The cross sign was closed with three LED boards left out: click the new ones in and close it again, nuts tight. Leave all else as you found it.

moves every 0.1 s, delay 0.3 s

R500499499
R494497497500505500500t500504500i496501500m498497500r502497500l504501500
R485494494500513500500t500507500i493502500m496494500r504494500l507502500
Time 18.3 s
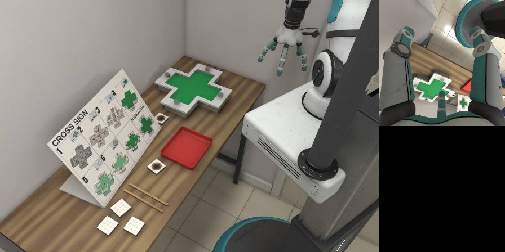C546 R595695532500600500417500444158t500410647i585472647m553573647r447573647l415472647e595553468

R473490490500523500500t500510500i491503500m494492500r506492500l509503500
R462487486500532500500t500510500i491503500m494492500r506492500l509503500
R457485484500536500500t500509500i490503500m494492500r506492500l510503500
R455485485500538500500t500506500i490504500m494491500r506491500l510504500
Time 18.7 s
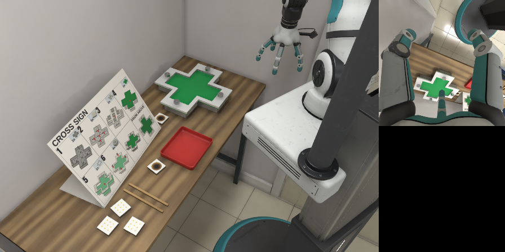C546 R590693531500600500410500456152t500416647i580474647m550568647r450568647l420474647e594552467

R455485485500539501500t500505500i490504500m494491500r506491500l510504500
R456485485500538501500t500505500i490504500m494491500r506491500l510504500
R456485485500538501500t500506500i490503500m493491500r507491500l510503500
R455484485500539501500t500507500i489503500m493491500r507491500l511503500
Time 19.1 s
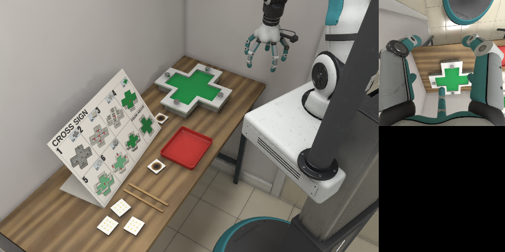C546 R571687525501600500400501509128t500426647i568478647m542558647r458558647l432478647e587549460

R455484485500539501500t500508500i489503500m493491500r507491500l511503500
R455484484500539501500t500509500i489503500m493491500r507491500l511503500
R455485484499539501500t500509500i489504500m493491500r507491500l511504500
R456485485499538501500t500509500i489504500m493491500r507491500l511504500
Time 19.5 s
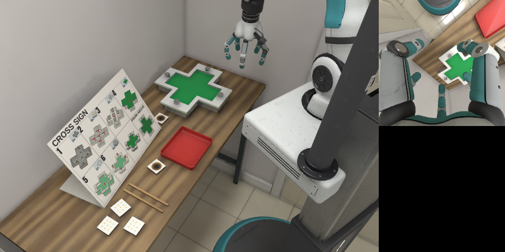C546 R551681518501600501422500562105t500434647i556482647m534547647r466547647l444482647e581547453

R459486487500536501500t500509500i489504500m493490500r507490500l511504500
R469489490500528501500t500510500i489504500m493490500r507490500l511504500
R479492492500520501500t500510500i489504500m493490500r507490500l511504500
R490495496500511501500t500511500i488504500m493490500r507490500l512504500
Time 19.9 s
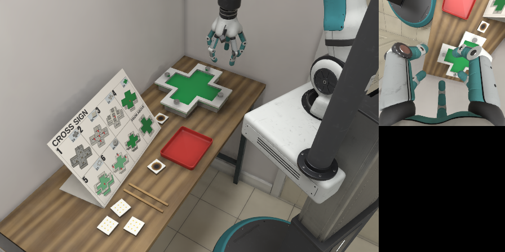C546 R531674512501600500468500595081t500445647i543486647m526537647r474537647l457486647e576546449

Rt500511499i494502499m496495499r504495499l506502499
Rt500511499i494502499m496495499r504495499l506502499
Rt500511500i496501500l504501500
R501499499t500508500i499500500m500499500r500499500l501500500
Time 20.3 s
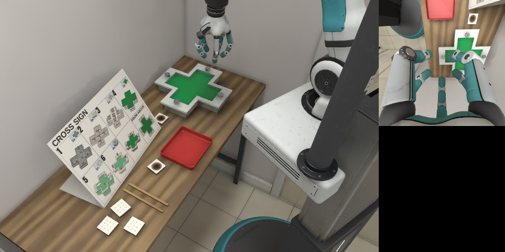C546 R522672509500600501493500600053t500458647i530491647m518525647r482525647l470491647e573546447

Rt500507497i487504495m493489495r507489495l513504495
R502499499t500501500i498500500m500499500r500499500l502500500
R503498499t500503501l500500501
Rt500509497i490503495m494492495r506492495l510503495
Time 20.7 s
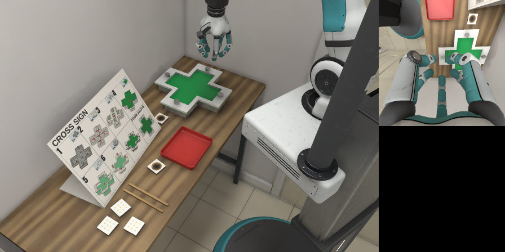C546 R522672509500600500493500600040t500470647i526492647m516522646r484522646l474492647e573546447

Rt500499500i503499501m501502501r499502501l497499501
Rt500499500i502500500m501502501r499502501l498499500
Rt500497502i508498503m504506503r496506503l492498503
Rm502503502r498503502 B501497500
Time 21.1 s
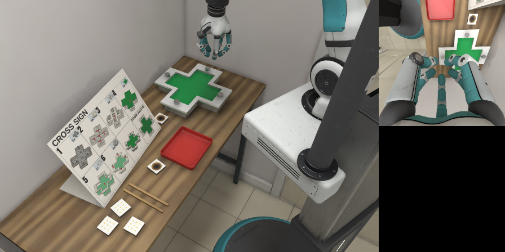C546 R523671509500600500493500600025t500477645i518494644m512516643r488516643l482494644e574546447

Ri502499501 B506486500
B512472500
B517460500
B518455500
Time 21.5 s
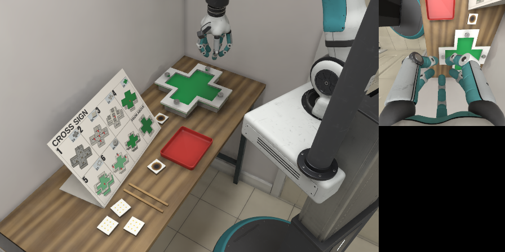C546 R523671510500600500493500600035t500474646i524492646m515520646r485520646l476492646e574546447

R501500501 B517458500
B513468500
B507484500
hold
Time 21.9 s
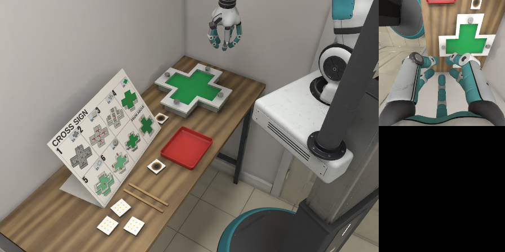C546 R534672526500600500493500600036t500474646i525492646m515521647r485521647l475492646e583546461

hold
hold
hold
hold
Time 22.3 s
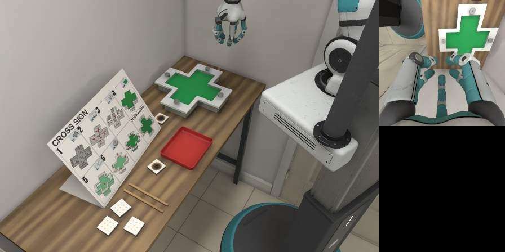C546 R537671531500600500493500600036t500474646i525492646m515521647r485521647l475492646e588546469

hold
hold
hold
hold
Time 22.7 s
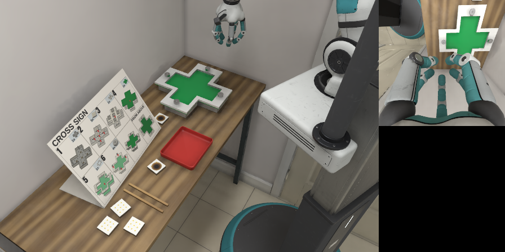C546 R537672531500600500493500600036t500474646i525492646m515521647r485521647l475492646e588546469

R502503500e500504501
R502509500e500510501
R502515500e500516500
R501519500e500520500
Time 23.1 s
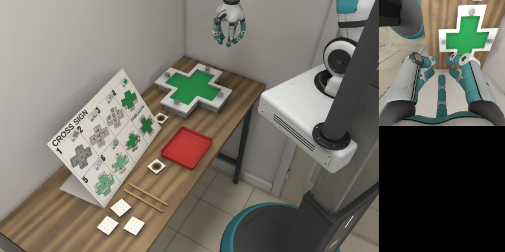C546 R537672531500600500493500600036t500474646i525492646m515521647r485521647l475492646e588546469

R501524499e499522502
R502525499e498522502
R502522500e499521501
R502519500e500521500
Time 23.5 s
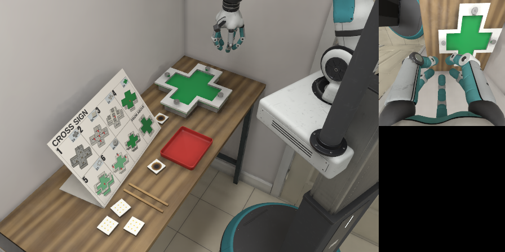C546 R537679531500600500493500600036t500474646i525492646m515521647r485521647l475492646e588552469

R501519500e500521500
R501520500e500521500
R501520500e500521500
R502520499e500521500
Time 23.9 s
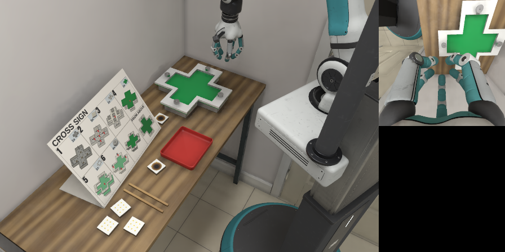C546 R537690531500600500493500600036t500474646i525492646m515521647r485521647l475492646e587562469

R502520499e500521500
R502520500e500521500
R501519500e500521500
R501519500e500521500
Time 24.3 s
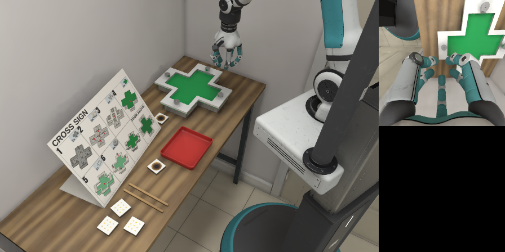C546 R537699531500600500493500600036t500474646i525492646m515521647r485521647l475492646e587571470

R501519500e500521500
R502520500e500521500
R502519499e500521500
R501516499e501520498
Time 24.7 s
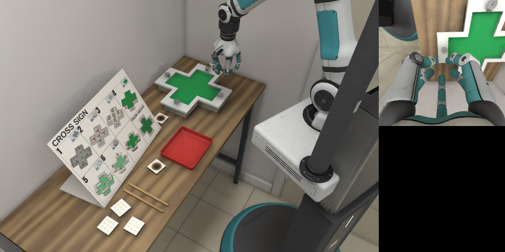C546 R537708531500600500493500600036t500474646i525492646m515521647r485521647l475492646e587580469

R501510500e502515497
hold
hold
hold
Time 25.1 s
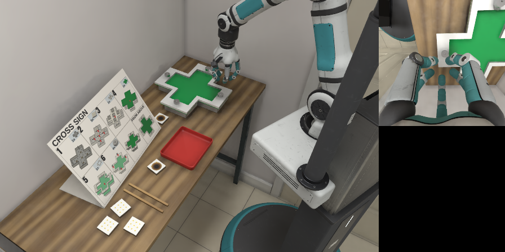C546 R537716531500600500493500600036t500474646i525492646m515521647r485521647l475492646e588589469

hold
hold
R501509499
R501518499
R501520500
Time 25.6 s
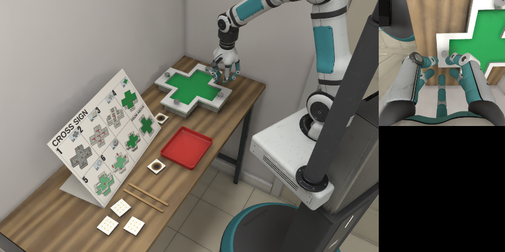C546 R537716531500600500493500600036t500474646i525492646m515521647r485521647l475492646e588591469

R502515500
R502509500
R502505500
hold
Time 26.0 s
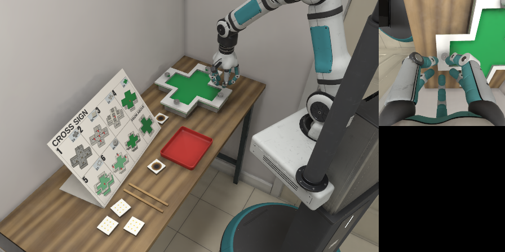C546 R537722531500600500493500600036t500474646i525492646m515521647r485521647l475492646e586592472

hold
hold
hold
hold
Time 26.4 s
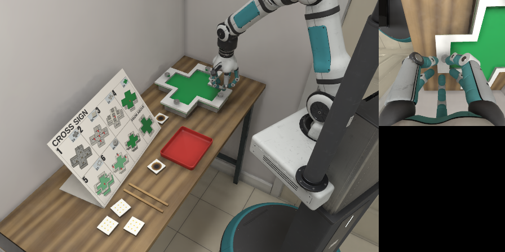C546 R537725531500600500493500600036t500474646i525492646m515521647r485521647l475492646e584593473

hold
hold
hold
R501500500
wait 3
R501504502500513500500
R500511503500527500500
R500516505500537500500
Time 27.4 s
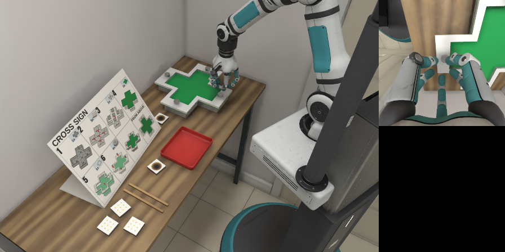C546 R537725531500600500493500600036t500474646i525492646m515521647r485521647l475492646e584593473

R499518506500544500500
R499517505500548501500
R500514503500549501500
R501510502500549500500
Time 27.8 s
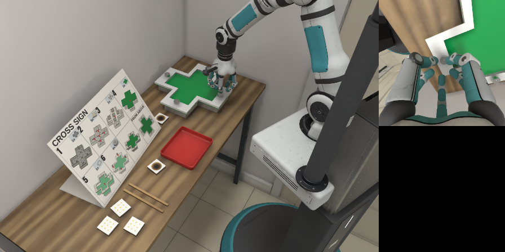C546 R537731533500600500535500594036t500474646i525492646m515521647r485521647l475492646e582595476

R501506501500548500500
R502504500501548500500
R502504499501549500500
R501504499500549500500
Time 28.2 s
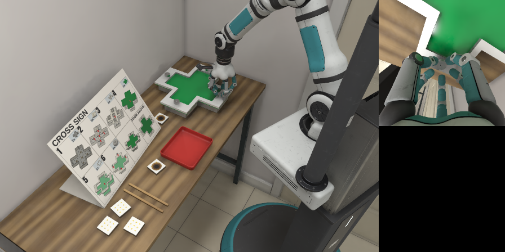C546 R536737535500600499589500546036t500474646i525492646m515521647r485521647l475492646e579599481

R501504500500547500500
R501503500500540500500
R501503499500531501500
R501503499500519501500
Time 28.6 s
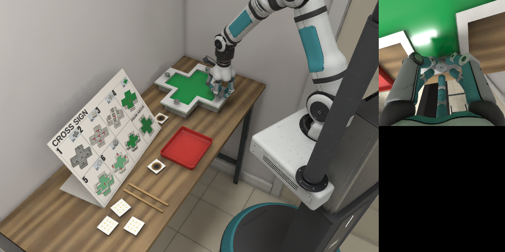C546 R536739534500600500597500475036t500474646i525492646m515521647r485521647l475492646e578600482

R502502500500509500500
R502501500
R501500500
R501499500500500500500
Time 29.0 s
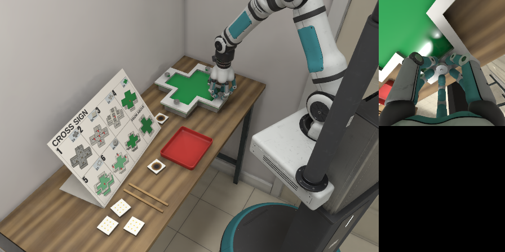C546 R536741534500600500579500439036t500474646i525492646m515521647r485521647l475492646e578600482

R501499500
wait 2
R501500499t500503500i497501500m498497499r502497499l503500500
R501501498t500504500i496501500m497495499r503495499l504501500
Rt500504500i495502500m497496500r503496500l504501500
R501499499501496500500t500504500i495502500m497497500r503497500l504501500
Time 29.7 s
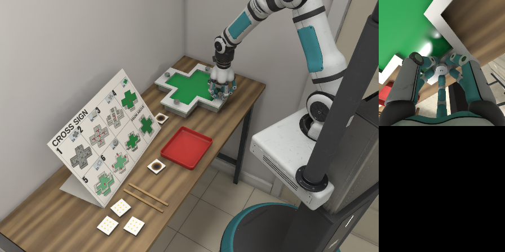C546 R536741535500600500579500438036t500474646i525492646m515521647r485521647l475492646e577601483

R501499500501478500500t500504500i496502500m497497500r503497500l504501500
R501499500500458500500t500504500i495501500m497496500r503496500l504501500
R501500500499449500500t500499500i495501500m500499500r503496500l505502500
R501500500500447500500i499500500m501499500r499500500l502501500
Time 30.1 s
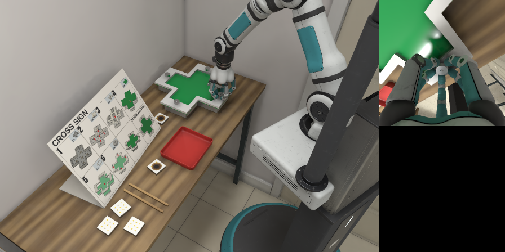C546 R536741534500600500580500440026t500479646i520494647m512517647r488517647l479493646e577601483

R501500500500446500500t500505498i494501497m497493497r504495497l505502497
R501500499500446500500t500509496i488503493m493489493r508491493l511504493
R501500500500447500500t500512495i484504491m491485491r510487491l515506491
R501500499500447500500t500510495m491486491
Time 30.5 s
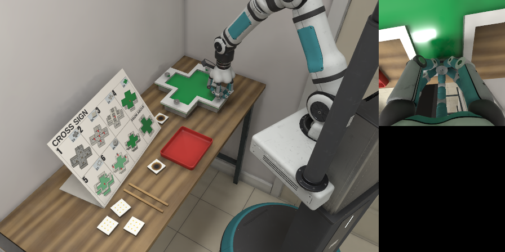C546 R536741534500600500600500505023t500479647i518495648m511517647r489515647l482493647e577601483

R501499499500447500500
R501499500499447500500l513506492
R501499500499447500500
R501499499500447500500
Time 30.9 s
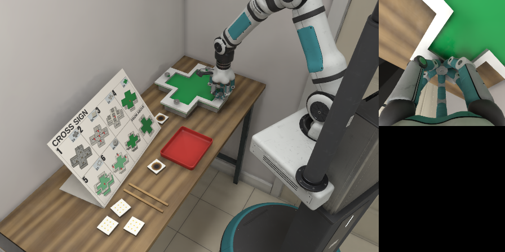C546 R536741534500600501565499576019t500482646i517496646m510515646r489514646l483493646e577601483

R501499499500447500500
R501499499500447500500
R501499499500447500500
R501499499500447500500
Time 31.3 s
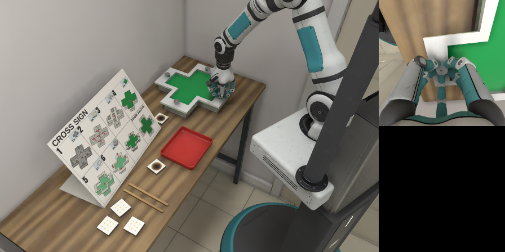C546 R536741534500600500492500600019t500482646i517496646m510516646r489514646l483493646e577601483

R501499499500447500500l513507492
R501499500500447500500
R501499500500446500500
R501499499500446500500
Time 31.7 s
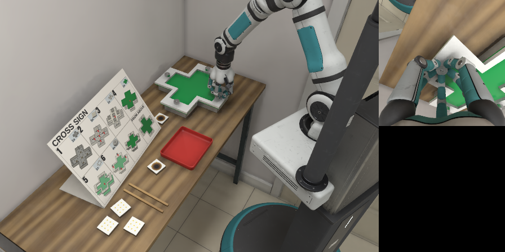C546 R536741534500600500423500564019t500482646i517496646m510515646r489514646l483493646e577601483

R501499499500447500500
R501499499500447500500i485502492r510489491l512508492
R501499499500447500500
R501499499500448500500
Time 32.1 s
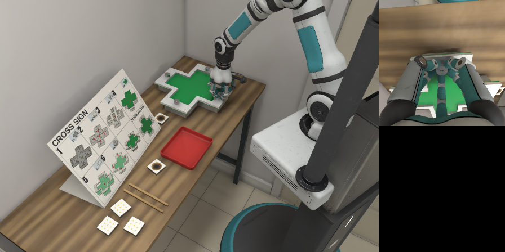C546 R536741534500600500401500488019t500482646i517496646m510515646r489513646l483493646e577601483

R501499499500465500500
R501499499500486500500
hold
hold
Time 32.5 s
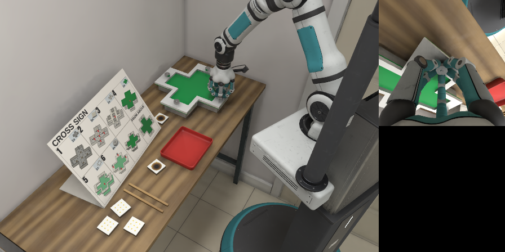C546 R536741534500600500438500421019t500482646i517496646m510515646r489514646l483494646e577601483

Rt500506497i491502495m495492495r506493496l508505496
Rt500501499i498500499m499499499r501499499l501501499
Rt500499500i501500500m500501500r500501500l499500500
R501499500500505500500r500501500
R501500500500523500500t500499500m501501500r500501500l499500500
R501500500500542501500i501500500r499501500
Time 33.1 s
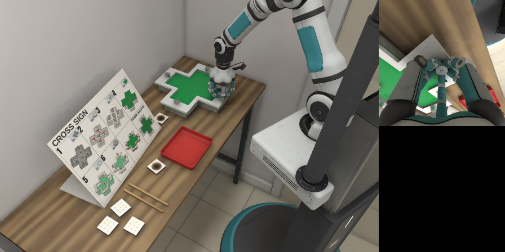C546 R536741534500600500449500414021t500481646i518495647m510516647r489514646l482493646e577601483

R502499499500551501500t500498500i502499500m502502500r498502500l498499500
R501499499500553500500t500498499i503500500r498501499
R501499500500553500500t500499500m501501500
R501499500500553500500i501500500
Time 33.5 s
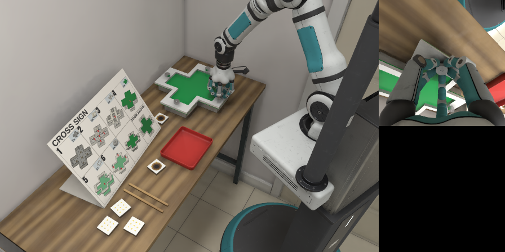C546 R536741534500600500418500443025t500479646i519494647m511517647r488516647l481493646e577601483

R502499500500553500500i501499500m501501500
R501499500500553500500t500499500r500501501l499500500
R501499500500553500500m501500500
R501499500500553500500r500501501
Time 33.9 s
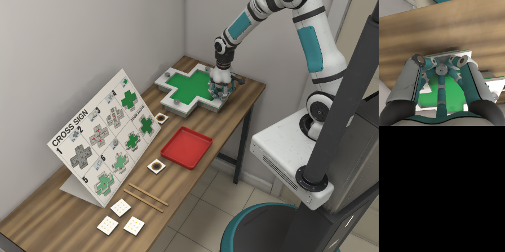C546 R536741534500600500402500519028t500478646i521494647m512518647r487517646l479492646e577601483

R501500500500553501500r500501500
R501500500500553501500
R502499499500553500500
R502499500500553500500
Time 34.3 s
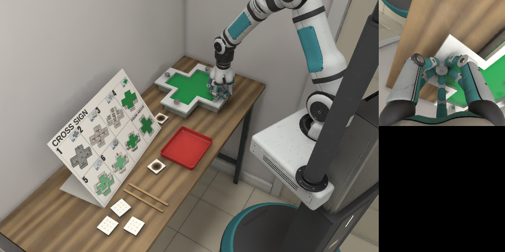C546 R536741534500600500445500584030t500477646i522493647m513519647r487518647l479492646e577601483

R501499500500553500500
R501499500500553500500
R501499499500553501500
R501499500500553501500
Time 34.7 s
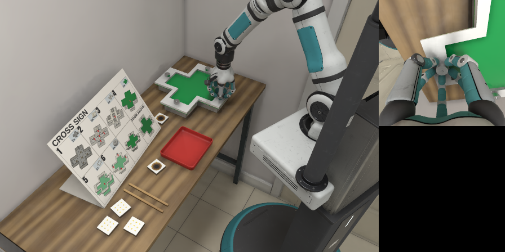C546 R536741534500600500522500598030t500477646i521493647m514519647r487519646l478492646e577601483

R502499500500553500500
R502499500500553500500
R501499499500553500500
R501499499500553500500
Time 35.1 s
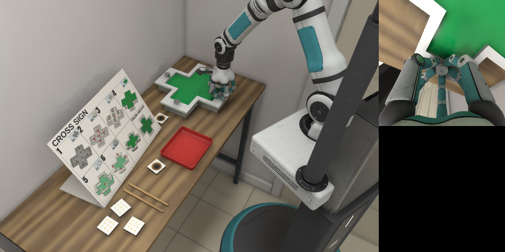C546 R536741534500600500585500552030t500477646i521493647m514519647r487519646l478492646e577601483

R501499500500553500500
R501499500500552500500
R501499500500535500500
R501499500500514500500
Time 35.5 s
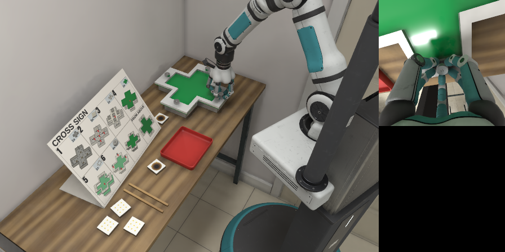C546 R536741534500600500597500475030t500477646i521493647m514519647r487519646l478492646e577601483

hold
hold
Ri499500500m499499500r500499500l500501500
R502499499500496500500t500504500i496501500m497496500r502497500l504502500
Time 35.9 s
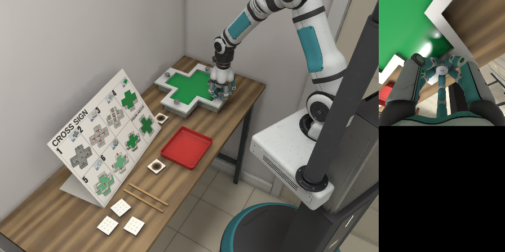C546 R536741534500600500578500438030t500477646i521493647m514519647r487519646l478492646e577601483

R502499499500478501500i495501500r503496500
R501499500500459501500t500504500i495501500m497496500l504502500
R501500500501450500500t500504500i499500499m500499499r503496500l505502500
R501500500501448500500t500499500i500499499r501498500l500500499
R501499499500448500500t500503498i493501497m496494497r504495497l506502497
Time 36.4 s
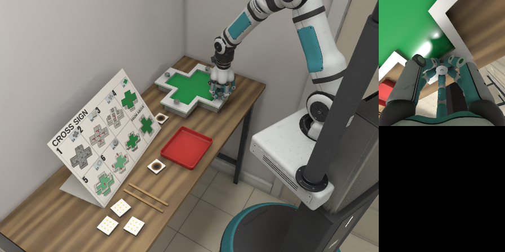C546 R536741534500600500586500450024t500480646i519494647m512516647r488517647l481494647e577601483

R501500500500449500500t500507496i486503494m492489494r507491494l511503494
R501500500500449500500t500511495i482505491m490486492r510488491l514505492
R501499500500448500500r511489491
R501499499500448500500t500509495
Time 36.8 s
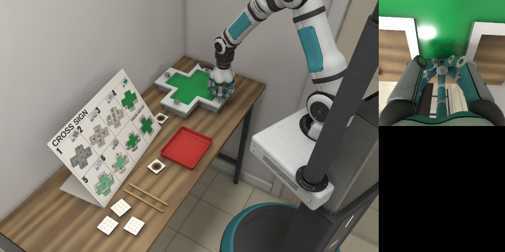C546 R536741534500600500597500523022t500481646i519495647m511516646r488514647l482494646e577601482

R501499499500448500500
R501499499500448500500m492487492r512490491
R501499500500448500500l514504493
R501499500500448500500
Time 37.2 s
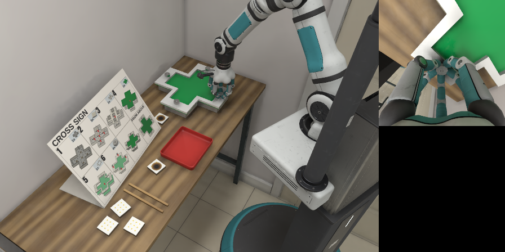C546 R536741534500600500553500585019t500482646i517495647m510514646r488513646l483495646e577601482

R501499499500449500500
R501499499500449500500
R501499499500448500500
R501499499500448499500r513490491l514503492
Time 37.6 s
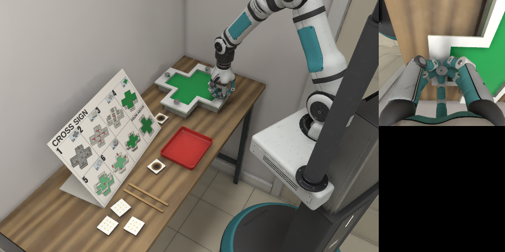C546 R536741534500600500478500598019t500482646i517495646m510514646r488514646l483495646e577601483

R501499499500448499500
R501499499500448500500
R501499499500448500500
R501499499500449500500
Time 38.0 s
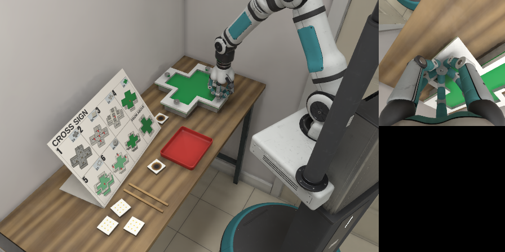C546 R536741534500600500416500554019t500482646i517495646m510514646r488514646l483495646e577601483

R501499499500449500500r514491491
R501499499500448500500
R501499499500448500500
R501499499500448500500
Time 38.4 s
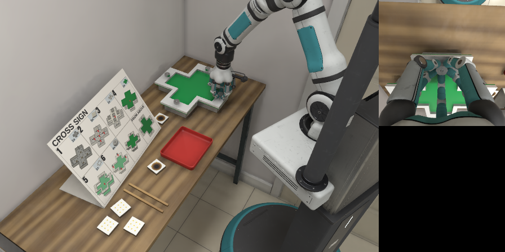C546 R536741534500600500402500480019t500482646i517495647m510514646r489514646l483494646e577601483

R502499499500448500500
R502499499500448500500
R501499499500448501500
R501499500500449501500i485506491
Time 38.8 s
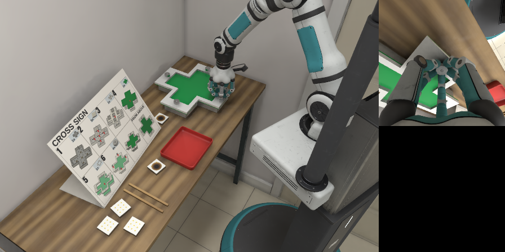C546 R536741534500600500445500417019t500482646i518494647m510514646r489514646l483495646e577601483

R502499500500454500500
R501499500500472500500
R501499500500490500500
hold
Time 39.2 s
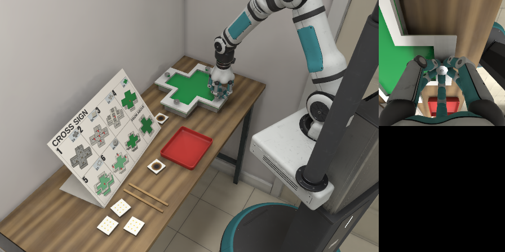C546 R536741534500600500519500402019t500482646i518494647m510514646r489514646l483495646e577601483

hold
Rt500506497i489504495m493492495r509493495l509501496
R502499500500501501500t500502499i497501499m498497499r503498499l503500499
Rt500499500i501500500m501500500r500501500l499500500
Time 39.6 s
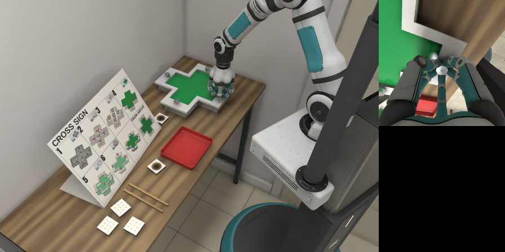C546 R536741534501600500543500410019t500482646i518495647m510514646r490514646l484495646e577601483

R501500499500504500500
R501500499500522500500t500499499m500501499r500501499l500500499
R501500500500541500500i501500499m500501499l499499499
R502499500500550500500t500498500i502500500m501502500r499502500l498498500
R502499500500551500500t500498500i502499500m500502500
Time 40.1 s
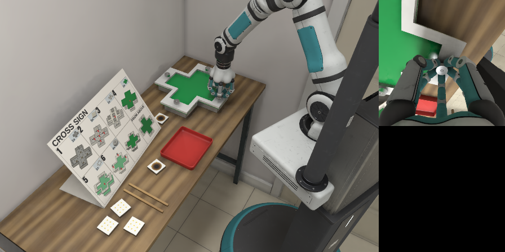C546 R536741534500600500540500408022t500480646i519494647m512515647r488515646l482495646e577601483

R501499500500552500500t500498500r499501500
R501499500500552500500t500500501
R501499500500551500500i501500500m501501500r499501500l499500500
R501499499500551500500t500500501i501500500m501501500
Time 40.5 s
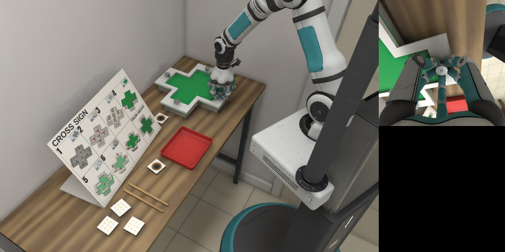C546 R536741534500600500473500404026t500479646i521494647m513517647r488517646l480493646e577601483

R501499499500552500500t500499500m501501500
R501499500500552500500l499500501
R501499500500552500500
R502499500500552500500
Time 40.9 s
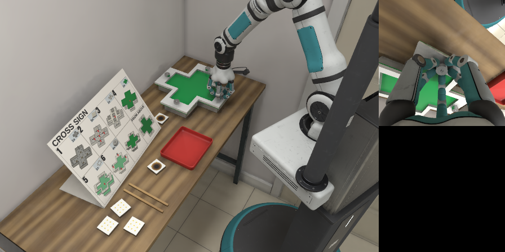C546 R536741534500600500413500450027t500478647i522493647m513518646r487518646l479493646e577601483

R502499500500551500500
R501499500500551501500
R501499500500552501500
R501499500500552500500r499501501
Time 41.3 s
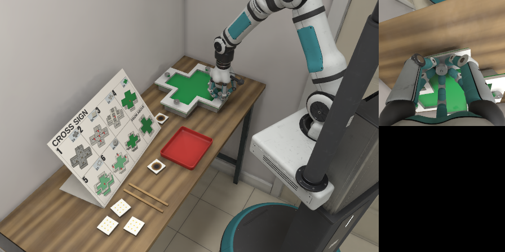C546 R536741534500600500403500526029t500477646i522493647m513518647r487518646l478493647e577601483

R501499499500551500500
R501500499500551500500
R502499500500552500500
R502499500500552500500
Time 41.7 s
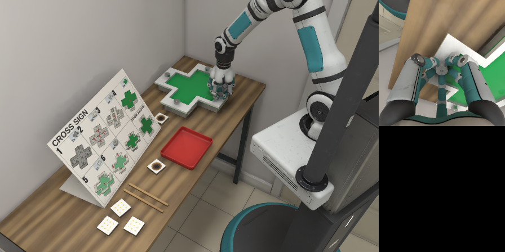C546 R536741534500600500449500586029t500477646i522493647m513518647r487518646l478493647e577601483

R501499500500552500500
R501499500500551500500
R501499500500551501500
R501499500500552501500
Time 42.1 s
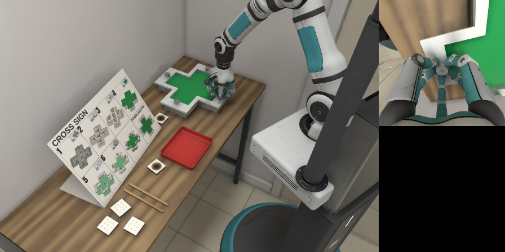C546 R536741534500600500524500597030t500477646i522493647m513518647r486519647l478493647e577601482

R502499499500552500500
R502499499500551500500
R501499500500551500500
R501499500500552500500
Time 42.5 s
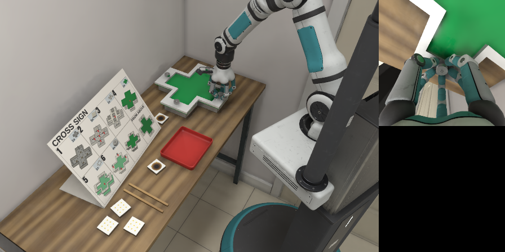C546 R536741534500600500585500552030t500477646i522493647m513518647r486519647l478493647e577601483

R501500500500552500500
R501499499500547500500
R501499500500528500500
hold
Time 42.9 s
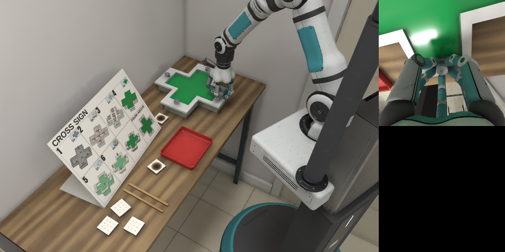C546 R536741534500600500597500478030t500477646i522493647m513518647r486519647l478493647e577601483

hold
Ri499500500r501499500l501500500
Rt500503500i496501500m498497500r503496500l505501500
R501499499500496500500t500504500i495501500m497496500r504495500l506502500
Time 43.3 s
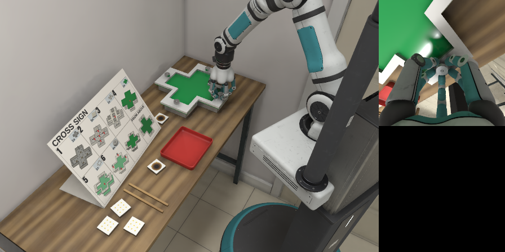C546 R536741534500600500578500438030t500477646i522493647m513518647r486519647l478493647e577601483

R501499499500478500500t500504500i494501499r504495499l506502499
R502499500500459500500t500504500i494502499r504495499l502501499
R502499500500450500500t500505500i499500499m500500499r501499499
R501499500500449501500t500503498i494501497m497495497r504495497l507503496
R501500500500448501500t500506496i489503494m493490494r508491493l513505493
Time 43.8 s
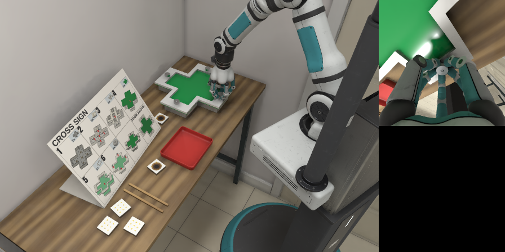C546 R536741534500600500586500450023t500481646i519494647m512516647r489515647l482493648e577601483

R502499500500448500500t500509494i483504491m490486491r511486490l518507490
R501499500500448500500
R501499500500448500500m491488492l516507491
R501498500500449500500
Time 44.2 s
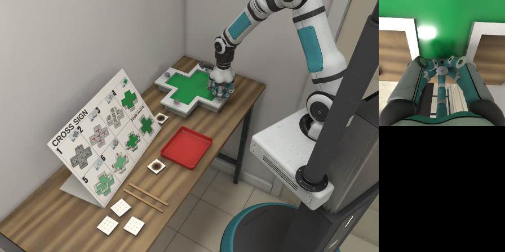C546 R536741534500600500597500523020t500482646i518495647m511515646r489514647l483494647e577601483

R501498500500449500500
R501499500500448501500
R501499500500448501500
R501498499500448500500
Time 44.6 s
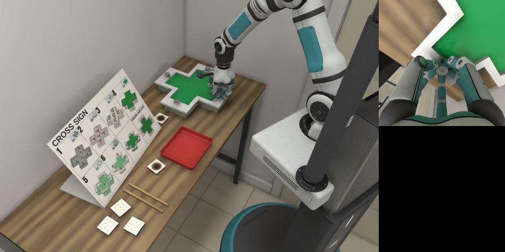C546 R536741534500600500553500585019t500483646i518495646m511515646r489514646l483494647e577601483

R501499499500448500500
R501499499500448500500
R501498499500449500500
R501499499500449500500i484502491m490489492r511488491
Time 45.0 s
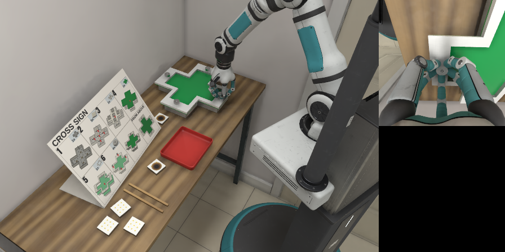C546 R536741534500600500478500598019t500483646i518495646m511515646r489514646l483494647e577601483

R501499499500448500500
R501499499500448500500
R501499499500448500500
R501498499500448500500
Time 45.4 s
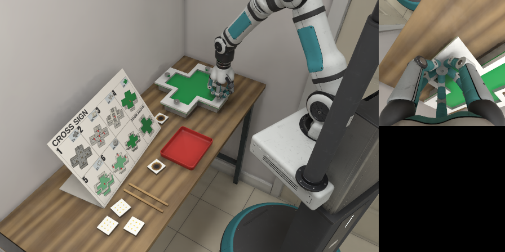C546 R536741534500600500416500555019t500483646i518495646m511515646r489513646l483494647e577601483

R501499499500448500500
R501499499500448500500
R501498499500449500500
R501499499500449500500
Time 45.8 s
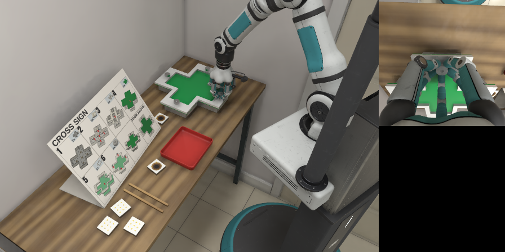C546 R536741534500600500402500480019t500483646i517495646m510515646r489513646l483494647e577601483

R501499499500448500500
R501498499500448500500
R502499499500448500500
R502499499500448500500
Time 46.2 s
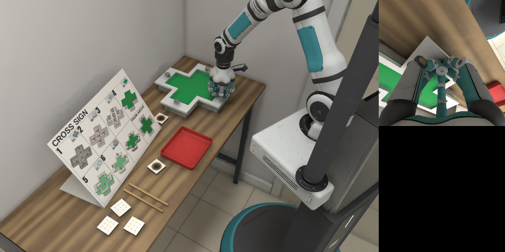C546 R536741534500600500444500417019t500482646i517495646m510515646r489513646l483494647e577601483

R501499499500453500500
R501499500500472500500
hold
hold
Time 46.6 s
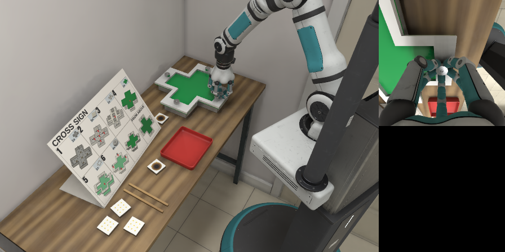C546 R536741534500600500519500402019t500482646i517495646m510515646r489513646l483494647e577601482

Ri485502492m491490493r511489492l515506491
Rt500504498i492501496m495495497r506495496l508503496
Rt500499500i500500501m500499500r500499500l500500501
Ri501500500m500501500r499500500l499500500
R502499499500504500500t500499500m500501500r499500500
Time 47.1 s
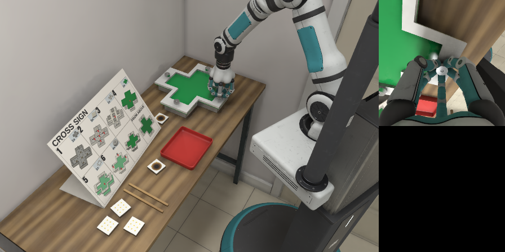C546 R536741534500600500542500409020t500482646i518495647m511515646r489514647l483494647e577601482

R502499500500522500500i500500499m500501499r500501499l499500499
R501499500500541501500t500499499i501499499m501501499r499501499l499500499
R501499500500550501500t500497499i503499499m501502499r499502499l498499499
R502499499500552500500i502499500m501502500r498502500l498499500
R502499499500552500500t500499500m501501500
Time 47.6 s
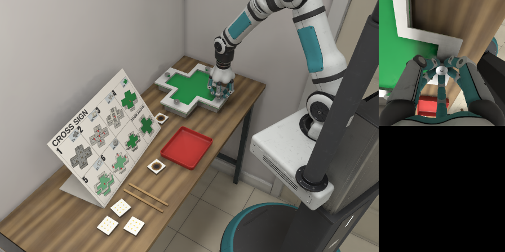C546 R536741534500600500521500402024t500480646i519495647m512516646r488515647l481493647e577601482

R501499500500551500500t500500501i501500501l498500501
R501499500500551500500t500500501i501500500m500500501r499501500l498500500
R501500500500552500500i500499500m500501501r500501500
R501500500500552500500t500499500
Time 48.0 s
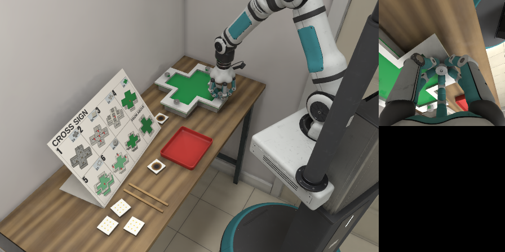C546 R536741534500600500446500416028t500478645i521494646m513518646r487517646l479493647e578600482

R501499500500551501500
R501499499500551501500
R502499499500552500500
R501499500499552500500m501500500
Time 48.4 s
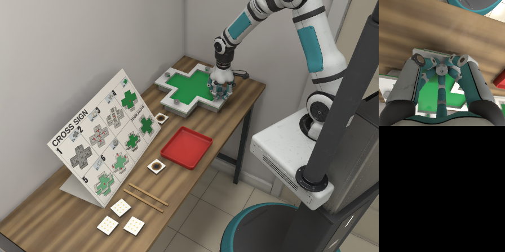C546 R536741534500600500403500477029t500477646i522493646m513519647r487518646l478493647e577601482

R501499500500552501500
R501499500500552500500
R501499500500551500500
R501499500500551500500
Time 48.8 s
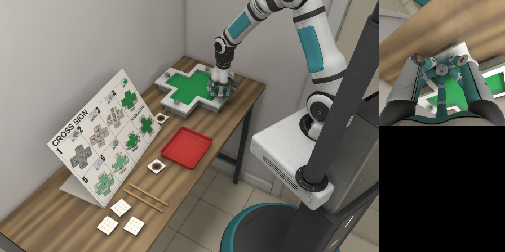C546 R536741534500600500415500552030t500477646i522493646m513519647r487518646l478493647e577601482

R502499500500552501500
R502499500500552501500
R501499499500551500500
R501499499500551500500
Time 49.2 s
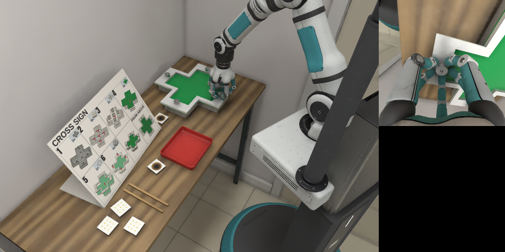C546 R536741534500600500476500597030t500477646i522493646m514519647r487518646l478493647e577601482

R501499500500552500500
R502499500500552501500
R501499500500551501500
R501499500500551500500
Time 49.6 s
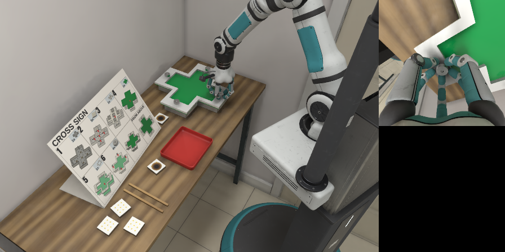C546 R536741534500600500551500586030t500477646i522493646m514519647r487518646l478493647e577601482

R501500500500552500500
R501500499500552500500
R502499499500552500500
R502499500500551500500
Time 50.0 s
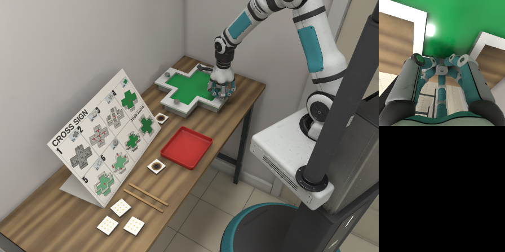C546 R536741534500600500597500526030t500477646i522493646m514519647r487518646l478493647e577601482

R501499500500546500500
R501499500500528500500
hold
hold
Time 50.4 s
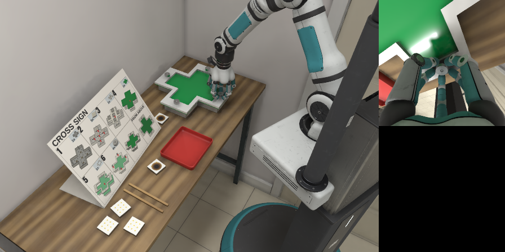C546 R536741534500600500588500452030t500477646i522493646m514519647r487518646l478493647e577601482

Rm499500500
Rt500503500i497501500m497497500r502497500l504501500
R501499500500497500500t500504500i496502500m497496500r503497500l505502500
R501499500500479500500i496502500m497496500r503496500
R501499499500459501500t500504500i495502500m497495500r503496500l505502500
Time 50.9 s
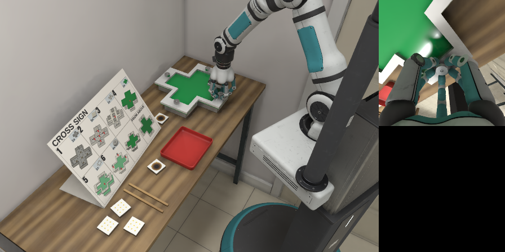C546 R536741534500600500579500438030t500477646i522493646m514519647r487518646l478493647e577601483

R501499499500450501500t500504500i495501500m500499499r503496500l501500500
R501499500500448500500t500501500i498500499m499497498r501499499l502501499
R501500500500448500500t500504497i492502495m495492495r505494496l508503495
R501500500500448500500t500508495i487503492m491487492r508490492l514505492
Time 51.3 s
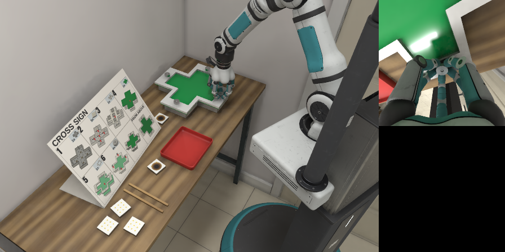C546 R536741534500600500597500475022t500481647i519495647m511516648r489515647l482494647e577601482

R501499500500448500500t500510495i484504491m490485491r510487491l516506491
R501499499500448500500t500509495
R501499499500448501500l515507491
R501498499500448500500i485503492m490487492
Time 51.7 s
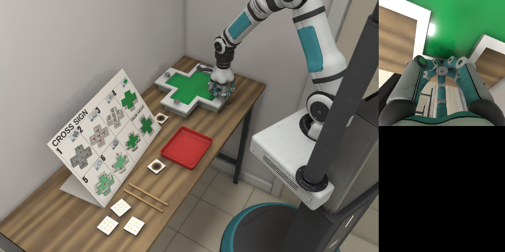C546 R536741534500600500586500550020t500482646i517496646m510515647r489514646l483493647e577601483

R501498500500449500500i485502492
R501499500500449500500r511489492
R501499499500448500500
R501499499500448500500
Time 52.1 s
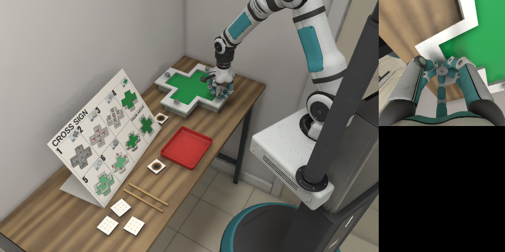C546 R536741534500600500526500597019t500483645i517496646m510515647r489514646l483493646e577601482

R501499499500448500500
R501499499500448500500r511488491l514508491
R501499499500449500500
R501499499500449500500
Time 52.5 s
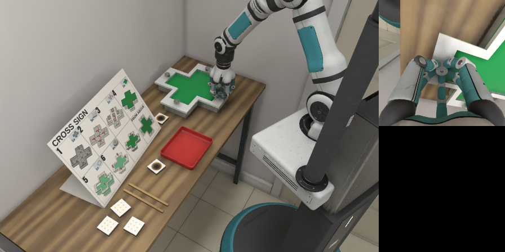C546 R536741534500600500451500587019t500482645i517496646m510515647r489514646l483493646e577600482

R501499499500448500500
R501499499500448500500
R501499499500448499500
R501499499500448499500
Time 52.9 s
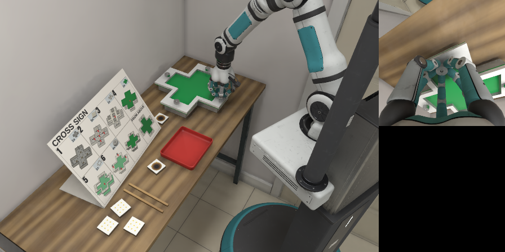C546 R536741534500600500404499528019t500482646i517496646m510515647r489514646l483494646e577600482

R501499499500448500500
R502499500500449500500
R502499500500449500500
R501499499500448500500i485502492m489488492r511489492
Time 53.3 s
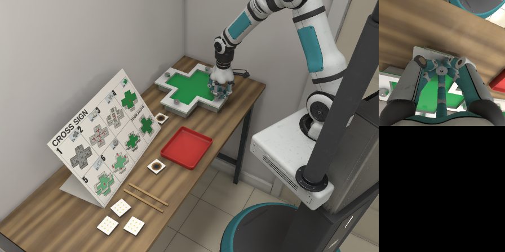C546 R536741534500600500412500452019t500482646i517495646m510514647r489513646l483494646e577601482

R501499499500448500500
R501499500500448500500
R501499500500448500500
R501499500500453500500
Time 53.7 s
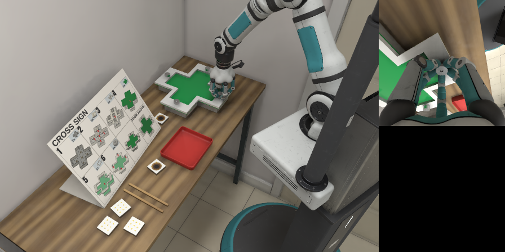C546 R536741534500600500471500404019t500482646i517495646m510514647r490513646l483494646e577601482

R501499500500472501500
hold
Rt500507496i487501493m490490492r510491493l512507493
Rt500505497i489500494m491492494r508493494l510506494
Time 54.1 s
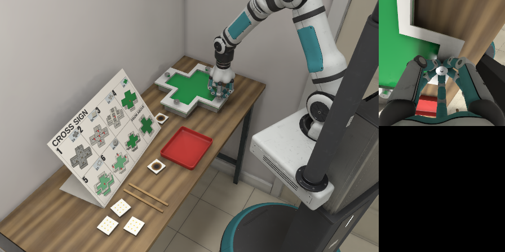C546 R536741534500600500540500408019t500482646i517495646m510515647r490514646l483494646e577601483

Rt500504498i492500496m494494496r506495496l507505496
Rt500501500i497500499m498498499r502498499l502501499
Rt500500501i500501500m501500500r499500500l500499500
Rt500499500i501500500
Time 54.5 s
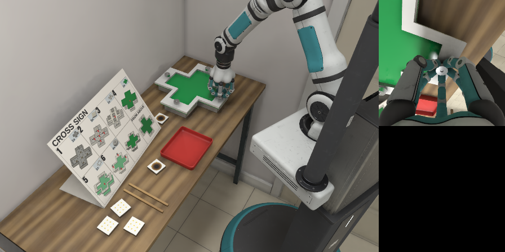C546 R536741534500600500542500409021t500481646i518495647m511515647r489514647l482494647e577601483

R501499499500505500500m500501500r500501500l499500500
R501499499500524500500t500499499i501499499r500501499
R502499500500543500500t500497499i502499499m501502499r499502499l497500499
R502499500500551500500
R501499500500551500500m501501500r499501500l498499500
R501499500500551500500t500501500
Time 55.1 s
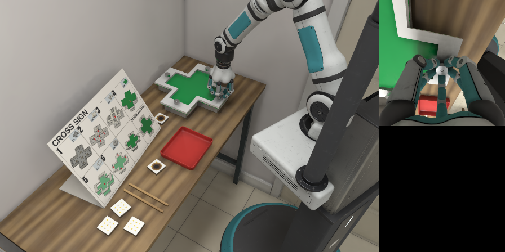C546 R536741534500600500519500402024t500480646i520494646m512517647r489516646l481493647e577600482

R501500499500552500500t500501501i501499501m501502501r499501501
R501500499500552500500t500500501m501501500l499500500
R501499500500552500500t500499501r499501500
R502499500500552500500r499501500
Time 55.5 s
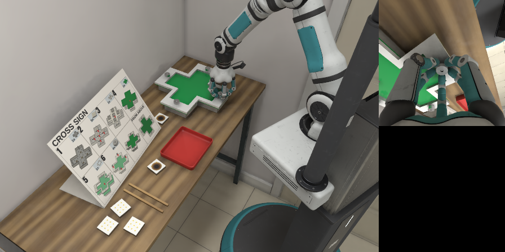C546 R536741534500600500445500416027t500478645i521494646m513518647r488517646l479492646e577600482

R502499500500551500500
R501499500500551500500t500499500
R501499500500552501500
R501499499500552501500
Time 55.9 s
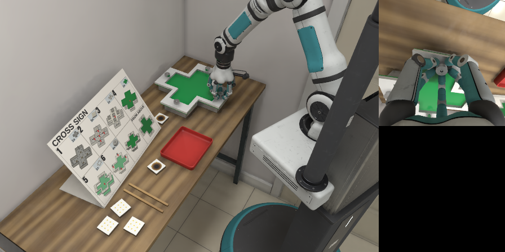C546 R536741534500600500402500479029t500478646i522493647m514519647r487518646l478492646e577600482

R501499499500551500500
R501499500500551500500
R501499500500552500500
R502499500500552500500
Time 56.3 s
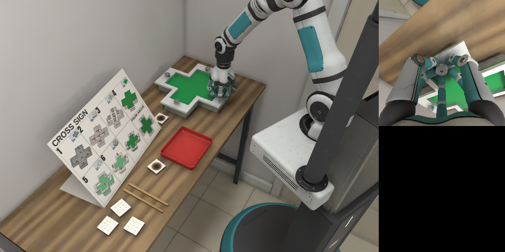C546 R536741534500600500416500554030t500477646i522493647m514519647r486518646l478492646e578600482

R502499500500551501500
R501499500500551501500
R501499500500552500500
R501500499500552500500
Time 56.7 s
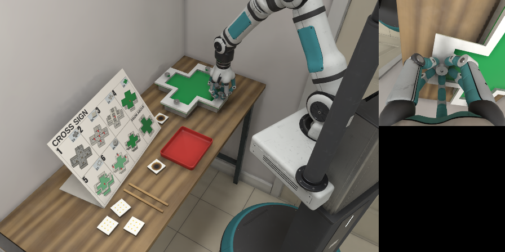C546 R536741534500600500477500597030t500477646i522493647m514519647r486518646l478492646e577600482

R501500499500552501500
R502499500500552501500
R502498500500551500500
R501499500500551500500
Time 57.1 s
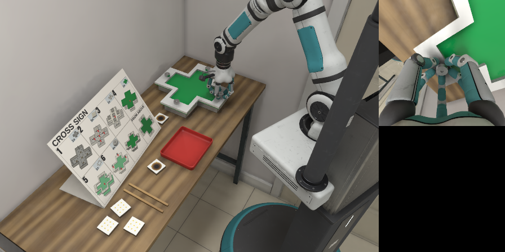C546 R536741534500600500552500585030t500477646i522493647m514519647r486518646l478492646e577600482

R501499500500552500500
R501499500500552500500
R501499500500551500500
R501499499500551501500
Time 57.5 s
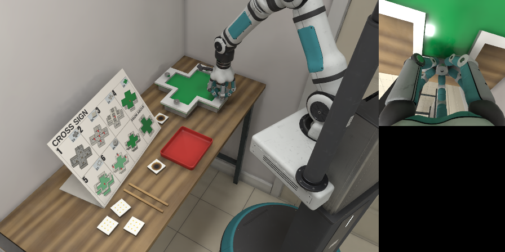C546 R536741534500600500597500524030t500477646i522493647m514519647r486518646l478492646e577600482

R501499499500545501500
R502499500500526500500
hold
R501500500500501500500
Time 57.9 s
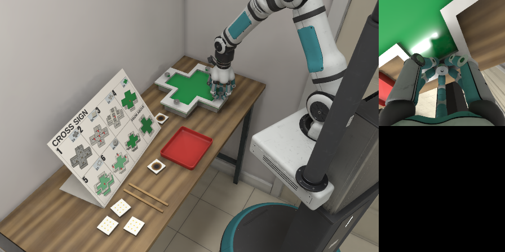C546 R536741534500600500587500450030t500477646i522493647m514519647r486518646l478492646e577600482

hold
hold
Rt500502500i497501500m498497500r501498500l502501500
R501499499500496500500t500504500i495502500m497495500r503496500l504502500
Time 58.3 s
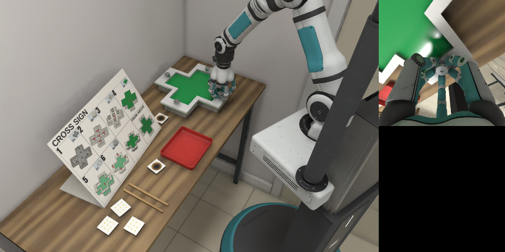C546 R536741534500600500578500438030t500477646i522493647m514519647r486518646l478492646e577600482

R501499499500478500500t500504500i495502500m496495500
R502499500500459500500t500504500i494502499m496495499r503496500l504502500
R502499500500450500500t500505500i499500499m499499499r503496500l505501500
R501499500500448500500t500499500r503496500l501500500
R501499500500448500500t500504498i493501497m497492496r504496497l505502497
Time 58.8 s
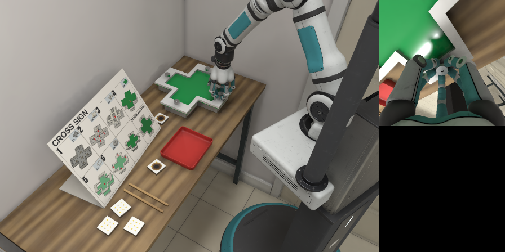C546 R536741534500600500586500449024t500480646i519494647m511516648r488516647l481494646e577600482

R501499500500448501500t500508496i486504494m493486493r507491494l510504494
R501499500500448501500t500512494i482505491m490483490r509488490l515506491
R500499500500449500500
R500499499500449500500t500510494
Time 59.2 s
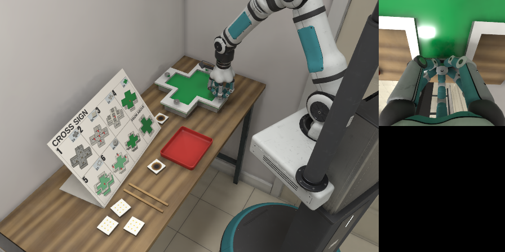C546 R536741534500600500597500523021t500480647i519495647m510517647r490514648l482494647e577600482

R501499499500448500500m492484491
R501499499500448500500
R501498499500448500500
R501498499500448500500
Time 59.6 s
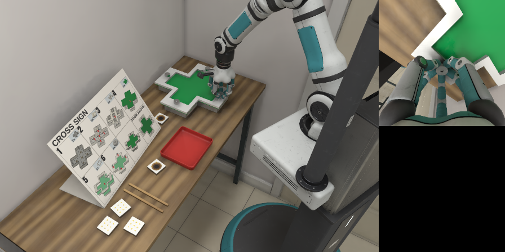C546 R536741534500600500553500585019t500482646i517496647m508516647r490513646l483494646e577600482

R501499499500448500500
R501499499500449500500
R501498499500449500500m494483491r510489492l514507492
R501499499500448500500
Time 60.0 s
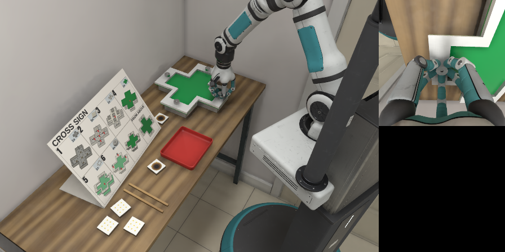C546 R536741534500600500478500598019t500482646i517496647m508516647r490513646l483494646e578600482

R501499499500448500500
R501498499500448499500
R501499499500448499500
R502499499500448500500
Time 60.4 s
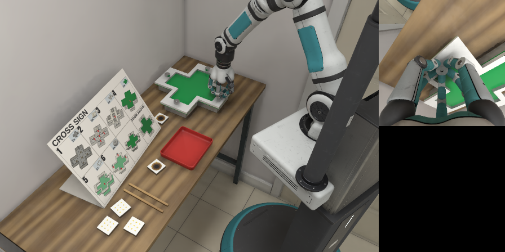C546 R536741534499600500416499554019t500482646i517495647m509515647r490513646l483494646e578600482

R502499499500449500500
R502499499500449500500
R502499499500448500500
R502499499500448500500
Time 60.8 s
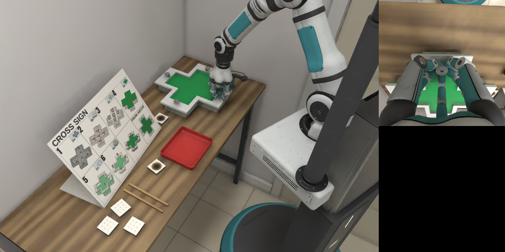C546 R536741534500600500402500479019t500482646i517495647m509515647r490514646l483495646e577600482

R502499499500448500500
R502499500500448500500
R502499500500449500500
R502499500500449500500
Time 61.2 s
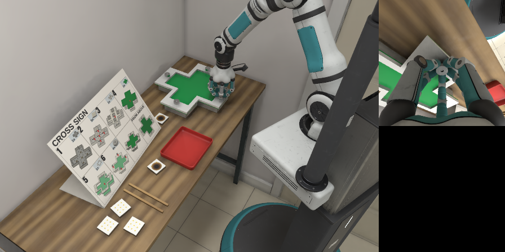C546 R536741534500600500445500417019t500482646i517495647m510515647r491514646l483495646e577600482

R501499500500453500500i484506491r508488492l514505492
R501499500500472501500
R502499500500491501500
Rt500508496i486505492m493486492r506490494l511504494
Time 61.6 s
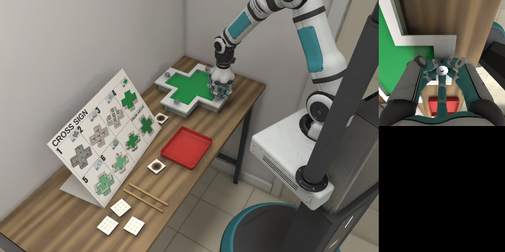C546 R536741534500600500519500402019t500482646i517495647m510515647r491514646l483495646e577600482

Rt500506497i488505493m495488493r505492495l509503495
R501498500t500508496i486506492m493486492r506490494l511504494
R501495500t500507497i488505493m495487493r505492495l509504495
R501491500
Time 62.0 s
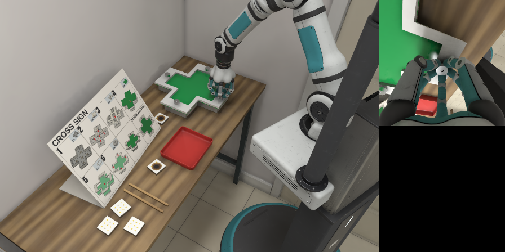C546 R536741534500600500543500410019t500482646i517495647m510515647r491514646l483495646e578600482

R502489500
R501490500
R501494500
hold
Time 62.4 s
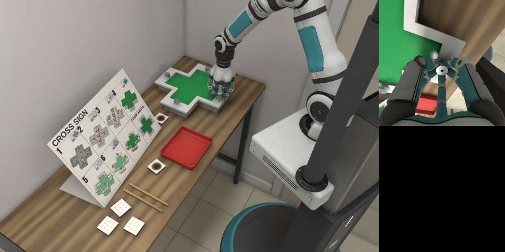C546 R536739534500600500542500409019t500481646i518495647m510515647r490513646l483494646e578600482

hold
R507496497500512500500
R513493494500525500500
R519496492500538500500
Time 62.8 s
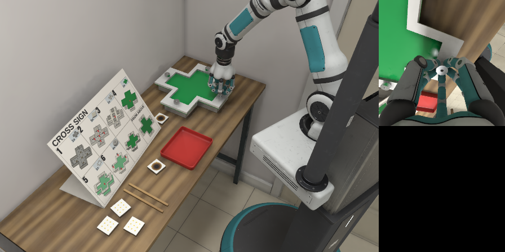C546 R536736534500600500542500409019t500481647i518495647m510515647r490513646l483494646e579599480

R523502490500546500500t501509495i485506492m493486492r506490494l511505494
R523506491500550500500t501510495i484506491m492485491r507489493l513505493
R522507494500551500500t501511494i483507490m492484490l513505492
R521506498500551500500
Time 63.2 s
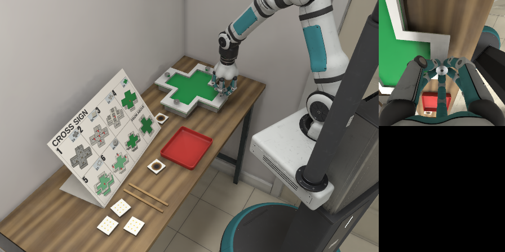C546 R540735532500600500509500400019t500481647i518495647m510515647r490513646l483494646e582596478

R519506502500551500500r508489493
R518506504500551500500t501510495i483506490
R518507506500551500500
R517507507500551500500
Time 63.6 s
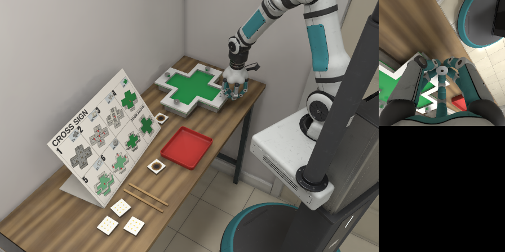C546 R550738529500600500438500421019t500482646i518495647m510515647r490513646l483494646e585595478

R516507509500551500500
R515506512500551500500
R514506516500551500500
R512507520500551500500
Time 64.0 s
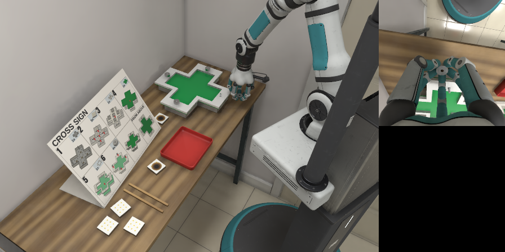C546 R557741532500600500401500487019t500482646i518495647m510515647r491513646l484494646e587596481

R510509522500549500500
R508515520500543500500
R507520515500535500500
R505519509501521500500
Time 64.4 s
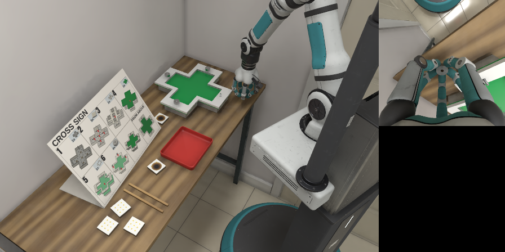C546 R563745539500600500420500559019t500482646i518495647m510515647r491513646l484494646e588599486

R503515503501508500500
R501508500t501509495i485507491m494486492r505490494l509504495
Rt501507497i487506493m495488494r503492496l507503497
R501500499500500500500t501508496m495487493r504492495l508504496
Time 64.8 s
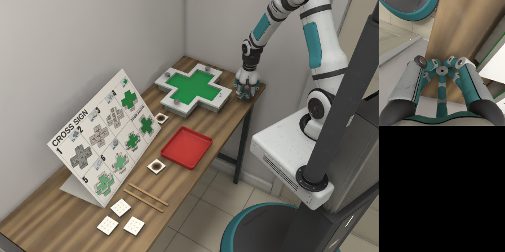C546 R565753546500600500459500591019t500482646i518495647m510515647r491513646l484494646e587605494

Rt501507496m495488494r504493496l508504496
Rt501506497i489504494m496490495r504494496l507503496
Rt500502499i496502498m499497498r501498499l502501499
Rt500499500i501500500m500501500r500501500l499500500
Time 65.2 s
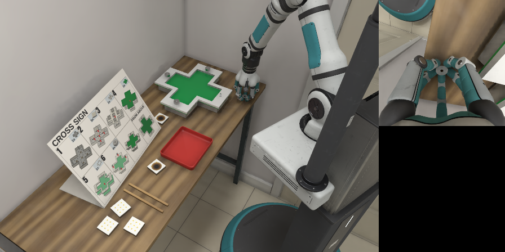C546 R565755546500600500461500592019t500481646i518495647m509515647r490513646l483494646e587606496

hold
R500500500t500499500i501500500m501500500r500501500
Rt500499500i501500500m501501500r499500500l499500500
Rt500497500i504499500m503503500r498502500l497499500
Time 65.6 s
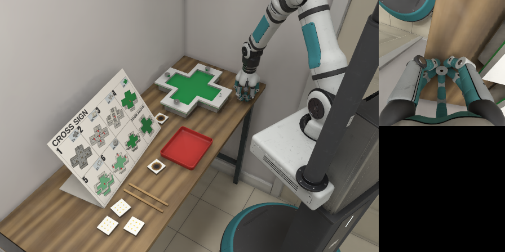C546 R566755546500600500461500592021t500480647i518495647m510516647r489514646l482494646e587606496

Rt500493500i508498500m506507500r496505500l493498500
Rt500493500i509497500m507507500r497506500l494498500
Rt500494500m506506500l497499500
Rt500496500i505498500m503502500
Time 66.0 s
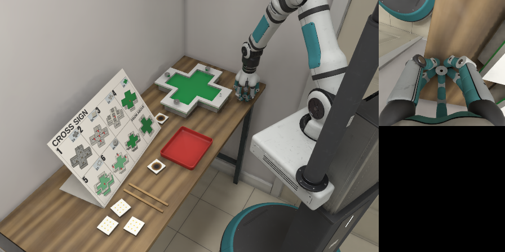C546 R565755546500600500461500592024t500478647i519494647m510517647r488515647l480493647e587606496

Rm500499500
R501498499t500499500i500499500m500499500r500500499l501501500
R501493499t500505498i493502497m496495497r504495497l507502497
R500486500500501501500t500510497i487504495m493491495r507490495l512504495
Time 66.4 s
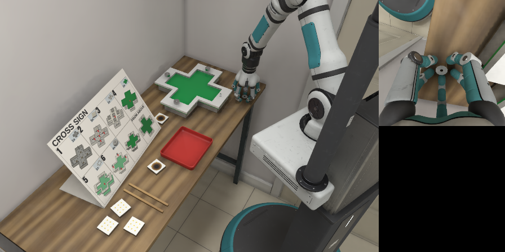C546 R565755546500600500461500592039t500471646i527492646m517523646r485520647l475492647e587606496

R495476505500505501500t500511496i485505494m492489494r508488494l514505493
R488468511500510500500t500498502i503499503m502503503r497505503l494498503
R476470521500519500500t500495503i507498504l490497504
R466476530500528500500
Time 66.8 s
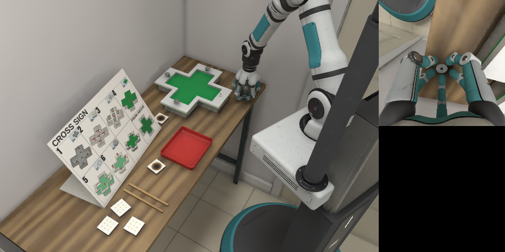C546 R565752546500600500461500592029t500475645i522493644m513519644r488516644l481494644e588604494

R461481534499532500500m502503501
R460482535500533500500
R459483535500533500500
R460484535500533501500r499500500
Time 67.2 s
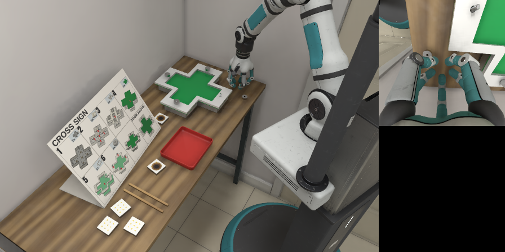C546 R555740555500600500488500599034t500474647i523492646m515520647r486520646l477493646e586603492

R461486534501533501500
R464489532501531500500
R472499524500523500500
R482508516500515501500
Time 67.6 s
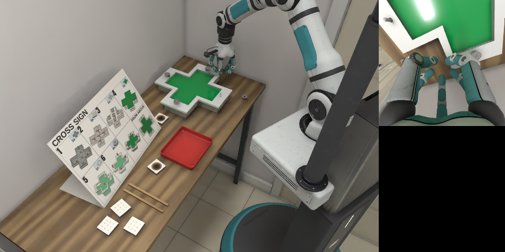C546 R537733570500600499537500593036t500474647i524492646m515521646r485521647l475492646e578611498

R492509508501508501500
R498506503
R501503500
hold
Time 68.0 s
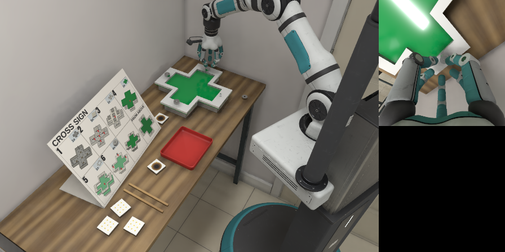C546 R525732582500600499567500574036t500474647i524492646m515521646r485521647l475492646e572623504

hold
hold
hold
R501500499500514500500
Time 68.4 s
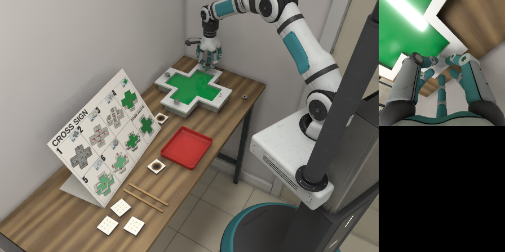C546 R524734582500600500569500573036t500474647i524492646m515521646r485521647l475492646e571624505

R501501499500529500500
R500502499500540500500
R501502499500546501500
R501504499500549501500
R501506500500549500500
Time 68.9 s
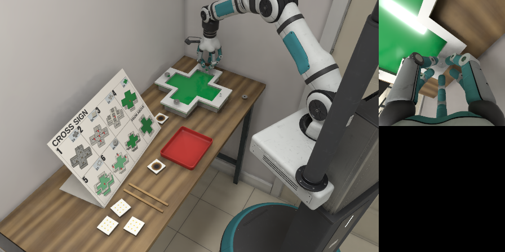C546 R524735582500600500582500557036t500474647i524492646m515521646r485521647l475492646e571624505

R501507500500549500500
R501506499500548500500
R502505499500540500500
R501505500500531500500
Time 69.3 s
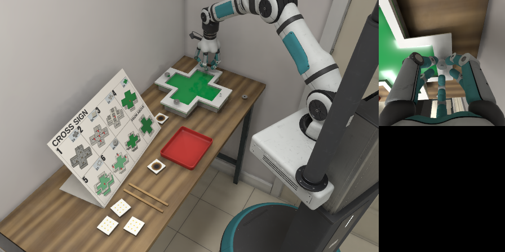C546 R524737582500600500599500489036t500474647i524492646m515521646r485521647l475492646e571625506

R501505500500519500500
R501504499500508500500
R501502499
hold
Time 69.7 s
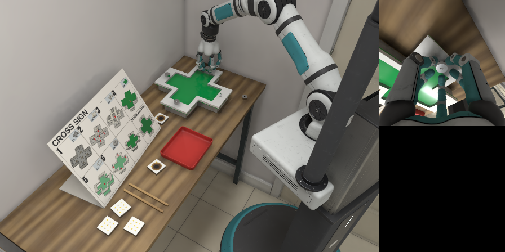C546 R524740582500600500575500434036t500474647i524492646m515521646r485521647l475492646e570627506

hold
hold
hold
Rt500504500i498501500m498497500r503497500l503501500
Rt500505500i496501500m497496500r504495500l504501500
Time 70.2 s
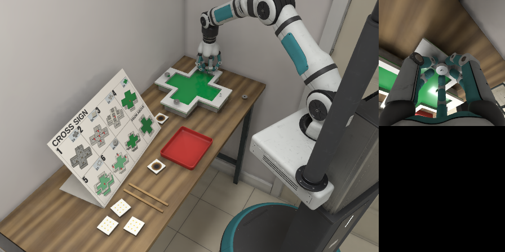C546 R524741582500600500570500429036t500474647i524492646m515521646r485521647l475492646e570627507

Rt500505500r502498500l504501500
Rt500505500i496501500m497496500r500500499l504501500
Rt500505500i496501500m497496500l504501500
Rt500505500i496501500m497496500l504502500
Rt500500499i495501500m497496500l504502500
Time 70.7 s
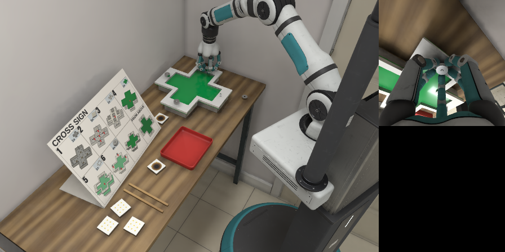C546 R524741582500600500570500429028t500479647i521493646m513518647r486519648l479493646e570627507

Ri501500500m500500499l505502500
Rt500506497i495502497m497495496r504495497l505501497
Rt500511496i490504494m493490494r507491495l510503494
Rt500512496i486505493m491488493r508489494l512504492
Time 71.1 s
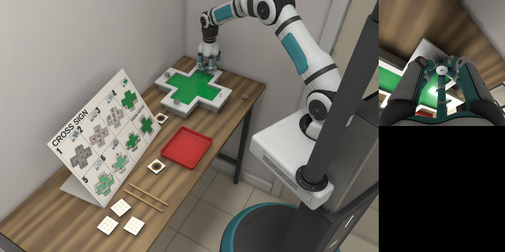C546 R524741582500600500570500429025t500481647i518494647m511515648r485520647l482494647e570627507

Rt500511495i486504492m491487492r507492495l514504492
Rt500511494i486504492m491486491r507492495
hold
R501499499500488500500l515503492
R501499499500467500500
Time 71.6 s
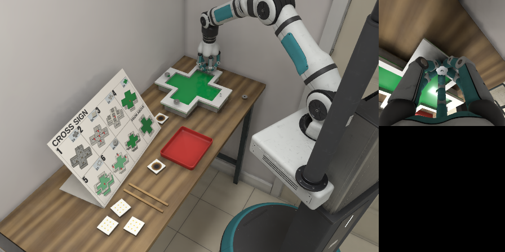C546 R523741582500600500570500429020t500483647i517494646m510515647r488515644l483495646e570627507

R501499499500452500500
R502499499500447500500
R502499499500447500500
R502499499500447500500
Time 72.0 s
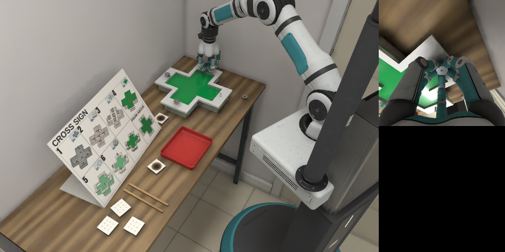C546 R523741582500600500589500455020t500484646i517494646m510515647r488515644l483495646e570627507

R502499499500447500500
R502499500500447500500
R502499500500447500500
R501499500500447500500i487505493l515503492
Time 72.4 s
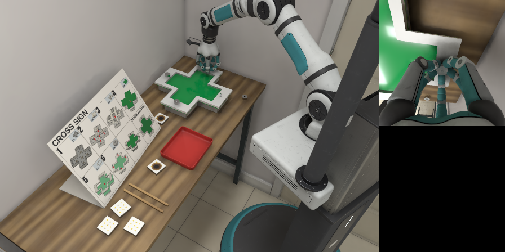C546 R523741582500600500595500533020t500483646i517494646m510515647r488515644l483495646e570627507

R501499500500446500500
R501499500500446500500
R501499500500447500500
R501499500500447500500
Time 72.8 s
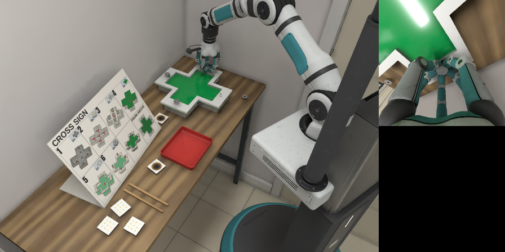C546 R523741582500600500543500590020t500484646i517495646m510515646r488515644l483495646e570627507

R501499500500447500500
R501499500500447500500
R501499500500447500500m492485491r508493495
R501499500500447501500
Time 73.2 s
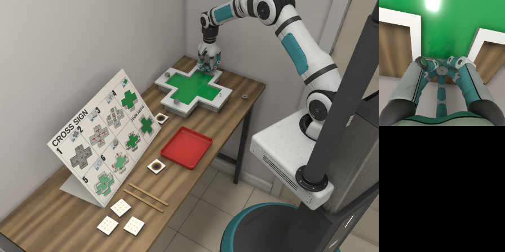C546 R524741582500600500465500593020t500484646i517495646m510515646r488515644l483495646e570627507

R500499500500447501500
R500499500501447500500
R500499500501447500500
R500499500500446500500
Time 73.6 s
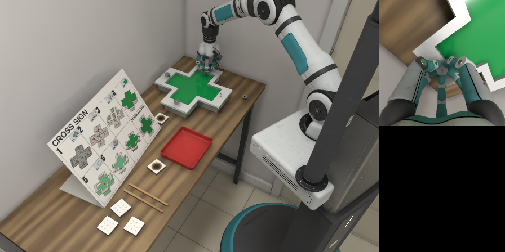C546 R524741582500600500408500540020t500483646i517495646m510515647r488515644l483495646e570627507

R500499500500446500500
R500499499500447500500
R500499499500455500500
R500500499500476501500
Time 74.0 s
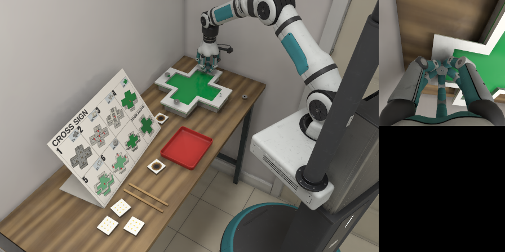C546 R524741582500600500408500462020t500483646i517494646m510515647r489515644l483495646e570627507

R500499499500493501500
hold
Rt500510495r508493495l515502492
Rt500506497i492503496m495491495r505496497l509501495
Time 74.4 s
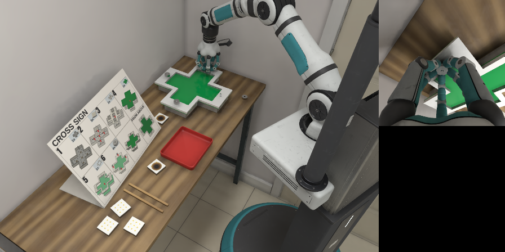C546 R524741582500600500438500421020t500483646i517494646m510515647r489515644l483495646e570627507

Rt500501499i499501499m499498499r501499499l502500499
Rt500499500i501500500m500501500r499500500l499500500
R501500499500501500500m500501500r499501500
R501500499500509500500m500501500l499500500
R501500499500529500500t500499500i501500500m501501500r500501500
R501500499500546500500t500497499i503499499m502503499r498503500l497499499
R501499499500553500500t500497499r499502500
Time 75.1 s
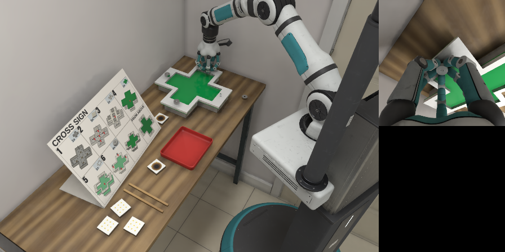C546 R524741582500600500437500422023t500481647i519494647m511516647r487516645l482494647e570627507

R501499499500553500500t500497500m501502500r500501500
R501499500500553500500r501499500l499499500
R501499500500553500500i500500501r500500501l499499501
R501499500500553500500i500500501
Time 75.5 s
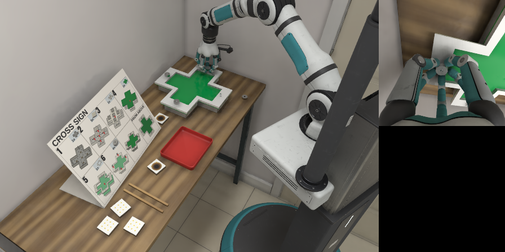C546 R524741582500600500402500479028t500478646i521493646m513518646r486518645l479494646e570627507

R501499500500553501500r500500501
R502499501500553501500
R502499502500553500500m495501499
R502499500500554500500m497501499
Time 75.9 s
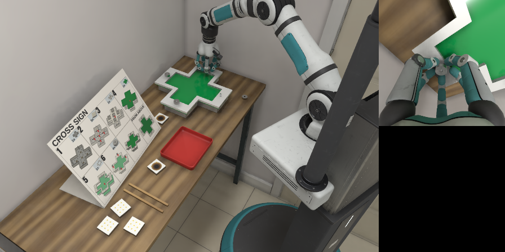C546 R523741582500600500416500555031t500477647i522493647m518517647r487518645l478493646e570627507

R501499499500553500500m499500500r500501501
R501499499500553500500
R501499499500553500500
R501499500500553500500
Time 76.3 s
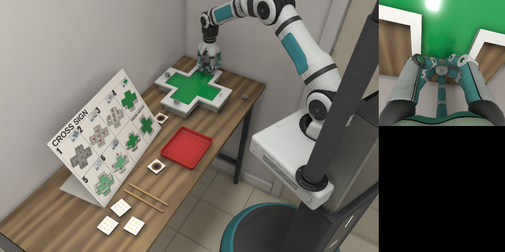C546 R524741582500600500481500598029t500477647i522493647m514518646r487518646l478493647e570627507

R501499500500553500500
R501499500500553500500
R501499499500553500500
R501499499500553500500
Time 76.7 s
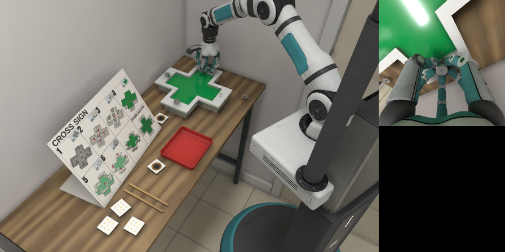C546 R523741582500600500557500582030t500477647i522493647m513519647r487519647l478493647e570627507

R501499499500553501500
R501499500500553501500
R502499500500553500500
R502499500500553500500
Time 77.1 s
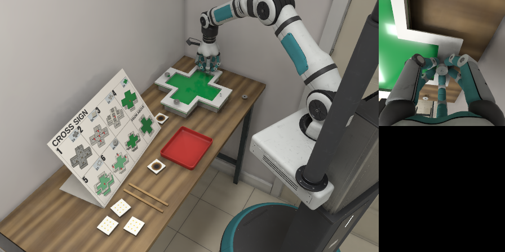C546 R523741582500600500599500516030t500477647i522493647m513519647r487519647l478493647e570627507

R501499499500548500500
R501499499500529500500
hold
R501499500500501500500
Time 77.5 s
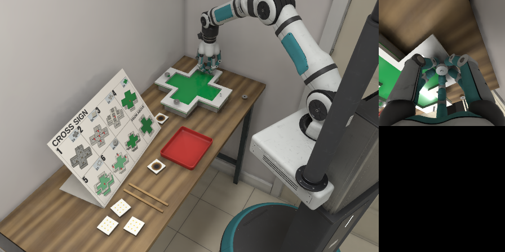C546 R524741582499600500581500441030t500477647i522493647m513519647r487519647l478493647e570627507

hold
Rt500502500i498501500m499498500r501498500l502501500
Rt500505500i495502500m497495500r503495500l505502500
R501499499500495500500t500505500
R501499499500476500500t500505500i495502500m497495500r503495500l505502500
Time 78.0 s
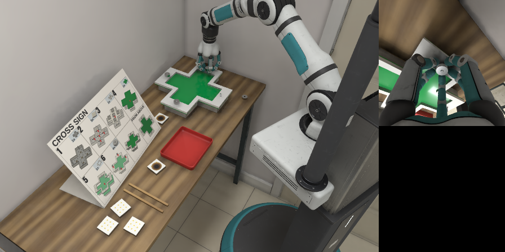C546 R523741582500600500570500429030t500477647i522493647m513519647r487519647l478493647e570627507

R501499499500457500500t500501499i499501499m499499499r501499499l501500499
R501500500500449500500t500505497i493502496m496494496r505495496l506502496
R501500500500449500500t500509495i487503493m493489493r509490493l511504494
R501499499500449500500t500511494i484504491m491486491r511487491l515505492
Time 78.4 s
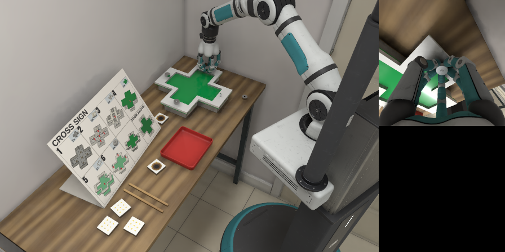C546 R524741582500600500585500448022t500481647i519494648m511515648r488515648l482494647e570627507

R501499499500448501500
R501498500500448501500
R501498500500448500500
R501498500501448500500r511489492
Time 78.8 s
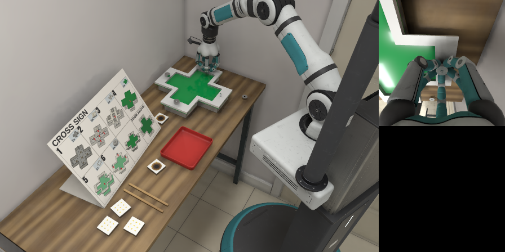C546 R524741582500600500597500522019t500483646i518494646m510514646r489514646l483495646e570627507

R501498500500448500500
R501498500500448500500
R501498500500449500500
R501498499500449501500
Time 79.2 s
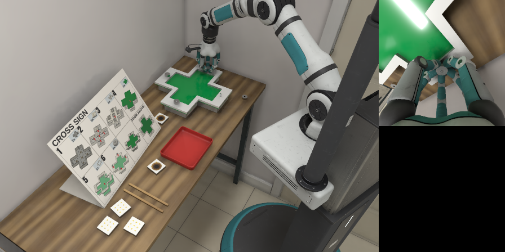C546 R524741582500600500553500584019t500483646i517494646m510514646r489514646l483495646e570627507

R501499500500448500500
R501498500500448500500
R501498499500448500500
R501499499500448500500
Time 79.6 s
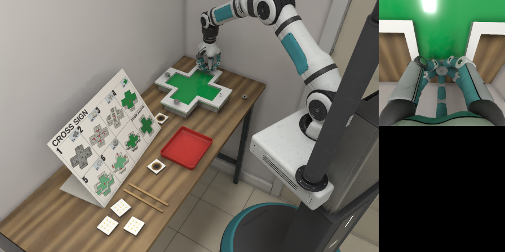C546 R524741582500600500479500598019t500483646i517494646m510514646r489514646l483495646e570627507

R501498499500448500500
R501498500500449500500
R501499500500449500500m491488492r512489492l514503493
R501498499500448500500
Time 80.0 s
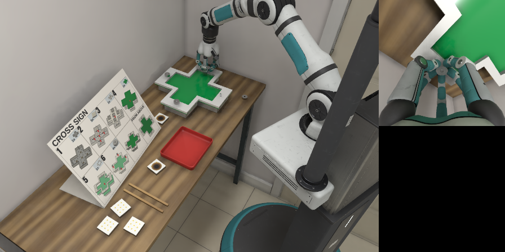C546 R524741582500600500416500555019t500483646i517494646m510514646r489514646l483495646e570627507

R501498499500448500500
R501499499500448500500
R501499499500448500500
R501499499500448500500
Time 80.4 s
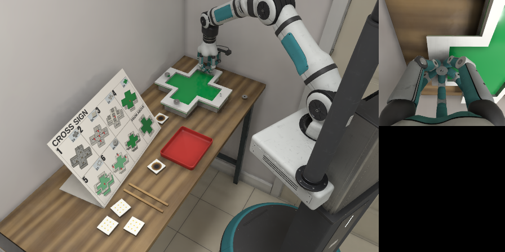C546 R524741582500600500402500480019t500483646i517494646m510514646r489514647l483495646e570627507

R501499500500448500500
R501498500500449500500
R501498499500449501500
R501499499500448501500
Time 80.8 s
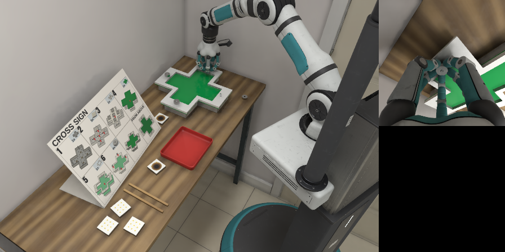C546 R524741582500600500444500417019t500483646i517494646m510514646r489514647l483495646e570627507

R501499500501454500500
R501499500501474500500
R501499500500492500500
Rt500508496i488504494m493490494r510492493l511501494
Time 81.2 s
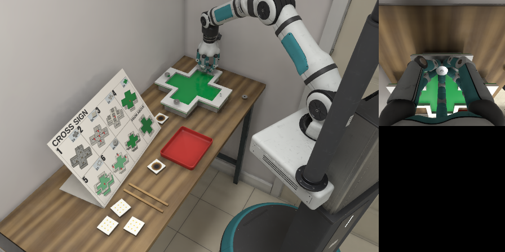C546 R524741582500600500517500401019t500483646i517494646m510514646r489514647l483495646e570627507

Rt500507497i489503495m494491495r509493494l509501495
Rt500504498i493502497m496494497r506495496l506501497
Rt500501499i498501499m499498499r501499499l502500499
Rt500500499i500500499m500500499r499500500l500500501
R501499499500501500500t500499500l499500500
R501499499500507500500i500499500m500500499r500501500
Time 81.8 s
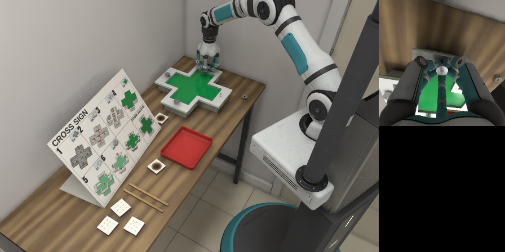C546 R524741582500600500531500405020t500482646i518494647m511515647r489515647l483494646e570627507

R501499499500526500500t500499500i501499500m500501500l499500499
R501499500500544500500t500497500i503499500m502503500r498503500l497499500
R501499500500551500500r498502500l497498500
R501499499500551500500i502500500l498499500
R501499499500551500500r499501500
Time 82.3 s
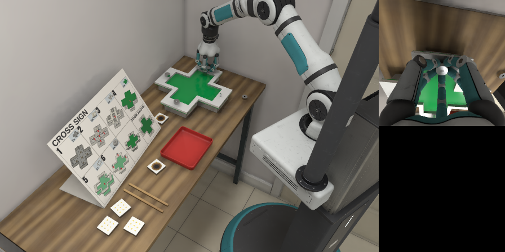C546 R524741582500600500514500401023t500480646i519493647m512516646r488516647l481495646e570627507

R501499500500552500500
R501499500500552500500t500499500
R501499499500552500500
R501499499500551500500
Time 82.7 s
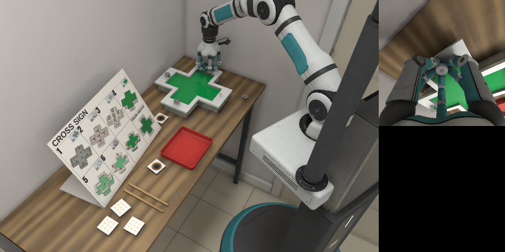C546 R523741582500600500441500419029t500478646i522493647m514518646r486518647l478493646e570627507

R501499500500551500500
R502499500500552500500
R502499500500552500500
R501499499500552501500
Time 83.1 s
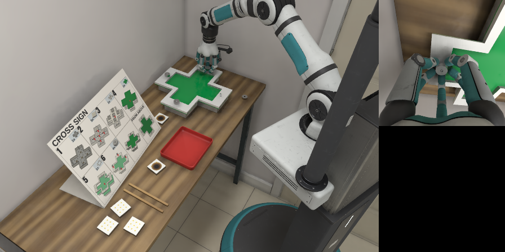C546 R523741582500600500401500483030t500477646i522493647m514518646r486518647l478493646e570627507

R501499499500551501500
R501499500500551500500
R501499500500552500500
R501499499500552500500
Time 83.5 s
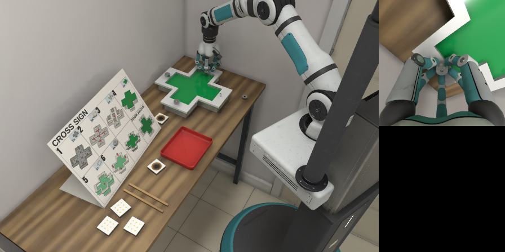C546 R523741582500600500418500558030t500477646i522493647m514518646r486518647l478493646e570627507

R501499499500551500500
R501499499500551500500
R501499500500552500500
R501499500500552501500
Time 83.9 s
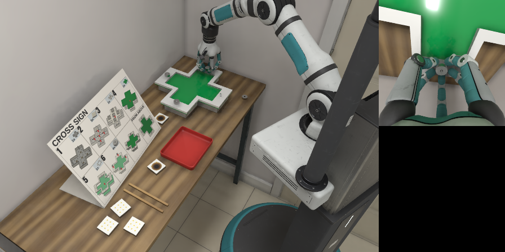C546 R523741582500600500482500598030t500477646i522493647m514518646r486518647l478493646e570627507

R501499500500552501500
R502499499500551500500
R502499499500551500500
R501499499500552500500
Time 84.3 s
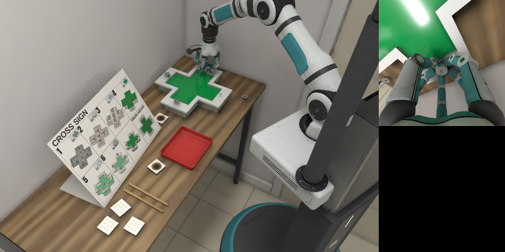C546 R523741582500600500556500583030t500477646i522493647m514518646r486518647l478493646e570627507

R501499500500552500500
R501499500500551500500
R501499500500551500500
R501499499500552500500
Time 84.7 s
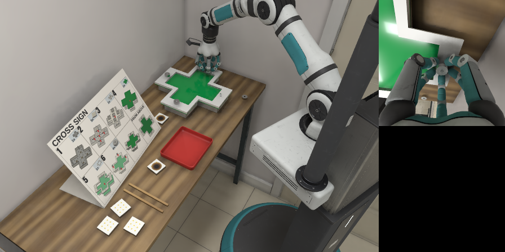C546 R524741582500600500598500519030t500477646i522493647m514518646r486518647l478493646e570627507

R501499499500544500500
R501498500500524500500
hold
hold
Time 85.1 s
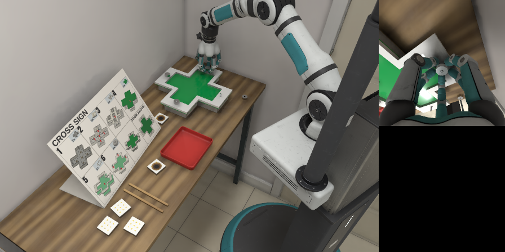C546 R524741582500600500584500445030t500477646i522493647m514518646r486518647l478493646e570627507

Rt500501500i499500500m499500500r501499500
R501499499500496501500t500504500i496502500m497497500r503496500l504501500
R501499499500478501500t500505500m497496500r504496500
R501499500501459500500t500505500i495502500r504495499l504501500
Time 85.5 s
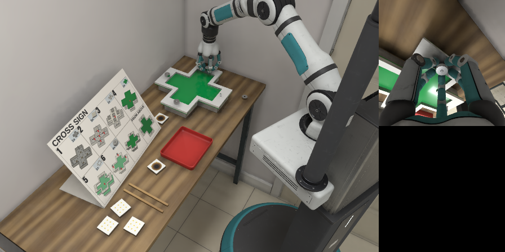C546 R524741582500600500570500429030t500477646i522493647m514518646r486518647l478493646e570627507

R501499500501450500500t500505500i495501500m497496500r504495499l505501500
R501499499500448500500t500501499i498500499m499498499r503498498l502501499
R501500499500448500500t500504497i492502495m495493496r507493495l507503496
R501500500500448500500t500508495i486503492m492489492r510488491l512505492
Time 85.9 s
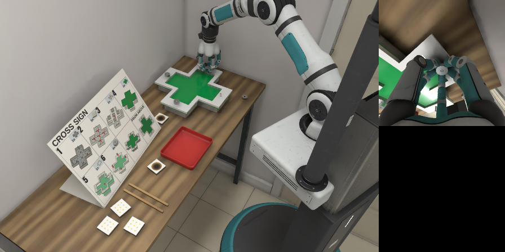C546 R524741582500600500589500454022t500481647i519495647m511516647r488515647l481494647e570627507

R501499500500448500500t500510494i484504491m491487491r511487490l515505491
R501499500500448500500t500510495r511487491l514505492
R501498500500449500500
R501498499500449500500r511488492
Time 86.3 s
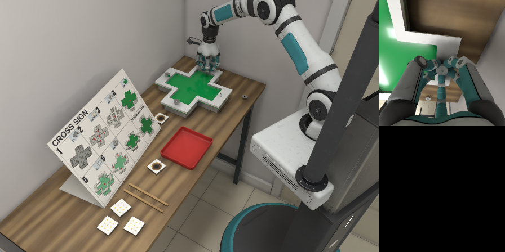C546 R524741582500600500595500530020t500482646i518495646m510515646r489514647l483494646e570627507

R501498499500448500500m492489492l514504492
R501498500500448500500
R501499500500448500500
R501499499500448500500
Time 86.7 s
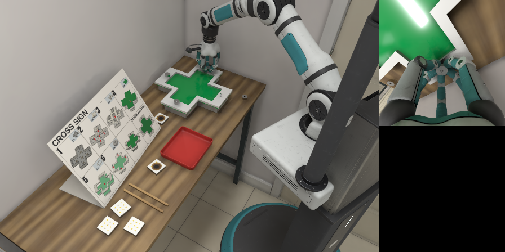C546 R524741582500600500547500588019t500483646i518495646m510514646r489513647l483495646e570627507

R501498499500448500500
R501499499500449500500
R501499500500449500500
R501498500500448500500i485503492m491489493r512489491
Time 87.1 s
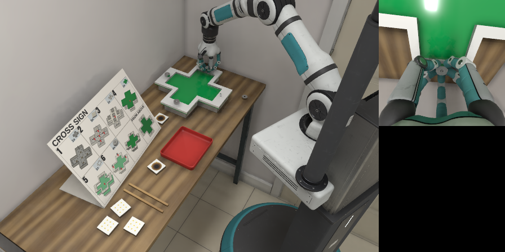C546 R524741582500600500471500596019t500482646i518495646m510514646r489513647l483494646e570627507

R501499499500448500500
R501499499500448500500
R501498499500448500500
R501499500500448500500
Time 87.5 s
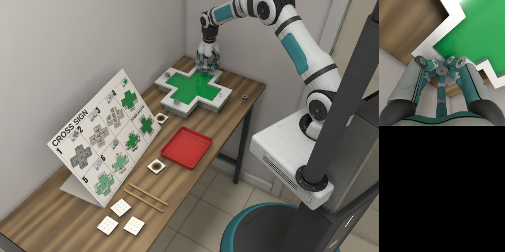C546 R524741582500600500412500548019t500482646i518495646m510514646r489513647l483494646e570627507

R501499500500449500500
R501499499500449500500
R501499499500448500500
R501499500500448500500
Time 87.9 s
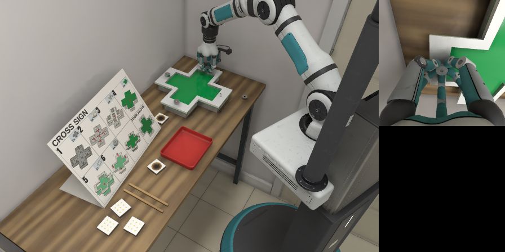C546 R524741582500600500404500473019t500482646i518495646m510514646r489513647l483494646e570627507

R501499500500448500500
R501498500500448501500
R501499500500448501500
R501499500501453500500
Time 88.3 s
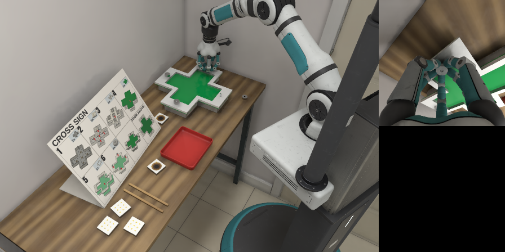C546 R524741582500600500450500413019t500482646i518495646m510514646r489513647l483494646e570627507

R501499499501472500500
hold
Rt500508496i486502493m492491494r511491493l511502494
Rt500506496i489501494m493493495r509493494l509501495
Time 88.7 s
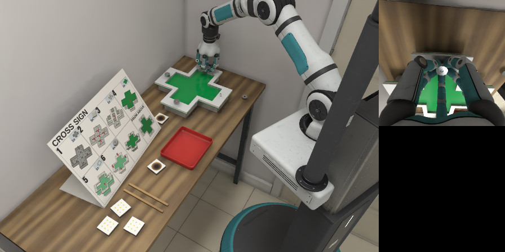C546 R524741582500600500523500403019t500483646i518495646m510514646r489514647l483495646e570627507

Rt500504498i492501496m495495497r507495496l507501497
R501499500t500502499i497501499m499499499r502498499l502501499
Rt500501500i500501500m500501500r499500500l500501500
Rt500499500
R501499499500505500500i501500500m500500499r500500499l499500500
R501499499500524500500m500500499r500501499
R501499500500543500500t500497499i503499499m502502499r499502499l497499499
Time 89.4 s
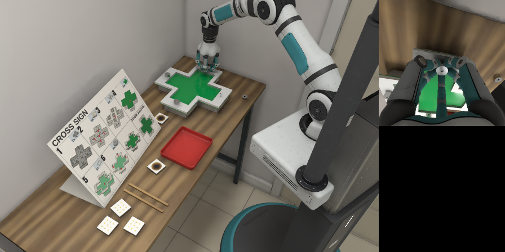C546 R524741582500600500531500405022t500481646i519495647m511516647r488515647l482494646e570627507

R501499500500550500500
R501499499500551501500i502499500m501502500r499501500l498499500
R501499499500552501500l500499500
R502499500500552500500t500500501r499502501l500500501
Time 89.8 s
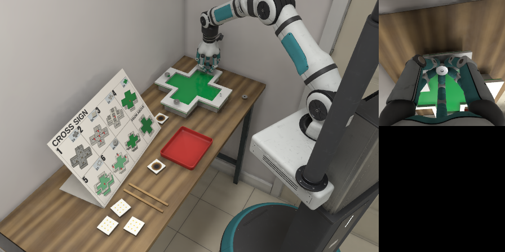C546 R524741582500600500488500401025t500479646i520495646m513517646r488516646l480494646e570627507

R501499500499552500500t500500501i500499500
R501499500499552500500t500499501r499502500l499500501
R501499500500551500500m500501501
R501499499500551500500
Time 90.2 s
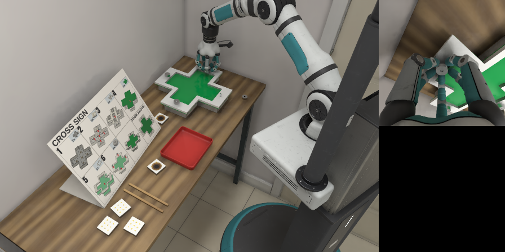C546 R524741582500600500422500438028t500478646i522494647m513518646r487517647l479493646e570627507

R501499499500552500500
R501499499500552500500
R501499500500551500500
R501499500500551500500
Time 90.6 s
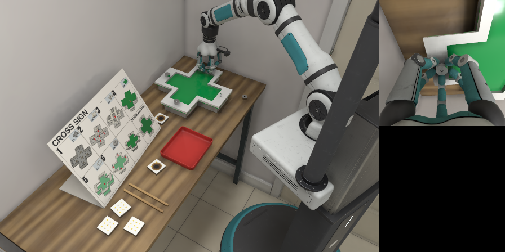C546 R523741582500600500401500511030t500477646i522493646m514519647r486519646l478493647e570627507

R501499500500552500500
R501499499500552501500
R501499499500552501500
R502499500500551500500
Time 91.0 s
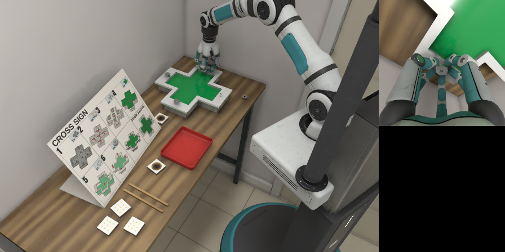C546 R524741582500600500437500577031t500477646i522493646m514519647r486519646l478493647e570627507

R502499500500551500500
R501499499500552500500
R501499499500552500500
R501499500500551500500
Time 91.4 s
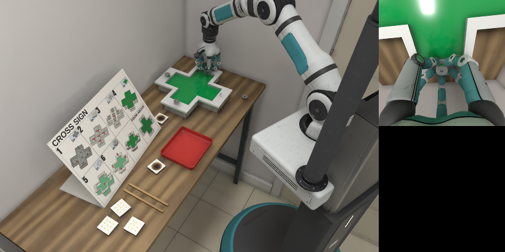C546 R524741582500600500509500600031t500477646i522493646m514519647r486519646l478493647e570627507

R501499500500551501500
R501499499500552501500
R501499499500552500500
R501499500500552500500
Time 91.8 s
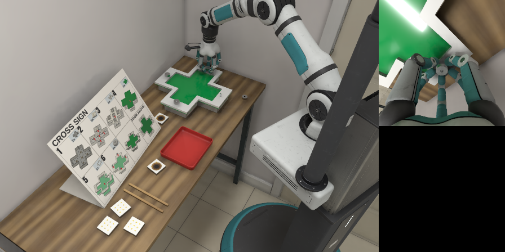C546 R524741582500600500576500565031t500477646i522493646m514519647r486519646l478493647e570627507

R501499500500551500500
R501499499500551500500
R501499499500552500500
R501499500500545500500
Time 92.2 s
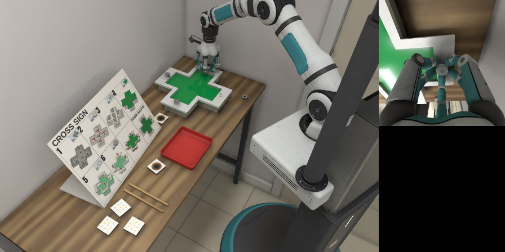C546 R523741582500600500600500492031t500477646i522493646m514519647r486519646l478493647e570627507

R501499500500526500500
hold
hold
Rm499499500l501500500
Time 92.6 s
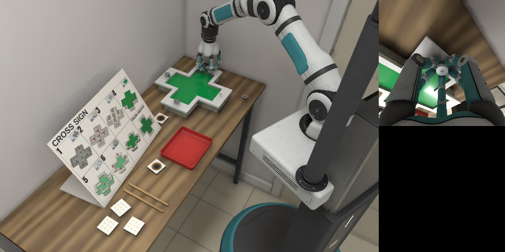C546 R523741582500600500572500431031t500477646i522493646m514519647r486519646l478493647e570627507

R501499499500496500500t500504500i496501500m497496500r502497500l504501500
R501499499500478500500t500505500m497495500r503497500l505501500
R501499500500459500500i495501500m497495500r503497500l505502500
R501498500500450500500t500505500i495502500m500499499r503496500l506502500
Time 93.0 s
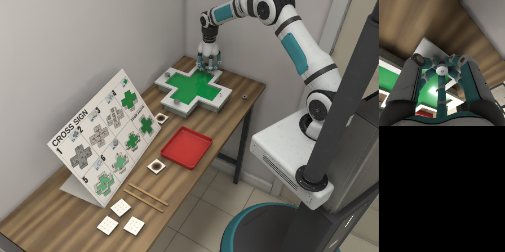C546 R523741582500600500571500429030t500477646i522493646m513519647r486519646l478493647e570627507

R501499500500448501500t500505500i500500499r503496500l501501499
R502499499500448501500t500502499i496501498m496495497r503497498l505502497
R502499499500448500500t500505496i490502494m492489494r507492494l511503493
R502499500500448500500t500509494i485505492m489485491r510488491l516505491
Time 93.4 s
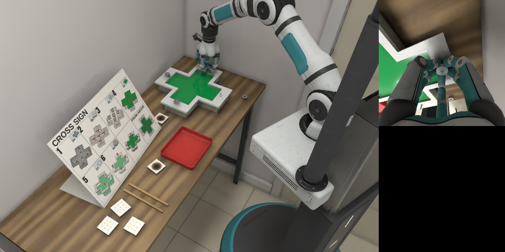C546 R523741582500600500598500482022t500482647i519494648m511516647r488516647l482494648e570627507

R501499500500449500500t500511493i485505491
R501498500500449500500t500510494i486506492
R501498500500448500500m491487492
R501498500500448501500r511490492
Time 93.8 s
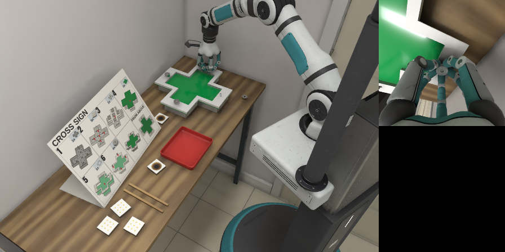C546 R524741582500600500583500556020t500482646i517494646m510514646r488514646l483494646e570627507

R501498500500448501500t500510495
R501498500500448500500
R501498500501448500500
R501498500500449500500
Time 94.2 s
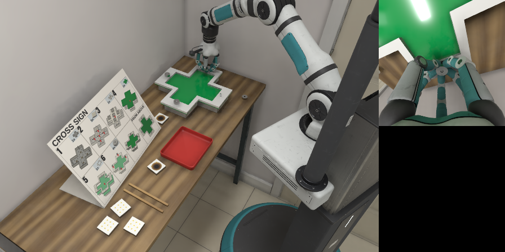C546 R524741582500600500520500598019t500483646i517494646m510514646r488514646l483494646e570627507

R501498500500449500500
R501499500500448500500
R501498500500448500500
R501498500500448500500
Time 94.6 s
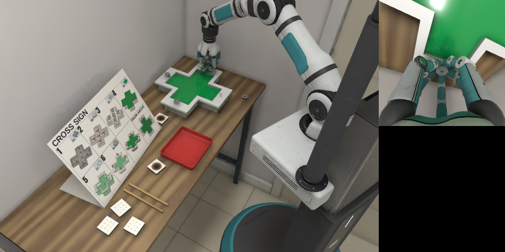C546 R524741582500600500445500584019t500483646i517494646m510514646r489514646l483494646e570627507

R501499499500448500500
R501498499500448500500
R501498499500448500500
R501499499500449500500
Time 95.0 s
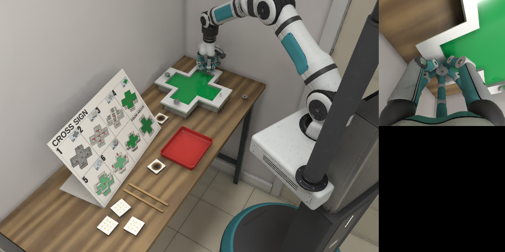C546 R524741582500600500402500521019t500483646i517494646m510514647r489514646l484494646e570627507

R501498499500449500500
R501498499500448500500
R501499499500448500500i487507493r512490492l515504492
R501498499500448501500
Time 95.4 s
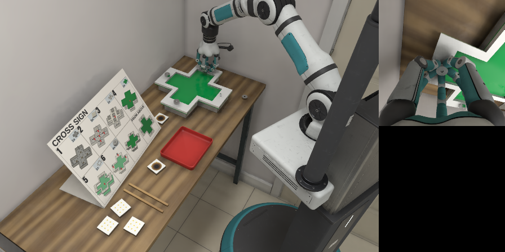C546 R524741582500600500415500447019t500483646i517494646m510514647r489514646l483494646e570627507

R501498499500448501500
R501499499501448500500
R501499499501453500500
R501499499500472500500
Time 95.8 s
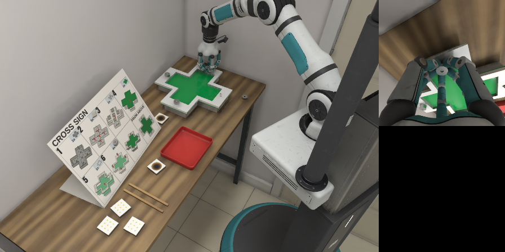C546 R524741582500600500478500403019t500483646i517494646m510514647r489514646l484494646e570627507

Ri487507492m490488492r512490491l515504492
hold
hold
Rt500507496i491505495m493491495r509493494l511503495
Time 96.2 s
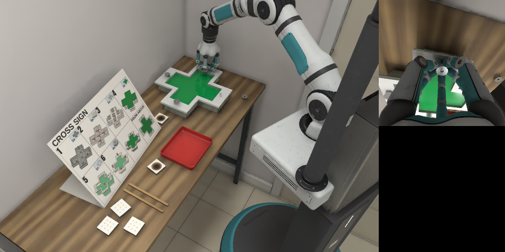C546 R523741582500600500531500405019t500483646i517494646m510514647r489514646l484494646e570627507

Rt500502499i497502499m498497499r503498499l503501499
Rt500499500i501500500m500501500r500501500l499500500
R501499499500504500500
R501499500500522500500t500499499m500501499r500501499
R501499500500541500500i501500499m500501499r500501499l499500499
R501499499500550500500t500497500i503500500m502502500r498502500l497498500
R501499499500552501500m502502499l498498499
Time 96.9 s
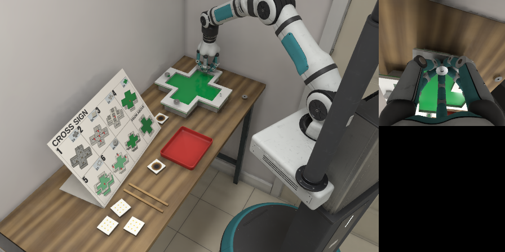C546 R524741582500600500529500404023t500481647i519493647m511515647r488516646l482494647e570627507

R501499500500552501500m501502500r499501500
R502499500500552500500
R501499500500551500500r500501500l499500500
R501499499500551500500
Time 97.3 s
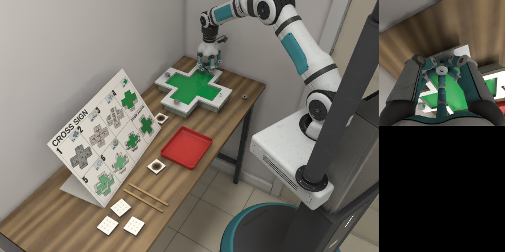C546 R523741582500600500461500408027t500478646i521493647m513517647r487517646l480493647e570627507

R501499499500552500500t500499500l499500501
R501499500500552500500
R501499500500551500500
R501499500499551500500
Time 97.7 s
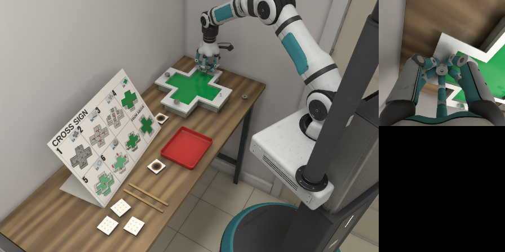C546 R524741582500600500408500461029t500478646i522493647m513518646r487518646l479493646e570627507

R501499499500552501500
R501499500500552501500
R501498499500552500500
R502499500500552500500
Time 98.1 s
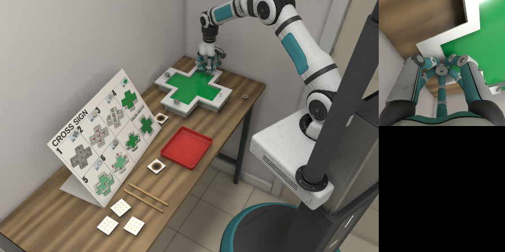C546 R523741582500600500407500537029t500477646i522493647m513518646r487518646l478493647e570627507

R501499500500551500500
R501499499500551500500
R501499499500552501500
R501499500500552501500
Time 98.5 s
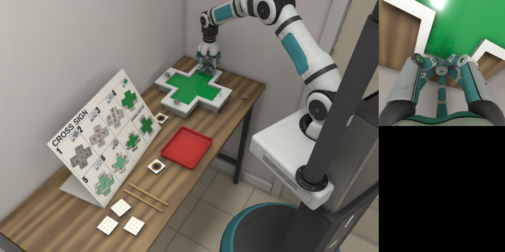C546 R524741582500600500460500592029t500477646i522493647m513518646r487518646l478493647e570627507

R501499500500551500500
R501499499500551500500
R501499499500552500500
R502499500500552500500
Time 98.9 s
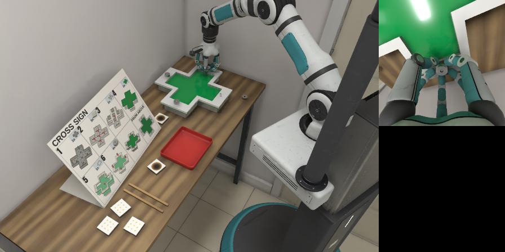C546 R523741582500600500536500593029t500477646i522493647m513518646r487518646l478493647e570627507

R501499500500551501500
R501499499500551501500
R501499499500552500500
R501499500500552500500
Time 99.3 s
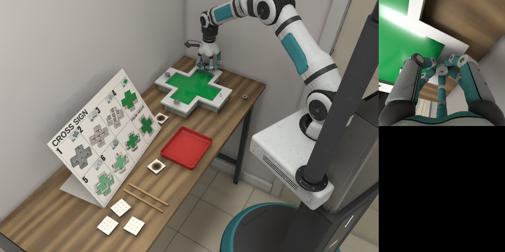C546 R524741582500600500591500542029t500477646i522493647m513518646r487518646l478493647e570627507

R501499500500552500500
R501499499500547500500
R501499499500528500500
hold
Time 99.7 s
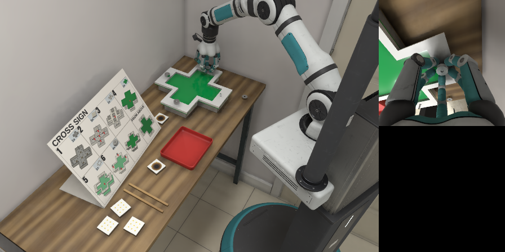C546 R523741582500600500594500466029t500477646i522493647m513518646r487518646l478493647e570627507

hold
Rr499501501l501501500
Rt500503500i496502500m498497500r501498501l504502500
R501499500500496500500t500504501i495502500m497496500r502497501l505502500
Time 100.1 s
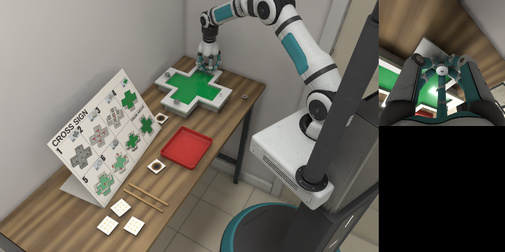C546 R523741582500600500570500429029t500477646i522493647m513518646r487518646l478493647e570627507

R501499500500478500500t500504501i495502500m497496500r503496500l506502500
R501499499500459500500t500505500m497496500r504495500l506502500
R501499499500450500500t500506499i499500499m500500499r502497499l501500499
R501499500500448500500t500502499i496501498m499497498l504502498
R502499500500448500500t500506497i489503495m495492495r506493495l510504495
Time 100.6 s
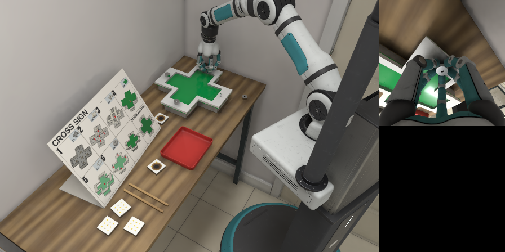C546 R523741582500600500579500439024t500480647i519494647m511516647r488516647l482494648e570627507

R502499500500449501500t500509494i484504492m491487492r510488491l516505491
R501499500500449501500t500511494i483505491m490485491r511486490l518506490
R501498500500448500500r511487491
R501498500500448500500l517506490
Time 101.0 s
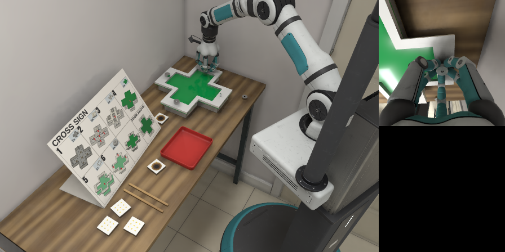C546 R523741582500600500599500511021t500482647i518495647m511516647r488515647l483494648e570627507

R501498500500448500500r512488491
R501498500500448500500
R501498500500448500500
R501498500500448501500
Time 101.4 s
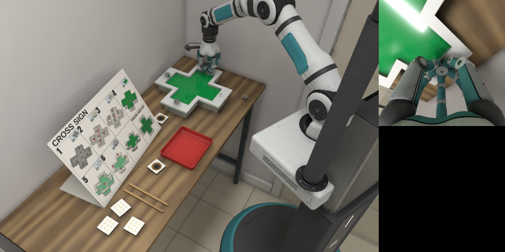C546 R524741582500600500563500578019t500483646i517495647m510515646r488514647l484495647e570627507

R501498500500449501500
R501498500501449500500
R501498500501448500500
R501498500500448500500
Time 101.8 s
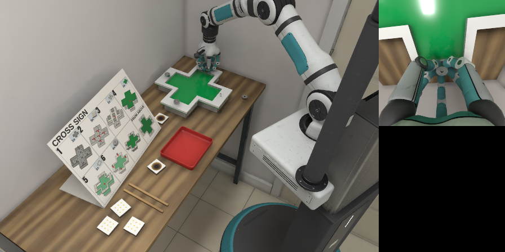C546 R524741582500600500490500600019t500483646i517494647m510515646r488514647l484495647e570627507

R501498500500448500500i485507491m491487492r512489491
R500499500500448500500
R500498499500448500500
R500498499500448500500
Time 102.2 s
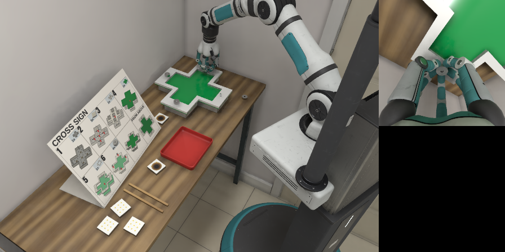C546 R524741582500600500423500564019t500483646i517494647m510515646r488514647l484495647e570627507

R500499499500449500500
R501499499500449500500
R501499499500448500500
R501499499500448501500
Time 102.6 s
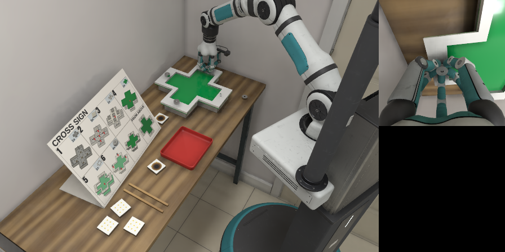C546 R524741582500600500400500492019t500483646i517495647m510515647r489514647l484495647e570627507

R501499499500448501500
R501499499501448500500i485507491m490487491l517504490
R501499499501448500500
R501499499500449500500
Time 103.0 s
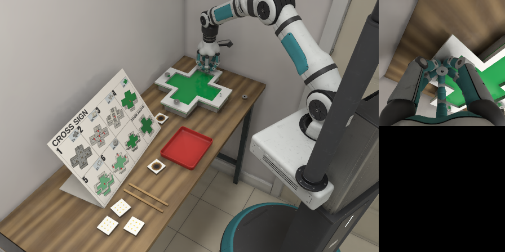C546 R524740582500600500435500424019t500483646i517494647m510515647r489514646l484495647e570627507

R501499499500454500500
R501499499500472500500
hold
R501499500500499500500
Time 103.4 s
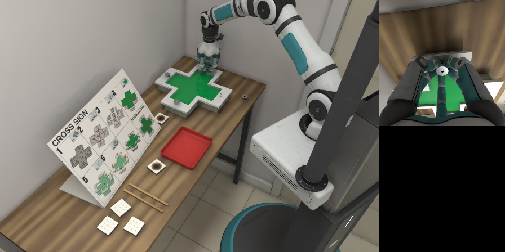C546 R523740582500600500507500400019t500483646i517495647m510515647r489514646l484495647e570627507

hold
R501498499
R502494499i485508490
R502491499
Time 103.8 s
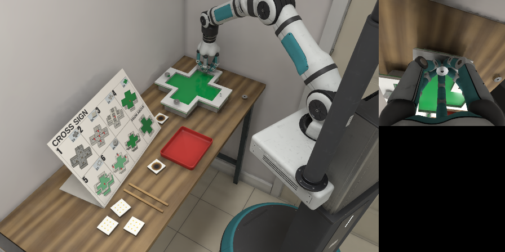C546 R523741582500600500531500405019t500483646i517495647m510515647r489514646l484495647e570627507

R501489500
R501490500
hold
hold
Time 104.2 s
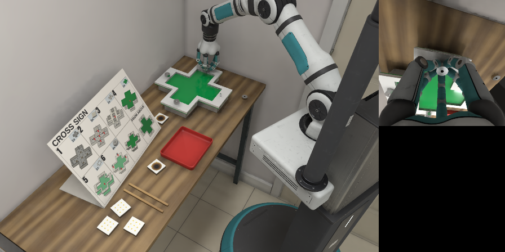C546 R524738582500600500531500405019t500483646i518495647m510515647r489514647l484495647e570626506

R501499499
hold
R502496499500502500500
R504489498500511500500
R508484496500522500500
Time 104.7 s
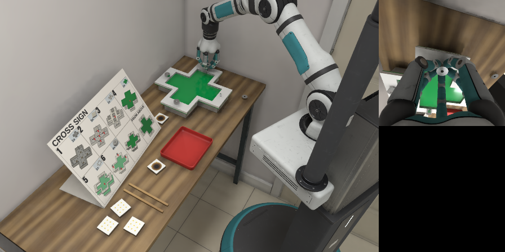C546 R524737582500600500531500405019t500483646i518495647m510515647r489514647l484495647e571625506

R512489493500535501500
R516497491500546500500i485508492r513489492l516505491
R517503491500550500500
R516505491500551500500
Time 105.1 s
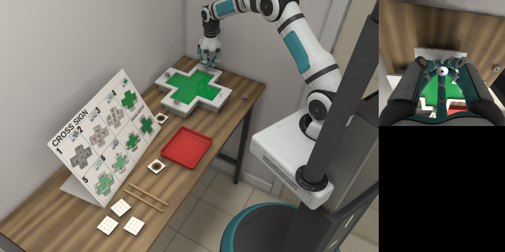C546 R525733581500600500514500401019t500483646i518495647m510515647r489514647l484495647e572622504

R516506490500551500500
R517506490499551500500
R517505490499551500500
R517506491500551500500
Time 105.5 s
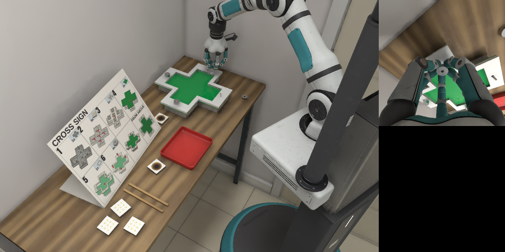C546 R531734578500600500445500416020t500483646i518495647m510515647r489515647l484495647e575617502

R516506491500551500500
R516506490500551500500
R516506490500551500500
R517506491500551500500
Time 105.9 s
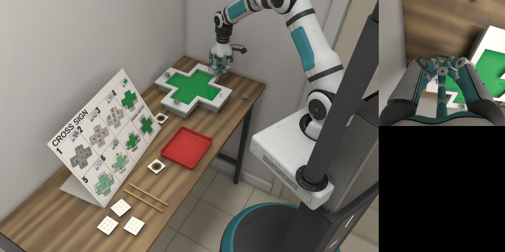C546 R538737573500600500403500478020t500483646i518495647m510515647r489515647l484495647e578614501

R517505491500551500500
R516506490499551500500
R516508490499551500500
R516512491500549500500
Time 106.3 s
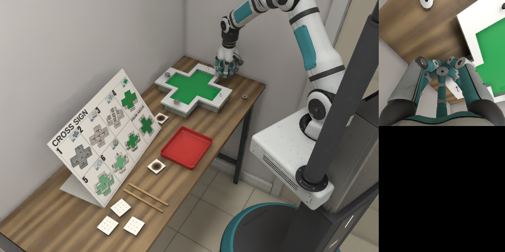C546 R545740569500600500415500552020t500483646i518495647m510515647r489515647l484495647e581612499

R513521493500539500500
R509527494500527500500
R505525497500514500500t500509495i484508490m490486490r513488490l516503491
R502517499
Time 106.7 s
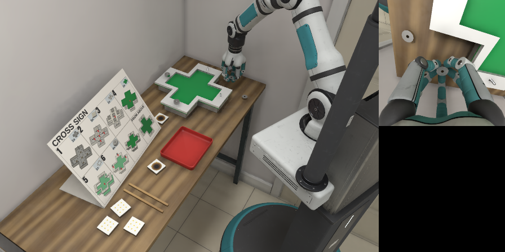C546 R552744565500600500474500596020t500483646i518495647m510515647r489515647l484495647e583610499

R501507499
R501501499
hold
R501500499500500500500
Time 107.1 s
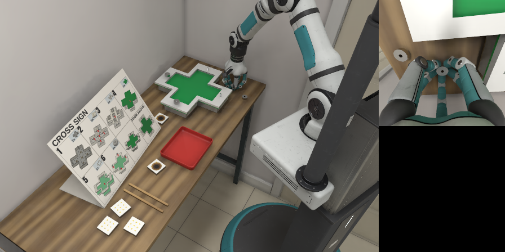C546 R554754564500600500499500600019t500483646i518495647m510515647r489515647l484495647e582615503

Rt500506497i489506494m493490494r509492494l511503495
Rt500502499i497502498m498497498r503498498l503501498
Rt500499500i501500500m500501500r500501500l499500500
hold
Rt500499500i501500500m500500499r500501500l499499500
R501500500t500499500i501500500m500500499r499501500
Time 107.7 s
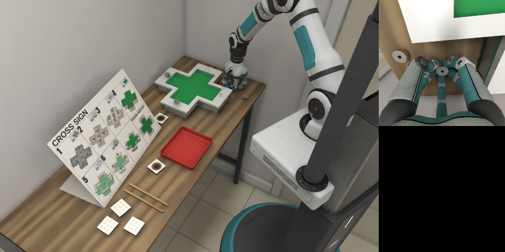C546 R554755564500600500499500600020t500483646i518495647m511516647r489515647l484495647e582615503

Rt500497500i503499500m502502500r498503500l497498500
Rt500493500i507497500m505506500r496506500l491497500
Ri508497500m504505500r496507500l490497500
Ri507497500m503503500r496506500l491497500
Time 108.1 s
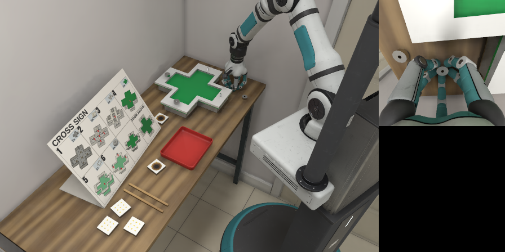C546 R554755564500600500499500600024t500481647i519495647m511517647r488516647l482494647e582615503

Ri505498500m501500500r497504500l494498500
Rr498503500l497499500
Ri499500500r501499500l502501500
Rt500501499i498500499m499498499r501498499l502501499
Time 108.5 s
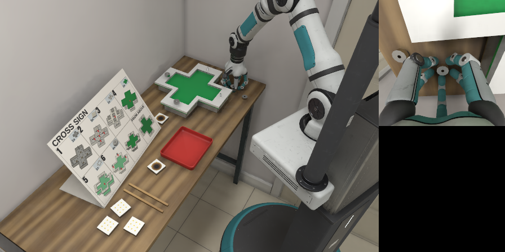C546 R554755564500600500499500600036t500475647i526492647m515522646r484522646l474492647e582615503

R500498499t500505498i492502497m495494497r505493497l508503497
R500493499t500509496i487504494m492489494r508489494l512504494
R501484499t500509496i487504494m492489494r508489494l513504494
R501470500t500495502i504499503m504505503r498503503l497499503
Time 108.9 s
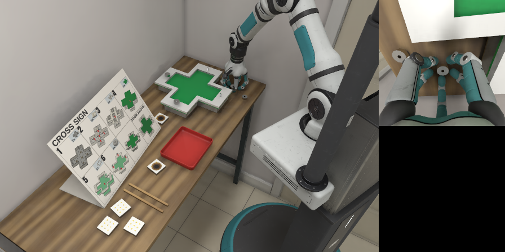C546 R554755564500600500499500600036t500475646i526491646m515520646r484522646l474491646e582615503

R497460500
R483459500
R467465500
R453479501
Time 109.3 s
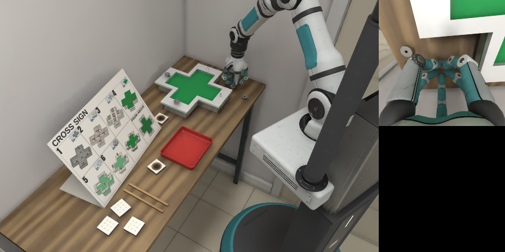C546 R554746564500600500499500600023t500479644i519494644m511515644r489515644l481494644e583611500

R445492502r499501500
R443498502
R443498501
R444498501
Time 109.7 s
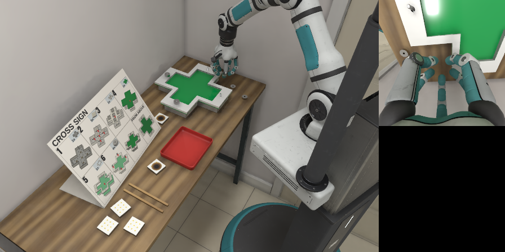C546 R538734565500600500499500600035t500474647i525492647m515521647r485520647l476492647e580608495

R444498501
R444498501
R444499501
R445499502
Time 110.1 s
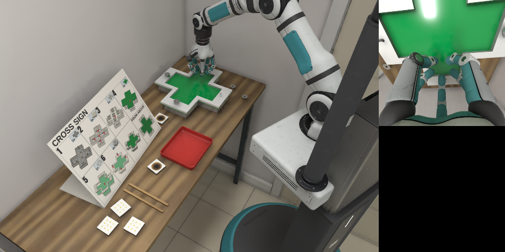C546 R512733566501600500499500600036t500474647i525492647m515521647r485521647l476492647e568617497

R448499503
R459500505
R470501508
R484501508
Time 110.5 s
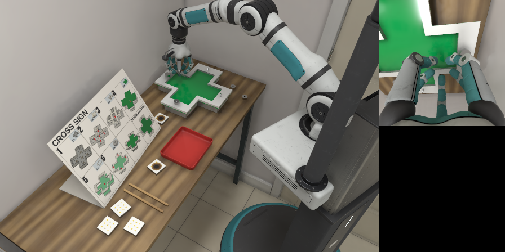C546 R487733566501600500499500600036t500474647i525492647m515521647r485521647l476492647e556631498

R494502505
hold
hold
R502499500
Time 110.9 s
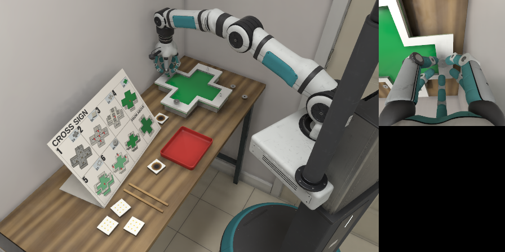C546 R476734570501600500499500600036t500474647i525492647m515521647r485521647l476492647e548648501

hold
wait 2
R502503500500514500500
R502508501500527500500
R502512501500530500500
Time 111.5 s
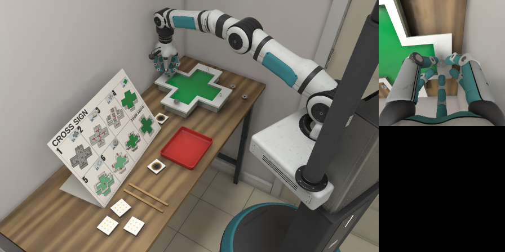C546 R476734570500600500499500600036t500474647i525492647m516521647r485521647l476492647e548650501

R501512500501526500500
R501509499501517501500
R502506499500508501500
R502502500
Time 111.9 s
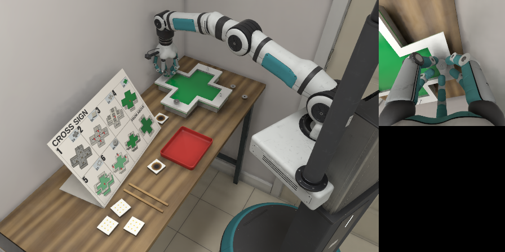C546 R476738570500600500529500596036t500474647i525492647m516521647r485521647l476492647e548652502

R502501499
hold
hold
hold
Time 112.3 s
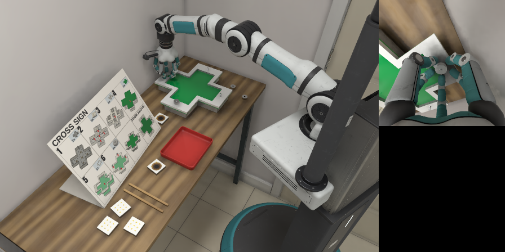C546 R476741571500600500545500589036t500474647i525492647m516521647r485521647l476492647e548653502

R501499499t500503500i496501500m498497500r502497500l503501500
R501498498500499500500t500505500i495502500m497496500r503496500l505501500
Rt500505500i495502500m497496500r503496500
R502499498500496500500t500505500i495502500m496496500r503496500l505502500
R502499499500478500500t500505500i495502500m497496500r503496500l505502500
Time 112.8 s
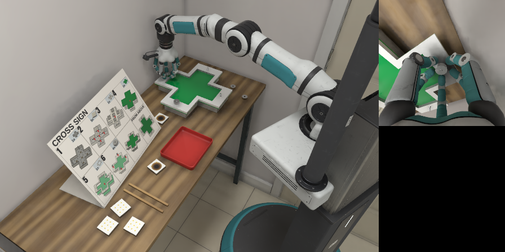C546 R476741570500600500544500590035t500475647i524492647m515521647r485521647l476492647e548653502

R501498499500458500500t500505500i495502500m497495500r503496500l505502500
R501499499500449500500t500501500i499500500m500499500r503496500l501501500
R501499499500447500500t500503498i494501497m497494497r504496497l506503497
R501500500500447500500t500507495i488502493m493489493r507491493l512505493
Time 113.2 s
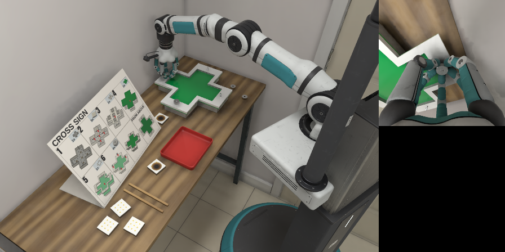C546 R476741570500600500531500595023t500481647i519494647m511517647r488516647l482494647e547652501

R501499500500447500500t500512494i483504491m490485490r510487490l517507490
R501499499500447500500t500511494i484504491m490487491
R501498499500447500500
R501498499500447500500l515508491
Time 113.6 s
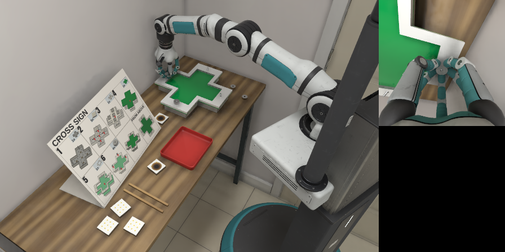C546 R476741570500600500455500589021t500482646i517495647m511515647r489514647l483493647e547653501

R501498499500447500500r510489492
R501498499500447501500
R501498500500448501500
R501498499500448500500
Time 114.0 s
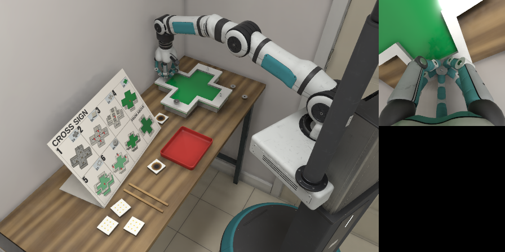C546 R476741570500600500405500530019t500483646i517496647m510515647r489514646l483493647e547653501

R501498499500447500500
R501498499500447500500
R501498499500447500500i485502492l515509491
R501498499500447500500
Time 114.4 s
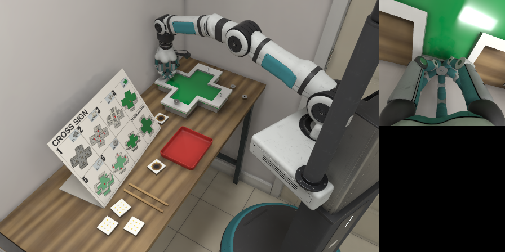C546 R476741570500600500411500454019t500483646i517496647m510515647r489514646l483493647e547653501

R501498499500447501500
R501498499500452501500
R501498499500471500500
hold
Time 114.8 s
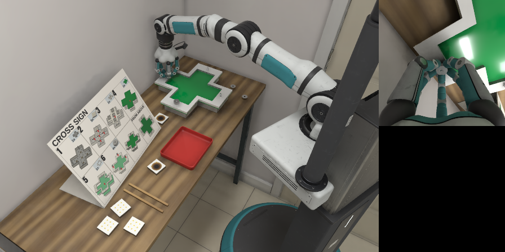C546 R476741570501600500471500404019t500483646i517495647m511515647r489514646l483493647e547653501

hold
Rt500509495m490489492r509489492l514508491
Rt500505498i493501497m495495497r504494497l507504496
Rt500499500i500500501m500499500r500500501l500500501
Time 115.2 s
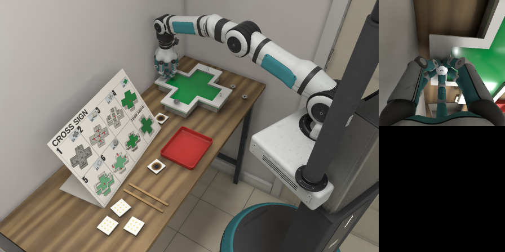C546 R476741570501600500517500401019t500483646i517495647m511515647r489514646l483494647e547653501

Ri501500500m501500500r500501500l499500500
R501499499500504501500m500500499r500501499
R501500499500523501500t500500499i500500499m500501499r499501499l499500499
R502499499500542500500t500499499i501500499m500501499l498500499
R502499499500551500500t500497500i503499499m501503500r498503500l496499500
R502499499500553500500t500497500r498502500l497499500
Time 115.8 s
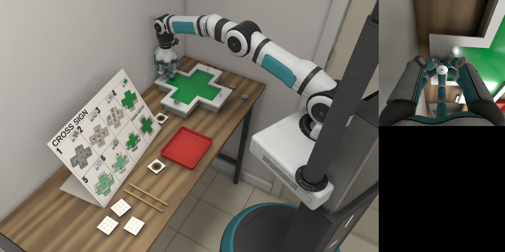C546 R475741570500600500514500401023t500481647i519494648m513516647r489515647l482493647e547653501

R502498500500553500500m501502500
R502498500500553500500t500499500r499501500l499500500
R502499500500553500500
R501499499500552500500
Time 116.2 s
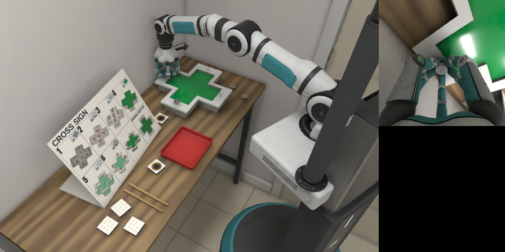C546 R475741570500600500447500415028t500478646i521493646m513518647r487517646l479492647e547653501

R501499499500552500500
R502499499500553501500
R502499500500553501500
R502498500500553500500
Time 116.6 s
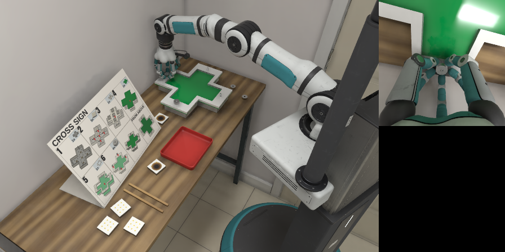C546 R475741570500600500402500479030t500477646i522493646m514519647r486518646l478492647e547653501

R502499499500553500500
R501499499500553500500
R501498499500552500500
R502499500500552500500
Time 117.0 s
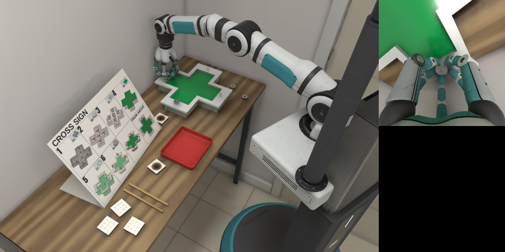C546 R476741570500600500416500555030t500477646i522493646m514519647r486518646l478492647e547653501

R502499500500553501500
R502499500500553501500
R502498499500548500500
R502499499500529500500
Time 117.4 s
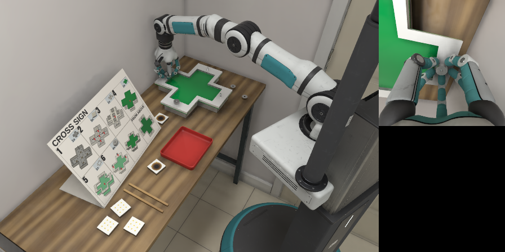C546 R475741570501600500480500598030t500477646i522493646m514519647r486518646l478492647e547653501

hold
hold
hold
hold
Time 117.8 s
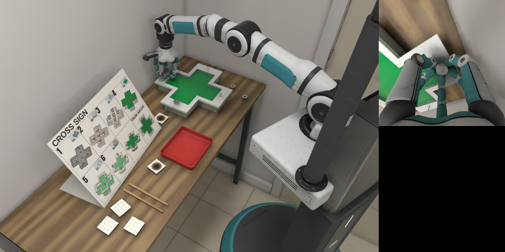C546 R476741570500600500543500590030t500477646i522493646m514519647r486518646l478492647e547653501

Rt500502500i498500500m499498500r501499500l502501500
R501498499500496500500t500505500i496501500m497496500r503497500l505502500
R501498499500478500500i496501500
R502499499500458500500t500505500i495502500m497496500r503496500l505502500
R502499500500449500500t500505500i495502500m500499500r500501500l506502500
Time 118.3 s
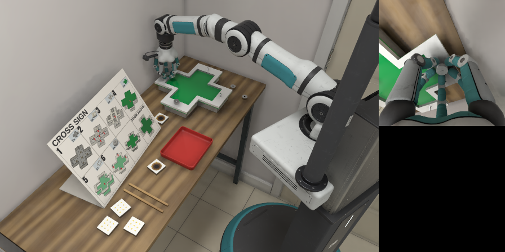C546 R476741570500600500543500590028t500478646i521493646m513518647r487518646l479493647e547653501

R501499500500447500500t500499500i497501500r500501500l501501500
R501500500500447500500t500504498i495502497m496494497r504495497l507503496
R501500500500447500500t500508495i490503493m492489493r508489494l512505492
R502499500500447500500t500512493i486504491m490486490r510486491l517507489
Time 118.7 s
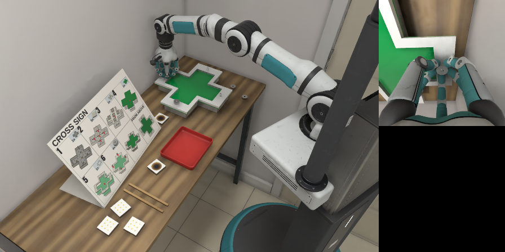C546 R476741570500600500483500599023t500482648i517494647m511516647r487517647l483494648e547653501

R502499500500447501500m491487491r509488492
R501498500500448501500t500511494
R501498500500448500500m492487492r507488493l515507491
R501498499500447500500
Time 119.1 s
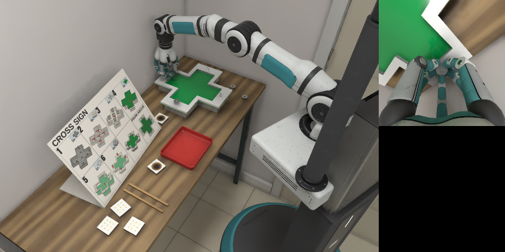C546 R476741570500600500418500557020t500482646i516495646m510515646r489515646l484493647e547653501

R501498499500447500500
R501498500500447500500
R501498499500447500500
R501498499500447501500
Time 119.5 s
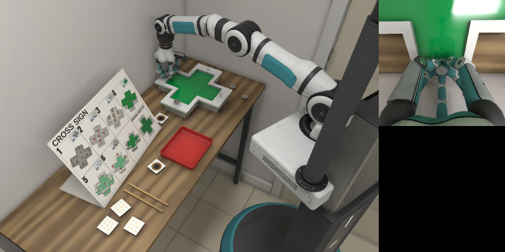C546 R476741570500600500402500482020t500482646i516495646m510515646r489515646l484494647e547653501

R501498499500447501500
R501498499500447500500
R501498499500448500500
R501498499500448500500
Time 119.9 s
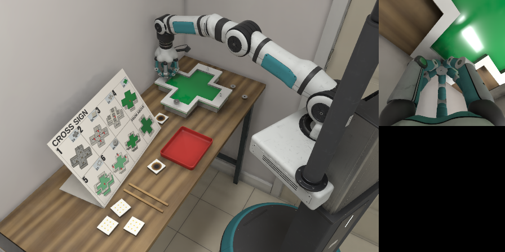C546 R476741570500600500444500417020t500482646i516495646m510515646r489515646l484494647e547653501

R501498499500447500500
R501498499500450501500
R501498499500469501500
Ri487503492r506487493l515508490
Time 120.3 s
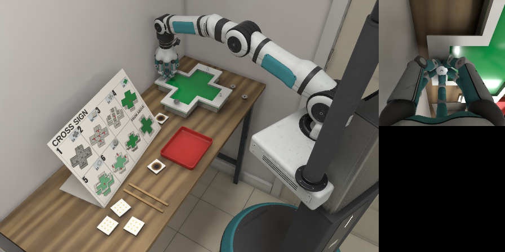C546 R476741570500600500520500402020t500482646i516495646m510515646r490515646l484494647e547653502

hold
R501498498500500500500
Rt500508496i490502495m494490494r504490495l512505493
Rt500503498i496501498m498497498r501497498l504502498
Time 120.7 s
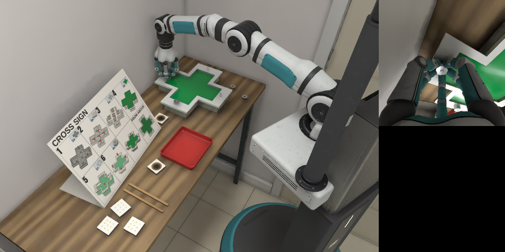C546 R476741570500600500554500416020t500482646i516495646m510515646r489515646l484494647e547653501

Rt500499500i500501500m500501500r500501500l499500500
R501499499500501500500i501500500r499501500
R501499499500505500500m500501500l499500500
R501499499500523500500t500499500r499500500
R502499499500542500500t500497500i502499500m501502500r498502500l497499500
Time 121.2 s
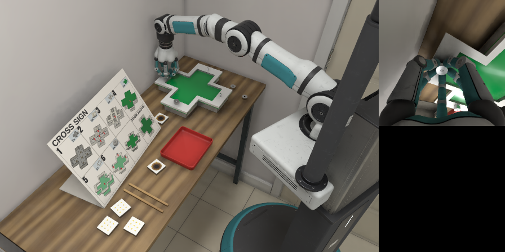C546 R476741570500600500555500416023t500480647i518494646m511516647r489516646l482493647e547653501

R502499499500551500500i502500499m501502499
R502499499500553501500r499501500
R502499499500553500500
R502498500500553500500i501500500m501501500l498500500
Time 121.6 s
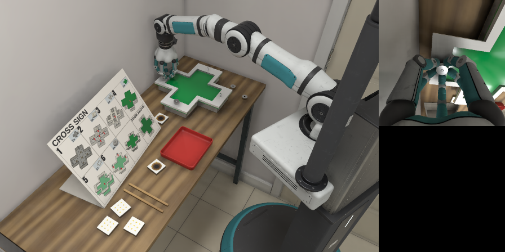C546 R475741570500600500515500401026t500479647i520492647m512517647r488517646l481493647e547653501

R501499500500552500500i501500501
R502499499500552500500i501500501r499500500
R502499499500553500500
R502498500500553500500
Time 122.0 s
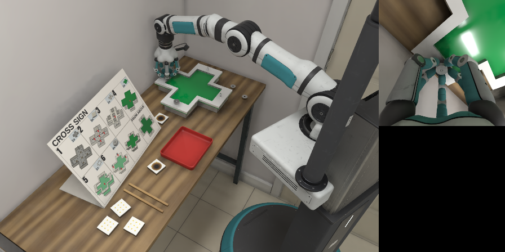C546 R475741570500600500440500420029t500477647i521493646m513518646r487518646l479492647e547653501

R502498500500553500500
R502499499500553500500
R501499499500552500500
R501499499500552500500
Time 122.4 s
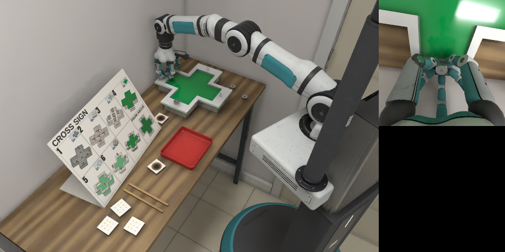C546 R476741570500600500401500487029t500477647i522493647m513519646r486518646l478492647e547653501

R502499500500553501500
R502499500500553501500
R502498499500552500500
R501498499500552500500
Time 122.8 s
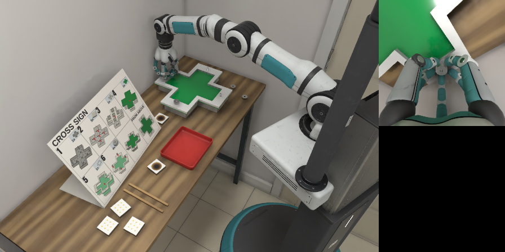C546 R475741570500600500421500561029t500477647i522493647m513519646r486518646l478492647e547653501

R501499499500553500500
R502499500500553500500
R502499500500549500500
R502498500500531500500
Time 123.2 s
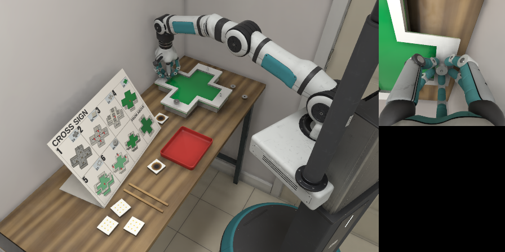C546 R475741570500600500488500599029t500477647i522493647m513519646r486518646l478492647e547653501

R502499499
hold
hold
Rt500502500i498501500m500499500r501499500l502501500
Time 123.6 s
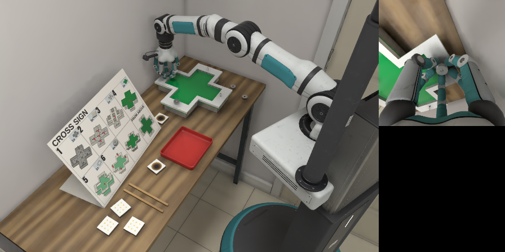C546 R476741570500600500544500590029t500477647i522493647m513519646r486518646l478492647e547653501

R501499499500496501500t500505500i495502500m498497501r503497501l505502500
R501498499500478501500l505502500
R502498500500458500500t500505500i495501500m497496500r503496500l506502500
R502499500500449500500i495501500m496495500r501500499l506502500
R502499500500447500500t500502499i497501499m498497499r503496498l503501499
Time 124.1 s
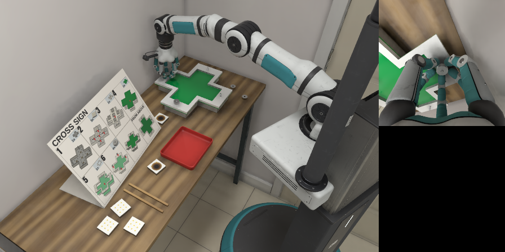C546 R475741570500600500542500591027t500479647i520494647m513518646r487517647l479493647e547653501

R502499500500447500500t500506496i492502495m495492495r507492495l509503494
R501500500500447500500t500511494i487504491m493488491r509487492l514506490
R501499499500447500500t500512494i485505491m492486491r510486492l516507490
R501498499500448501500t500512494m493487492r509487492l515507491
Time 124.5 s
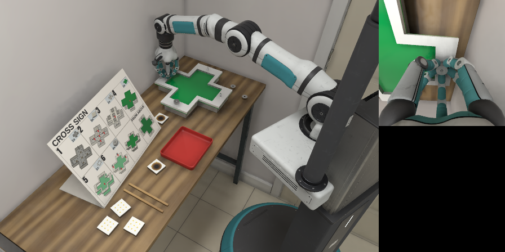C546 R476741570500600500474500596023t500481648i517495648m511516648r488516647l482494648e547653501

R501498499500448501500r508487492
R501498500500447500500t500511494
R501498500501447500500
R501498499500447501500
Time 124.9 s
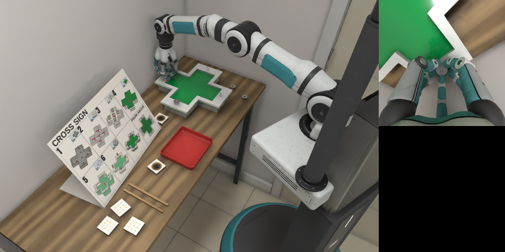C546 R476741570500600500413500549020t500482647i516495646m510515646r489515647l483494647e547653501

R501498499500447500500
R501498499500447500500
R501498499500447500500
R501498499500447501500r507487493
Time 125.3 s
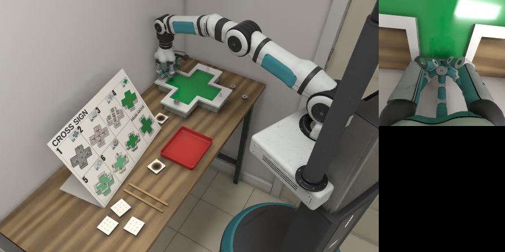C546 R476741570500600500404500472020t500482647i516495646m510515646r489515646l483494647e547653501

R501498499500447501500
R501498499500448500500
R501499499500448500500
R501499499500447500500
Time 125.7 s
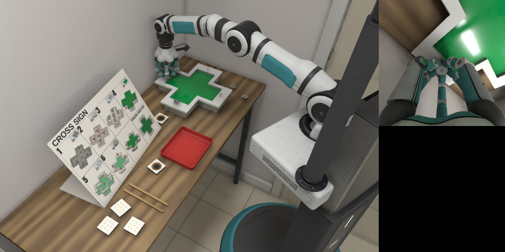C546 R476741570500600500453500412020t500482647i516495646m510515646r490515646l484494646e547653501

R501498499500451500500
R501499499500469500500
Ri485504491m494487492r506487492
hold
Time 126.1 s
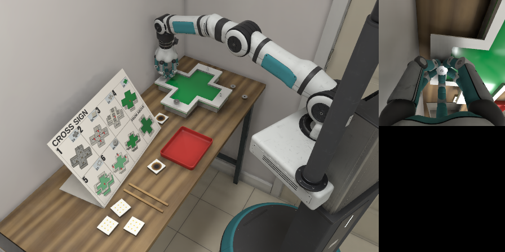C546 R476741570500600500529500404020t500482647i516495646m510515646r489515647l484494646e547653501

hold
Rt500506497i492502496m497493497r503493497l507503496
Rt500499500i500501500m499500500r500500501l501500500
Ri501500500m500501500l499500500
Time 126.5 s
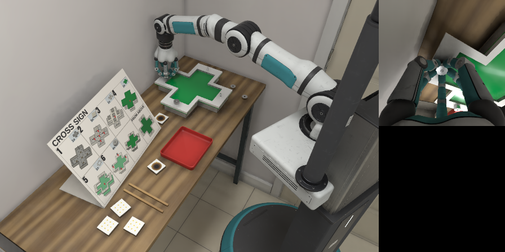C546 R476741570500600500554500416020t500482647i516495646m511515646r489515647l484494646e547653501

R501499499500505501500r499500500
R502499499500523501500t500500499i500500499m500500499r499500499l499500499
R502499499500542500500t500499500i500500499m500501500r499501499l499500500
R502499499500551500500t500496500i503500500m502503500r498503499l497499500
R502499499500552500500l497498500
R502498499500553500500t500498500i502500500m501502500r498502500
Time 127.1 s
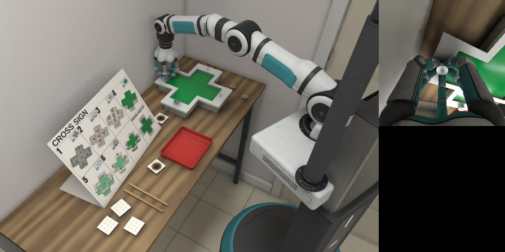C546 R475741570500600500541500409024t500480647i519493647m512516647r489516647l482494647e547652501

R501498500500553500500m501500500l498499500
R501499500500553500500l499500500
R502499499500552500500l499501500
R502499499500552500500
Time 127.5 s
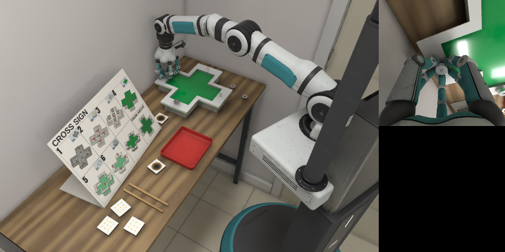C546 R476741570500600500466500406030t500477647i521493647m513519647r487519646l479492646e547652501

R502498500500553501500
R502499500500553501500
R502499499500553500500
R501499499500552500500
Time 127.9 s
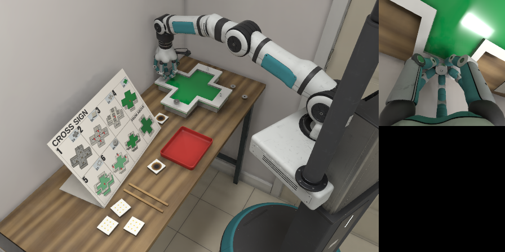C546 R475741570500600500409500458030t500477647i522493647m514518647r486519647l478493647e547653501

R501498499500552500500
R502498500500553500500
R502499500500553500500
R502499500500553501500
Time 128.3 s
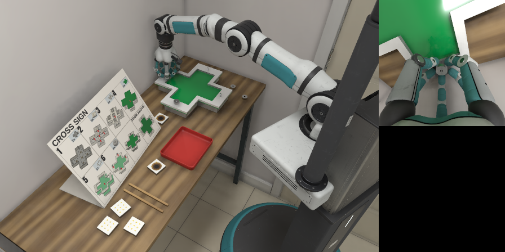C546 R475741570500600500407500536030t500477647i522493647m514518647r486519647l478493647e547653501

R502499499500552501500
R502499499500552500500
R501499499500553500500
R501499500500549500500
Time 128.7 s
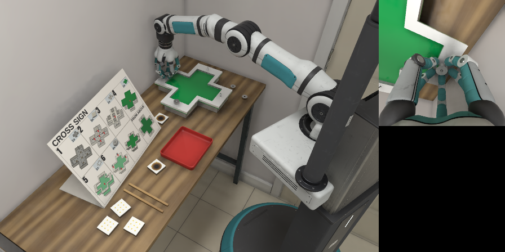C546 R476741570500600500460500592030t500477647i522493647m514518647r486519647l478493647e547653501

R502498500500531500500
R502499499
hold
hold
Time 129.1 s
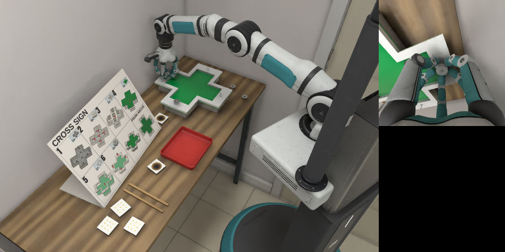C546 R475741570500600500535500594030t500477647i522493647m514518647r486519647l478493647e547653501

Rt500502500i498500500m499498500r501499500l502500500
R501499500500496501500t500505500i495501500m497496500r503496500l505501500
R502498500500478501500t500505500
R502498499500458500500t500505500i495502500m496496500r503496500l505502500
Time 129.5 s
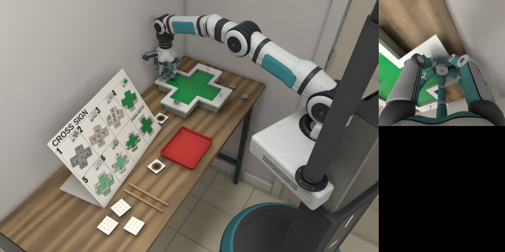C546 R476741570501600500544500590030t500477647i522493647m514518647r486519647l478493647e547653501

R502498499500449500500t500501500i495502500m498497500r500500499l505502500
R501499499500447500500t500503498i497501498m498496498r502497498l503501498
R502499500500447500500t500507496i492502495m495491494r506492495l508503495
R502499500500447500500t500511494i487504491m492487491r509488492l513505491
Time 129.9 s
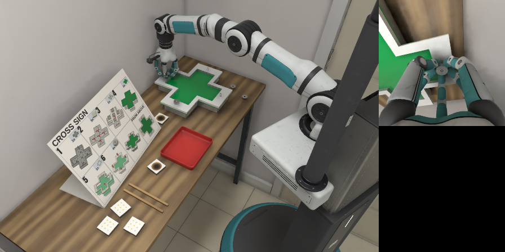C546 R476741570500600500503500600023t500481647i518494647m511516648r488516647l482494647e547653501

R502499500500447500500t500512494i485504491m491486491r510487492l515506491
R501498499500447500500
R501498499500448500500m492486491
R501498499500448500500
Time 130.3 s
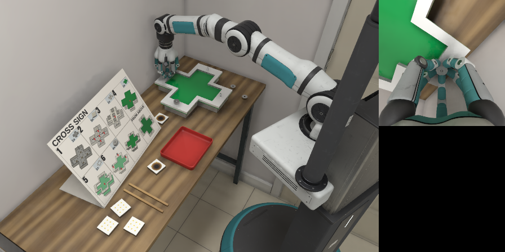C546 R476741570500600500431500572020t500482647i516495646m510515646r489515646l483494646e547653501

R501498499500447500500
R501498500500447501500
R501498500500447501500
R501498499500447500500m493486492r508488493l514507492
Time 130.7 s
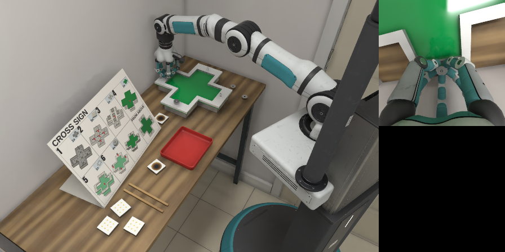C546 R476741570501600500400501502020t500482647i516494646m510515646r489515646l483494646e547653501

R501498499500447500500
R501498499500447500500
R501498499500447501500
R501498499500448501500
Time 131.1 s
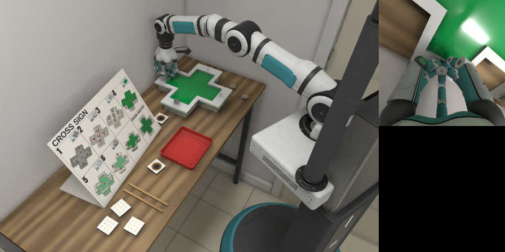C546 R476741570500600500429500430020t500482647i516494646m510515646r490514646l483494646e547653501

R501498499500448500500
R501498499500447500500
R501498499500450500500i486505492r506488493l514506492
R501498499500469501500
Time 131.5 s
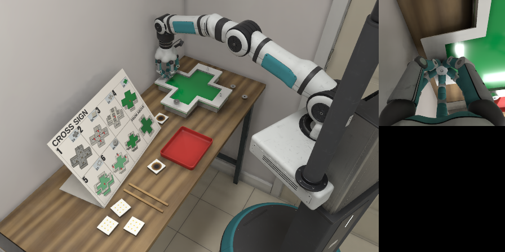C546 R476741570500600500500500400020t500482647i516494646m510514647r490515646l484494646e548653501

hold
R501498499500499500500
hold
hold
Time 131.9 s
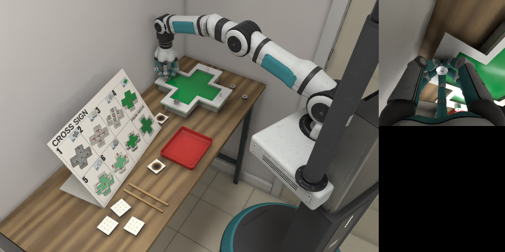C546 R476741570500600500554500416020t500482647i516494646m511515647r490515646l484494646e547653501

Rt500509496i489504494m494489494r505490495l510504494
Rt500503498i496501498m498496498r502497498l504501498
Rt500499500i501500500m500501500r500501500l499500500
R501499499500505501500
R502499499500523501500t500499500m500500499r499500500l499500500
R502499499500542500500i500500499m500500499r499500500l499500500
R502499499500551500500t500497500i502500500m502502500r497502500l497499500
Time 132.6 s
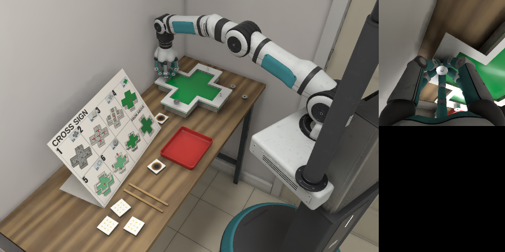C546 R476741570500600500554500416022t500481647i518494647m511516647r490516646l483493646e547653501

R502499499500553500500i503500499m502503500
R502498500500553500500l497499500
R502499500500553500500
R502499500500553500500i501500500
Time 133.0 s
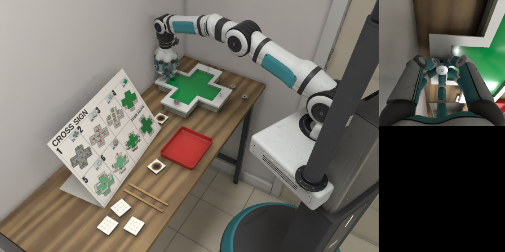C546 R475741570500600500505500400025t500479647i520493647m512516647r489517647l481494647e547652501

R501499499500552500500
R501498499500552500500
R502499499500553500500
R502499500500553500500
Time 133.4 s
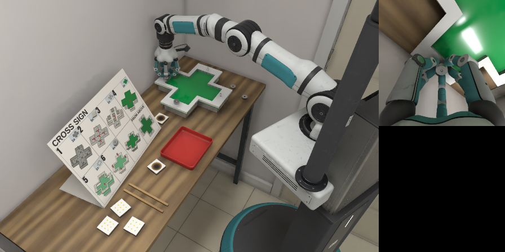C546 R476741570500600500432500427030t500477647i522493646m514519647r487518647l478493647e547652501

R502499500500552500500
R502499499500552501500
R502499499500553501500
R501498499500553500500
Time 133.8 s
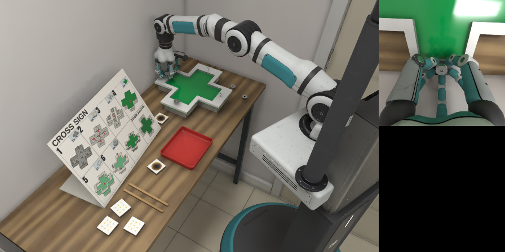C546 R476741570500600500400500497030t500477647i522493646m514519647r487518647l478493647e547653501

R501498500500553500500
R501499500500553500500
R502499499500552500500
R502499499500552501500
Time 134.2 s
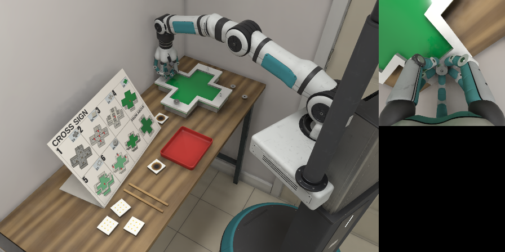C546 R476741570500600500428500569030t500477647i522493646m514519647r487518647l478493647e547653501

R502498500500553501500
R502499500500549500500
R501499499500530500500
R501499499500511500500
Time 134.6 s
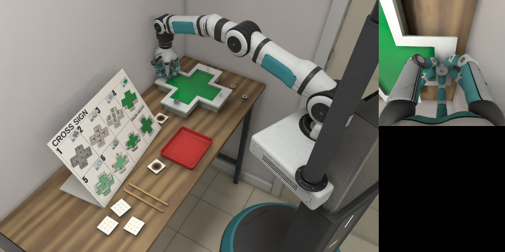C546 R475741570500600500498500600030t500477647i522493646m514519647r487518647l478493647e547653501

hold
hold
Rt500503500i500500501m499498500r501499500l501501500
R502499499500496500500t500506500i497501501m497496500r503496500l505502500
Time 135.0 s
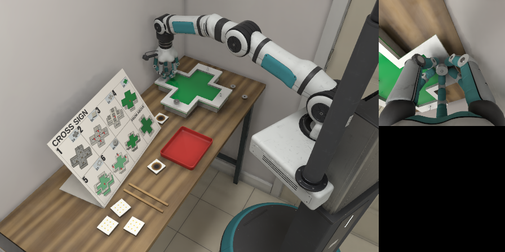C546 R475741570500600500544500590030t500477647i522493646m514519647r487518647l478493647e547653501

R502498499500477500500i496501500m497496500
R502498499500458501500t500506500i495502500m497496500r503496500l505502500
R501499500500449501500t500501499i495502500m500499500r500500499l505502500
R501499500500447500500i495502500r500500499l501500500
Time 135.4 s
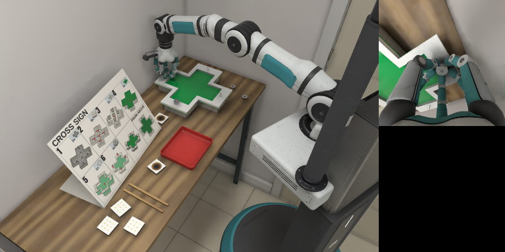C546 R476741570500600500538500592024t500481647i521493647m512517647r488517647l480494647e547653501

R501499500500447500500t500504498i498501499m499497498r502497498l503501498
R502499500500448500500t500509497i493502496m495492496r506492497l508504495
R502499500500448500500t500513495i488503493m491488493r509488494l515507492
R501499500500447500500t500514493i485503491m489486491r511486491l517509490
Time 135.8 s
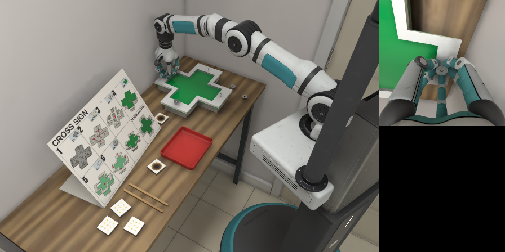C546 R475740570500600500464500593024t500481647i517495648m511517647r488516647l482493648e547653501

R501499500500447500500i485503491
R501499500500447501500r510487491l515509490
R501499500500447501500
R501499500501447500500i485502491
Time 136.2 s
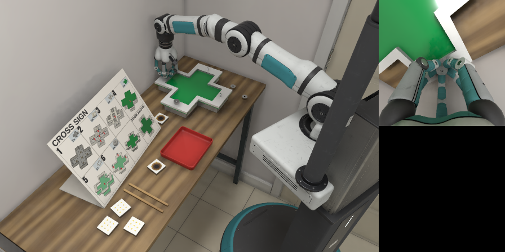C546 R476741570500600500408501540020t500483647i516496646m511515647r489515647l484493647e547653501

R500499499501447500500
R500499499500447500500m489488491l514510491
R500499499500447500500
R501499499500447500500i485501492
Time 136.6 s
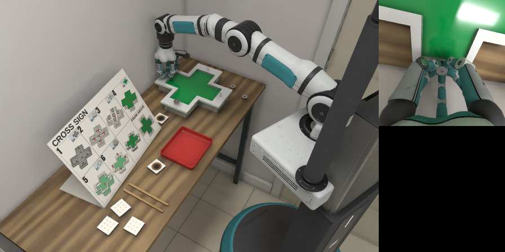C546 R476741570500600500407501463019t500483647i516496646m511514647r489515647l484493647e547653501

R501499499500447500500
R501499499500448500500
R501499499500448500500
R501499498499447500500
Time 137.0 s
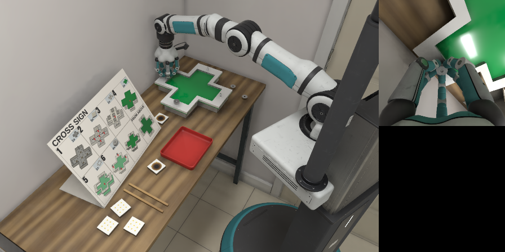C546 R476741570500600500462501408019t500483647i516495646m511515647r489515647l484493647e547653501

R501499498499450500500i485500492m488488492l514511491
R501499498500469501500
hold
R501499498500499500500
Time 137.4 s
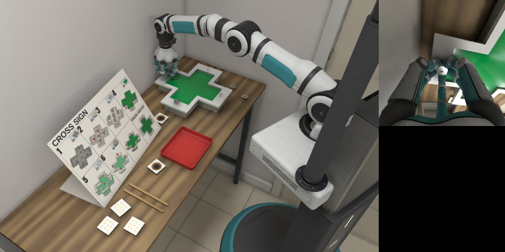C546 R476740570500600500538500408019t500483647i516495646m511515647r489515647l484493647e547653501

Rm487488491r508486492
hold
R502499499500500500500
hold
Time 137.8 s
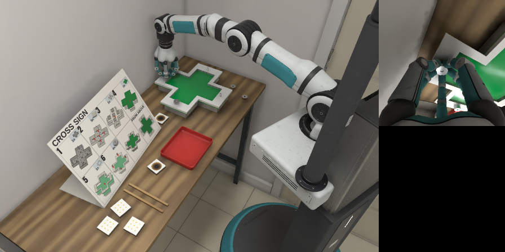C546 R476740570500600500554500416020t500483647i516495646m511515647r490515647l484494647e547652501

hold
hold
R502499499500500500500
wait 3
Rt500512494i486501493m488488491l514509491
Rt500506497i493500497m494495496r504493496l507505496
R501499498500501500500t500499500i500499500m500500501r500500501l500501500
Ri501500500m500501500r500501500l499500500
R501499498500505501500m500501500r499501500
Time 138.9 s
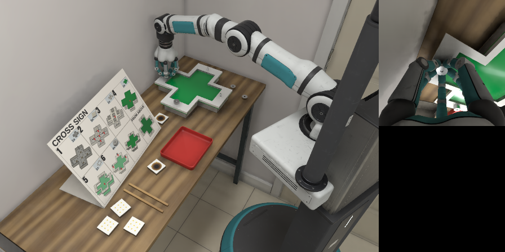C546 R476740570500600500555500416020t500483647i516495646m511515647r489515647l483494647e547653501

R501500499500523501500t500500499i500500499m500501499l499500499
R502499499500542500500t500499499i501500499m500501499r499501499l498500499
R502499499500551500500t500495499i504499499m503504499r497504500l495499500
R502498499500552500500t500495499i505499499m502503499l496499500
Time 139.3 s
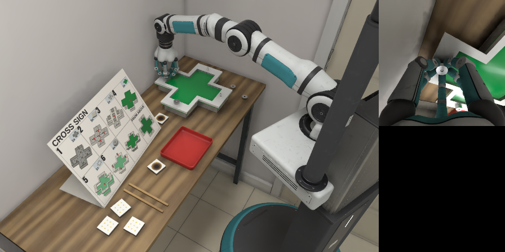C546 R476740570500600500548500412024t500481648i518494647m512517648r489516647l482493647e547652501

R501498500500552500500t500497500i505499500m501502500r498502500
R501498500500553500500i501499501l499500500
R502499500500553500500t500501500i499500501
R502499499500553501500m500499500
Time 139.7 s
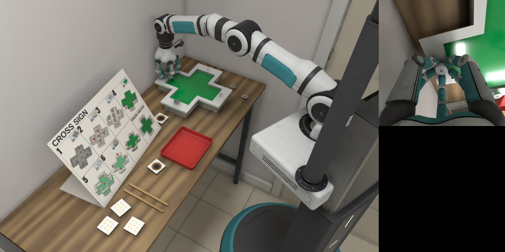C546 R476740570500600500476500403031t500476647i522493646m514519646r486519647l478492647e547652501

R502499499500553501500
R502498500500552500500
R502499500500552500500
R501499499500553500500
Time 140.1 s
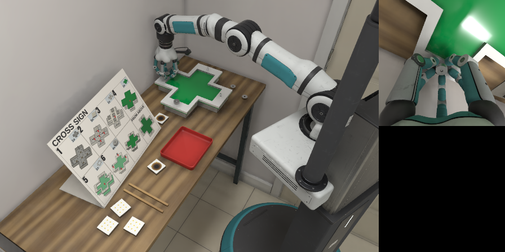C546 R476741570500600500413500450031t500477647i522493647m514519647r486519647l478492646e547652501

R501498499500553500500
R501498500500552500500
R502499500500552500500
R502500499500553501500
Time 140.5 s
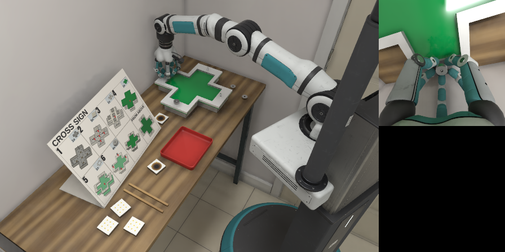C546 R475740570500600500404500526031t500477647i522493647m514519647r486519647l478492646e547652501

R502499499500553501500
R502498500500553500500
R502498500500553500500
R501499499500552500500
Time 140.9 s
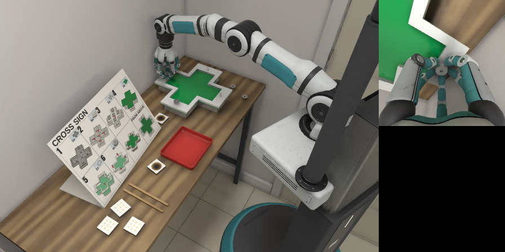C546 R475741570500600500451500587031t500477647i522493647m514519647r486519647l478493646e547653501

R501499499500549500500
R502499499500531500500
hold
hold
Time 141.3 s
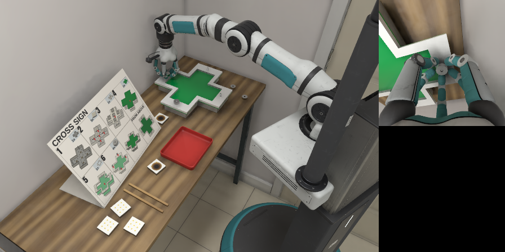C546 R475740570500600500527500596031t500477647i522493647m514519647r486519647l478493646e547653501

hold
Rt500502500i498501500m499499500r501498500l501501500
R501499500500496501500t500505500i495502500m497496500r503496500l504502500
R501499500500478501500t500505500i495502500r503496500
R502499499500458500500t500505500i495502500m497496500r503496500l505501500
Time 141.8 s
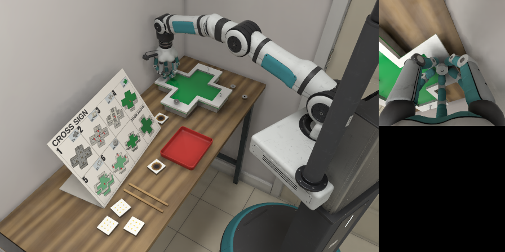C546 R476740570501600500544500590031t500477647i522493647m514519647r486519647l478493646e547653501

R502499499500449500500t500501500i494502500m497496500r503495500l505501500
R502499499500448500500t500502499i497500499m498497499r502498499l502501499
R502499500500447500500t500506497i491501495m495492495r506494495l507504496
R502499499500447500500t500510495i486503491m492488492r509490492l513506492
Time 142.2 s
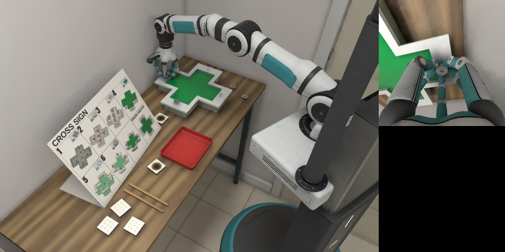C546 R476740570500600500503500600023t500481647i518495647m511516647r488516647l481493647e547653501

R502499499500447500500t500511494i483504490m491486490r510488491l515507491
R502498500500447500500m491487491
R501498500500447500500
R501498500500447500500i484503491l513507492
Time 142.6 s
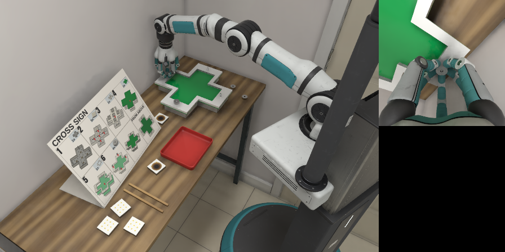C546 R476741570500600500431500572020t500483647i516496647m511515647r489514647l483493646e547653501

R501498500500447500500
R501498500500448501500
R501498499500448501500
R501498499501447500500
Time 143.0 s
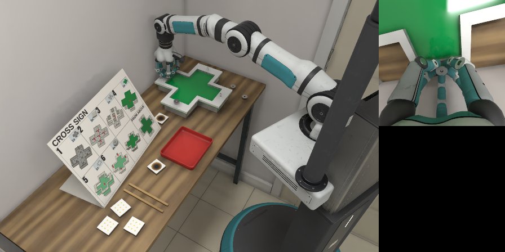C546 R476741570501600500400501501019t500483646i516496647m511514647r489514646l483493646e547653501

R501498499501447500500
R501498499500447500500
R501498500500447500500i484502491m490488492l513508492
R501498499500447500500
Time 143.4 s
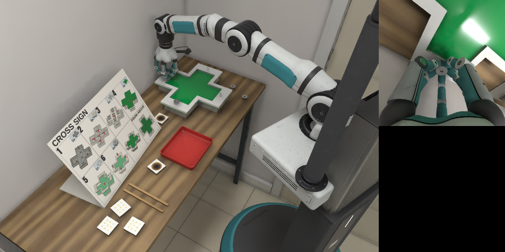C546 R476741570500600500429501430019t500483646i516495647m511514646r489514646l483493646e547653501

R501498499500447501500
R501498499500447501500
R501498499500451500500
R501498499500470500500
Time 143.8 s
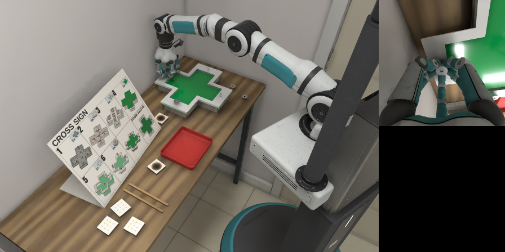C546 R476741570500600500500500400019t500483646i516495647m511514647r489514646l483494646e547653501

R501498499500489500500
hold
hold
Rt500507496i487502493m492491493r507491494l510507494
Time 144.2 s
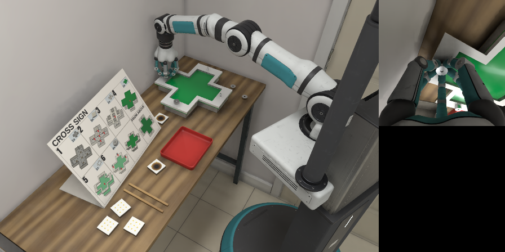C546 R476741570500600500554500416019t500483646i516495647m511514647r489514646l483494646e547653501

Rt500502499i496501498m497497498r503497498l503502498
Rt500499500i501500500m500501500r500501500l499500500
R501498499500505500500
R502499499500523500500t500499500m500501500r499500500l499500500
R502499499500542501500i500500499r499500500
R502499499500551501500t500497499i502499499m501502499r498502499l497499499
R502499499500553500500t500497499i503499499m502502499r498503499l497499500
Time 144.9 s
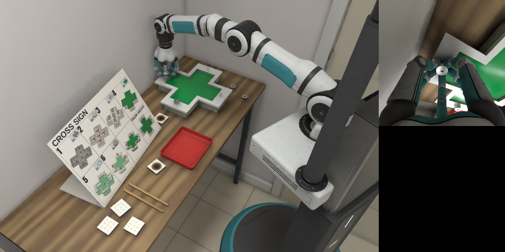C546 R475740570500600500552500415023t500481647i519495647m512516647r489516647l481493646e547653501

R502499499500553500500m502502500r498502500l498499500
R501498500500553500500i502500500
R502498500500553500500i501500500
R502499500500553500500l499500500
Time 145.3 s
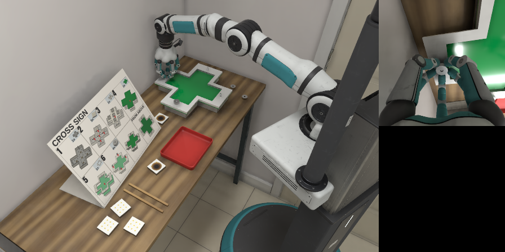C546 R476740570500600500485500401027t500478646i520493646m513517646r488517646l480493646e547652501

R502499499500552501500t500500501
R502499499500552501500
R502498500500553500500
R501499500500553500500l500500501
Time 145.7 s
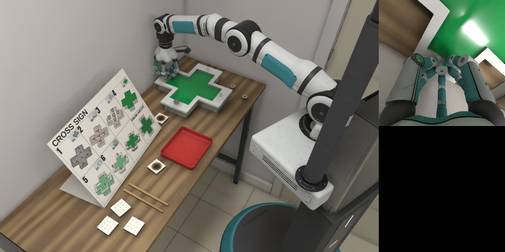C546 R476740570500600500419501442030t500477646i522493646m514518647r486518646l479493646e547653501

R501499499500552500500
R502499499500552500500
R502499499500553501500
R502499499500553501500
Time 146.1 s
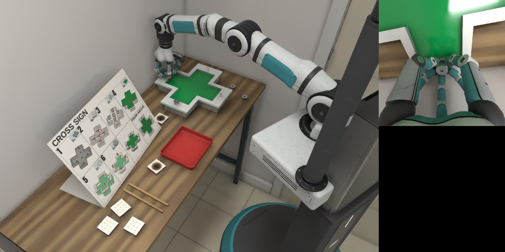C546 R476740570500600500401500517030t500477647i522493646m514518647r486519647l478493646e547652501

R502498500500553500500
R501498500500553500500
R501499499500552501500
R502499499500552501500
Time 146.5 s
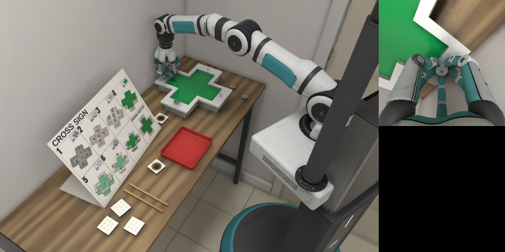C546 R476740570500600500443500582030t500477647i522493646m514518647r486519647l478493647e547652501

R502498500500549500500
R501498500500531500500
R501499499500511500500
hold
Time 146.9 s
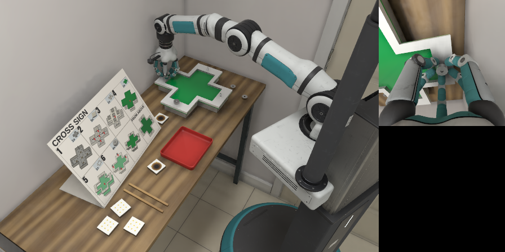C546 R476740570500600500518500598030t500477647i522493646m514518647r486519647l478493647e548652501

hold
Rt500502500i499500500m498499500r501499500l502501500
R502499500500496501500t500506500i496501500m496496500r503496500l505502500
R502499500500477500500l506502500
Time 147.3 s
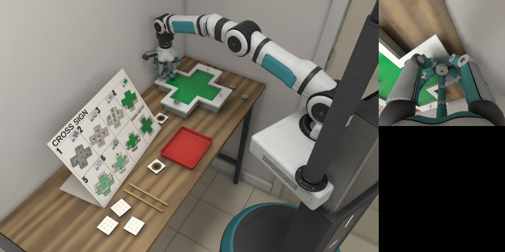C546 R475740570500600500544500590030t500477647i522493646m514518647r486519647l478493647e547653501

R502499499500458500500t500506500i496501500m497495500r503496500l506502500
R501499499500449500500t500500499i495501500m500499499r503496500l501501499
R502499500500448500500i498500500r501500500
R501499500500447500500t500506497i495501497m495493496r504495497l508504496
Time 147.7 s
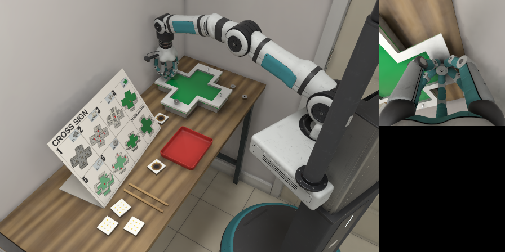C546 R476740570500600500522500598023t500481647i519494646m511516648r488516647l482493648e547653501

R501499500500447500500t500511496i490503494m492488494r508491493l514506493
R501499499500447500500t500513494i485505491m489485491r511487490l519507490
R501499499500447500500
R501498499500447500500t500512494i486504492r510488491l517507490
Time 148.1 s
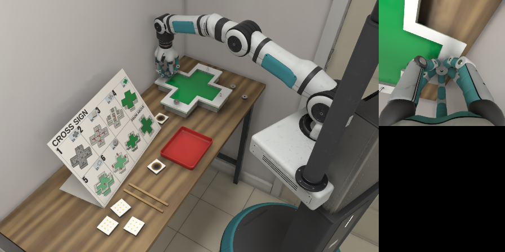C546 R476740570500600500446500584021t500482647i518494647m511515647r488514647l482493647e547653501

R501498499500448500500i486503492
R501498499500448500500
R501498499500447500500
R501498499500447500500
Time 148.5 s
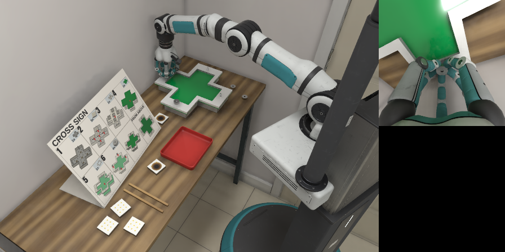C546 R476740570500600500402500521019t500483647i517495646m511514647r489514646l484493647e547653501

R501498499500447501500
R501498499500447501500
R501498499500447500500
R501499499500447500500m488487490r509488492l516508490
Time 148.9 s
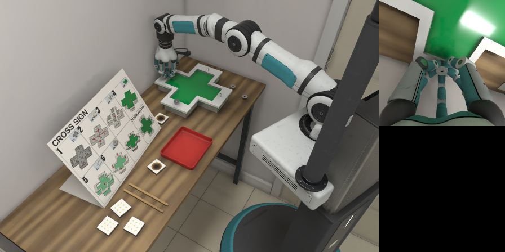C546 R476740570500600500416500445019t500483647i517495646m511514647r489514646l484493647e547653501

R501499499500447500500
R502499499500448500500
R502499499500448500500
R502499499500451500500
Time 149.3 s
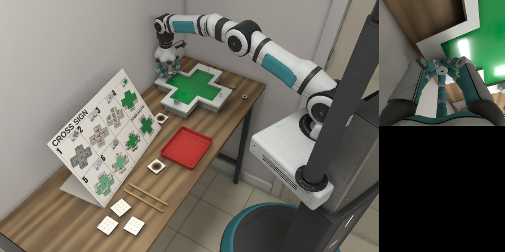C546 R476740570500600500481500402019t500483647i517495646m511514647r490514646l483493647e547652501

R502499499500469500500
R502498499500489500500
Rt500513493i487503493l517508490
Rt500512494i488503494m488488491r508490494l515508491
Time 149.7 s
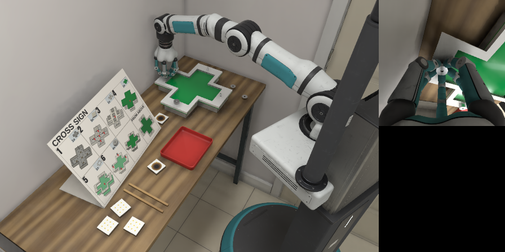C546 R476740570500600500551500414019t500483647i517495646m511514647r489514646l483494647e547653501

Rt500511494i489502495m489489492r507491494
R502495499t500512494i488503494m488488491r508489493l516508491
R502491499t500513493i487503493m487487490r509488492l517508490
R502489499
R501489499t500511494i488502494m488488491r508490493l516507491
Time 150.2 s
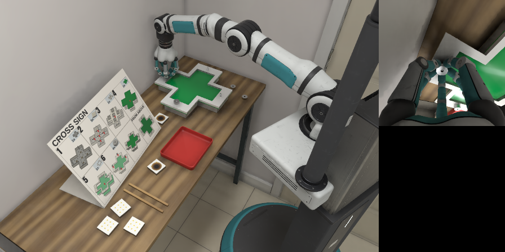C546 R476740570500600500554500416019t500483647i517495646m511514647r489514647l483494647e547652501

Rt500513493i487503493m487487490r509488492l517508490
Rt500511494i489502494m489488491r507490493l515507491
R502499500t500509495i492501496m490490493r506492495l513506493
hold
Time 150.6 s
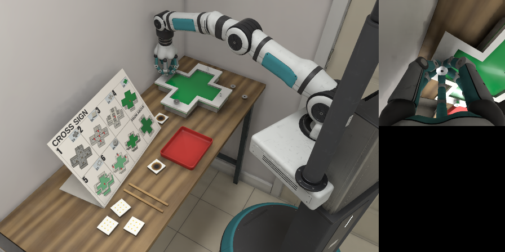C546 R475736570500600500554500416019t500483647i517495646m511515647r489515647l483494647e548651501

hold
hold
R502498499
hold
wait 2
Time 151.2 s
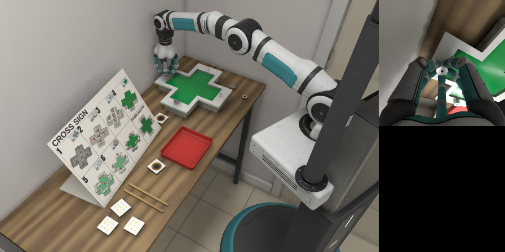C546 R476736570500600500554500416020t500484646i517495646m511515647r489515647l483494647e548651501

R508488493500502501500
R517479487500507501500m489489492l513507492
R530481490500524500500
R543494495500541500500
R549502498500550500500t500510495l514506492
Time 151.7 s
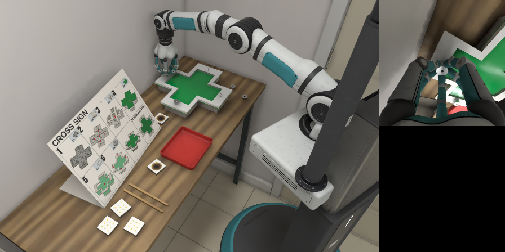C546 R477735569500600500553500415020t500484646i517495646m511515647r489515647l483494647e549647500

R550505498499552500500t500511494i490502495m488488490r507490494l515507491
R550507498499553500500t500512494i489502495m487486490r508489493l517507490
R550507498500553500500t500512493i488503494m486486489r509488492l518508489
R550506498500553499500
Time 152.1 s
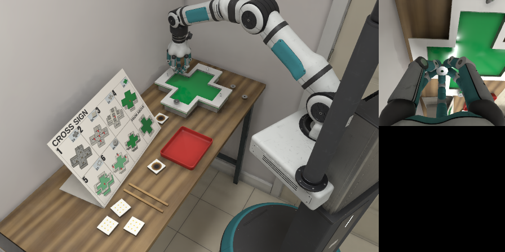C546 R493731566500600501503501400020t500484646i517495646m511515647r489515647l483494647e557627497

R550506498499553499500i488502494
R550507498499553500500
R550507498500553500500
R549506498500553499500
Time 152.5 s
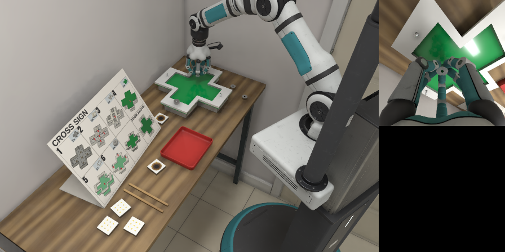C546 R514735565500600500430500428019t500484646i517496646m511515647r489515647l483494647e567617496

R549506498500552499500
R549507497500552500500
R550507498500553500500
R550508498500553500500
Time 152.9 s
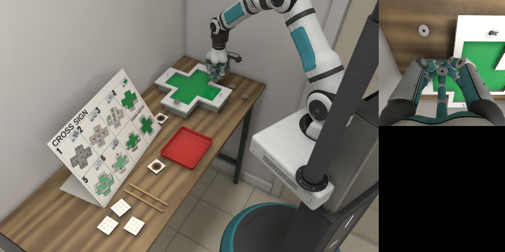C546 R535738564500600500400500500019t500484646i517496646m511515647r489515647l483494647e577611496

R547511498500551500500
R537520498499540500500
R526528498500527500500
R514527499500514499500
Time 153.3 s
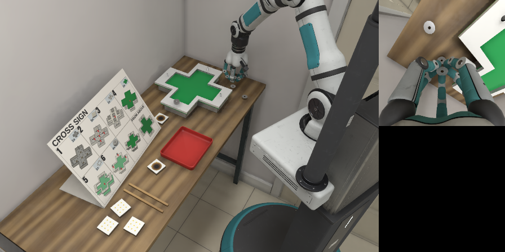C546 R557742563500600500430499571019t500484646i517496646m510515647r489515647l483494647e586607497

R505518499
R501508499t501510495i491501496m487487490r508491494l515508491
R500502499t501508496i493500497m489488492r506493496l513507493
hold
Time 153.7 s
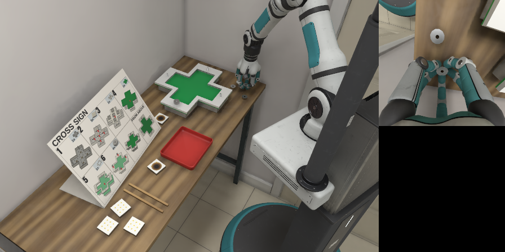C546 R568752562500600500467500594019t500484646i517496646m510515647r489515647l483494647e589610502

Rl513507492
Rm489488491
hold
hold
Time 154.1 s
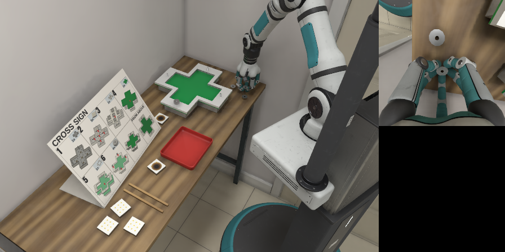C546 R568755562500600500467500595020t500484646i517496646m511516647r489515647l483495647e589612503

R500500500
hold
Rt501509495i492501496m488488491r507491495l514507492
Rm489488491r506492495
Rt501510495m488487490r507491494l515507491
Rt500505498i496501498m494493496r504495498l508504496
Rt500499500i500500501m500500501r500500501l500500501
Ri501500500m500501500r500501500l499500500
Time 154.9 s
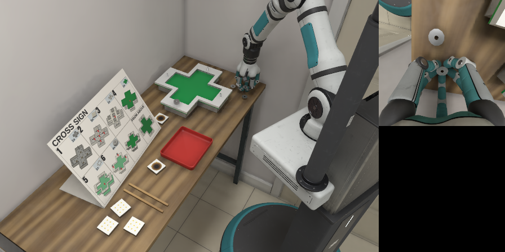C546 R568755563500600500467500595020t500484646i517496646m511515647r489515647l483495647e589612503

R500500499m500501500r499501500
Rt500500499i500500499m500501499r499501499l499500499
Rt500499500i501499500l499500500
Rt500495500i505498500m503504500r497504500l495499500
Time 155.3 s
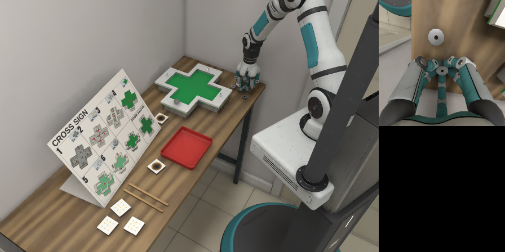C546 R568754563500600500467500594022t500482647i519495647m512516648r489516648l482494648e589612503

Rt500492500i507497500m505507500r495506500l492497500
Ri505497500m505507499r497504500l491497499
Ri502498500r498503500l493498499
Rt500499500m501501500l498499500
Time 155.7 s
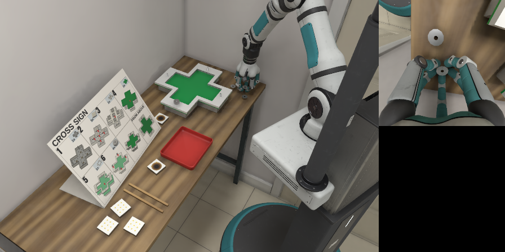C546 R568755562500600500467500594026t500481647i520495647m512517647r487517647l481494647e589612503

Rm499498500l501500500
hold
Rm499498500l502501500
R501496500
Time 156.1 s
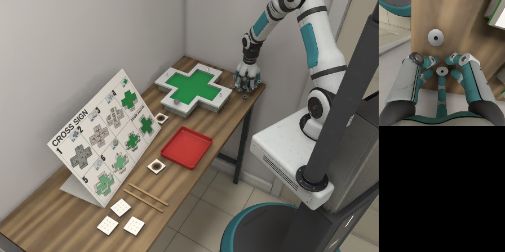C546 R568755562500600500467500594038t500474646i525492647m517524646r485521647l473491646e589612503

R501490499
R501479499r500499500
R501466500
R493459496500502500500
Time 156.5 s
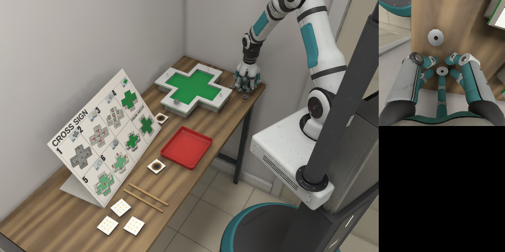C546 R568754563500600500467500594037t500474647i525492647m516521646r484522647l475492646e589612503

R481460489500505500500
R467470482500508500500
R457485477500510500500
R451495475499511500500
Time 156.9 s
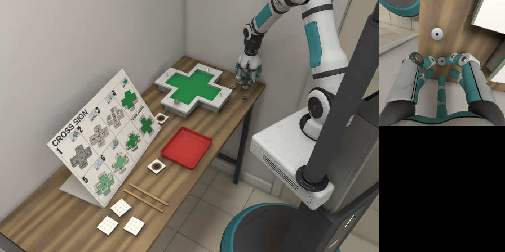C546 R567742562500600500468500595036t500474647i525492647m516521646r484521647l475492646e591605496

R450499474499512500500
R450499474500512501500
R451499473500512501500
R451499473500512501500
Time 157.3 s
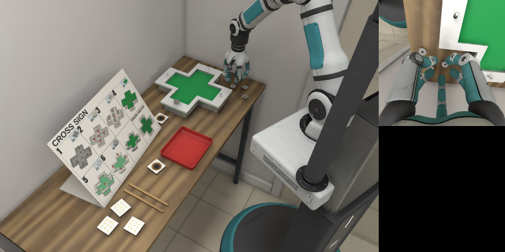C546 R549734553501600500482500598036t500474647i525492647m516521646r484521647l475492646e585601488

R451499474500512501500
R451500474500512501500
R451499474500512501500
R451499474499511501500
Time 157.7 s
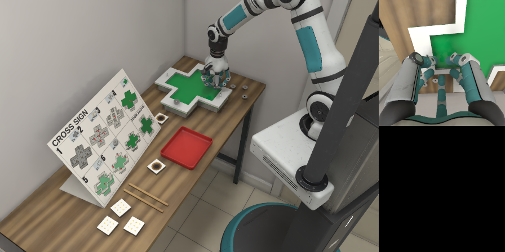C546 R527733542501600500501500600036t500474647i525492647m516521646r484521647l475492646e575602483

R452499475499511501500
R458500478500510500500
R467499482500508501500
R478499488500506501500
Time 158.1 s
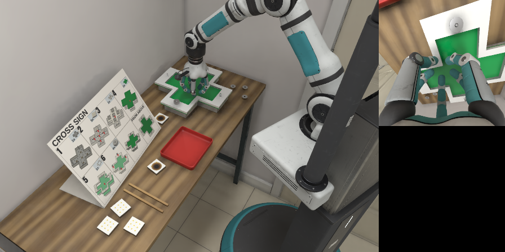C546 R505734531500600500518500598036t500474647i525492647m516521646r484521647l475492646e565606480

R489500494
R496500497500501501500
hold
hold
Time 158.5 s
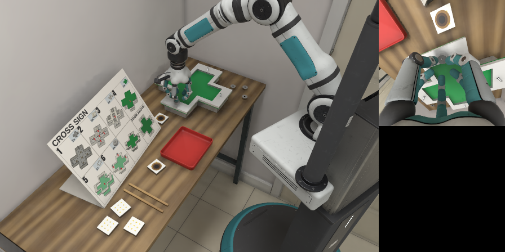C546 R489734523501600500531500595036t500474647i525492647m516521646r484521647l475492646e557610477

R501499500
hold
hold
hold
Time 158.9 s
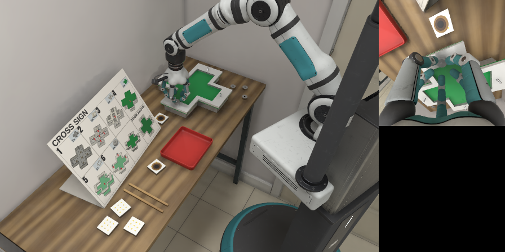C546 R488734522500600500532500595036t500474647i525492647m516521646r484521647l475492646e557611477

hold
hold
R502498500
hold
R502499500
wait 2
R502499500500514500500
R502500500500529500500
R502502500500540500500
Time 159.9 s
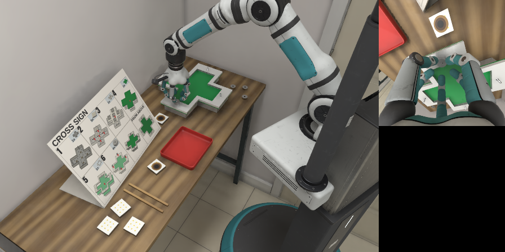C546 R488734522500600500532500595036t500474647i525492647m516521646r484521647l475492646e557610477

R501503500500546500500
R501504500500549500500
R502506499500549500500
R502507499500549500500
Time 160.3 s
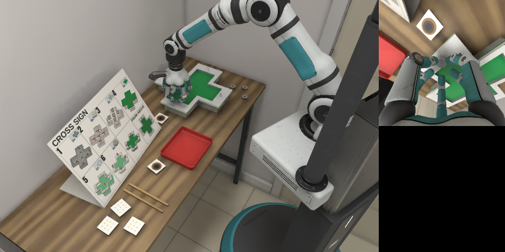C546 R488735522500600500571500571036t500474647i525492647m516521646r484521647l475492646e557611477

R501506499500548500500
R501505500500540500500
R501505500500531500500
R502505500501519500500
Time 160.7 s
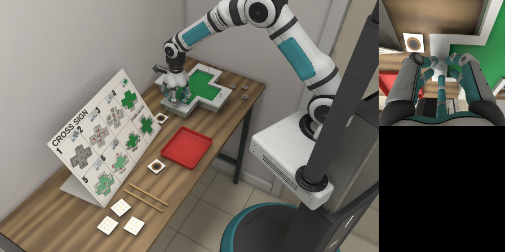C546 R488738522501600500600499505036t500474647i525492647m516521646r484521647l475492646e556612478

R502504500501508500500
R501502499500502501500
hold
hold
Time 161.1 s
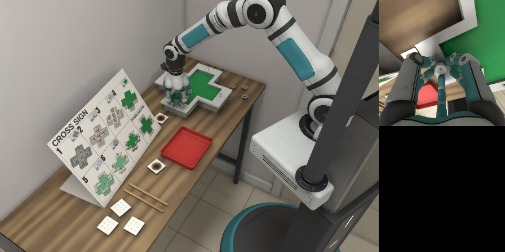C546 R488741522501600500594499466036t500474647i525492647m516521646r484521647l475492646e555614478

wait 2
Rt500503500i497501500m498498500r503497500l503501500
R500499499t500505500i495502500m497497500r503496500l504501500
Rm497497500r503496500l504501500
R501499499500496500500t500505500i495502500m497496500r503496500l505501500
R501499500500478500500t500505500i495502500m498496500r503496500l504501500
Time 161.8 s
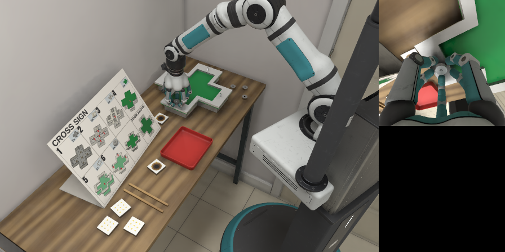C546 R488741522500600500594500465035t500475646i524492647m515521646r485520647l475492646e554614478

R501499500500458500500t500505500i495501500m497496500r503496500l505502500
R502499500500448500500t500505500i499500500m497496500l505502500
R502499499500447500500t500500499m497496500r501500499l500501500
R502499499500447500500t500504498i493501497m497496498r505495497l505502497
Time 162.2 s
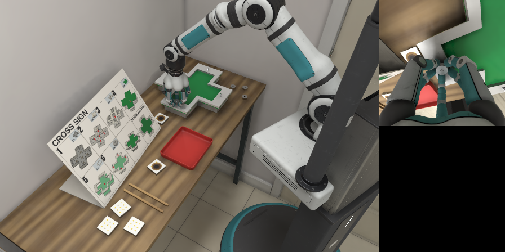C546 R488741522500600500598500479024t500481647i519494647m512517647r488516647l480493647e554614478

R502500500500447500500t500508495i486503493m494492494r508490493l511504494
R501499500500447500500t500513494i481505490m491488491r511486491l516505491
R501499500500447500500i483505490
R501499500500447500500i483504491
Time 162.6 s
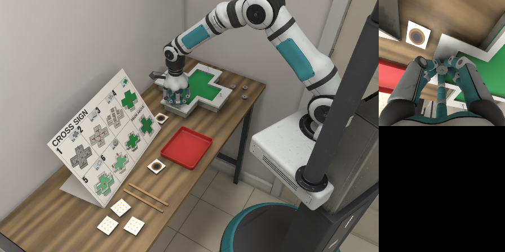C546 R488741522500600500584500554021t500481647i519495647m511515648r488515647l482494647e554614478

R502498500500447500500t500511494r511488491
R502498500499446500500i483502491
R501499500499446500500
R501499500500447500500
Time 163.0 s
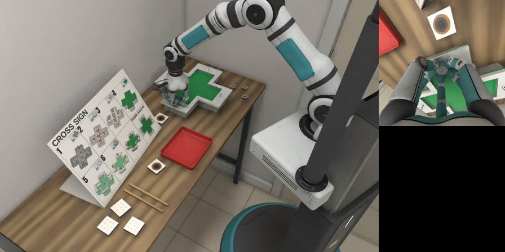C546 R488741522500600500520500598019t500483647i517496647m510514646r488513647l483494647e554614478

R502498500500447500500
R502498500500447500500
R501499500500447500500
R501499500500447500500r511489492l515503492
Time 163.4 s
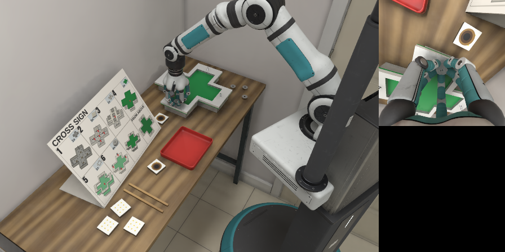C546 R488741522500600500444500583019t500483647i517496647m510514646r489513647l483494646e554614478

R501499500500447500500
R501499500500447501500
R502498500500447501500
R502498500500447500500
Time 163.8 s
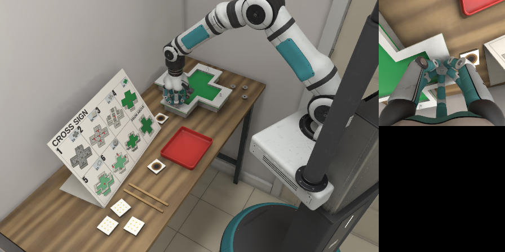C546 R488741522501600500402501517019t500483647i517496647m510514646r489513647l483495646e554614478

R501499500500447500500
R501499500500447500500
R501499500500448500500
R501499500500464500500
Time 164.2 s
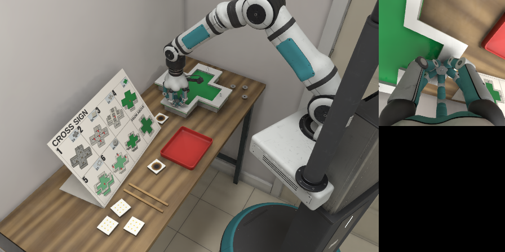C546 R488741522500600500419500442019t500483647i517496647m510514646r489513647l483494647e554614478

hold
Ri483501491l515502492
R501499500500500500500
hold
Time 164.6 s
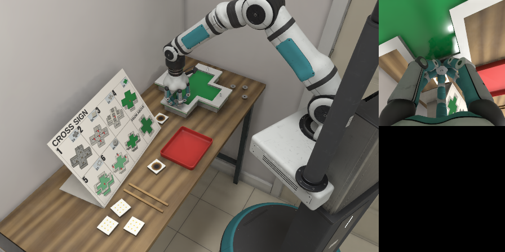C546 R488741522500600500475500403019t500483647i517496647m510514646r489513647l483494646e554614478

Rt500510495i485501492m493490493r510491493l513502493
Rt500504498i494501497m497496497r504496497l506501497
Rt500499500i501500500m500501500r499500500l499500500
hold
R502499500500502501500t500499500m500501500r500501500
R502499500500519501500i500499500r500501500l499499500
R501499499500539500500t500498500i502499500m501501500r499502500l498499500
R501499499500550500500t500496499i504499499m502503499r497503499l496498499
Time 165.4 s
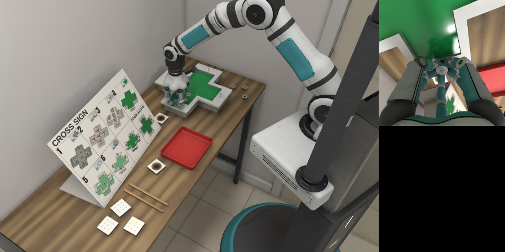C546 R488741522500600500477500403022t500481647i519496647m511516647r488515647l481494647e554614478

R501499500500553500500m502503499
R502499500500553500500t500498500m501502500l499499500
R502499500500553500500i501499500r500501500
R501499499500553500500
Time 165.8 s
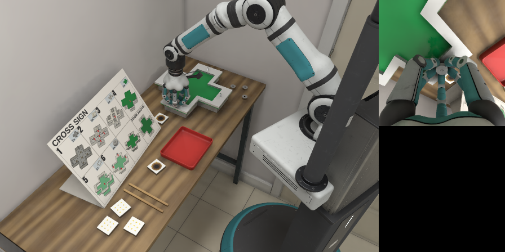C546 R488741522500600500427500432027t500478646i521495647m513517646r486517647l479493646e554614478

R501499499500553500500i499499500
R501499500500553500500
R502499500500553500500r501500500
R502499500500553500500
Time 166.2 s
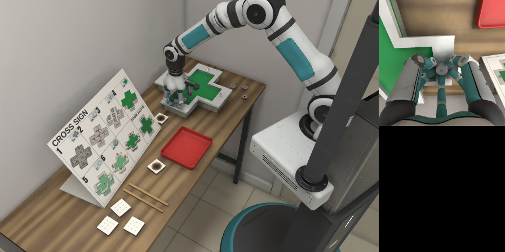C546 R488741522500600500400500505031t500477647i523494646m514519646r486518646l478492647e554614478

R501499500500553500500
R501499500500553500500
R501499500500553500500
R501498500500553501500
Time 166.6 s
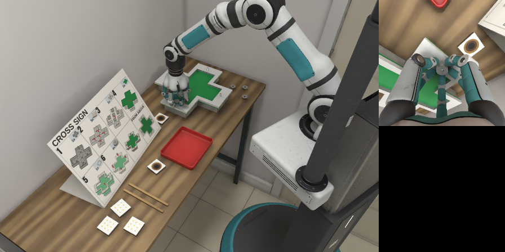C546 R488741522500600500434500575030t500477647i522493646m514519646r486519646l478492647e554614478

R501498499500553501500
R502499499500553500500
R502499500500553500500
R501499500500553500500
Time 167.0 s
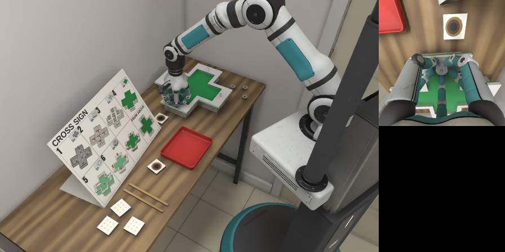C546 R488741522500600500507500600030t500477647i522493646m514519646r486519646l478492647e554614478

R501499500500553500500
R501499500500553500500
R501499500501553500500
R502499499501553500500
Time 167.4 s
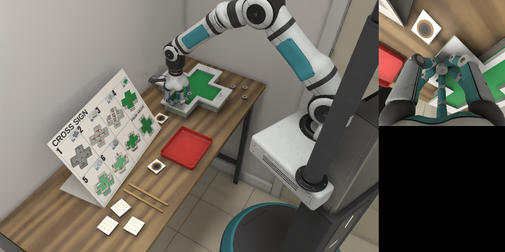C546 R488741522500600500577500564030t500477647i522493646m514519646r486519646l478492647e554614478

R502499499500553500500
R501498500500539500500
R501499500500518500500
hold
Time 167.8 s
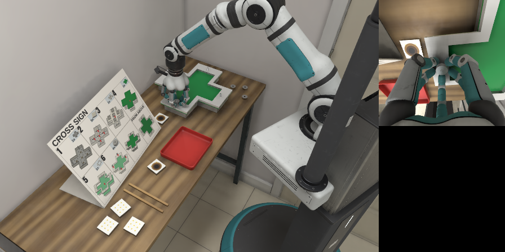C546 R488741522500600500599500490030t500477647i522493646m514519646r486519646l478492647e554614478

hold
Rt500501500l500501500
Rt500504500i497501500m498497500r502497500l503502500
R501498500500496500500t500506500i496501500m497496500l504502500
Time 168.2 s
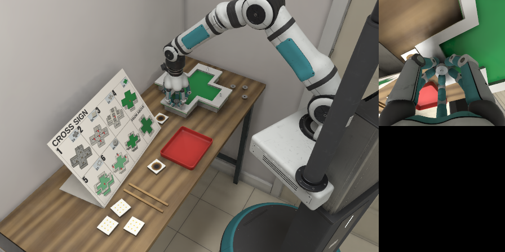C546 R488741522500600500594500465030t500477647i522493646m514519646r486519646l478492647e554614478

R501498500500478500500t500506500i496501500m497496500r503496500l505502500
R501499500500459500500t500506500i495501500m497496500r503496500l505501500
R502499499500450500500t500501499i498500500m497496500r501500500l501500500
R502499499500448500500t500505497i495501497m497495497r504496497l505502497
R502500500500448500500t500509495i490503494m494491494r507491494l511504494
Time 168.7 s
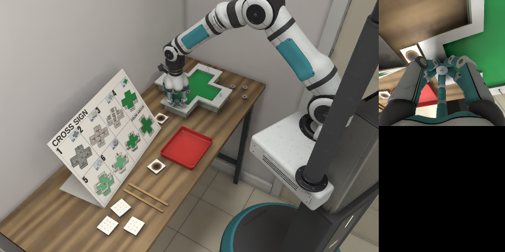C546 R488741522501600500599499487022t500482647i519494647m511516647r488516647l481494647e554614478

R502500500499448500500t500513493i485505491m491487490r510488491l516506490
R502499500499448500500l515505491
R502499500500448501500
R501498500500448501500l514504492
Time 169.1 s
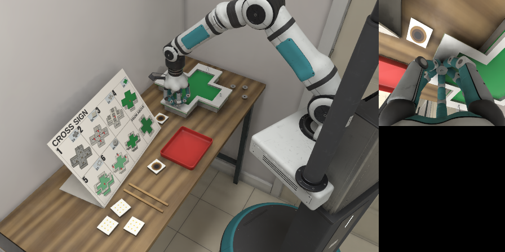C546 R488741522501600500580499560020t500483647i518494646m510514647r489514646l483494647e554614478

R501498500500449500500t500511494r509490493
R501498500500449500500
R501498500500448500500
R501498500500448500500
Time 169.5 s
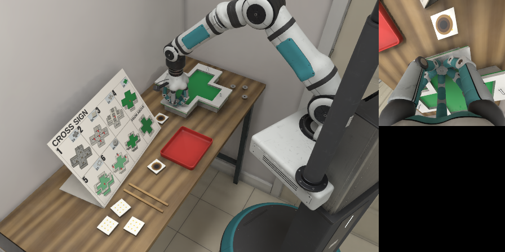C546 R488741522500600500515500599019t500483647i517494646m510514646r489514646l483495646e554614478

R501498500500448500500
R501498500500448500500
R501498500500448500500
R501498500500449500500
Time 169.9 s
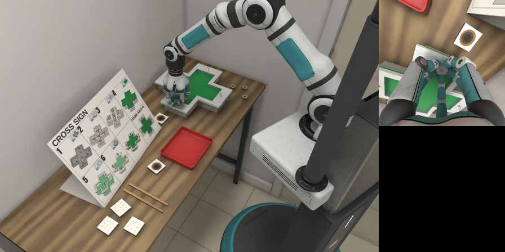C546 R488741522500600500441500581019t500483647i517494646m510514646r489514646l483495646e554614478

R501498500500449500500
R501498500500448500500
R501498500500448500500
R501498500500448501500
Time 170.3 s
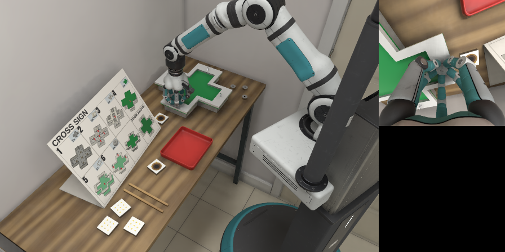C546 R488741522500600500401500517019t500483647i517494646m510514646r489514646l483495646e554614478

R501498500500448501500
R501499500500448500500
R501499499500448500500
R501498499500449500500r510490493l514503493
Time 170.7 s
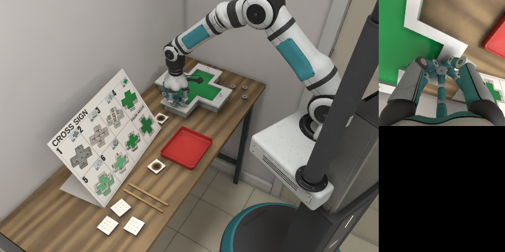C546 R488741522500600500418500442019t500483647i517494646m510514646r489514646l483495646e554614478

R501498500500449500500
R501499499500448500500
R501498499500448500500
R502498500500448500500
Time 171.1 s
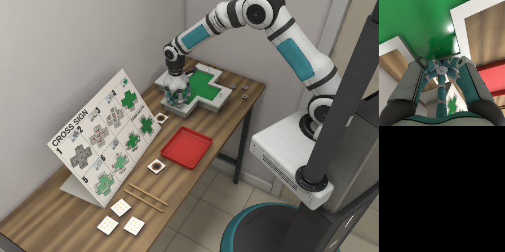C546 R488741522500600500482500402019t500483647i517494646m510514646r489514646l483495646e554614478

R502499500500453501500
R502499499500472501500
R502499499500491500500
Rt500510495i488504494m493490494r509492494l512502494
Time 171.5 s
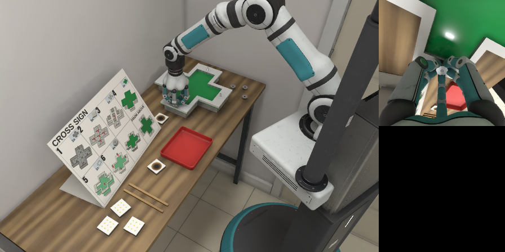C546 R488741522500600500556500417019t500483647i517494646m510514646r489514646l483495646e554614478

Rt500511494i487504493m492489492r510491493l514503492
Rt500507497i492502496m495493496r506495496l508501496
Rt500502499i498501499m498498499r502498499l502501499
Rt500499500i501500500m500501500r499500500l499500500
R501499500
R501499500500506500500m500501500r500501500
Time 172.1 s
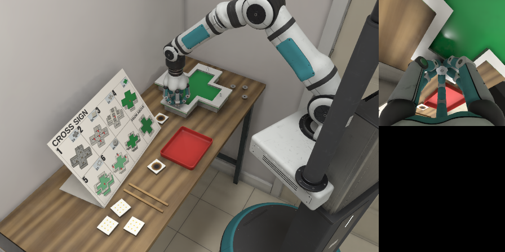C546 R488741522500600500568500427021t500482647i518494646m511515646r489515646l482494647e554614478

R501499500500524500500t500499500i501500500m501501500r500501500l499500500
R501499500500542500500t500497500i503499500m502503500r498503500l497499500
R501499500500550500500t500496499i503499499m502503499l497498499
R501499500500552500500r499502499
R502499500500552500500i501500500r500501500l499499500
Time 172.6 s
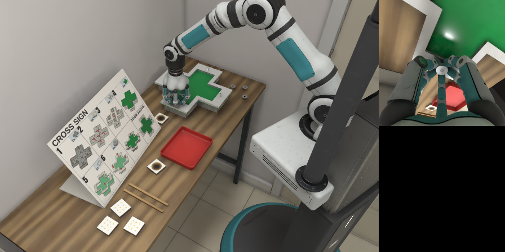C546 R488741522500600500548500413024t500480647i520494646m512516647r488516646l480494647e554614478

R502498500500552500500i500500501m500500501
R501498500501551500500m500500501
R501499499501551500500
R501499499500552501500
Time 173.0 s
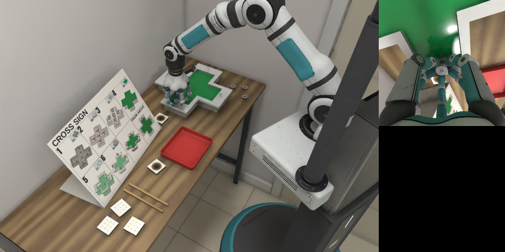C546 R488741522500600500473500404030t500477646i522493646m514519646r487518646l478493646e554614478

R501499500500552501500
R501499500500551500500
R501499500500551500500
R501499500500552500500
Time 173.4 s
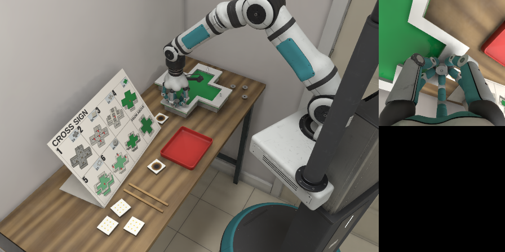C546 R488741522500600500413500450030t500477646i522493647m514519647r487518646l478493646e554614478

R502499500500552500500
R502499500500552500500
R502499499500552500500
R501499499500551501500
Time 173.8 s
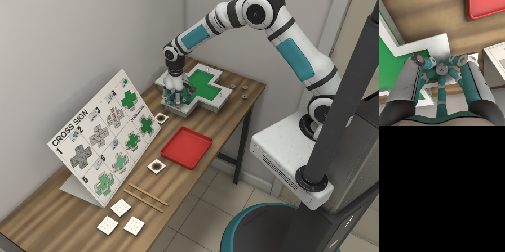C546 R488741522500600500403500525030t500477646i522493647m514519647r487518646l478493646e554614478

R501499500500551501500
R501498500500552500500
R501498500500552500500
R501499500500551500500
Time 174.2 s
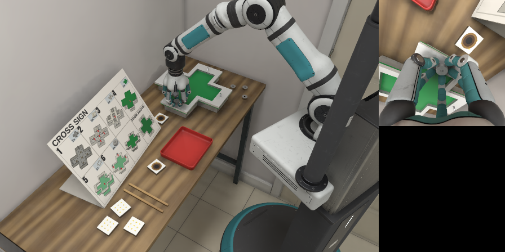C546 R488741522500600500449500586030t500477646i522493647m514519647r487518646l478493646e554614478

R502499500500551500500
R502499500500552500500
R501499500500552501500
R501499499501552501500
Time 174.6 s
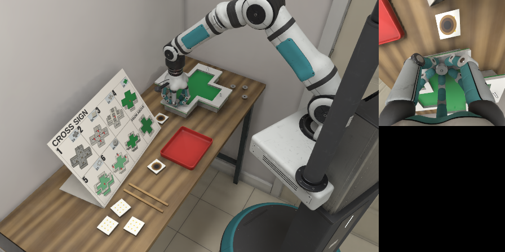C546 R488741522501600500523500597030t500477646i522493647m514519647r487518646l478493646e554614478

R501499499500551500500
R501499499500551500500
R502499500500552500500
R502498500500552500500
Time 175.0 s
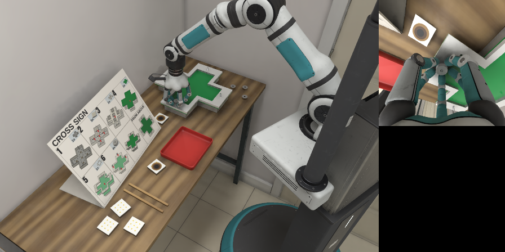C546 R488741522500600500585500552030t500477646i522493647m514519647r487518646l478493646e554614478

R501498500500545500500
R501499500500526500500
hold
hold
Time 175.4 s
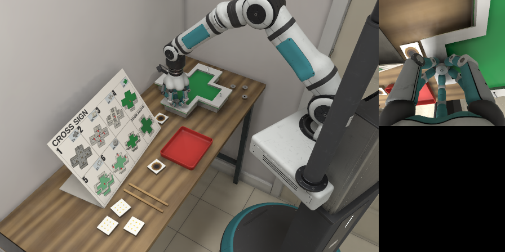C546 R488741522500600500598500479030t500477646i522493647m514519647r487518646l478493646e554614478

Rm499499500
R501499500500496500500t500503500i496501500m497496500r502497500l504501500
R501499500500478500500t500504500i495501500l504502500
R501499499500458500500t500504500i495502500m497496500r503497500l505502500
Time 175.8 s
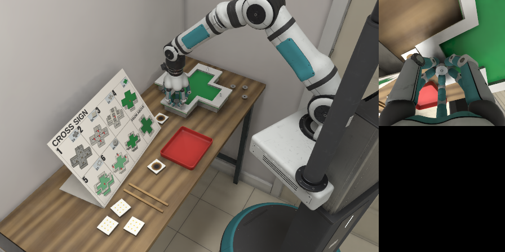C546 R488741522500600500594500465030t500477646i522493647m514519647r487518646l478493646e554614478

R501498499500450500500t500504500i495502500m497495500r503496500l505502500
R501498500500449501500t500504500i499500499m499499499r500501500l500500499
R501499500500448501500t500502499i494501497m497496497r502497498l504501498
R502499500500448500500t500505497i489503494m494491494r507492495l510503495
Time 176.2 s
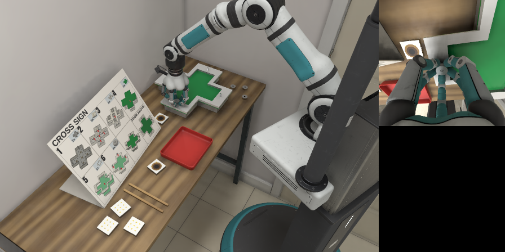C546 R488741522501600500600499506023t500480646i519495647m511516647r488516647l482494647e554614478

R502499500500448500500t500509494i484504491m491486491r510487491l515505492
R501499500500448500500t500510494i484505491m492486491r510488491
R501498500500449500500t500509495r510489492l514506492
R501498499500449500500
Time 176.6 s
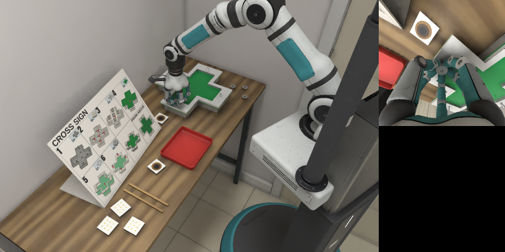C546 R488741522500600500567500574021t500482646i518495647m510515647r488515646l483494646e554614478

R501498499500448500500
R502498500500448500500l514505492
R502498500500448500500
R502498500500448500500
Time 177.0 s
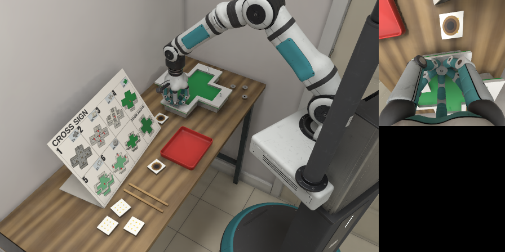C546 R488741522500600500496500600020t500482646i517494646m509514646r488514646l483495646e554614478

R501498500500448500500
R501498500500448500500
R501498500500449500500
R501498500500449500500
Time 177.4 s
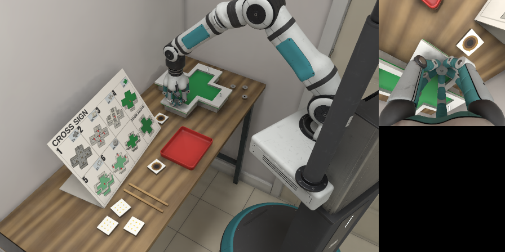C546 R488741522500600500427500568020t500482646i517494646m510514646r489514646l483494646e554614478

R501498500500448500500
R502498500500448500500i486506492
R502498500500448500500
R501498500500448500500
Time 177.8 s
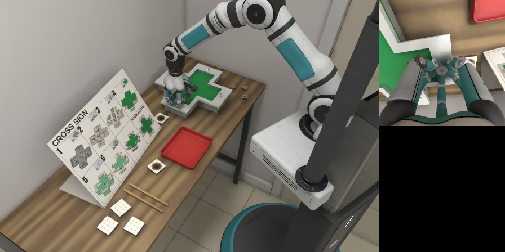C546 R488741522500600500400500497020t500482646i517494646m510514646r489514646l483494646e554614478

R501498500500448500500
R501498500500449500500
R501498500500449500500
R501498500500448500500
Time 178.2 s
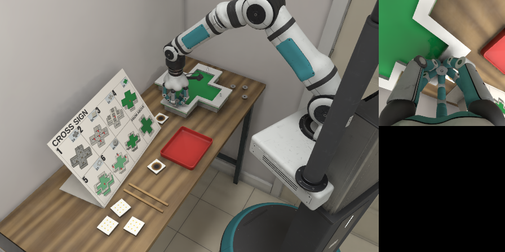C546 R488741522500600500431500428020t500482646i517494646m510514646r489514646l483494646e554614478

R501498500500448500500
R501498500500448501500i486507492m493486492r511490492l514504492
R501498500500448501500
R501498500500453500500
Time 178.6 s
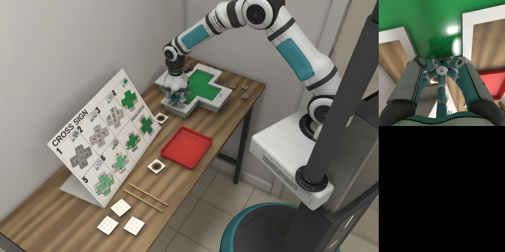C546 R488741522501600500502500400020t500482646i517494646m510514646r489514646l483494646e554614478

R501498500500472500500
hold
Rt500507496i488506493m494488493r509491494l511504494
Rt500506497i490505495m495490495r508493495l509503495
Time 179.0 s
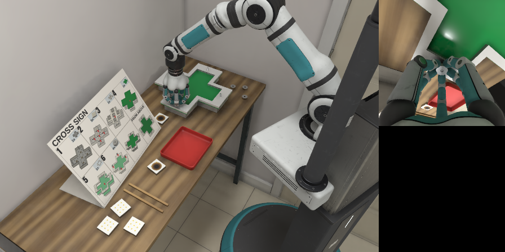C546 R488741522501600500566499425020t500482646i517495647m510514647r489515646l484494646e554614478

Rt500504498i493504497m497493497r506495497l507502497
Rt500501499i498501499m499498499r502498499l502500499
Rt500499500i500500499m500500499r500500499l500499500
hold
R502499500500505500500i500500499m500500499r500500499l500500499
R502499499500524500500t500499500i501500500m501500500r500501500l499500500
R502499499500542500500t500497500i502499500m501501500r499502500l498499500
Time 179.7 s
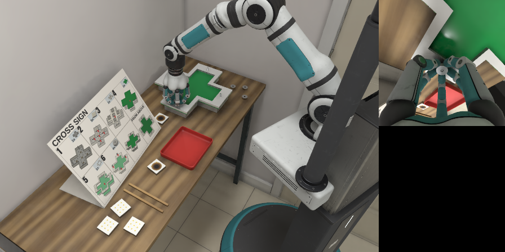C546 R488741522500600500568500427023t500481646i519494647m511516647r488516647l482494647e554614478

R501499500500550500500m501502500
R501499500500552500500t500499500r499501500l499499499
R501499500500552500500t500501500
R502499499501552500500t500500501i501500500m501501500l498500500
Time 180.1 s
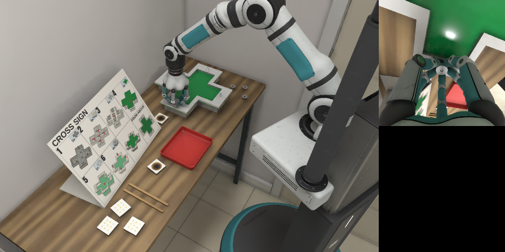C546 R488741522500600500531500405026t500479646i520494647m512517647r488517646l480494647e554614478

R502499499501552500500t500499500
R501499499500551500500m501501500r499501500
R501499500500551500500t500499500
R501499500500552500500
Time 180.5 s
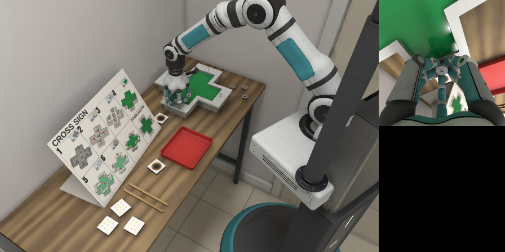C546 R488741522500600500455500411028t500478646i521493647m513518647r487518646l479493646e554614478

R501499500500552500500
R501499500500551500500
R502499500500551501500
R502498500500552501500
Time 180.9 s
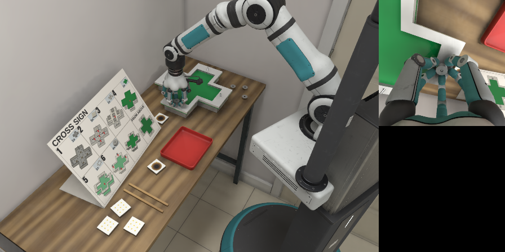C546 R488741522500600500405501468030t500477646i522493647m513519647r486519646l478493646e554614478

R501498500500552500500
R501499500500552500500
R501500499500551500500
R502499499500551500500
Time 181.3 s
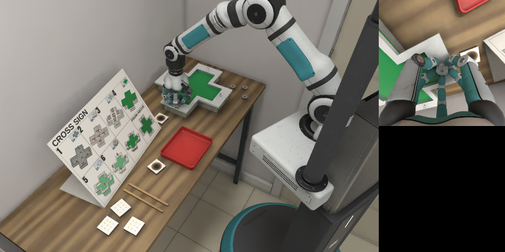C546 R488740522500600500410500544030t500477646i522493647m513519647r486519646l478493646e555613478

R502498500500552500500
R501498500500552500500
R501499500500552501500
R501499500500551501500
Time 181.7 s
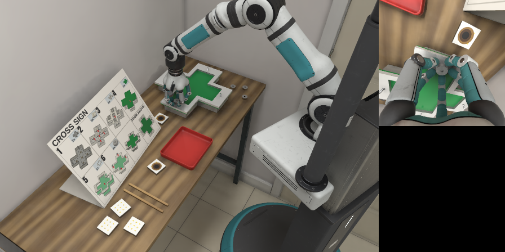C546 R488741522501600500466500594030t500477646i522493647m513519647r486519646l478493646e554614478

R502499500500551500500
R502499500500552500500
R501499499500552500500
R501499499500551500500
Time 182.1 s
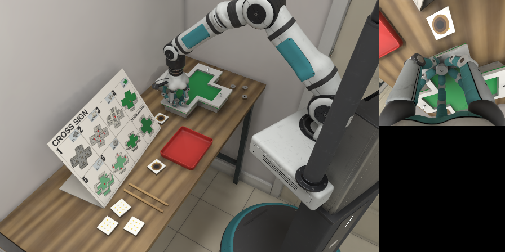C546 R488740522500600500542500591030t500477646i522493647m513519647r486519646l478493646e554614478

R501499500500551500500
R501499500501552500500
R501499500501552500500
R501499499500545500500
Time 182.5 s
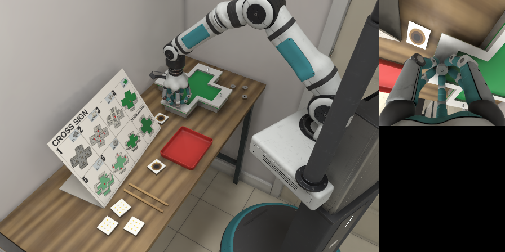C546 R488741522500600500593500536030t500477646i522493647m513519647r486519646l478493646e554614478

R502499500500526500500
hold
hold
R501498499i499500500m500499500
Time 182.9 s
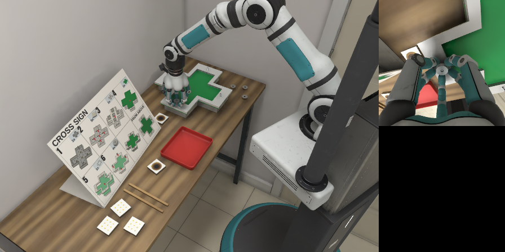C546 R488741522500600500595500468030t500477646i522493647m513519647r486519646l478493646e554614478

R501498499500496500500t500504500i496501500m498496500r502497500l503501500
R501499500500478500500t500505500i495501500m497496500l504501500
R501499500500459500500i495501500m497496500r503497500l504501500
R501499500500450500500t500505500i499500500m497496500r503496500l504501500
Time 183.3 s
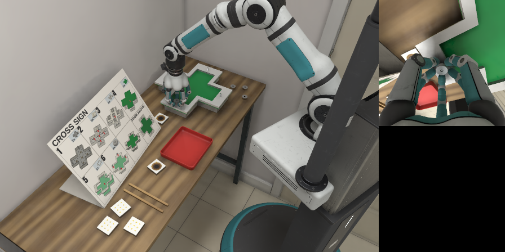C546 R488740522500600500594500466030t500477646i521493647m513518647r486519646l478493646e554614478

R502499499500448500500t500499500m499499499r500501500l505501500
R502499499499448500500t500503498i495502497m498496497r502497498l503501498
R502499500499448500500t500507496i488504494m494491494r506492495l508503495
R501499500500448500500t500512494i483505491m491486491r509488492l512505492
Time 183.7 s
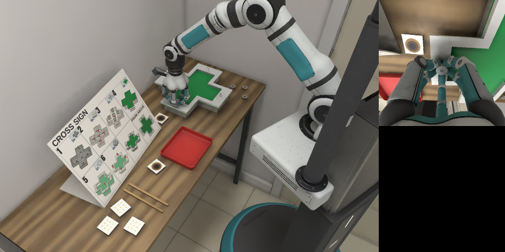C546 R488740522500600500597499525022t500481647i518494647m511515648r488516647l482494647e554614478

R501499500500449501500l513506492
R502498500500449500500m492486492
R502498500500448500500
R501498500500448500500
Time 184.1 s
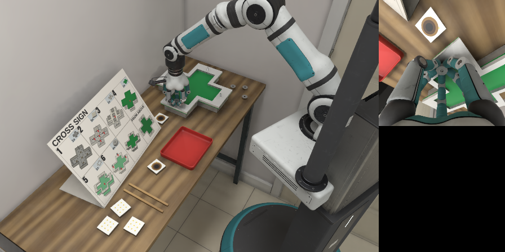C546 R488741522500600500551500586020t500482646i516495646m509515646r489515646l483494646e554614478

R502498500500448500500m493486492
R502498500500448500500
R501498500500448500500
R501498500500449500500
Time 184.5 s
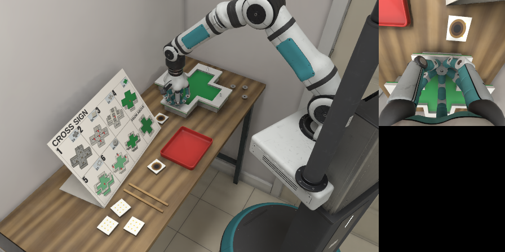C546 R488741522500600500476500597020t500482646i516495646m509515646r489515646l483494646e554614478

R501498500500449500500
R501498500500448500500
R501498500500448500500
R501498500500448500500
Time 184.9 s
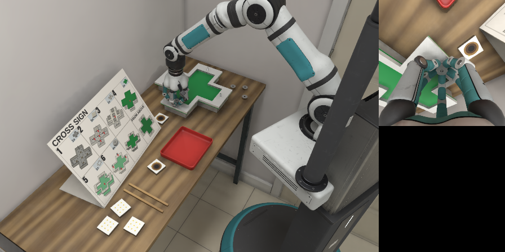C546 R488741522500600500415500553020t500482646i516495646m510515646r489515646l483494646e554613478

R501498500500448500500
R501498500500448500500
R501498500500448500500
R501498500500449500500
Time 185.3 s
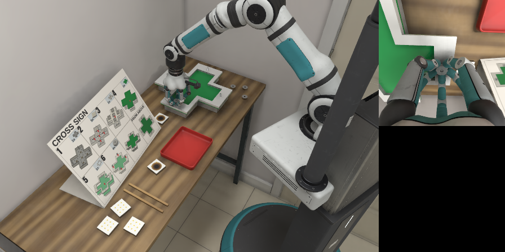C546 R488741522500600500403500478020t500482646i516495646m510515646r489515646l483494646e554614478

R501498500500449500500
R501498500500448501500
R501498500500448501500t500511494i486505492m494485491l512506492
R501498500500448500500
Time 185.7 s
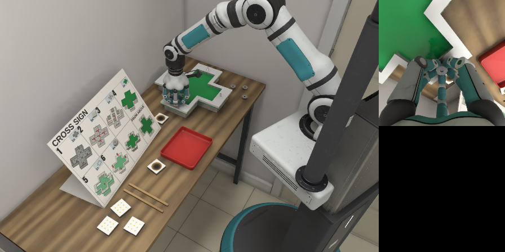C546 R488741522501600500446500416020t500482646i516495646m510515646r489515646l483494646e554614478

R501498499500448500500
R501498499500448500500
R501498499500453501500
R501498500500472501500
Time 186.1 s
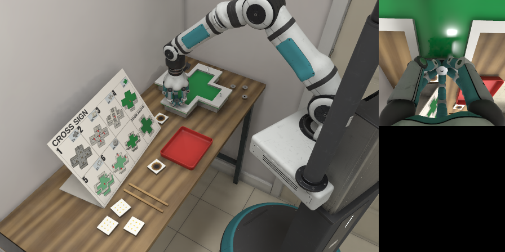C546 R488741522501600500521500402020t500482646i516494646m510514646r489515646l483495646e554614478

Ri486506492m492486491r506488493l512505493
hold
hold
Rt500508496i490505494m494490494r505492495l509503495
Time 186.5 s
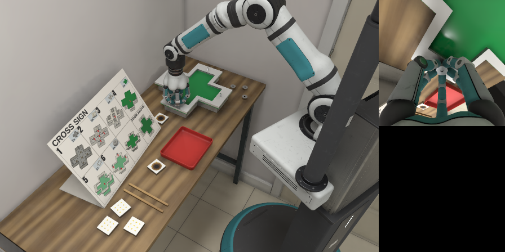C546 R488741522500600500568500427020t500482646i516494646m511514646r490515646l483495645e554614478

Rt500502499i497501499m498497499r502498499l503501499
Rt500499500i501500500m501500500r500501500l499500500
R502499499500504500500m501500500
R502499499500522500500t500499499m501500499r499500499l499500499
R502499499500541500500i501500499m500501499r499500499
R501499500500550500500t500497500i502500500m501502500r498502500l498499500
R501499500500552500500t500498500i502500499m501502500r499502500l498498500
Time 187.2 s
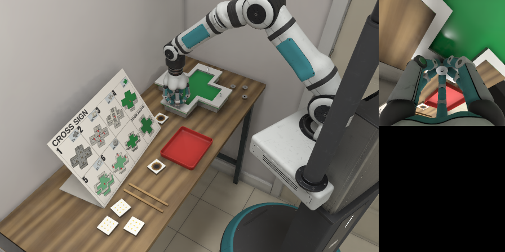C546 R488740522500600500566500425023t500481647i518494647m512516647r489517646l482495646e554614478

R502499500500552500500m501502500r500501500
R502499500500552500500t500499500i502500500
R501499500500551500500r500500501
R501499499500551500500r499500501l499500501
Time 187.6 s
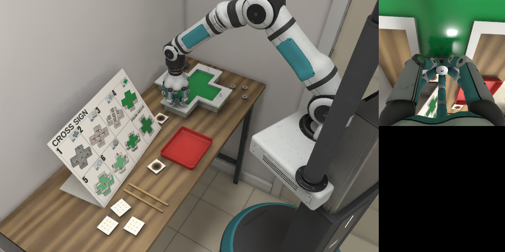C546 R488740522500600500504500400027t500478646i520493647m513517647r487518646l480494646e554614478

R501499499500552500500
R501499500500552500500
R501499500500551500500
R502499500500551500500
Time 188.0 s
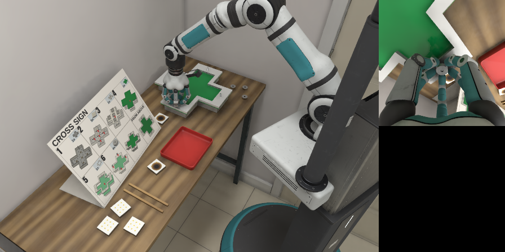C546 R488740522500600500433500426029t500478646i521493646m513518647r487518646l479493646e554614478

R502499500500552500500
R501499500500552500500
R501499500500552500500
R501499499500551500500
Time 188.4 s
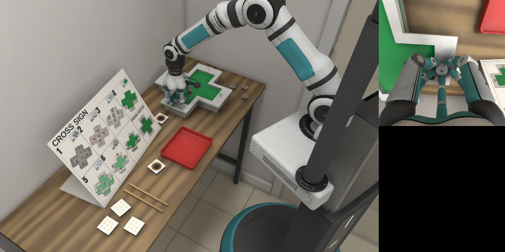C546 R488740522500600500400500494029t500477646i521493646m513518647r487518647l478493647e554614478

R502498499500551500500
R502498500500552500500
R501499500501552500500
R501499500501552500500
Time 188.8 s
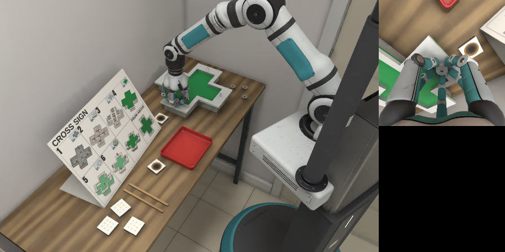C546 R488741522500600500425500566029t500477646i521493646m513518647r487518647l478493647e554614478

R501499500500551501500
R502499500500551501500
R502499500500552500500
R501499499500552500500
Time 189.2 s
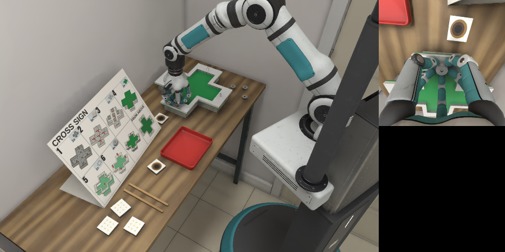C546 R488740522501600500493500600029t500477646i521493646m513518647r487518647l478493647e554614478

R501499499500551500500
R501499500500551500500
R501498500500552500500
R501499500501552500500
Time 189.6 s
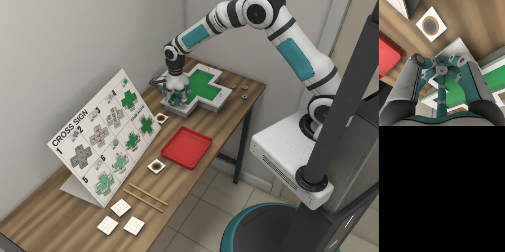C546 R488740522500600500565500576029t500477646i521493646m513518647r487518647l478493647e554614478

R502499500501552500500
R502499499500547500500
R501498500500528501500
hold
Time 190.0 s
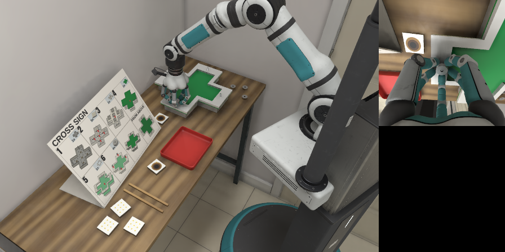C546 R488740522501600500600499509029t500477646i521493646m513518647r487518647l478493647e554614478

hold
hold
Rt500503500i497501500m498497500r502497500l504501500
R501499499500496500500t500504500i496501500m497496500r503496500l505501500
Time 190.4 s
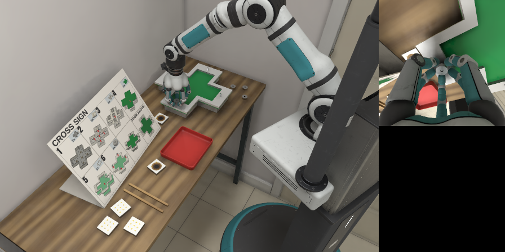C546 R488740522500600500594500465029t500477646i521493646m513518647r487518647l478493647e555613478

R502499499500478500500i495502500m497496500r503496500l505501500
R502499500500459500500t500504501i495502500m497496500r503496500l505502500
R501499500500450500500t500499500i498500499m499499499r501499499l502501499
R501499500500448500500t500504498i493501496m496494496r505495496l507503496
R501500500500448500500t500508495i487503492m493489492r509490492l513504492
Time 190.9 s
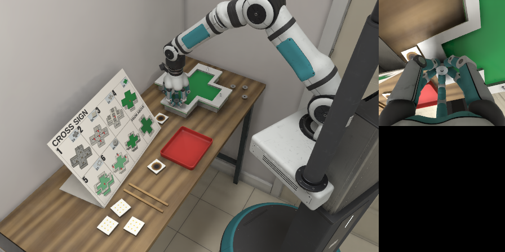C546 R488740522500600500598500479023t500481646i519494647m511516647r488515647l481494647e555613478

R501499500500449500500t500510494i484504491m491487491r511488491l515505491
R501498500500449500500
R501498500500448500500m492488493
R501498500500448500500
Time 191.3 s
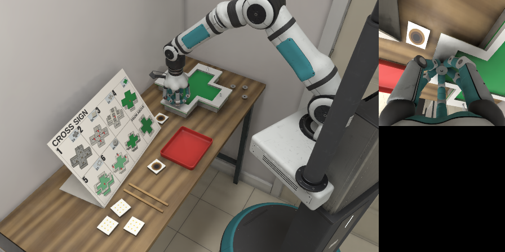C546 R488740522500600500585500552020t500482646i518495646m510514646r489514646l483494647e554614478

R501498499500448500500t500509496
R501498499500448500500
R501498500499448500500
R501498500499448500500
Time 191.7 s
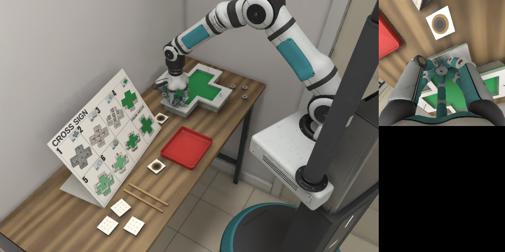C546 R488740522500600500525500597019t500482645i518495646m510514646r489514646l483495646e554614478

R502498500500449500500
R502498499500449500500
R501498499500448500500
R501499500500448500500
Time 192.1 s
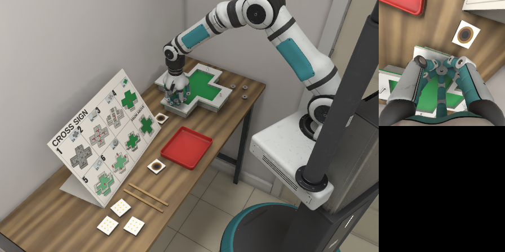C546 R488740522500600500449500586019t500482646i518495646m510514646r489514646l483495646e554614478

R502498500500448500500
R502498500500448500500
R501499500500448500500
R501498500500449500500t500509495i485503492r511490492l514503492
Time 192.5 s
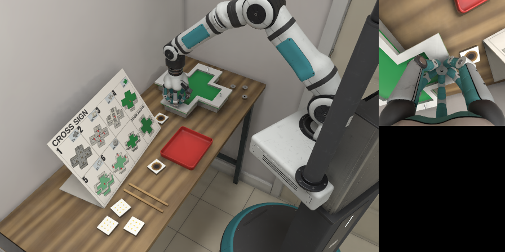C546 R488740522500600500403500526019t500482646i518495646m510514646r489514646l483495646e554614478

R502498500500449500500
R502499500500448500500
R502498500500448500500
R501498499500448500500
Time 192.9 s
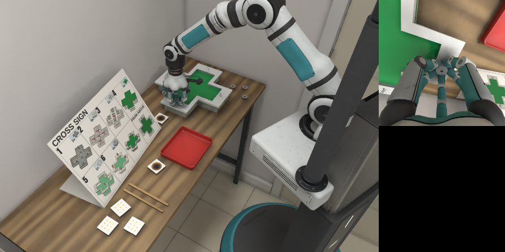C546 R488740522500600500413500451019t500482646i518494646m510514646r489514646l483495646e554614478

R501499499500448500500
R501499500500449500500
R501499500500449500500
R502499500500448501500
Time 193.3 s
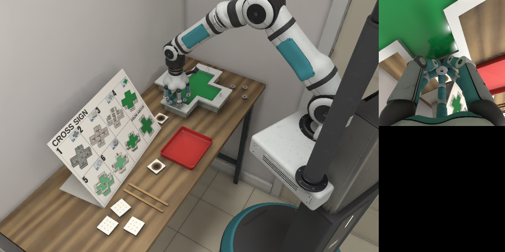C546 R488740522500600500473500404019t500482646i518494646m511514646r490514646l483495646e554613478

R502499500500453501500i485504492m491489492r509489493l514502492
R501498500500472500500
hold
R501499500500499500500t500508496i487504493m492491494r508492494l512501494
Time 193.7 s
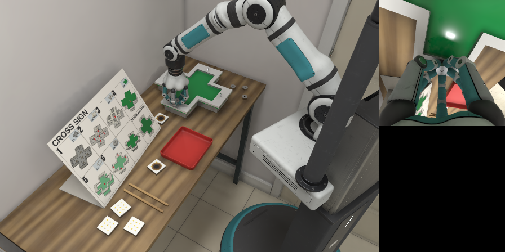C546 R488740522500600500548500412019t500482646i518494646m511514646r490514646l483495646e554613478

Rt500506496i490503494m494493495r507494495l510500495
R502498500
R502494500
R501491500t500506497i489503495
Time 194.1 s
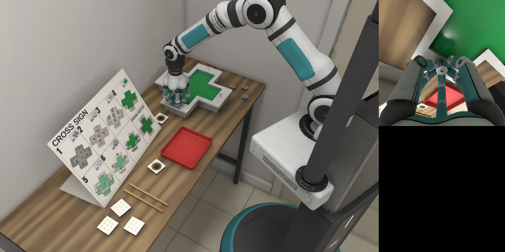C546 R488740522500600500568500427019t500482646i518494646m510514646r489514646l483495646e554614478

R501490499
R501490499
hold
hold
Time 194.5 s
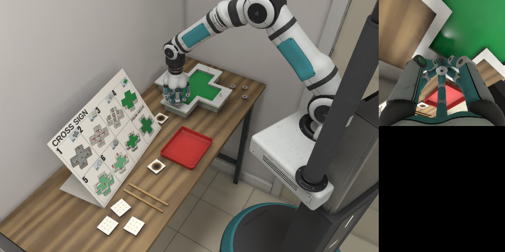C546 R488739522500600500568500427020t500482645i518494646m510514646r489514646l483494646e555613478

R501499500
hold
R504497499
R511490497500504500500
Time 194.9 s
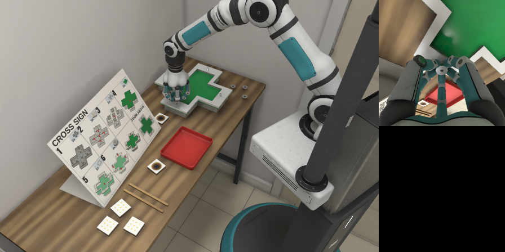C546 R488736522500600500568500427020t500482645i518494646m511514646r489514646l483494646e556612477

R521486493500509500500
R536492489500514500500
R548502485500519500500
R552509483500521500500
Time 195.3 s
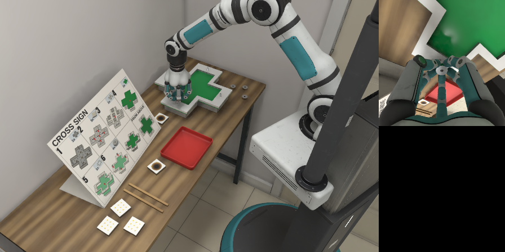C546 R491734521500600500565500424020t500481645i518494646m511514646r489514646l483494646e557610477

R552512482500521500500t500507497i488503494r507493496
R552512482500522500500t500508496i486504492m493491494r508492495l512502494
R552512483500522500500t500510495i485504491m492490493r509491494l514502493
R552515483500521500500i484504491m491489493r509490493
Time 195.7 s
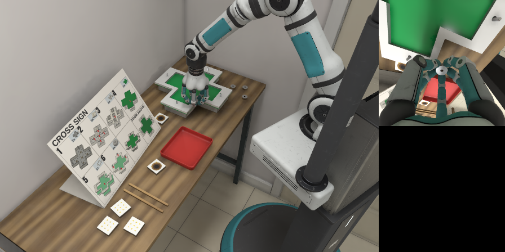C546 R511736514500600500541500409020t500482645i518494646m511514646r489514646l483494646e567601473

R548520484500519499500
R535526488500514499500
R521529493500508500500
R510524497500504500500t500508496i487504493m493491494r508492494l512502494
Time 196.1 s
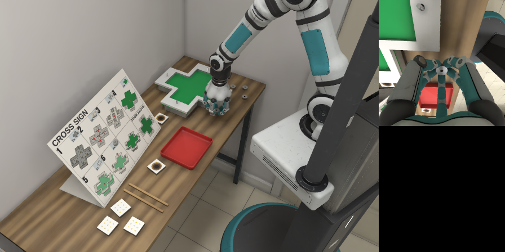C546 R533742507500600500510500400019t500482645i518494646m510514646r489514646l483494646e576595470

R504515499t500507496i489503494m494493495r508494495l511501495
R501506500t500507497i489503495m495493496r507494496
R501501500l510501495
hold
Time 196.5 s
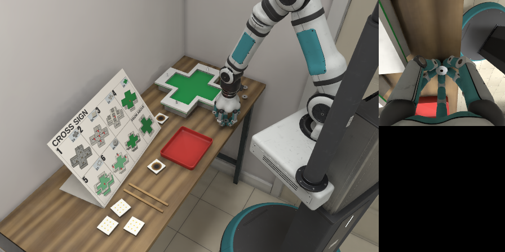C546 R540754504500600500498500400019t500482645i518494646m510514646r489514646l483494646e573598474

hold
Rt500505498i492502496m496495497r505496497l507501497
Rt500501499i498501499m499498499r501499499l502500499
Rt500499500i501500500m500501500r500501500l499500500
Rm500501500
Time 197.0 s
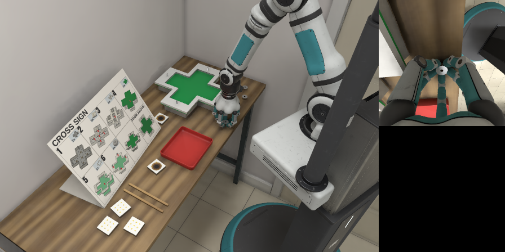C546 R540755504500600500499500400020t500482646i518494646m511514646r489514646l483494646e572600476

Rt500499500i501500500m500501500r500501500
Rm501501500r499501500l499499500
Rt500497500i503499500m502503500r498503500l497498500
Rt500495500i505498500m504505500r497505500l494498500
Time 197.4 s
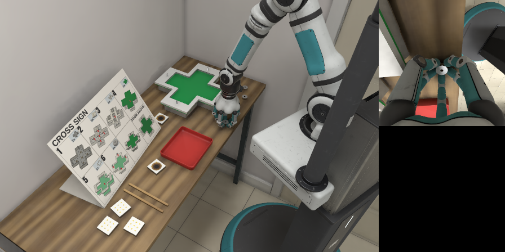C546 R540755504500600500499500400023t500480646i520494647m511515647r488515647l481494647e572599475

hold
hold
hold
Rt500499500m500501500
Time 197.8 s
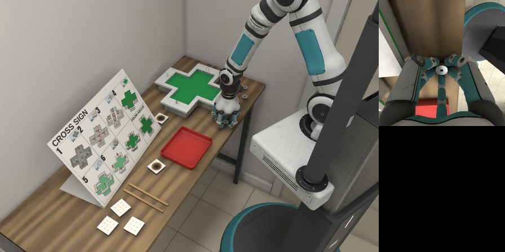C546 R540755504500600500499500400031t500476646i523493647m514519647r486519647l478492646e572599475

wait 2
R501498500
R501493500
R501486500
R500475503
R498467511
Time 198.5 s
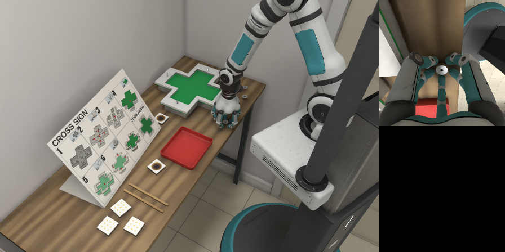C546 R540754504500600500499500400035t500474646i525492647m515521647r485520647l475492647e572599475

R493468527500502500500
R488474540499505500500
R485479547499511500500
R485481548500515500500
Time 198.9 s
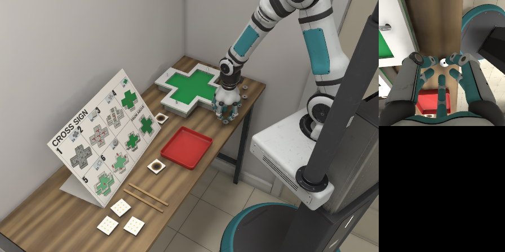C546 R539743508500600501498501400035t500474646i525492647m515521647r485521647l475492647e578595471

R486483547501512500500
R488489542500506500500
R493503528500502500500
R497514513
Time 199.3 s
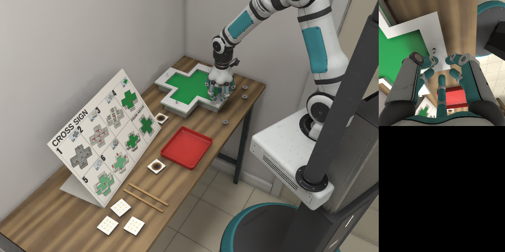C546 R532734528500600500482500402035t500474646i525492647m515521647r485521647l475492647e579596475

R500512504
hold
hold
hold
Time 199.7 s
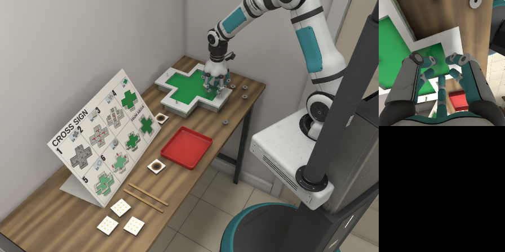C546 R529736538500600499478499402035t500474646i525492647m515521647r485521647l475492647e576601483

R501499499t500496502i506498502m503503501r497504501l494498502
Rt500479506i528491506m512517505r488517505l470491506
Rt500457506i552483502m526535505r474535505l444482501
Rt500445499i569478488m532544500r468544500l428477486
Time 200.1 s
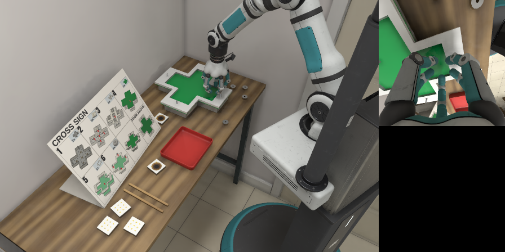C546 R529737539500600500479500402036t500474646i525492647m515521647r485521647l475492647e575602483

Rt500459495i556482482m527537495r473537495l441481478
Rt500477494
Ri515495491l485495490
Ri510497493m502503498l492497494
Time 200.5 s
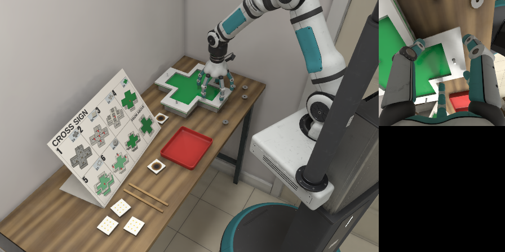C546 R529737538500600500479500402130t500425651i583473648m542558652r458558652l413472646e576602483

Ri508497493
R501500500m499499500r501499500
R501507500t500501500m499499500
R501515500500501500500i504499496
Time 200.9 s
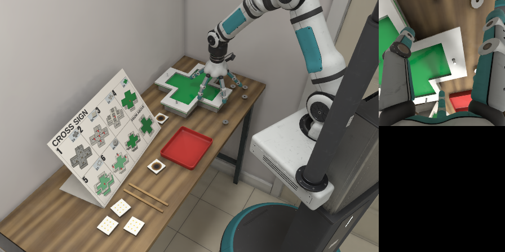C546 R529737538500600500479500402158t500411647i609465633m553572647r447572647l388464630e576602483

R501517500i504499496
R501513500
R502507499
hold
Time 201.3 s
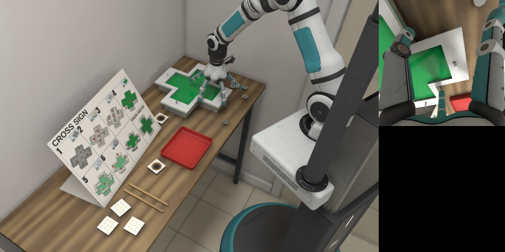C546 R529741539500600500478500403158t500411647i609464632m552571647r448571647l387463629e574604485

hold
R501499500
hold
hold
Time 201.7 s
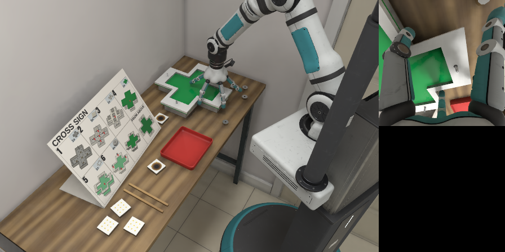C546 R529744538500600500478500403158t500412647i609464632m552571647r448571647l387463629e573605486

Rt500502500m499498500r501499500
Rt500504500m497496500r502497500
Rt500504500
Rt500504499m498497499r502497499
Rt500503499m498497499r502497499
Rt500503500m497497500r502497500
Rt500503500m497496500r503496500
Rt500503500m499499500r503496500
Rt500503500
Rt500503500r503496500
Rt500503500r500501500
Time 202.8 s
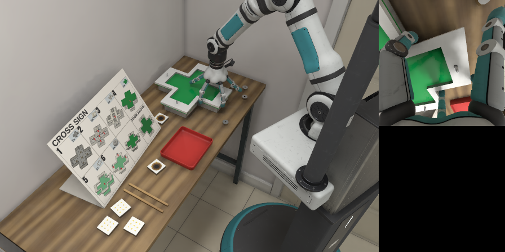C546 R529744538500600500478500403145t500419647i609464632m547565646r453565647l387463629e573605486

Rt500500501i503499497m498498500r501499500
Rt500500501i502500498m498497501r501498501l502501502
Rt500501501i501500499m497496501r502496501l503501503
Rt500502500i501500500m498497501
Rr502497500l502501502
hold
Ri499500501l501501501
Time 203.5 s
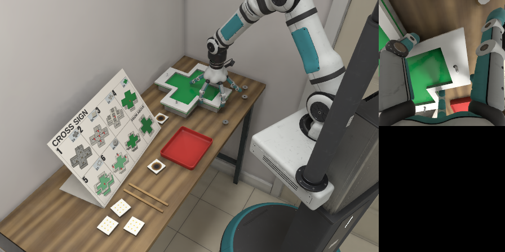C546 R529744538500600500478500403140t500422647i608465634m546563646r455563647l388464630e573605486

R501499500i497501502
Ri497501502
hold
Rt500504501i499500501m496496501r503496501l501500501
Rt500508501i495501503m494493501r505493501l504501503
Rt500510501i494502504m493492501r506492501l506501505
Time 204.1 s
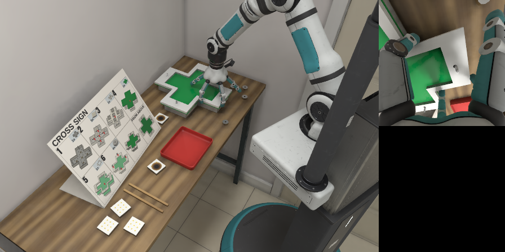C546 R529744538500600500478500403139t500422647i606466635m546563646r455562646l391465633e573605486

Rt500510501i494502504m493492501r506491501l506502505
Ri494502504l506502505
Ri494502504l504501503
Ri493502504
Rt500515501i495502503m490488502r510487502l500500499
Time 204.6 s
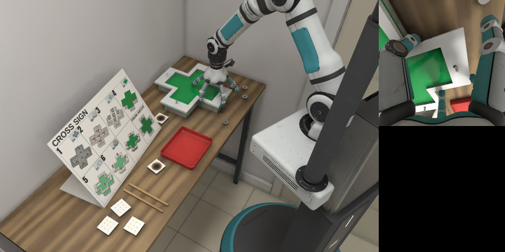C546 R529744538500600500478500403137t500424647i601467638m546562646r455562646l396466637e573605486

Rt500527500i498501501m484480501r516479501l499500499
R501497500t500533499i498501501m481475501r519474500l499500500
R501492500i498501501l498500499
R501487500t500533498i497501501m480475500r519472499
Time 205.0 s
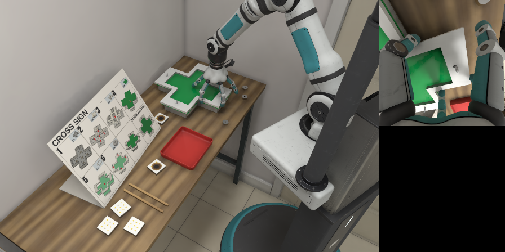C546 R529744538500600500478500402137t500424647i594469643m545562646r456562646l400467640e573605486

R500483500i497501501m480476500l500499500
R500482500l501500500
R501482500
R501485500501500501500
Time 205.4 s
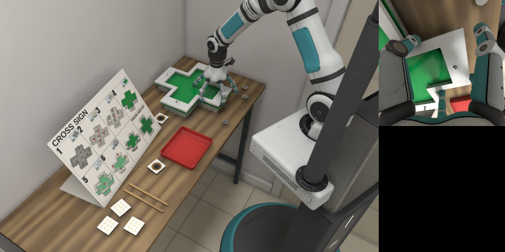C546 R529742538501600500478500403135t500425647i591470644m545561647r456562646l399468640e574604485

R501492500m480477500l504501502
R501497500l506502503
hold
Rl506502503
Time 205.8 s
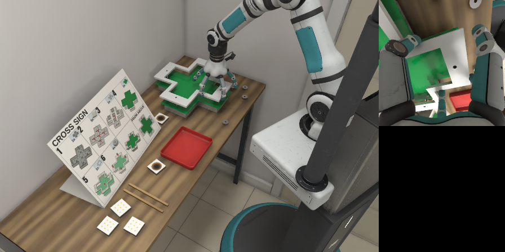C546 R529735538501600500478500403134t500425647i589471645m544560647r455562646l401468640e576601482

R503497495l505502503
R508495485
R513494473
R518495461
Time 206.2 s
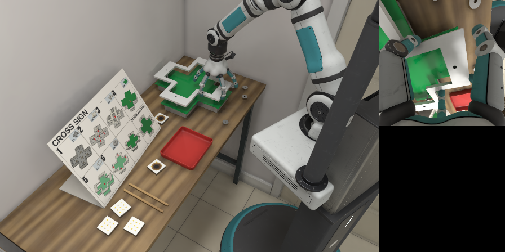C546 R529735539501600500478500403134t500425647i589471645m544560647r455561646l407470643e576601482

R519496452
R518498448
R514499446500499502500
R509499445
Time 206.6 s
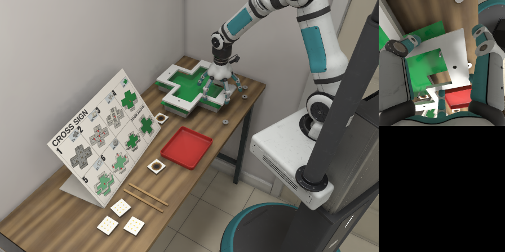C546 R534733528501600500478500403134t500425647i589471645m544560647r455561646l411471645e580596475

R505499444
R502499443m480478500
R499499443
R495498444
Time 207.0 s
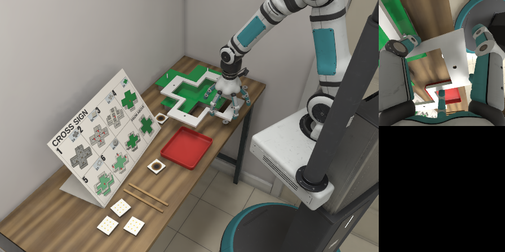C546 R539733504499600501478501402134t500425647i589471645m544560647r455561646l411471645e586589463

R490499445
R484501447
R482507452
R485519461
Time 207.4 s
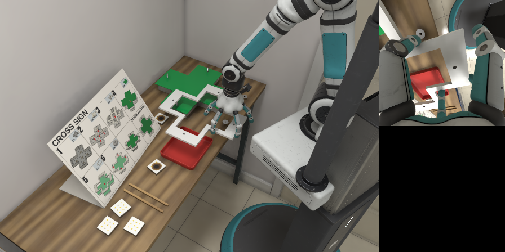C546 R538733480500600501478501402134t500425647i589471645m543561647r455561646l411471645e590586452

R490528474
R495529488r522472499
R499524497
R501516501500500502500
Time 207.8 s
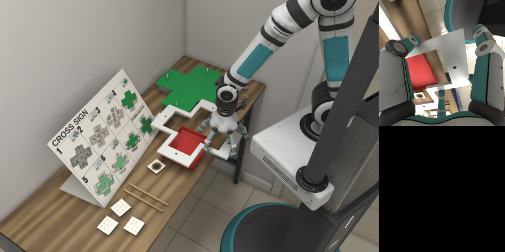C546 R531737459500600501478501402134t500425647i589471645m543561647r455561646l411471645e584588447

R501509501
R501504500
hold
hold
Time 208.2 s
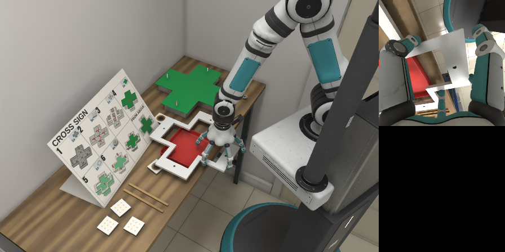C546 R530748456499600500479500402134t500425647i589471645m543561647r455561646l411471645e572592448

R500500500500500500500t500520500m488487501r513483501
Rt500503501m498498501r502497501
Rt500499500m500501500r500501500
Rr500501500
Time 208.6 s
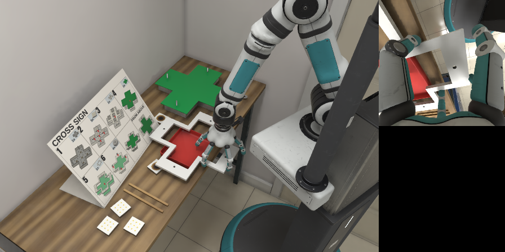C546 R530749456499600501478500402134t500425647i589471645m543561647r455561646l411471645e571593449

R501499501m500501500
Rt500500501r500501500
Rt500496500i503499499m503504500r498503500l497499499
Rt500491500i512496493m506507500r495507500l488496493
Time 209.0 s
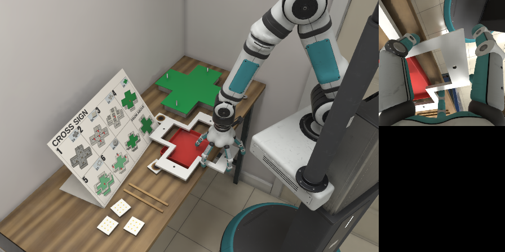C546 R530749456499600501478500402139t500422647i589471645m544562646r453563646l411471645e570593449

Rt500489499i516495491m507509500r494508500l483495489
Rt500492500i513496492r496506501l485495489
Rt500496500i510497493l488496491
Ri509497493l492497493
hold
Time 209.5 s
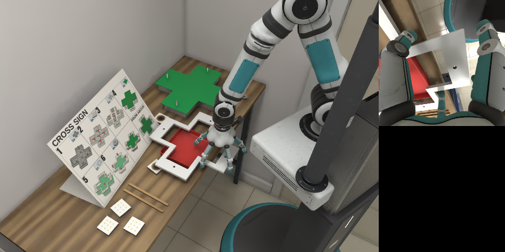C546 R530749456499600501478500402157t500414647i599468640m550570646r449570646l401468640e570593449

Rl498499498
Ri501499499l496499496
Rl496499496
R501497500
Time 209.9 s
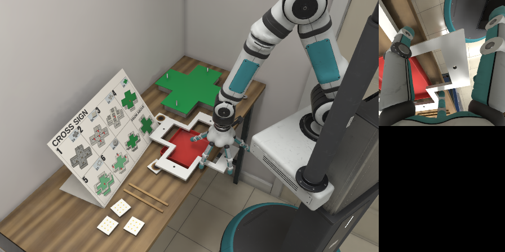C546 R530749456499600501478500402158t500410647i611464631m553573646r447573647l390464632e570593449

R501492502l498499498
R500487509
R499483524
R497483538l497499497
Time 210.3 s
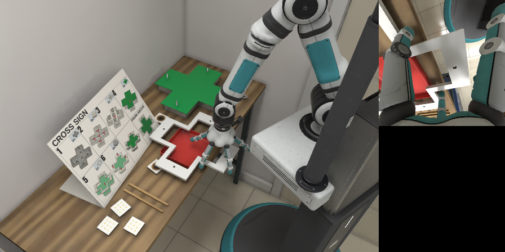C546 R530749456499600501478500402158t500410647i612463630m553573646r447573647l390464632e571593449

R495487549
R494492554
R494494556
R495494557
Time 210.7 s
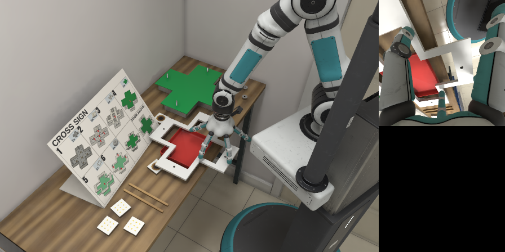C546 R529743466498600500479500402158t500410647i612463630m553573646r447573647l389464631e577591452

R495494557
R495494557501501500500
R495494556501502501500
R495493556501507502500
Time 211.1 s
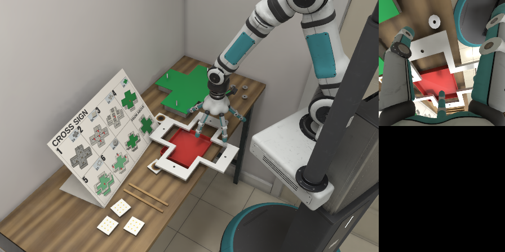C546 R526740490499600500478499402158t500410647i612463630m553573646r447573647l389464631e576592461

R495493556501515505500
R495494555501524508500
R496494552502530510500
R497495546503531510500
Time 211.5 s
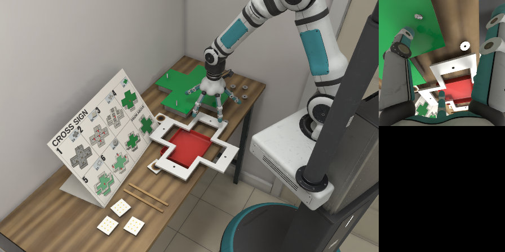C546 R524737514497600500474499404158t500410647i612463630m553573646r447573647l389464631e575596472

R498497535503525508500
R499498524503517505500
R500500513502509503500
R500501505501504502500
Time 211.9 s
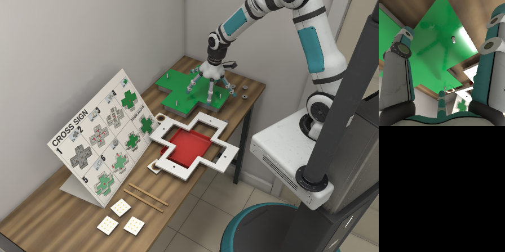C546 R521735537485599505438495422158t500410647i612463630m553573646r447573647l389464631e577600480

hold
R501499500501500500500
hold
hold
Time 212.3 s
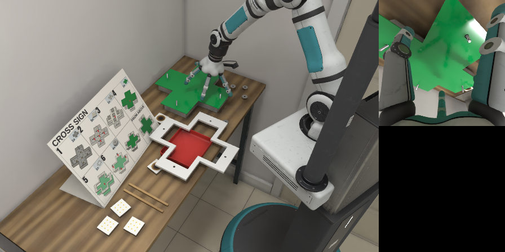C546 R520735544481598511426493434158t500410647i612463630m553573646r447573647l389464631e577601483

hold
R502507500t500503500m498497500r502498500l498500498
R502515500t500504501m498496501r502497501l499500499
R501519500t500514504i498501502m492489504r508490504l501500501
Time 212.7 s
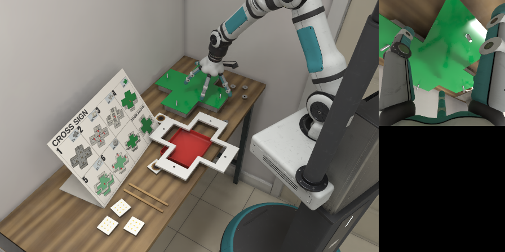C546 R520735545481598511425494434158t500410647i612463630m553573646r447573647l389464631e577601482

R501518500t500501500i500500499m501500500r500499500l498499498
R501514499t500506501i499501500m496494501r503495501l499499499
R502509499t500494497i502500498m503504498r497505497l497499497
R502504500r498503498
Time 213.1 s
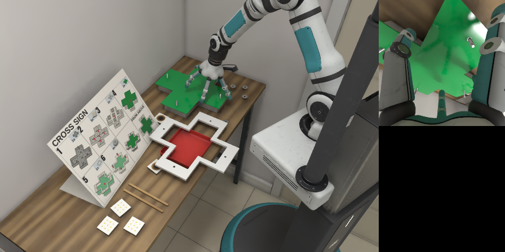C546 R520741545482598511426494434153t500416648i612463630m550568648r450569648l390464632e575603485

Rm503505498
R501499500
Rm501501500
Rt500504500m499498500r501499500
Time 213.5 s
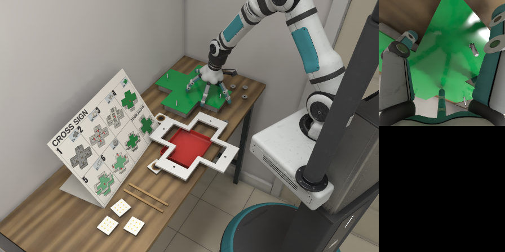C546 R520746545481598511426494434153t500415647i613464629m549568647r450569647l389464630e573606487

Rt500508500m497495500r503496500
Rt500511500m495493500r505494500
Rt500510500m494492500r506492500
Rt500507500m500501500r506492500
Rt500505500m501501500r506491499
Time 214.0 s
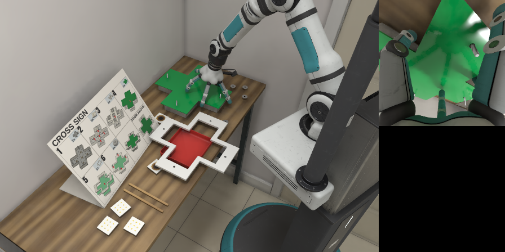C546 R520746545481598511426494434151t500418647i613463629m549568647r451568647l389464630e573606487

Rt500492500r506491499
Rt500495500m498497501r499500500
Rt500505501i497501503m494491502r502497501l500501500
Rt500520502i494502505m489484503r507491502l503501503
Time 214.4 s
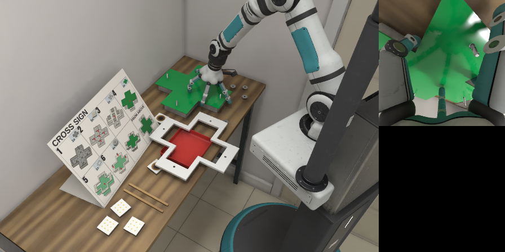C546 R520746545481598511426494434135t500427646i613463629m548567646r458558647l389464630e573606487

Rt500525501i494502505m486480502r512484500l506502505
Ri494502505m487480502l506502505
Rt500525498i494502505m484474500r508489498l506502505
Rt500526497i494502505m483471499l506502505
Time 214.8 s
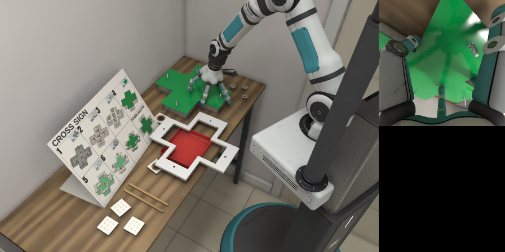C546 R520746545481598511426494434129t500427647i611464631m546564647r461553647l391465632e573606487

Ri494502505m484470499r504496499
Rt500525498i494502505m485469500r502499500
Rm487470500
Rm488471501
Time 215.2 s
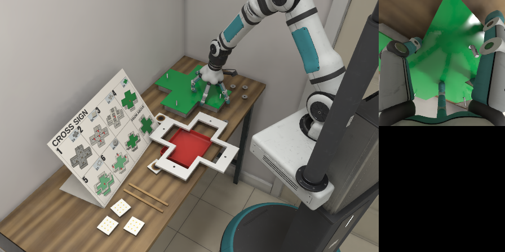C546 R521746545481598512426494433117t500430647i606466635m544566646r470540646l397467638e573606487

Ri493502505m489470500r503500500
Rm488469500
hold
R500498500m489468500
R500492499
R501486499500500501500m490469501r502501501
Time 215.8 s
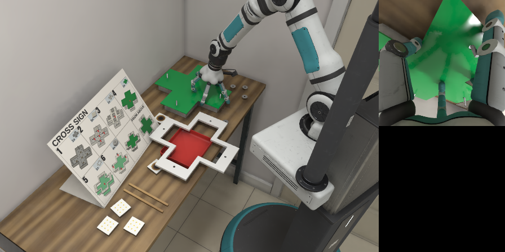C546 R521746545481598512425494434117t500430647i607466635m545566646r471540646l400468640e573606487

R501486500m489468501
R501489500r499501500
R501493500500499501500t500526498m490469500
hold
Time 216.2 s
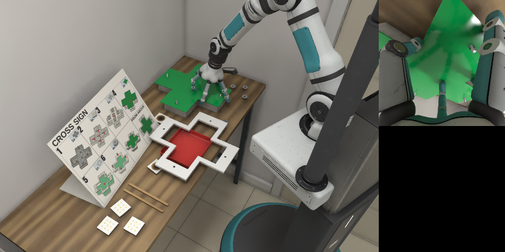C546 R521743545481597512425493434117t500430647i607466635m546565646r473541646l400468640e574604486

Rt500525499m490468501r499502501
Rm488467501r499496500
hold
hold
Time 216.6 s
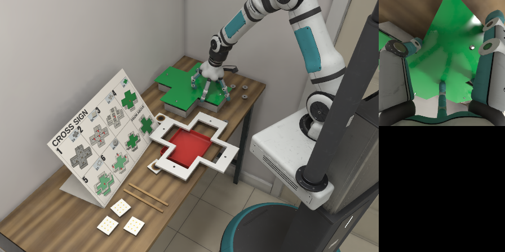C546 R521741545481597511425493434117t500430647i607466635m546566645r472542646l400468640e575603485

R502493500501500501500r502499500
R502488500502500501500
R503486500m489468501r500499500
R503487500501499500500
hold
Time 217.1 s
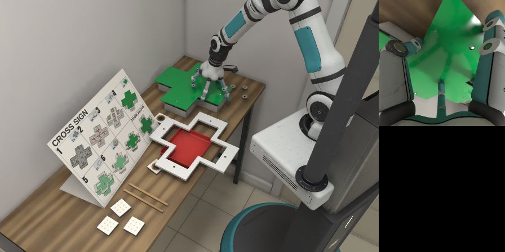C546 R521740545481597512425493434116t500430647i607466635m546566645r471538646l400468640e576603484

R501496500501500501500
Rr501500500
hold
R502497499
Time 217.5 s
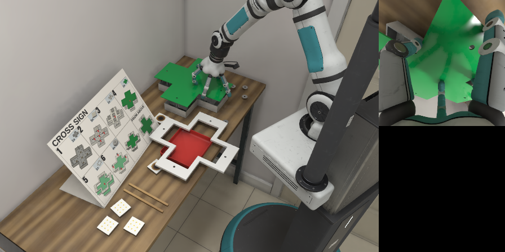C546 R521735545481597513426494433116t500430647i607466635m546566645r471538646l400468640e577600482

R502486499
R501474498
R501464490m487468501r501501500
R501463479
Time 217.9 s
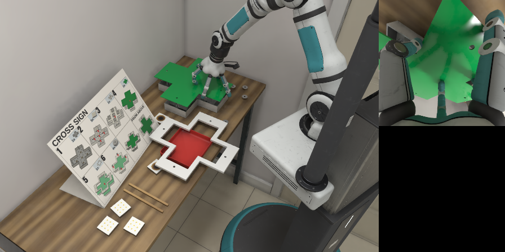C546 R521735545481597514425494434116t500430647i607465635m547566645r471538646l400468640e578600482

R499473464
R498486452
R499494446
R499497446
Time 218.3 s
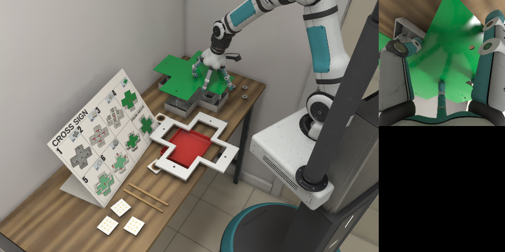C546 R521721538480597514425494434116t500430647i607465635m547566645r471539646l400468640e583594473

R499499445
R499499445499501501500
R499499445
R499499445
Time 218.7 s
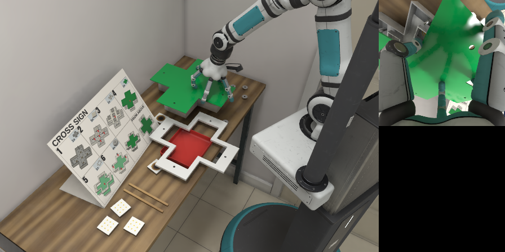C546 R520719515480597514425495434116t500430647i607465635m547566645r472539646l400468640e588588460

R499499445
R499498445m486469501r502501500
R498498445
R498499445
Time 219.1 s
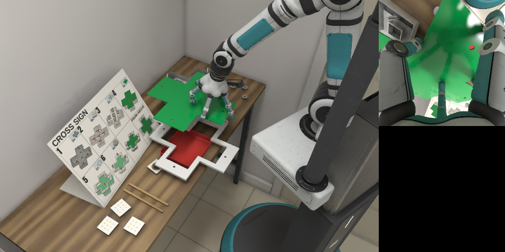C546 R518719491480597514425494435116t500430647i607465635m547566645r472539646l400468640e594585451

R499502446500500500500
R499506448
R499521459
R499535472499500501500
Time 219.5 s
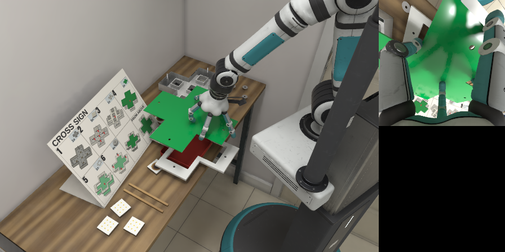C546 R517719467480597515424495435116t500430647i607466635m546566645r473540646l400468640e598584445

R500544486
R500544496
R501536501t501524498m486468501r499500500
R501526501
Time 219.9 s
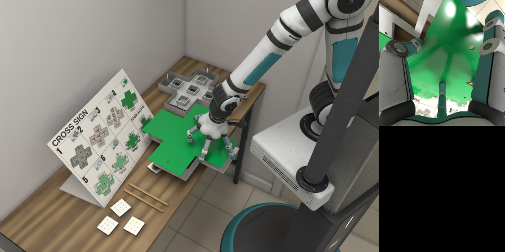C546 R516730451481597515424495435116t500430647i607466635m546566645r473540646l400468640e590586442

R501517500
R501511500
R501504500
hold
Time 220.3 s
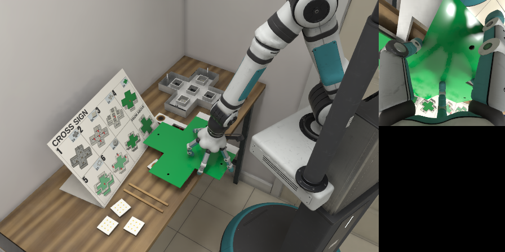C546 R516745451481597514424495435116t500430647i607466635m546566645r473540646l400468640e573592442

hold
hold
hold
R500498501
hold
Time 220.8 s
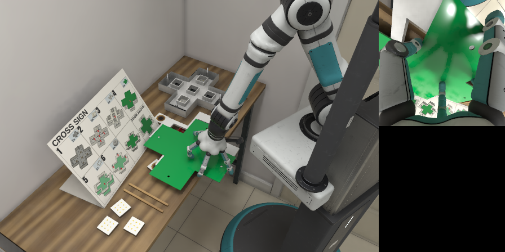C546 R517748451481597514424494435116t500431647i607466635m546566645r472540646l400468640e569593442

hold
R500498501500500500500t501518499i496501503m487477502
Rt500506500i498500501m496492502
Rt500499500i500500501m501500500
Rm501500500r500501500
Rm501500500r499502500
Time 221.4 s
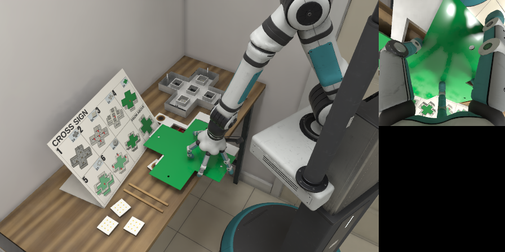C546 R516748451481597514424494435116t500430647i607466635m545566645r472540646l400468640e569593442

R501499500t500499500i499500501m501500500
Rt500498500m502502500r498503500
Rt500495500i501499499m504504501r495507501l496499497
Rt500493500i503499497m506505501r490512501l493498495
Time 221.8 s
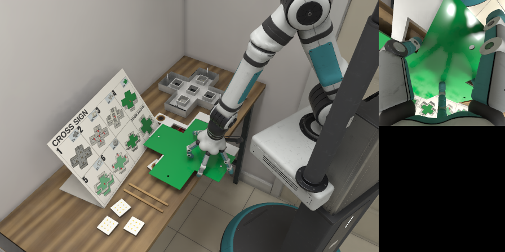C546 R516748451481597514424494435120t500428647i607466634m547568645r472541646l400468640e569593442

Rt500493500r487516500
Rt500492500i504498496r486518500l493497494
Rt500491500i503499497m500499501r487518500l494498495
Rt500492500r489515499l494498495
Rt500495500
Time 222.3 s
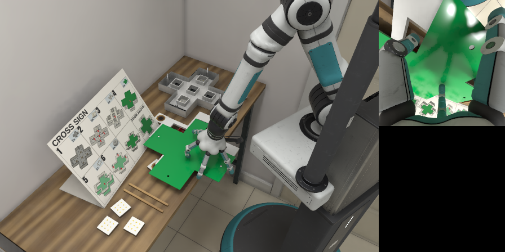C546 R516748451481597514424494435140t500421647i609465632m553574646r462552647l395466636e569593442

Rl498499498
Rr499501500l498499498
hold
Rt500498500
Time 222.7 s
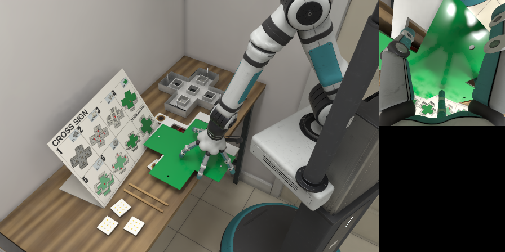C546 R516748451481597514424494435158t500411647i612464629m553573647r448572646l389464631e569593442

Rt500498499
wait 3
R501498500
R501494501
R501490502499500499500
R500490506498500497500t500498500
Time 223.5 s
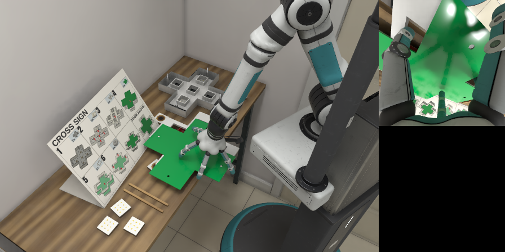C546 R516748451481597514424494435158t500411647i612464629m553573647r447573646l387463629e569593442

R499490508497500495500t500499500
R499490509496500493500t500501500
R499490509495500493500
R499493511494500492500t500501500
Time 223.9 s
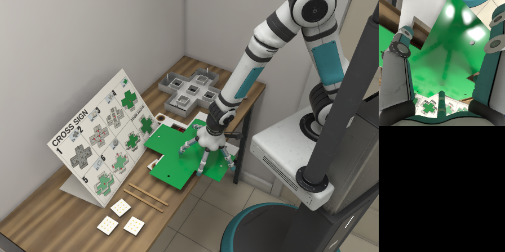C546 R516744453484598512424495435158t500409646i612464629m553573647r447573646l387463629e572592443

R498496514492500490500
R499498510494500492500
R500499504
hold
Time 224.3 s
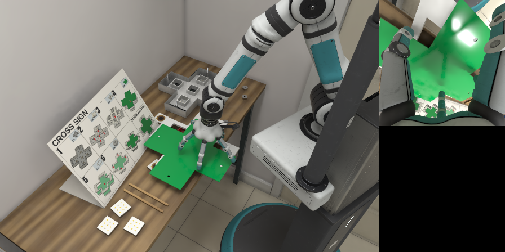C546 R516741457495600504423499436158t500410646i612464629m553573647r447573646l387463629e573592446

hold
hold
hold
R502500499
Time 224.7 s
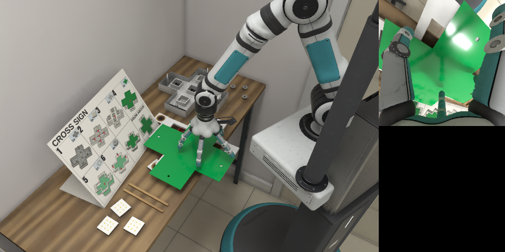C546 R515741459500600500423500436158t500410646i612464629m553573647r447573646l387463629e571593449

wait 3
Ri499500501l501501501
Ri494502506l507502506
Ri484505512l516505512
Ri477507515l523507514
Ri478507512l521507512
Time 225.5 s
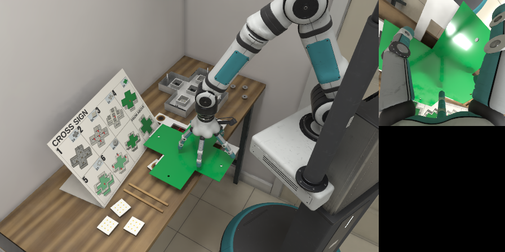C546 R516741459500600500423500436158t500410646i612464629m553573647r447573646l387463629e571593449

hold
Ri494502503
hold
hold
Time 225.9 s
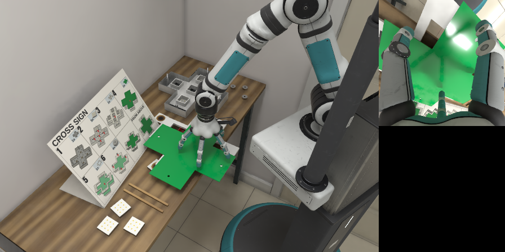C546 R516741459500600500423500436158t500410646i592470644m553573647r447573646l409470644e571593449

R500489510500499500500t500504500i496502500m498497500r502497500l503501500
R499480521500498500500t500507500i493503500m496494500r504494500l507502500
R498483533500497501500t500510500i490503500m494492500r506492500l509503500
R496491542500495500500t500510500i490503500m494492500r506492500l510503500
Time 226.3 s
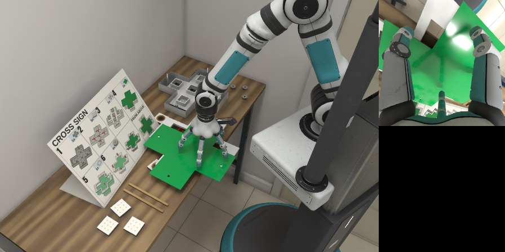C546 R516740459500600500424500435158t500410646i586472647m553573647r447573646l414472647e571593449

R494495547500495500500t500509500i490503500m494492500r506492500l510503500
R495498548500495500500t500507500i490503500m494492500r506491500l510503500
R496499548501495500500t500505500i490503500m494492500r507491500l510503500
R496499547501495500500t500505500i489503500m494491500r507491500l511504500
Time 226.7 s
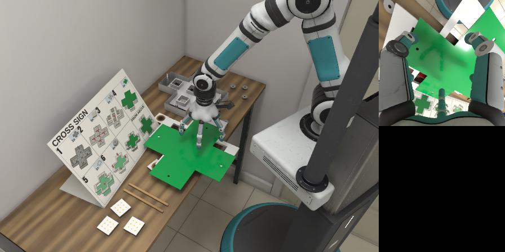C546 R514734475500600500428500431140t500422647i574476647m546563647r454563647l426476647e574592453

R496498547501495500500t500506500i489504500m494491500r507491500l511504500
R496498547501495500500t500508500i489504500m494491500r507491500l511504500
R496498547501495500500t500508500i489504500m493491500r507490500l511503500
R496499547501496500500t500509500i489504500m493491500r507490500l511503500
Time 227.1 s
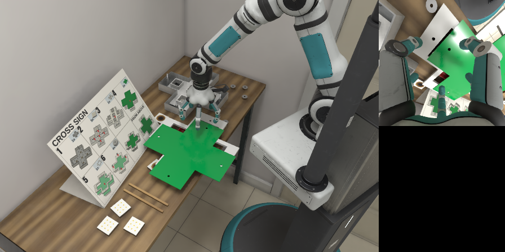C546 R512734495500600499433499426118t500430647i561480647m539553647r462552647l438480647e572595462

R495499547501496501500t500509500i489503500m493491500r507490500l511504500
R496499547500495501500t500509500i495501500m494492500r503496500l505502500
R496498547500495500500t500509500i495501500m497496500r503496500l505502500
R496499548501495500500t500510500i497501500m498497500
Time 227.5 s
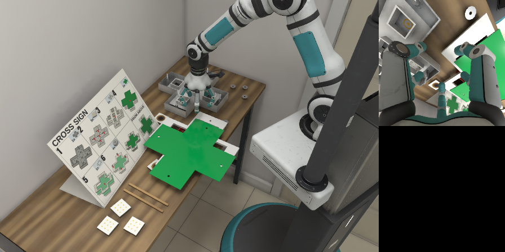C546 R509734516500600500438500421093t500440647i549484647m531543647r470541647l451484647e569600471

R496501547501495500500t500502500i496501499m497496499r502497499l504501499
R496504545501496500500t500508498i486505496m491488496r508488496l514505496
R497510536501496500500t500502500i500501500m500499500r500499500l501500500
R498515525t500503500i498501500m499499500r501498500l503501500
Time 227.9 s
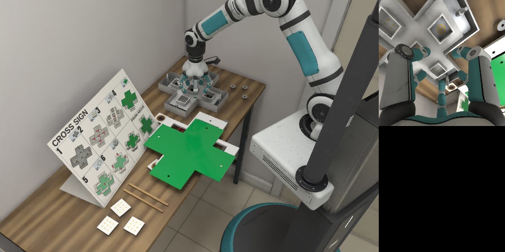C546 R507734537500600499445500417076t500452647i543486647m527537647r474536647l457486647e566606482

R499513513500499501500t500501501i506498502m504506502r496506502l494498502
R501508505
R502503500m502503500
R501500499501500500500
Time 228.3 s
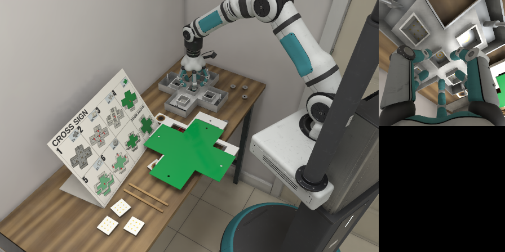C546 R505739551500600500449500414067t500455646i538488646m524532646r476532646l462488646e563616491

hold
hold
hold
R501510499
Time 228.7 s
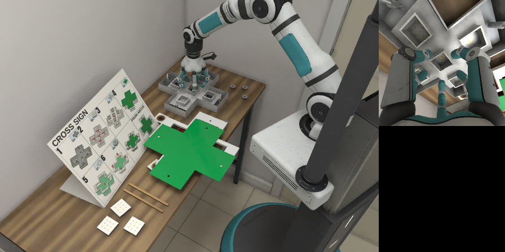C546 R505741552500600500449500414072t500456647i541487647m526536646r474536647l458487647e562617492

R501521498
R501521498
R501514499
R502507500
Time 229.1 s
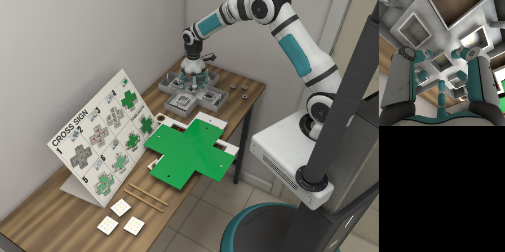C546 R505744552500600500449500414072t500456647i541487647m526536646r474536647l458486647e562618493

hold
hold
hold
Rt500502500i498501500m499499500r501499500l502501500
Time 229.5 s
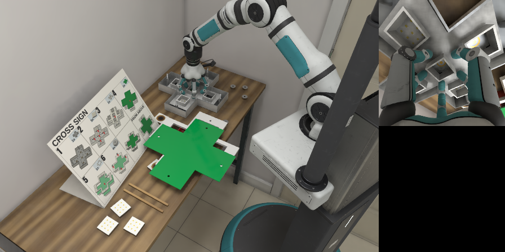C546 R505750552500600500449500414072t500456647i541487647m526536646r474536647l458486647e560622494

Rt500505500i495502500m497496500r503496500l505502500
Rt500505500
Rt500505500i495501500m498496500r503496500l505502500
Rt500505500i495501500m498496500r503496500l505502500
Rt500505500i495501500m498496500r503496500l505501500
Rt500505500i495502500m497497500r503496500l505501500
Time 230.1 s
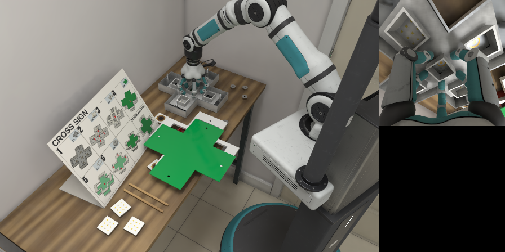C546 R505750551500600500449500414065t500460647i538488647m524533646r476533647l462488647e560622494

Rt500505500i495502500m497497500r503496500l505501500
Rt500505500i495502500m497497500r503496500l505502500
Rt500500499i495502500m497496500r501498500l505502500
Rt500502499i498500499m500499500l502501499
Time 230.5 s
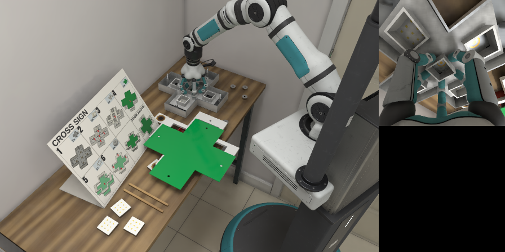C546 R505750551500600500449500414054t500466647i532489647m521529646r479529647l467489647e560622494

Rt500510496i488504494m493490495r508489494l512504494
Rt500518493i477507488m487482490r514480489l523507488
Rt500523489i471509483m483476484r518474483l529509483
Rm484477486r517475485
Rm485477486r516476485l528508484
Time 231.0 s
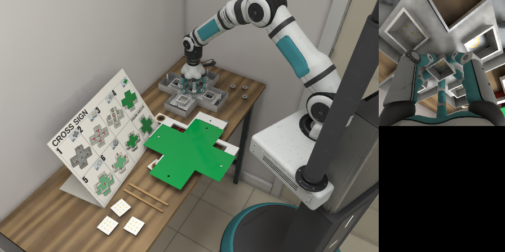C546 R505750551500600500449500414049t500468646i529491647m519527646r481527647l471491647e560622494

hold
Rm486477486r515476485
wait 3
R501493500
R501488500
R501484499i472507484m487477486r514475485l528507484
R501483499
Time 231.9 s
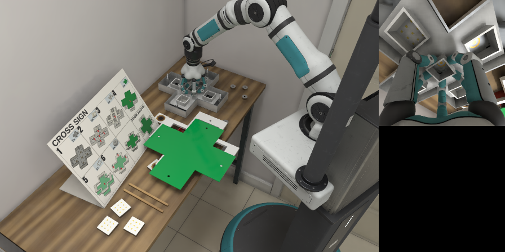C546 R505749551500600500449500414045t500470646i528492646m517525645r483525646l472492646e560622494

R501482500
R501483500
R502490500
hold
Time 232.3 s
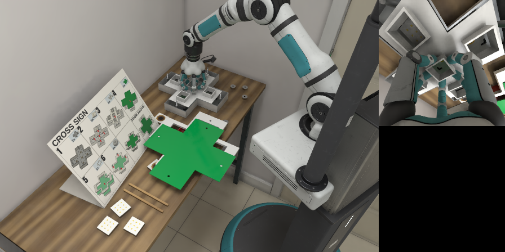C546 R505743551500600500449500414045t500470646i528491646m517525645r483525646l472491646e561619493

Rm488477487l528506484
R501498500
hold
Rr513475486
hold
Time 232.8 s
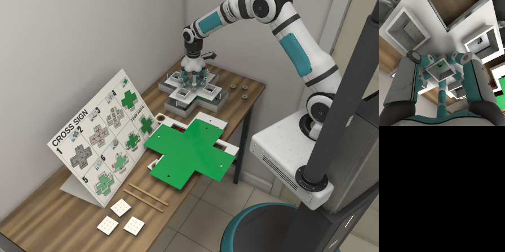C546 R505740552500600500449500414045t500469646i528491646m517525645r483525646l472491646e562617492

R501498499
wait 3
R501489495
R501479488i471507484m489477487r512475486
R500479474
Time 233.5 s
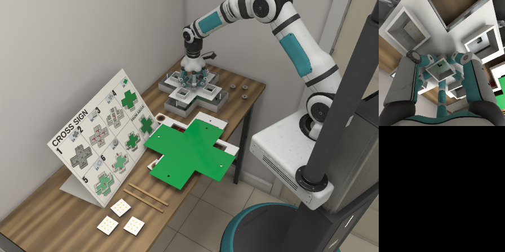C546 R505740551500600500449500414045t500469646i528491646m517525645r482525646l472491646e562617492

R499485460
R498492452
R498497449
R499499448500500500500
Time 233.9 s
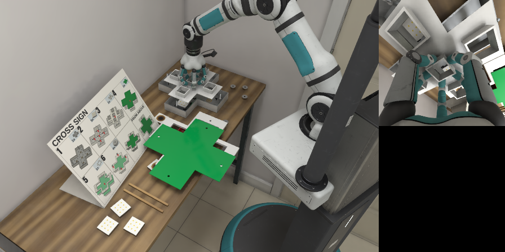C546 R505734546500600500449500414045t500469646i528491646m517525645r482525646l472491646e564611487

R499499448
R498499448m490477488r512476487l529507484
R498499448
R498498448
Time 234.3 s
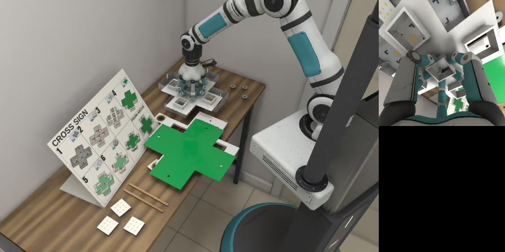C546 R504732524500600501449501414045t500469646i528491646m517525645r482525646l472491646e566603476

R499498448500500500500
R499499448
R499499448
R498500448500501500500
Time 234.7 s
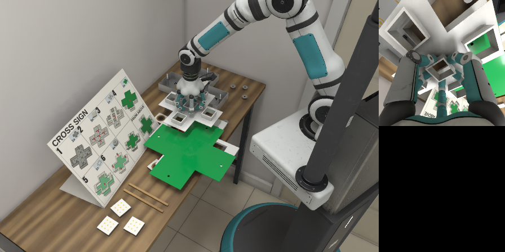C546 R502732501500600501449501414045t500469646i528491646m517525645r482525646l472491646e567598465

R498503449
R499511456
R500517466
R500520481
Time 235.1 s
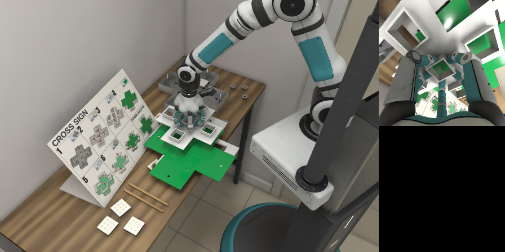C546 R501732478500600502448502414045t500469646i528491646m517525645r482525646l472491646e568595455

R500519493i471506483m491477488r511476487
R501516499
R501510500
R501505500
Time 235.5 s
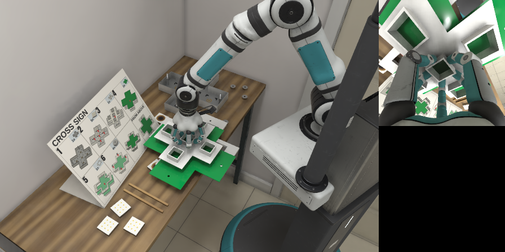C546 R500739464500600502448502415045t500469646i528491646m517525645r482525646l472491646e563597450

R501500500
hold
hold
Rt500517492i477505488m492484492r509482491l523505488
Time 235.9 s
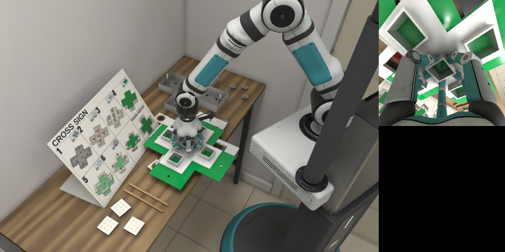C546 R500745463500600502448502415045t500469646i528491646m518525645r482525646l472491646e559600451

R501499500t500506498i492502497m498494498r503493498l508502497
Rt500499500i500500501m501500500r500500501l500500501
Ri501500500r500501500l499500500
Rm501500500r499500500
Rt500500499i500500499m501500500r499500499l500500499
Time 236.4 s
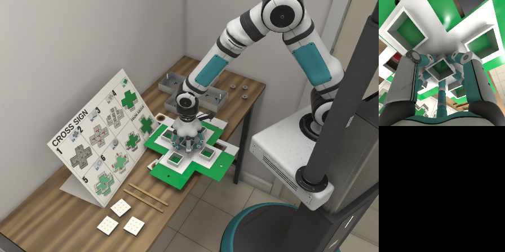C546 R500745463500600502448502415047t500468647i529491646m518525645r482525646l471491646e559600451

Rt500498499i502499499m502502499r498502499l498499499
Rt500493500i508497500m505506500r495506500l492497500
Rt500489500i512496500m508510501r492509500l488496500
Rt500492500i509497500m506508501r495506500l491497500
Rm503504501r497503500
Ri501500500l499500500
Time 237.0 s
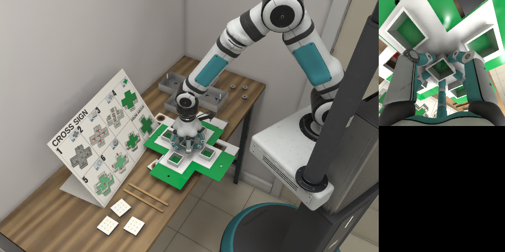C546 R500745463500600502448502415054t500464646i532490646m520528645r480529646l468489646e559600451

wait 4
R501498500
R501492500
R501484498500499500500
R497475490500494500500
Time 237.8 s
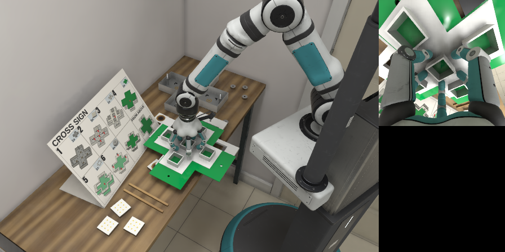C546 R500745463500600502448502415071t500456646i541487646m526536647r475534646l459487646e559600451

R491471479500488500500
R482480465500480500500
R476493452499473500500
R473502447499469500500
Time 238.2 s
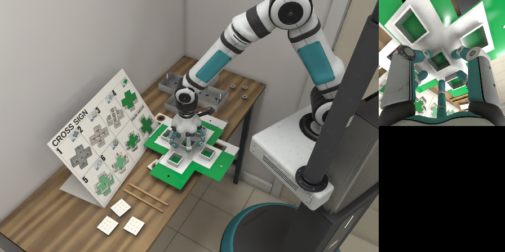C546 R498737460500600502453502412071t500456646i541487646m526536647r475534646l459487646e563597450

R473504447500468500500
R473505447500468500500
R473504446499469500500
R473504446498469500500
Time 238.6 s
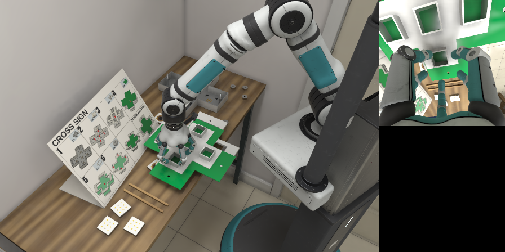C546 R487734440500600502493502400071t500456646i541487646m526536647r475534646l459487646e561598442

R473504447499469500500
R473504447499469501500
R473505447499469501500
R473506448499470500500
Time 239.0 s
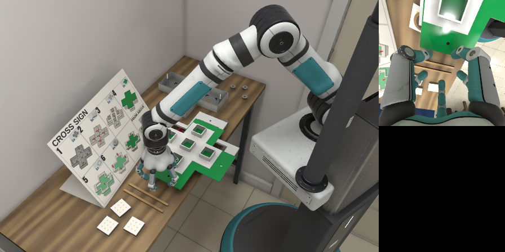C546 R475737417500600501540501408071t500456646i541487646m526536647r475534646l459487646e552606432

R475509451499472500500
R481514463499478500500
R488518476499485501500
R495515489499493501500
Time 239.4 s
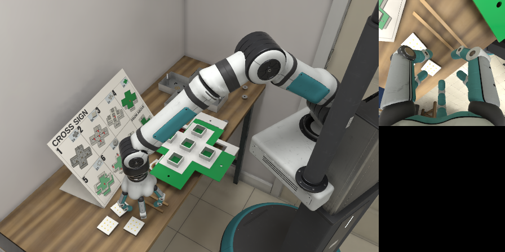C546 R462739394500600501576500436071t500456646i541487646m526536647r475534646l459487646e544617421

R499509497
R500503500500500501500
hold
R501499501
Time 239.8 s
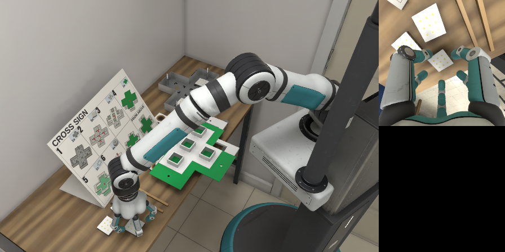C546 R458746384500600500587500451071t500456646i541487646m526536647r475534646l459487646e538627415

hold
hold
R501499500
hold
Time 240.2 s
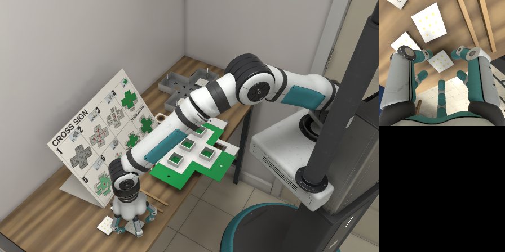C546 R457747384500600500587500451071t500456646i541487646m526536647r475534646l459487646e538628414

hold
R501509500
R501518499
R501518499
R502512500
R502506500
hold
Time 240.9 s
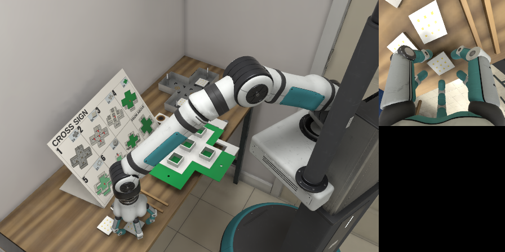C546 R457751384500600500587500451071t500456646i541487646m526536647r475534646l459487646e537630414

hold
hold
Rm499499500
hold
R501500501
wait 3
Rt500502500i497501500m498497500r502498500l503501500
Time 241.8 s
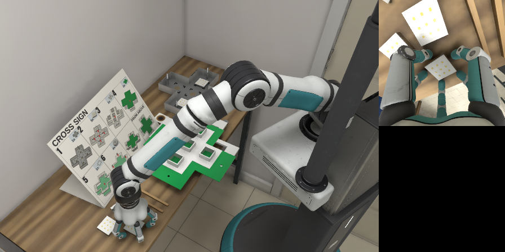C546 R458755384500600500587500451070t500456646i541487646m525535646r475534646l459487646e536632413

R500500501500500500500t500504500i496501500m497496500r503497500l504501500
hold
R501499500t500504500i496501500m498496500r502497500l504501500
R501499500t500504500i496501500m498496500r502497500l504501500
Rm497496500l504501500
Rt500504500i496501500m497496500r502497500l504501500
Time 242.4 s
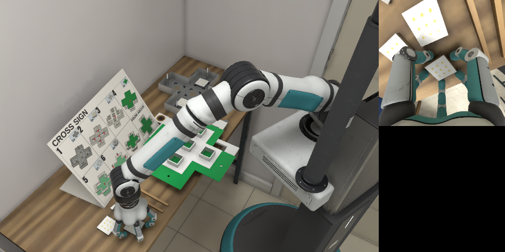C546 R457755384500600500587500451063t500460646i537488646m523532646r477532646l462488646e536633414

Rt500504500i496501500r502497500l504501500
Rm497496500l504501500
Rt500499500i496501500m500501500r499501500l499500500
Rt500498500i496501500
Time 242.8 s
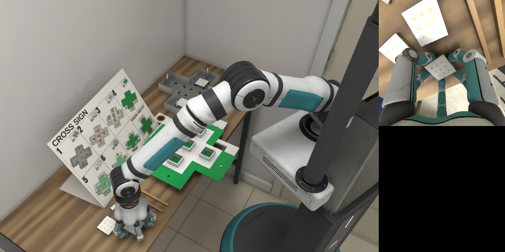C546 R458755384500600500587500451055t500464646i533489646m521529647r479529646l467489646e536633413

Rt500502499i498501499m498497499r502498499l503501499
Rt500506499i494502498m495492498r505493498l509503498
Rt500510497i490503495m492489495r508489496l513504495
Ri489504495m492489495l513504495
Rt500509497
Ri490503496m494490496r505491497
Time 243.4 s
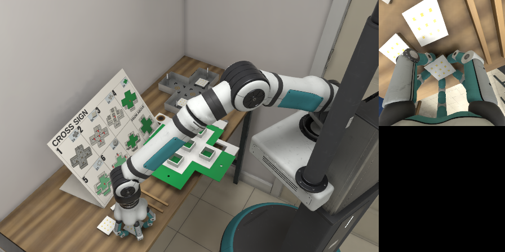C546 R457755384500600500587500451052t500465646i530490646m519527646r480528646l468490646e536633413

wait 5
R501494501
R501487501
R502476505500501500500
R505465512500503500500
R508464526500507500500
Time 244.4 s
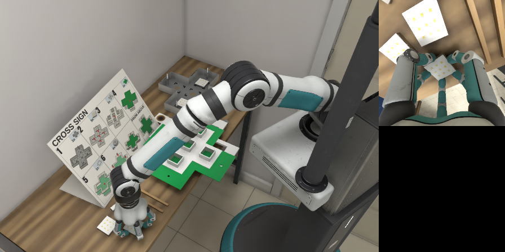C546 R457754384500600500587500451051t500466646i529490646m519527646r481527646l468490646e536632414

R513476543500512500500
R516488554500515500500i490502497m495489496r504490496l513502496
R517494558500515499500
R517496557500515499500
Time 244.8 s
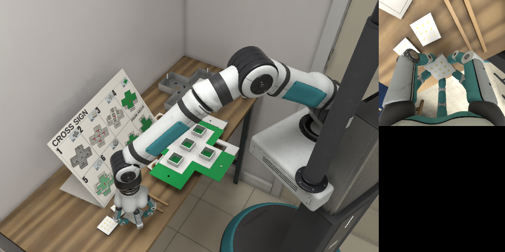C546 R459742390500600500585500447051t500466646i529490646m519527646r481527646l468490646e540623418

R516497557500516500500
R517497557500516500500
R517496557501515500500
R517496557501515500500
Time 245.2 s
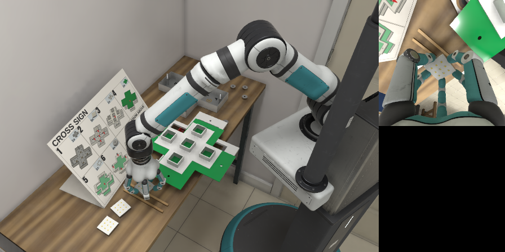C546 R466738414500600500570500429050t500465646i530490646m519526646r481526646l468489646e545613429

R517496557501516500500
R517496557500516499500
R516496557500515499500
R517497557501515500500m496490496r503491497
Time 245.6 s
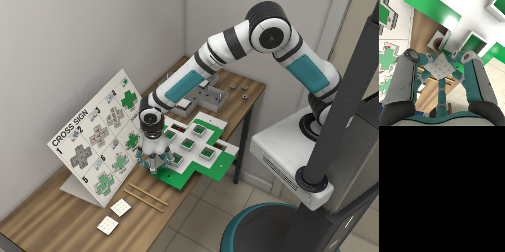C546 R473737439499600500552500414050t500465646i530490646m519526646r481526646l468489646e550607441

R517496557501516500500
R517496556501516500500
R517496557501515500500
R517496557501515500500
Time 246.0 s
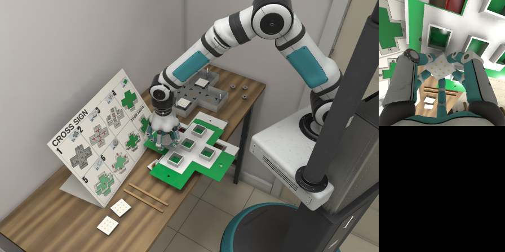C546 R480736464500600499530499405050t500465646i530490646m519526646r481526646l468489646e554604451

R517496557500516500500
R517496556500516500500
R517496556501515500500
R517496556501515499500
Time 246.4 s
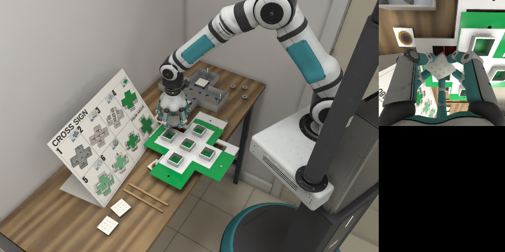C546 R487735489500600500507500400050t500465647i530490646m519526646r481526646l468489646e558603462

R517496557501516499500
R517496557501516500500
R517497556501515500500
R517499556501515500500
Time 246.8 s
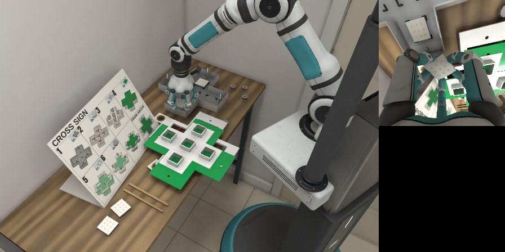C546 R494734514500600499483499401050t500465647i530490646m519526646r481526646l468489646e561605473

R517504555500515500500
R514512544500512500500t500510496i489502496m497491497r503492497l513503495
R508522526501507500500
R504522510501503500500
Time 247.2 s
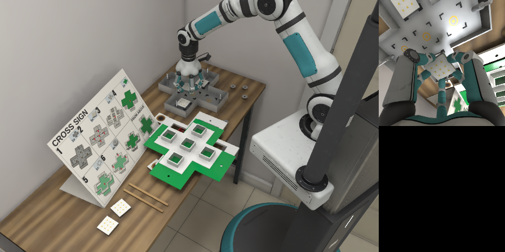C546 R501733539500600500461500408050t500465647i530490646m519526646r481526646l468489646e563610484

R502515502
R501506500
hold
R501499499
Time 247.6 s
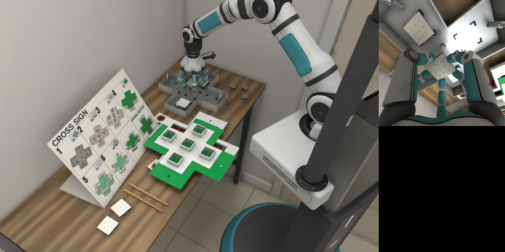C546 R505741552501600499449500414051t500465646i530490646m519526646r481526646l468489646e562618492

hold
hold
hold
R501508498501501500500
R501518497501502500500
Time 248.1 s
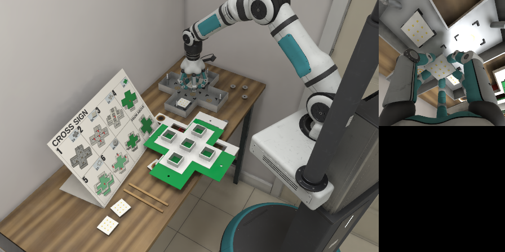C546 R505743552500600500449500414051t500465646i530490646m519526646r481526646l468489646e561619493

R502520497r502492498
R502516499
R502511500
R501507500
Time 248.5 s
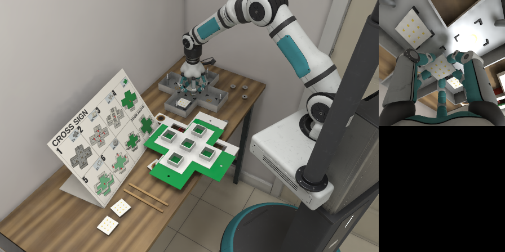C546 R505748551501600500448501415051t500465646i530490646m519526646r481526646l468489646e560620493

R501503500
hold
hold
R501499500
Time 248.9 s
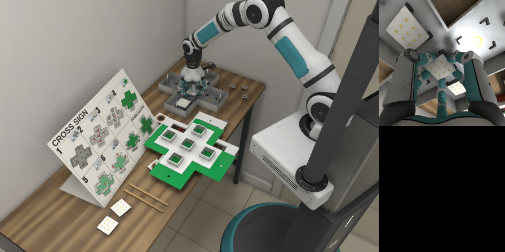C546 R505753551501600500448501415051t500465646i530489646m520526646r481526646l468489646e559623495

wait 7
Rt500507497i492502497m497494498r501494498l509501496
R501500500t500502499i498501499m499498499r500498499l503500499
R501501500t500499500i501500500m500501500r500501500l499500500
Rm501501500
Ri501500500r499501500l499500500
Rt500499500m501501500r499501500
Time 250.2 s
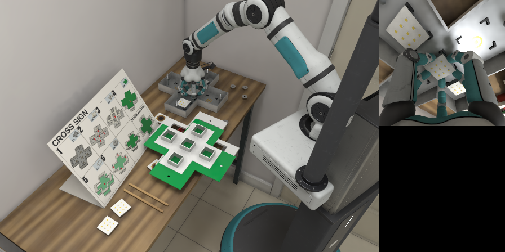C546 R505753551501600500448501415051t500464646i530489646m520526646r481527646l468489646e559623495

Rt500497500i503499500m502503501r497503501l497499500
Rm503504501r497504501
Ri502499500r496504501
Rt500501500m503505501r496504501
Rm503505501r499501500
Rr501499500
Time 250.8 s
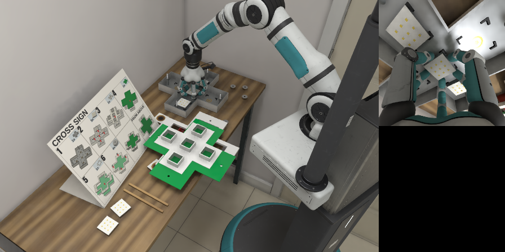C546 R505753551500600500448501415056t500460647i533488646m521527646r480528645l465488647e559623495

Ri502500500r501500500l499500500
Ri503500500m500501500r500501500
Rm499500500r499501500
hold
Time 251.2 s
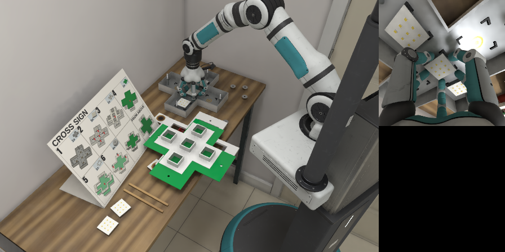C546 R505753551501600500448501415061t500461647i534488646m524531646r478531646l464488647e559624495

R501498499
R501494499
R501490498
R498489493498500501500
R494490488496500502500
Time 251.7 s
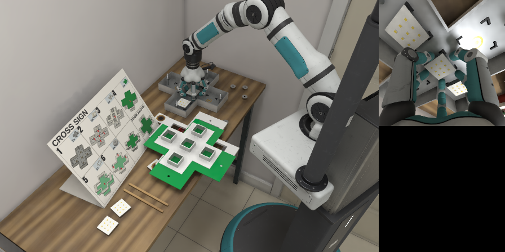C546 R505753551501600501448501415062t500461647i537488647m523532646r477531646l463488647e559623495

R492493486496500503500
R493495487497500503500
R496497490498500502500
R498498494498500501500
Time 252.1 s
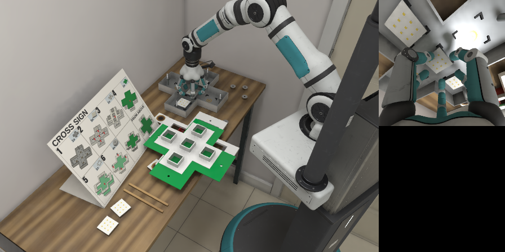C546 R503749548499600498448498415062t500461647i537488647m523532646r477532646l463488647e559621493

hold
hold
hold
hold
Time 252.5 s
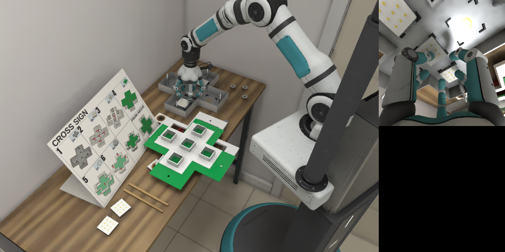C546 R501748544496600494448493415062t500461647i537488647m523532646r477532646l463488647e559620492

hold
R501502500
R501504500
R501506500
R501505501
R501503500t500499500
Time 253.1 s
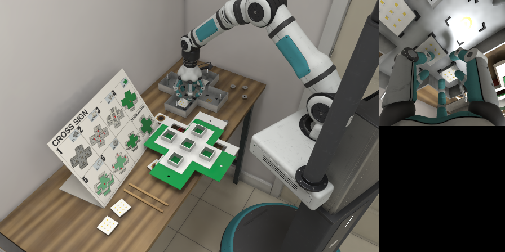C546 R501748544496600494448493415062t500461647i537488647m523532646r477532646l463488647e559620492

hold
R501502499t500497501
hold
R501501499
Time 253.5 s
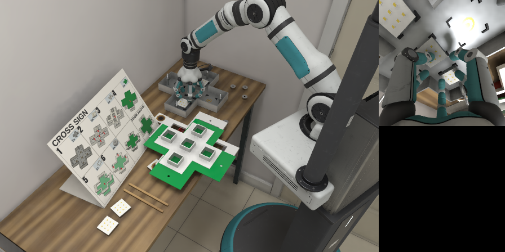C546 R501750544496600494448493415061t500463646i537488647m523532646r477532646l463488647e558621493

R501495499t500497502
R500488496500500500500t500496502
R495478484502500499500t500499500
R490473472503500499500t500501499
R488479468504500498500
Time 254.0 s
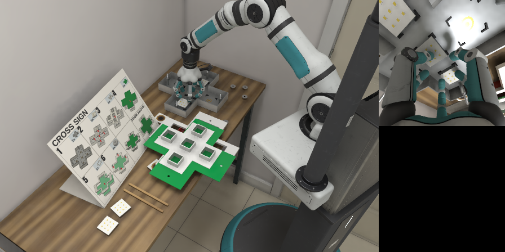C546 R501749544497600494448493415063t500460647i537488647m523532646r477532646l463488647e558621493

R490488472503500498500
R494495483
hold
R501499500500500500500
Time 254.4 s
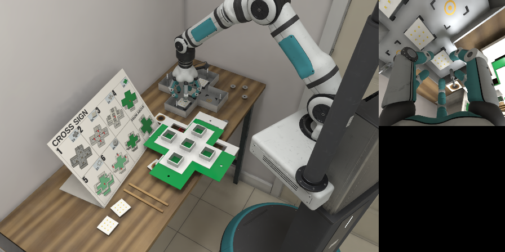C546 R496740533499600500448499415062t500460647i537488647m523532646r477532646l463488647e559614484

hold
hold
hold
hold
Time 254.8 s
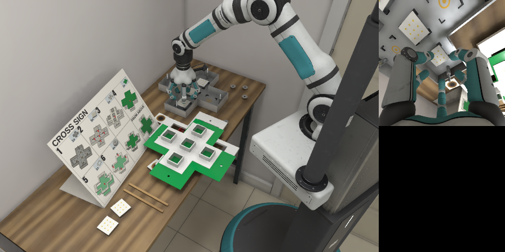C546 R495740530500600500448500415062t500460646i537488647m523532646r477532646l463488647e558613482

Rt500498501i504499501m502502501r498502501l496499501
Rt500486504i516495503m509512504r491512504l484495503
Rt500468504i546485501m519525504r482525504l455486500
Rt500460501i564479488m523532501r477532501l436480487
Rt500466497i552483484m521530497r478530497l448483485
Rt500479496i527491486m514519496r486519496l470490486
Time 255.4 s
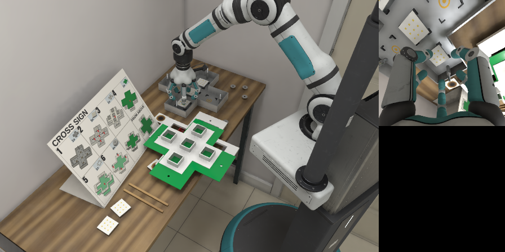C546 R495740530500600500448500415079t500452649i546485649m528538649r472538649l454485649e558613482

Rt500490497i511497492l487496491
Ri507498494r498503498l491497493
Rt500499499i507498494m501501499
R501496494500505500500t500504499i508497493m498498499r502498499
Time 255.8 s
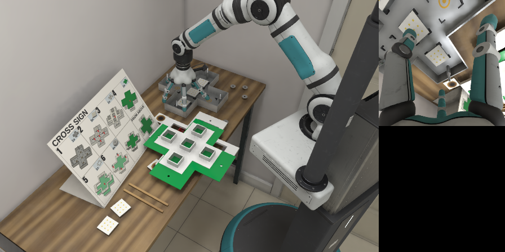C546 R495740530500600500448500415158t500412648i602467638m552571648r448571648l395466636e558613482

R499491485500514500500t500508500m496495500r504495500
R497490474500525500500t500511500m494493500r505493500
R495494463500535500500t500511500i503499497m494492500r506492500
R493497457500541500500t500508500m494492500r506492500
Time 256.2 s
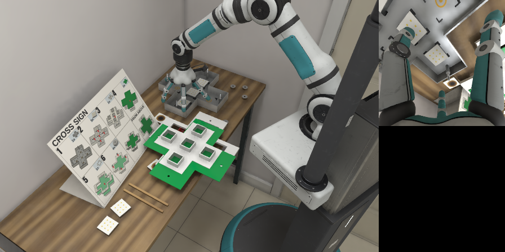C546 R495739528500600500443500418158t500413647i608465634m551571647r449571647l389464630e558612481

R493498455499543500500t500506500m494492499r506491500
R493499456499543500500t500505500m494492499r506491500
R493499456500542500500t500505500m494491500r507491500
R493499456500542500500t500506500m494491500r507491500
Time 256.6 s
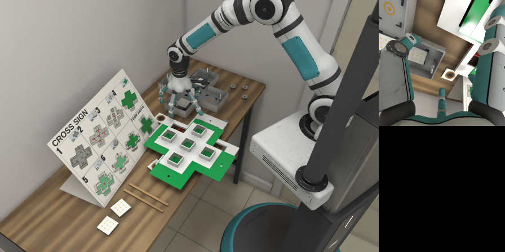C546 R491737512500600501409500459134t500425647i611464631m544561647r456561647l389464631e558608474

R492499453499541501500t500507500m494491500r507491500
R489499448499538501500t500508500m493491500r507491500
R485498444499529500500t500508500m493491500r507490500
R481499444499515500500t500508500m493490500r507490500
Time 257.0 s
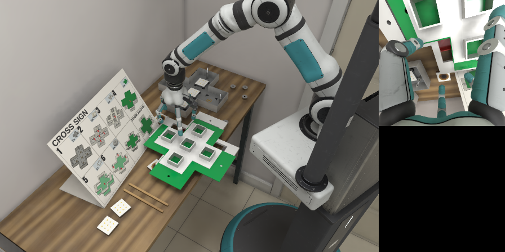C546 R488737493500600501402500521112t500432647i611464631m537550647r464550647l389464631e557605465

R479499445t500508500m494491500r503495500
R479499445t500508500m497496500r503496500
R479499445t500509500m498497500r502497500
R479499445500500500500t500510500
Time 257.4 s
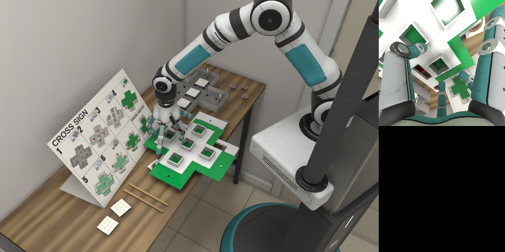C546 R480737469500600500415500553087t500442647i611464631m529540647r472539647l389464631e554605455

R478499445t500502499m498497499r502497499
R478499445t500505499i500501500m496494499r504494499l501500501
R477499446t500503500i502499498m500499500r500499500l499500498
R475499447t500503500i502499498m500499500r501499500l499500499
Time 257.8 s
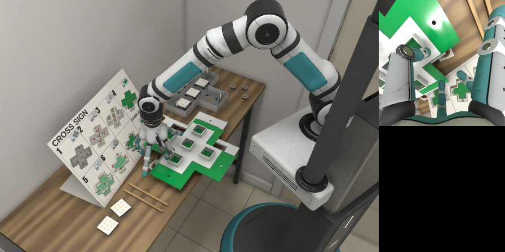C546 R470737445500600501416500553074t500453647i611464631m526536647r474536647l389464631e549608444

R472499449t500501500i504499496m502502500r498503500l497499497
R470499450i503499497m501502500r499502500
R468499451
R468499451i503499497
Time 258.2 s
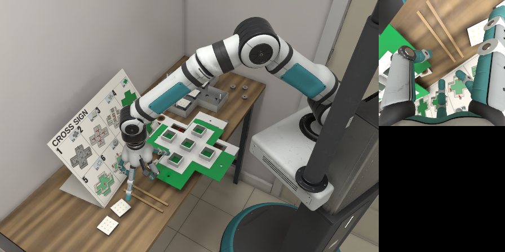C546 R458737422501600501415500553068t500456646i610464631m525533646r476533646l390464632e543615434

R470501454
R473505459
R476509464
R483517475
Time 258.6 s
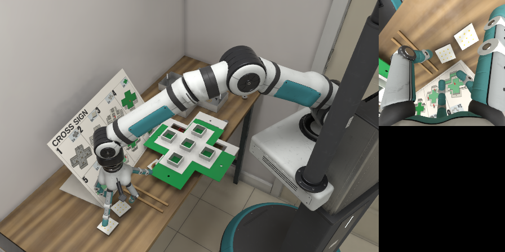C546 R444737400501600501415500553070t500456646i611464631m525535646r475535646l388464630e535629424

R491523486
R497518495
R500510498
hold
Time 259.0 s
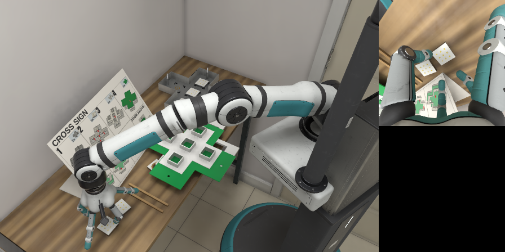C546 R435743387501600501415500553070t500456646i611464631m525535646r475535646l388464630e528648416

hold
hold
hold
hold
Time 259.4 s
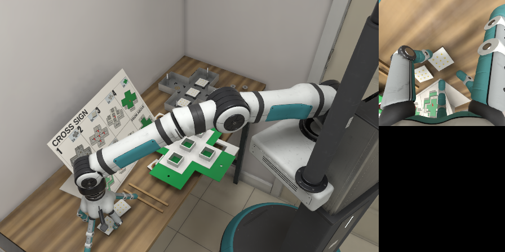C546 R434747386500600500415500553070t500456646i611464631m525535646r475535646l388464630e527654415

R503508499
R505517497
R504518497
R502513499
hold
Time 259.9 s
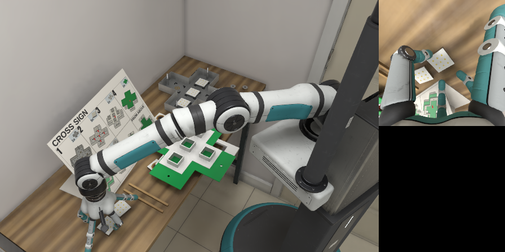C546 R434750385500600500415500553070t500456646i611464631m525535646r475535646l388464630e527655415

R502501501
hold
hold
Rt500501500i502500498m499499500r501499500l499500499
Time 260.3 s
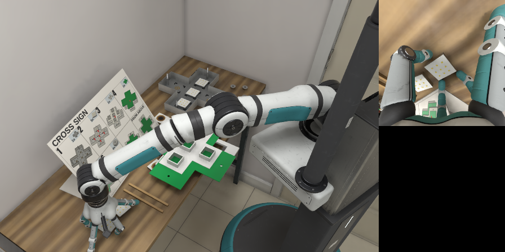C546 R434755385500600500415500553070t500456646i611464631m525535646r475535646l388464630e527658415

Rt500504500m497497500r503496500
hold
Rt500504500i502499498m498497500r503496500
Rt500504500m498497500r503496500
Rt500504500m498497500
Rt500504500m498497500r503496500
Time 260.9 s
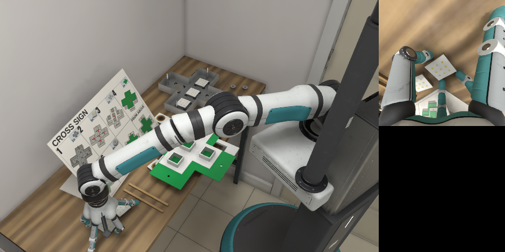C546 R435755385500600500415500553064t500459646i610465632m523533646r477532646l389464631e527658415

Rt500504500m498497500r503496500
Rt500499500m498497500r500500501
Rm498497500r499501500
Rt500501500m501500500r501499499
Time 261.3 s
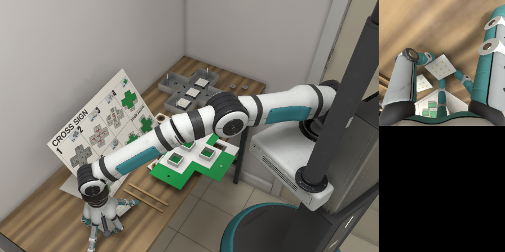C546 R435755385500600500415500553055t500464646i611464631m521529646r480528647l389464631e527658415

Rt500505499i501500499m499498499r503496498l499499499
Rt500509498i498500501m497496498r505494498l501500501
Rt500510497i495502505m495494498r505492498l505502504
Rt500509497i493502505m496494498l507503506
Ri494502504r504492497l506502505
Ri495502504l506502505
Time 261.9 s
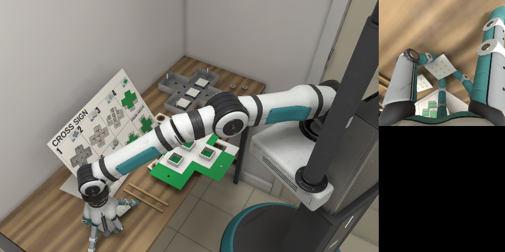C546 R435755385500600500415500553052t500465646i609465633m520527646r481527646l389464631e527658415

Ri494502504l506502504
Ri493502504
Ri496501502
Rt500509497i495501502l504501503
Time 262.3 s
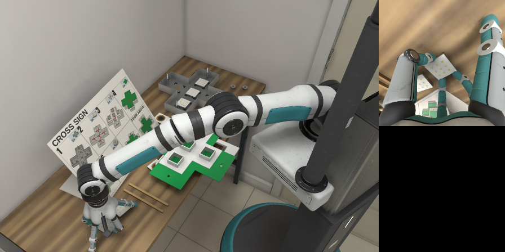C546 R435755385500600500415500553051t500465647i602467638m519527646r482527646l397467638e527658415

Ri495502503m497494498l506502503
R502497500i494502503l504501502
R502490500i495502502l501500500
R502480501l503501501
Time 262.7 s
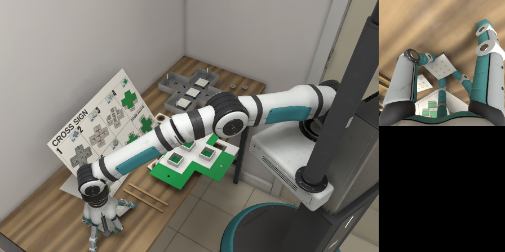C546 R435755385500600500415500553051t500465647i595469642m519527646r482527646l402468641e527658415

R503466504
R507458511
R515466524l503501501
R522480537500500500500
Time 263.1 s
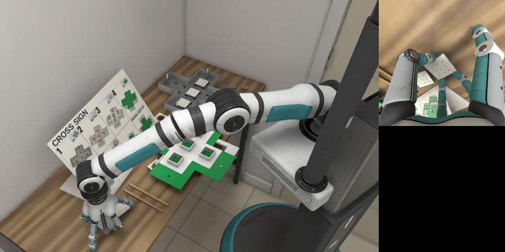C546 R435749385500600500415500553051t500465647i589471645m519527646r482527646l407470643e527655415

R526491546
R528496550
R530498552
R530498552
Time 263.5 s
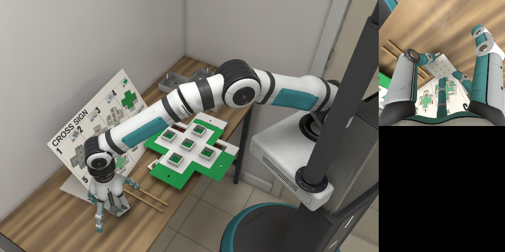C546 R442737397499600500415500553050t500465647i589471645m519527646r482527646l411471645e532636420

R530499553
R530499553
R530499552
R530499552
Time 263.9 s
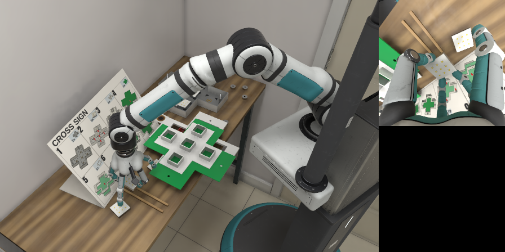C546 R454737419499600500415500553050t500465647i589471645m519527646r482527646l411471645e539620430

R530499553
R531499553
R531499552
R530498552
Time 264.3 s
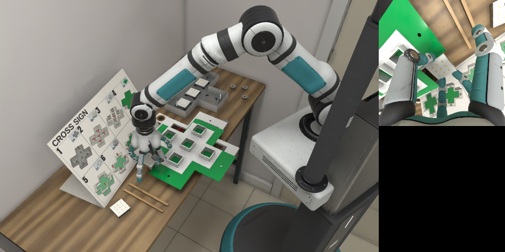C546 R467737442500600500415500553050t500465647i589471645m519527646r482527646l411471645e546611441

R530498552
R530499552
R530499552
R530499552
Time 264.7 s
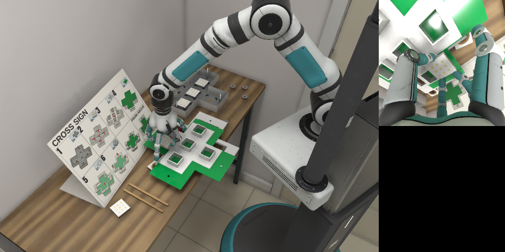C546 R480737465500600500415500553050t500465647i589471645m519527646r482527646l411471645e553605451

R530499552500500499500m498494498r503492497
R530499552499500497500
R530499553498500496500
R530499553497499494500
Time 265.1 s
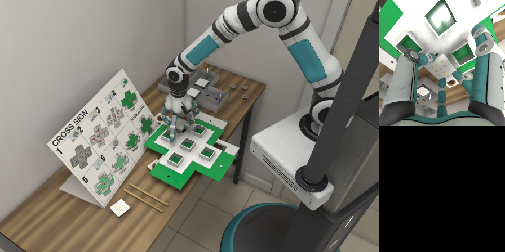C546 R493737488500600499415500553050t500465647i589471645m519527646r482527646l411471645e559602461

R530499552497499493500
R529499553497499493500
R529500552497499493500
R529501552496500493500
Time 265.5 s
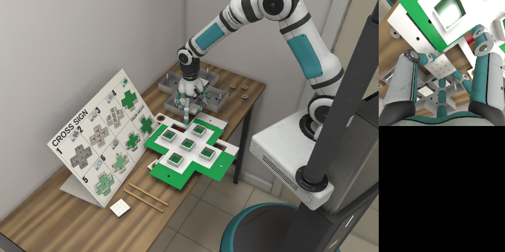C546 R506737511507600495415508552050t500465647i589471645m519527646r482527646l411471645e563603472

R526503546497500494500
R521506536498499495500
R513508522499499497500
R506507510
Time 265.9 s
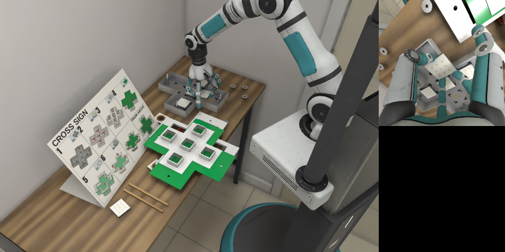C546 R518738534516598489416520551050t500465647i589471645m519527646r482527646l411471645e564610485

R502504502
hold
hold
R502499500
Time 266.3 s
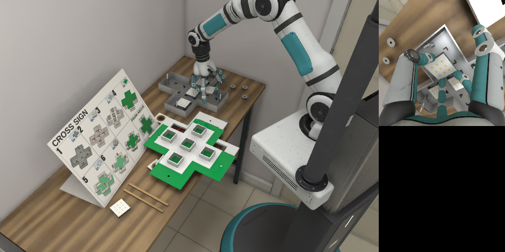C546 R523741542520597487416524550050t500465647i589471645m519527646r482527646l411471645e564615492

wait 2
R501500500
R500509501501500499500
R499518502
R499520501501500499500
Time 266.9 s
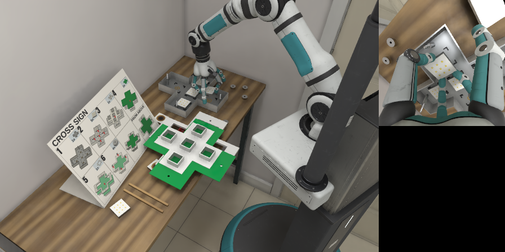C546 R523741542520597487416524550050t500465647i589471645m519527646r482527646l411471645e564615492

R501516500
R501511500
R501507500
R501503500
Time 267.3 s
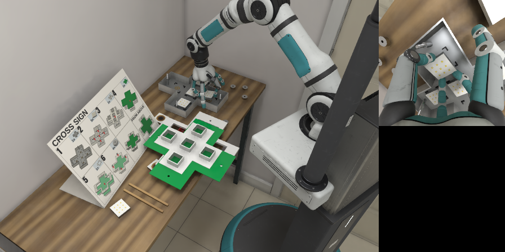C546 R523749543522597489417525550050t500465647i589471645m519527646r482527646l411471645e561619494

Rt501510496m498495499r502492498
hold
R502500499
R501499500
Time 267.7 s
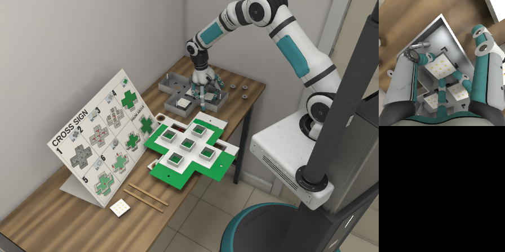C546 R523751543521597489417524550050t500465647i589471645m519526646r482526646l411471645e560621495

hold
hold
hold
hold
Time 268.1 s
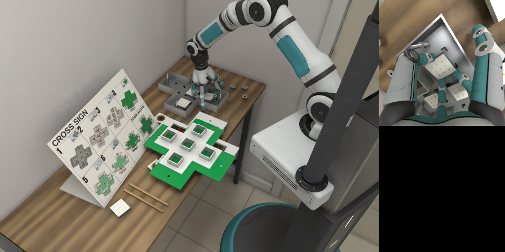C546 R522751543521597489417524550051t500465646i589471645m519526646r481526647l411471645e560621495

Rt500507498m499497499r501495498
R502500499t500502500m500499500r500499500
Rt500499500m501500500r500501500
Rm501501500
Rt500499499r499501500
Rm501501500
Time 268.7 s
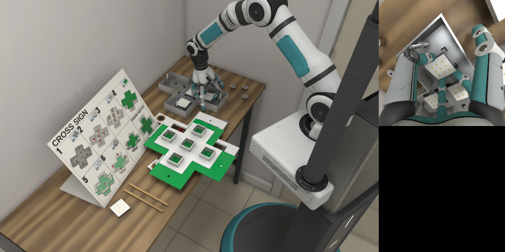C546 R523752543521597489417524550052t500465647i589471645m519527646r481527647l411471645e560621495

Rt500497500i503499499m503503500r497503500l497499499
Rt500497500i504499498r497503500l496499498
Rt500498500i510497495r497503500l490497495
Rt500501500i509497495m501502500
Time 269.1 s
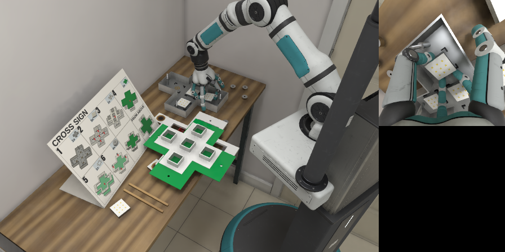C546 R523752543522597489417524550055t500463646i589471645m520528646r481528647l411471645e560622495

Rt500501500
Rm501502500r499501500
hold
Rr499502500
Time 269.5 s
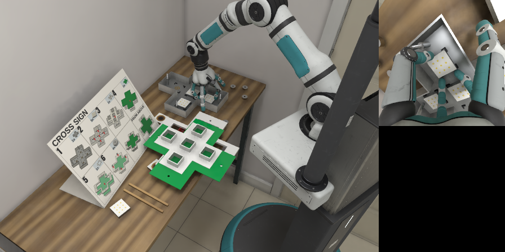C546 R523752543522597489417524550061t500461646i597469641m522530646r478531647l403469641e560621495

Rr499501500
hold
R501498499
R501494500
R499491501502500503500i504499498l496498497
R494491504506500511500i508497494l491497494
R490493505508500516500i510497493l490497492
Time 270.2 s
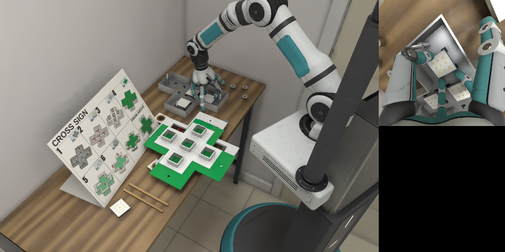C546 R523751543522597489417524550062t500461646i599468639m523532646r477532647l401468640e560621495

R490495506508500516500i508497493l492497493
R492497505507500513500i506498495l494498495
R496498503505500509500
R499499501502500505500i504499496
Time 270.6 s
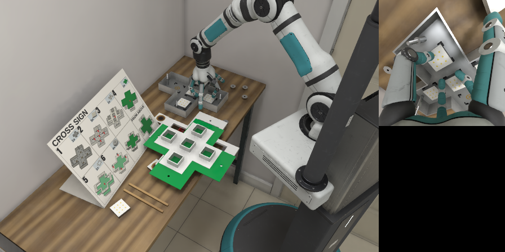C546 R519748544508600496415509551063t500461646i606466635m523532646r477532647l393465635e564616492

Ri502499498
hold
Ri502499498
Ri501500499
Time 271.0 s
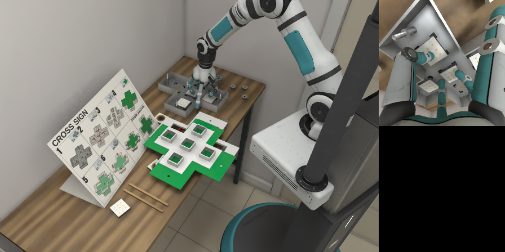C546 R516748546495600503414494551063t500461646i612464630m523532646r477532647l387463629e567612491

hold
R501499500
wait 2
R501502500
R500504499
R500506499
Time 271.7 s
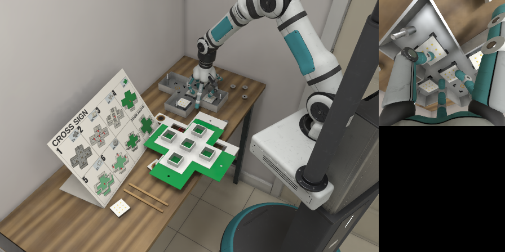C546 R516748546494600503414493551063t500461646i613464629m523532646r477532647l388463630e567612491

R501505499
R501503500
Rt500499501
R501502500501500501500
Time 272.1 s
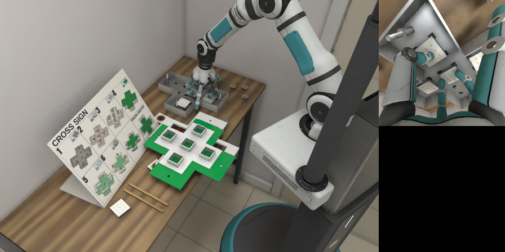C546 R516750546494600503414493551063t500461646i613464629m523532646r477532647l388463630e566613491

Rt500499501
hold
Rt500496501m501502500r499502500
R502497499t500494501m502503500r498503500
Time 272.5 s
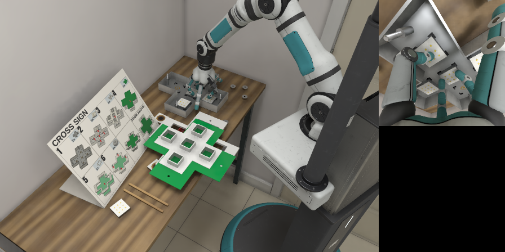C546 R516750546495600503414494551063t500461646i613464629m523532646r477532647l388463630e566614492

R502488499t500493501
R501472499t500496500
R500459495500498500500t500500499
R496462478500489500500
R492473461500479500500
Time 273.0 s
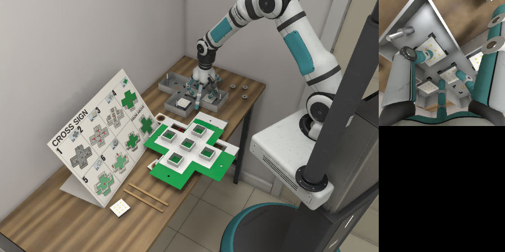C546 R516748546494600504414493551070t500456647i613464629m525534646r475534647l388463630e567612491

R488486450500474499500t500501500
R487496445499471499500
R487501443499470499500
R487501444499470499500
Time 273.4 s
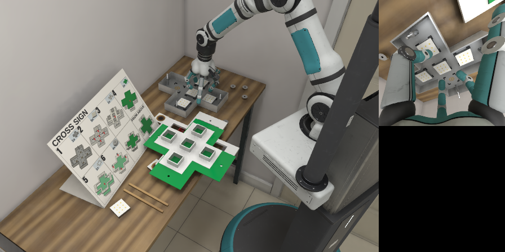C546 R514734537493600503407493537071t500456646i613464629m525535646r475535647l388463630e571603481

R486500444499470499500
R485500444500470500500
R482501445500470500500
R479501446500470499500
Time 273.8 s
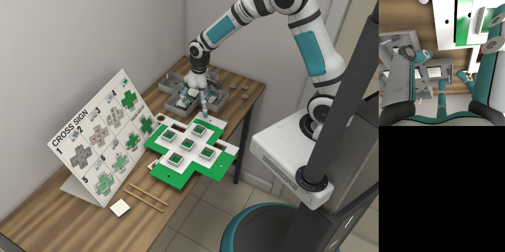C546 R507733513495600500400495493070t500457646i613464629m525535646r475535647l388463630e570599471

R477501447499470499500
R476500448499470500500
R476500448500470500500
R476501447500470500500
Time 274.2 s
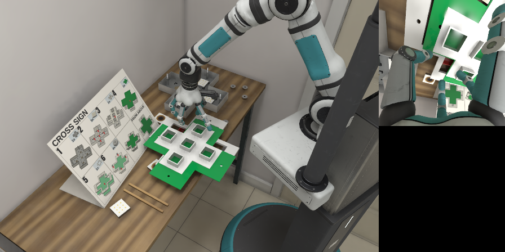C546 R499734489497600499414496450070t500457646i613464629m525535646r475535647l388463630e566598461

R475501447500470500500
R476500448500470500500
R476500448500470500500
R475500448500470500500
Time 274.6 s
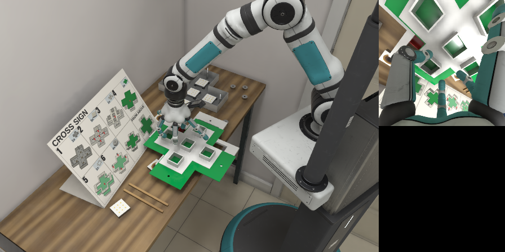C546 R487734466498600498445497417070t500457646i613464629m525535646r475535647l388463630e560600452

R472501450500470500500
R469501452500470500500
R467501453500471501500
R466500453500471501500
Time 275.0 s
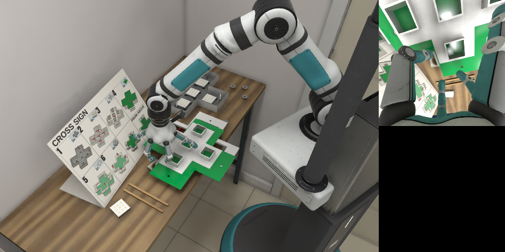C546 R476735443500600499488499401070t500457646i613464629m525535646r475535647l388463630e553605443

R466500454500470501500
R466501454500471501500
R468506456500472501500
R471513460500474501500
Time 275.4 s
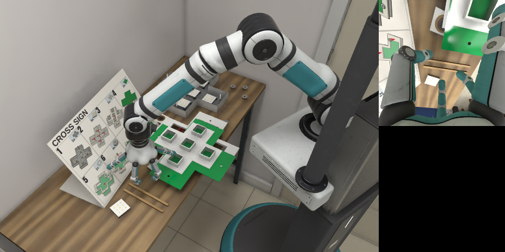C546 R461736422501600500532499405070t500457646i613464629m525535646r475535647l388463630e544614433

R481521474500483501500
R492524488499492501500
R498518497
R500510500
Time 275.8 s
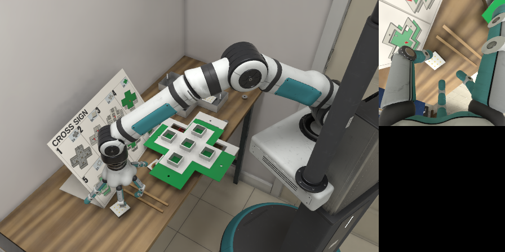C546 R446739404501600501569500428070t500457646i613464629m525535646r475535647l388463630e535629424

R501503500
R501500500
hold
hold
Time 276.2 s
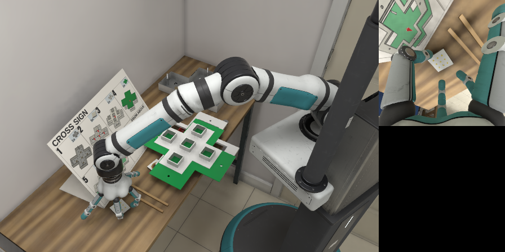C546 R444747400500600500574500433070t500457646i613464629m525535646r475535647l388463630e531636422

hold
R501508500500502500500
R501516500500504500500
R501517500
R501512500
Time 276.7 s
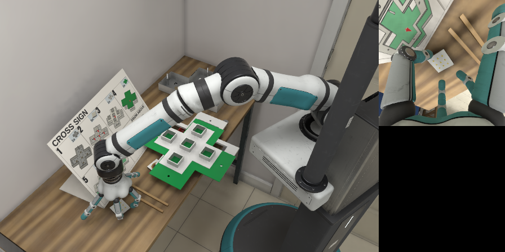C546 R444747400500600500574500433070t500457646i613464629m525535646r475535647l388463630e531636422

R501506501
hold
R501499500
hold
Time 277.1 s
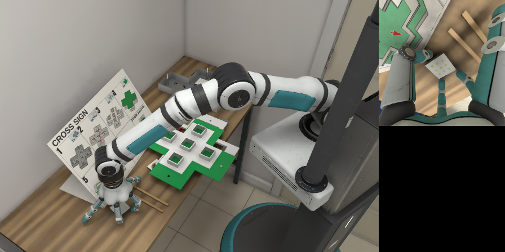C546 R444754400500600500571500430070t500457646i613464629m525535646r475535647l388463630e530640422

Rt500501500m499499500r501499500
Rt500504500m498496500r503496500
Rt500504500
Rt500504500m497496500r503496500
Rt500504500m497497500r503496500
Rt500504500m497497500r503496500
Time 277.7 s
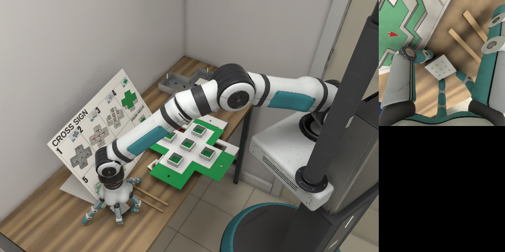C546 R444755400500600500571500430068t500458646i613464629m525534646r476534646l388463630e530640422

Rt500504500m497497500r503496500
Rt500504500m498497500r503496500
Rt500499500m498496500r499500500
Rt500502499m500499499r501498499
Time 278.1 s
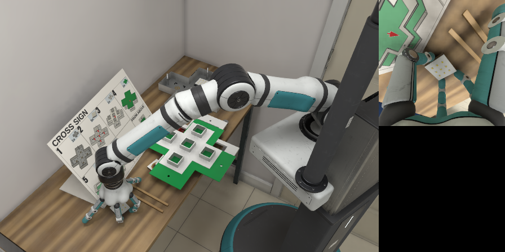C546 R444755400500600500571500430057t500464646i613464629m521530646r479529647l388463630e530640422

Rt500506498i497501502m498497498r503496498l501501501
Rt500510497i494502505m497495498r505494498l505502504
Ri494502505m496494498r505493498l507502506
Ri494502505l506502505
Ri494502505l506502505
Ri494502504r503493497l506502505
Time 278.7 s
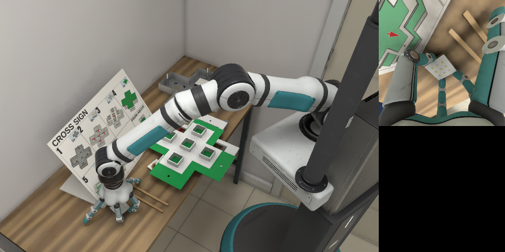C546 R443755400500600500571500430052t500466646i609465632m520528646r481528646l391465632e530640422

Ri494502504l506502504
Ri493502504l506502504
Ri493502504l503501502
Ri493502504l504501503
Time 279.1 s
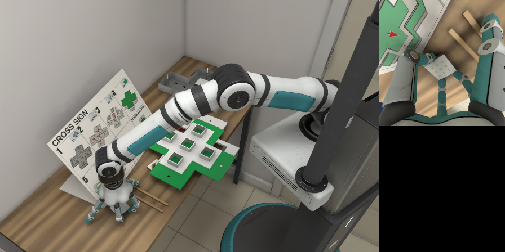C546 R444755400500600500571500430051t500466646i602467638m519527646r481527646l397467638e530640422

R501497500
R502490499t500509497i494502503l502500501
R503481497i494502503l498499498
R506468493
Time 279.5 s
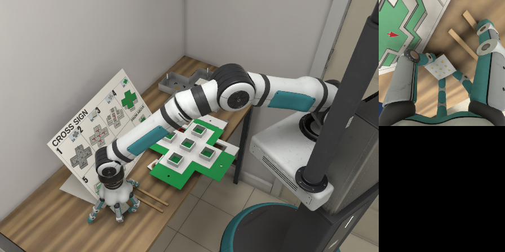C546 R444755400500600500571500430051t500466646i596469641m519527646r481527646l402468641e530640422

R509456492500502500500
R512450501501510500500
R515454514501520500500
R523470529501534501500
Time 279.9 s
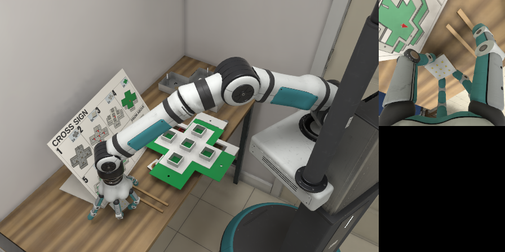C546 R445745398500600500571500430051t500466646i590471644m519527646r481527646l406469644e532635421

R529488540502545501500
R532497544502551500500
R532499544502552500500
R532499544502552499500
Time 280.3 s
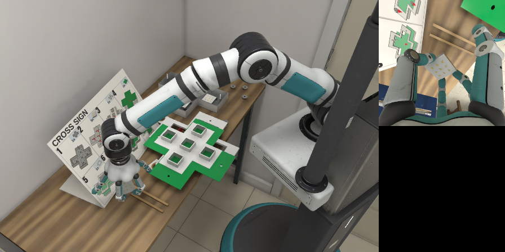C546 R453729406499600502539502408051t500466646i590471645m519527646r481527646l406469643e541620425

R532499544502551499500
R532499544502551498500
R531499544502552498500
R525499545502552498500
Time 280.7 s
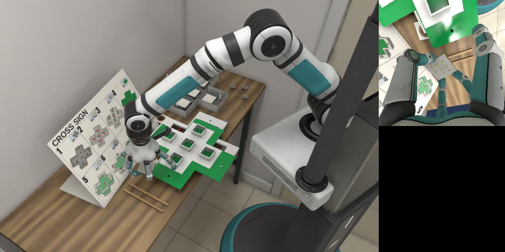C546 R467729425501600504463504407051t500466646i590471645m519527646r481527646l406469643e549609433

R520499547501551498500m498494498r502493498
R516500549501551497500
R514499549500551497500
R514499549500551498500
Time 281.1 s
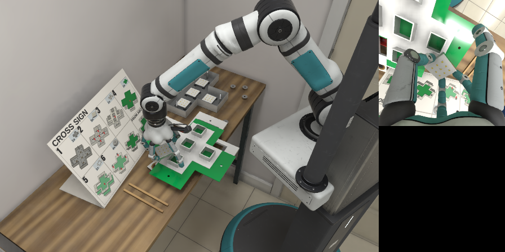C546 R479729445507600503409507460051t500466646i590471645m519527646r481527646l406469643e554603441

R514499549500552498500
R514499549500552498500
R514499549499551498500
R514499549499551499500
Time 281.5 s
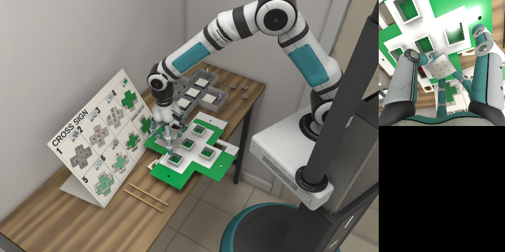C546 R485729466510599496407511536051t500466646i590471645m519527646r480527646l406469643e556602452

R514499549499551499500
R514499549499551499500
R513499549498551500500
R509499550498551501500
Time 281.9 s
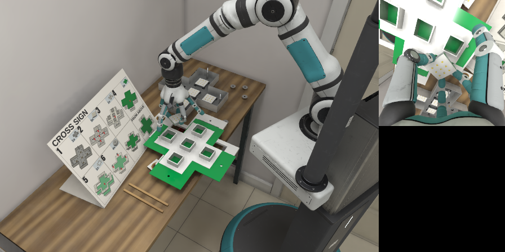C546 R490729488506599487460514590051t500466646i590471645m519527646r480527646l406469643e559603463

R505499551499551501500
R501499552499551501500
R497499553499551501500
R495499553499551502500
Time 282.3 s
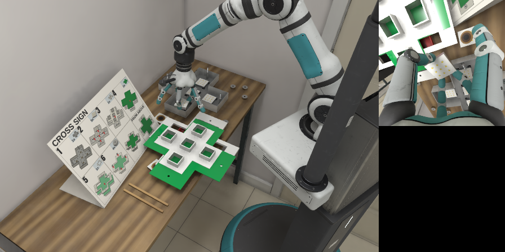C546 R494729510494598484535518592051t500466646i590471645m519527646r480527646l406469643e563604473

R495500552500551502500
R496499551500551502500
R496499550501549502500
R495503548501547502500
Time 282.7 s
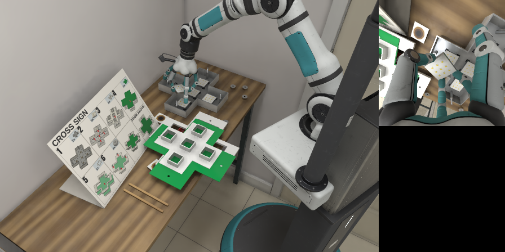C546 R492729533482598491589520541051t500466646i590471645m519527646r480527646l406469643e565607482

R495508545502544502500
R497517532502532502500
R499524516501517501500
R500521505501506500500
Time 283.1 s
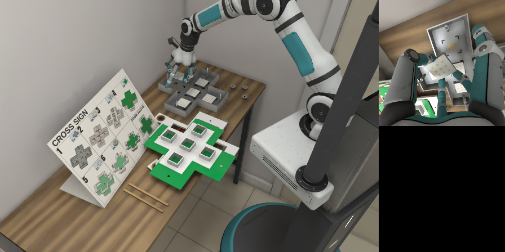C546 R490731555478597506593523471051t500466646i590471645m519527646r480527646l406469643e564613489

R500512501
R501504499501500501500
hold
R502499500
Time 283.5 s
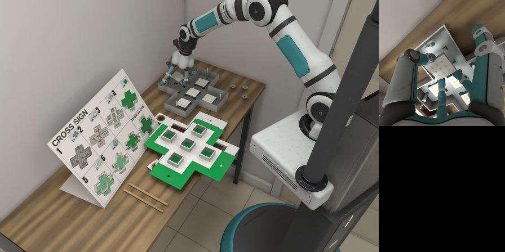C546 R489740562480597512584524451051t500466646i590471645m519527646r480527646l406469643e560620494

hold
R501499500
hold
hold
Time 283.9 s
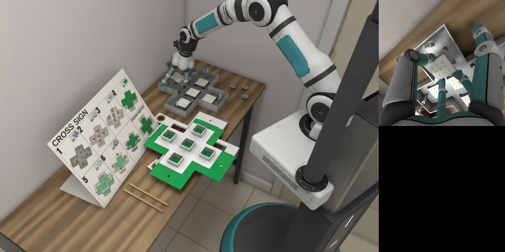C546 R489741562479597513583525451051t500466646i590471645m519527646r480527646l406469643e560621494

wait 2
R501509499500500499500
R501519498501500499500
R501521499
R501516500
R501511500
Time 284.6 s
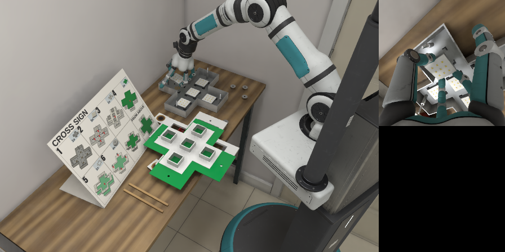C546 R489744562480597513584524451051t500466646i590471645m519527646r480527646l406469643e559622494

R502507499
R502503499
hold
R501499500
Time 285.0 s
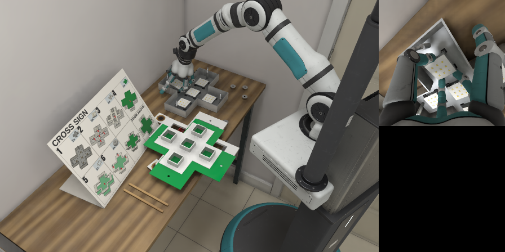C546 R489751562480597513584524451051t500466646i590471645m519527646r480527646l406469643e557626496

hold
Rt500507498m499495499r502495499l496499497
Rt500502499m500498499r501498499l498500499
Rt500499500m500501500r500501500l499500500
Rm500501500r499501500
Rm501501500
Rt500499500m501501500r499501500
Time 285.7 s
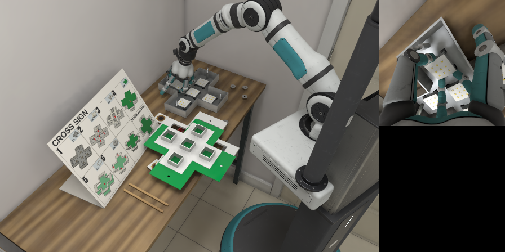C546 R489751562480597513584524451052t500465647i590471645m520527646r480527646l406469644e557626496

Rt500497500i504499498m502502500r497503500l497499498
Rm502502500r497504500
Rr497504500
Ri510497494r499502500l492497494
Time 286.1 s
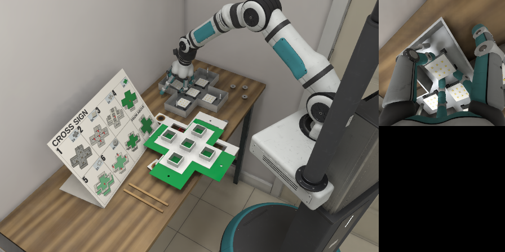C546 R489751562480597513584524451055t500463647i590471645m520529646r480528646l405469643e557626496

Ri515495491l490497493
Ri515495490l491497493
Ri510496492m501501501l491497493
Ri505498495l493498494
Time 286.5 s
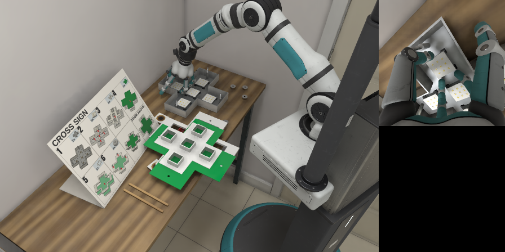C546 R489751562480597513584524451061t500461647i595470642m522531646r477532646l401468641e557626496

Ri502499498m501501500
hold
R501498500
R502494499500500499500l499500499
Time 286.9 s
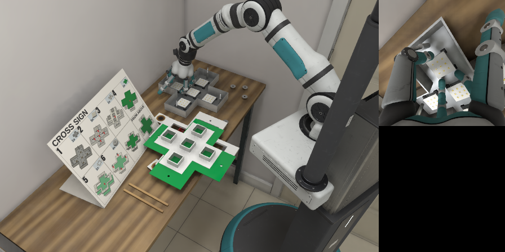C546 R489751562480597513584524451062t500461647i607465634m523532647r477532646l390464632e557626496

R503490499499500498500i504499497
R507491496494500492500
R512494494490500486500l498499498
R513497494490500485500i503499497
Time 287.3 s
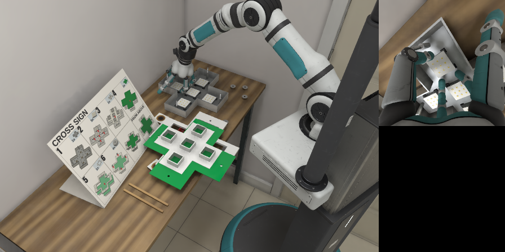C546 R489750562481597513584523451063t500461647i607465634m523532646r477532646l388464630e557626496

R512498494492500487500l498499498
R509498496495500491500i502499498
R505498497497500495500
hold
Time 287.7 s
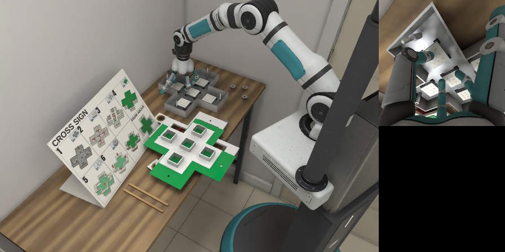C546 R494748559499600501586501449063t500461647i611464631m523532646r477532646l387464629e556630497

hold
hold
hold
hold
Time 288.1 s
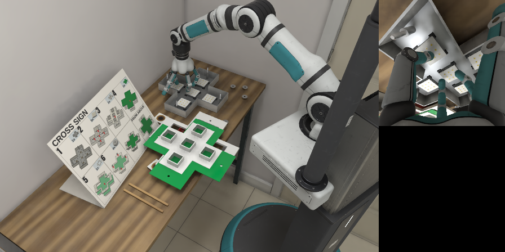C546 R496748558506600497586493449063t500461647i613463629m523532646r477532646l387463629e554633498

R501502500
R501505500
R502506500500500499500
R502505500
R502504499
R502503499
R502502499499500500500
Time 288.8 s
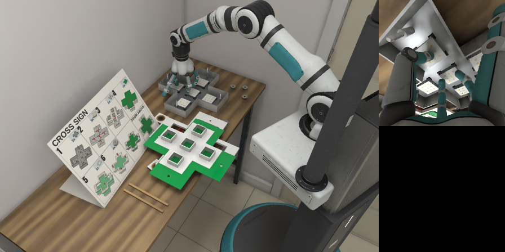C546 R496750558506600497586493449062t500461647i613463629m523532646r477532646l387463629e554634498

hold
hold
R502496498
R503488495
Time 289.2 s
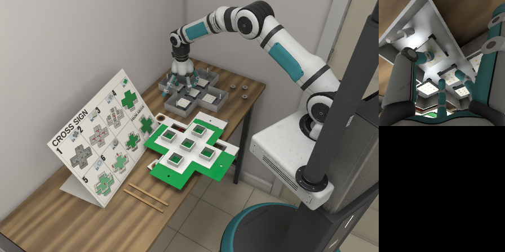C546 R495750558506600497586494450062t500462646i613463629m523532646r477532646l387463629e554634499

R503478483501500501500
R503473470502500503500
R504478466502500504500
R504488470502500504500
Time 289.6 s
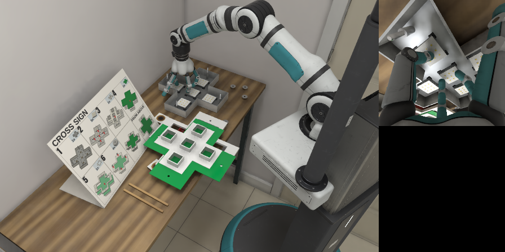C546 R496748558506600496586493450063t500461647i613463629m523532646r477532646l387463629e554633498

R502495482
hold
R501499500
hold
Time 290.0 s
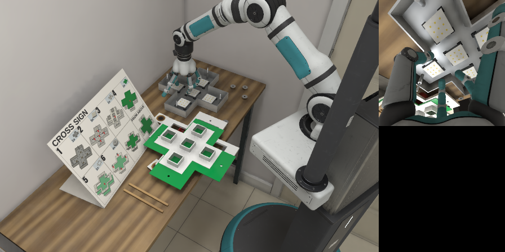C546 R496740545501600500586499450063t500461647i613463629m523532646r477532646l387463629e558618489

Rl501500500
Rt500493502i496501503m504506502r496506502l504501503
Rt500476505i488504510m514519505r486519505l512504510
Rt500463503i479507515m523532503r476532503l520507514
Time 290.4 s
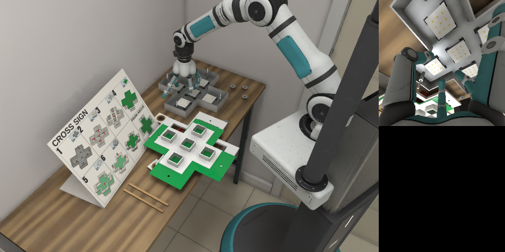C546 R496740543500600500586500450063t500461647i613463629m523532646r477532646l387463629e558617488

Rt500459498i477508514m525534498r475534498l523507514
Rm517524495
Rt500484496m509512496l509503504
hold
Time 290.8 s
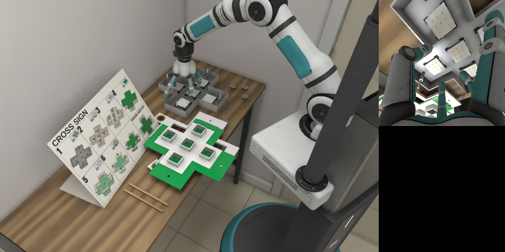C546 R496740543500600500586500450106t500438651i603466638m536549651r465549651l397467638e558617488

hold
R502490491500495500500t500503499i498501500m499499499r500499499l502501500
R502482481500490500500t500507500i495502500m497496500r503496500l505502500
R503484471500484501500t500510500i492502500m495494500r505494500l508503500
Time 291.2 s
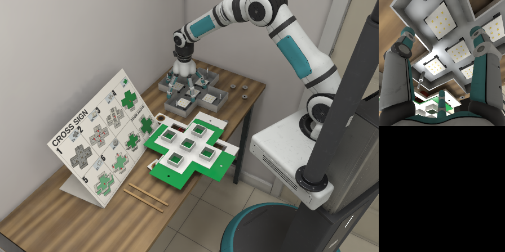C546 R496740543500600500586500450158t500410647i586472646m552572647r448572647l414472646e558617488

R504492464500480500500t500511500i490503500m494492500r506493500l510503500
R504496461500478500500t500509500i490503500m494492500r506492500l510503500
R503498461500478500500t500507500i490503500m494491500r506491500l510503500
R504499461499478500500t500505500i490503500m494491500r506491500l510503500
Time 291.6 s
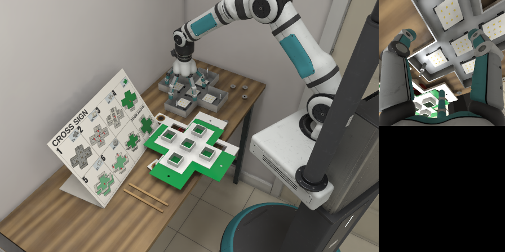C546 R497735536500600500593500462152t500416647i581474647m550568647r451568647l419474647e560612483

R504499461499478500500t500505500i489503500m494491500r506491500l511503500
R504499461500478500500t500506500i489504500m494491500r506491500l511503500
R503499460500478500500t500507500i489504500m493491500r506491500l511504500
R503499460499478500500t500508500i489504500m493491500r507491500l511504500
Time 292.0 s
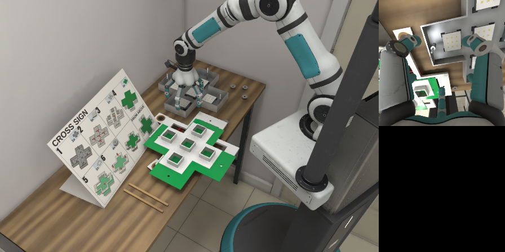C546 R498734519500600500600500495128t500427647i568478647m542558647r458558647l432478647e562605475

R504499461499478500500t500508500i489503500m493491500r507491500l511504500
R504499461499478500500t500509500i489503500m493491500r507491500l511504500
R504499461500478500500t500509500i490503500m494491500r506491500l510503500
R504499461500478500500t500509500i495502500m497496500r503496500l505501500
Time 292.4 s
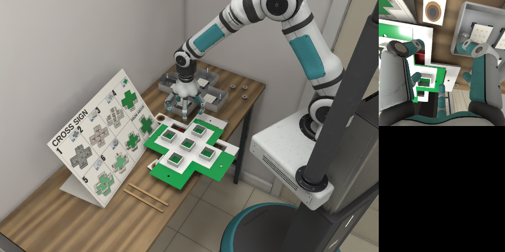C546 R498734502500600500596500528105t500435647i555482647m534547647r466547647l445482647e564601467

R504499461499478500500t500509500i496502500m497496500r503496500l504501500
R503499461499478500500t500510500i498501500
R503501462499478500500t500505500
R503504467499481500500i498501499m499498499r501498499l502501499
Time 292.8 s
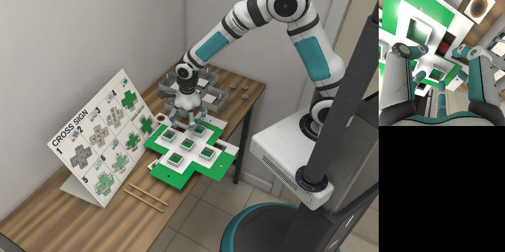C546 R500734485500600501581499559082t500446647i544486647m527538647r473538647l456486647e565598459

R503507474500486500500t500502500i499500500m500500499r500500499l501500500
R503508484500492500500
R502506494499496501500l499500500
R501503499499499501500
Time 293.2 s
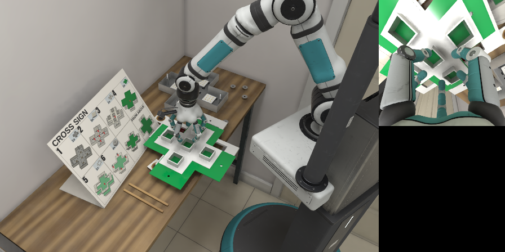C546 R500735469500600500559500581073t500454647i542487647m526535647r474535647l458486647e566596453

hold
hold
hold
hold
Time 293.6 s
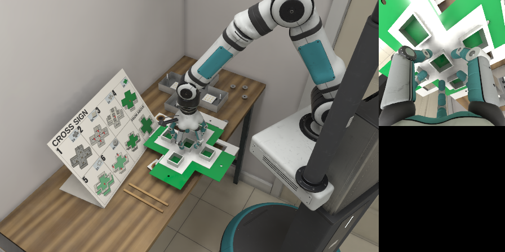C546 R501738465500600500552500586072t500456647i542486647m526536646r474535646l458486646e565597451

R501507500
R501514500
R501515500
R501511500
hold
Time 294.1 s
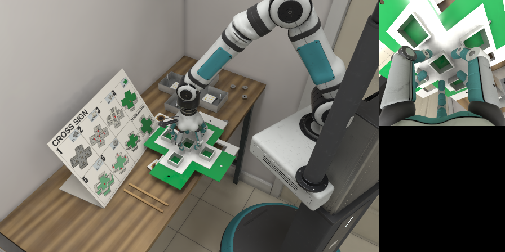C546 R501740464500600500552500585072t500456647i542486647m526536646r474536646l458486646e564597451

hold
hold
hold
Rt500503500i498501500m500499501r501499501l501500501
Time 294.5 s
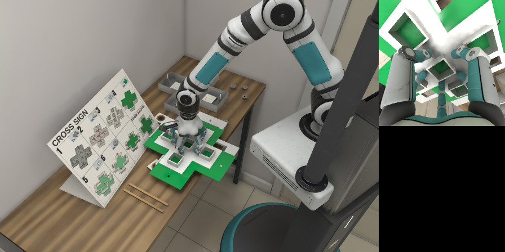C546 R500744465500600500552500585072t500456647i542486647m526536646r474536646l458486646e560600452

Rt500506500i495502500m498497501r502497501l504501501
Rt500506500i495502500r503497500l505501500
Rt500506500i495502500m497496500r503496500l506502500
Rt500506500i495502500m496495500r503495500l506502500
Rt500506500i495501500m496495500r503496500l505502500
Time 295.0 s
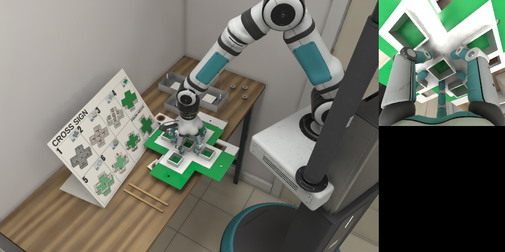C546 R500744465500600500552500585067t500460647i539488647m525534647r475534647l460487647e560600452

Rt500506500i495501500m496495500r503496500l506502500
Rt500506500i495501500m496495500r503496500l506502500
Rt500501500i495502500m496495500r503496500l506502500
Ri495502499m500499499r500499499l506502499
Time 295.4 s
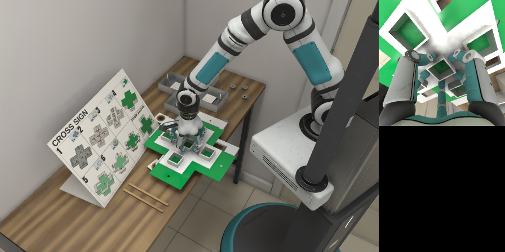C546 R500744465500600500552500585054t500467647i533489647m521529647r479529647l466489647e560600452

R502500500t500504499i498501499m498497499r502498499l503501499
Rt500513495i488504495m491488494r508489495l513504494
Rt500520491i477507488m485478488r515480489l523508488
Rt500524488i470509483m481473483r518474484l530509483
R501499500
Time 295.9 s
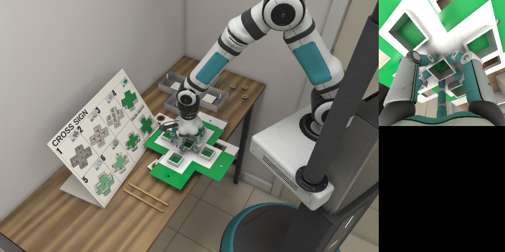C546 R501744464500600500552500585050t500469647i530490647m520527647r480528647l471490647e560599452

Ri472508484m483474484r516475485
Rm484474484r515475485l528508484
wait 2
R501494500
R501490500
R501487500
R502487500
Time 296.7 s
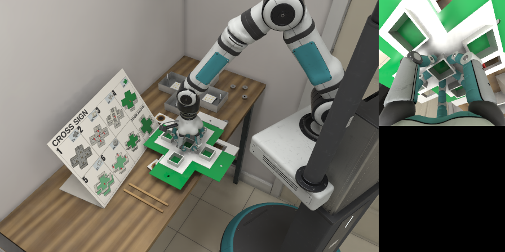C546 R501744465500600500552500585045t500470647i528491646m517526646r483526646l472492646e560600452

R501491500
Ri472507484m485473484r514475485l529507484
hold
hold
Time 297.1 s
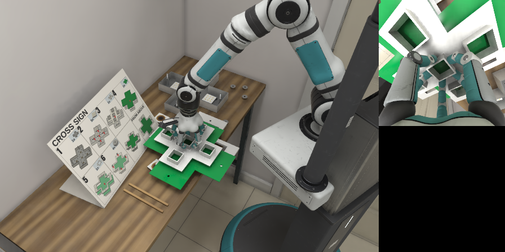C546 R501740465500600500552500585045t500470647i528491646m517526646r483526646l472491646e563597452

R502490508
R503483519
R504484533
R503490545
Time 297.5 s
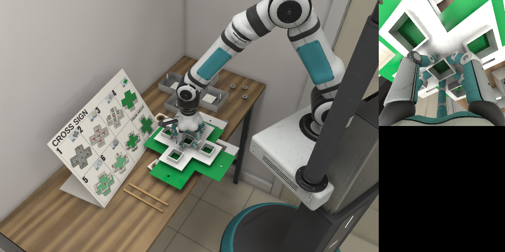C546 R500739465500600500552500585045t500470647i528491646m517526646r482526646l472491646e563597452

R503494552m486473484r513475486
R504496555
R505496555
R505495555
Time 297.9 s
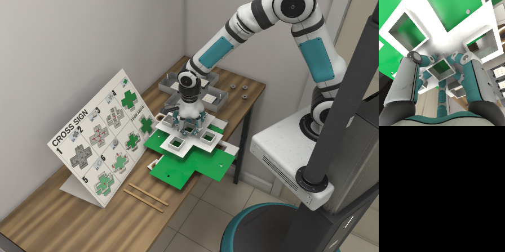C546 R501734478500600499552501585045t500470647i528491646m517526646r482526646l472491646e567596456

R505495555
R504496555
R504497555
R504496555
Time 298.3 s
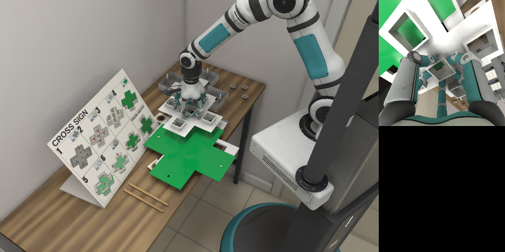C546 R503733502500600499552501585045t500470647i528491646m517525646r482526646l472491646e567599466

R504496554500499500500i471507484m487473484r512475486
R505497554
R505503552
R504509546
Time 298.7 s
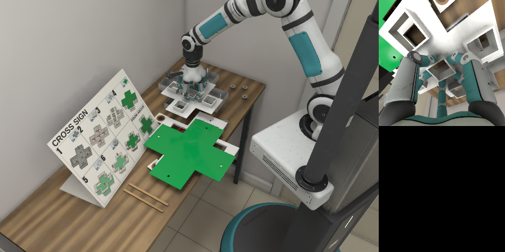C546 R504731526500600499552501585045t500470647i528491646m517525646r482526646l472491646e566604477

R503516530
R502520514
R501516504
R501509500t500524488m488473485r511475487l529507483
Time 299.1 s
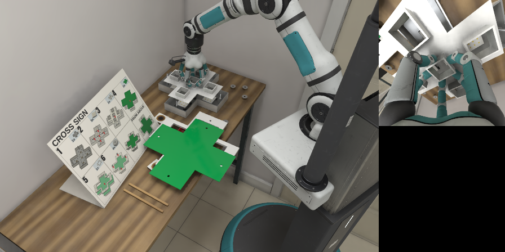C546 R506733549500600498551501586045t500470647i528491646m517525646r482525646l472491646e564613489

hold
hold
hold
hold
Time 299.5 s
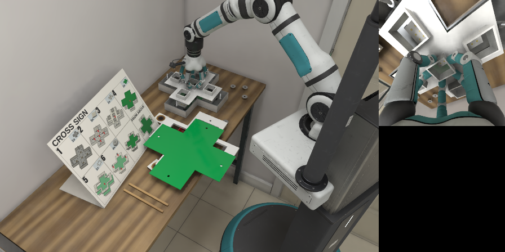C546 R506740553500600499551501586045t500470647i528491646m518525646r482525646l472491646e563617493

hold
R501502500
R501505500
R502506500
R502505500
R501508500
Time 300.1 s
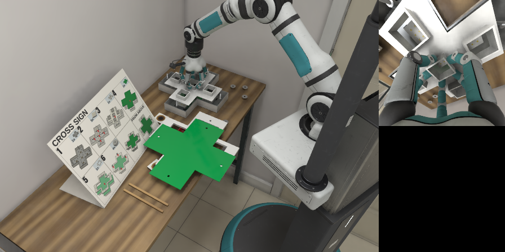C546 R506741553500600499551501586045t500470647i528491646m518525646r482525646l472491646e562618493

R501511500i471507483m489473485r510475487
R501512499
R502511499
hold
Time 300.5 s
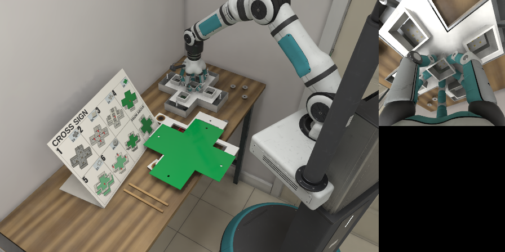C546 R506745553500600499551501586045t500470647i528491646m518525646r482525646l472491646e561620494

R501501500
R501499500
hold
Rt500519491i477506488m492479490r509482491l523506488
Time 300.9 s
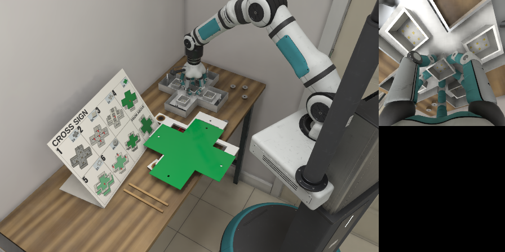C546 R506749553500600499551501586045t500470647i528491646m518525646r482525646l472491646e560622495

Rt500507498i492502497m497493498r503493498l508502497
Rt500499500i500500501m500500501r499500500l500500501
Ri501500500m500501500l499500500
Rt500500499m501500499r499500499
Rt500500499i500500499m501500499r500500499l500500499
Rt500498499i502499499m502502499r498502499l498499499
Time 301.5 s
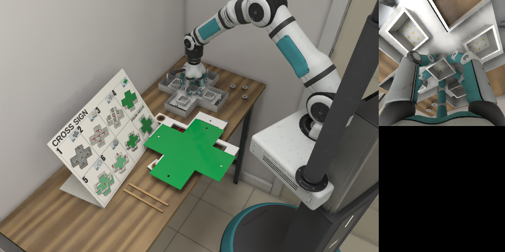C546 R506749553500600499551501586049t500468648i529490647m518527647r481527647l471490647e560622495

Rt500493499i506498499m505505499r495505500l493498499
Rt500490500i511496500m507508500r493509501l489496500
Rt500489500i511496500m507509500r493510501l489496500
Ri508497501m504506501r495507501
Rt500497500r498503500l496499500
Rr499500500
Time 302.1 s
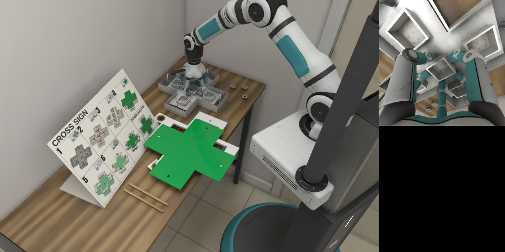C546 R506749553500600499551501586062t500461646i535489646m523531646r477532646l464488646e560622495

Ri501500500r500499500
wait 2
R501498500
R501493500
R501486500
R501475499
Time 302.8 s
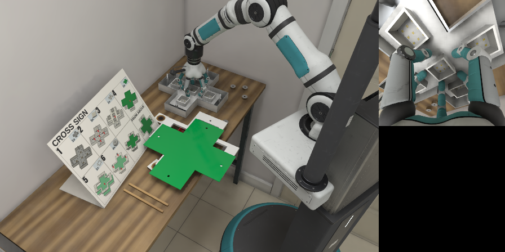C546 R506749553500600499551501586075t500454647i543486647m527537647r473537647l457486646e560622495

R502466499
R502466500
R502473500
R501485500
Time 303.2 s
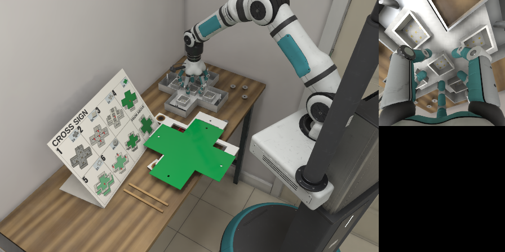C546 R506744553500600499551501586075t500454647i543486647m527537647r473537647l457486646e562619494

R500494500
hold
hold
Ri501500500l499500500
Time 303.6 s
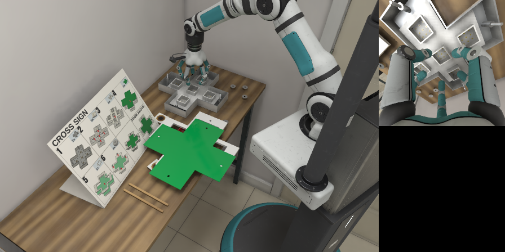C546 R506732553500600499551501586075t500454647i543486647m527537647r473537647l457486646e565614491

Rt500493502i510497502m504505502r497505502l489496503
Rt500479504i529491502m512516503r488517503l467489502
Rt500468502i547485496m519525502r482525502l449483494
Rt500465498i555482484m522530498r478530498l445482483
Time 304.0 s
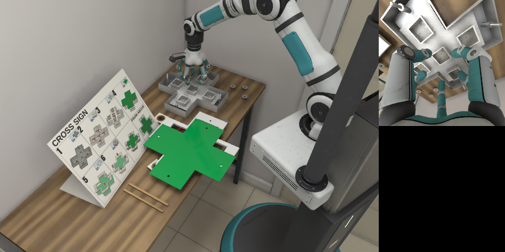C546 R506732553500600499551501586076t500454647i544486647m527537647r473537647l456486646e565614491

Rt500476496i536488486l467489486
Rt500486497i519494489
Ri511496491m503504498l495498495
Rt500499500l493498495
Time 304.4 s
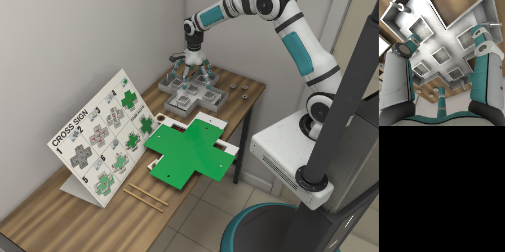C546 R506732553500600499551501586147t500418649i597469641m548566649r452565649l401467640e565614491

R502498498500498500500
R503494489500491500500
R504491476500482499500i501500499l495498495
R505494460500470498500
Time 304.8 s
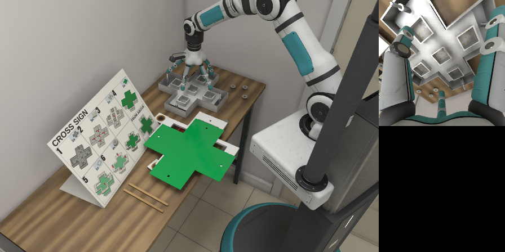C546 R506732553500600499551501586158t500410647i611464631m553572647r447572647l394465635e565614491

R505499449500460497500
R506502442501455496500
R507503440502453497500l499500500
R508503439502452497500
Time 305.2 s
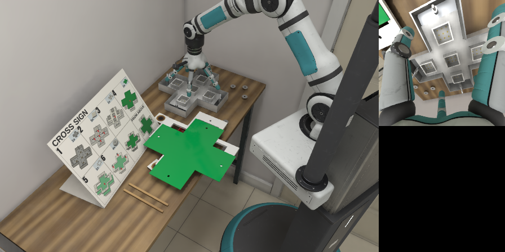C546 R507730540502600500518500598158t500410647i612463629m553573646r447572647l388463630e566609485

R508503439502452497500
R507504439503452498500
R507504439503453498500
R508503439503453499500
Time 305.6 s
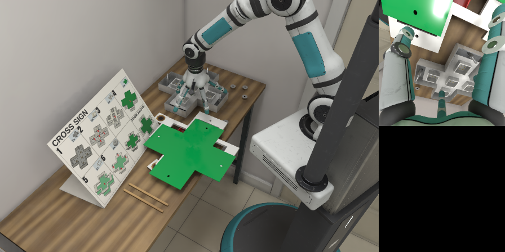C546 R510732514506600506449497586158t500410647i613463629m553573646r447572647l387463629e568600471

R508503439503453500500
R508503439503453501500
R508504440503453501500
R508504442502454501500
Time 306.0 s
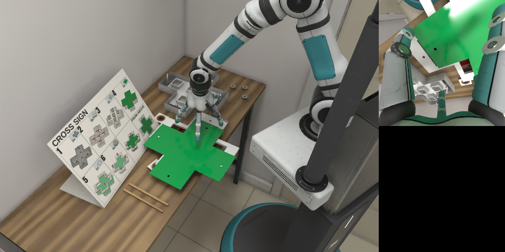C546 R512734487500599515405496530158t500410647i613463629m553573646r447572647l387463629e572594457

R508505446502457502500
R506508458501467502500
R504510471500477502500
R502509485499487501500
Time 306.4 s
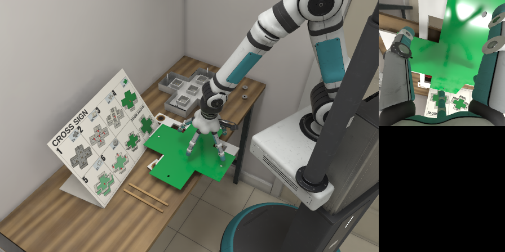C546 R514736461488598516408495461158t500410647i613463629m553573646r447572647l387463629e578590446

R502507494
R501504499
R501501500500500500500
hold
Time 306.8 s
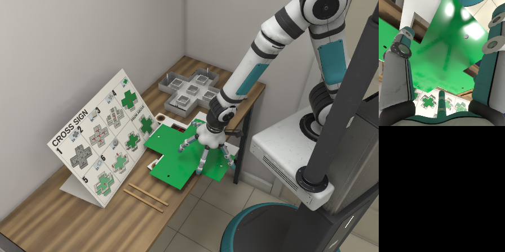C546 R515740450481598512425494435158t500410647i613463629m553573646r447572647l387463629e578590442

hold
hold
R500509502t500503500m498497500r502498500
R499517503499499500500t500506502i499500501m496495502r503496502l501501501
R499517502t500501500i500500499m499499500r500500499l500501500
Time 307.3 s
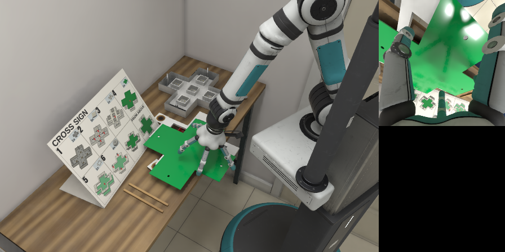C546 R516741450482598512425494434158t500410647i613463629m553573646r447572647l387463629e576590442

R500512501t500502501i499500500m499498501r501499501
R501506500t500510502i497501503m494492502r506492502l503501503
Rt500499500i501500499m500500499r500499500l500499500
Rt500507502i498501502m496494502r504494502l503500502
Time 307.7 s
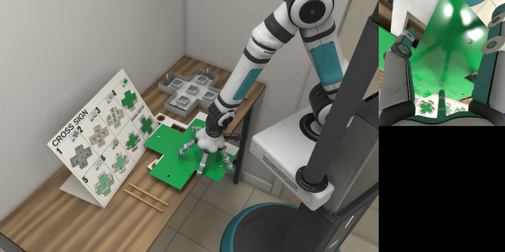C546 R515746451482598511425493434156t500414648i612464630m550569647r449570648l388464630e570593443

Rt500494497i502500499m504505498r497504498l499499498
Rt500497498m501502499r498503498
Rt500498497m499500498r500501498l497499498
Rt500505499m496495499r503496499
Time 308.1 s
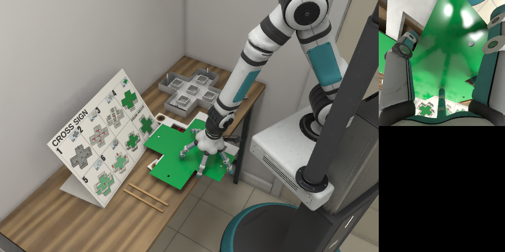C546 R515748451482598511425493434148t500417649i611464630m548566648r451566649l389464631e568594443

Rt500509499m494492499r505493499
Rt500511500m494491500r506492500
Rt500509500m500499500r506491500
Rt500496500m501501500r507491500
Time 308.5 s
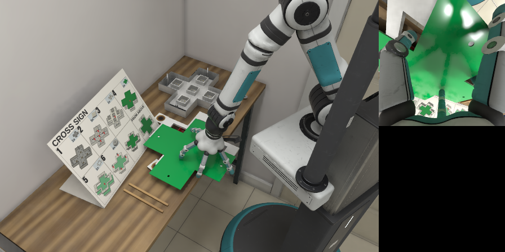C546 R515748451482598511425493434147t500418647i613464629m547565647r452566647l387463628e569594443

Rt500497501m499497501r500501500
Rt500506502i497500502m493489502r503497501l502501502
Rt500519502i494501505m488483502r507491501l505502504
Rt500526501i494502505m486479501r512483500l506502505
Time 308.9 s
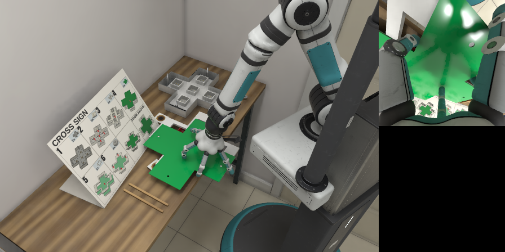C546 R515748451482598511425493434133t500424646i613464629m545564646r459556647l387463629e569594443

Ri494502505l506502505
Rt500527499i494502505m485472499r508488498l506502505
Ri494502505m485470499r506493499l506502505
R502500500500500500500i494502505m486468498r504497499l506502504
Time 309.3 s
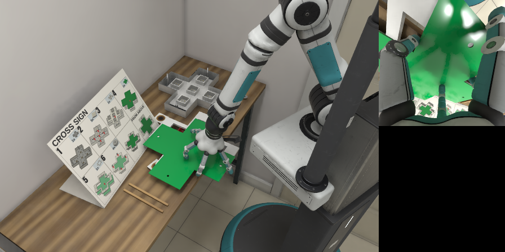C546 R515748451482598511425493434124t500425647i608465633m542562647r465549648l392465633e569594443

Rm489470499r503500500l506502504
Rm490470499l506502504
Rm491469499l507502504
hold
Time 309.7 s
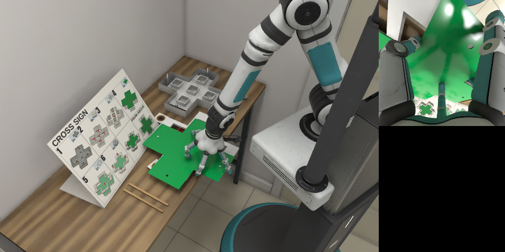C546 R515748451481598511425493434118t500427647i607466635m541564647r469542646l398467638e569594443

Rm490467499l505502502
Rm490467499l504501502
R501498500m491467499r501500501l504501502
R501493500
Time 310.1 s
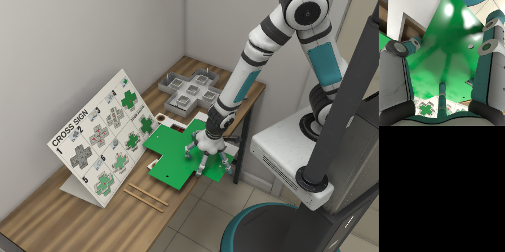C546 R515748451481598511425493434119t500428647i607466634m543564646r471543646l407470643e569594443

R502488500500500501500
R502487500
R502489500501500501500i494502505r499501500
R501493500
Rr498502500
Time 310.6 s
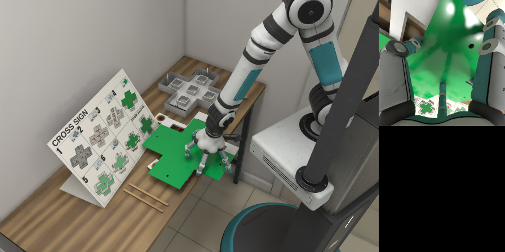C546 R515745451481598511425493434119t500428647i608465634m545564646r472544647l410471645e571592443

R500498500500500501500
hold
hold
R504490507t501525499i492503506r498502501
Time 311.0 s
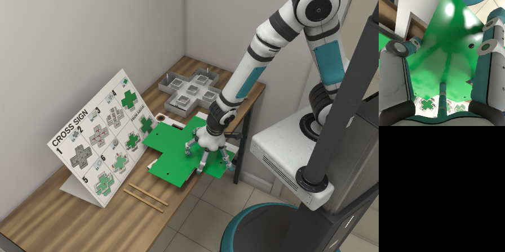C546 R515743451481597512425493434119t500428647i609465633m545564646r471544647l411471645e574591442

R508482516
R513481529
R517486540
R519491546
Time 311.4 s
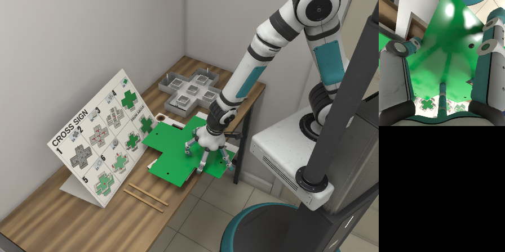C546 R515742452480597512425493434120t500428647i608465633m546564646r470545647l411471645e576590443

R519493549
R516493552t501523499i494502505r500501500
R512493553
R508493554501501500500
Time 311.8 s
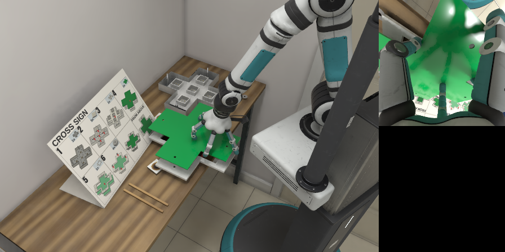C546 R522736467480597511425492434121t500429647i607465634m546564646r469546648l411471645e585587448

R506494554t501524499i494502505r499502500
R504494555
R502494555
R500494554t501523499i492503506m487467500
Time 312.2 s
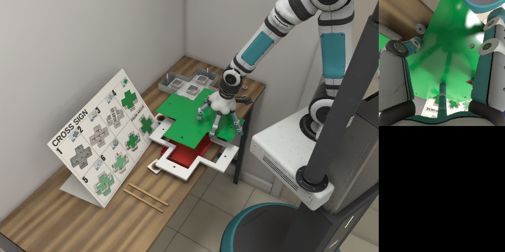C546 R527734490480597511425492434122t500429647i609465633m546564646r469547648l411471645e588587455

R497494553
R492494552
R488495551t501523499i494502505m484469500r505488498
R487499548
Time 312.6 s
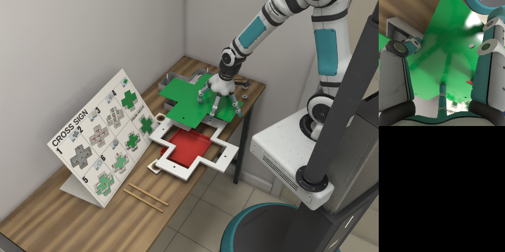C546 R528732513480597511425492434122t500429647i609465633m546564646r468548647l411471645e586590464

R489504543
R493511530t501523499m488464499r493505501
R496515517501501501500t501523499i492502506r492509501
R499512506t501523499m489465500r493509501
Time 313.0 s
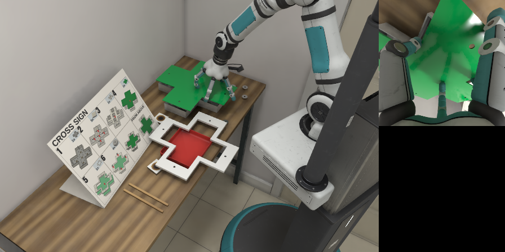C546 R523731535481597511425493434117t500429647i609465633m545565646r471541646l411471645e581595475

R500507501t501523499m488467500r500504500
Rt501523499i494502505m484469500r508491499
R501500499501500501500
R502498500t501523499m488466500r497498500
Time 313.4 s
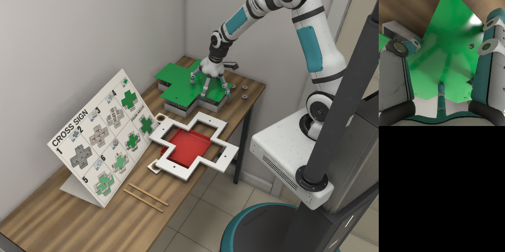C546 R521737545481597511424493435122t500429647i608465634m546564646r465545647l411471645e577601483

Rt501523499i492502506r493504501
hold
Rt501523499r498504500
Rt501523499i494502505m485468500r509493499
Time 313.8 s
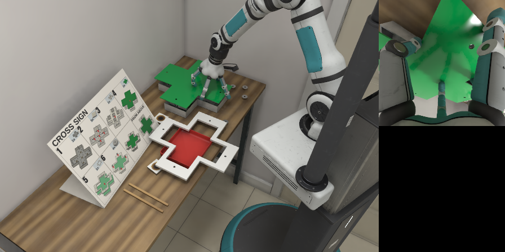C546 R521738545480597512424493435117t500429647i609465633m545565646r470540646l411471645e576601483

hold
R501499500t501523499m488466500r498499500
R501501499t501523499i492502506r493505500
R501503499t501523499
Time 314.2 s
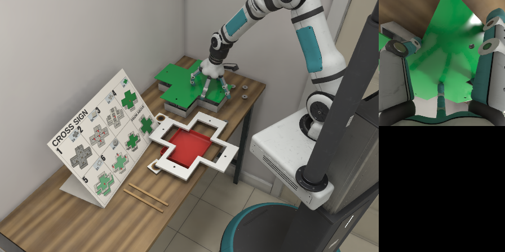C546 R521738545480597512424493435121t500429647i608465633m545564646r466543647l411471645e576601483

R501504499t501523499r498504500
R501504500t501523499i494502505m484468500r509493499
hold
hold
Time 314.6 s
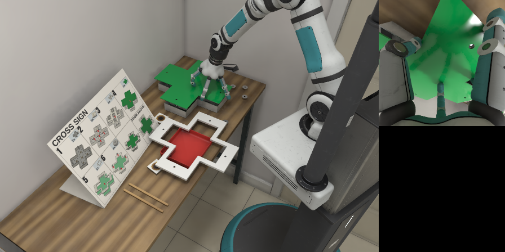C546 R521739544480597512424493435121t500429647i608465634m546564646r464543647l411471645e576602484

Rt501523499i492502506m489465500r493505501
Rt501523499r492507501
R502500500
R501505500t501523499i494502505m484468500r507495499
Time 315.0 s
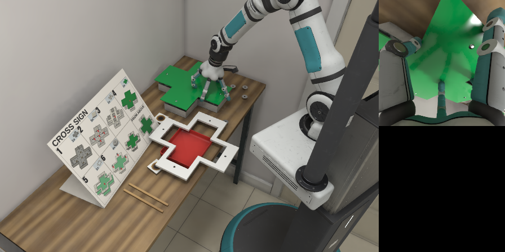C546 R520740545480597512425493435115t500429647i609465633m545565646r471538646l411471645e575603484

R501510500
R501511500
R501510499t501523499i492503506m489465500r494504501
Rt501523499r492506501
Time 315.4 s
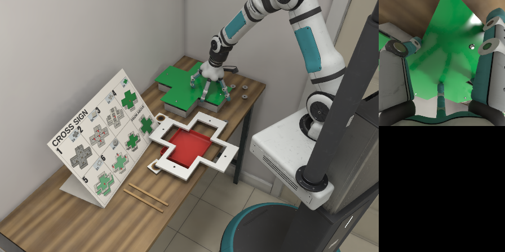C546 R521741545480597512424493435121t500429647i608465633m546564646r465543647l411471645e575603485

Rt501523499
Rt501523499i494502505m488466500r498503500
R502499500t501523499m484468500r509493499
R501500500500500500500t501517500i496501503m487477501r507494499
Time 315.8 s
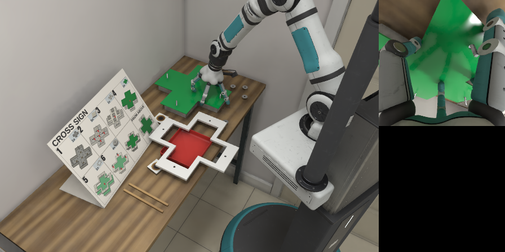C546 R520746545480597512425493435119t500429647i608465634m545564646r467541647l411471645e573605487

R501499500t500506501i499500500m496492502r500499500
Rt500499500i500499500m501500500r495504501
Ri499500501m502500500
Rt500499500r496504500
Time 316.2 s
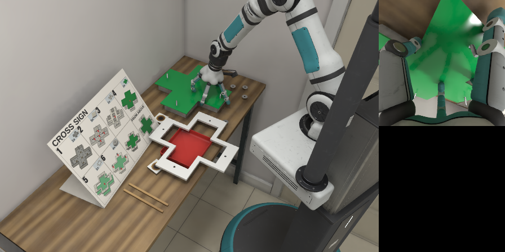C546 R520746545481597512424493435118t500429647i609465633m545565646r469540646l411471645e573605487

Ri501500500m501500500
Rt500498500m502501500r497503500
Rt500495500m505504501r496508500l492498496
Rt500494500i503499497m506506501r493514500l487496492
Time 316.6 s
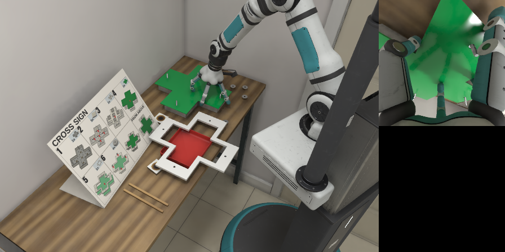C546 R520746545481597512424493435125t500426647i610464632m546567645r464544647l411471645e573606487

Rt500493500i504499496m505505501r491518500l484495490
Rt500493500i504498496r490517500l487496491
Rt500492500i504499496r491514499l490497492
Rt500493500i502499498r494509499l493498494
Rm499499500l495498495
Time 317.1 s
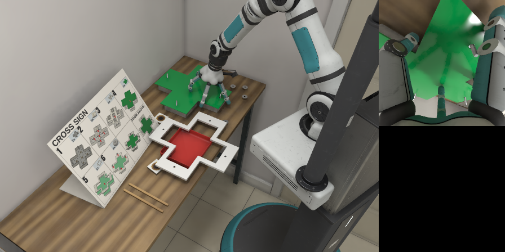C546 R520746545481597512424493435146t500420647i611464631m553573646r457558648l400467639e573605487

Rr499502500
hold
Rl499500499
Rl499500500
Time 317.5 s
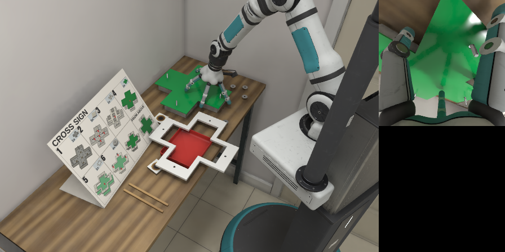C546 R520746545480597512424493435158t500410647i613463629m553573647r447572647l389464631e573605487

hold
Ri499500500
hold
hold
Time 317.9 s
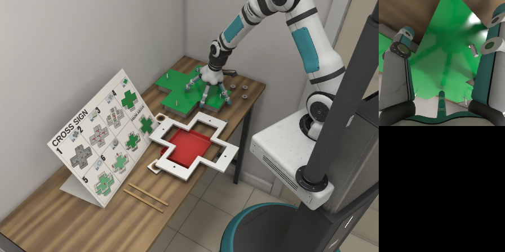C546 R520746545480597512424493435158t500410647i613463629m553573646r447573647l387463628e573605487

R501498500i498501502
R501493500i498501502
R501487498500499500500
R502480489499492498500i500500499
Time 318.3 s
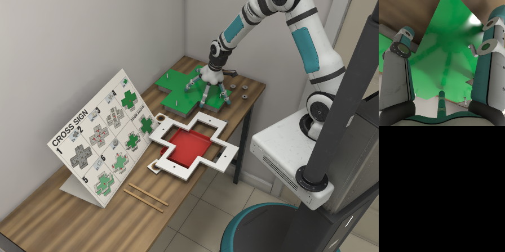C546 R521746544481597512424493435158t500410647i610464631m553573646r447573647l387463629e573605487

R503477477498484495500i504499496
R504484462497474491500i506498494
R506494451496466488500i508498493
R506501445497468488500
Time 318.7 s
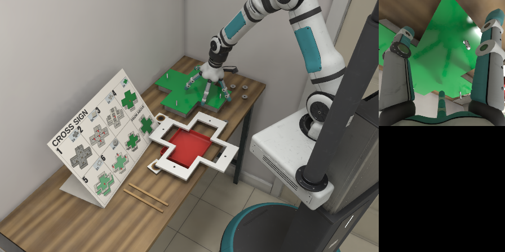C546 R521740541482598510430494429158t500410647i607465635m553573646r447573647l387463629e575603484

R506503443498475490500i504499496
R507503443499484494500
R508503443499493498500
R508503443499498499500
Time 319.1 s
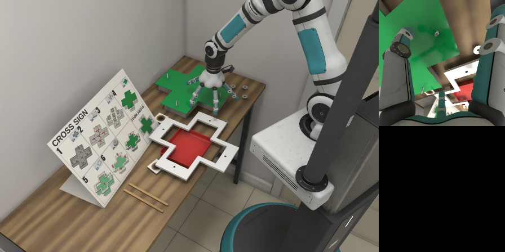C546 R523738520496600501467500406158t500410647i613464629m553573646r447573647l387463629e575598475

R507503443
R507503443
R507503443
R507503443
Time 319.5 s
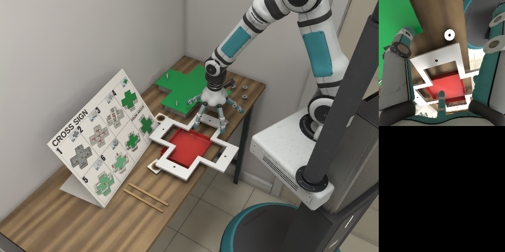C546 R526739495500600500478500403158t500410647i613464629m553573646r447573647l387463629e575594465

R507503446
R506503455
R505503466
R502503480499500501500
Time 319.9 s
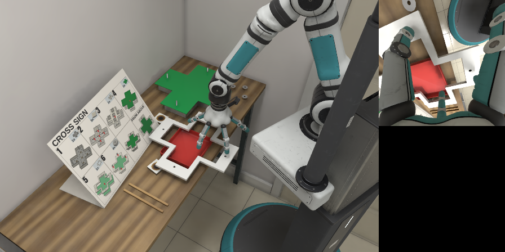C546 R528741470501600501478501403158t500410647i613464629m553573646r447573647l387463629e577591454

R501502490
R501501497
hold
hold
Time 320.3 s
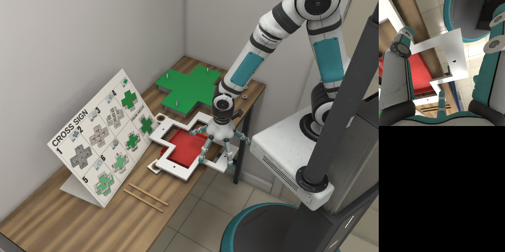C546 R529743457500600500478500403158t500410647i613464629m553573646r447573647l387463629e577590448

hold
hold
R500507500500499500500t500502501m499498501r501499501
R500515501t500507502i497501503m496494502r504495502l501500501
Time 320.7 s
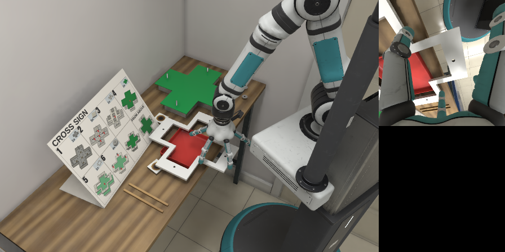C546 R529743457500600500478500403158t500410647i613464629m553573646r447573647l387463629e577590448

R500516501t500502501i500500501m499498501r501499501l501500500
R501511501t500507502i497501503m496495502r504495502l502501501
R502505500t500497499i501499499m502502499r499502499l499500499
Rt500497498l496499496
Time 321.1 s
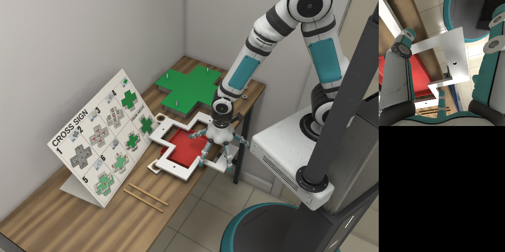C546 R529747457500600500478500402156t500414648i612464630m550569648r449570648l387463630e573592449

Rl496499496
Rm501502499r499501499l496499496
Rt500502500m499500499l497499497
Rt500506500m497497499r502497499
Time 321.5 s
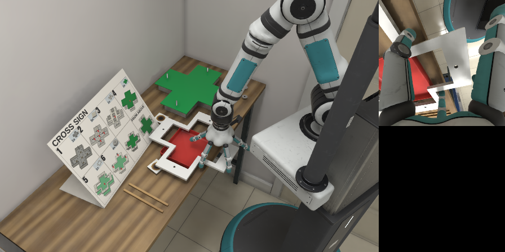C546 R529749457500600500478500402158t500413647i612463630m551570647r449571648l390464632e570594449

Rt500506500m497496500
Rt500504500m497496500r502497500
Rt500502500m497495500r503496500
Rt500502500r503496500
Rt500502500m500499500r503496500
Rt500503500m501501500r502496500
Rt500503500m501502500r503496500
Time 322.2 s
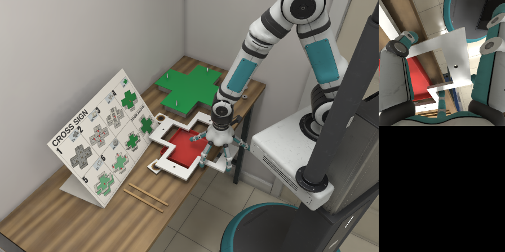C546 R529749457500600500478500402146t500419647i613463629m547565646r452566647l390464632e570594449

Rt500503500
Rt500500501m498498500r500499500
Rt500501501i498501502m498497501r500499501l499499499
Rt500502501i497501503m497497501r501498501l500499500
Rm498498501l501500500
Rt500502500i497501502l501501501
hold
Rl503501502
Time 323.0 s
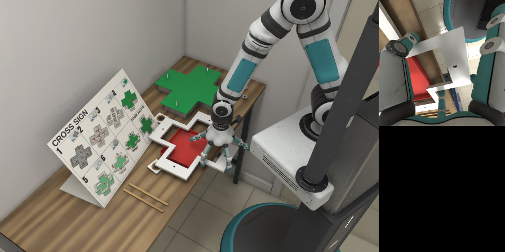C546 R529749457500600500478500402141t500421647i612464630m547564647r455562647l390464632e570593449

Ri497501502l503501502
hold
hold
Rt500505501i498501502m497496501r503495501l501500501
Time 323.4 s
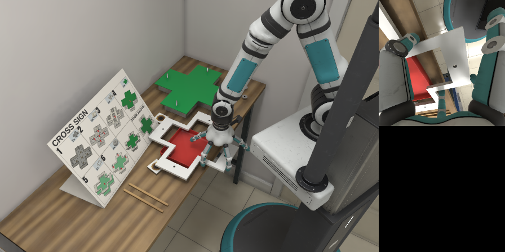C546 R529749457500600500478500402140t500422647i608465633m546564647r455562647l393465634e570593449

Rt500509501i497501503m495493501r505492501l505501504
Rt500510501i494502504r505492501l506502504
Ri494502504m495493501r505492501l506502504
Ri494502504r505492501l506502504
Ri493502504l507502504
Rt500512501m493492501r507489501l507502504
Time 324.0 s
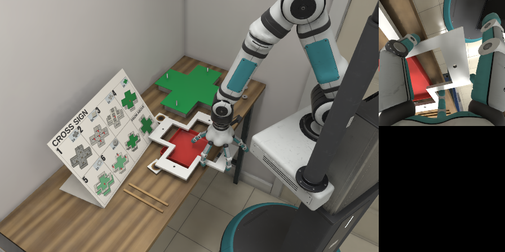C546 R529749457500600500478500402138t500423647i602467638m546563647r455561647l399467638e570593449

Rt500523501m487484502r512481501l504501502
Rt500533499i497501502m482477501r517474500l503501502
R501495500i497501502r518474500l503501502
R501490500t500533498i496501502m483477500r519473499l503501502
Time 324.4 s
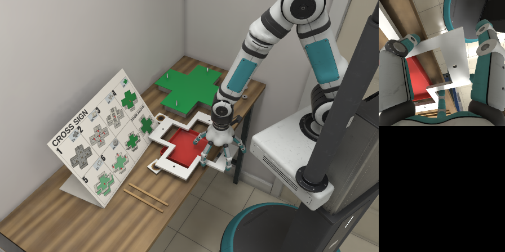C546 R529749457500600500478500402137t500423647i595469642m545562647r455561647l406469642e570594449

R501488500m483478500l503501501
R501488500i498501501r519472499l502501501
R501491500
hold
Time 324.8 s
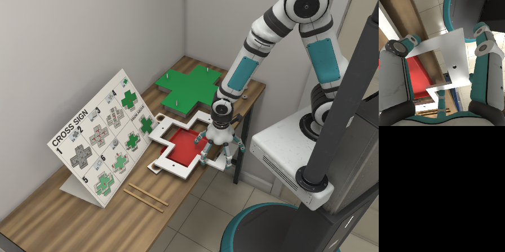C546 R529747457500600500478500402134t500425647i591470644m544560647r455561647l409470644e572593449

Ri499500501m483480500
hold
R501496501
R501487502501500501500
R503477505
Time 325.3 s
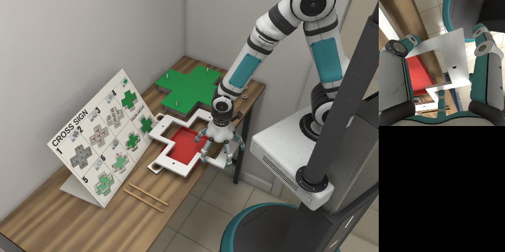C546 R529745457501600499478500402134t500425647i590471645m544559647r455561647l410471645e575591448

R509475518m482481500
R514478533
R518487543500500501500
R519495548
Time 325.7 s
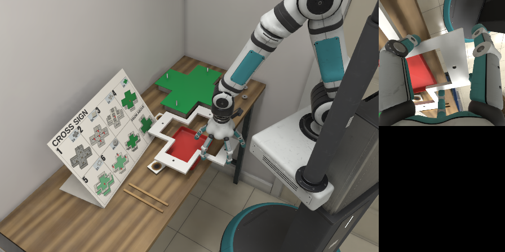C546 R529740458500600500478500402134t500424647i589471645m544559647r455561647l411471645e580589448

R516499551501500501500
R511499553
R506499553
R503499554
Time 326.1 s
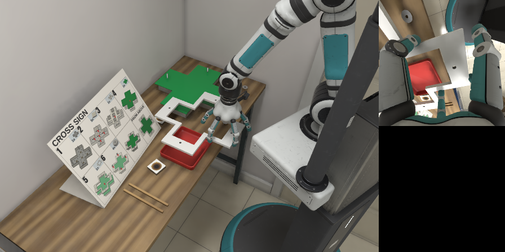C546 R536734475500600499479499402134t500425647i589471645m543560647r454560647l411471645e588587452

R500499554
R498500554
R493500553502500501500m483481500r522472499
R489499551
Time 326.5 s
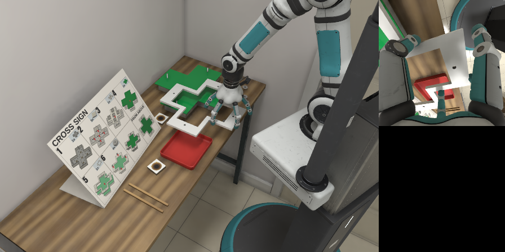C546 R539734498499600499479499402134t500425647i589471645m543560647r454560647l411471645e587589461

R485499548
R485500543501501501500
R488502534
R491504525
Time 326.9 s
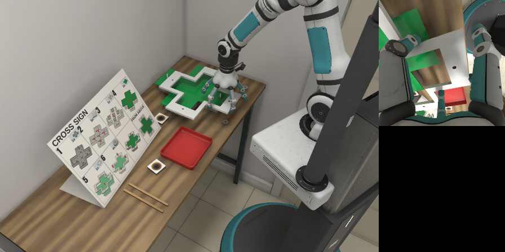C546 R536734521499600499478499402134t500425647i589471645m543560647r454561647l411471645e582594472

R495505514
R498504506
hold
R501499500t499533499r523471499
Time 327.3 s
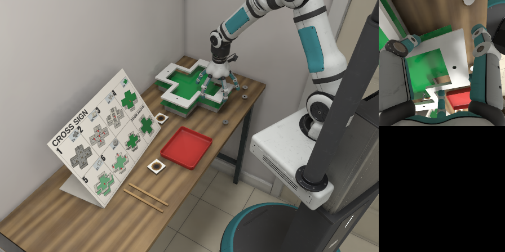C546 R531736536499600499478499403134t500425647i589471645m543560647r454561647l411471645e577600481

R501499500501500502500
hold
hold
Rt499533499m484482501
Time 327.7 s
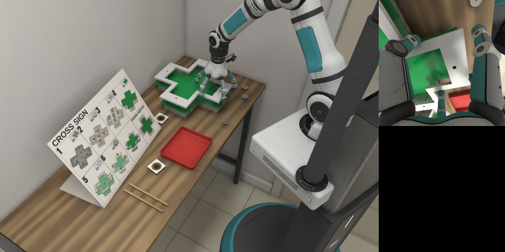C546 R530737538499600500478500403134t500425647i589471645m543560647r454561647l411471645e576601483

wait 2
R502500499
R502502499501499501500t499532499r523470499
R502504499t499532498
R501504500t499532498r524470498
R501502500t499532498
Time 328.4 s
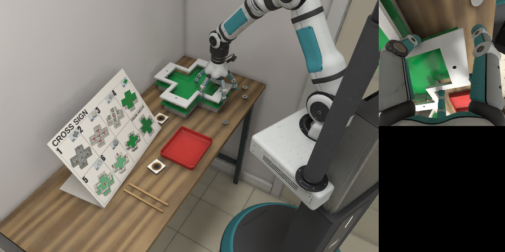C546 R530737538498600500478500403134t500425647i589471645m544560647r455561647l411471645e576601483

Rt499532498
Rt499532498m483483500
Rt499532499m483483501r524469498
R501500500
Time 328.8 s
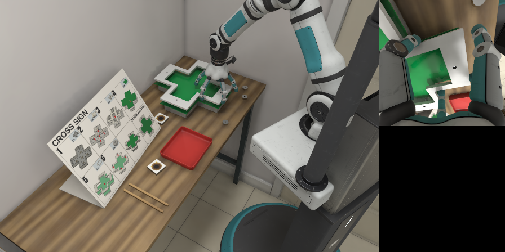C546 R530739538498600501478500402134t500425647i589471645m544560647r455561647l411471645e576602484

R501504500
R501509500
R501510499
R501508499
hold
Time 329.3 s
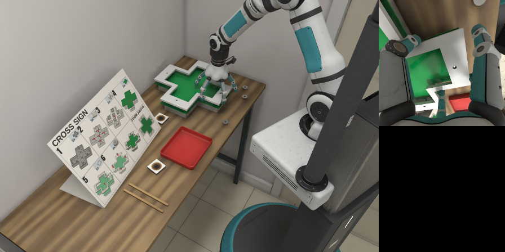C546 R530740538498600501478500402134t500425647i589471645m544560647r455561647l411471645e575603484

hold
hold
hold
R501499500500500500500t499524500m488488501r518476500
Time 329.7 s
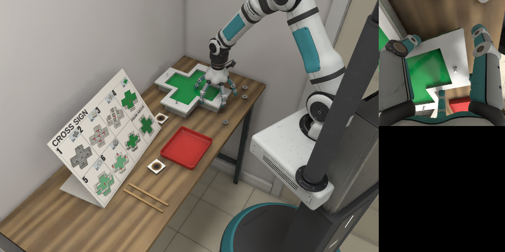C546 R530744538498600501478500402134t500425647i589471645m544560647r455561647l411471645e574604486

Rt499508501m496496501r506492501
Rt500499500m500501500r500501500
hold
Rm500501500r500501500
Rt500500501
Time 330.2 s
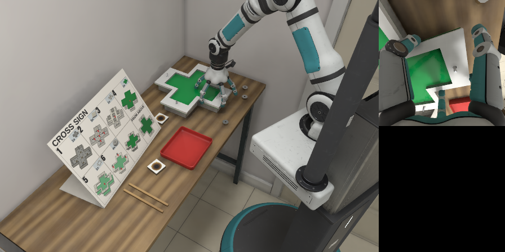C546 R530744538499600500478500402135t500424647i589471645m544560647r455561647l411471645e573605486

Rt500498500m501502500r498502500
Rt500493500i508498496m505507500r496505500l492497496
Rt500489499i513496492m507510500r494508500l487496492
Rt500490500i516495489m506509500r495507500l482494488
Ri515495489m503504500l485495489
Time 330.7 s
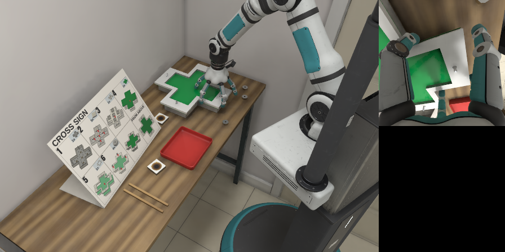C546 R530744538498600501478500402142t500421647i589471645m546563647r453565647l410471645e574604486

Ri511497492l490497492
Ri507498494l494498495
Ri504499497
hold
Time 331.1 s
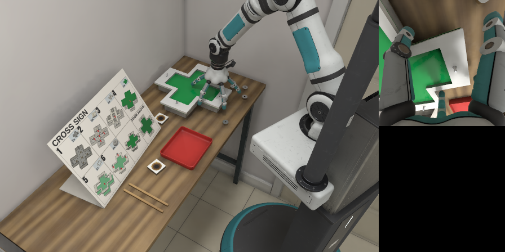C546 R530744538498600501478500402158t500410647i607465634m553573647r447573646l392465633e574604486

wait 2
R502495500
R502490498
R503485493499500499500
R505482488
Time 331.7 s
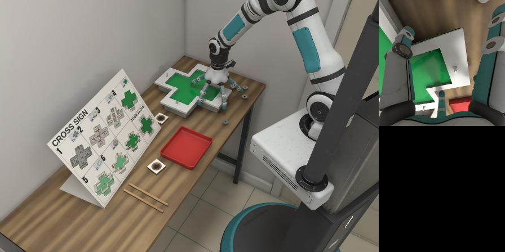C546 R530744538498600501478500402158t500410647i613464629m553573647r447573646l387463629e574604486

R506485485500500499500
R506492484500500499500
R504497489
hold
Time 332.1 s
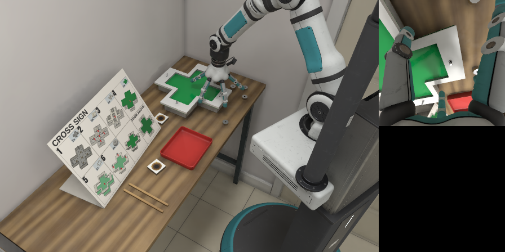C546 R531739535499600500478500402158t500410647i613464629m553573647r447573646l387463629e576601482

hold
hold
R502499500i499500501l501500501
Ri493502506l507502506
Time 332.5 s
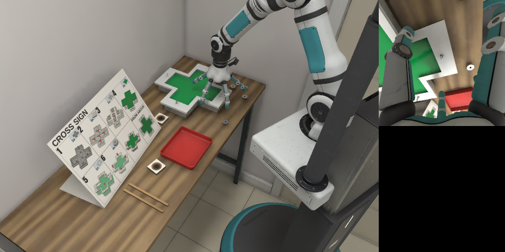C546 R532737530500600500478500402158t500410647i613464629m553573647r447573646l387463630e577599479

Ri483505512l517506512
Ri477508515l523508515
Ri480507511l520507511
hold
Ri494502503
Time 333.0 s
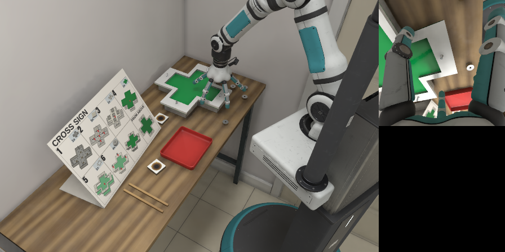C546 R532737531500600500478500402158t500410647i606466635m553573647r447573646l394465635e577599479

hold
hold
R502496497500499500500t500504499i495501500m498497500r502497500l504501500
R503493494500498500500t500507499i492502500m496494500r505494500l508502500
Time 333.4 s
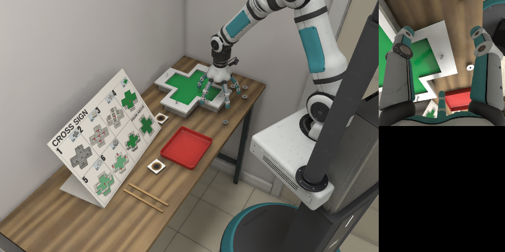C546 R532737531500600500478500402158t500410647i586472646m553573647r447573646l414472646e577599479

R504493491500498500500t500509499i490503500m494492500r506492500l510503500
R504495490500498500500t500510500i491503500m494492500r506492500l510503500
R504497490500498500500t500509500i491503500m494492500r506492500l510503500
R505497490500498500500t500507500i490503500m494492500r506491500l510503500
R505498489500497500500t500505500i490503500m493491500r507491500l510504500
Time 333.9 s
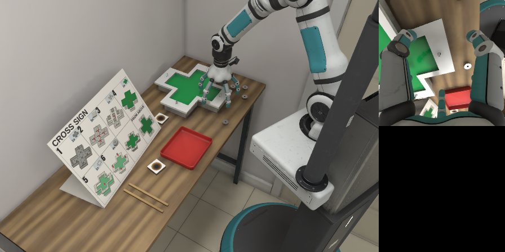C546 R533735528500600500480500402149t500417646i578475647m549567647r452567647l422474647e579597477

R505498489t500506500i490503500m493491500r507491500l511504500
R504498490500498500500t500507500i490504500m493491500r507491500l511504500
R505499489500497500500t500508500i489504500m494491500r507491500l511503500
R505499489t500508500i489504500m494491500r507490500l511503500
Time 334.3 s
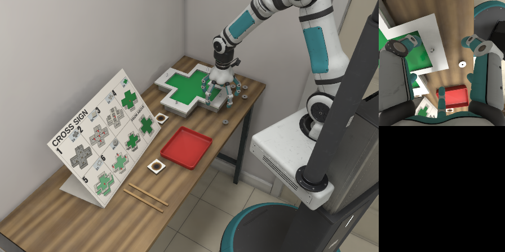C546 R534734524500600500484500401126t500427647i566478647m541557647r459556647l434478647e580595474

R505499489500498500500t500508500i489503500m493491500r507490500l511504500
R504499490500497501500t500509500i489503500m493491500r507490500l511504500
R504499490t500509500i489503500m493490500r507490500l511504500
R505499490499498500500t500509500i489504500m493490500r507490500l511504500
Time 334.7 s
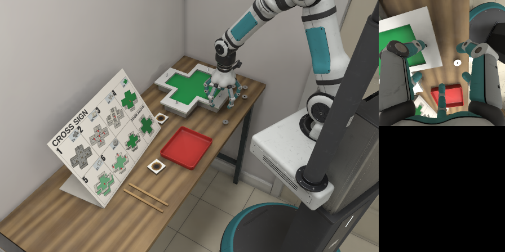C546 R536734519501600500487500401102t500436647i554483647m534546647r467545647l447483647e581594471

R505500489499497500500t500510500i489504500m493490500r507490500l512504500
R505501489500497500500t500510500i489504500m493490500r507491500l511503500
R504501489500498500500t500511500i488504500m493490500r507491500l511503500
R504501489500498500500t500511500i494502500m496495500r503495500l505501500
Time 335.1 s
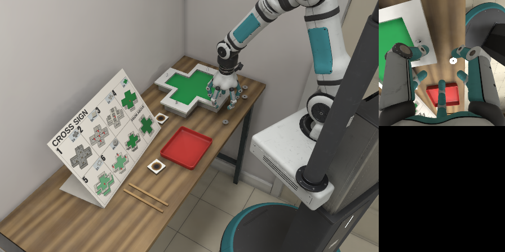C546 R537734515500600500491500400076t500447647i541486647m526535647r476534647l460487647e583592469

R505502490500498500500t500511500i494502500m496495500r503495500l505502500
R505503491500498500500t500511500i496501500l504501500
R504504491500498500500t500504500i497501499m498497499r502498499l502501499
R504505491500498500500t500507497i487504495m492489495r507490495l512504495
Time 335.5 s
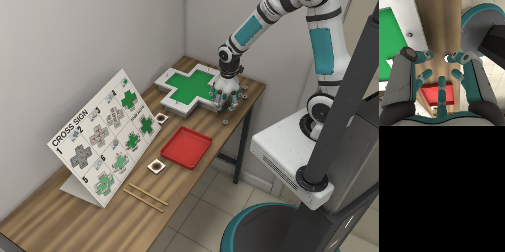C546 R538735510500600500494500400050t500461647i529491647m518524647r483524647l471491647e583591467

R504506492500498500500t500502500i499500500m499499500r501500500l501500500
R504508494t500503500i500500501m500501500r500501500
R502509496500499501500t500509497i490503495m494492495r506492495l509503496
R502510498t500500501i503499501m502503501r498502501l498499501
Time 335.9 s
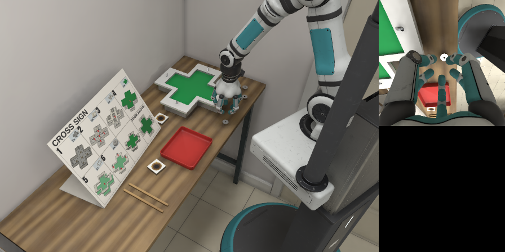C546 R540737506500600500497500400036t500470646i523492646m514520646r486520646l476492645e583591466

R502510499t500501500i500500499m501500500r499500500l501500499
R502510499500500500500t500497502i508498503m505506503r495506503l493498503
R501510500
R501510500m502503501
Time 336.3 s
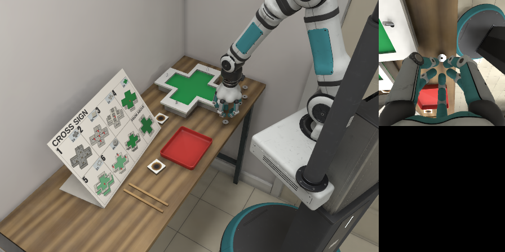C546 R540741504500600500499500400023t500477644i517494644m510515643r490515643l482494644e581592468

R501510500
R502508500
R501506500
hold
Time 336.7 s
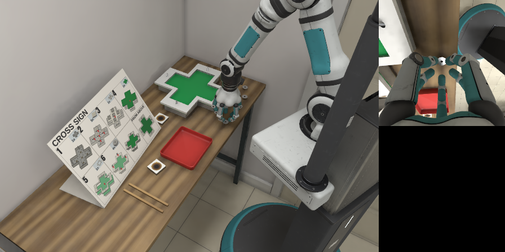C546 R540746504500600500499500400035t500474646i524492646m515520646r485520646l476492646e578595470

hold
R501499500
hold
hold
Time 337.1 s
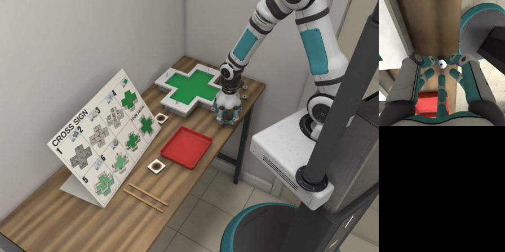C546 R540749504500600500499500400036t500474646i525492647m515521646r485520646l475492647e576596472

R502507500
R502513500
R501513501
R501509500
R501505500
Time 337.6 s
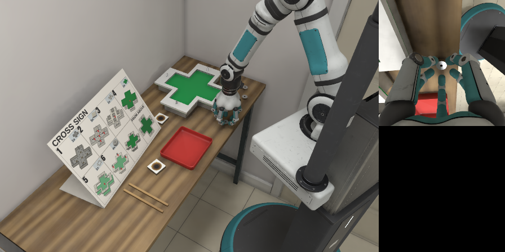C546 R540751504500600500499500400036t500474646i525492647m515521646r485520646l475492647e575597473

hold
hold
hold
Rt500503500i497501500m498498500r501498500l503501500
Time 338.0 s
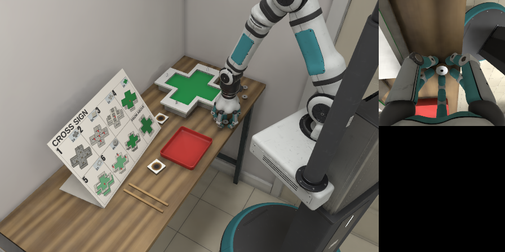C546 R540755504500600500499500400036t500474646i525492647m515521646r485520646l475492647e572600476

Rt500505500i495501500m497496500r502497500l505502500
hold
Rt500505500i495501500m497496500r503497500l505502500
Rt500505500i495502500m497496500r503497500l505502500
Rt500505500i495502500m497496500r503497500l505501500
Rt500505500i499500500m497496500r502496500l501500500
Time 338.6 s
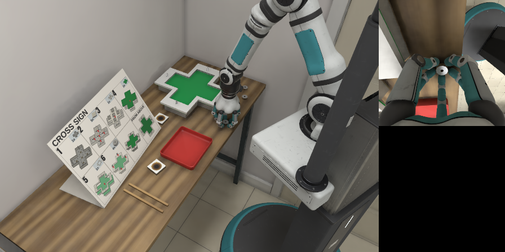C546 R540755504500600500499500400029t500478646i521493647m513518647r486518646l479493647e572600476

Rt500502498i495501497m498497497r502497498l505501497
Rt500506496i489503494m494492494r505492495l511503494
Rt500510494i484505491m491488491r509489492l516505491
Rm491488492r509489492l516505491
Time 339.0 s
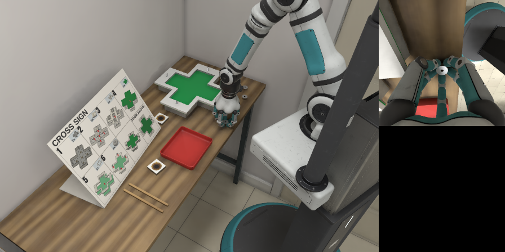C546 R540754505500600500499500400022t500482647i518494648m511515648r488516647l482494648e572599476

hold
hold
Ri486506492
R501494499t500509495
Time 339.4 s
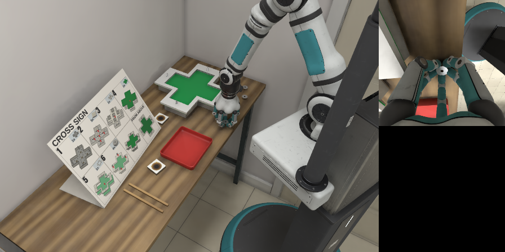C546 R540755504500600500499500400020t500483646i517494646m511515646r489515646l483495646e572600476

R501487499
R501475500
R501462500
R491459502500496500500
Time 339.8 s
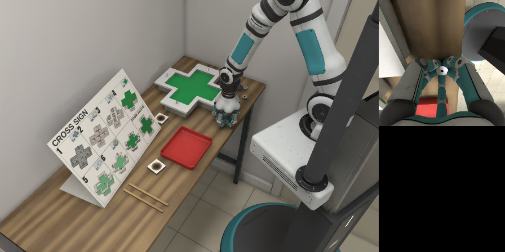C546 R540753504500600500499500400020t500483646i517494646m511515646r489515646l483495646e573599475

R473466505500488500500
R457478508500481500500
R449490509499478500500
R447497510499477500500
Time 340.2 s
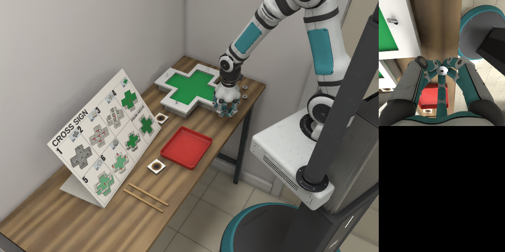C546 R537738505500600500504500400019t500483646i517494646m511515646r489515646l483495646e581592467

R447500510500477500500r509490493l515503492
R448499509500477501500
R450499508500478501500
R457499508500481501500
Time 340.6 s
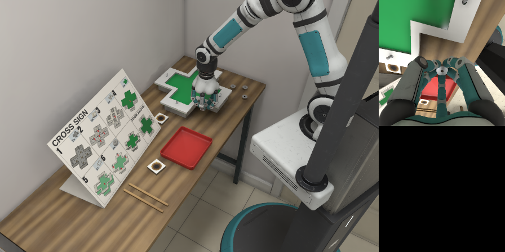C546 R515734509501600500536499407019t500483646i517494646m511515646r489515646l483495646e573596469

R467500506500485501500
R479500504500490501500
R489500502500495501500
R496499501501498501500
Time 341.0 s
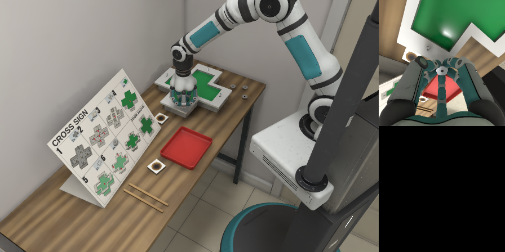C546 R494735513501600500563499422019t500483646i517494646m511515646r489515646l483495646e561605472

R500499500
hold
hold
hold
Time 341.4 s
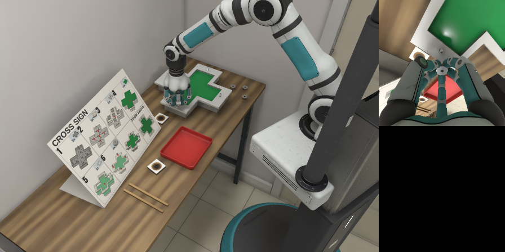C546 R489735514500600500569500427019t500483646i517494646m511515646r489515646l483495646e557608473

hold
R500499509
R498500517
R498501519i486507491
R499502516
R500503509
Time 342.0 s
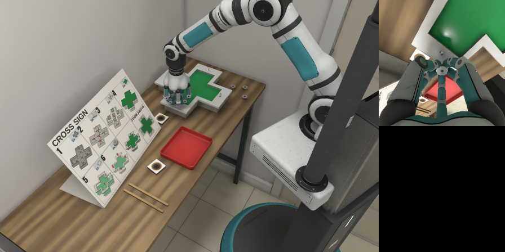C546 R489735516500600500569500427019t500483646i517494646m511515646r489515646l483495646e557609474

R501504503
R502505500
R502505500i486506492m492488493r510490493
hold
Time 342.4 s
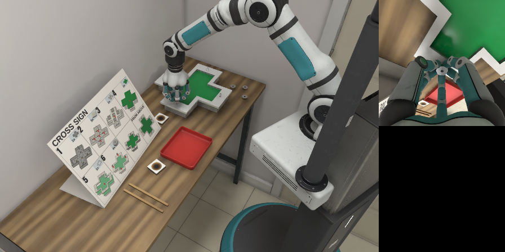C546 R488737522500600500569500427020t500483646i517495646m510515646r489515646l483495646e556612477

R501500500
hold
hold
R501501500
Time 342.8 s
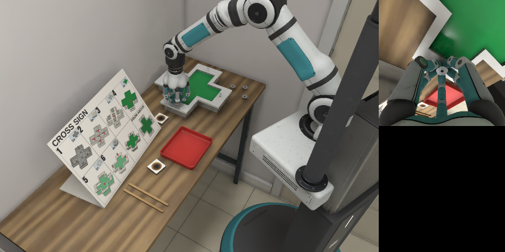C546 R488739522500600500569500427020t500483646i517495646m511515646r489515646l483495646e555613478

R501503500
R502503500
R502503499500503500500
R502501499500521500500
R502500500500541500500
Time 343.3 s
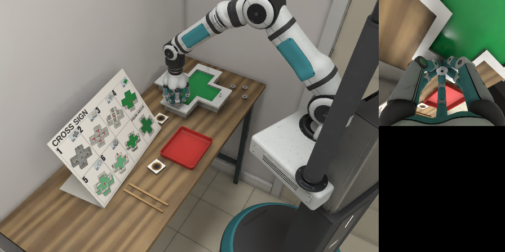C546 R488740522500600500569500427020t500483646i517495646m511515646r489515646l483495646e555613478

R502500500500550500500
R502500500500552500500
R502500500500552500500
R502500499500552500500
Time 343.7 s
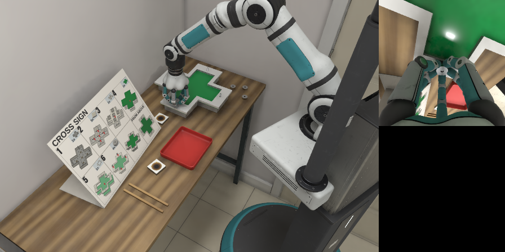C546 R488740522500600500534500406020t500483646i517494646m511515646r489515646l483495646e554614478

R502500499500552500500
R502500499500552500500
R502500499500552500500
R502500499500552500500
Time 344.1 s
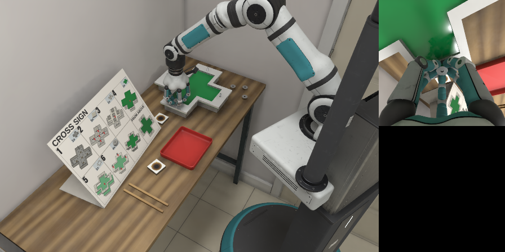C546 R488740522500600500458500409020t500483646i517494646m511515646r489515646l483495646e554614478

R502500499500551500500
R502500499500551500500
R501500499500552500500
R501500499500552500500i486507492m491488492r510490492l516502492
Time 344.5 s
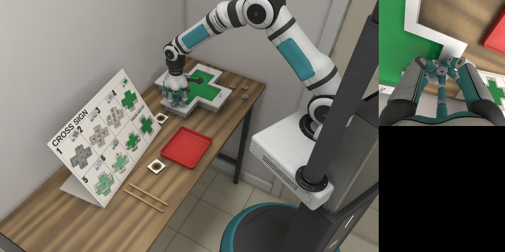C546 R488740522500600500406500465020t500483646i517494646m511515646r489515646l483495646e555614478

R501500499500552500500
R501500499500552501500
R501499499500552501500
R501499499500552500500
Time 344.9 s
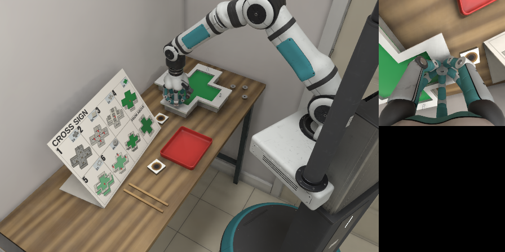C546 R488740522500600500409500541019t500483646i517494646m511515646r489515646l483495646e554614478

R501500499499551500500
R501499499500551500500
R501499499500552500500
R501499500500552500500
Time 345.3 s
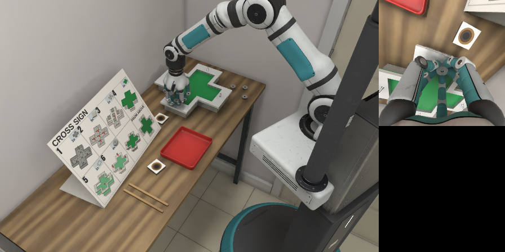C546 R488740522500600500464500593020t500483646i517494646m511515646r489515646l483495646e555613478

R501499500500552500500
R501499500500552500500
R501499500500552500500
R501499500500552500500
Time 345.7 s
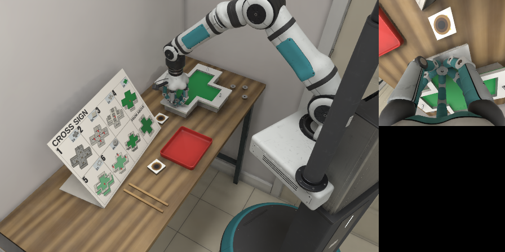C546 R488741522500600500539500592020t500483646i517494646m511515646r490515646l483495646e554614478

R501499500500552500500
R501499500500551500500
R501499500500551500500
R501499500500547500500
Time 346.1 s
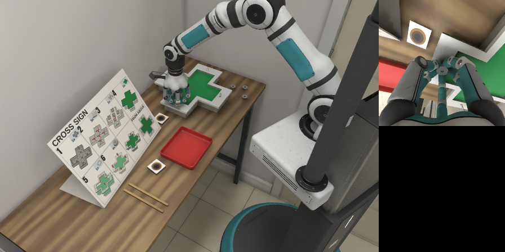C546 R488741522500600500593500537020t500483646i517494646m511515646r490515646l483495646e554614478

R501499500501528500500
R501499500501510500500
hold
hold
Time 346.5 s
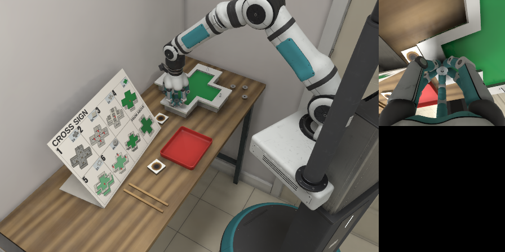C546 R488741522500600499595500469020t500483646i517494646m511515646r490515646l483495646e554614478

R502499500t500506497i490506494m493492494r506492495l511501494
R502499499500499500500t500502500i497502499m498498499r502498499l503500499
Rt500499500i501500500m501500500r500501500l499500500
R502499499500496500500m501500500r500501500
R502500499499478500500t500499499m500500499
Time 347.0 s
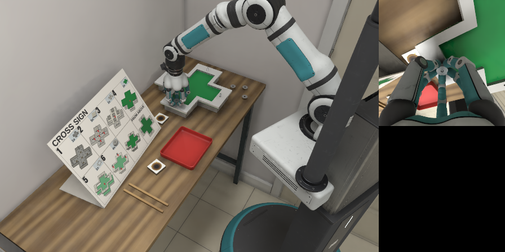C546 R488741522500600500594500465020t500483646i517494647m511515646r489515646l483495647e554614478

R502500500499459500500i501500500m500501500r500501500l499500500
R502499500500450501500t500498500i502499500m502503500r499503500l497499500
R502499500500448501500t500498499
R501499500500448500500r499501500
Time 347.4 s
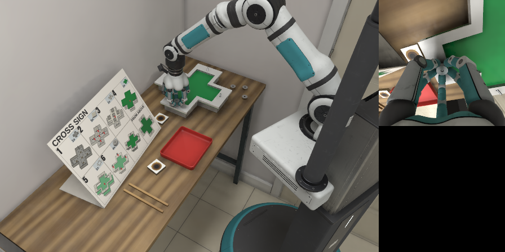C546 R488741522500600500599500488024t500481646i519494647m512516646r488517646l482495647e554614478

R501499500500449500500t500498500i501499500l498499500
R501499499500449500500
R501498500500448501500t500499501i501500500
R501499500500448501500t500499501r499500501
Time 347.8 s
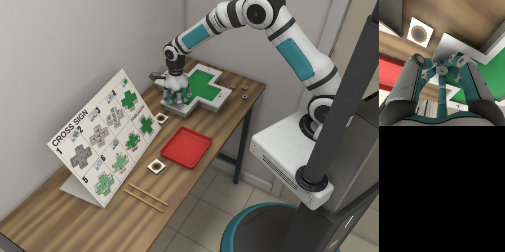C546 R488741522500600500579500561029t500479645i521493647m514519646r487519646l479494647e554614478

R502499500500449500500
R502499500500448500500
R501499500500448500500
R501499500500449500500
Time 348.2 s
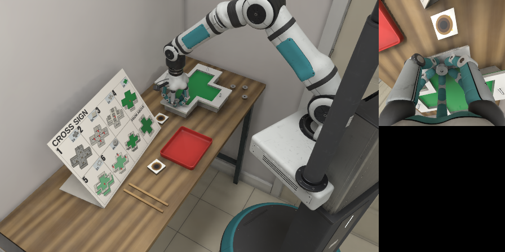C546 R488741522500600500514500599030t500477646i522493647m514519646r487519646l478493647e554614478

R501499499500449500500
R501499499500448501500
R501498500500448501500
R502498500500448500500
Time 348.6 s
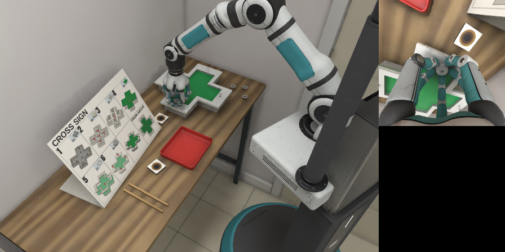C546 R488741522500600500441500581030t500477647i522493647m514519646r486519647l478493647e554614478

R502499500500448500500
R501499500500449500500
R501499500500449500500
R501499499500448500500
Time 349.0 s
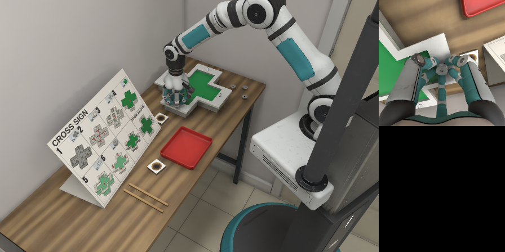C546 R488741522500600500401500515030t500477647i522493647m514519646r486519647l478493647e555614478

R501499499500448501500
R501499500500449501500
R502499500501449500500
R502499500501448500500
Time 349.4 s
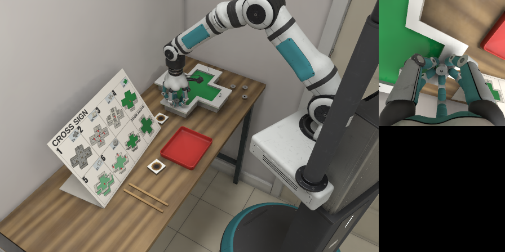C546 R488741522500600499419500442030t500477647i522493647m514519646r486519647l478493647e554614478

R501499500500448500500
R501499500500449500500
R501499500500449501500
R501498499500448501500
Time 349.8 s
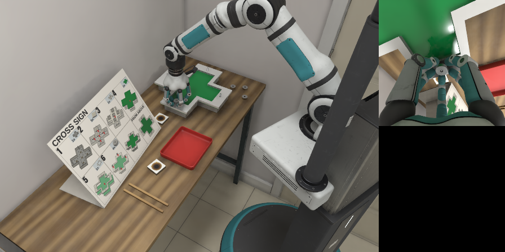C546 R488741522500600500483500401030t500477647i522493647m514519646r486519647l478493647e554614478

R502498499500453500500
R502499500500472500500
hold
R501499500500499500500
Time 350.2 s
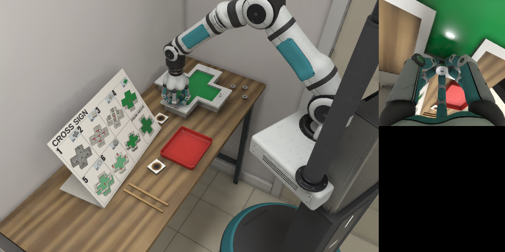C546 R488741522500600500556500417030t500477647i522493647m514519646r486519647l478493647e554614478

hold
Rt500502500i497501500m499499500r502498500l503500500
Rt500505500i494502500m497496500r503495500l505501500
R501499500500506500500t500505500r503495500l505502500
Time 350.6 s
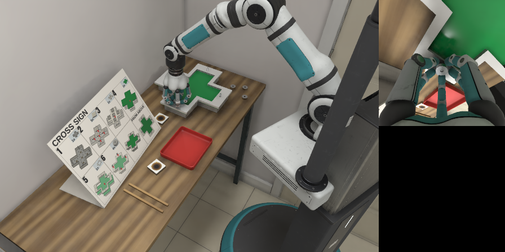C546 R488741522500600500569500427030t500477647i522493647m514519646r486519647l478493647e554614478

R501499500500525500500t500505500i494502500m497496500r504495500l505502500
R502499499500544500500t500500499i499500499m497496500r501499499l506502500
R502499499500552500500t500503498i495502497m498497498r503495497l504501498
R502500500500553500500t500507496i489505494m494493495r506490494l510502494
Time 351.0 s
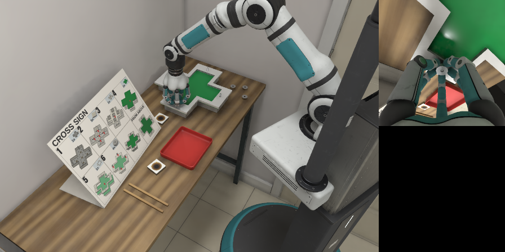C546 R488741522500600500562500422023t500481647i518494648m512516647r489516648l482494647e554614478

R501500500500553500500t500512494i484507490m491490492r509486491l515504490
R501499500500554500500i483507490m491489492r509485490l516504490
R501499499500554500500
R501498499500553500500i485507491r509485491
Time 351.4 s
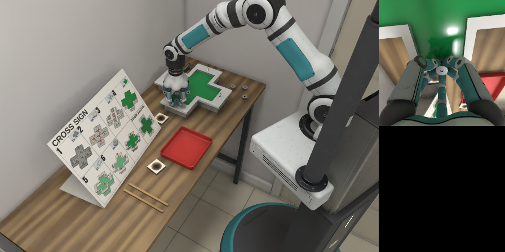C546 R488741522500600500491500400021t500482646i517493647m511514646r490515647l483495647e554614478

R501498500500553500500i485508491
R501498500500553500500
R502498500500554500500
R501498499500554500500
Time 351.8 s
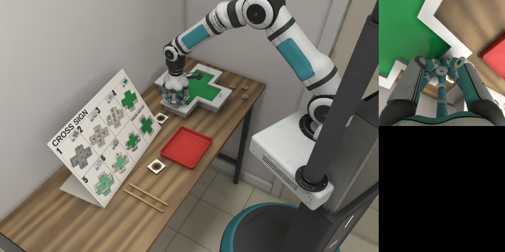C546 R488741522500600500422500438020t500482646i516493647m510514646r490515647l483495646e554614478

R501498499500553500500
R501498500500553500500
R501499500500554500500
R502499500500554500500
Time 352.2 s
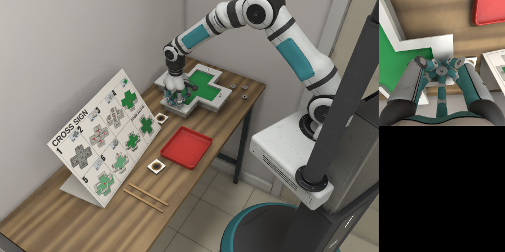C546 R488741522500600500401500513020t500482646i516494647m510514646r489515647l483495646e554614478

R502498499500553500500
R501498499500553500500
R501498499500554501500i485509491r508485491l516503491
R502498500500554501500
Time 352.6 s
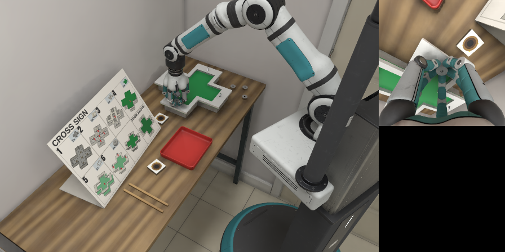C546 R488741522500600500441500580020t500482646i516494647m510514646r489515647l483495646e554614478

R502498500500553500500
R501499500500553500500
R501499499500553500500
R502498499500554500500
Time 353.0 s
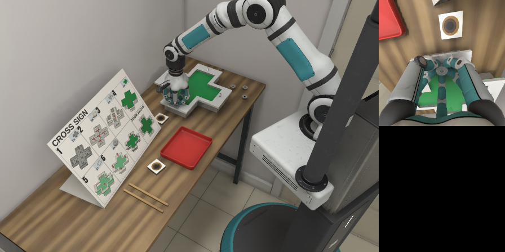C546 R488741522500600500517500599020t500482646i517494647m510514646r489515647l483495646e554614478

R502498499500554500500
R502498499500553500500
R502498499500553500500
R501499499500554500500
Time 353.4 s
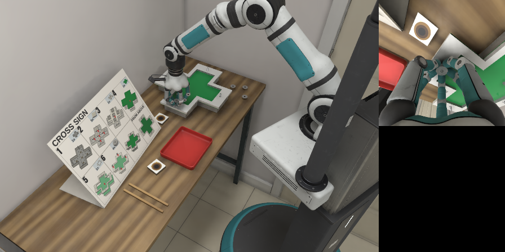C546 R488741522500600500583500556020t500482646i517494647m510514646r489515647l483495646e554614478

R501499499500542500500
R502498499500520500500
hold
hold
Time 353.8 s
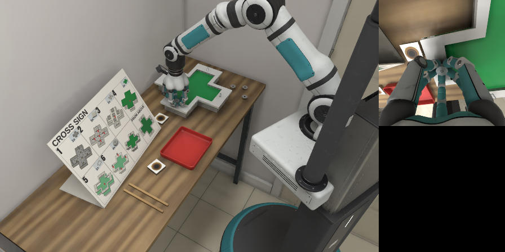C546 R488741522500600500598500482020t500482646i517494647m510514646r489515647l483495646e554614478

Rt500508497i488506494m495491495r507488493l512503494
Rt500503499i496502498m498497498r502496498l504501498
Rt500500499i501500500m500501500r500501500l499500500
R501499499500495500500t500500499m500501500
R501499499500477500500t500499500m500501500r499501500
R501499500500457501500t500499500i500500499l499500500
R501499500500448501500t500497499i502499499m502502499r498502499l497499499
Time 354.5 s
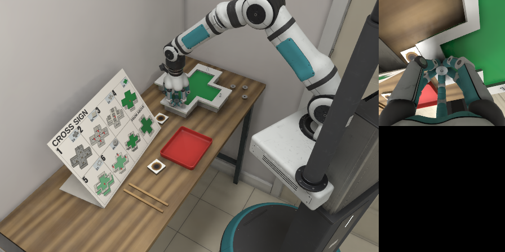C546 R488741522500600500596500472022t500481647i518494647m511515646r489515647l482494647e554614478

R501499500500447500500i503498499m503501499l496499499
R502499500500447500500t500499500r499502500
R502499500500446500500i503499500m501500500r499502500l498499500
R501499500500446500500t500500501i501500501m500500501l499500501
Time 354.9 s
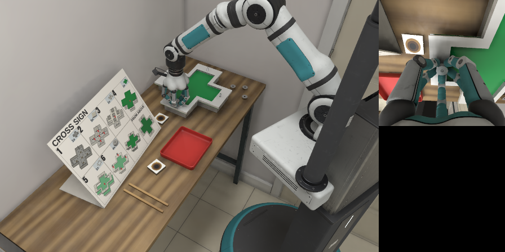C546 R488741522500600500597500525025t500479646i520494647m511517646r488516647l481494647e554614478

R501499500500447500500i501500500m500501501
R501499500500447500500t500499500
R501498500500447501500i499500500
R501498499500447500500
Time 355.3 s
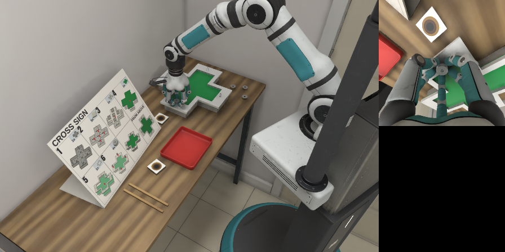C546 R488741522500600500549500587029t500478646i522493647m513518646r486519647l478493646e554614478

R502499500500447500500
R502499500500446500500
R502499500500446500500
R501499499500447500500
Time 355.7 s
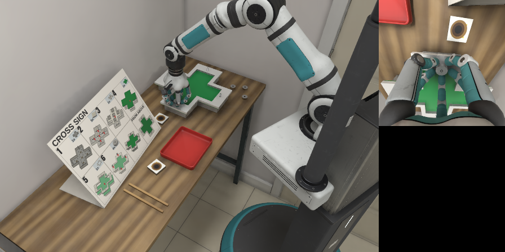C546 R488741522500600500472500596030t500477646i522493647m513519647r486519647l478493647e554614478

R501499499500447500500
R501499500500447500500
R501499500500447500500
R501499500500446500500
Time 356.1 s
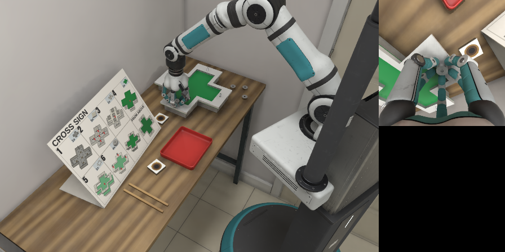C546 R488741522500600500411500546030t500477646i522493647m513519647r486519647l478493647e554614478

R501499500500446500500
R502499500500447500500
R502499500500447501500
R501498500500447501500
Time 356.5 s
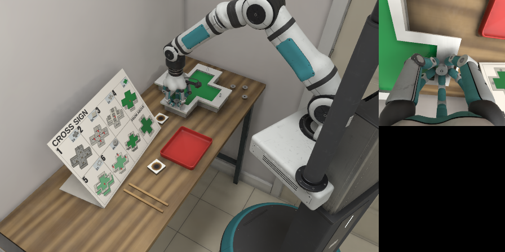C546 R488741522500600500405500468030t500477646i522493647m513519647r486519647l478493647e554614478

R501498499500447500500
R501499499500447500500
R501499500500446500500
R502499500500446501500
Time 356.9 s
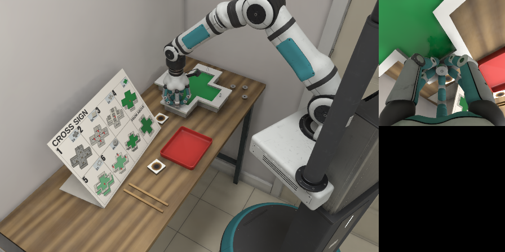C546 R488741522500600500457499410030t500477646i522493647m513519647r486519647l478493647e554614478

R502499500500447501500
R501499500501457500500
R501499500501478500500
R501499499500494500500
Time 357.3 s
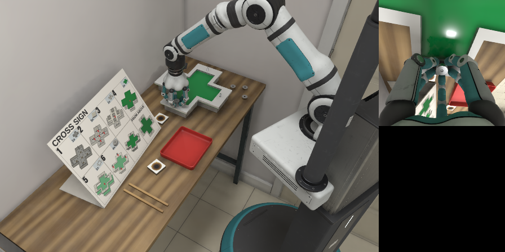C546 R488741522500600499535499406030t500477646i522493647m513519647r486519647l478493647e554614478

hold
hold
Rt500503500i496502500m499497500r502498500l503501500
R502499500500504501500t500504500i495502500m497496500r503496500l505501500
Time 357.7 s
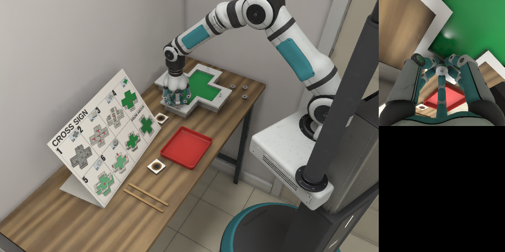C546 R488741522500600500569500427030t500477646i522493647m513519647r486519647l478493647e554614478

R502499500500523501500t500504500i494502500m497496500l505501500
R501499500500543500500t500504500i494502499m497496500r503496500l506502500
R501499499500552500500t500499500i499501499m500499500r503496500l506502500
R501499499500553500500t500503499i494503497m497496498r502496498l505501498
R501499500499553500500t500507496i488505493m493491494r505491494l510503494
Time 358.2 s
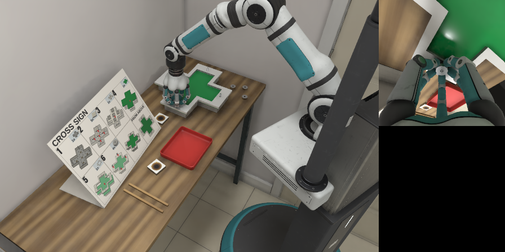C546 R488741522499600500557500418024t500480647i518494647m511516647r488516647l481494647e554614478

R502499500499553500500t500512494i483507490m490487491r508487491l515504490
R502499500500554500500m490488491
R501498500500554500500t500510495i484507491
R501498500500553500500r507487492l515504491
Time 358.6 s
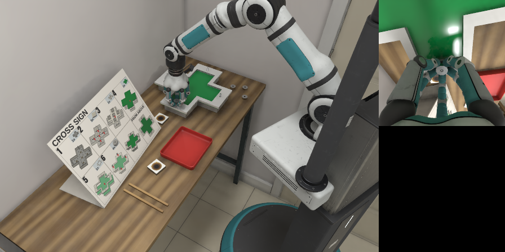C546 R488741522500600500483500402021t500481647i517493647m511514647r490515647l483495647e554614478

R501498500500553500500m492488492
R501498500500553500500i485508491
R501498500500554500500
R501498500500554500500
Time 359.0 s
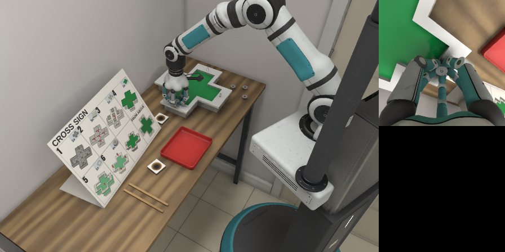C546 R488741522500600500417500444020t500482646i516493647m510514646r490515646l483495647e554614478

R501498500500553500500
R501498500500553500500
R502498500500554500500
R502498500500554500500
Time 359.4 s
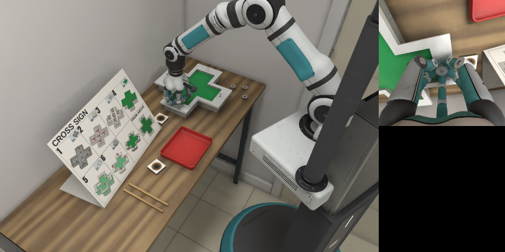C546 R488741522500600500402500521020t500482646i516494647m510514646r490515646l483495647e554614478

R502498499500553500500t500509495r506486491l516503491
R502498499500553501500
R502498499500554501500
R502498499500554500500
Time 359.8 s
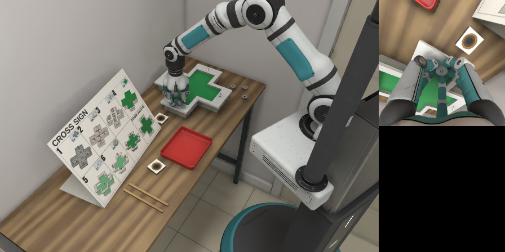C546 R488741522500600500447500585020t500482646i516494647m510514646r490515646l483495647e554614478

R501498499500553500500
R501498499500553500500
R502498499500554500500
R502498499499554500500i486509491r507486492
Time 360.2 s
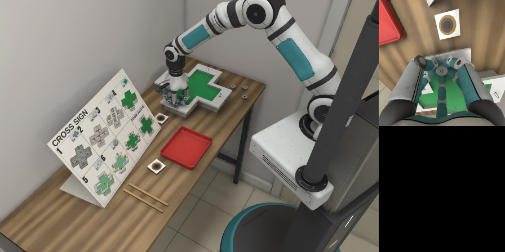C546 R488741522500600500525500597020t500482646i516494647m510514646r489515646l483495647e554614478

R501498499499553500500
R501498499500553500500
R501498499500553500500
R501498499500544500500
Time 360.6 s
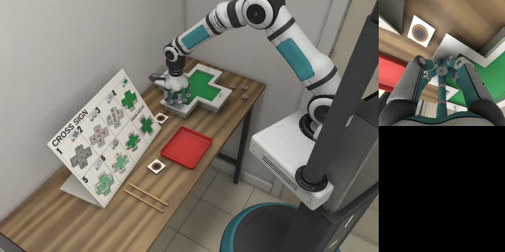C546 R488741522500600500587500549020t500482646i516494647m510514646r489515646l483495647e554614478

R501498499500523500500
hold
hold
Rt500507497i489507494m494490494r505488494l513503493
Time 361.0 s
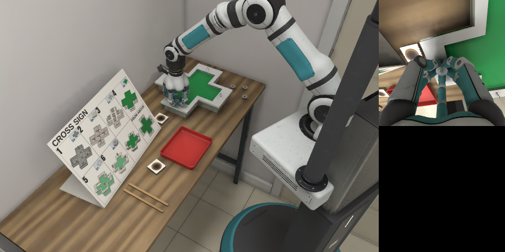C546 R488741522500600500597500477020t500482646i516494647m510514646r489515646l483495647e554614478

Rt500503499i496503498m498496498r502495498l505501498
Rt500499500i501500500m500501500r500501500l499500500
R501499499500495500500
R501499499500477500500t500499499m500500499r499501499
R502499500500457500500i500499499m500500499l499500499
R502499500500448500500t500498500i502498500m502501500r498502500l497499500
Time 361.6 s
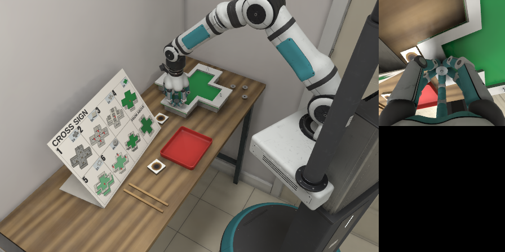C546 R488741522500600500596500472022t500481647i517494647m511515647r489516647l482494647e554614478

R501499500500447500500t500498500i502498499
R501499500500447500500r499501500
R501499500500447500500i502499500m501501500l498499500
R502499500500446500500i502500500
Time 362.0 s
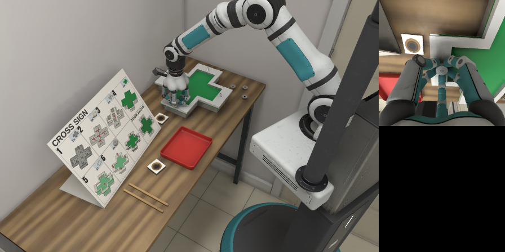C546 R488741522500600500597500525025t500480646i519494647m511517647r488517646l481494647e554614478

R502499499500446500500m501501500
R501499500500447500500t500499501r499501501
R501499500500447500500
R501499500500447500500
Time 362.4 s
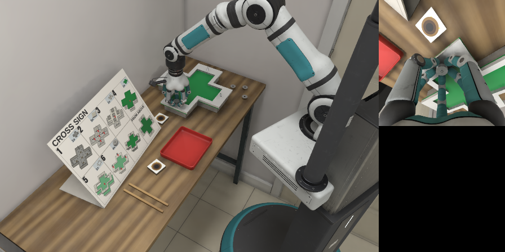C546 R488741522500600500549500587028t500478646i521492646m513518647r487518646l478493647e554614478

R502498500500447500500
R501499500500446500500
R501499499500446500500
R501499499500447500500
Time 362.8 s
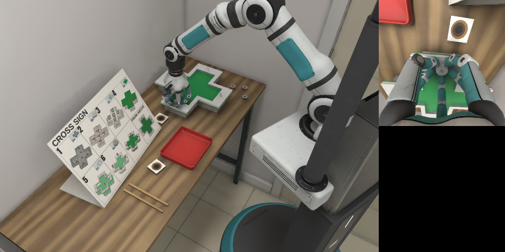C546 R488741522500600500472500596030t500477647i522493646m513518647r487519647l478492647e554614478

R502499500500447500500
R502499500500447500500
R501499500500447500500
R501499500500447500500
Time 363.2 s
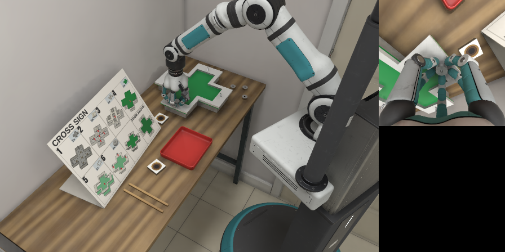C546 R488741522500600500411500546030t500477647i522493646m513518647r486519647l478492647e554614478

R501499500500446500500
R501498499500446500500
R501499499500447500500
R501499500500447501500
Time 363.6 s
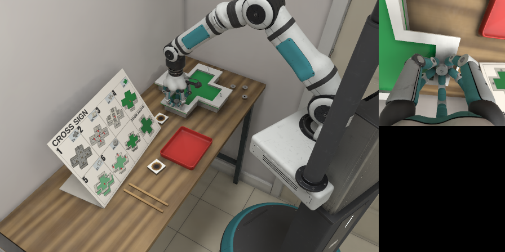C546 R488741522500600500405500469030t500477647i522493646m513518647r486519647l478492647e554614478

R502499500500447501500
R502499500500447500500
R501499500500447500500
R501499500500446500500
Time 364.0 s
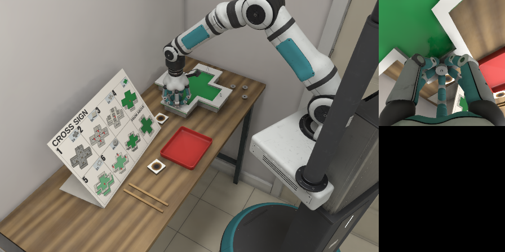C546 R488741522500600500457500410030t500477647i522493646m513518647r486519647l478492647e554614478

R501499500500446501500
R501499499500457501500
R502499499500478500500
hold
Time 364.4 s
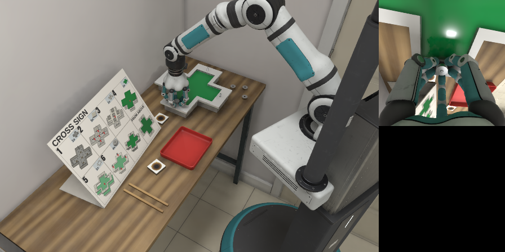C546 R488741522500600500535499406030t500477647i522493646m513518647r486519647l478492647e554614479

R501499500
hold
Rt500504500i498501500m498497500r502497500l503501500
Rt500505500i496502500m497496500r503496500l505502500
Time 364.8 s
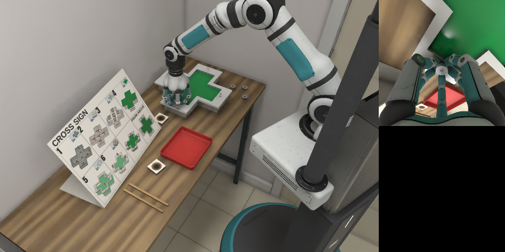C546 R488741522500600500569500427030t500477647i522493646m513518647r486519647l478492647e554614478

R501499500500510500500t500505500m497495500r503496500
R502499500500531500500t500501500i495501500m497495500r503495500l505502500
R502499500500548500500i495501500m500499499r501499499l505502499
R501499500500553500500t500503498i499501499m497498498r502497498l502501498
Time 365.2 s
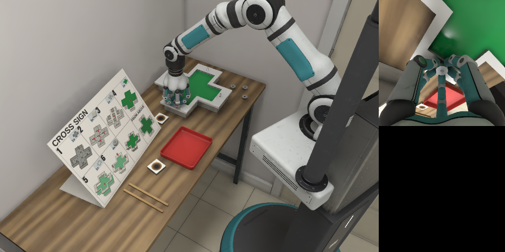C546 R488741522500600500567500426024t500480647i520494647m512516647r488516647l481493647e554614478

R501500500500553500500t500508496i494503496m494494495r505493495l508502495
R501500499500554500500t500511495i489505493m490488493r508487493l513503493
R501499499500554500500t500512494i486506492m489486491r509485491l516503492
R501498500500553500500
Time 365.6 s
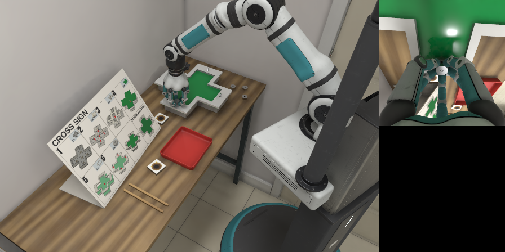C546 R488741522500600499505499400022t500481647i518494647m512515647r490516647l482495647e554614479

R501499500500553500500t500512494m490488492r507486492
R502499500500554500500
R502499500500554500500i488507492l515503491
R501499500500553500500
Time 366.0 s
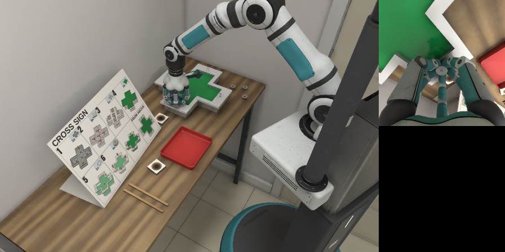C546 R488741522500600500431500427019t500482647i517493646m511513647r491515646l483495646e554614479

R501499500500553500500
R502499500500554500500r507485491
R502499499500554500500
R502499499499553500500
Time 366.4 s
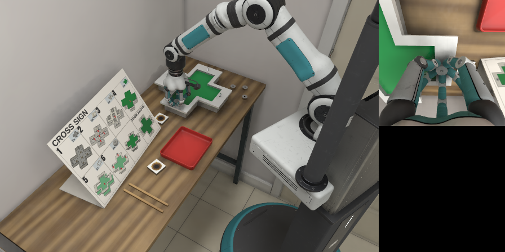C546 R488741522500600500400500499019t500482647i517494646m510514647r491515647l483495646e554614478

R502499500499553500500
R502499500500554500500i488507493r506484491l516503491
R502499499500554500500
R501499499500553500500
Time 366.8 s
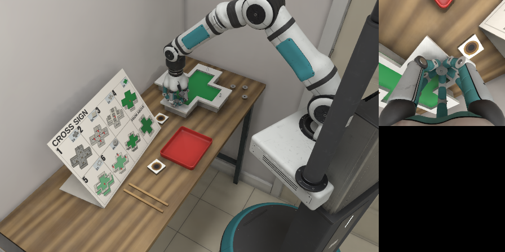C546 R488741522500600500430500571019t500482647i517494646m510514647r491515647l483495646e554614478

R501499499500553500500
R502499499500554500500
R502499499500554500500
R501499499500554500500
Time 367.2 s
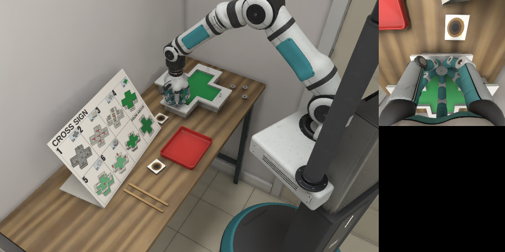C546 R488741522500600500502500600019t500482647i517494646m510514647r490515647l483495646e554614478

R501499499499554500500
R501499499500553500500
R501499499500553500500
R501499499500554500500i488507492m491487491r505484491
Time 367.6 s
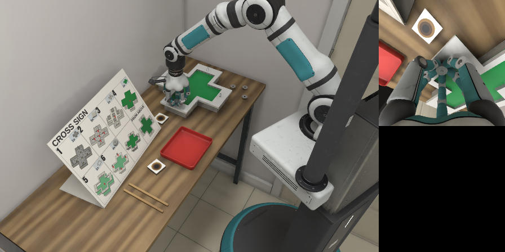C546 R488741522500600500574500567019t500482647i517494646m511514647r490515647l483495646e554614478

R501499500500553500500
R501499499500536500500
Rm485490491l516502492
R501499499500503500500i488507493m482492491l516502491
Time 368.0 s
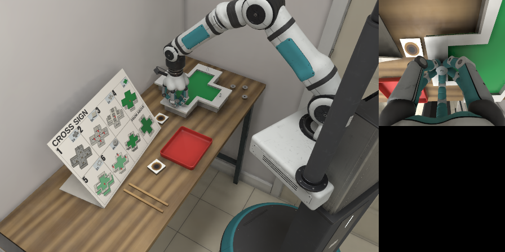C546 R488741522500600500600500494020t500482647i517494646m513513647r490515647l483495646e554614479

hold
hold
Rt500510495i490506494m484494492r506487492l515502492
Rt500504498i496502498m494497497r502494497l506501497
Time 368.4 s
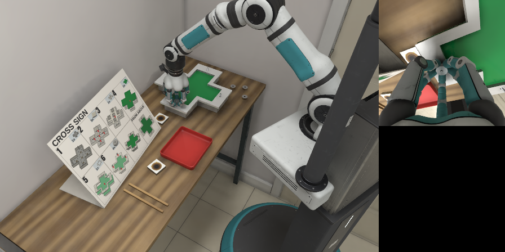C546 R488741522500600500596500472021t500482646i517495646m515511647r490515647l483494646e554614478

R501499499500499501500t500499500i501500500m501500500r500500501l499500500
R502499499500495501500m500501500r500501500
R502499499500477500500t500499500m501501500r499501500
R501500500500458500500i500500499l499500500
R501500500500449500500t500498500i501499500m501502500r498502500l498499500
R502499500500447500500t500496500i503498499m502503500r498503500l496499500
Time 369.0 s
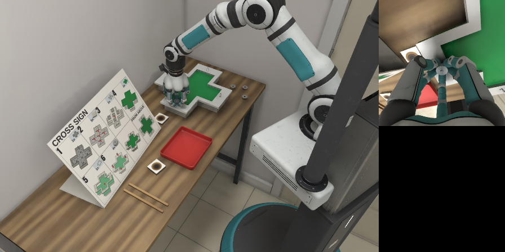C546 R488741522500600500597500475023t500480647i519494647m516512647r490516647l482494647e554614478

R502499500500446500500t500496500r498504500l496499500
R501499500500446500500t500496500
R501499500500447500500t500498500i499500500r500501500l499500500
R501499500500447500500
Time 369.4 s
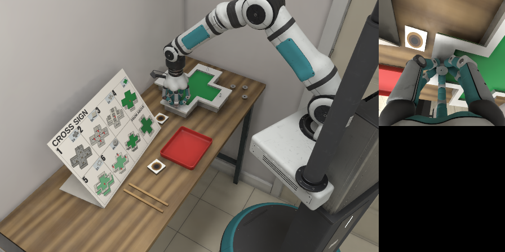C546 R488741522500600500590500543027t500479647i520494646m517514647r488517647l480493647e554614478

R501499499500447501500t500501500m501497499l501500500
R500499498499446501500m501494498
R499499498499446500500t500502500m503491498
R499499498500446500500t500501500i499500500m507487498
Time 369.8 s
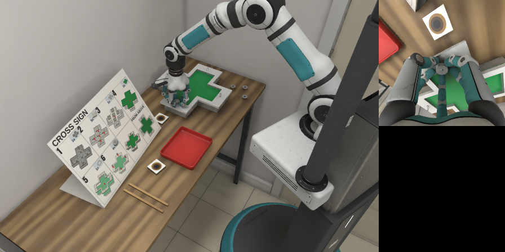C546 R488741522500600500531500595034t500476647i521493646m517521648r487520647l478493647e554614478

R499499496500446501500m512485498
R500499495500446501500i497497500m517483499
R501499499500446500500m509492498
R501499501500446500500i499500500m502500501
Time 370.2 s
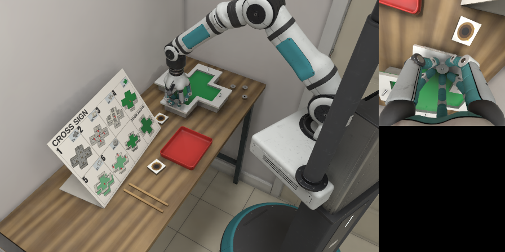C546 R488741523500600500454500589033t500477647i523496646m502527646r487520647l479492647e554614479

R501499501500446500500i500501500m499506501
R502499500500446500500i501500500
R502499500500447500500
R501499499500447500500m499503501
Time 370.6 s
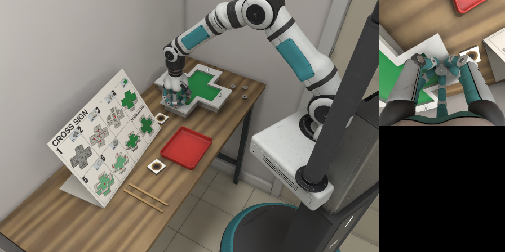C546 R488741522500600500404500528030t500477646i520493646m521510645r487519646l479492647e554614478

R501499499500446500500
R501499500500446500500
R502499500500447500500m501500500
R502500500500447501500
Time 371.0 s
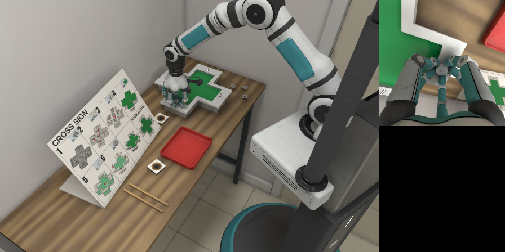C546 R488741522500600500413500450031t500477646i521493646m518516646r487519646l479492647e554614478

R501500500500447501500m502500500
R501499500500447500500m502500501
R501499499500446500500
R501499499500446500500l499501500
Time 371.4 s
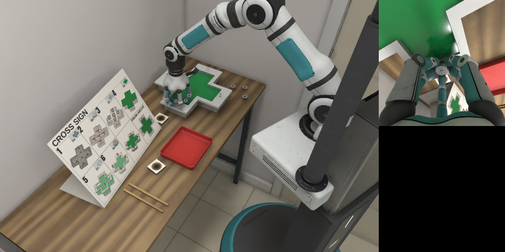C546 R488741522500600500476500403030t500477646i521493646m517517646r487519646l479492647e554614479

R502499500501457501500
R502500500500478501500
R501500500500494500500m502500501
hold
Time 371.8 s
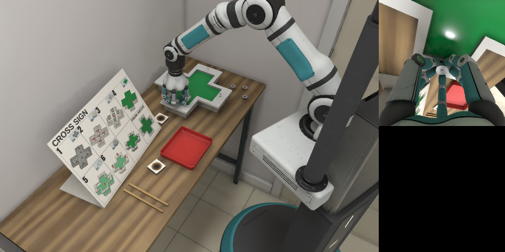C546 R488741522500600499553499415031t500477646i521493646m517517647r487519646l479493647e554614479

hold
Rt500503500i498501500m495499500r501497500l503501500
R502500500500505501500t500505500i496501500m493497499r502496500l505501500
R501500500500523501500r502495500
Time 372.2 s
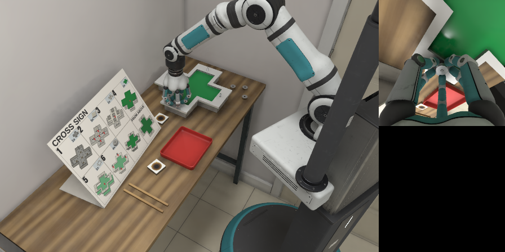C546 R488741522500600500569500428031t500477646i521493646m517517647r487519646l478493647e554614478

R501499500500543500500t500500499i496501500m495497500r503496500l505501500
R502499499500552500500t500499500i501500500m499501500r500499500l505502500
R501500500500554500500t500503498i498502498m497498498r502497498l503501498
R501500500500554500500t500509497i490505495m492492494r506490494l510503494
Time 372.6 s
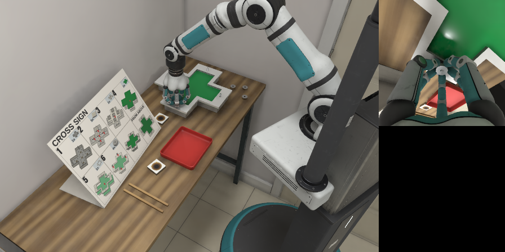C546 R488741522500600500558500418023t500481647i519494646m513515647r489516647l482494647e554614479

R502500500500553500500t500513494i482507490m488486490r510485490l517504489
R502499499500553500500t500514493i481507488m487484488r511484488l520504488
R502499499500554500500i482507489
R501499499500554500500r512485489
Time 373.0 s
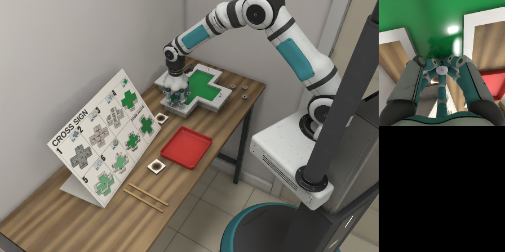C546 R488741522500600500482500402021t500482646i518493646m512514646r490515646l483496646e554614479

R501499499499553500500l519504489
R502499500499553500500
R502499500500554500500
R501499499500554500500
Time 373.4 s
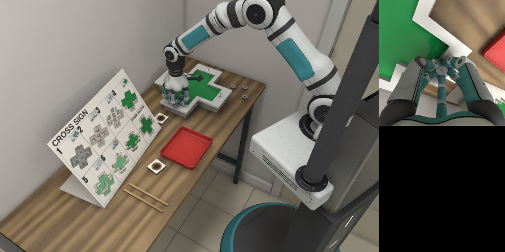C546 R488741522500600500417500444018t500483646i517493646m511513646r489514646l483497646e554614478

R501499499500553500500
R501499499500553500500
R501499499500554500500
R501499499500554501500i483508490m488486489l519502489
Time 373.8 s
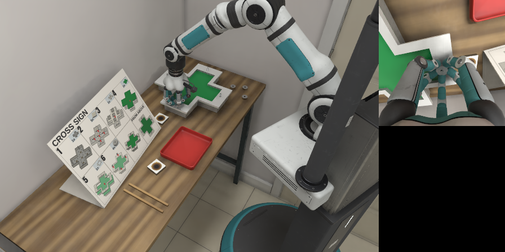C546 R488741522500600500402500521018t500483646i517493646m511513646r490514646l483497646e554614478

R501499500500553501500
R501499500499553500500
R501499500499554500500
R501499499500554500500
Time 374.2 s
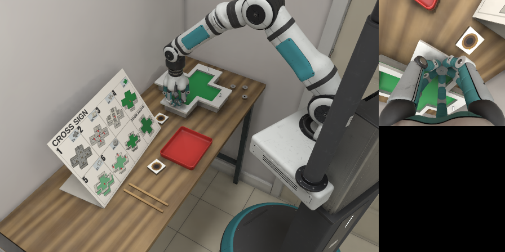C546 R488741522500600500447500585018t500483646i517493646m511513646r490514646l483497646e554614478

R501499499501553500500
R501499500500553500500
R501498500500554500500i483509489m486486489l519501489
R501498500500554500500
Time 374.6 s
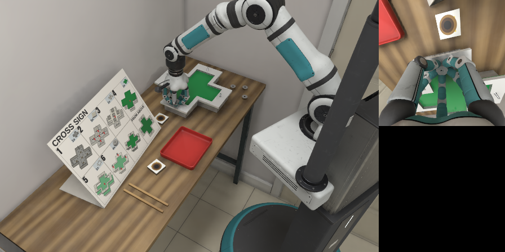C546 R488741522500600499525500597019t500483646i517493646m512513646r490514646l483497646e554614479

R501499500500554500500i483511489m485488489l519499489
R501498500500554500500
R501498500500554500500m484488489r508483489l519497490
R501498500500544500500
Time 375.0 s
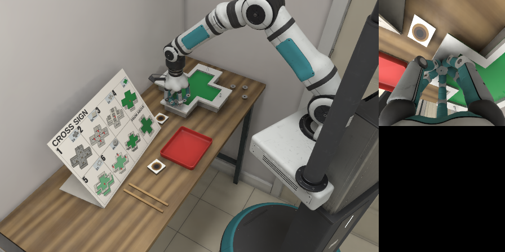C546 R488741522500600500587500550019t500483646i517492646m512513646r491515646l483498646e554614479

R502498500500523500500i484513489m480490489r505482490l520494490
Rt500513492i485514489m478492489r503481490l520493490
R502498500500502500500i487515490r502479489l519497490
hold
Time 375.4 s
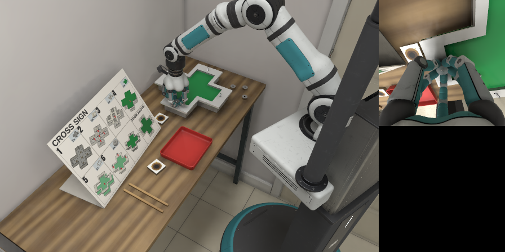C546 R488741522500600500598500479020t500483646i516491646m516511646r495517645l483500645e554614478

Ri488515491m477493489r501478490
Rt500508497i492506496m488495495r503489495l511500495
Rt500501500i499500500m499499500r501499500l502500500
R502499499500500500500t500499500i501499500m501500500r500501500l501500500
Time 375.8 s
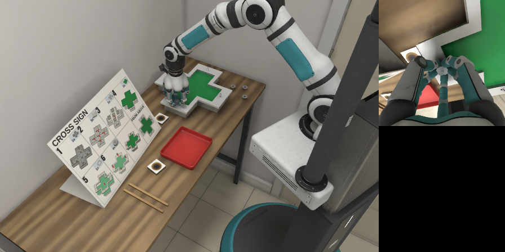C546 R488741522500600500596500473019t500483646i515492645m515510646r494517646l483496646e554614479

R502499499m501501499l500499499
R502499499500490500500t500500499i501500499r499500499l500499499
R502499500500469500500t500500499m500502499r499501499l499499499
R502499500500454500500t500498499i502500499m501503500r498502499l498499499
R501499500500449500500i502500499r499502500
R501499499500448501500
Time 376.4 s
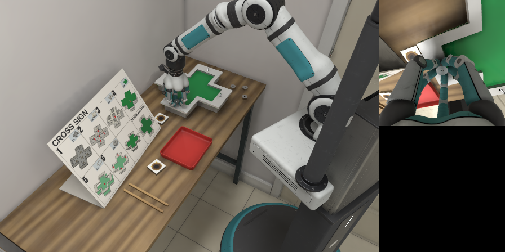C546 R488741522500600500598500479024t500480646i517490646m517511646r494519646l482495646e554614479

R501498499500447501500i501500500m500501500r498500500l499500500
R501498500500447500500t500499501i502501501m498503501r496499501l499499501
R501499500500447500500i502502501m497504501r496499501l498499501
R501499500500448500500t500499501i502502501r496499501
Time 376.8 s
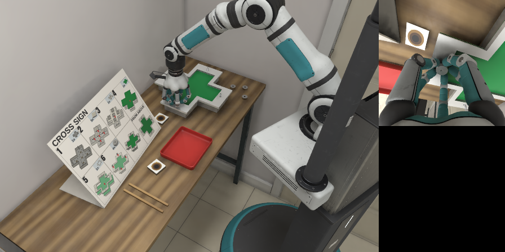C546 R488741522500600500587500549028t500479645i519490645m518514646r492520645l480494645e554614479

R501498500500448501500m498502500
R501498500500447501500i501501501
R502499500500447500500m499501500
R502499500500448500500
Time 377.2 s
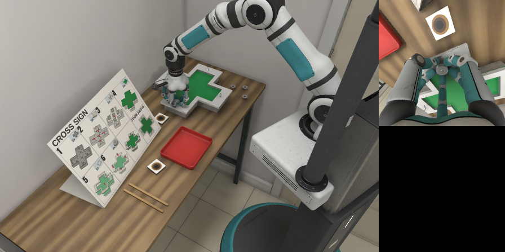C546 R488741522500600500526500597029t500477646i521492646m515517646r488519646l479494646e554614478

R501499500500448500500
R501498500500447500500
R501498499500447500500
R501499499500448501500
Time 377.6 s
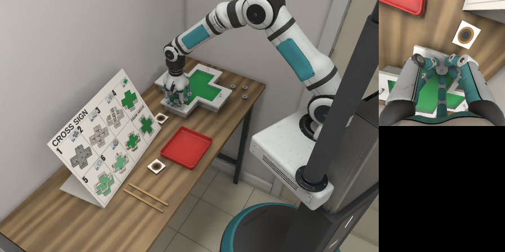C546 R488741522500600500449500586029t500477647i522493647m514518646r487519646l478493646e554614478

R502499500500448501500
R502499500500447500500
R501498500501447500500
R501499500500448500500
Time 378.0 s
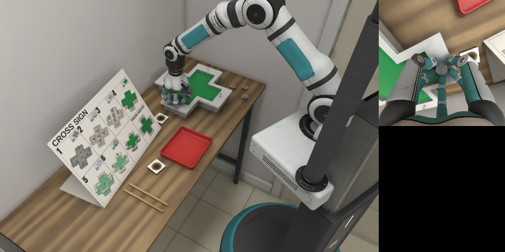C546 R488741522500600500403500525029t500477647i522493647m513518646r487519646l478493646e554614478

R501499499500448500500
R501499500500447500500
R501498500500447501500
R502498500500448501500
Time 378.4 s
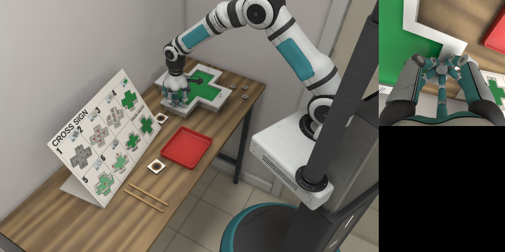C546 R488741522500600500414500448029t500477647i522493647m513518646r487519646l478493646e554614478

R502498500501454500500
R501499499501473500500
R501499499
hold
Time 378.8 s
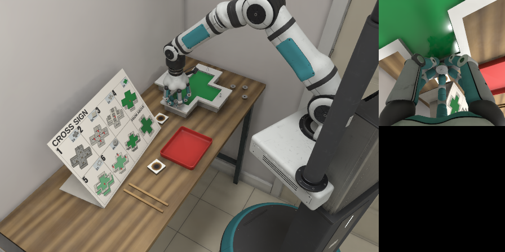C546 R488741522500600499477499403029t500477647i522493647m513518646r487519646l478493646e554614478

hold
Rt500502500i498501500m499499500r501498500l502500500
R501499500500504500500t500505500i495502500m497497500r502496500l504501500
R501499500500523500500t500505500
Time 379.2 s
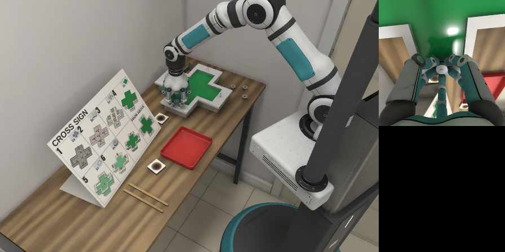C546 R488741522500600500500500400029t500477647i522493647m513518646r487519646l478493646e554613478

R501499500500542500500t500505500i495502500m497496500r503496500l504501500
R502499499499551500500t500500499i499500500m499498500r503496500l504501500
R501499499500553500500t500500499m501500500r500499499l504501500
R501499500500553500500t500505498i494504497m497496498r503494497l505500498
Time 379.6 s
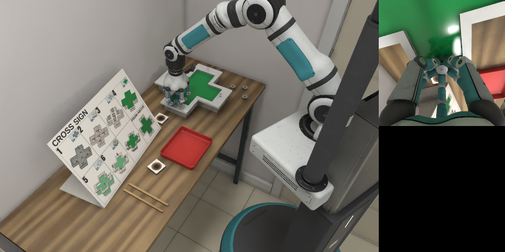C546 R488741522500600500477500403023t500481647i518494647m512516647r489516647l481494646e554614478

R502500500500553500500t500510496i487506493m493492494r505491494l511500494
R502499499500553500500t500514494i483507490m489487491r508488492l516501490
R501499499500553500500t500510496i488507493m491491494r504488494l512501494
R501499500500553500500t500508496i491510494m490494495r501486494l512498494
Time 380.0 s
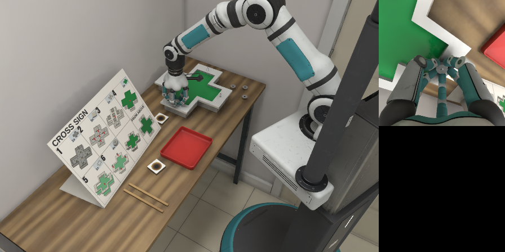C546 R488741522500600500415500448022t500481647i517493647m512515647r491515647l482495647e554614478

R501498500500553500500t500509495i491513493m488495494r500484493l514495493
R501498499500553500500t500511494i489516492m485494493r500481492l517493492
R501498499500554501500i490517491m483495492l517490492
R501498499500554501500i490519491m482496492l517489492
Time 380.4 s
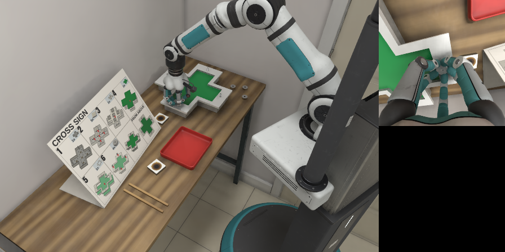C546 R488741522500600500403500523020t500483647i514489646m514511646r493517646l482500645e554614478

R501498500500554500500m481496492r501482492
R501499501500554500500i491515493m481498493r500480491l517496492
R502498502500555500500i492513494r498478491l518502491
R504498503500555500500t501508496i494511495m482501494l513509492
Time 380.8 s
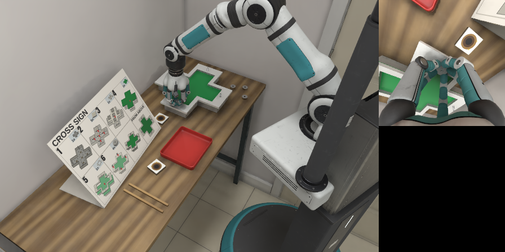C546 R488741521500600500448500585019t500484646i514494645m514509645r494518647l482494646e554614478

R506499501500554500500t501509495i491498496m489500496l509514493
R506499500500554500500t501508495i490499494m490499496l509516493
R506499500500554500500t501508496l512515492
R505500499500554499500t501507496i493503496m489498496
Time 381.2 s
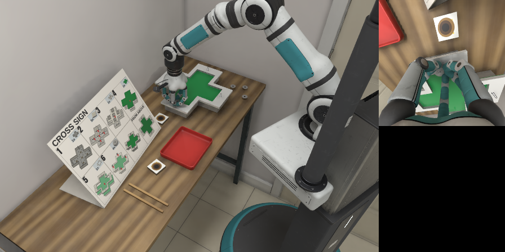C546 R487741522500600500525500597015t500485645i512500644m509510644r498519645l486486645e554614478

R505500498499554499500t501506497i494505496
R505501498499551499500t501506497i496507497l519509490
R505501497500534499500t501505497m487500495r488482496l520505489
Rt500506496i494504496m492495494r485486499
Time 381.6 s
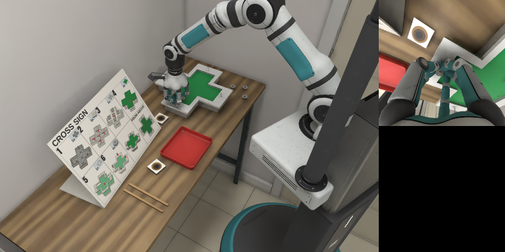C546 R487740523499600500587500550013t500487645i508495643m510509644r503516643l479493647e554614478

Rr484488500l523501489
Rr493489498l523500489
R501499499500500500500l523500488
Rm489497495
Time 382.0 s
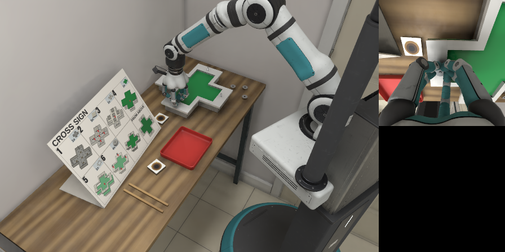C546 R488740523500600501599500512011t500487644i508496642m512506643r505514641l477496648e555614478

Rr493488497
R501499499l521502489
R501499500500500500500
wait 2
Rt500506497m490496495r492488497
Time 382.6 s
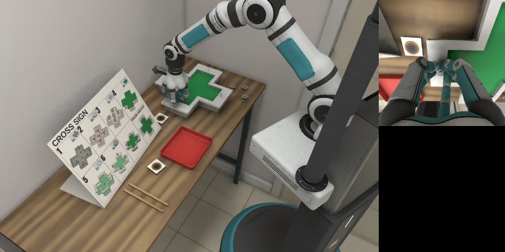C546 R487740523500600501599500513012t500487644i508496642m513506643r505514641l478495647e554614478

Ri493504496
Rm491496495
Rr491488497
hold
Rt500505496i492503496m492496495
R502499499t500502498i495502498m497497497r497495499l513502494
R503500496499501500500t500499500i498501500m502499500r496499500l503500499
R503501495t500498500i499500500m504500500r496500500l499500500
R503502495t500498500i499500499m503501500r495500500
R503502496499492499500i499501499r495500501
R503502496499472499500t500499500i500500499m501501500r495501502l499499500
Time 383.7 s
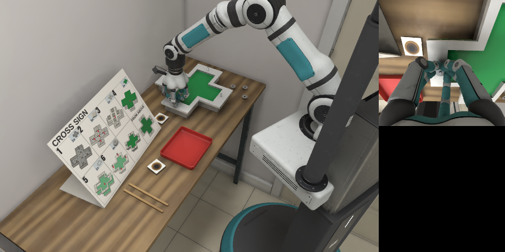C546 R487740523499600501599501513014t500486644i508496643m514507643r505515641l478495647e555614478

R503502497500456499500t500497500i502499499m502503500r494503502l496499500
R503502497500449500500i502499499m501502500
R502502497499448500500i502498500r497503502
R502501499500448500500i501498500m499500500r498503502l499500500
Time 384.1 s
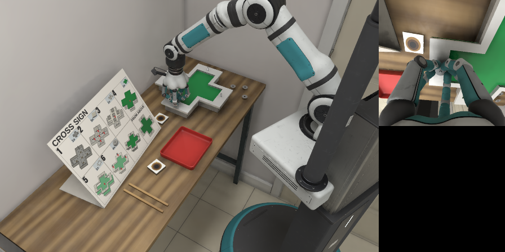C546 R488740523500600500595500530019t500484644i510496643m518508644r503517640l477494648e555614478

R502500500500448500500r500502502l501500500
R502499499500448500500t500501500i499498499m498500500r501501500l502500500
R502499499500448500500r502499500
R502499500500449500500r502498499
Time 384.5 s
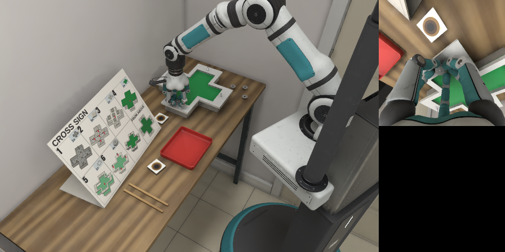C546 R488741522500600500548500588024t500481645i514495643m519510644r499520642l473493648e554614478

R502499501500449500500t500502499i498500499r501498499
R502499501500448500500m499500500
R502499501500448500500t500503499
R502499501500449500500t500504499i496498499
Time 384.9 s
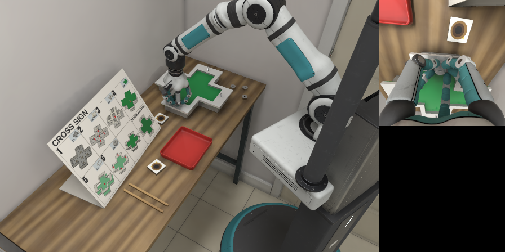C546 R488741522500600500472500596024t500480645i514493643m517510644r501520642l475493648e554614478

R502499502500449500500t500505498
R501499502500448500500i496499499
R501499502501448501500t500506497i494498498
R501499503501448501500
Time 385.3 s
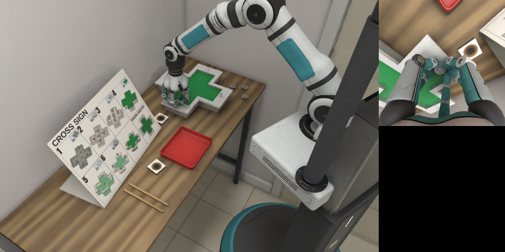C546 R488741521500600499413500549023t500479646i515494643m516510644r501519641l475493648e554614478

R500499504501449501500t500507496i493498497
R499499503500449501500
R499498502501448501500i490497496
R499498503501448501500i490496496l500501500
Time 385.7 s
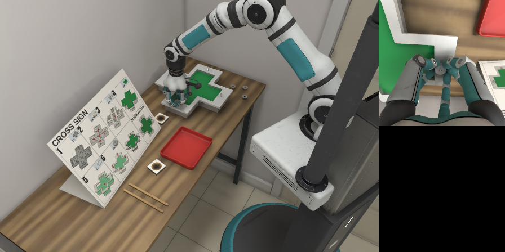C546 R488741521500600499403500474023t500480646i516495644m516511644r501519641l475493648e554614478

R498498502501448501500t500506497i490499495r501500500
R498498502500448501500i489498495
R497498501500448501500i488496494m499499499r501499500
R497498501501448501500i488498494
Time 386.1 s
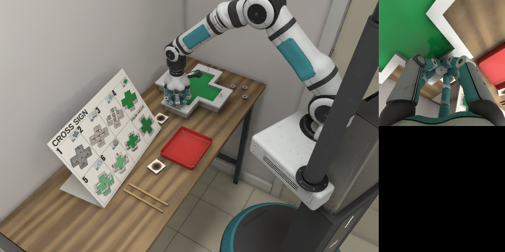C546 R489741522500600499448500414022t500482644i516494644m516511644r501519641l476493647e554614478

R498498500501448501500i488500494
R498498499500449501500
R498498499500464501500i488501493m499498499r501497498
R499498499500485501500t500503499i489503494
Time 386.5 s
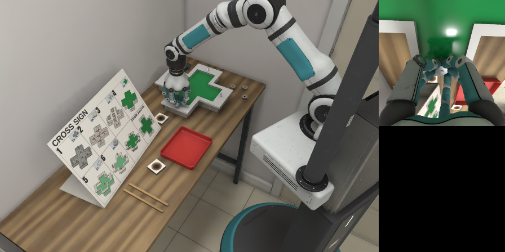C546 R489741522501600500523499403022t500483644i515494644m516511644r502521642l476494647e554614479

Rt500502499i489503493m499498499r502495497
Rm499498499r502495497
Rt500497502i499502500m498505502r496495500l503499499
Rt500495503i505501503m498508503r488493504l506500499
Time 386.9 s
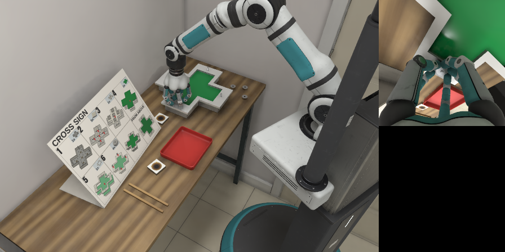C546 R489741522500600500568500427022t500484643i513492643m516511644r501521643l476494647e554614479

Ri506501503l507501499
R499499499500516500500t500497501i505501502r487498503
R500499500500537500500l505501500
R501499500500549500500m500501500r497501500l505501500
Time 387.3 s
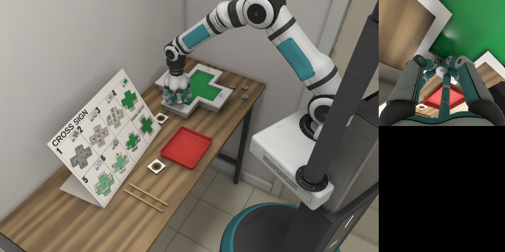C546 R488741522500600500569500427025t500480646i516492645m515516646r496520645l479494647e554614478

R501499500500552500500l505501500
R501499500500552500500l505502500
R501499500500551500500t500503499i495503498m496496498r502496498l504501497
R502499499500551500500t500507497i489505495m493491495r506491495l509503494
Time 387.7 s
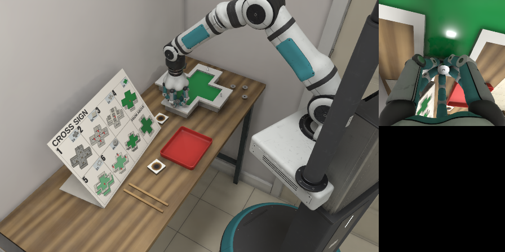C546 R488741522500600500520500402029t500479646i520492647m514519647r487518646l484495647e554614478

R502499499500552500500t500510495i484507491m490487492r509488492l514503490
R501498499500552500500r507491494
R501498499500552500500i489512492r504492495l516498491
R501498498500552500500i490516493m490492494r500491497l515495493
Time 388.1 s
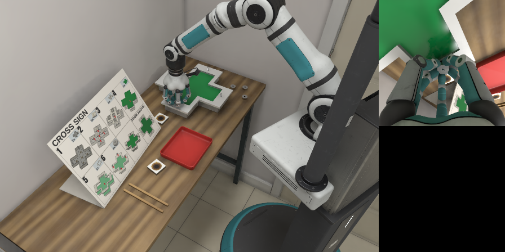C546 R488741522500600500446500416021t500482645i518489646m513516646r490514644l485499646e554614478

R501498498500552500500i491518493m487494494l513494494
R500498498500552500500i493518494m486496494l514492494
R499498498500553500500i495519495m484498494r500491496l515489494
R499498499500553501500i497521495m482500494r499489495l515485494
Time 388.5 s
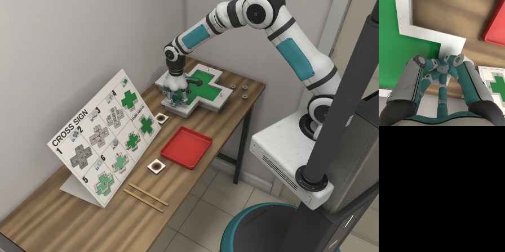C546 R488741522500600500403500477019t500482645i514486645m516512645r493514643l486502645e554614479

R499498499500553501500
R501498499500553500500t500510495i493519493m493498497r497489496
R500498498500554500500t500511494i490519492m499496498r503493496
R499499497500553501500t500510495i487509492m501496500r505496497
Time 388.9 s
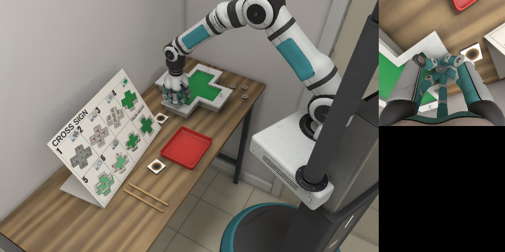C546 R488741522500600500414500552019t500479646i516487646m508514643r493514643l486505644e554614478

R499499498500553501500i487506493l517488493
R500499497500553501500t500512494i490497496m498498499r502494497l518486492
R499499497500553500500m496493495r499495498l518485493
R498499498500553500500m495494496r500494498
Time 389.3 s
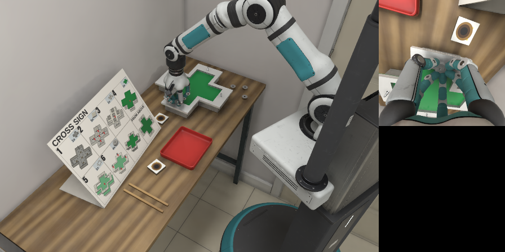C546 R488741523500600500476500597019t500478646i517500644m508513643r494514643l484504645e554614478

R498499498500553501500t500513493m495495496
R498499497500553501500t500512494m494498497r499493498
R498499497500553501500
R499498497500553500500t500513493i495505496m491501497r494491498l516479494
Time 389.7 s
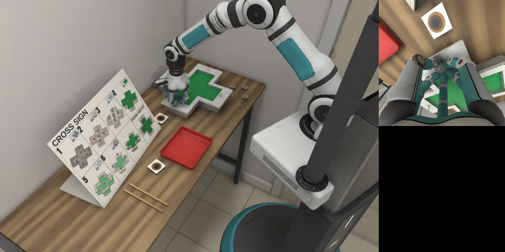C546 R489741523501600500551500586017t500479646i516494645m510511643r496515642l485507645e554614479

R498498497500553500500t500512494i494509496m494496497r497491498l514478496
R498498499500553501500t500513493m494497497r497493498
R498498500500551501500t500511494i492508495r498493498l512479497
R498498500500535500500
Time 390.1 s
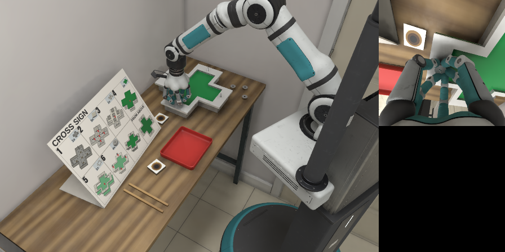C546 R489741522501600500597499525018t500480646i516490645m510511643r497515642l487510643e554614479

R497499499500515500500t500512493i492505495m494497497r496491498l505478502
hold
hold
R501499500500500500500
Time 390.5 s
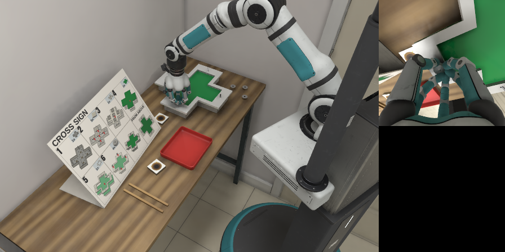C546 R489741522501600499594499467018t500479646i515496644m510509642r500515641l493511639e554614479

hold
Rt500514493i494503496l503479502
hold
R501499500500500500500
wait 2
Rr496490498l503480502
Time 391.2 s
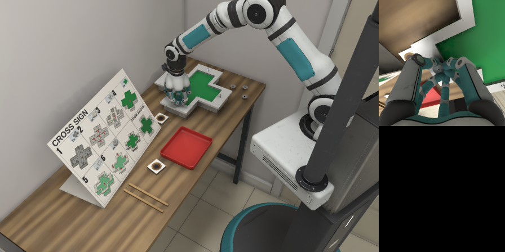C546 R489741522501600499594499466018t500477646i514496644m509508642r500516642l492509639e554614479

R501499500i494502497r497490497l502480503
hold
Rr498491497
Ri495503497l502480503
Rt500514493m497499498r502494497l500485503
R499499499t500506497i498501499m499500499r502496499l497496501
R496499499501501501500t500499500i500499500m501500500r503500500l496500500
R496498499i501500500m502500500l495499501
R497498499501499501500i501499500m501501500r502499499l495498502
R498499499500484501500t500499500r501499499
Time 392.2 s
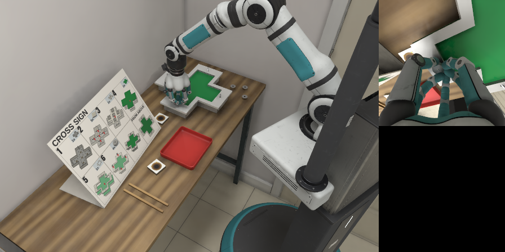C546 R489741522501600499594499466019t500477646i514495644m510508641r501517643l491510638e555614479

R499499500500463501500
R500499500500451501500t500501500l498497503
R500500499500448500500i497499498l500497502
R501500499500447500500m498499499l502497502
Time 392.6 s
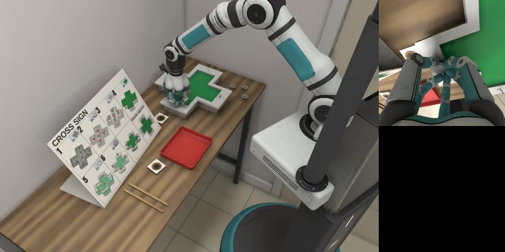C546 R488741522500600500598500482023t500476647i517495645m512510643r502519644l489511638e554614478

R501500500500447501500i496499498m497498499l503497501
R501500500500447501500l504498500
R500500499500447500500i494497498l506499499
R501501499500447500500i493497498m498498499l507500498
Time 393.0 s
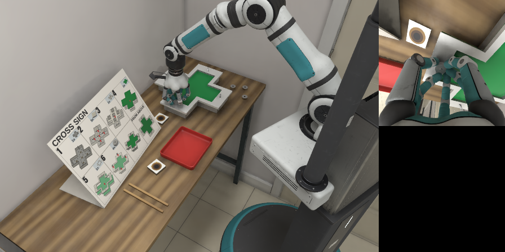C546 R488741522500600500584500555023t500477647i518497644m512511643r502519644l486508641e554614478

R501501498500447500500i493497497m498498499l507500497
R502500498500447500500i492496497l508500496
R502500497500447500500m498497498
R503501496499447500500i491495497m499498499l508500496
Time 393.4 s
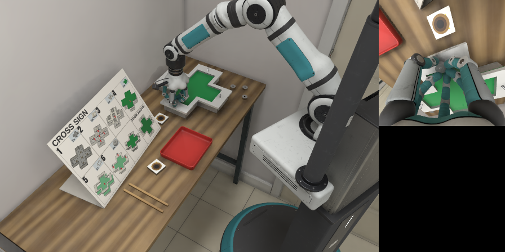C546 R488741523500600500521500598023t500476647i518497645m511510643r501519644l486507643e554614478

R503500497499447500500i490495497
R504501498500446499500i489494496m498498498l507499496
R504501498500446499500i489493496m498497498
R506502498500447499500m499498499
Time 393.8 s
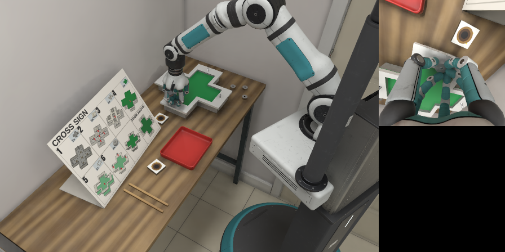C546 R487740522499600500447500585023t500476647i519498645m511511643r501519644l489509641e554614478

R505501499500447500500i488493495l505497498
R505502499500447499500m498498499
R506502500500447499500i487492495l504497498
R507501501500446499500i488491495m499498499
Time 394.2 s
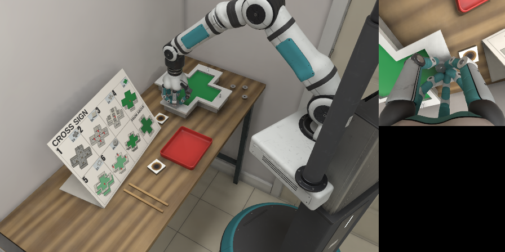C546 R487740522499600500403499523023t500476647i518498645m511511642r501519644l490509639e554614478

R506501501500446499500i487492494l504497498
R505502502500447499500i486491493l506497497
R505502502500447499500m498497498
R504503502500446500500i487494494l510498495
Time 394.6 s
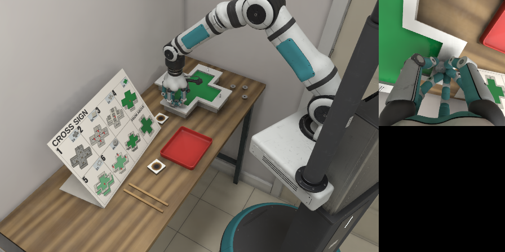C546 R487740521499600500415499448023t500476647i518497645m511511643r501519644l488509640e554613478

R503504501500446500500i490496495m497496498l512499494
R503504501501447500500i493501497l513501493
R504504501501447500500i495503497m498492497l514503492
R505505501501446500500i496504498l514504491
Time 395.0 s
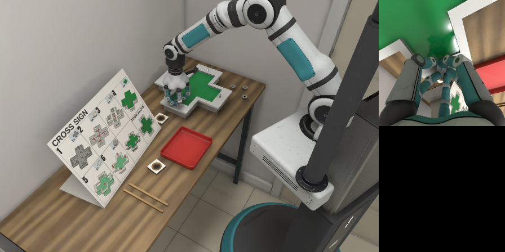C546 R487740522499600499476499403024t500477647i510486642m511513643r501520644l484505643e555613478

R504505501501448500500i496505498m500490497l515505490
R504505501500464499500i496505498m500490497l515509489
R504506501500484499500i496504497m500488496r503496497l515511489
Ri496504497m500487495l516513488
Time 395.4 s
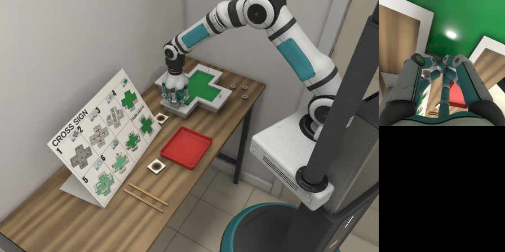C546 R487739522499600500550500414025t500476647i511487643m509514643r499521645l486500643e555613478

R505506501i495503497m500486495l516514487
Rt500501500i503504501m505498501r495495501l506502497
Rt500505500i506504503m505503503r495492502l498497502
R505506501500500499500t500505500i507504503m506504503l495496503
R505506501500517499500t500505500i507503503r497498500l495495503
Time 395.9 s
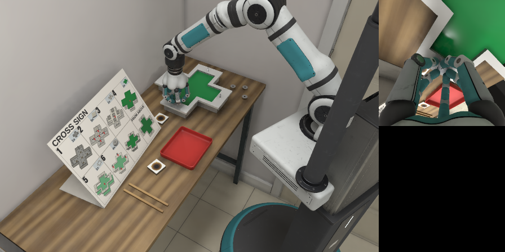C546 R487739522499600500568500426025t500477647i513490643m510515643r499521645l487499643e555613478

R504506501500537500500t500505500m502503501r497499499
R503506501500548500500t500502499i499501500m499500500r500494499l498496503
R503506501500552499500t500505497i493503497m495494497r504488496l504495500
R503505501500552499500r502488496l505495499
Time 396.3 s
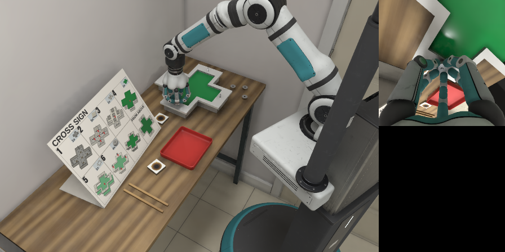C546 R488739522500600499560500420023t500481647i519493646m514518646r494516647l485498643e555613478

R503504502500552499500r498487496l506495498
R504504501500552499500r496488497l504493499
R504504501500552499500t500506497i495506497m497499499r494488497l504493500
R503505501500552499500
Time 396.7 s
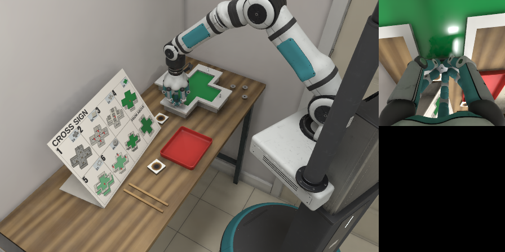C546 R487740521499600499490499401020t500481647i518493646m512515645r498517646l485501643e555613478

R503505501500553499500i498510498m497499499l506492499
R504506500499553499500
R503506500499552499500l502499500
R503507500500552499500i497504498m497499499r498490497l502501499
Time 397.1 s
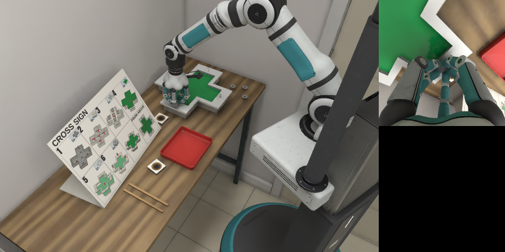C546 R487739522499600500423499436018t500482646i516493645m513514644r499515645l485500643e555613478

R503507500500553499500i496504498m497498499r498489497l503502499
R503508500500553499500t500502499i495504497m496498498r500489496l503502498
R502508499500552500500t500503499i494506497m496497498l504501498
R502507499500552500500i492508496m495496497r501487495l505501497
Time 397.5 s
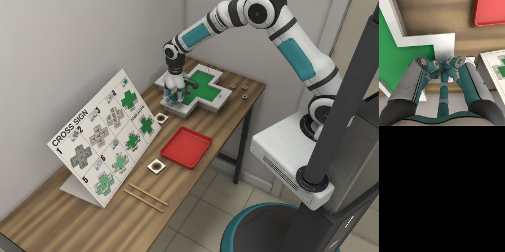C546 R488739522499600500400499508013t500487644i515493644m511513644r498514644l487495643e555613478

R502508499499553500500t500504498i492510495m493496496r500486495l507501496
R501508499499553500500t500505497i492512494m491495495r501485494l507501496
R500507500500553500500
R499507500500553500500
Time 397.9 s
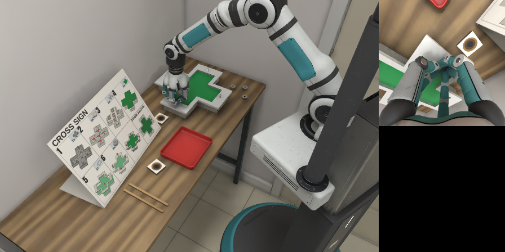C546 R488739522500600500435500576014t500487644i513486644m514511644r500514644l488497643e555613478

R500507500500553500500
R500507501500553500500
R501507501500554500500m488499496
R502507501501554500500
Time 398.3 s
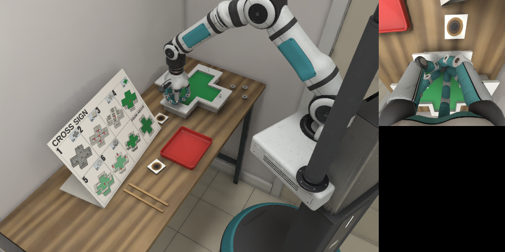C546 R488739522500600499506501600016t500487643i512486644m516509643r505516644l486503642e555613478

R503506501501553499500
R503506501500553499500
R503507500500553499500l503495499
R504506499500553499500m491502499
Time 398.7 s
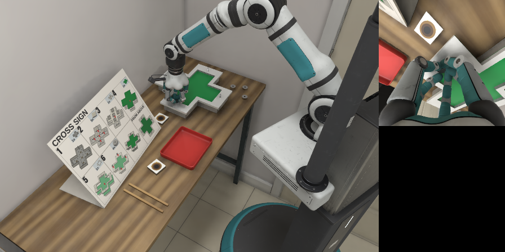C546 R487739522499600499575501567014t500487642i512490643m515505641r508514642l486511641e555613478

R505506498500551499500
R504506498499533499500t500503499
R503506497499513499500
hold
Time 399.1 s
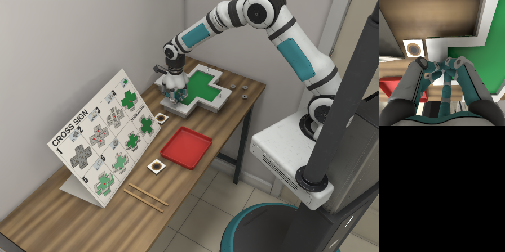C546 R487739523499600500600501495012t500489642i511493643m514505641r508513642l490500640e555613478

hold
R501499500500500500500
hold
hold
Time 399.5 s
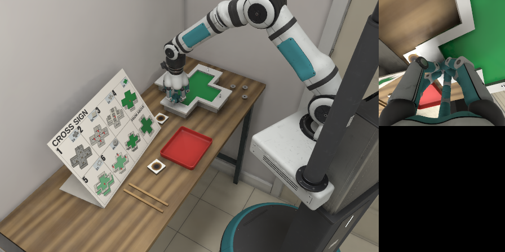C546 R487739523499600500594501465011t500489642i511493643m514505641r507514642l491500640e555613478

Rl505499498
R501499500
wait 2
R501499499r494486495
Ri495505497m493501498
R501499500500500500500
Rm494501498
Ri495505496r494486495
hold
R501501499t500502499i496505497m498500499r497489495l505499498
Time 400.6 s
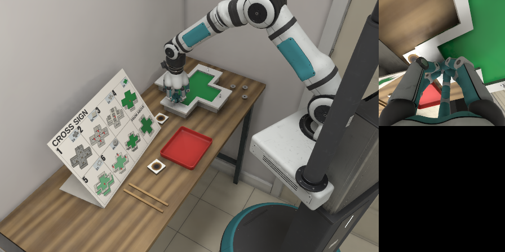C546 R488739523499600500594501465010t500489643i511494643m512506641r504514643l489499642e555613478

R501504497500499500500t500497501i501503500m501503502r493494499l499497501
R502507496500499499500t500490503i509501503m505508504r487502502l492495504
Rt500487504i512500504m506510505r484507504l488494505
R502506497499491499500t500487504r484507504l487494506
R501506498499471500500t500489504i505499502m499507502r487506504l484494508
R502504499500455500500t500497501m497504501r491500502l480493510
R503504499500449500500t500501500i500499500r497498501l477492511
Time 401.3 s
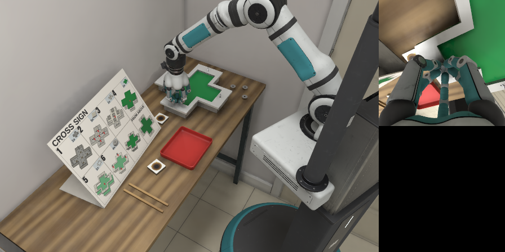C546 R488740522500600500594500467025t500480645i520495646m517514645r494518645l490497640e555613478

R503504498500448500500l475492512
R503505498500447499500m499500500r502499499l473492512
R503505497500447499500l471493512
R504506497500447500500l469494512
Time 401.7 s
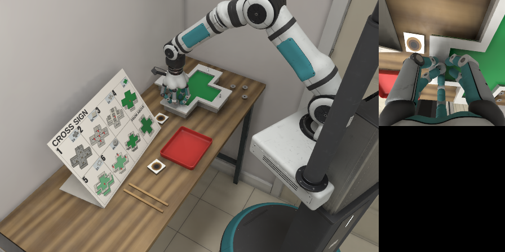C546 R487740522499600500595501530034t500475647i523494647m515519646r484520647l489495640e555614478

R505507498500447500500i499500500m499500500r501500500l467494512
R506507498500448499500l465494512
R506508499500448499500l464494512
R506508499500447499500l462495511
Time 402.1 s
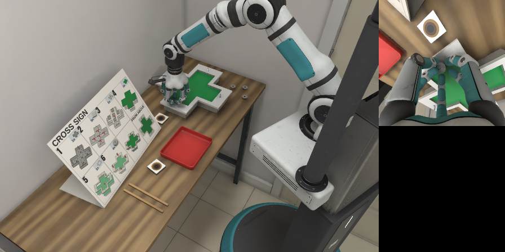C546 R487739522499600500546500589032t500476646i523493647m515519646r485519646l488491642e554613478

R507508500500447499500l460496511
R507508500500447499500l458498511
R506509501500447500500l458499510
R505509502500447500500l457500510
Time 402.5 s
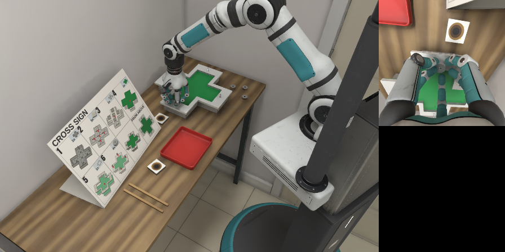C546 R486739521499600500471500596031t500476646i522493647m514519646r486519647l487488643e554613478

R503506502500447500500l486504502
R501498500501448501500l520505496
R502499499501448501500i500499500l528505494
R502499499500448500500l521503495
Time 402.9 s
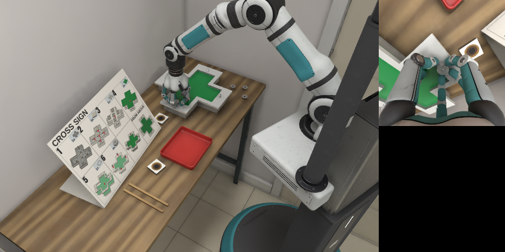C546 R488741522500600499412501547031t500476646i522494647m514519646r486518646l449488653e554614479

R501499499500449500500
R501499500500449500500l505500498
R502499500500448500500l502500499
R501499500500448501500
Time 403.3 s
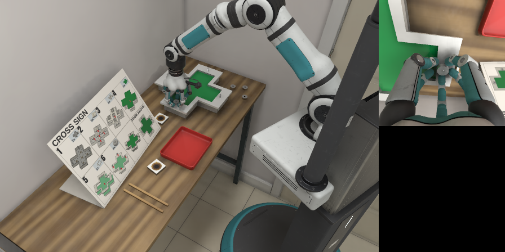C546 R488741522500600499404500471031t500476646i522493647m514519646r486519646l475493648e554614479

R500499499500448501500
R500499498500448501500l501505499
R500499498500448500500l500509500
R501499498500448500500r502500500l498509500
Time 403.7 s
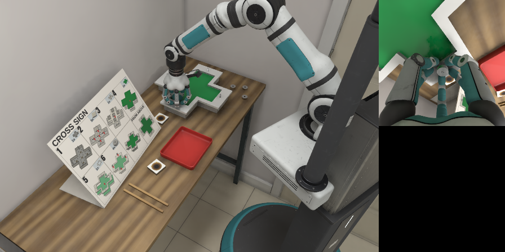C546 R488741522500600500452500413031t500476646i522493647m514519646r486519646l479485647e554614479

R501499500500449501500l499503500
R501499500500449501500
R502499500500458500500l500499500
R502499500500478500500
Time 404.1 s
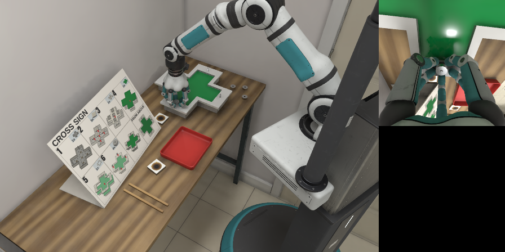C546 R488741522500600500527499404031t500476646i522493647m514519646r486519647l479493646e554614478

R501499500
hold
hold
hold
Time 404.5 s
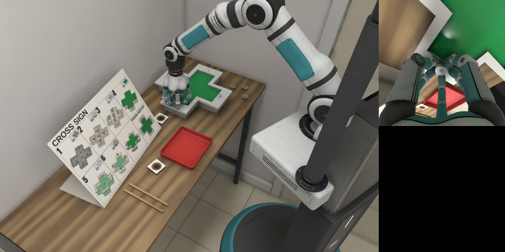C546 R488741522500600500569499427031t500476646i522493647m514519646r486519647l478493646e554614479

Rt500503500i497501500m498498500r502497500l503501500
R501499500500504500500t500504500i495501500m497497500r503496500l504501500
R501499500500522500500t500504500m497497500r503496500l504501500
R502499500500541500500t500504500i495502500m497496500l502501500
R502499500501550500500t500504500i495502500m497496500r499499500l500499500
R501499500501552500500t500503500i499500499m497496500
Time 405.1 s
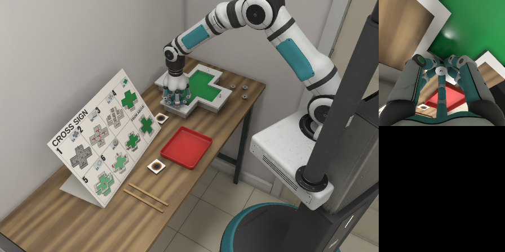C546 R488741522500600499564499423025t500479646i519494647m512517646r488517647l480494647e554614479

R501500501500552500500t500501500i498501499m499499500r500496499l503499499
R501500500500552500500t500505497i493503496m494495495r506492495l509502496
R500500500500552500500t500508495i488504493m490491492r508486492l514504493
R500500501500551500500t500510494i485506491m488488490r507483490l517504491
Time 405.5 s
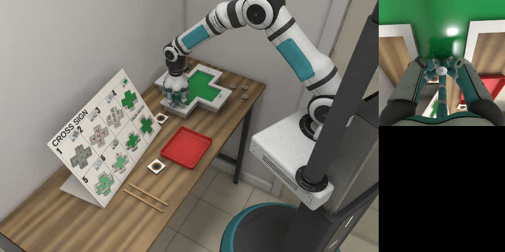C546 R488741522500600500495500400022t500482647i516494647m512513648r489518648l480493647e554614478

R501499501500552500500i486509491m488490492r503482492l517502491
R501499501500552500500i487512491m486492492r499480492l517498492
R500498501501552501500i489513492m485495493r496479492l516496492
R500498501501553500500i490514493m484498495r495479493l517493493
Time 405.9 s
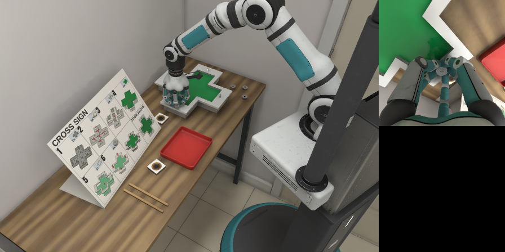C546 R488741522500600499427500432020t500484646i513491646m515509645r497520646l481498646e554614479

R500498502500553500500i492516493m482502495r494478493l518490492
R500498502500553501500i495518494m481505497l519487493
R500497503500553501500m481508498r490477494
R501497503500553500500i492509494m484509499l519493491
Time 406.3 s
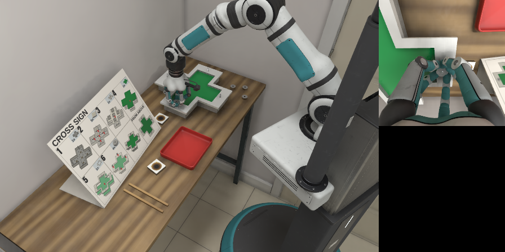C546 R488742521501600500400501502018t500485645i509489644m516502643r501520644l481503645e554614478

R502498504500553500500t501507496i492506494m484506497r487479495
R503498503500554501500t500506497i491506494m488498495r492483495l520503490
R504498503500554501500
R505498502499554501500l524496490
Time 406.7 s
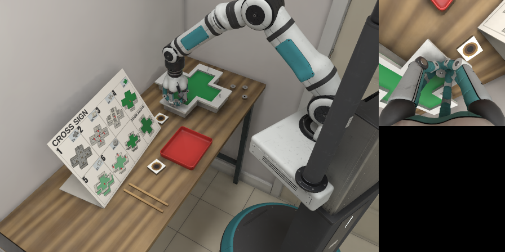C546 R487742521501600500430500571015t500487644i509493644m513503643r507519643l476498648e554614478

R505497501499554501500i494510495m488501496r489487498l524491490
R505498500499554500500m487504497r486490501l524485491
R505499500499554500500m489505499r488491502l518490494
R505500499499553500500i492510494l517492494
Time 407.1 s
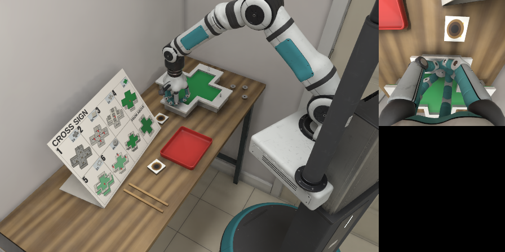C546 R487742522500600500500500600014t500485645i508490644m513498641r510513638l474511646e554614478

R506501498499553499500r488491502
R505502498499553499500l515496494
R505502497499553499500r488490500
R505502496499553499500
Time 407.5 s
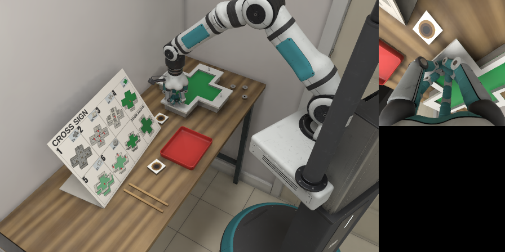C546 R487740523499600500571501571014t500485645i508489644m513498639r510512638l480507645e554614478

R505503495499553499500t500508496i492513494m488505500r489489500l514490496
R504502495499548499500m488505500l511487498
R504503495499529499500r488490501l508488499
Rt500509495r493495501l511486497
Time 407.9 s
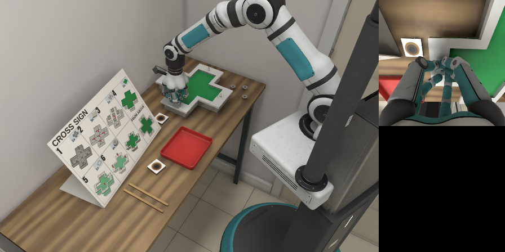C546 R487740523499600501600501501014t500485645i508487644m514497639r511512638l484513642e554614479

R504504496499502500500
hold
hold
R501499500500500500500
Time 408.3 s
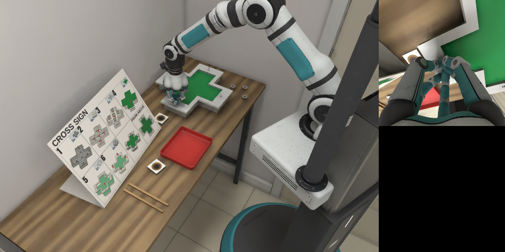C546 R487740523499600501594501466010t500485646i509487645m515496640r506507638l487512641e554614478

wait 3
R501499500500500500500
hold
hold
Ri490512493
Rt500508495i490508493m492500498r498498500l511491497
R502501498t500505496i494507495m494502499r496500501l509490498
R503504495499501499500t500497499i504504499m500510503r491508505l501489502
R504504495t500490500i513501501m506517505r485515507l491486504
Rt500489501i515501502m507520506r484517508l487486505
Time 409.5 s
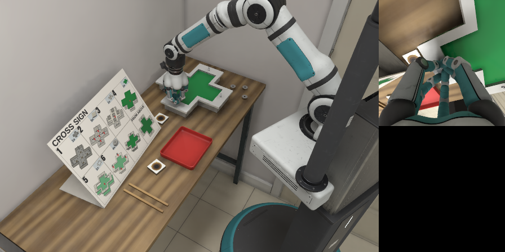C546 R487740523499600501594501467009t500485645i510488645m514498641r505507639l485512641e555614478

R503504497i512501502m505519506r482518509l486486505
Ri507504502m499514503r481518510l492488503
Ri503504501m496506501r478519511l499493501
Ri501503500r476520512l502497500
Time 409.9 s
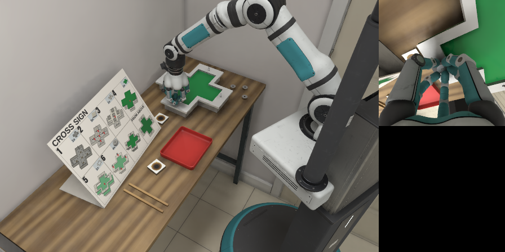C546 R488740522500600500594500466021t500477645i520489645m519510644r500511638l480502644e554614478

Rm498499500r474521512
Ri499500500m498499500r472523513
R503502496499490500500t500501501r469524513
R503499496499476500500r467526513
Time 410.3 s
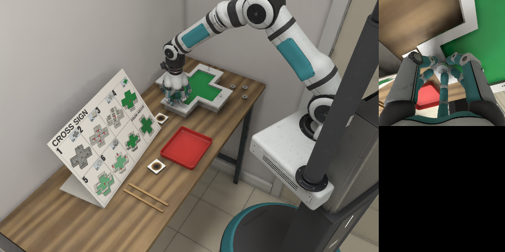C546 R487740523500600500594500466030t500473646i527493647m518522647r497514639l474491647e554614479

R504500496500463500500i499499500m499500500r466526511
R502499499501454500500r491505502
R502497501500450500500r513488496
R502498501500449500500r519484495
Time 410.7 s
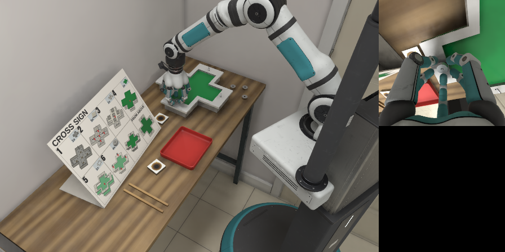C546 R488739523500600499598500482041t500474647i526493647m516521647r480526649l475492646e555613478

R502499500500449500500r514488496
R501498500500450500500
R501498500500455500500r503497499
R501499500500463500500
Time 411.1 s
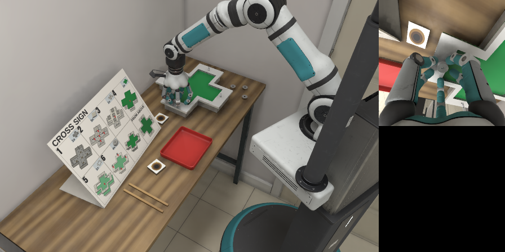C546 R488739522500600500586500552042t500474647i525492647m516521647r477527649l475492646e555613478

R501499500499474500500
R501499500499485501500
R502499500500494501500
R502499499
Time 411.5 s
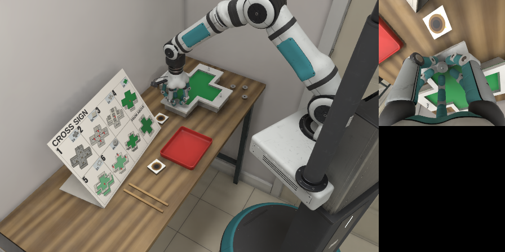C546 R488739522500600500535500594036t500474647i525492647m516521647r484521647l475492646e555613478

hold
hold
R501499500500500500500
hold
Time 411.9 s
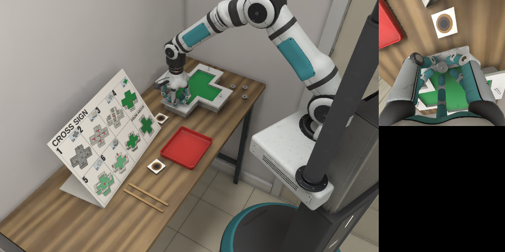C546 R488739522500600500522500598036t500474647i525492647m516521647r484521647l475492646e555613478

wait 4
R502499499
hold
hold
R501501500t500502500i499500500m499499500r501499500
R502504500t500505500i496501500m497497500r504496500l503501501
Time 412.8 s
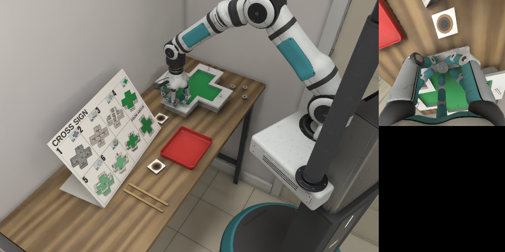C546 R488739522500600500522500598036t500474647i525492647m516521647r484521647l475492646e555613478

R502504500t500506500i495502500m497496500r504495500l504502501
R502502500t500506499i495502500m497496500r504495499l505502500
R501501500t500506500i495502500m497495500r504495500l506502500
R501500500t500505500i495502500m497495500r504495500l506502500
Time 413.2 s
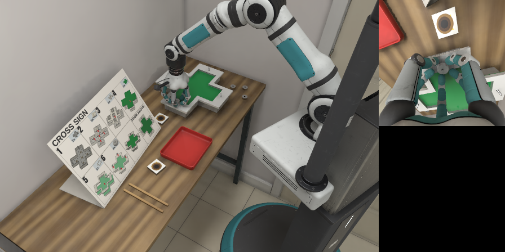C546 R488741522500600500522500598031t500477647i524492647m514520647r486519647l476492647e555613478

R501499500500501500500t500500499i495502500m500499500r500499500l506502500
R501500500500504500500t500500499i499500499m500500499l506502499
R501500499500521500500t500502499i497501499m498498499r502498498l502501499
R502500499500539500500t500508497i491503495m493491495r508490494l508502495
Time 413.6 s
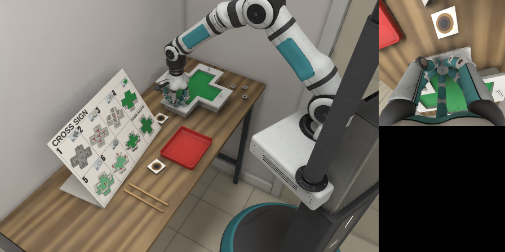C546 R488741522500600500522500597022t500482648i519494648m512516648r489516648l482494647e554614479

R501500500500548500500t500513494i483507491m489485491r512483490l516503491
R501500499500550500500t500516492i479512487m485482487r511476486l521503487
R501499499500550500500i481516487m483486488r507473486l521500488
R501499500500551500500i483518487m479488488r507481489l522495488
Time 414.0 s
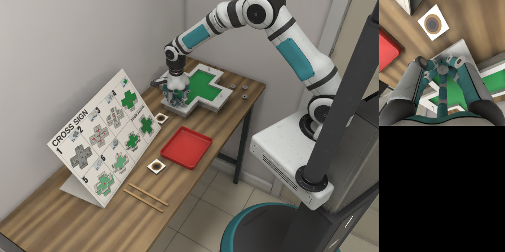C546 R488741522500600500558500582022t500483647i517490647m513514647r492519648l484497647e554614479

R502499501500551500500i484520487m475491487r504479489l521492489
R503499500500547500500i487521489m475492488r502478490l522489489
R503498500500530500500i489523489m475493488r497477490l523487488
R503498500500512500500m474494488r494476491l523486488
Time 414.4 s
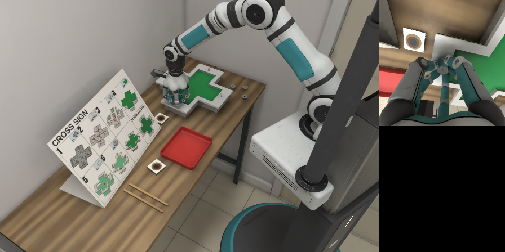C546 R488741522500600500598500521020t500484647i512488646m517510646r500518645l484502646e554614479

Ri491524490m473495488r491475491
Rt501515492r490474491
R501499500500500500500
Rt501515491i491524490r490473490
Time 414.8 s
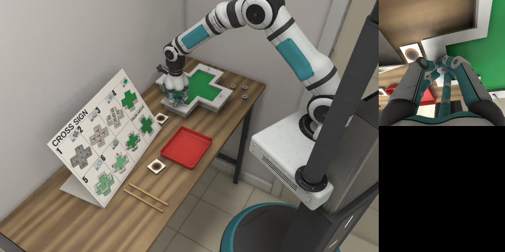C546 R488741522500600500599500486020t500484647i510486645m517509646r504518644l485503645e554614479

hold
Rt501515491
Rt501513493i489517491m479491489r495477491l521492490
R503498500500503500500t500506497i495505497m490498497r498490497l509496497
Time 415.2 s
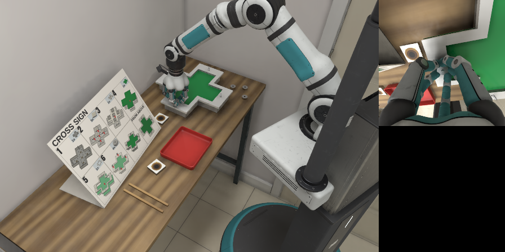C546 R488741522499600500599501488020t500484647i511487645m517509646r504518644l484503645e554614479

R504498500500504500500t500499500i501500500m500501500r499500500l500499500
Rr499501500l499499500
R503499500500502499500t500500499i501502500m499502500
Rt500500499i501502500m499502500r498501500l499499500
Rt500499499i502502499m500503500r497502500l498498500
Rt500496499i506502500m501507500r492505501l494495500
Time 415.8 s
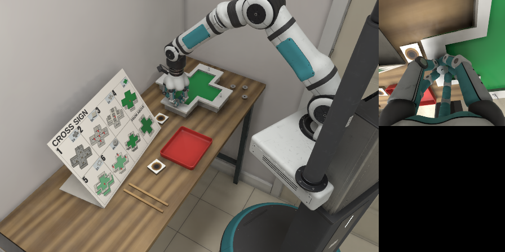C546 R488741522499600500599501486024t500481647i513484646m519509646r505519644l483503646e555614479

Rt500494499i509501500m501511500r487504502l491491500
Rt500494500i510502501m499509501r487502502l494492501
Rt500497500i507506501m498505500r489499501l497494501
Rm497501500
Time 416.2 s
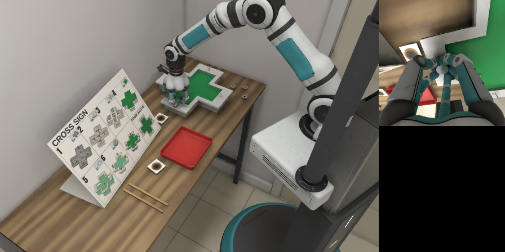C546 R488741522500600500599500485027t500479647i515484645m518512646r501521644l481501646e554614479

Rm498500500r496499500
Ri500502500m499500500l500499500
R501498500
R503494501500498500500
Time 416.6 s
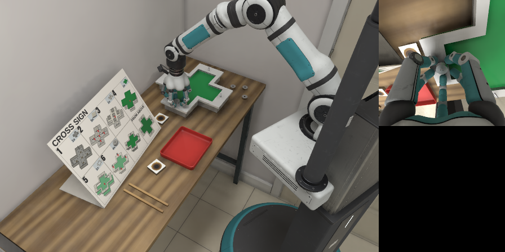C546 R488741522500600500599500485036t500473646i525490646m517521646r487522646l475493646e554614479

R505490502500496500500
R512488506500487500500
R520488512500477500500
R528491518500467501500
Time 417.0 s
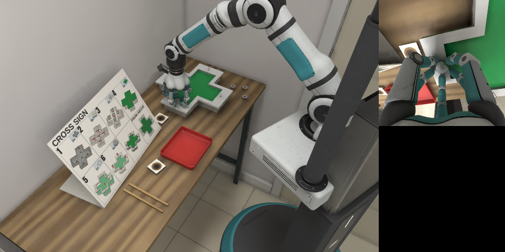C546 R489740523500600500599500487036t500474646i525492646m516521646r485521646l475492646e555613479

R535496521500460501500
R537499523500457500500
R537499523500456500500
R536499523500456500500
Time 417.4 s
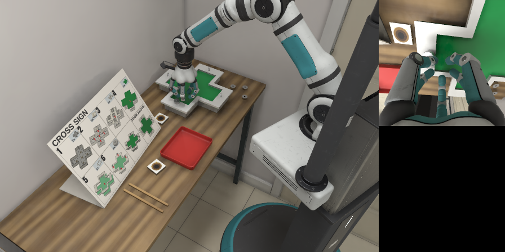C546 R498736529499600500597501526036t500474646i525492646m516521646r485521646l475492646e560610480

R536499523501456500500
R536499523501457500500
R536499522500458500500
R536499522500458500500
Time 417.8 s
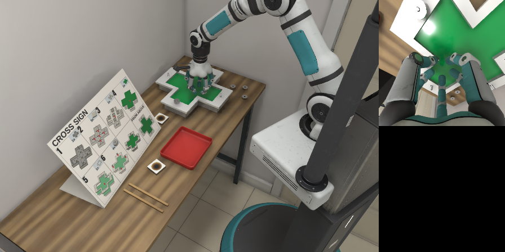C546 R514736539500600499561501579036t500474646i525492646m516521646r485521646l475492646e567607484

R536499522501457500500
R536499522501457499500
R535499522500458499500
R535500522500458500500
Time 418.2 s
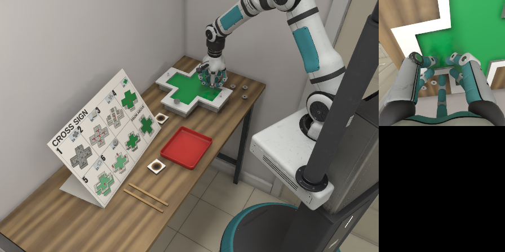C546 R529736548499600500501500600036t500474646i525492646m516521646r485521646l475492646e574605488

R535503522500458500500
R534510521501459500500
R529518518501464500500
R518525510500479500500
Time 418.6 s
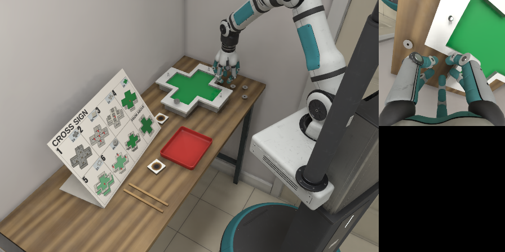C546 R544736558499600499442500581036t500474646i525492646m516521646r485521646l475492646e581605492

R507525503500492499500
R501517500
R500507499
R501502499
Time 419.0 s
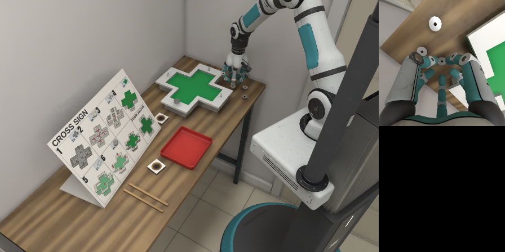C546 R554745564499600499414500550036t500474646i525492646m516521646r485521646l475492646e584609499

hold
hold
hold
hold
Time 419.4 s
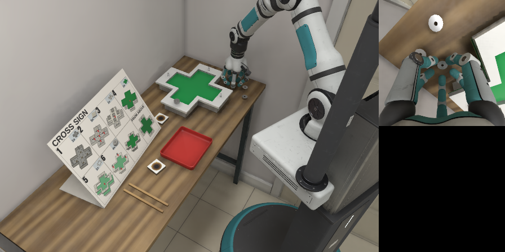C546 R554749564500600500413500550036t500474646i525492646m516521646r485521646l475492646e583612501

hold
hold
R500499499
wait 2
R500506500
R499513500
R499514500
R500510500
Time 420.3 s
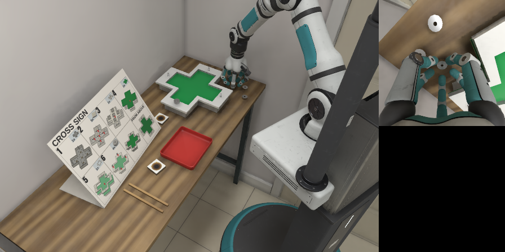C546 R554749564500600500413500550036t500474646i525492646m516521646r485521646l475492646e583612501

hold
R501500499
hold
hold
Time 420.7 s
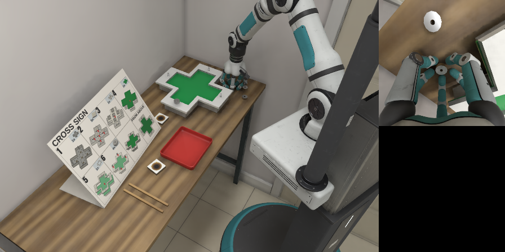C546 R553755565500600499413501550036t500474646i525492646m516521646r485521646l475492646e582615503

Rt500501500i499500500m499499500r500499500l501500500
Rt500504500i496501500m497497500r502496500l504501500
Rt500504500
Rt500504500i496501500m497496500l504501500
Rt500504500i496502500m497496500r503496500l505502500
Rt500504500i496502500m497496500
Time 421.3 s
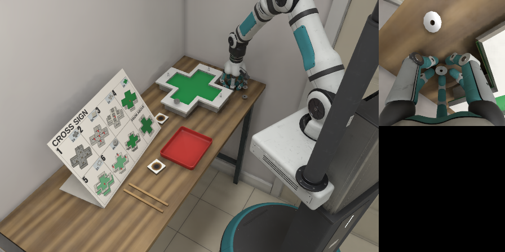C546 R553755564500600500413500550034t500475646i524492646m515520646r485521646l476492646e582615503

Rt500504500i495502500m497496500r503496500l505502500
Rt500499500i495501500m499500500r503496500l501500500
Rt500499500i495501500r500500499
Rt500504498i496501497m496495497r503496497l506502497
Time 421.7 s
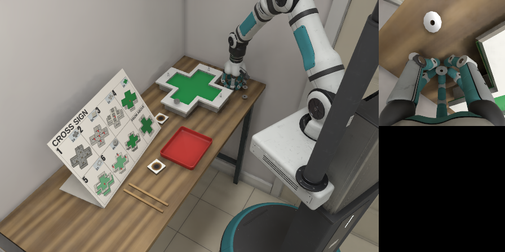C546 R553755564500600500413500550024t500480647i519494647m512516647r488516647l481494647e582615503

Rt500509496i491503494m493490494r506491494l512504494
Rt500509496i490503493m492489493r507490494l513504493
Rm493490494
hold
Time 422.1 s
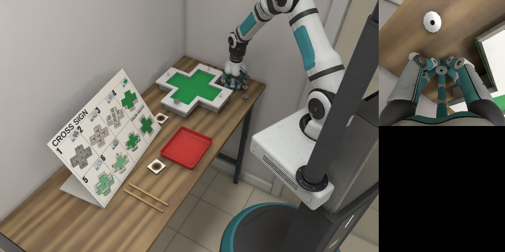C546 R553754564500600500413500550023t500480647i517495647m511516647r489516647l481494647e582615503

hold
Ri491504495
R500498500
R500490499500499501500
R499481498500496501500
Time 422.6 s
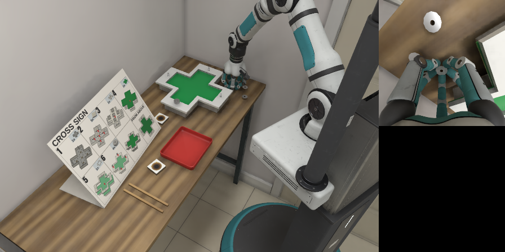C546 R553755564500600500413500550020t500481646i516494646m510514646r490515646l483494647e582615503

R492473494501484500500t500508496i490504495m493489494r506490494l513504493
R483471490500470500500
R476475487500458500500t500509496i489504494m492489493r507489494
R474482487500452500500t500510495i488505493m491488492r508488493l515505492
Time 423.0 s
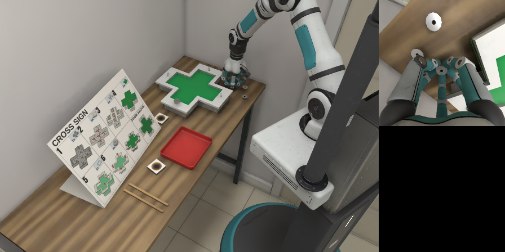C546 R553749564499600500411500545020t500481646i516495646m510514646r490515646l483494647e582613502

R474486492500449500500t500511494i486505492m491487491r508487492l516505491
R475487499500449500500
R477487503500449500500
R479487506500449500500i487505493
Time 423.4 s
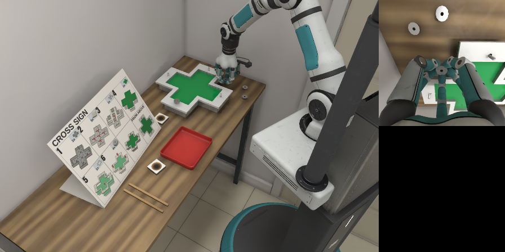C546 R542740559500600500402500482020t500481646i516495646m510514647r490515646l483494647e580608495

R480486510500448501500
R481487515500448501500
R483488522500449500500
R486491526500452500500
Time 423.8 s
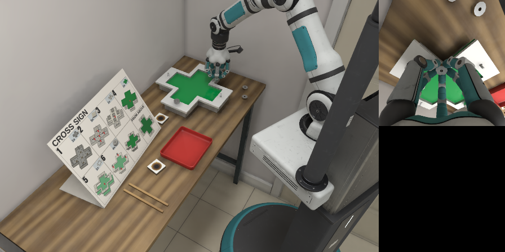C546 R532735561500600500442500418020t500482646i516495646m510514646r490515646l483494647e576609494

R489500522500461501500
R493509515500473501500
R497510508501486500500
R500507503501495500500
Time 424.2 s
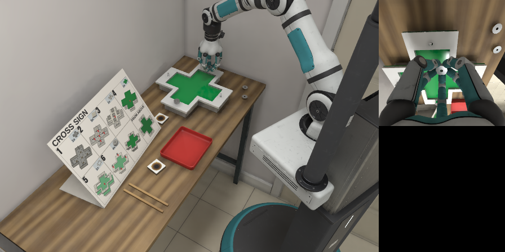C546 R524731571500600500512500401020t500482646i516495646m510514646r490515646l483494647e573614497

hold
R502500499
hold
hold
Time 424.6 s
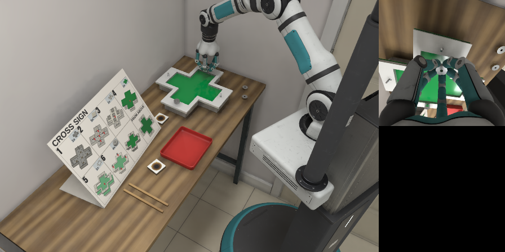C546 R522735574500600500531500405020t500482646i516495646m510514646r490515646l483494647e571619501

hold
R504500509
R507500517
R508501519
R506502516500499501500
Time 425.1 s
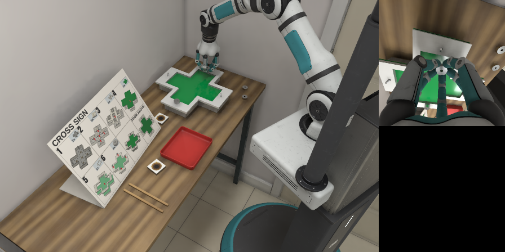C546 R523735574500600500530500405020t500482646i516495646m510514646r490515646l483494647e571619501

R504503510i488505493m492486491r508486491l516506491
R503504504
R501505500
R501506499
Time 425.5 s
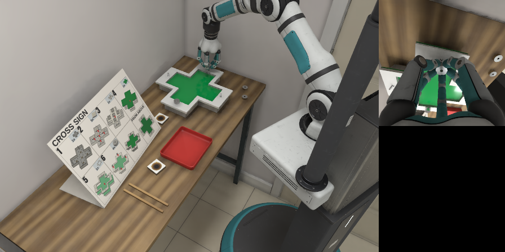C546 R525736581500600500531500405020t500482646i516495646m510514646r490515646l483494647e572623505

hold
hold
hold
R501501500
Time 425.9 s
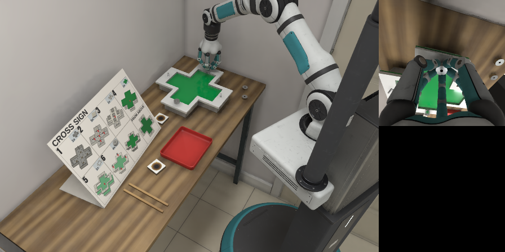C546 R525738582499600500531500405020t500481646i516495646m510514646r490515646l483494647e571625506

R501503500
R501504500
R501503500500504500500
R501501499500522500500
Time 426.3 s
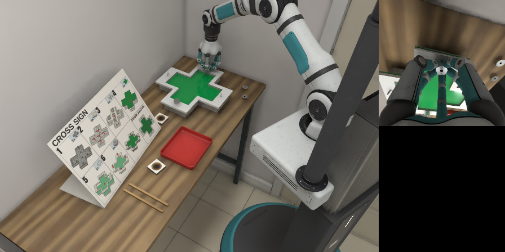C546 R525739582499600500531500405020t500481646i516495646m510514646r490515646l483494647e571625506

R502500499500541500500i489506494m491486491r507486491l516504491
R502500499500550500500
R501500499500552500500
R501500499499552500500
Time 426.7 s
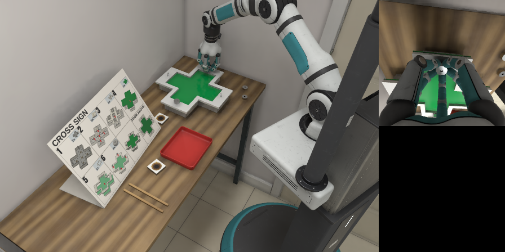C546 R525740582499600500509500400019t500482646i516494646m511513646r490515646l483495647e571626507

R502500499499551500500
R502500499500551500500
R501500499500552500500m490487491r506485491l517503491
R501500499499552500500
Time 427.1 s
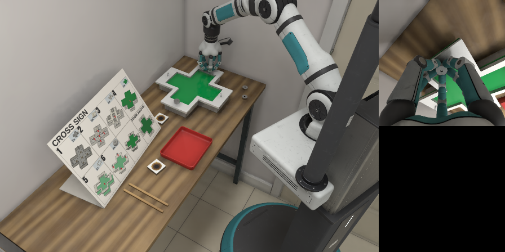C546 R525740582499600500437500422019t500482646i516494646m511513646r490515646l483495647e571626506

R501500499499552500500
R502500499500552500500
R502500499500552500500
R502500500500552500500
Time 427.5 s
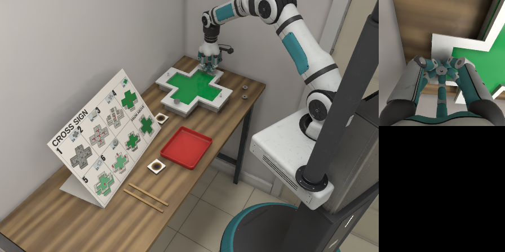C546 R525740582500600500401500489020t500482646i516495646m510514646r490515646l483494647e571626506

R502500500500552500500
R502500500500552501500
R502500500500552501500
R502500499499551500500
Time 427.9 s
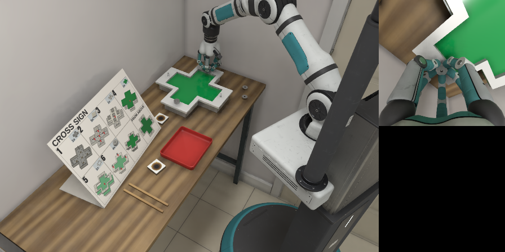C546 R525740582500600500422500562020t500482646i516495646m510514646r490515646l483494647e571626506

R501500499499551500500
R502500500500552500500
R502500499500552500500
R502500499500552500500t501511494m491486491l516505491
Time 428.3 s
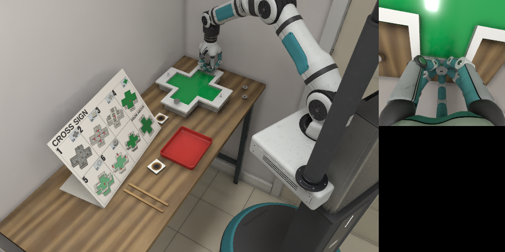C546 R525740582500600500487500599020t500482646i516495646m510514646r490514646l483494646e571626507

R502500500500552500500
R502499499500552500500
R502499499500552500500
R502500499500552500500
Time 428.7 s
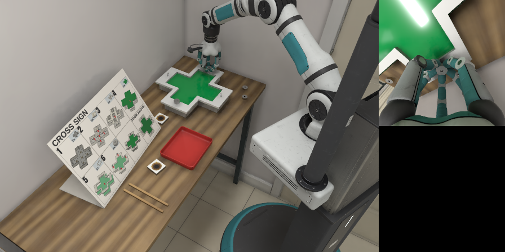C546 R525740582500600500561500579020t500481646i517495646m510514646r490514646l483494646e571626507

R502499499500551500500
R502499499500551500500
R502500499500552500500
R502499499500552500500
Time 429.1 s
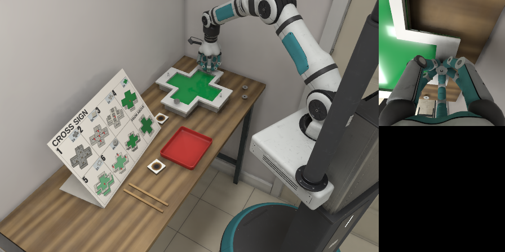C546 R525740582500600500599500513020t500481646i517495646m510514646r490514646l483494646e571626507

R502499499500547500500
R502499500500528500500
Rt501512494i489506494r506486492
R501499500500501500500
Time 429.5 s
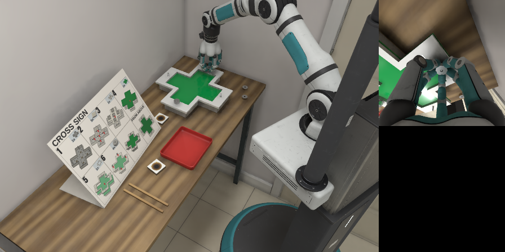C546 R525740582500600500581500441020t500481646i516494646m510514646r490514646l483494647e571626507

hold
Rt501508496i493504496m494490494r505490495l511504494
Rt500502499i498501499m498497499r501497499l503501499
R501500499t500499500i501500500m501500500r500500499l500499500
R501500499r500500499l500499500
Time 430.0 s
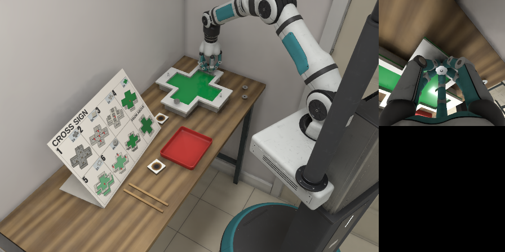C546 R525740582500600500570500429020t500481646i516495646m510514646r490514646l483494647e571626507

R501500499500494500500t500499500i501500500m500501500r500500499l500500499
R501500499500476500500m500501500r499501500l499500500
R501499499500458500500t500498500i502499500m501502500r498502500l498500500
R501499500500450500500t500498499i502499499m502502499l497500499
R501499500500448500500i502499499r499501500l498500499
R501499500500448500500t500501500m501501500l499500500
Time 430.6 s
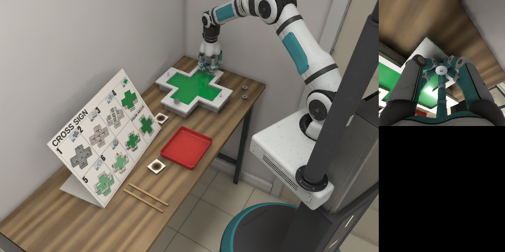C546 R525741582500600500580500441024t500479647i518494647m511516647r489516646l481493647e571626507

R501499500500448501500t500501500i502499500m501501500l499500500
R501499499500449501500t500500501r499501501
R501499499500449500500m501501500l499500500
R501498500500448500500
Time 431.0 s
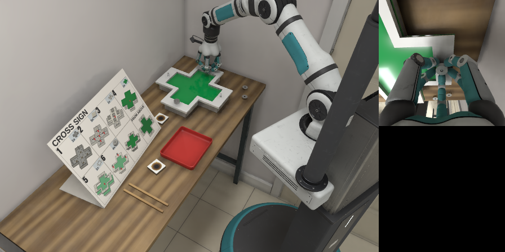C546 R525741582500600500599500513028t500477646i521493646m513517646r487517646l479493646e571626507

R501499500500448500500
R501499500500448500500r500501500
R501499499500448500500
R501499499500449501500
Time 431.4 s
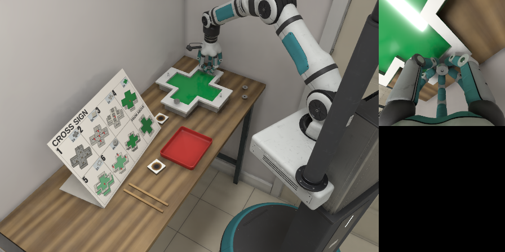C546 R525741582500600500561500579029t500477647i522493646m513518646r487518647l478493646e571626507

R501499500500449501500
R501499500501448500500
R501499500501448500500
R501499499500449500500
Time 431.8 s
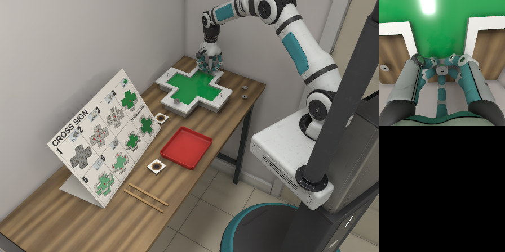C546 R525741582500600500488500599030t500477647i522493646m514519646r487519647l478493646e571626507

R502499499500449500500
R501499500500448500500
R501499500500448500500
R501499499500449500500
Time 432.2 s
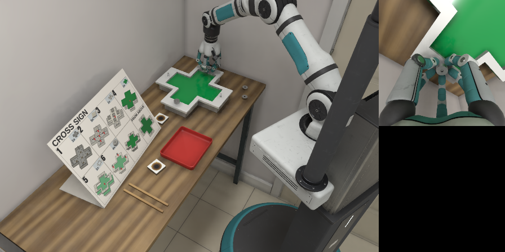C546 R525741582500600500422500563030t500477647i522493646m514519646r487519647l478493646e571626507

R501499499501449500500
R501499500501448500500
R501499500500448500500
R501499499500448500500
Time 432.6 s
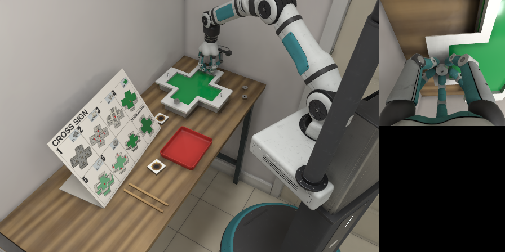C546 R525741582500600500400500490030t500477647i522493646m514519646r487519647l478493646e571626507

R501499499500449500500
R501499499500449500500
R501499500500448500500
R501499500500448501500
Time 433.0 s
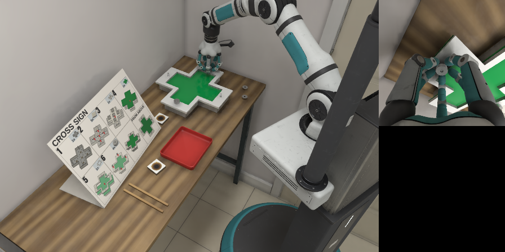C546 R525741582500600500436500423030t500477647i522493646m514519646r487519647l478493646e571626507

R501499500500455501500
R502499500501474500500
hold
hold
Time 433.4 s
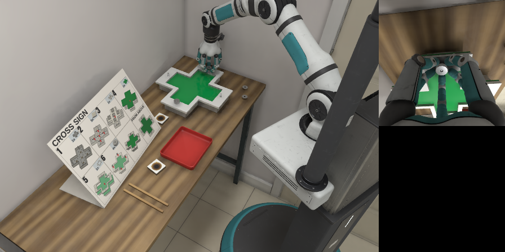C546 R525741582500600500509500400030t500477647i522493646m514519646r487519647l478493646e571626507

R501499499t500501500r500499500
R501499499500504500500t500505500i497501500m498497500r502497500l503501500
R501499499500523500500t500505500i496502500m497497500r503496500l504502500
R501499500500543501500t500506500m497497500r503496500l504502500
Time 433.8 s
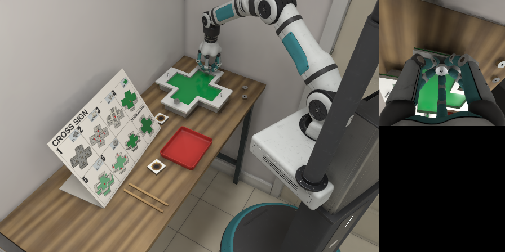C546 R525741582500600500531500405030t500477647i522493646m514519646r487519647l478493646e571626507

R501499500500552501500t500500499i496502500m497496500r503496500l505502500
R502499499499553500500t500500499i496501500m500499500r500499500l505501500
R501499499499553500500i496501500l501500500
R501499500500554500500t500506498i497501498m497497498r503494497l505501497
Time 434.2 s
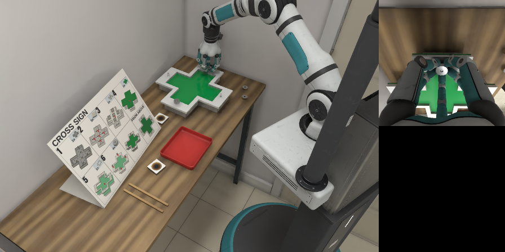C546 R525741582500600500498500400023t500481648i519494646m512516647r489516647l481494647e571626507

R501500500500554500500t500510496i492504495m493491495r507489494l511503494
R501499499500553500500t500513494i486506491m490487491r510484490l516504490
R501499499500553500500l516504491
R501499500500553500500
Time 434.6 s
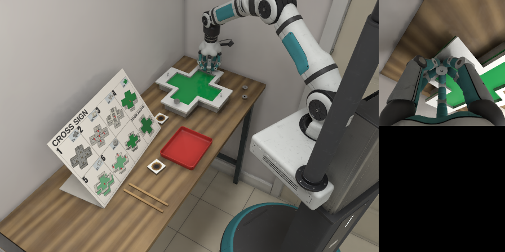C546 R525741582500600500427500432023t500481647i517494647m512515647r489517647l482495647e571626507

R502499500500554500500
R502499500500554500500
R502499500500553501500r507484491
R502499500500553501500
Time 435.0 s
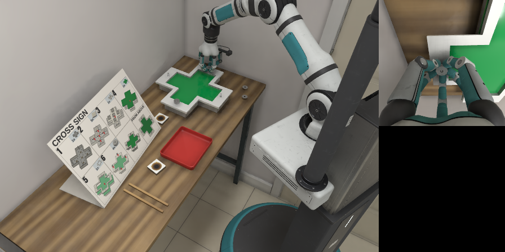C546 R525741582500600500400500505019t500482646i516494646m510514646r491516647l483495646e571626507

R502499500499554500500
R502499500499554500500
R502499500500553500500
R502499499500553500500t500511495i487507492l515503492
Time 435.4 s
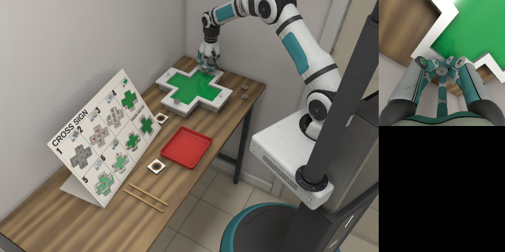C546 R525741582500600501434499575019t500483646i516494646m511514646r491516647l483496646e571626506

R502499499500554500500
R502499500500554500500
R502499499500553500500
R502499499500553501500t500511494i487508492r506483491
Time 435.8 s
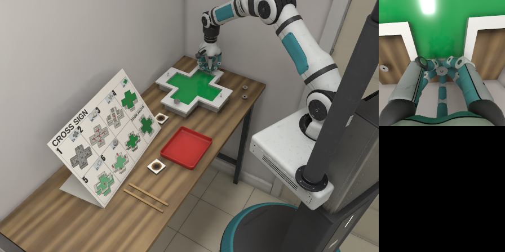C546 R525741582500600500508500600019t500483647i516494646m511514646r491516647l483495646e571626507

R502499499500554501500
R502499499500554500500
R502499499500553500500
R502499499500553500500
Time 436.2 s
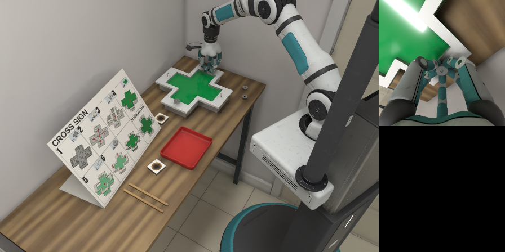C546 R525741582500600500578500563019t500482647i516494646m510514646r491516647l483495646e571626507

R502499499500554500500
R502499499499554500500
R502499499499543500500m493488493r507484491
R501499499500522500500
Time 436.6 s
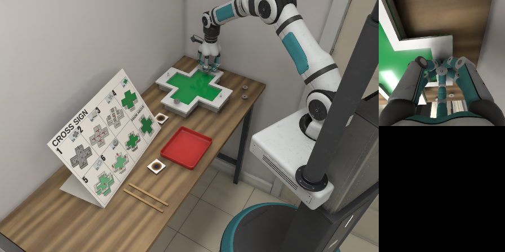C546 R525741582499600500599501488019t500482647i516495646m510514646r490515647l483495646e571626507

hold
Rt500509495i490507493m494490494r506486492l514504492
Rt500508496i491506494m495491495r505487493l512503493
Rt500505498i495503497m497495498r503493497l507502497
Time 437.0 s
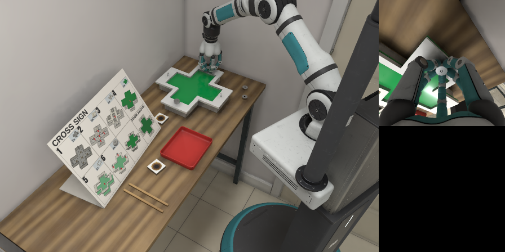C546 R525741582499600500575500434019t500482647i516495646m510514646r490515647l483495647e571626507

Rt500501500i499500500m500499500r500499500l501500500
Rt500499500i501500500m500501500r500501500l499500500
R501499499
R501499499500489500500m500501499r499500499l499500499
R501499499500468500500t500499499i501500499m501501499r499501499
R501499499500453500500t500497500i503499500m503503500r497503500l496499500
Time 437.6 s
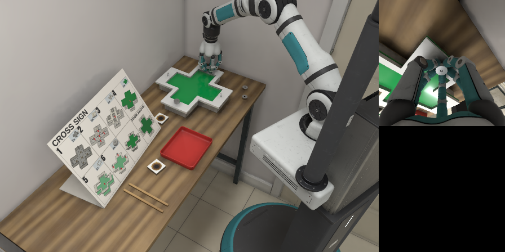C546 R525741582499600500575501434023t500480647i518494647m511515647r490517648l481494647e571626507

R501499500500448500500t500496499i504499500m503503500r498503500l497499500
R501499500500447500500t500498500i503499500m502502500
R501499500501446500500t500499500i501499500m501500500r499501500
R501499500501446500500
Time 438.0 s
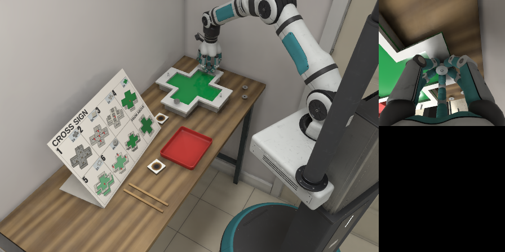C546 R525741582500600500598500479027t500478647i520494646m512517646r488518647l479494646e571626507

R501499499500447500500r499500500
R502499499500447500500
R502499500500447500500m500501500
R501499500500447500500
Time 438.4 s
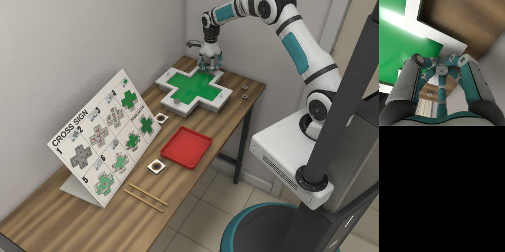C546 R525741582500600501583500556031t500476647i522493646m514518646r487519647l478493646e571626507

R501499500500447500500
R501499499500446500500
R501499499500446500500
R501499500500447500500
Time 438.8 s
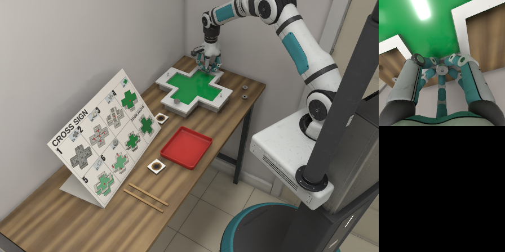C546 R525741582500600500518500598031t500476647i522493646m514519646r486519647l478493647e571626507

R501499500500447500500
R501499499500447500500
R501499499500447500500
R501499500500447500500
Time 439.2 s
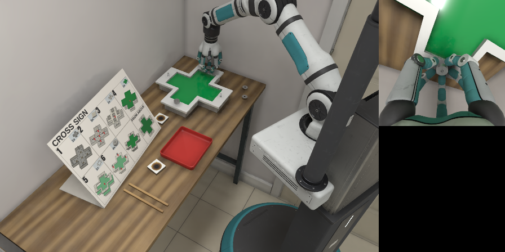C546 R525741582500600500441500581031t500476647i522493646m514519646r486519647l478493647e571626507

R501499500500447500500
R501499500500446500500
R501499499501446500500
R501499499501447500500
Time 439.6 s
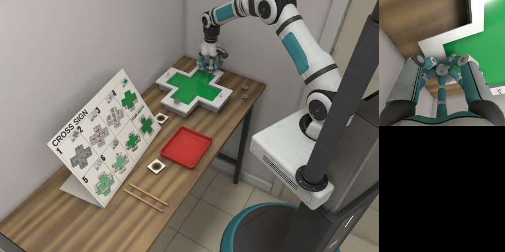C546 R525741582500600500401500514031t500476647i522493646m514519646r486519647l478493647e571626507

R501498499500447500500
R501499500500447500500
R501499500500447500500
R501499500500447500500
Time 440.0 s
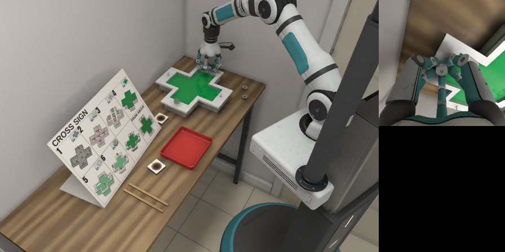C546 R525741582500600500421500439031t500476647i522493646m514519646r486519647l478493647e571626507

R501499499500446500500
R502499499500448501500
R501499499500465501500
R501499500501486500500
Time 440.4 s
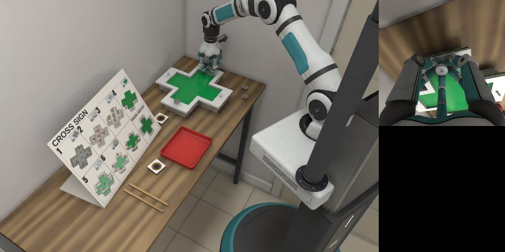C546 R525741582500600500489500401031t500476647i522493646m514519646r486519647l478493647e571627507

R501499500
R501499500500500500500
hold
Rt500502500r501499500l501500500
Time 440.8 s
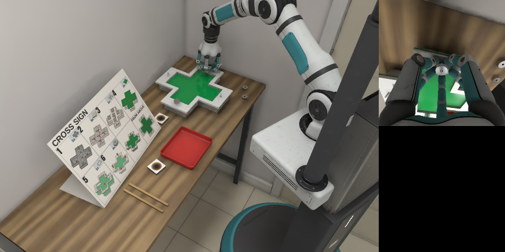C546 R525741582500600500531500405031t500476647i522493646m514519646r486519647l478493647e571626507

Rt500505500i497501501m498497501r503496500l504501500
R501499499500502500500t500506500i496502501l505501500
R501499499500518500500t500506500i496502500m497496500r503495500l505501500
R501499499500539500500t500501500i494502500m496495500r503495500l505502500
R502499499500551500500i494502500m496495500r500499500l505502500
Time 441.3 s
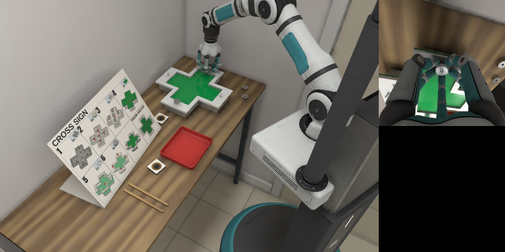C546 R525741582500600500531500405029t500478647i522493646m514519646r487518647l479493647e571626507

R502499499500554500500t500505498i497501498m498498498r502497498l503501498
R502500500500554500500t500510496i493503495m495494495r505492495l508502495
R501500500500553500500t500513494i488505492m492490492r509487492l515504491
R501499499500553501500t500513493i486506491m491487491r510484490l517504490
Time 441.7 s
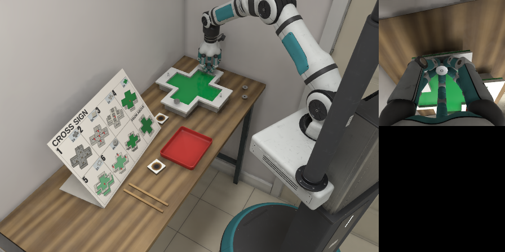C546 R525741582500600500483500402022t500480648i518494648m511515648r489515648l482494648e571626507

R501499499500553501500l517503491
R501498499499554500500i487506492r508484490
R501498500499554500500m491488492l516502491
R501498500500553500500
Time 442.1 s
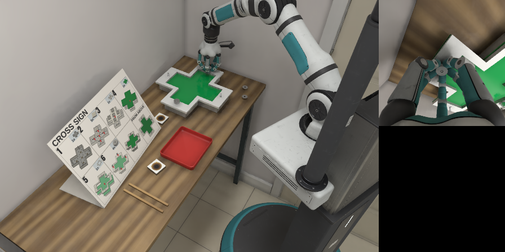C546 R525741582500600500417500444020t500482647i516494646m511514646r490516647l483496647e571626507

R501498500500553500500
R501498500500554500500
R501498500500554500500r507483491
R502498500500553500500
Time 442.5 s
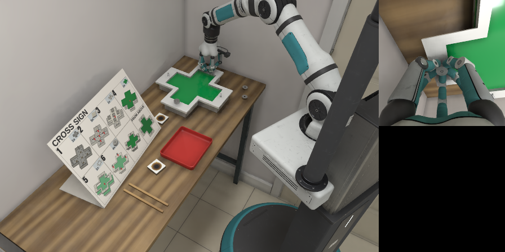C546 R525741582500600500402500521020t500483647i516494646m511514646r491516647l483496646e571626507

R502498500500553501500
R502499500500554501500i488507493m490489492
R502499500500554500500
R502499499500553500500r506483490l516502491
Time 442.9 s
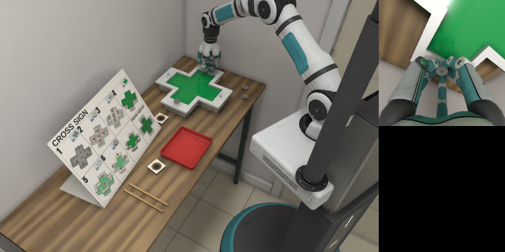C546 R525741582500600500447500585020t500482647i516494646m511514646r491516647l483495646e571627507

R502499499500553500500
R502499500500554500500
R502498499500554501500
R502498499500553501500
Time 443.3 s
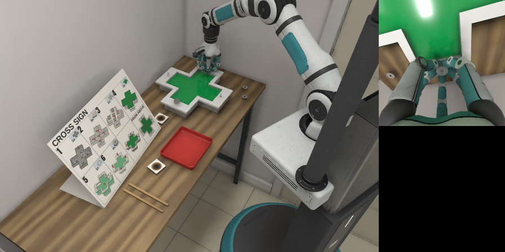C546 R525741582500600500524500597020t500482647i517495646m510515646r490515647l483495646e571626507

R502499499500553500500
R502499499500554500500
R502499499500554500500i486505492m492487492l515505492
R502499499499553500500
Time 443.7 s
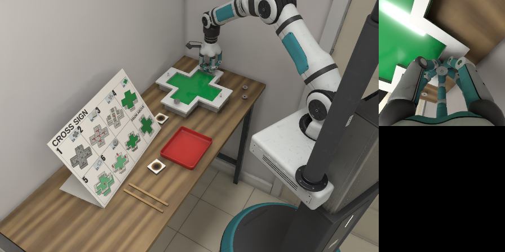C546 R525741582499600500587500550020t500482647i517495646m510515646r490514647l484494646e571626507

R502499499499553500500
R502499499500547500500
R502499499500527499500
hold
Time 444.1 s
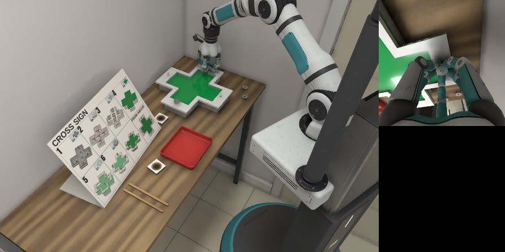C546 R525741582499600500596501472020t500482647i517495646m510515646r489514647l484494647e571626507

R501499499500501500500
hold
hold
Rt500508496i491504495m495492495r505489494l510503494
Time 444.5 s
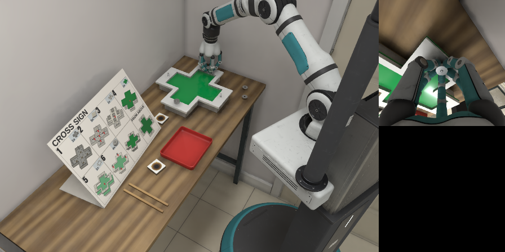C546 R525741582500600500575500434020t500482647i517495646m510515646r489514647l483494647e571626507

Rt500502499i498501499m499498499r501497499l503501499
Rt500499500i501500500m500501500r500501500l499500500
R501499499500495500500m500501500r500501500
R501499499500477500500t500499500i501500500m500501500r499501500
R501499499500458500500m501500500l499500500
R501499500500449500500t500496499i503498499m503502499r498503499l497499499
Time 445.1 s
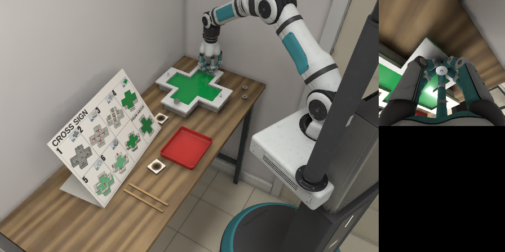C546 R525741582499600500575501434022t500481647i518494647m511516647r489515647l482494647e571626507

R501499500500447500500t500495499i504498499m503503499l496499499
R501499500500446500500t500497500m502502500r498503500
R501499500501446500500t500499500i501499500l498500500
R501499499501447500500t500501500
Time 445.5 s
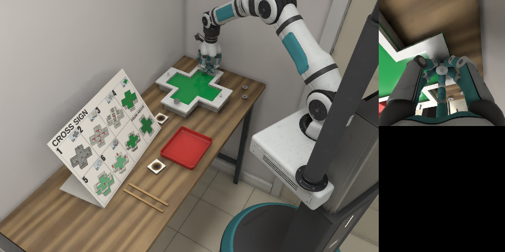C546 R525741582499600500598501481025t500479647i520494647m512517647r488516647l481493647e571626507

R501499499500447500500
R502499500500447500500
R502499500500447500500
R501499500500446500500
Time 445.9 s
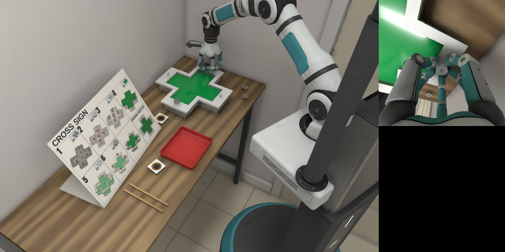C546 R525741582500600500582500557031t500476647i522493646m514519647r486519647l478493646e571626507

R501499499500446500500
R501499499500447500500
R501499500500447500500
R501499500500447500500
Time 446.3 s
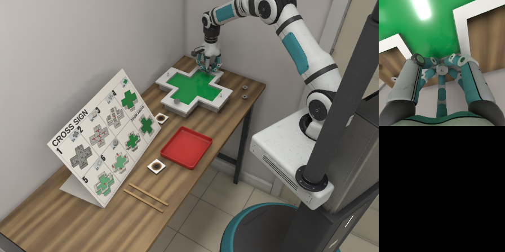C546 R525741582500600500515500599031t500476647i522492646m514519647r486519647l478493646e571626507

R501499499500447500500
R501499499500447500500
R501499500500446500500
R501499500500446500500
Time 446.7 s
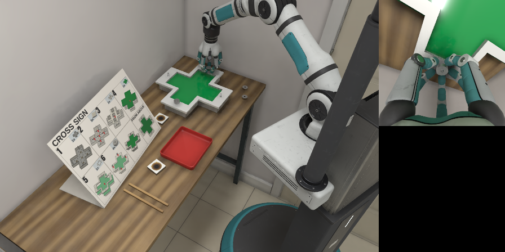C546 R525741582500600500440500580031t500477647i522492646m514519647r486519647l478493646e571627507

R501499500500447500500
R501499499501447500500
R501499499501447501500
R501499499500447500500
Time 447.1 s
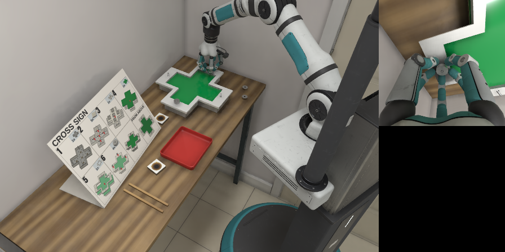C546 R525741582500600500401500512031t500477647i522492646m514519647r486519647l478493646e571627507

R501499500500447500500
R501499500500446500500
R502499500500446500500
R501499499500447500500
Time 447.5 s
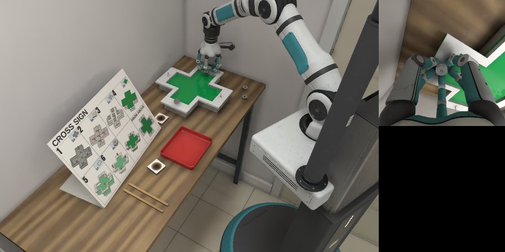C546 R525741582500600500422500437031t500477647i522492646m514519647r486519647l478493646e571626507

R501499499500447500500
R501499499500457500500
R501499500500478501500
hold
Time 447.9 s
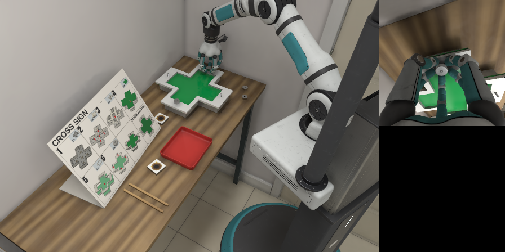C546 R525741582500600500492500400031t500477647i522492646m514519647r486519647l478493646e571627507

hold
R501499499501500500500
hold
R501499499500500500500
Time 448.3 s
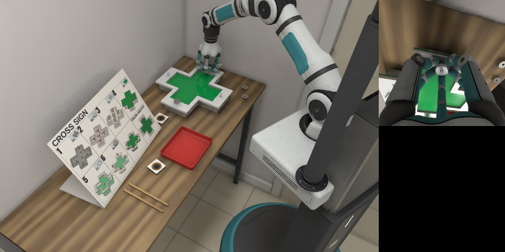C546 R525741582500600500531500405031t500477647i522492646m514519647r486519647l478493646e571627507

Rt500503500i498501500m498497500r502497500l502501500
Rt500505500i496502500m497496500r503496500l504501500
R501499500500511500500t500505500m497496500r503495500
R501499500500532500500t500505500i496501500m497496500r504495500l504501500
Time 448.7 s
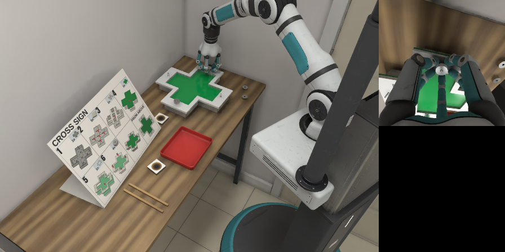C546 R525741582500600500531500405031t500477647i522492646m514519647r486519647l478493646e571626507

R501499499500547500500t500500499i496501500m500499499r501499499l505502500
R502499499500552500500t500500499i496501500m499500499
R502500500500553500500t500505498i497501498m496496498r503494497l503501498
R501500500500554500500t500510496i493504495m493491495r506489495l509502495
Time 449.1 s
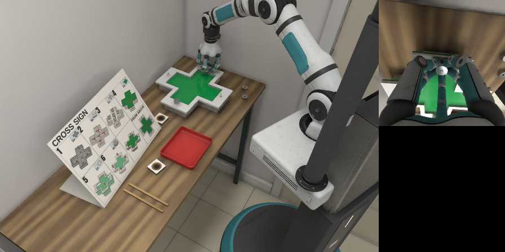C546 R525741582500600500510500400022t500481647i518494646m512515647r489515648l481494647e571626507

R501499499500554500500t500513494i488505492m490486492r510484491l515502491
R501499499500553500500t500513494i487506492m490486491l515503491
R502499500500553501500
R502499500500554501500r508485491
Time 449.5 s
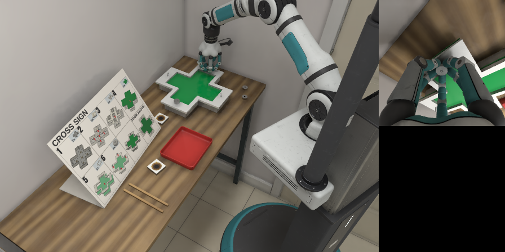C546 R525741582500600500436500423021t500481647i517494646m511515647r490515647l482495647e571626507

R502499500499554500500t500512494r508484491l514502493
R501499499499553500500
R502499499500553500500
R502499499500554500500
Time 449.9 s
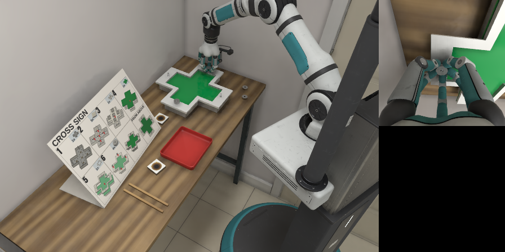C546 R525741582500600501400500493020t500482647i516494646m511514647r491515647l483496646e571626507

R502499500500554500500i488507493r507483491l515501492
R502499500500554500500
R502499499500553501500
R502499499500553501500
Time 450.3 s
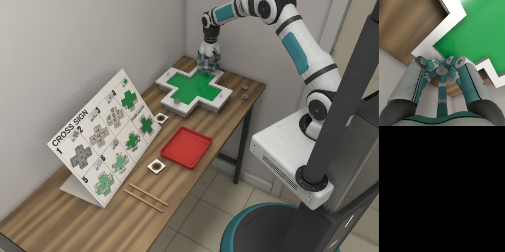C546 R525741582500600500426500567020t500482647i516494646m511514647r491515647l483495646e571626507

R502499499499554500500
R501499499499554500500
R501499499500553500500i487507492r506484491l513503492
R502499499500553500500
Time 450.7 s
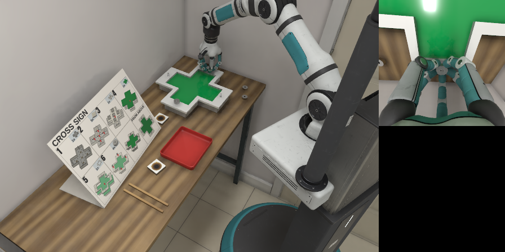C546 R525741582500600501496499600019t500482647i517495646m511514647r491515647l483494646e571626507

R502499499500554501500
R501499499500554501500
R501500499500554500500
R501500499500553500500
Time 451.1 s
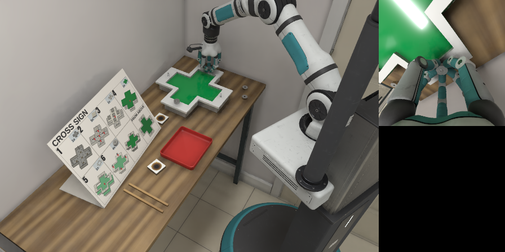C546 R525741582500600500569500572019t500482647i517495646m511514647r491514647l483494646e571627507

R501499499500553500500
R501500500500554500500
R501500500500552500500
R502500500500536500500
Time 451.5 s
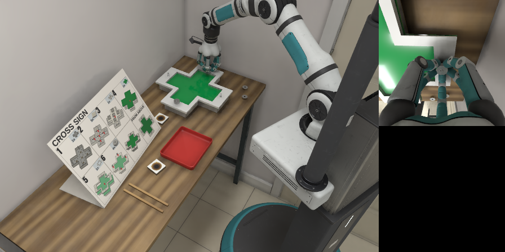C546 R525741582500600500600500500019t500482647i517495646m511514647r491514647l483494646e571626507

R502500500500515500500m491486491r505484491
hold
hold
hold
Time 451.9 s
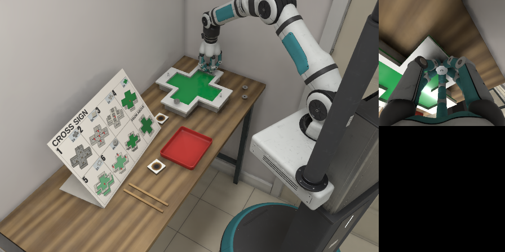C546 R525741582500600500577500436019t500482647i517495646m511514647r491514647l483494646e571626507

Rt500507497i493503496m496493496r503492496l507502496
Rt500499500i500499500m500499500r501500500l500501500
R501500499500499500500i501500500m500501500r500501500l499500500
R501500499500495500500t500499500i501500500m501501500r500501500
R501500500500477500500i501500500r499501500
R501500500500457500500t500499500m501501500l499500500
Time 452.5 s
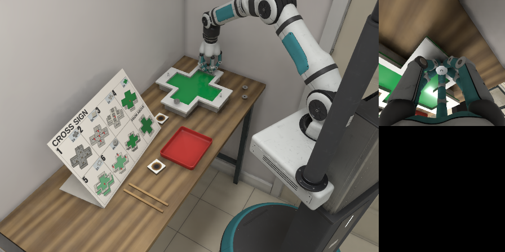C546 R525741582500600500575501433021t500481647i517494646m511515647r490514647l482494646e571626507

R501500499500447500500t500496500i504499500m503503500r498504500l496499500
R502500499500445500500t500495499i504499499l496499499
R501500500500445500500t500495500r499505500l498499500
R501500500500446500500i501500500m502502500l501500500
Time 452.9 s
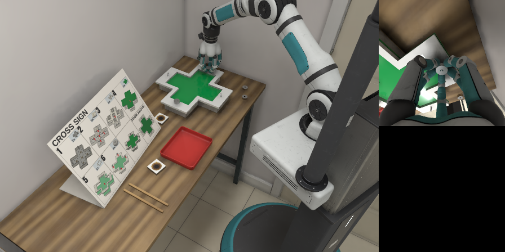C546 R525741582500600500592500461023t500480647i519494647m512516647r488515647l481493647e571626507

R501499500500447500500t500500501i499500500r499503500
R501499500500447500500t500501500
R501499500500446501500r500501500
R501499499500446501500l499500500
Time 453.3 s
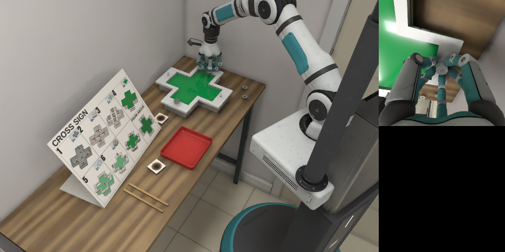C546 R525741582500600500592500540031t500475647i523493646m513518647r487519647l478492646e571627507

R501499499500447500500t500501500m500499500r500499500l499500500
R501499500500447500500
R501499500500447500500
R501499500501447500500i500500501m499500500
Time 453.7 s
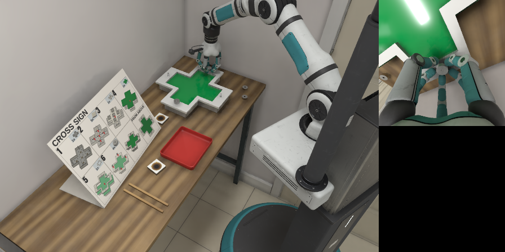C546 R525741582500600500535500594032t500476647i521493646m514519647r486520647l479493646e571626507

R501500500501446500500
R501500499500446500500
R502500499500447500500
R502500500500447500500
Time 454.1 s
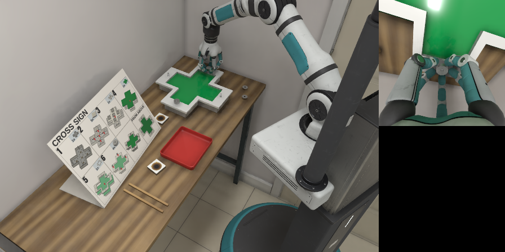C546 R525741582500600500457500590031t500476647i522493646m514519647r486519647l479493646e571626507

R501499500500447500500t500499500
R501499500500447500500
R502500500500446500500i497497499
R503500501501446500500i496497498
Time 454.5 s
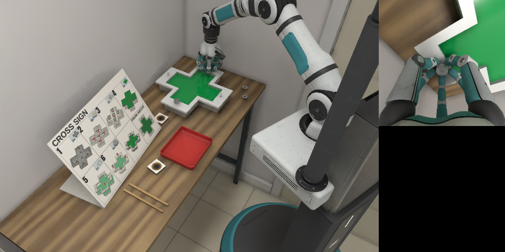C546 R525741582500600500405500532030t500477647i523494647m514519647r486519647l479493646e571626507

R503499501501447500500i494491498
R503499502500446500500i492487498
R503499502500446500500i495490499
R501499500500446500500i500499501
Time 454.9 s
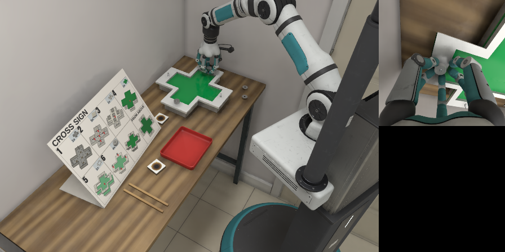C546 R524741581500600500411500454030t500477646i527504647m514519647r486519646l478492646e571627507

R500499499500446500500
R500500499500447501500t500501500i502502501
R501500499501457501500
R502499499501478500500
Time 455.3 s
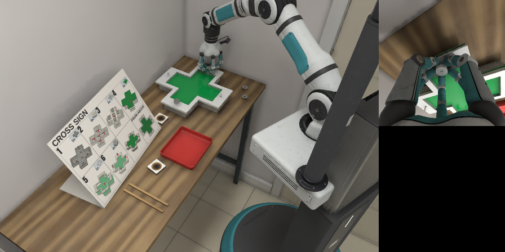C546 R525741582500600500472500404031t500476647i520491645m514519647r486519646l478493646e571627507

R501499499500494500500
hold
hold
Rt500503500i497501500m499498500r502498500l502501500
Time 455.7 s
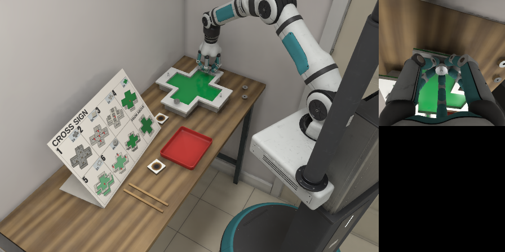C546 R525741582500600500530500405030t500477647i522493646m513519646r486519646l478493646e571626507

R501499500500504500500t500505500i496501500m497496500r503496500l504502500
R501499500500523500500t500505500i495501500
R501499500500542500500t500505500i495502500m497496500r503496500l504502500
R502500499500551500500t500500499i495502500m500499500r503496500l500499500
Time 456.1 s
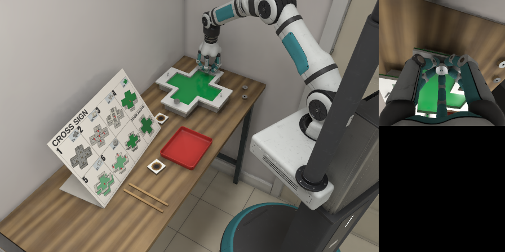C546 R525741582500600500530500405028t500479647i521493647m513518647r487518647l479493646e571626507

R502500499500553500500t500503499i497501499m498497499r502497499l503501499
R501500499499554500500t500508495i491503494m493491494r506491494l510503494
R501500499499554500500t500514493i485506490m489486490r509485490l518506490
R501500500500554500500t500516491i482507488m487484488r511483487l519506488
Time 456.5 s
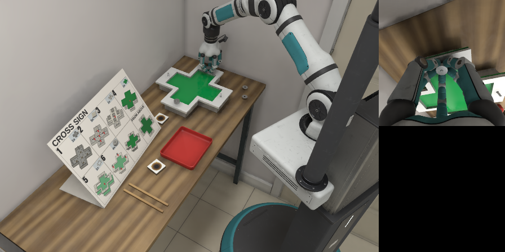C546 R525741582500600500469500405022t500481647i517494647m512516647r489516648l481494647e571626507

R501499499500553500500t500515492i483507489r510483488l518506489
R501499499500553500500
R501499500500554500500t500514493l517506490
R501499500500554500500
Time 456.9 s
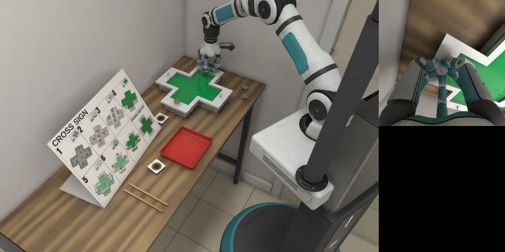C546 R525741582500600500410500457020t500482646i516494646m511514646r490515646l483495646e571627507

R501499500500553500500
R501499500500553500500
R501499500500554501500
R502499500500554501500
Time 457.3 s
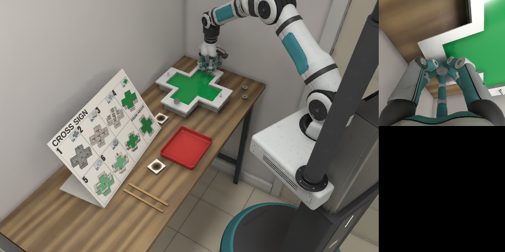C546 R525741582500600500406500535019t500483646i516495646m512514646r490515646l483494646e571627507

R502499500500554500500
R501499500500554500500m486486488r509482488
R502499500500553500500
R502499500500553500500m485487488r507481488l517503490
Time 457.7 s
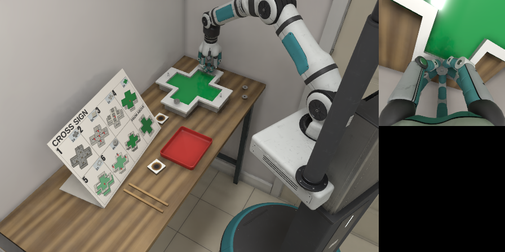C546 R525741582500600500460500591020t500483646i516494646m512514646r491515646l483495646e571627507

R502499500500554500500i484510490r505480489l518501491
R502499499500554500500i485512490m484488489r504479489l518499491
R502498499500554500500
R502498499500554500500t500514492i486514490m483490490r502478489l519498490
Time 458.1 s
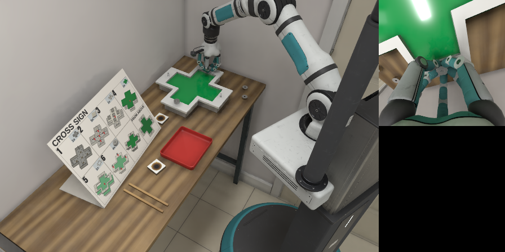C546 R525741582500600500537500593019t500483646i515491646m513512646r493517646l483498645e571627507

R502499499501554500500r501478489l518496491
R502499500501555500500i488516490m480492490r498476489l518493491
R502499501501556500500i488518490m478493490r497475489l516491492
R503499504501556500500t501520489m471493487r503480489l510494495
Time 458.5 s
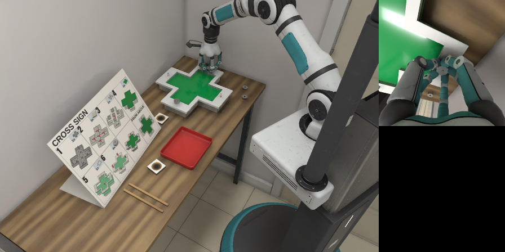C546 R525741582500600499592501538022t500479648i514490646m515511646r496518645l484500645e571627507

R506501503500556499500t500514492i484508489m477486487r513497494l505508496
R505500498499545499500i487506491r515500496
R504500496499524499500
hold
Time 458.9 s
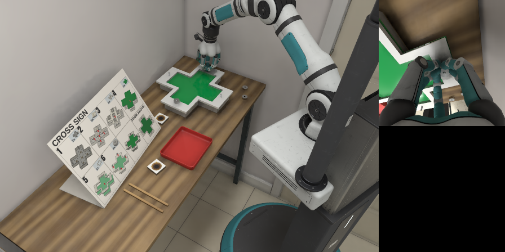C546 R524741583499600500592501460019t500483646i511495644m516515647r485500640l494493640e571627507

R504501497500501500500
Rm480487488r515497494l505507496
Rt500511494i491507494m481488489r514499495l504506497
R501499499500500500500t500505498i500504499m487496495r508506501l496503502
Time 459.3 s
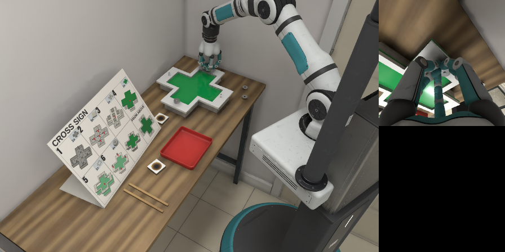C546 R524741583499600500575501434019t500484646i509493643m519512647r486502642l494494640e571627507

Rt500501499i504503501m489500497r505509502l493502504
Rt500501499m489499497r505508502
hold
hold
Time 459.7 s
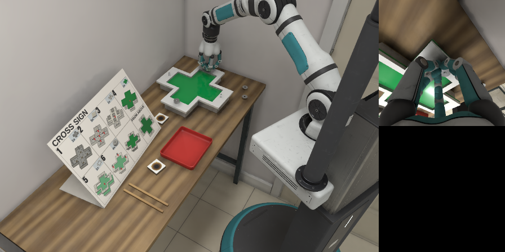C546 R524741583498600500574502433020t500484646i510494643m519513647r485504643l494495641e571627507

Rt500506497i495503497m486492493r509501498l502502499
Rt500510495i488505493m482486488r513496494l510505494
Rt500511494i486505491m480484487r514494493l513505492
Rt500505497i492503495m484489491r510499497l507504496
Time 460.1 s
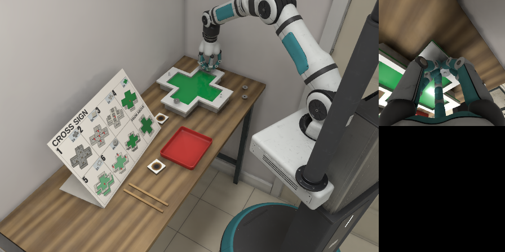C546 R524740583498600501574502433021t500484645i513495644m519514648r485505643l489495643e571627507

Rt500498501i502501501m490498497r504506502l498500502
Rt500497501l497500502
Ri502501501m490498497r504506502
Rr504506502l499501501
Rt500504498i496502498m487494494r506502499l504502498
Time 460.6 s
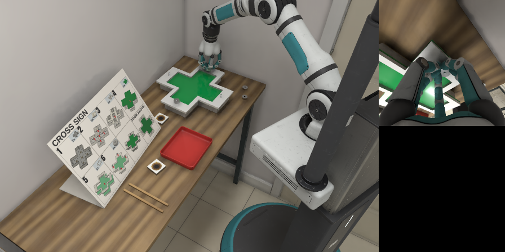C546 R524741583498600501574502433018t500487644i511495644m518513648r484505642l491495643e571627507

Rt500509495i489504493m483488489r510496495l511505493
Rt500511494i486505491m480485487r512494493l514506491
Rt500505497i492503495m484490491r508498497l508504495
Rt500498502i502500501m490498497r503506503l500500501
Rt500497501r502506502l499501501
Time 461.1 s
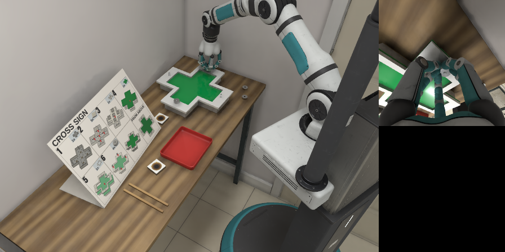C546 R524741583498600501574502433018t500487644i512495644m518513647r484505642l491495644e571627507

Rt500498501m490498497r502506502
Rl500501500
Rt500503498i496502497m487494494r506501499l505502497
Rt500509495i489504493m483488489r510495494l511505493
Rt500511494i486505491m481485487r513492492l515506491
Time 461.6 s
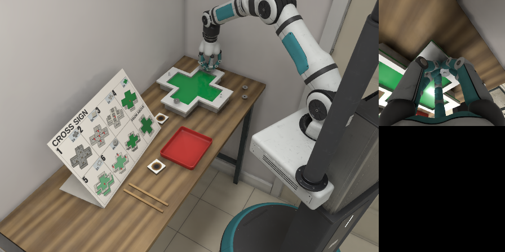C546 R524741583498600501574502433021t500485645i513495644m518513648r483507643l490495645e571627507

Rt500506498i492504496m484490492r509497497l509504495
Rt500498501i502501501m490498497r503505502l499501500
Rt500497501i502500501m490499497
Rr503505502l499501500
Rm490498497
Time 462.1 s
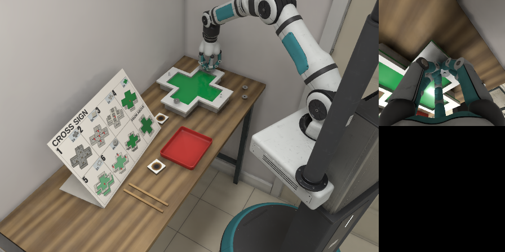C546 R524741583498600501574502433018t500488644i511495644m518512647r484506642l491496644e571627507

Rt500503499i496502498m487494495r507500499l504503498
R501499499500500500500t500508496i489504494m483488490r511494495l511505494
Rt500511494i486505491m481485487r513491492l514506491
Rr513492492
Rt500507495
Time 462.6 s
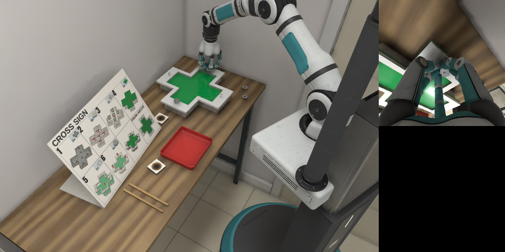C546 R524741583498600501574502433020t500486645i512495644m518513647r483508643l490495645e571627507

R501499499500500500500l512505491
Rt500506496r512493493
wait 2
Rm484485488r508491493
Rt500503498i492503495m487488490r506493495l509504494
R501499498500499500500t500494501i503500500m493497496r500501500l500501499
R501499497t500486503i512497503m499505499r493510503l491498502
R501499497500499500500t500486503i514497503m501508500r491513504l489498503
Ri513497503m500508500r493512504l487498503
Ri506498502m499508501r501508502l492498502
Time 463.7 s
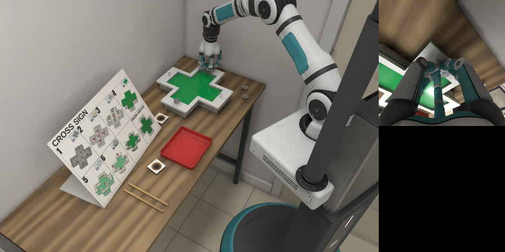C546 R525741584498600501574502433019t500487643i511495643m517512647r482505642l490495644e571627507

Ri502499501m497506500r504504501l497499500
Rm496505500r506503500l499500500
Rm497500500r505501500
R501499500m499498500l499500500
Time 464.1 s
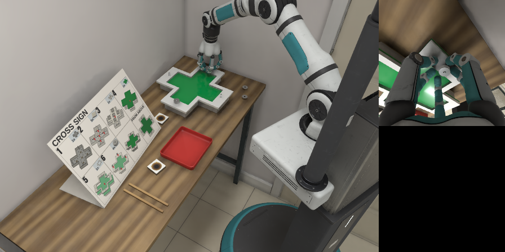C546 R525741583499600501575501434040t500474646i525492646m519520647r475518646l478493647e571626507

hold
Rt500501500r502500500
Rm500498500
hold
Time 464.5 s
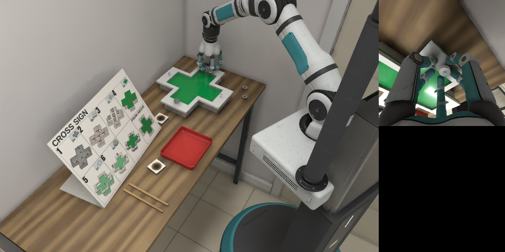C546 R524741583499600500575501434038t500473646i525492647m515523647r482521647l477493647e571627507

R501494500m500497499l499500500
R501488500500499500500
R506483497500490500500r501500500l499499500
R513481494500477500500
R519487492500464500500m500501500
R523497490499456500500
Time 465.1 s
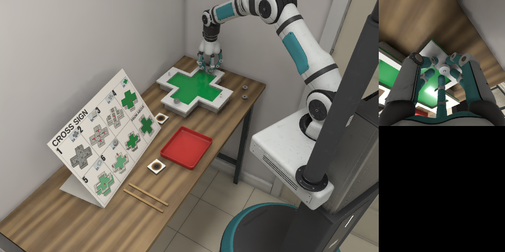C546 R525739583499600500575501434036t500474646i525492647m516521647r484521647l476493647e571626506

R526505489499452500500
R526506489500450500500
R526506488500450500500
R526506488500450499500
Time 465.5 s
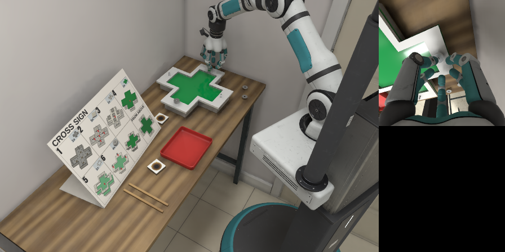C546 R531734580499600500597501477036t500474646i525492647m515521646r484521647l475492647e575619503

R526507488500450499500
R525506489500451500500
R526507489500451500500
R526506488500450500500
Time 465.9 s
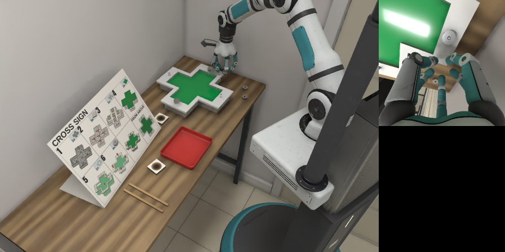C546 R543737575500600499587501550036t500474646i525492647m515521646r484521647l475492647e580614502

R525506488500450500500
R525506489500451500500
R525507489500451500500
R526508488500451500500
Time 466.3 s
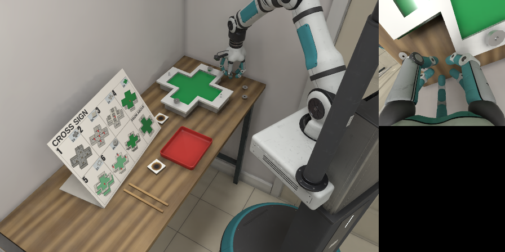C546 R553740570501600499530500595036t500474646i525492647m516521646r484521647l475492647e584610500

R522510490500459500500
R516511493500470500500
R509511496499481500500
R504508497500491500500
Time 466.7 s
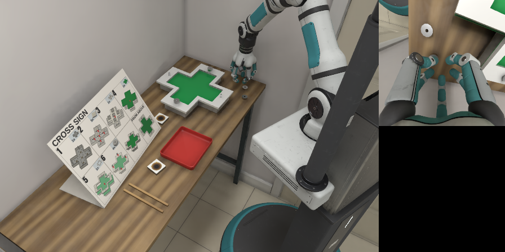C546 R564744565500600500458500591036t500474646i525492647m516521646r484521647l475492647e589608499

R502504499
R501500499
hold
hold
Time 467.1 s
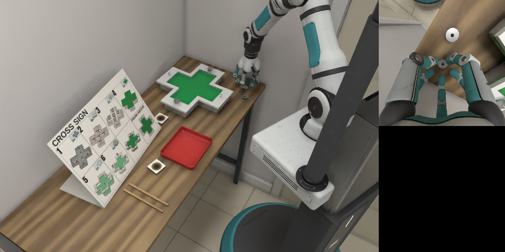C546 R569749563500600500432500573036t500474646i525492647m516521646r484521647l475492647e590609500

hold
R499506500
R498513500
R499514499
R500510499
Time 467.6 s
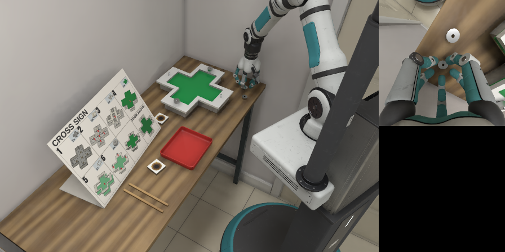C546 R569749563500600500432500573036t500474646i525492647m516521646r484521647l475492647e590609500

R501504499500500500500
hold
hold
hold
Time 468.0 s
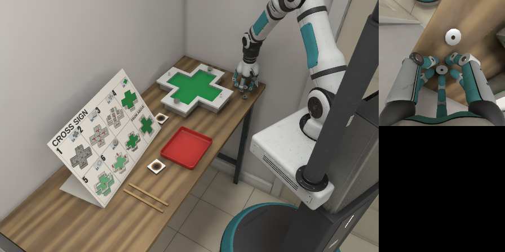C546 R568755563500600500432500573036t500474646i525492647m516521646r484521647l475492647e589612503

Rt500501500i498501500m499499500r501499500l502501500
Rt500504500i495502500m497497500r503496500l505502500
Rt500504500i495502500l505502500
Rt500504500i494502500m497496500r503496500l506502500
Rt500504500i494502500m497496500r503496500l506502500
Rt500504500i494502499m497496500r503496500l506502499
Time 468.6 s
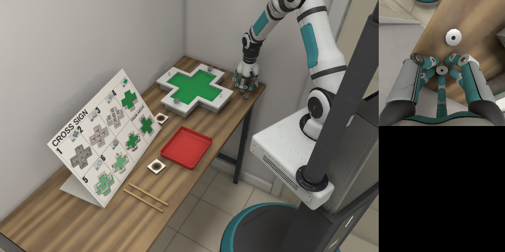C546 R568754563500600500432500573032t500476646i523493647m514520646r486519647l478493647e589612503

Rt500504500i494502499m497496500r503496500l506502499
Rt500501499i497501498m499498499r502498498l503501498
Rt500504497i491503495m496494496r505493495l509503495
Rt500508495i485504492m493489493r508489492l514505492
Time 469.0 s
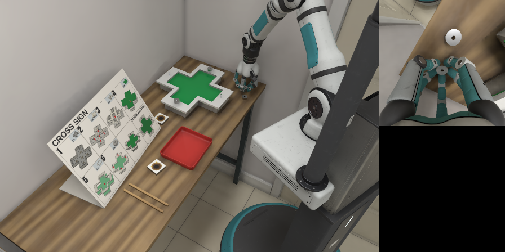C546 R568754563500600500432500573023t500481647i518494648m511516647r488516647l483494648e589612503

Rt500511494i483505490m491487491r510487491l516505490
Rt500510495r509487492
Ri484506491m492488492l516505491
hold
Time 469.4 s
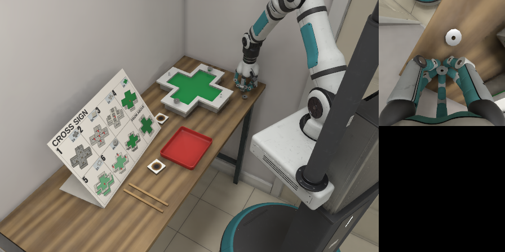C546 R568755563500600500432500573021t500481646i517494647m511515646r489515646l484495647e589612503

R501498500
R501490500
R500479499
R498463499500498500500
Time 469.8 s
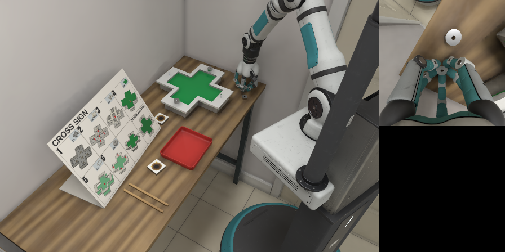C546 R568754563500600500432500573020t500482646i517495647m510515646r490515646l484494647e589612503

R493453499500493500500
R476462499500477500500
R457478499499460500500
R447491500499451500500
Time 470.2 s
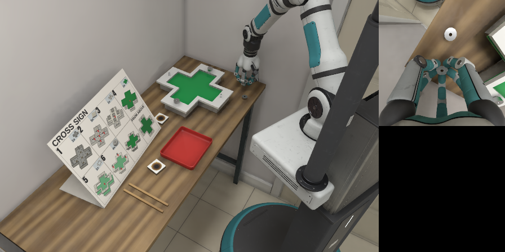C546 R567743563500600500430500571020t500482646i517495647m510515646r490515646l484494647e590607499

R445497500500448500500
R446499499500448500500
R447499498500448501500m493488492r507487492l516506491
R446499499500448501500
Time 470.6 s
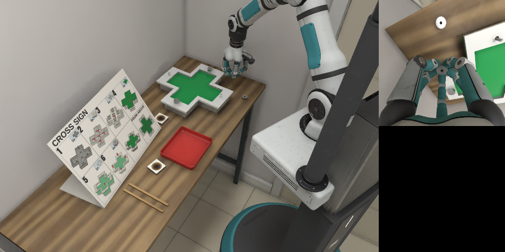C546 R548735563501600500402501519020t500482646i517495647m510515646r490515646l484494647e585605494

R446499500500448501500
R446499499499448500500
R446499499500448501500
R446500499500448501500
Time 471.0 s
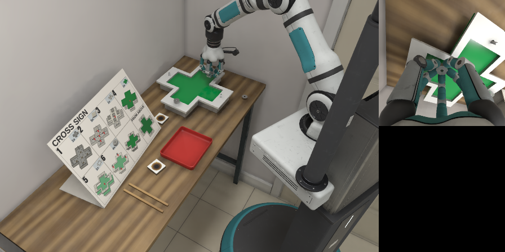C546 R524735563501600500417501444020t500482646i517495647m510515646r489514646l484494647e573612495

R447499499500449501500
R448499499500450501500
R452499500500453501500
R462500500500462501500
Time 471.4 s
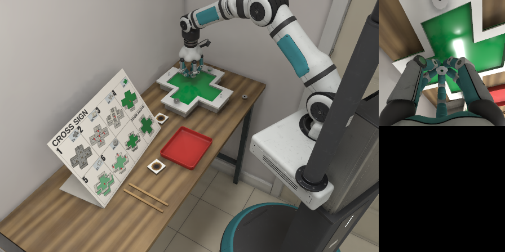C546 R500735563501600500481500402020t500482646i517495647m510515646r489514646l484494647e562622496

R473500499500472501500
R485500499500483501500
R493500500500492501500
Rm495487494
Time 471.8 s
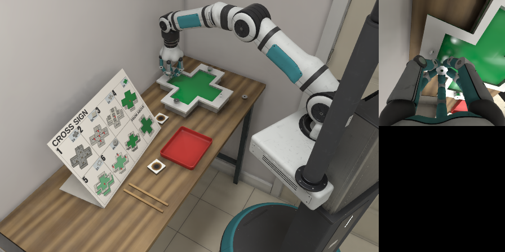C546 R481735563501600500543499410020t500482646i517495647m510515646r489514646l484494647e551636497

hold
hold
hold
hold
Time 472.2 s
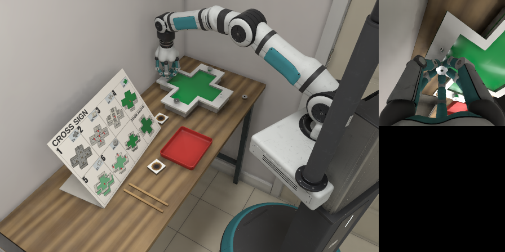C546 R477735563501600500553499415020t500482646i517494647m510515646r490514646l484494647e549641498

hold
Rm494487492r506487493l515507491
hold
R502498500
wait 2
R502499499500499500500
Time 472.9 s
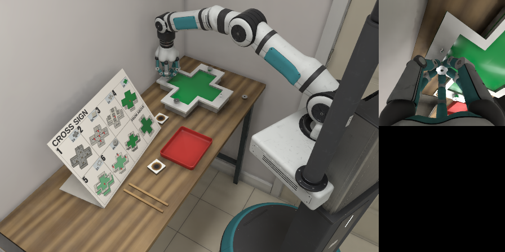C546 R477735563500600500553500415020t500482646i517494647m510515646r490515646l484495647e549641498

R502499501
R502499509
R502499517
R502500519
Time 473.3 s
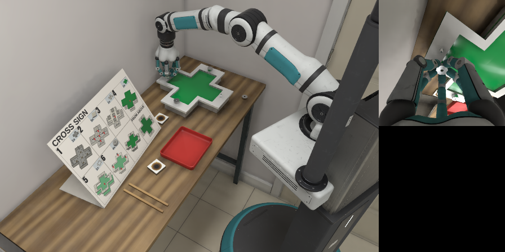C546 R478735563501600500554499416020t500482646i517494647m510515646r490515646l484495647e549640498

R502501515
R502502509
R502504503
R502505500
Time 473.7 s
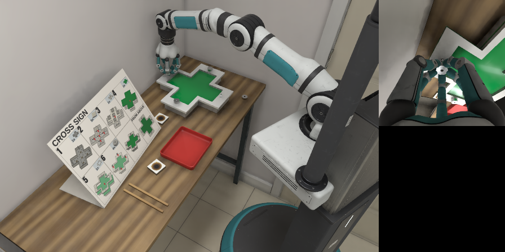C546 R478736570501600500554499416020t500482646i517494647m510515646r490515646l484495647e549647501

R502505500m495487493r505486493l516506491
R502503500
hold
hold
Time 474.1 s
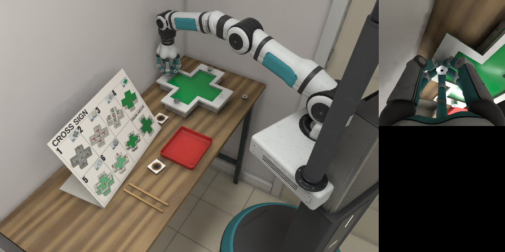C546 R478738572501600500554499416020t500482646i517494647m510515646r490514646l484495647e549651502

R501501499
R501503499
R501503499
R502502499500504500500
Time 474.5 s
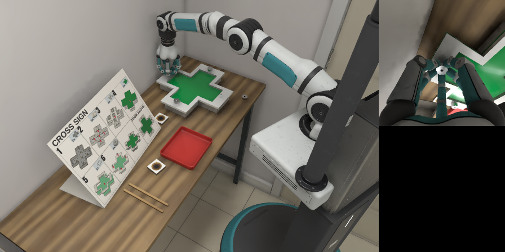C546 R478739572501600500554499416020t500481646i517494647m510515646r489514646l484494647e549651502

R502501499500521500500
R502501500500540500500
R502501500500550500500i484507490
R502501500500554500500
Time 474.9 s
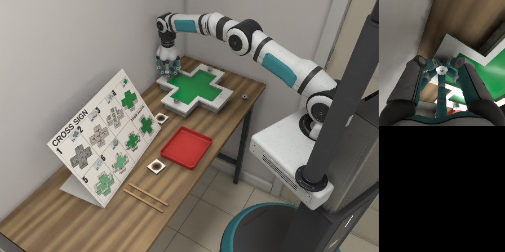C546 R478740572501600500548500412020t500481646i517494647m510514646r489514646l484494647e548652502

R502501500500554500500
R502501499500554500500
R502501499500554500500
R502501500500554500500
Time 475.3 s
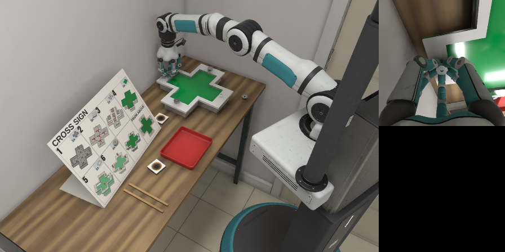C546 R478740572500600500476500403020t500481646i517494647m510514646r489514646l484494647e548653502

R502500500500554500500
R502500500500554500500
R502500500500554500500
R502500500500554500500
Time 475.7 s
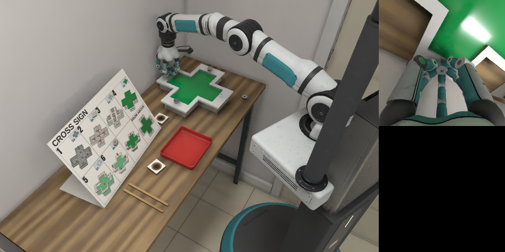C546 R478740572500600500414500450020t500481646i517494647m510514646r489514646l484494647e549652502

R502500499500554500500
R502500499500554500500
R502500499500554500500
R503500499500552500500
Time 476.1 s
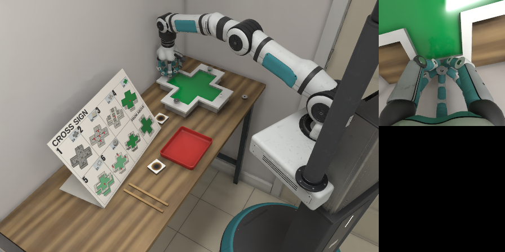C546 R478740572500600500404500528020t500481646i517494647m510514646r489514646l484494647e549652502

R503500499500551500500
R502500499500551500500
R502500499500551500500i484508490r504486492l516505490
R502500499500551500500
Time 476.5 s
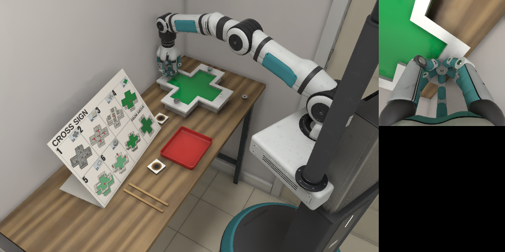C546 R478740572500600500452500588020t500481646i517494647m510514646r489514646l484494647e548652502

R502500499500551500500
R502500499500538500500
R502500499500518501500
hold
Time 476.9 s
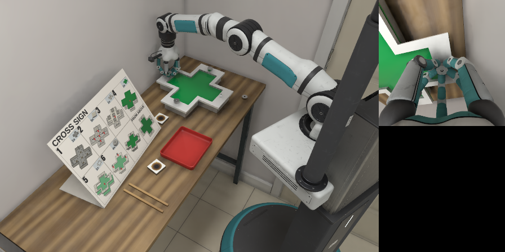C546 R478740572501600500527500596020t500481646i517495647m510514646r489514646l484494647e548652502

R502500499500500500500
hold
Ri485506491m495488493r505488494l515506492
Rt500504498i492503496m498494497r502494497l507503496
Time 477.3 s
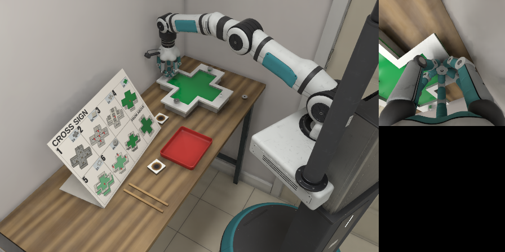C546 R478740572500600500550500586020t500481646i517495647m510514646r489514646l484494646e549652502

R502500499500499500500t500499500i499500500m500499500r500499500l501500500
Ri501500500m501500500r499500500l499500500
R502500499500499500500t500499500m501500500r499500500
R502500499500485500500i501500499m501501499r499501499l499500499
R501500500500463500500t500499500l499500500
R501499500500450500500t500498500i502499500m502502500r498502500l497499500
R501499499500447500500i502499500r499502500
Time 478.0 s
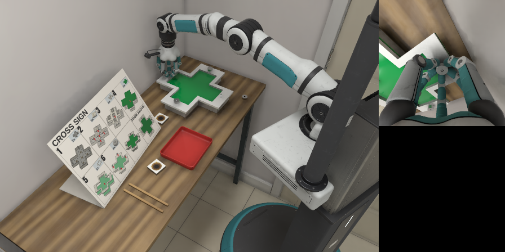C546 R478740572500600500548500588023t500480646i519494647m511516646r488515647l483493647e549652502

R502498499500447500500t500500499m501501500
R502498499499447500500t500500499i502499500l498500500
R502498500499446500500t500499501r499501501l498500500
R502499500500446500500t500499501m501501501r499501501
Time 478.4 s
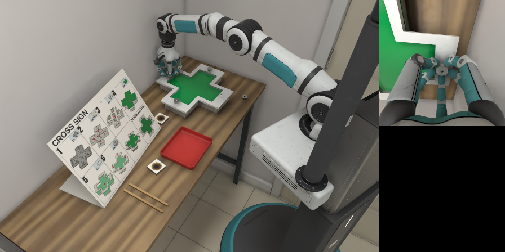C546 R478741572500600500477500597027t500478646i521494647m513518646r487517646l480492647e548652502

R501499500500447500500t500499501
R501499499500447500500r500501500
R501499499500447501500
R502498499500447501500
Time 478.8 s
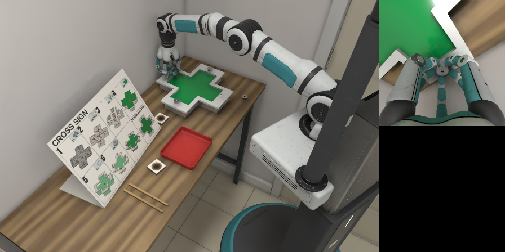C546 R478741572501600500414501551029t500477646i522493647m513518646r486518647l478492647e549652502

R502498500500446500500
R502499500500446500500l500501500
R501500499500447500500i499500500
R501499499500447500500
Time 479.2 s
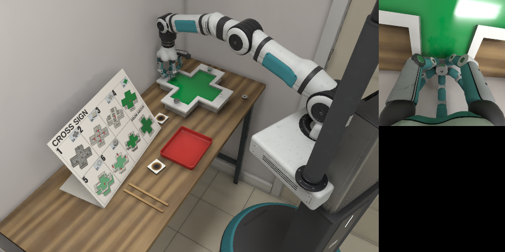C546 R478741572500600500404500473030t500477646i523493647m514519647r486519647l478492647e549652502

R502498499500446500500
R502498500500447500500
R502499500500447500500
R501499499500446500500
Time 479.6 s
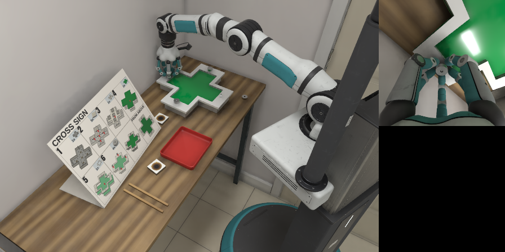C546 R478741572500600500453500412030t500477646i522493647m514519647r486519647l478493647e548652502

R501499499500447501500
R502499500500461501500
R502499500500482500500
hold
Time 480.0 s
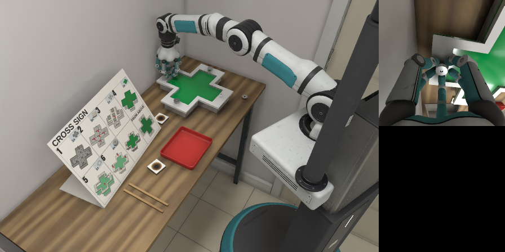C546 R478741572501600500531500405030t500477646i522493647m514519647r486519647l478493647e548652502

hold
Ri499500500m500499500l501500500
Rt500504500i496502500m498497500r502497500l504501500
R502498499500504500500t500505500i494502500m497496500r503496500l505501500
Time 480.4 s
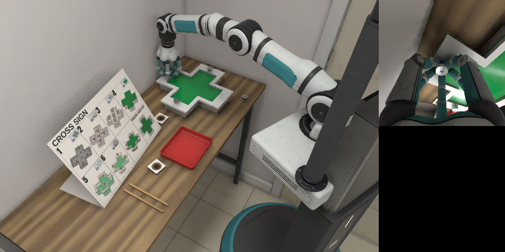C546 R478741572501600500554500416030t500477646i522493647m514519647r486519647l478493647e548652502

R502498499500523500500t500505500m497496500l505502500
R502499500500543500500t500505500i494502500m497495500r503496500l501500500
R502499500500552500500t500500499i499501499m499499500r503496500
R502499499500553500500t500503498i495502497m497496497r502497498l506501497
R502500499500553500500t500507496i489503494m493491494r506492494l512504494
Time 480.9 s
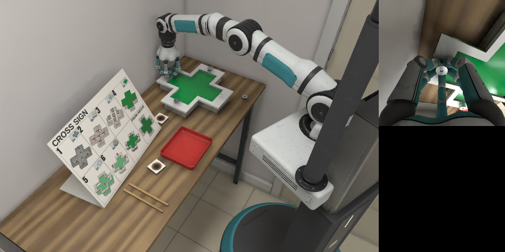C546 R478741572501600500533500405023t500481647i518494648m512516647r489516647l481494648e548652502

R502500500501553500500t500512494i484505491m490487491r508488491l517506491
R502499500501554500500t500512494i484506491m490487491r509487491l517506491
R502499499500554500500i484505491
R502499499500554500500m489487491
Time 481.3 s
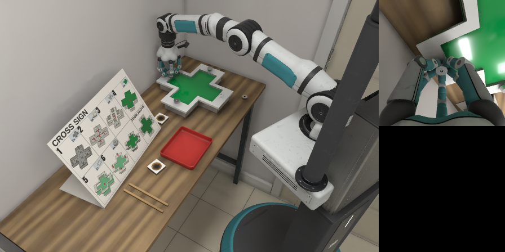C546 R478741572500600500455500411020t500482646i516494647m511515647r490515646l482494647e548652502

R502498499500553500500
R502498500500553500500t500510495
R502499500500554500500
R502499500500554500500
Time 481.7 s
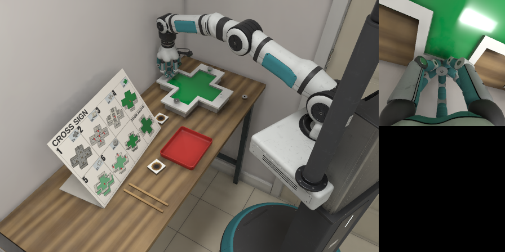C546 R478741572501600500404501471020t500483646i516495647m511514647r490515646l483495647e548652502

R502499500501553500500
R502499500501553500500
R502498500500554500500
R502498500500554500500
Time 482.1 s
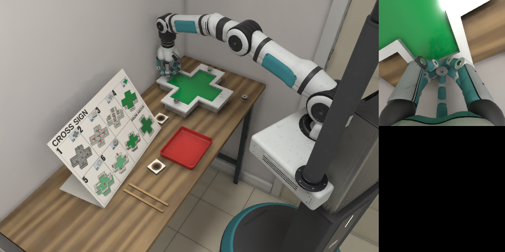C546 R478741572501600500412501548020t500482646i516495647m511514647r490515646l483495647e548653502

R502499500500554500500
R502499499501553500500l515506492
R502499500501553500500
R502499500500550500500
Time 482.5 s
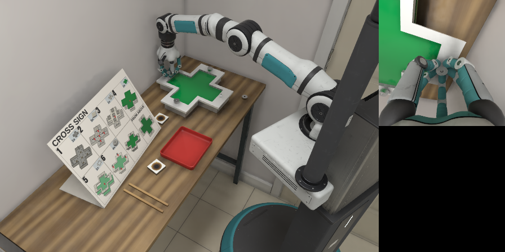C546 R478741572501600500474501597020t500482646i516495647m511514647r490515646l483494647e548653502

R503499500500532500500
hold
hold
hold
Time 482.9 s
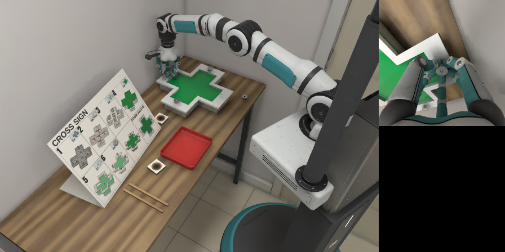C546 R478741572501600500546500589020t500482646i516495647m511514647r490515646l483495647e548653502

R502499499t500505497i492502496m494494496r504493496l508504496
Rt500501500i499500500m500499500r500499500l501500500
Rt500499500i501500500m500501500r500501500l499500500
R502499499500495500500m500501500r500501500
R502499499500477500500t500499499i500500499m500501499r499501499l499500499
R502499500500457501500i500500499
R502499500500448501500t500496500i503498500m502503500r498503500l496499500
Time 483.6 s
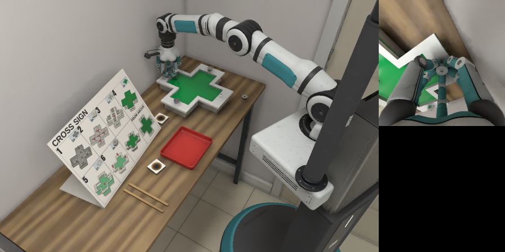C546 R478741572501600500549500587023t500481647i518494648m513515647r489516647l482494648e548653502

R502498499500447500500i502498499
R502498499500447500500i502498499m502502500r499502500l497499500
R501499499500447500500i502499500
R501499500500446500500r499500500
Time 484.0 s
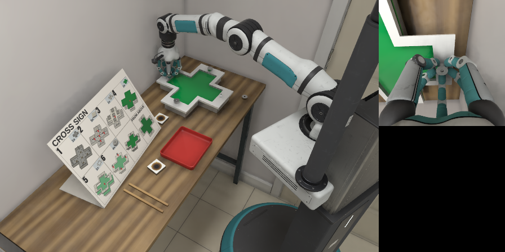C546 R478741572500600500489500599027t500478646i520494647m513517647r488517646l480493647e549652502

R501499499500446500500m499500500
R502499499500447500500
R502498499500447500500
R502498500500447500500
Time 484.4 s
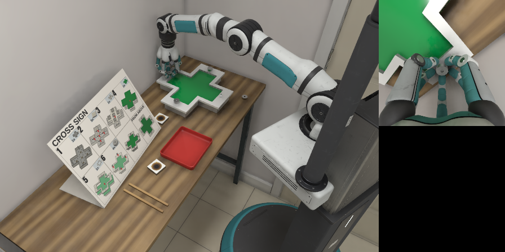C546 R478741572500600500420500561030t500476647i522493647m514518647r487518646l478493647e548652502

R501499500500446500500
R501499499500446500500
R501499499500447500500
R502498499500447500500
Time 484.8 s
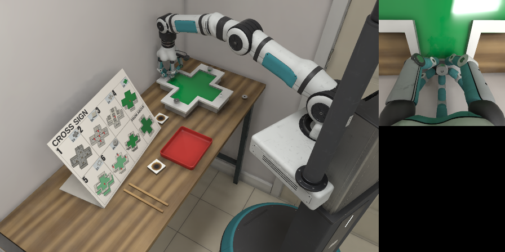C546 R478741572500600500401500485030t500476647i522493647m513518647r487518646l478493647e549652502

R502499500500447500500
R502499500500447500500
R502499499500446500500
R501498499500446500500
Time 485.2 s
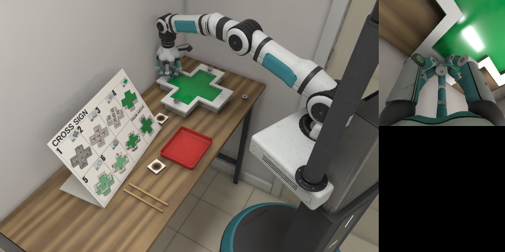C546 R478741572500600500442500418030t500476647i522493647m513518647r487518646l478493647e548652502

R501498499500447500500
R502499500499451500500
R502499500499469500500
R502499500500489501500
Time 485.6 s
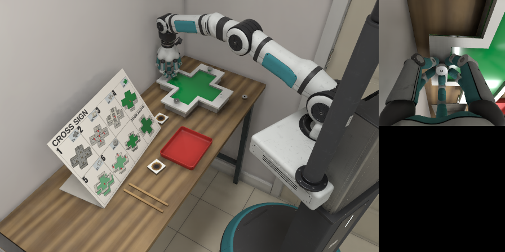C546 R478741572501600500519500402030t500476647i522493647m513518647r487518646l478493647e548652502

hold
hold
Rt500502500i498501500m499499500r500499501l502501500
R501499499500504500500t500505500i494502500m497496500r502497501l505502500
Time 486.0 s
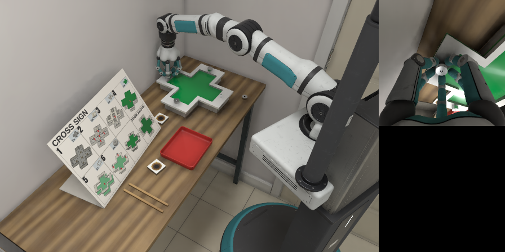C546 R478741572500600500554500416030t500476647i522493647m513518647r487518646l478493647e548652502

R501499499500522500500t500505500r503496500l505502500
R501499499500542500500t500505500i494502500m497496500r504495500l506502500
R502499500500552500500i498501499m497495500r504495499l501500499
R502499499500554500500t500502499i496502498m498498499r501498499l504500498
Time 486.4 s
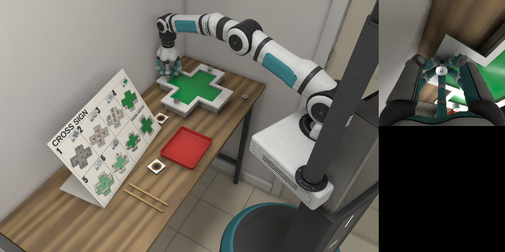C546 R478741572500600500548500412025t500480647i520494647m512517647r487517647l480494647e549652502

R502499499500554500500t500506497i490503495m494493495r505493495l510502495
R502499500500553500500t500510494i485505492m491489491r508489492l515504492
R502499500500553500500t500512494i483506491m490487491r510487491l517505491
R502499500500554500500t500511494i484505491m490488491
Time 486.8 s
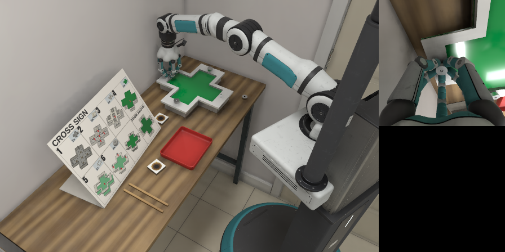C546 R478741572500600500474500404021t500481647i518494647m511515648r489515647l481494647e549652502

R502498499500554500500
R502498499500553500500
R502498499500553500500
R502498499500554500500
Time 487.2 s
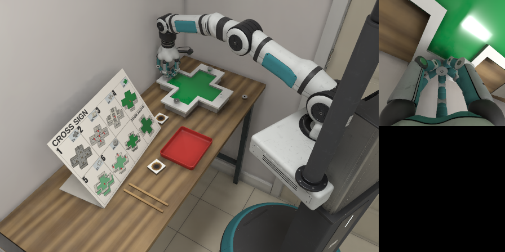C546 R478741572500600500412500452019t500483646i517495647m511514647r490514647l482495647e549652502

R502498500500554500500
R502498500500553500500
R502498500500553500500
R502498499500554500500
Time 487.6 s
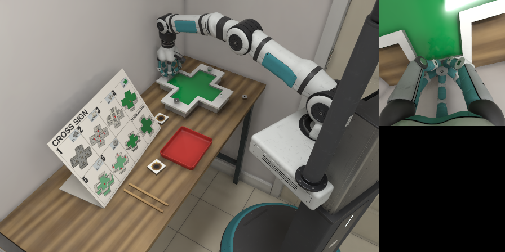C546 R478741572500600500405500530019t500483646i517495647m511514647r490514647l482495647e549652502

R502498499500554500500
R502498499500554500500
R502498500500553500500i484504491m488489491
R502498500500553500500
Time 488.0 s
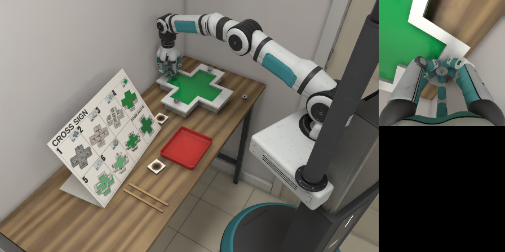C546 R478741572500600500455500590019t500483646i517495647m511514647r490514647l482495647e549652502

R502498499500550500500
R502498499500532500500
hold
hold
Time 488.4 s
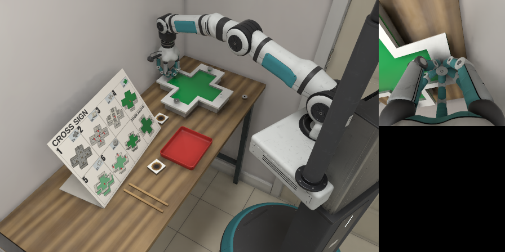C546 R478741572500600500533500594019t500482646i517495647m511514646r490514647l482495647e548653502

hold
Rt500505498i491502496m494494496r505493496l508503496
Rt500499500i499500500m500499500r500499500l501500500
Ri501500500m500501500r500501500l499500500
R502499499500495500500m500501500r500501500
R502499499500477500500t500500499i500500499m500501499r500501499l499500499
R502499500500458500500t500499499i500499499r499501499
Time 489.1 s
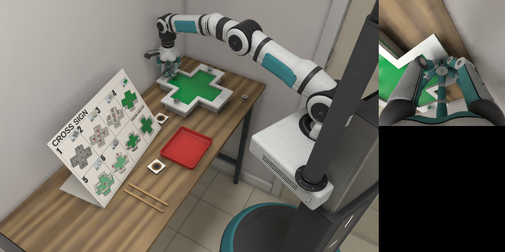C546 R478741572500600500550500587021t500482647i517495648m512514647r489515647l482495647e548652502

R502499500500448500500t500496499i503498499m502503499r498503499l497499499
R502499499500446500500t500496500i502498499m502502500r498503500l497499500
R501499499500447500500
R501499499500447500500t500500501i502499500
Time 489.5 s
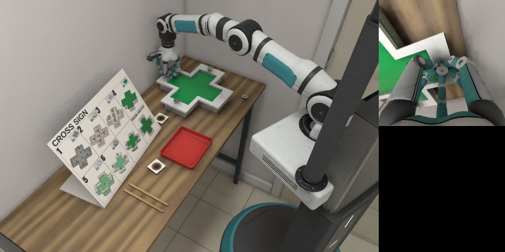C546 R478741572500600500519500598024t500480646i520495648m512516646r489516647l481495647e548653502

R502499499500446500500m500501500
R502498500499446500500l500499500
R502498500499447500500i499500500
R501499499500447501500i499500500
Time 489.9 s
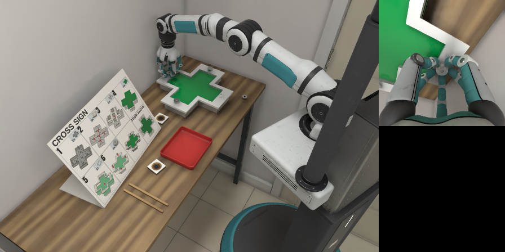C546 R478741572501600500442500582030t500476646i522493647m514518646r487519646l478494646e548652502

R501499499500447501500
R502499499500447500500
R502499500500446500500
R501498500500446500500
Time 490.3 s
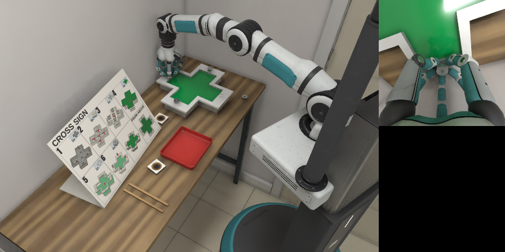C546 R478741572500600500401500515030t500477647i522493647m514518646r487519646l478493646e549652502

R502499499500447500500
R502499499500447500500
R501498499500447500500
R501499499500447500500
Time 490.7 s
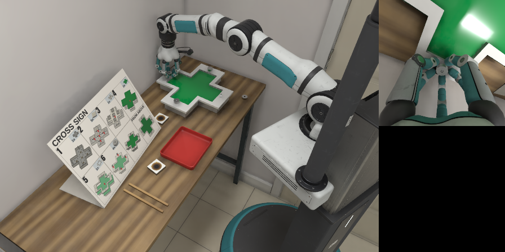C546 R478741572500600500421500439030t500477647i522493647m514519646r487519646l478493646e548653502

R502499500500446501500
R502499500500446501500
R502498500500450500500
R501499499500469500500
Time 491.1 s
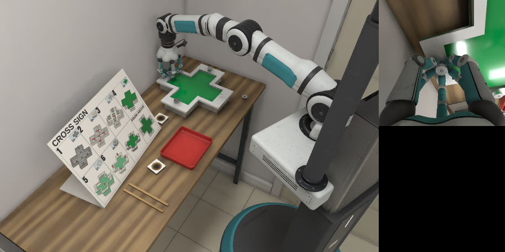C546 R478741572501600500488500401030t500477647i522493647m514519646r487519646l478493646e548653502

hold
R502499499500499500500
hold
Rt500502500i498501500m499499500r501499500l501501500
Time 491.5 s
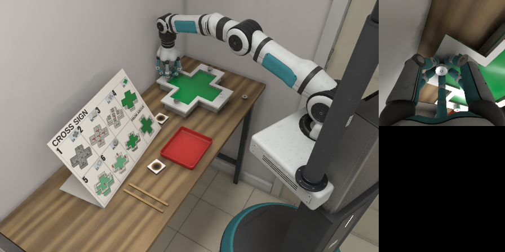C546 R478741572500600500553500415030t500477647i522493647m514519646r487519646l478493646e548652502

Rt500505500i495502500m497497500r503496500l504502500
R501498500500504500500t500505500
R501498500500523500500t500505500i495502500m497496500r503496500l505501500
R502499499500542500500t500500499i499500500m497496500r500499500l505501500
R502499499500551500500t500502499i498501499m500499500r501498499l501500499
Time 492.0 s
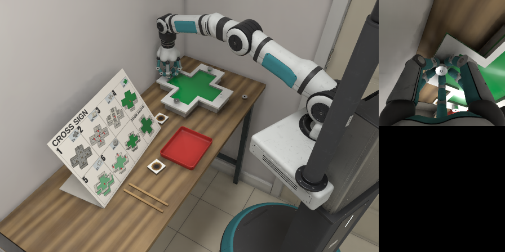C546 R478741572501600500554500416027t500479647i520493647m513518646r487518647l479493647e548652502

R502499499500554500500t500506497i492503496m497496497r504494496l507501496
R502500500500554500500t500511496i487505493m493492494r507489494l512503493
R502499500501553500500t500513494i483506491m491488492r509487492l516504491
R502499499501553500500m491489492r509487492
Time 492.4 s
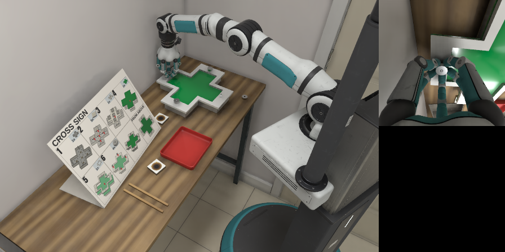C546 R478741572501600500504500400022t500481647i519493648m511515647r489516647l481495648e548653502

R501499499500554500500t500511494l516502492
R501499499500554500500
R502498500500554500500
R502498500500553500500
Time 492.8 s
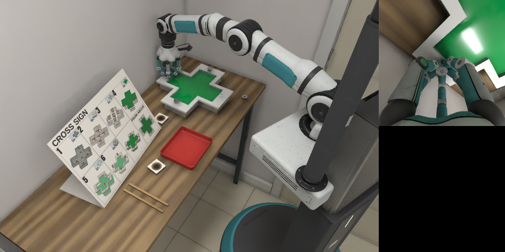C546 R478741572500600500431501428019t500483647i517495647m511514646r489515646l482496646e548652502

R502499500500553500500
R502499500501554500500
R502499500501554500500
R502499500500553500500
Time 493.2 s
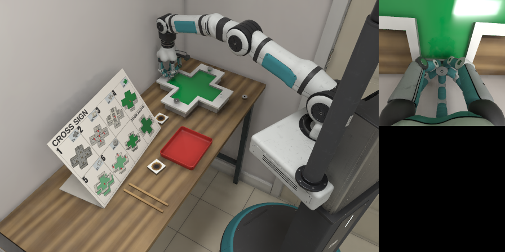C546 R478741572501600500400501500019t500483647i517495647m511514646r490515646l482496646e548653502

R502499500500553501500
R502499500501554500500i484504491m490490492l516501492
R502499500500554500500
R502499500500554500500
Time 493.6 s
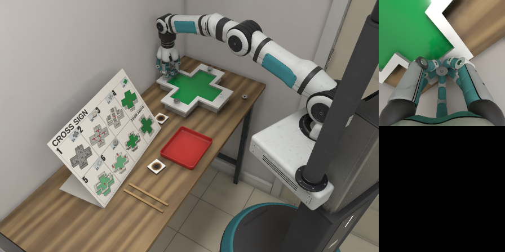C546 R478741572501600500431501572019t500483647i517495647m511514646r490515646l482496646e548653502

R502499500501554500500
R502499499501550500500
R502499499500531500500
R503499499500511500500
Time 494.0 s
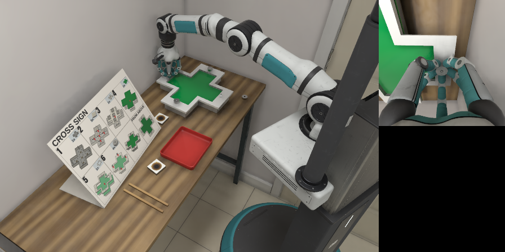C546 R478741572500600499504501600019t500483647i517494647m510514646r490515646l482495646e548653502

hold
hold
R502499499500500500500
Ri484505491r510488492l516500492
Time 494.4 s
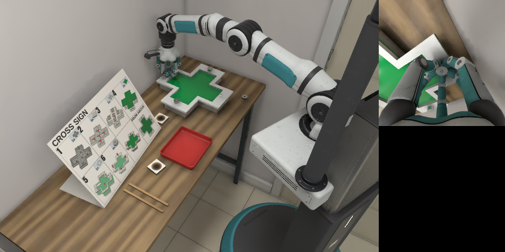C546 R478741572500600500550500587019t500483647i517494647m510514646r490515646l482495646e548652502

hold
hold
R502499499500500500500
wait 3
Rt500511494i485505491m490491493r509489492
Rt500505497i493502496m495496497r504494497l508500496
R502499499500499500500t500499500i499500500m500499500r500499500l500500501
Ri500499500m501500500r500501500l499500500
R502499499500495500500i500499500m500501500r500501500
R502499499500477500500t500500499i500500499m500501499r500501499l499499499
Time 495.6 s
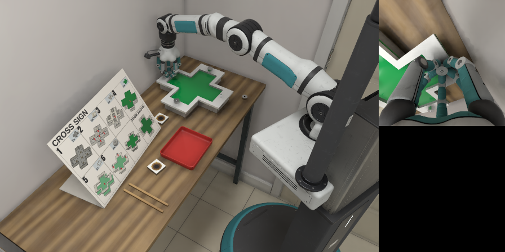C546 R478741572500600500550500586020t500482647i518494647m511515646r489515647l482495647e549652502

R502499499500458500500t500499499i501499499m500501499r499501499l498499499
R502499500500449500500t500496500i503498500m502503500r498504500l496499500
R502499500500447500500t500495500i504498500m503503500r498504500l497499500
R501499500500446500500t500497500i503499500r499502500
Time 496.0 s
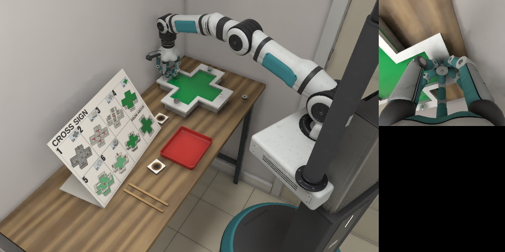C546 R478741572500600500528500596023t500481647i519495647m512516646r488516647l481495646e549652502

R501499499500446500500m501500500
R501499499500446500500t500501500m499499500r500499500
R502498499500447500500
R502498500500447500500m499499500
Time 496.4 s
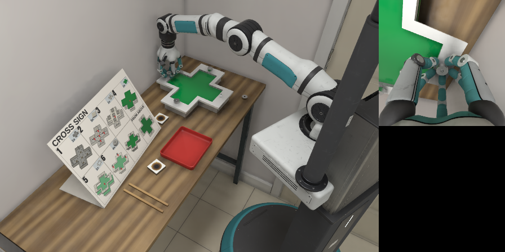C546 R478741572500600500451500587031t500476647i522493647m514519646r487520646l478494646e548652502

R502499500500447500500t500499500
R502499499500446500500t500499500
R501499499500446500500
R501499499500447500500m500501500
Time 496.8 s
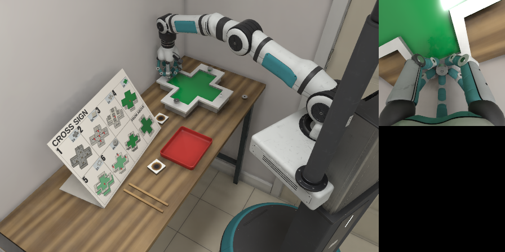C546 R478741572500600500403500525029t500477647i523493647m513518646r487519646l478494646e548652502

R502499500500447500500l500499500
R502498500500447500500
R501498499500447500500i499500500
R501499499499446500500
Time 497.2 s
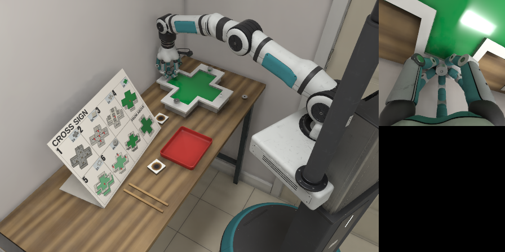C546 R478741572501600500415501448030t500476647i523493647m513518646r487519646l478494646e548652502

R502499499499446500500
R502499500500447501500
R501499500500447501500
R502499500500450500500
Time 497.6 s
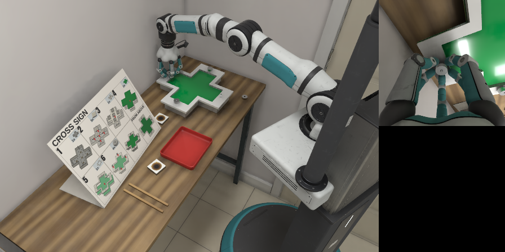C546 R478741572501600500479500402030t500476647i522493647m513519646r487519646l478493646e548653502

R502499499500469500500
R501499499500489500500
hold
hold
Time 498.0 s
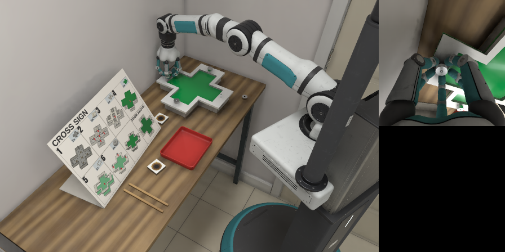C546 R478741572501600500550499414030t500477647i522493646m513519646r487519646l478493646e548653502

Rt500502500i499501500m500499500r501499500l501500500
R502499499500504501500t500505500i496502500m498497500r503496500l504501500
R502499499500523501500
R502499500500543500500t500505500i495501500m498497500r503496500l504502500
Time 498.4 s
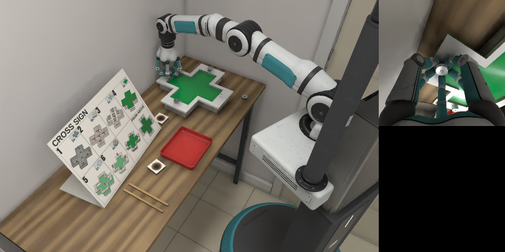C546 R478741572501600500554499416030t500477646i522493646m513519646r487519646l478493646e548653502

R502499500500552500500t500499500i499500500m498497500r503496500l504502500
R502499499500553500500t500499500i501500500m499499501r500499500l500499500
R502499499500553500500t500505498i494503497m497496498r502494497l506501497
R502499500500554500500t500510495i488504494m493492494r505490494l511502494
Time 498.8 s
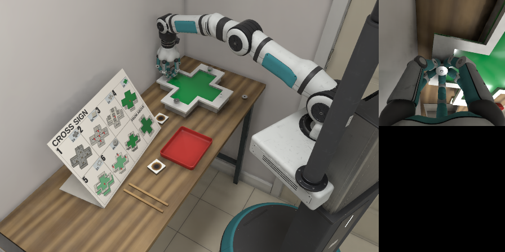C546 R478741572500600500514500401022t500481647i518494647m512516646r489516647l481494647e548653502

R502499500500554500500t500513493i484505491m491489491r508487491l515504491
R502499499500553500500t500512494i486504492r507487491l514504492
R502499499500553500500
R502498499500554500500t500511495m492489493r506486492
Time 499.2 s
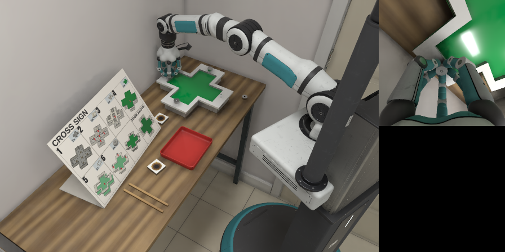C546 R478741572500600500438500422020t500481646i517495646m511515646r491515647l482494646e549652502

R502498499500554500500i487503493l513503493
R502498500500554500500
R502498500500554500500
R502499500500553500500
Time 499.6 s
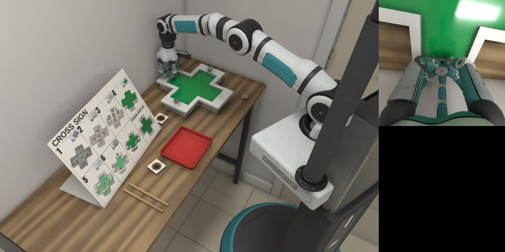C546 R478741572500600500400500490020t500482646i516495646m510515646r491515646l483495646e549652502

R502498500500553500500
R502498500500554500500
R502498499500554500500t500511494m492488492l513504493
R502499499501554501500
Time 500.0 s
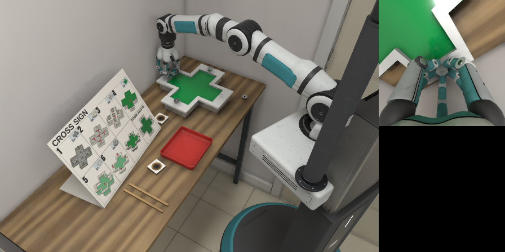C546 R478741572501600500424501565020t500482647i516495646m510515646r491515646l483495646e548653502

R501499499501554501500i485503492r503486493l509502495
R499499500501554501500r501487494l506501497
R496500501501552501500i480506490r506489493l507503496
R496501501500534501500
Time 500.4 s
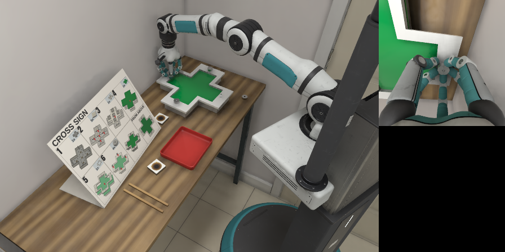C546 R479741572501600500493500600025t500476649i521494647m515516647r493515645l488496644e549652502

R499500501500513501500t500508496i483506492m491486492r511496495l509505495
R500500501l509505494
Rm493485492l508505495
Ri483504491m493485492r512496494l509506494
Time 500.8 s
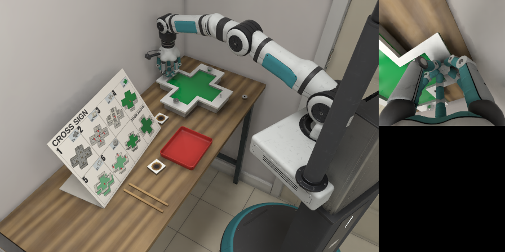C546 R478741571501600499549500587018t500484645i520494647m512517647r488507644l488494643e548653502

hold
R501499500500500500500
Rt499508496m494484491r513496494l509507494
hold
R501499500
R501499500500500500500
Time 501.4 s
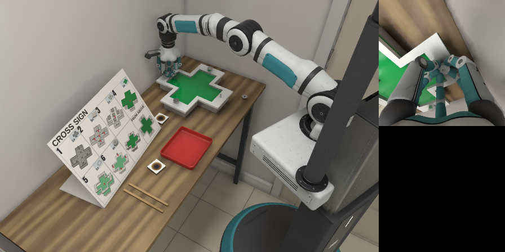C546 R479741571501600499550500586018t500484645i520493648m512517647r488508644l488495643e548653502

hold
R501499500t499507496
hold
R502499500500500500500t499507496l509507494
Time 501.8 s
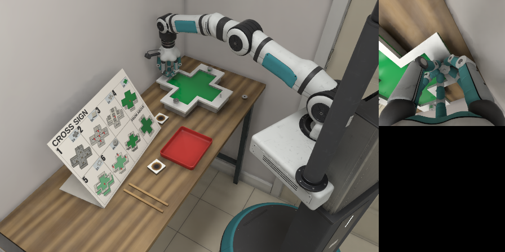C546 R479741571501600499551500586018t500484645i520493648m514516647r489508644l489495643e548653502

Rt499507496
Rt499507496r512494493
R501499500t499507496
Rt499507497i483505491m492485492r510493494l508506494
R500499500500499501500t499503498i492502496m496493496r506497497l504503497
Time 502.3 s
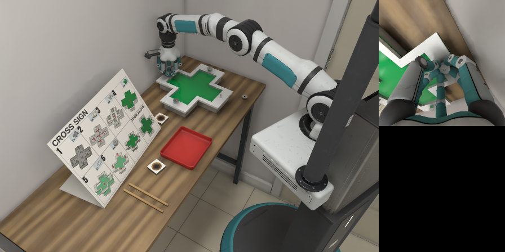C546 R479741571501600499552500586018t500484645i520492648m514516647r490509644l489496643e548653502

R499500501501498501500t500500499i500501500m500500501r501500500l501500500
R499501502t500499500i501500500m501500500r500501500l499500500
R499501501501498501500i501500500m501501500
R500501501501485501500t500499500r501501500
R501500501500464500500i503499500m501501499r501502499l500500499
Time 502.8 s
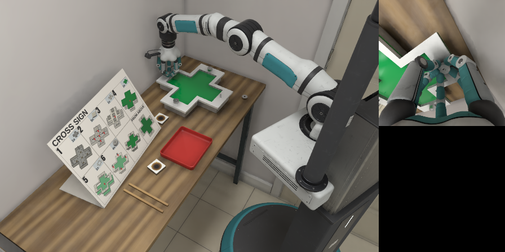C546 R479741571501600499551500586019t500483645i521492648m514517647r489508644l488495643e549652502

R501500500500450500500t500498499i504498500m502502499r500503499l498500499
R501500500500446500500t500498499i505498500m502502500r501503499
R501500499500445500500t500499500i505497501m501501500
R501500499500445500500
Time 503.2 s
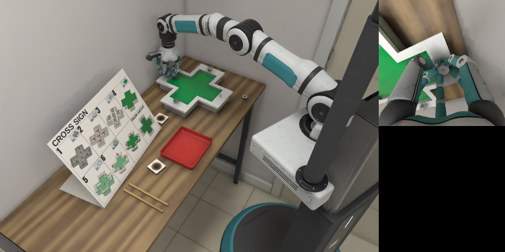C546 R478741572501600500527500596023t500481646i521492647m515518647r486510644l486494644e548653502

R501499499499446500500m500499500l501502499
R501500499499446500500r502500499
R501500499500447500500i502498501
R501500498500447500500r504500499
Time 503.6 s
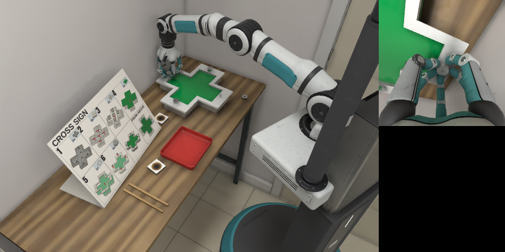C546 R478741572500600500449500586027t500480645i525491647m516519647r486513644l483493643e548652502

R501500498500446500500i501498502l502503500
R501500498500446500500r504499500
R501499498500447500500i499500500l503503499
R501499498500447500500i498501499r504498499
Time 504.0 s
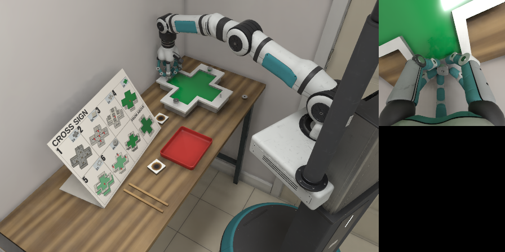C546 R478741572500600500403501523027t500480645i525491647m516518647r486514644l483493643e548653503

R502500498500446500500i498502499
R502500497499446500500r505498498l504502498
R502500497499446500500
R503500498500447500500
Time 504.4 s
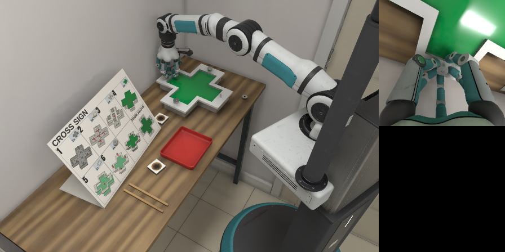C546 R478741572500600500416500446026t500480645i526490648m516518647r486513645l483494644e548653502

R503500498500447500500
R503500498500446500500l505503497
R503500499500446500500i496497499l506504497
R503500500500460500500i493492499
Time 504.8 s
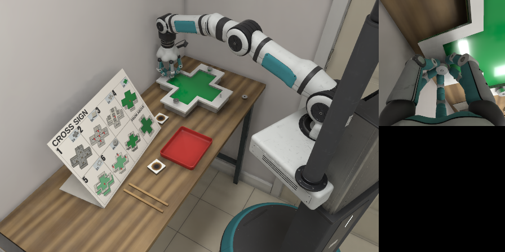C546 R478741572500600500481500402026t500480646i526492648m516518647r487512644l483493644e548652502

R502500501500482500500t500502499i492487499l506505496
Ri491483499
Rt500504498i491481499l507505496
Rt500501500i487482498m498501500r500504502l501503500
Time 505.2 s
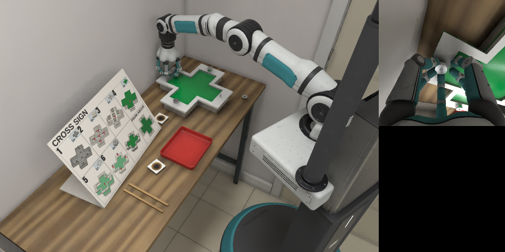C546 R478741571500600500550500414026t500478646i530504648m516518647r489512643l483493644e548652502

Rt500499500i487488499m495498500r498506503l496500502
Ri487490499m495497500l495499502
R501499502501513500500i487490499m496496500
R500499501501535500500i487491499m497496500l498499501
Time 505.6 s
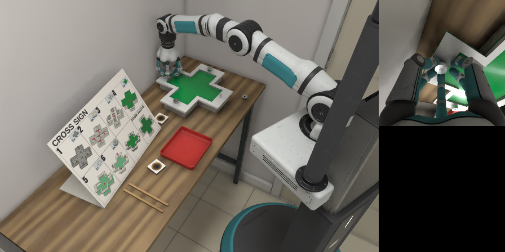C546 R478741571501600499553499415026t500477646i530505647m516518647r490512644l483494644e548653502

R499499500501549501500i487492499m497496500
R499499500501554501500i487495498m497495500
R500499500500555501500i489497497m496495499
R500499500500555501500t500501499i490499495m496496497r501498499l503500499
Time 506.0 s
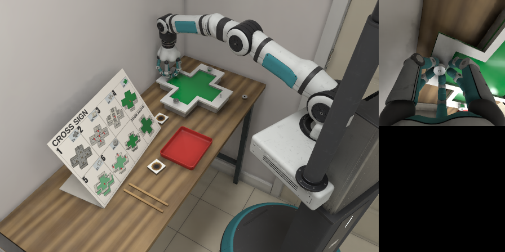C546 R479741572501600500532499405026t500476646i525501649m511515647r488517646l477494646e548653502

R500499500500555500500t500506498i487502493m490493493r505493496l509502496
R500499500501555500500t500509496i483505490m485490490r508488493l514503493
R499499500501555500500t500509496m483490490r508487493l514503493
R500498501501555501500
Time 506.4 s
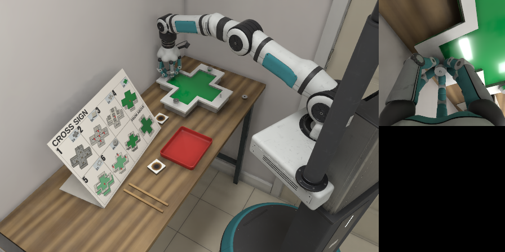C546 R479741572500600500454500411026t500477646i517495648m515511648r488518646l477494646e549652502

R500498502501555501500t500503498i487510491m480498492r505487493l515501493
R501498501500555501500i488514491m488497494l514500494
R501498501500555501500t500504498i488517490r503486493
R501498501501555500500i488514491m486496494r504487494l513500494
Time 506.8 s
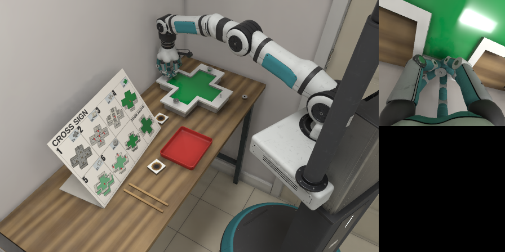C546 R478742571501600500404501471017t500483644i512489646m513503644r492518645l479497645e548653502

R501498501501556500500l512500494
R501498501501556501500
R501498501501545501500
R503498501500524501500r504486493l510502495
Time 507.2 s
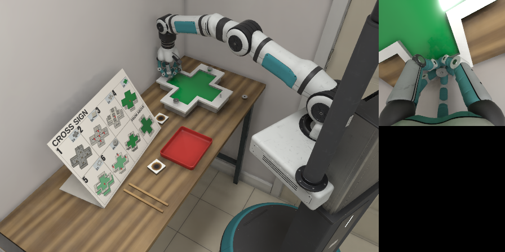C546 R478742571501600500412501548021t500482644i510484646m515505645r493520645l481497645e548653502

Rm485494493
Rl511503494
R502499499500500500500m486494493
hold
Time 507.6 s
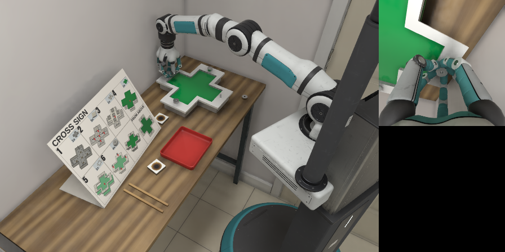C546 R478741571500600500455500589019t500484643i511489646m515506645r492519646l482495644e548652502

Rl511504494
Rr506487493
hold
Rt500502499i489507493m490493494r505488494l510503495
R503497501t500501499i495504497m494497497r502494497l504501498
R503496502t500499500i500501500m499500500r499500500l500499500
R503496502i501500500m500501500l499500500
R503496502r499501500l499500500
Rt500499500i500501499m499501500l499500500
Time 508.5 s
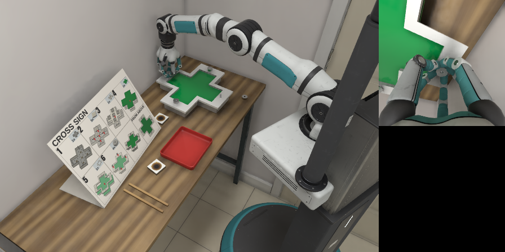C546 R478741571500600499455500590020t500484643i511489646m516505645r492519646l482495645e548652502

R502497501500499500500i500501499m499502500r499501500l498500500
R501498501500485500500m499502499l499500500
R501498500500464501500t500500499i499501499m498501499l501500500
R502498500501452501500t500500499i499501498m498501499
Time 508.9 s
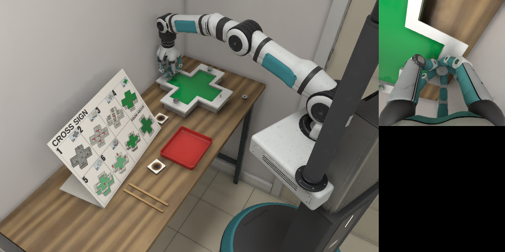C546 R478741572500600499456501590023t500482644i514488647m518507646r491520646l481495645e549653502

R502498500501449501500i498501498
R502499499500449500500
R502499500500449500500m499497498
R502499500500449500500i498501499
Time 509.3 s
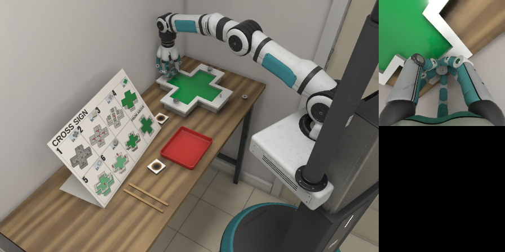C546 R478741572500600500421500561025t500481643i515488646m517510646r491521646l480495645e549652503

R501499500500449500500i497501499
R501499499500449500500t500501500m499497499
R502499499500449501500t500502500
R501498500500449501500i497500499
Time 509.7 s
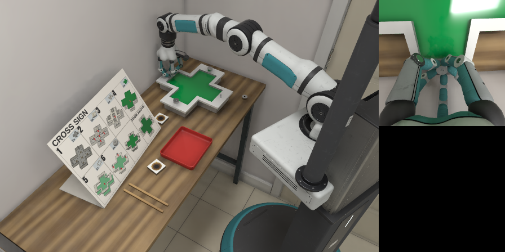C546 R478741572500600499401500489025t500481643i515489645m517510645r491521646l481494645e549653503

R501498500501449501500l500501499
R501499499501448501500t500502500
R501499499500448500500i496499499m499499500
R501499499500449500500t500503499
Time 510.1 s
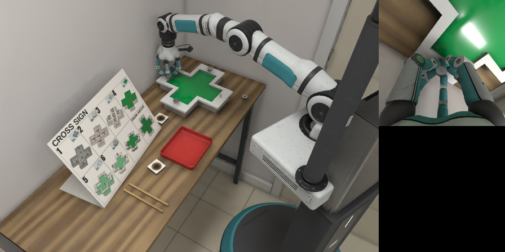C546 R478741572500600499436499423024t500481643i515490646m517508645r491521646l481494645e549653503

R501499499500449500500l501501500
R501499498500451501500
R501499498500468501500t500503498
R501499498500488500500
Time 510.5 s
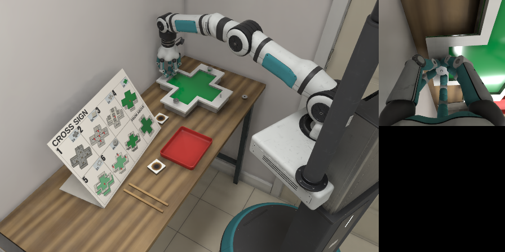C546 R478741572500600500508500400024t500482644i514488646m517508645r491521646l480495644e549653503

hold
Ri498501499l502501500
Rt500495502i502507500m493506501r496497500l498498501
Rt500494503i503507501r498494501l497498502
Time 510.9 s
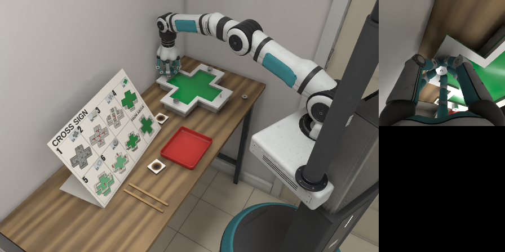C546 R478740573500600500553500415024t500482644i513488646m517508645r491521646l480495645e549653503

R502499498500503500500m494506501
R502499498500521500500i501503500r502496500l498499501
R501500499500542500500r503495500
R501499499500552500500t500502499i496502498m496498498r502497498l503501498
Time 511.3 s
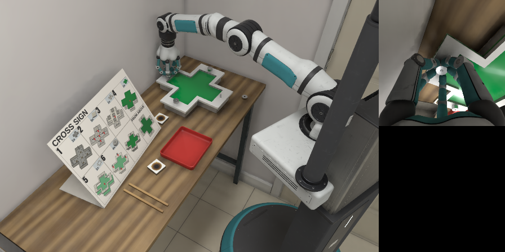C546 R478740572500600500553500415025t500478645i516492646m514512646r488518646l479494646e548653503

R501499499500553500500t500506498i490504495m494492495r505492495l509503496
R501499500500553500500t500510496i485506492m491488492r508488492l514504493
R501499500500553500500t500509496i484506491m491487492r508487492l513504494
R502499500500553501500m491488492r508487492
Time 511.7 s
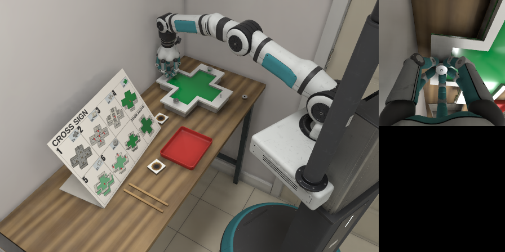C546 R478740572500600500505500400024t500476646i518494647m511515647r490516647l478493646e548653502

R502498501500553501500t500506497i485507491
R502498501500553500500
R502498501500553499500
R503498501500554500500l512503494
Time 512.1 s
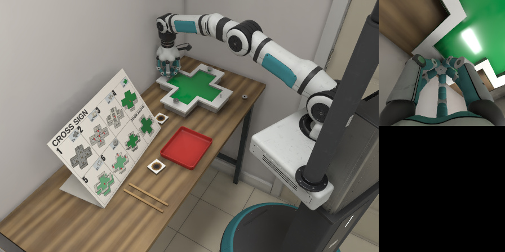C546 R478741572500600500432500427019t500481645i516493646m509513646r491515646l482494645e548652502

R503498500500554500500
R503498500500553500500
R503498500500553500500i486508491
R503498500500553500500r507487492
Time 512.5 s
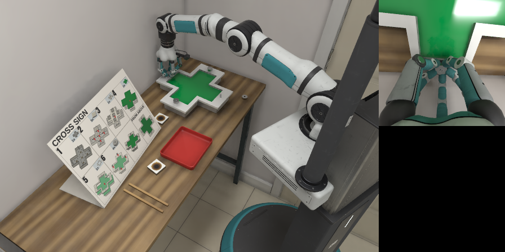C546 R477741572500600500400500498019t500481645i516493646m509513646r491515646l482495645e548653502

R504498500499553500500
R504498500499553500500
R504498499500553499500
R503498499500553499500
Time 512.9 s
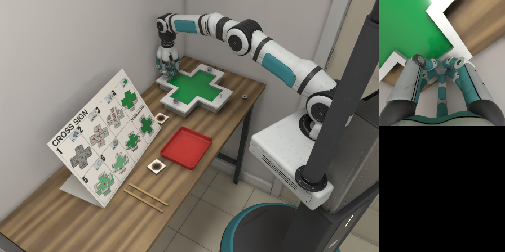C546 R477741572500600500429500570019t500481645i516493646m509513646r491515646l482494645e548652502

R503498499500553500500
R503498499500551500500
R503498498499534500500
Rm492488492l512504493
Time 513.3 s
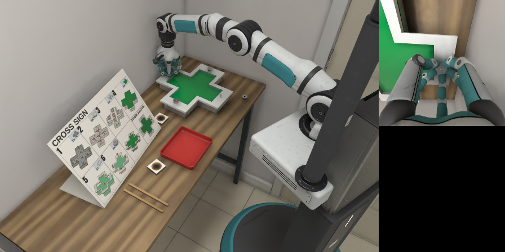C546 R477741572500600500500500600019t500481645i516494646m509513646r491515646l482494645e548653503

R503498498500502500500
hold
hold
R502499499500500500500
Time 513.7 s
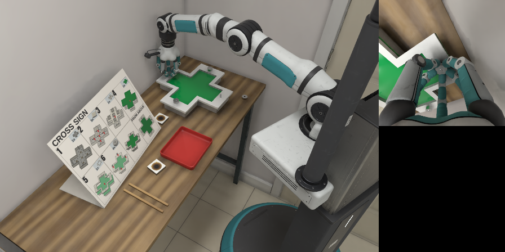C546 R478741572500600499548501588019t500481645i516494646m509513646r491515646l482494645e549653503

hold
hold
hold
R502499499500500500500
hold
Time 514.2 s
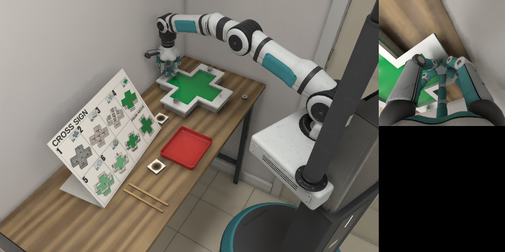C546 R478741572500600500549500587019t500481645i516494646m509513646r491515646l482494645e549653503

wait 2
Rl511505494
Rt500503498i493504496m496494496r504494496l506503497
R502498498499499500500t500499500i499500500m500499500r500499500l501500500
R502498498499498500500i501500500m500501500r500501500l500499500
Rt500499500r499500500l499499500
Rt500499500i500500499m500500499r499500499
Ri500500499m500500499r499500499l498500499
R502499499500487500500t500498500i501499499m501501499r499501499l498500500
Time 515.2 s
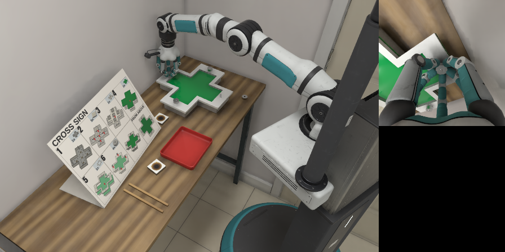C546 R478741572500600499548501588022t500479645i517493647m510514647r490516647l481494645e549653503

R502499499500466500500t500499500r499501500l499500500
R501499499500452500500t500501500i501499500
R501498499500448501500
R502498499500447501500m500499500l501500500
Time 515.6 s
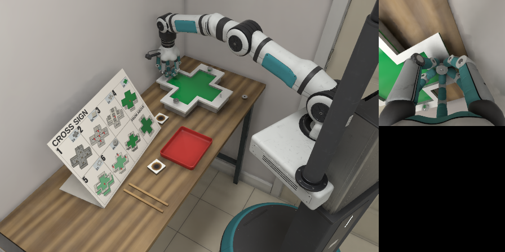C546 R478741572500600499534501594025t500478645i519493646m511516646r489517646l480494645e549653503

R502498500501447501500
R502499500501447500500
R501499500500447500500
R501499499500447500500
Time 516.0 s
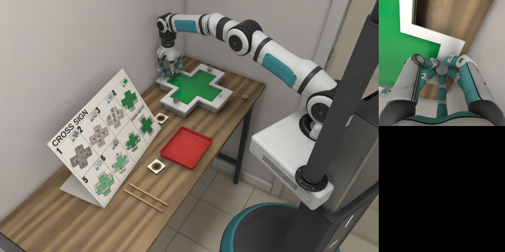C546 R478741572500600499458500591026t500479645i519492646m512517646r488518646l480494645e549653503

R502499499500447500500t500499500i502500500m501501500r499501500l499500500
R502498499500447500500t500498501i503500500m502503500r498502500l498499501
R502499500500447500500i503500500
R502499500500447501500
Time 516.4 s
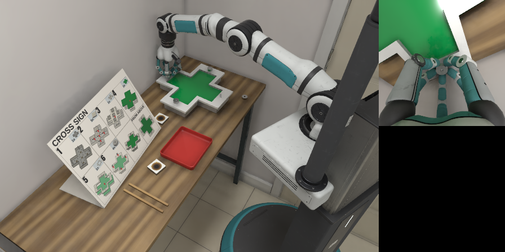C546 R478741572500600500406500533025t500479645i519492646m512516646r488518646l480494645e548653503

R502499499500447501500
R501498499500447500500t500499500r499500500l499500500
R501499499500447500500l498500500
R501499500500447501500l498500500
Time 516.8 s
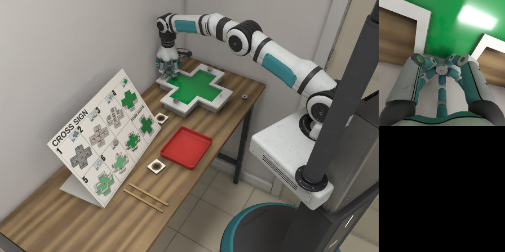C546 R478741572500600499410499456030t500477646i522492646m514519646r487520646l479493646e549653503

R502498500501448501500t500499501m501501501l499499501
R502498500501448501500
R502499499500447500500
R502499499500447500500
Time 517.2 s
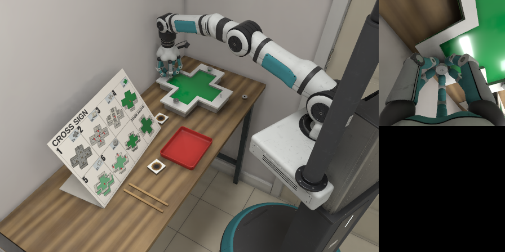C546 R478741572500600499469499405031t500477646i523492646m514519646r486520646l477493646e548654503

R501499499500459500500
R501498499500480500500
hold
R502499500
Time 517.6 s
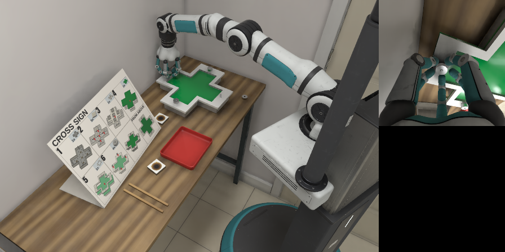C546 R478741572500600499544500410033t500476647i523492646m514520647r486520646l477492647e548653503

R502499500500500501500
hold
hold
Rt500504500i497501500m498497500r502498500l503501500
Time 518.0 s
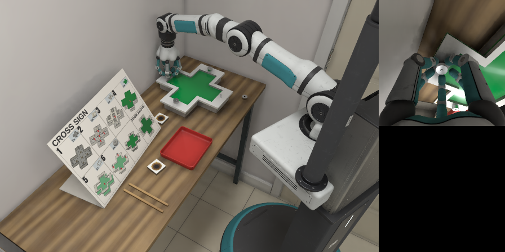C546 R478741572500600499553499415033t500476647i523492646m514520647r486520646l477492647e548653503

R501499499500504500500t500506500i496502500m497495500r502496500l505502500
R501499499500522500500i496502500m497495500r502496500l505502500
R502499499500542500500t500506500i496502500m496495500r503496500l505502500
R502499499500551500500t500501499i495502500m496495499r503496500l505502499
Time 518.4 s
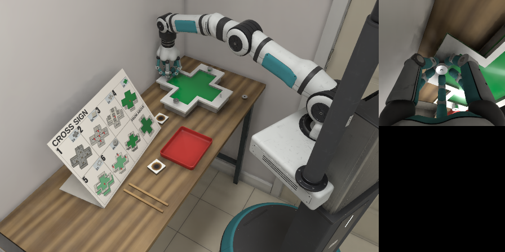C546 R478741572500600499552500415030t500478647i522492646m514519647r487519646l478492647e549653503

R502499499500552500500i500501500m499499499r502498500l505502500
R502499499500552500500t500506497i494502497m495494496r503495497l507501497
R502499500500552500500t500512495i487505492m491489492r507489492l514503492
R502499500499552499500t500516492i481507488m487483488r511484488l520505487
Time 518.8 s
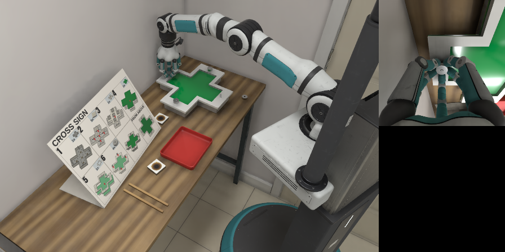C546 R478741572499600500494500400022t500481647i518493647m511515648r489516647l482495647e549652503

R502498499499553500500i481508488r511484488l520505487
R502498499500553500500l520504488
R502498499500552500500i483508489m487484488
R501498499500552500500l520503488
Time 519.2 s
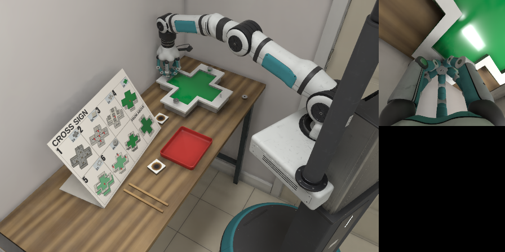C546 R478741572500600499425500434019t500483646i517493646m511514647r489514646l483496647e548653503

R501498499500552500500
R501498499500551500500
R501498499500535500500
R502498499500514500500
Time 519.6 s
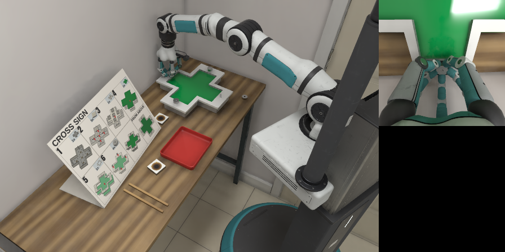C546 R478741572500600500400500506019t500483646i517493646m511514647r489514646l483496646e549653503

hold
hold
R501498499500519500500i483509489r511485489l520502488
R501498499500539500500
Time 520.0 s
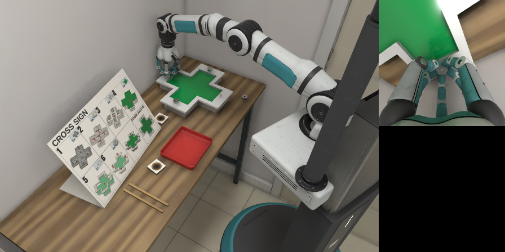C546 R478741572500600500411500546019t500483646i517494646m511514647r489514646l483496646e548653502

R502498499500546501500
R502498500500543501500
R502498500500527500500
R501497500500510500500
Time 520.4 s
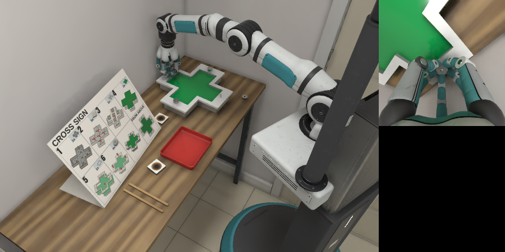C546 R478741572500600500434500575019t500483646i517494646m510514647r489514646l483495647e548653502

hold
hold
R502498499500519500500
R502498499500539500500
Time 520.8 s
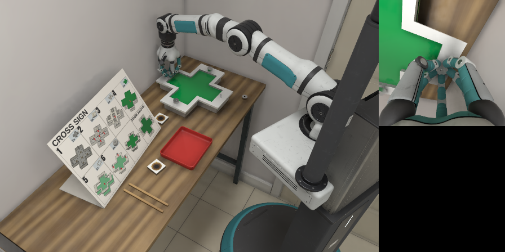C546 R478741572500600500462500592019t500483646i517494646m510514647r489514646l483495647e548653502

R502498499500546500500
R502497500500543500500
R502497500500527500500t500513493i483509489r512485489l521502487
hold
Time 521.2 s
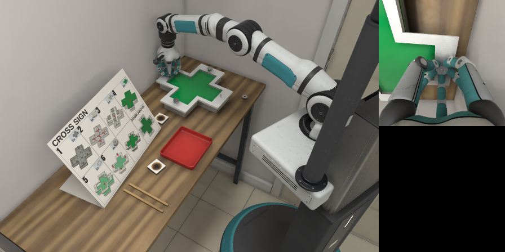C546 R478741572500600500497500600019t500483646i517494646m510514647r489514646l484495646e548653502

hold
hold
Rt500507497i491505495m494491495r506492495l511501494
Rt500501500i499500500m500499500r501500500l501500500
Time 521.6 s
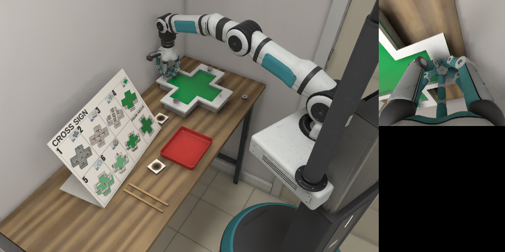C546 R478741572500600500529500596019t500483646i517494646m510514647r489514646l484495646e548653503

Rt500499500i501500500m500501500r500501500l499500500
R502498499500496500500m500501500r500501500
R502499499500478500500t500500499i500500499m500501499r500500499l500500499
R501499499500458501500t500500499i501500499m501501499r499501499l500500499
R501499499500449501500t500497499i503499499m502503499r498503499l497499499
R502499499500447500500t500497499i503499500m503503500l496499500
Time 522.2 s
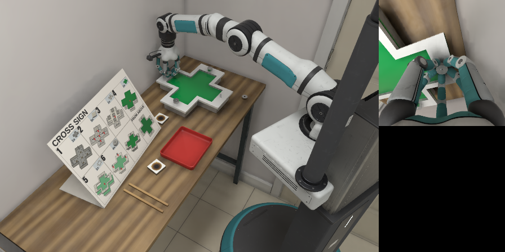C546 R478741572500600500527500596023t500481647i519493647m511516647r488516647l482494647e548653503

R502499499500447500500i501500500m502502500r499501500
R501499499500447500500t500499500
R502499500500447500500i500500501r500500501
R502499499500447500500i501500501
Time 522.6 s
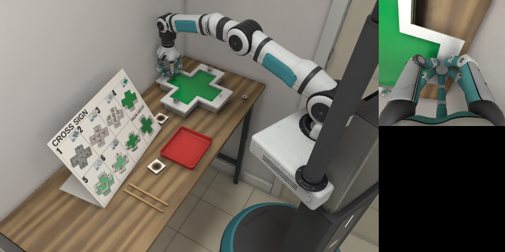C546 R478741572500600500459500591028t500478646i521493646m513518646r486518645l480493646e549653503

R502499499500447501500
R501499499500447501500
R502499500500451500500
R502499500500469500500
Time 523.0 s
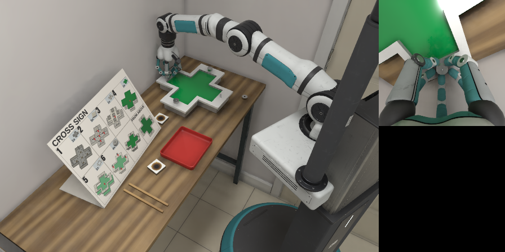C546 R478741572500600499406500534030t500477646i521493647m514519647r486518646l478493647e548653503

Rr500501500
R501498499
R501498499501500500500
hold
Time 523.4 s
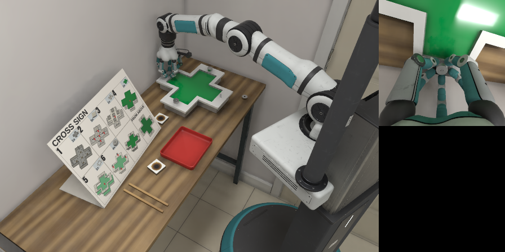C546 R478741572500600499405500469030t500477646i522493647m514519647r486518646l478493647e548653503

hold
Rt500501500i498501500m499499500r501499500l502500500
Rt500504500i495502500m497496500r503496500l505501500
hold
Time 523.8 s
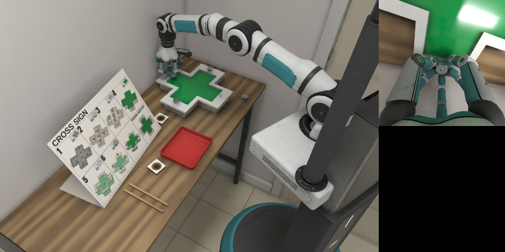C546 R478741572500600500405500468030t500477646i522493647m514519647r486519647l478493647e548653502

R502499499500504500500t500504500i495502500m497496500r503496500l505502500
R502499499500521500500t500504501i499500500m497496500r503496500l501500500
R502499500500539500500t500501500i497501499m499499499r501499499l502501499
R502499500500547500500t500505497i490503495m494493495r505493495l510502495
R502499500500548500500t500510493i483506490m490487490r509487490l517505490
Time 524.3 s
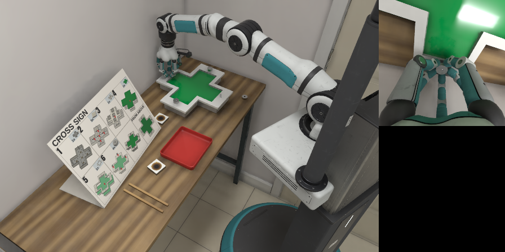C546 R478741572500600500405500470023t500481646i518494647m511516647r488516647l481494647e548653502

R501499499500548501500t500513492i479507487m487483488r511483488l521505487
R502498499500545501500m487484488l520505488
R502498499500528500500i481507488m487485489
R502498500500510500500
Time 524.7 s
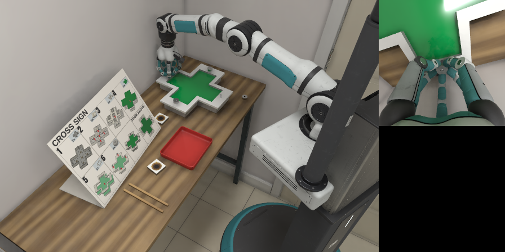C546 R478741572500600500406501533020t500482646i517494647m511514646r490515646l482495647e548653502

hold
hold
R502498500500519500500
R502498499500539500500
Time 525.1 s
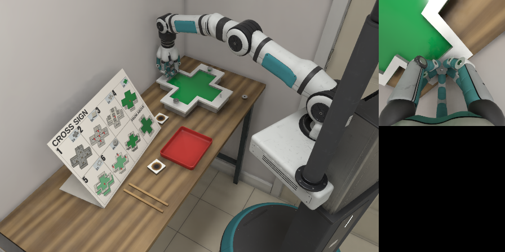C546 R478741572500600500428500570019t500483645i517495646m511514646r490514646l483494646e548653502

R502498499500546500500
R502498500500543500500
R502498500500527500500
R502498499500510500500
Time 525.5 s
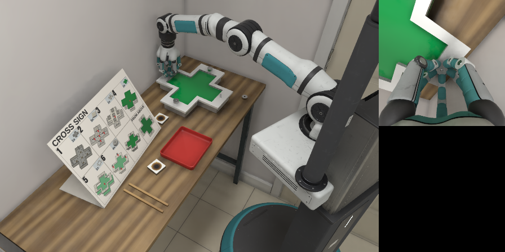C546 R478741572500600500451500587019t500483645i517495647m511514646r490514646l483494646e549653502

hold
Ri480505488m486486489r510485490l519506489
R502498499500503500500
R502498500500517500500
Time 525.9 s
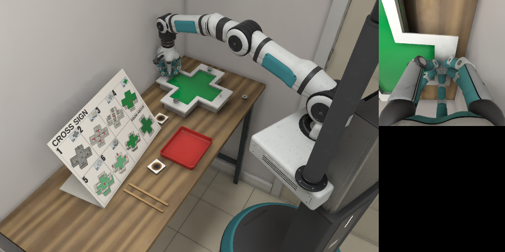C546 R478741572500600500490500600019t500483645i517495647m511514646r490514646l483494646e548653502

R502498500500531500500
R502498499500538500500
R502498499500537500500
R502498499500523500500
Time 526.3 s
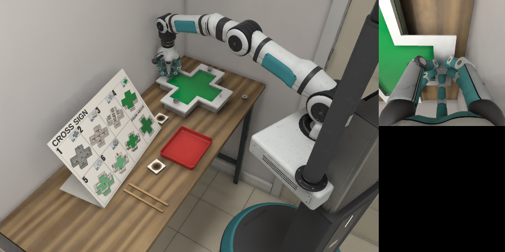C546 R478741572500600500501500600019t500483646i516495647m511514646r490514646l483494646e548653503

R502498499500509500500
Ri481508488m484487489r508484490l519504489
hold
Rt500509495i485506491m489490492r506487493l515503492
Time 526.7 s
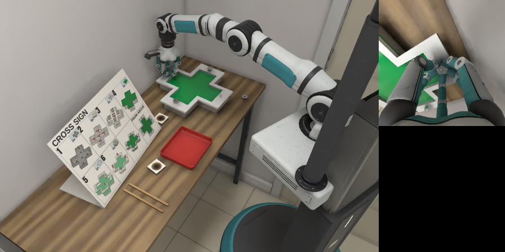C546 R478741572500600500547500588019t500483646i516494647m512513646r491515646l483495646e548653503

Rt500503499i495502498m496496498r502496498l505501498
R502498500500499501500t500499500i500499500m501500500r500501500l499500500
hold
R502498499500496500500t500500499i500500499m500501499r500501499l500500499
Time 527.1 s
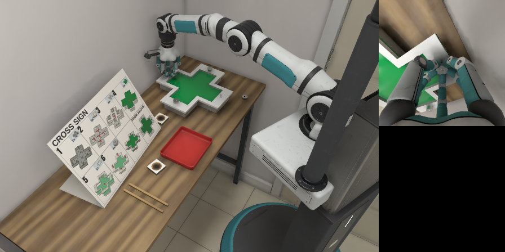C546 R478741572500600500548500588019t500483646i516494647m512513646r491515646l483495646e548653502

R501499499500478500500t500500499i500500499r499501499l500500499
R501499499500458500500t500498499i502500499m501502499r498502499l498499499
R502498500500449500500i502499499m501502500r498502500
R502498500500447500500t500498500
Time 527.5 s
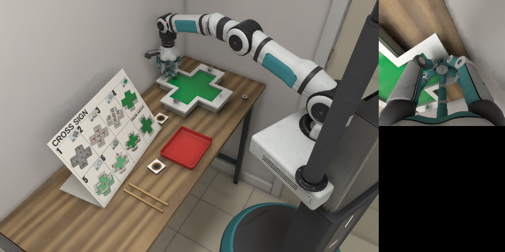C546 R478741572500600500546501589023t500481646i518493647m514514647r490517646l481495647e549653503

R502499499500447500500t500499501i502499501m500502501l498500501
R501499499500447501500t500499501i502500501r499500501l499499501
R501499499500447501500t500499501m500502500
R502499500500447500500r499500501
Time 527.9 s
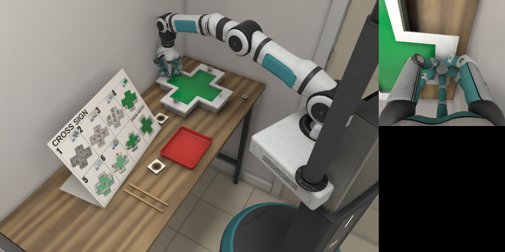C546 R478741572500600499477501597027t500479645i520493646m514516646r488518645l479494646e548653503

R502499499500447500500m500501500
R502499499500448501500t500499500
R501498499501451501500
R502498500501469500500
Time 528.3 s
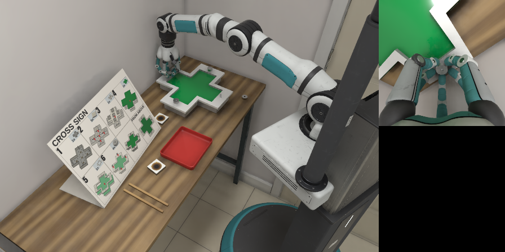C546 R478741572500600499414500552029t500478646i522493647m514518646r487519646l478493647e548653503

R502499499500489500500
hold
hold
R501498500t500501500i498501500m499499500r501498500l502501500
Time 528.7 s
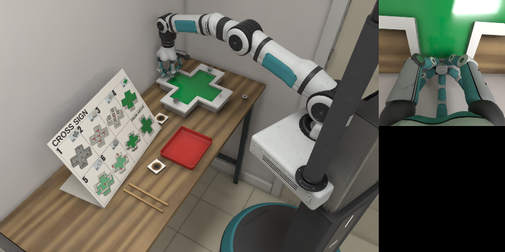C546 R478741572500600500401500489030t500477646i522493647m514519647r487519647l478493647e549652502

Rt500504500i495502500m497496500r503496500l505502500
Ri494502500r503496500
R502499499500504500500t500504500i494502499m497496500r503495500l505502500
R502499499500521500500i498501499m497496500r503495500l503501500
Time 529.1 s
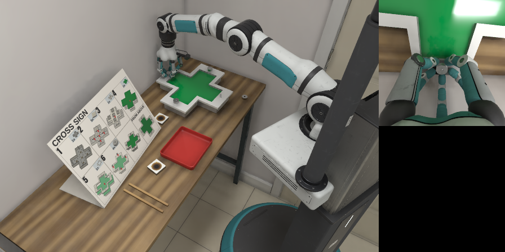C546 R478741572500600500401500487029t500477646i521493647m514518647r487518647l479493647e549653503

R502499499500539500500t500503498i494502497m497496497r503495497l505501497
R502499499500547500500t500508496i487506493m492491493r507488492l513503493
R502499500500548500500t500512493i481509488m488486489r509481487l520503488
R502499500500548500500t500512493i481512487m487487489r508480487l522501487
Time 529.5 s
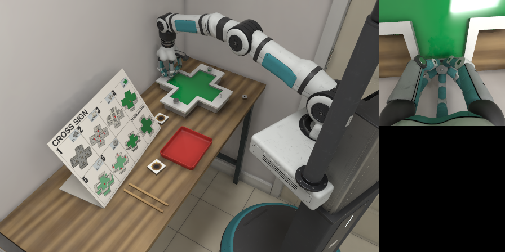C546 R478741572500600500400500509022t500480647i517493647m512515647r490516648l482495648e549653503

R502498499500545500500t500511494r506480488l522498488
R502498499500529500500i483515488m485490490r505480488l522496488
Ri483516488m484491490r504479489l522494489
Rm483491490r503479489l522493489
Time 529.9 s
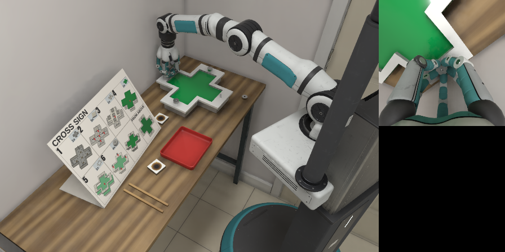C546 R478741572500600500430500572019t500482645i515490647m513511646r494517646l482500646e548653502

R502498499500501500500i483517488r502478489l522492489
Rm482492490l523491488
R502498499500505500500
R502498499500523500500i482513487m482492490l523491488
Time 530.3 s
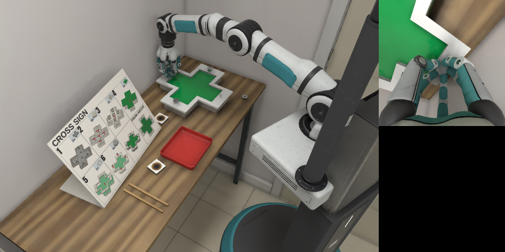C546 R478741572500600500443500582019t500482645i516492647m513511646r494516646l483499646e548653502

R502498499500540500500
R502498499500532500500
R502498499500514501500i481512487m481493490l523490488
hold
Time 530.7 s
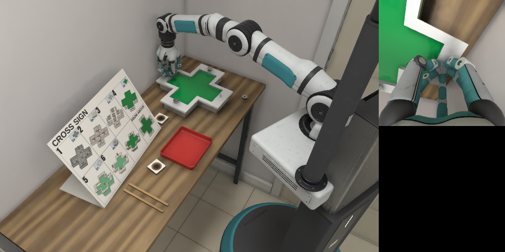C546 R478741572500600500462500593018t500482646i517495647m513511646r492514646l483498646e548653503

R502498499500502500500m479495490
hold
hold
Rt500510495i484508490m484494492r505485491l519494490
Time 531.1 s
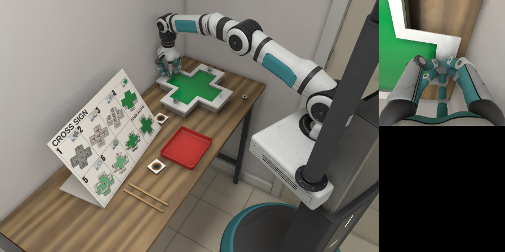C546 R478741572499600500481500598019t500482646i517495647m513511646r492514646l483498646e549652503

Rt500504498i494504497m494498498r501494497l507498497
Rt500499500i500501500m500501500r499500500l500499500
Ri501500500m500501500r499500500l499499500
Rt500499500r499500500
Ri501500499m499501499l500498499
R501499499t500497499i502500499m500503499r498501499l498498499
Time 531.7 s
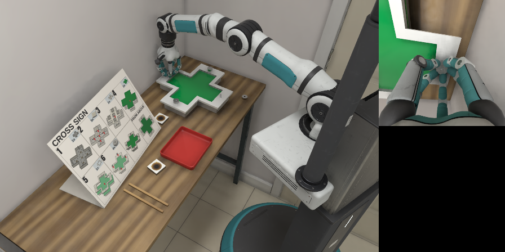C546 R478741572500600500481500598021t500481646i518494647m515511646r492516646l482500646e549653503

Rt500493500i507498499m502507500r495505499l494495500
Ri506498500m501509501r493505500l493494501
Rt500497501m500506501r495504501l496496501
hold
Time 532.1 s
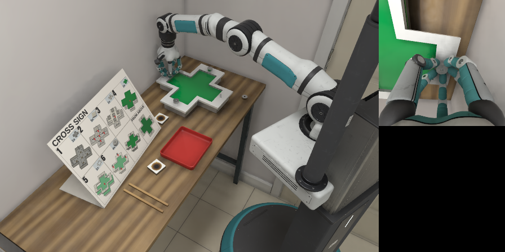C546 R478741572500600500482500598025t500478646i520494647m515514645r490517646l479497646e548653503

hold
R502498500l501499500
R502493499
R504487499
R512483498500495500500r500499500
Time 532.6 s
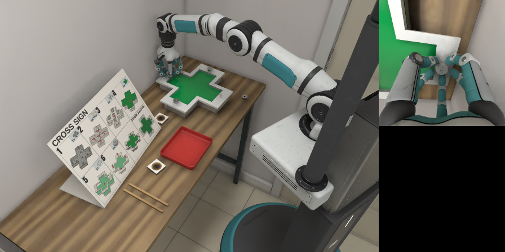C546 R478741572500600500482500598036t500474646i525492647m515521646r485522646l475493647e548653502

R524483498500488500500
R535488501500474500500
R542495506500462500500
R545499509500456500500
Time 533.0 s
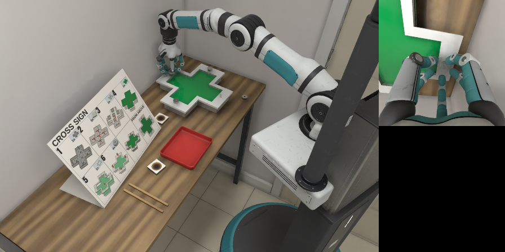C546 R481736572500600500477500597036t500474647i525492647m515521646r485521647l475492647e550648502

R546500510500454500500
R545500510500454500500
R544500510500455500500
R542500510500456500500
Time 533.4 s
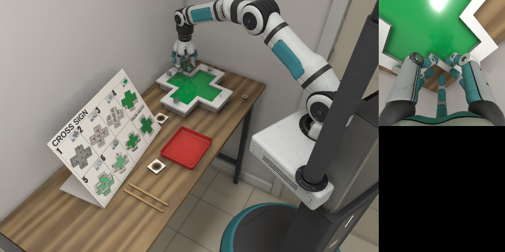C546 R499734574500600500428500570036t500474647i525492647m515521646r485521646l475492647e558633502

R541502510500457500500
R535504508500464499500
R526508505500474499500
R515508502500484500500
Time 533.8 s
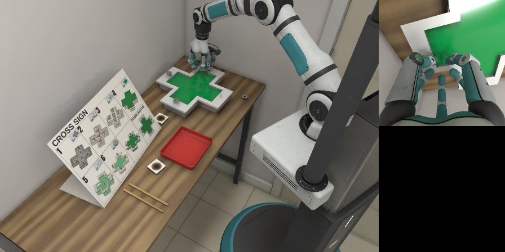C546 R517735579499600500400499510036t500474646i525492647m515521646r485521646l475492647e567625504

R507507501500493500500
R503504500
hold
hold
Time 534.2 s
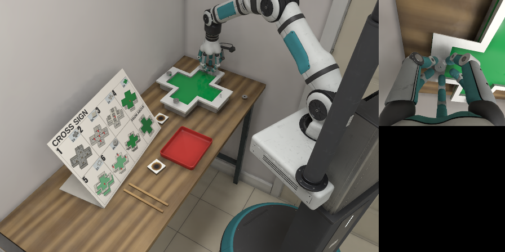C546 R526738581499600499403499476036t500474647i525492647m515521646r485521646l475492647e572624505

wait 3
R501499500
Rt500502500i498500500m499499500r501499500l502501500
R501501501t500505500i495501500m497497500r503496500l505502500
R501503501
R501504501t500505500i495502500m497496500r503496500l505502500
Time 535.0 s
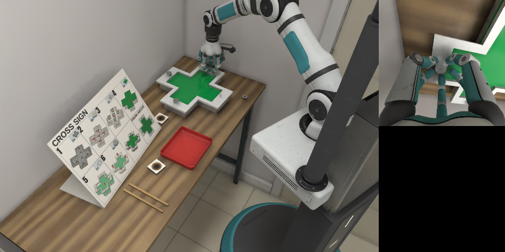C546 R527739581500600499403500475035t500474646i525492647m515521646r485521646l475492647e572624506

Rt500505500i495502500m497496500r503496500l505502500
R501500500t500505500i495502500m497496500r500499500l505502500
Rt500505500i494502500m497496500l501500500
R501500499t500500499i494502499m500500499
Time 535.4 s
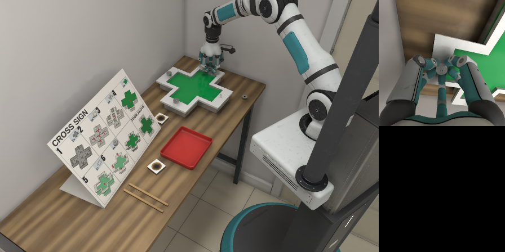C546 R527741582500600499403500475026t500480647i520493647m512517646r488517647l481494647e572625506

R501500499500504500500t500504498i495502497m497495497r504494497l507502497
R501500499500522500500t500509495i489504493m493489493r509487493l515505492
R501500500500542500500t500513493i484505489m490485490r512484489l520506488
R501499499500551500500t500510495i487506492m491489493r508486492l516504491
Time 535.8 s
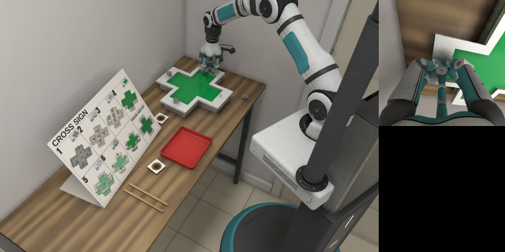C546 R527741581500600499403500476024t500482647i516495648m511516647r487517647l481494647e572625506

R501499499500553500500i487508492m489491493r506485492l516502492
R501499499500553500500i488510492m487491493r504484492l517499492
R501498499500550500500t500511494i486512490m485490491r505482491l519498490
R501498499500532500500t500512494i485514489m483489490r506480490l521497489
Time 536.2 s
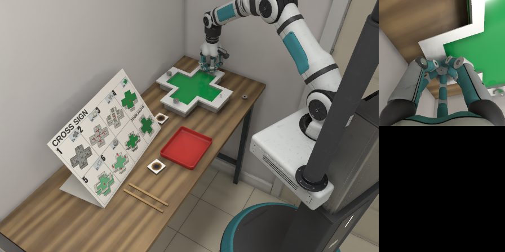C546 R527741582500600500407500536020t500484646i515492646m513513646r492518646l482498646e572625506

Rt500512493i484515488m481489489r506479489l523496488
Ri484516488r505479489l523495488
Ri484517487m480490488l523494488
R501499500500504500500i485518487m480491488r504478488l523493488
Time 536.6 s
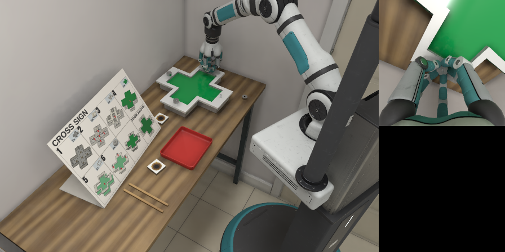C546 R527741581500600500441500581019t500484646i514491646m514512646r492517646l483499646e572625506

R501499500500521500500
R501498500500535500500i485519487m479491488l523492488
R501498500500526500500i485520487m479492489r505480489l524491488
R501498500500511500500
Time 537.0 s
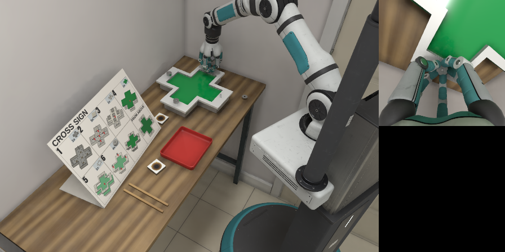C546 R526741581500600500445500584019t500484646i514491646m513512646r491516646l483498646e571625506

Rm477492488l524490487
hold
R501499500500500500500i486519488r505479488l517503489
Rt501511494l516506490
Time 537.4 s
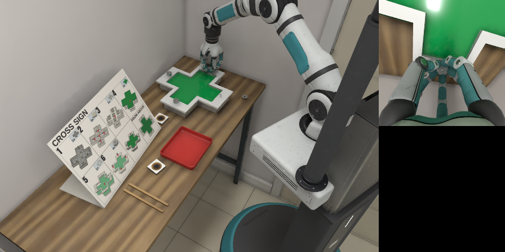C546 R526741581500600500472500596019t500484646i514491646m514512646r490516646l485493646e571625506

hold
Rt501511494i487518489r506478488l516507490
Rt501509495i489515491m482492490r506481490l514507492
R502499501t500504499i495505497m493496497r502492497l506503497
R502498501500502501500t500499500i501500500m500500501r500499500l500499500
Rm500501500r499500500
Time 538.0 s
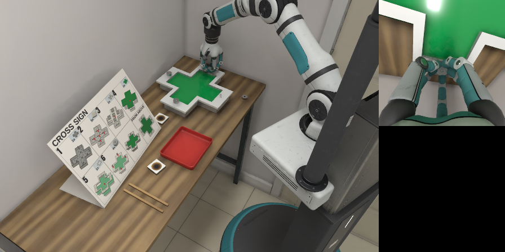C546 R526741581500600500471500596019t500485645i514493646m512513646r489517647l487489646e571626506

R502499501500501500500t500499499r499500499l500500499
Ri501501499m499502499r499501499l499500499
Rt500498499i502501499m500502499r498502499l498500499
Rt500494500i507501499m502506499r496504500l492499500
Rt500491501i509501500m502508500l491501501
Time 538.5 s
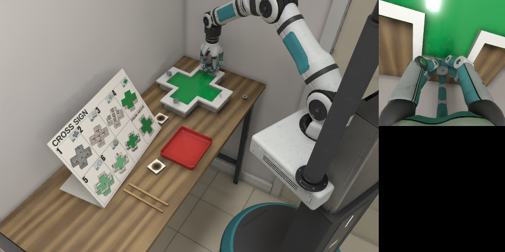C546 R526741581500600500473500596023t500483646i516490647m515514647r489518647l486488646e572625506

Rt500494501i509501500m501506501l492502501
Ri504500501m500502501l495503501
hold
Rr500499500l499502500
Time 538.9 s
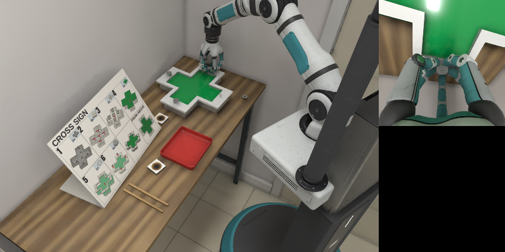C546 R526741582500600500473500596032t500477646i521491646m516519646r486521646l480488646e572625506

R502495499
R503489498500498500500
R509485493500491500500
R516485486500481500500
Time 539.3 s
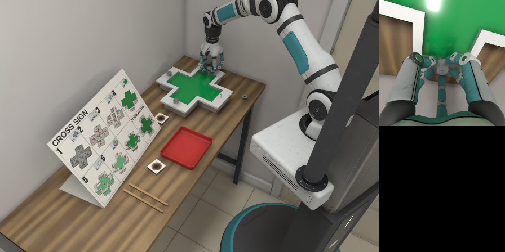C546 R527741581500600500473500596036t500474646i526491647m516521647r485521646l476492646e572625506

R526492477500469500500
R533502470500460500500
R538508466500455500500
R539510465500453500500
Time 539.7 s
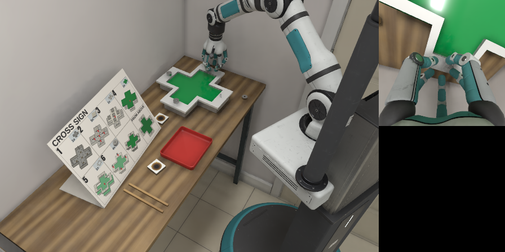C546 R531735577500600500454500589036t500474646i525491647m516521647r485521646l476492646e574620503

R539511465499452500500
R539511465499453500500
R537511467500455500500
R533511469500459500500
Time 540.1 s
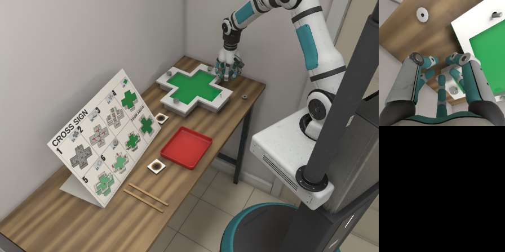C546 R547739562500600500408500540036t500474646i525491647m516521647r485521646l476492646e581609496

R526512476500468500500
R518513484500478500500
R510511491500488499500
R504507496500495499500
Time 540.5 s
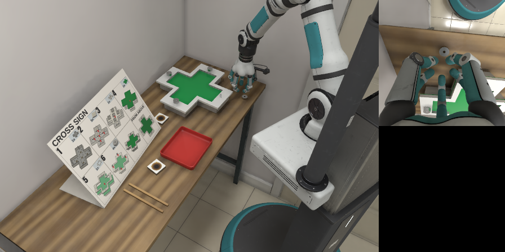C546 R562744549499600500403499477036t500474646i525491647m516521647r485521646l476492646e588602491

R502503498
hold
hold
hold
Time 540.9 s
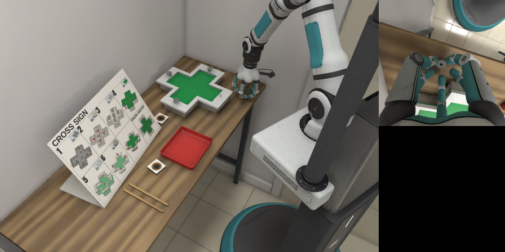C546 R565749545500600500408500462036t500474646i525491647m516521647r485521646l476492646e589602492

hold
hold
hold
R500500500
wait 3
R500506500
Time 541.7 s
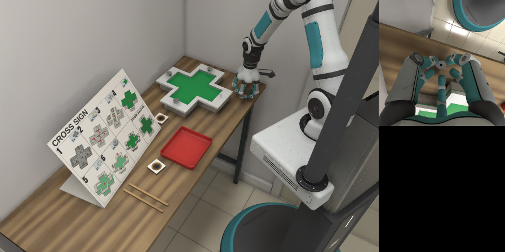C546 R565749545500600500407500462036t500474646i525491647m516521647r485521646l476492646e588603492

R500513500
R501514500
R501510500
R501504500
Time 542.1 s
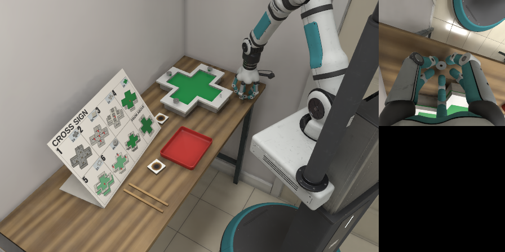C546 R565751546500600500407500462036t500474646i525491647m516521647r485521646l476492646e588603493

hold
hold
R501500500500499500500t500503500i497501500m498497500r502498500l503501500
Rt500505500i495502500m497496500r503496500l504501500
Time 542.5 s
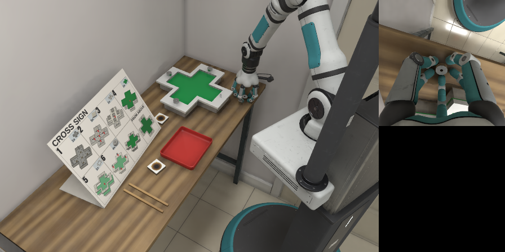C546 R565755546500600500407500462036t500474646i525491647m516521647r485521646l476492646e587606496

Rm497496500
Rt500505500i495502500m497496500r503496500l504501500
Rt500505500i495502500m497496500r503496500l504502500
Rt500505500i495502500m497496500r503496500l504502500
Rt500499500i495502500m499500500r503496500l504502500
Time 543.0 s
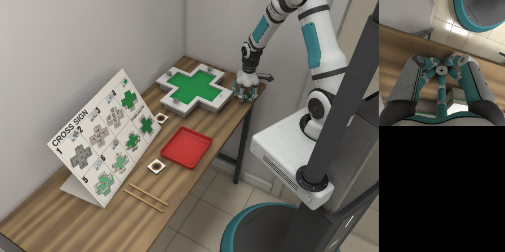C546 R565755546500600500408500461028t500478647i522493647m513518647r487518647l479493646e587606496

R501500499t500502499i498501499m498498499r501498499l502500499
Rt500506497i493502496m494493496r505494496l507502496
Rt500511495i487504492m491488492r508489492l512504493
Rt500512494i485505491m490486491r510487491l515505492
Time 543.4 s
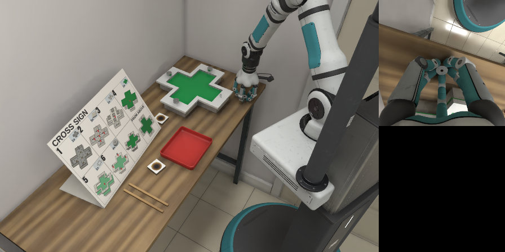C546 R565755546500600500408500461022t500481647i518494647m512516648r489515647l481494647e587606496

Rl514505492
Ri486504492
Rl513506492
hold
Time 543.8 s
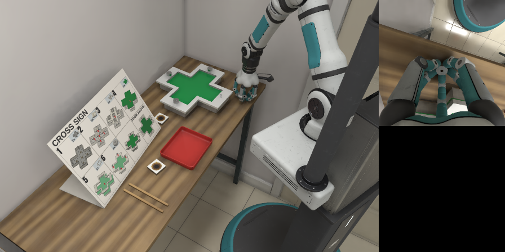C546 R565755546500600500408500461020t500482647i517495646m511515647r489514646l483494646e587606496

hold
R501495500
R501487500
R500474500
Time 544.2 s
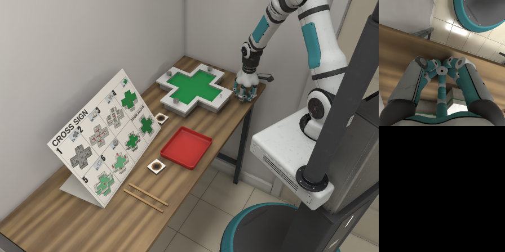C546 R565755546500600500408500461020t500483646i517495646m511515647r490514646l483494646e587606496

R500460499
R494457494500489500500
R483465487500472500500
R473479481500459500500
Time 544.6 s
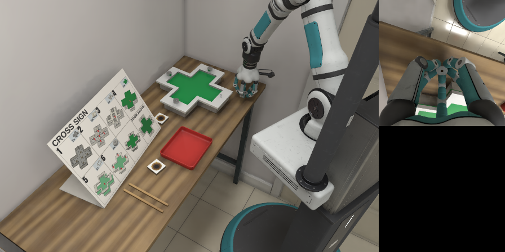C546 R565747546500600500408500461020t500483646i517495646m511514647r490514646l483494646e588603492

R469491478500454500500
R469498477499452500500i485503492
R470499477499451501500
R470499478500452501500
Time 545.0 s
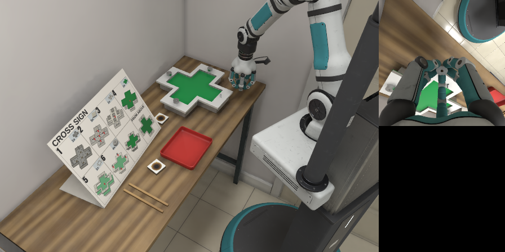C546 R556734540500600500434500425020t500483646i517495646m511514647r490514646l483494646e589595481

R471499478500454501500
R475499481500460501500
R481499486500469501500
R488500490500479500500
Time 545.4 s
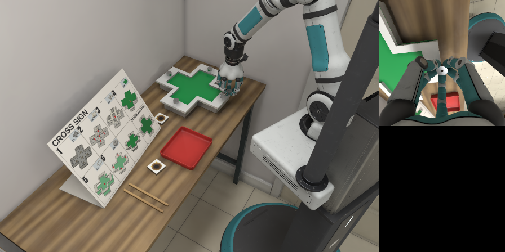C546 R543734530500600500501500400020t500483646i517495646m511514647r490514646l483494646e584595477

R494500494499489500500r509487491l512507492
R498500498499495501500
hold
hold
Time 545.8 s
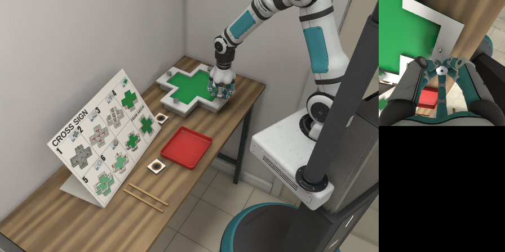C546 R535735524500600500541500409020t500483646i517495646m511514647r490514646l483494646e580595475

hold
hold
Ri486503492m489488491l512506493
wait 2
R503500509
R504501518501500500500
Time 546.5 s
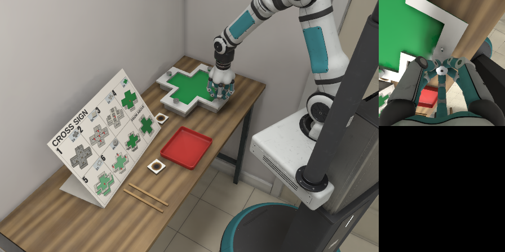C546 R534735524500600499544500410019t500483646i517495646m511515647r490514646l483495646e580596475

R505501520
R504501517
R503503510
R502505504
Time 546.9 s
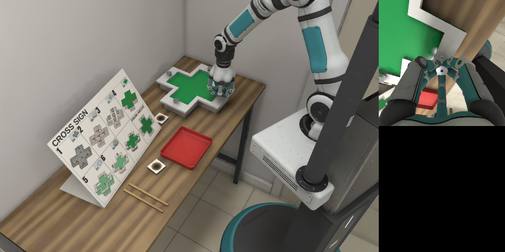C546 R535735529500600500544500410019t500483646i517495646m511515647r490514646l483495646e580597477

R501505501
R501505500
R501503499
hold
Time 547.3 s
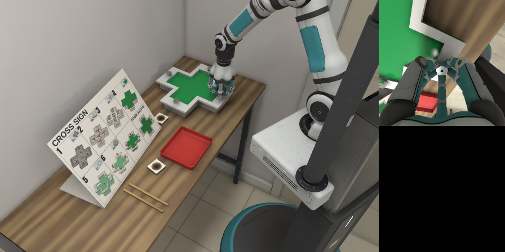C546 R536737533500600500544500410019t500483646i517495646m511515647r490514646l483495646e579598480

hold
R501501500
R501503500
R501504500
R501503500500503500500
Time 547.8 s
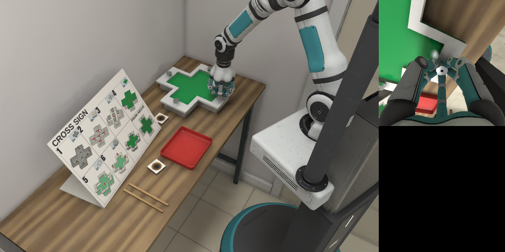C546 R536738533500600500544500410019t500483646i517495646m511515646r490514646l483495646e578599481

R501501500500521500500
R501500500500541500500
R501500499500550500500
R501499499500552500500
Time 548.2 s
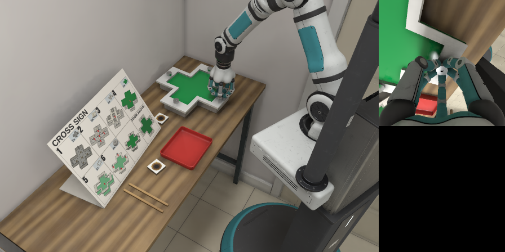C546 R536740533500600500542500409019t500483646i517495646m511515647r490514646l483495646e578600482

R501500500500552500500
R501500500500552501500
R501499499500552501500
R501499499500552500500
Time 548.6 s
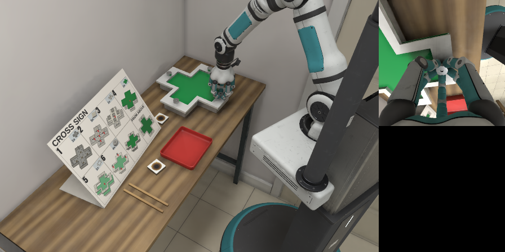C546 R536740533500600500475500403019t500483646i516494646m511515646r490514646l483495646e578600482

R501500499500552500500
R501499499500552500500
R501499499500552500500
R501500499500551500500
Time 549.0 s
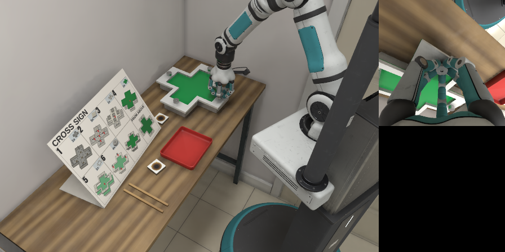C546 R536740533500600500414500449019t500483646i516494646m511514646r490514646l483495646e578600482

R501499499500551501500
R501499499500552501500
R501499499500552500500
R501499499500552500500i487504492r508486491l512505493
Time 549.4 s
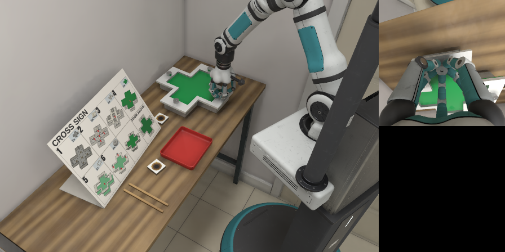C546 R536740533500600500403500523019t500483646i516494646m511514646r490514646l483495646e578600482

R501499499500552501500
R501499499500552501500
R501499500499552500500
R501499500499552500500
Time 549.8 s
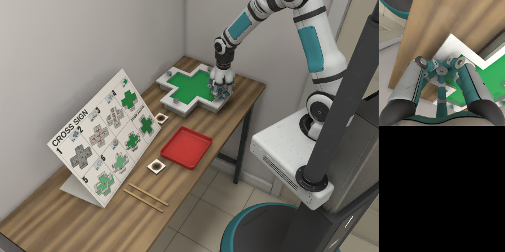C546 R536740533500600500447500585020t500483646i516495646m511515646r490514646l483495646e578600482

R501499499500552500500
R501499499500551500500
R501499499500551500500
R501499499500552500500
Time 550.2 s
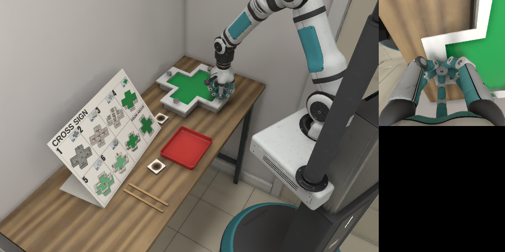C546 R536741533500600500523500597020t500483646i516495646m511515646r489514646l483494646e577600482

R501499499500552501500
R501499499500552501500
R501499499500552500500i487503493m489488491r509486491
R501499499500552500500
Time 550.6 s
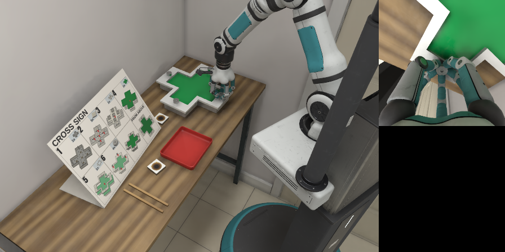C546 R536741533500600500584500554020t500483646i516495646m511515646r489514646l483494646e577600482

R501499499500552500500
R501499499500547500500
R501499499500528500500
hold
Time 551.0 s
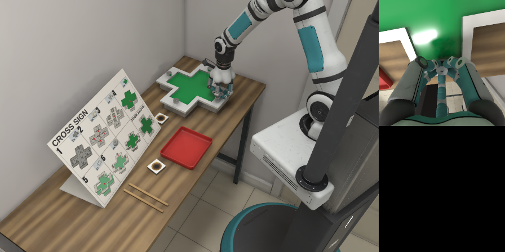C546 R536741533500600500598500479020t500483646i517495646m511515646r489514646l483494646e578600482

hold
Ri487502493r509487491l511506494
Rt500505497i494501497m495494496r504494496l505503497
Rt500499500i500501500m500500501r500500501l501500500
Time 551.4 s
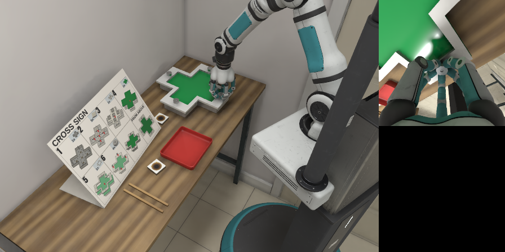C546 R536741533500600500579500439019t500483646i517495646m511515646r489514646l483494646e578600482

R501499499500499500500i501500500m500501500r499500500l499500500
R501499499500495500500m500501500r499501500l499500500
R501500499500478500500t500500499i500500499m500501499
R501500500500459500500t500499499i501499499m501501499r499501499l498500499
R501499500500450500500t500497500i502498500m502502500r498503500l497499500
R501499500500448500500t500497500i502498499
R502499500500448500500i501499500l499500500
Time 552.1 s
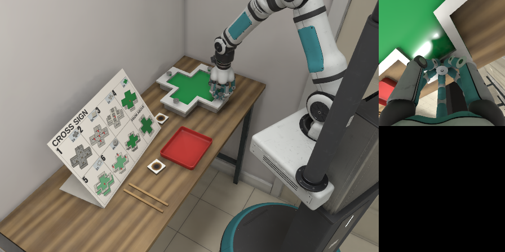C546 R536741533500600500587500451023t500481647i519495647m512517647r488516647l481493646e577600482

R502499500500449500500i501500500m500501500
R501499500500449500500l499500500
R501499500500448500500l499500501
R501499500500448500500
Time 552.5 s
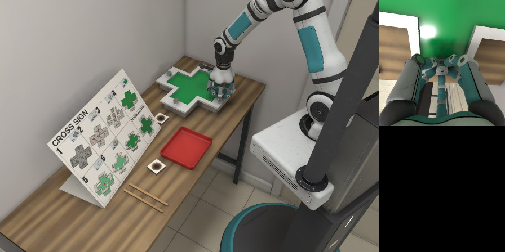C546 R536741533500600500597500525029t500478646i521493646m514518647r487518647l479493646e577600482

R501499500500448500500
R501499499500448500500
R502499499499449500500
R502499500499449500500
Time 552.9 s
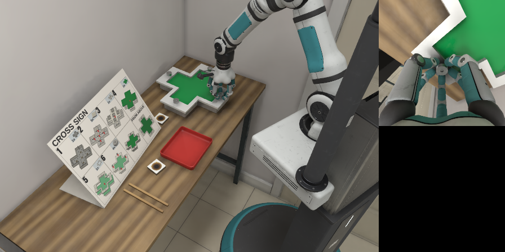C546 R536741533500600501552499586029t500478646i521493646m513519647r486518647l478493647e577600482

R501499500500448500500i501499501
R501499500500448500500
R501499500500449500500t500499500
R501499500500449500500
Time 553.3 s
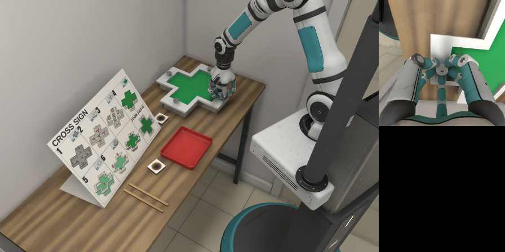C546 R536741533500600500477500597029t500477646i521493646m513519647r486518647l478493647e578600482

R501499500500448500500
R501499499500448500500
R501500499500449500500
R502500500500449500500
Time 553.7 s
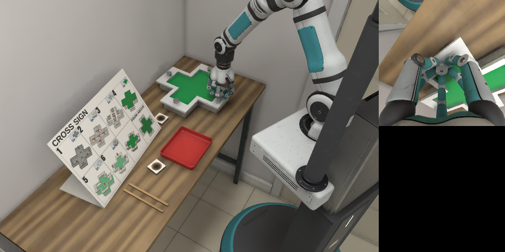C546 R536740533500600500415500553030t500477646i522493647m513519647r486518647l478493647e577600482

R502499500500448500500
R501499500500448500500
R501499500500448500500
R501499500500449500500
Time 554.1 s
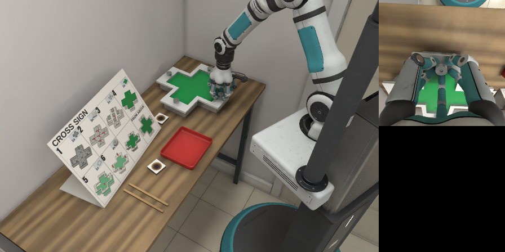C546 R536741533500600500402500479030t500477646i522493647m513519647r486518647l478493647e577600482

R501499500500449501500
R501499499500448501500
R502499499500448500500
R502499500500448500500
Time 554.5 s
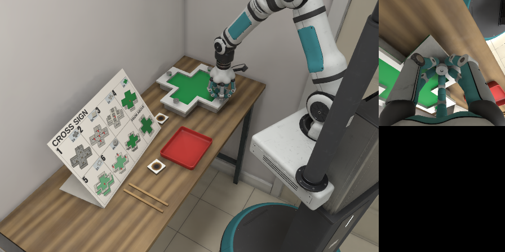C546 R536741533500600500445500416030t500477646i522493647m513519647r486518647l478493647e577600482

R501499500500453500500
R501499500500472500500
hold
hold
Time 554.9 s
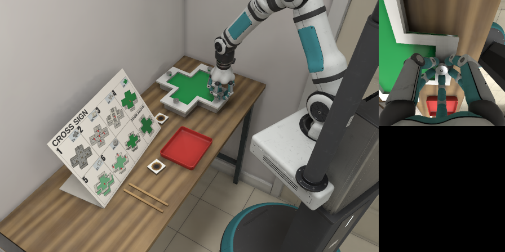C546 R536741533500600500520500402030t500477646i522493647m513519647r486518647l478493647e578600482

Ri499500500l501500500
Rt500503500i496502500m498497500r502497500l504501500
R501499500500504500500t500504501i495502500m497496500r503496500l505502500
R501499500500522500500i495502500m497496500r503496500l505502500
R501499499500541500500t500505500i494502500m497495500r503496500l506502500
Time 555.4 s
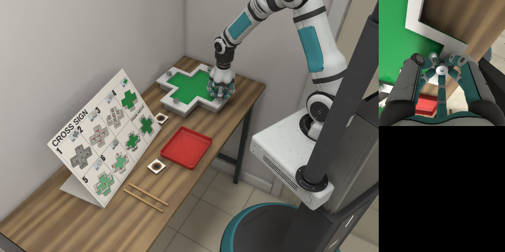C546 R536741533500600500544500410030t500477646i522493647m513519647r486518647l478493647e577600482

R502499499500550500500t500506499i499500499m500499499r503496499l501500499
R501500500500552500500t500502499i496502498m498498499r501498499l504500498
R501500500500552500500t500506496i490504494m494493495r505493495l510502494
R502500499500552500500t500509495i485506492m490488492r508489492l516504492
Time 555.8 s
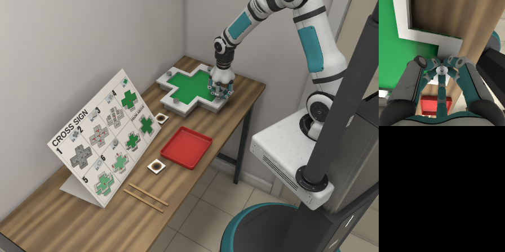C546 R536740533500600500513500401022t500481647i519494648m512515647r489515647l482495648e577600482

R502499499500552500500t500511494i483506490m489487491r509487491l518504491
R501499499500551500500
R501499500500551500500i484505491
R502499500500552500500
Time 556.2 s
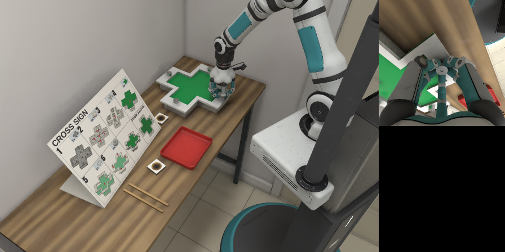C546 R536741533500600500440500420019t500482647i518494647m511514647r490514646l482495647e577600482

R502499499500552500500
R501499499500552500500
R501499499500552500500
R502499499500552500500
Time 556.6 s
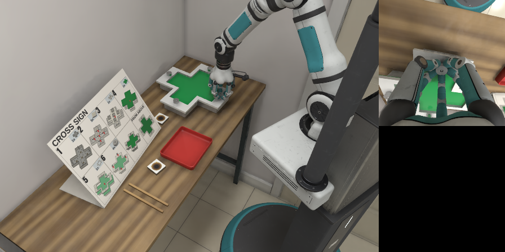C546 R536741533500600500401500485019t500482646i517495647m511514646r490513646l483496647e577600482

R502499499500551501500
R501499499500551501500
R501499499500552500500
R501499499499552500500
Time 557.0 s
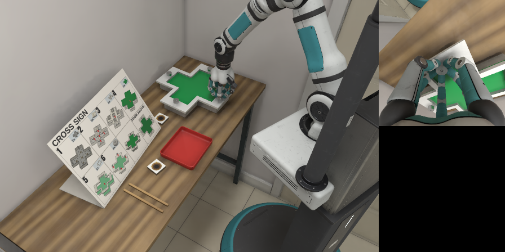C546 R536741533500600500419500559019t500482646i517495647m511514646r489513646l483496647e577600482

R501499499500552501500
R501499499500552501500i484504492m489489492r510489492l518502491
R501499499500552500500
R501499499500552500500
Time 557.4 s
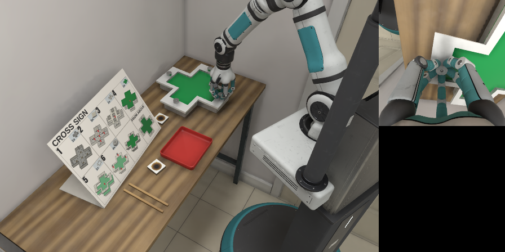C546 R536741533500600500484500599019t500482646i517495647m511514646r489514646l483496647e577600482

R501499499500551500500
R501499499500551501500
R501499499500552501500i483503490l517502490
R501499499500552500500
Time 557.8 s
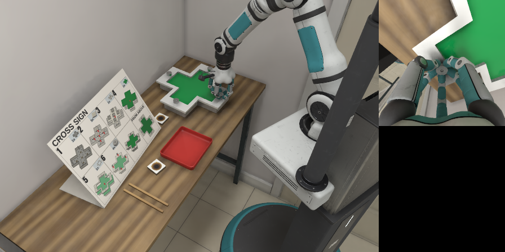C546 R536741533500600500558500582019t500482646i517495647m511514647r490514646l483496647e577600482

R501499500500552500500
R501499500500552500500
R501499500500552500500
R501499500500547500500
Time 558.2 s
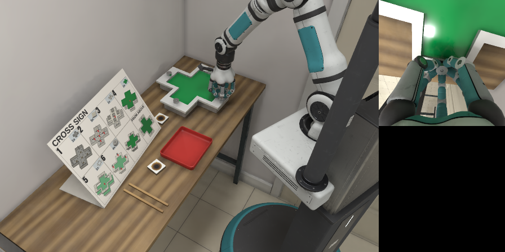C546 R536741533500600500598500518019t500482646i517494647m511514647r490514646l483496647e577600482

R501499500500528501500
hold
R501498500500501500500
hold
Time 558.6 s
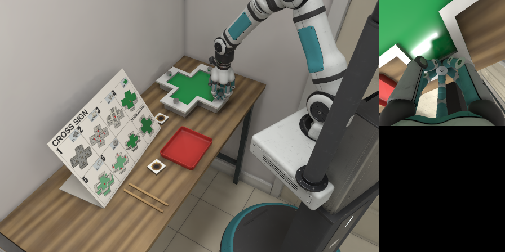C546 R536741533500600500584500446019t500482646i517494647m511514647r490514646l483496647e577600482

hold
hold
hold
hold
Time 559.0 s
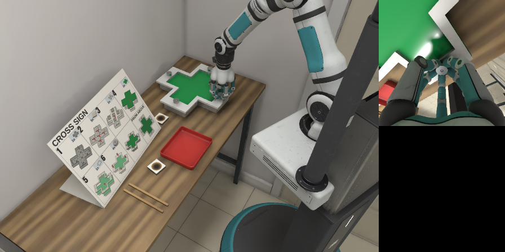C546 R536741533500600500579500439019t500482646i517494647m511514647r490514646l483496647e577600482

hold
Rt500507496i488503494m492492494r507492494l513501493
Rt500502499i496501499m497498499r502498499l504500499
Rt500499500i501500500m500501500r500501500l499500500
R501498500500496500500
R501498500500478500500m500500499r500500499
R501499500500459500500t500499499i500499499m501500499r500500499l500500499
R502499500500450500500t500496499i503498499m502502499r499502499l497499499
R502499500500448500500t500496500m503503500r499503500l497499500
R502499500500448501500i503499500
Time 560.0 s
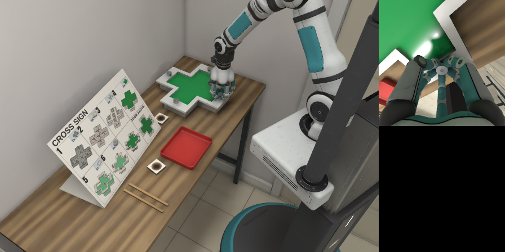C546 R536741533500600500587500451023t500481647i519494647m512516647r488515647l481495647e577600482

R501499499500449501500t500500501l498499500
R501499499500449500500m500501500l499499500
R501499500500448500500
R501499500500448500500l500499500
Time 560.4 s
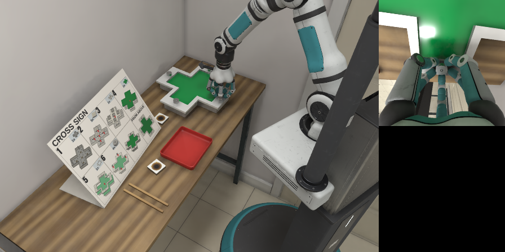C546 R536740533500600500597500525029t500477646i522493646m514518647r487518646l479495647e578600482

R502499500500448500500t500499500
R502499500500448500500
R501500500500449500500
R501500500500449500500
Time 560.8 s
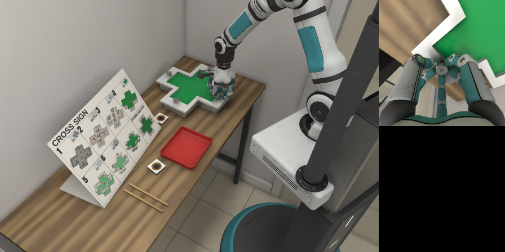C546 R536740533500600500552500586030t500477647i522493647m514519647r487518647l478494647e578600482

R501499499500448500500
R501499499500448500500
R501499500500449500500
R501499500500449500500
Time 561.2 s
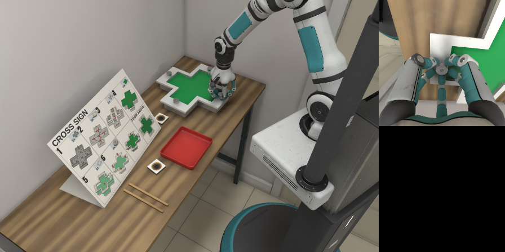C546 R536741533500600500477500597030t500476647i522493647m514519647r487518647l478493647e578600482

R501499500500448500500
R502499500500448500500
R502499500500449500500
R501499499500449500500
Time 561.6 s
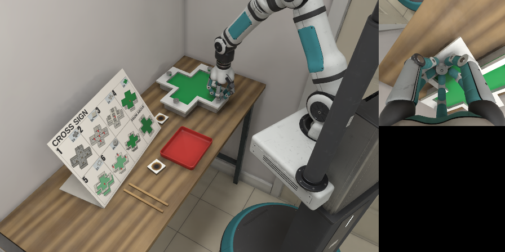C546 R536740533500600500415500553030t500476647i522493647m514519647r487518647l478493647e578600482

R501499499500448500500
R501499500500448500500
R501499500500449500500
R501499500500449500500
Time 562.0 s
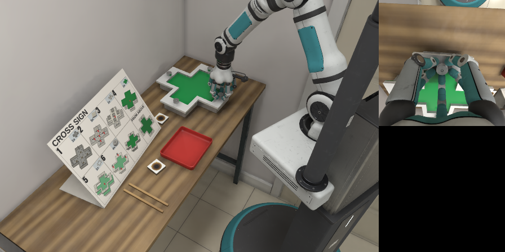C546 R536740533500600500402500479030t500476647i522493647m514519647r487518647l478493647e578600482

R502499499500448500500
R502499499500448501500
R501499500500448501500
R501499500500449500500
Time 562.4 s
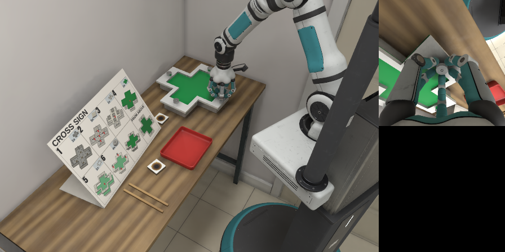C546 R536740533500600500445500416030t500476647i522493647m514519647r487518647l478493647e577600482

R501499500500454500500
R501500500500472500500
hold
hold
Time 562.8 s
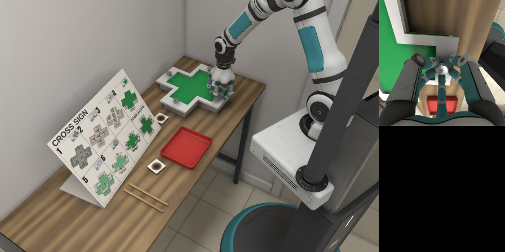C546 R536740533500600500520500402030t500476647i522493647m514519647r487518647l478493647e578600482

R502499500500500501500
hold
Rt500503500i498501500m499499500r501498500l502500500
Rt500506500i495502500m497496500r503496500l505501500
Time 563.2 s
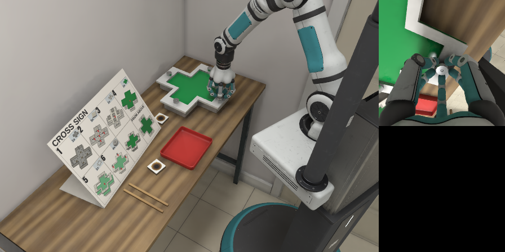C546 R536741533500600500543500410030t500476647i522493647m514519647r487518647l478493647e577600482

R501499499500505500500
R501499499500524500500t500506500i495502500m497496500r503496500l505502500
R501499500500543500500t500501500i499500500m497496500r500500499l505502500
R501499500500550500500t500500499m498498500l501500499
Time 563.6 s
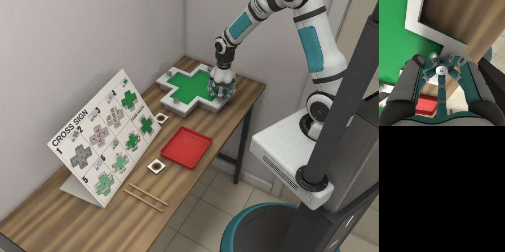C546 R536741533500600500544500410027t500479647i521493647m513518647r487517647l479493647e578600482

R501499500500551500500t500506496i493503496m496495496r504493496l506501496
R501499499500552500500t500510495i487505493m493491493r508489494l512502493
R501499500500552500500t500513494i483507491m490487491r510486492l517504491
R501499500500552500500l516503491
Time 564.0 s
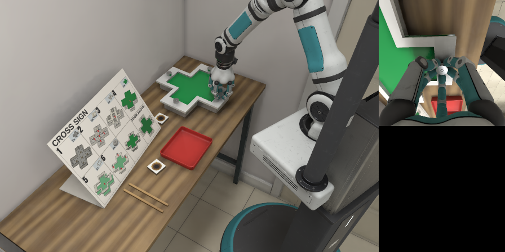C546 R536740533500600500492500400023t500481648i519493648m511515648r488516647l482495648e578600482

R501499500500552500500m490488492
R501499499500552500500
R501499500500552500500r510487492l516502492
R501499500500551500500
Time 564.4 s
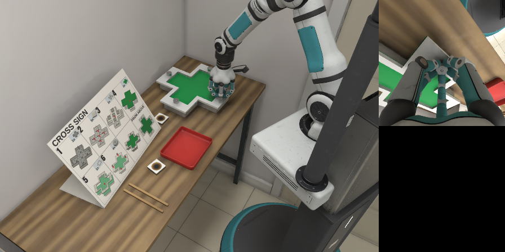C546 R536741533500600500424500435019t500483647i517494647m511514646r489514646l483496646e578600482

R501498500500551501500
R501499500500552501500
R501499500500552500500
R501499500500552500500
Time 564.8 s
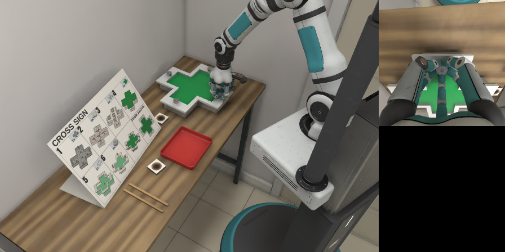C546 R536741533500600500400500506019t500483647i517494647m511514646r489514646l483496646e577600482

R501499500500552500500l516501491
R501498500500552501500
R501499500500551501500
R501499500500551500500
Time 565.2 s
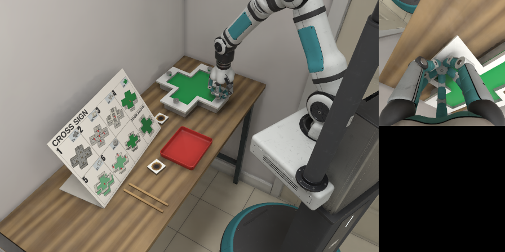C546 R536741533500600500434500575019t500483647i517493647m511514646r489514646l483495647e577600482

R501498500500552500500
R501498500500552500500
R502499500500552501500t500511494i485507490m490489491r511488491l516501491
R501499500500552501500
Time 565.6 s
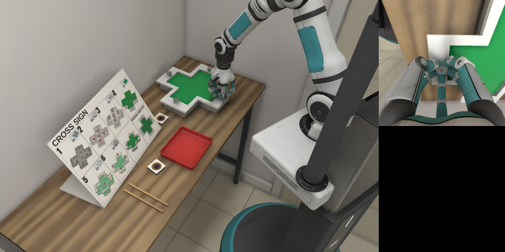C546 R536741533500600500505500600019t500483647i517493647m511514646r489514646l483495647e577600482

R501498500500552500500
R501498500500552500500
R501498500500551500500
R502498500500551500500
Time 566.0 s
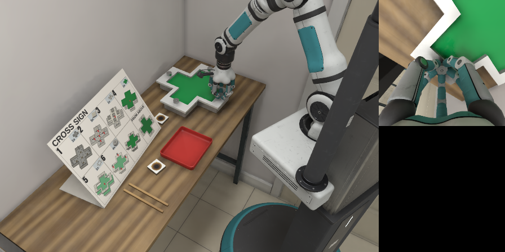C546 R536741533500600500574500567019t500483647i517494647m511514646r489514646l483495646e578600482

R502498500500552500500
R501498500500552500500
R501498500500545500500
R502498500501526500500i485507491r512488491l516500492
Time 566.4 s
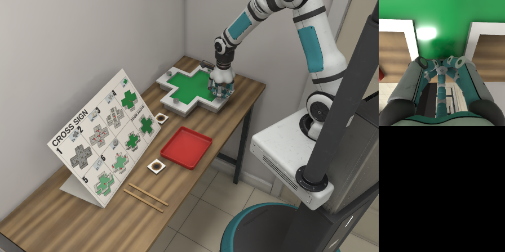C546 R536741533500600500600500497019t500483647i517494646m511514646r489514646l483495646e577600482

hold
R501498500500501500500
hold
hold
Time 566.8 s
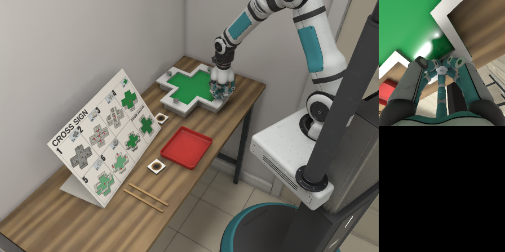C546 R536741533500600500580500440019t500483647i517494646m510514646r489514646l483495646e578600482

Rt500507497i490504495m494492495r508492494l511500495
Rt500502499i498501499m498498499r502498499l503500499
R502498500500499500500t500499500i501500500m500501500r500501500l499500500
R502498500500495500500
R501499500500478500500t500499499m500501499r500501499l500499499
R501499499500459500500i501500499m501501499l500499499
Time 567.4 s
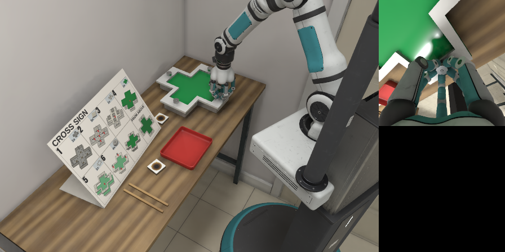C546 R536741533500600500579500439020t500482647i518494647m511514646r489515647l483495647e577600482

R502499499500450500500t500496500i503499500m503503500r499503500l497499500
R502499499500449500500t500496500i504499500m503503500r498503500
R501499500500449500500t500497500i502499500m502502500r498502500
R501499500500448501500m501500500
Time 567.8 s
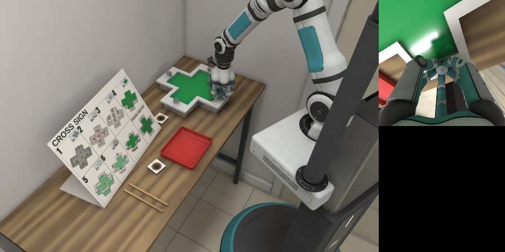C546 R536740533500600500595500468024t500480647i519494647m511517646r487516647l481494647e577600482

R501500500500448501500
R502499500500449500500
R501499500500449500500i501500500
R501499500500448500500
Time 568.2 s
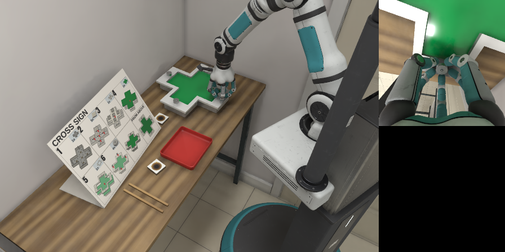C546 R536740533500600500590500543031t500477647i521493646m514519646r486518646l478493647e578600482

R501499499500448500500
R501499499500448500500
R501499500500448500500
R502499500500449500500
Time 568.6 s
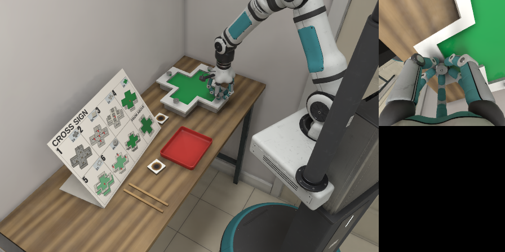C546 R536740533500600500534500594030t500477647i522493646m514518646r486518646l478493647e578600482

R502499500500449500500
R501499500500448500500
R501499500500448500500
R501500499500449500500
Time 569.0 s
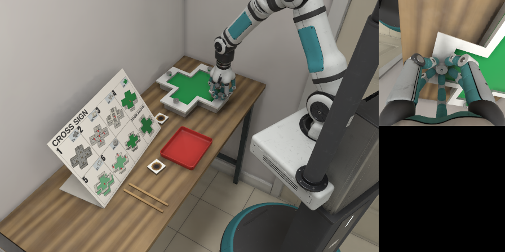C546 R536740533500600500458500591030t500477647i522493646m514518646r486518646l478493647e578600482

R501499499500449500500
R501499500500448500500
R501499500500448500500
R502499500500449500500
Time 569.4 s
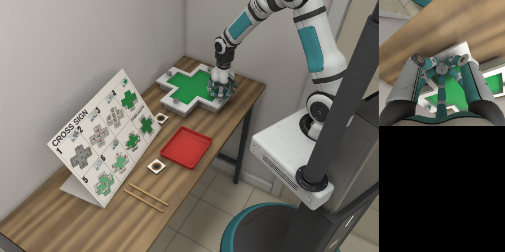C546 R536741533500600500407500536030t500477647i522493646m514518646r486518646l478493647e578600482

R502499500500449500500
R501499500500448500500
R501499500500448500500
R501499499500448500500
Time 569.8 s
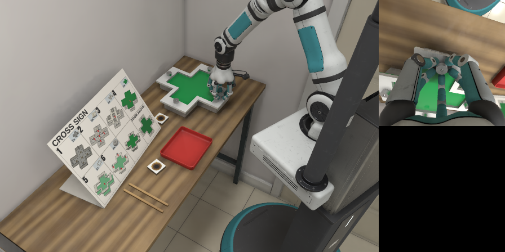C546 R536740533500600500408500460030t500477647i522493646m514518646r486518646l478493647e578600482

R501499499500449501500
R501499500500449501500
R502499500500448500500
R502499500500453500500
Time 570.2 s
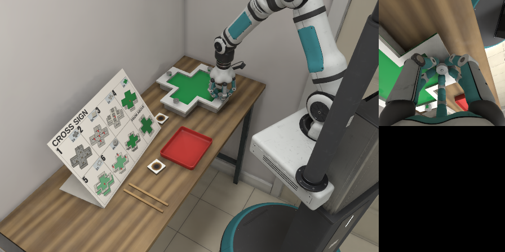C546 R536740533500600500463500407030t500477647i522493646m514518646r486518646l478493647e577600482

R501500500500472500500
hold
hold
hold
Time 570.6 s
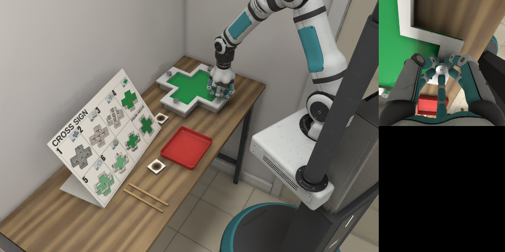C546 R536740533500600500536500407030t500477647i522493646m514518646r486518646l478493647e578600482

hold
hold
R502499499
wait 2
Rm500501500l501500499
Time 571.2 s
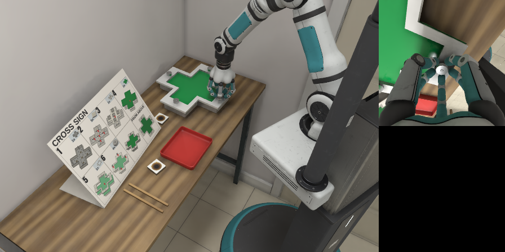C546 R536741533500600500543500410030t500477647i522493646m514518646r486518646l478493647e577600482

Rt500504500i497501500m498498500r502498500l505501499
R501500500500503500500t500505500i496502500m497497501r503497500l505502500
R501500500500522500500t500505500i496502500r503497500
R501499500500541501500t500501500i495502500m497496500r503496500l499500500
R502499499500550500500i495501500m496495500r500499500l499499500
R502499499500552500500t500501499i499501499m499499499r500499499l502500499
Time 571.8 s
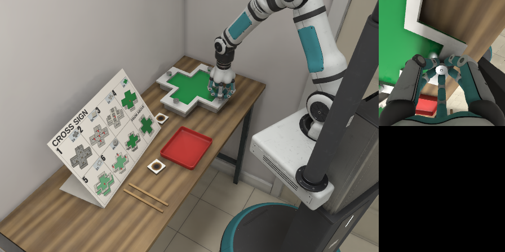C546 R536741533500600500542500409026t500479647i520493647m513517647r487517647l481494647e577600482

R501499500500552500500t500506498i495502497m496496497r504495497l511502496
R501499500500551500500t500510495i490504493m493492493r507490493l517504492
R501499500500551500500t500512494i486504492m490488491r509487492l519504490
R501499500500552500500
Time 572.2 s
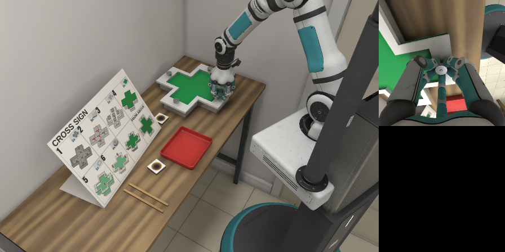C546 R536741533500600500475500403022t500480647i517494647m511514648r488516647l480495647e578600482

R502498500500552500500m490489492
R502498500500552500500l517502491
R502498500500552500500
R502498500500552500500
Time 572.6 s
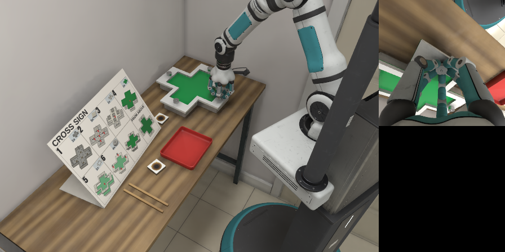C546 R536741533500600500414500449019t500482646i517495646m511513646r490514646l482496647e577600482

R502498500500552500500
R502498500500551500500
R502498499500551501500i486502493m489490492r507488493l518502491
R502498499500552501500
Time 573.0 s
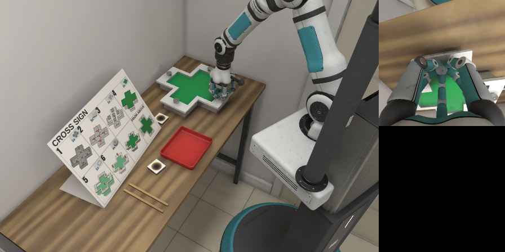C546 R536741533500600500403500524019t500482646i517495646m511513646r490515646l482496647e577600482

R502498499500552500500
R502498499499552500500
R502498499499552500500
R502498499500552500500i486502492m488490492l518501490
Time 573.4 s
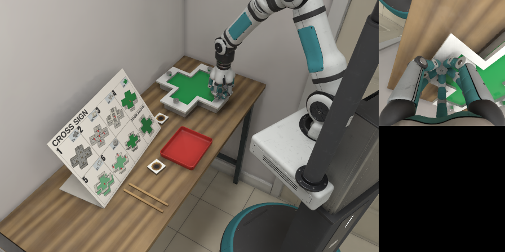C546 R536741533500600501447499585019t500482646i517495646m511514646r490514646l482496647e578600482

R502498499500551500500
R502498499500551501500
R502498499500552500500
R502498499500552500500
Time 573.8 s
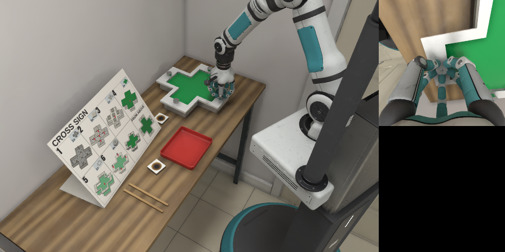C546 R536741533500600500523500597019t500482646i517495646m511514646r490514646l482496647e577600482

R501498499500552500500
R501498499500552500500
R501498499500552500500
R501498499500552500500
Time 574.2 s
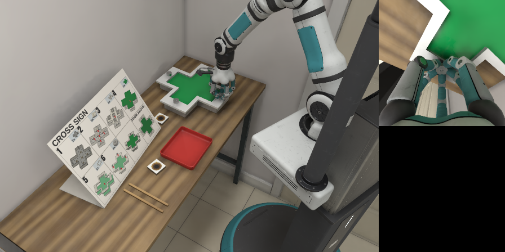C546 R536741533500600500584500554019t500482646i517495646m511514646r490514646l483495647e577600482

R501498499500552501500i485501492m488491492r507489493
R501498499500547500500
R501498499500528500500
hold
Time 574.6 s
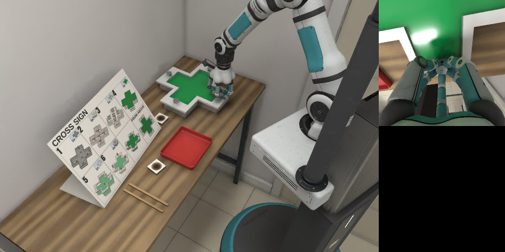C546 R536741533500600500598500479019t500482646i517495646m511514646r490514646l482495647e577600482

hold
Rt500510495i486501493m490491493r507490494
Rt500505498i493500497m495496497r503495497l509501496
Rt500499500i499500500m499500500r500499500l500500501
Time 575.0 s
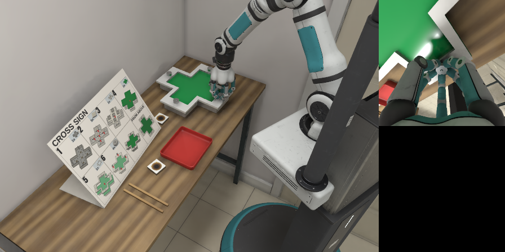C546 R536741533500600500579500439019t500482646i517494646m510514646r490514646l482495647e578600482

R501498500i501500500m500501500r500501500l499500500
R501498500500496500500m500501500r500501500
R501499500500478500500t500500499i501500499m500501499r499501499l500500499
R501499499500459500500t500499499i501499499m501501499r499501499l499499499
R501499499500450500500t500497499i502498499m502502499r498502499l497499499
R501499500500448500500t500497500i502498500m502502500r499502500l497499500
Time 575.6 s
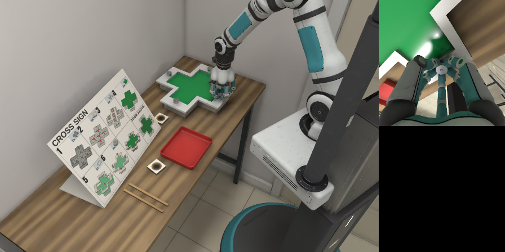C546 R536741533500600500583500444023t500480647i519495647m512515647r489516647l481495647e578600482

R501499500500448500500i501499500
R502499500500448501500l498499500
R502499500500448501500m500501500l499499500
R502499500500449500500i501500501l500499500
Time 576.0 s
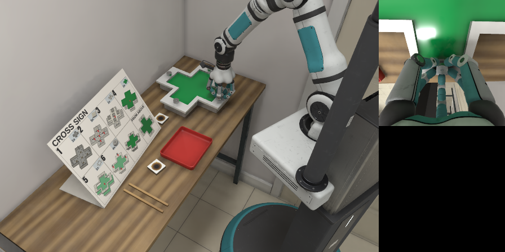C546 R536741533500600500599500515028t500477646i521493646m513517646r487517646l479494647e577600482

R501499500500449500500
R501499500500448500500r499501501
R501499500500448500500
R501499499500448500500
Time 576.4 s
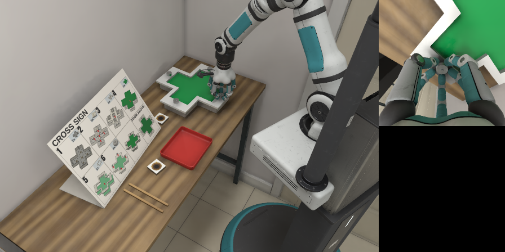C546 R536741533500600500560500580029t500477646i522493646m513518646r487518646l478493647e578600482

R501499499500449500500
R501499500500449500500
R501499500500448500500
R502499500500448500500
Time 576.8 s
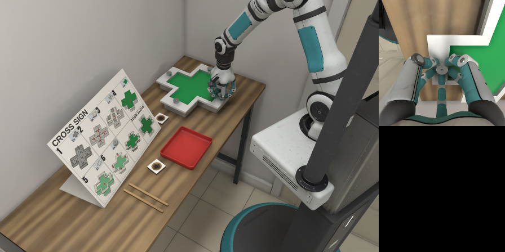C546 R536741533500600500486500599030t500477646i522493647m513518646r486518647l478493647e578600482

R502499500500449500500
R501499500500449500500
R501500500500448500500
R501500499500448500500
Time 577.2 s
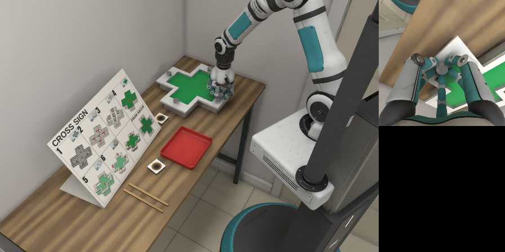C546 R536741533500600500421500561030t500477646i522493647m513518646r486518647l478493647e578600482

R501499499500448500500
R501499500500449500500
R501499500500449500500
R502499500500448500500
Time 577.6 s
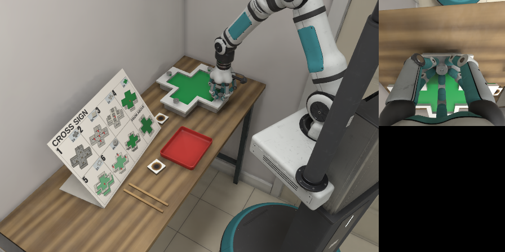C546 R536741533500600500401500488030t500477646i522493647m513518646r486518647l478493647e577600482

R502499500500448500500
R501499500500449500500
R501499499500449501500
R501499499500448501500
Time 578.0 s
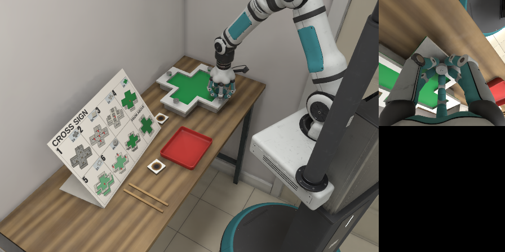C546 R536741533500600500438500422030t500477646i522493647m513518646r486518647l478493647e577600482

R502499500500448500500
R501499500500453500500
R501499500500472500500
hold
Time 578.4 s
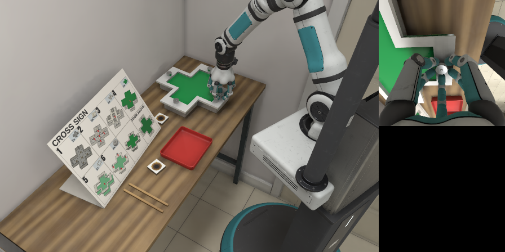C546 R536741533500600500511500401030t500477646i522493647m513518646r486518647l478493647e578600482

hold
Ri499500500
Rt500503501i496502500m498498501r502497500l504501500
R501499500500504500500t500504501i495502500m498497501r503496500l505501500
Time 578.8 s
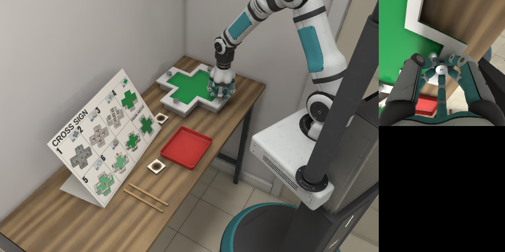C546 R536741533500600500544500410030t500477646i522493647m513518646r486518647l478493647e577600482

R501499500500522500500t500505500i494502500m497496500r503496500l505502500
R501499499500541500500t500506500i494502500m497495500r503496500l505502500
R502499499500551501500t500506499i499501499m497495499r500500499l501500499
R502500499500552500500t500504498i494503496m497496497r503495497l506501497
R501500499500552500500t500508495i486506492m492490493r508489493l513503493
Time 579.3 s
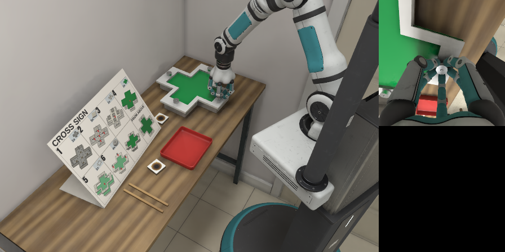C546 R536741533500600500522500403023t500481647i518493648m511516647r488516647l481495647e577600482

R501500500500553500500t500513491i480508488m489485488r512483488l520505488
R501499500500553500500t500514491i479508487m488484488r513483488l521505487
R501499500500552500500
R501498500500552500500t500513493i480508488
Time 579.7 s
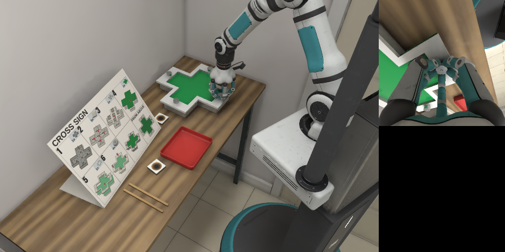C546 R536741533500600500447500415020t500482647i517494647m510514647r489515646l482495647e578600482

R501498500500552500500r512484489l520504489
R501498500500553500500
R502498500500553500500
R502498500500552501500
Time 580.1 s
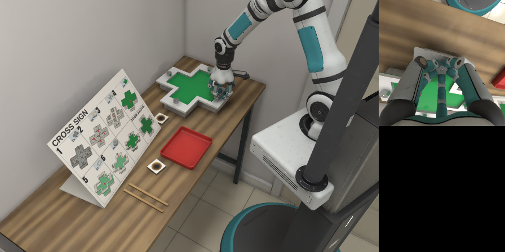C546 R536741533500600500403500478019t500483646i516493647m510514646r489514646l483496646e577600482

R502498500500552501500
R502498500500553500500
R502498500500553500500
R502498499500552500500
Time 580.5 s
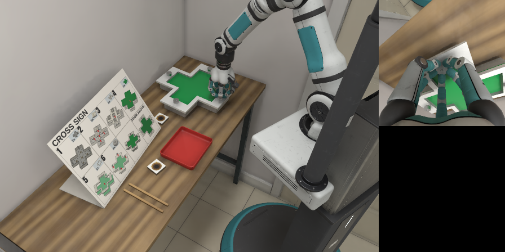C546 R536741533500600500415500553019t500483646i516493647m510514646r489514646l483496646e578600482

R502498499500552500500
R502498500500552500500i480509487m487485488l520503488
R502498500500552500500
R502498499500549500500
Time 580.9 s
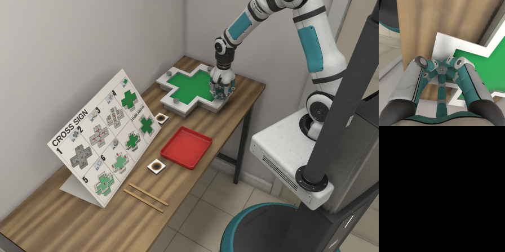C546 R536741533500600500478500598019t500483646i517493647m510514646r489514646l483496646e578600482

R502498499500531500500
hold
hold
hold
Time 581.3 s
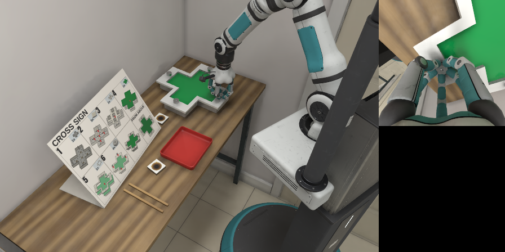C546 R536741533500600500549500587019t500483646i517494647m510514646r489514646l483495646e577600482

R502498499500519500500r513485489
R502498499500539500500
R502498499500546500500
R502498499500543500500
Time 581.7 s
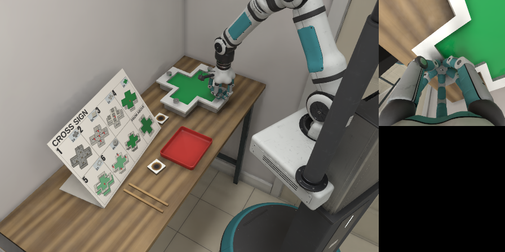C546 R536741533500600500555500584019t500483646i517494647m510514646r489514646l483495646e577600482

R502498499500527500500
Ri481510487r512485489l520502488
hold
hold
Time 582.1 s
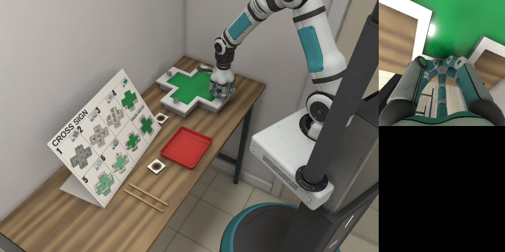C546 R536741533500600500594500535019t500483646i517493647m511513646r490515646l483496646e577600482

R502498500500519500500m486486488r511484489l520501488
R502498500500538501500
R501498500500545501500
R501498500500542500500i480511487m485487488r510484489l521499488
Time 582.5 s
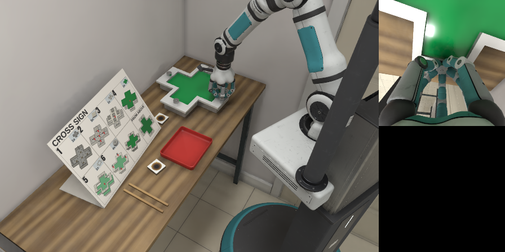C546 R536741533500600501596500529019t500483646i517493647m511513646r491515646l483496646e577600482

R501498500500527500500
Rm482489489r507483490l521496489
hold
Ri481513487m480490488r505482490l522495489
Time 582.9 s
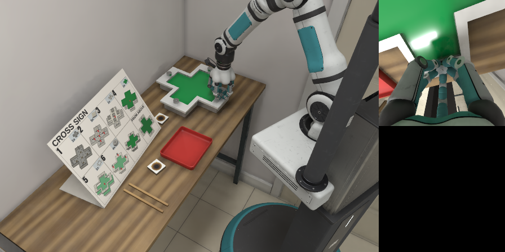C546 R536741533500600500595500469019t500483646i517493647m513512646r493515646l483497646e577600482

R502498500500504500500
R502498500500518500500
R502498500499529500500
R502498500500523500500
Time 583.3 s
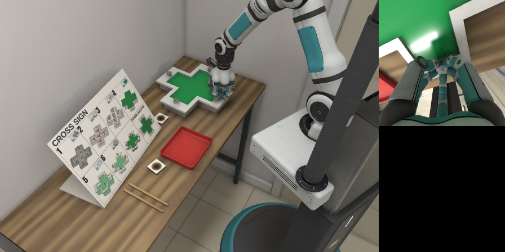C546 R536741533500600501594500466019t500483646i517493647m513512646r492515646l483496646e577600482

Ri482514487m479490487r505481489l520500488
Ri483514488m479491488r504480489l518504489
R502498499
Rt501510494i487510491m487490491r506486492l514504492
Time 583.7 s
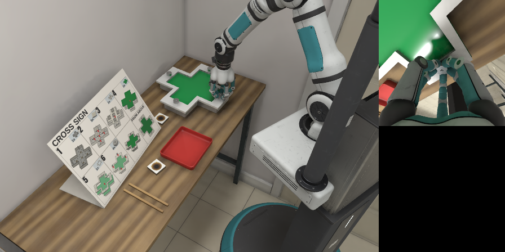C546 R536741533500600500580500440019t500483646i515493646m513512646r493516646l485491646e577600482

Rt500503499i496503498m494497498r501494498l505501498
Rt500499500i500499500m500501500r499500500l500499500
Ri501500500r499500500l500499500
R502499499499496500500t500500499m500501499l500499499
R501499499500478500500t500500499i501501499m500501499r499500499l500499499
R501499500500458500500t500498499i502500499m501503499r498502499l498499499
R501499500500449500500t500497499i503499499m502503500r498504499l496499499
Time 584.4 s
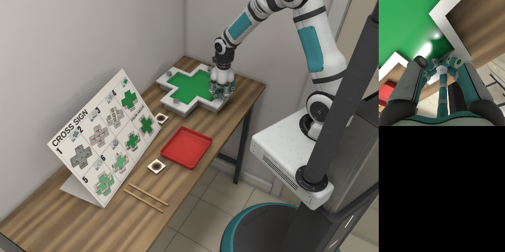C546 R536741533500600501580500439023t500480647i517492647m514513647r492518647l483491647e578600482

R501499500500447500500t500497500
R502499499500447500500t500499500i502499500m500502500r499501500l497500500
R502499499500447500500t500500501i502500501m499502501r498499501l498502501
R501499500500447500500m498502501r498499501l499503501
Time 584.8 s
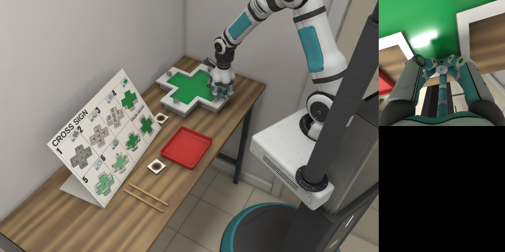C546 R536741533500600500599500487026t500479646i519492646m515515646r490519646l482489646e577600482

R501499500500447500500r498499501l499503501
R501499500500447500500i500501500m499501500
R501499500500447500500t500499500r499499500
R501499500500451500500
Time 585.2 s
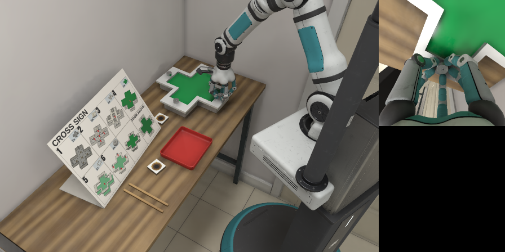C546 R536741533500600500578500562030t500477647i522492647m515518647r488520646l478491646e578600482

R501499500500470500500
R502499500499489500500
hold
hold
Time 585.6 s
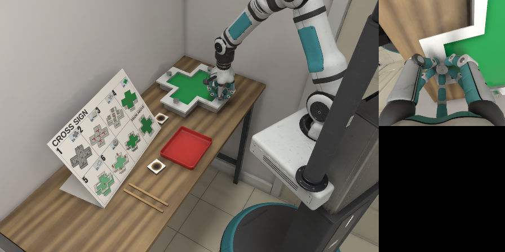C546 R536741533500600501512499599030t500477647i522492647m514518647r487519647l478492647e578600482

Rt500502500i498501500m499499500r501498500l502501500
Rt500505500i495502500m497496500r503496500l505502500
R501499499500501500500t500505500i495502500r503496500
R501499500500504500500t500505500i494502500m496496500r503495500l505502500
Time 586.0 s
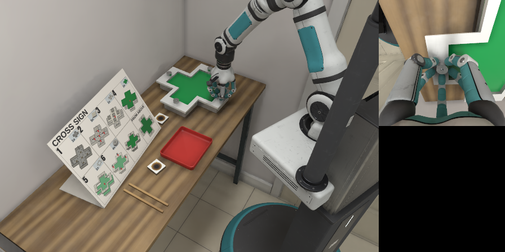C546 R536741533500600500502500600030t500477647i522493647m514518647r487519647l478492647e578600482

R501499500500521500500t500502500i498501500m499499500r501499500l505502500
R501500500500539501500t500502499i497501499m499498499r501498499l501501499
R501500500501547501500t500507496i490505494m494493495r505492495l509502495
R501500500500548500500t500511494i484508490m489487491r509486491l516502491
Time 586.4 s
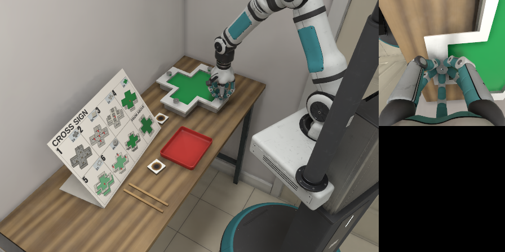C546 R536741533500600500509500600023t500481647i518494648m512516647r489516648l482494647e577600482

R501499500500548500500i484509490m488489491l517499491
R501499500500545500500t500511494i484510490m484489491r506485492l518496491
R502498500500529500500t500513493i485513489m482490489r505482490l520496489
Rt500514493i485516489m480490489r504479489l522494488
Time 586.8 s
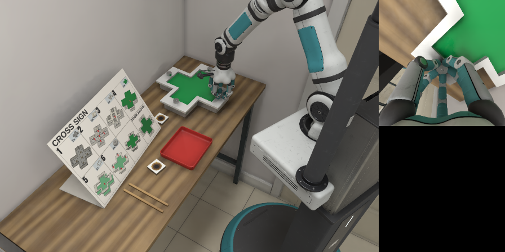C546 R536741533500600500570500571020t500482647i516491647m515512647r492516646l483499646e577600482

Rt500514492i486519488m480491489r501478489l522493488
Ri487520488m479492489r500478489l522492488
R502498499500504500500i487521488r499477489l523491488
R502498499500521500500i487522488m479492489l523490488
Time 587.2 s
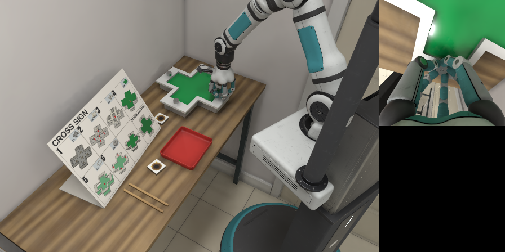C546 R536741533500600500590500544019t500483646i513489646m514510646r496517646l483499646e577600482

R501498499500535500500m479492489r498476489l523490488
R501498500500527500500
hold
Rm478493489r498475489
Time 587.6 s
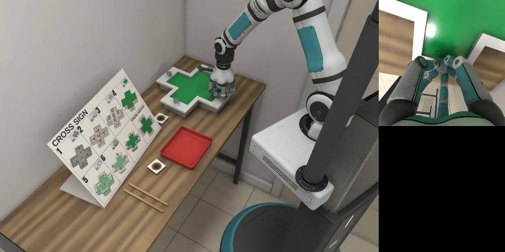C546 R536741533500600500597500526019t500483646i513489646m513511646r496517646l483498646e577600482

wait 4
R502497499
hold
hold
Rt500507497i493511495m491494495r500487495l512498495
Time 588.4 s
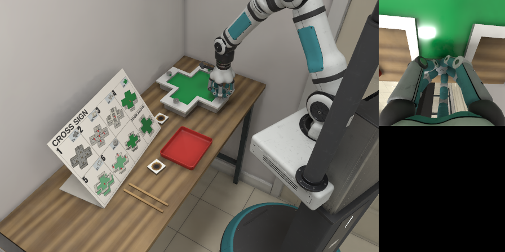C546 R536741533500600500599500512019t500483646i513489646m512512646r495517646l483498646e577600482

Rt500501500i499500500m500499500r500499500l501500500
Rt500499500i501500500m500501500r499500500l499500500
R501498500m499501500r498500500l499499500
Rt500500499i501502499m499502499r498500499
Rt500499499i501501499r499500499l499498499
Rt500495499i505500499m502504499r496503499l496497499
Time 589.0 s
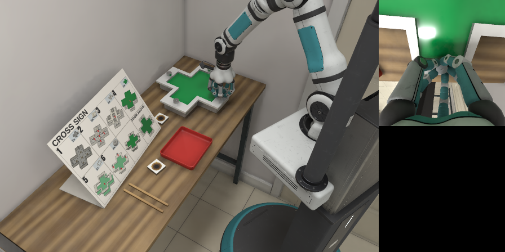C546 R536741533500600500599500511023t500481647i514487647m515512647r495519647l481499647e578600482

Rt500491500i511501500m504509500r491506500l492494500
Rt500489500i515502500m505511500r489507500l490494500
Rt500489501i514501501m505511501r489507501l489494501
Rt500489501i512499501m505510501r491508501l489495501
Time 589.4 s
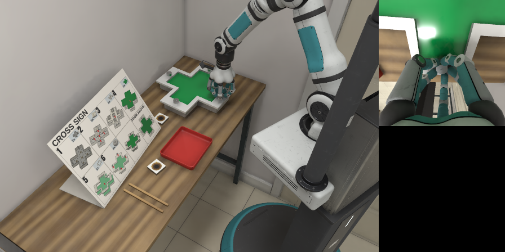C546 R536740533500600500600500510027t500478646i517487646m515515646r493520646l479496646e578600482

Rt500489500i511498501m506510501r492508501l489496501
Rt500489500i511497500m506510500r493509500l489496500
Rt500493500i508498500m505507500r495506500
hold
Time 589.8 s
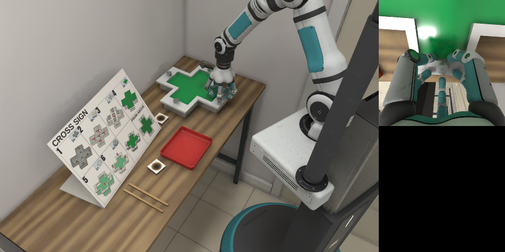C546 R536740533500600500600500510055t500464647i533488647m521528647r480529647l466489647e578600482

hold
hold
hold
R502496499
R502490499500498500500
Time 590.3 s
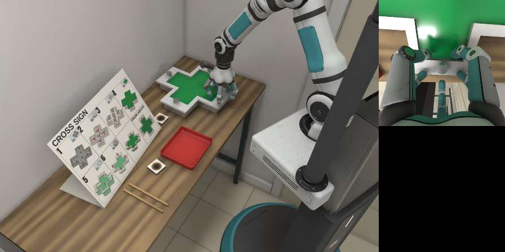C546 R536740533500600500600500510073t500455647i542486647m526536647r474536647l457486647e578600482

R503480496500490500500
R505470492500478500500
R507464487500466501500
R509460483500456500500
R510459482500451500500
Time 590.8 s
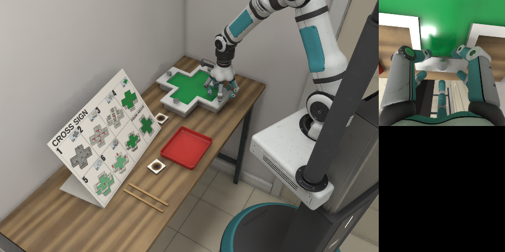C546 R536736532500600500599500516073t500455647i542486647m526536647r474536647l457486647e579598479

R510461483500451500500
R509467485499457500500
R506474489499468499500
R504484493500480499500
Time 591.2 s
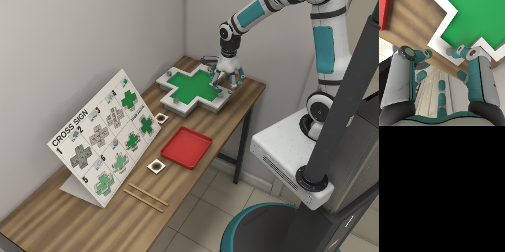C546 R539720526500600501571500570073t500455647i542486647m526536647r474536647l457486647e589590467

R502493497500491500500
hold
hold
hold
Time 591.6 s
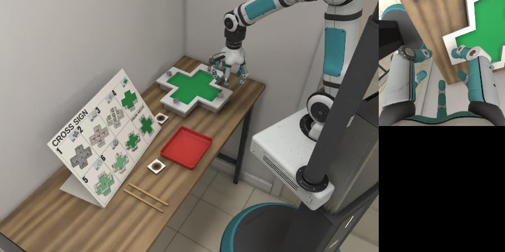C546 R542709521500600501529499596073t500455647i542486647m526536647r474536647l457486647e596586458

hold
R502500500
hold
hold
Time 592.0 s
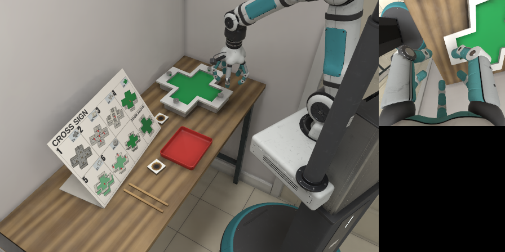C546 R542708521500600500527500596073t500455647i542486647m526536647r474536647l457486647e596586458

hold
hold
hold
hold
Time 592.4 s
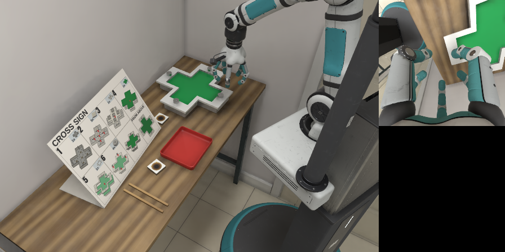C546 R542709521500600500527500596073t500455647i542486647m526536647r474536647l457486647e596586458

hold
hold
hold
hold
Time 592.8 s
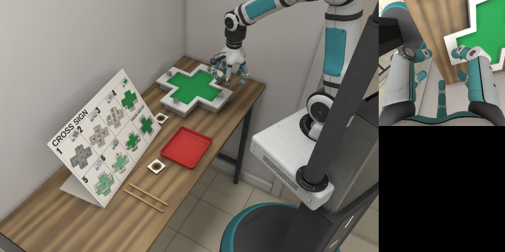C546 R542709521500600500527500596073t500455647i542486647m526536647r474536647l457486647e596586458

done
